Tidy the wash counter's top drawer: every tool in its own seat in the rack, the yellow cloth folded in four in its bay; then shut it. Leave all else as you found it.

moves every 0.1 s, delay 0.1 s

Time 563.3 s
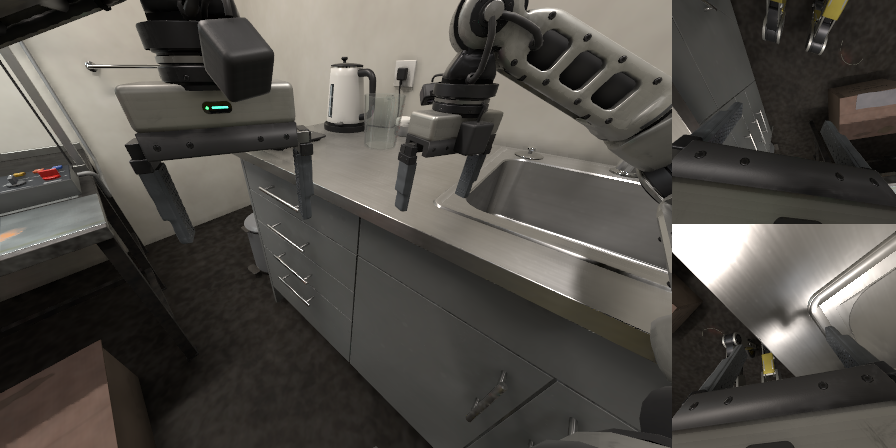C535 R544547329500600500593500536110e604524305 L482538299500600500407500464110e420508271 E479535

hold
E509502
E531507
E563514
E596521
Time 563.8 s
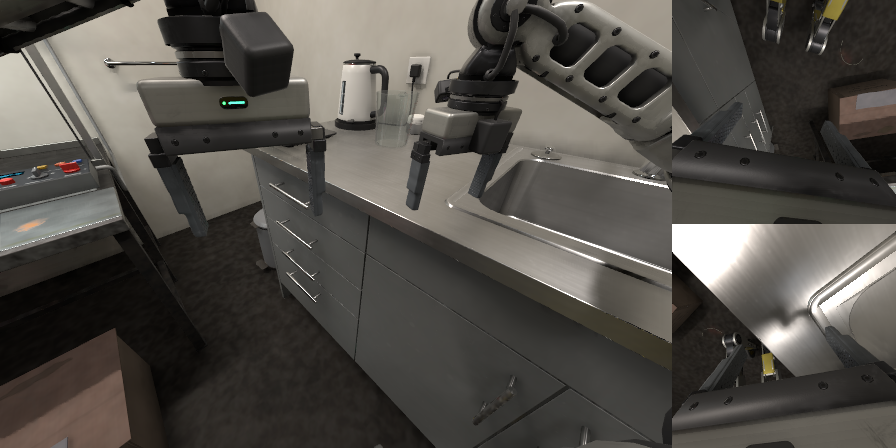C535 R548547327500600500595500532110e607524301 L485538300500600500405500468110e422508274 E483536

E622526
E638529
E642530
E634529
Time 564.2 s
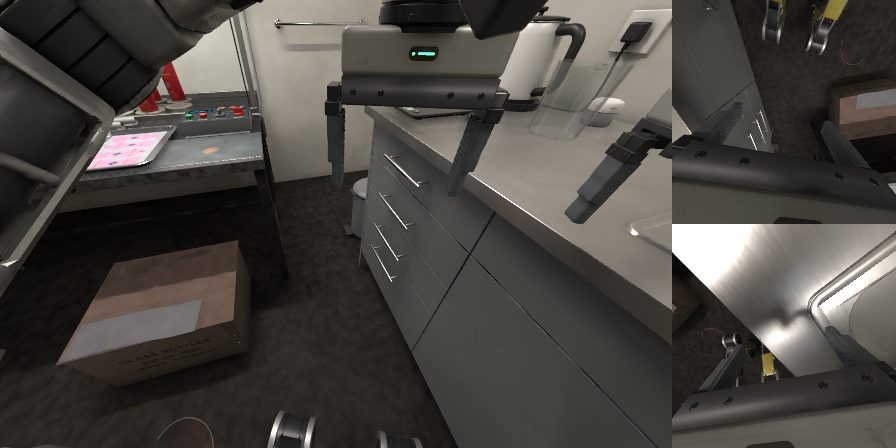C541 R586544297500600500599500484110e626521247 L518535303500600500401500516110e450505309 E513542

E613524
E581518
E546510
hold
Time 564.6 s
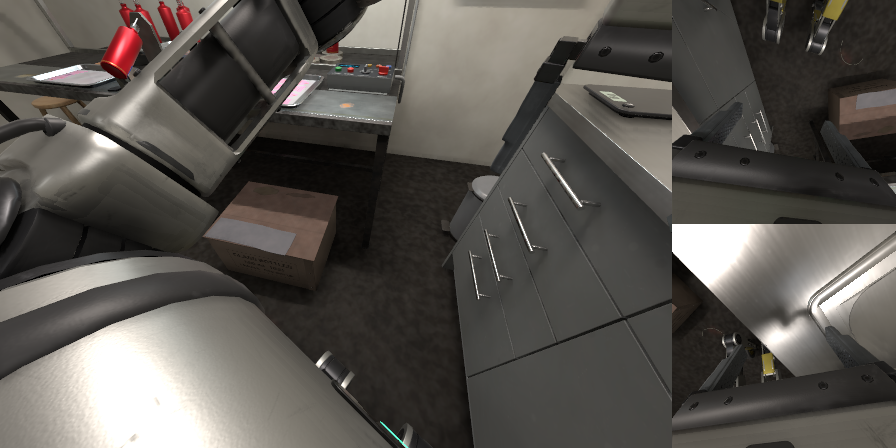C548 R608538249500600500578500437110e618516185 L551529287500600500422500563110e496500326 E541548

hold
hold
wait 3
E496499
E477495
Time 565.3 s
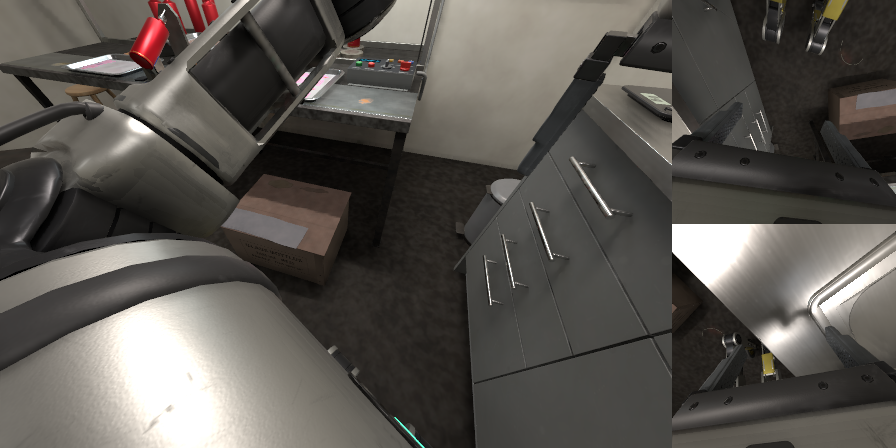C549 R609538241500600500573500432110e614515177 L555529284500600500427500568110e503499327 E543549

E446489
E412481
E387476
E376474
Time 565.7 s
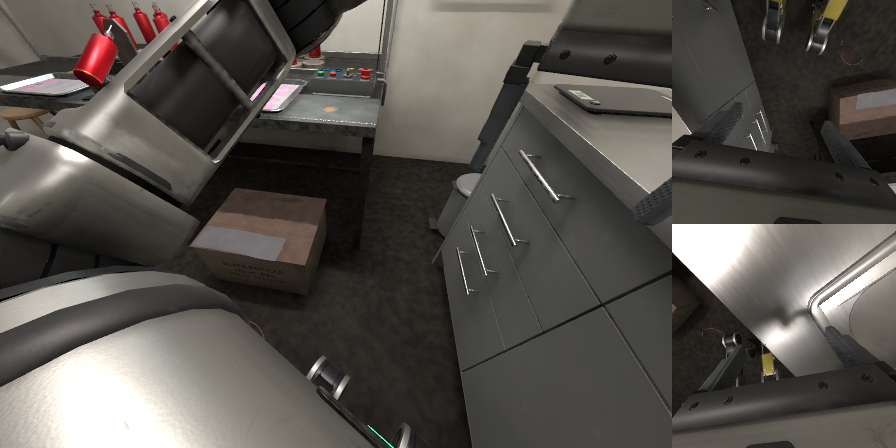C547 R606541255500600500582500442110e620518192 L546532290500600500418500557110e488502325 E529546

E382475
E405480
E440487
hold
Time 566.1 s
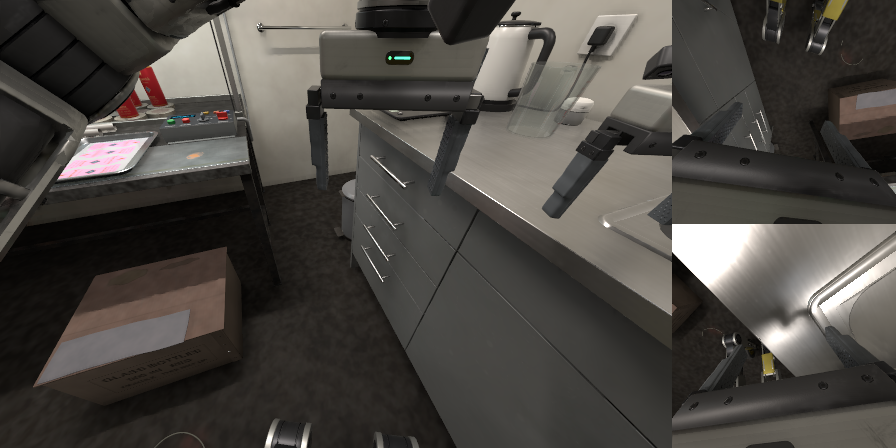C541 R582543301500600500599500489110e625520253 L514534303500600500401500511110e446504306 E503540

hold
hold
hold
hold
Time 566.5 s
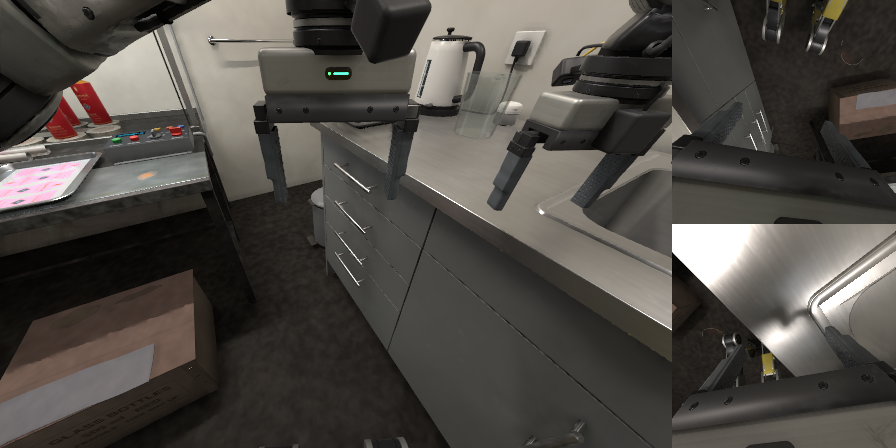C539 R568543314500600500600500506110e618520274 L500534305500600500400500494110e433504296 E497539

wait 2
B508500500
B523500500
B538500500
B547500500
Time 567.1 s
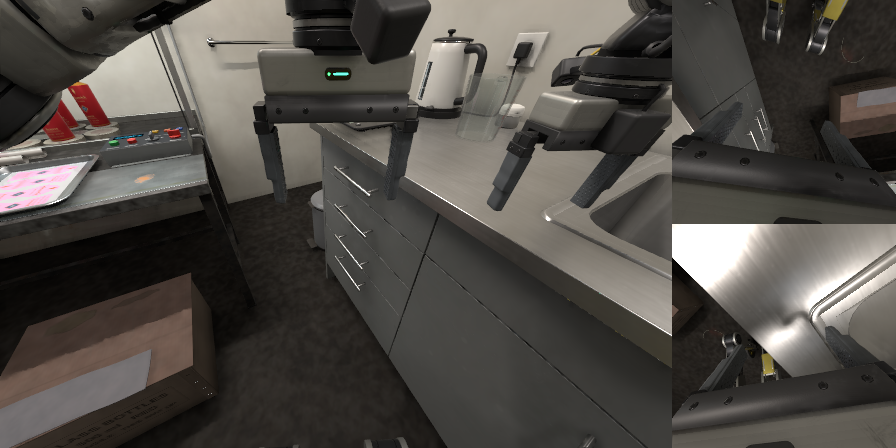C539 R568546321500600500600500504110e617523279 L499537313500600500400500496110e432507306 E497539

B549500500
B543500500
B530500500
B513500500
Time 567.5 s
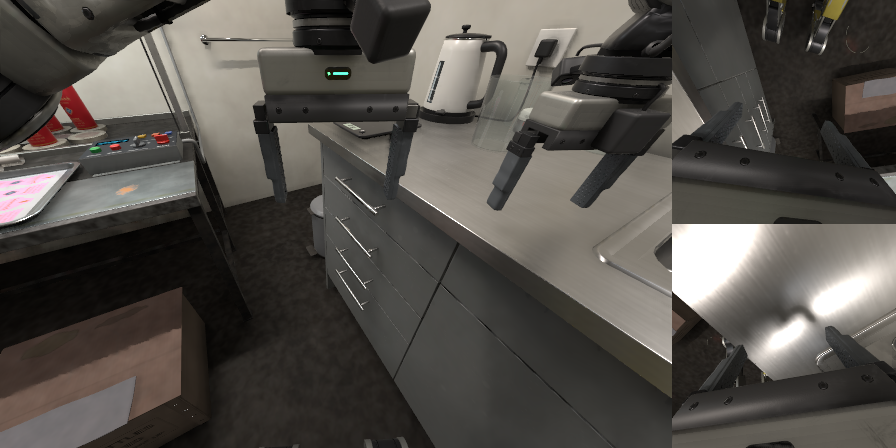C539 R573542317500600500600500505110e623519275 L505533307500600500400500495110e437503299 E497539

hold
hold
hold
hold
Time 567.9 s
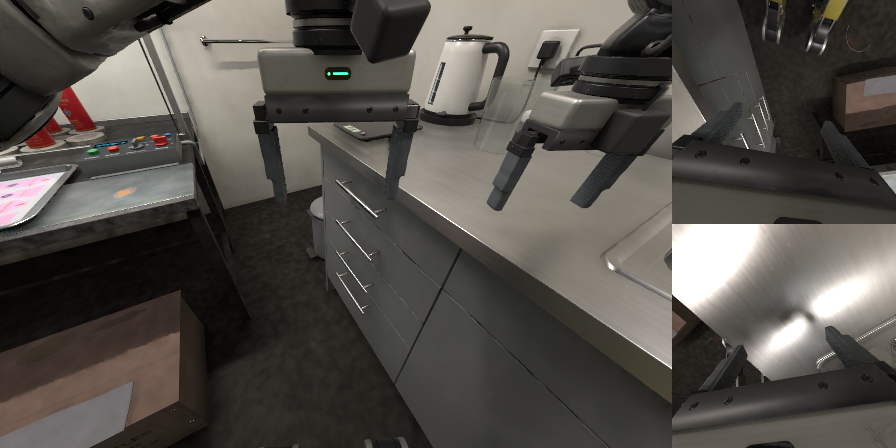C539 R566547312500600500600500505110e616524270 L498538303500600500400500495110e431508296 E497539

hold
L500504506501499497496e492499498
L499508512502498493490e484499496
L498511518503496489500e479507498
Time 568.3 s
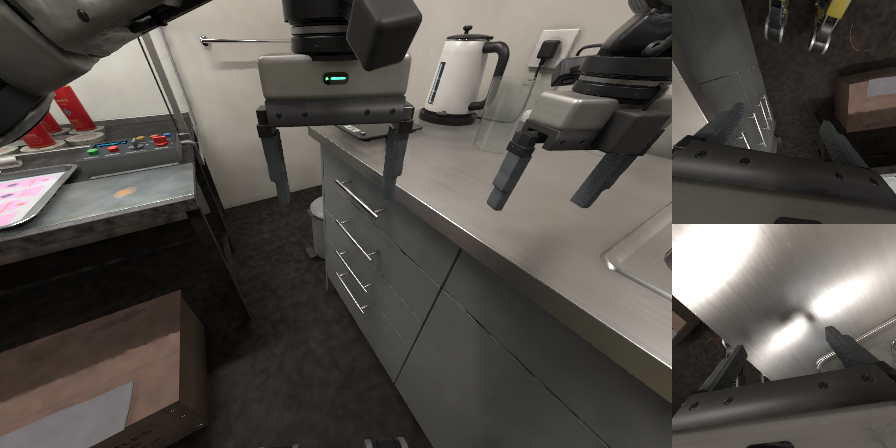C539 R566547312500600500600500504110e616524270 L498539305503600501400503494100e429508295 E497539

L498514521503495487494e476516500
L497516523504495486500
L497515524504496486493
L497514524504496486500
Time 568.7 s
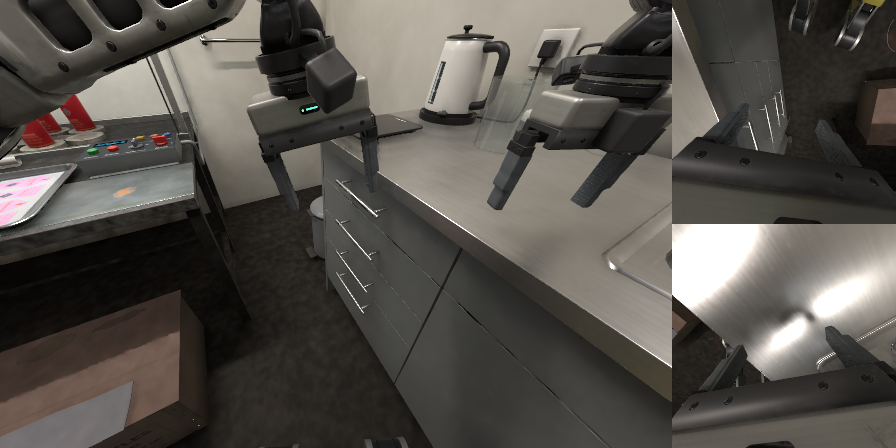C539 R566547312500600500600500504110e616524270 L497546315525596508404526488087e417516295 E497539

L497514524504495486494
L497514524504495486500
L498514524504495486493
L498514524504495486500
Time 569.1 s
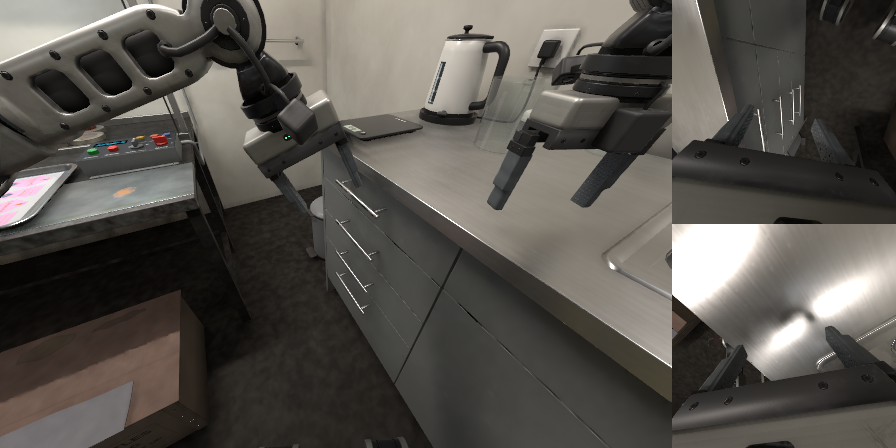C539 R566547312500600500600500504110e616524270 L496552326544588515413547483074e408526293 E497539

L497514524504495487494
L497514524504495487500
L498514524504495486493
L499515526504495486500
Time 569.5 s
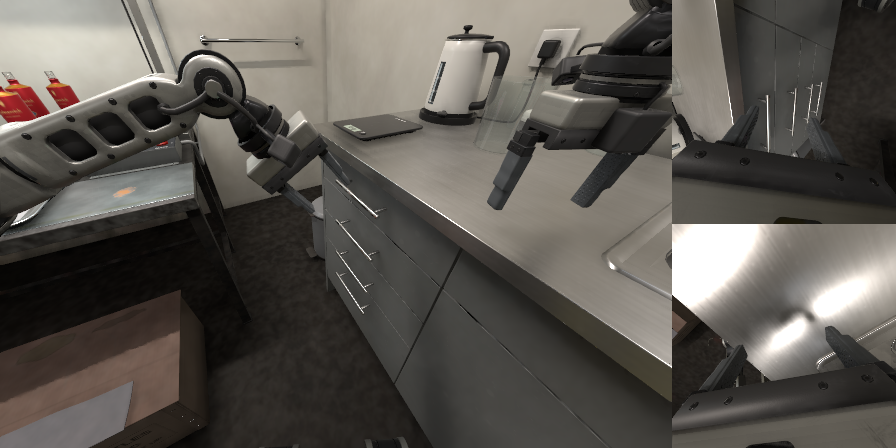C539 R566547312500600500600500504110e616524270 L495559337560576524426564480061e401537290 E497539

L501515527504495486496
L504517528504496486500
L505519530504496487497
L509520532503495487500
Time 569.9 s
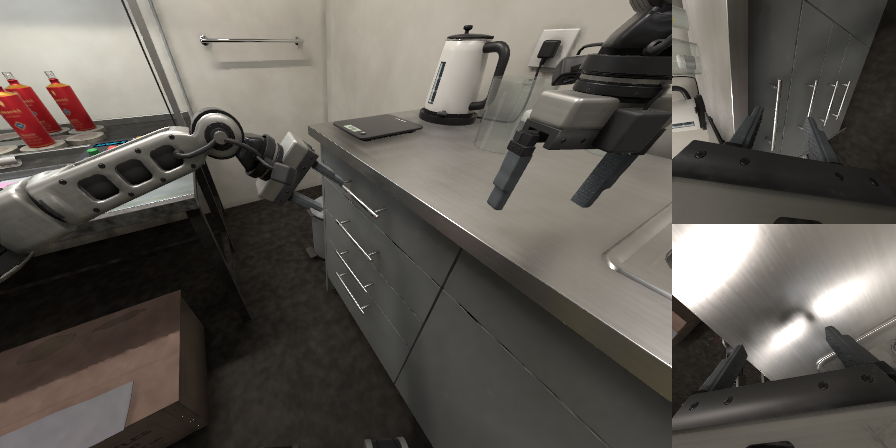C539 R566547312500600500600500504110e616524270 L496565348571563531441578480054e400545289 E497539

L511520532503495487497
L511519530503496489500
L510516526503497491500
L508511519502497493500
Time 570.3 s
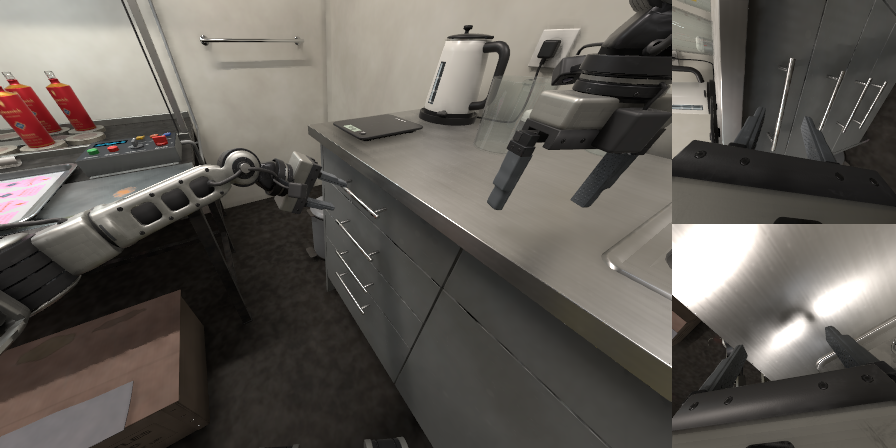C539 R566547312500600500600500504110e616524270 L500574361579548538457588480051e405556290 E497539

L506507513502498495500
L503503507
L501501502500500500503
hold
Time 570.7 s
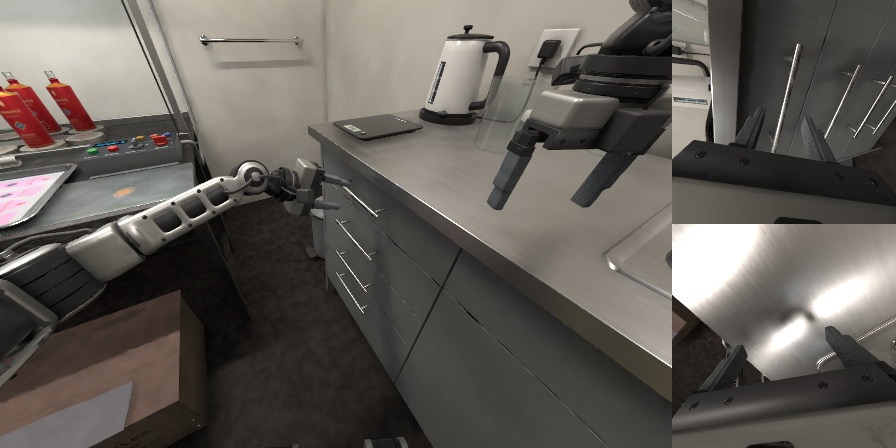C539 R566547312500600500600500504110e616524270 L503576366581542541462591481051e410561290 E497539

hold
L500500500500500500496
hold
hold
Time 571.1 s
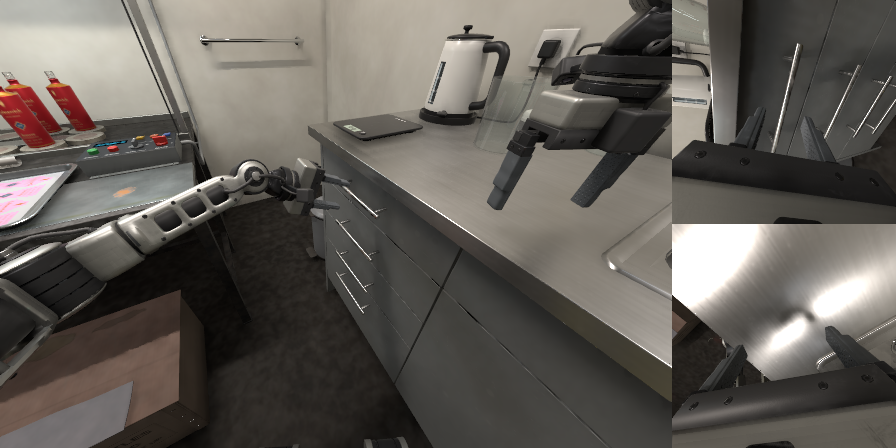C539 R566547312500600500600500504110e616524270 L503576366581542541462591481050e410561291 E497539

L504502502
L508504504500499500494
L513507506
L516508508500500500496
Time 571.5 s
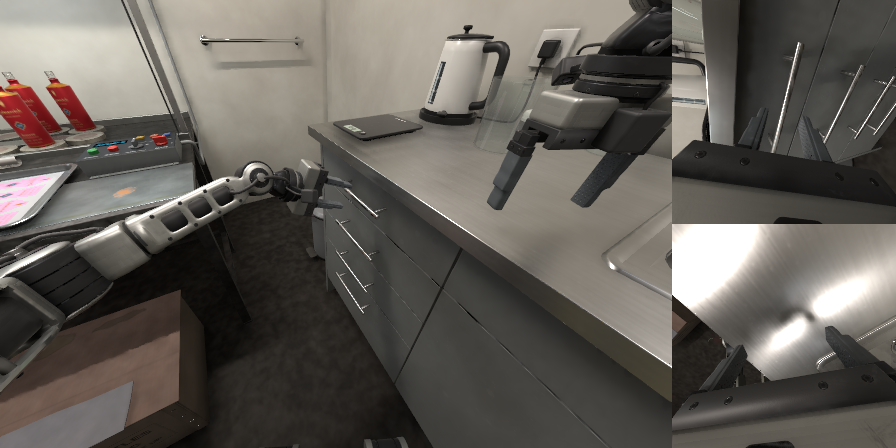C539 R566547312500600500600500504110e616524270 L506578368581542541462591481044e413562292 E497539

L517510509500500500500
L516509509500500500497
L513508508
L511507506500499500500
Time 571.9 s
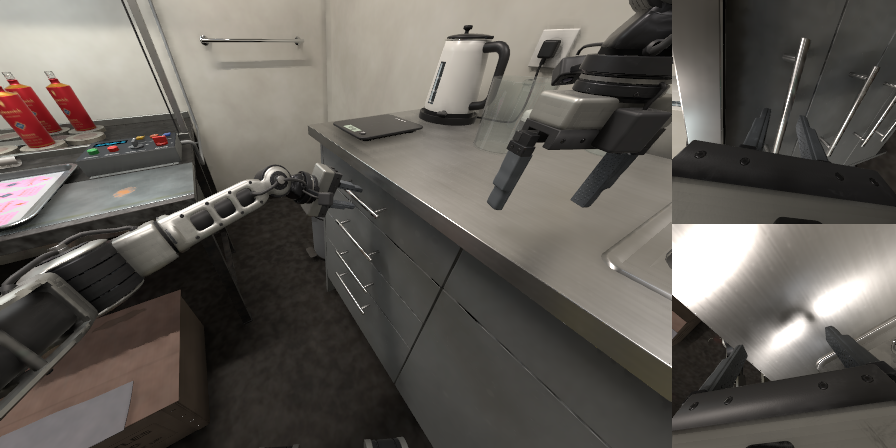C539 R566547312500600500600500504110e616524270 L512581371581542541462591481037e420563294 E497539

L508505505
L506503503
hold
L501500500500500500503
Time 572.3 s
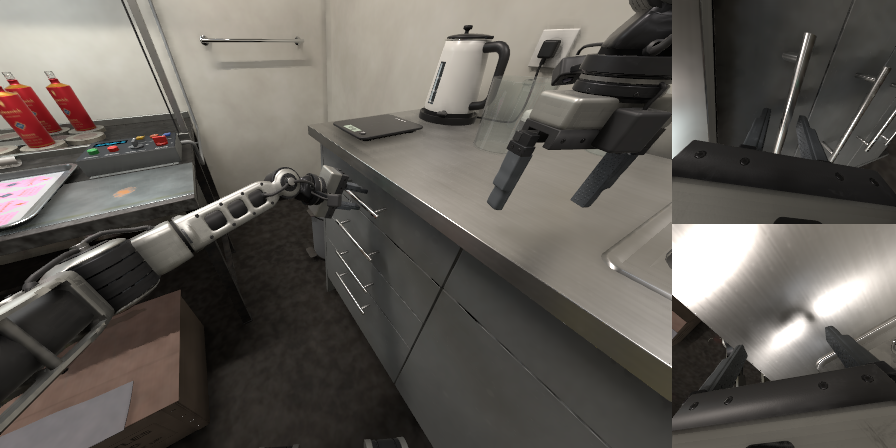C539 R566547312500600500600500504110e616524270 L515583373580542542463591480037e424563295 E497539

L500500500500500500463
hold
hold
hold
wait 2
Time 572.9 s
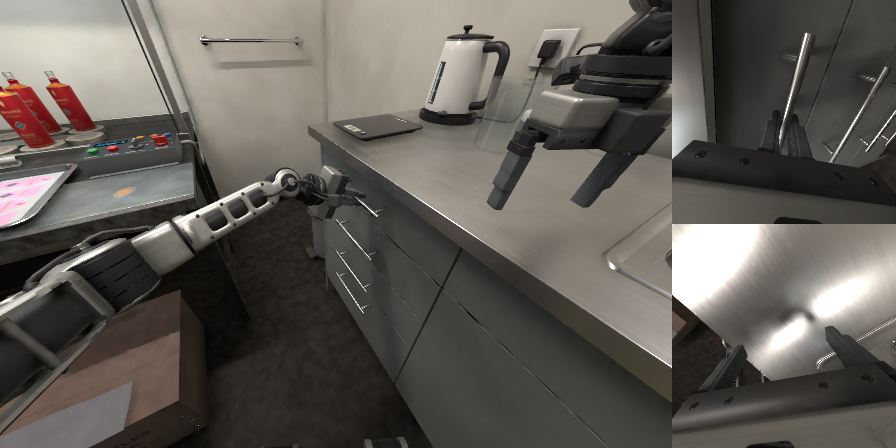C539 R566547312500600500600500504110e616524270 L515583373580542542462591480012e424563295 E497539

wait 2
L499500500
L497500499
L495500499501501500500
L493500498
L491500497500500500500
L491500496
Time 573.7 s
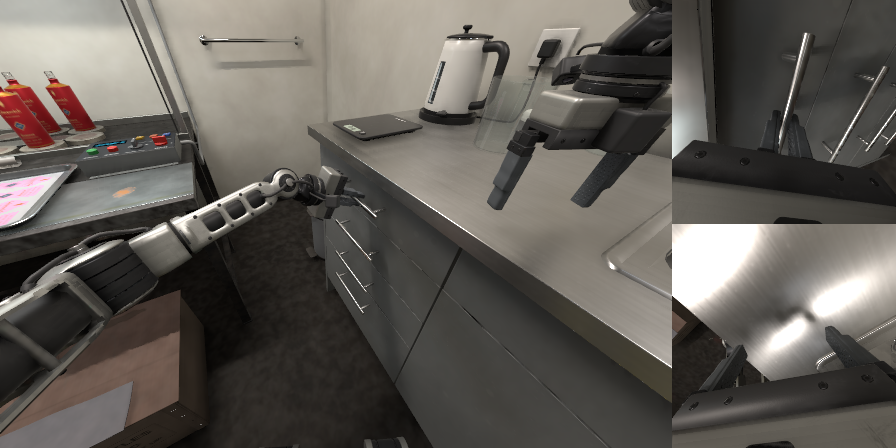C539 R566547312500600500600500504110e616524270 L514583372581542542463591481012e423564295 E497539

L490500496
L491500497
L491500497
L491500497
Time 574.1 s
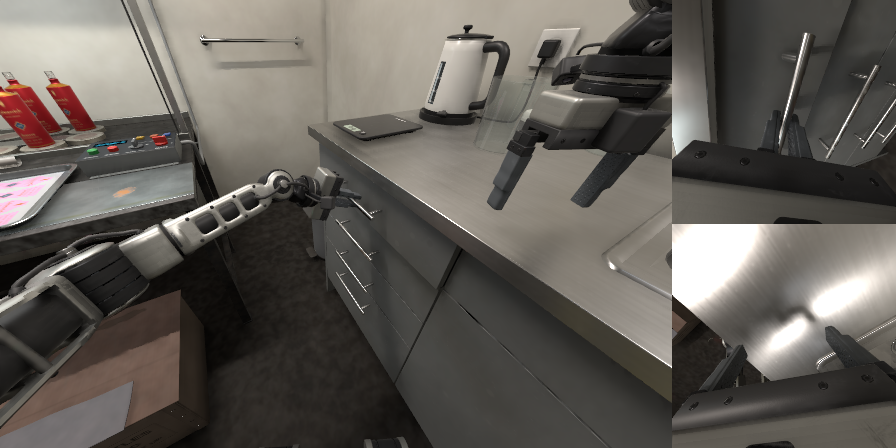C539 R566547312500600500600500504110e616524270 L512583371581542542463591481012e420564294 E497539

L491500497
L492500497
L493500498
hold
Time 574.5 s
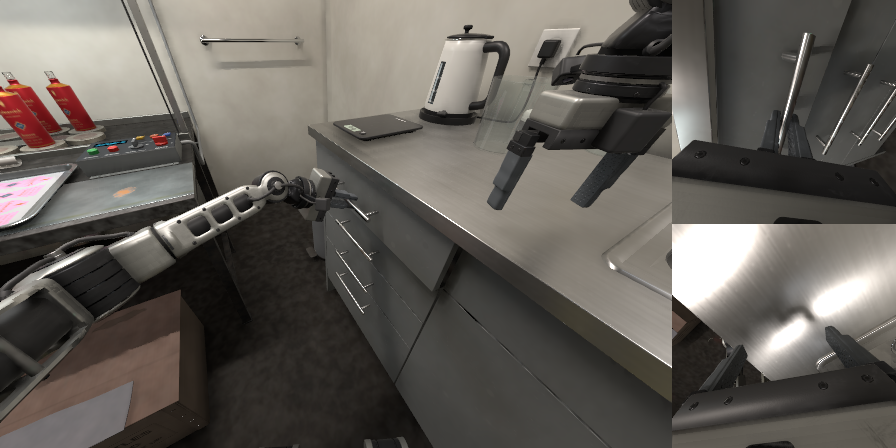C539 R566547312500600500600500504110e616524270 L509583370581542542463591481012e418564293 E497539

hold
hold
L495500499
L491500497
L485500494
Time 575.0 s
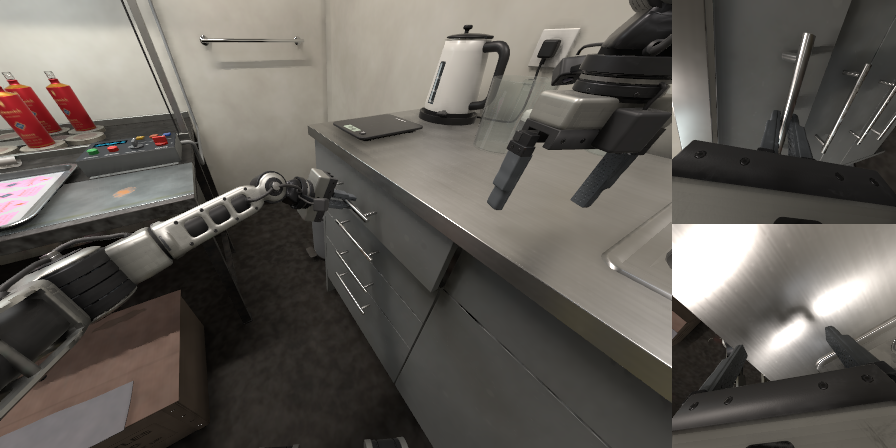C539 R566547312500600500600500504110e616524270 L509583369581542542463591481012e417564292 E497539

L480500491
L478500490
L478500490
L478500490
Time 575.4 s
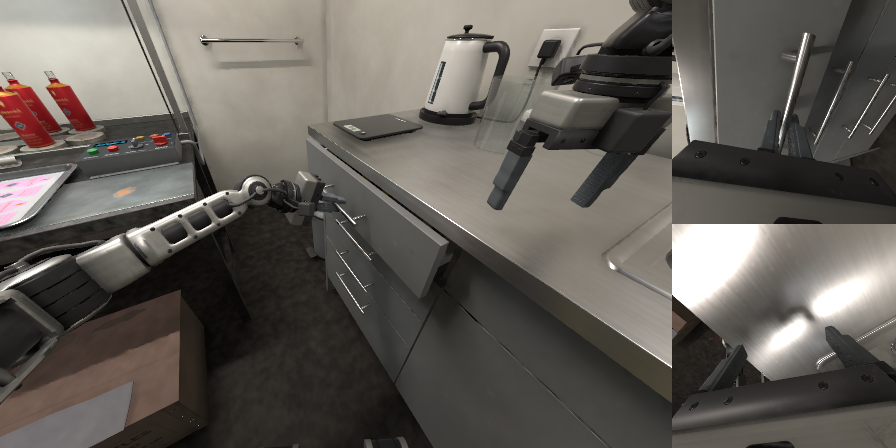C539 R566547312500600500600500504110e616524270 L500583365581542542463591481012e408565288 E497539

L478500490
L478500490
L478500490
L478500490
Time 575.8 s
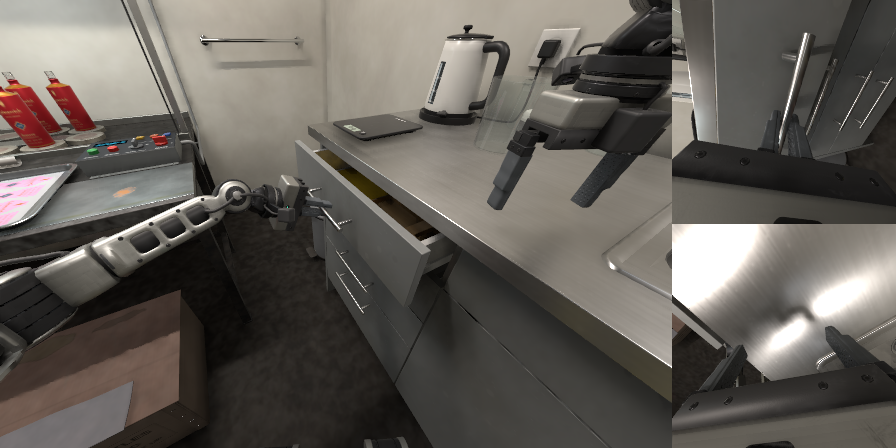C539 R566547312500600500600500504110e616524270 L493583361581542542463591481012e402565284 E497539

L478500490
L478500490
L477500490
L477500490
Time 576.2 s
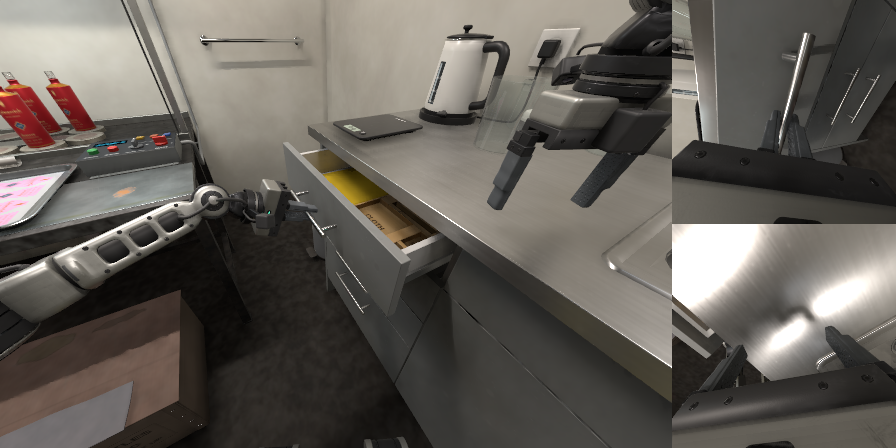C539 R566547312500600500600500504110e616524270 L484583357581542542463591481012e395566279 E497539

L477500490
L478500490
L478500490
L478500490
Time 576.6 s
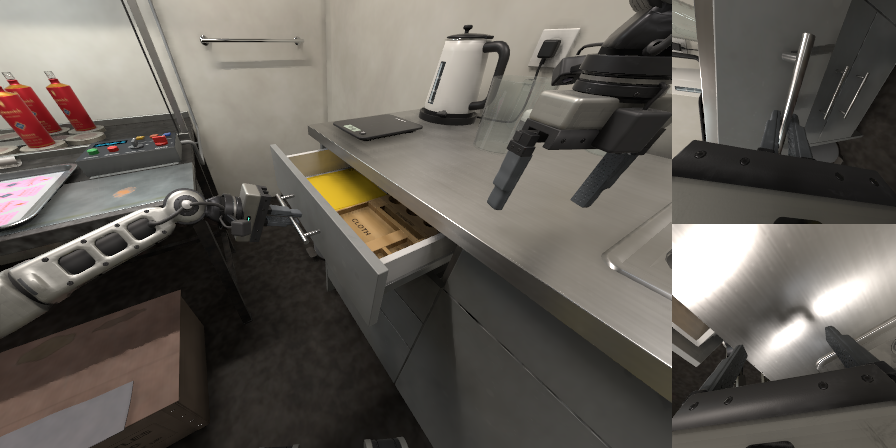C539 R566547312500600500600500504110e616524270 L476583352581542542463591481012e389565272 E497539

L478500490
L478500490
L477500490
L477500490
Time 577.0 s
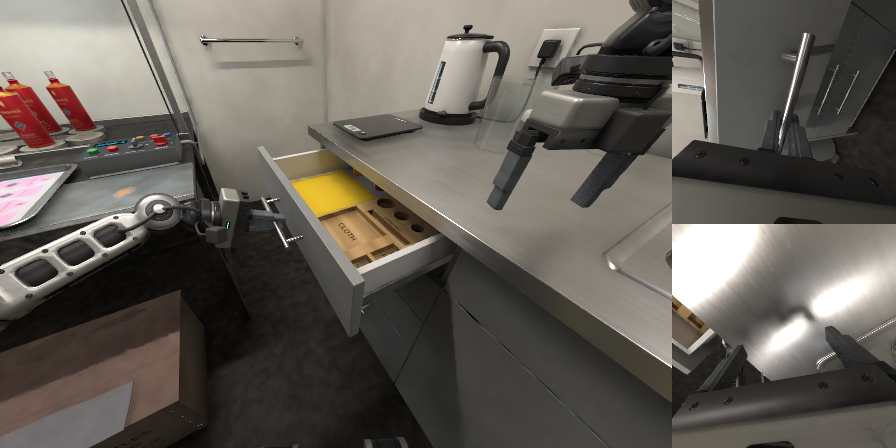C539 R566547312500600500600500504110e616524270 L467583348581542541463591481012e384564266 E497539

L477500490
L478500490
L478500490
L479500491
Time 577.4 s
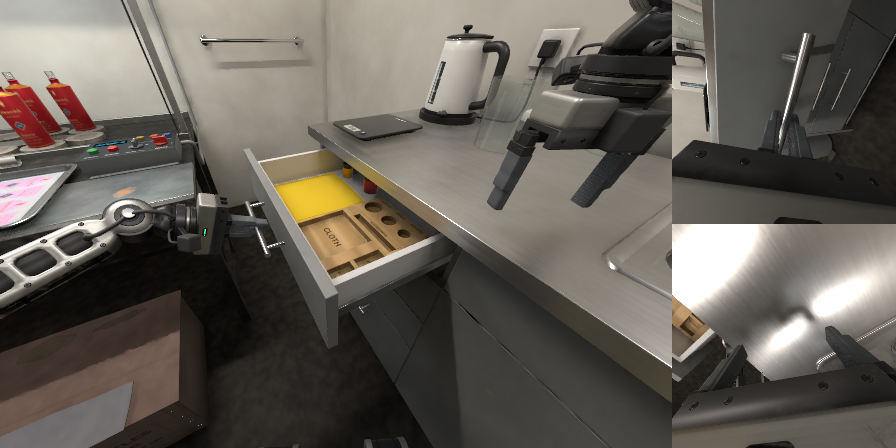C539 R566547312500600500600500504110e616524270 L459583344581542541463591481012e379563259 E497539

L481500492
L485500494
L488500496
L492500498
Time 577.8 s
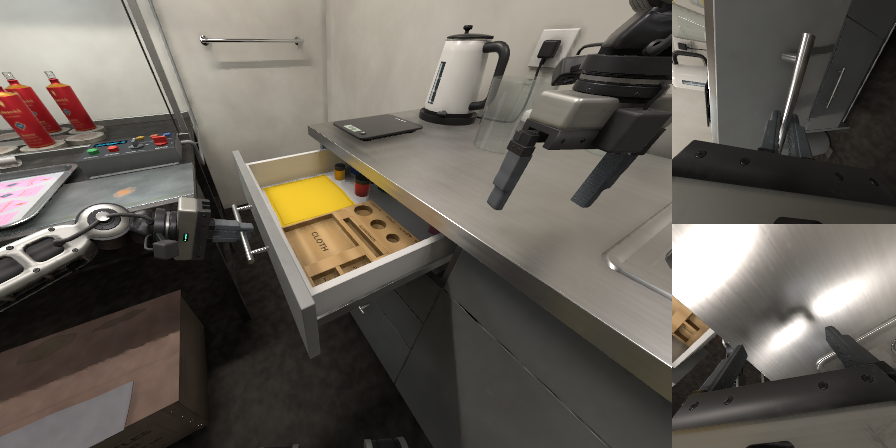C539 R566547312500600500600500504110e616524270 L452583340581542541463591481012e376561253 E497539

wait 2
L496500500
L494500499
L492500498
L492500498
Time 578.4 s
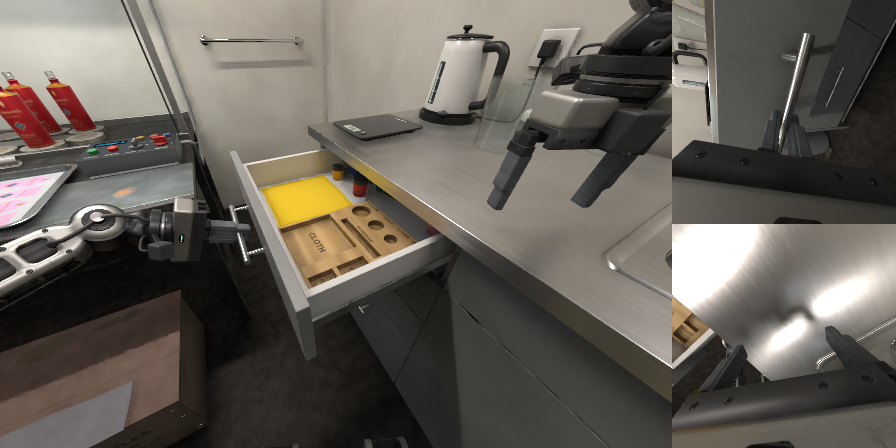C539 R566547312500600500600500504110e616524270 L451583340581542541463591481012e375561252 E497539

L492500498
L492500498
L491500498
L491500498
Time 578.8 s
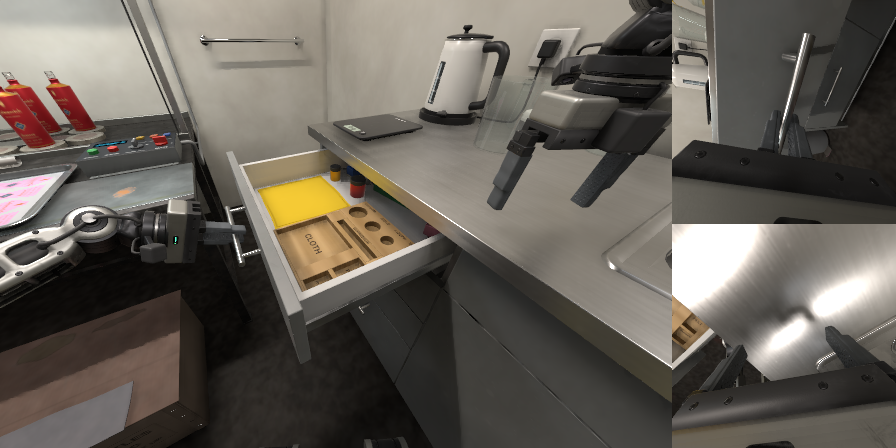C539 R566547312500600500600500504110e616524270 L449583338581542541463591481012e374560250 E497539

L491500498
L491500498
L491500498
L492500498
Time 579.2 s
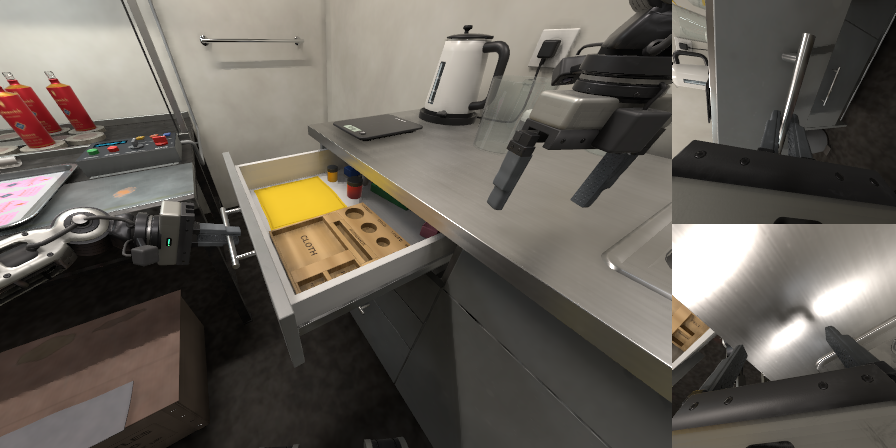C539 R566547312500600500600500504110e616524270 L447583337581542541463591481012e373559249 E497539

L492500498
L491500498
L491500498
L491500498
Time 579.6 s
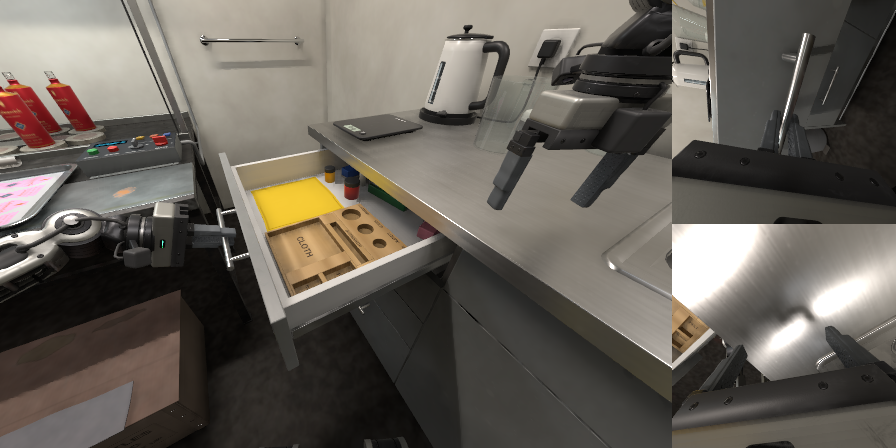C539 R566547312500600500600500504110e616524270 L445583336581542541463591481012e373558247 E497539

L491500498
L491500498
L491500498
L491500498
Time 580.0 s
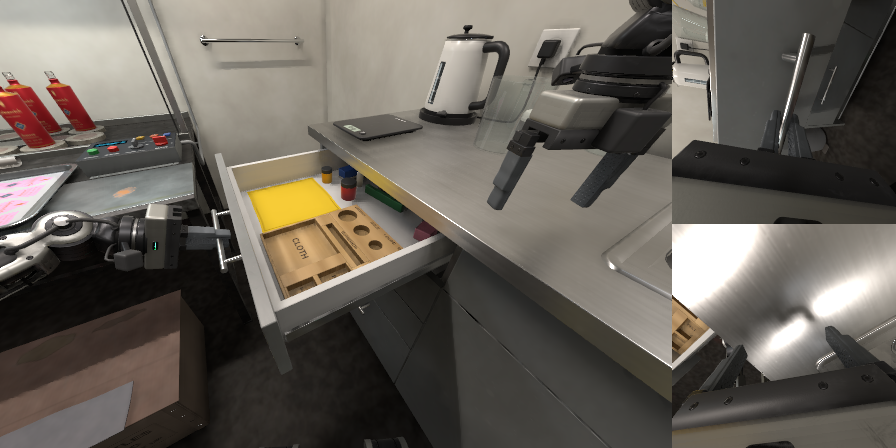C539 R566547312500600500600500504110e616524270 L442583335581542541463591481012e372557245 E497539

L492500498
L492500498
L491500498
L491500498
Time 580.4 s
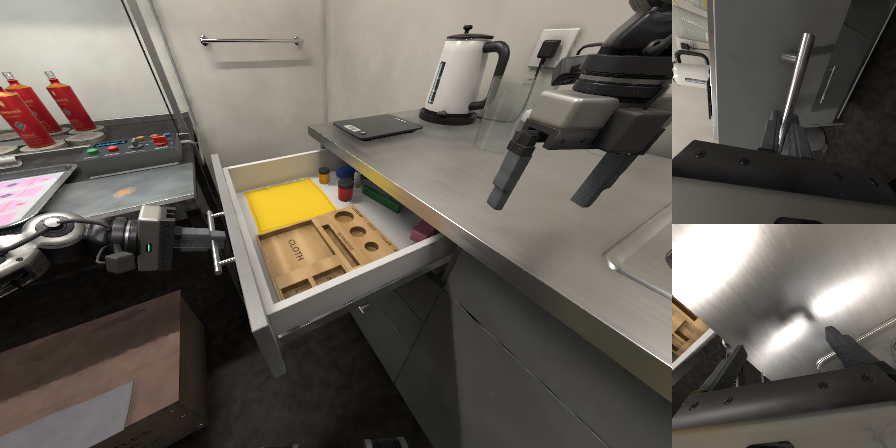C539 R566547312500600500600500504110e616524270 L440583334581542541463591481012e371556244 E497539

L491500498
L491500498
L491500498
L491500498
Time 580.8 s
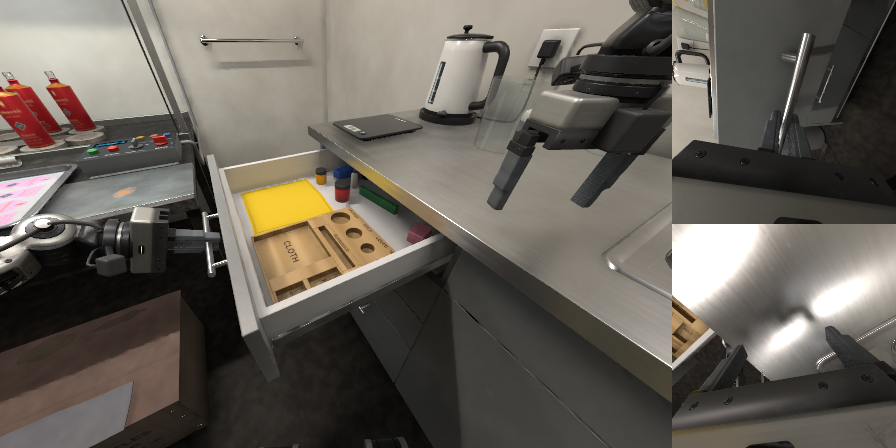C539 R566547312500600500600500504110e616524270 L438583333581542541463591481012e371555242 E497539

L491500498
L491500498
L492500498
L492500498
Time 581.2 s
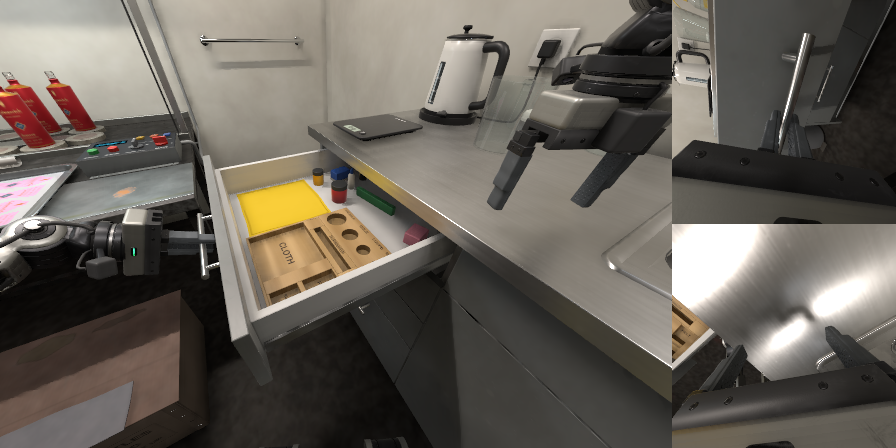C539 R566547312500600500600500504110e616524270 L435583332581542541463591481012e370554240 E497539

L491500498
L491500498
L491500498
L491500498
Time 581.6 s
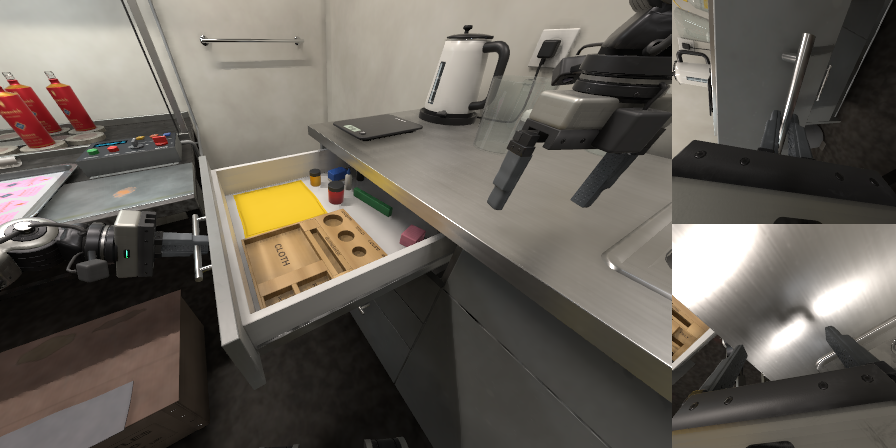C539 R566547312500600500600500504110e616524270 L433583331581542541463591481012e370553239 E497539

L491500498
L491500498
L492500498
L492500498
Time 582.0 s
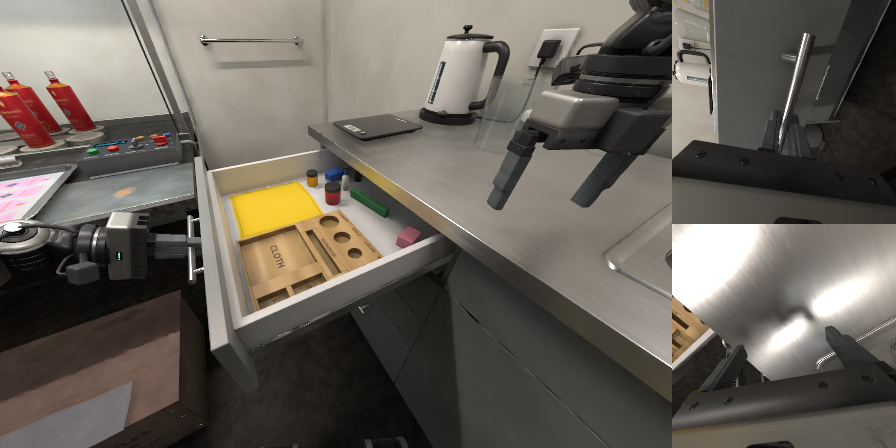C539 R566547312500600500600500504110e616524270 L431583329581542541463591481012e369551237 E497539

L491500498
L491500498
L491500498
L491500498
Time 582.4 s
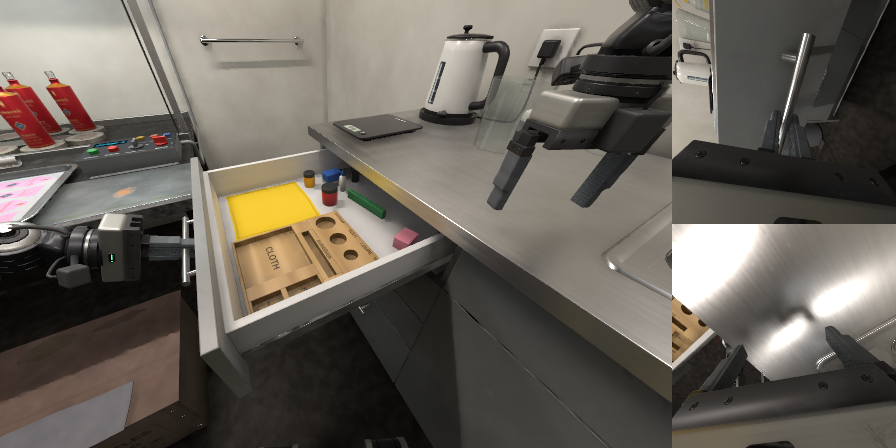C539 R566547312500600500600500504110e616524270 L429583328581542541463591481012e369550236 E497539

L491500498
L491500498
L492500498
L493500499
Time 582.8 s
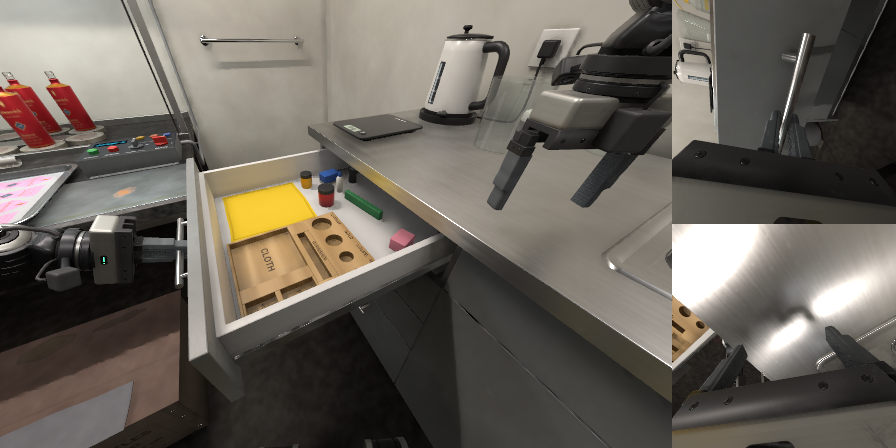C539 R566547312500600500600500504110e616524270 L427583327581542541463591481012e368548235 E497539

hold
hold
hold
L496500500
L494500499
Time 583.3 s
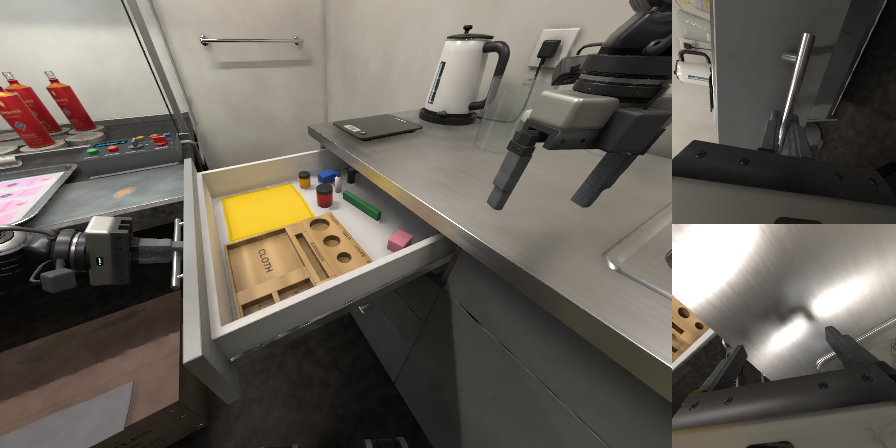C539 R566547312500600500600500504110e616524270 L426583327581542541463591481012e368548234 E497539

L492500498
L491500498
L491500498
L491500498
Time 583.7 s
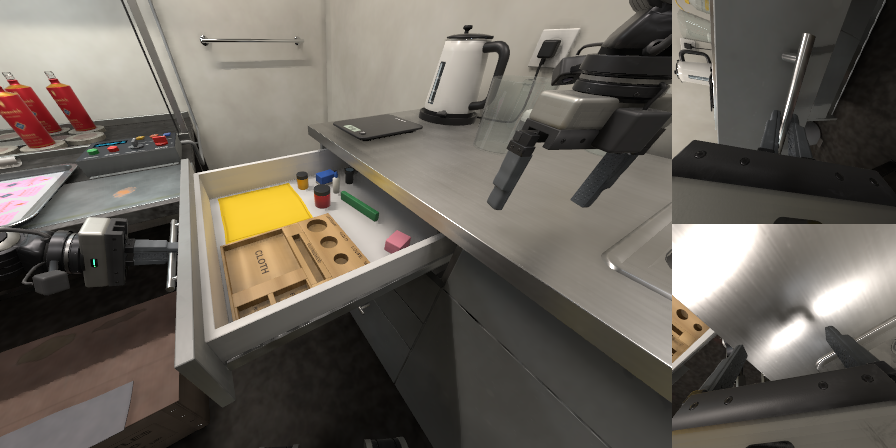C539 R566547312500600500600500504110e616524270 L424583326581542541463591481012e368546233 E497539

L491500498
L491500498
L491500498
L491500498
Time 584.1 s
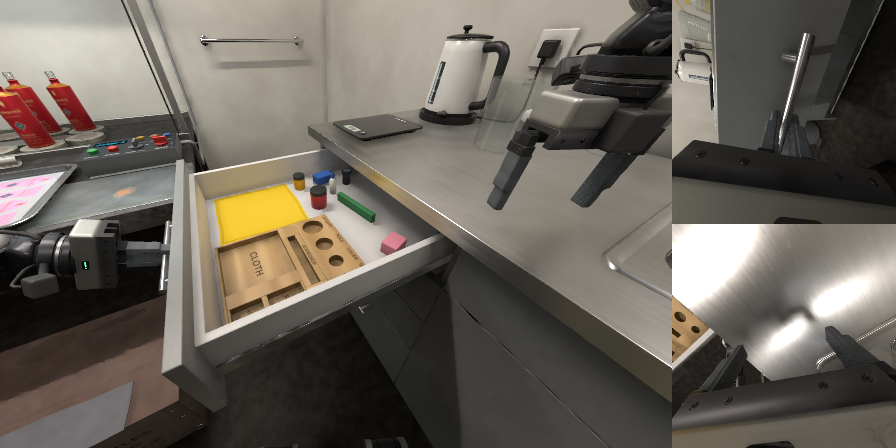C539 R566547312500600500600500504110e616524270 L422583325581542541463591481012e368546232 E497539

L492500498
L492500498
L492500498
L492500498
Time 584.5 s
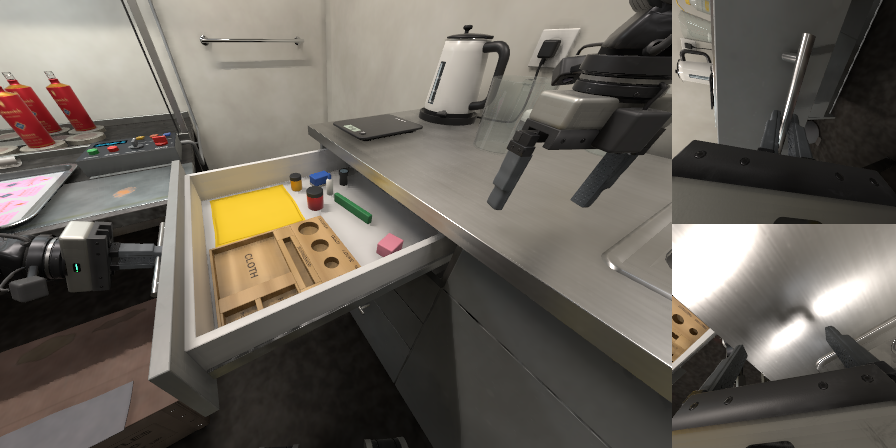C539 R566547312500600500600500504110e616524270 L419583323581542541463591481012e368547230 E497539

L492500498
L492500498
L492500498
L492500498
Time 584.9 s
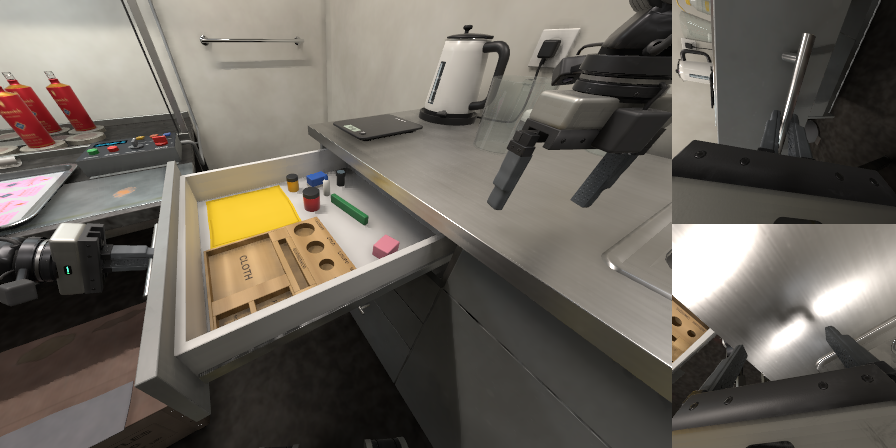C539 R566547312500600500600500504110e616524270 L417583322581542541463591481012e368548228 E497539

L492500498
L492500498
L492500498
L492500498
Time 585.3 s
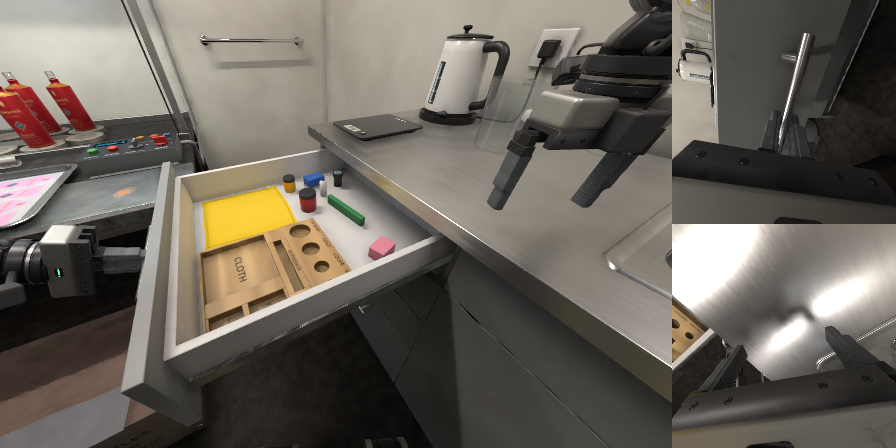C539 R566547312500600500600500504110e616524270 L415583321581542541463591481012e368549227 E497539

L492500499
L492500499
L492500498
L492500498
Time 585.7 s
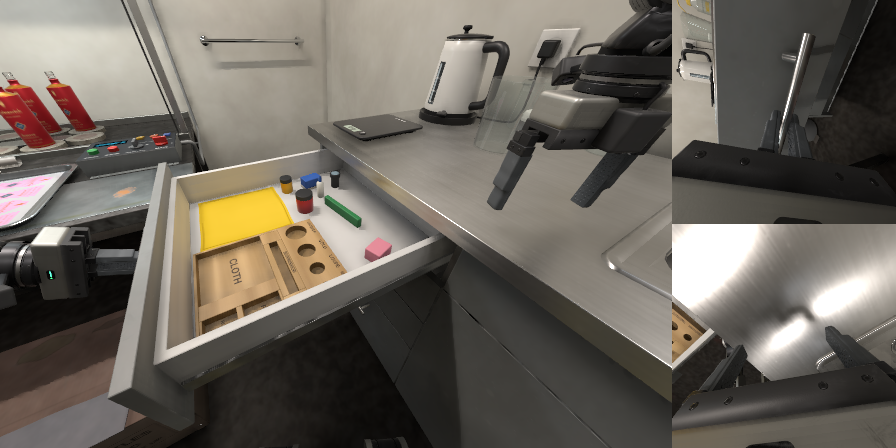C539 R566547312500600500600500504110e616524270 L413583320581542541463591481012e368550226 E497539

L492500498
L492500498
L492500498
L492500498
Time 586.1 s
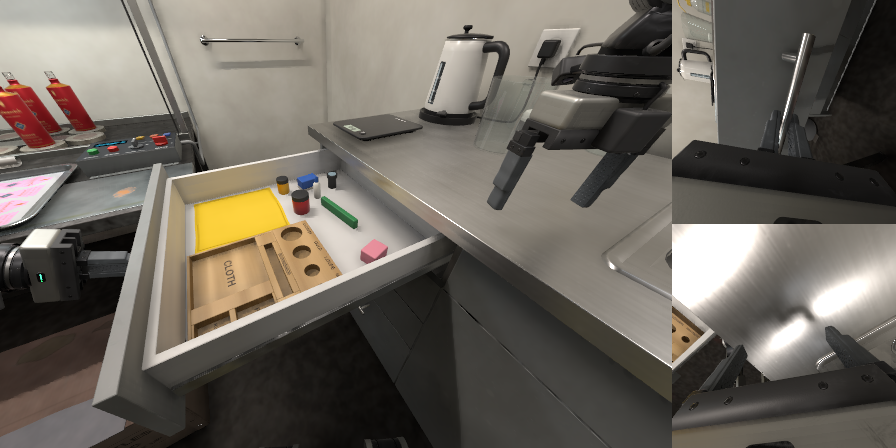C539 R566547312500600500600500504110e616524270 L410583319581542541463591481012e368551224 E497539

L492500498
L492500498
L500500500500500500500
hold
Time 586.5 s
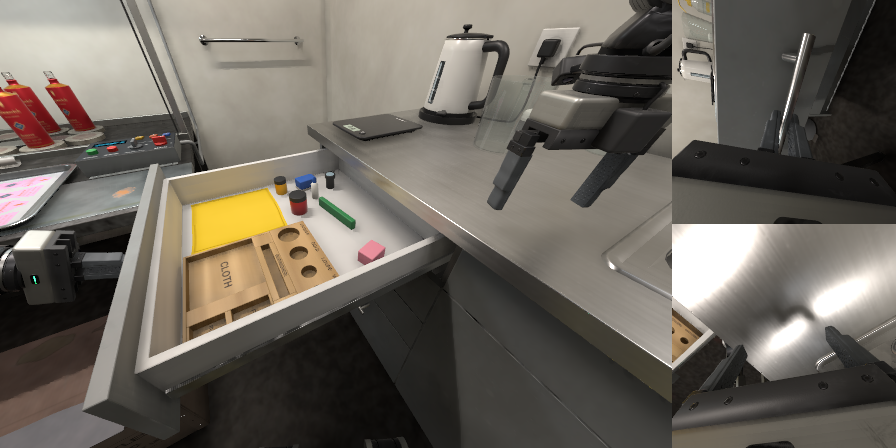C539 R566547312500600500600500505110e615524270 L409583318581542541463591481012e368552224 E497539

hold
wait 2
L499500499
L497500499
L495500498e502508497
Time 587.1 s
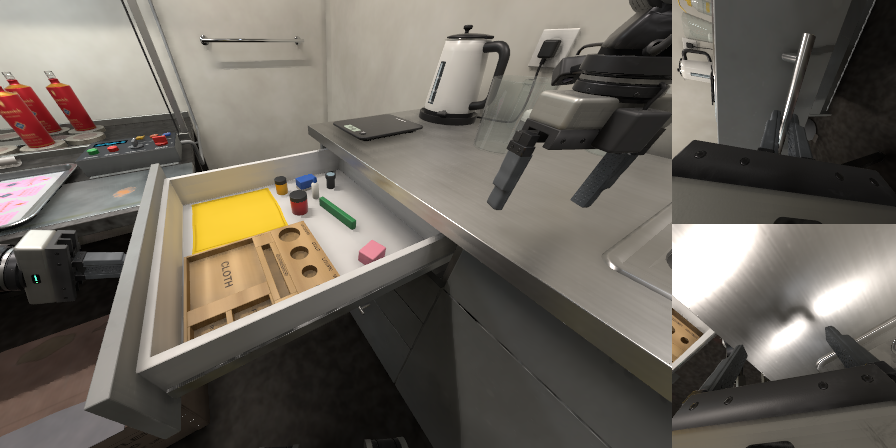C539 R566547312500600500600500504110e616524270 L410583318581542541463591481012e369552224 E497539

L494500497e502509497
L500500500e500499500
L500500500
hold
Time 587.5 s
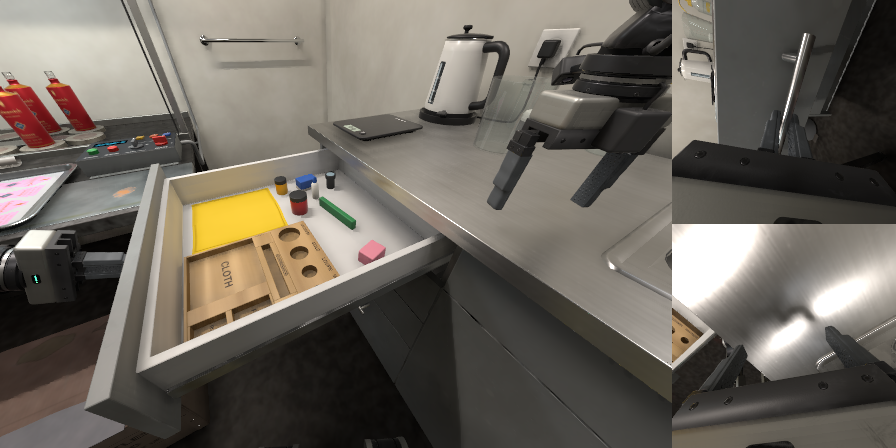C539 R566547312500600500600500505110e616524270 L410583318581542541463591481012e369553224 E497539

hold
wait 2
L499500499500500500522
hold
hold
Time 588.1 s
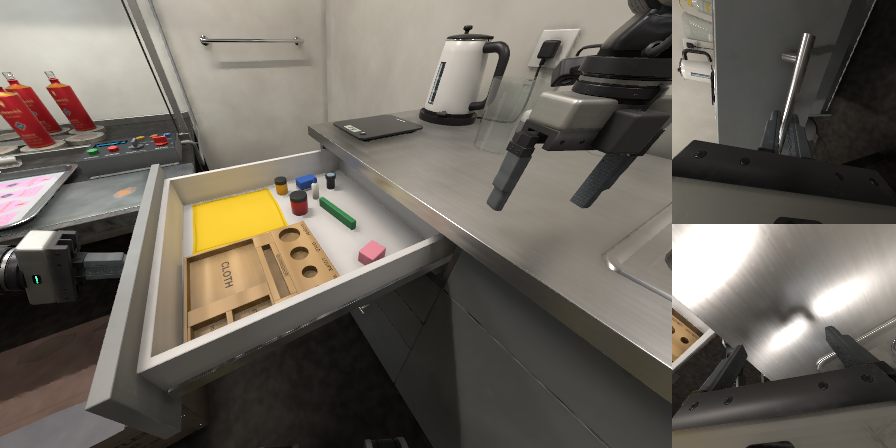C539 R566547312500600500600500504110e616524270 L410584318581542541463591481017e369553224 E497539

hold
L500500500500500500506
hold
hold
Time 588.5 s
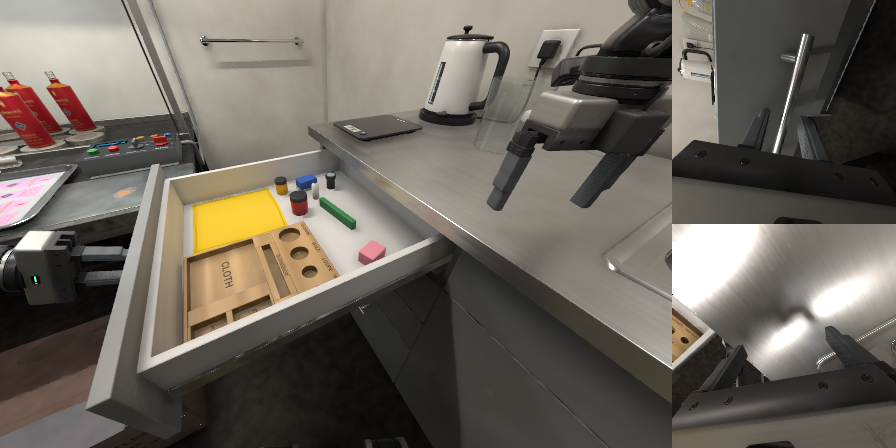C539 R566547312500600500600500504110e616524270 L410584318581542541463591481040e369553224 E497539

L497498499
L493496497500500500503e501505497
L490495494e503512494
L487493492e504514494
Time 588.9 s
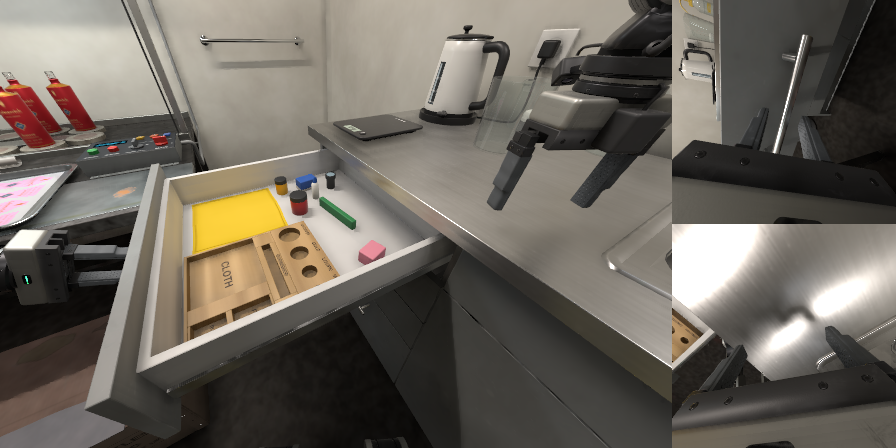C539 R566547312500600500600500504110e616524270 L407582317581542541463591481043e369554223 E497539

L486492493e504512495
L488493494e503509497
L491495495e503508498
L494498496e503508499
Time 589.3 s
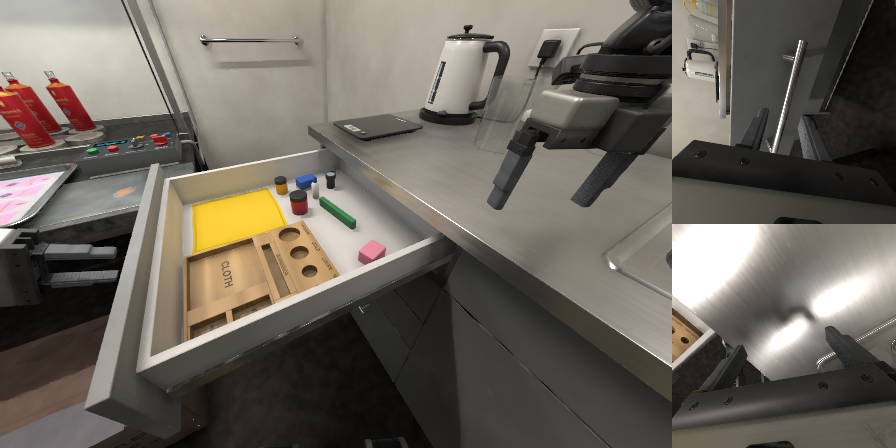C539 R566547312500600500600500504110e616524270 L402579314581542542463591481043e371559221 E497539

L497499498
hold
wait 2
R500499500 L500499500
R500495500e500495500 L500495500e500495500
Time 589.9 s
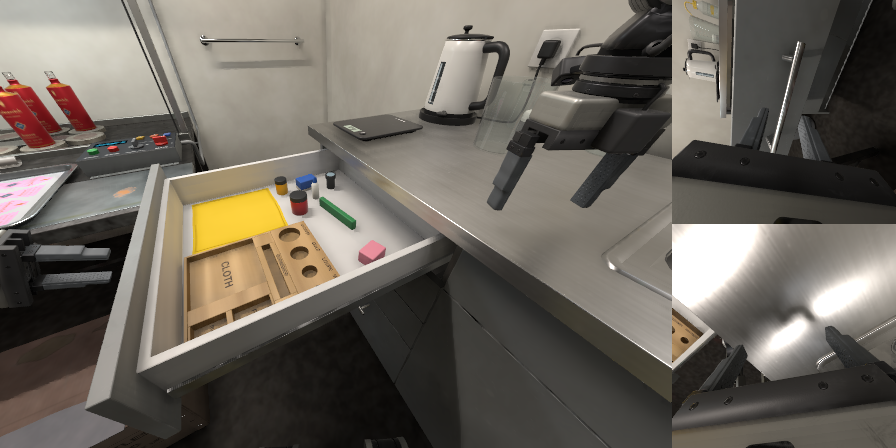C539 R566547312500600500600500504110e616524270 L401579313581542541463591481043e372561220 E497539

R500488500e500488500 L500489500e500488500
R500482500e500482500 L500482500e500482500
R500477500e499479501 L500477500e500479501
R500474500e499477501 L500473500e499477501
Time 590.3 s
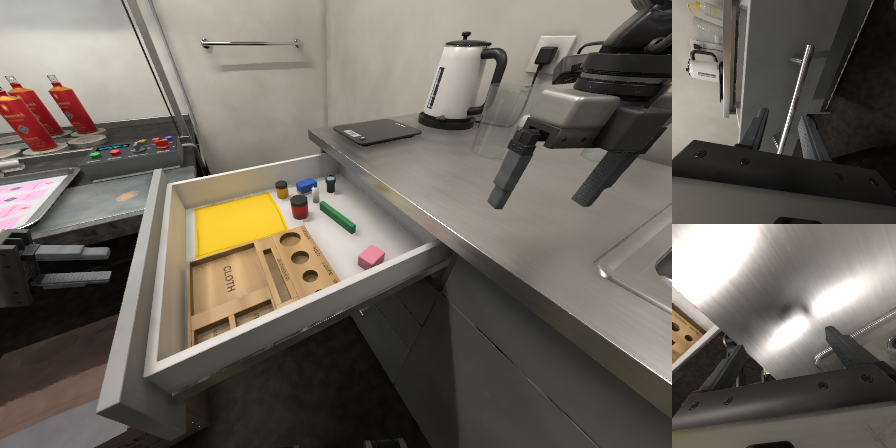C539 R568543314500600500600500505110e618520273 L402575314581542542463591481043e374558221 E497539

R500477500e499478501 L500477500e500479500
R500478500e500479500 L500479500e500479500
R500479500e500479500 L500479500e500479500
R500479500e500479500 L500479500e500479500
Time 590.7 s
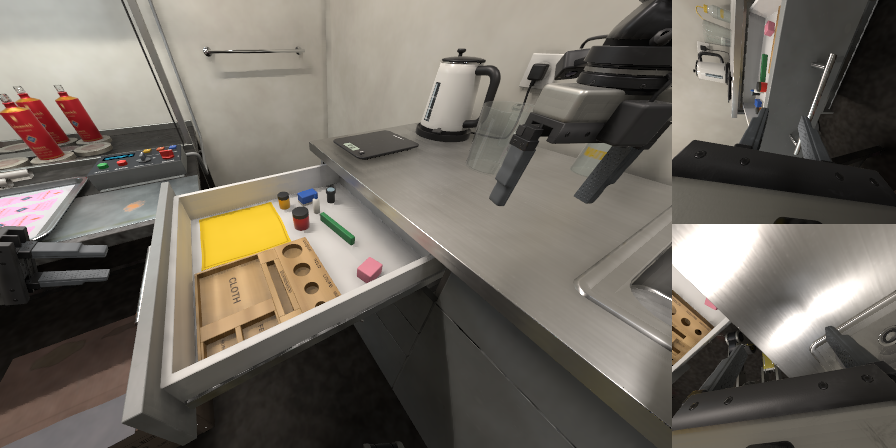C539 R566537316500600500600500503110e615515274 L400569319581542540463591481043e370552227 E497539

R500480500e500479500 L500480500e500480500
R500481500e500480500 L500480500e500480500
R500480500e500480500 L500480500e500480500
R500480500e500480500 L500481500e500480500
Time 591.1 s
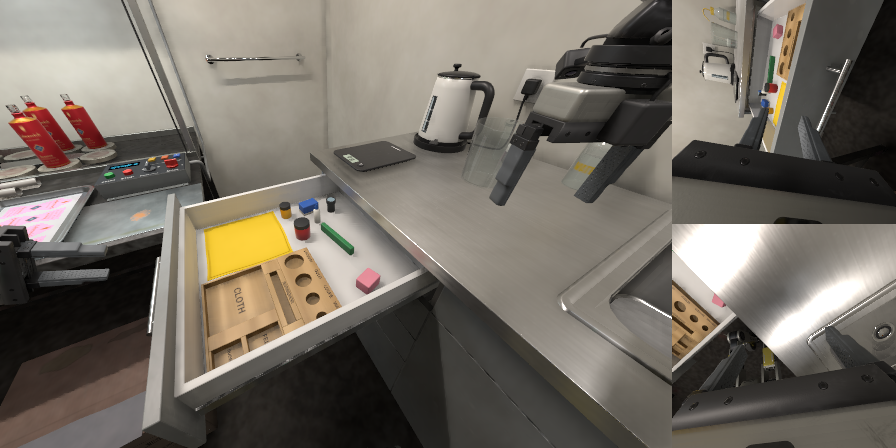C539 R568539313500600500600500506110e618516272 L403571313581542542463591480043e374554219 E497539

R500483500e500481500 L500483500e500481500
R500488500e501484499 L500488500e501483500
Re501491499 L500494500
R500499500
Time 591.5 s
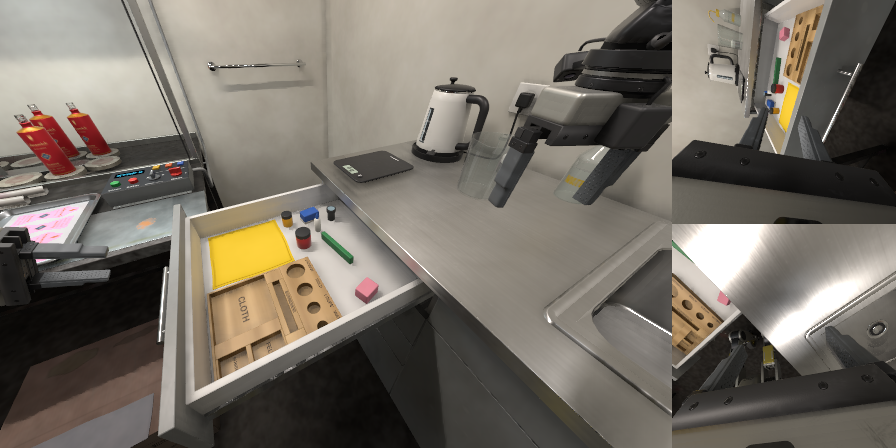C539 R570546310500600500600500505110e620523269 L404577310581542542463591481043e376561217 E497539

hold
hold
hold
L500500500 E502501
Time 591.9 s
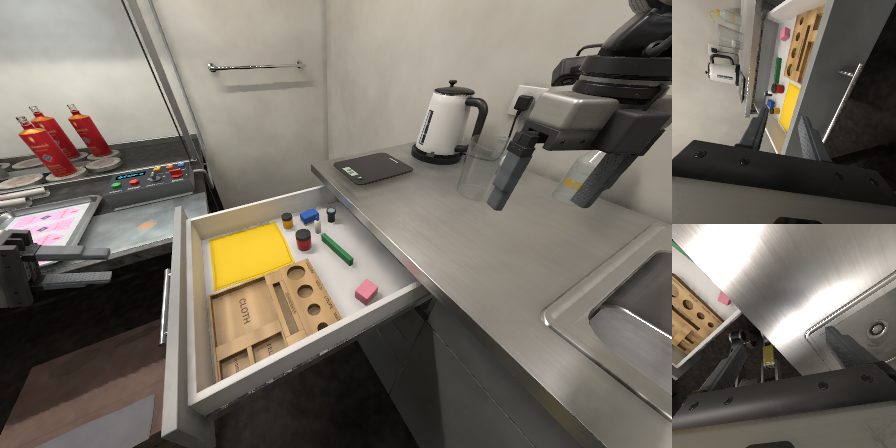C539 R570547310500600500600500505110e620525269 L404579310581542542463591481043e376562217 E497539

E517511
E543529
E567546
E575552
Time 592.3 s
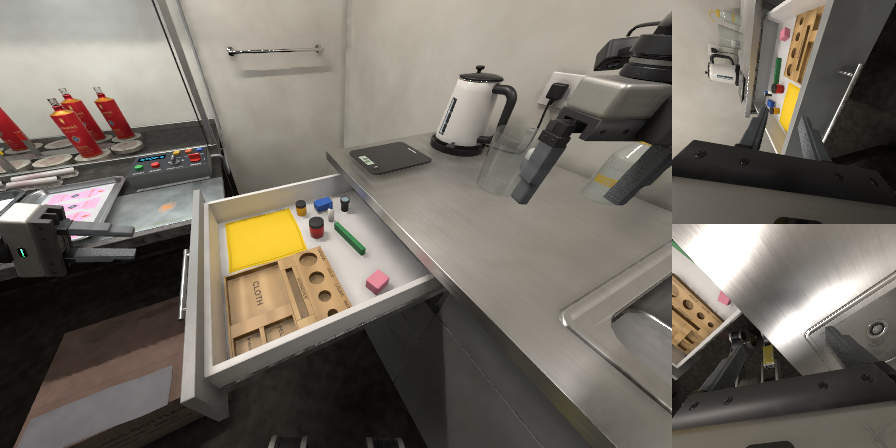C541 R569539310500600500600500499110e616516265 L404571321583542537462591483043e370553230 E505545

E559541
hold
hold
hold
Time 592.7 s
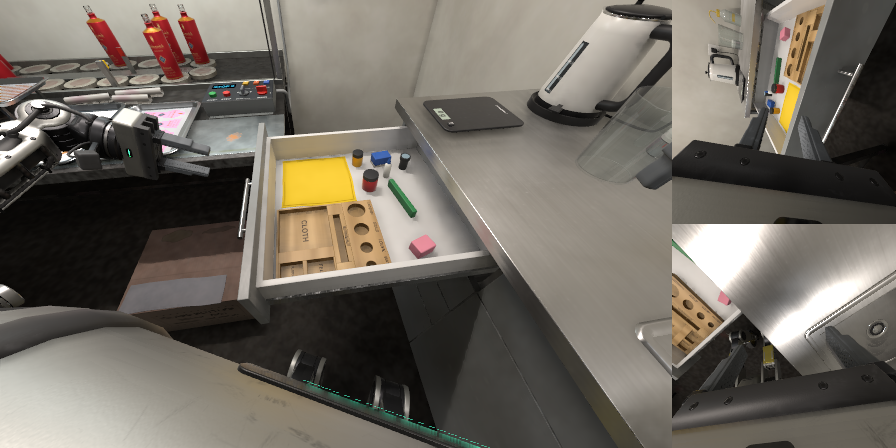C552 R592538287500600500596500471110e626516232 L437570343590542513459591494043e379553265 E517553

hold
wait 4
L502501500498500500500
L504503499496499500500e501502501
L506504498494499500500e502505501
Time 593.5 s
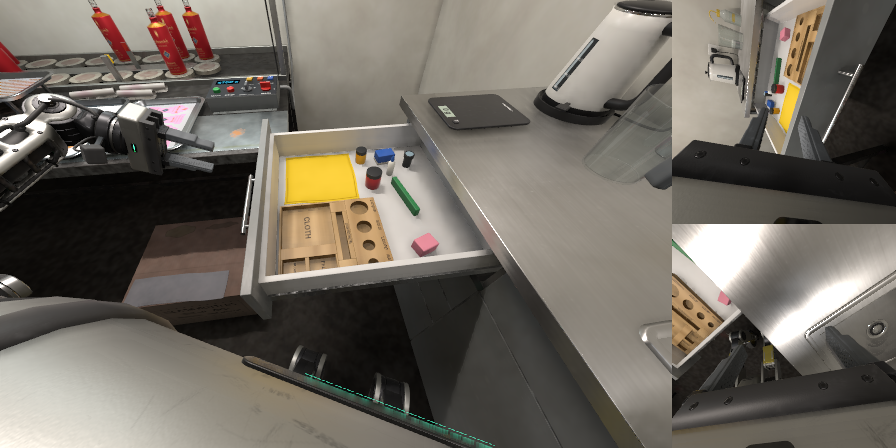C553 R589537289500600500596500471110e621514233 L434569346590542511459591493043e375552269 E517553

L510506497491499500500e503507503
L513508497489498500500e504508504
L516509496486498499500e506510505
L519510495484498500500e507511507
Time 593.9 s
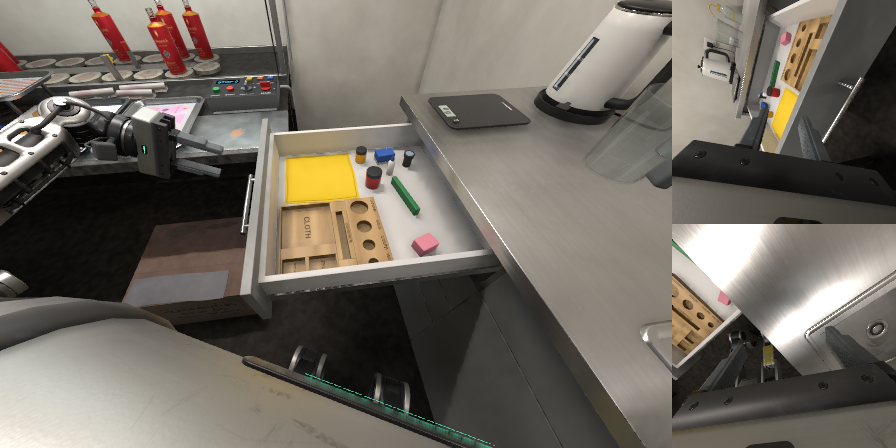C553 R589537289500600500596500471110e621514233 L439572345590543507459589478043e377555271 E517553

L522510494482498501500e508511509
L526510493481498502500e509512510
L529510492480498502500e511512513
L532509492479498503500e512512515
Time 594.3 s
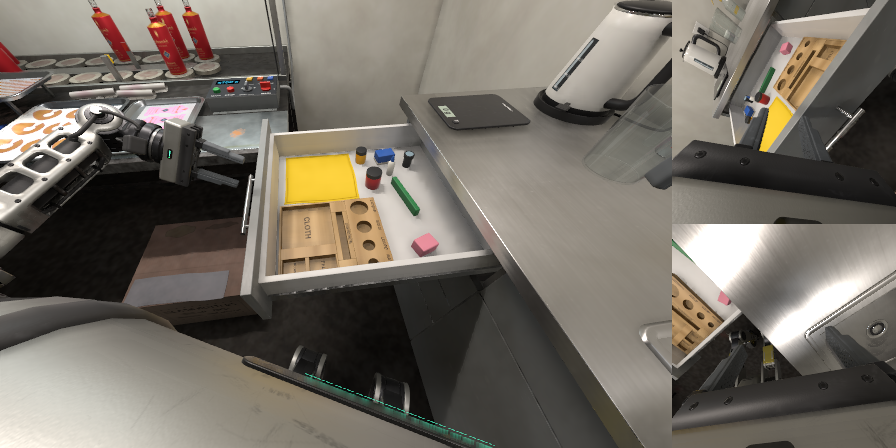C553 R589537289500600500596500471110e621514233 L448576343589545499459580456043e380559274 E517553

L535508491478498505500e514512517
L537506490478498507500e515510520
L538505489479498509500e516507521
L539503488480497511500e518506523
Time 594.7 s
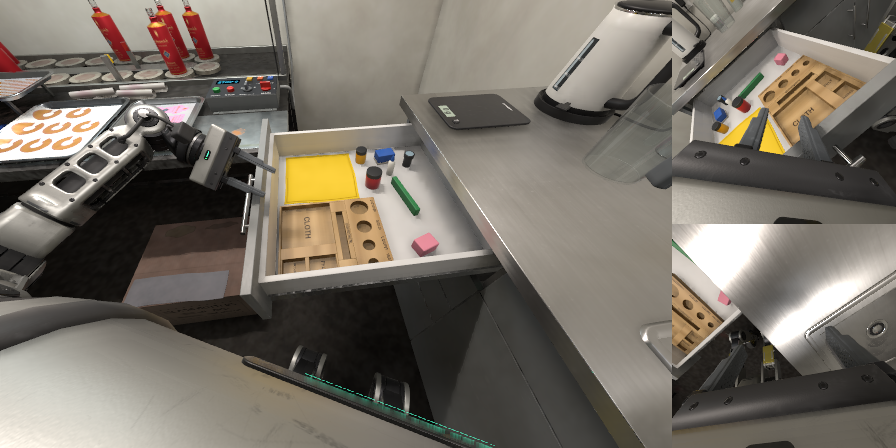C553 R589537289500600500596500470110e621514233 L465580338585550484455555430043e388565284 E517553

L539501488481496512500e520504525
L539500487482496514500e520501526
L537500486484495516500e521497527
L534499486487494517500e521494527
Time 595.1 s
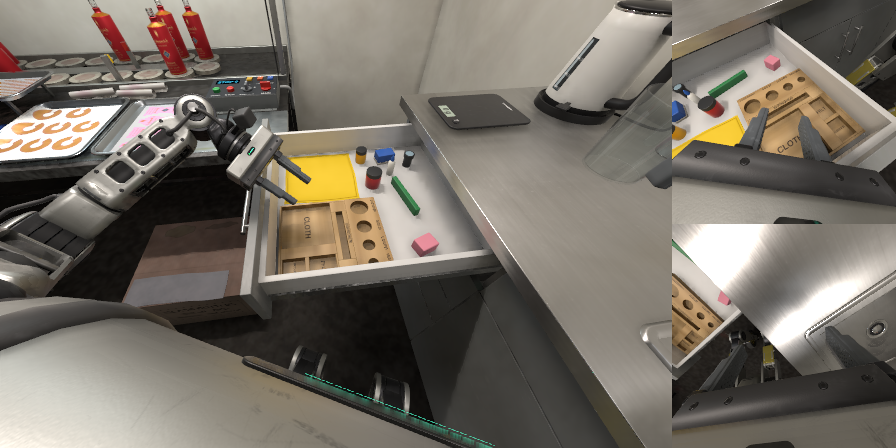C553 R589537289500600500596500471110e621514233 L480580333577558474451527417043e394566293 E517553

L532498487489493517500e521491526
L529498488492492518500e521488526
L525498488494490519500e521485525
L521498489496489518500e519484522
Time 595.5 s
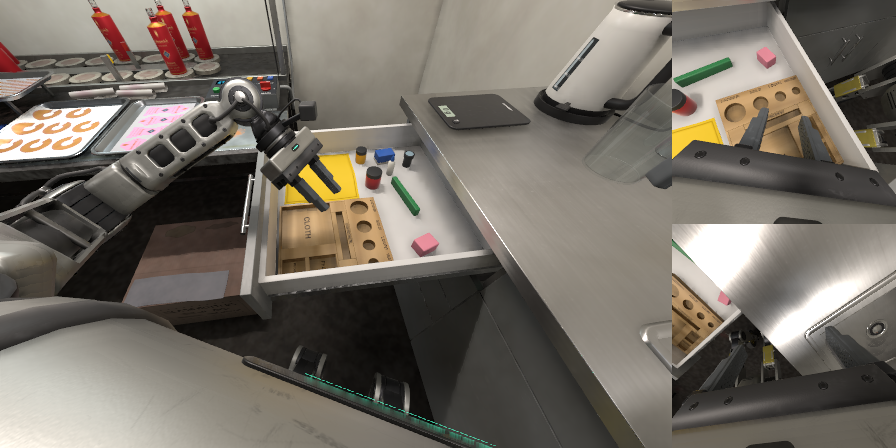C553 R589537289500600500596500471110e621514233 L495580327562572470456500410043e404562305 E517553

L518498492499488517500e519481521
L515499494501488516500e518480519
L512499495503488514500e516480516
L509499497504487513500e515480514
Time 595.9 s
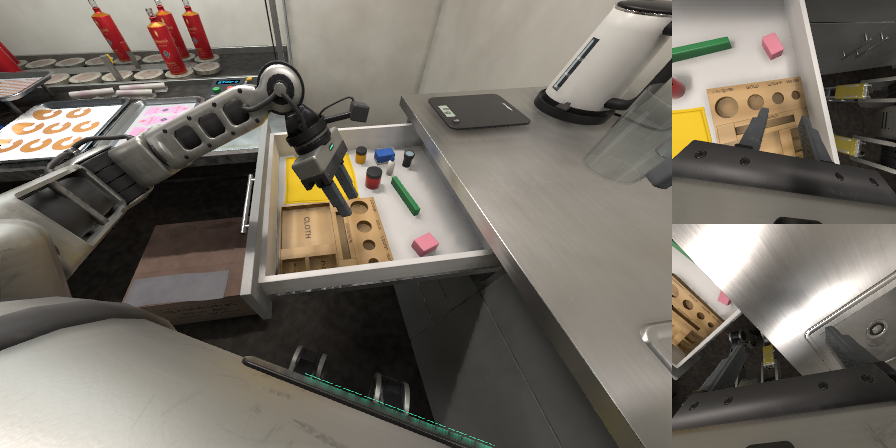C553 R589537289500600500596500471110e621514233 L503580323545586477475488404043e413554314 E517553

L506499499504487511500e514480512
L505498500505489509500e511482510
L503498501505490508500e512482509
L502499501505491507500
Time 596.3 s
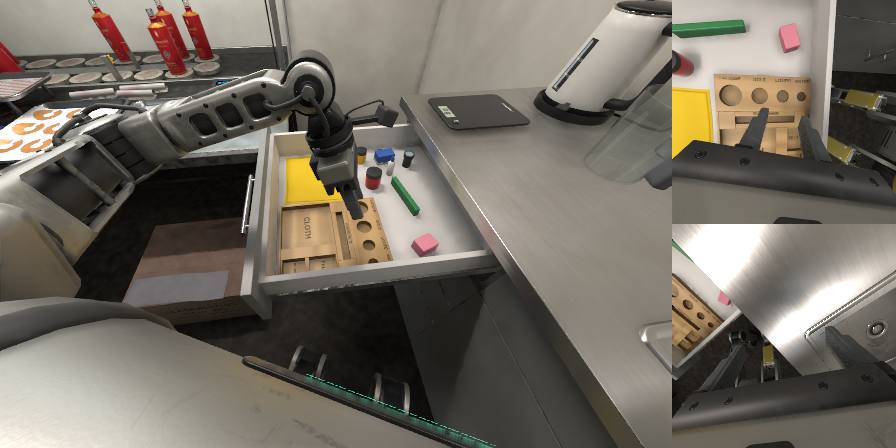C553 R593538286500600500595500470110e626516230 L511581320533594490494492401043e424547318 E517553

L501499501504492505500e507487505
L501499501503494503500
L501499502503496502500
L500500501502498501500e502495501
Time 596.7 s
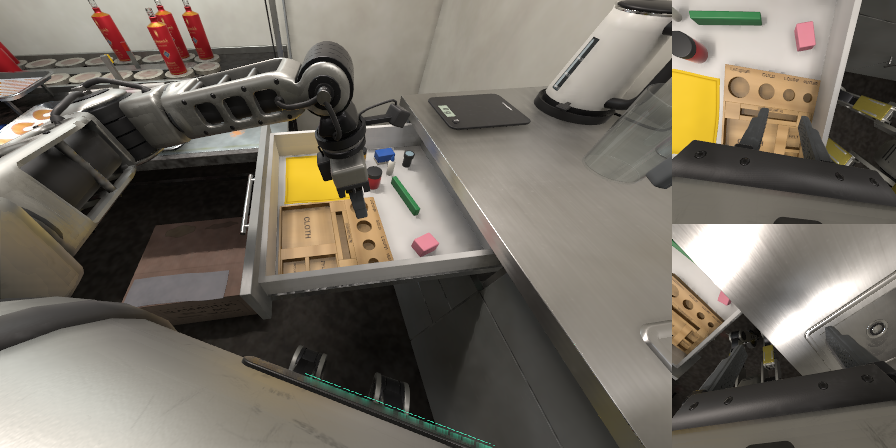C553 R589537289500600500596500471110e621514233 L507578323525597500507498400043e422540322 E517553

L500500500501499501500e500495501
hold
hold
hold
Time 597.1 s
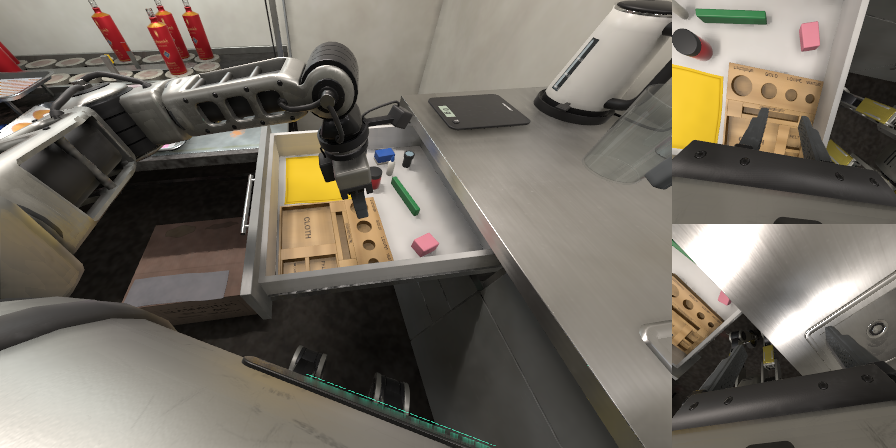C553 R589537289500600500596500471110e621514233 L507579323524597503510500400043e423538323 E517553

L502500500500504500504
L505501500501509500500
L508502500502513500500
L509502500502515501500
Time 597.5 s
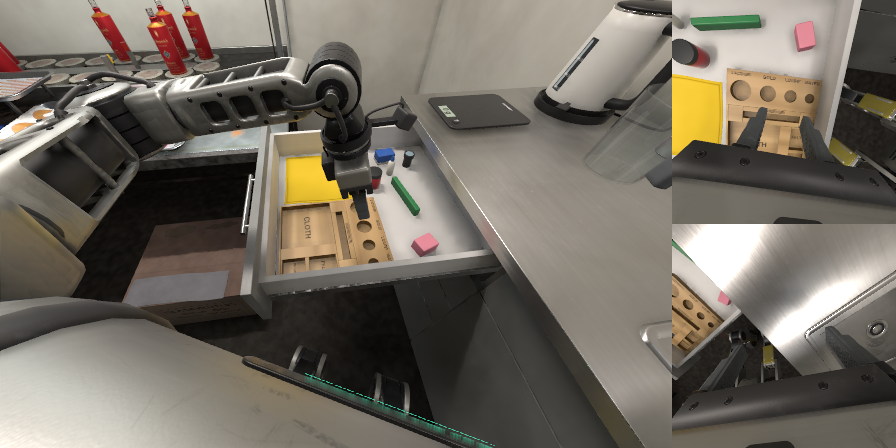C553 R589537289500600500596500470110e621514233 L509579323524597501498502400047e425538323 E517553

L510502499502517501500
L510502499503517501500
L510502499503517500503
L510503499502517500500
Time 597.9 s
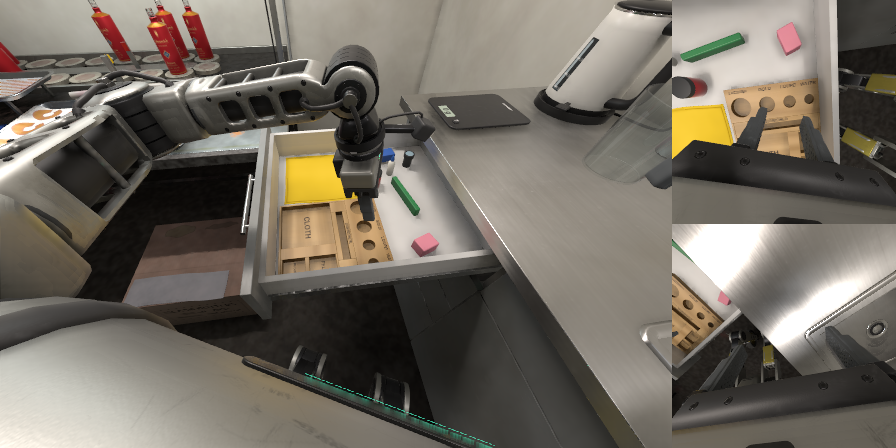C553 R589537289500600500596500471110e621514233 L513580323523597499475505403047e429538324 E517553

L510503499502517501496
L509503500503517501500
L509502500503517501500
L510502500503517501500
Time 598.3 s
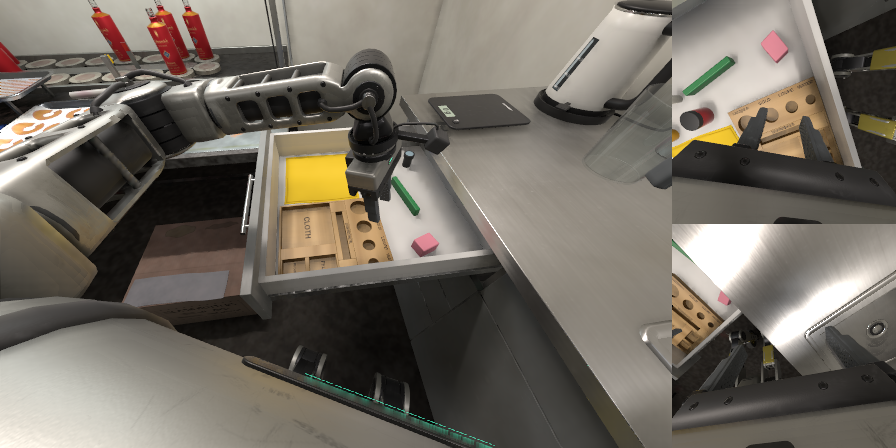C553 R589537289500600500596500471110e621514233 L517581323521598497451508413046e434538325 E517553

L510503500502517500500
L510503500502517500500
L510503500503517501500
L510502499503517501505
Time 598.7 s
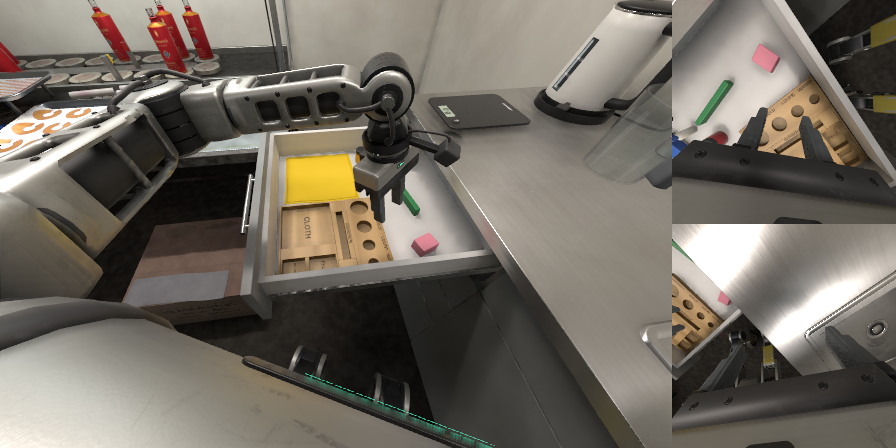C553 R589537289500600500596500471110e621514233 L522582323519598495429510430046e439538325 E517553

L510502499502517500500
L509503500502516500497
L509502500503516501500
L509502500503517501500
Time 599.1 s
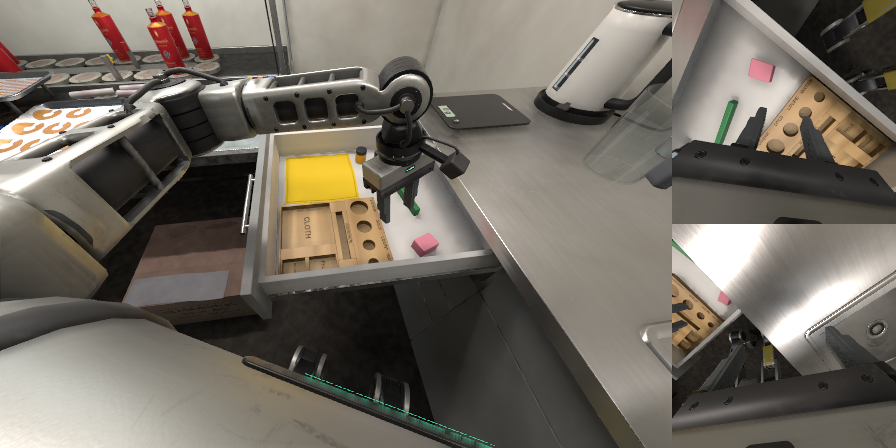C553 R589537289500600500596500471110e621514233 L526584322517598494414512451048e444538325 E517553

L509502500503517501500
L509503500502517501500
L509503500502517501500
L509503499503517500504
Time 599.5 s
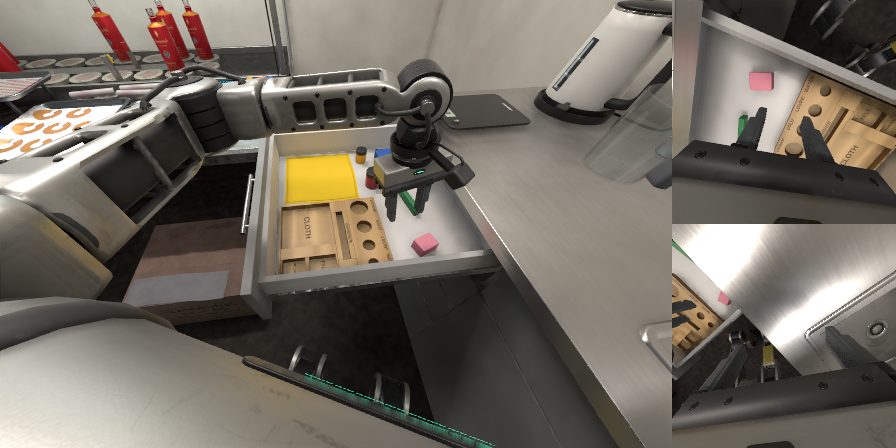C553 R589537289500600500596500471110e621514233 L530585322514599494404512476048e450537325 E517553

L510502499503517500500
L510502500502517501497
L510503500502517501500
L510503501503517500500
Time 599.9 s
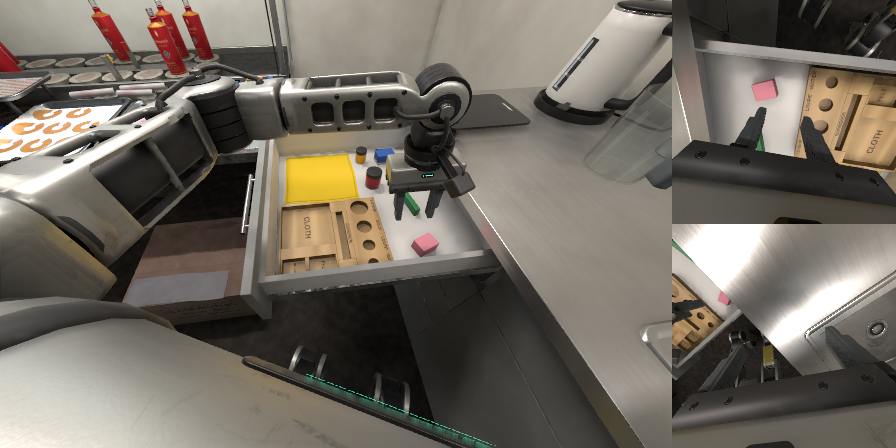C553 R589537289500600500596500471110e621514233 L534586322511599494401511502049e455537325 E517553

L510503501503517500500
L509504500503517501500
L508505499503517501500
L507507499502517501504
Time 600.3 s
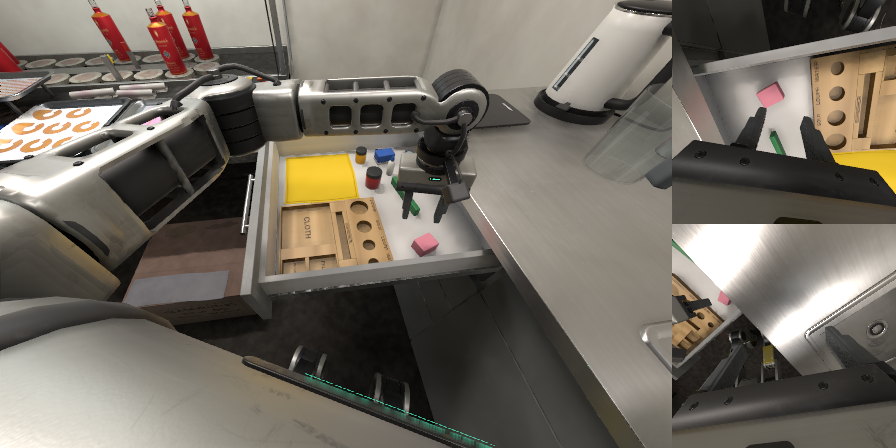C553 R589537289500600500596500471110e621514233 L539588322509600496406509532049e462536323 E517553

L507508500502516501500
L508509499503517500500
L507510499503517500497
L506512498502517501500
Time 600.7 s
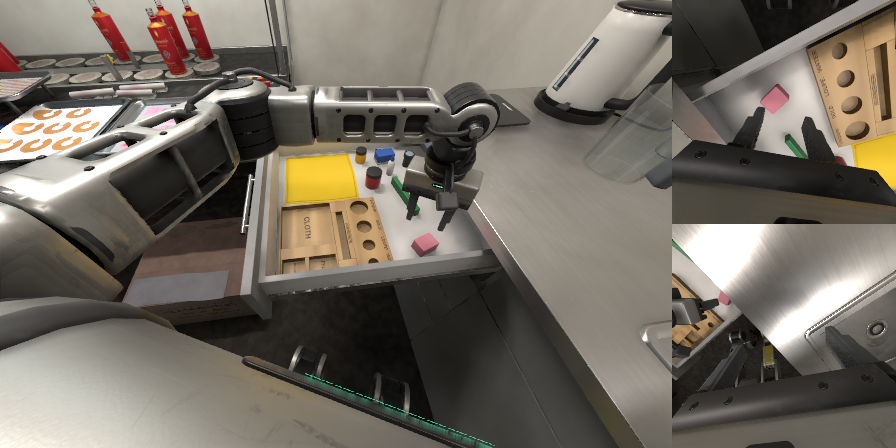C553 R589537289500600500596500471110e621514233 L542592322507600498417507556050e466537322 E517553

L506512498502517501500
L506512498503517500500
L506513499503517500500
L507514499503516501500
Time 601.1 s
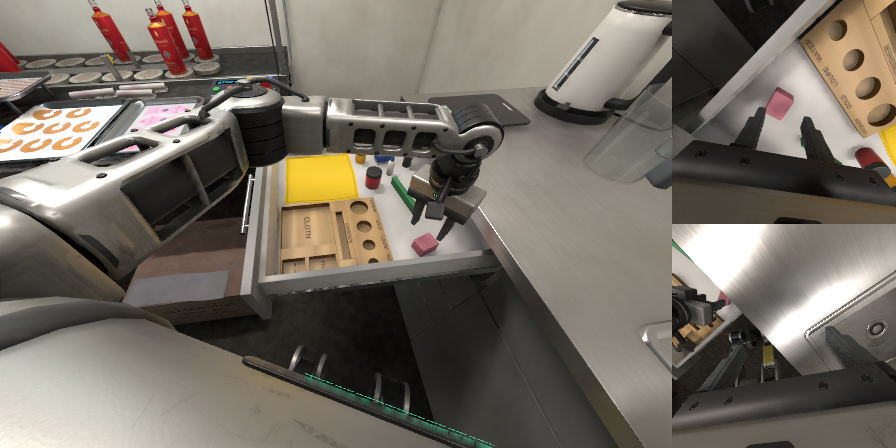C553 R589537289500600500596500471110e621514233 L544596321506600500432504573050e469538321 E517553

L506512498502514501500
L504509499502512500500
L503506500501509500500
L502504499501506500500
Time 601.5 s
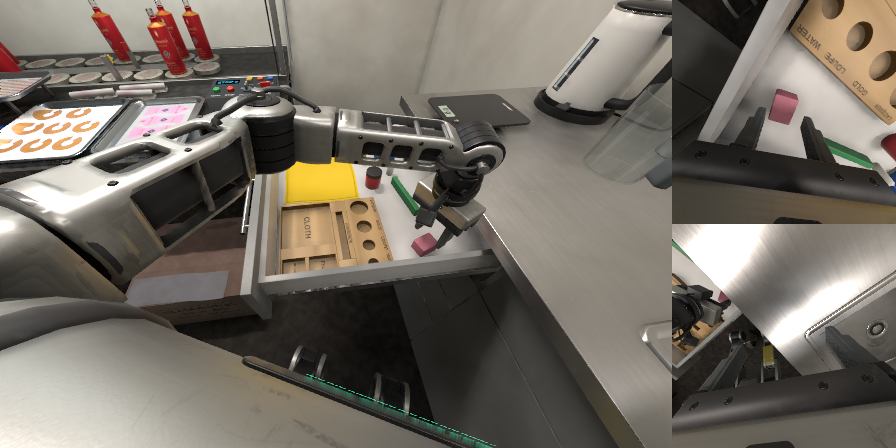C553 R589537289500600500596500471110e621514233 L546601321505600502449501586050e472540319 E517553

L501502499501503500500
L500500500500501500500
hold
hold
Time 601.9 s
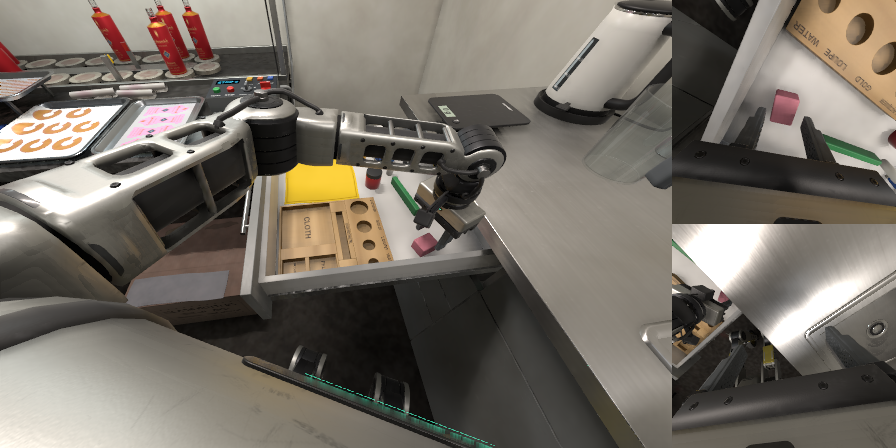C553 R589537289500600500596500471110e621514233 L547602321505600502452500588050e472540319 E517553

L500503501
L500507501500500500503
L500511500500501500500
L500512500500501500494
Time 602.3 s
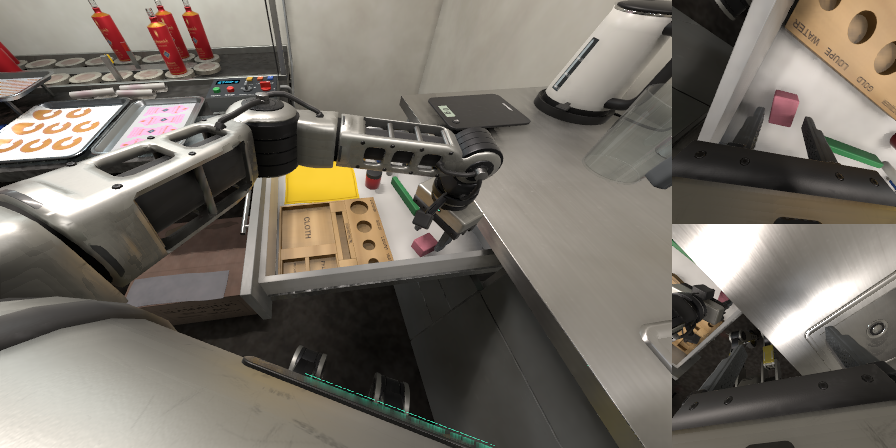C553 R589537289500600500596500471110e621514233 L547605321505600502453500588053e473541319 E517553

L499511501500501500500
L500510501
L500508500500501500500
L500505499
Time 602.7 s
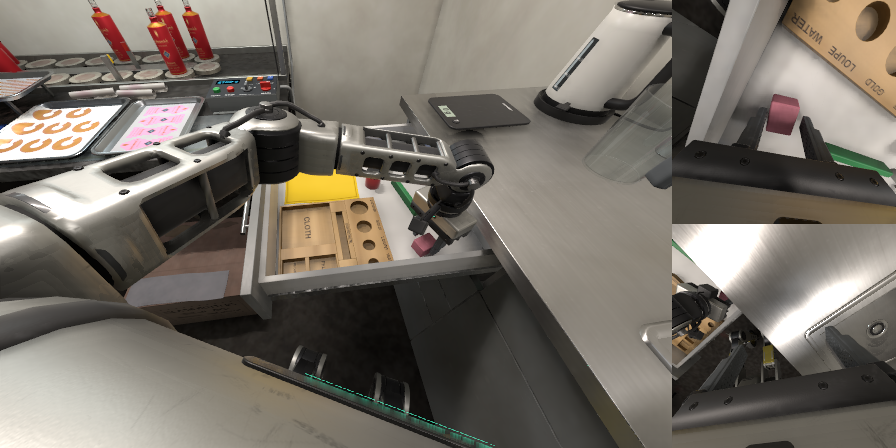C553 R589537289500600500596500471110e621514233 L547609321505600502454500589047e473543318 E517553

L500502500
hold
hold
L500500500500500500494
hold
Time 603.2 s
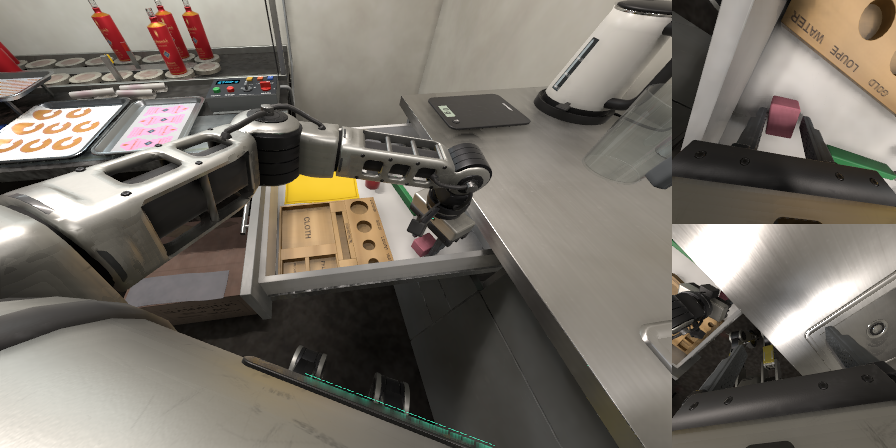C553 R589537289500600500596500471110e621514233 L547610321505600502454501589047e473544318 E517553

L500500500501500501494
hold
L500500500500500500494
hold
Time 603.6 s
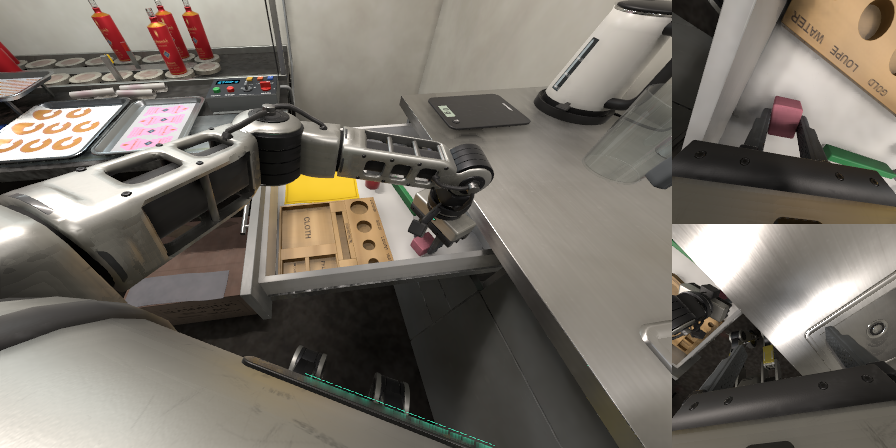C553 R589537289500600500596500471110e621514233 L547610321504600503454499589036e473544318 E517553

hold
hold
L498492500
L495483500
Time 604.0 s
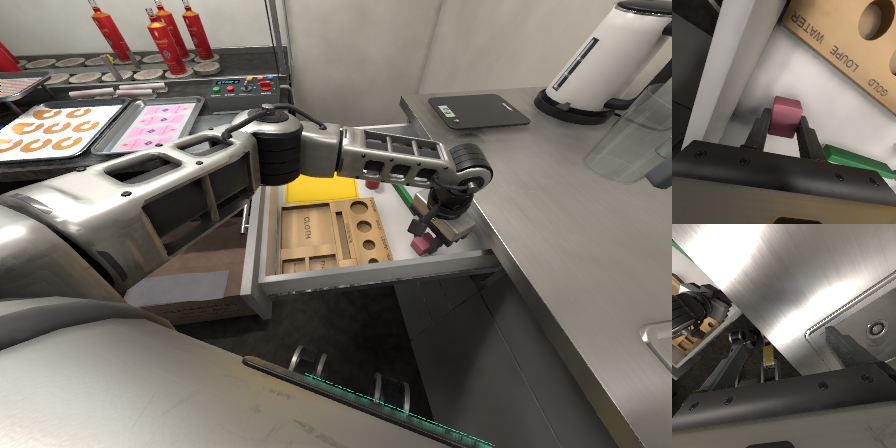C553 R589537289500600500596500471110e621514233 L547609321504600502454500589035e473544318 E517553

L491475499
L487472498
L481477496500502500500
L474486494500504500500
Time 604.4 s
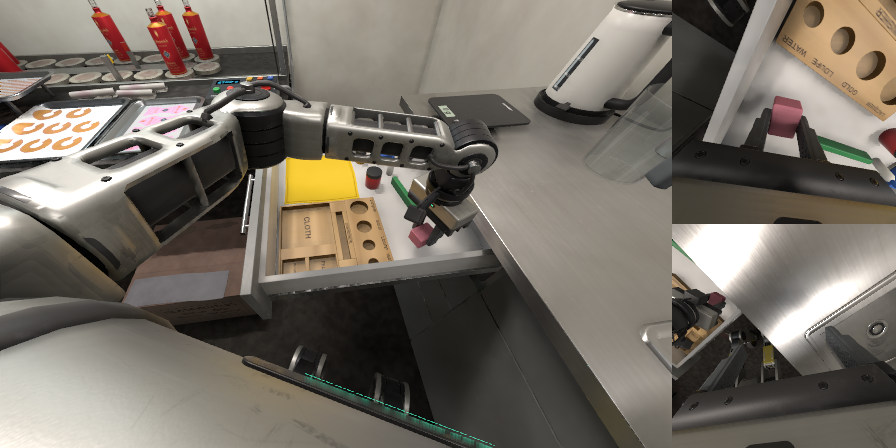C553 R589537289500600500596500471110e621514233 L541598320505600503455500589035e466537322 E517553

L468493493499506500500
L464497492499506501500
L462499492500506501500
L462499492500506500500
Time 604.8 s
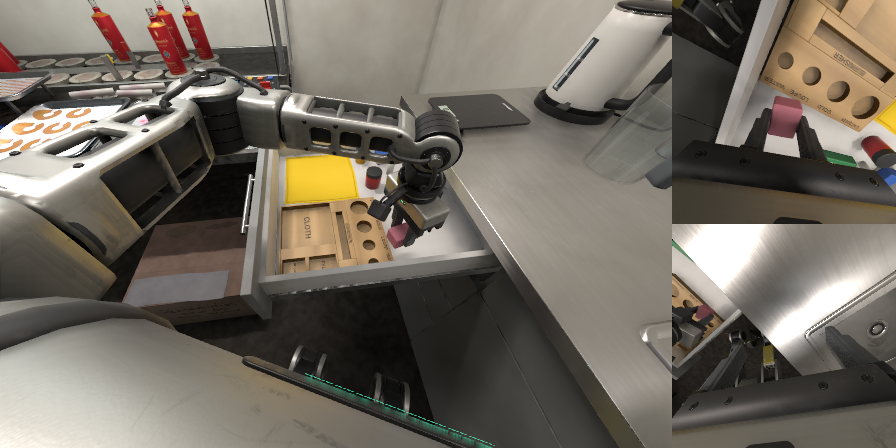C553 R589537289500600500596500471110e621514233 L527596317505600502462500593035e455536325 E517553

L463498493500506500500
L464499493500506501500
L463499492499506501500
L462498491499506501500
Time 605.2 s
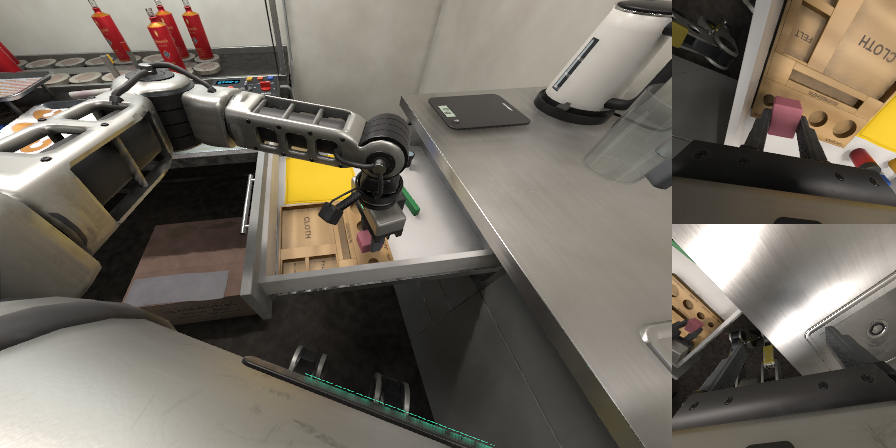C553 R589537289500600500596500471110e621514233 L509595313505600502472500596035e435535325 E517553

L462498491500506500500
L463499492500506500500
L463500492500506501500
L463500491500506501500
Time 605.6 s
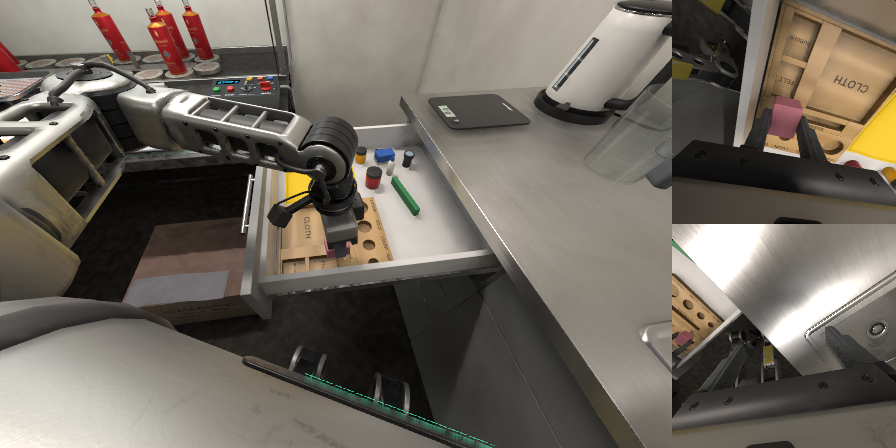C553 R589537289500600500596500471110e621514233 L492594310505600502481499598035e419534322 E517553

L464502491499505500500
L467506492499504500500
L473511494
L479514496500501501500
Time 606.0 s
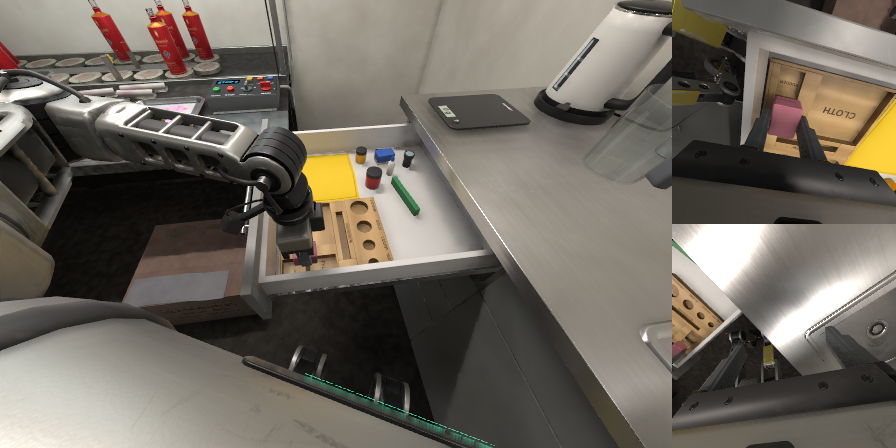C553 R589537289500600500596500471110e621514233 L479596306506600501487500599035e407534316 E517553

L486513498
L491509499
L495505500
hold
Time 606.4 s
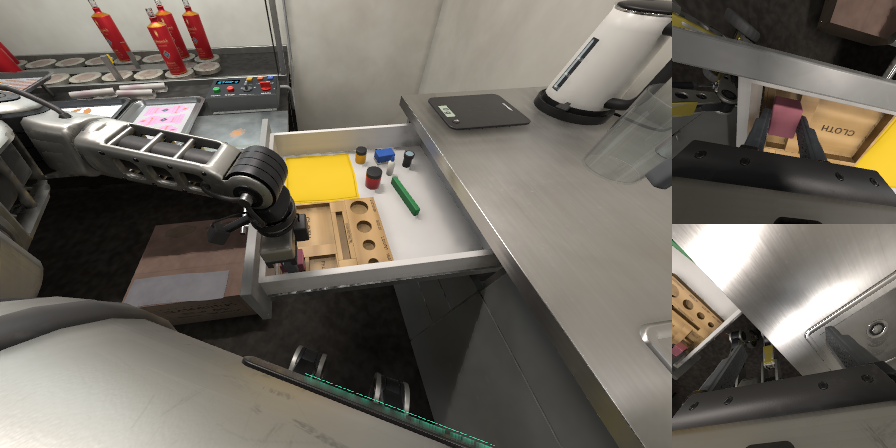C553 R589537289500600500596500470110e621514233 L473601305505600501487500599035e400536312 E517553

hold
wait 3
L500502501
L500504501500499500500
L500505501
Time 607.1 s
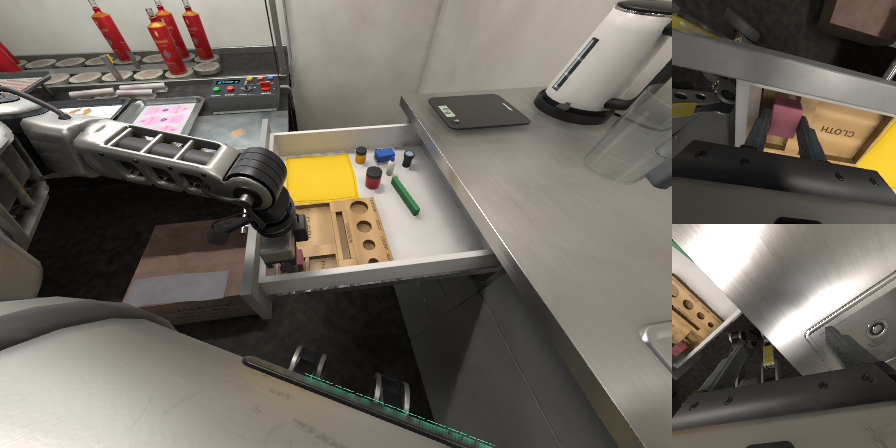C553 R589537289500600500596500471110e621514233 L473602306505600501487500599035e400536312 E517553

L500504501
L500504500
L501504499
L501504500
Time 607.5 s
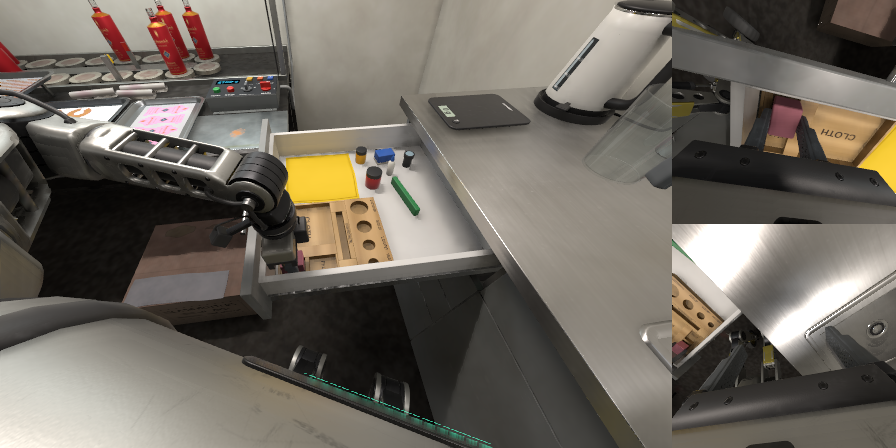C553 R589537289500600500596500471110e621514233 L473604306505600501486500599035e400537312 E517553

L500505500
L499505500
L499505500
L500504500
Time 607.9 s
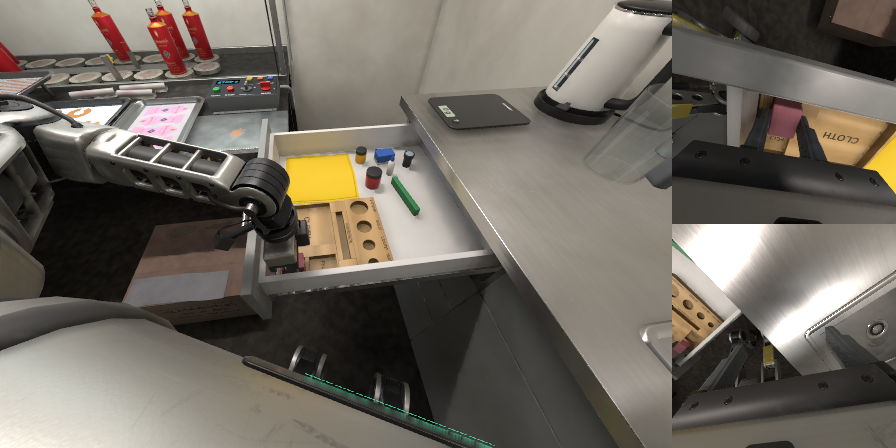C553 R589537289500600500596500471110e621514233 L473606306505600500487500599035e400538312 E517553

L500504500
L500504500
L500504500
L500503500
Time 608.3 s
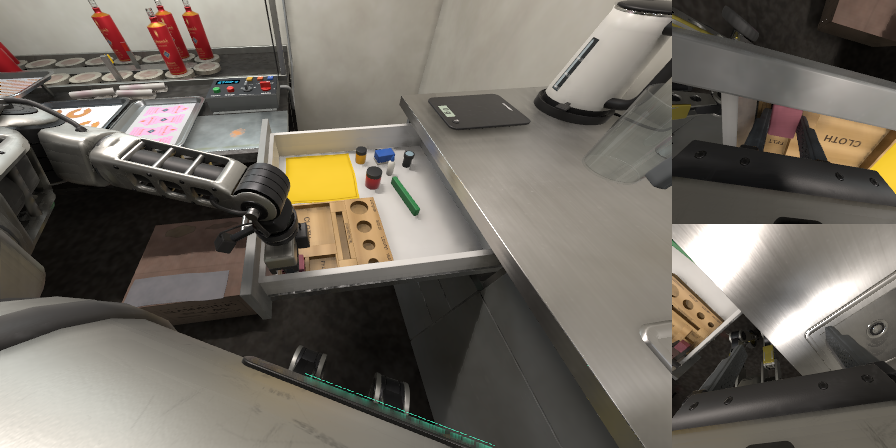C553 R589537289500600500596500471110e621514233 L473608306505600501487500599035e400539312 E517553

L500500500
hold
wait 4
L500500500500500500514
L500500500500500500508
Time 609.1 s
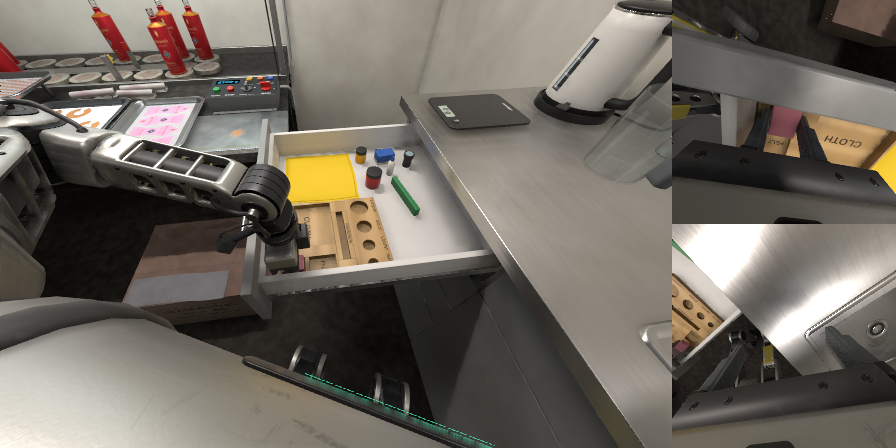C553 R589537289500600500596500470110e621514233 L473608306505600501487500599035e400539312 E517553

hold
hold
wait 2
L500498500
L500492500
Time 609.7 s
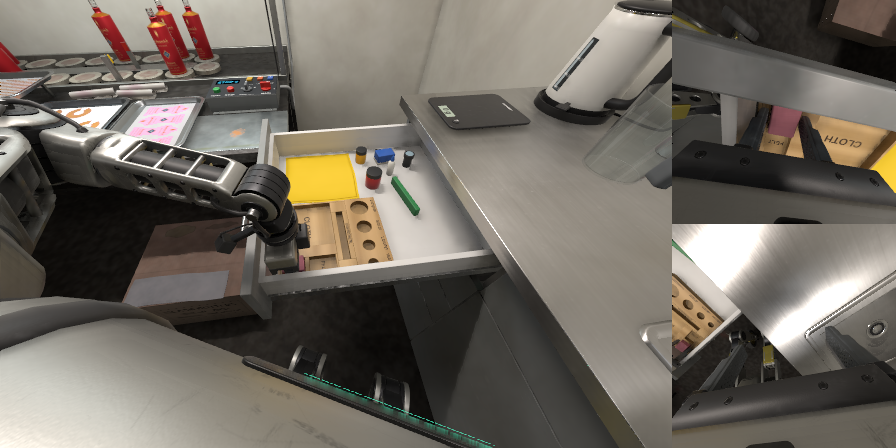C553 R589537289500600500596500471110e621514233 L473608306505600501487500599043e400539312 E517553

L500485500
L500478501
L500474501
L501476501500497500500
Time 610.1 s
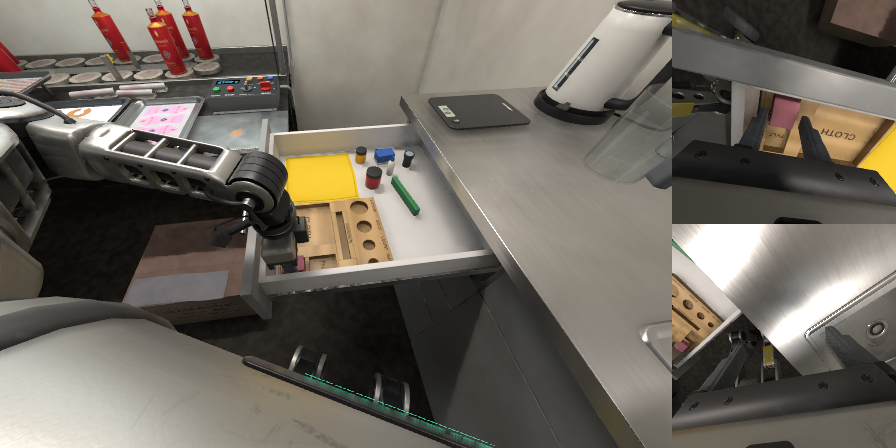C553 R589537289500600500596500471110e621514233 L473600306505600501487500599043e399535312 E517553

L502481502500493500503
L504486503499489501500
L506489503499487501505
L506490503500486501500
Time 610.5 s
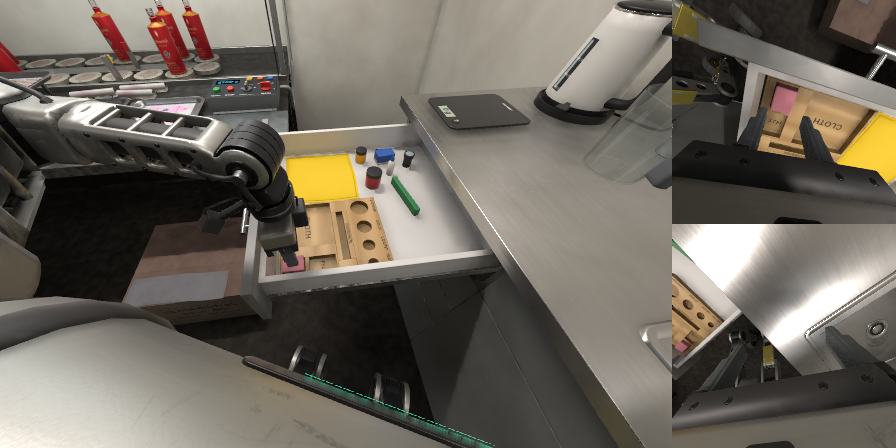C553 R589537289500600500596500471110e621514233 L474593307504600501477500597046e400533313 E517553

L505491503500485501500
L506492503499485501500
L506491503499486501504
L506491503499486501500
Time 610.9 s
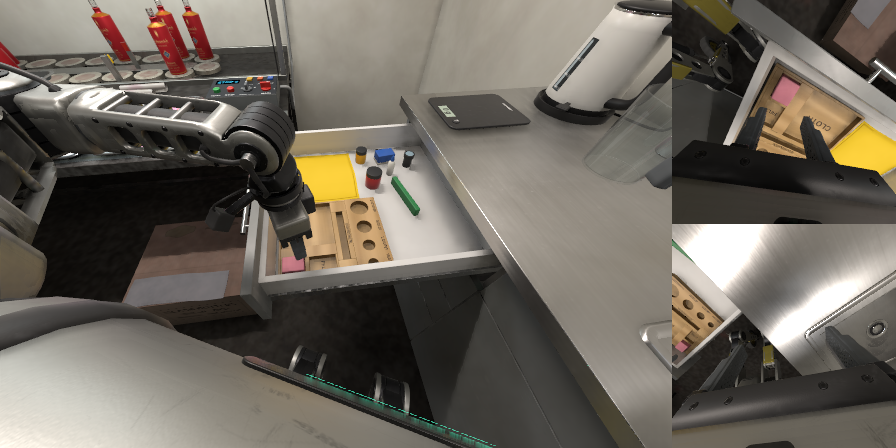C553 R589537289500600500596500471110e621514233 L477588308502600501453501588052e405531315 E517553

L506492503500487501500
L505493503500488501500
L504494503500490501503
L503496502499493500500
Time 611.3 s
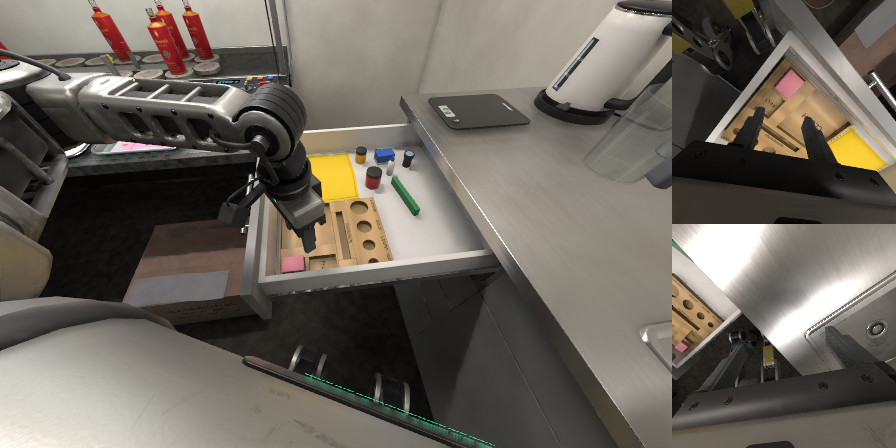C553 R589537289500600500596500471110e621514233 L479585310501600501439500579052e407530317 E517553

L502498501499495500500
hold
hold
hold
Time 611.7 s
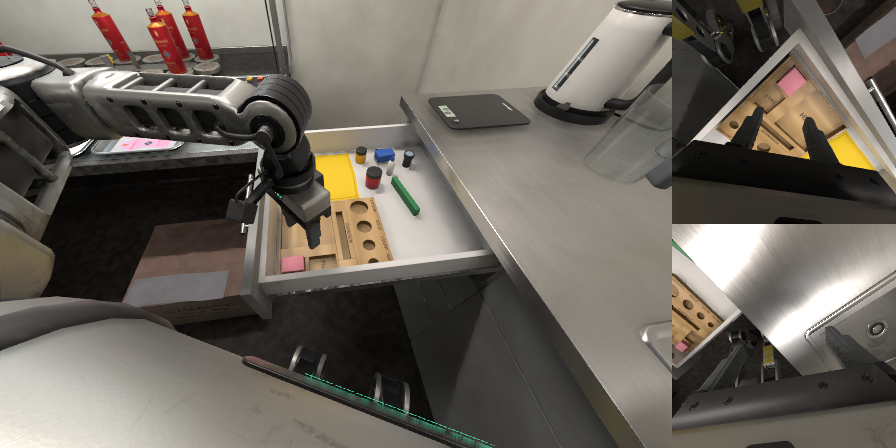C553 R589537289500600500596500471110e621514233 L480584310500600500432500574055e408530318 E517553

B505500497
B518500489
B534499480
B543499474
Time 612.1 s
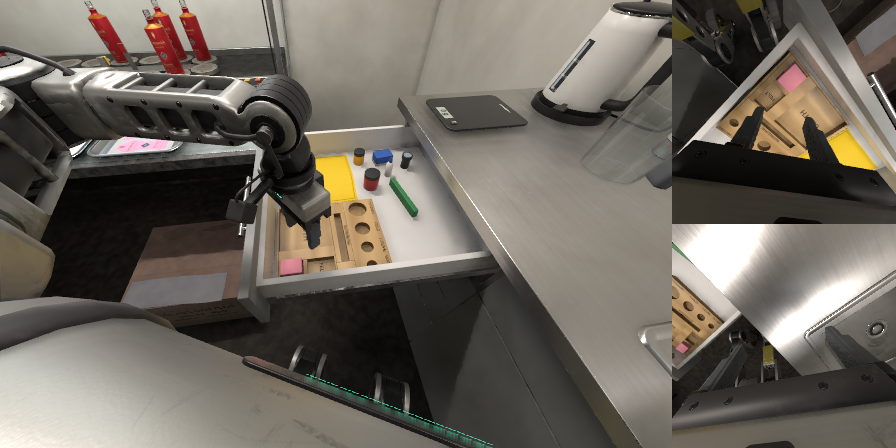C553 R591537291500600500595500469110e624514236 L483584314501600500434500575055e413530326 E517553

B543499474
L500499500 B534500480
L499499499 B517500489
hold
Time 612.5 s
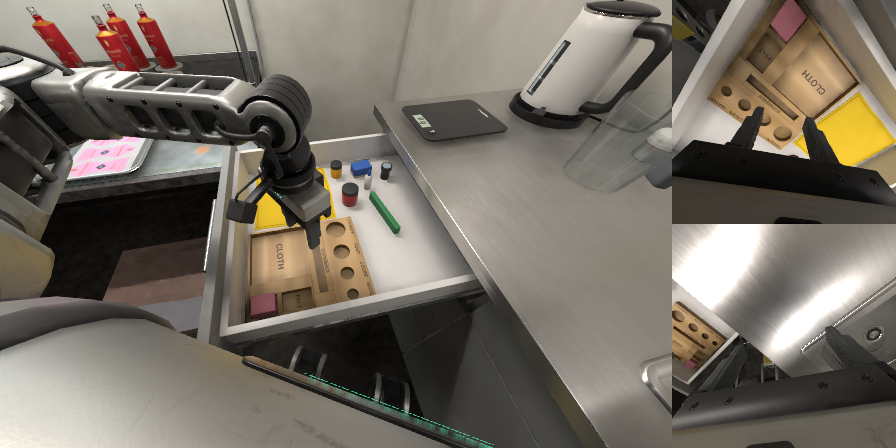C553 R595541291500600500595500469110e627518235 L487587314500600499433501575055e415533322 E517553

hold
hold
hold
hold
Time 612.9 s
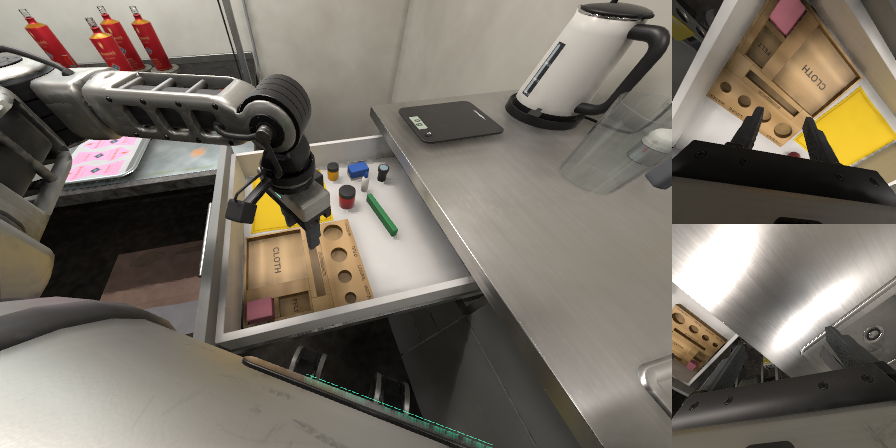C553 R594538286500600500595500470110e626516230 L486585308500600500433500574055e414531315 E517553

L500500500
hold
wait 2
L502501505500496500500
L505502510500491500504
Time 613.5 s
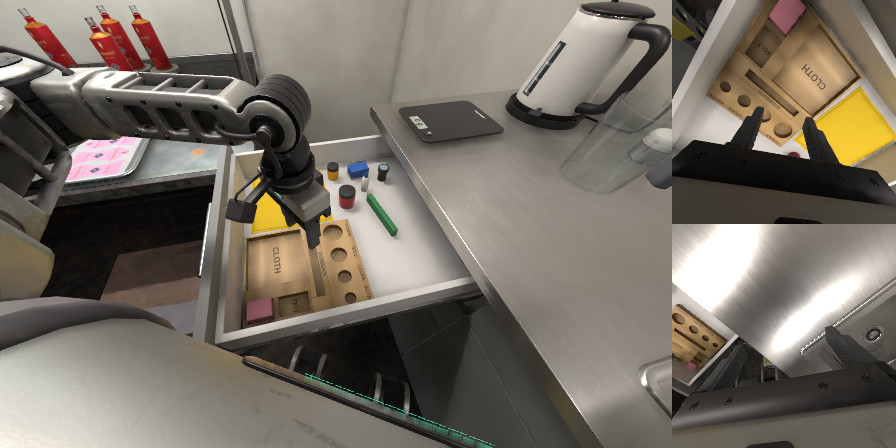C553 R594538285500600500595500470110e626516230 L486585308500600500431500573055e414531315 E517553

L507503515500487500500
L509503518500485500500
L510503519500483500500
L510502520500483500500
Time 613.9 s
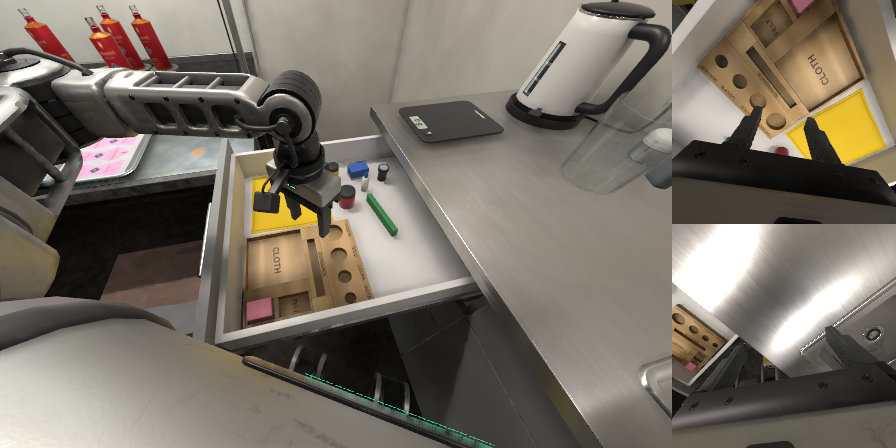C553 R594538286500600500595500470110e626516230 L489586314500600499419501558059e416532316 E517553

L510502520500483500500
L510503519501483500500
L510503519501483500500
L510503520500483500500
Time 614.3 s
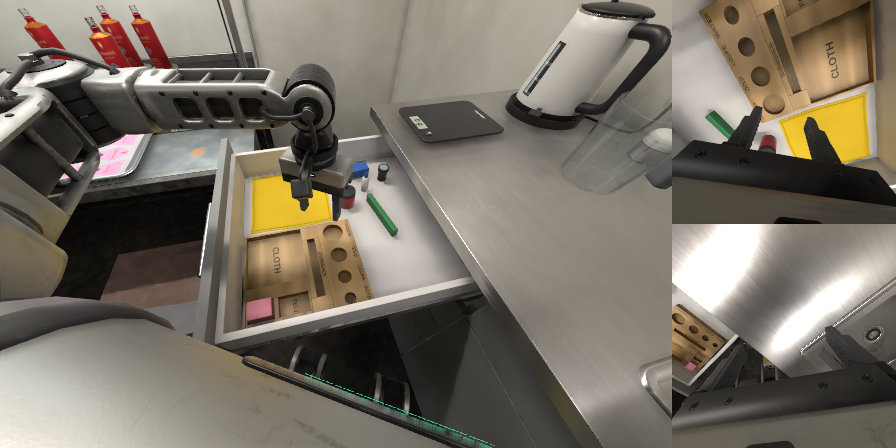C553 R594538285500600500595500470110e626516230 L494588324500600500405500532059e422533319 E517553

L510503520500483500500
L509503520500483500504
L509503520501483500500
L510503520501483500500
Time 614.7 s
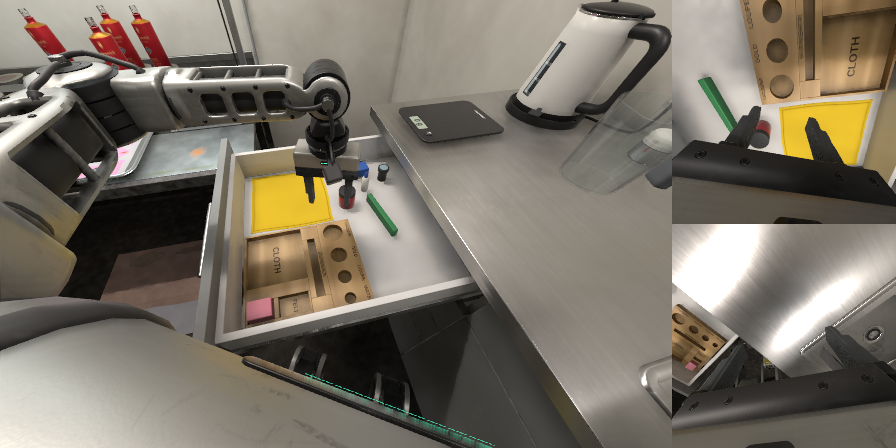C553 R594538285500600500595500470110e626516230 L498589332500600499400500509063e426534320 E517553

L511503520500483500500
L511504521500483500500
L511508523501487500500
L511513525501492500503
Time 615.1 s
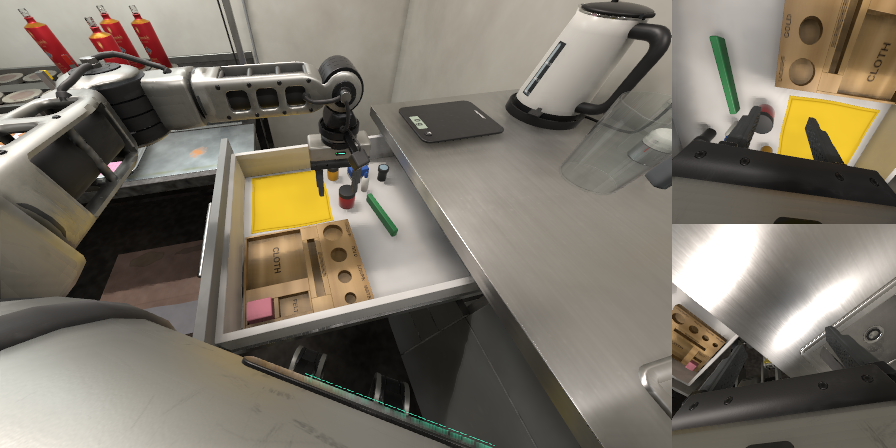C553 R594538285500600500595500470110e626516230 L503591343500600500402500482063e434535322 E517553

L511516524500496500500
L511517522500499499495
L508513516
L505508511
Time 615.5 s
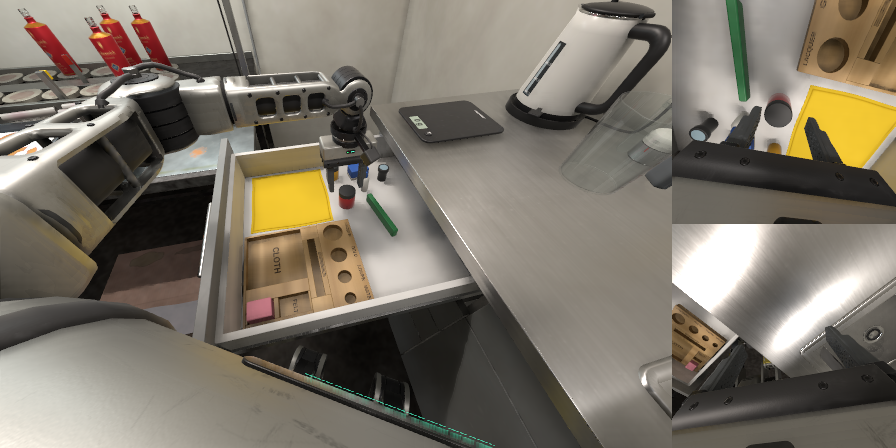C553 R594538286500600500595500470110e626516230 L508598352500600499402500478061e442538323 E517553

L502504506
hold
hold
hold
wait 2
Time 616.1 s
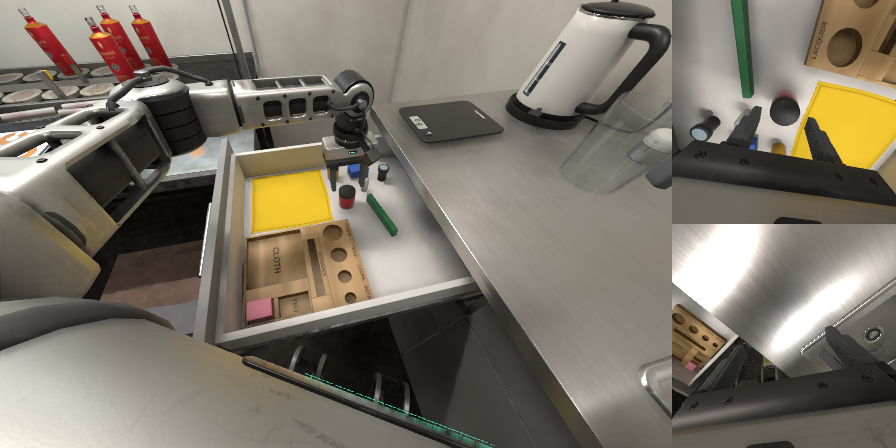C553 R594538286500600500595500470110e626516230 L508599353500600500402500478061e443539323 E517553

L501503500
L501507500500500500497
L500511499500500500507
L500512499500500500508
L500511500
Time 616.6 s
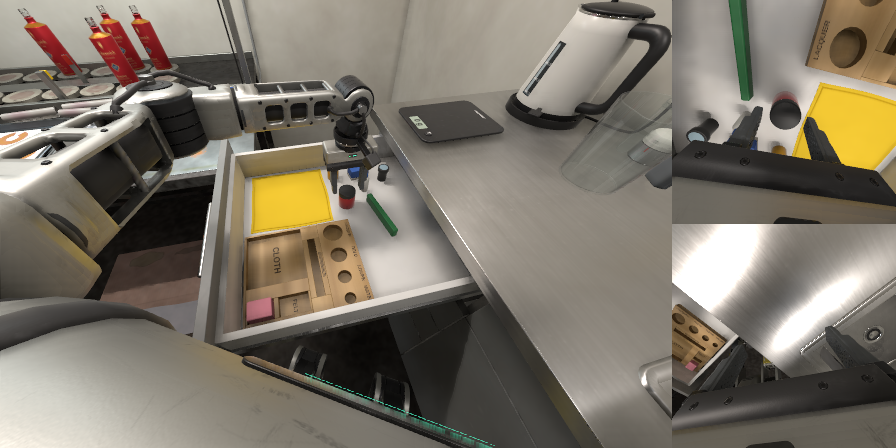C553 R594538286500600500595500470110e626516230 L509602353500600500402500478058e443540323 E517553

L500509500
L500507500
L500505499
L500503499
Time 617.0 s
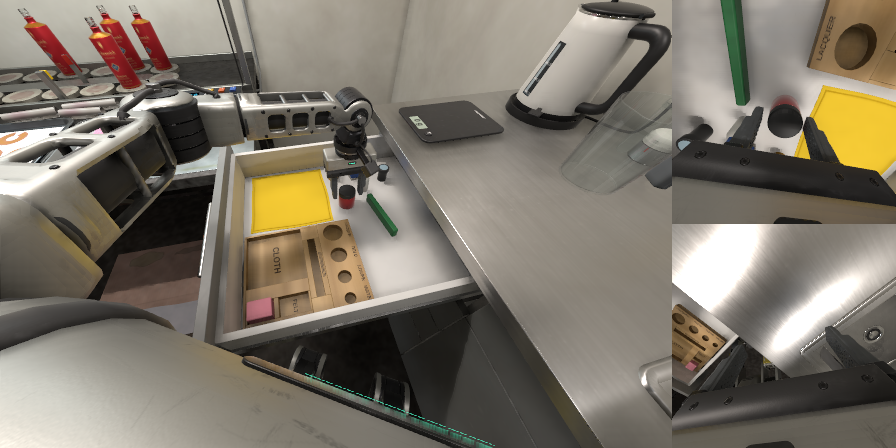C553 R594538285500600500595500470110e626516230 L508606353500600500402500478057e444542322 E517553

hold
hold
L499500500500500500494
hold
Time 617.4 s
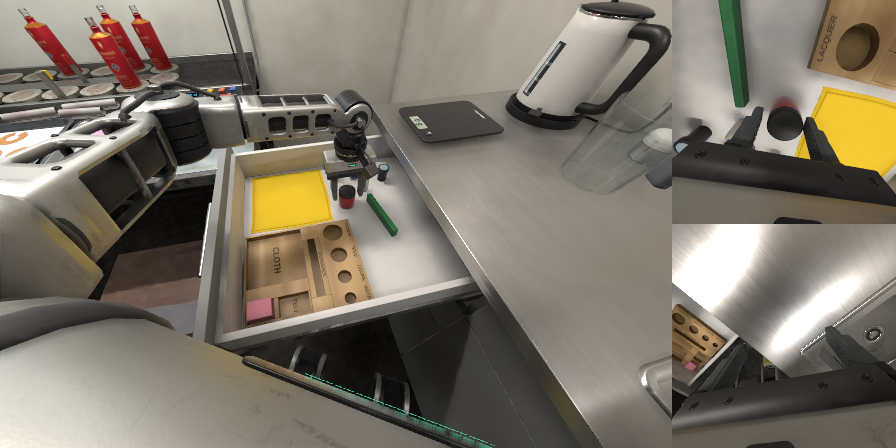C553 R594538286500600500595500470110e626516230 L508607353500600500402500478051e444542322 E517553

L500500500500500500494
hold
L500500500500500500494
hold
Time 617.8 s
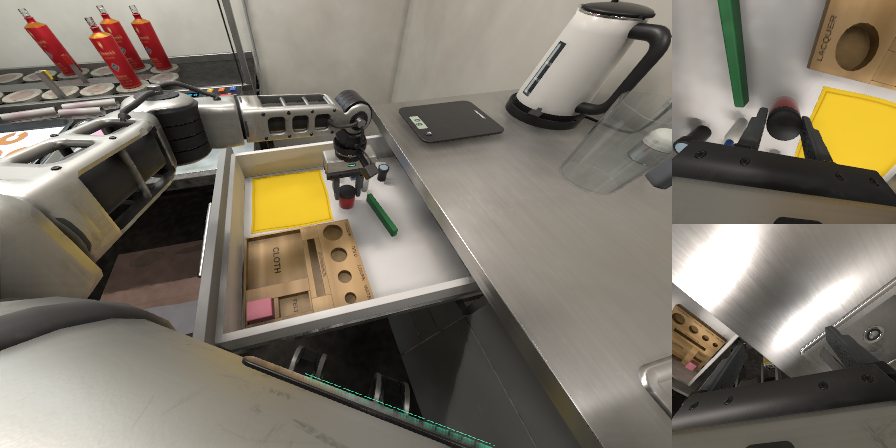C553 R594538286500600500595500470110e626516230 L508607353500600500402500478043e444542322 E517553

hold
hold
L500500500500500500494
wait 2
L500493500
L500485499
L500478498
L499477495
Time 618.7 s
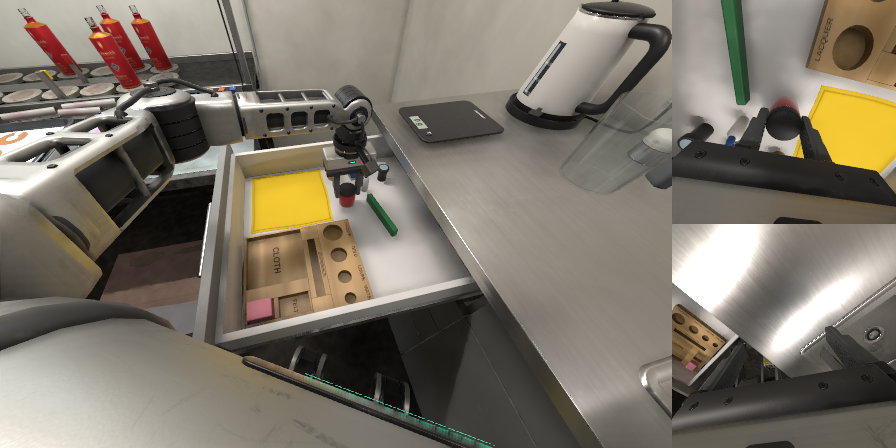C553 R594538285500600500595500470110e626516230 L508604353500600500402500478043e443541322 E517553

L497483487
L495490480
L492495476
L490497473
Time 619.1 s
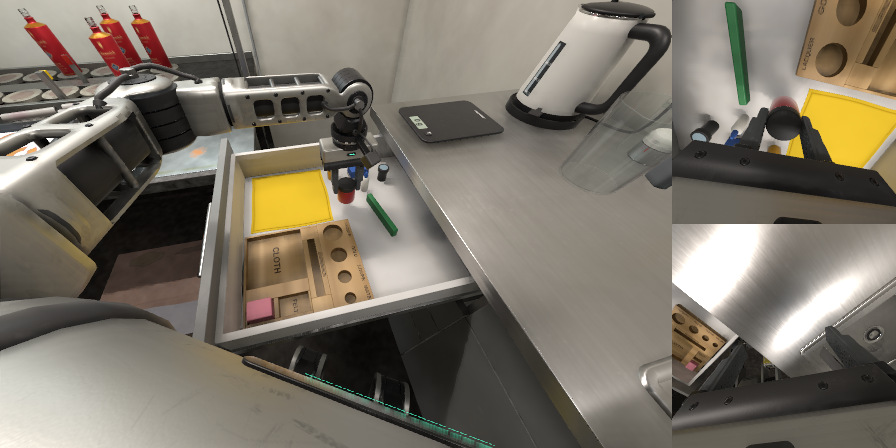C553 R594538286500600500595500470110e626516230 L507597347500600500402500478043e439538322 E517553

L490499472e483498497
L490500472e485498497
L490500472e486498497
L490500473
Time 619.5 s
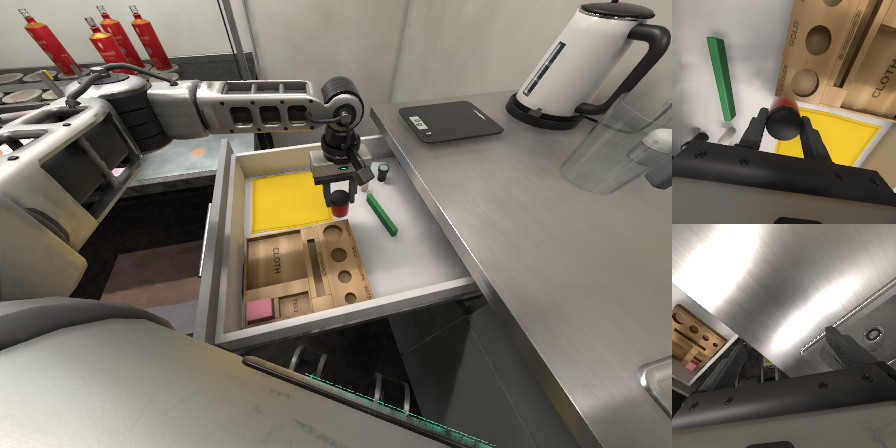C553 R592537289500600500596500471110e625514233 L500594336500600500403500477043e428535323 E517553

L492502479
L495506485
L498508492
L499508497
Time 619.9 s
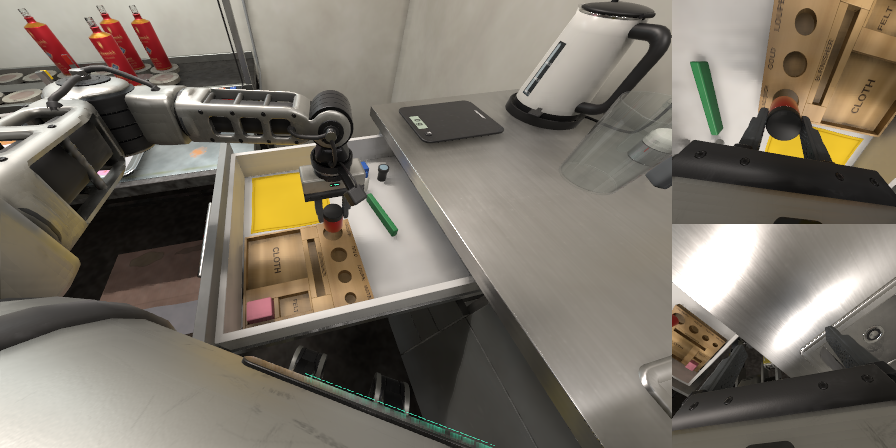C553 R594538286500600500595500470110e626516230 L499597325500600500402500478043e427538320 E517553

L500505500
hold
hold
hold
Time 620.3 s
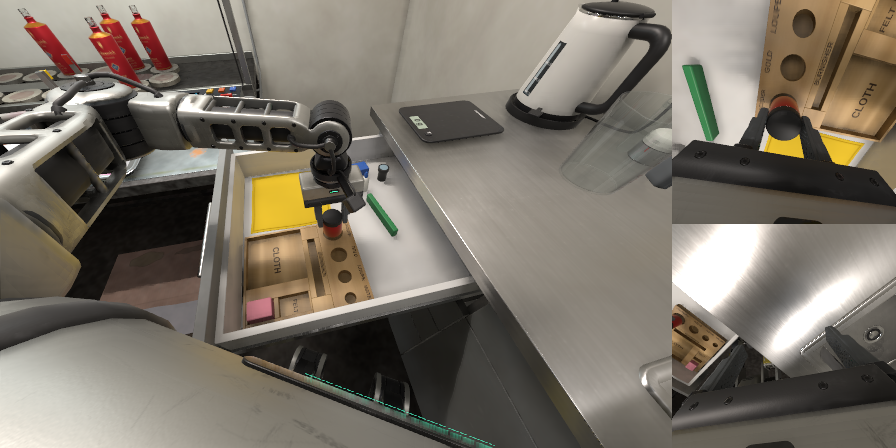C553 R594538285500600500595500470110e626516230 L499599325500600500402500478043e427538320 E517553

L500501500
L501503500
L501504500
L501504500
L500504500
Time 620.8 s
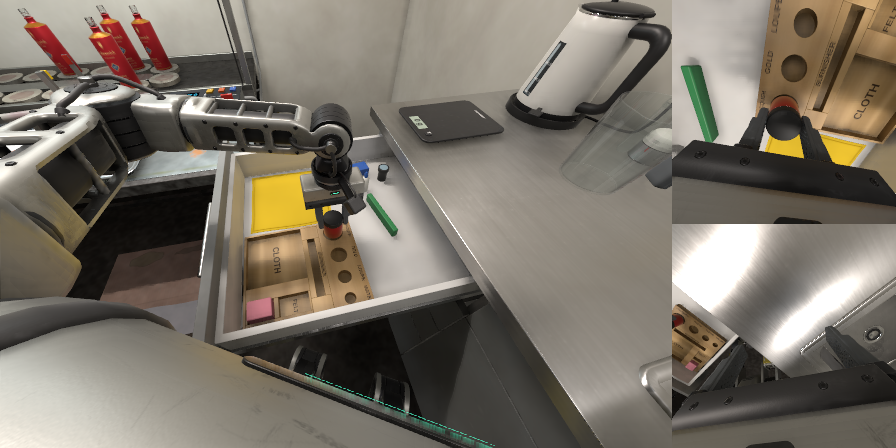C553 R594538286500600500595500470110e626516230 L499601325500600500402500478043e427539320 E517553

L500504500
L500505500
L500505500
L500504500
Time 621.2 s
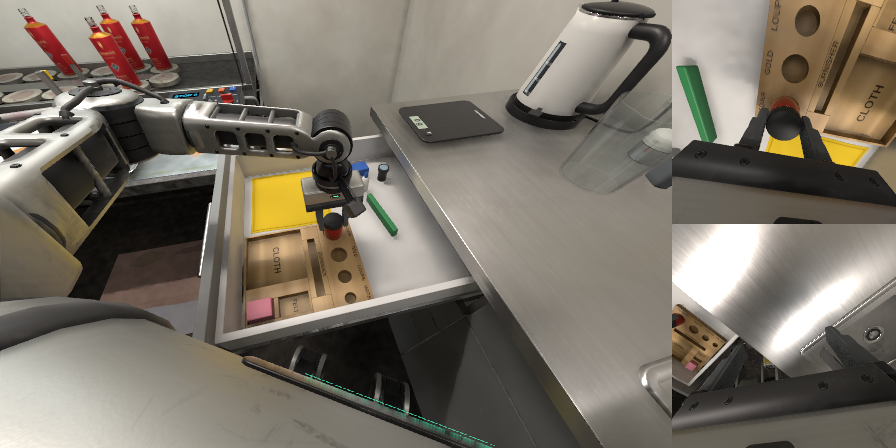C553 R594538286500600500595500470110e626516230 L499603325500600500402500478043e428540320 E517553

L500504500
L500505500
L500504501
L500504501
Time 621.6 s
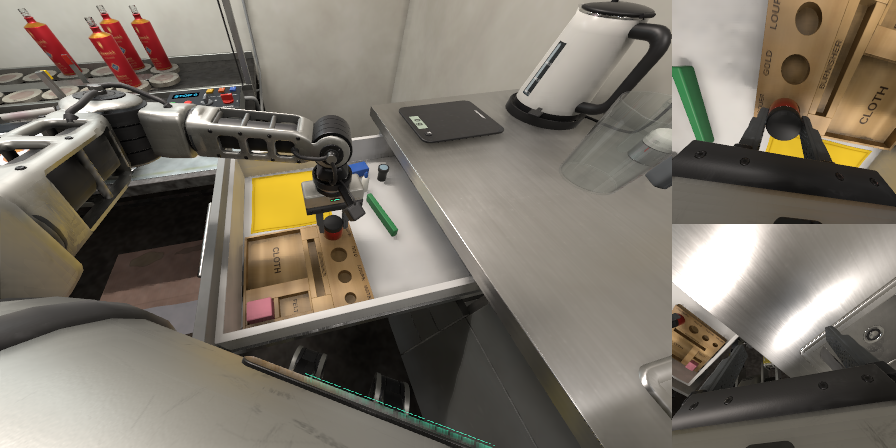C553 R594538286500600500595500470110e626516230 L499605325500600500402500478043e428541320 E517553

L501504500
L501503499
L500500500
hold
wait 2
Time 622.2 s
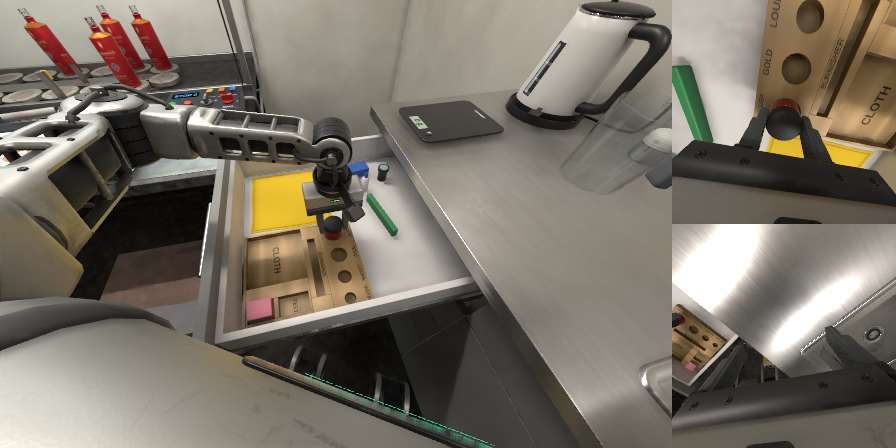C553 R594538285500600500595500470110e626516230 L499606325500600500402500478043e428541320 E517553

hold
hold
L500500499500500500514
L500500499500500500510
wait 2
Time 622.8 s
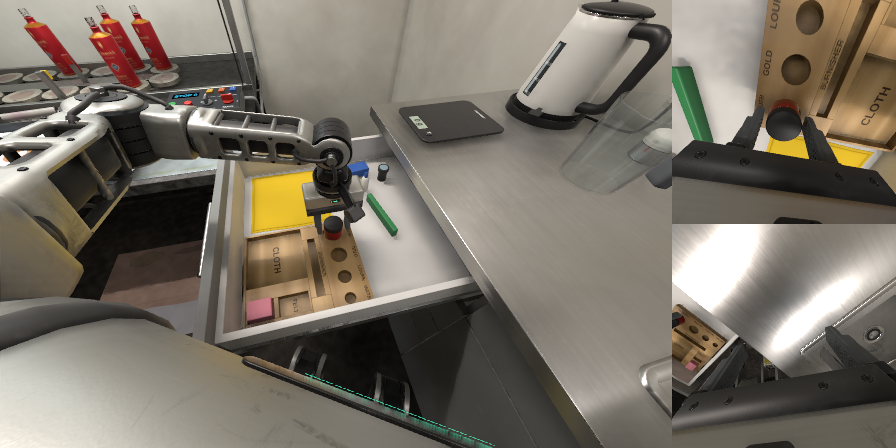C553 R594538286500600500595500470110e626516230 L499606325500600500402500478053e428542320 E517553

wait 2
L500498500
L500492501
L501487501
L501485500
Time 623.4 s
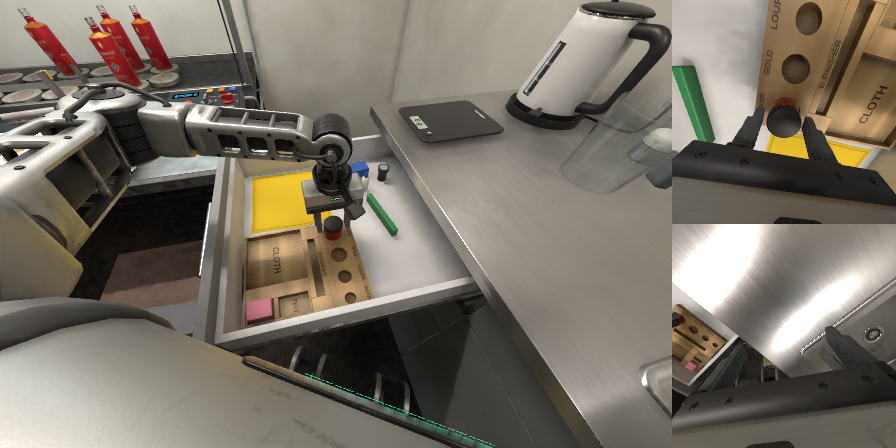C553 R594538285500600500595500470110e626516230 L499603326500600500402500478053e428540320 E517553

L500485500
L500486500
L501488501
hold
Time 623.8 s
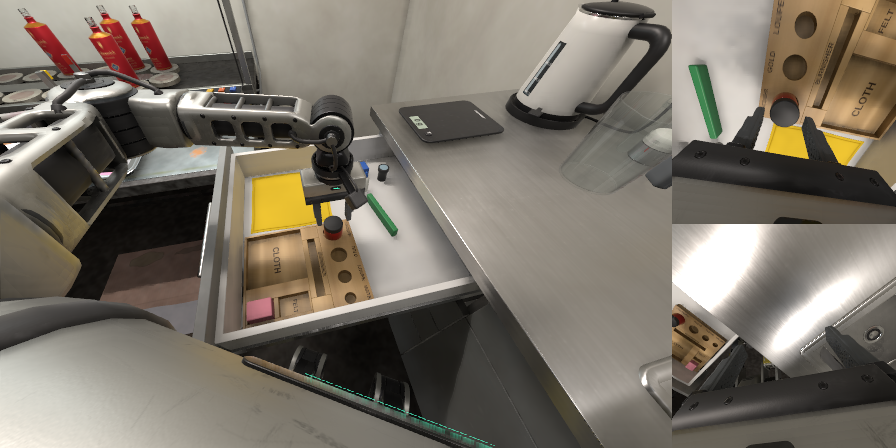C553 R594538286500600500595500470110e626516230 L500597326500600500402500478053e428538320 E517553

L500499500
hold
hold
L504500506500500500503
L508499513500500500497
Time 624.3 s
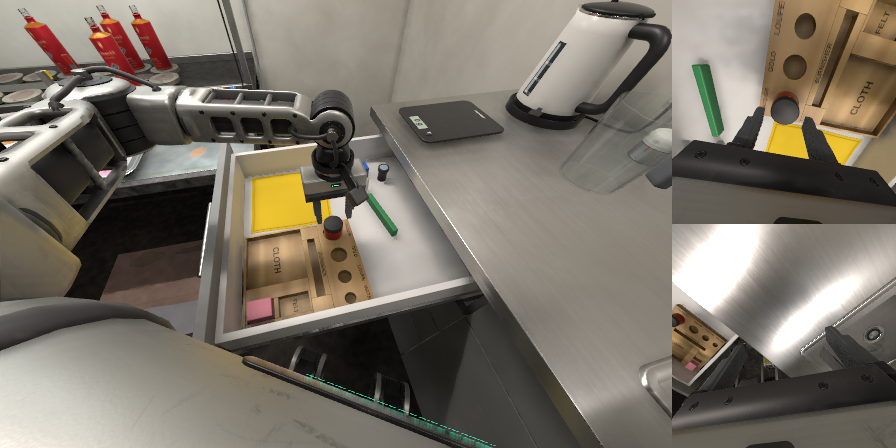C553 R594538285500600500595500470110e626516230 L500596326500600500402500478053e428537320 E517553

L512499519
L515499523
L516499526
L516500526501500500496
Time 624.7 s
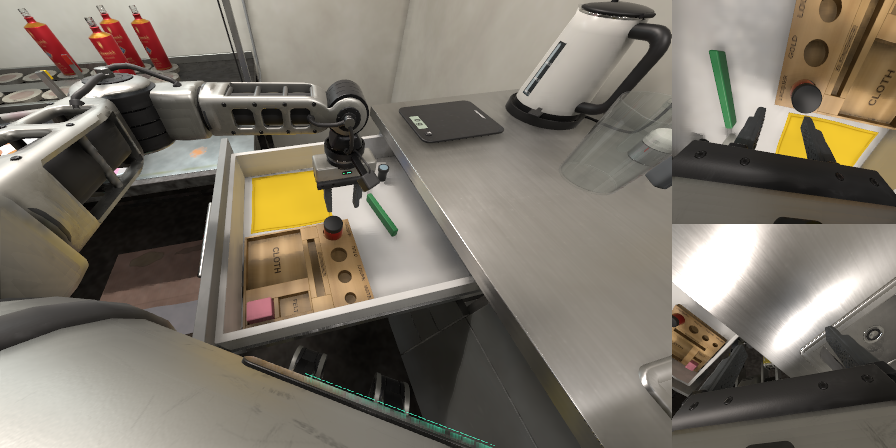C553 R594538286500600500595500470110e626516230 L506596335500600499402500478050e433537322 E517553

L517501525
L517501525
L516500526500500500500
L515499526500500500496
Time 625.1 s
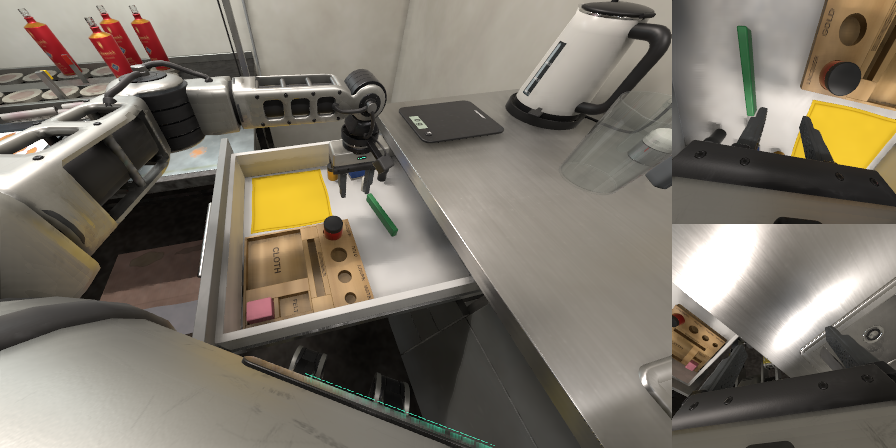C553 R594538286500600500595500470110e626516230 L513596346500600500402500478046e443537323 E517553

L516499525
L516500526
L513503526
L508507525
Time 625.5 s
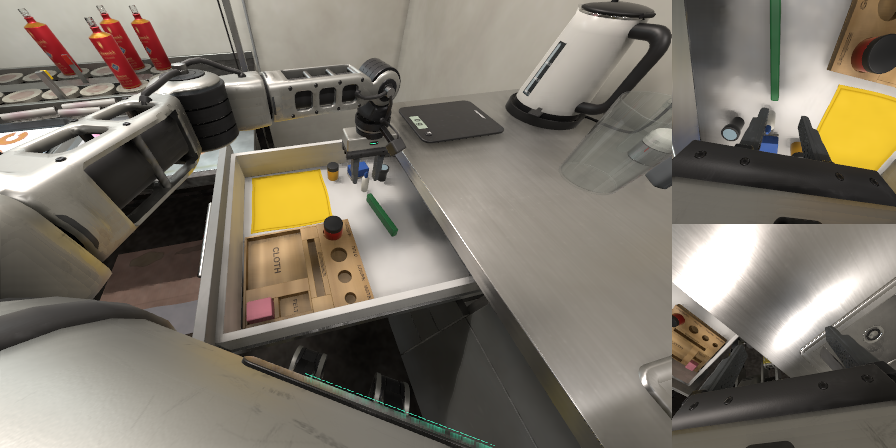C553 R594538286500600500595500470110e626516230 L520596359500600499402500478042e459537322 E517553

L504514522
L502519518
L501521510
L500521504
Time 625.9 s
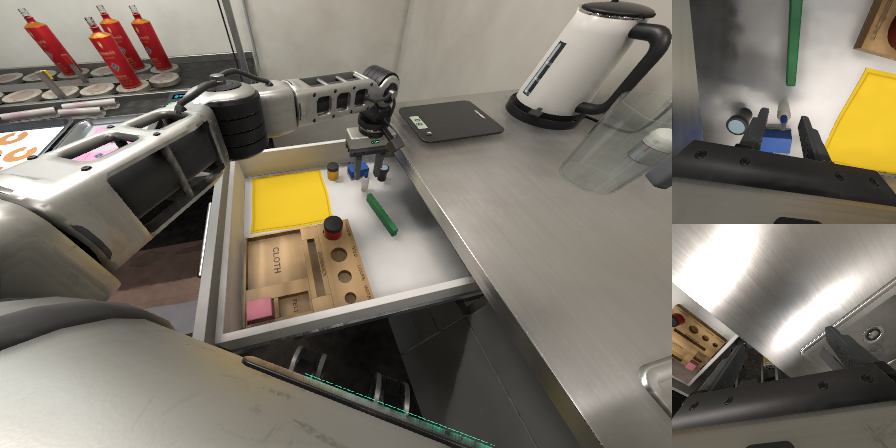C553 R594538286500600500595500470110e626516230 L522604366500600499402500478042e467540320 E517553

L500517502
L501510501
L501505500
hold
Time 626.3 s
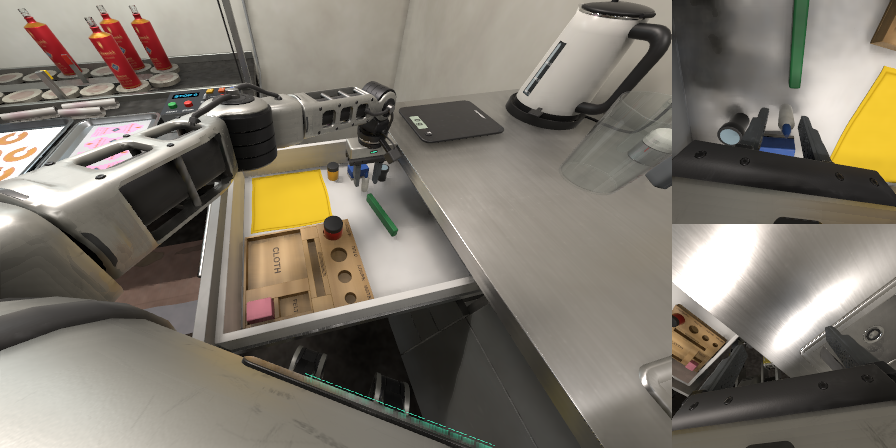C553 R594538285500600500595500470110e626516230 L522609367500600500402500478042e469542319 E517553

hold
hold
L498500499500500500496
L497500498
L498500498500500500496
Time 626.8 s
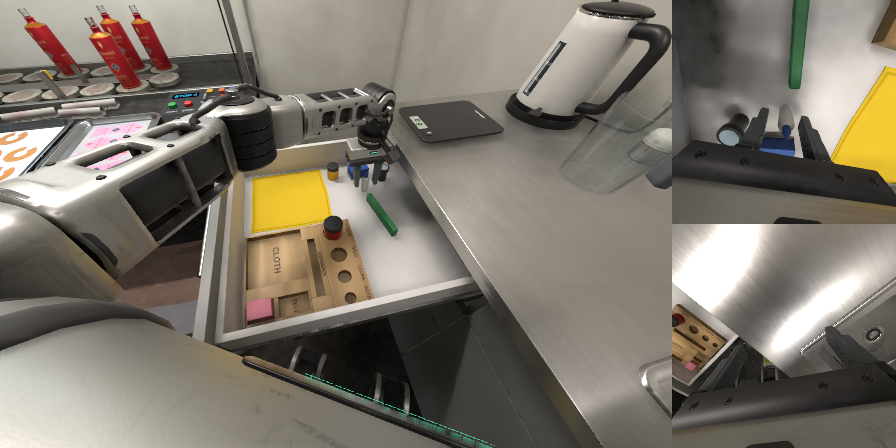C553 R594538285500600500595500470110e626516230 L522609367500600500402500478040e468542319 E517553

hold
L500500500500500500496
L500500500
L500500500500500500496
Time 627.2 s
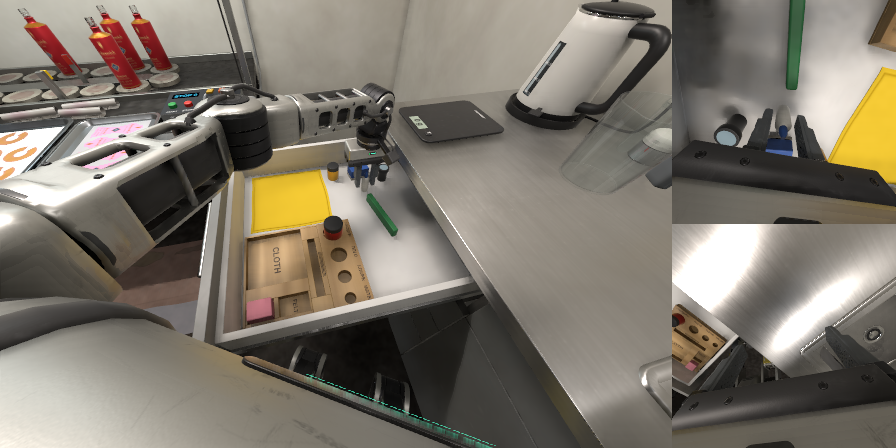C553 R594538286500600500595500470110e626516230 L521609366500600500402500478032e467542320 E517553

hold
L500500500500500500496
hold
L500500500500500500496
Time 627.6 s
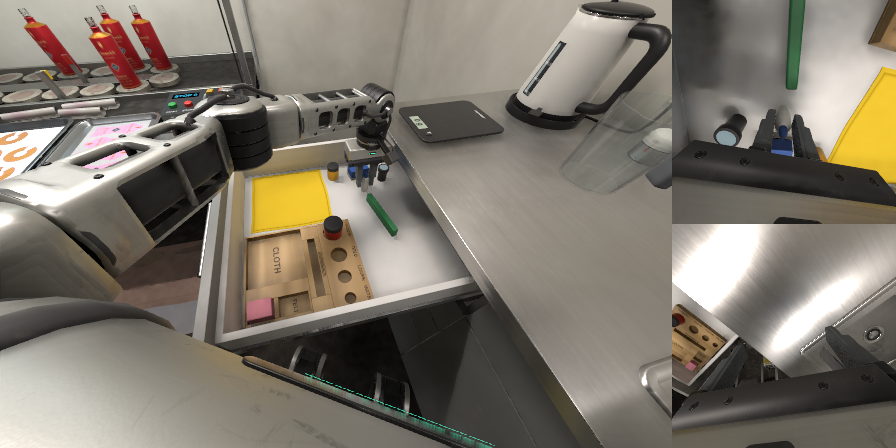C553 R594538286500600500595500470110e626516230 L521609366500600500402500478024e467542320 E517553

hold
L500500500500500500496
hold
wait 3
L499491498
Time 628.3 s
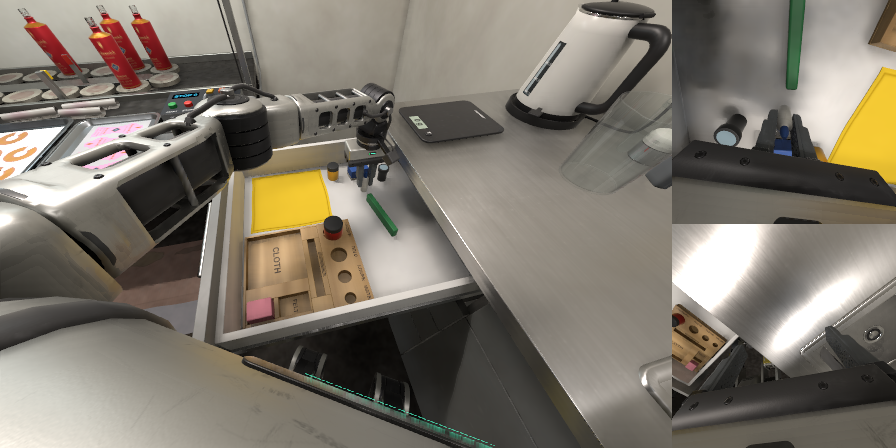C553 R594538286500600500595500470110e626516230 L521609366500600500402500478019e467542320 E517553

L498481496
L496476491500498500500
L494477483500497500500
L494485474500495500500
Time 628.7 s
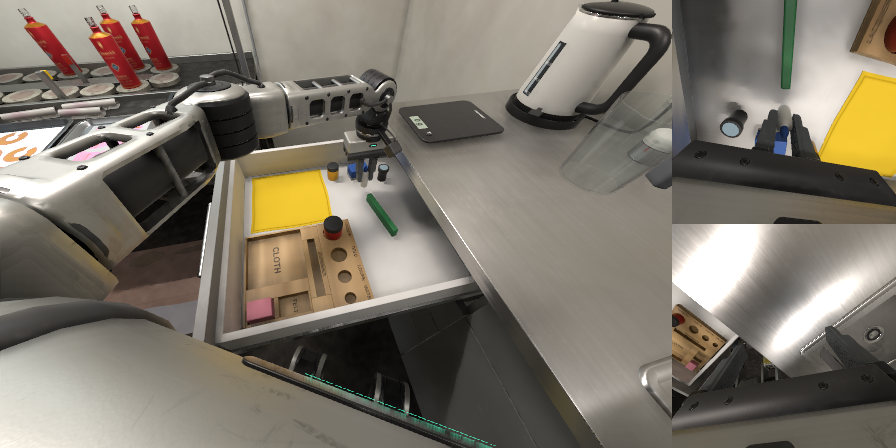C553 R594538286500600500595500470110e626516230 L520601363500600501403500477019e462539321 E517553

L495495466499492500500
L496500462499491500500
L496500461499491500500
L495500461499491500500
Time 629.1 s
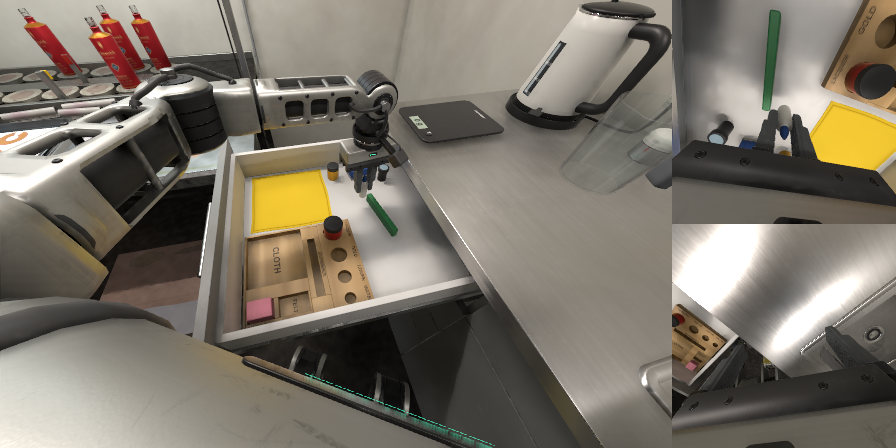C553 R594538285500600500595500470110e626516230 L517598346500600501407500464019e449538323 E517553

L495500461499491501500
L495499461499491501500
L495499461500491500500
L496499460500491500500
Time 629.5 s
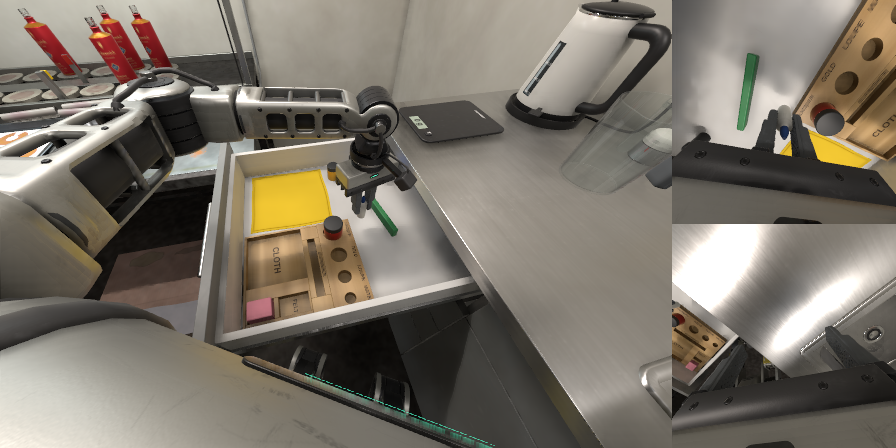C553 R594538285500600500595500470110e626516230 L515598329500600501412500452019e443539323 E517553

L495499460499491500500
L495500461499491500500
L495500462500491500500
L495500462500491500500
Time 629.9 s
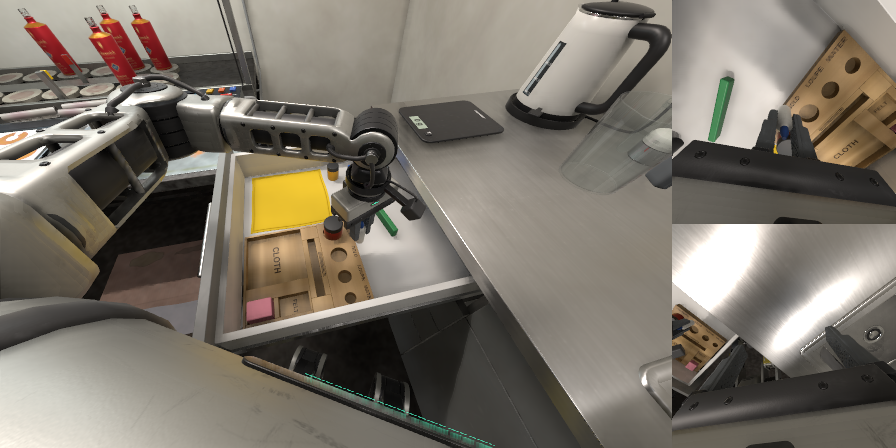C553 R594538286500600500595500470110e626516230 L513597314500600501419500441019e441540322 E517553

L495499461499491500500
L495500462499491500500
L495501464500491500500
L495505468
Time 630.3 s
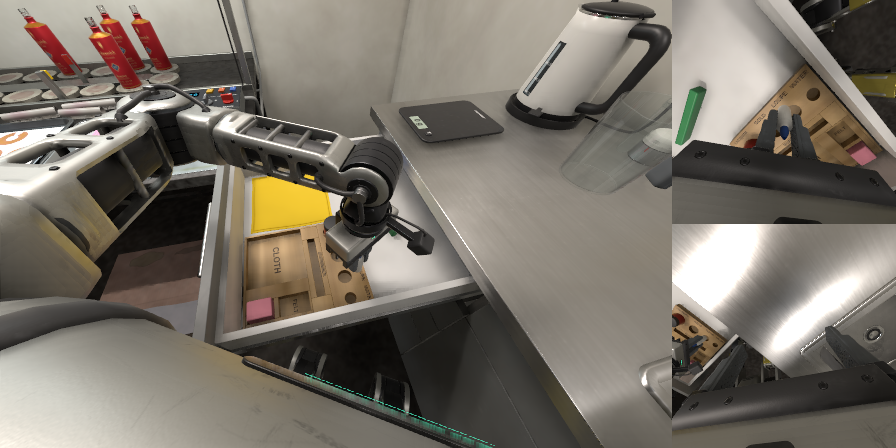C553 R594538286500600500595500470110e626516230 L511597297500600501428501431019e442542322 E517553

L496510474
L496511483
L497508489499500500500
L499504494
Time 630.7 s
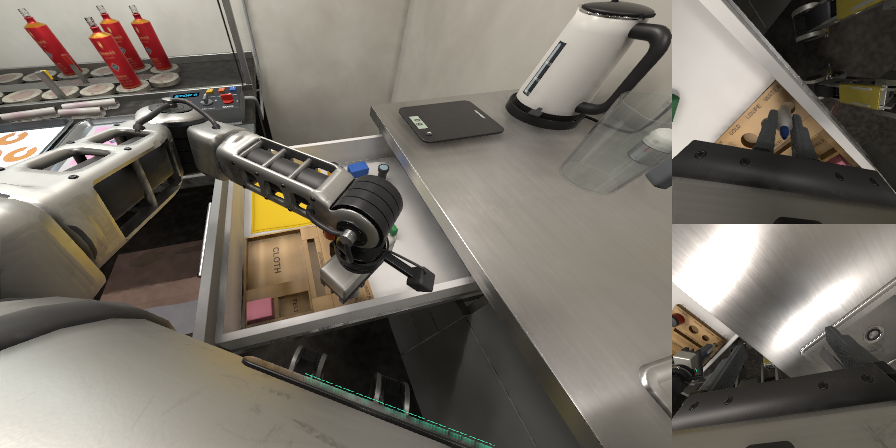C553 R594538286500600500595500470110e626516230 L509601286500600500430500429019e445546321 E517553

L500501498
hold
hold
L499501501
L497502502
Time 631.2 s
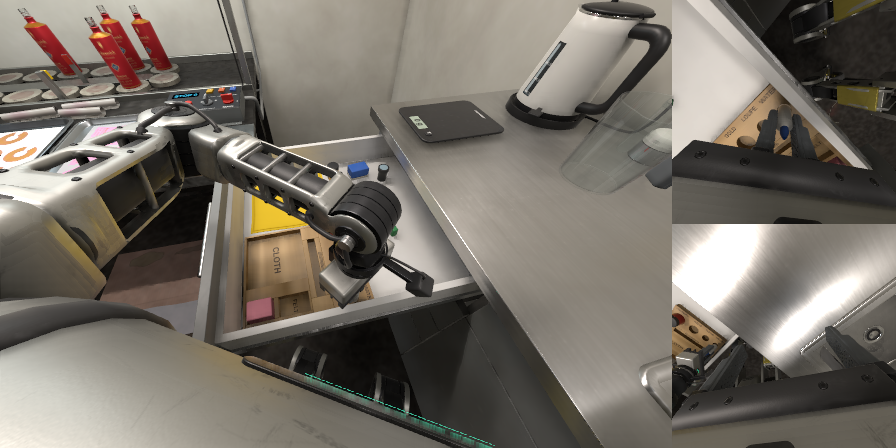C553 R594538286500600500595500470110e626516230 L508602286500600500430500429019e445547321 E517553

L497504501
L499504500
L500504500
L500505500
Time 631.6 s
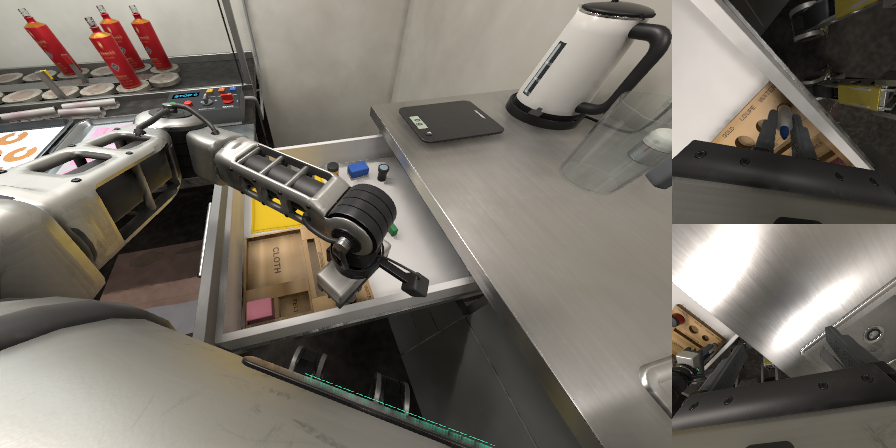C553 R594538285500600500595500470110e626516230 L508603286500600500430500429019e444548321 E517553

L499505500
L500505500
L500504500
L500504500
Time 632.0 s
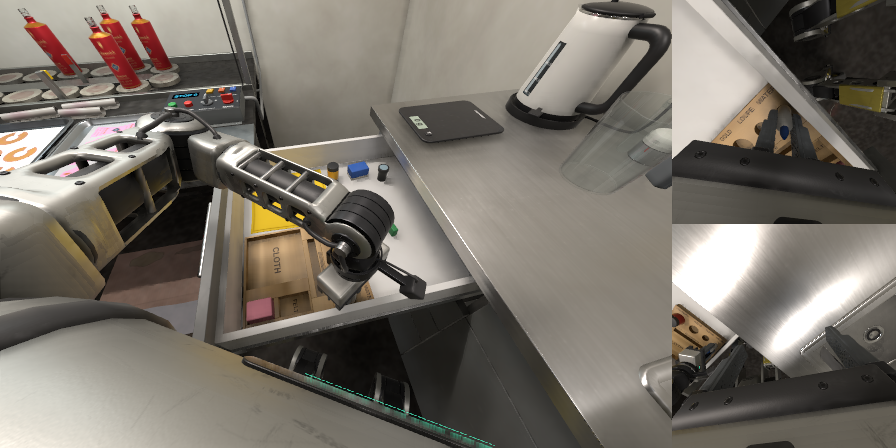C553 R594538286500600500595500470110e626516230 L508606286500600500430500429019e444548321 E517553

L500504501
L500505501
L500505500
L500504500
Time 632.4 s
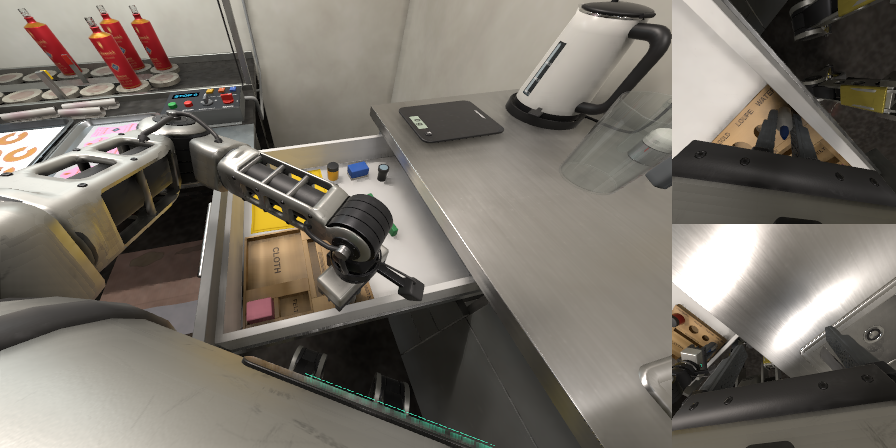C553 R594538285500600500595500470110e626516230 L507608286500600500430500429019e444550320 E517553

L500500500
hold
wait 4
L500500500500500500514
L500500500500500500509
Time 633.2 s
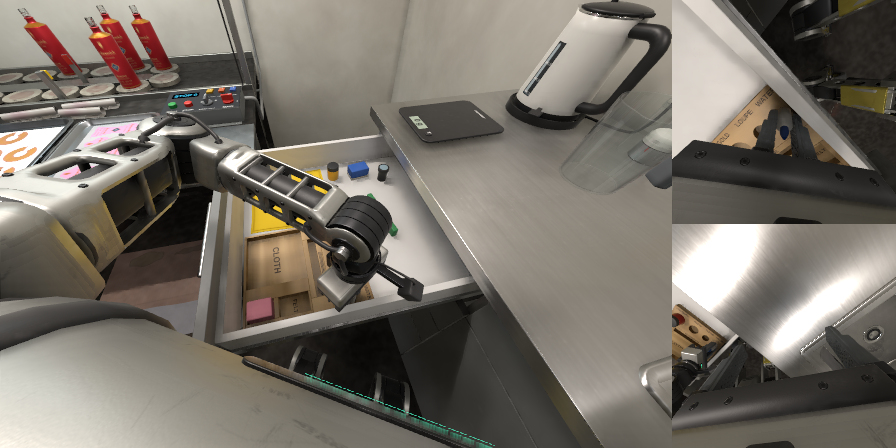C553 R594538285500600500595500470110e626516230 L507608286500600500430500429022e444550320 E517553

hold
hold
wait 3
L501496500
L501490500
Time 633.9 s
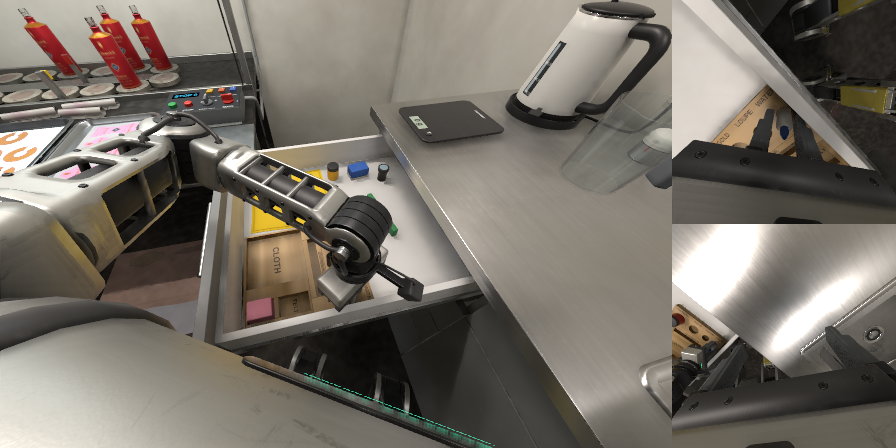C553 R594538286500600500595500470110e626516230 L507608286500600500430500429028e444550320 E517553

L500483500
L500477500
L500477500
L500480499
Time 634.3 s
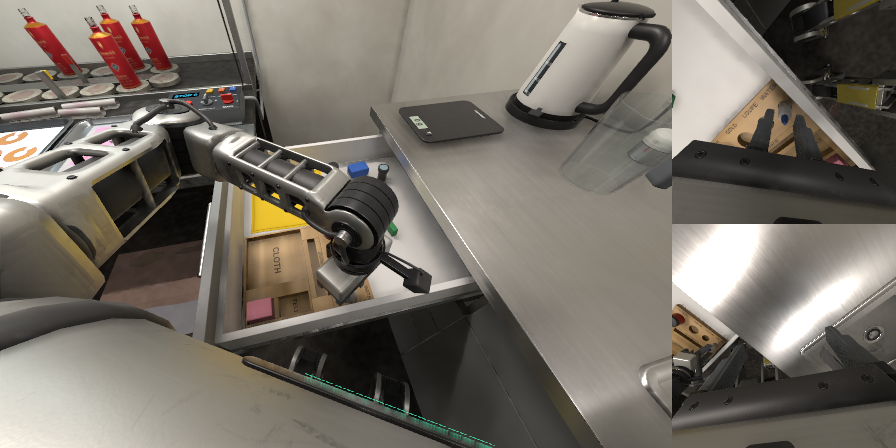C553 R594538286500600500595500470110e626516230 L508599286500600500430500429028e444546321 E517553

L500485500
L500490500
L500495500
hold
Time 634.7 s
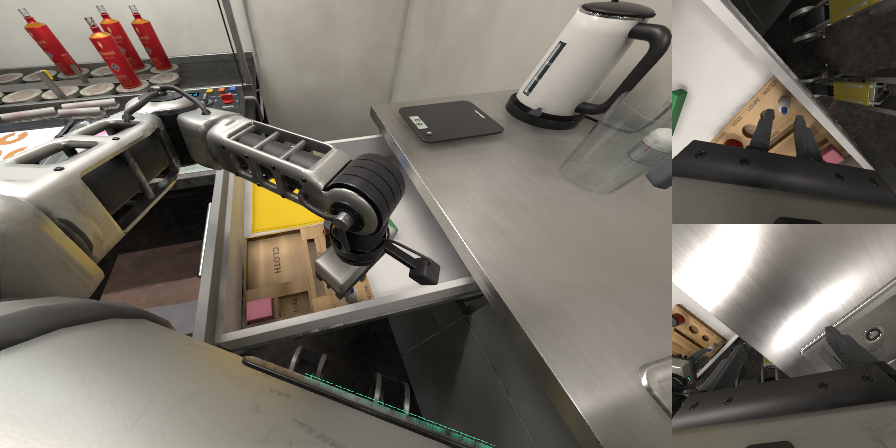C553 R594538286500600500595500470110e626516230 L508593286500600500430500429028e445542322 E517553

L500500500
hold
L500500500500500500504
L501500506500497499500
L503499514500494498500
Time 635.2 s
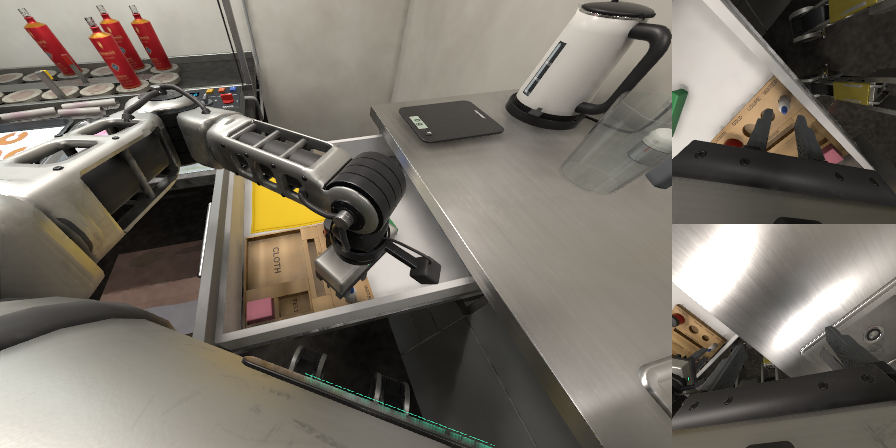C553 R594538285500600500595500470110e626516230 L508593287500600500430500428032e445542322 E517553

L506499523499491496500
L507499530498488493500
L507499533498487492500
L507499535498487493504
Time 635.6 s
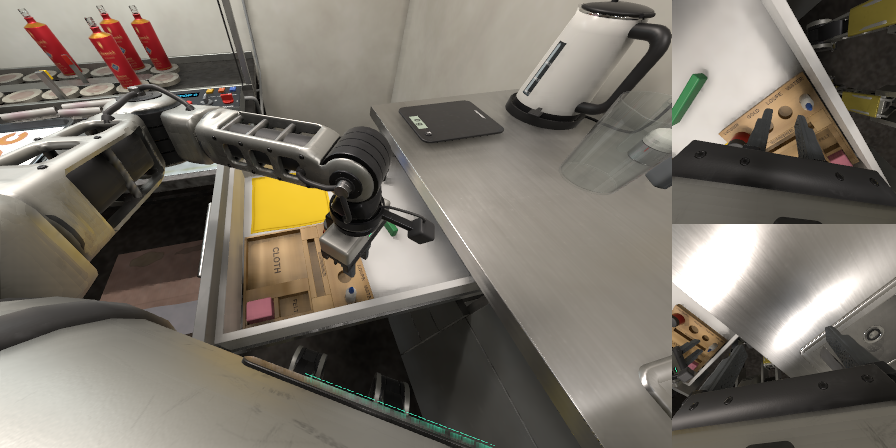C553 R594538286500600500595500470110e626516230 L510593298508600498442503418032e439542322 E517553

L509500535498486493500
L510500535498486493503
L509500535499486493500
L508500535499487493500
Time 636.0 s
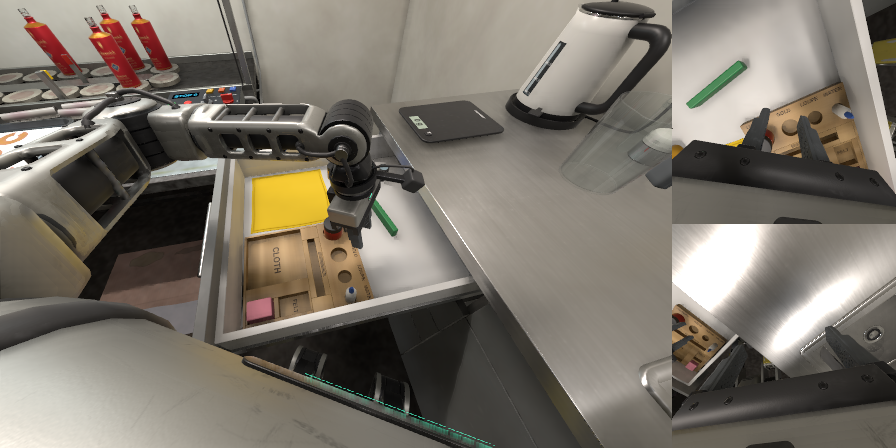C553 R594538286500600500595500470110e626516230 L514593313519598498461505408039e433543320 E517553

L507499535499487492500
L507498535498486492504
L509498535498486493500
L510499535498486493503
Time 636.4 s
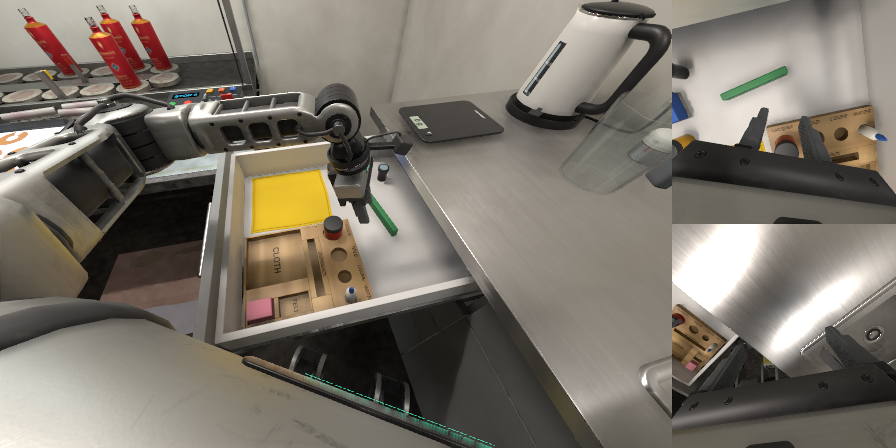C553 R594538285500600500595500470110e626516230 L518592329530595500482506402043e430545319 E517553

L510500535499487493500
L509500535499487493500
L509500535499486493500
L508499535499486492504
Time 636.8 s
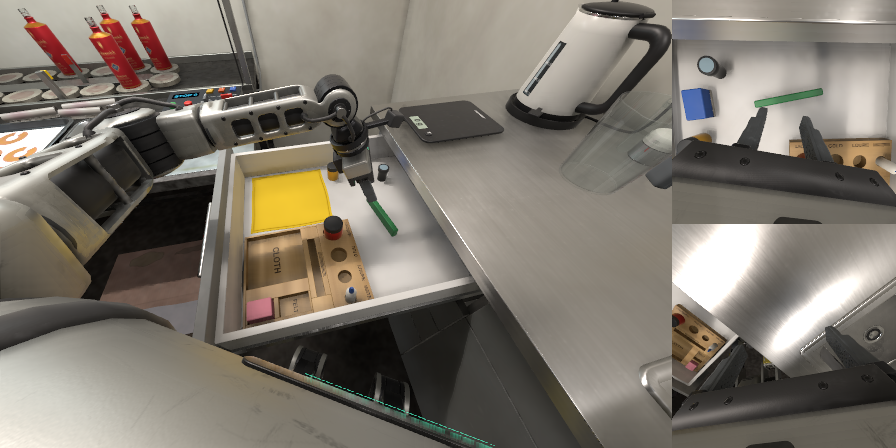C553 R594538285500600500595500470110e626516230 L522592344539592505503504400046e432547319 E517553

L509501536499488493500
L510503537499489494500
L511506538499493496500
L511508538
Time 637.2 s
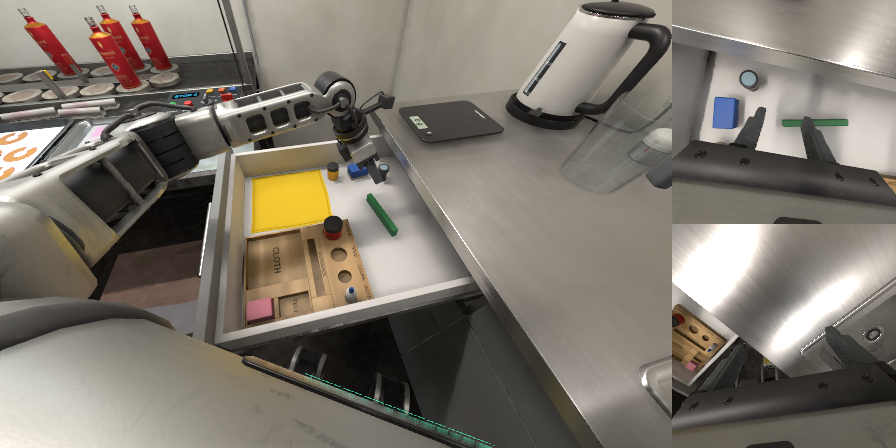C553 R594538285500600500595500470110e626516230 L526593360547588510521500402050e436548320 E517553

L511509534
L510509529
L508508522
L506506516
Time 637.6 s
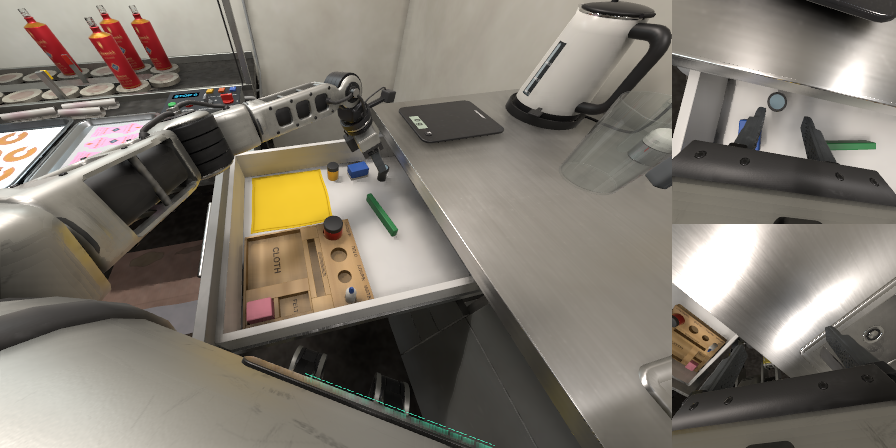C553 R594538286500600500595500470110e626516230 L531597375547588510521500402050e452548321 E517553

L503503509
L501501503
hold
hold
L502503500500499500503
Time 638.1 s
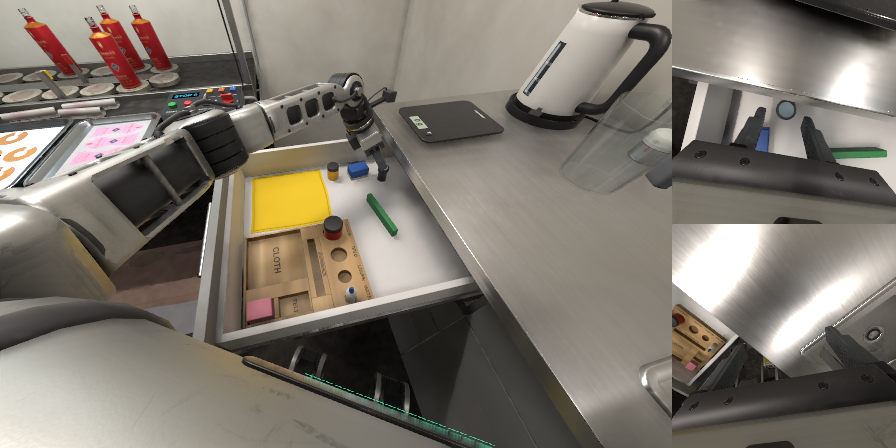C553 R594538286500600500595500470110e626516230 L532598378547587510521500402050e455548321 E517553

L504506500500499500497
L506509500
L507511500500500500494
L506512500
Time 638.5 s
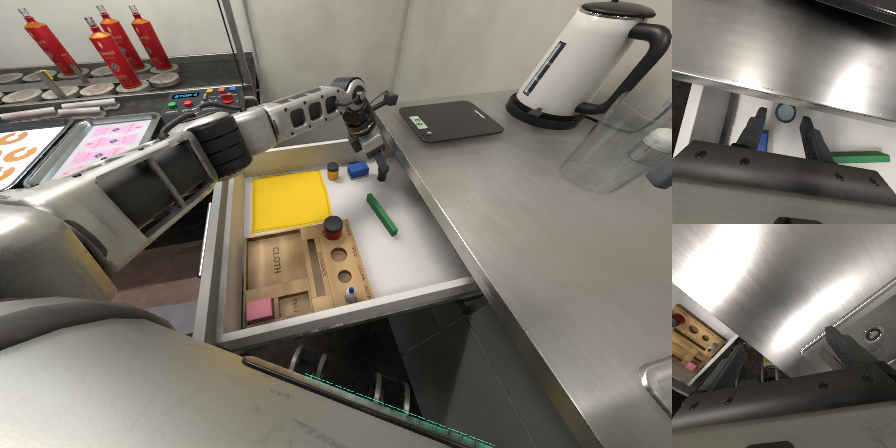C553 R594538286500600500595500470110e626516230 L534601378547587511522500402045e458549320 E517553

L506512500
L505510500
L505508500
L503506501
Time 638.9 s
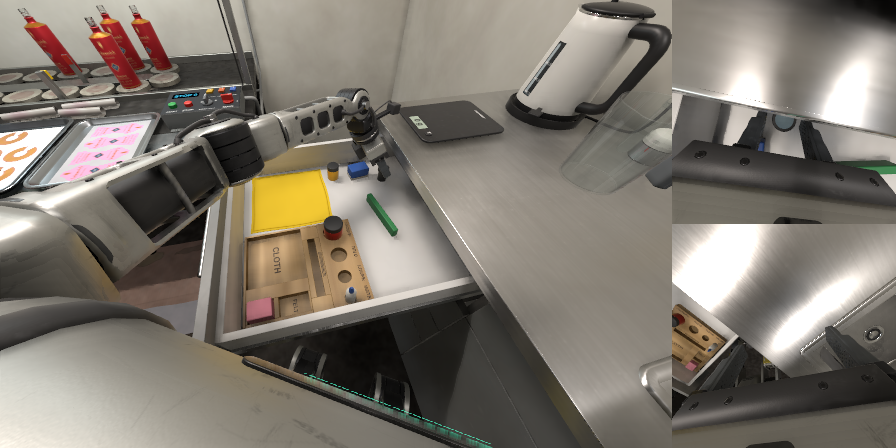C553 R594538286500600500595500470110e626516230 L536606378547587511522500402045e462550319 E517553

L503504500500500500503
L501502500
hold
L500500501500500500494
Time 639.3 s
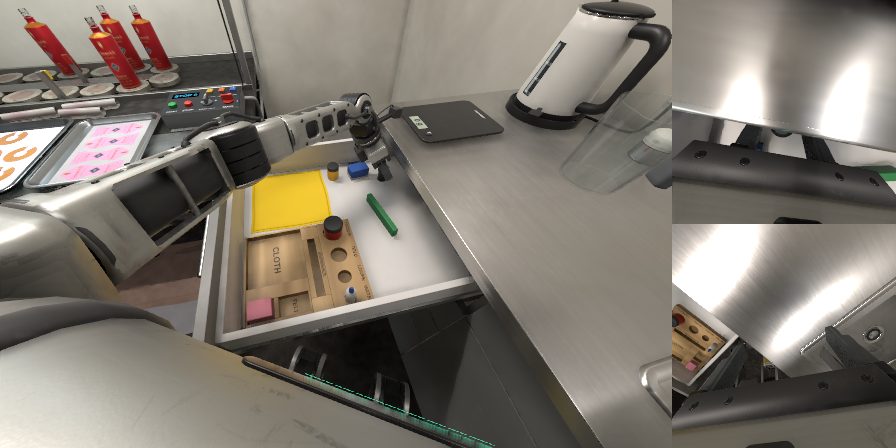C553 R594538285500600500595500470110e626516230 L537608378547587511522500402048e464551318 E517553

hold
L500499500501500500494
hold
L499501500500500501494
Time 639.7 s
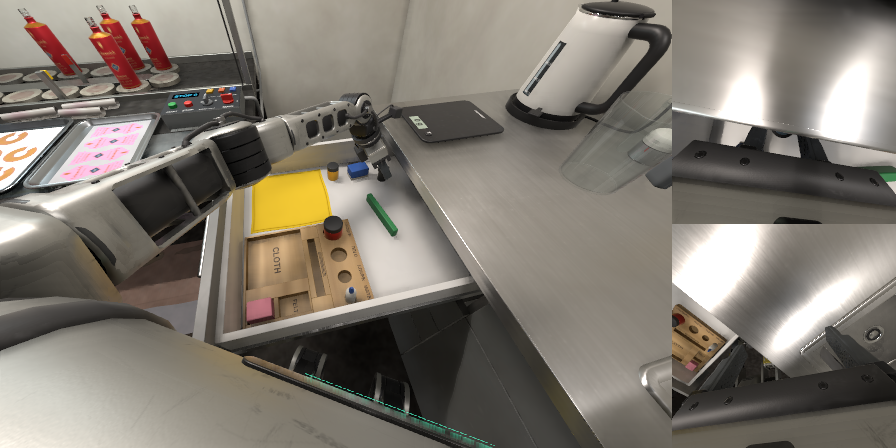C553 R594538285500600500595500470110e626516230 L537607378547587511522500402037e464551318 E517553

hold
L500501500500500500494
hold
hold
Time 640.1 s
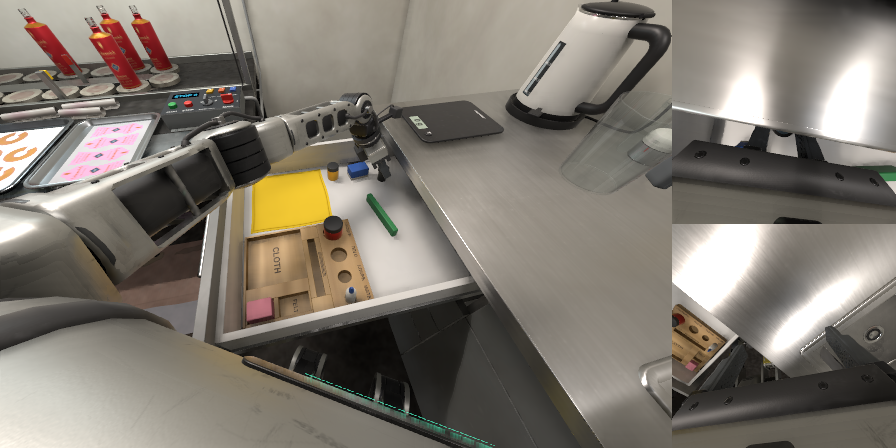C553 R594538286500600500595500470110e626516230 L537608378547588511522501402031e464551319 E517553

hold
L495494497
L489487494
L485480491
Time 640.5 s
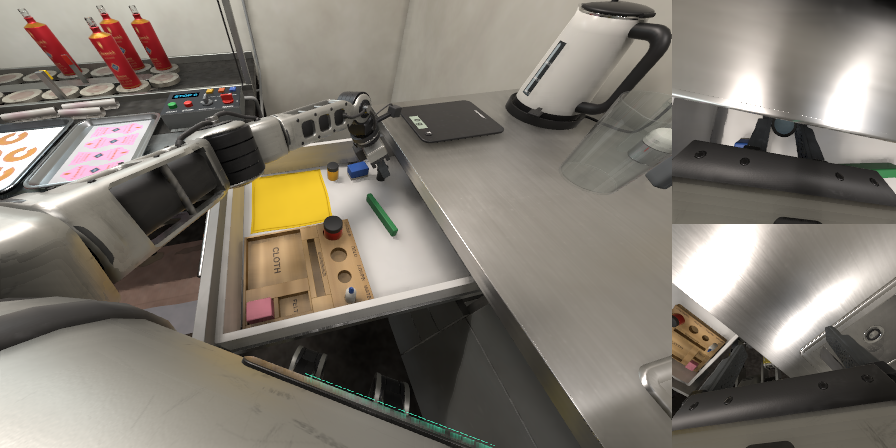C553 R594538286500600500595500470110e626516230 L535606377547588512522501403031e461551319 E517553

L483478486499501500500
L486482479499506500500
L491489473500511500500
L495495469500514500500
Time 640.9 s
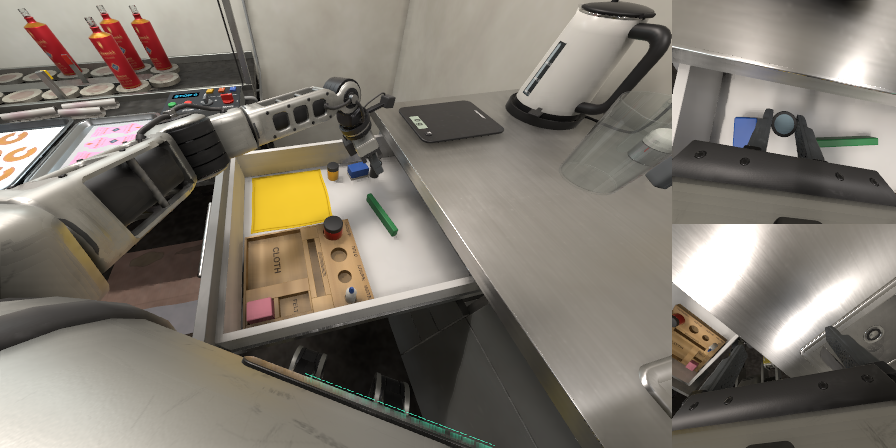C553 R594538286500600500595500470110e626516230 L529598370547588509517501401031e448549321 E517553

L497498466499515500500
L497499465499515500500
L496499465499515500500
L496499465499515500500
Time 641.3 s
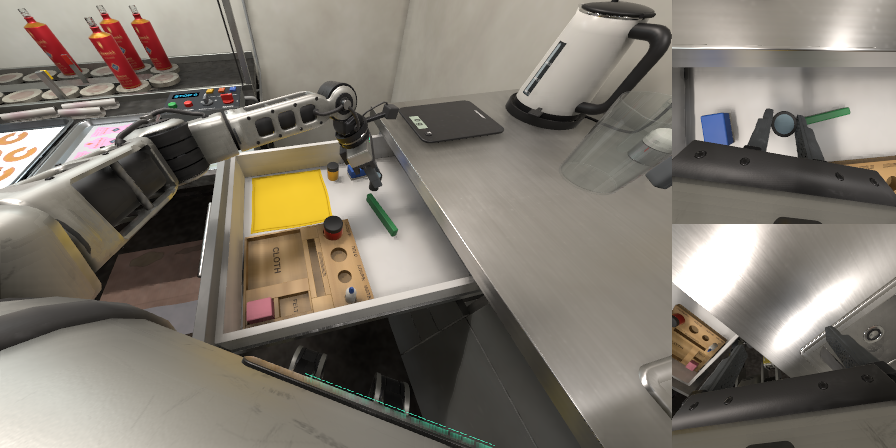C553 R594538285500600500595500470110e626516230 L527597355548588498494501400031e439550320 E517553

L497499465500515500500
L497499465500515500500
L497499466499514500500
L498499466499514500500
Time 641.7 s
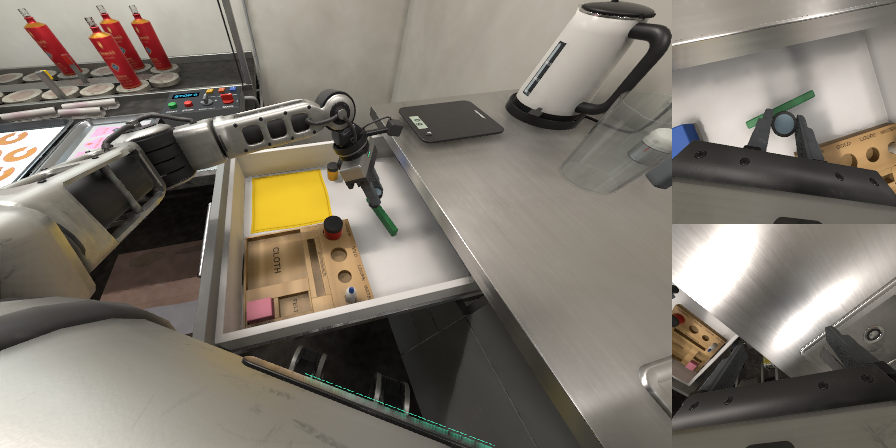C553 R594538285500600500595500470110e626516230 L526596339546588487472501404031e434552319 E517553

L498499466500515500500
L496499466500515500500
L493499467500514500500
L490500467499512500500
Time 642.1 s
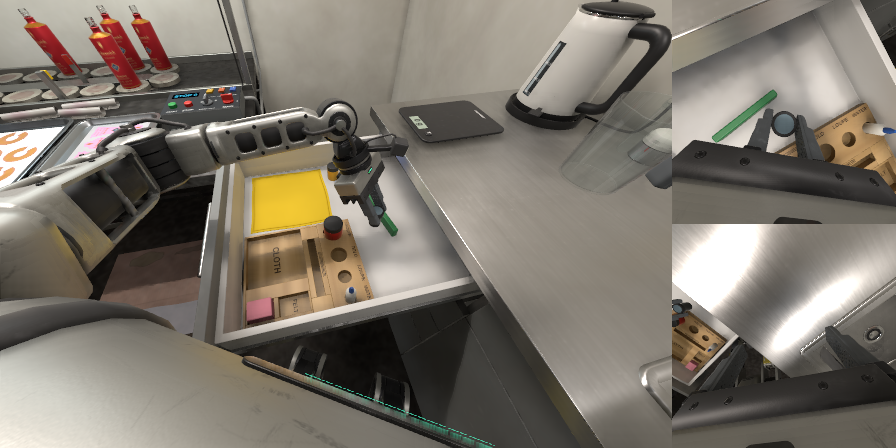C553 R594538286500600500595500470110e626516230 L524596323542588477449501414031e431553317 E517553

L487500467499509500500
L483500468
L479501470
L477501470
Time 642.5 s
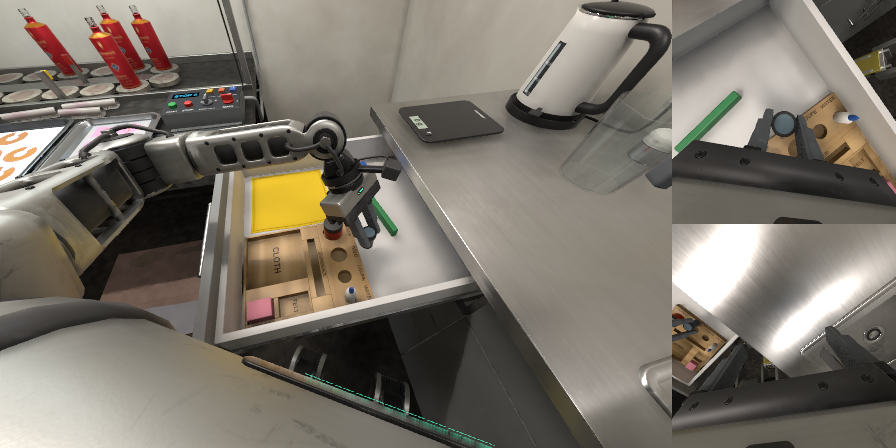C553 R594538285500600500595500470110e626516230 L517596310540588473443501418031e426553316 E517553

L478501471e476496491
L482504475
L486507482
L491509489
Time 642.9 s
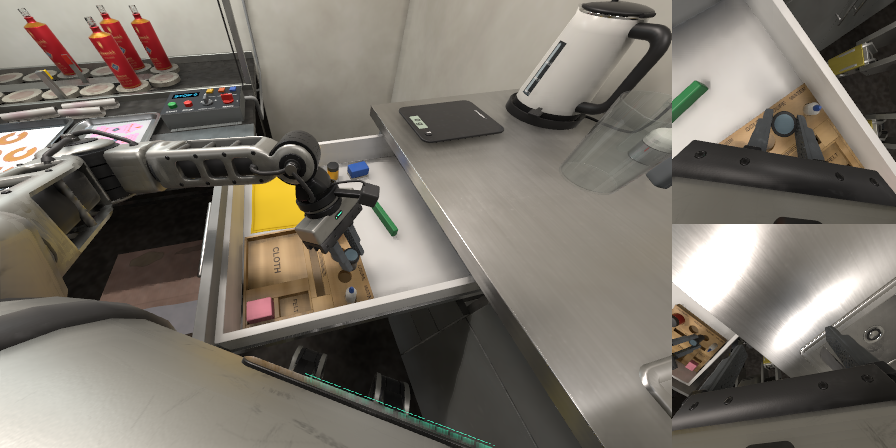C553 R594538286500600500595500470110e626516230 L509597298540587473443501418031e415552312 E517553

L496509496
L499506499
hold
hold
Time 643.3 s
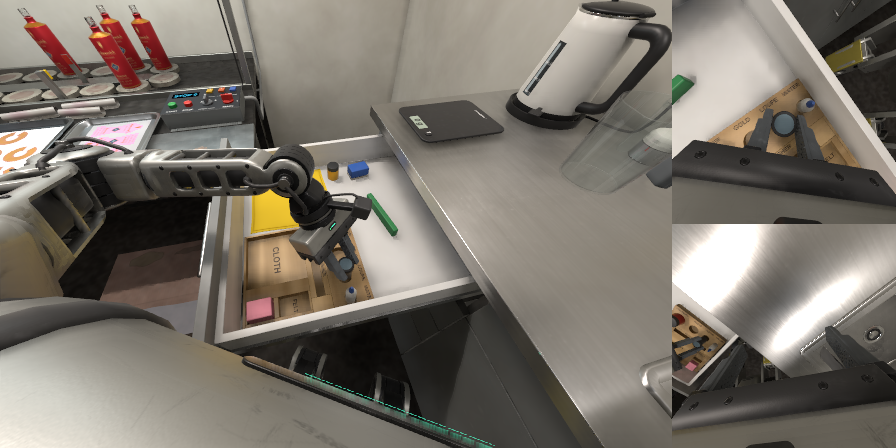C553 R594538285500600500595500470110e626515230 L507600296540587473443500418031e413554310 E517553

hold
L500501500
L500503499
L500504499
L500505500
L500505500
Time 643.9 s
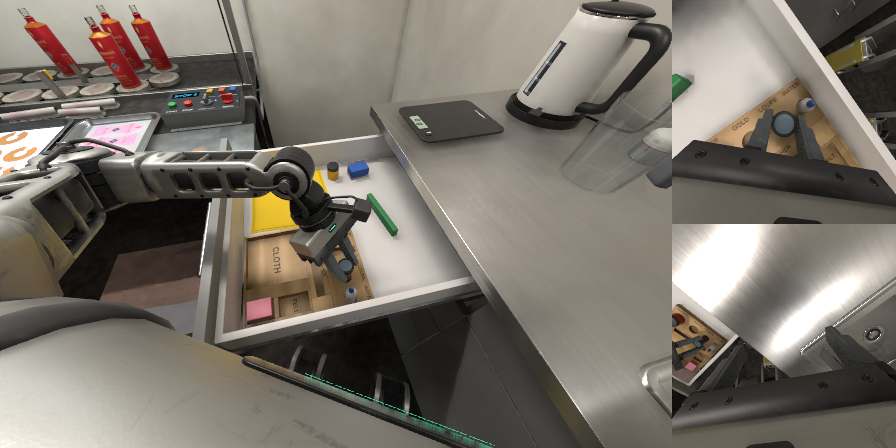C553 R594538286500600500595500470110e626515230 L507601296540587473443500418031e413554309 E517553

L500504500
L500504500
L500504500
L500504500
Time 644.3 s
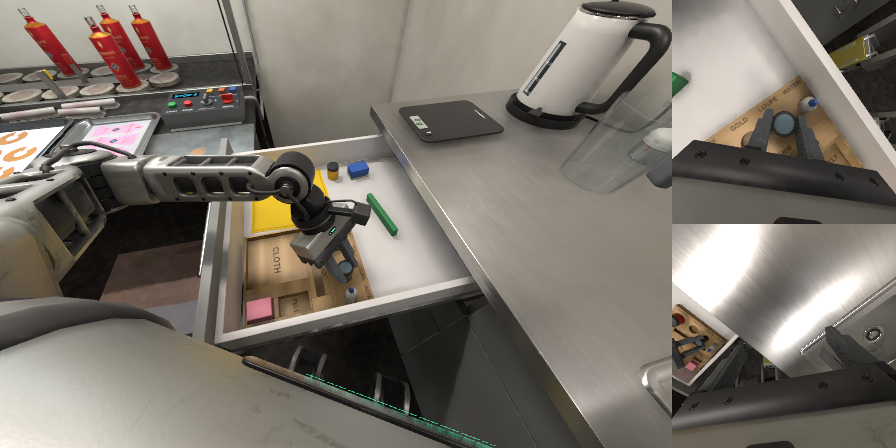C553 R594538286500600500595500470110e626515230 L507603296540587472443500418031e413555309 E517553

L500504500
L500504500
L501504500
L500504500
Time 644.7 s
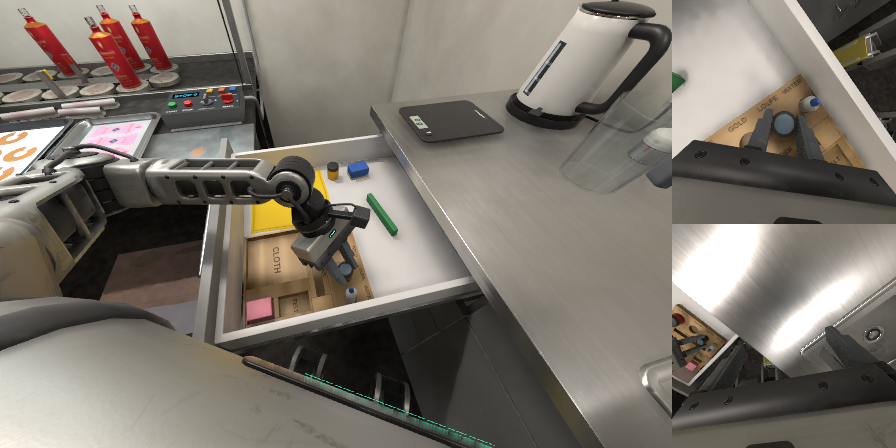C553 R594538286500600500595500470110e626515230 L507605296540587473443500418031e413556309 E517553

L500505500
L500504500
L500500500
hold
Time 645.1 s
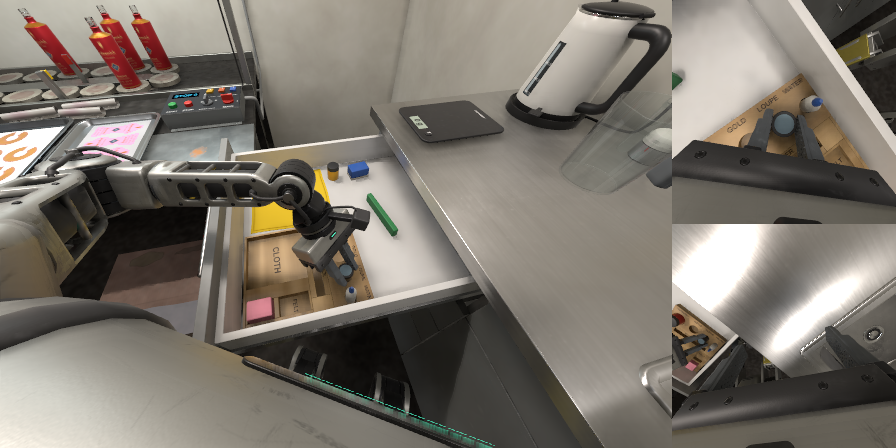C553 R594538286500600500595500470110e626516230 L507606296540587473443500418031e413556309 E517553

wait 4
L500500500500500500514
L500500500500500500508
hold
hold
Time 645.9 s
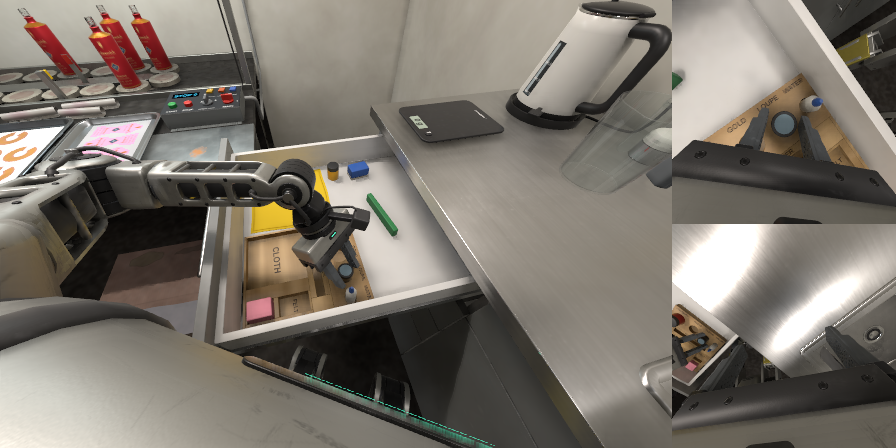C553 R594538286500600500595500470110e626515230 L507606296540587473443501418039e413556308 E517553

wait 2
L500499500
L499495501
L498490501
L498484502
L498481503
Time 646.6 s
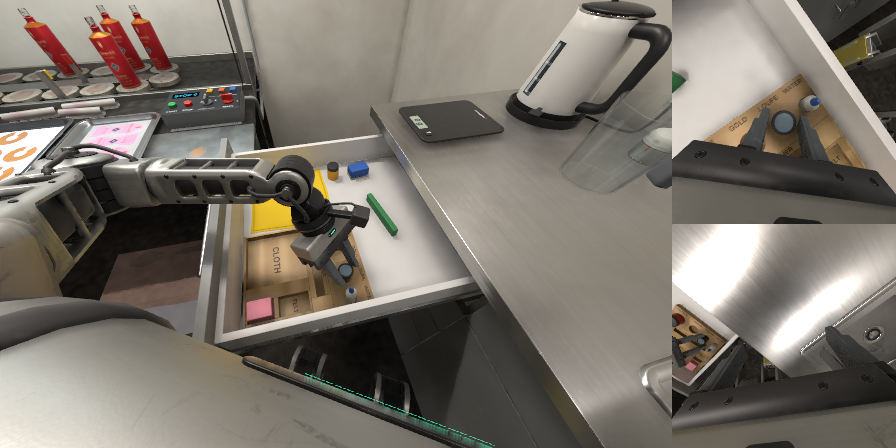C553 R594538286500600500595500470110e626515230 L506603296540587473443500418039e412554309 E517553

L497482502
L497485501
L499489501
L499493500
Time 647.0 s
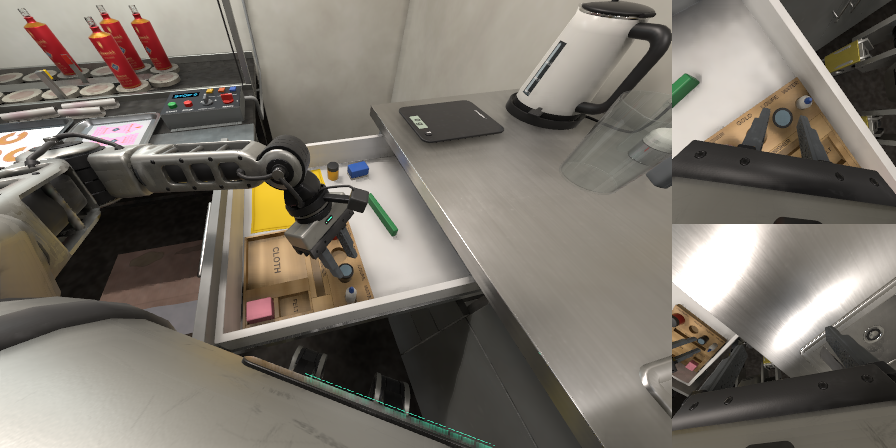C553 R594538286500600500595500470110e626515230 L505596297540587473443501418039e411552309 E517553

hold
hold
hold
L499500510502503501504
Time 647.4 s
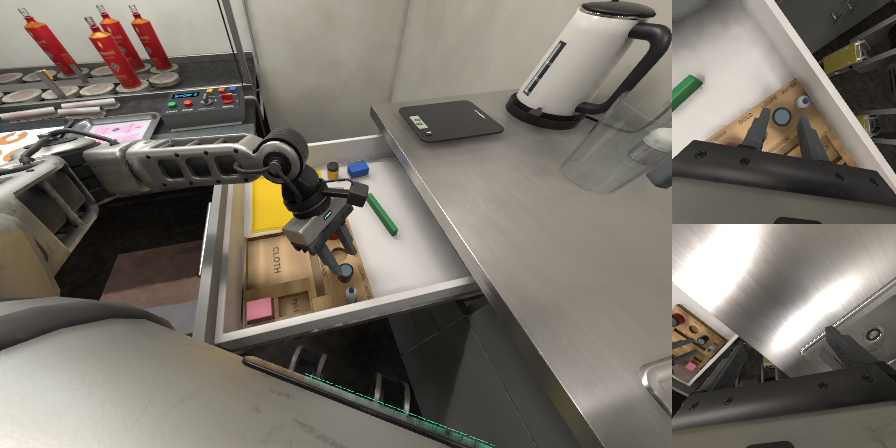C553 R594538286500600500595500470110e626515230 L505594297540587473443500418039e411551310 E517553

L498500520504505503503
L498500529506507505500
L498501536507509505500
L498500540507510506500
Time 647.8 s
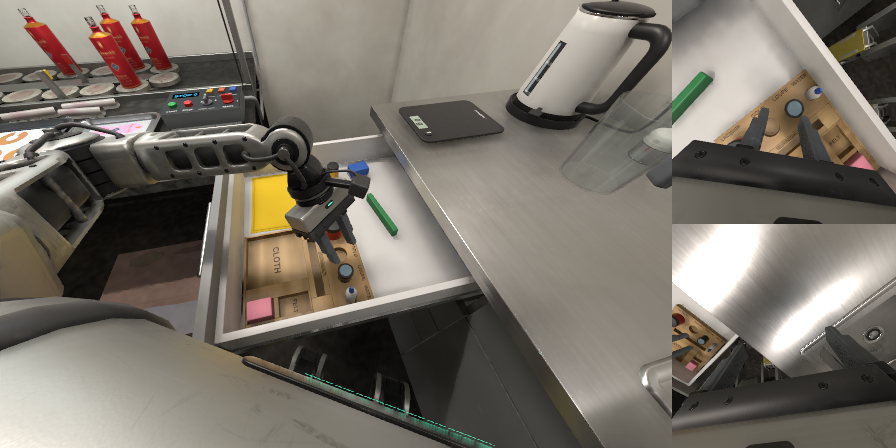C553 R594538285500600500595500470110e626515230 L504594307533591476436503423042e415549313 E517553

L498499540508510506503
L497499540508510506500
L496500540508509506503
L496500541508509506500
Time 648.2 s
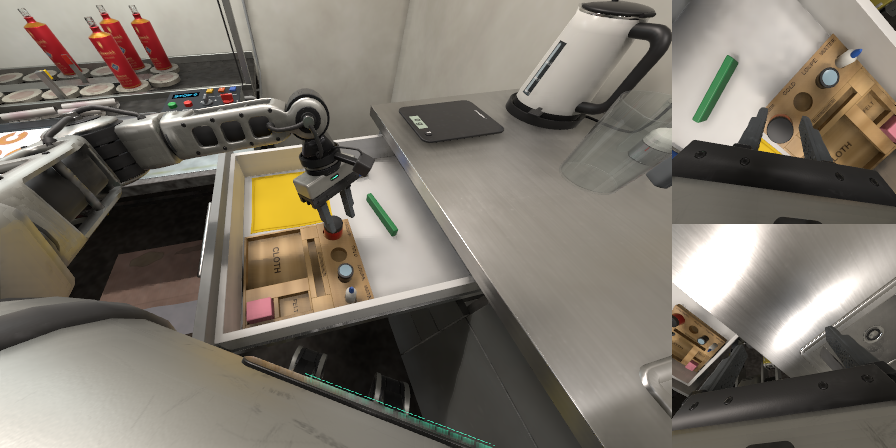C553 R594538285500600500595500470110e626515230 L503594325522596482424505435046e423546317 E517553

L497500542508510505500
L497499541508510505500
L497499540509509506503
L498500539508509506500
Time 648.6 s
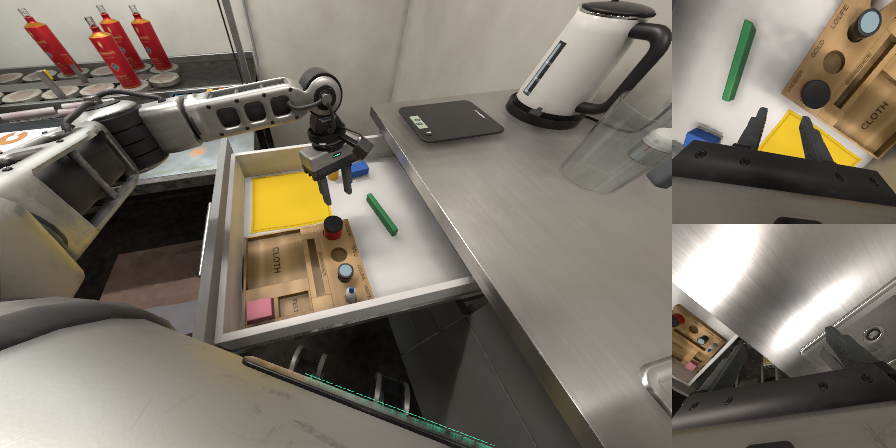C553 R594538286500600500595500470110e626515230 L502594343512599491415505447049e430542320 E517553

L499500539508510506500
L497500540508510506500
L496500541508509506503
L497501541508509505500
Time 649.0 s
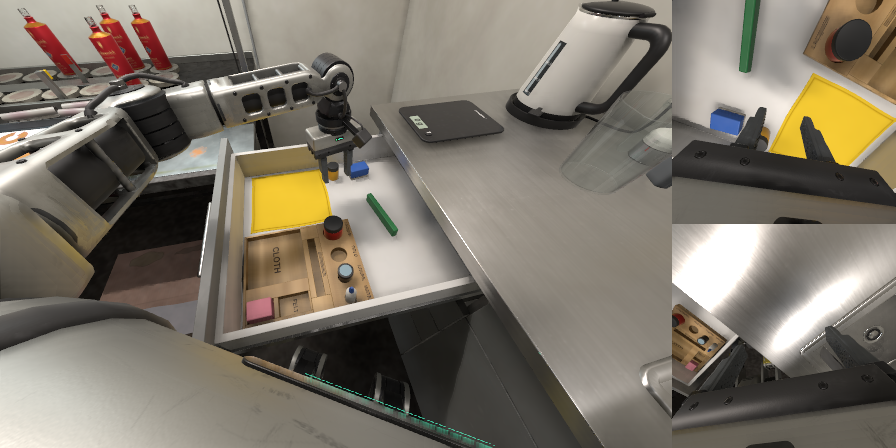C553 R594538285500600500595500470110e626515230 L501594361502600501408502461052e440539322 E517553

L499505539508508504500
L499513534505505503500
L499520527
L499524517
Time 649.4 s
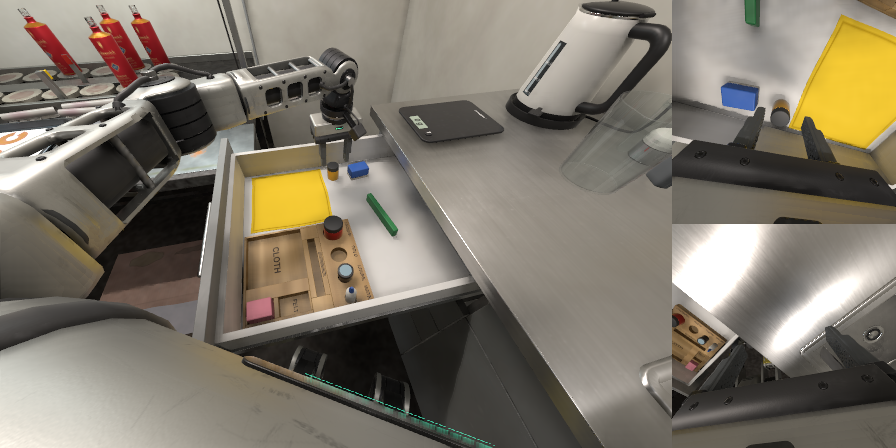C553 R594538285500600500595500470110e626515230 L500597375497600509405500470052e448539323 E517553

L499524508
L499520503501500499500
L500513502
L500507501
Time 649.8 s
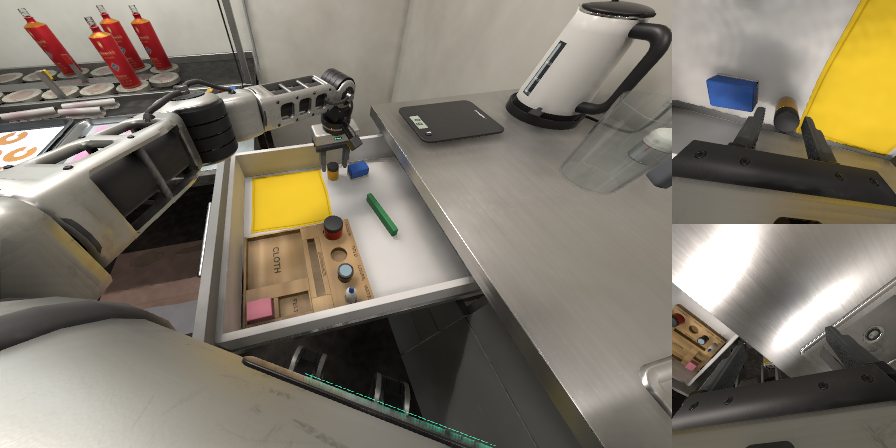C553 R594538286500600500595500470110e626515230 L500606380497599510404500470052e453543322 E517553

hold
hold
hold
L498500499500500500494
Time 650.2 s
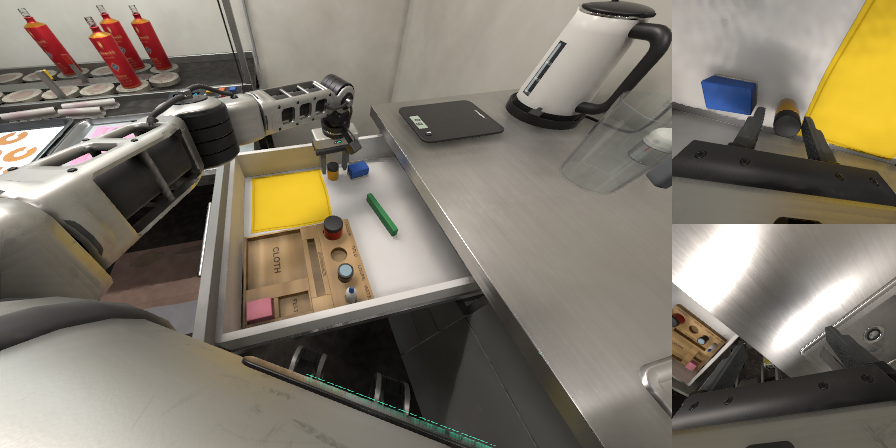C553 R594538286500600500595500470110e626515230 L500608381497599510404500470052e453543322 E517553

L496500499
L496500499500500500494
hold
L500500500500500500494
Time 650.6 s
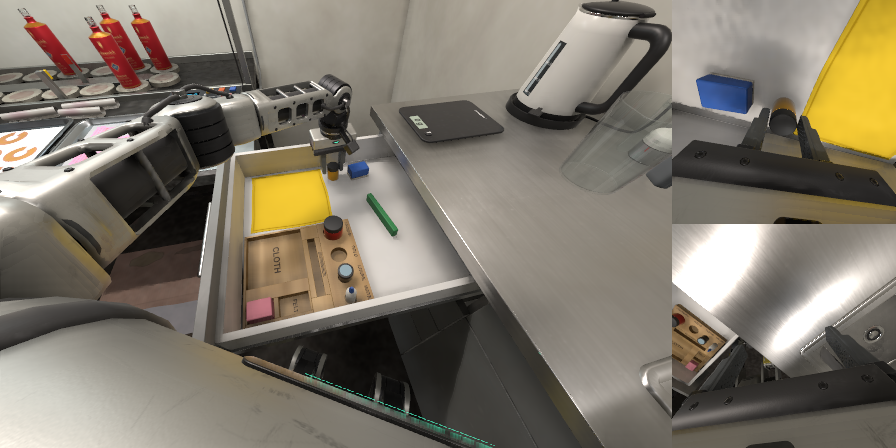C553 R594538286500600500595500470110e626515230 L498608380497599510404500470040e452544322 E517553

hold
L501500500500500500494
hold
L500500500
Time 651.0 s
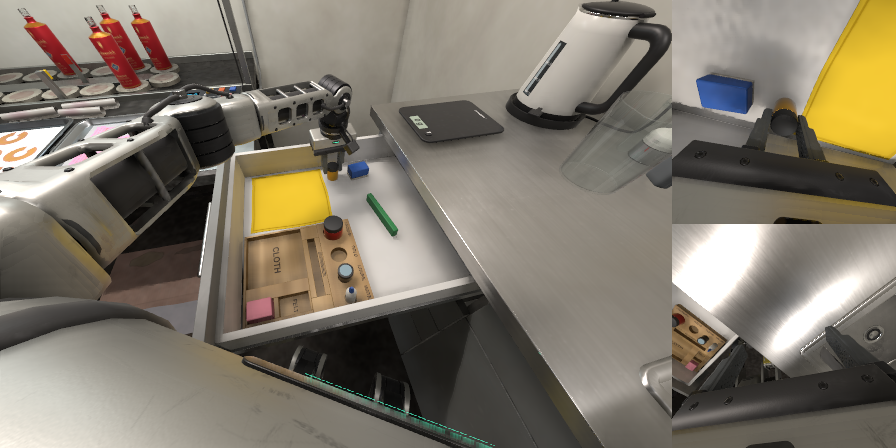C553 R594538286500600500595500470110e626515230 L499608380497599510404500470033e452544322 E517553

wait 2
L500491498
L501481496
L503475491
L505475484
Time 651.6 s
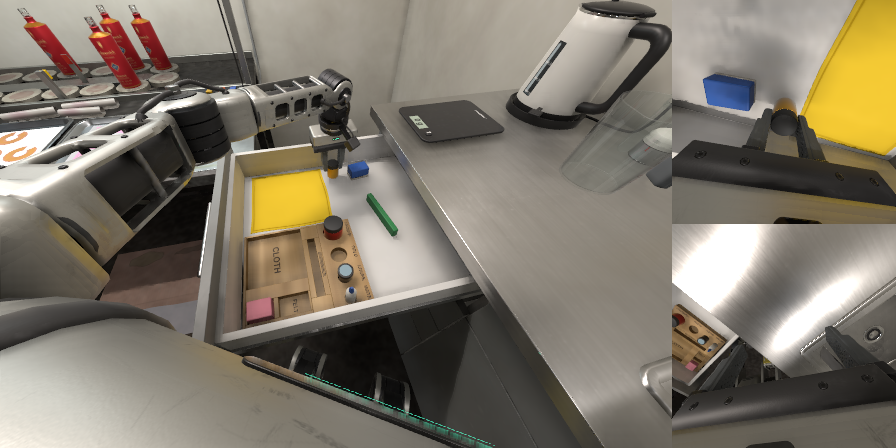C553 R594538285500600500595500470110e626515230 L499604379497599510404500470033e450542322 E517553

L507482475
L510489468
L512494465
L513495464
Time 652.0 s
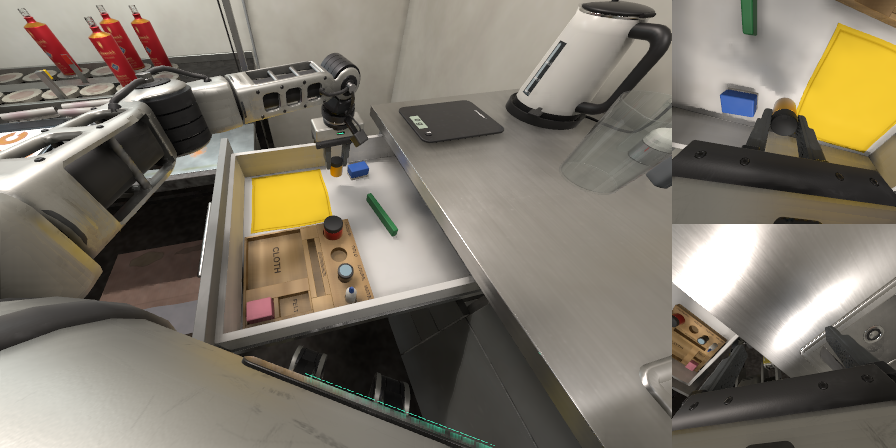C553 R594538286500600500595500470110e626515230 L502596369497599511404500470033e444539323 E517553

L512496463
L511496463
L511495463
L511495463
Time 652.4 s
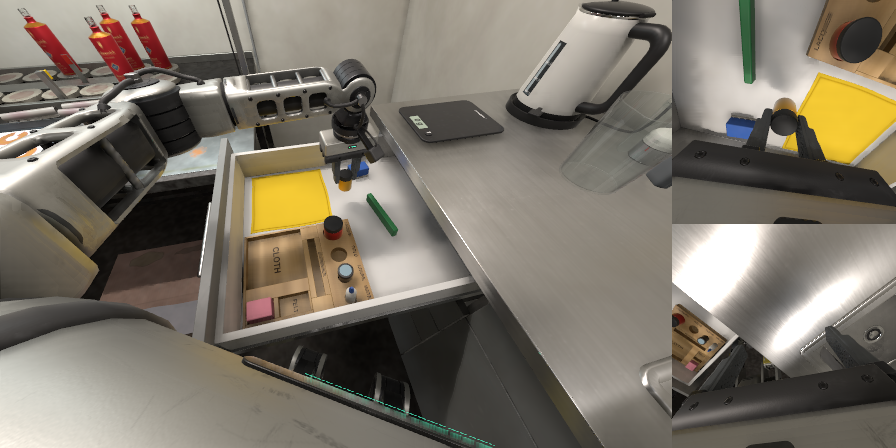C553 R594538286500600500595500470110e626515230 L507594353497599511404500470033e441539322 E517553

L511495463
L511496462
L508497462
L503499463
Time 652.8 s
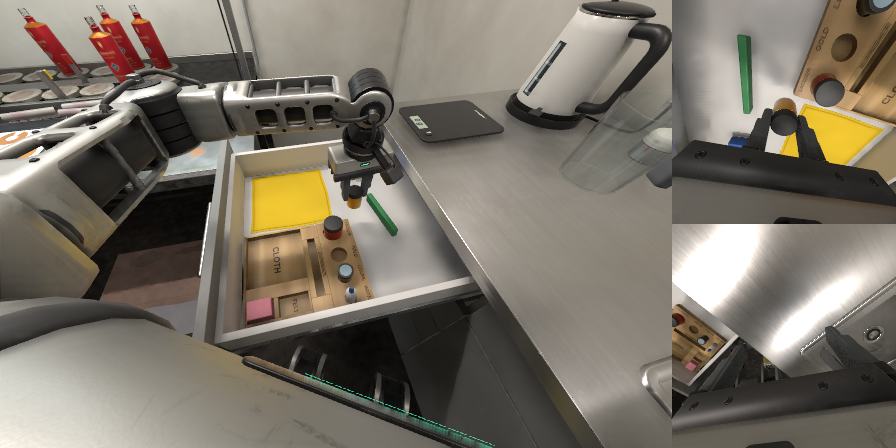C553 R594538286500600500595500470110e626515230 L512592336497599511404501470033e442539323 E517553

L496500465
L488501467
L482503469
L481506472
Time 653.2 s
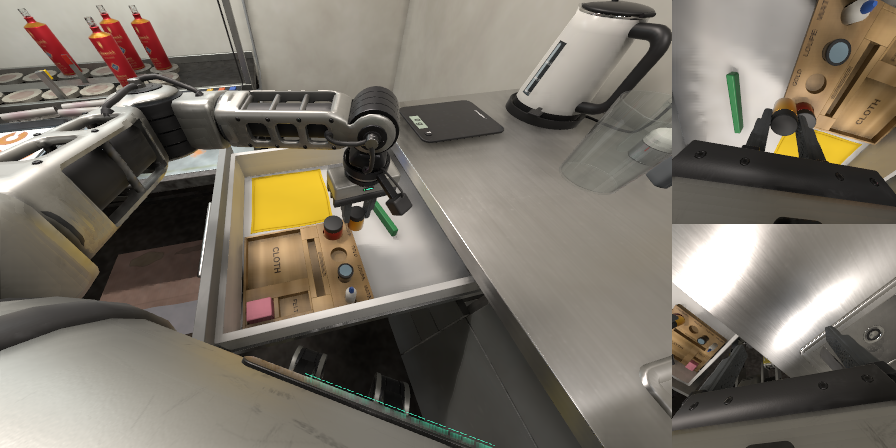C553 R594538286500600500595500470110e626515230 L510591321497599511404501470033e440541322 E517553

L485512481
L490518489
L494517495
L497513498
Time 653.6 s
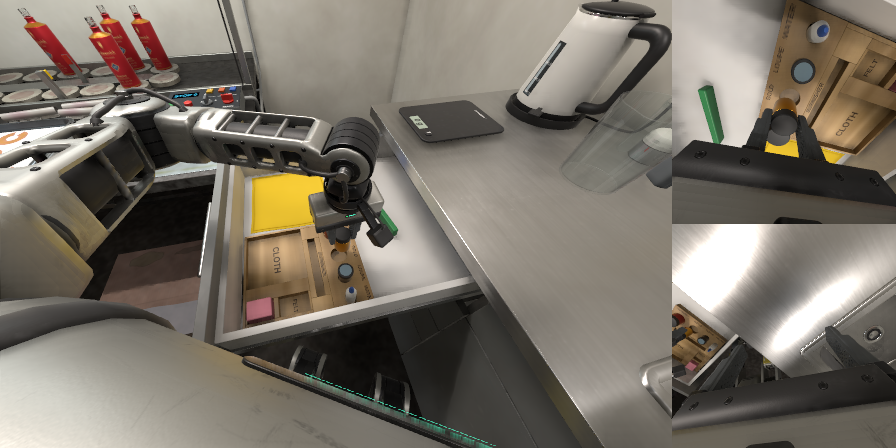C553 R594538286500600500595500470110e626515230 L504597312497599510404500470033e434544321 E517553

L499507499
hold
hold
hold
L499502500
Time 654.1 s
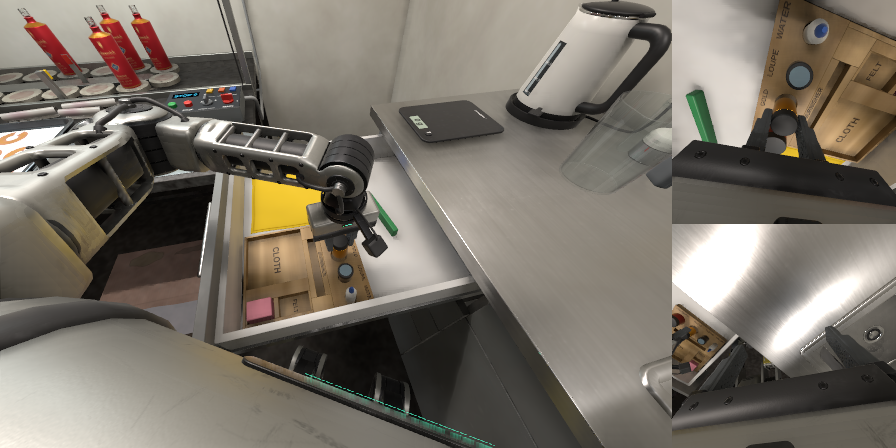C553 R594538285500600500595500470110e626515230 L503600311497599510404500470033e434545320 E517553

L499503499
L500504499
L501504500
L500504500
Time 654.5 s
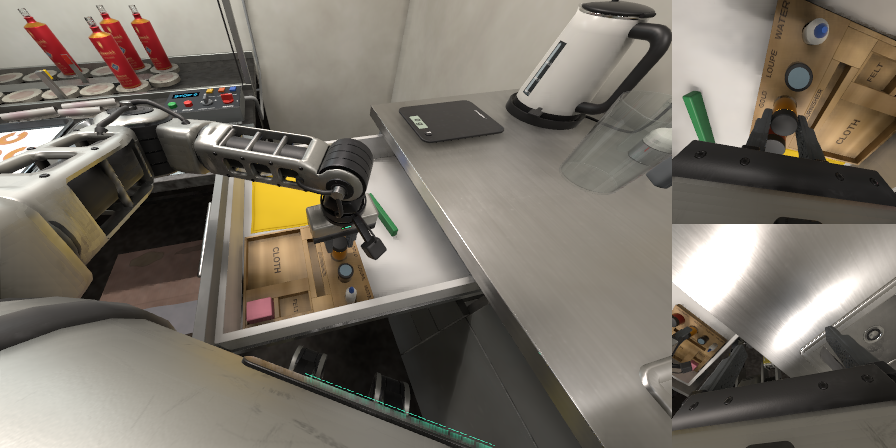C553 R594538285500600500595500470110e626515230 L502602311497599510404500470033e433546320 E517553

L500504500
L500504500
L500504499
L500504499
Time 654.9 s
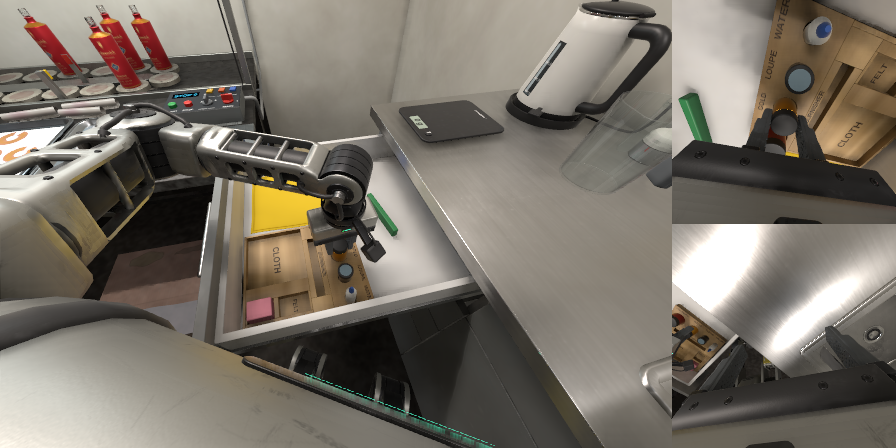C553 R594538286500600500595500470110e626515230 L502604311497599510405500470033e433547320 E517553

L500504499
L500505500
L501505500
L500504500
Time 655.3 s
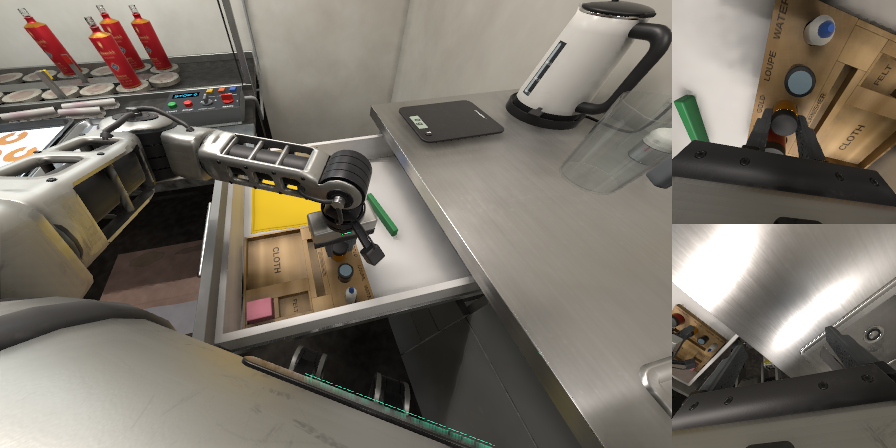C553 R594538285500600500595500470110e626515230 L502606311497599510404500470033e433548319 E517553

L500503500
L500504500
L500504500
L500500500
hold
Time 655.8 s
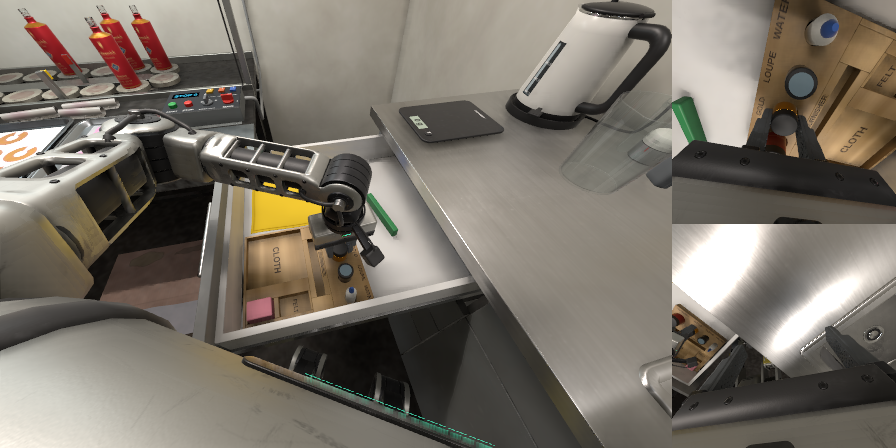C553 R594538286500600500595500470110e626516230 L503607311497599510404500470033e434549319 E517553

hold
hold
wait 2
L500500500500500500514
L500500500500500500509
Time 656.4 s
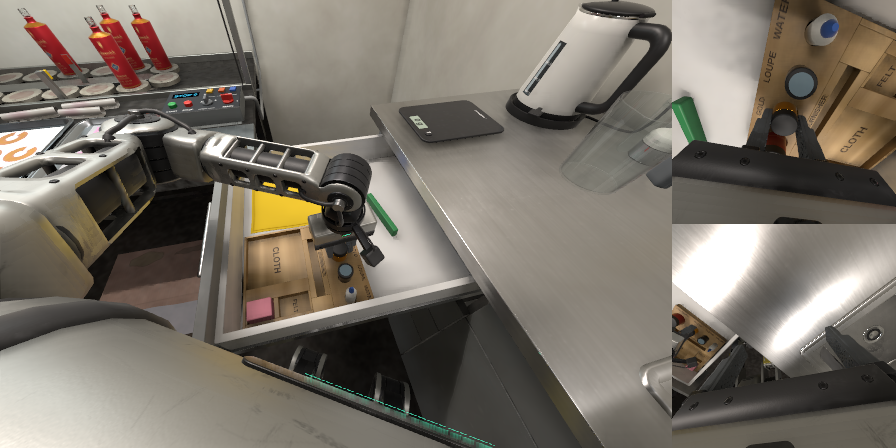C553 R594538285500600500595500470110e626515230 L503607311497599510404500470033e433549319 E517553

hold
hold
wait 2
L500498500
L500493500
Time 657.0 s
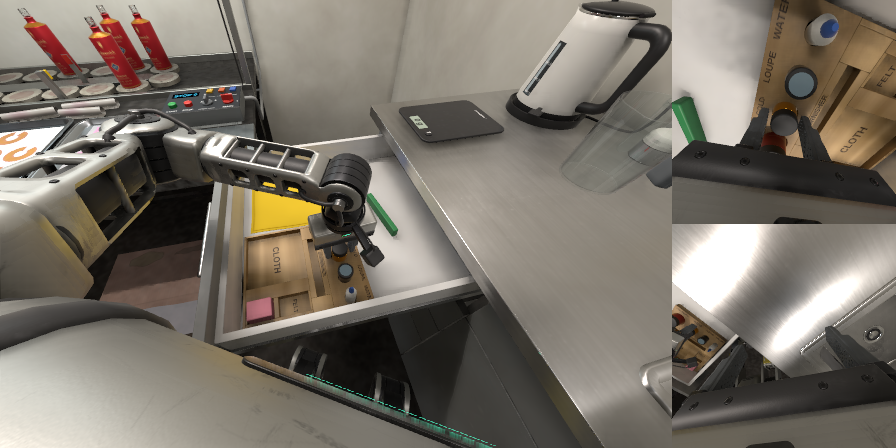C553 R594538286500600500595500470110e626515230 L503607311497599510404500470042e433548319 E517553

L500487500
L499485500
L500484501
L500484501
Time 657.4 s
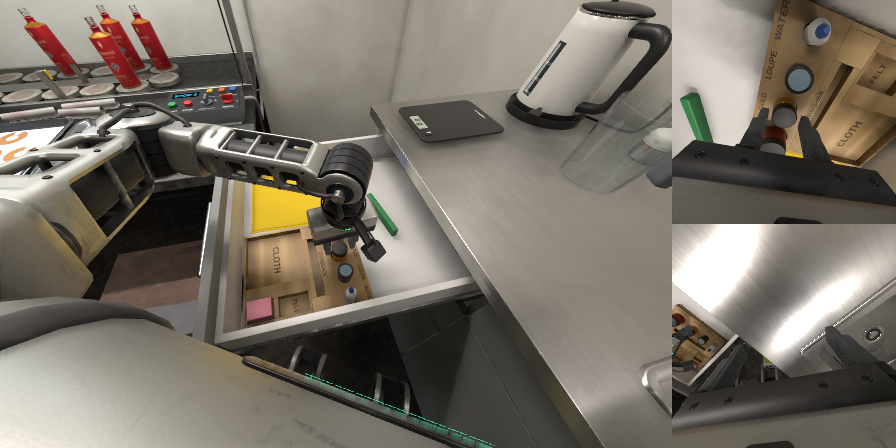C553 R594538286500600500595500470110e626515230 L502602311497599510404500470042e433546320 E517553

L500486500
L500491500
hold
hold
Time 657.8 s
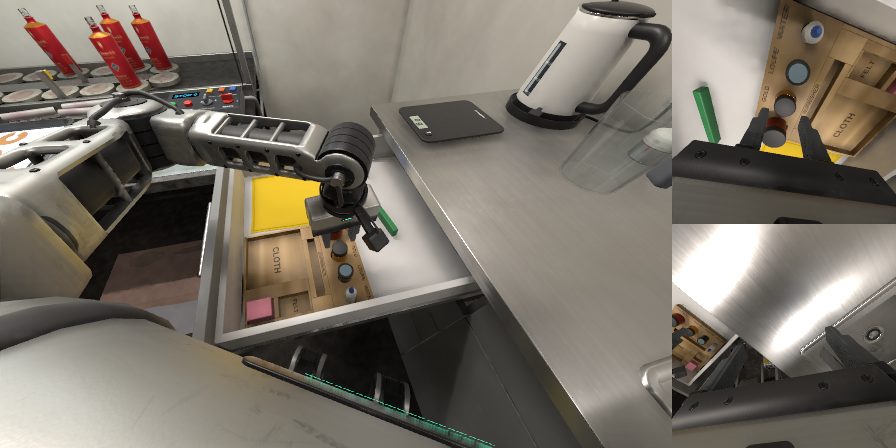C553 R594538286500600500595500470110e626515230 L502596311497599510404500470042e433544321 E517553

L501501501500500500503
L505501507500499499500
L510500514499498497494
L515500521499498496500
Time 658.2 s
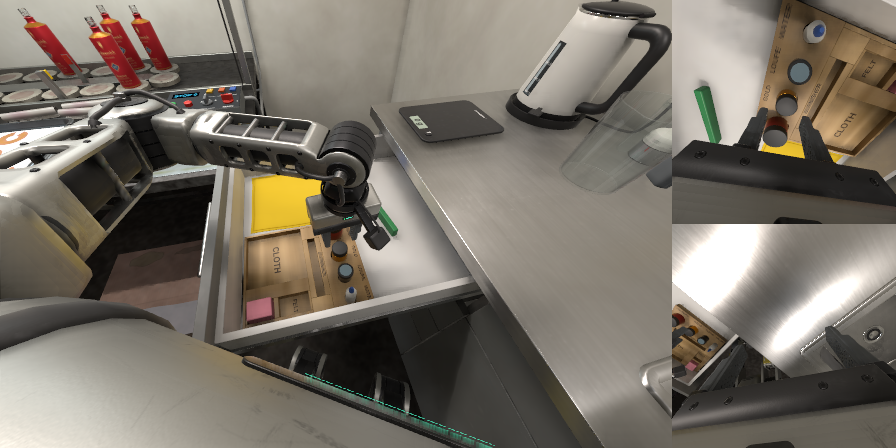C553 R594538286500600500595500470110e626515230 L504596313498599510405501470045e434544321 E517553

L519500526499498495497
L521500529499497494500
L521500529498497494500
L520500529499497494500
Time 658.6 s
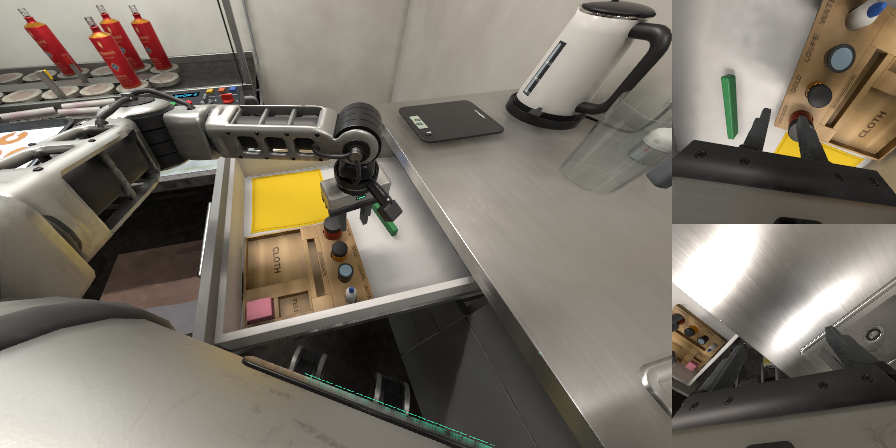C553 R594538286500600500595500470110e626515230 L511596323505600508406507466037e437544321 E517553

L521501529499497494497
L520505528499497495507
L520509525500498496500
L517512521
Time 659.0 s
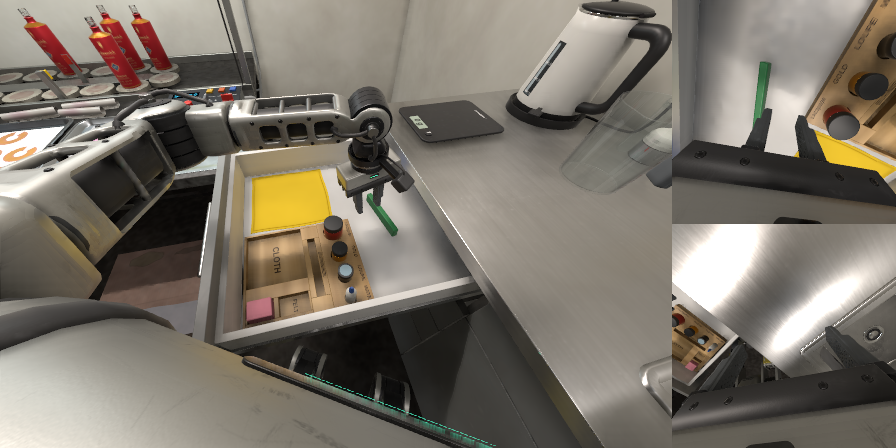C553 R594538286500600500595500470110e626515230 L521598337513599506409514461034e444545322 E517553

L513513516500500499500
L509511511
L506508507
L503504504
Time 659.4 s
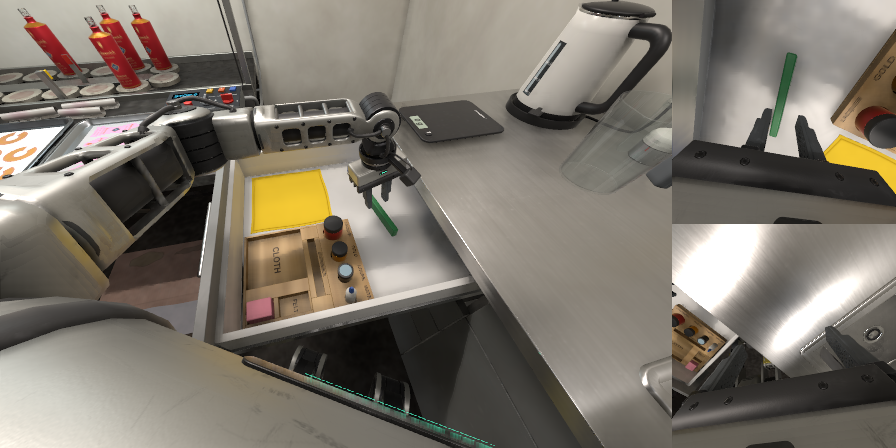C553 R594538286500600500595500470110e626515230 L527603343514599505409515461034e450547321 E517553

hold
hold
hold
L500504500500500500503
L501507500500500500495
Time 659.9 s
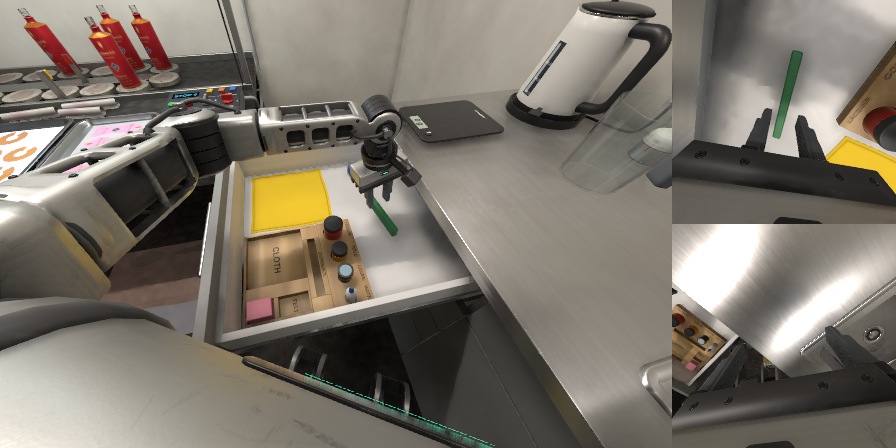C553 R594538286500600500595500470110e626515230 L527603344514599506409515461034e450547321 E517553

L502511499
L502512498501500500500
L502512498
L501510499500500500497
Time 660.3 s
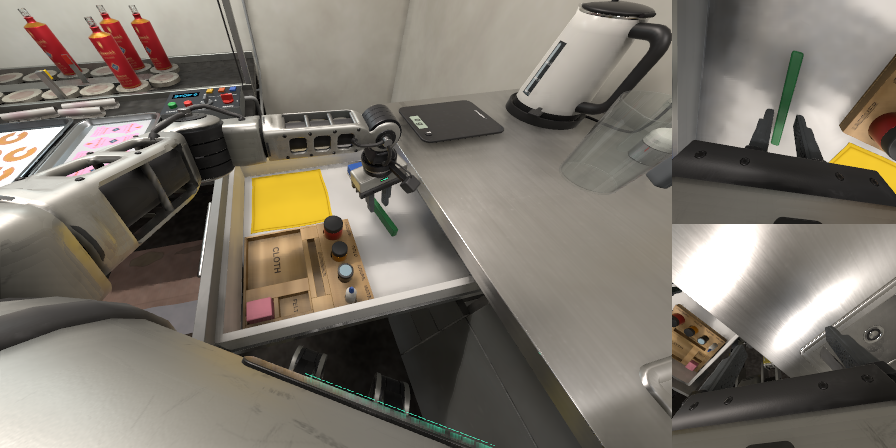C553 R594538286500600500595500470110e626515230 L528608343514599506409516461029e451550320 E517553

L501507500
L501504500
hold
L500501500
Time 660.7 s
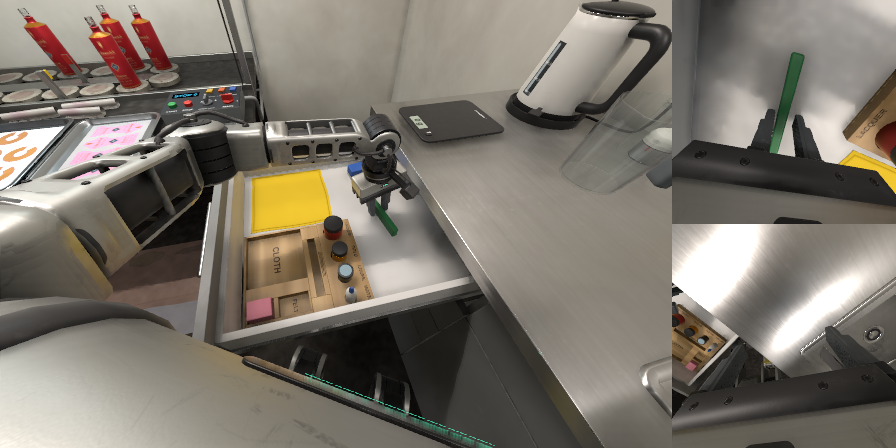C553 R594538285500600500595500470110e626515230 L528611343514599506409515461026e451551320 E517553

L500500500500500500492
hold
L500500500500500500492
hold
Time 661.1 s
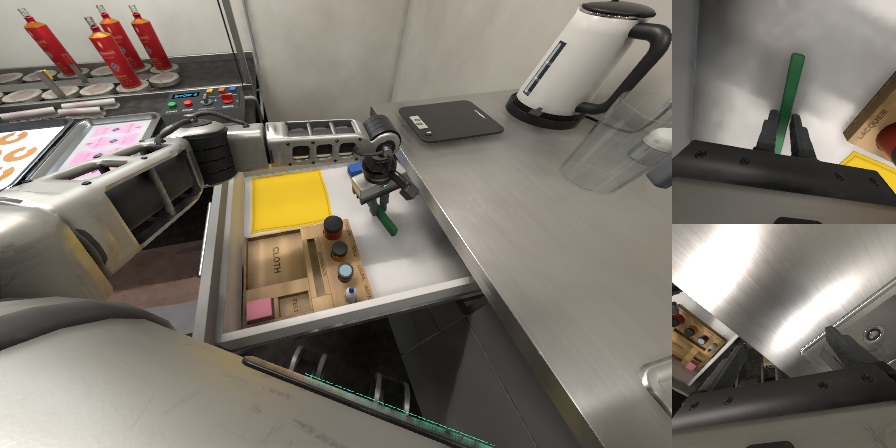C553 R594538285500600500595500470110e626515230 L528611343514599506409516461014e451551320 E517553

L500501500500500500494
hold
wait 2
L497492498
L495483496
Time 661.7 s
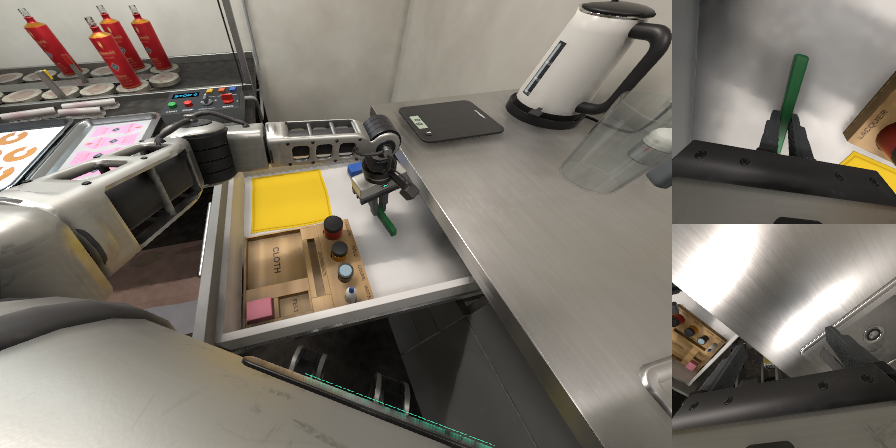C553 R594538286500600500595500470110e626516230 L528610343514599506409515461013e451550320 E517553

L494475495
L492471493500500500500
L489471491500501500500
L486476488
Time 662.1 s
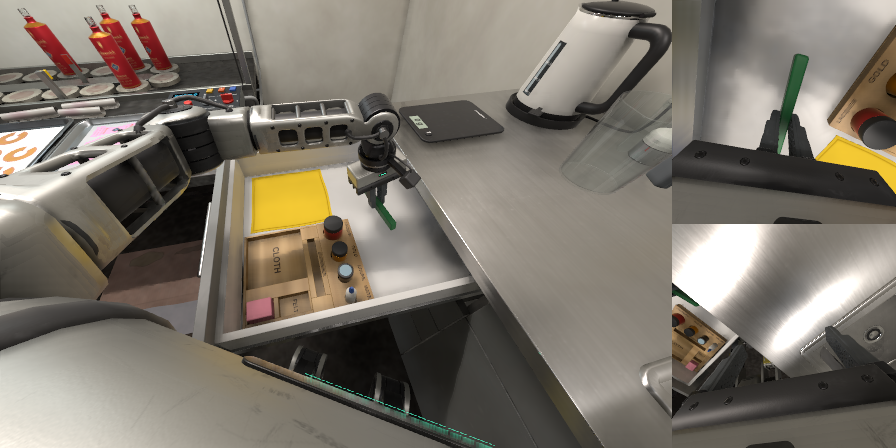C553 R594538285500600500595500470110e626515230 L524598340514599507409516462013e445545322 E517553

L481484485499502502500
L477493481499504503500
L474498479498504504500
L473500477498504504500
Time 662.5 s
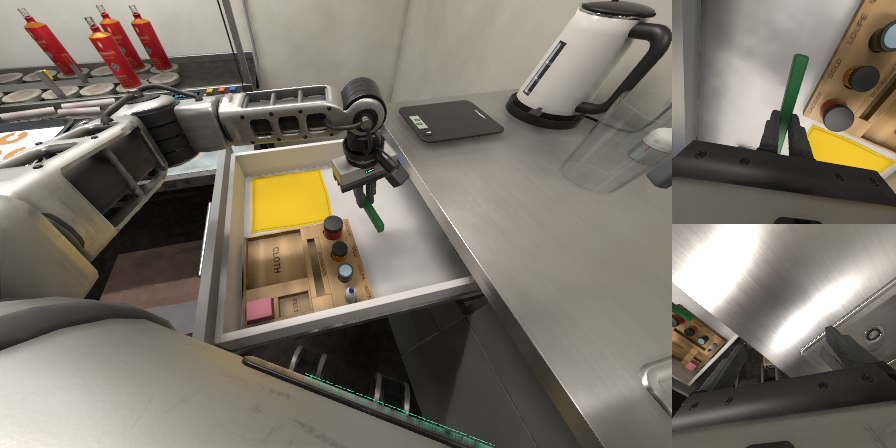C553 R594538286500600500595500470110e626515230 L516594333512599506407513465013e439543322 E517553

L474499475498504504500
L473499475499505504500
L473499475499505504500
L474499475498504504500
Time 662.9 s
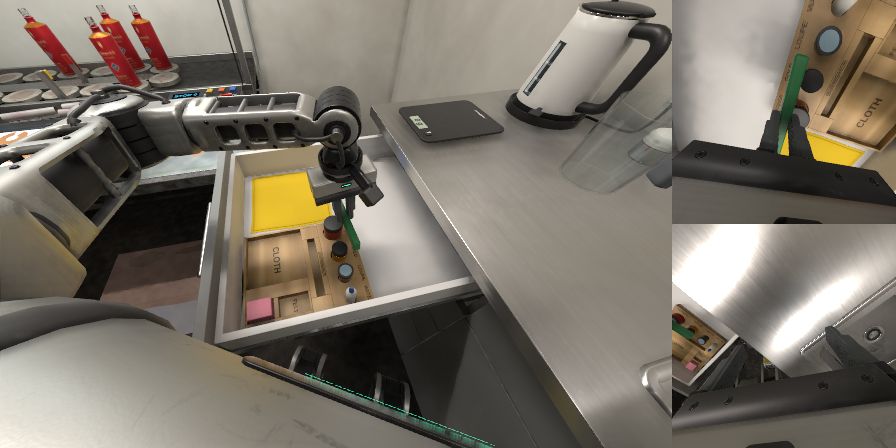C553 R594538286500600500595500470110e626515230 L502593321506600503404506472013e427542319 E517553

L474500475498504503500
L475502477498504503500
L479508480499503503500
L485514484499502502500
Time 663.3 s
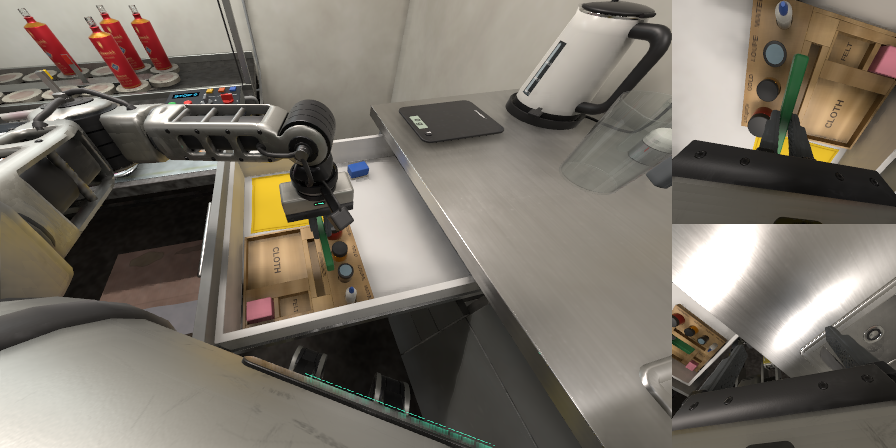C553 R594538286500600500595500470110e626515230 L492595311501600501403502478013e419543316 E517553

L492519489
L496521493
L499517496500500501500
L499511498
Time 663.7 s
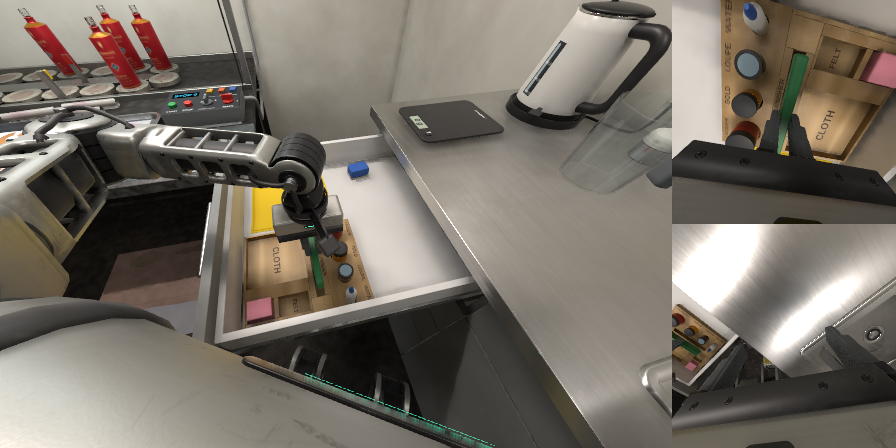C553 R594538286500600500595500470110e626515230 L489603307500600500402500478013e417546315 E517553

L499506499
hold
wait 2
L501500499
hold
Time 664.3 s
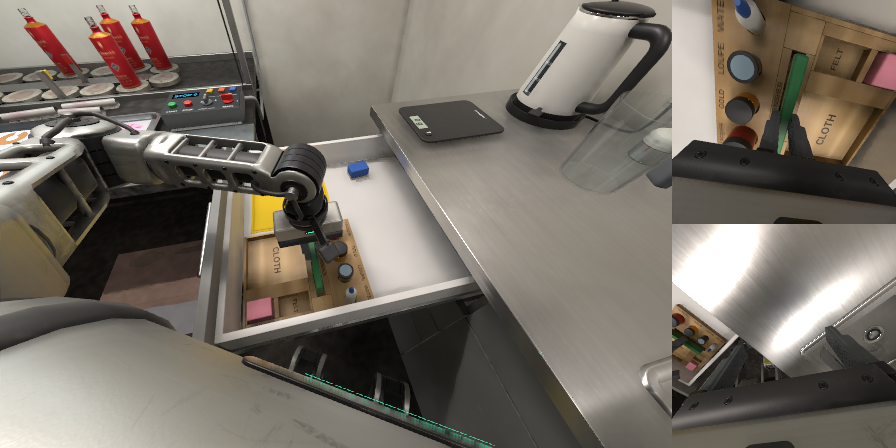C553 R594538286500600500595500470110e626515230 L489604307500600500402500478013e417547314 E517553

L500501499
L500503499
L500503499
L500503500
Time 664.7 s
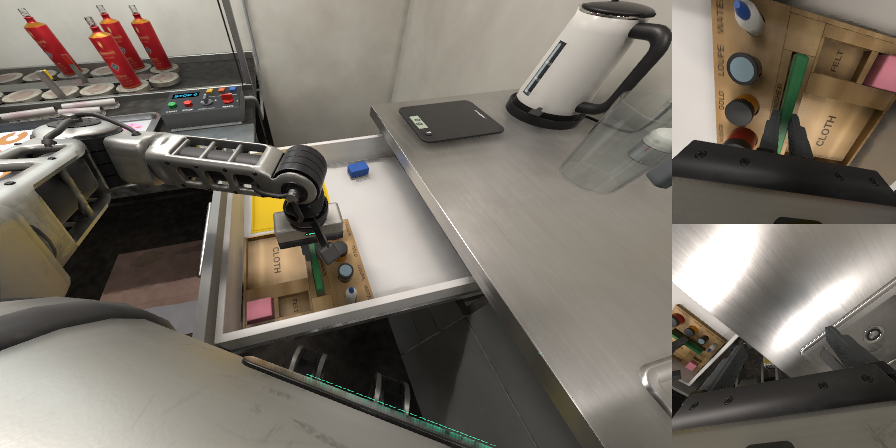C553 R594538286500600500595500470110e626515230 L489605307500600500402500478013e417547314 E517553

L500504500
L500504500
L500504500
L500503500
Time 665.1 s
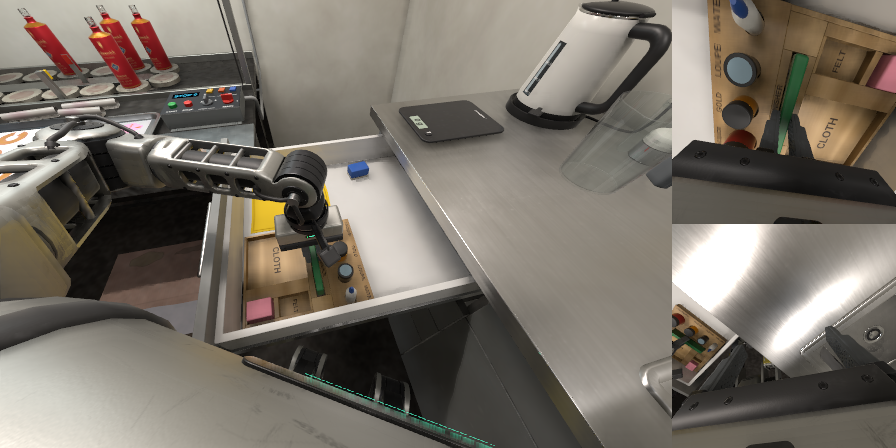C553 R594538286500600500595500470110e626515230 L489607307500600500402500478013e417548314 E517553

L500503500
L500504500
L500504500
L500503500
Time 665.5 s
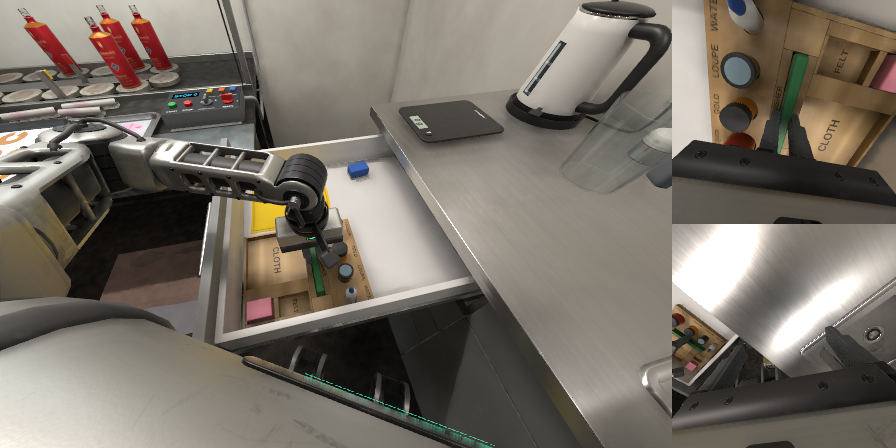C553 R594538286500600500595500470110e626515230 L489609307500600500402500478013e418549314 E517553

L500503500
L500504500
L500500500
hold
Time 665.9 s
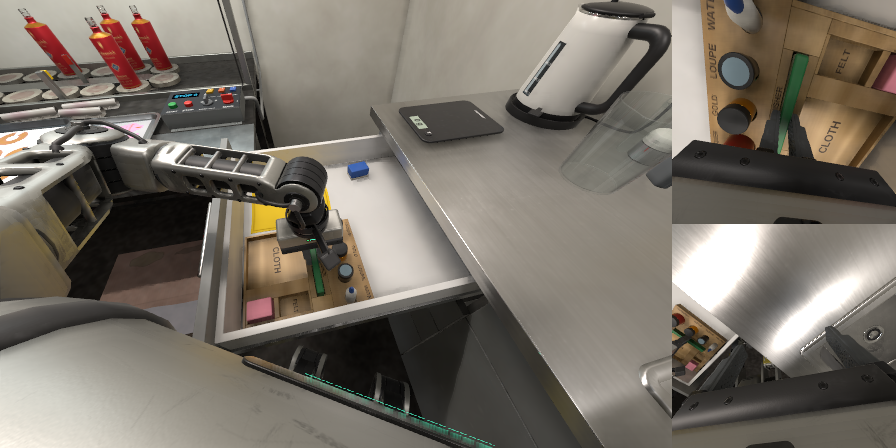C553 R594538286500600500595500470110e626515230 L489609307500600500402500478013e418549314 E517553

hold
hold
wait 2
L500500500500500500514
L500500500500500500508
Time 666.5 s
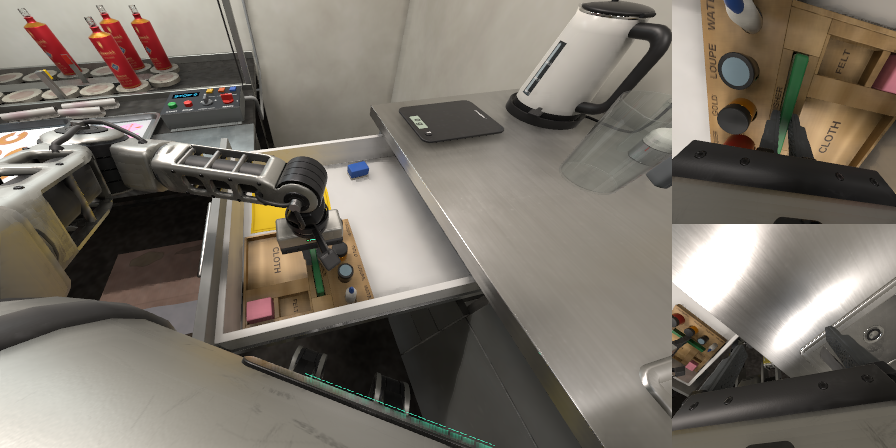C553 R594538285500600500595500470110e626515230 L489609307500600500402500478014e418549314 E517553

hold
hold
hold
L500496500
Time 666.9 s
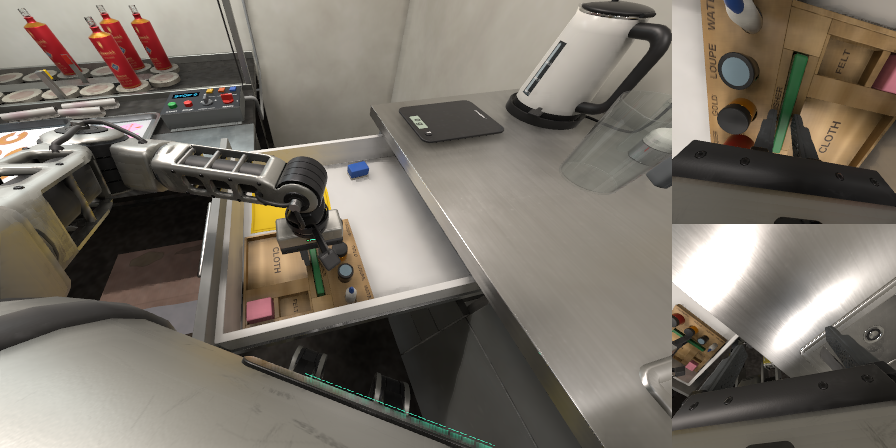C553 R594538286500600500595500470110e626515230 L489609307500600500402500478021e418549314 E517553

L501490500
L501485500
L500482500
L499482500
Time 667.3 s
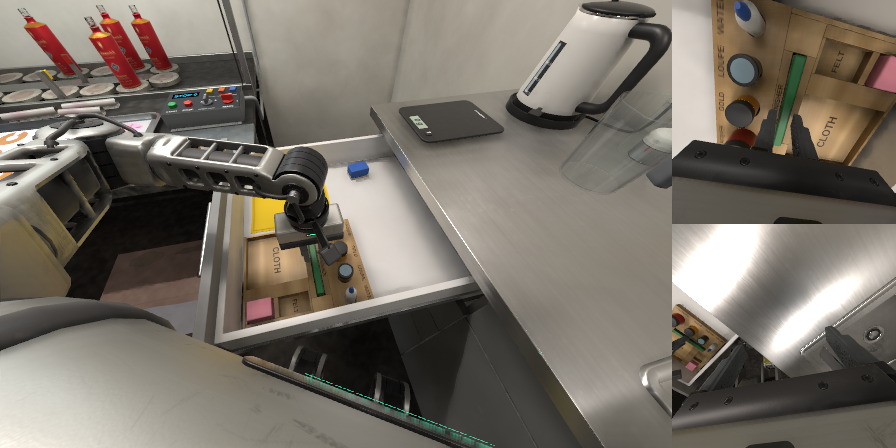C553 R594538286500600500595500470110e626515230 L489603307500600500402500478021e418547315 E517553

L499484500
L500488500
L500492500
hold
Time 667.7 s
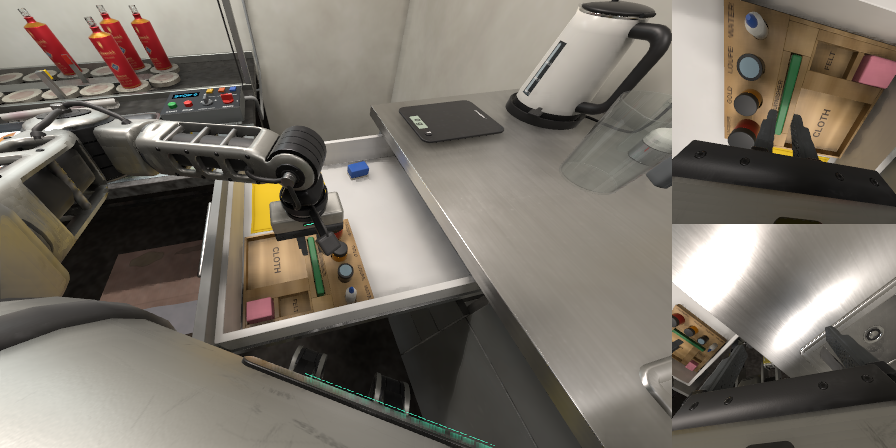C553 R594538286500600500595500470110e626515230 L489598307500600500402500478021e417545315 E517553

hold
L500500500
hold
L500500501500500499504
L502500505500497499500
L504500509499492499500
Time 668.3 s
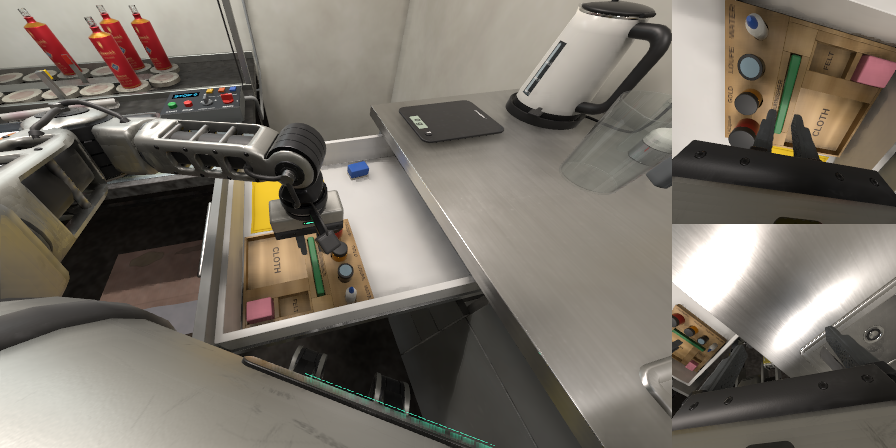C553 R594538286500600500595500470110e626515230 L489597307501600500402501478025e417544315 E517553

L507499515498488498500
L508499519498485497500
L508500521499483497500
L508500522499483497505
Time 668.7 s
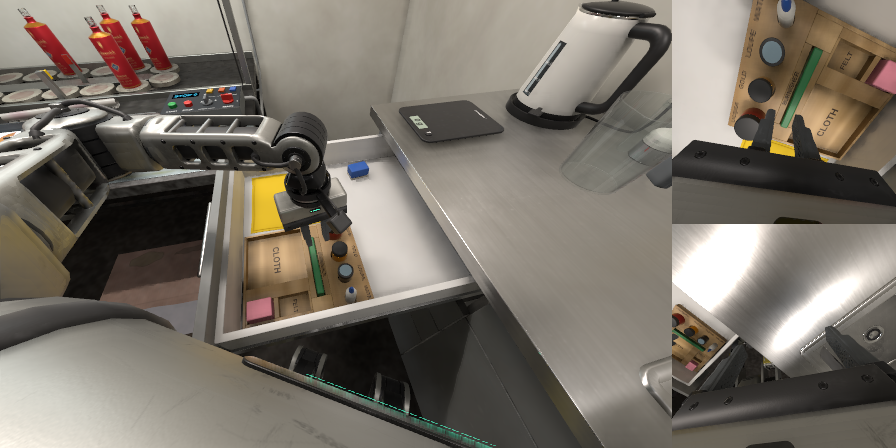C553 R594538286500600500595500470110e626515230 L492597313503600498408503462025e418545315 E517553

L507499522498483496500
L507498521498483496508
L508498521499483497500
L508499522499483497510
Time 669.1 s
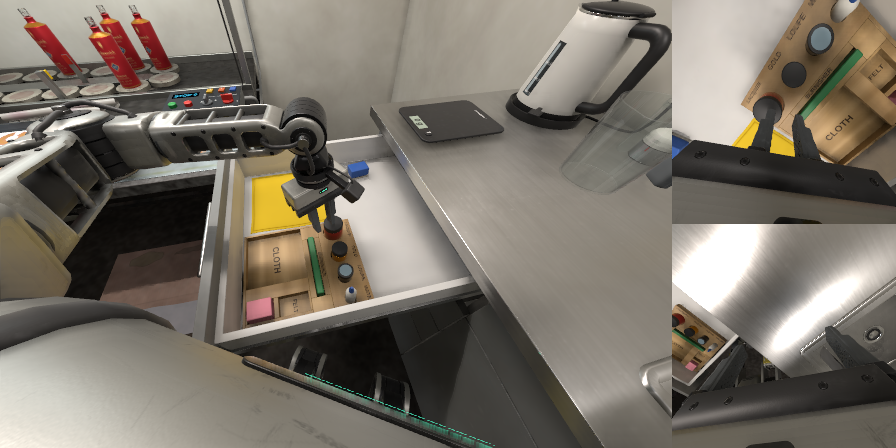C553 R594538286500600500595500470110e626515230 L495597322509600497421506439025e418545315 E517553

L508500522499483497500
L508500522498483496503
L509499522498483496500
L509499521499483497500
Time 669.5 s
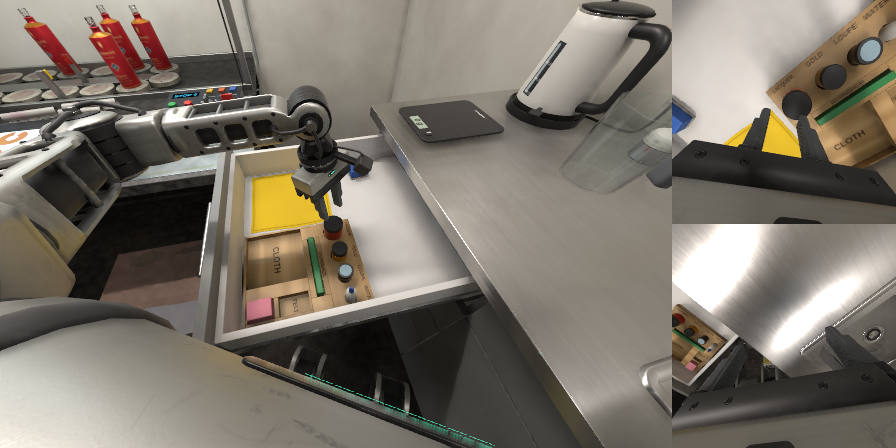C553 R594538285500600500595500470110e626515230 L499596332515599498440507420038e421546316 E517553

L509499521499483497500
L508499522499483497505
L507499522498483497500
L507499522498483497500
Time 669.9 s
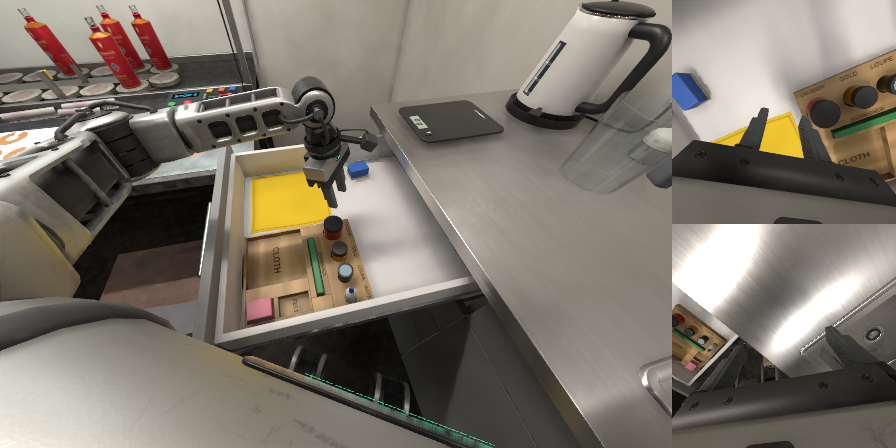C553 R594538286500600500595500470110e626515230 L503596342519598500463507407043e424547317 E517553

L507498522499483496500
L508498521499484496505
L508499522499484497500
L509500523499483497503
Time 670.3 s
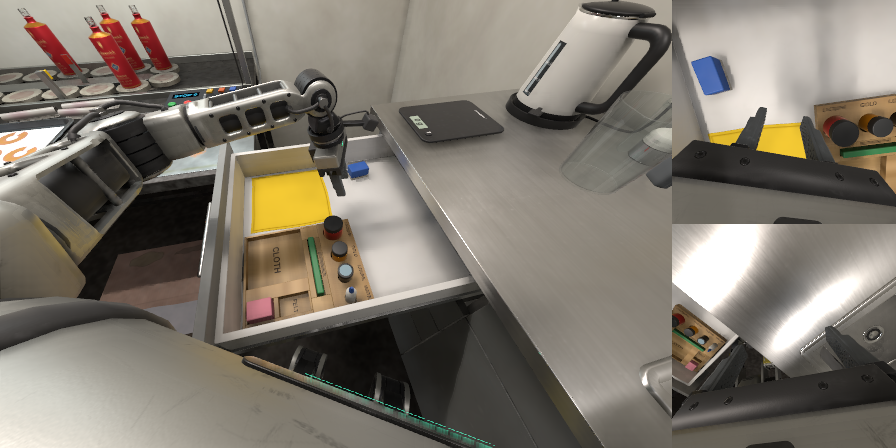C553 R594538285500600500595500470110e626515230 L506595352525597503492505400048e429547319 E517553

L508500523499483497500
L508499523498483497500
L508499523498483497500
L508501523499484497503
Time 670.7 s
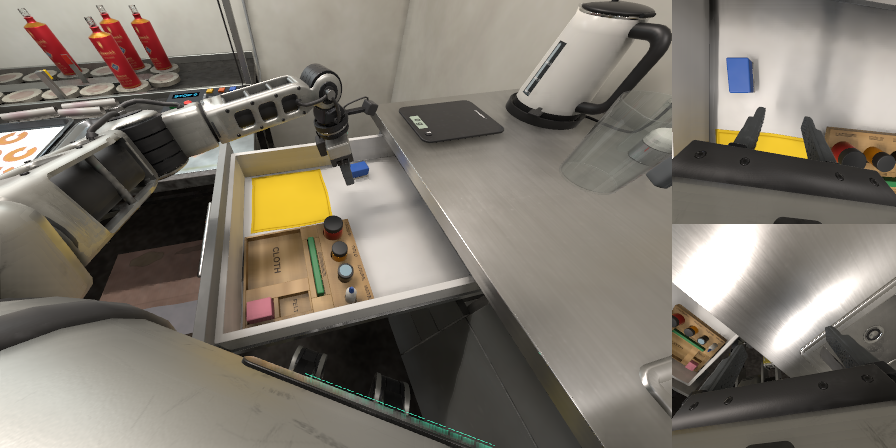C553 R594538285500600500595500470110e626515230 L510595362527596506515502401051e434547320 E517553

L509505526500488497500
L509510529500493498500
L509513528500497500500
L509513526
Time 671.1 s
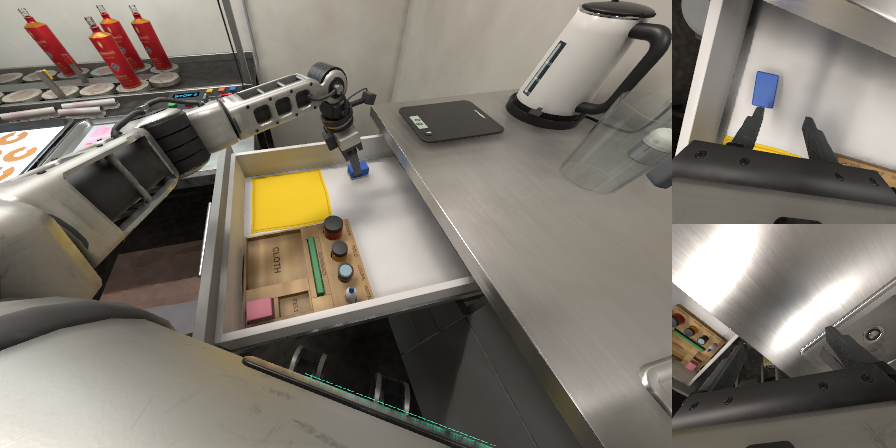C553 R594538286500600500595500470110e626515230 L514598373530595510533500406054e442547321 E517553

L507510520
L505506514
L503503507
hold
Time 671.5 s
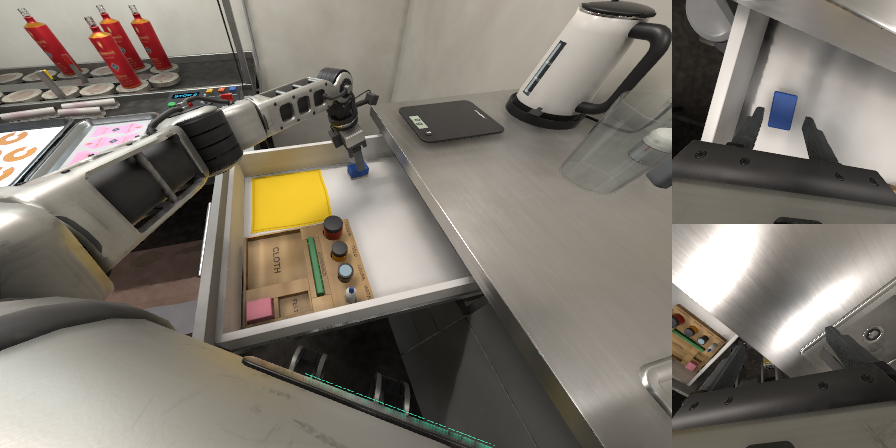C553 R594538285500600500595500470110e626515230 L517602382529595510534500406054e454547321 E517553

hold
L500504500500500500503
L501507500500500500496
L501510500
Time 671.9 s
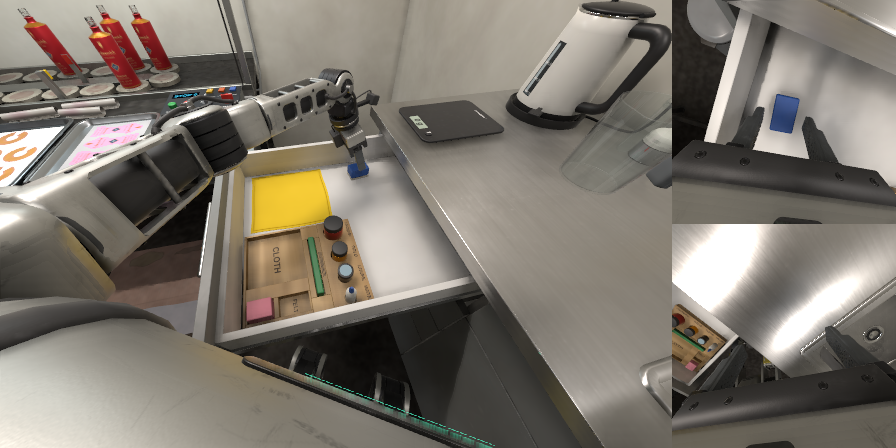C553 R594538286500600500595500470110e626515230 L517603382529595510533500406057e456547321 E517553

L501512500
L501512500
L501510500
L501507500500500500497
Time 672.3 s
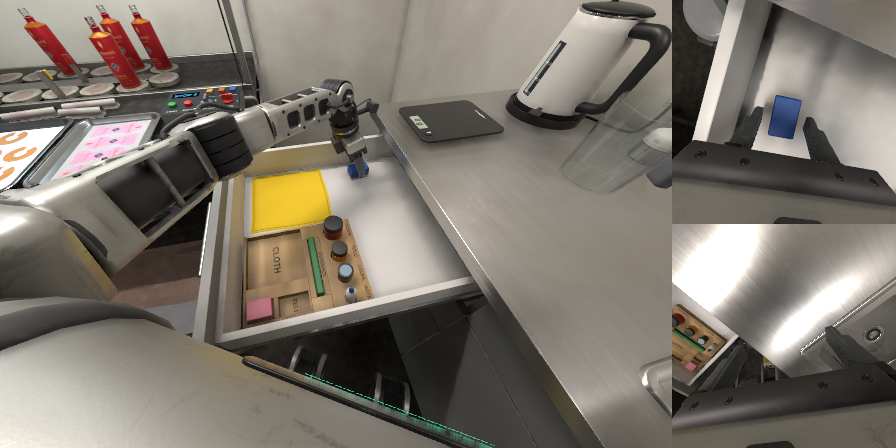C553 R594538286500600500595500470110e626515230 L518608382529595510533500406050e457549320 E517553

L501505500
hold
hold
L500500500500500500493
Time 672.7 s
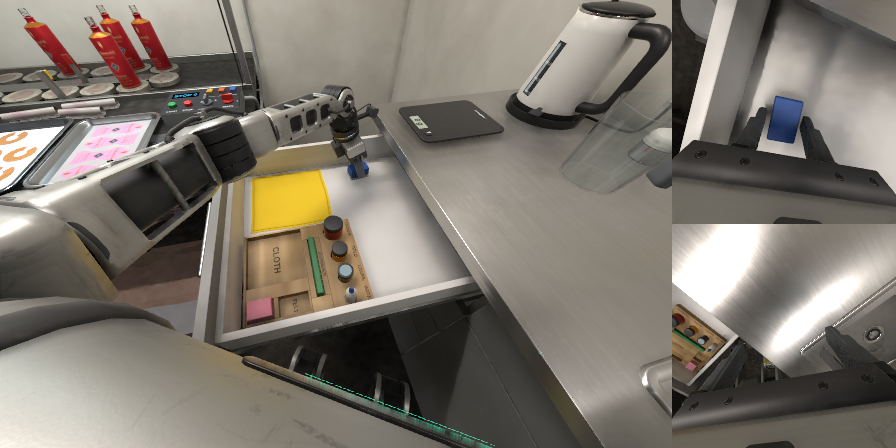C553 R594538286500600500595500470110e626515230 L518610382529595510533500406047e458549320 E517553

hold
L500500500500500499493
hold
L500500500500500500493
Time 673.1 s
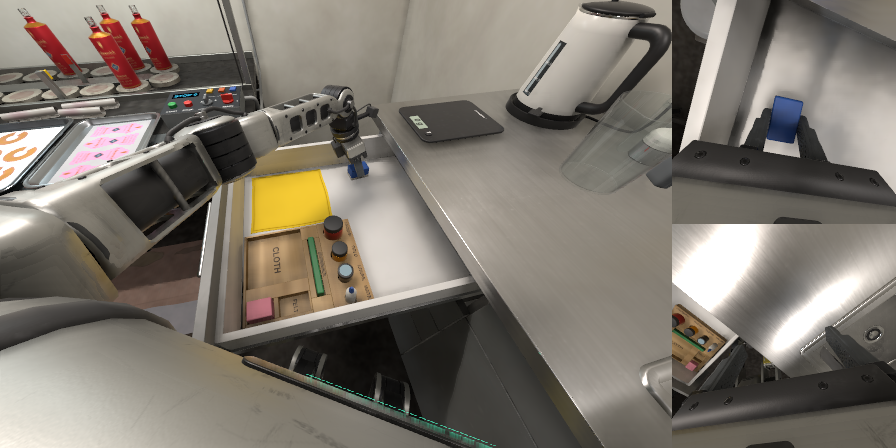C553 R594538285500600500595500470110e626515230 L518610382530595510533500406036e458550320 E517553

hold
L500500500500500500493
hold
hold
R500498500 L500498500
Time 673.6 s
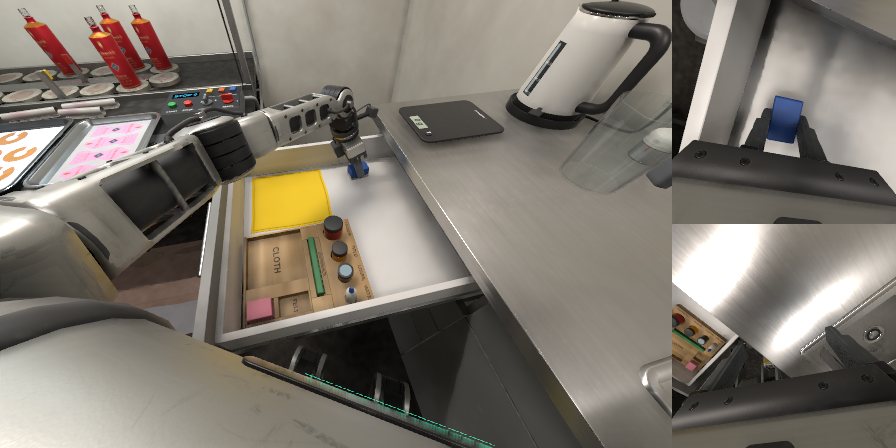C553 R594538286500600500595500470110e626515230 L518610382530595510533500406035e458550320 E517553

R500492500e500492500 L500492500e499492500
R500485500e500484500 L500484500e500483500
R500478500e500479500 L500478500e499478500
R500476500e499478501 L500476500e498478501
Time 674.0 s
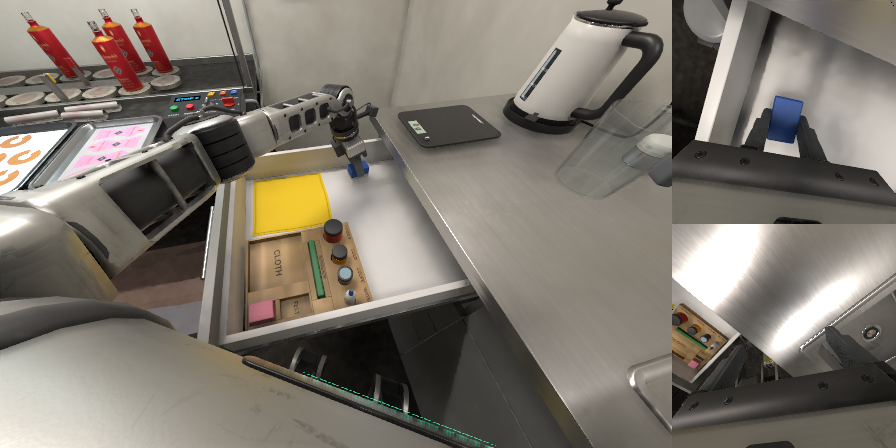C552 R590533289500600500596500471110e623511234 L513605385530595511534500406035e453545323 E517553

R500478500e499480501 L500478500e498480501
R500482500e500483501 L499482500e499483500
R500483500e500483500 L500483500e500483499
R500483500e500482500 L500483500e500482499
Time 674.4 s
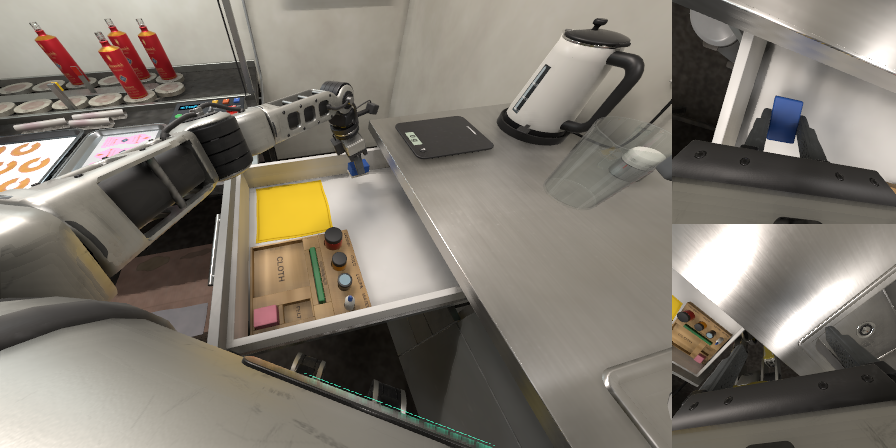C553 R590535288500600500596500471110e623515233 L513608384530595511535500406035e453549321 E517553

R500481500e500481500 L500481500e500481500
R500482500e500482500 L500482500e500482500
R500483500e500483500 L500482500e500483500
R500487500e501485499 L500486500e501484499
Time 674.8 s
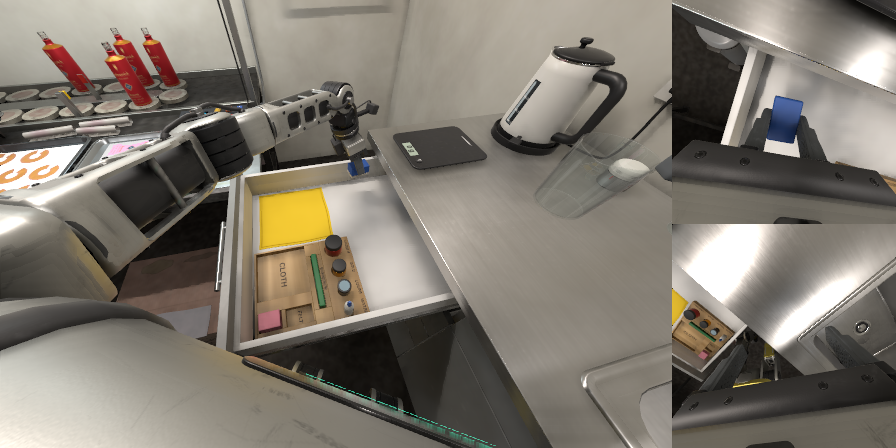C552 R591535286500600500595500470110e624513231 L515607383530595510534500406035e454547321 E517553

R500493500e501489498 Le502489499
hold
hold
hold
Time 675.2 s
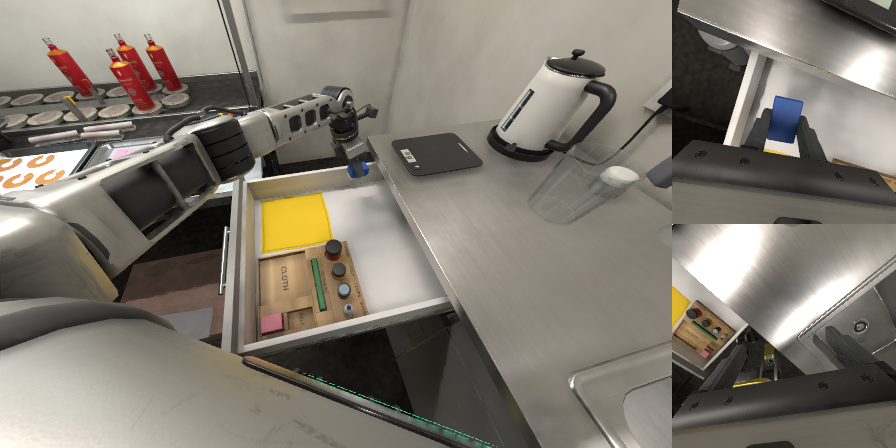C552 R597538289500600500596500471110e630516234 L520611385530595511534500406035e461550322 E517553

hold
L495499492
L489501483500501500500
L482502475500502500500
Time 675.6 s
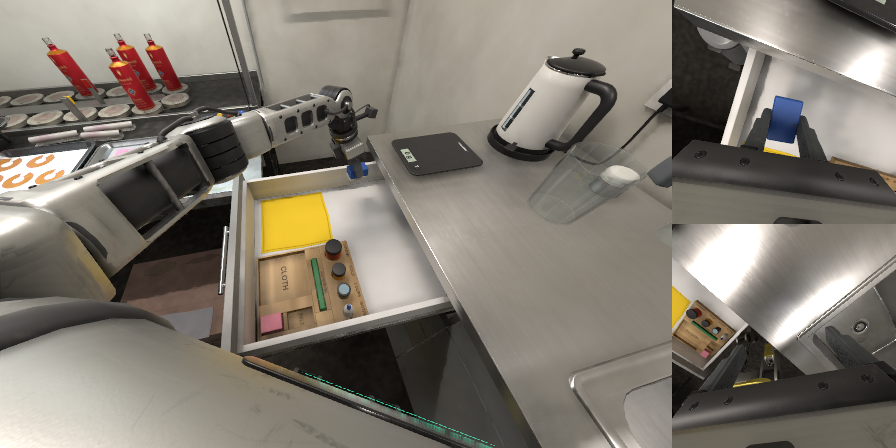C553 R597538289500600500596500471110e630516234 L518611382529595511534500406035e454551322 E517553

L480502468500503500500
L478503466500503500500
L478504466499503500500
L478503466499503500500
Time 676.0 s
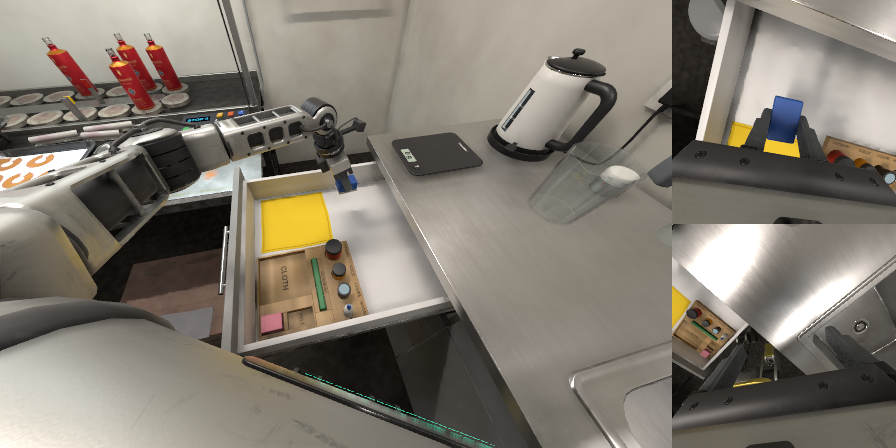C553 R597538289500600500596500471110e630516234 L510611369530595511531501405035e439553320 E517553

L477502466499503500500
L478502466499503500500
L480502467499503500500
L481503466
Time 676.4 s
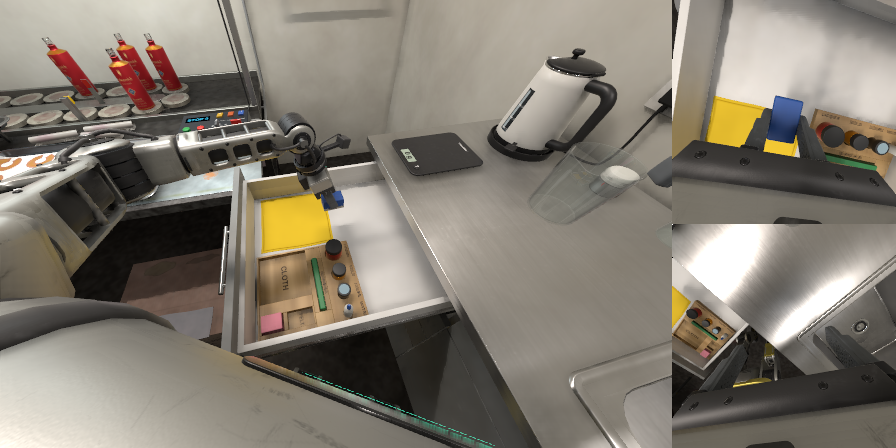C553 R597538289500600500596500471110e630516234 L500613354530595509526500404035e423554315 E517553

L481503466500502500500
L483504465500503500500
L486505464
L489505463
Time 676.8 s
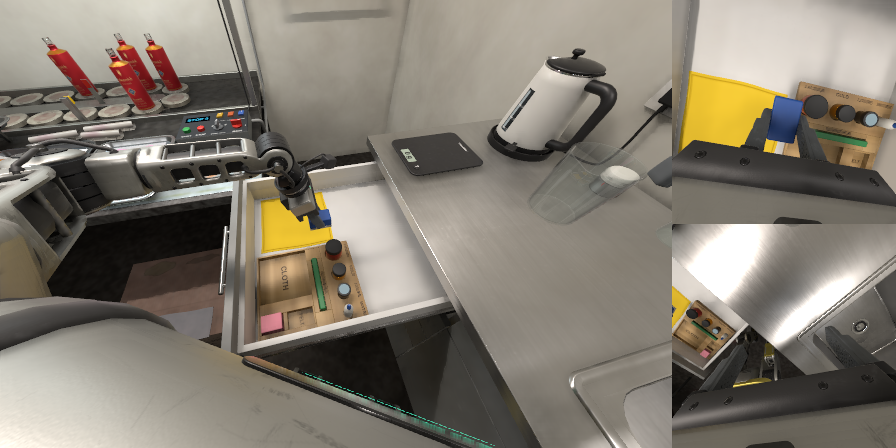C553 R597538289500600500596500471110e630516234 L492614337531595508523501403035e408553306 E517553

L490505463
L491506462
L493507462
L494507461
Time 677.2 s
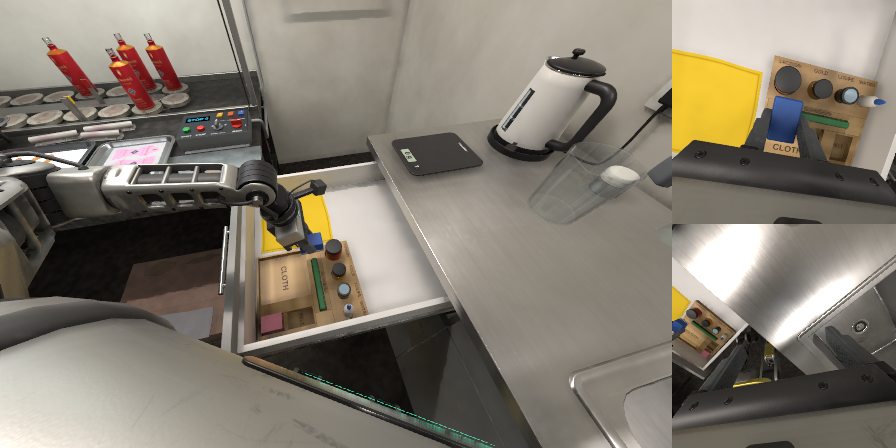C553 R597538289500600500596500471110e630516234 L488617322531595508523501403035e403553302 E517553

L494507461
L494507461
L493507462
L494507462
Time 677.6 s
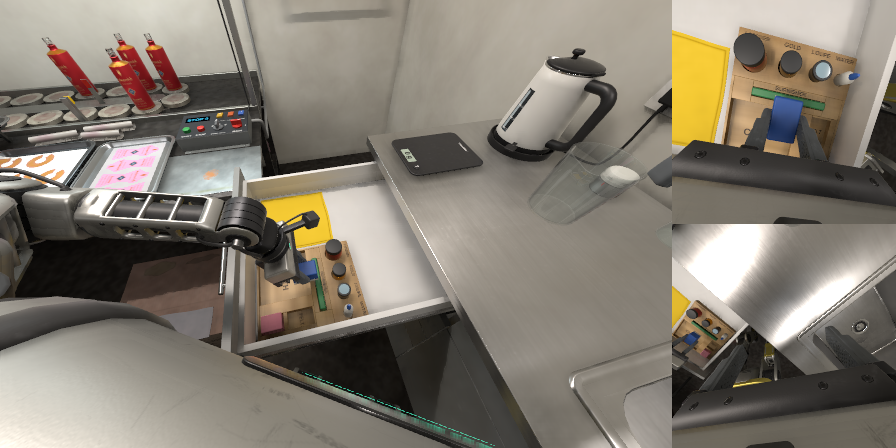C553 R597538289500600500596500471110e630516234 L485620303531595508523501403035e398555295 E517553

L495509463
L497512469
L500515477
L502514485
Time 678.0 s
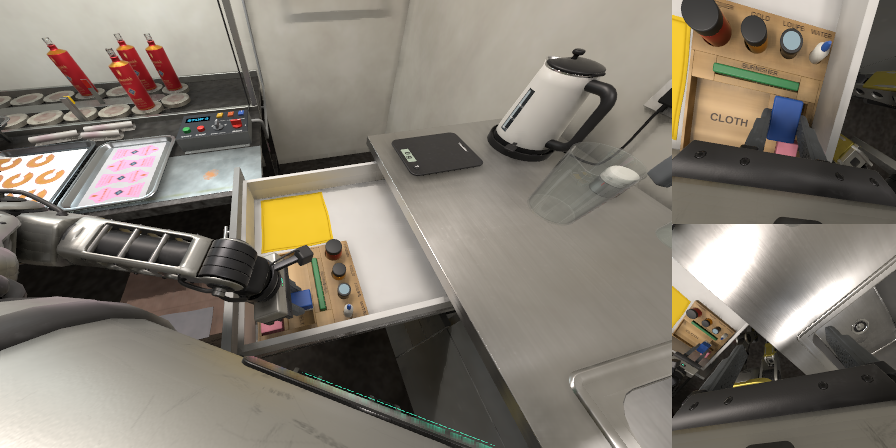C553 R597538289500600500596500471110e630516234 L484625289531595508523500403035e397559291 E517553

L502510490
L501505495
hold
hold
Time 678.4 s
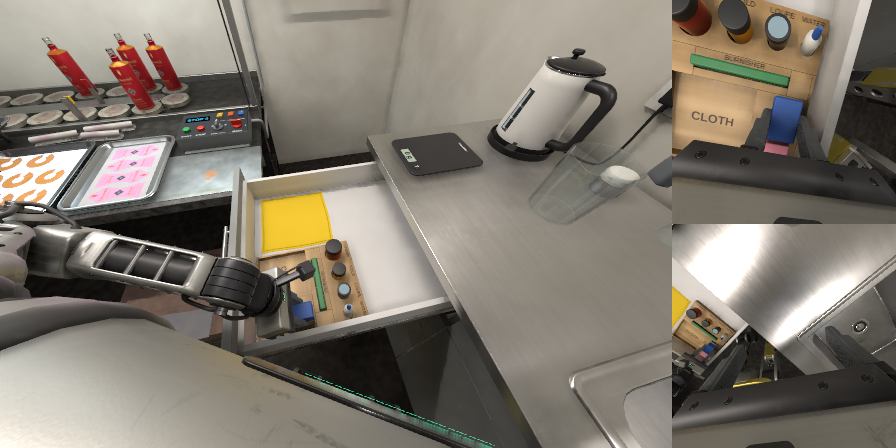C553 R597538289500600500596500471110e630516234 L485628286531595507523500403035e398562290 E517553

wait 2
L498501499
L498502499
L499503499
L500503500
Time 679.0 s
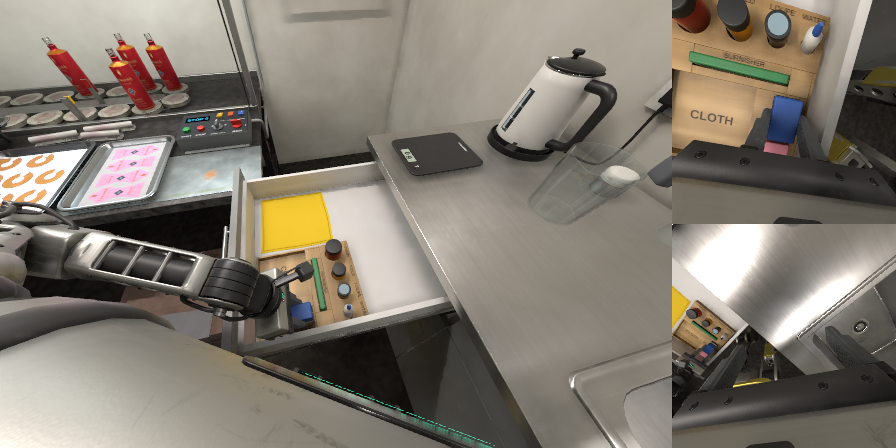C553 R597538289500600500596500471110e630516234 L484629286531595508523500403035e397562290 E517553

L500503500
L499504500
L499504500e501498502
L500504500
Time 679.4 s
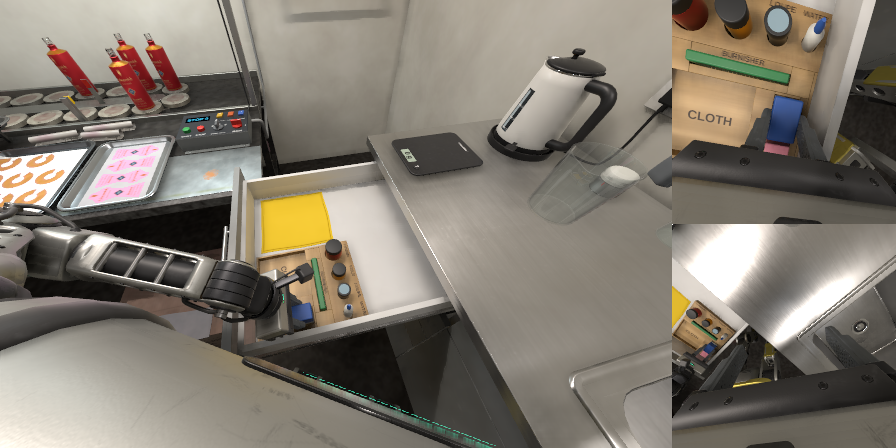C553 R597538289500600500596500471110e630515234 L484630286531595507523500403035e397561290 E517553

L501504500
L500505499
L500505500
L500504500
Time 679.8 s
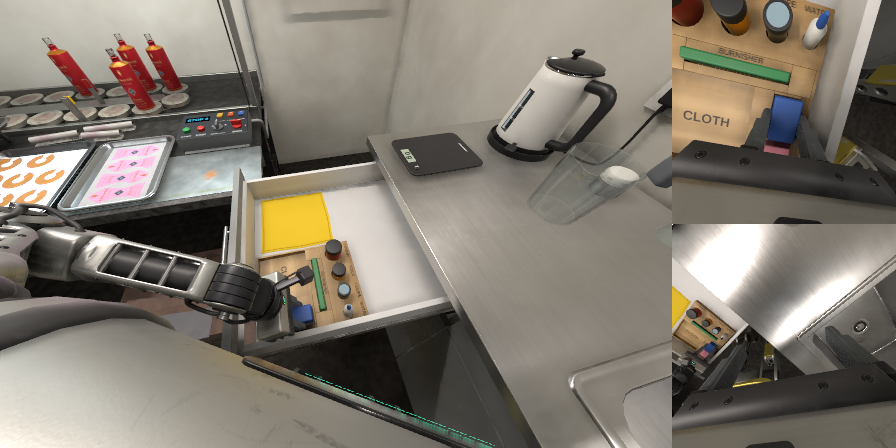C553 R597538289500600500596500471110e630516233 L484633286531595508523500403035e398562290 E517553

L500504500
L500504500
L500500500
hold
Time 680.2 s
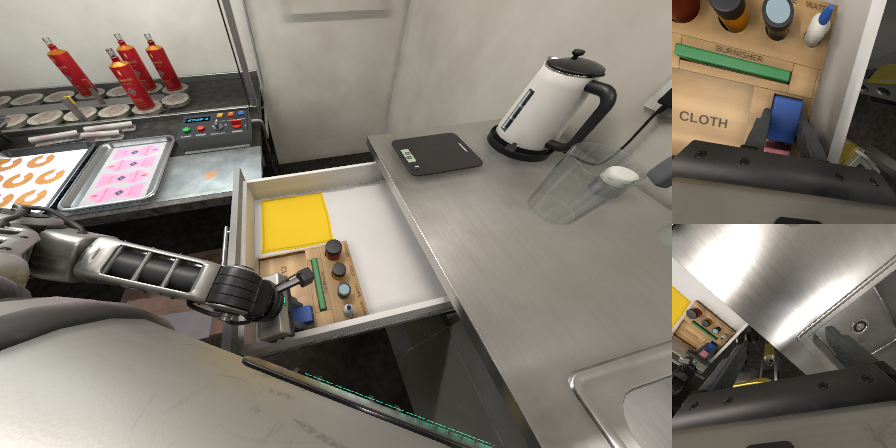C553 R597538289500600500596500471110e630516234 L484634286531595507523500403035e398563290 E517553

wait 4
L500500500500500500514
L500500500500500500508
L500499500
hold
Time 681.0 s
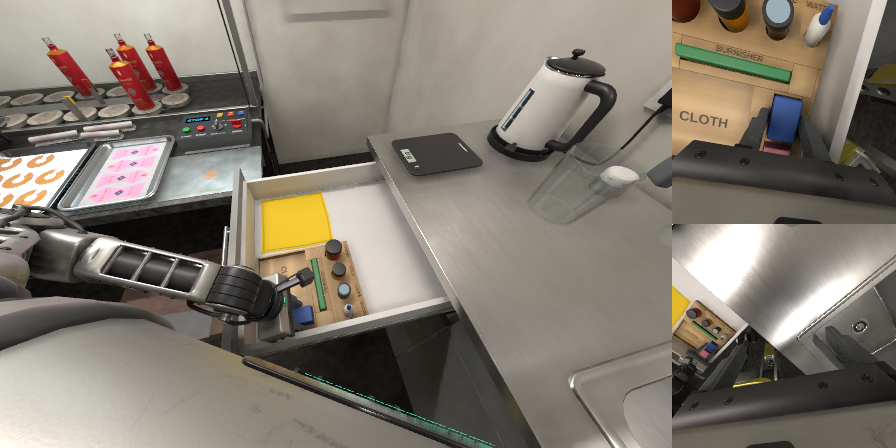C553 R597538289500600500596500471110e630516234 L484634286531595507523500403043e398563290 E517553

hold
L500494501
L500485502500500500503
L499476506500499501500
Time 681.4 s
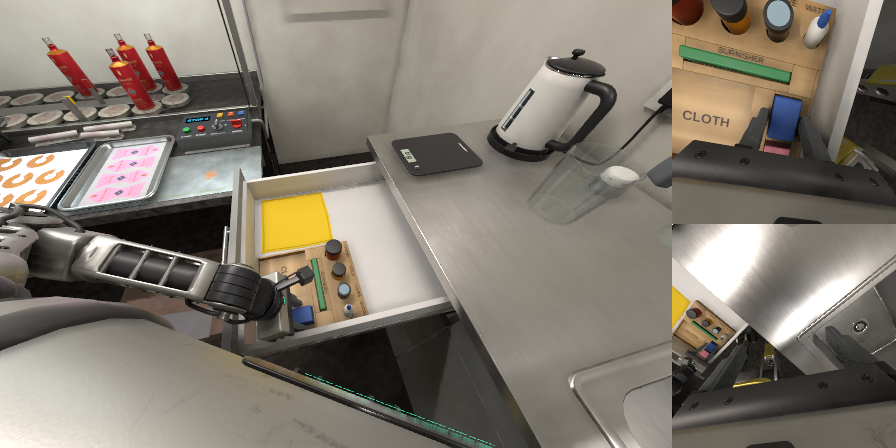C553 R597538289500600500596500471110e630516234 L484630286531595508523500403046e397561290 E517553

L497471509499496502493
L498474513498493503500
L499486510498495503500
L500496504
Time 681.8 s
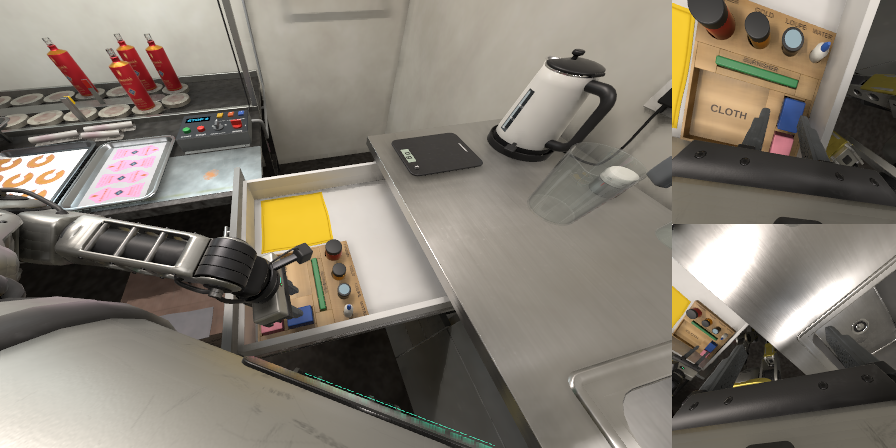C553 R597538289500600500596500471110e630516234 L483620291527596507530499404039e397558293 E517553

L500500500
hold
L500500500500500500503
hold
L500498506500497501495
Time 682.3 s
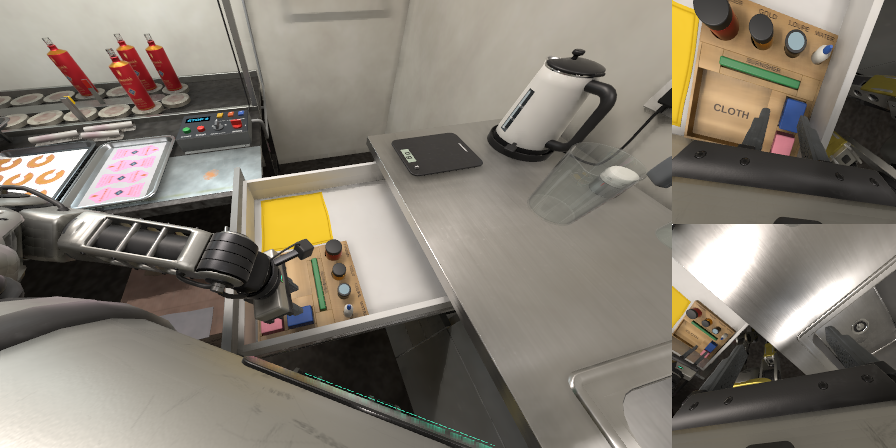C553 R597538289500600500596500471110e630516234 L483620291526596507530499405042e397558293 E517553

L499494514499494503500
L499490525498491505493
L498487532498488507493
L498484532497486507500
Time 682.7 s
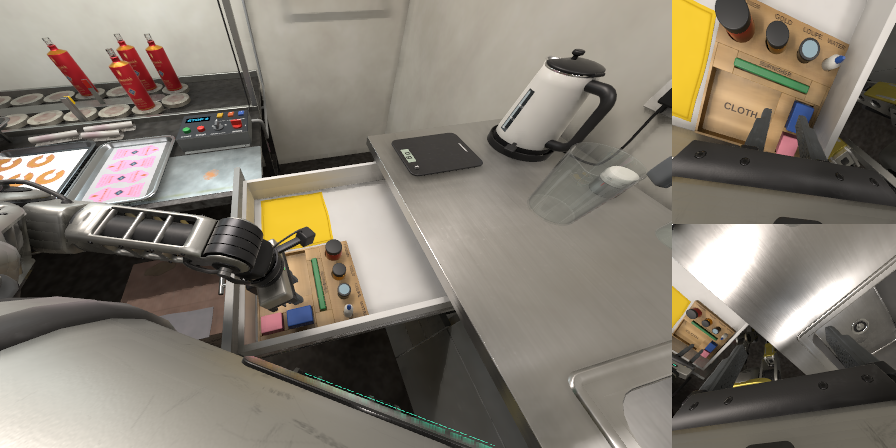C553 R597538289500600500596500471110e630516234 L483618297522597508538499407035e399557295 E517553

L499481528497486506500
L498478523497485505500
L498476519498485504500
L498475516498485503500e506489511
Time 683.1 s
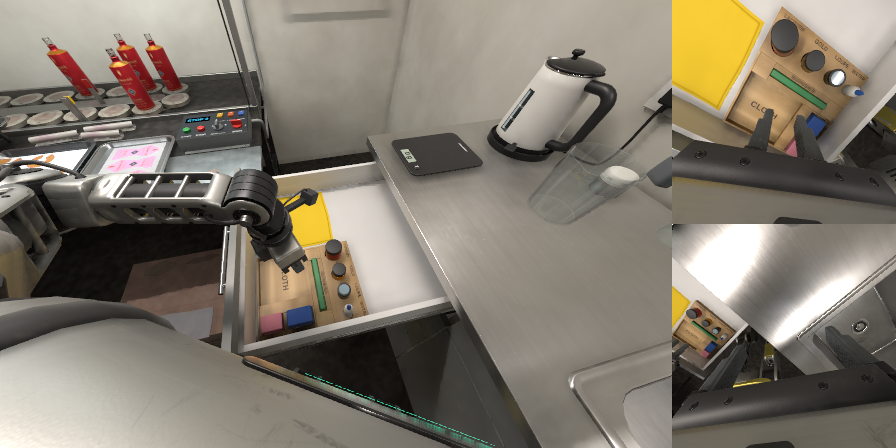C553 R597538289500600500596500471110e630516233 L482609309511599507557499418030e404555301 E517553

L497474513497484502500
L496472512497484502500
L496472513498484503503
L497472513498484503500
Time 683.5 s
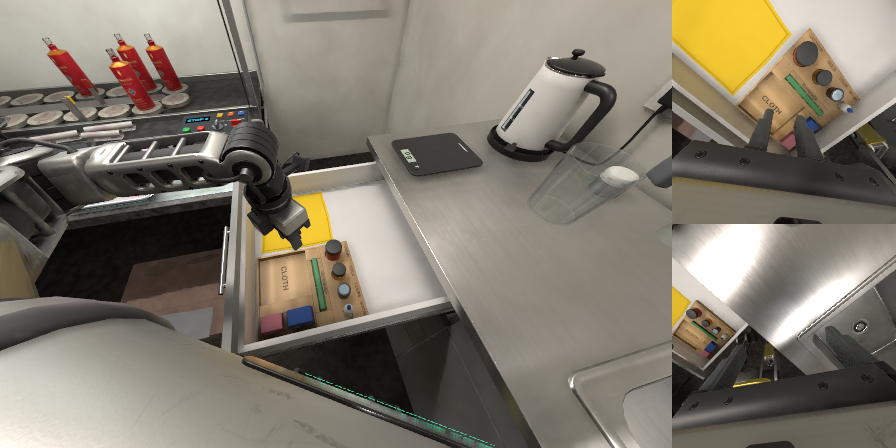C553 R597538289500600500596500471110e630516233 L481598316506600505575499434030e406551305 E517553

L498473513497485502496
L498475512497486502500
L498478510498488502500e506487508
L498484508499491502500e503487506
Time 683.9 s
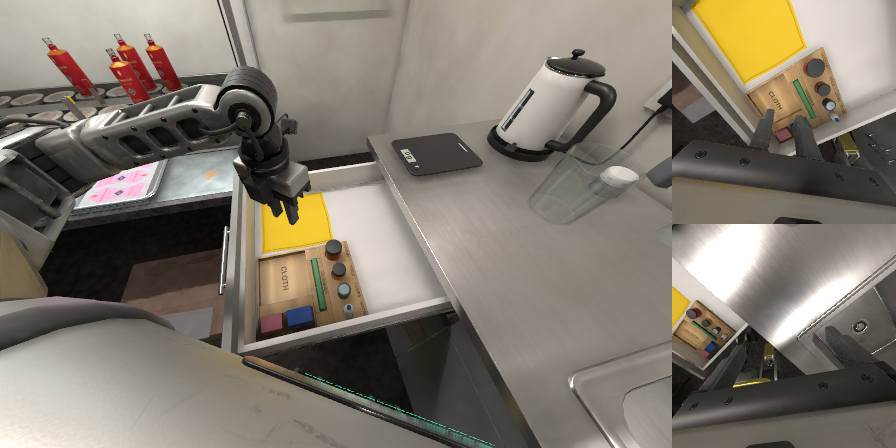C553 R597538289500600500596500471110e630516233 L479586321502600501588499453028e409547309 E517553

L499489505499494501500e502489504
L500494502499496500500
L500498501500499500500
hold
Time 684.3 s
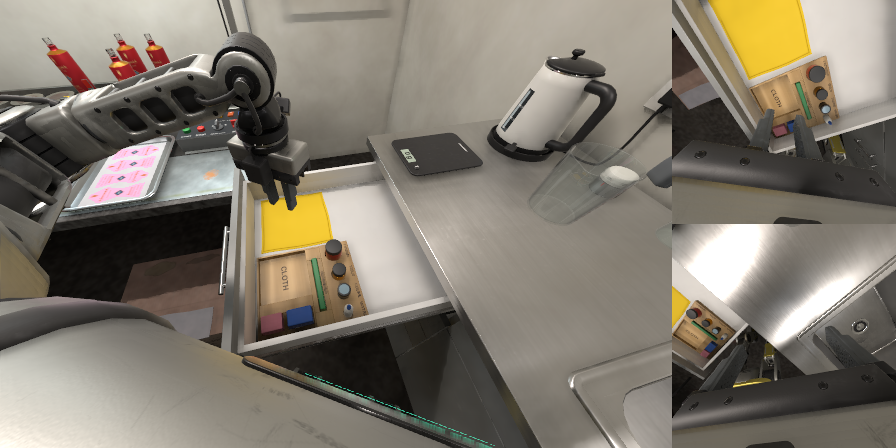C553 R597538289500600500596500471110e630516234 L479580324500600500593500463028e410542311 E517553

hold
hold
B500500501
B500500505
B500500509
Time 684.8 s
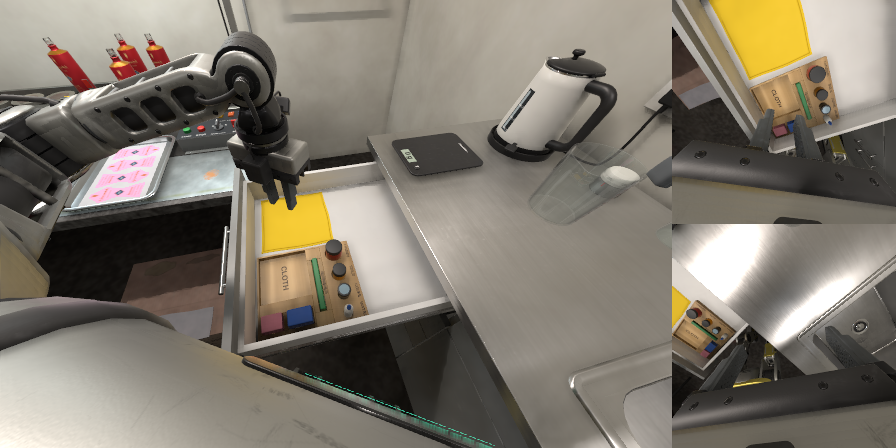C553 R597538289500600500596500471110e630516234 L479580324500600500593500463028e410542311 E517553

B500500512
B500500514
B500500515
B500500514
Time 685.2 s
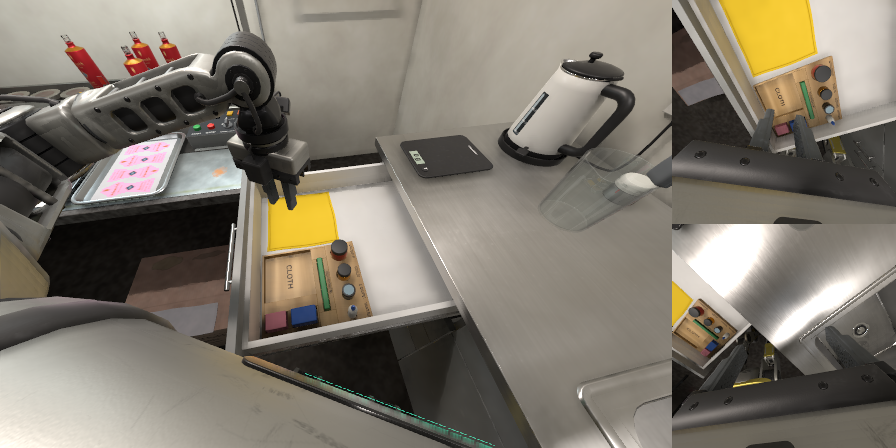C553 R598538287500600500596500471110e630516230 L479580321500600500593500462028e411542310 E517553

B500500512
B500500509
B500500505
hold
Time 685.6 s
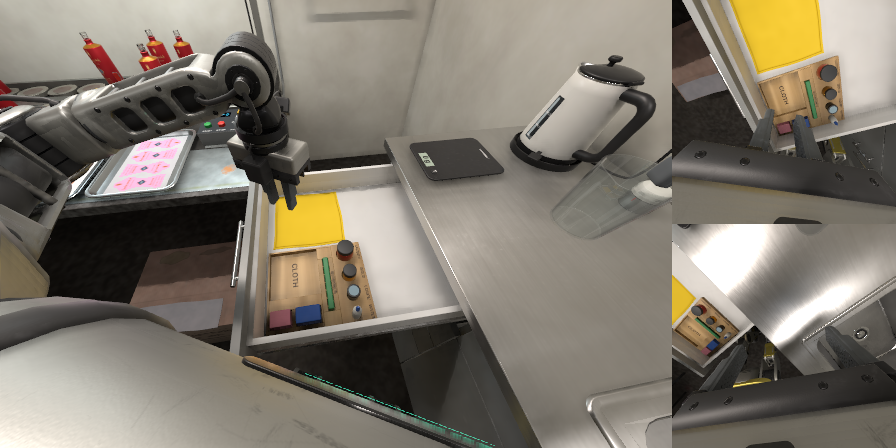C553 R598538286500600500596500470110e630516230 L480580321500600500592500462028e411542310 E517553

hold
B500500501
B500500502
B500500503
B500500503
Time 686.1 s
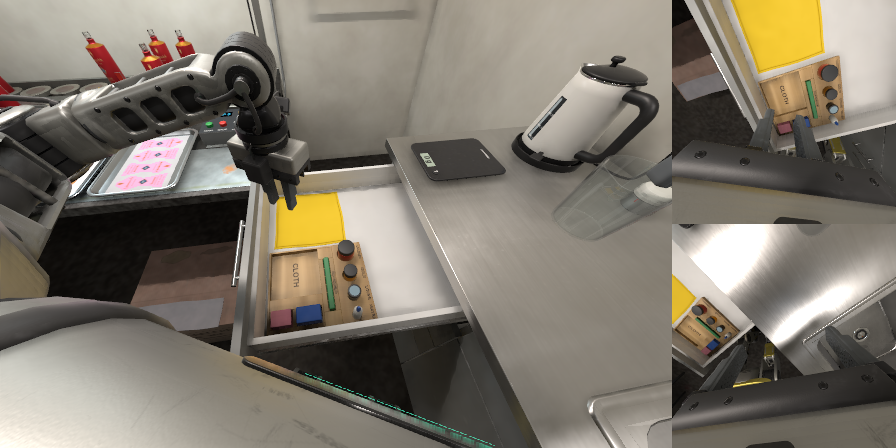C553 R598538286500600500596500471110e630516231 L479580321500600500593500462028e410542309 E517553

B500500503
B500500504
B500500505
B500500505
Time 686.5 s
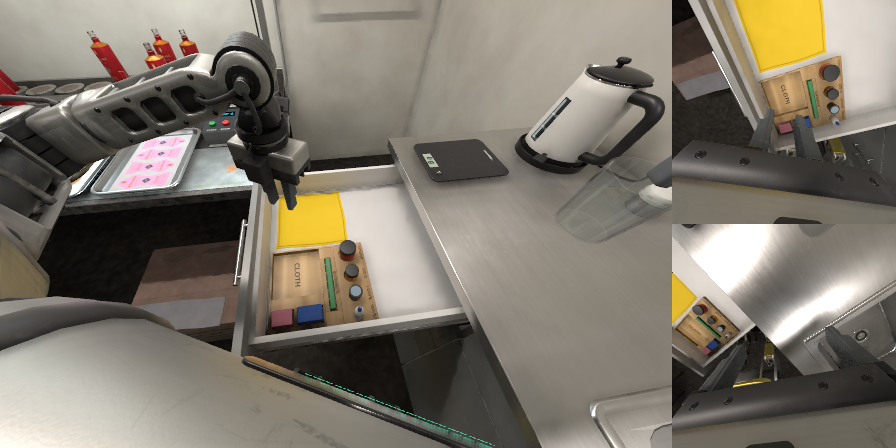C553 R598538287500600500596500471110e630516231 L479580321500600500593500462028e410542309 E517553

B500500505
B500500506
B500500506
B500500507
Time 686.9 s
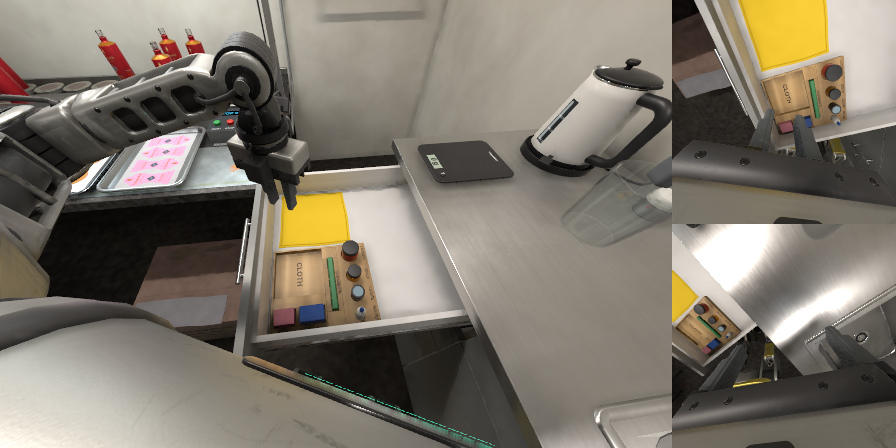C553 R594533287500600500596500472110e627510231 L475575321500600500593500463028e406537308 E517553

B500500507
B500500507
B500500508
B500500508
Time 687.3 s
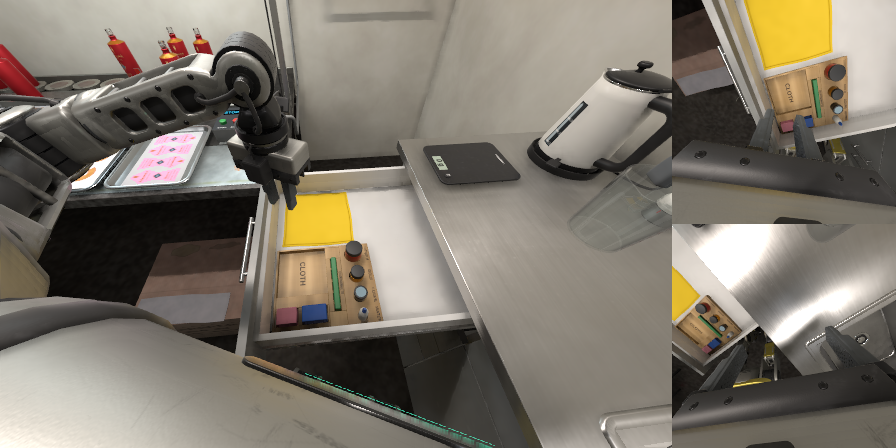C553 R591539284500600500596500471110e623516228 L472581319500600500593500462028e403543307 E517553

B500500508
B500500498
B500500485
B500500479
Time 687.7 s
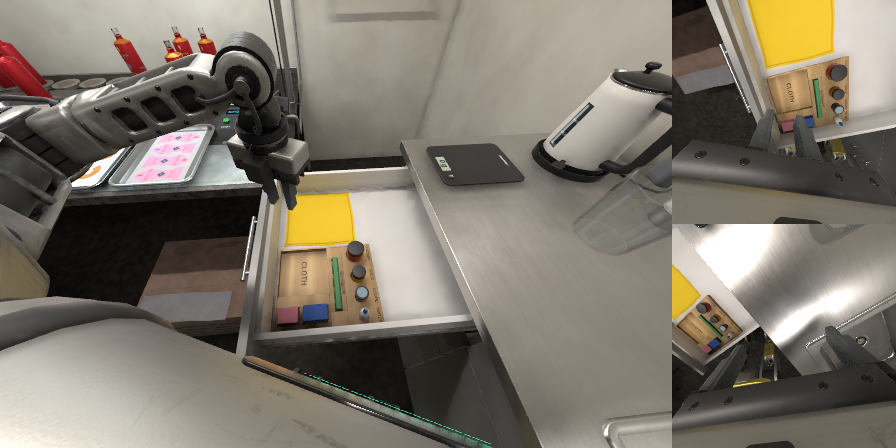C553 R591539283500600500595500470110e623516228 L473581319500600500592500461028e403543307 E517553

hold
hold
hold
hold
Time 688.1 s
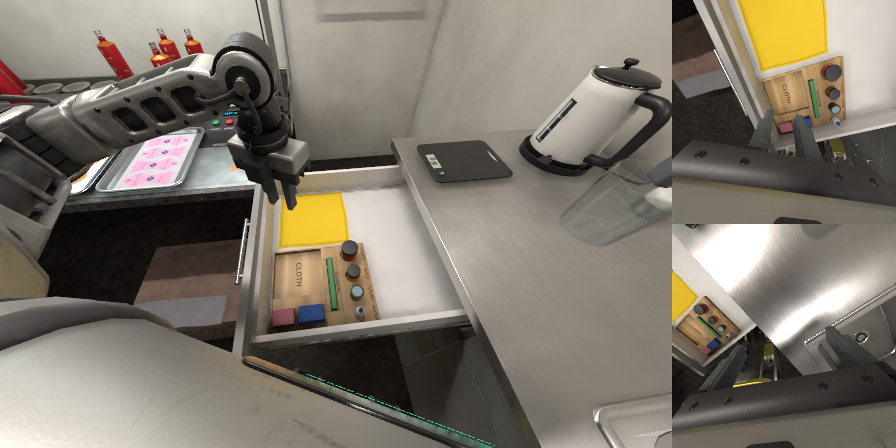C553 R594533287500600500596500471110e627510231 L475575321500600500593500463028e406537308 E517553

hold
hold
hold
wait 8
B500500498
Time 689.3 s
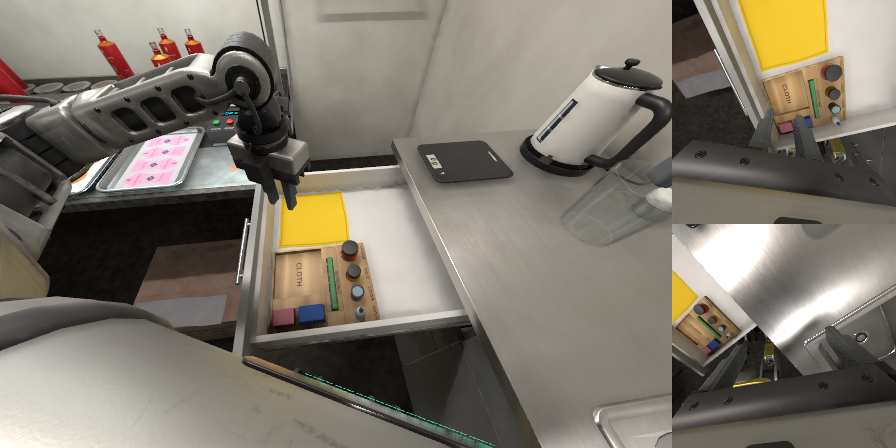C553 R594533286500600500596500471110e627510231 L475575321500600500593500463028e406537308 E517553

B500500495
B500500492
B500500492
B500500500
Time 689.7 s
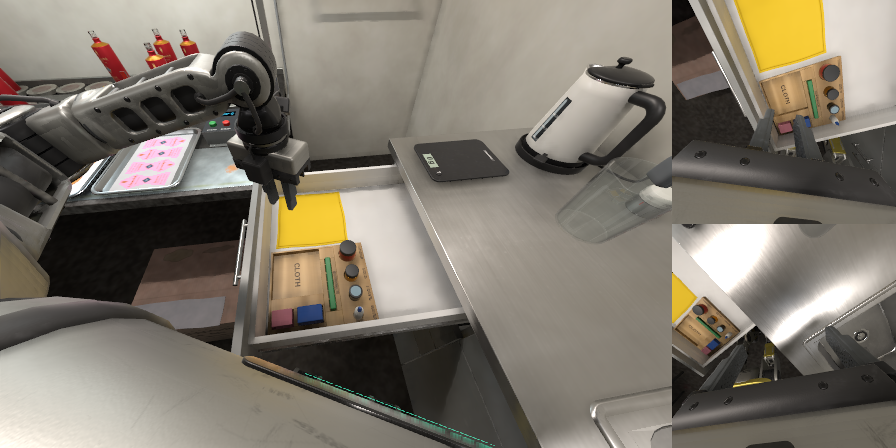C553 R594533286500600500596500471110e627510231 L476575321500600500593500462028e406537308 E517553

R500502500 L500502500
R499508501e500507501 L499508500e499508499
R500515501e500514500 L499515500e499515499
R501520500e500519499 L500520500e500519500
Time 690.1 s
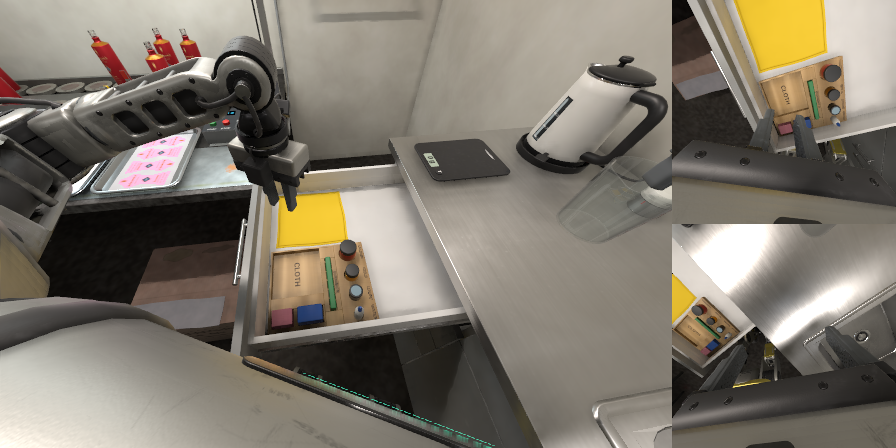C553 R594536287500600500596500471110e627513231 L475578321500600500593500463028e406540308 E517553

R500524499e501523498 L501524500e500522500
R500523499e501522499 L501523500e500521500
R500519500e500519500 L501519500e500518500
R500517500e500518500 L500518500e500518500
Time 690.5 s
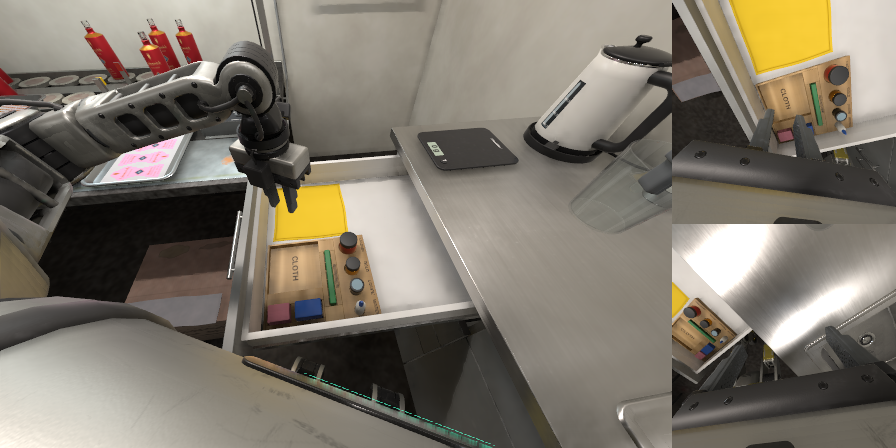C553 R593543287500600500595500470110e626519230 L475584323500600500592500462028e406545311 E517553

R500519500e500518500 L500519500e500519500
R500518500e500518500 L500518500e500518500
R500516500e500517501 L500516500e500517500
R500515500e500516501 L500515500e500516500
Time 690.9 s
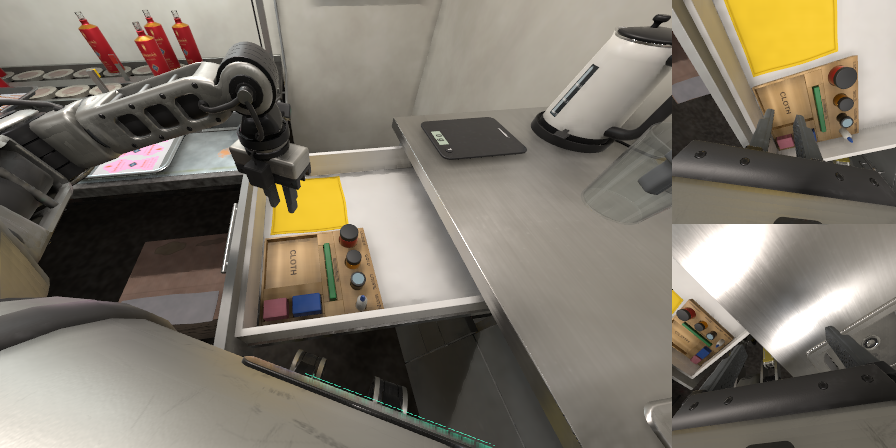C552 R593544289500600500596500472110e627519233 L474586322500600500593500464028e405546309 E517553

R500515501e500515500 L500515500e500515500
R500516500e500516500 L500516500e500516500
R500516500e500516500 L500516500e500516500
R500515500e500516500 L500515500e500516500
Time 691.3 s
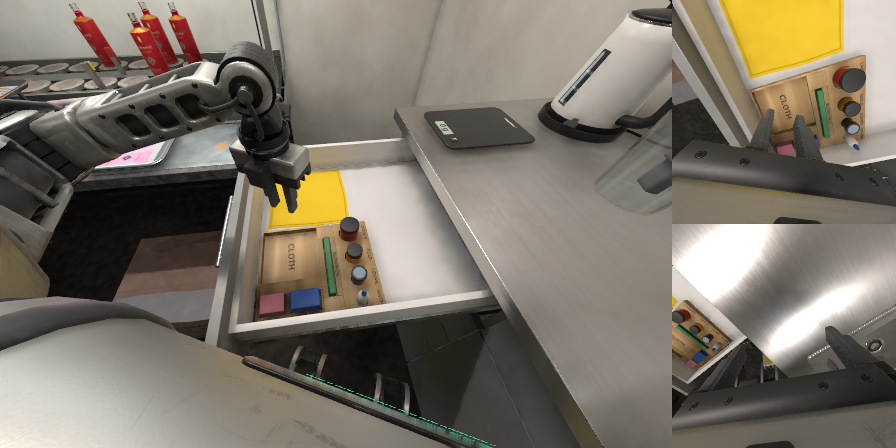C552 R598539291500600500596500472110e632514235 L479580324500600500593500464028e410541310 E517553

R500516500e500516500 L500516500e500516500
R500514500e499515500 L500514500e500515501
R500508500e499511501 L500507500e501511501
R500501500
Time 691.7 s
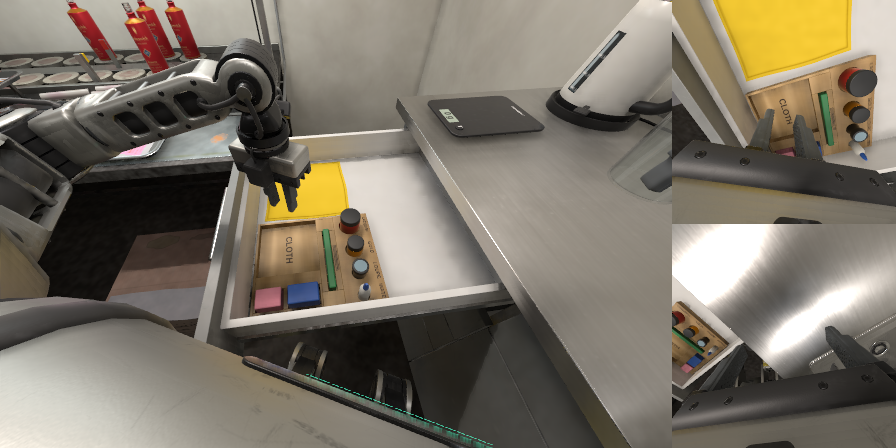C553 R592537290500600500596500470110e625514234 L474578325500600500592500462028e405541313 E517553

L500500500
hold
hold
hold
B500500501
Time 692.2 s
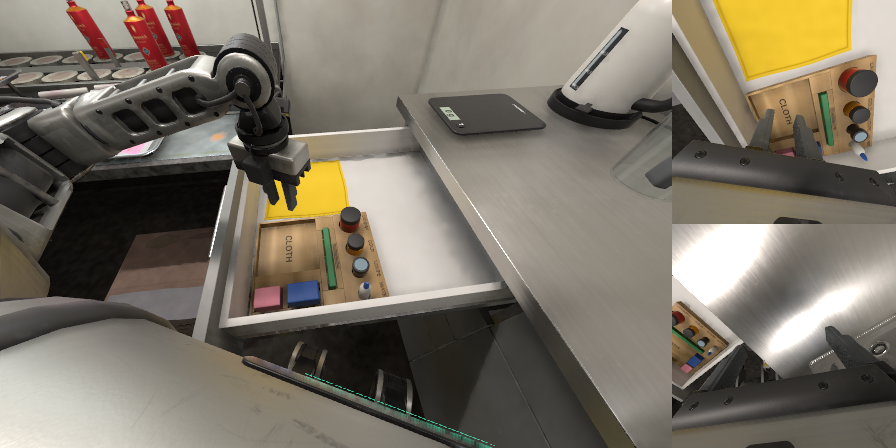C553 R594538288500600500596500471110e626516233 L476580323500600500593500462028e407543311 E517553

R499501501 L501500500 B500500502
B500500504
R499500502500499500500 L502500501500501500500 B500500506
R498500503 L503500501 B500500508
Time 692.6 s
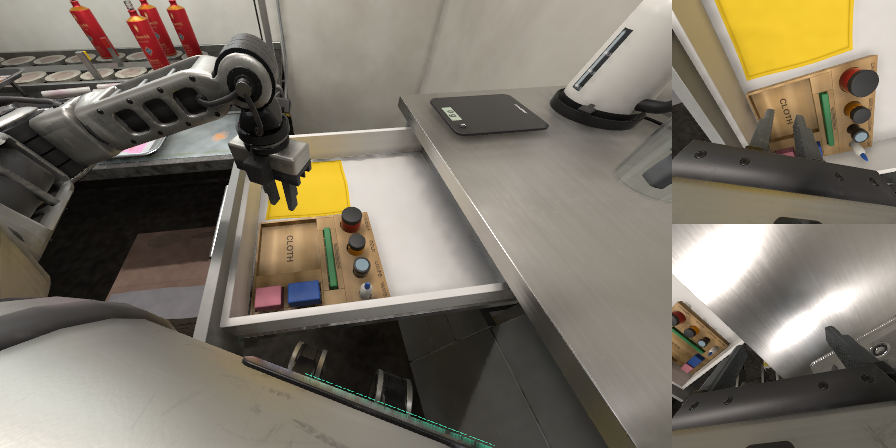C553 R593539289500600500596500471110e626516233 L476580323500600500593500462028e407543311 E517553

R498500503500499500500 L504501501500501500500 B500500510
R498500503 L505501501500502500500 B500500512
R498500503500499500500 L507500501500502500500 B500500513
R498500503 L508500501500502500500 B500500515
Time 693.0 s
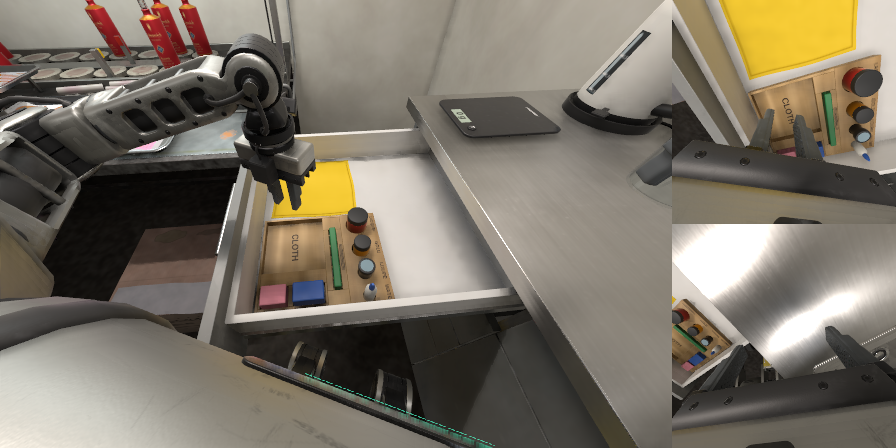C553 R592536289500600500596500472110e625513232 L477578323500600500591500459028e408541313 E517553

R499500502 L509500502500503500500 B500500517
R498500502500499500500 L510500502500503500500 B500500518
R498500502 L512500502500503500500 B500500519
R499500502 L513500502500503500500 B500500520
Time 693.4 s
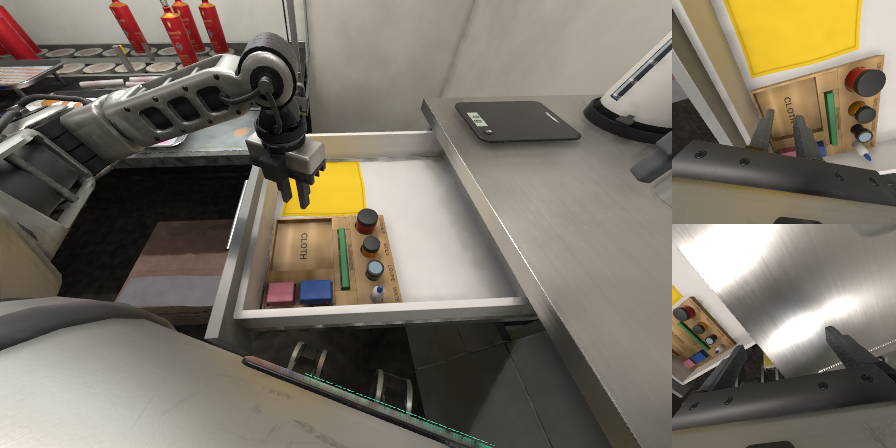C553 R590536291500600500597500474110e624513236 L481578324500600500590500456028e412541314 E517553

R499500502 L513500502500504500500 B500500521
R499500502500499500500 L514500501500504500500 B500500522
R499500502 L515500501500504500500 B500500523
R499500501 L515500501500504500500 B500500523
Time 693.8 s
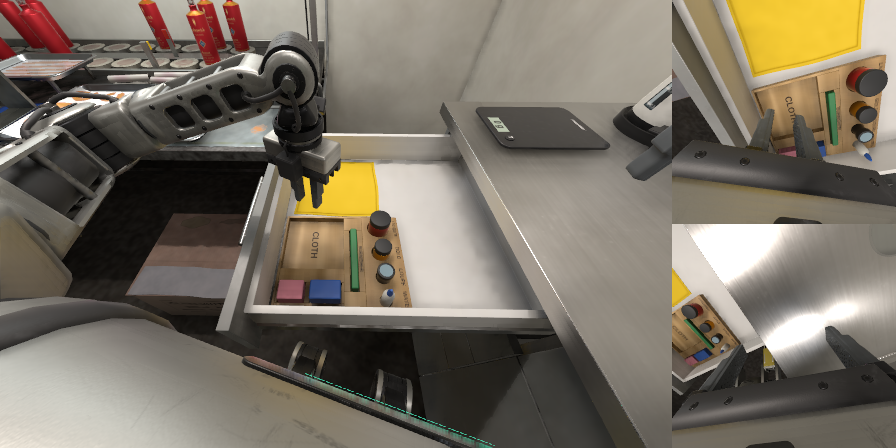C553 R589537293500600500597500476110e624514238 L486579324500600500587500452028e417543316 E517553

L516500501500505500500 B500500523
L517500501500505499500 B500500524
R500500501 L517500501500504499500 B500500524
L516500500500504500500 B500500523
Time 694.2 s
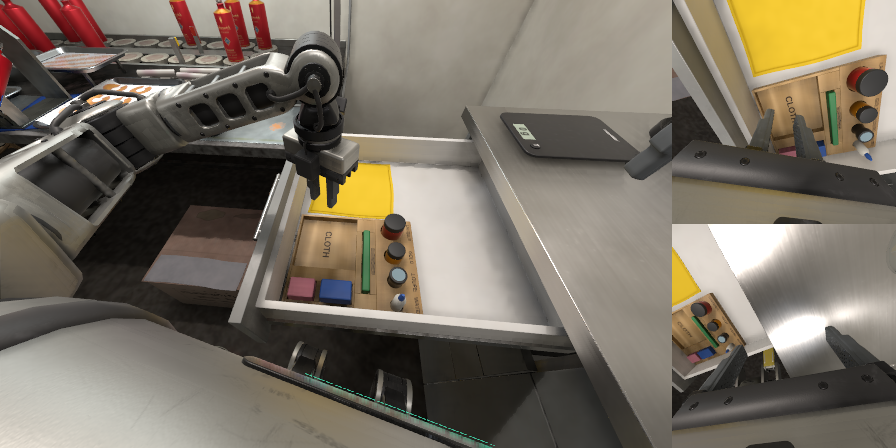C553 R589537295500600500597500476110e624514240 L494579327500600500584500445028e425544321 E517553

R500501500 L517500500501505500500 B500500523
L517500500501505500500 B500500523
R500500499 L516500499500504500500 B500500522
L516500498500504500500 B500500521
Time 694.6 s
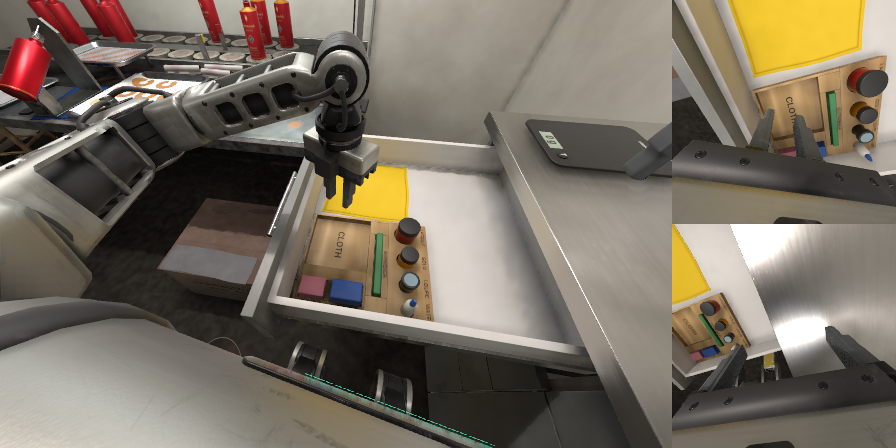C552 R588536294500600500597500476110e623512239 L500577326500600500580500440028e431541322 E517553

R501500499 L516500499500505500500 B500500520
R502500498 L515500499500505500500 B500500519
R502500498500501500500 L514500498500504500500 B500500517
R501500498 L513500498500503499500 B500500516
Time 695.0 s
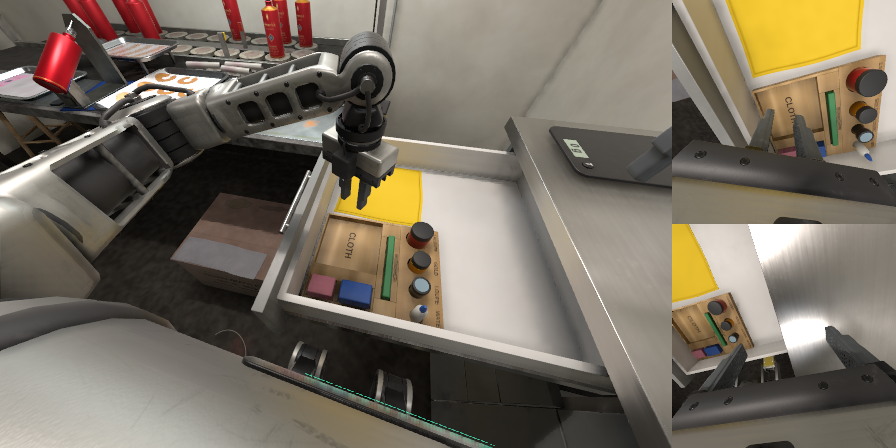C552 R589535292500600500597500475110e624512236 L507577325499600500575501434028e438541324 E517553

R501500498 L512500499500503499500 B500500515
R501500498 L511500498500503500500 B500500513
R502500498500501500500 L511500498500503500500 B500500511
R502500498 L510500498500503500500 B500500510
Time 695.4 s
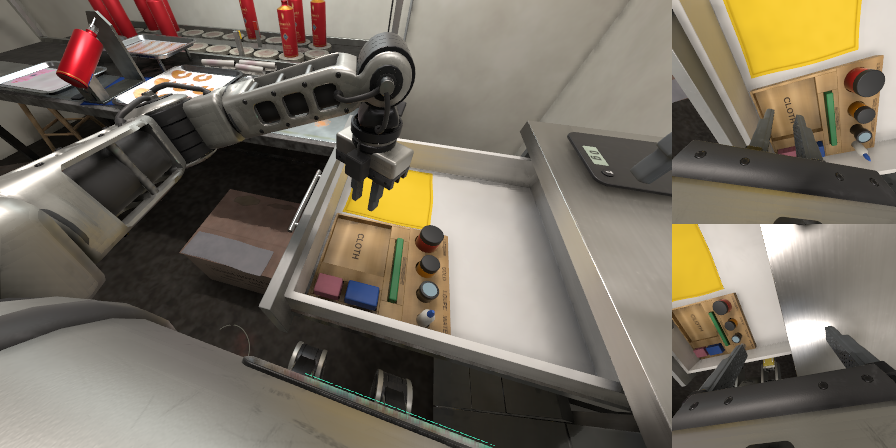C553 R592536297500600500597500474110e626513241 L514577329500600500572500431028e444541328 E517553

R502500498 L508500499500502500500 B500500508
R502500497500501500500 L507500499500502500500 B500500506
R502500497 L506500499500502500500 B500500503
R502500497500501500500 L504500499 B500500502
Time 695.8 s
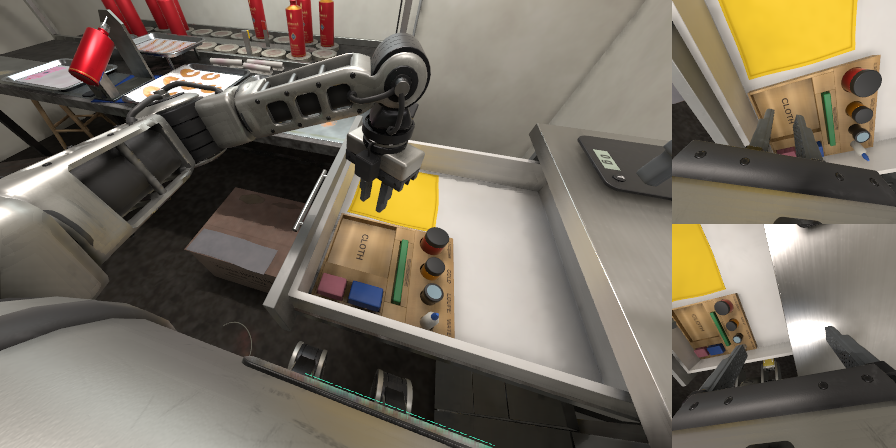C553 R593536295500600500596500472110e626513240 L518577329500600500569500428028e448540329 E517553

R502500497 L502500498 B501500501
R501500498500501500500 L500500495 B504500500
R501500498 L499501492500501500500 B507500499
L498501491 B510500500
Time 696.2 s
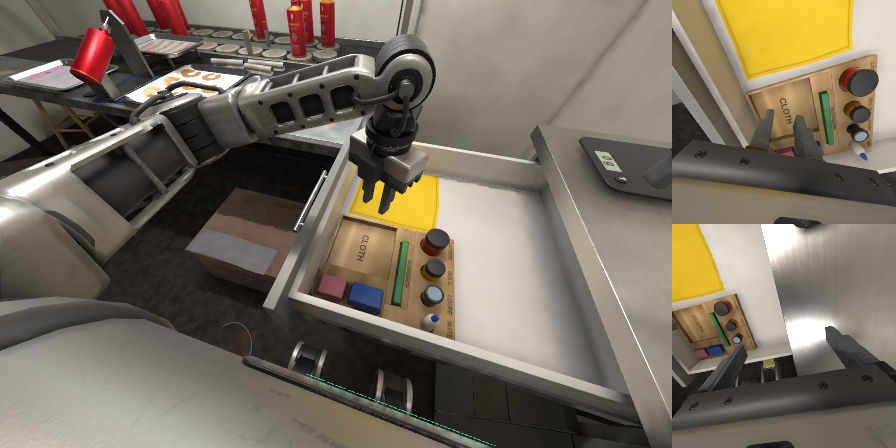C553 R594536294500600500596500471110e626513239 L519577328500600500569500428028e449541329 E517553

R500500500 L497500489 B512500500
L496500488 B513500500
L496500488 B513500500
L496500489 B512500500
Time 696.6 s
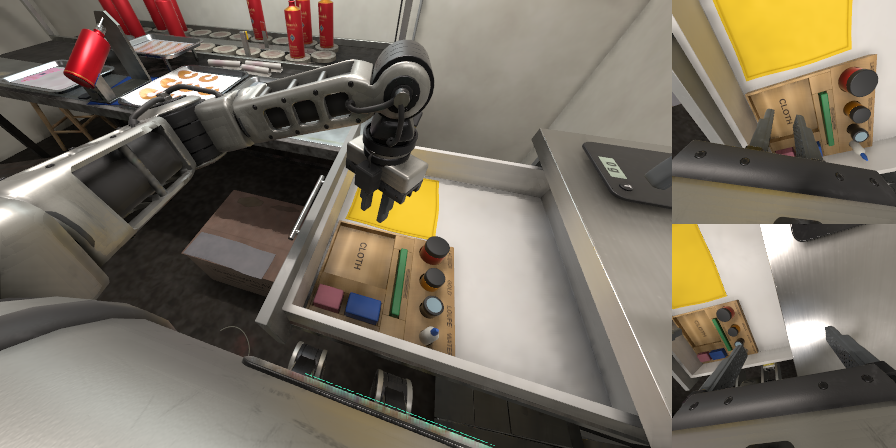C552 R593538289500600500596500471110e626515233 L517579317500600500568500427028e447543324 E517553

L497500490 B511500500
L498500492 B508500500
L498500496 B505500500
L499500498
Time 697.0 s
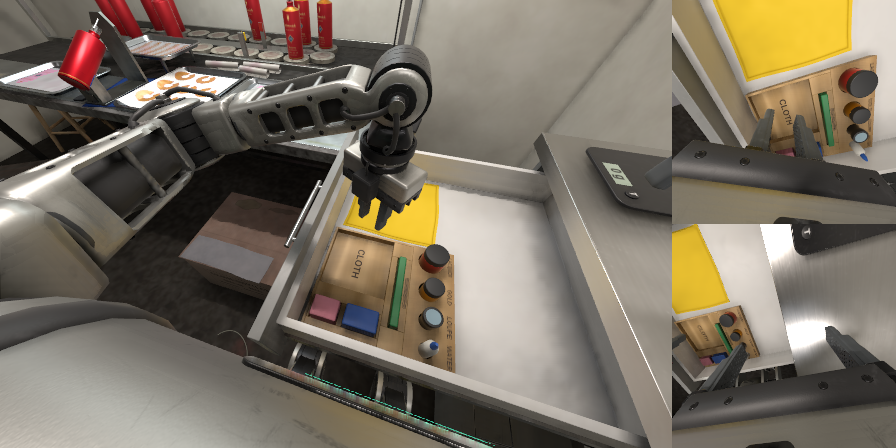C553 R594538288500600500595500470110e627515232 L517579314500600500568500426028e449544324 E517553

hold
hold
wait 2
E496497
E477486
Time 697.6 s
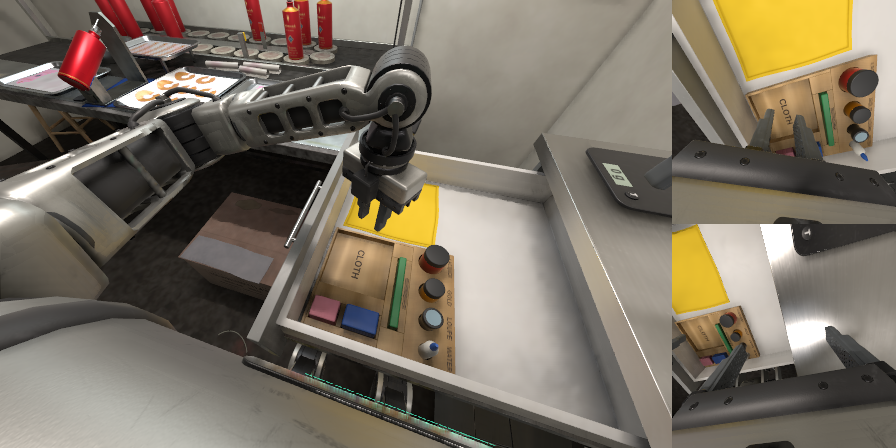C553 R594538288500600500595500470110e627515232 L517579313500600500568500426028e449544324 E517553

E451470
E431458
E432459
E453472
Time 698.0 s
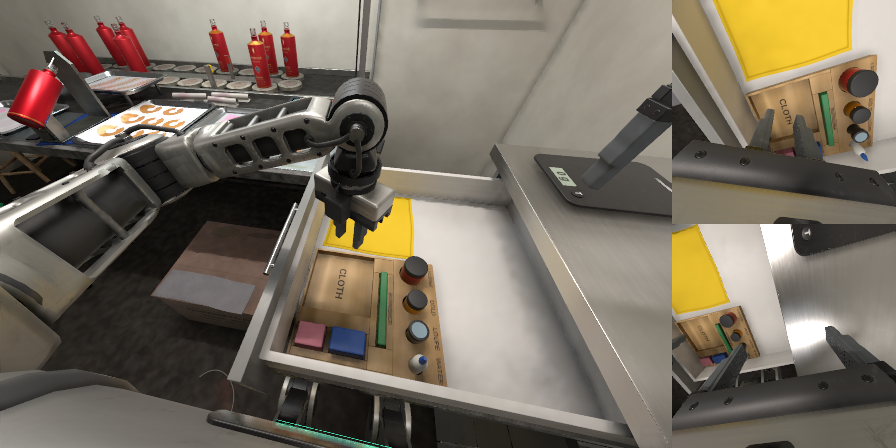C549 R590539297500600500598500482110e629517245 L510581312500600500576500436028e441546314 E508547

hold
hold
hold
hold
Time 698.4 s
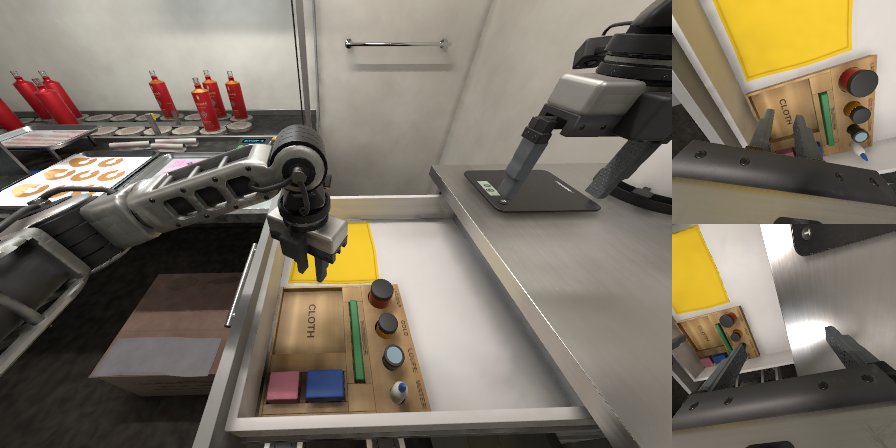C541 R570542314500600500600500503110e619520272 L489584313500600500588500453028e421549301 E498541

hold
hold
R497503503500503500497 L499500502500497500500
R493506506500506500490e497497504 L498501506500493500500e496494500
R490510509500509500494e496494505 L497501510500490500500e494488501
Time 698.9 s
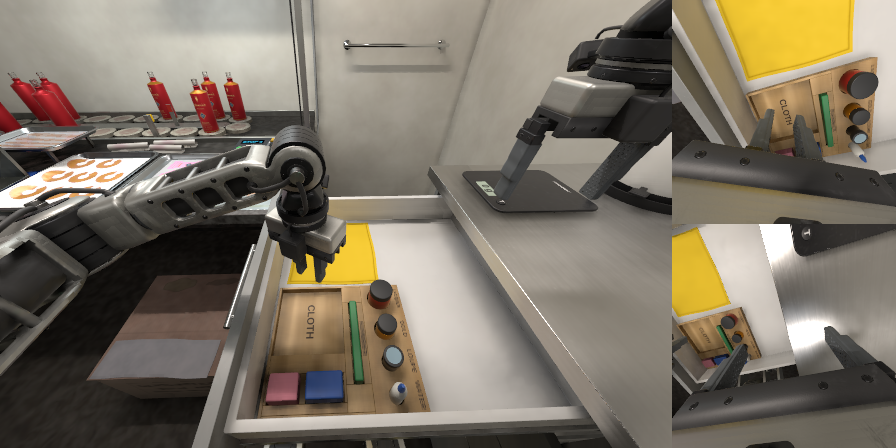C541 R569544316500600500600500499100e618519274 L488584314500600500591500457028e420548300 E498541

R488511511500512500495e495493506 L497500512500487500500e497485502
R487512512500513500500e493495509 L497500512500486500500e496484501
R486512513500513500494 L497501512500486500500e497486501
R486512512500513500500 L497501512500486500500e497492500
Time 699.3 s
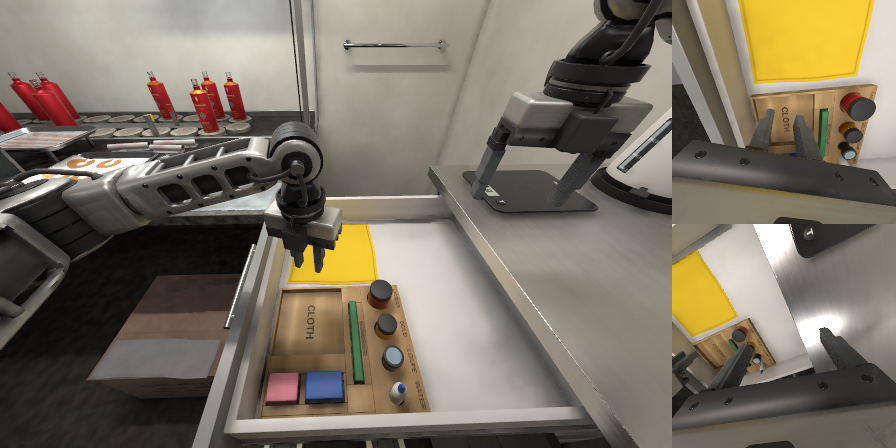C541 R564548320500600500598500482090e616517276 L487585318500600500597500474028e419543301 E498541

R487512512500512500495 L497501512500487500500e499497500
R488511512501512500500 L497501512500487500500
R488512511501513500494 L497501512500486500500
R487512511500513500500 L497500513501486500500
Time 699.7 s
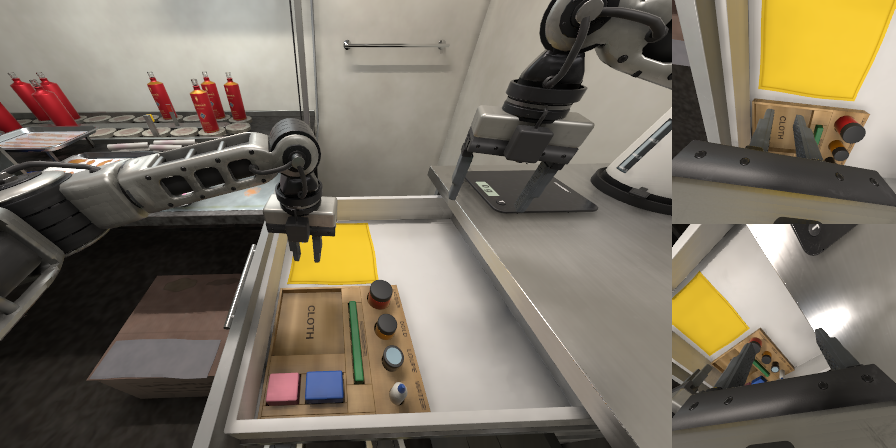C541 R558554326500600500593500464079e613518282 L486585324500600499600500495028e418541301 E498541

R487512512500512500494 L497500513501486500500
R487512512500512500500 L497501512500487500500
R487512512500513500495 L497501512500487500500
R487511512501513501500 L496501512500486500500
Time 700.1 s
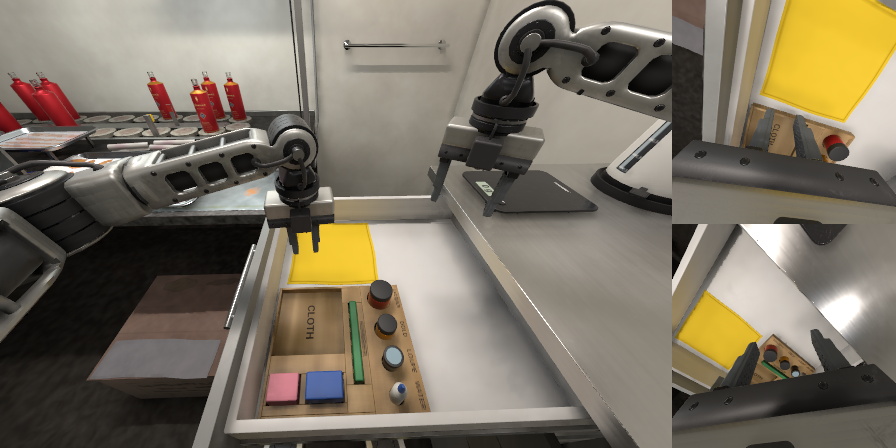C541 R552559331501600499584499446067e608518287 L484586329500600500599500516028e419541301 E498541

R487511512501512501494 L496501512500486500500
R487511512500512500500 L497501512500486500500
R487511512500513500494 L497502512500487500500
R487512512500513500500 L497502512501487500500
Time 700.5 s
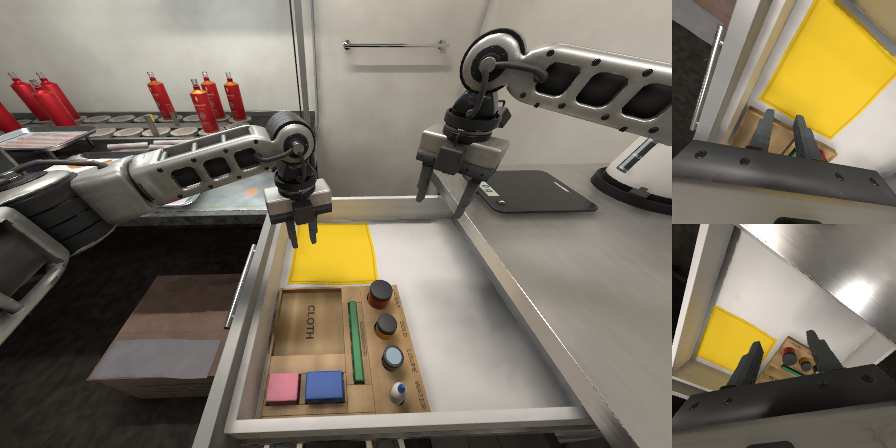C541 R546564336500600500572500431056e603520292 L483586335500600499593500537028e420541301 E498541

R488512512500512500495 L497501512501486500500
R488511512501512500500 L497500513500486500500
R487511512501513500494 L497500513500487500500
R487512512500513500500e486500509 L496501512500487500500
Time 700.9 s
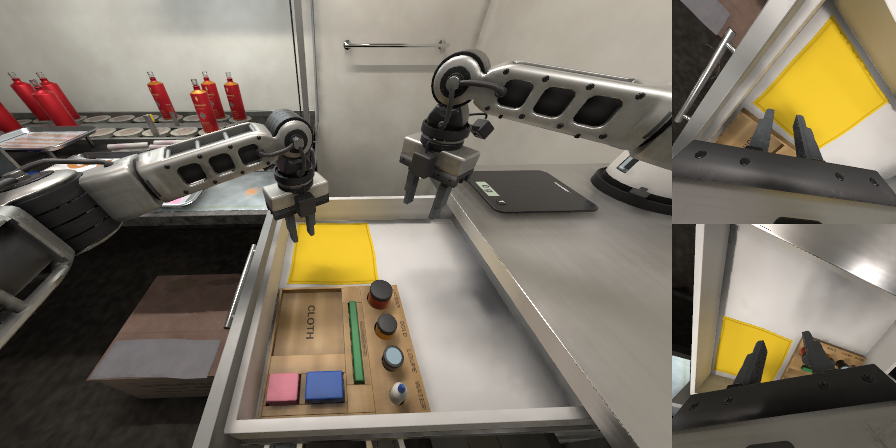C541 R541569341500600500557500418045e598521296 L481586340500600500583500555028e421541302 E498541

R487512512500513500494 L496501512500486500500
R487512513500512500500 L497500512500486500500
R487513512500512500495 L498501512501486500500
R487513512501513500500 L497502512501487500500
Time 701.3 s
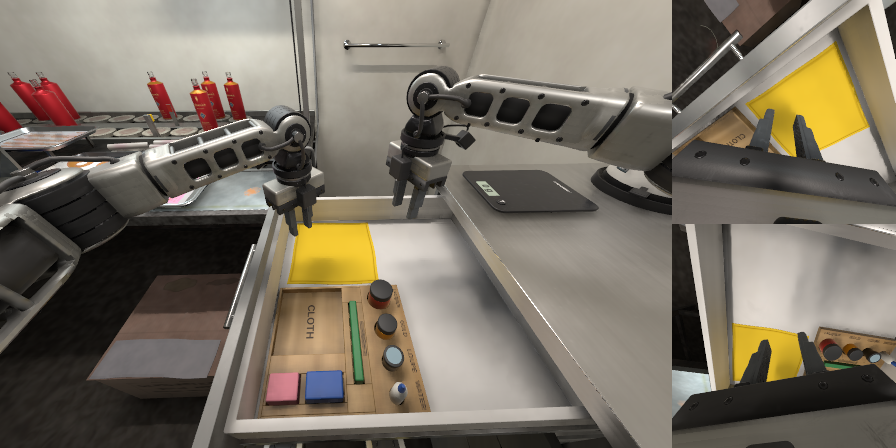C541 R535574347500600499540499409033e591522300 L480586346500600500570500572028e423540303 E498541

R488513512501513500495 L496501512500487500500
R488514513500512500500 L496500512500486500500
R489515513500511500500 L497501512500486500500
R490516513500508500500 L497502512500487500500
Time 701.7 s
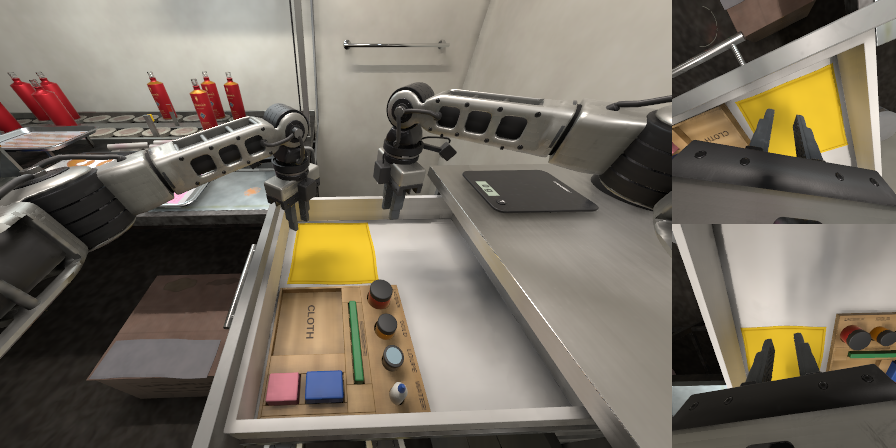C541 R529581353500600499520499402028e582525305 L478587352500600500551500586028e425540303 E498541

R491516514501505500500 L496502512500487500500
R492516515501504500500 L496504513500486500500
R493517516500504500500 L497508514500486500500
R493518516500503500500 L497512515500487500500
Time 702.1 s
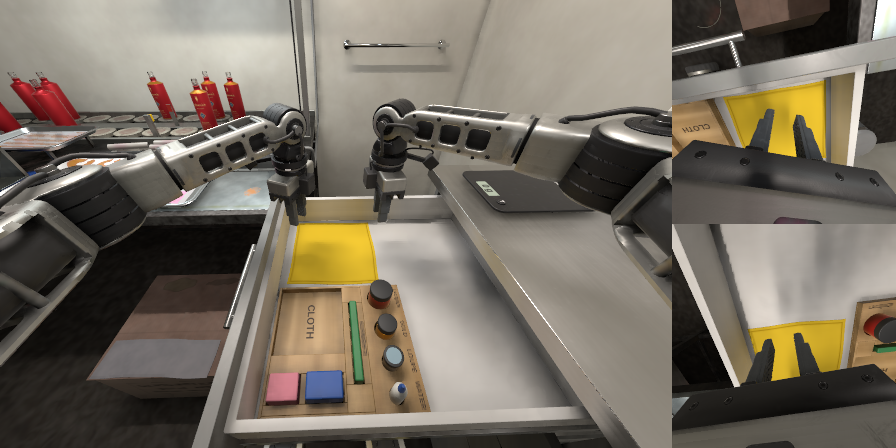C541 R526588359500600500513500401028e577528307 L477588357500600499534500594028e428540304 E498541

R493519516501503500500 L497514517501487500500
R494519515501504500500 L498516518501487500500
R494519515500504500500 L499518518500487500500
R494517513500503500500 L498517516500488501500
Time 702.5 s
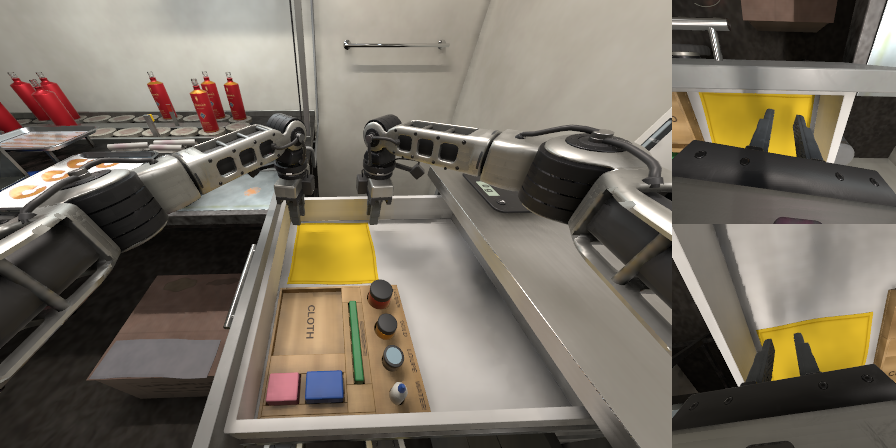C541 R523596366500600500508500400028e568533309 L476595364500600500514500599028e433542305 E498541

R495513511501503500500 L498514512501491501500
R497508509 L499510509501493500500
R497505506500501500500 L499507506500495500500
L500504503
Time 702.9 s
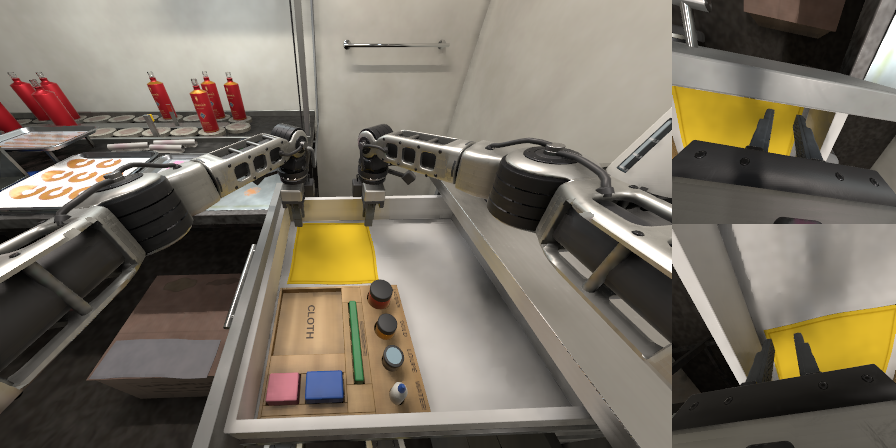C541 R521601370500600500504500400028e558537310 L475601369500600499500501600028e442543305 E498541

R500501501
hold
hold
R499503500 L500502501
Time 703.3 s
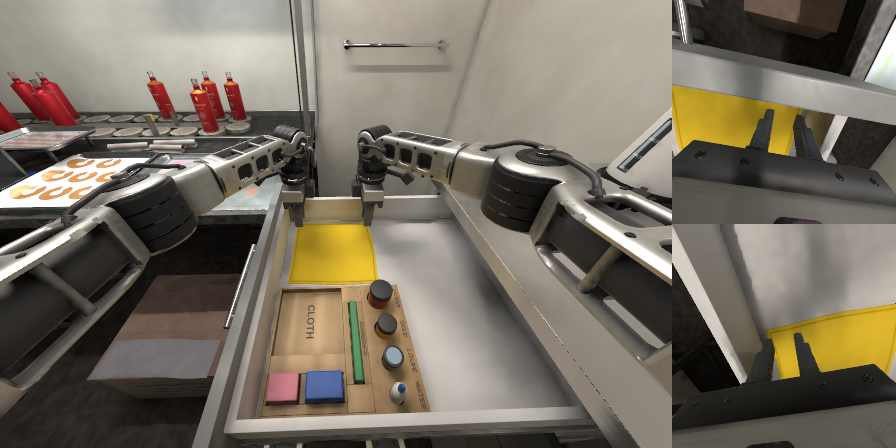C541 R521602371500600500504500400028e558537310 L475602369500600500500500600028e442543305 E498541

R500506501 L500505501
R500509503 L500508501
R500510503501501501500 L499510501
R500510502 L499511501
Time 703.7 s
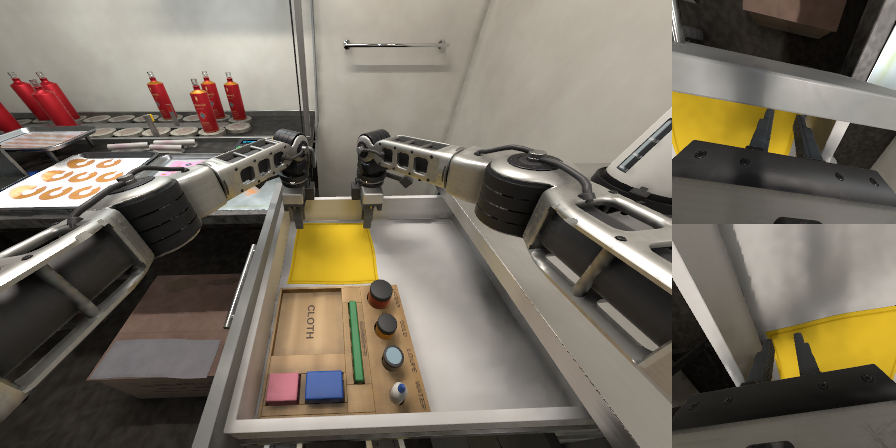C541 R520605371500600500504500400028e556539310 L475604370500600500500500600028e443544305 E498541

R501509502500500500500 L500510501
R501507501 L501507501
R500504501 L501504501
R500502501
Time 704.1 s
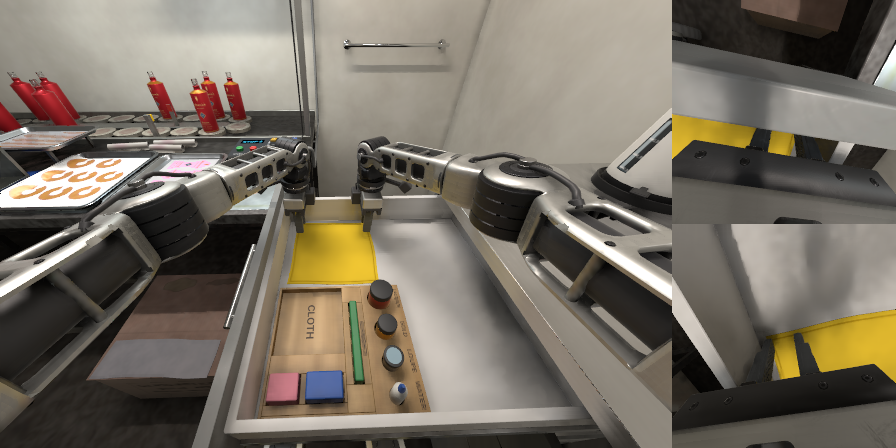C541 R521608372500600500503500400028e555541310 L475608370499600500500500600028e446546305 E498541

hold
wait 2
L499501500
R500502500 L499502500
R500503500 L500503500
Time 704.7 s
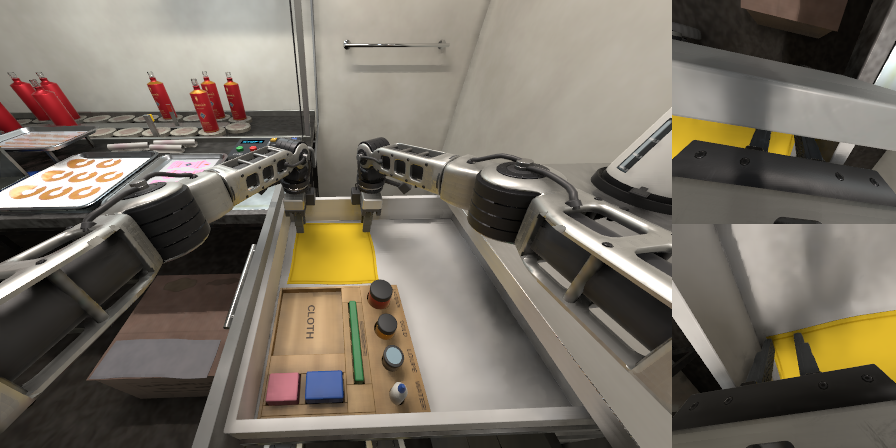C541 R521608372500600500503500400028e555541310 L475608370500600500500500600028e446546305 E498541

R500504500 L501503500
R500504500 L500504500
R500504500 L500504500
L500504500
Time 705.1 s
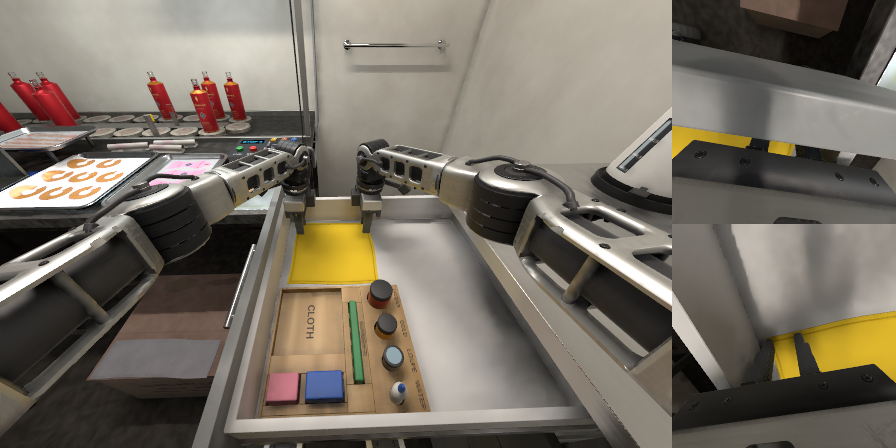C541 R521609372500600500503500400028e554542310 L475609370500600500500500600028e446547305 E498541

L500505500500500500500
R500505500500500500493 L500505500500500500493
hold
L499504500
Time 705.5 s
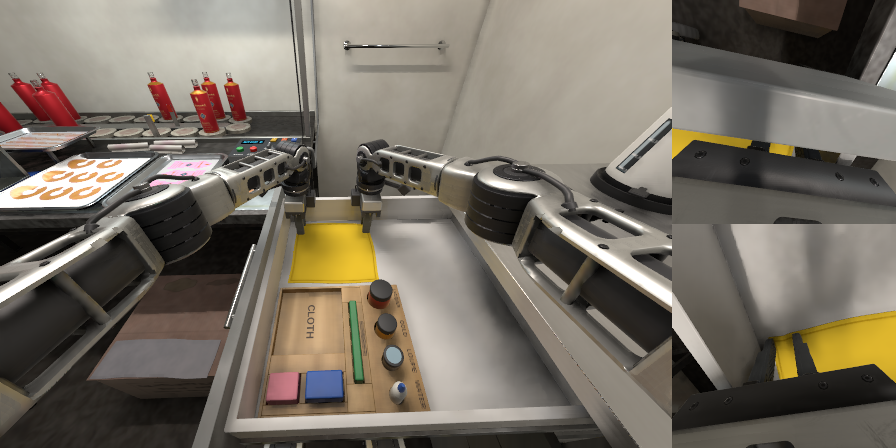C541 R521610373500600500503500400022e554542310 L475610371500600500500500600021e446547305 E498541

R501504500
R501504500500500500497 L500504500500500500497
hold
hold
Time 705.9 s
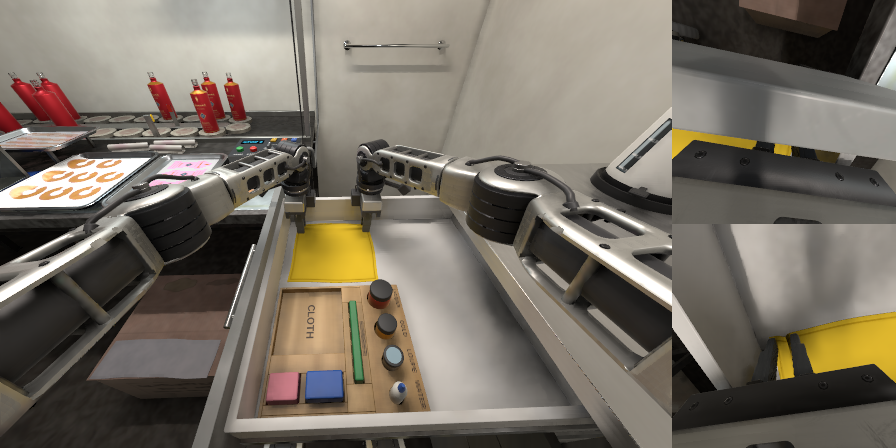C541 R521609372500600501504501400019e554542310 L475609371500600501500499600019e446547305 E498541

hold
R500504500500500500495 L499505500499500500496
hold
L500504500
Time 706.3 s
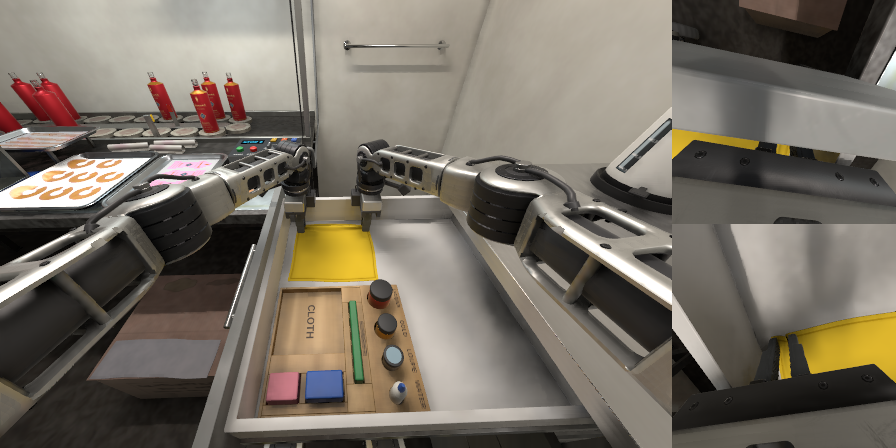C541 R521609372500600501503501400014e555542310 L475609371500600500500500600015e446547305 E498541

hold
R501505500499500500497 L499504500500500500495
R501504500499500500497
hold
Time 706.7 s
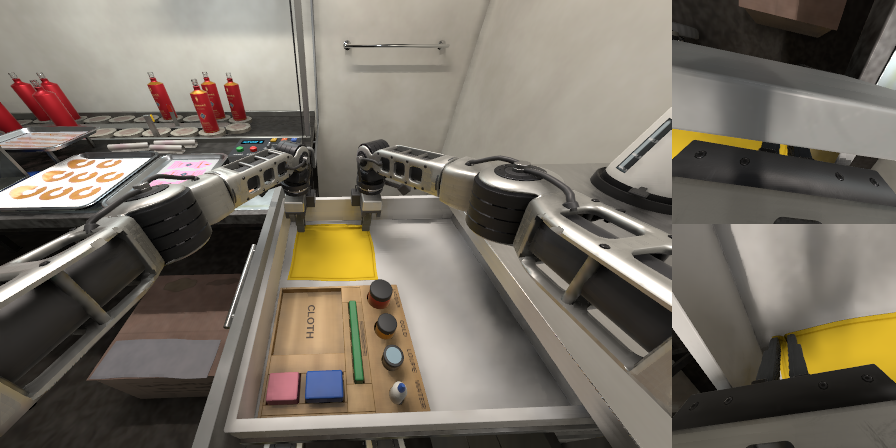C541 R521609372500600500504500400012e554542310 L475609371500600501500499600010e446547305 E498541

hold
R500505500500500500497 L499505499500500500497
R500505500500500500504
R501504500500500500515 L499504500499499500504
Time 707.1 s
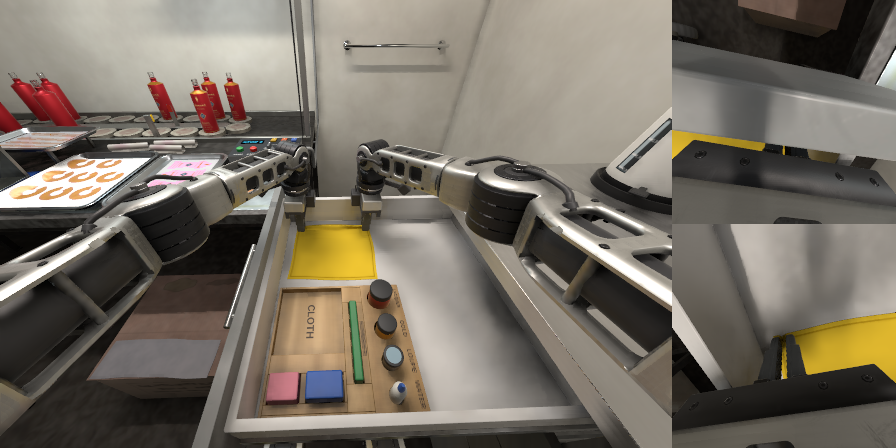C541 R521609373500600501504501400008e554542310 L475609371500600501501499600005e445547305 E498541

hold
R501505500500500500497 L500505500499500500497
R500505499499500500490
R500504499499500500490 L500504499
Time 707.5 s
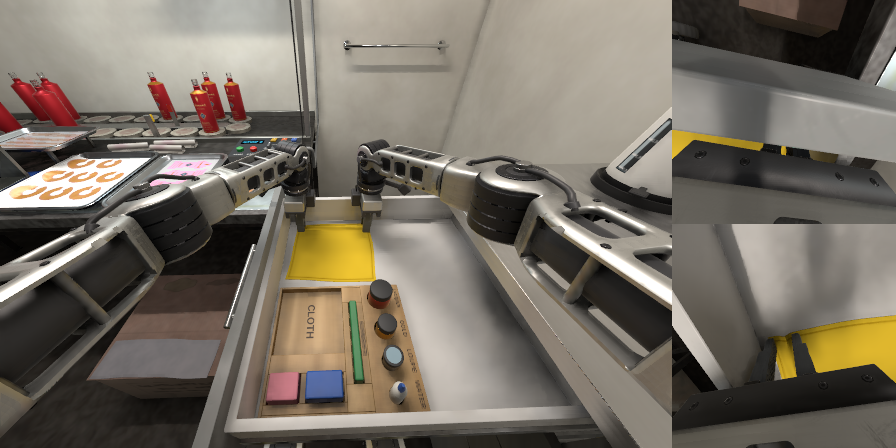C541 R521609373499600501504501400023e555542310 L475609371500600500500500600003e446547305 E498541

R500504499500500500490 L499504499500500500504
R500505500
hold
R500504500499500500493
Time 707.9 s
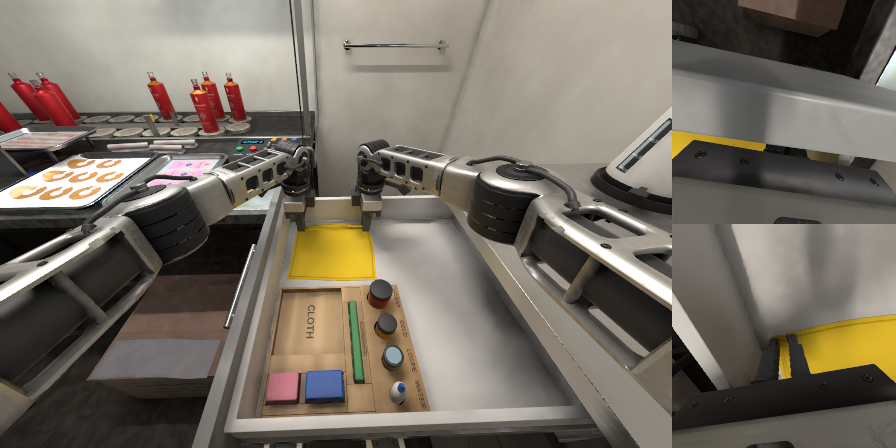C541 R521609373499600501504501400013e554542310 L475609371500600501500499600003e445547305 E498541

L500505500
R501504499500500500497
hold
R501505500 L499504499499500500495
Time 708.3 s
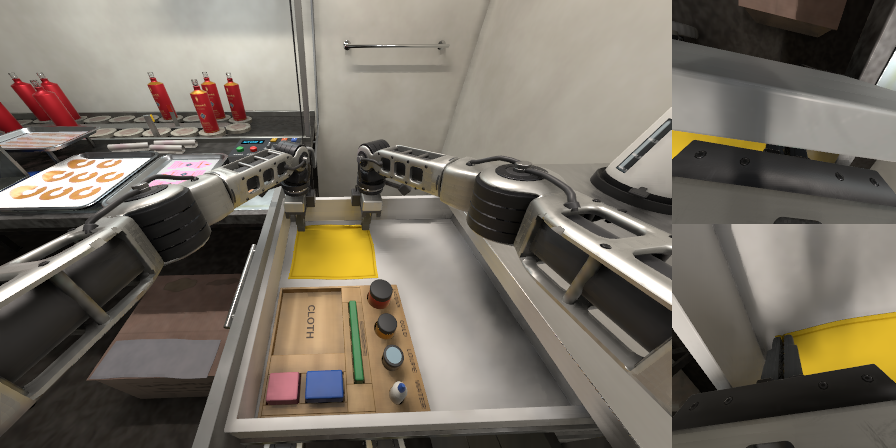C541 R521609373499600501504501400004e555542310 L475609371500600501500499600003e446547305 E498541

hold
hold
R501504500499500499490
L500505500
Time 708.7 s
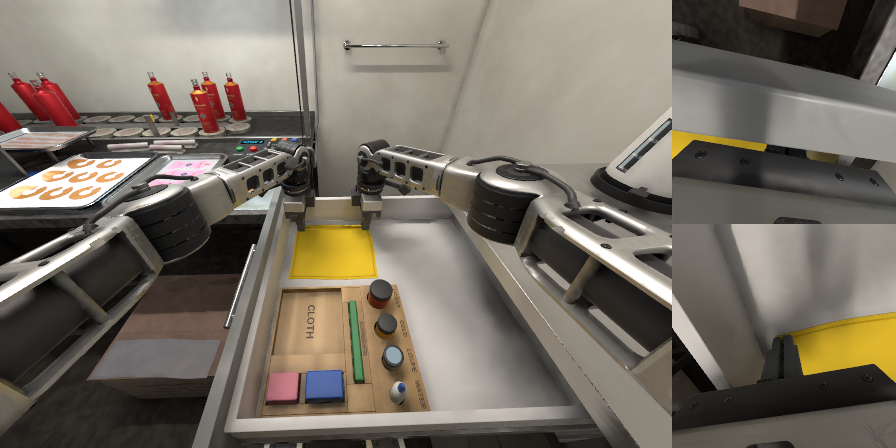C541 R521609373499600501504501400003e555542310 L475609371500600500500500600002e446547305 E498541

R501505500500500500500
hold
L499504500
hold
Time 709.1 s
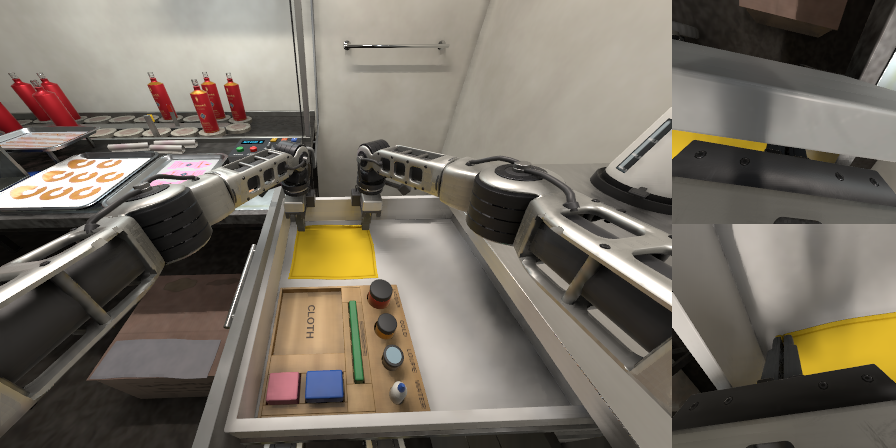C541 R521609373499600501504501400003e554542310 L475609371500600500500500600002e446547305 E498541

hold
R500501498 L500501498500500500500
R500498496501501500500 L500498497501500501500
R500493494 L499493495502500501500
R500488493502500500500 L500488493502500501500
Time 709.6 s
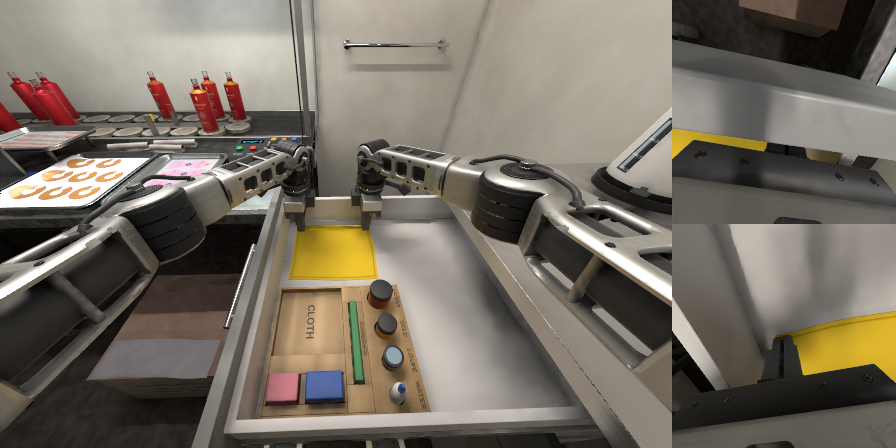C541 R521609371499600502503502400003e559541310 L475609370499600501500499600002e441547305 E498541

R500487493503500501500 L500488492503499501500
R500489492504500502500 L500489491504499501500
R500490491505500502500 L500490490505500502500
R500490489506500502500 L501490490506500502500
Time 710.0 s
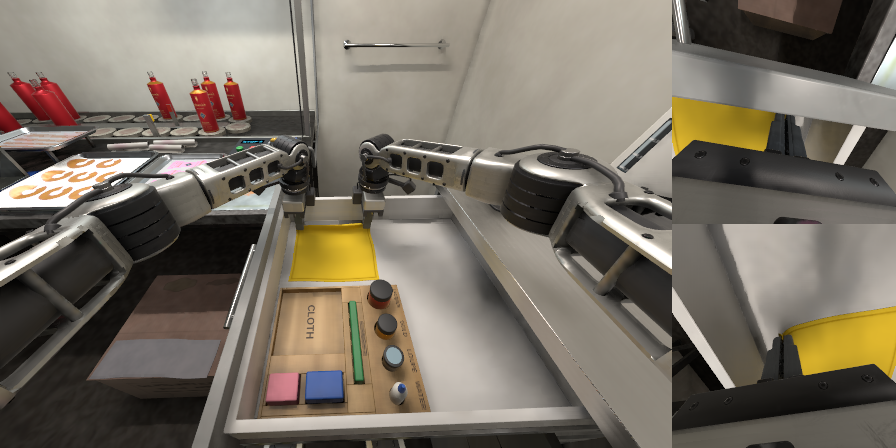C541 R521603368498600507503507400003e569537309 L475603366497600507499493600002e432546304 E498541

R500491488506500502500 L501491490506500502500
R500491489505499502500 L501491489506500502500
R500493489505499502500 L500493489506500502500
R501495489506500502500 L500496489506500502500
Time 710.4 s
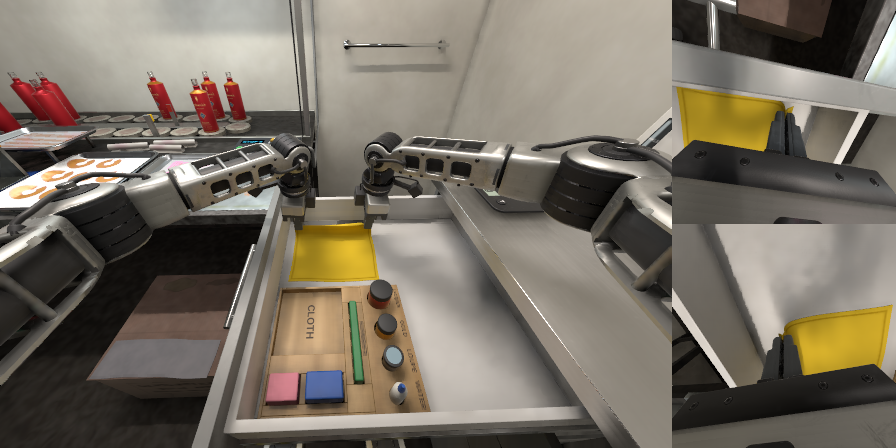C541 R521599363495599516503516401003e578534307 L475599361494598517500483599002e425545303 E498541

R501497488507500502500 L500498488506500502500
R501498488507499502500 L500498487506499502500
R501499488506499502500 L500498487506499502500
R501499487506500502500 L500499487506500502500
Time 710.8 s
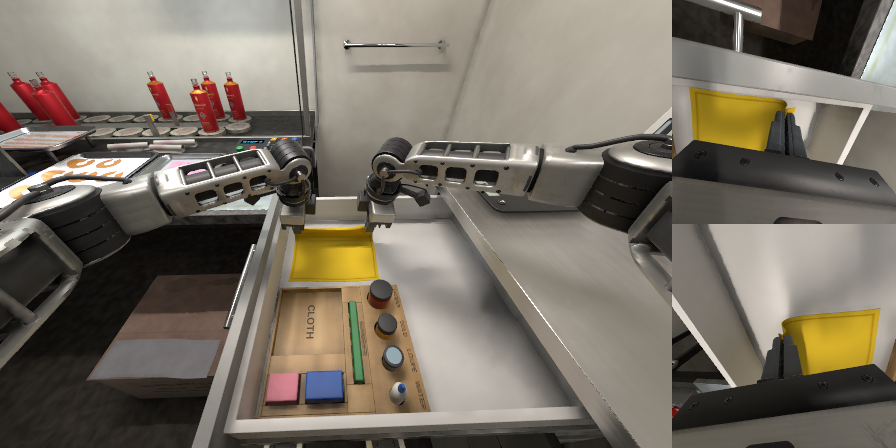C541 R521598358492596525503525403003e584533304 L475598357491596525500475597002e421545301 E498541

R500500487506500502500 L500500488506499502500
R500501487506499502500 L500501488506499502500
R501504487506499502500 L500503488506499502500
R501505487505499502500 L501505488506500502500
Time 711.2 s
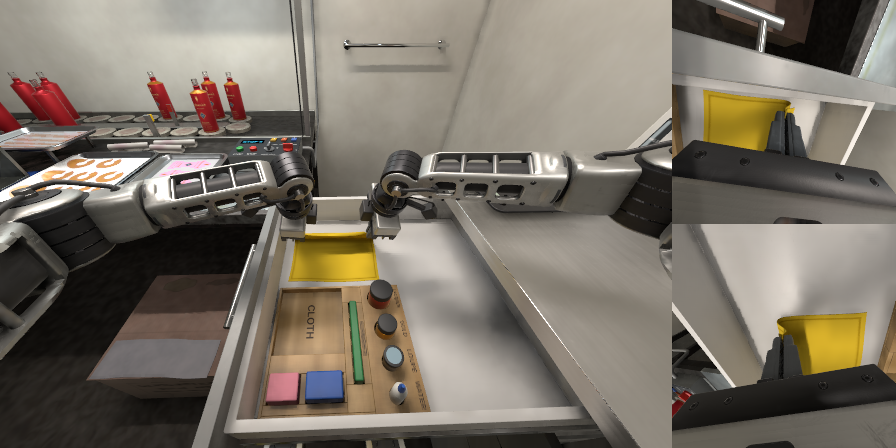C541 R521598353489593534503535406003e590533302 L475598351488593534500466594002e417546300 E498541

R500505489505499501500 L501505489505500502500
R500504491504500501500 L500504491504499501500
R499502493503500501500 L499503493503499501500
R500501496502500501500 L500502495
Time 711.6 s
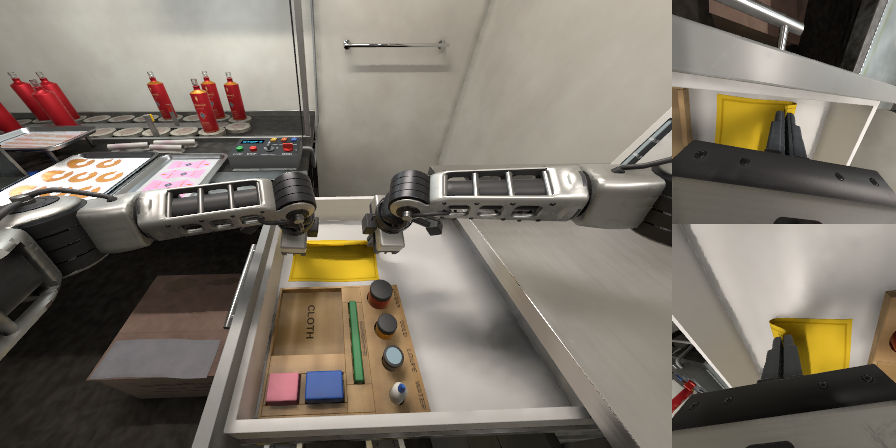C541 R521600347486590541503542409003e595535299 L476600346486590542500458591002e416548299 E498541

R500501498 L500501498501500501500
hold
hold
hold
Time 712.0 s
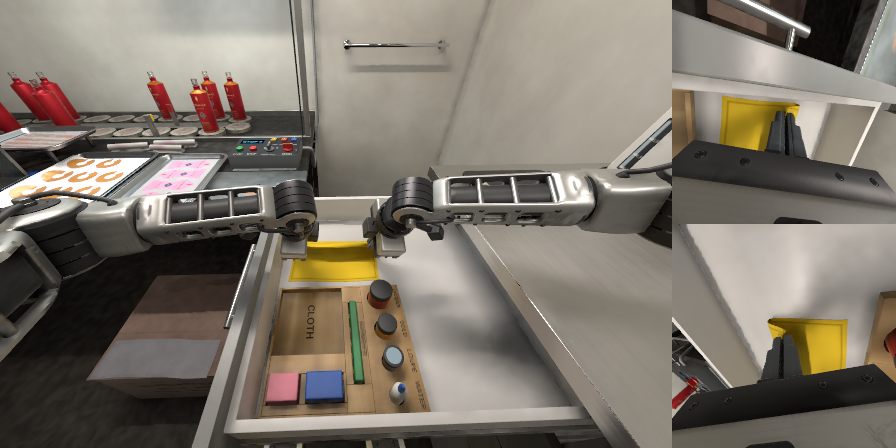C541 R521600346485589542503543410003e595535299 L476600345484589543500457590002e416548299 E498541

R500501498 L501500498
R500501495 L500500495
R501502493 L500501492
R500503491501499500500 L500502490
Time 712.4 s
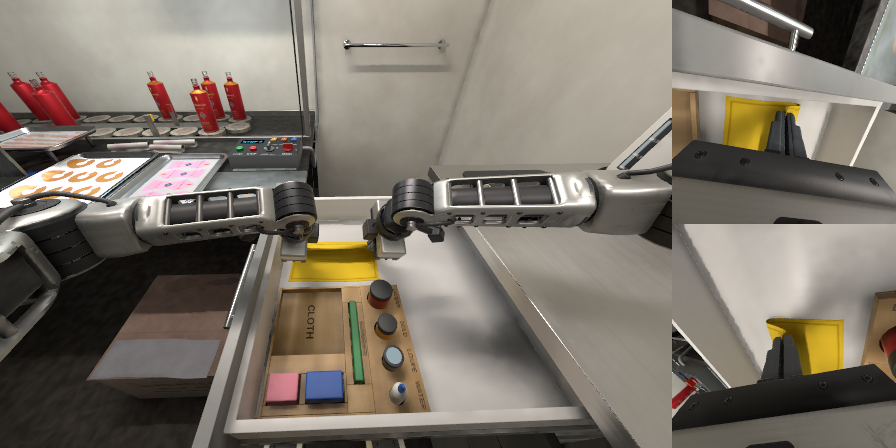C541 R521600344485589543503543410003e596535298 L476600343485589543500457590002e415548298 E498541

R500504490 L500503490
R501504490 L500504491
R501505491 L500505492
R501506492 L500506491
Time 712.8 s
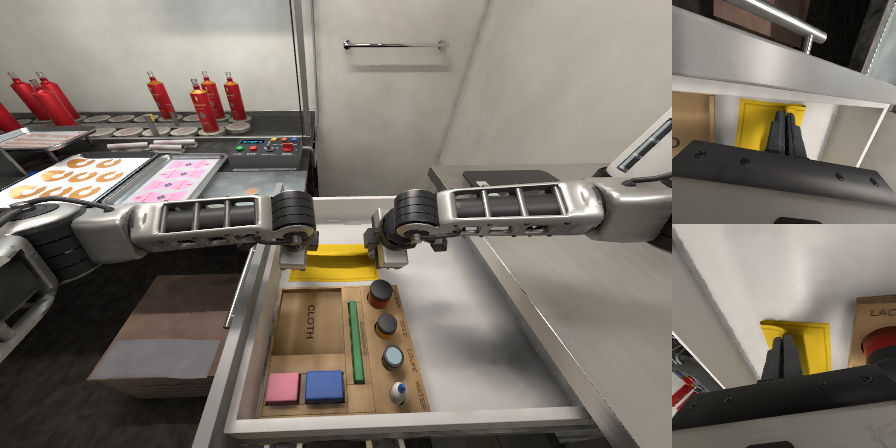C541 R521602340485589543503544410003e597537297 L476602339485589543500456590002e414549298 E498541

R500506493 L500506492
R500505494 L500505494e498507497
R500503496 L500503496e498508497
R500502498 L500502497
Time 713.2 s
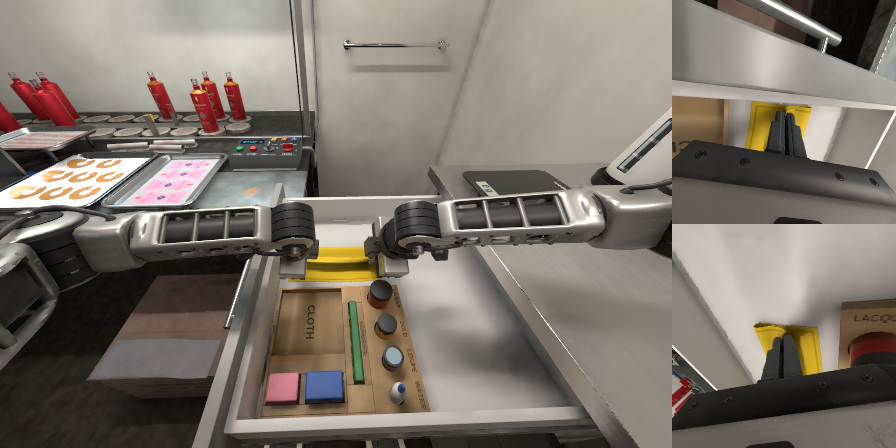C541 R521605338485589543503544410003e598538297 L476604336485589543500457590002e414552297 E498541

L500501498500500500500
hold
hold
hold
R501500500500500500515 L500500500500500500514
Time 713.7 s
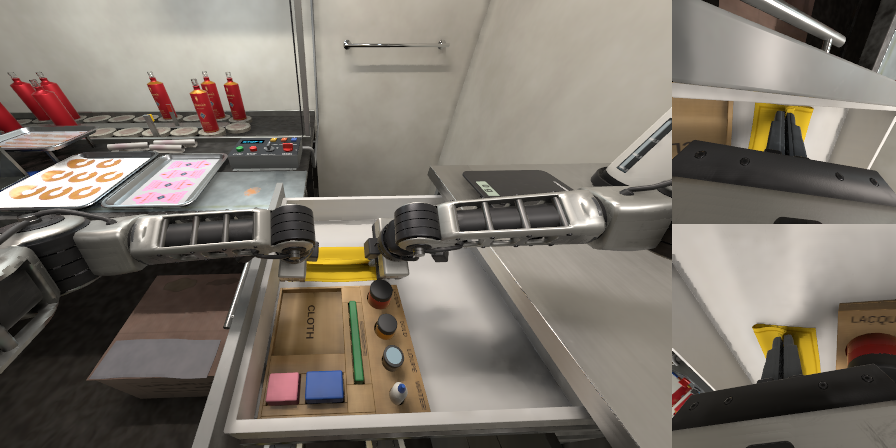C541 R521605337485589543503544410003e598538297 L476605335485589543500457590002e414553297 E498541

R500500500500500500506 L500500500500500500507
R500500500
hold
R500500500500500500508 L500500500500500500508
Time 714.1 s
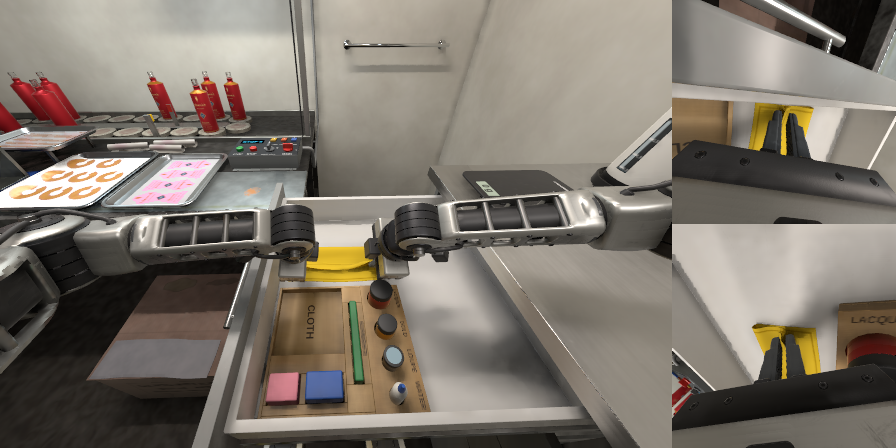C541 R522605337485589543503544410008e598538297 L476605335485589543500457590008e414553297 E498541

hold
hold
hold
R500499499 L500498499
R500496496 L500496497
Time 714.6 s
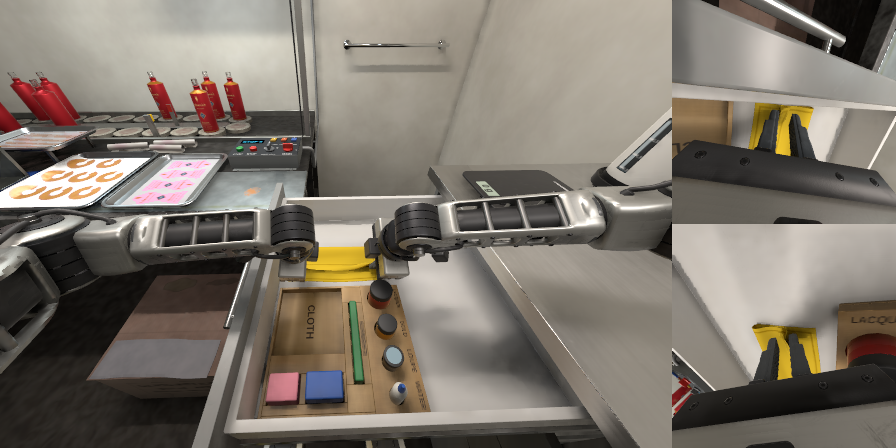C541 R522605337485589543503544410016e598538297 L476604335485589543500457590016e414552297 E498541

R500493494e501493500 L500494495e499504498
R500491493 L500491494e498504498
R500490494498500500504 L499490493498500500500e499501499
R500489495495500500500 L500488494496500500500
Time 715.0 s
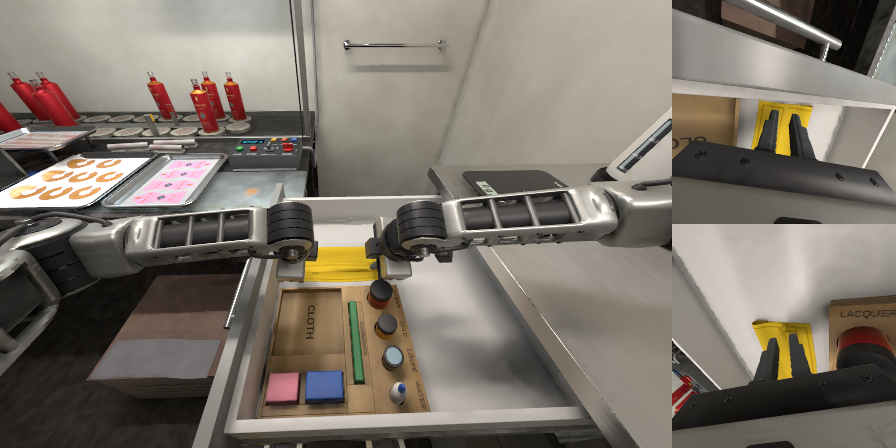C541 R522601334485589542503543410019e598535297 L476601333485590542500458591016e413553296 E498541

R500488495493500499500 L501489496493500500505
R500487496492500499500 L501488497492500500500
R500486497492500500500 L501488497492500499503
R500487497492500500500 L500488497492500500500
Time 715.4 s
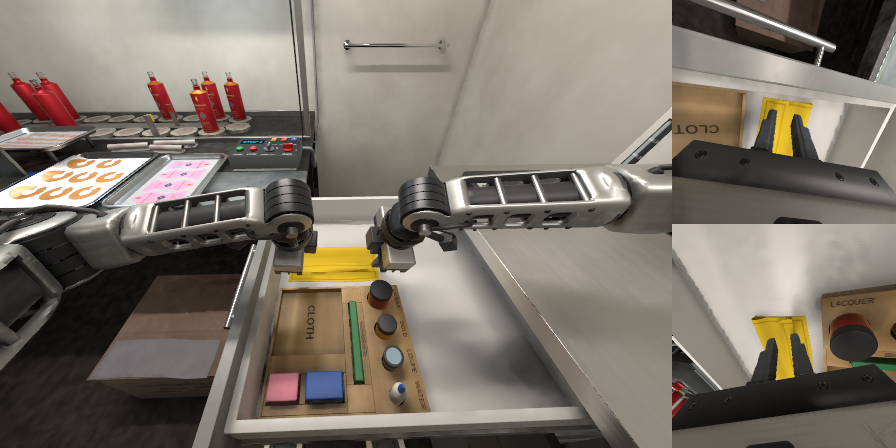C541 R522595333486594532504533406020e598531297 L476595331486594532500468595019e414551297 E498541

R500488497492500500500 L499488497492500500500
R501490498493500500500 L500489497493500500500
R500492499495500500500 L500491498495500500500
R500495499496500500500 L500494499496500500500
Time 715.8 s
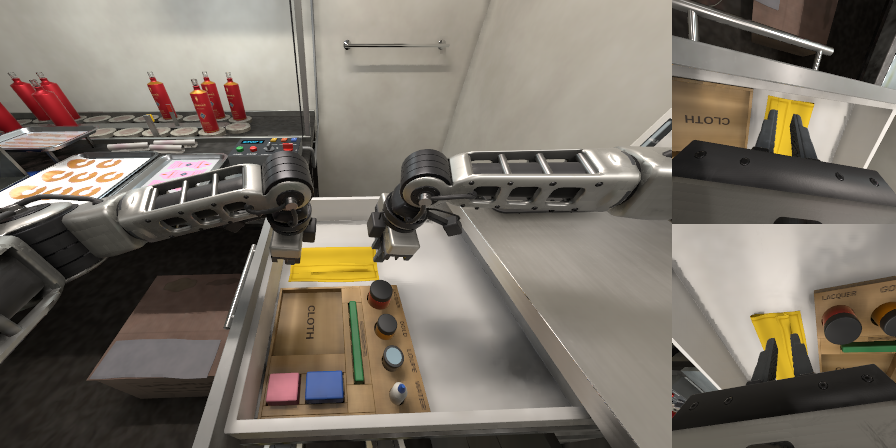C541 R522591332486596522504523403020e598529297 L476591330486597522500478598019e415549298 E498541

R500497499 L500497500
hold
hold
hold
R499503503498500499500 L500502503499500499504
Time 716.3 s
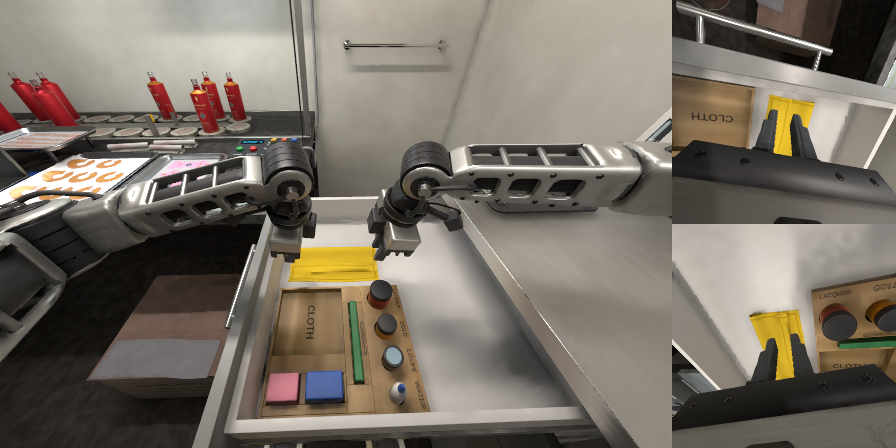C541 R522590331486597520504521402020e598529297 L476590330486597520500480598019e416548299 E498541

R499506507497500498500 L500505507497500498500
R500509511496500497500 L500509511496500497500
R500510513495501496505 L500510513495501496500
R500510513495501496500 L500510514495501496500
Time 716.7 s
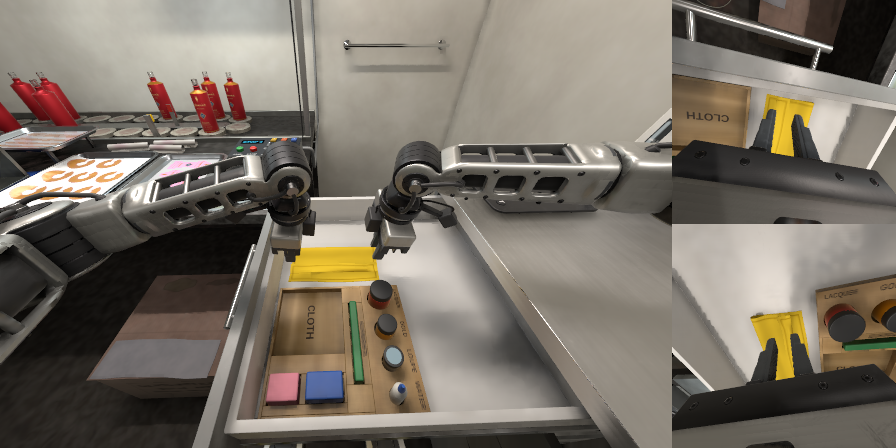C541 R522592334488598516504517402020e595529299 L476592333488598516499483599023e416549298 E498541

R500510514495500497497 L500510514495500497500
R500510514495500497500 L500510513495500497503
R500510513495501496500 L500510513495501496500
R499510512495500496500 L500511514495501496500
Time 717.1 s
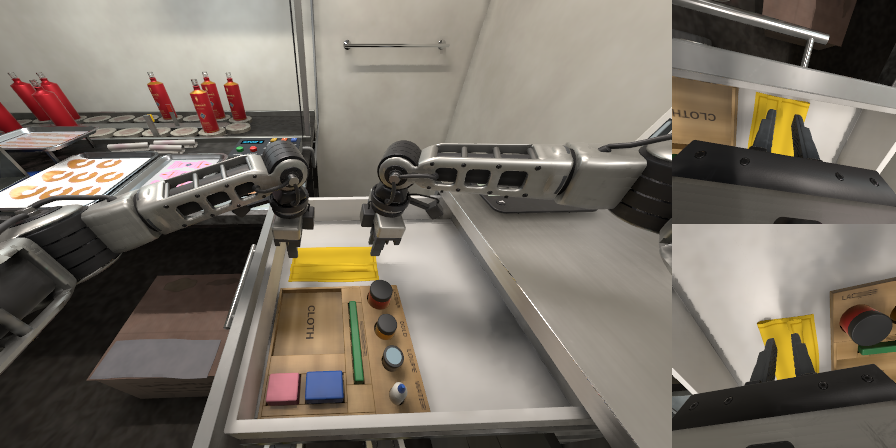C541 R522597340494599508504508400022e588531303 L476596339494599508500492600023e417551299 E498541

R500510512495500496500 L500511513496500496496
R500512511496500497500 L500512511496500497500
R500513509498500498500 L500513509497500498500
R500513507 L500513507
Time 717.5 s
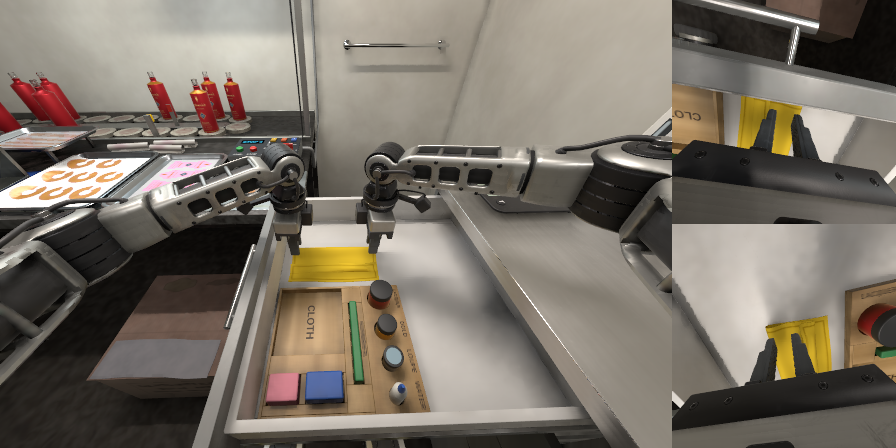C541 R521603346500600500504500400022e580535306 L476602345500600500500500600022e421553299 E498541

R500512505 L499512504
R500509502500500500500 L500510502
R500506501 L500507501
L500503501
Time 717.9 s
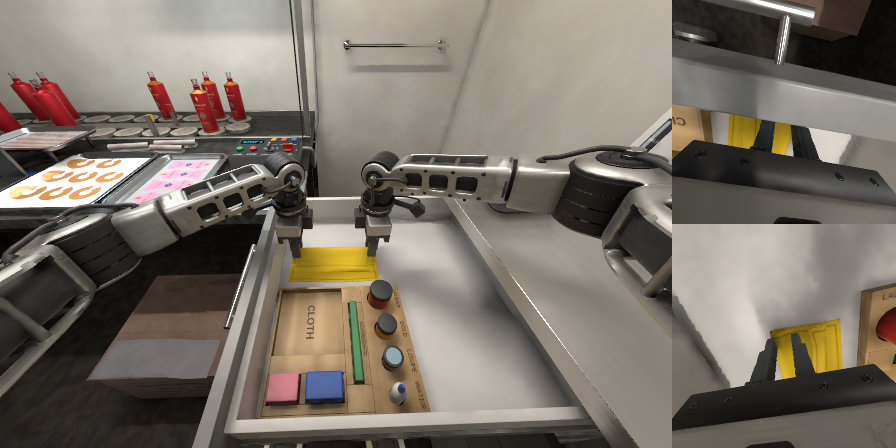C541 R521607348500600500504500400022e578537306 L476607346500600500500500600022e421554299 E498541

hold
hold
hold
R500501500 L500501500
R500502500 L500502500
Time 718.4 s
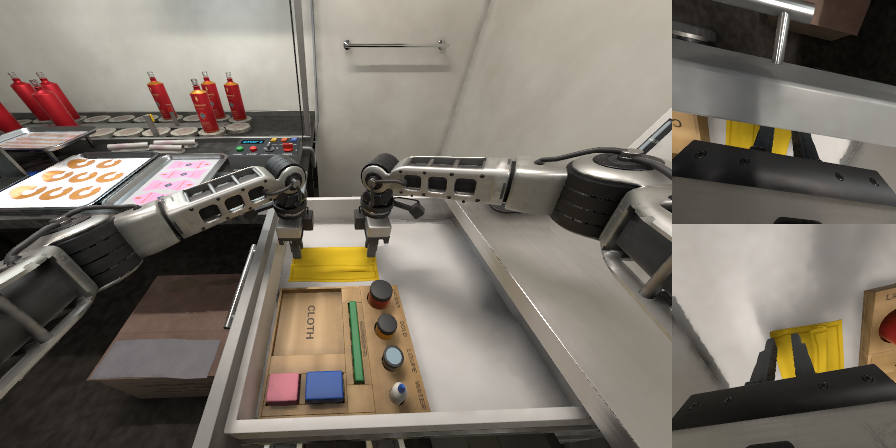C541 R521608348500600500504500400022e578537306 L476608347500600500500500600022e422555299 E498541

R500503500 L500503500
R500504500 L500504500
R500504500 L500504499
R500503500 L500503500
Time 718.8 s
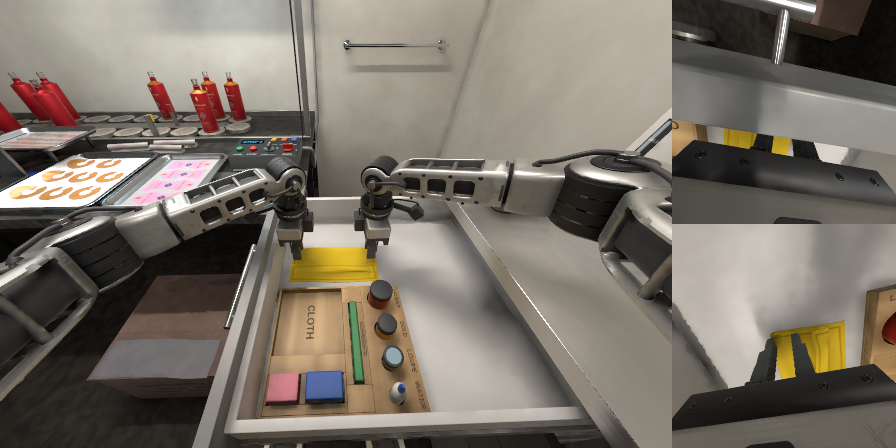C541 R521609348500600500504500400022e578538306 L476609347500600500500500600022e422555299 E498541

R500503500 L500503500
R500504500 L500504500
R500504500
L500504500
R500504500499500500495 L500504500500500500494
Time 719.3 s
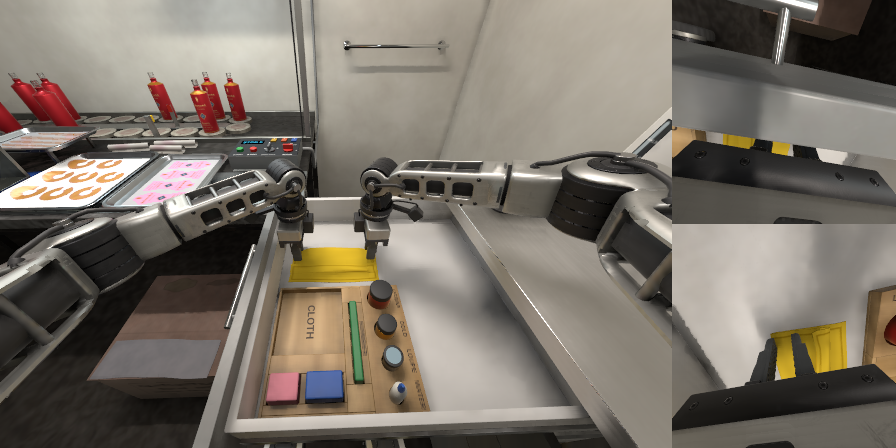C541 R521610348500600500504500400022e578538307 L476610347500600500500500600022e422556299 E498541

hold
hold
hold
L500503500
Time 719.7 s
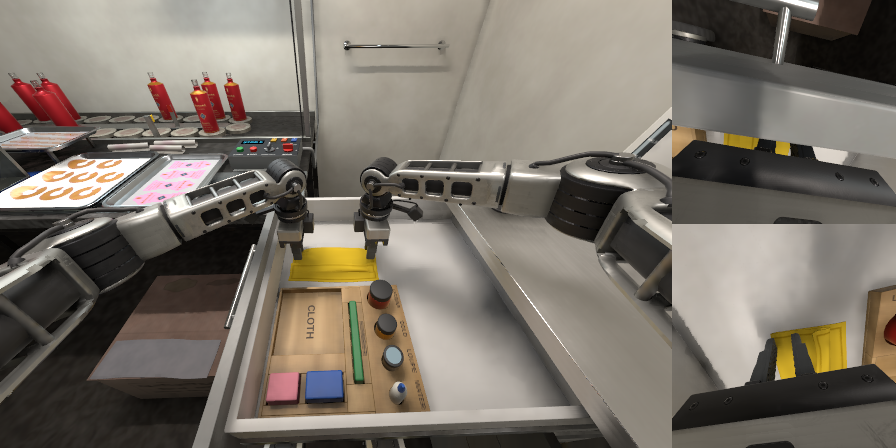C541 R521610348500600500504500400020e577538307 L476610347500600500500500600017e422556299 E498541

hold
R501503500500501500496 L500503500500500500497
hold
R501503500500500500500 L499504500
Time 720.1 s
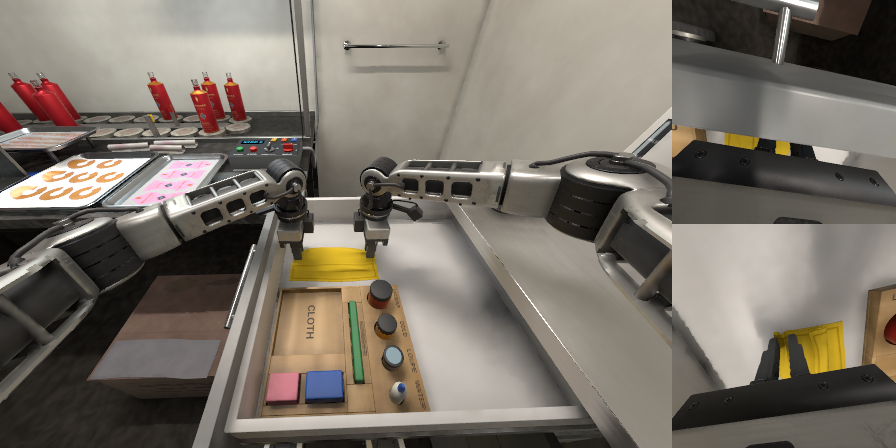C541 R521609348500600500503500400014e578538307 L476609347500600500500500600014e422556299 E498541

hold
R501504500500500500497 L499503500499500500496
R501504500500500500497
L500504501500500500500
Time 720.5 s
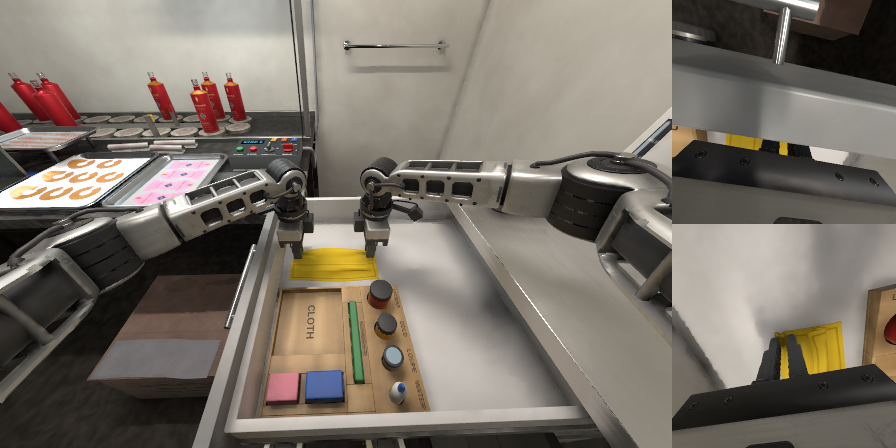C541 R521609348500600500504500400011e578538307 L476609347500600500500500600010e422556299 E498541

hold
R501504501500500500497 L499504500500500500497
R501504501500500500497
L499503500500500500503
R501503500 L499504500
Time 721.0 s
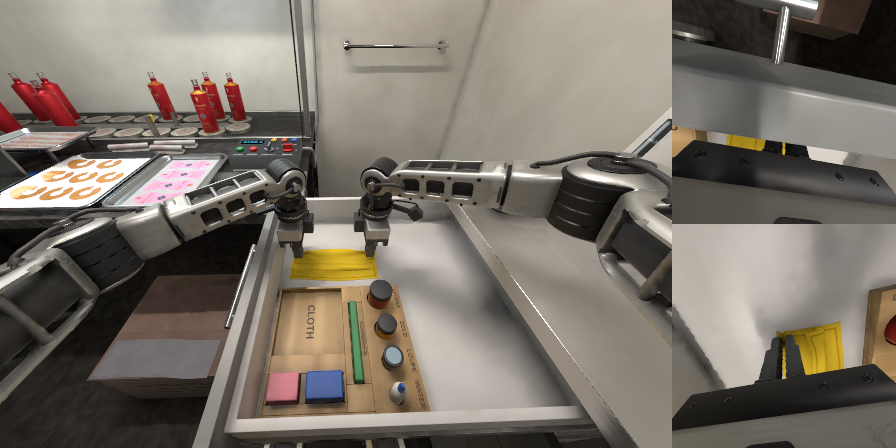C541 R521609348500600500504500400007e578538307 L476609347500600500500500600005e422556299 E498541

R501504500500500500497 L499504500500500500497
hold
R501503500500500500503
L499504500499500500504
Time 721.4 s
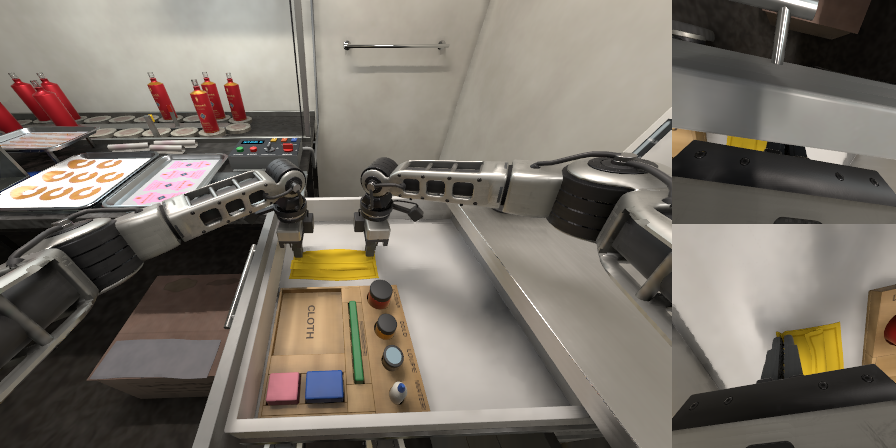C541 R521609348500600500504500400004e578538307 L476609347501600501500499600002e422556299 E498541

L499504500499500500495
R501504500
hold
hold
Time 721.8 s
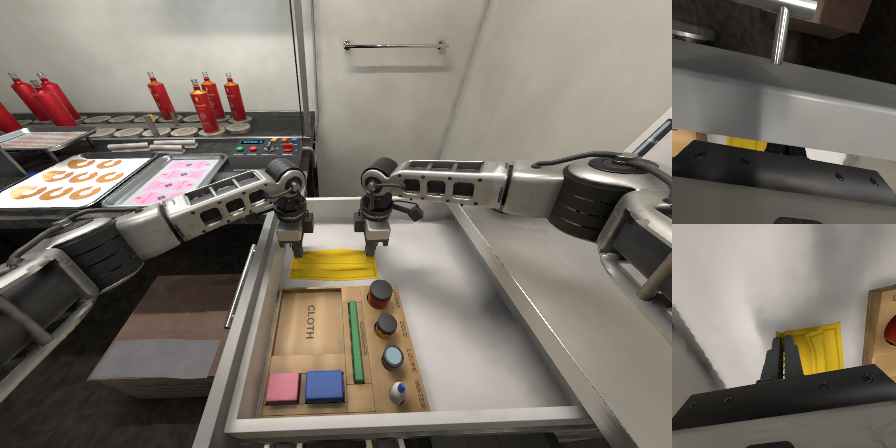C541 R521609348500600501504501400004e578538307 L476609347501600500501500600002e422556299 E498541

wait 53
L499503500
R501502499 L499502499
R501500498 L499499498
R501497497 L499496497
R501494496 L499493497
R500492497 L500492496
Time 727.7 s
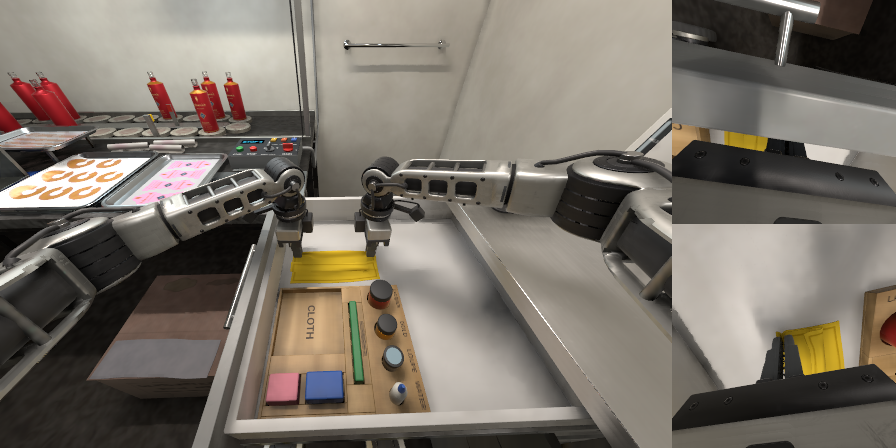C541 R521608347500600500504500400004e579538306 L476608346501600500500500600002e421555298 E498541

R500492497 L500493496
R500493497 L500494497
R501494498 L500494497
R500495499 L500496498
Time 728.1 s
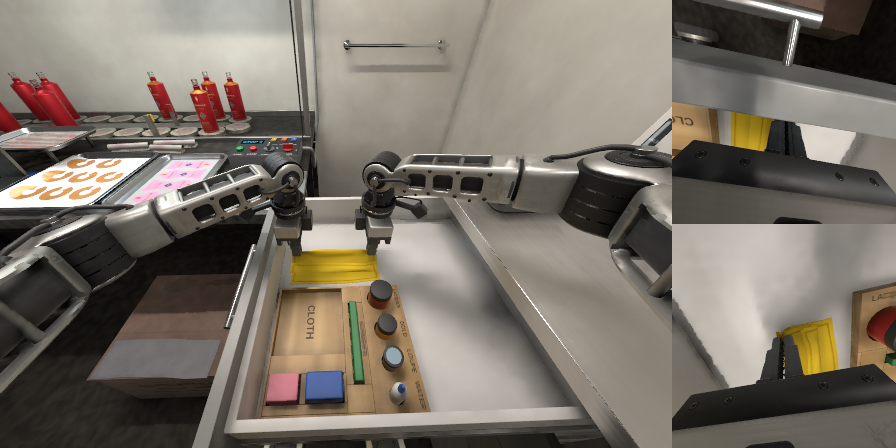C541 R521605345500600500504500400004e580536306 L476605344501600500500500600002e420554298 E498541

R500497499 L500498499
R500499499 L501499499
hold
L500500500
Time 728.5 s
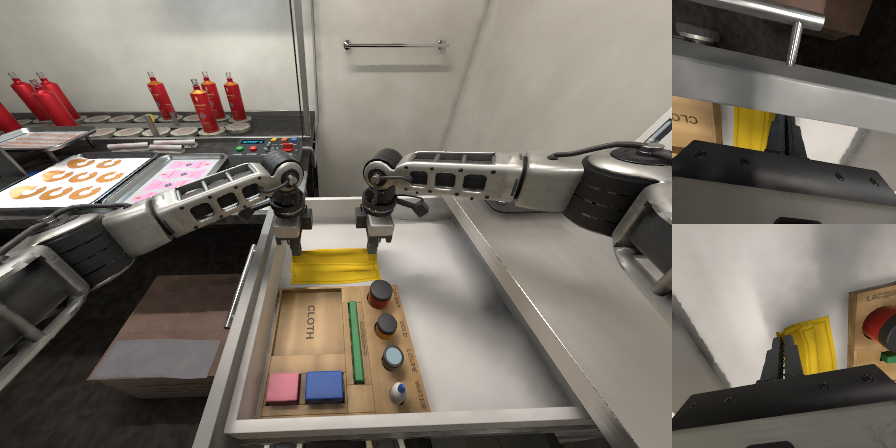C541 R522604345500600500504500400004e581535306 L476604343501600500500500600002e420554298 E498541

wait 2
R500498500 L500498500
R500495499 L500495499
R500492498 L500492499
R500491498 L500491499500500501500
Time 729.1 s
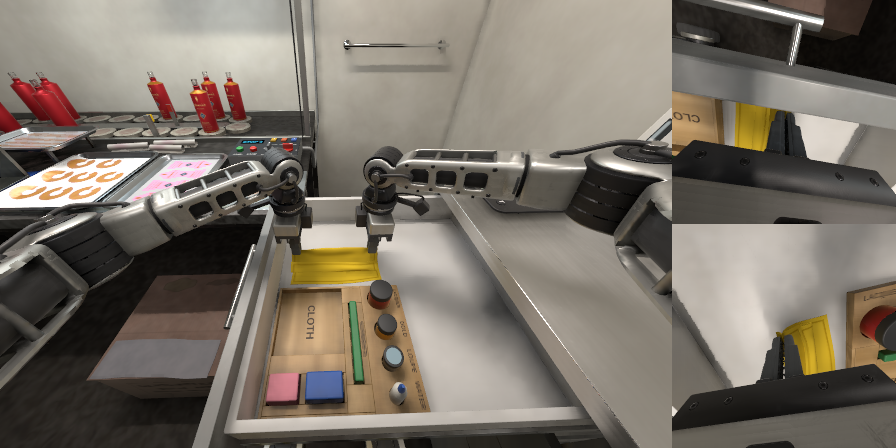C541 R522602345500600500504500400004e581534306 L476602343501600500500500600002e419553299 E498541

R499491499 L500491499
R499491499 L501490499
R500490499 L500490499
R501490499 L500490498
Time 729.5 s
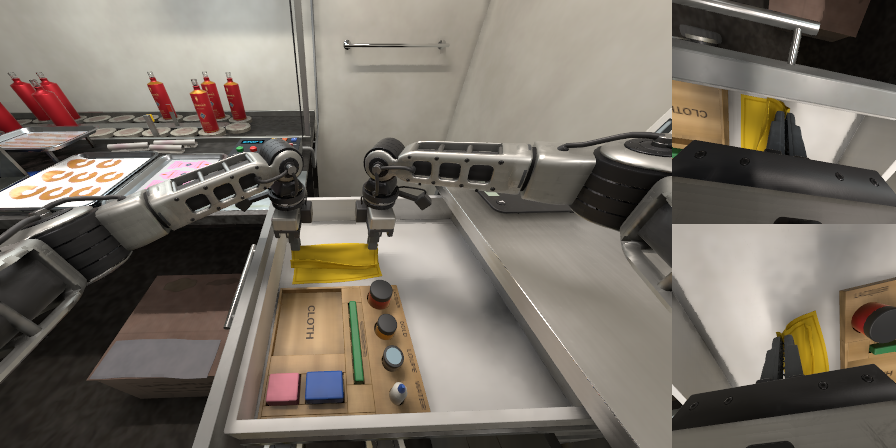C541 R521598344500600500504500400004e581532306 L476598343500600500500500600002e419551299 E498541

R500490499 L500490498
R500490499499501500500 L500490499
R500490499 L500490499500499500500
R500490499 L500490499
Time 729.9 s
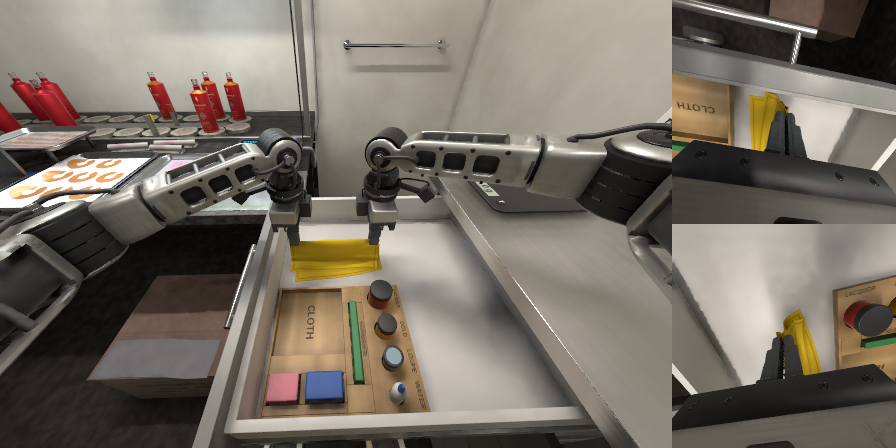C541 R521593344500600499503499400004e582530305 L476593342500600500500500600002e419549300 E498541

R500490498 L500490499
R500491498 L499491499
R500492499 L499492498
R499493499 L500494498
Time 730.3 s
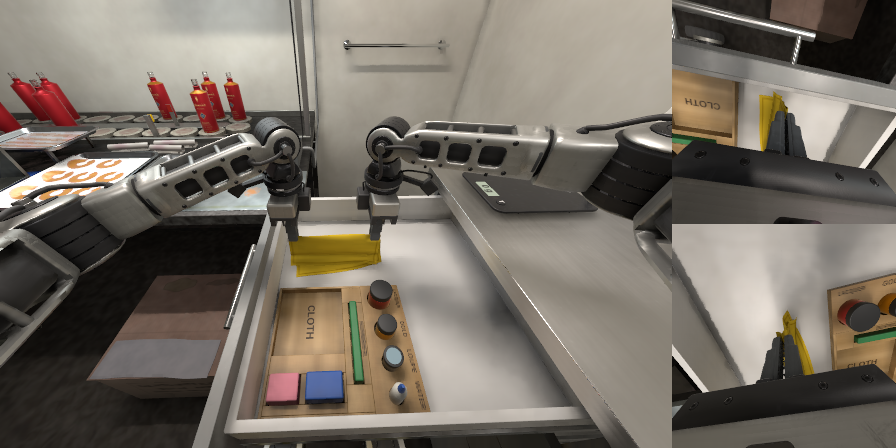C541 R521589343500600499503499400004e582528305 L476589341500600500500500600002e418547300 E498541

R499495499 L501495499
R500497500 L501496500
hold
hold
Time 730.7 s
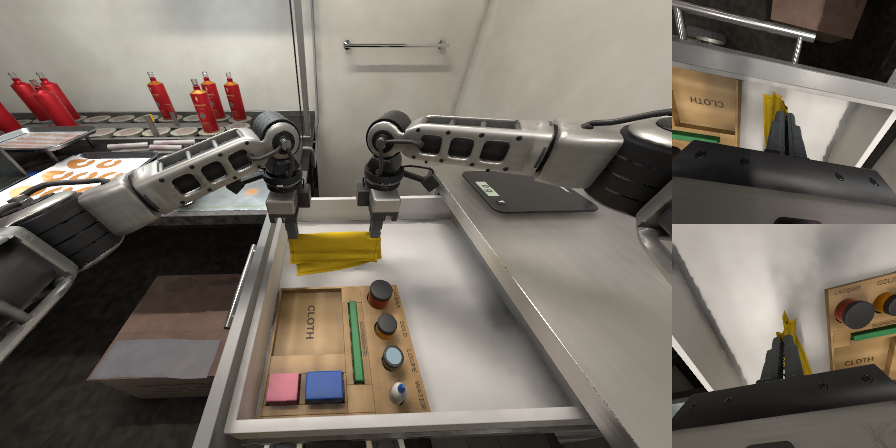C541 R521588343500600499503499400004e582528305 L476588341500600500500500600002e419547300 E498541

hold
R500500500
R500500497 L500500498
R500499494 L501501495
R500499492 L500502492
R501499491 L500502490
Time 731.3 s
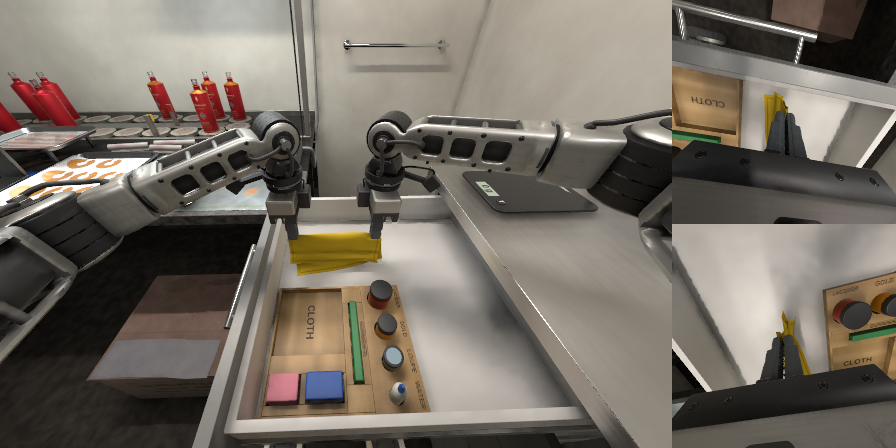C541 R521588342500600499503499400004e583527305 L476588340500600500500500600002e418547300 E498541

R501499490 L500501490
R501499490500499500500 L500501491
R501499491 L500501492
R501499492 L500501493
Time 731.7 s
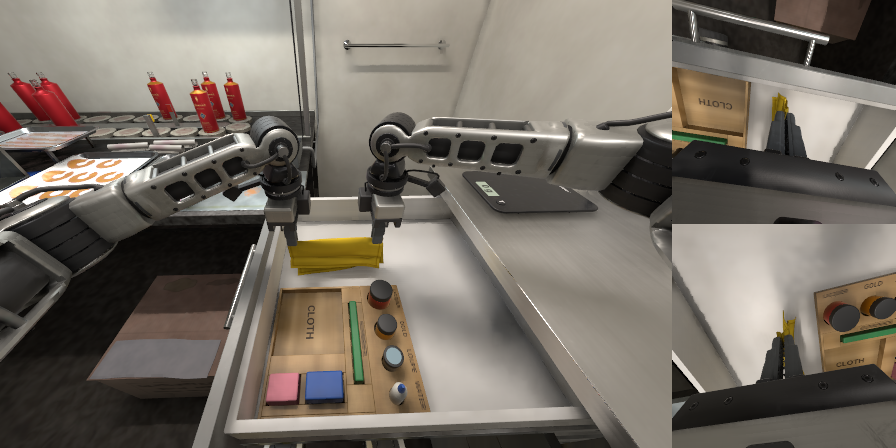C541 R522587337500600500504500400004e585527304 L476588336500600500500500600002e416548299 E498541

R500499494 L501500495
R500500496 L501500497
hold
hold
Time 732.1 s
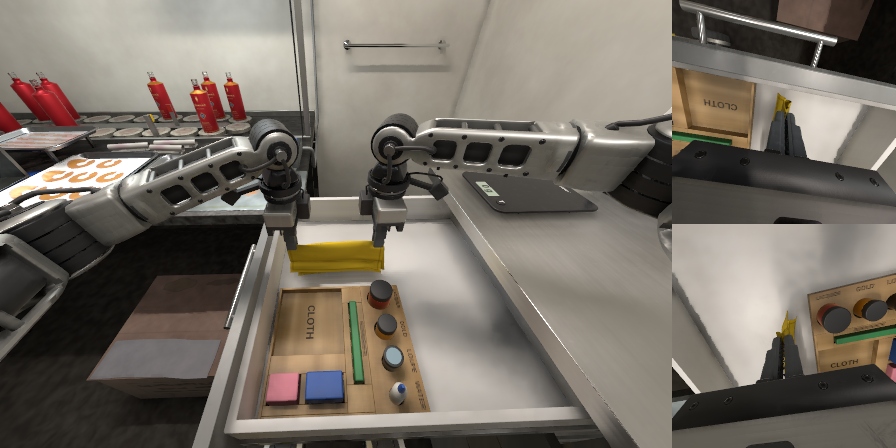C541 R522587335500600500504500400004e587527303 L477588334500600500500500600002e416549298 E498541

hold
hold
R500500500501500500500
hold
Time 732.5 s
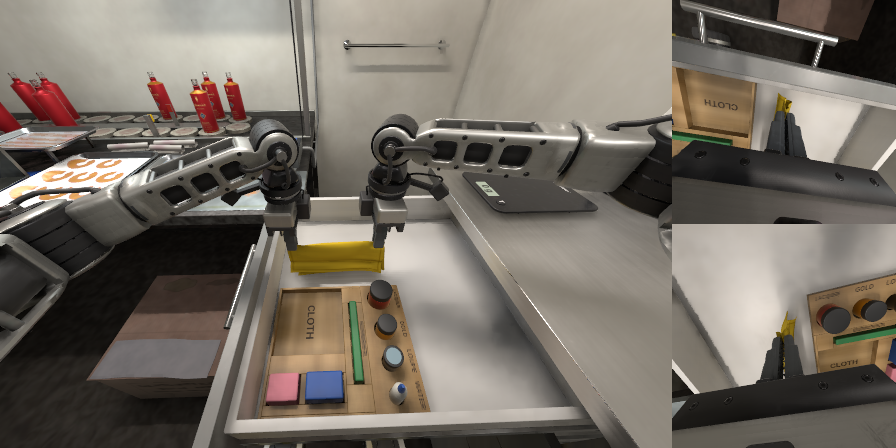C541 R522587335500600500504500400004e587527303 L477588334500600500500500600002e416549298 E498541

R502502501 L502502500
R503504503 L503504501
R504506505 L505507502
R504507506500501500500 L505508503
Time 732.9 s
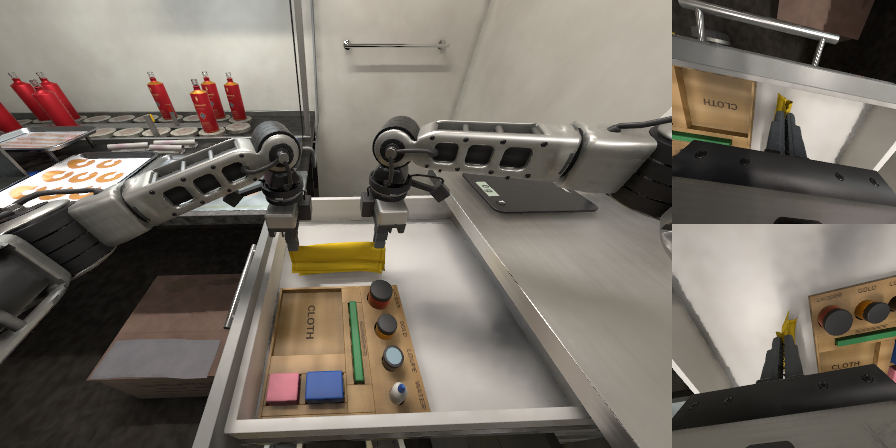C541 R523588335500600500504500400004e587527303 L477589334500600500500500600002e416549299 E498541

R504508506 L504507504
R504508506 L503507505
R503507507 L501507506
R502507507 L500506507
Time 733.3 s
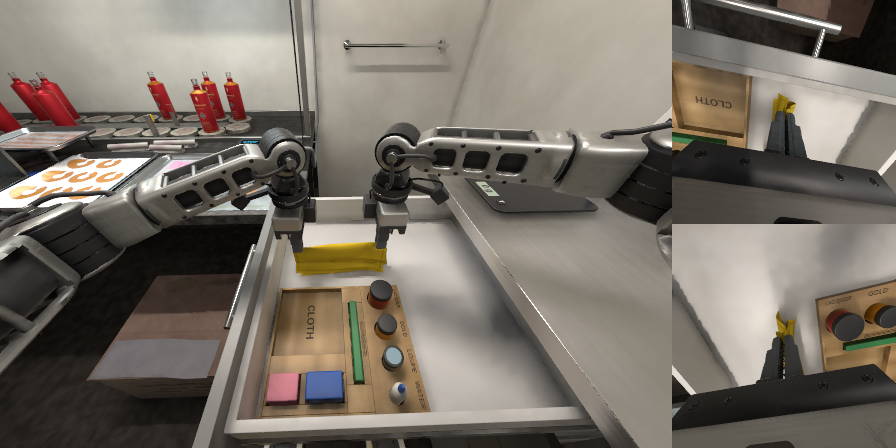C541 R525591338500600500503500400004e587529303 L479593336500600500500500600002e419550299 E498541

R500507507 L500506508
R500507507 L500507508
R500507507 L500507508
R501507508 L501506508
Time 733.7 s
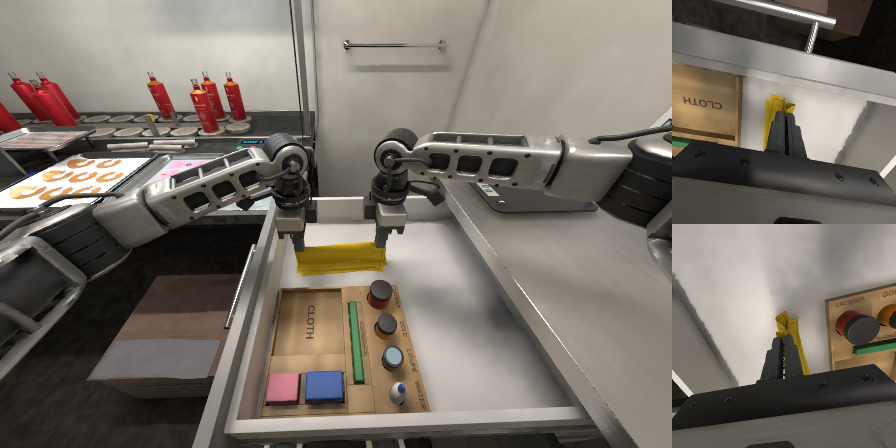C541 R525594341500600500503500400004e586531304 L479596339500600500500500600002e420551300 E498541

R501507508 L501506508
R501508507 L501507508
R500508507 L500507508
R500508508 L500507508
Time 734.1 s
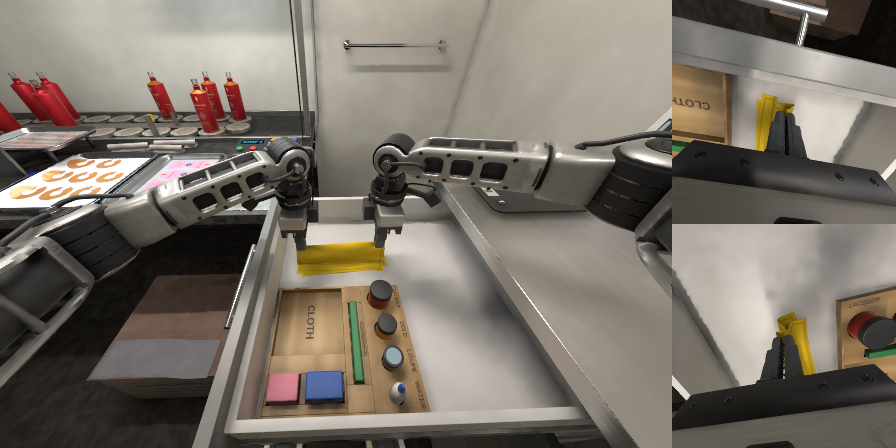C541 R525598345500600500503500400004e584533305 L480599343500600500500500600002e422552300 E498541

R500507508 L500507507
R500507507 L500507506
R500508507 L500507507
R501508507 L500508507
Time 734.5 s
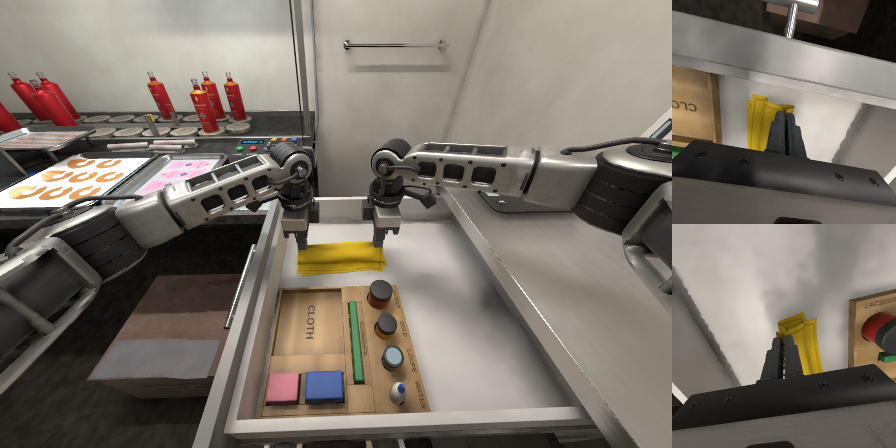C541 R525601348500600500503500400004e582535305 L480602346500600500500500600002e424552301 E498541

R501508507 L500508507
R500508507 L500507508
R499508507 L499507508
R500507507 L499507507
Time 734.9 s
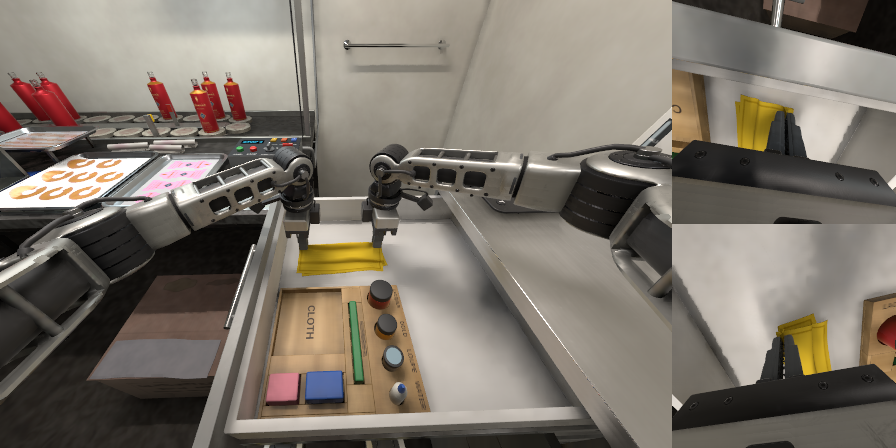C541 R525604351500600500503500400004e580536306 L480605349500600500500500600002e426553301 E498541

R501506506 L500506506
R500506505 L500505505
R500504504 L500504503
R500502502 L500502502
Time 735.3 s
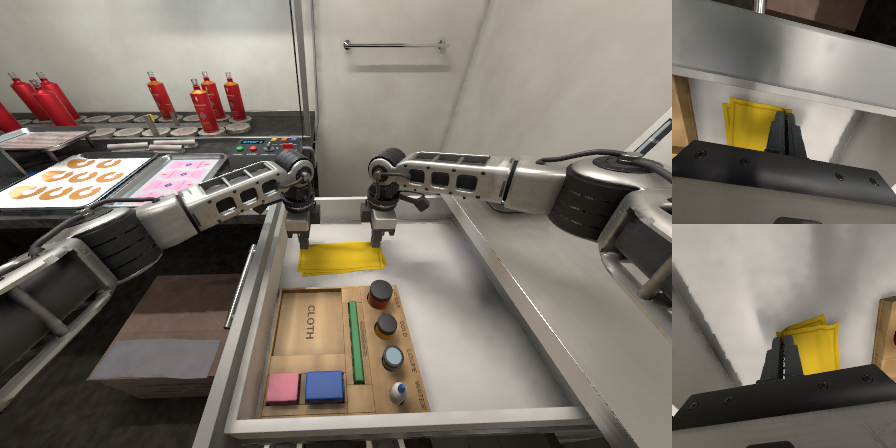C541 R525607353500600500503500400004e578538306 L479608352500600500500500600002e428553301 E498541

hold
L500500500
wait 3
R500501500 L500501500
R500502500 L500502500
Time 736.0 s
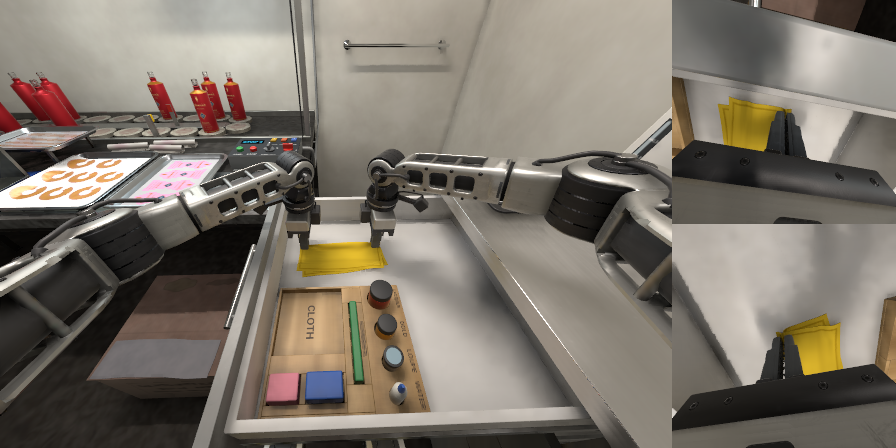C541 R525608354500600500503500400004e578538307 L479608352500600500500500600002e428554301 E498541

L500502500
R500502500 L500502500
L500502500
L500502500
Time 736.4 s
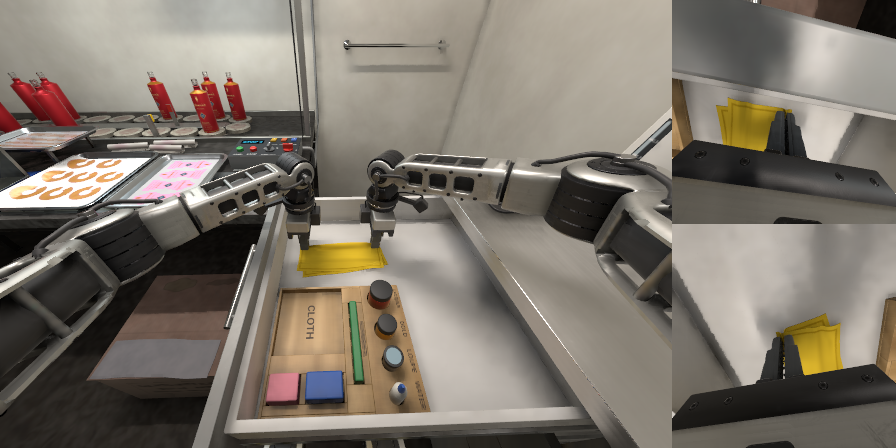C541 R525608354500600500503500400004e578539307 L479609352500600500500500600002e428554301 E498541

R500501501
R500501501500500500505 L500502500500501500515
R500499500 L500502500500501500507
hold
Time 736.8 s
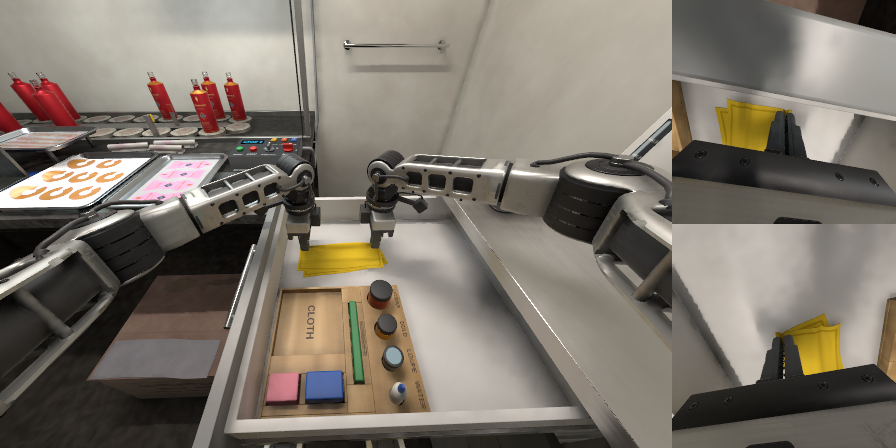C541 R525609354500600500503500400008e577539307 L479609352500600500500500600005e429554301 E498541

L500501500500499500497
R500501500
R500502500 L500500500500500500504
R500502500 L500498500
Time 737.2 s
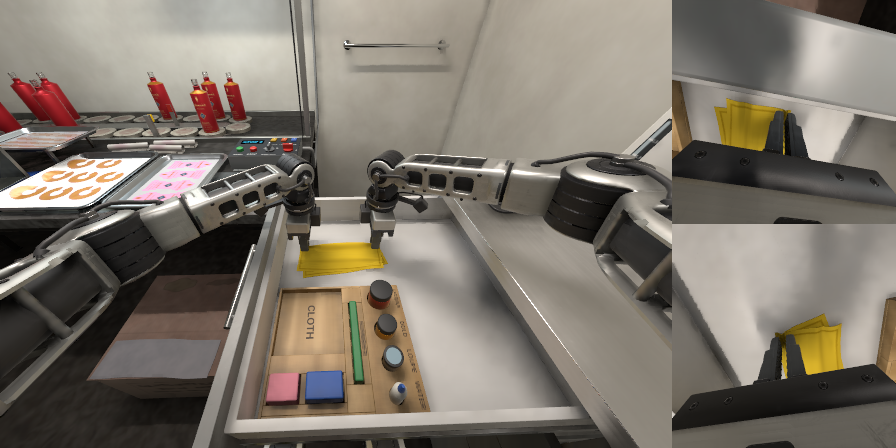C541 R525608354500600500503500400008e578539307 L479609352500600500500500600005e429554301 E498541

R500502500 L500499501
R500502500 L500501501
R500503500 L500502500
L500502500
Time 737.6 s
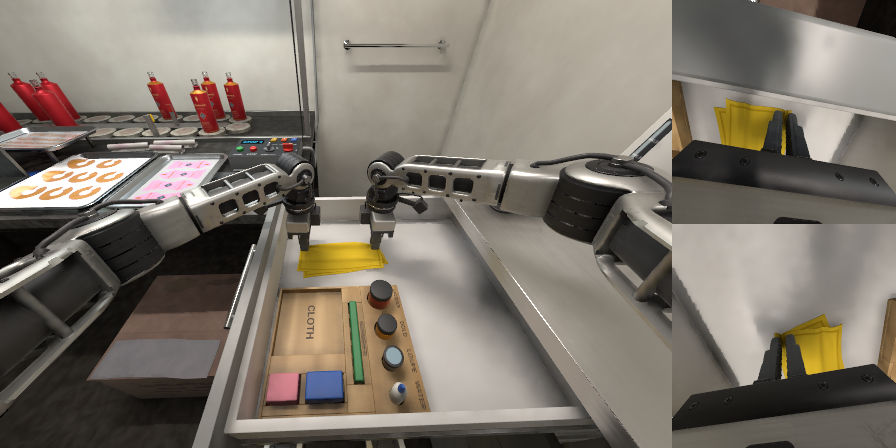C541 R525609354500600500503500400008e577539307 L479609352500600500500500600007e429554301 E498541

L500503500
hold
L500502500
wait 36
R500502500500500500504 L500502500500500500505
R500499500
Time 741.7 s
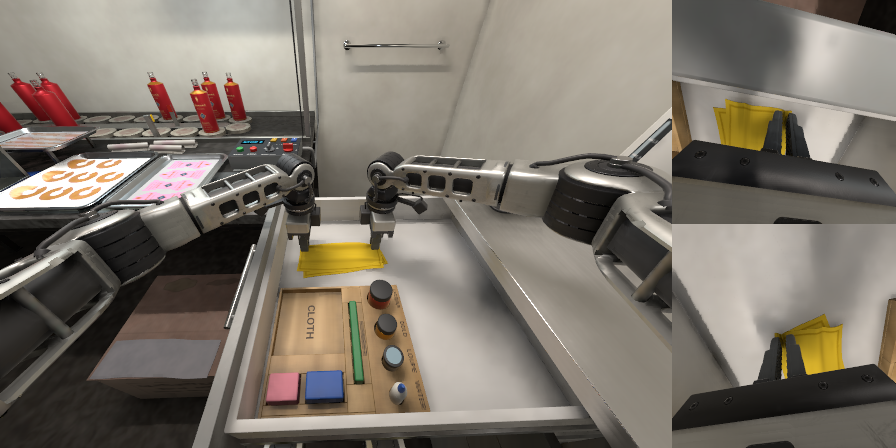C541 R525609354500600501503501400012e577539307 L479609352500600500500500600012e429554301 E498541

R500498500
R500500500
hold
R500502500
R500502500
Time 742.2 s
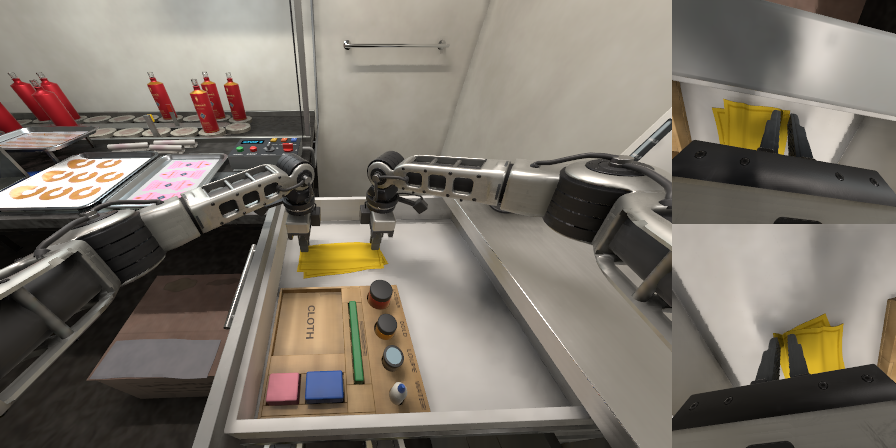C541 R525609354500600501503501400012e578539307 L479609352500600500500500600012e429554301 E498541

R500503500
hold
hold
hold
hold
hold
hold
hold
hold
hold
R500502500
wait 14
L500503500
hold
L500502499
hold
hold
hold
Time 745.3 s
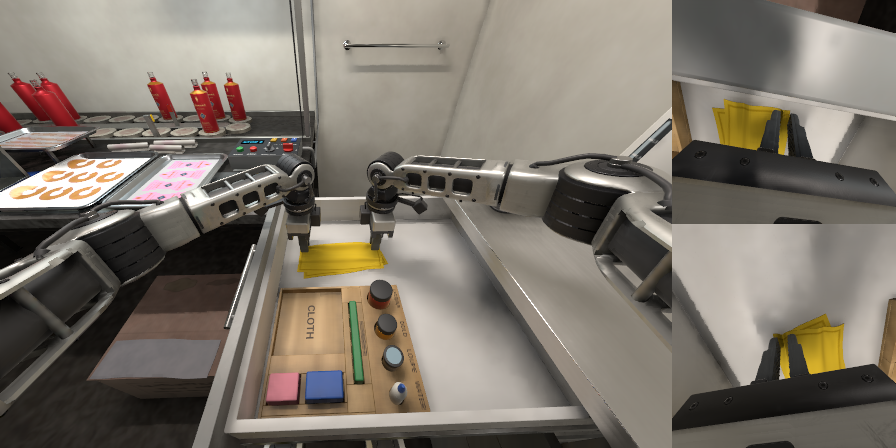C541 R525609354500600501503501400013e577539307 L479609352500600500500500600012e429554301 E498541

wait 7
L500503500
hold
L500502500
hold
R500503500
R500502500500500500504 L500502500500500500504
R500499500
R501498500500500500504 L500502500500500500504
R500500500
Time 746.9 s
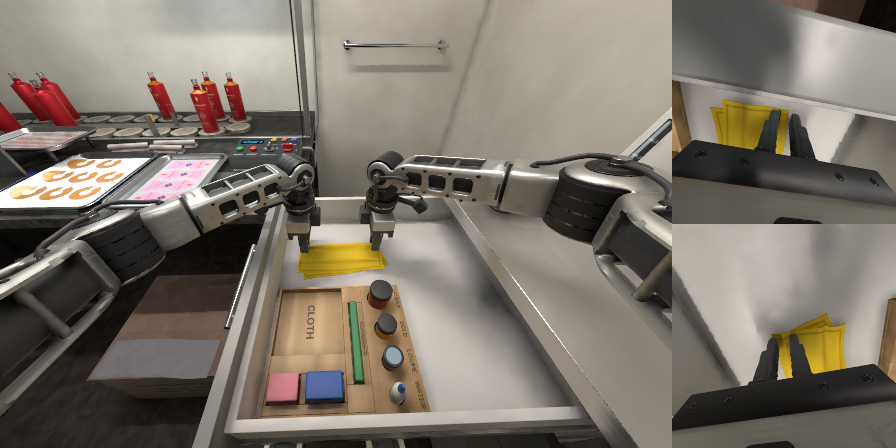C541 R525609354500600501503501400020e577539307 L479609352500600500500500600019e429554301 E498541

R500501500500500500504 L500502499500500500505
R500502500
R500502500500500500503 L500502500500500500503
R500502500
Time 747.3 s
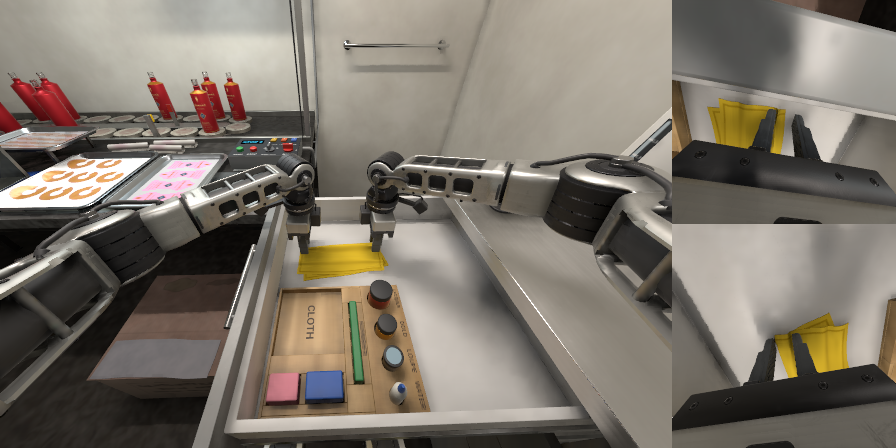C541 R525609354500600501503501400027e578539307 L480609352500600500500500600027e429554301 E498541

R500503500
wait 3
R500499500 L500498500
R500495499499500500500 L500494500
R500489500 L500488500
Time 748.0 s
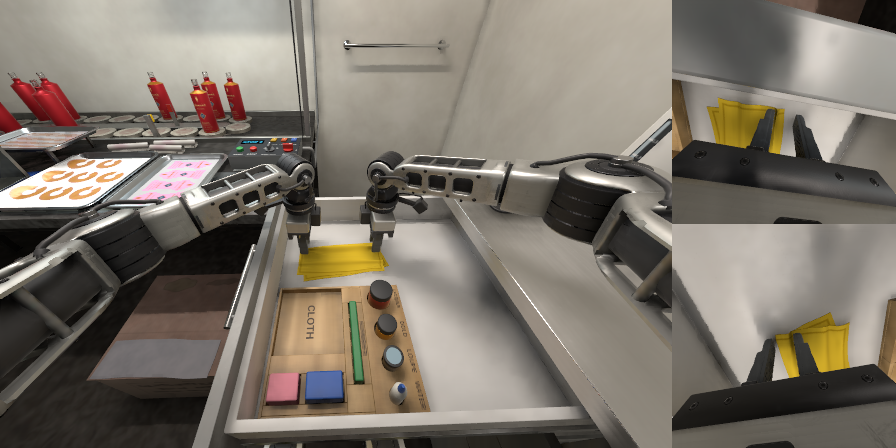C541 R525609354500600500503500400027e577539307 L480609352500600500500500600027e429554301 E498541

R500485501 L500485500
R500486500 L500486501
R500489500 L500489501
R500492500 L500492500
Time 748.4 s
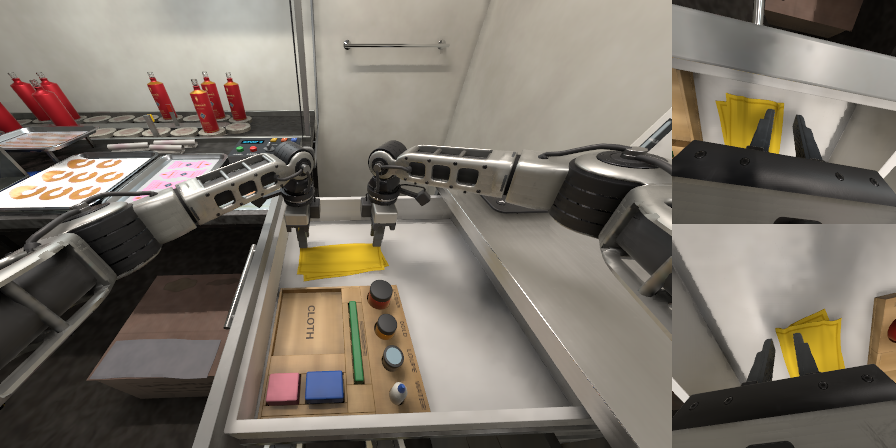C541 R525603354500600500503500400027e578537307 L479603352500600500500500600027e428552302 E498541

R500495500 L499495500
R500498500
L500499500
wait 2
L499501497500500499505
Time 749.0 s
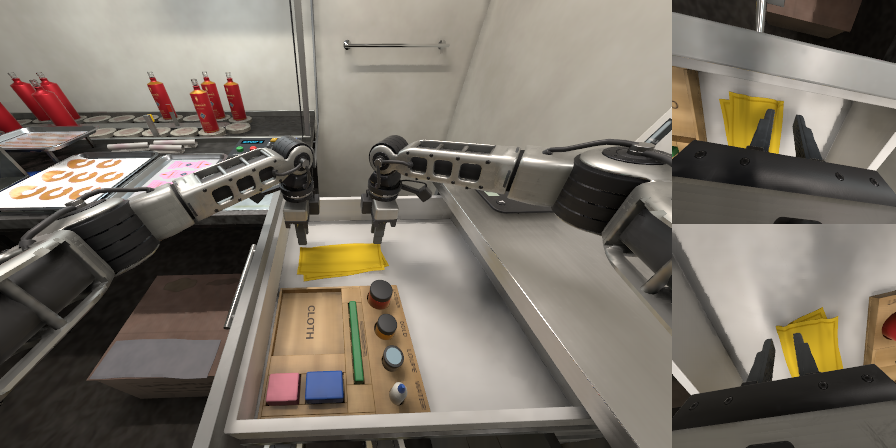C541 R525601354500600500503500400027e578535307 L479601352500600500500500600027e428550302 E498541

L499502494500501499515
L498503491500501500500
L498503489500502500509
L498503488500502500500
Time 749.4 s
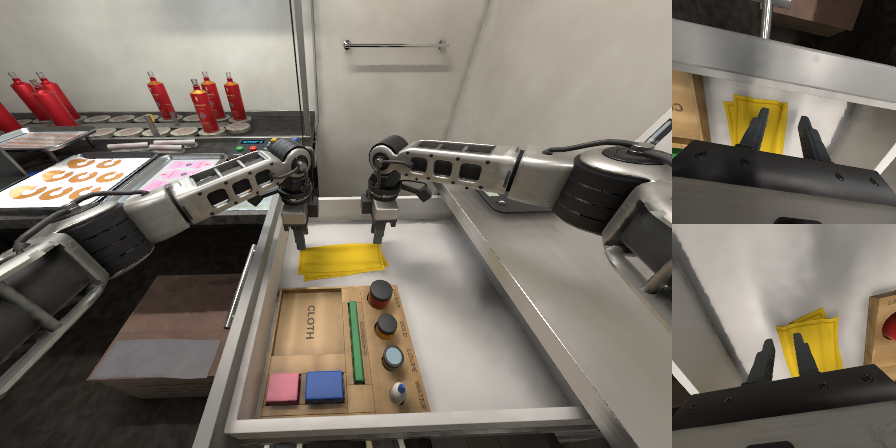C541 R525601354500600500503500400027e578535307 L479602349500600500501500600051e424552301 E498541

L498503488501502500509
L498504489501502500500
L497504490500502500500
L499507493
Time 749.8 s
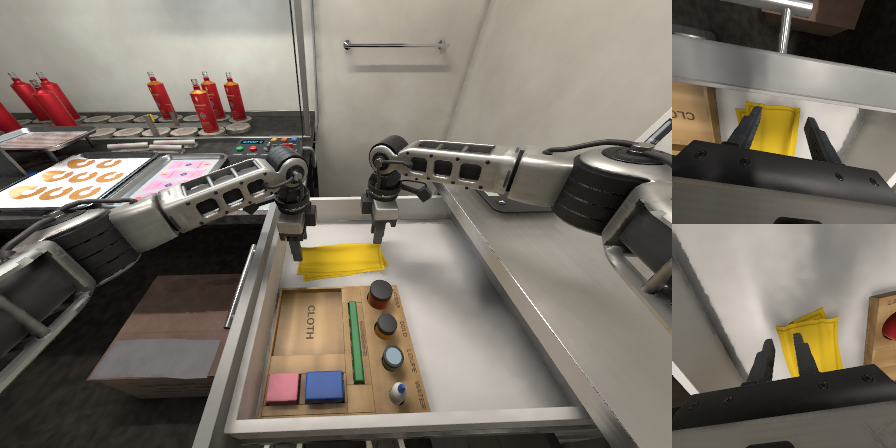C541 R525601354500600500503500400027e578535307 L478603345501600502504498600060e421553299 E498541

L500509496
L500510499
L499509500500500500505
L499507500
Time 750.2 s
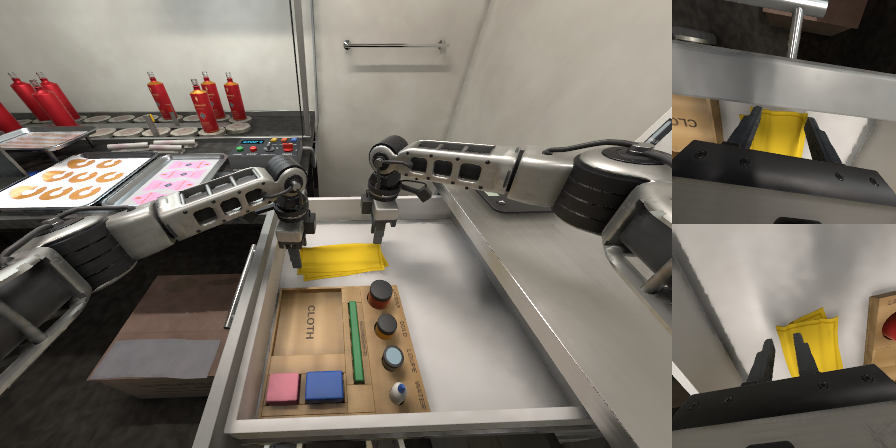C541 R525601354500600500503500400027e578535307 L478606343501600501505499600060e420555298 E498541

L499504500500500500497
hold
hold
hold
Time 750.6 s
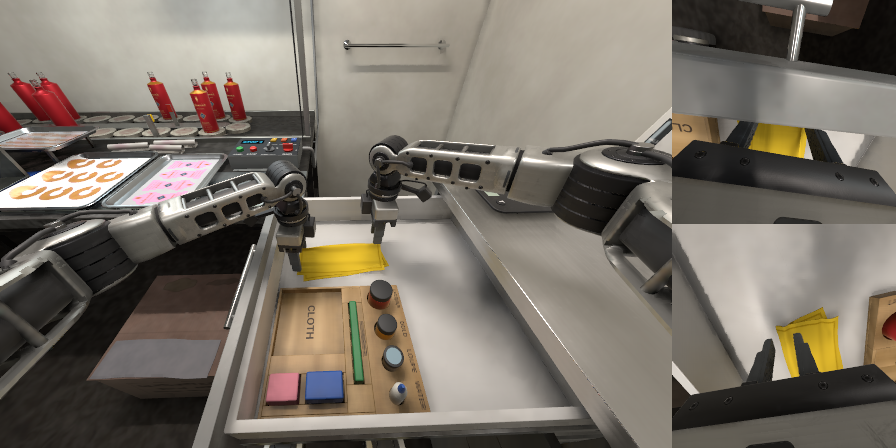C541 R525601354500600500503500400027e578535307 L477608343501600501505499600062e420556298 E498541

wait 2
L500501500
L500502500
L500503500
L500504500
L501504500
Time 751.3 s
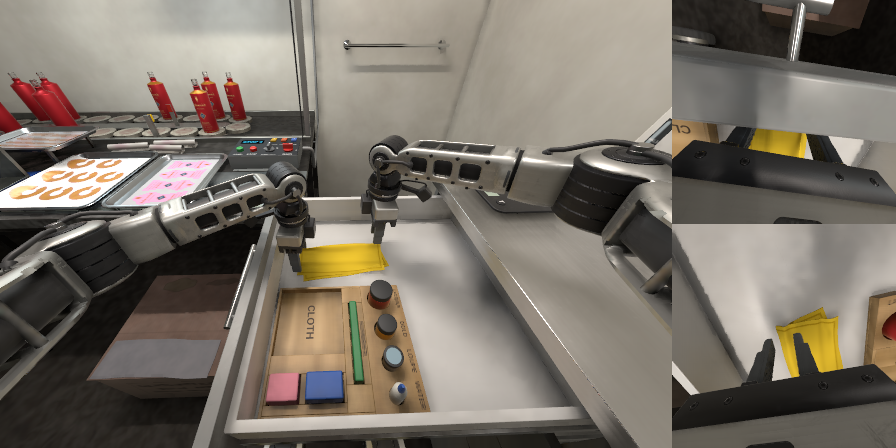C541 R525601354500600500503500400027e578535307 L477609343501600501505499600062e420556298 E498541

L500504500
L500504500
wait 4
L500503500
hold
hold
L500503500500500500504
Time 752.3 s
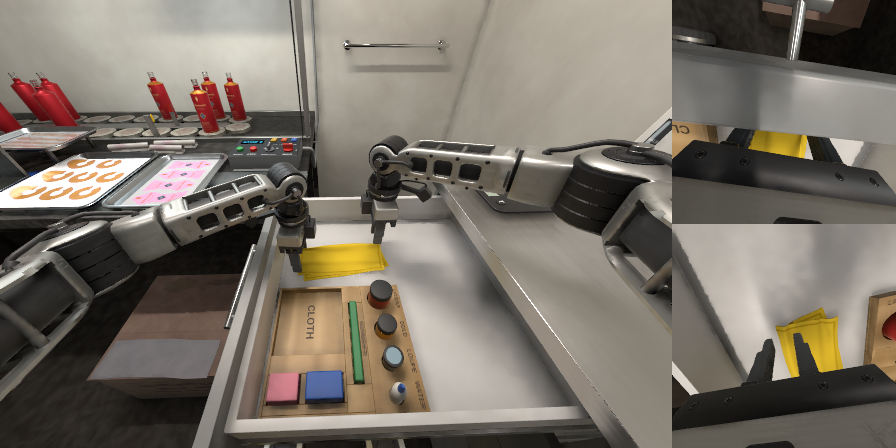C541 R525601354500600500503500400027e578535307 L477610343501600501505499600062e420556298 E498541

hold
L500503500500500500504
hold
L500504499500500500504
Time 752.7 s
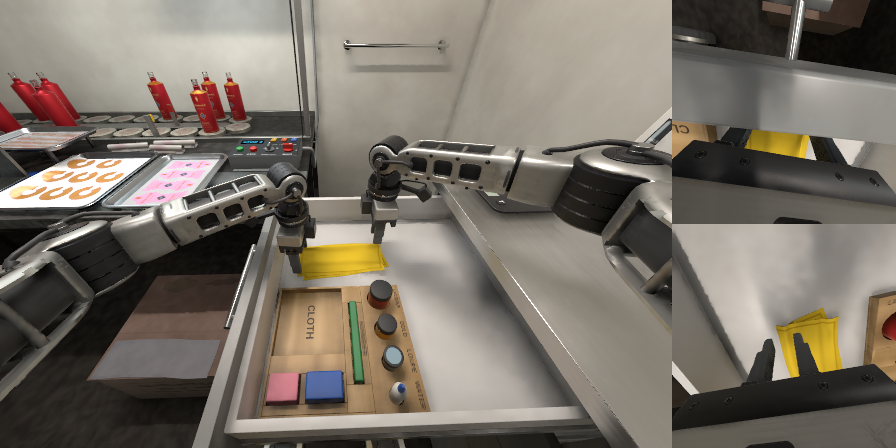C541 R525601354500600500503500400027e578535307 L478610343501600501506499600070e420556298 E498541

hold
L499503499500500501504
hold
L499504500500500500504
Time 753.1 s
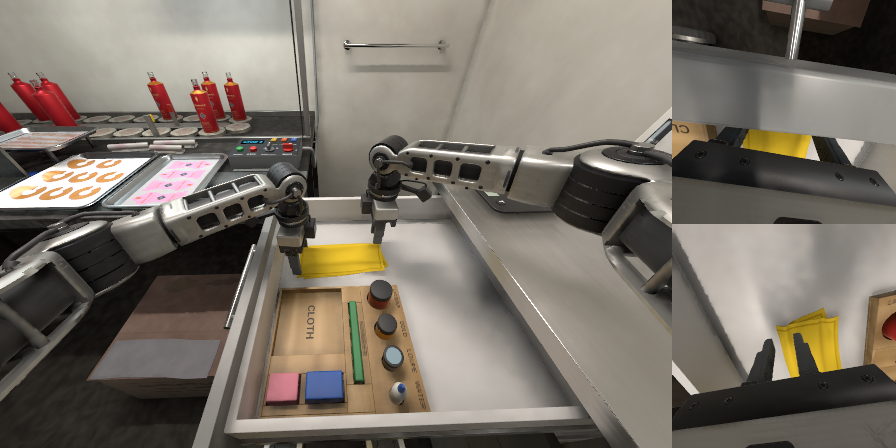C541 R525601354500600500503500400027e578535307 L478610343501600501506499600077e420556298 E498541

hold
hold
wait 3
L500496500
L499492500
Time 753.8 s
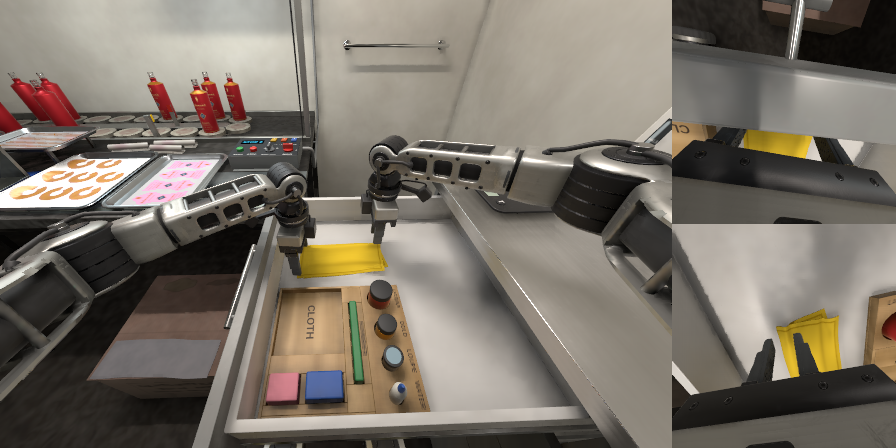C541 R525601354500600500503500400027e578535307 L478610343501600501506499600081e420556298 E498541

L500485500501500501500
L500479500
L501477500
L501478500
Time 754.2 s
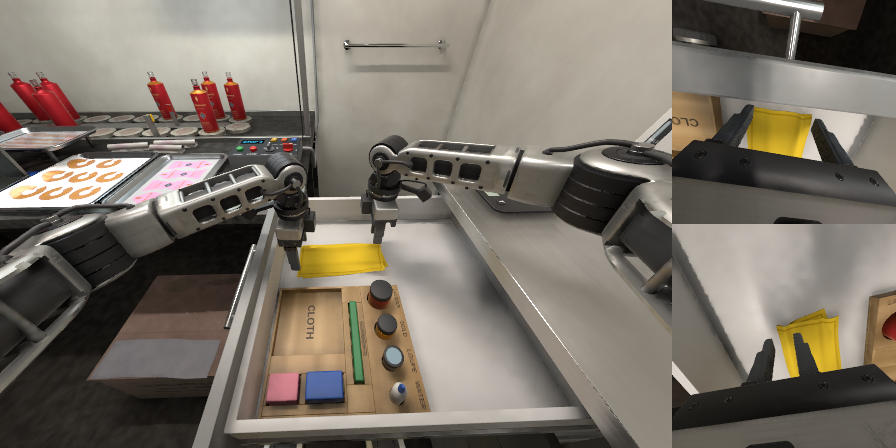C541 R525601354500600500503500400027e578535307 L478602343500600501506499600081e420552299 E498541

L501481499
L500484499
L499489500500500501500
L499493500
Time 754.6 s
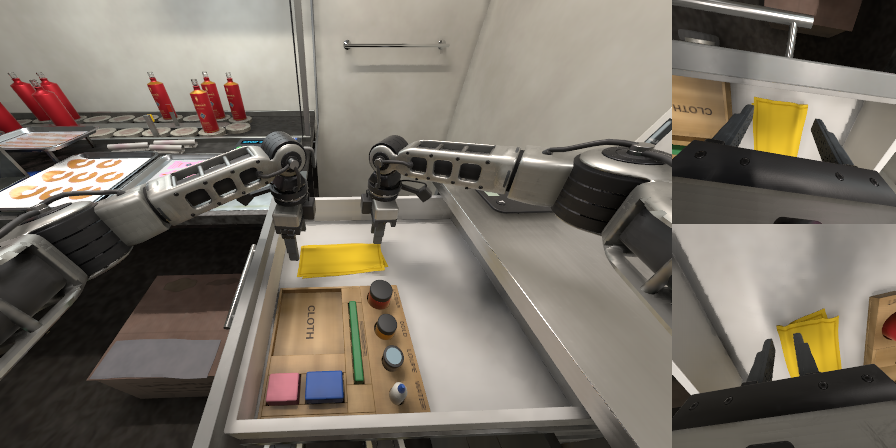C541 R525601354500600500503500400027e578535307 L478594343500600502506498600081e420549300 E498541

L500496500
hold
hold
hold
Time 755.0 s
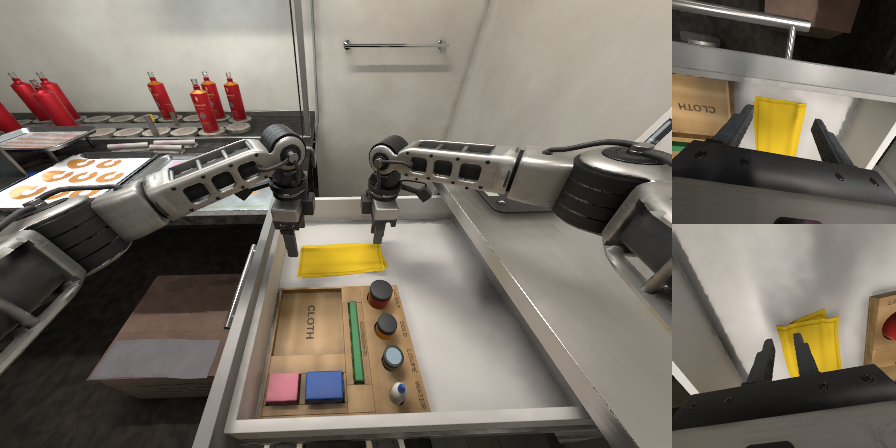C541 R525601354500600500503500400027e578535307 L478593343499600502506499600081e420549300 E498541

R501500498500498500505
R503501496500496500515
R506502494500495500500
R509503492500495500509
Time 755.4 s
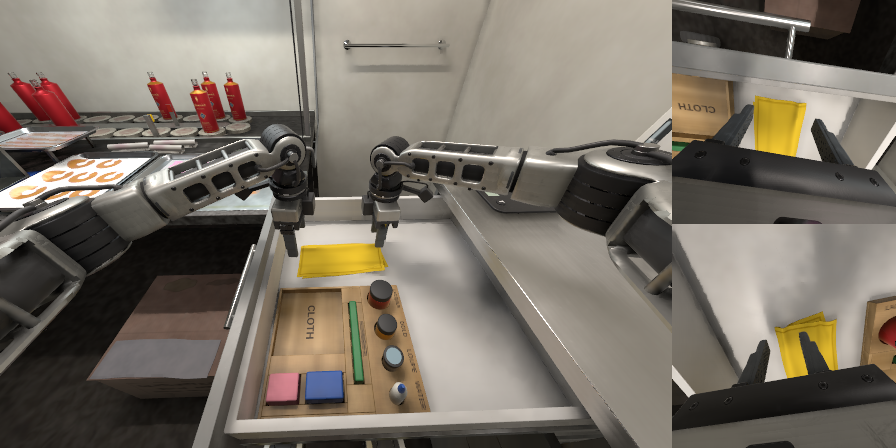C541 R526601353500600500507500400042e579535306 L478593343499600502506499600081e420549300 E498541

R509503491500494500500
R508503492500494500504
R506505494500495500500
R504508496500497500500
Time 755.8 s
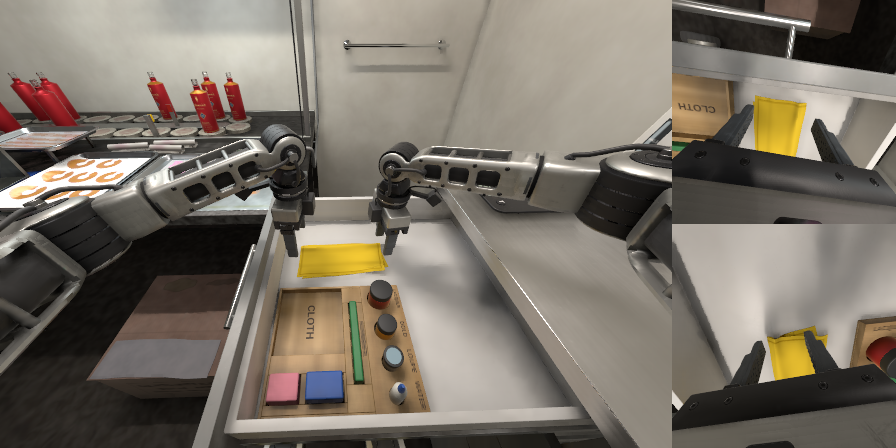C541 R530603349500600500516500401055e584536304 L478593343499600501506499600081e420549300 E498541

R502509498
R501508500
R500506501500500500500
R500505500
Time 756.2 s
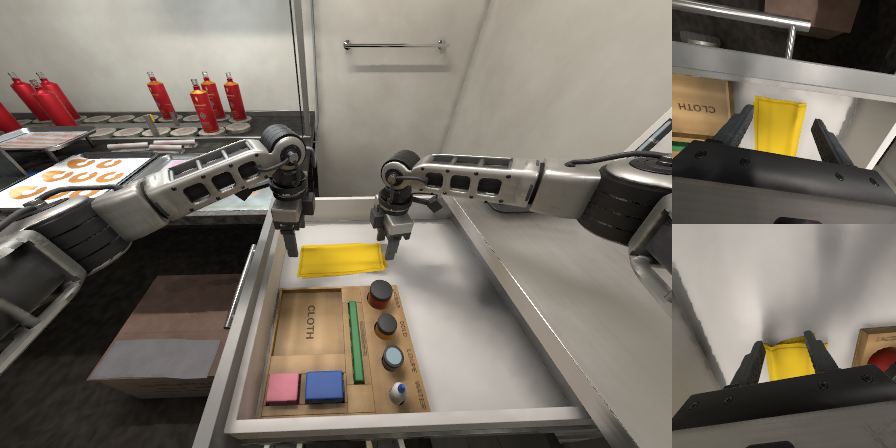C541 R531606349500600500518500402055e586537304 L478593343499600501506499600081e420549300 E498541

hold
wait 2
R500500500
R499502499
R499503499
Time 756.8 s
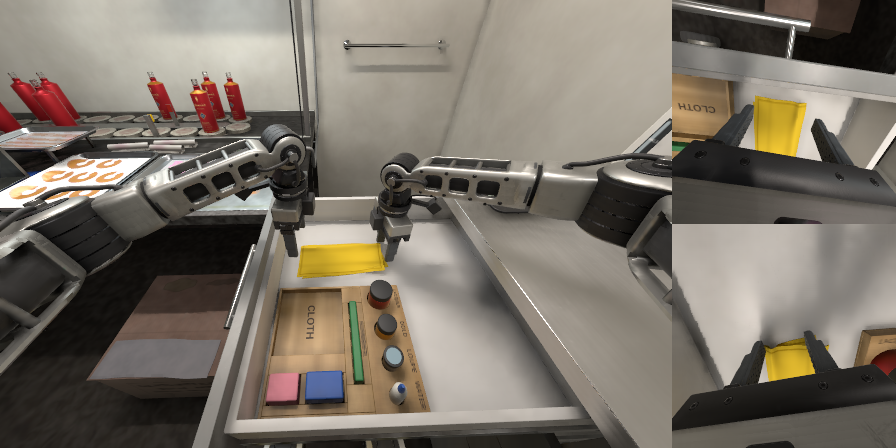C541 R531607349500600500518500402055e585538304 L478593343499600501506499600081e420549300 E498541

R499504499
R500503500
R500503500
R500503500
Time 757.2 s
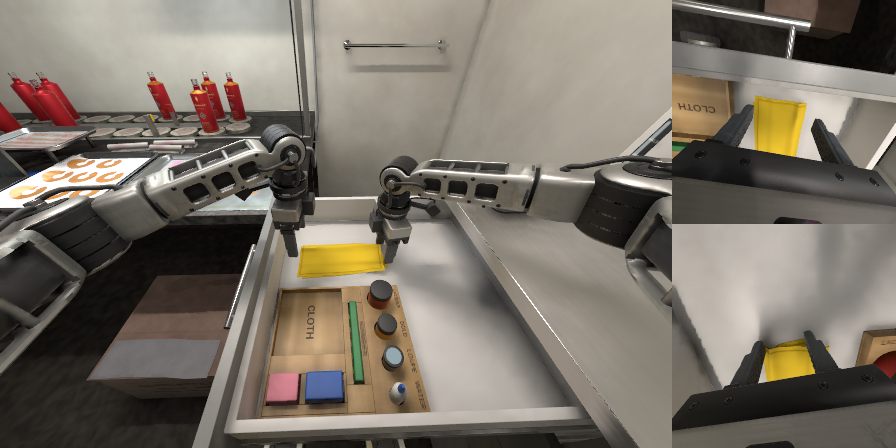C541 R530609348500600500518500402055e585538304 L478593343499600502506499600081e420549300 E498541

R500504500
R500504500
R500505499
hold
R500504499
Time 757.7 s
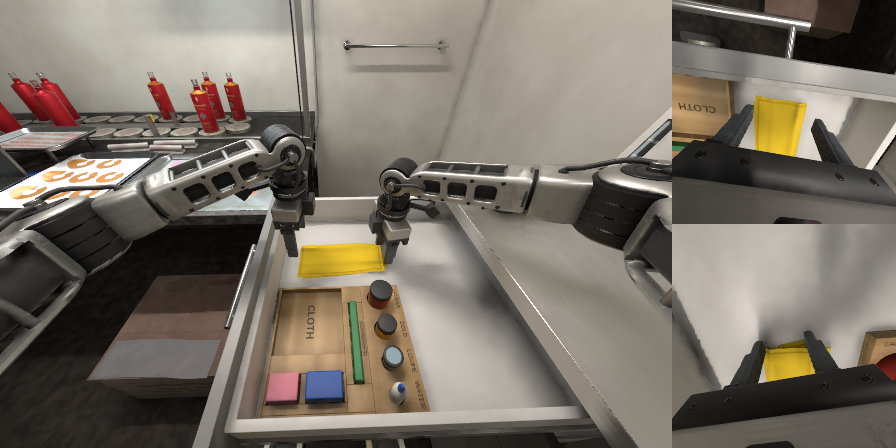C541 R530610348500600501518501402055e585539304 L478593343499600502506499600081e420549300 E498541

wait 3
R500503499
hold
hold
R500503500500500500504
R500504500
R501504499499500500504
hold
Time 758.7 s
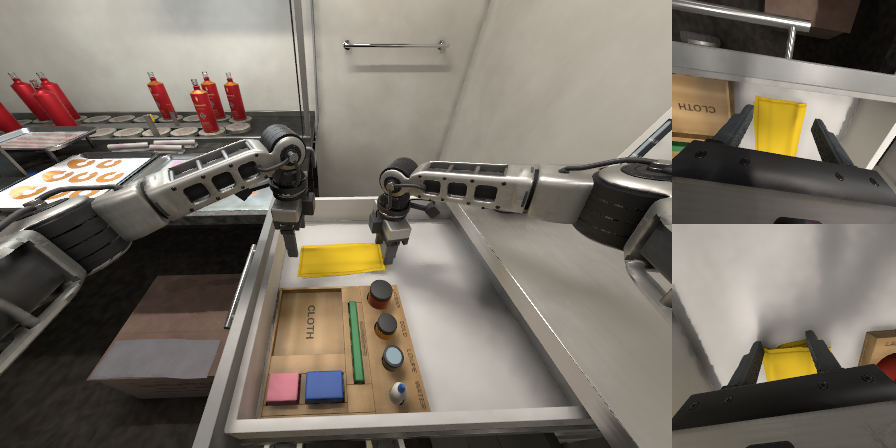C541 R530610349500600501518501402059e585539304 L478593343499600502506498600081e420549300 E498541

R501504499500500500504
hold
R501504499500500499504
hold
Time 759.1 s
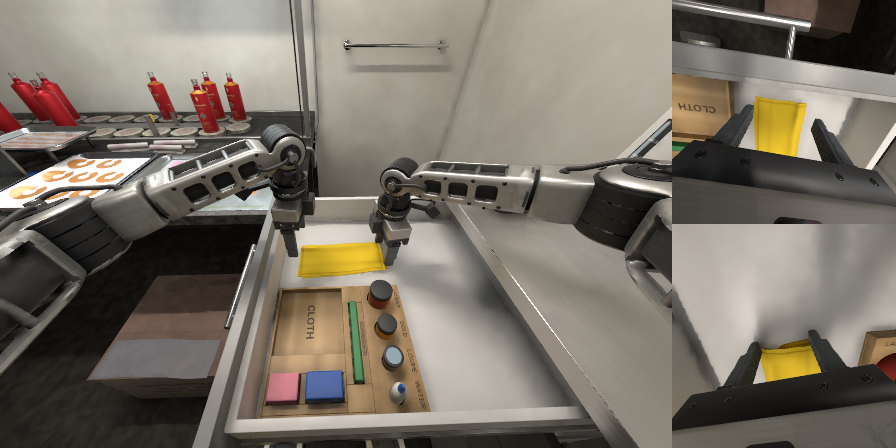C541 R530610349499600501518501402066e585539304 L478593343499600502506498600081e420549300 E498541

R500504499500500500504
hold
R501504499499500500504
hold
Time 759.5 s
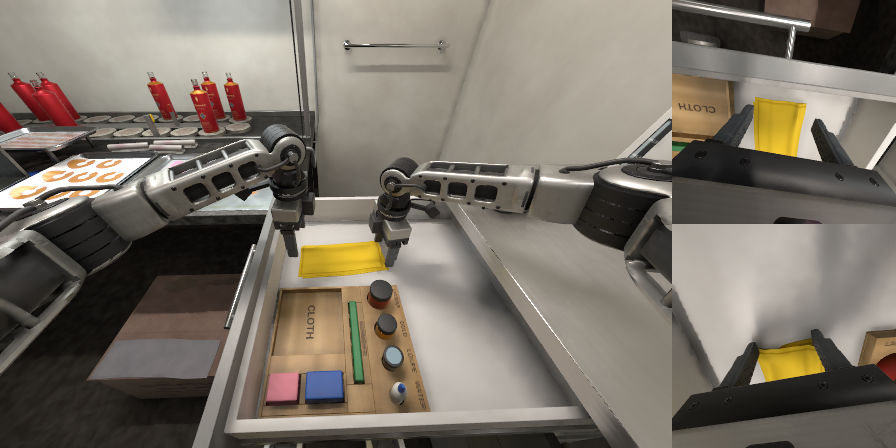C541 R530610349499600501518501402077e585539304 L478593343499600502506498600081e420549300 E498541

R501503499500500499500
hold
R500504499
hold
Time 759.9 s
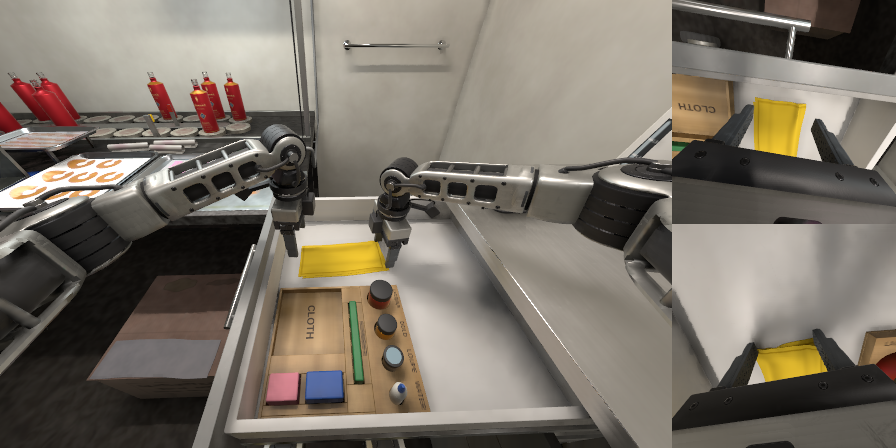C541 R530610348500600501518501402078e585539304 L478593343499600502506499600081e420549300 E498541

hold
R501497499 L499495500502502498497
R501489500500500500497 L497489500504505496490
R499483500500502500500 L495482500505508495500
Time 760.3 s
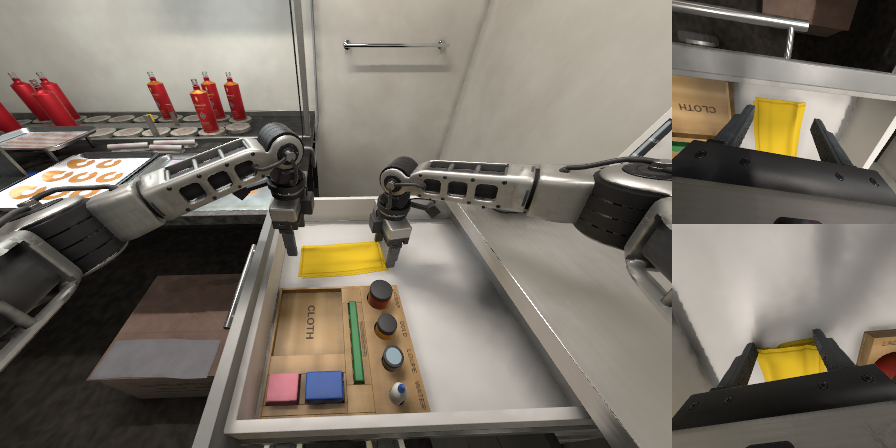C541 R530608348500600500518500402076e585539304 L477591343501600504508496600071e419549300 E498541

R497482499500505500500 L495478499506509494494
R495489499500509500500 L495477498506510493500
R493496499500512500495 L494478498506511493494
R492499499500513500500 L492481498507510493500
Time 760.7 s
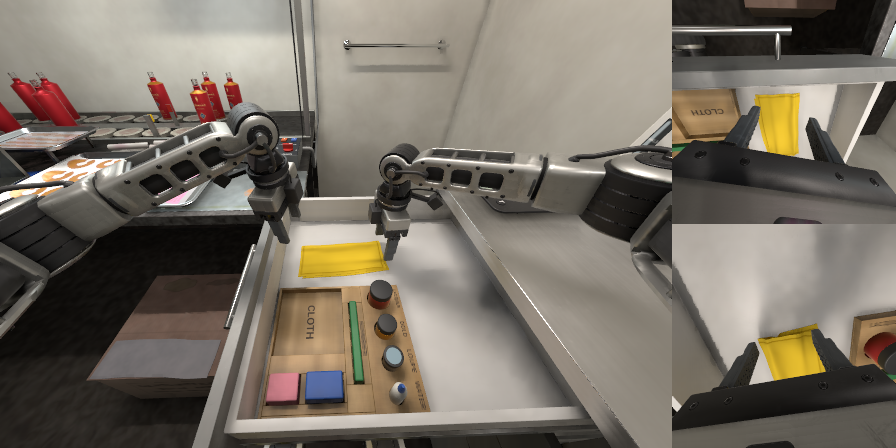C541 R529603348500600501508501400070e585536304 L475582342512599512521486597059e412546297 E498541

R492500499500514500497 L491485498507510493500
R493500499500514500500 L488490496506510493500
R493501499500514500497 L486494495506510493495
R492500499500514500500 L484498495506510493500
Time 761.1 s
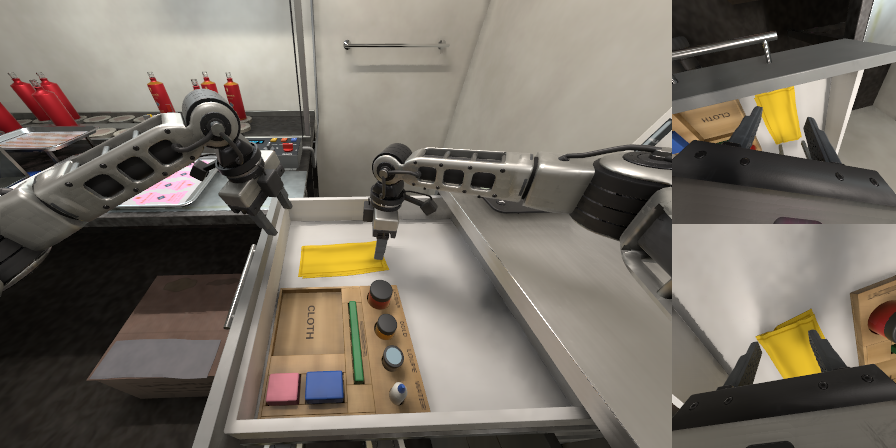C541 R525602347500600501486501401064e583536305 L470576341525595519534473590054e402546292 E498541

R492499498500514500496 L483500495506511493500
R492500499500513500500 L482500494507511493500
R492500499500513500497 L483501493507510494495
R492501499500514500500 L483501493506510494500
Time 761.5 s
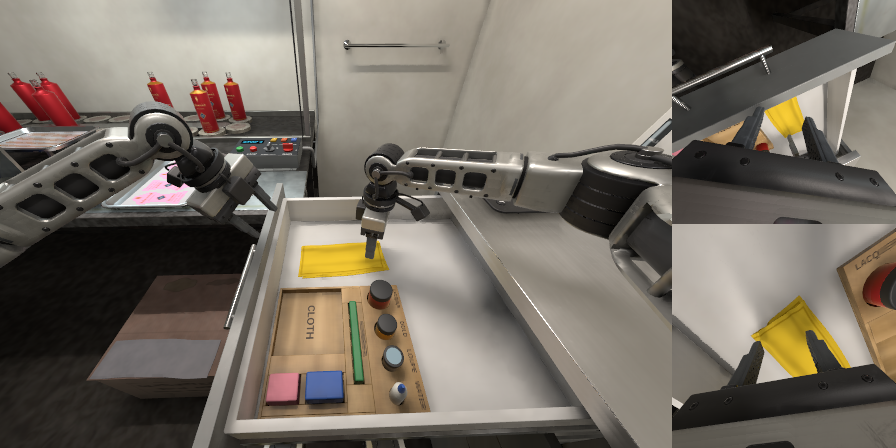C541 R522602347500600501466501406057e581536306 L463575338538589524544460580049e392548281 E498541

R492501499500514500496 L483500494506510493500
R493500499500514500500 L483499493507510493500
R493500499500514500497 L483500493507510493495
R493500499500513500500 L483501494506510493500
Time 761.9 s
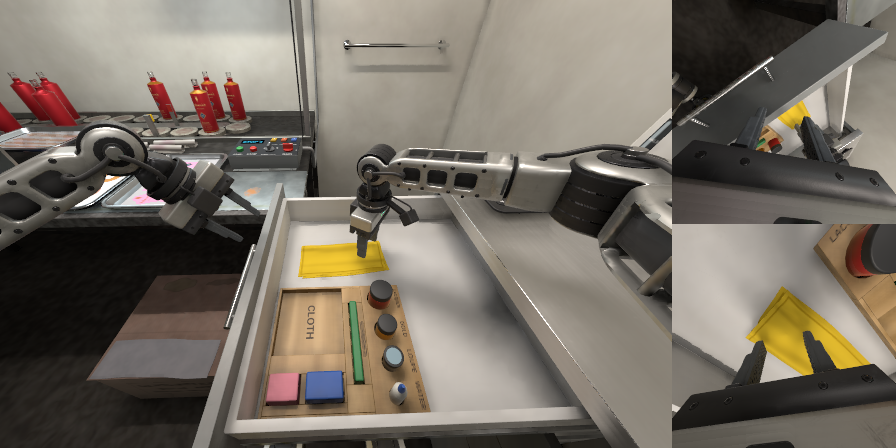C541 R518602346501600500444501417050e577537307 L454575335552581526552446566044e381550267 E498541

R492501499500513500497 L483502494506511493500
R493501498500514500500 L486503494506511493500
R493500498500514500496 L489505494507510493496
R493500499500514500500 L492508494507510493500
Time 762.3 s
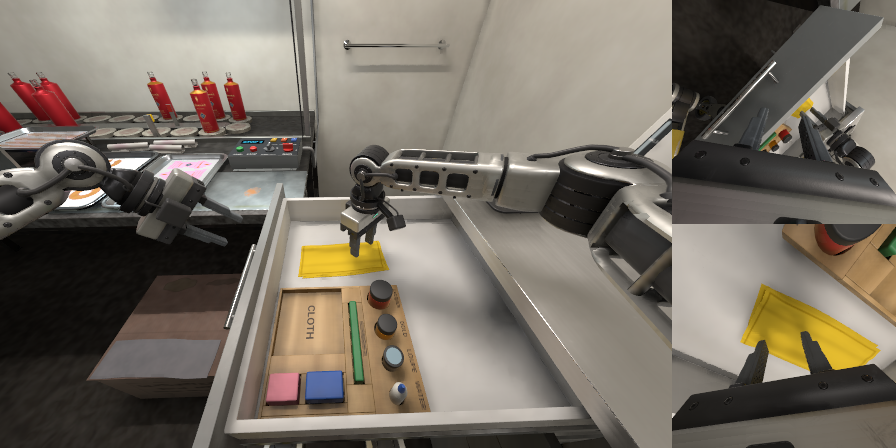C541 R515603346501600500430501429043e576537307 L449576332563574524555436554040e378549260 E498541

R492500499500514500497 L493512493506510493500
R492500499500513500500 L495515493506510493500
R492500498500513500497 L497516492507511493497
R493500498500514500500 L497516492507511493507
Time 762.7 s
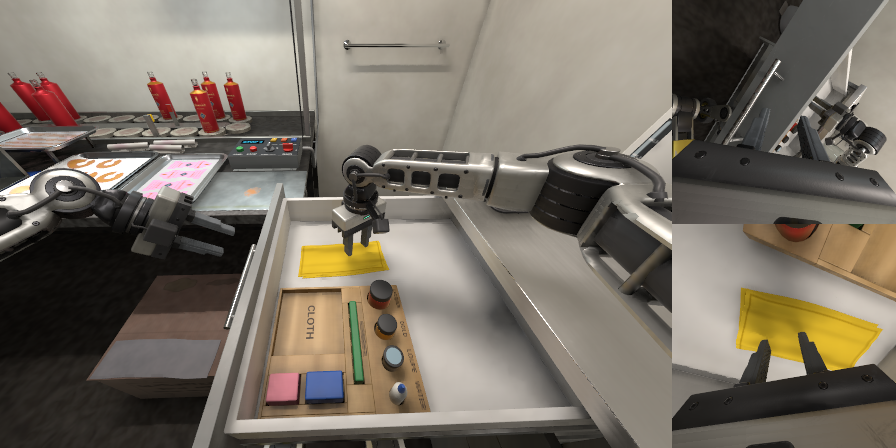C541 R511603345501600500415501447037e572537308 L446583329575563520554424536037e375551252 E498541

R493500498500514500496 L497516491507510494500
R492500499500514500500 L497516491507510494500
R492500500500514500497 L496516492507510493497
R493500500500513500500 L497516493506511493507
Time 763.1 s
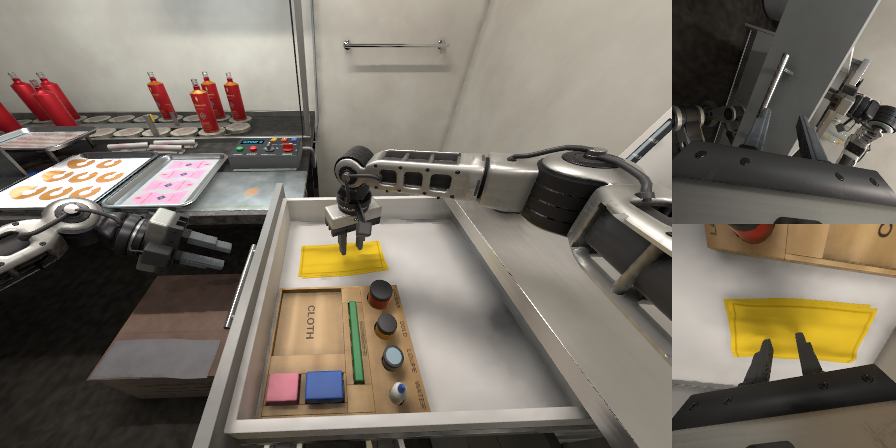C541 R508603345501600500407501465030e570538309 L444589325583554515551417521037e375554249 E498541

R493500499500513500500 L497515493506511493500
R494500498500512500500 L497514493506509494500
R495499499500510500497 L497512494505507495500
R496499499500507501500 L498509496504506497500
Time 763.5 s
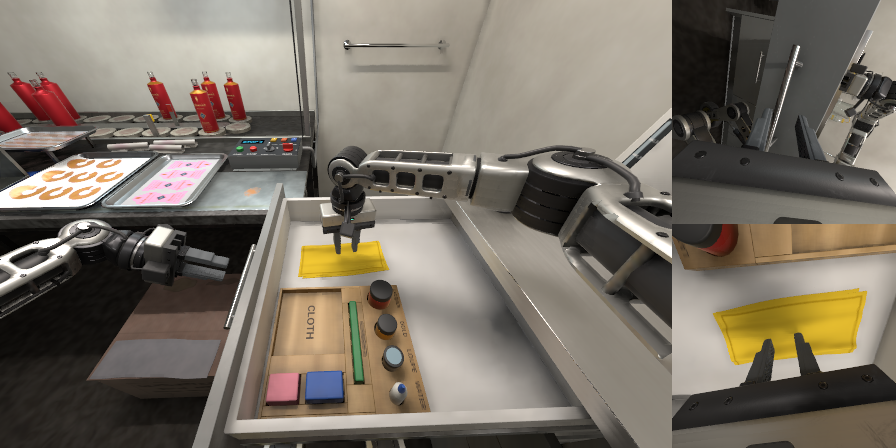C541 R506603344501600500401501483027e568538309 L443595322589545507544411506034e377559249 E498541

R497500499500505501500 L498506497502504498503
hold
L500501500500500500496
hold
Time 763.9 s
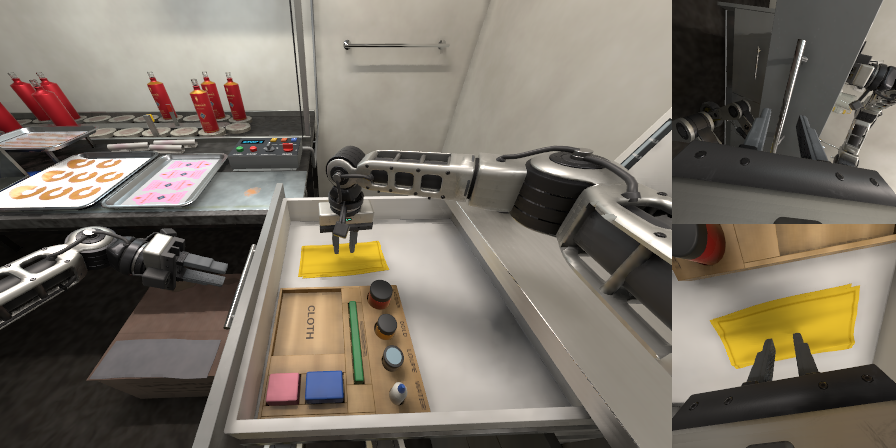C541 R505602344500600500401500489027e567538309 L442597321591542504542409502036e379562250 E498541

L500500500
hold
hold
R500504501500501499500
R499508501
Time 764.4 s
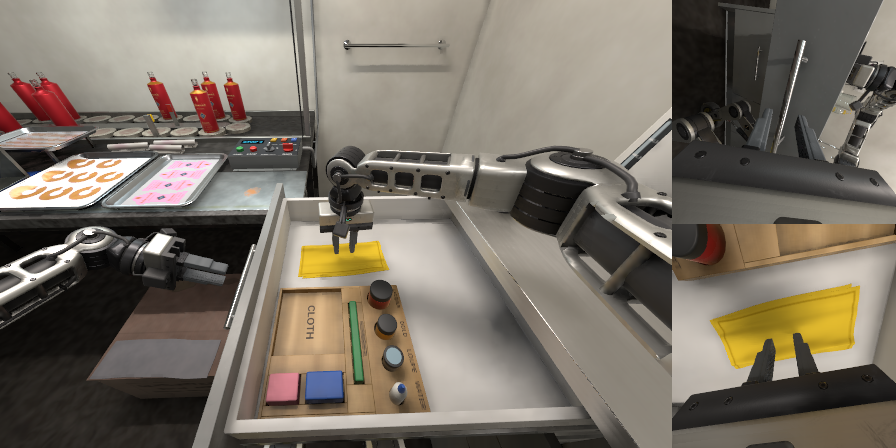C541 R505603344500600500401500490027e567538309 L442597321591542504542409502033e379561250 E498541

R499509500500501500500
R499508500
R499509500500502500500
R499509500
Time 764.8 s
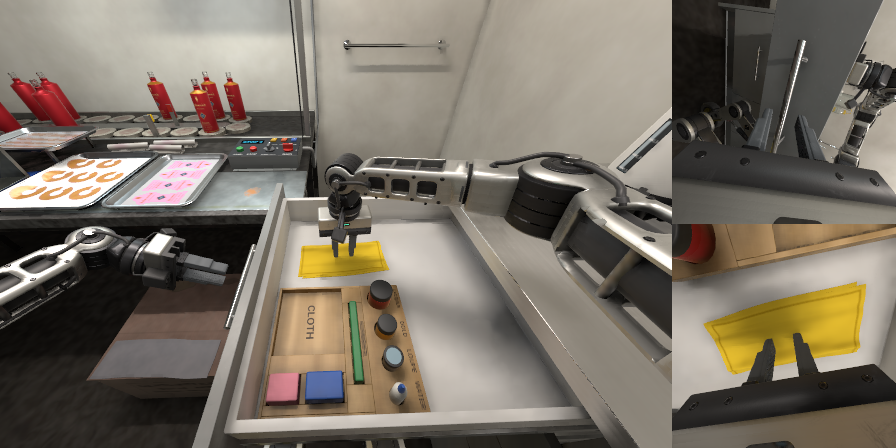C541 R504606344501600500400500491027e566540309 L442597321591542504542409502033e378561250 E498541

R500505501
hold
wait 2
R500501500
R500502500
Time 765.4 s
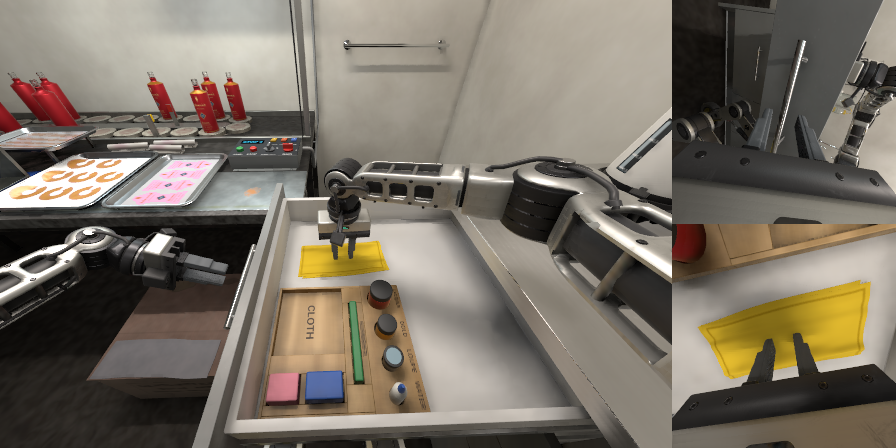C541 R504608344501600500400501492027e565541309 L442597321591542504542409502033e378561250 E498541

R500503500
R500503500
R500504500
R500504500
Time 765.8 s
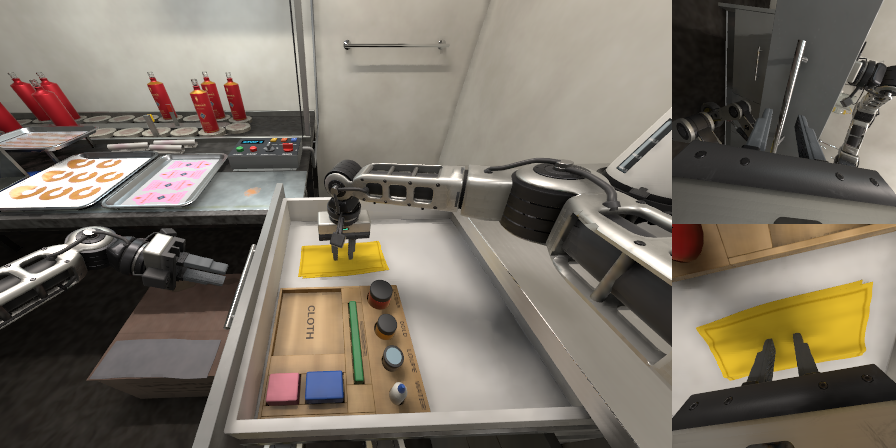C541 R504609344501600500400501492027e565541309 L442597321591542504542409502033e378561250 E498541

R500505499
hold
R500504500
R500504500500500500500
hold
R500503499
R500503499500500500493
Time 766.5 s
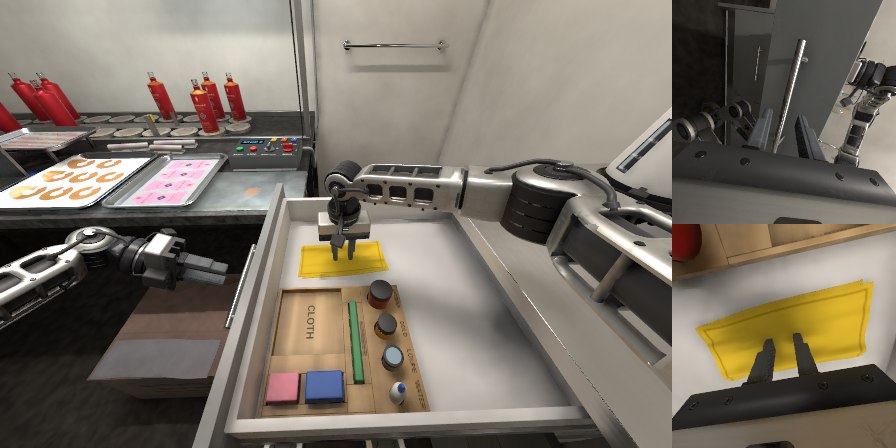C541 R504610344500600500400500492026e565542309 L442597321591542504542409502033e378561250 E498541

hold
R500504500500500500490
hold
R500504500499500500505
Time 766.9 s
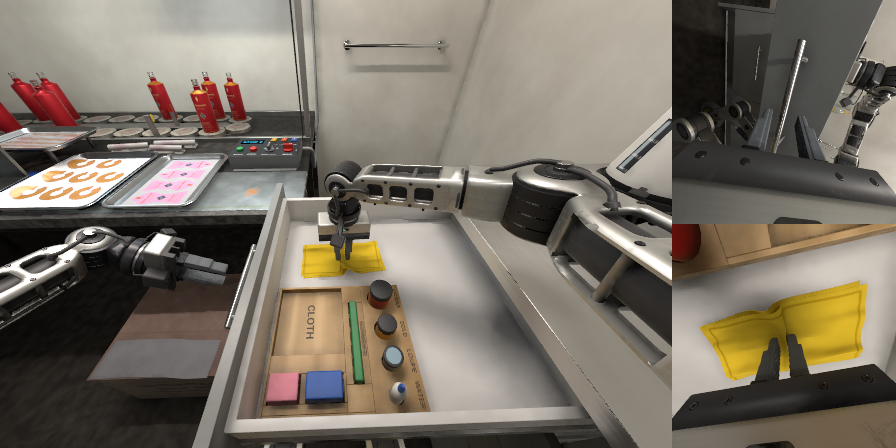C541 R504610344500600501400500492013e565542309 L442597321591542504542409502033e379561250 E498541

hold
R501503499
hold
R501504500500500500494
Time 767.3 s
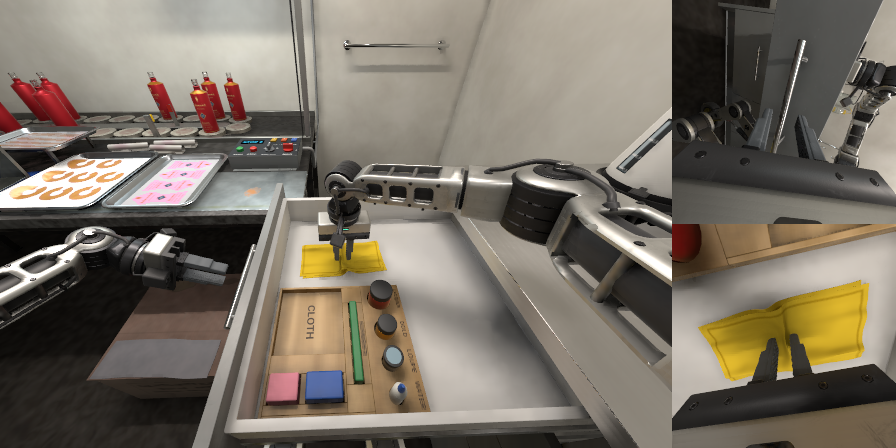C541 R504610344500600500400500492018e565542309 L442597321591542504542409502033e379561250 E498541

hold
hold
hold
R500504499500500499497
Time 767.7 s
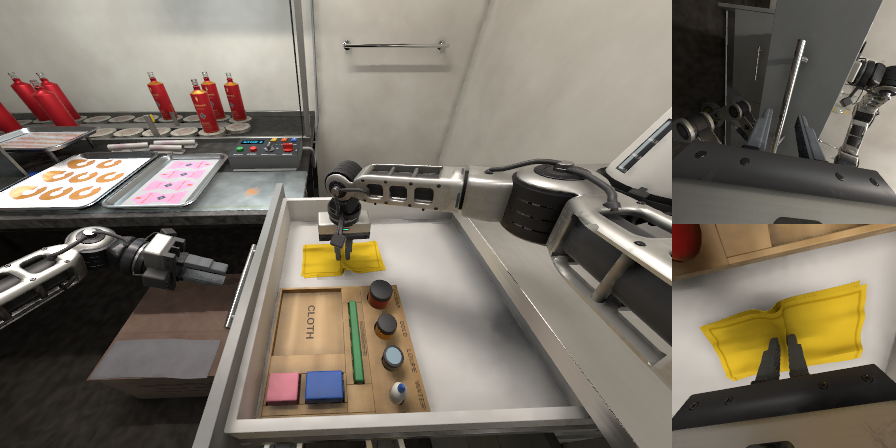C541 R504610344500600500400500492012e566542309 L442597321591542504542409502033e378561250 E498541

hold
hold
hold
R500503499499500500497
hold
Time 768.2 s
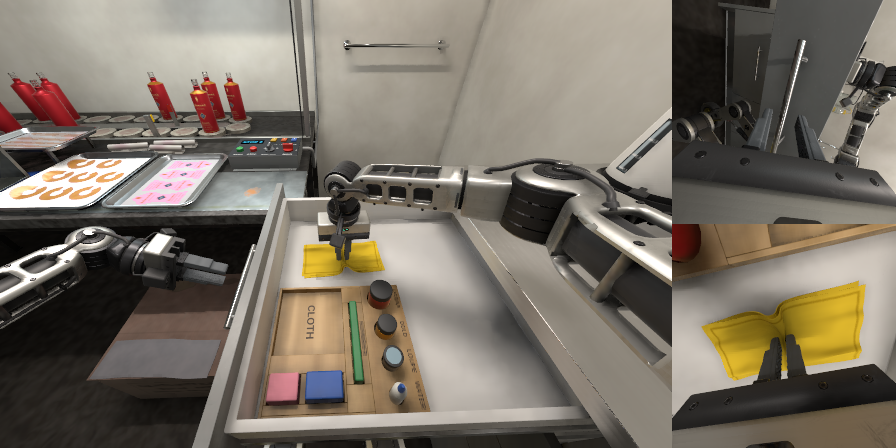C541 R504610344501600500400501492009e565542309 L442597321591542504542409502033e378561250 E498541

R501504500500500500505
hold
R500504499500500500495
hold
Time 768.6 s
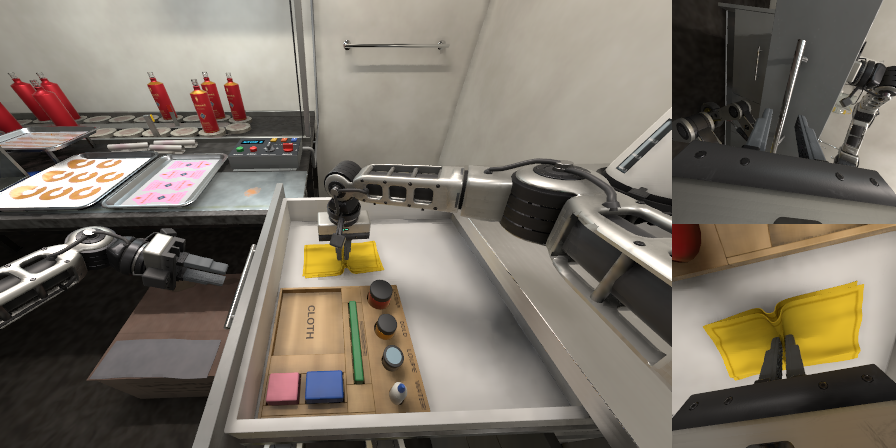C541 R504610344500600500400500492007e565542309 L442597321591542504542409502033e378561250 E498541

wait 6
R501503500
hold
hold
R500498500
R500495499
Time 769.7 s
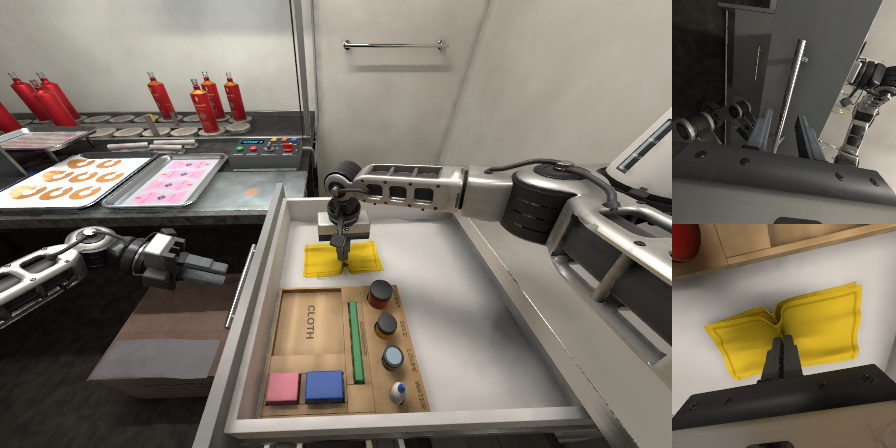C541 R504609344500600500400500492003e565542309 L442597321591542504542409502033e378561250 E498541

R500490499
R501486500
R500484500
R500484500
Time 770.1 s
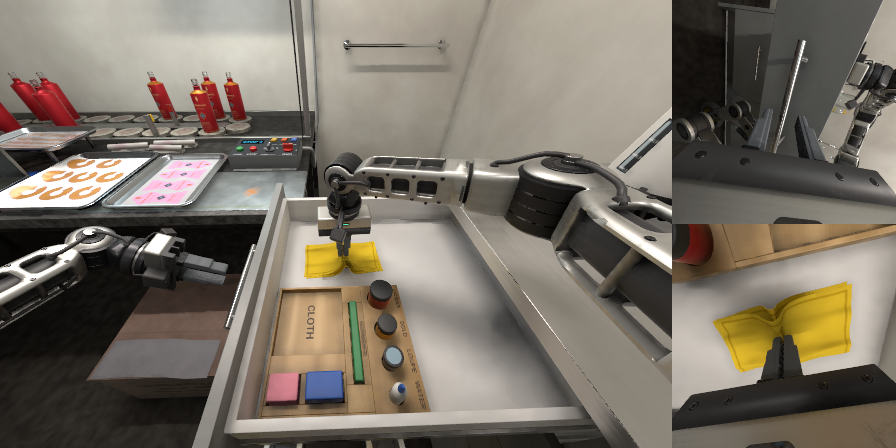C541 R504605344500600500400500492003e566539309 L442597321591542504542409502033e378561250 E498541

R500484500
R500484500499500500500
R499485500
R499484500
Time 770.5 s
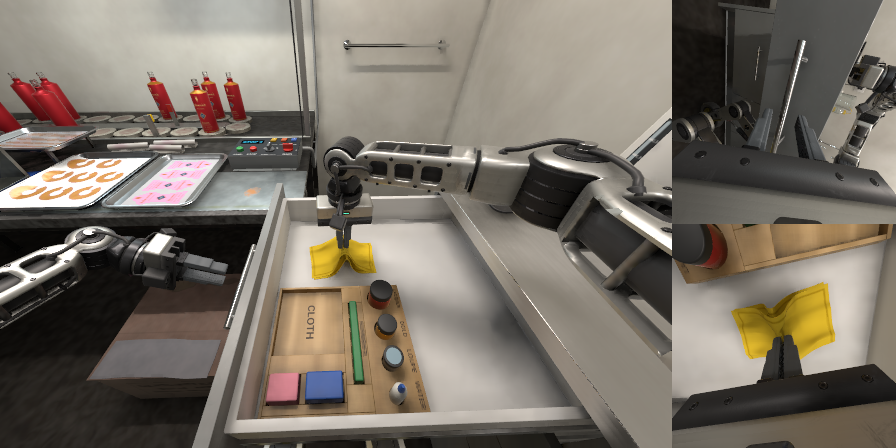C541 R504598344500600500400500492003e567536309 L442597321591542504542409502033e378561250 E498541

R500484500
R500484499
R500484500
R500485500
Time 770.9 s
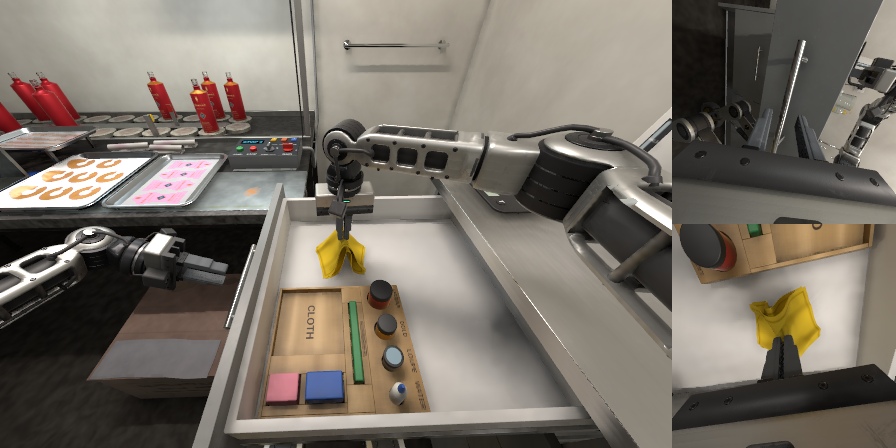C541 R504590344500600500400500492003e567533309 L442597321591542504542409502033e378561250 E498541

R501485500
R501484501
R500486500
R499489499
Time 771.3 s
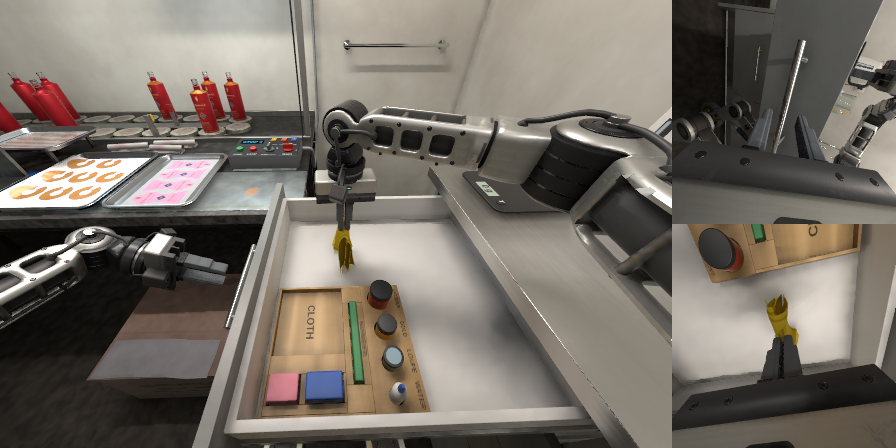C541 R504584344500600499400500492003e567529309 L442597321591542504542409502033e378561250 E498541

R499492499
R500495500
R500498500
hold
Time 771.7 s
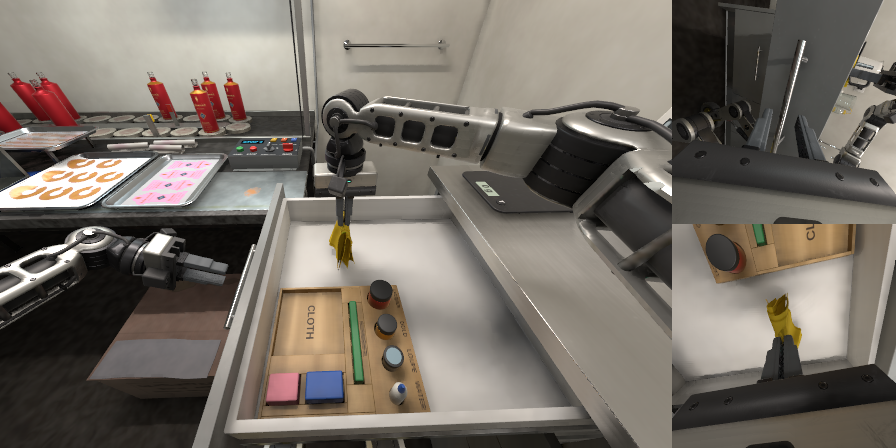C541 R504580344500600499400500492003e567527309 L442597321591542504542409502033e378561250 E498541

hold
hold
hold
hold
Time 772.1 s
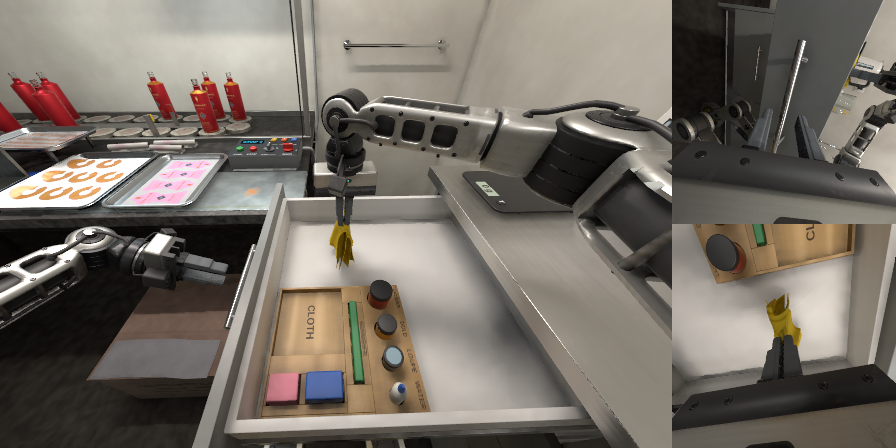C541 R504580344500600499400500492003e567527309 L442597321591542504542409502033e378561250 E498541

hold
hold
hold
hold
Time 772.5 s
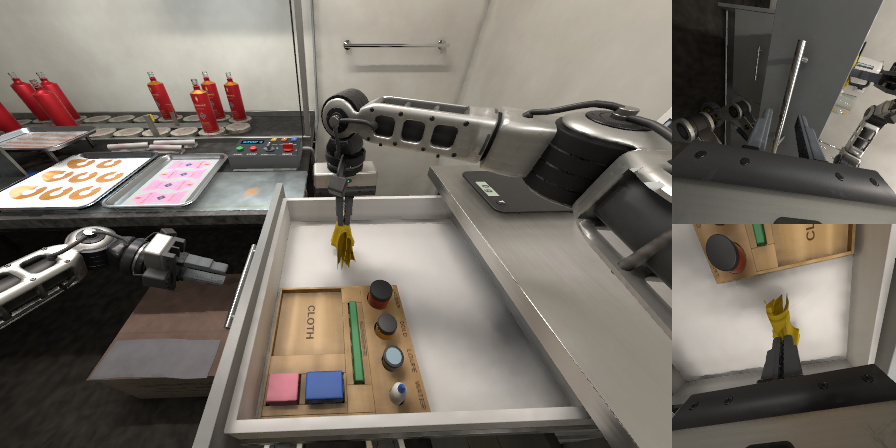C541 R504580344500600499400500492003e567527309 L442597321591542504542409502033e378561250 E498541

hold
hold
hold
hold
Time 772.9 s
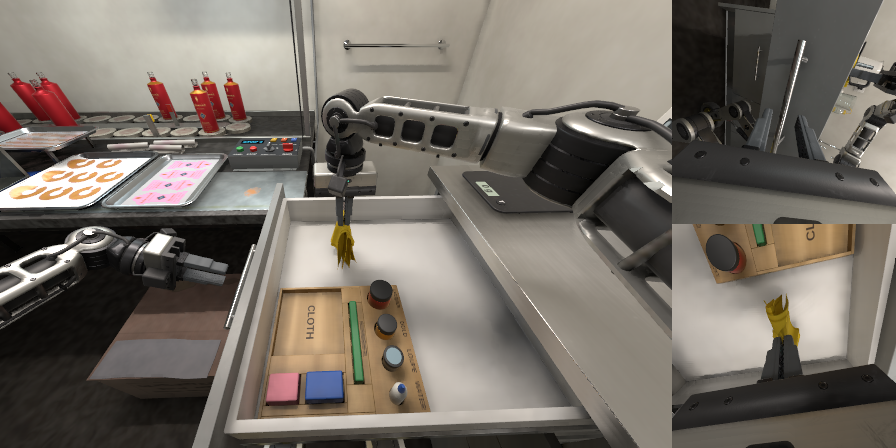C541 R504580344500600499400500492003e567527309 L442597321591542504542409502033e378561250 E498541

hold
hold
hold
hold
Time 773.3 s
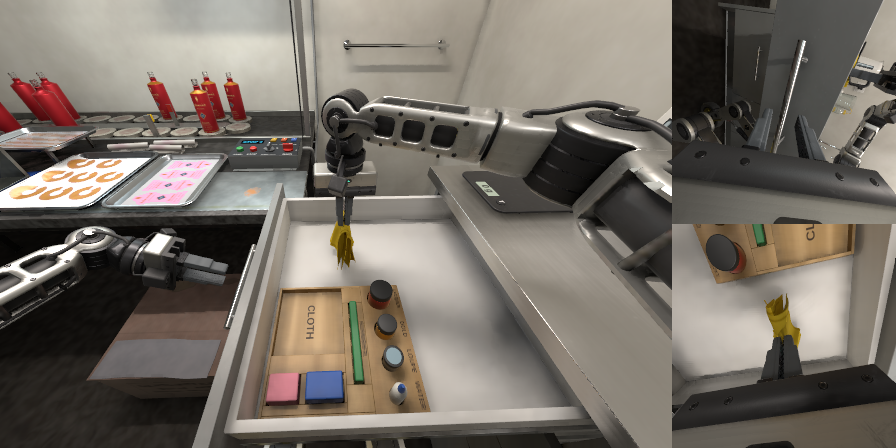C541 R504580344500600499400500492003e567527309 L442597321591542504542409502033e378561250 E498541

hold
R499500500500497500500
R497500500500493500500
R495500500500489500500
R494500500500487500500
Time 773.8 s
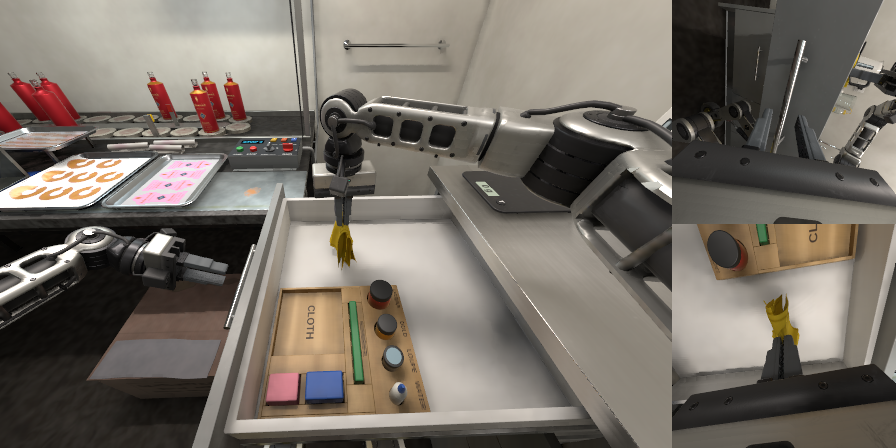C541 R503580344500600499402500482003e566527309 L442597321591542504542409502033e378561250 E498541

R494501501500486500500
R494501501500485501500
R494501501500485501500
R495501500500485500500
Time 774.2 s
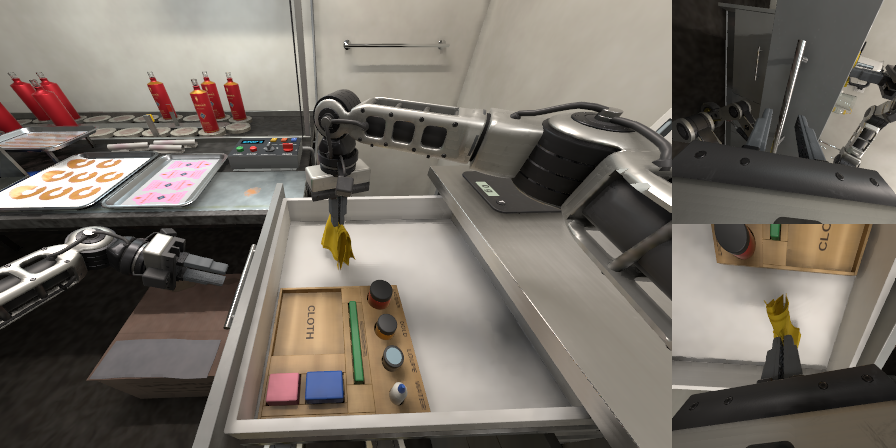C541 R500581344500600499408499461003e563528310 L442597321591542504542409502033e379561250 E498541

R495501500500485500500
R495500500500486500500
R494500500501486500500
R494501500501485500500
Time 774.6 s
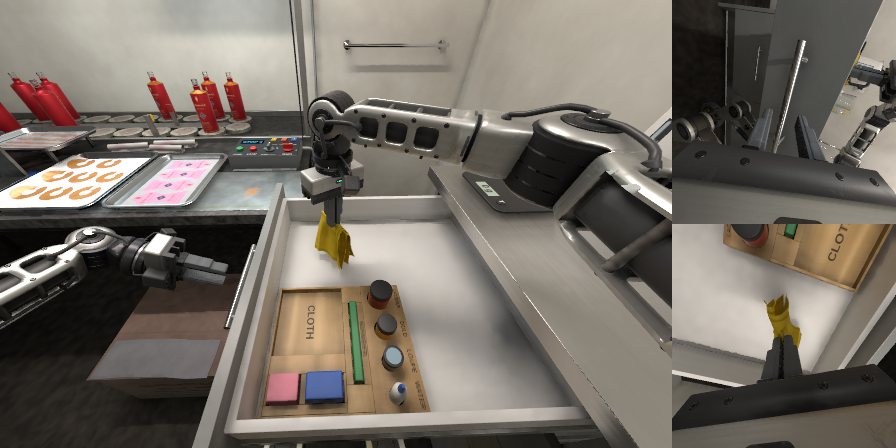C541 R498581344500600499417500444003e562528310 L442597321591542504542409502033e378561250 E498541

R494501501500485500500
R495501501500486500500
R494500500500486500500
R494500500500485500500
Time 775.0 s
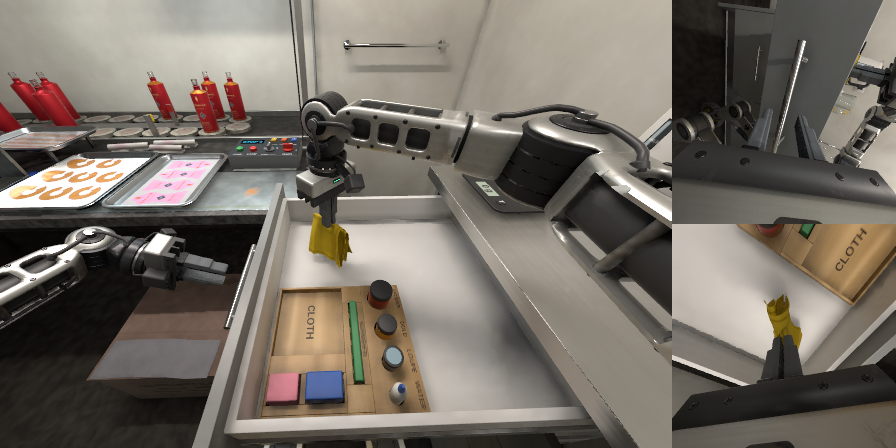C541 R496581344500600500432500427003e559528310 L442597321591542504542409502033e379561250 E498541

R495501501500485500500
R495501501500485500500
R494500500500486500500
R494500500500486500500
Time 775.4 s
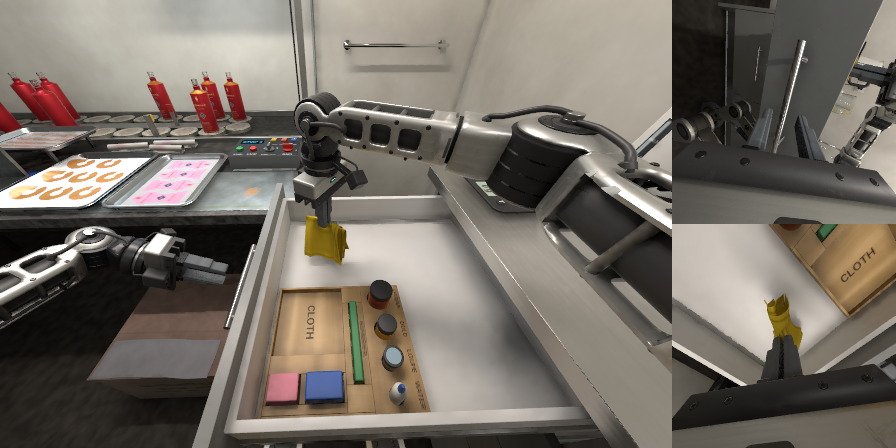C541 R493582344500600500450500413003e556529310 L442597321591542504542409502033e378561250 E498541

R494501501500485500500
R494501500500485501500
R495500500500486501500
R495500501500486500500
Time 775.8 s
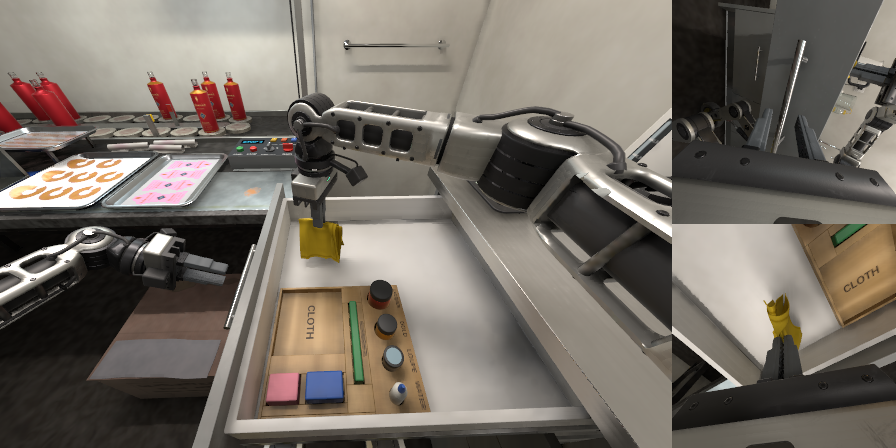C541 R490582344500600500473500404003e554529310 L442597321591542504542409502033e379561250 E498541

R494501501500485500500
R494501500500485500500
R495501500501487500500
R496500500500490500500
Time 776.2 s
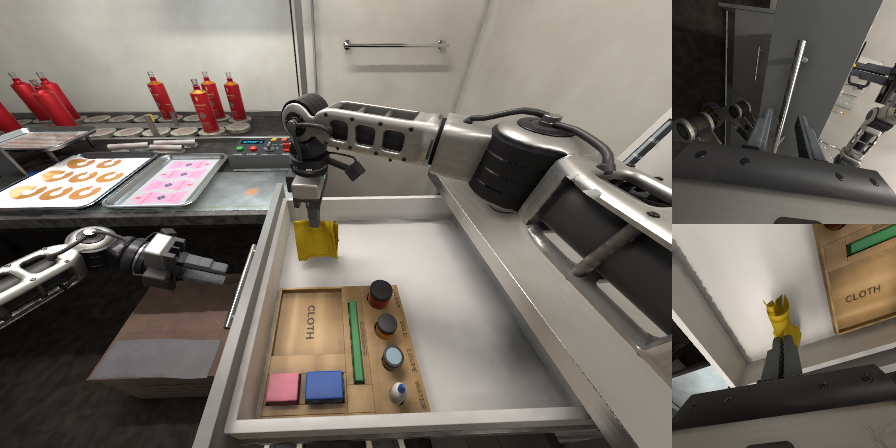C541 R488582345500600500493500400003e551529310 L442597321591542504542409502033e379561250 E498541

R497500500500493500500
R498500500500495500500
R499500500500497500500
hold
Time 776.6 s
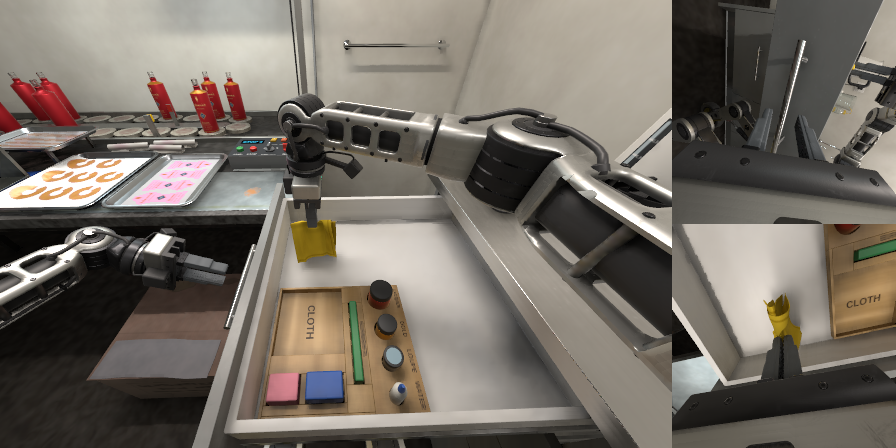C541 R487582345500600500503500400003e550529310 L442597321591542504542409502033e378561250 E498541

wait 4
R499504499
R499508498
R498510496500499500500
R498510494
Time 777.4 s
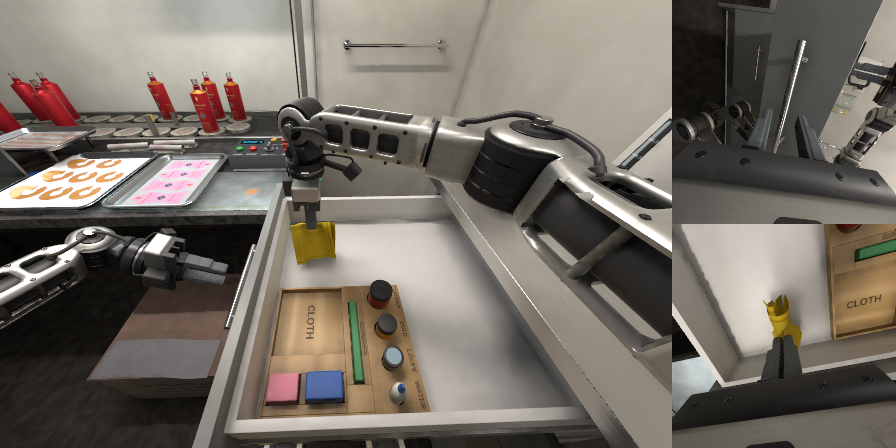C541 R486584344500600500503500400003e550530310 L442597321591542504542409502033e378561250 E498541

R499508491
R500505488
R500502487
R500501486
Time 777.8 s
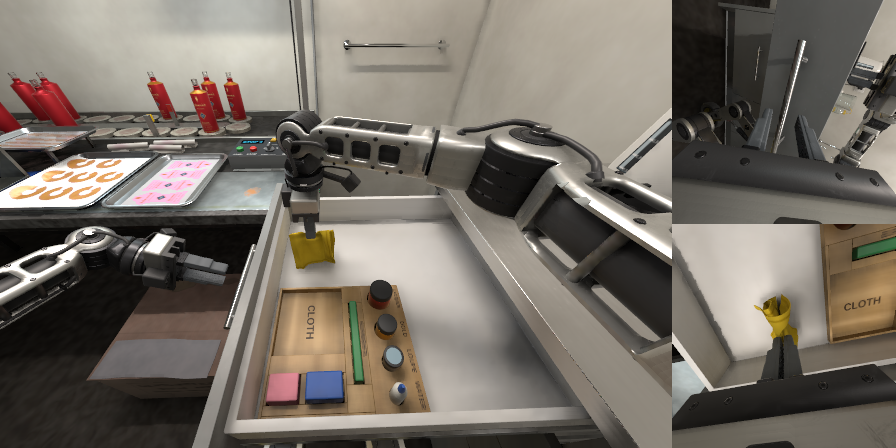C541 R486587340500600500504500400003e552532310 L442597321591542504542409502033e378561250 E498541

R501501486
R501502485
R501503485
R500503485
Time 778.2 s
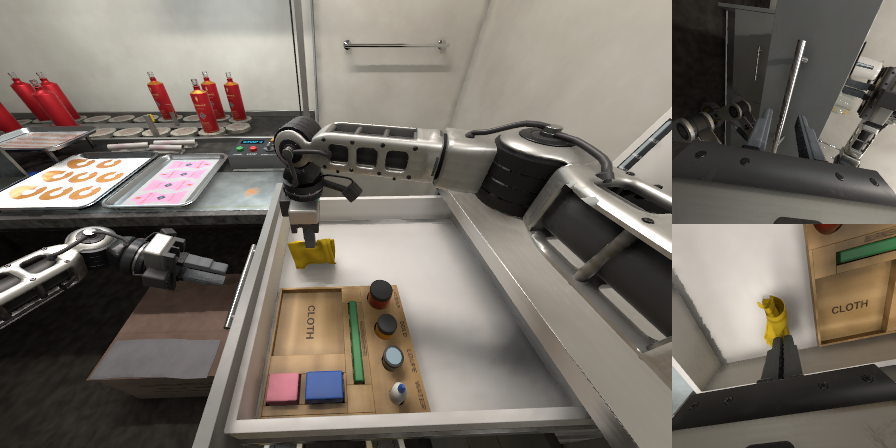C541 R486588334500600500504500400003e554532310 L442597321591542504542409502033e378561250 E498541

R500504485
R500505486
R500505487
R501505487
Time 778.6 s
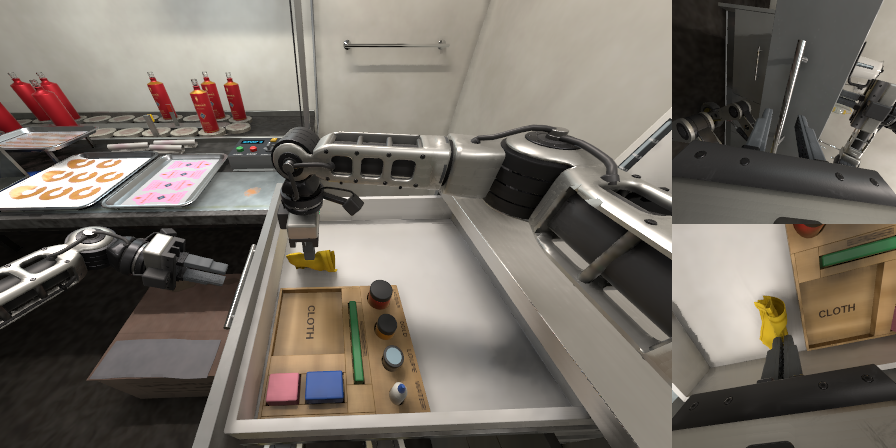C541 R486590328500600500504500400003e556533310 L442597321591542504542409502033e378561250 E498541

R501506487
R500507486
R500507486
R500506487
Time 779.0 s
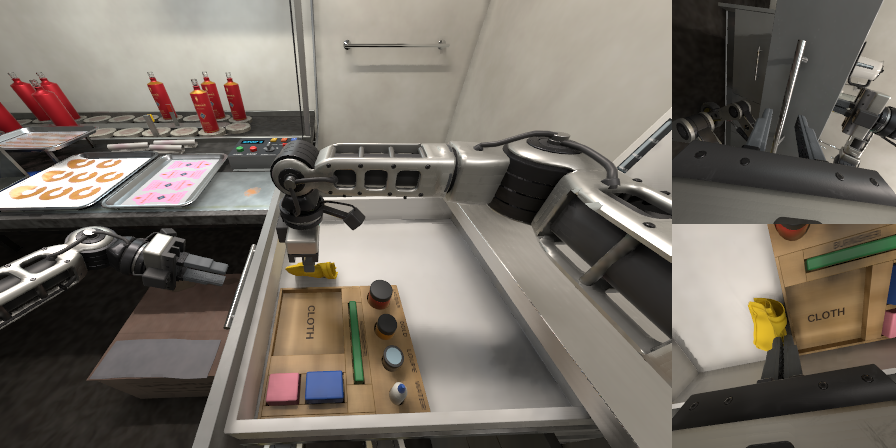C541 R487593321500600500504500400003e558534310 L442597321591542504542409502033e378561250 E498541

R501505487
R501506486
R501506487
R501506487
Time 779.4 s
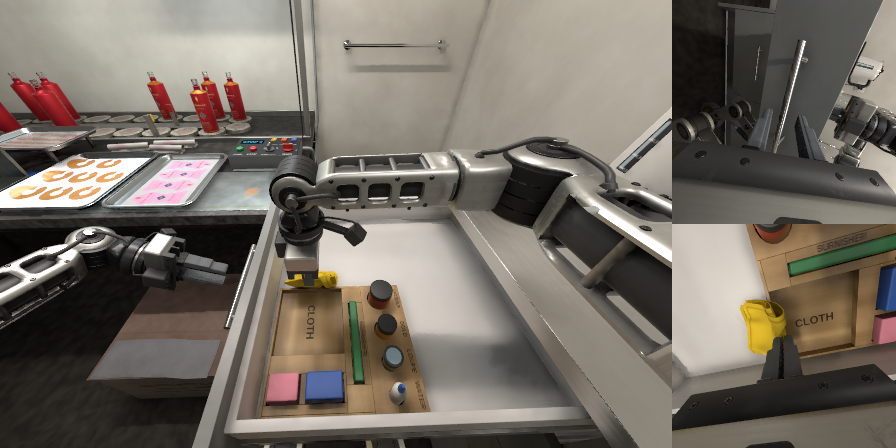C541 R487595316500600500504500400003e559536310 L442597321591542504542409502033e378561250 E498541

R501507487
R500507488
R500506489
R500505490
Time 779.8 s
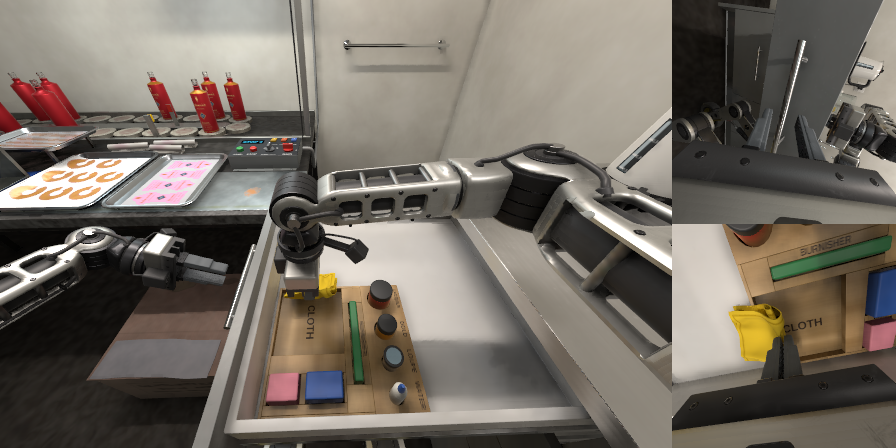C541 R487598310500600500504500400003e559537310 L442597321591542504542409502033e378561250 E498541

R500504493
R500503496
R500501498
R500500499
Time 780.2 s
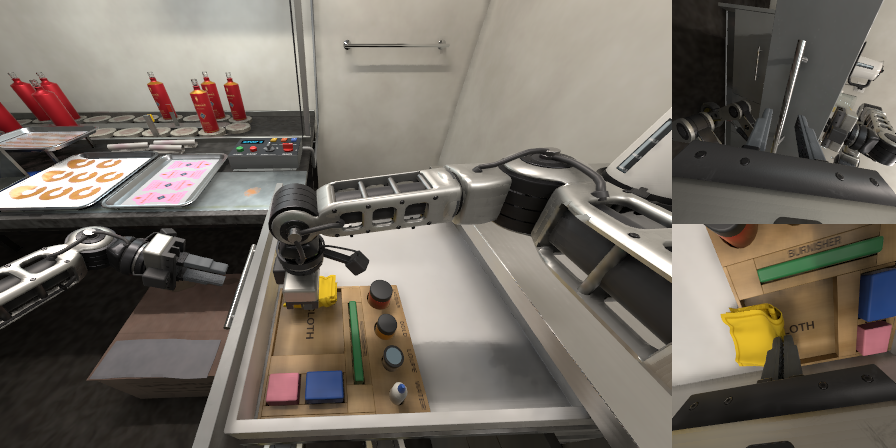C541 R487600307500600500504500400003e559538310 L442597321591542504542409502033e378561250 E498541

hold
hold
R500501498
R499502495
R499504493
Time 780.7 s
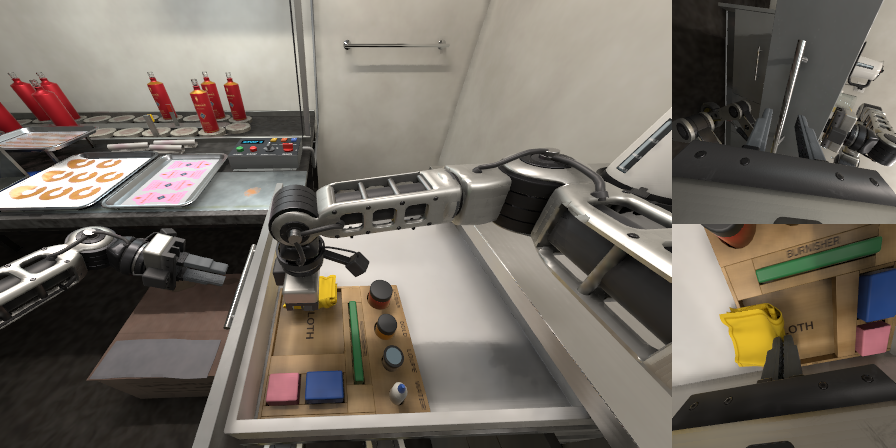C541 R487600306500600500504500400003e559538310 L442597321591542504542409502033e378561250 E498541

R499504493
R499505492
R499505491
R500504491
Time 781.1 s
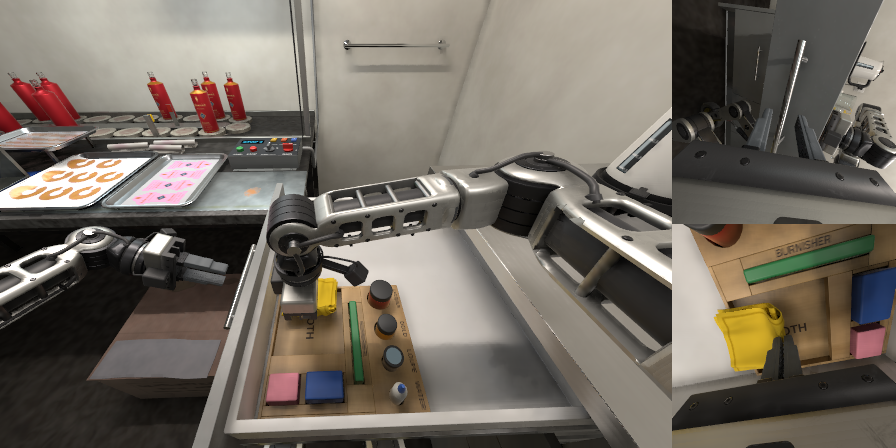C541 R487602303500600500504500400003e558539310 L442597321591542504542409502033e378561250 E498541

R500504491
R500504491
R500503491
R500503491
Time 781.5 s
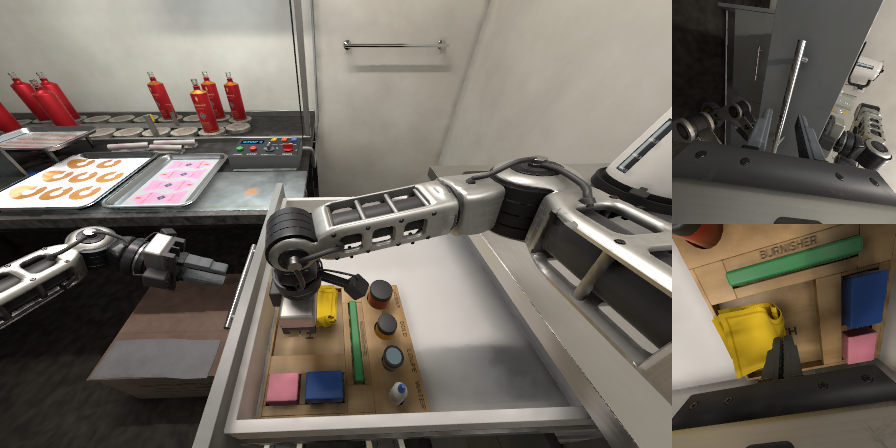C541 R487604299500600500504500400003e558541310 L442597321591542504542409502033e378561250 E498541

R500504491
R500504491
R500503491
R500503492
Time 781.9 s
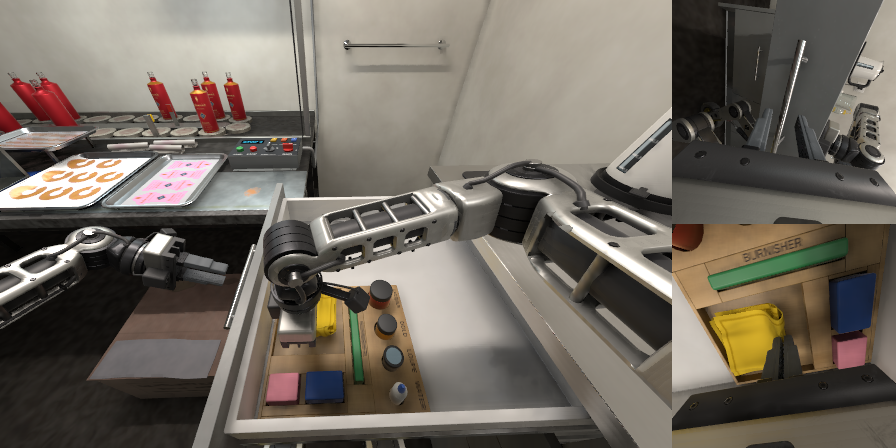C541 R487605295500600500504500400003e557542309 L442597321591542504542409502033e378561250 E498541

R500503493
R500502495
R500501497
R500501498
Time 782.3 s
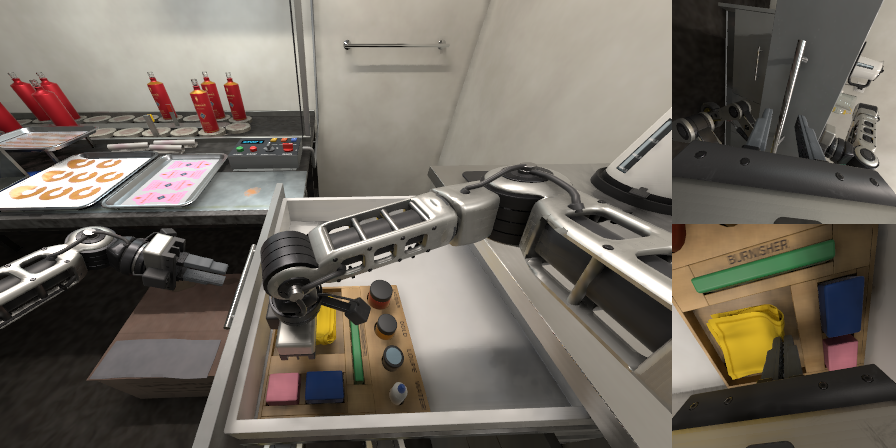C541 R487606292500600500504500400003e556543309 L442597321591542504542409502033e378561250 E498541

hold
hold
hold
R500500500500500500515
R500500500500500500508
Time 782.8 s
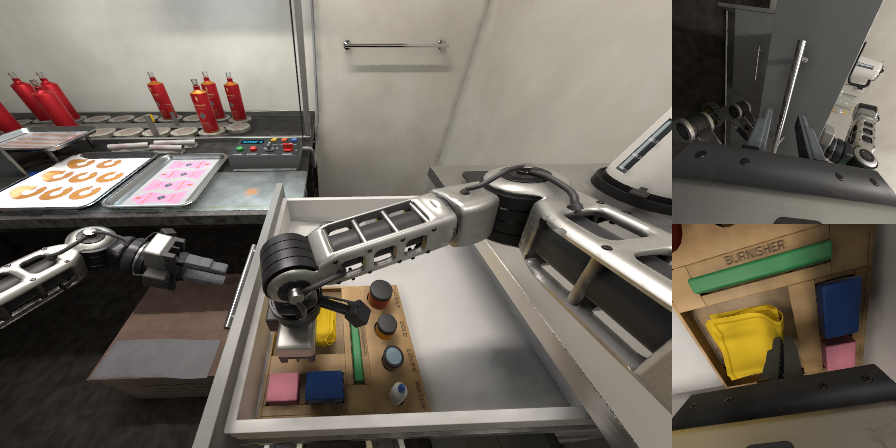C541 R487606292500600500504500400003e556543309 L442597321591542504542409502033e378561250 E498541

hold
hold
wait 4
R500498500
R501495501
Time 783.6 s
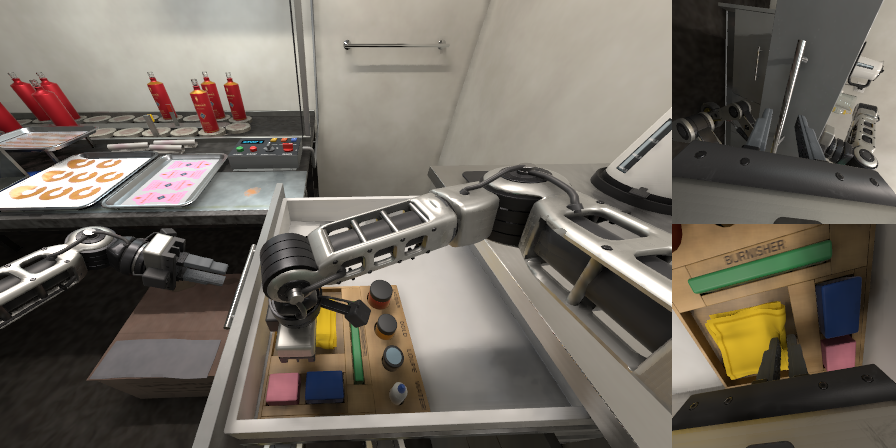C541 R487606292500600500504500400011e556542309 L442597321591542504542409502033e378561250 E498541

R501492501
R501489500
R501487500
R501487500
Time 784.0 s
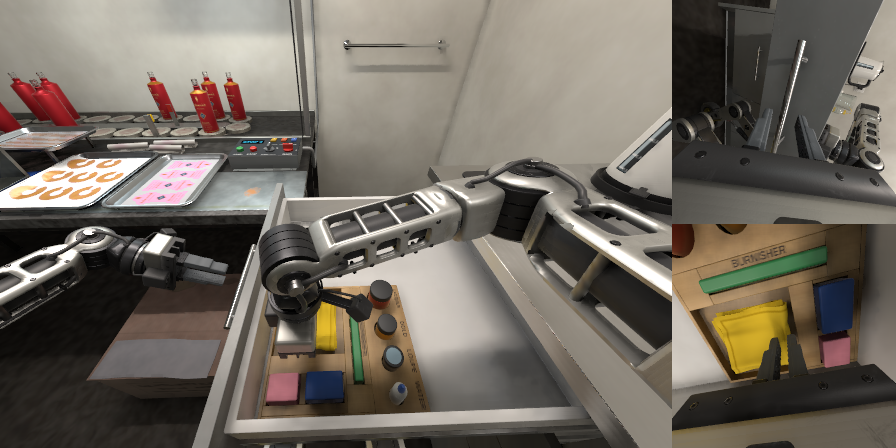C541 R487602292500600500504500400011e557540310 L442597321591542504542409502033e378561250 E498541

R500487501
R500486501
R500487501
R500489501
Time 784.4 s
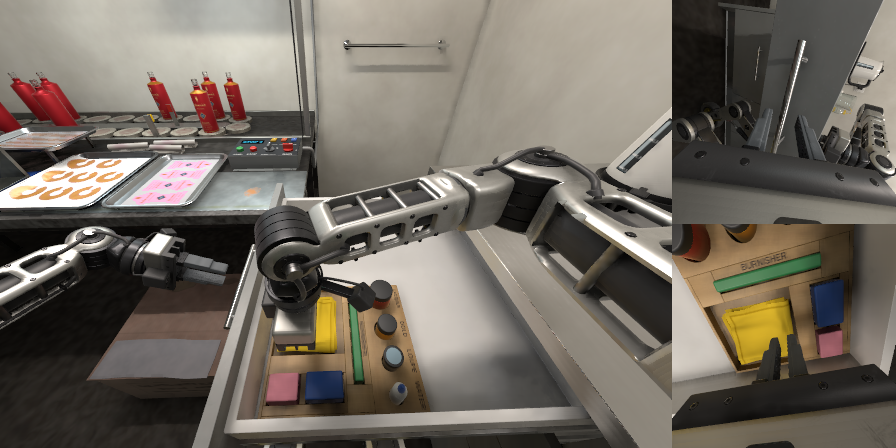C541 R487596292500600500504500400011e557537310 L442597321591542504542409502033e378561250 E498541

R501492501
R501494501
R500496500
hold
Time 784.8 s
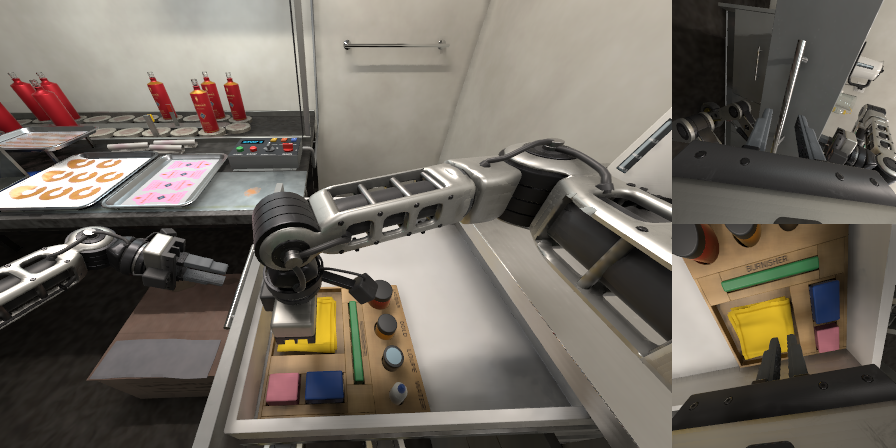C541 R488593293500600500504500400011e558536310 L442597321591542504542409502033e378561250 E498541

hold
hold
R502492503500500499507 L502501500
R504483506500500499519 L505502500
R507476509 L508504500500501500500
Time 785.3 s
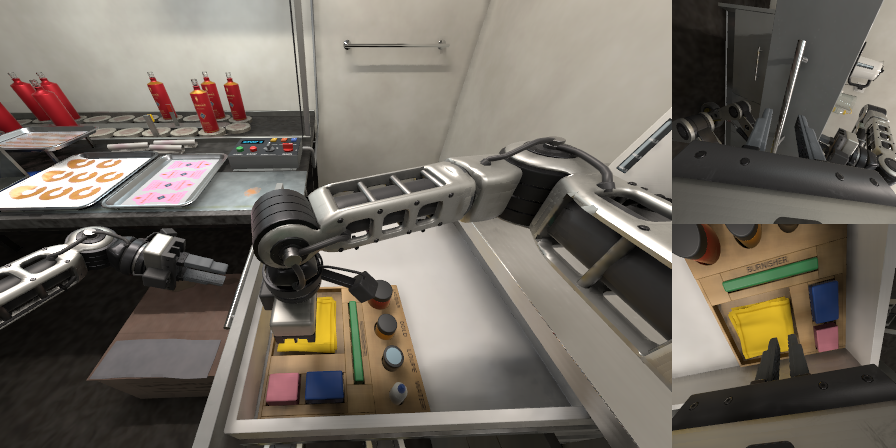C541 R488590293501600500504500400029e558533310 L443598321591542504542409502033e379562250 E498541

R510472511500500500509 L510505500
R514472513 L510505500
R518474514500500500507 L510505500
R521478515 L510505501
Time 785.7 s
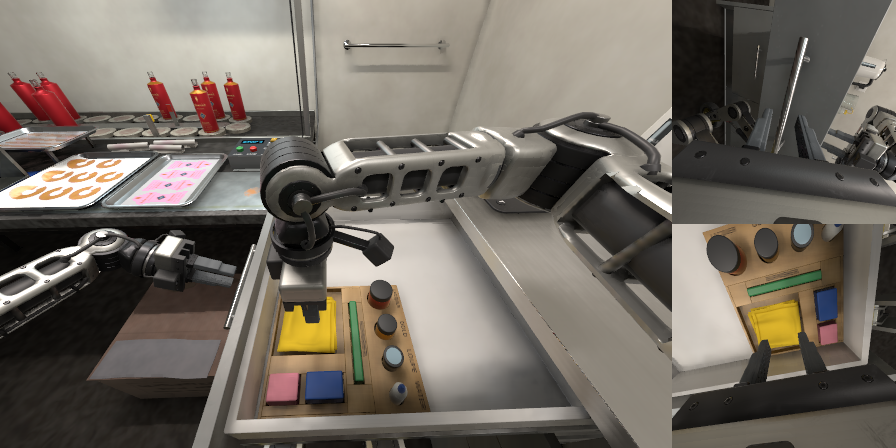C541 R492580298500600500504500400039e563528310 L447599321591542503542409502033e380563251 E498541

R523481516499500500508 L511504500
R525483517 L511504500
R526483518500500499507 L510505500
R525484518 L509504500
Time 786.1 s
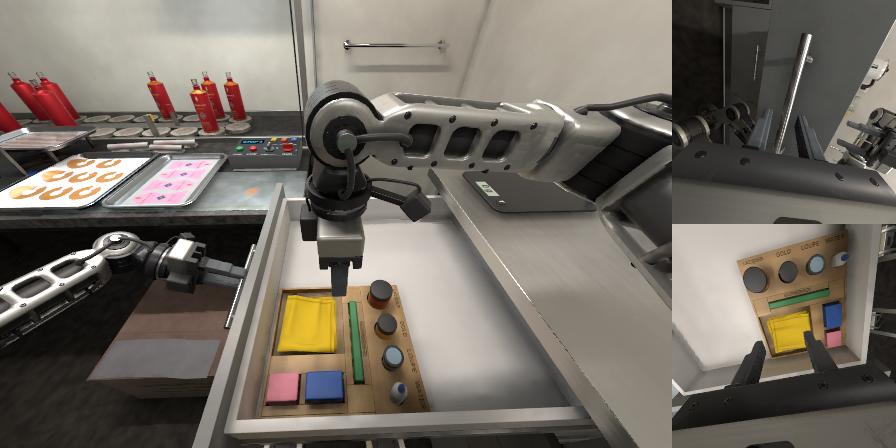C541 R504570306500600499504499400061e576524307 L452602322591542503542409501033e381566252 E498541

R525484518500500500507 L508503500
R526483518 L506503501
R525483518500500500507e520489490 L503502501500500500487
R526483517e519482488
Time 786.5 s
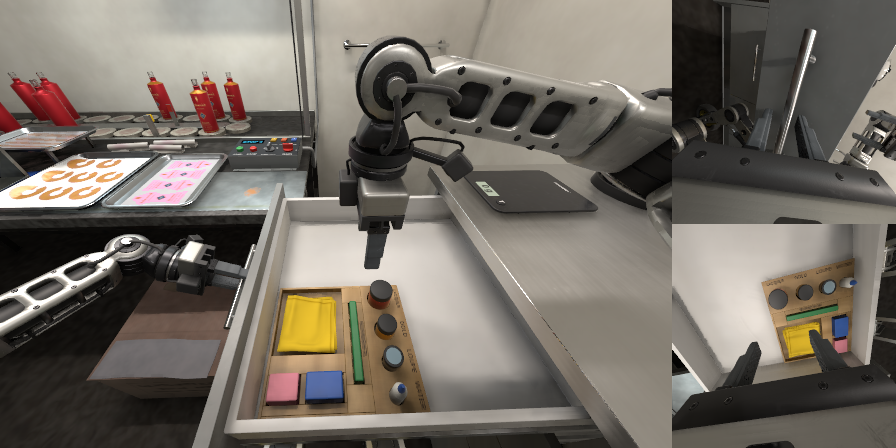C541 R514563313500600499504499400068e584522304 L455603322591542503542409502033e382567253 E498541

R527482516500500499508e519483487 L500500500500500500480
R527482517
R526483518500500500505e514490489
R523485516e512490490
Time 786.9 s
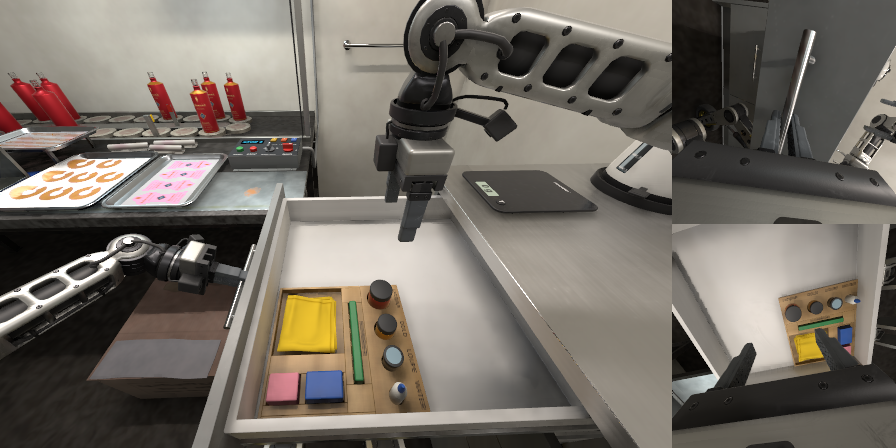C541 R527555322500600499504499400088e593515298 L455603322591542503542409502012e382567253 E498541

R519488513e509492492
R514491510e506494494
R509494506
R504498503
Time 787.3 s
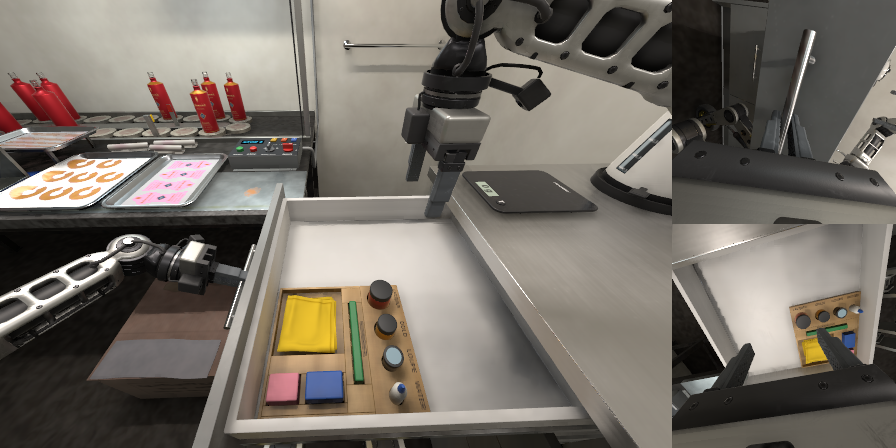C541 R534550326500600499504499400088e596513295 L455603322591542503542409502012e382567253 E498541

R501499501500501500505
hold
R500500500501500500497
hold
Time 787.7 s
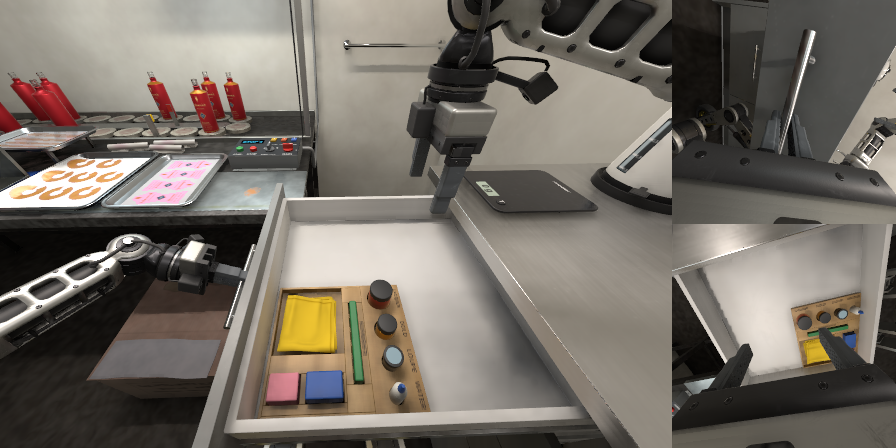C541 R535549327500600499503499400093e597512295 L455603322591542503542409502012e382567253 E498541

R500500500500500500500
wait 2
L501501499
L504501499
L507501500
L512501500
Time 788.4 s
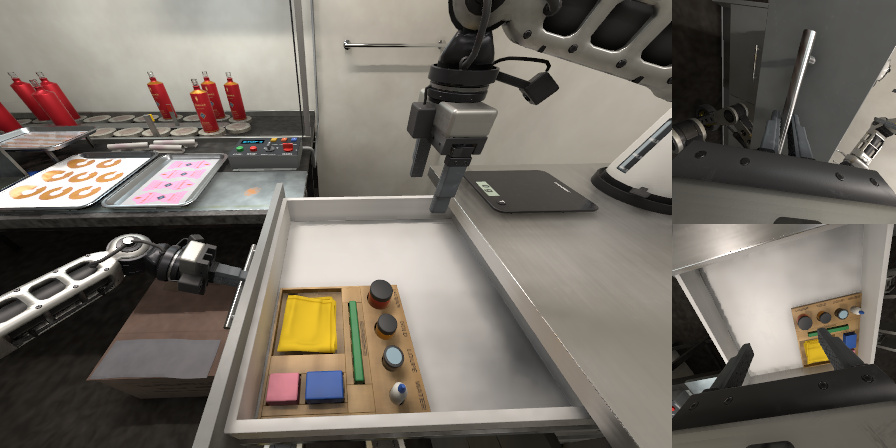C541 R535549327500600500504500400090e597512295 L455603322591542503542409502012e382567253 E498541

L515501500
L518501500
L520501500
L523501500
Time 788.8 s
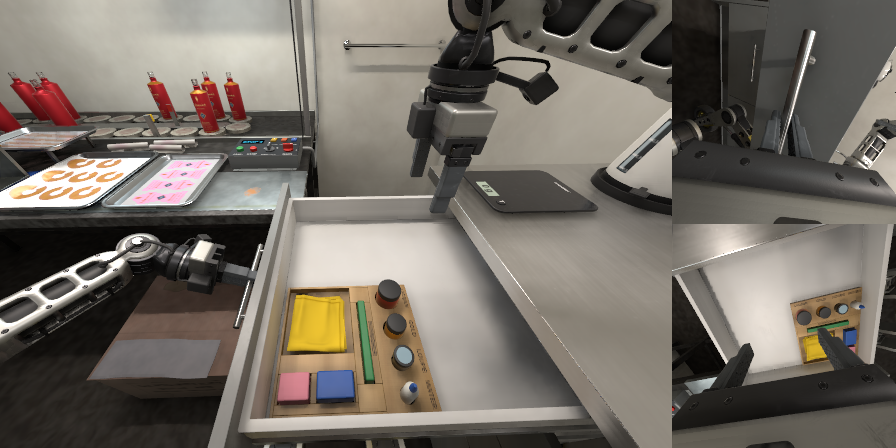C541 R535549327500600500504500400090e597512295 L460603322591542503542409502012e384568255 E498541

L526501501
L529501501
L530501501
L530501501
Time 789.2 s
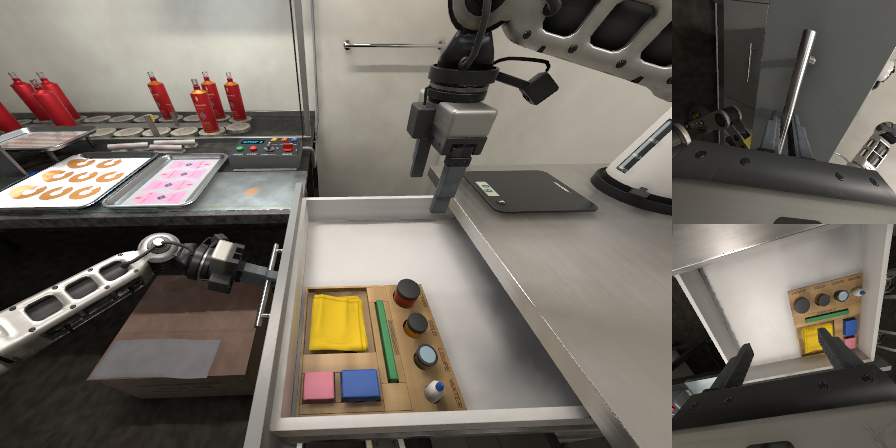C541 R535549327500600500504500400090e597512295 L470603323590542503542409502012e387571258 E498541

L530501501
L530501501
L530501501
L530501500
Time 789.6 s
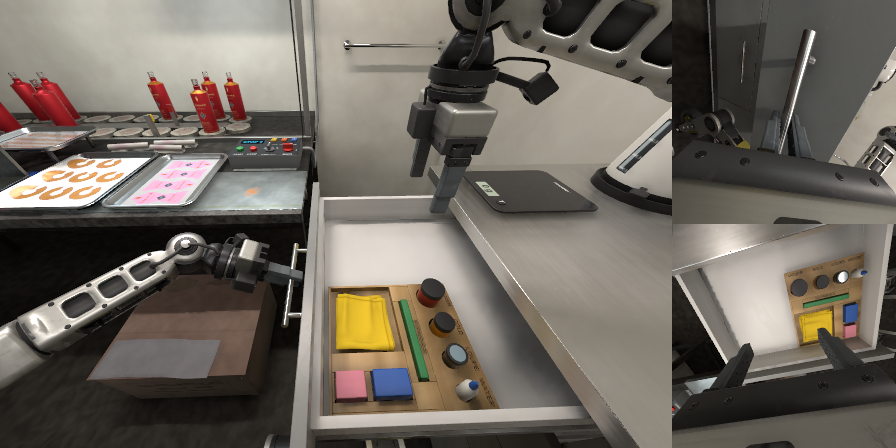C541 R535549327500600500504500400090e597512295 L482603323590543503542409502012e391574263 E498541

L529502500
L530502499
L531502499
L531502499
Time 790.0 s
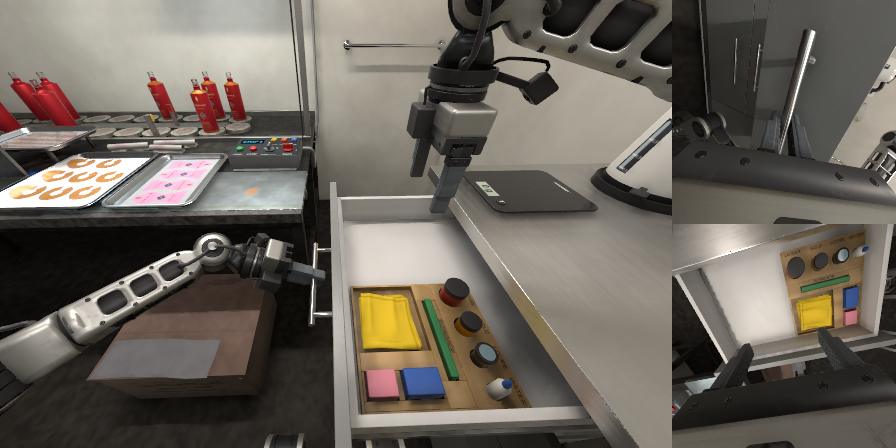C541 R535549327500600500504500400090e597512295 L494603323591542503542409502012e397577268 E498541

L531502500
L530502500
L529502500
L529502500
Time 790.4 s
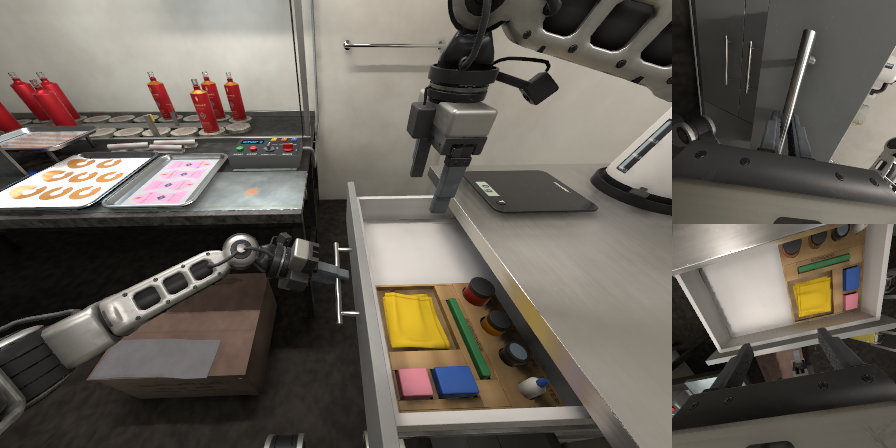C541 R535549327500600500504500400090e597512295 L507603324591542503542409502012e404579273 E498541

L530502500
L530502500
L530502499
L530502499
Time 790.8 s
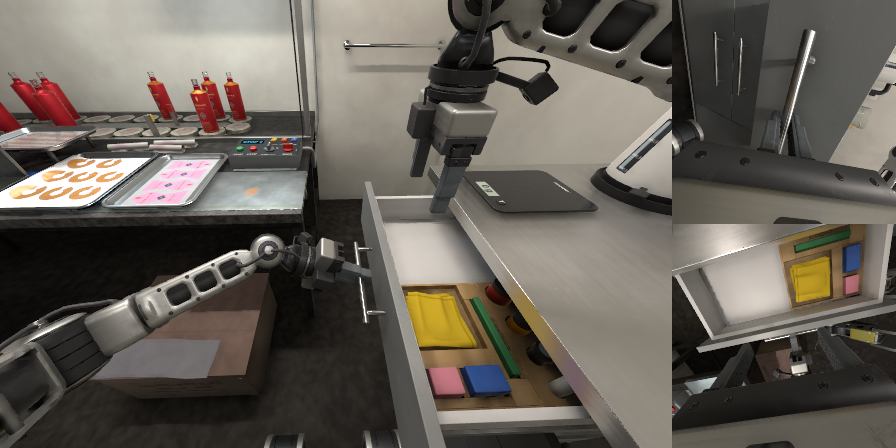C541 R535549327500600500504500400090e597512295 L519603324591542503542409502012e412580279 E498541

L531501499
L531501499
L531501499
L530502499
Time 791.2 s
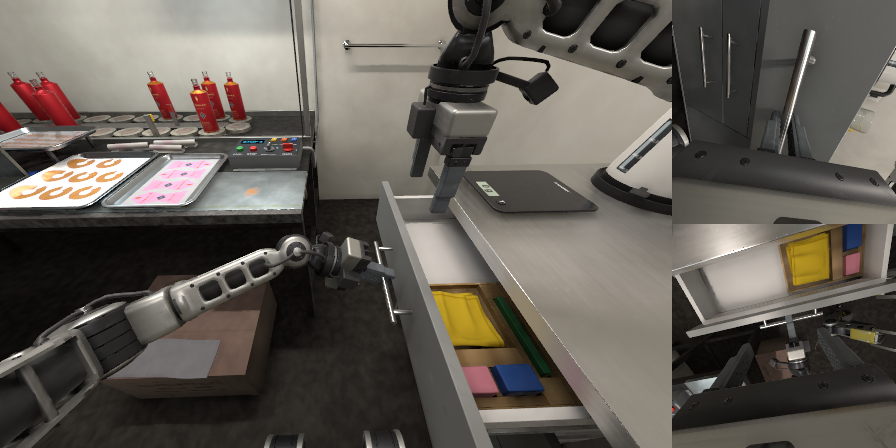C541 R535549327500600500504500400090e597512295 L531603325591542503542409502012e421581283 E498541

L530502499
L529502499
L529502499
L529502499
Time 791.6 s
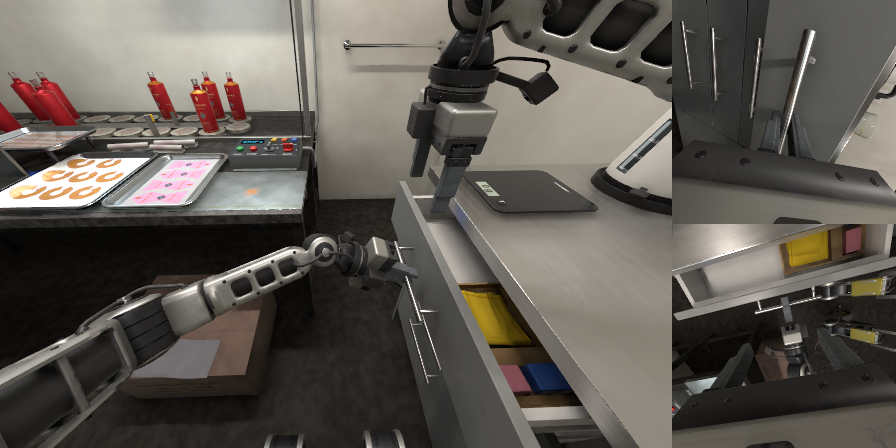C541 R535549327500600500504500400090e597512295 L544603325591542503542409502012e432581287 E498541

L528502499
L526502499
L525502498
L523501498
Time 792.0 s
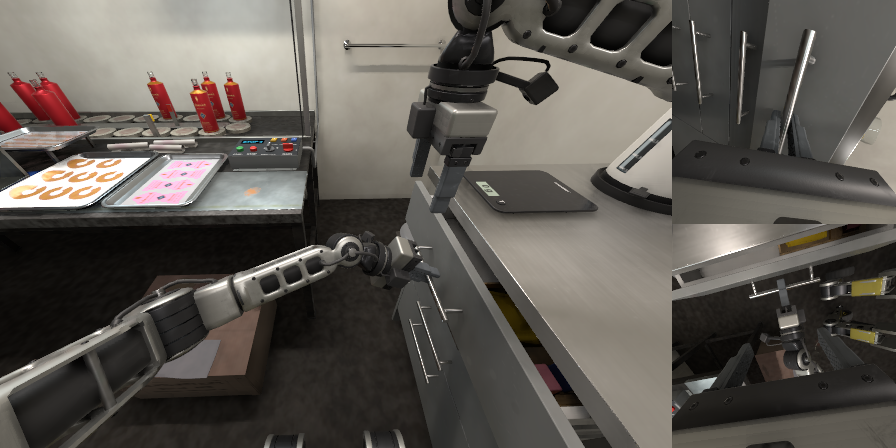C541 R535549327500600500504500400090e597512295 L555603326591542503542409502012e442580289 E498541

L521501498
L519501498
L516501498
L513501498
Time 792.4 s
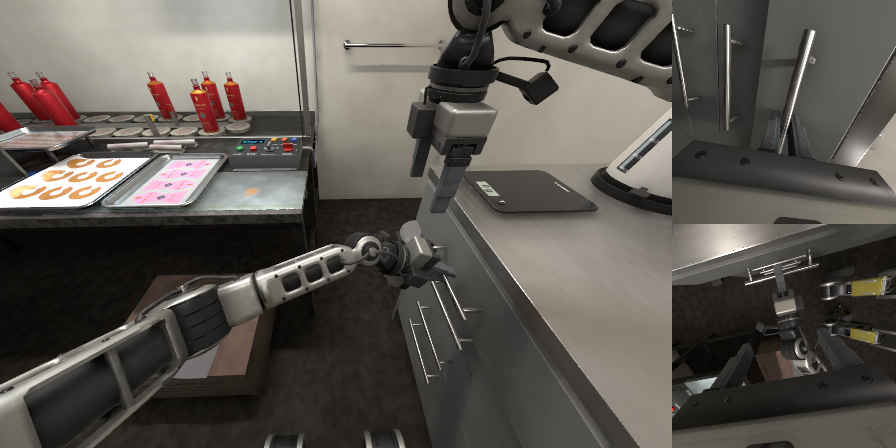C541 R535549327500600500504500400090e597512295 L564603326591542503542409502012e452579290 E498541

L510501498
L508501498
hold
L504501498
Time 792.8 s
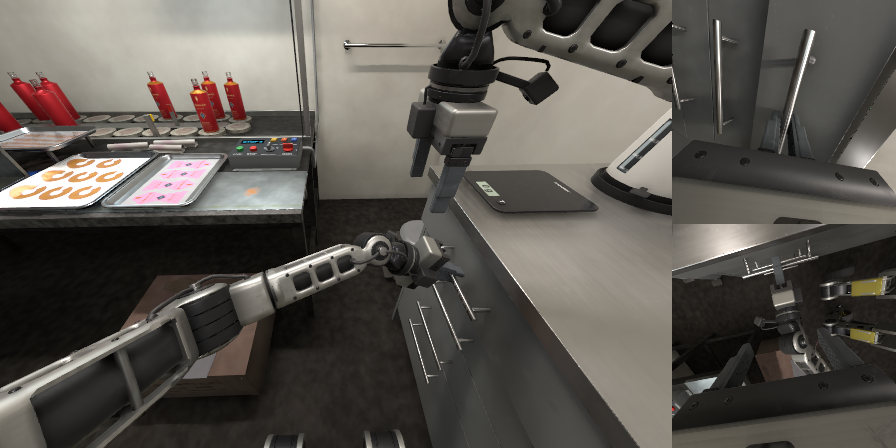C541 R535549327500600500504500400090e597512295 L567603326591542503542409502012e454578290 E498541

hold
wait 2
L504501498
L506501498
L508502498
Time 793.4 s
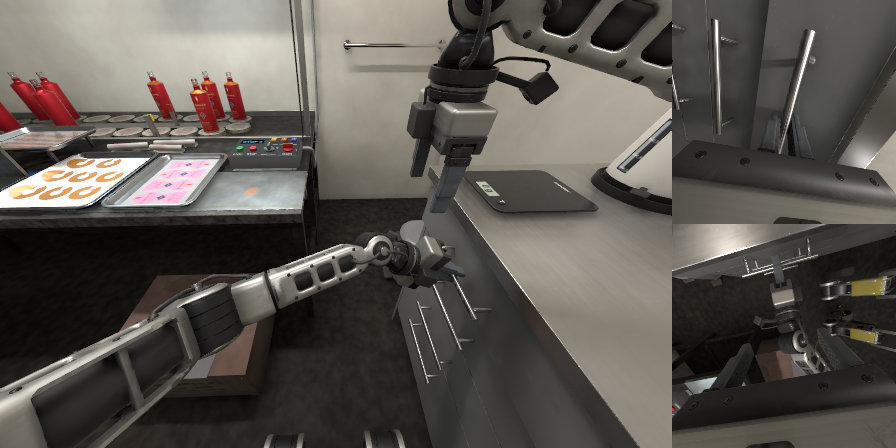C541 R535549327500600500504500400090e597512295 L567603326591542503542409502012e454578290 E498541

L508502498
L508502498
L508502498
L507502499
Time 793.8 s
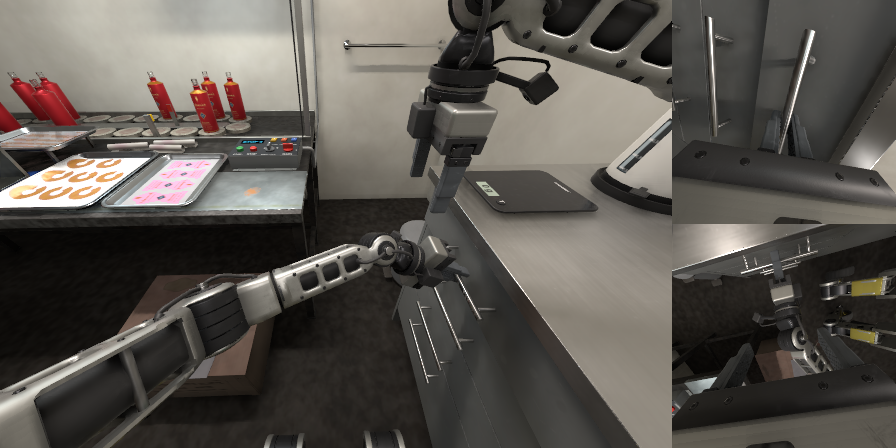C541 R535549327500600500504500400090e597512295 L570603326591542503542409502012e457578289 E498541

L507502499
L506502499
L506502499
L505502498
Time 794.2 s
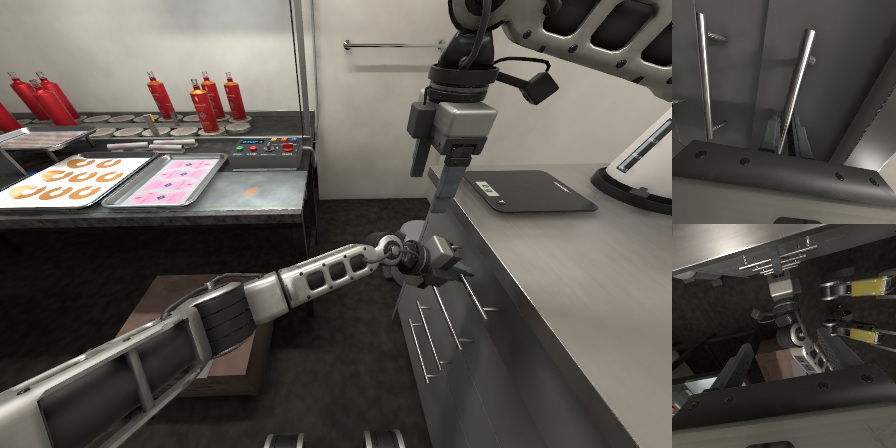C541 R535549327500600500504500400090e597512295 L572603326591542503542409502012e460577289 E498541

L504502498
L503502498
L504502498
L505502498
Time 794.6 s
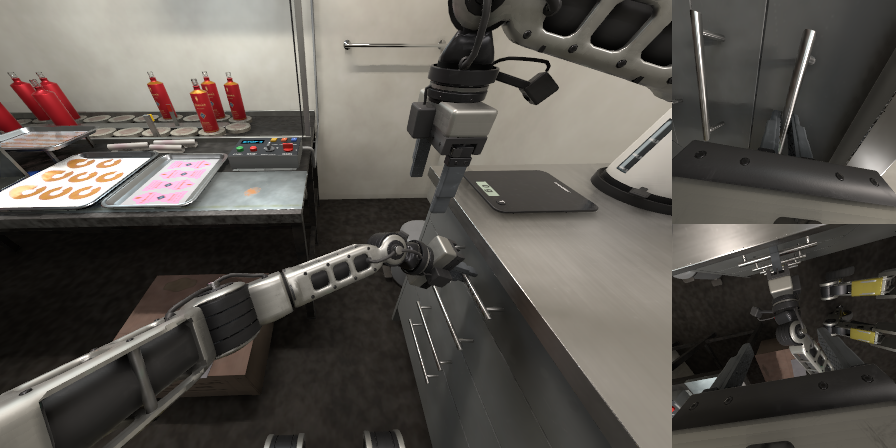C541 R535549327500600500504500400090e597512295 L574603326591542503542409502012e461577289 E498541

L506502498
L507502499
L500501500
L500501499
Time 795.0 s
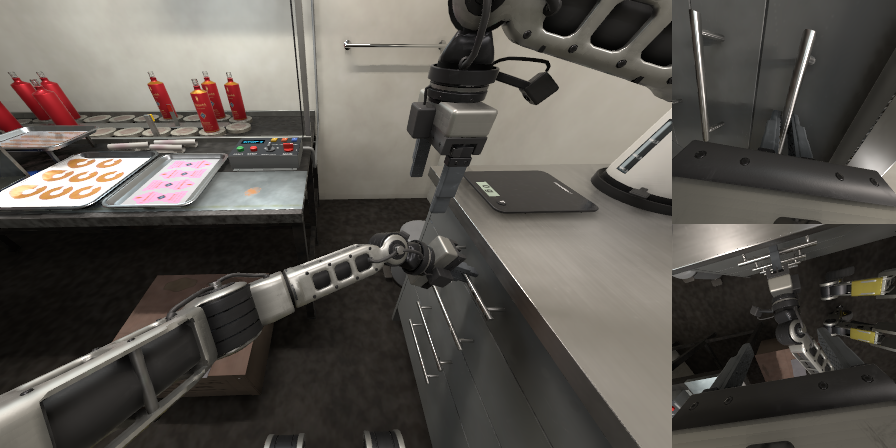C541 R535549327500600500504500400090e597512295 L574603326591542503542409501012e462577289 E498541

hold
L501501499
hold
hold
L501501498500500500518
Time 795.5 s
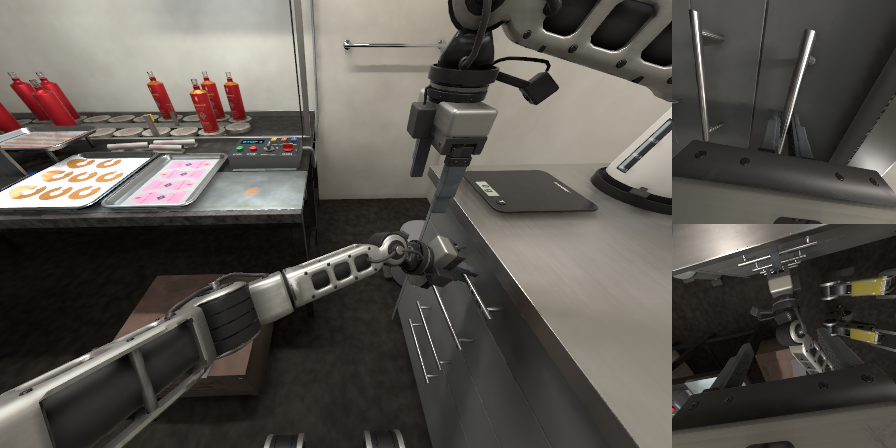C541 R535549327500600500504500400090e597512295 L574603326591542503542409502012e461577289 E498541

hold
hold
L500500500
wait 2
L498499500
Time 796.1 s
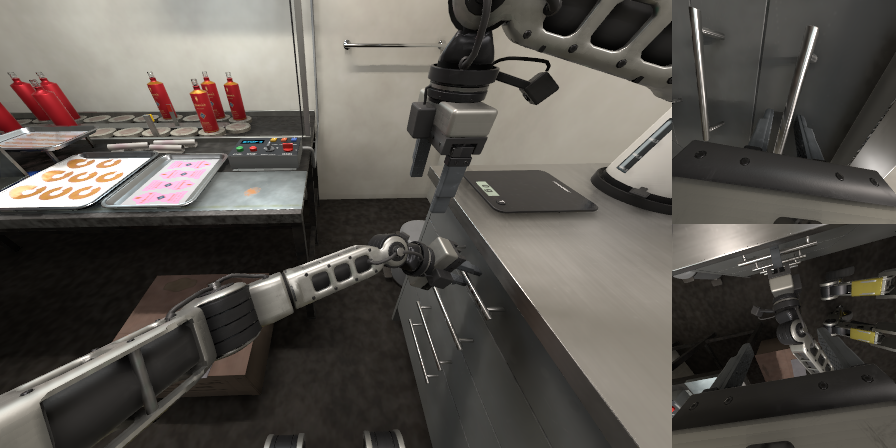C541 R535549327500600500504500400090e597512295 L574603326591542503542409502030e461577289 E498541

L494497500
L488495500
L483494500
L481492499500501500505
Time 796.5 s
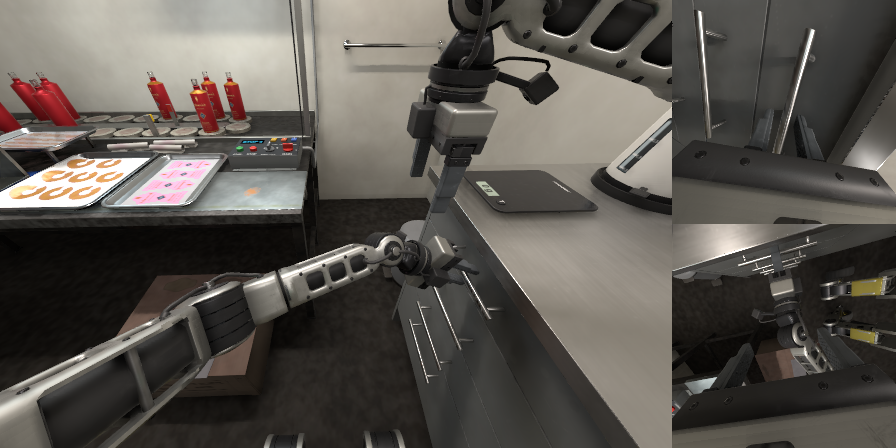C541 R535549327500600500504500400090e597512295 L570602326591542503542409501030e456577290 E498541

L480491499
L480491500500500500520
L479491499
L479490499500500500519
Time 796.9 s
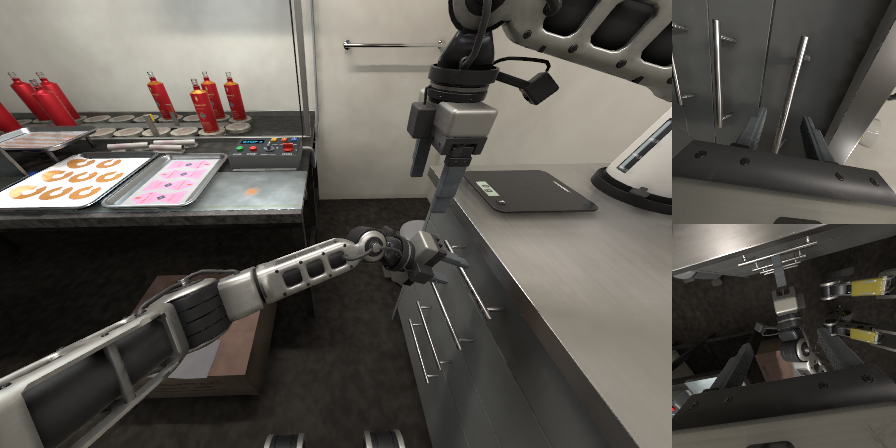C541 R535549327500600500504500400090e597512295 L563598325591542503542409501051e448577291 E498541

L479490499
L481491500500500500514
L484492500
L488493500500501500505
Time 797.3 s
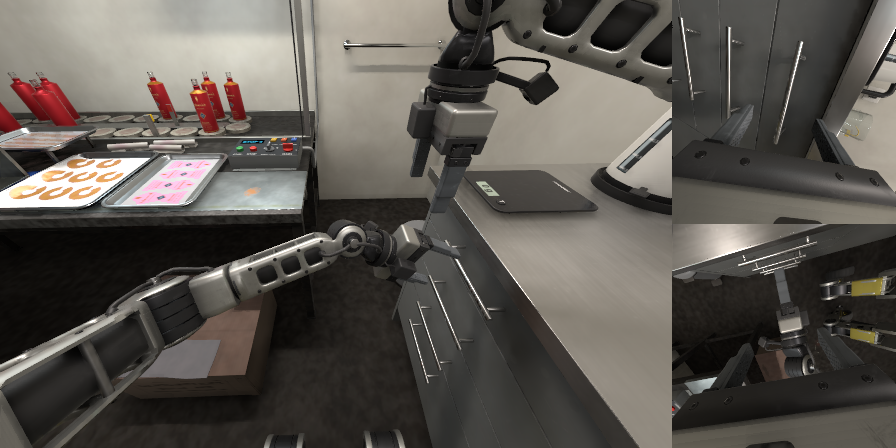C541 R535549327500600500504500400090e597512295 L553594325591542503542409501084e437576291 E498541

L491495499
L494498500
L498499500
hold
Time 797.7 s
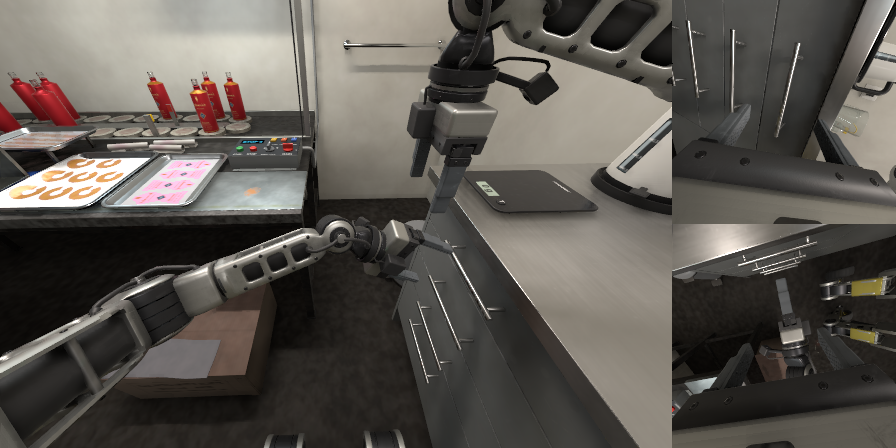C541 R535549327500600500504500400090e597512295 L549592325591542503542409501089e435576291 E498541

hold
hold
hold
hold
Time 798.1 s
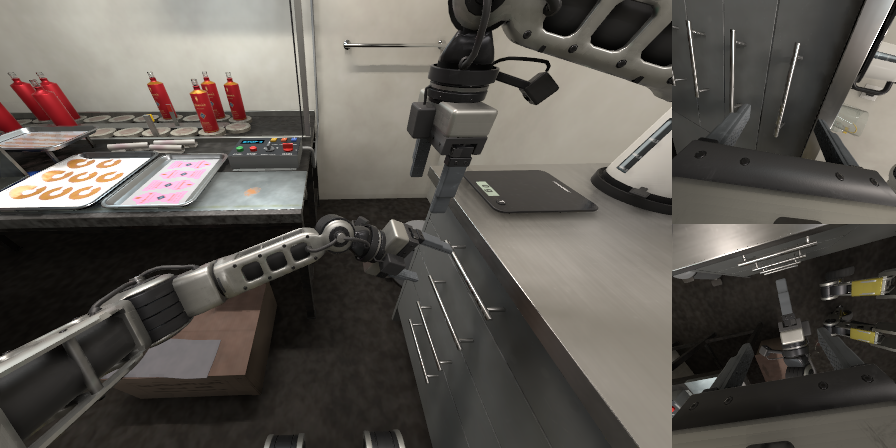C541 R535549327500600500504500400090e597512295 L549592325591542503542409501089e435576291 E498541

hold
hold
hold
hold
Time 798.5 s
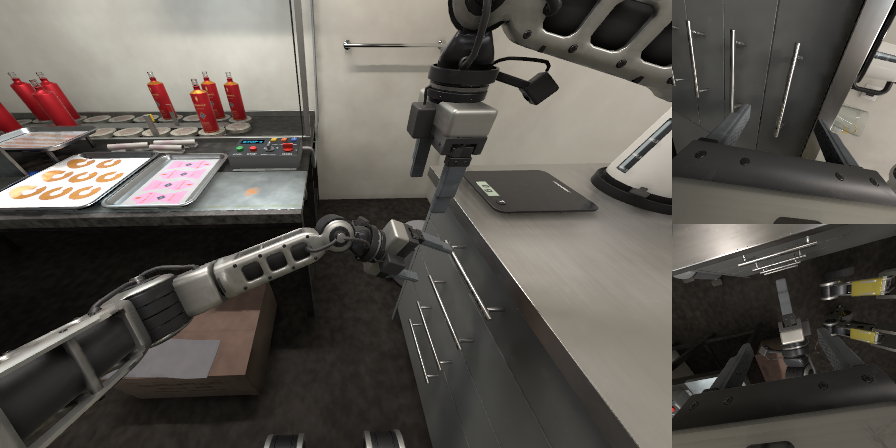C541 R535549327500600500504500400090e597512295 L549592325591542503542409501089e435576291 E498541

done
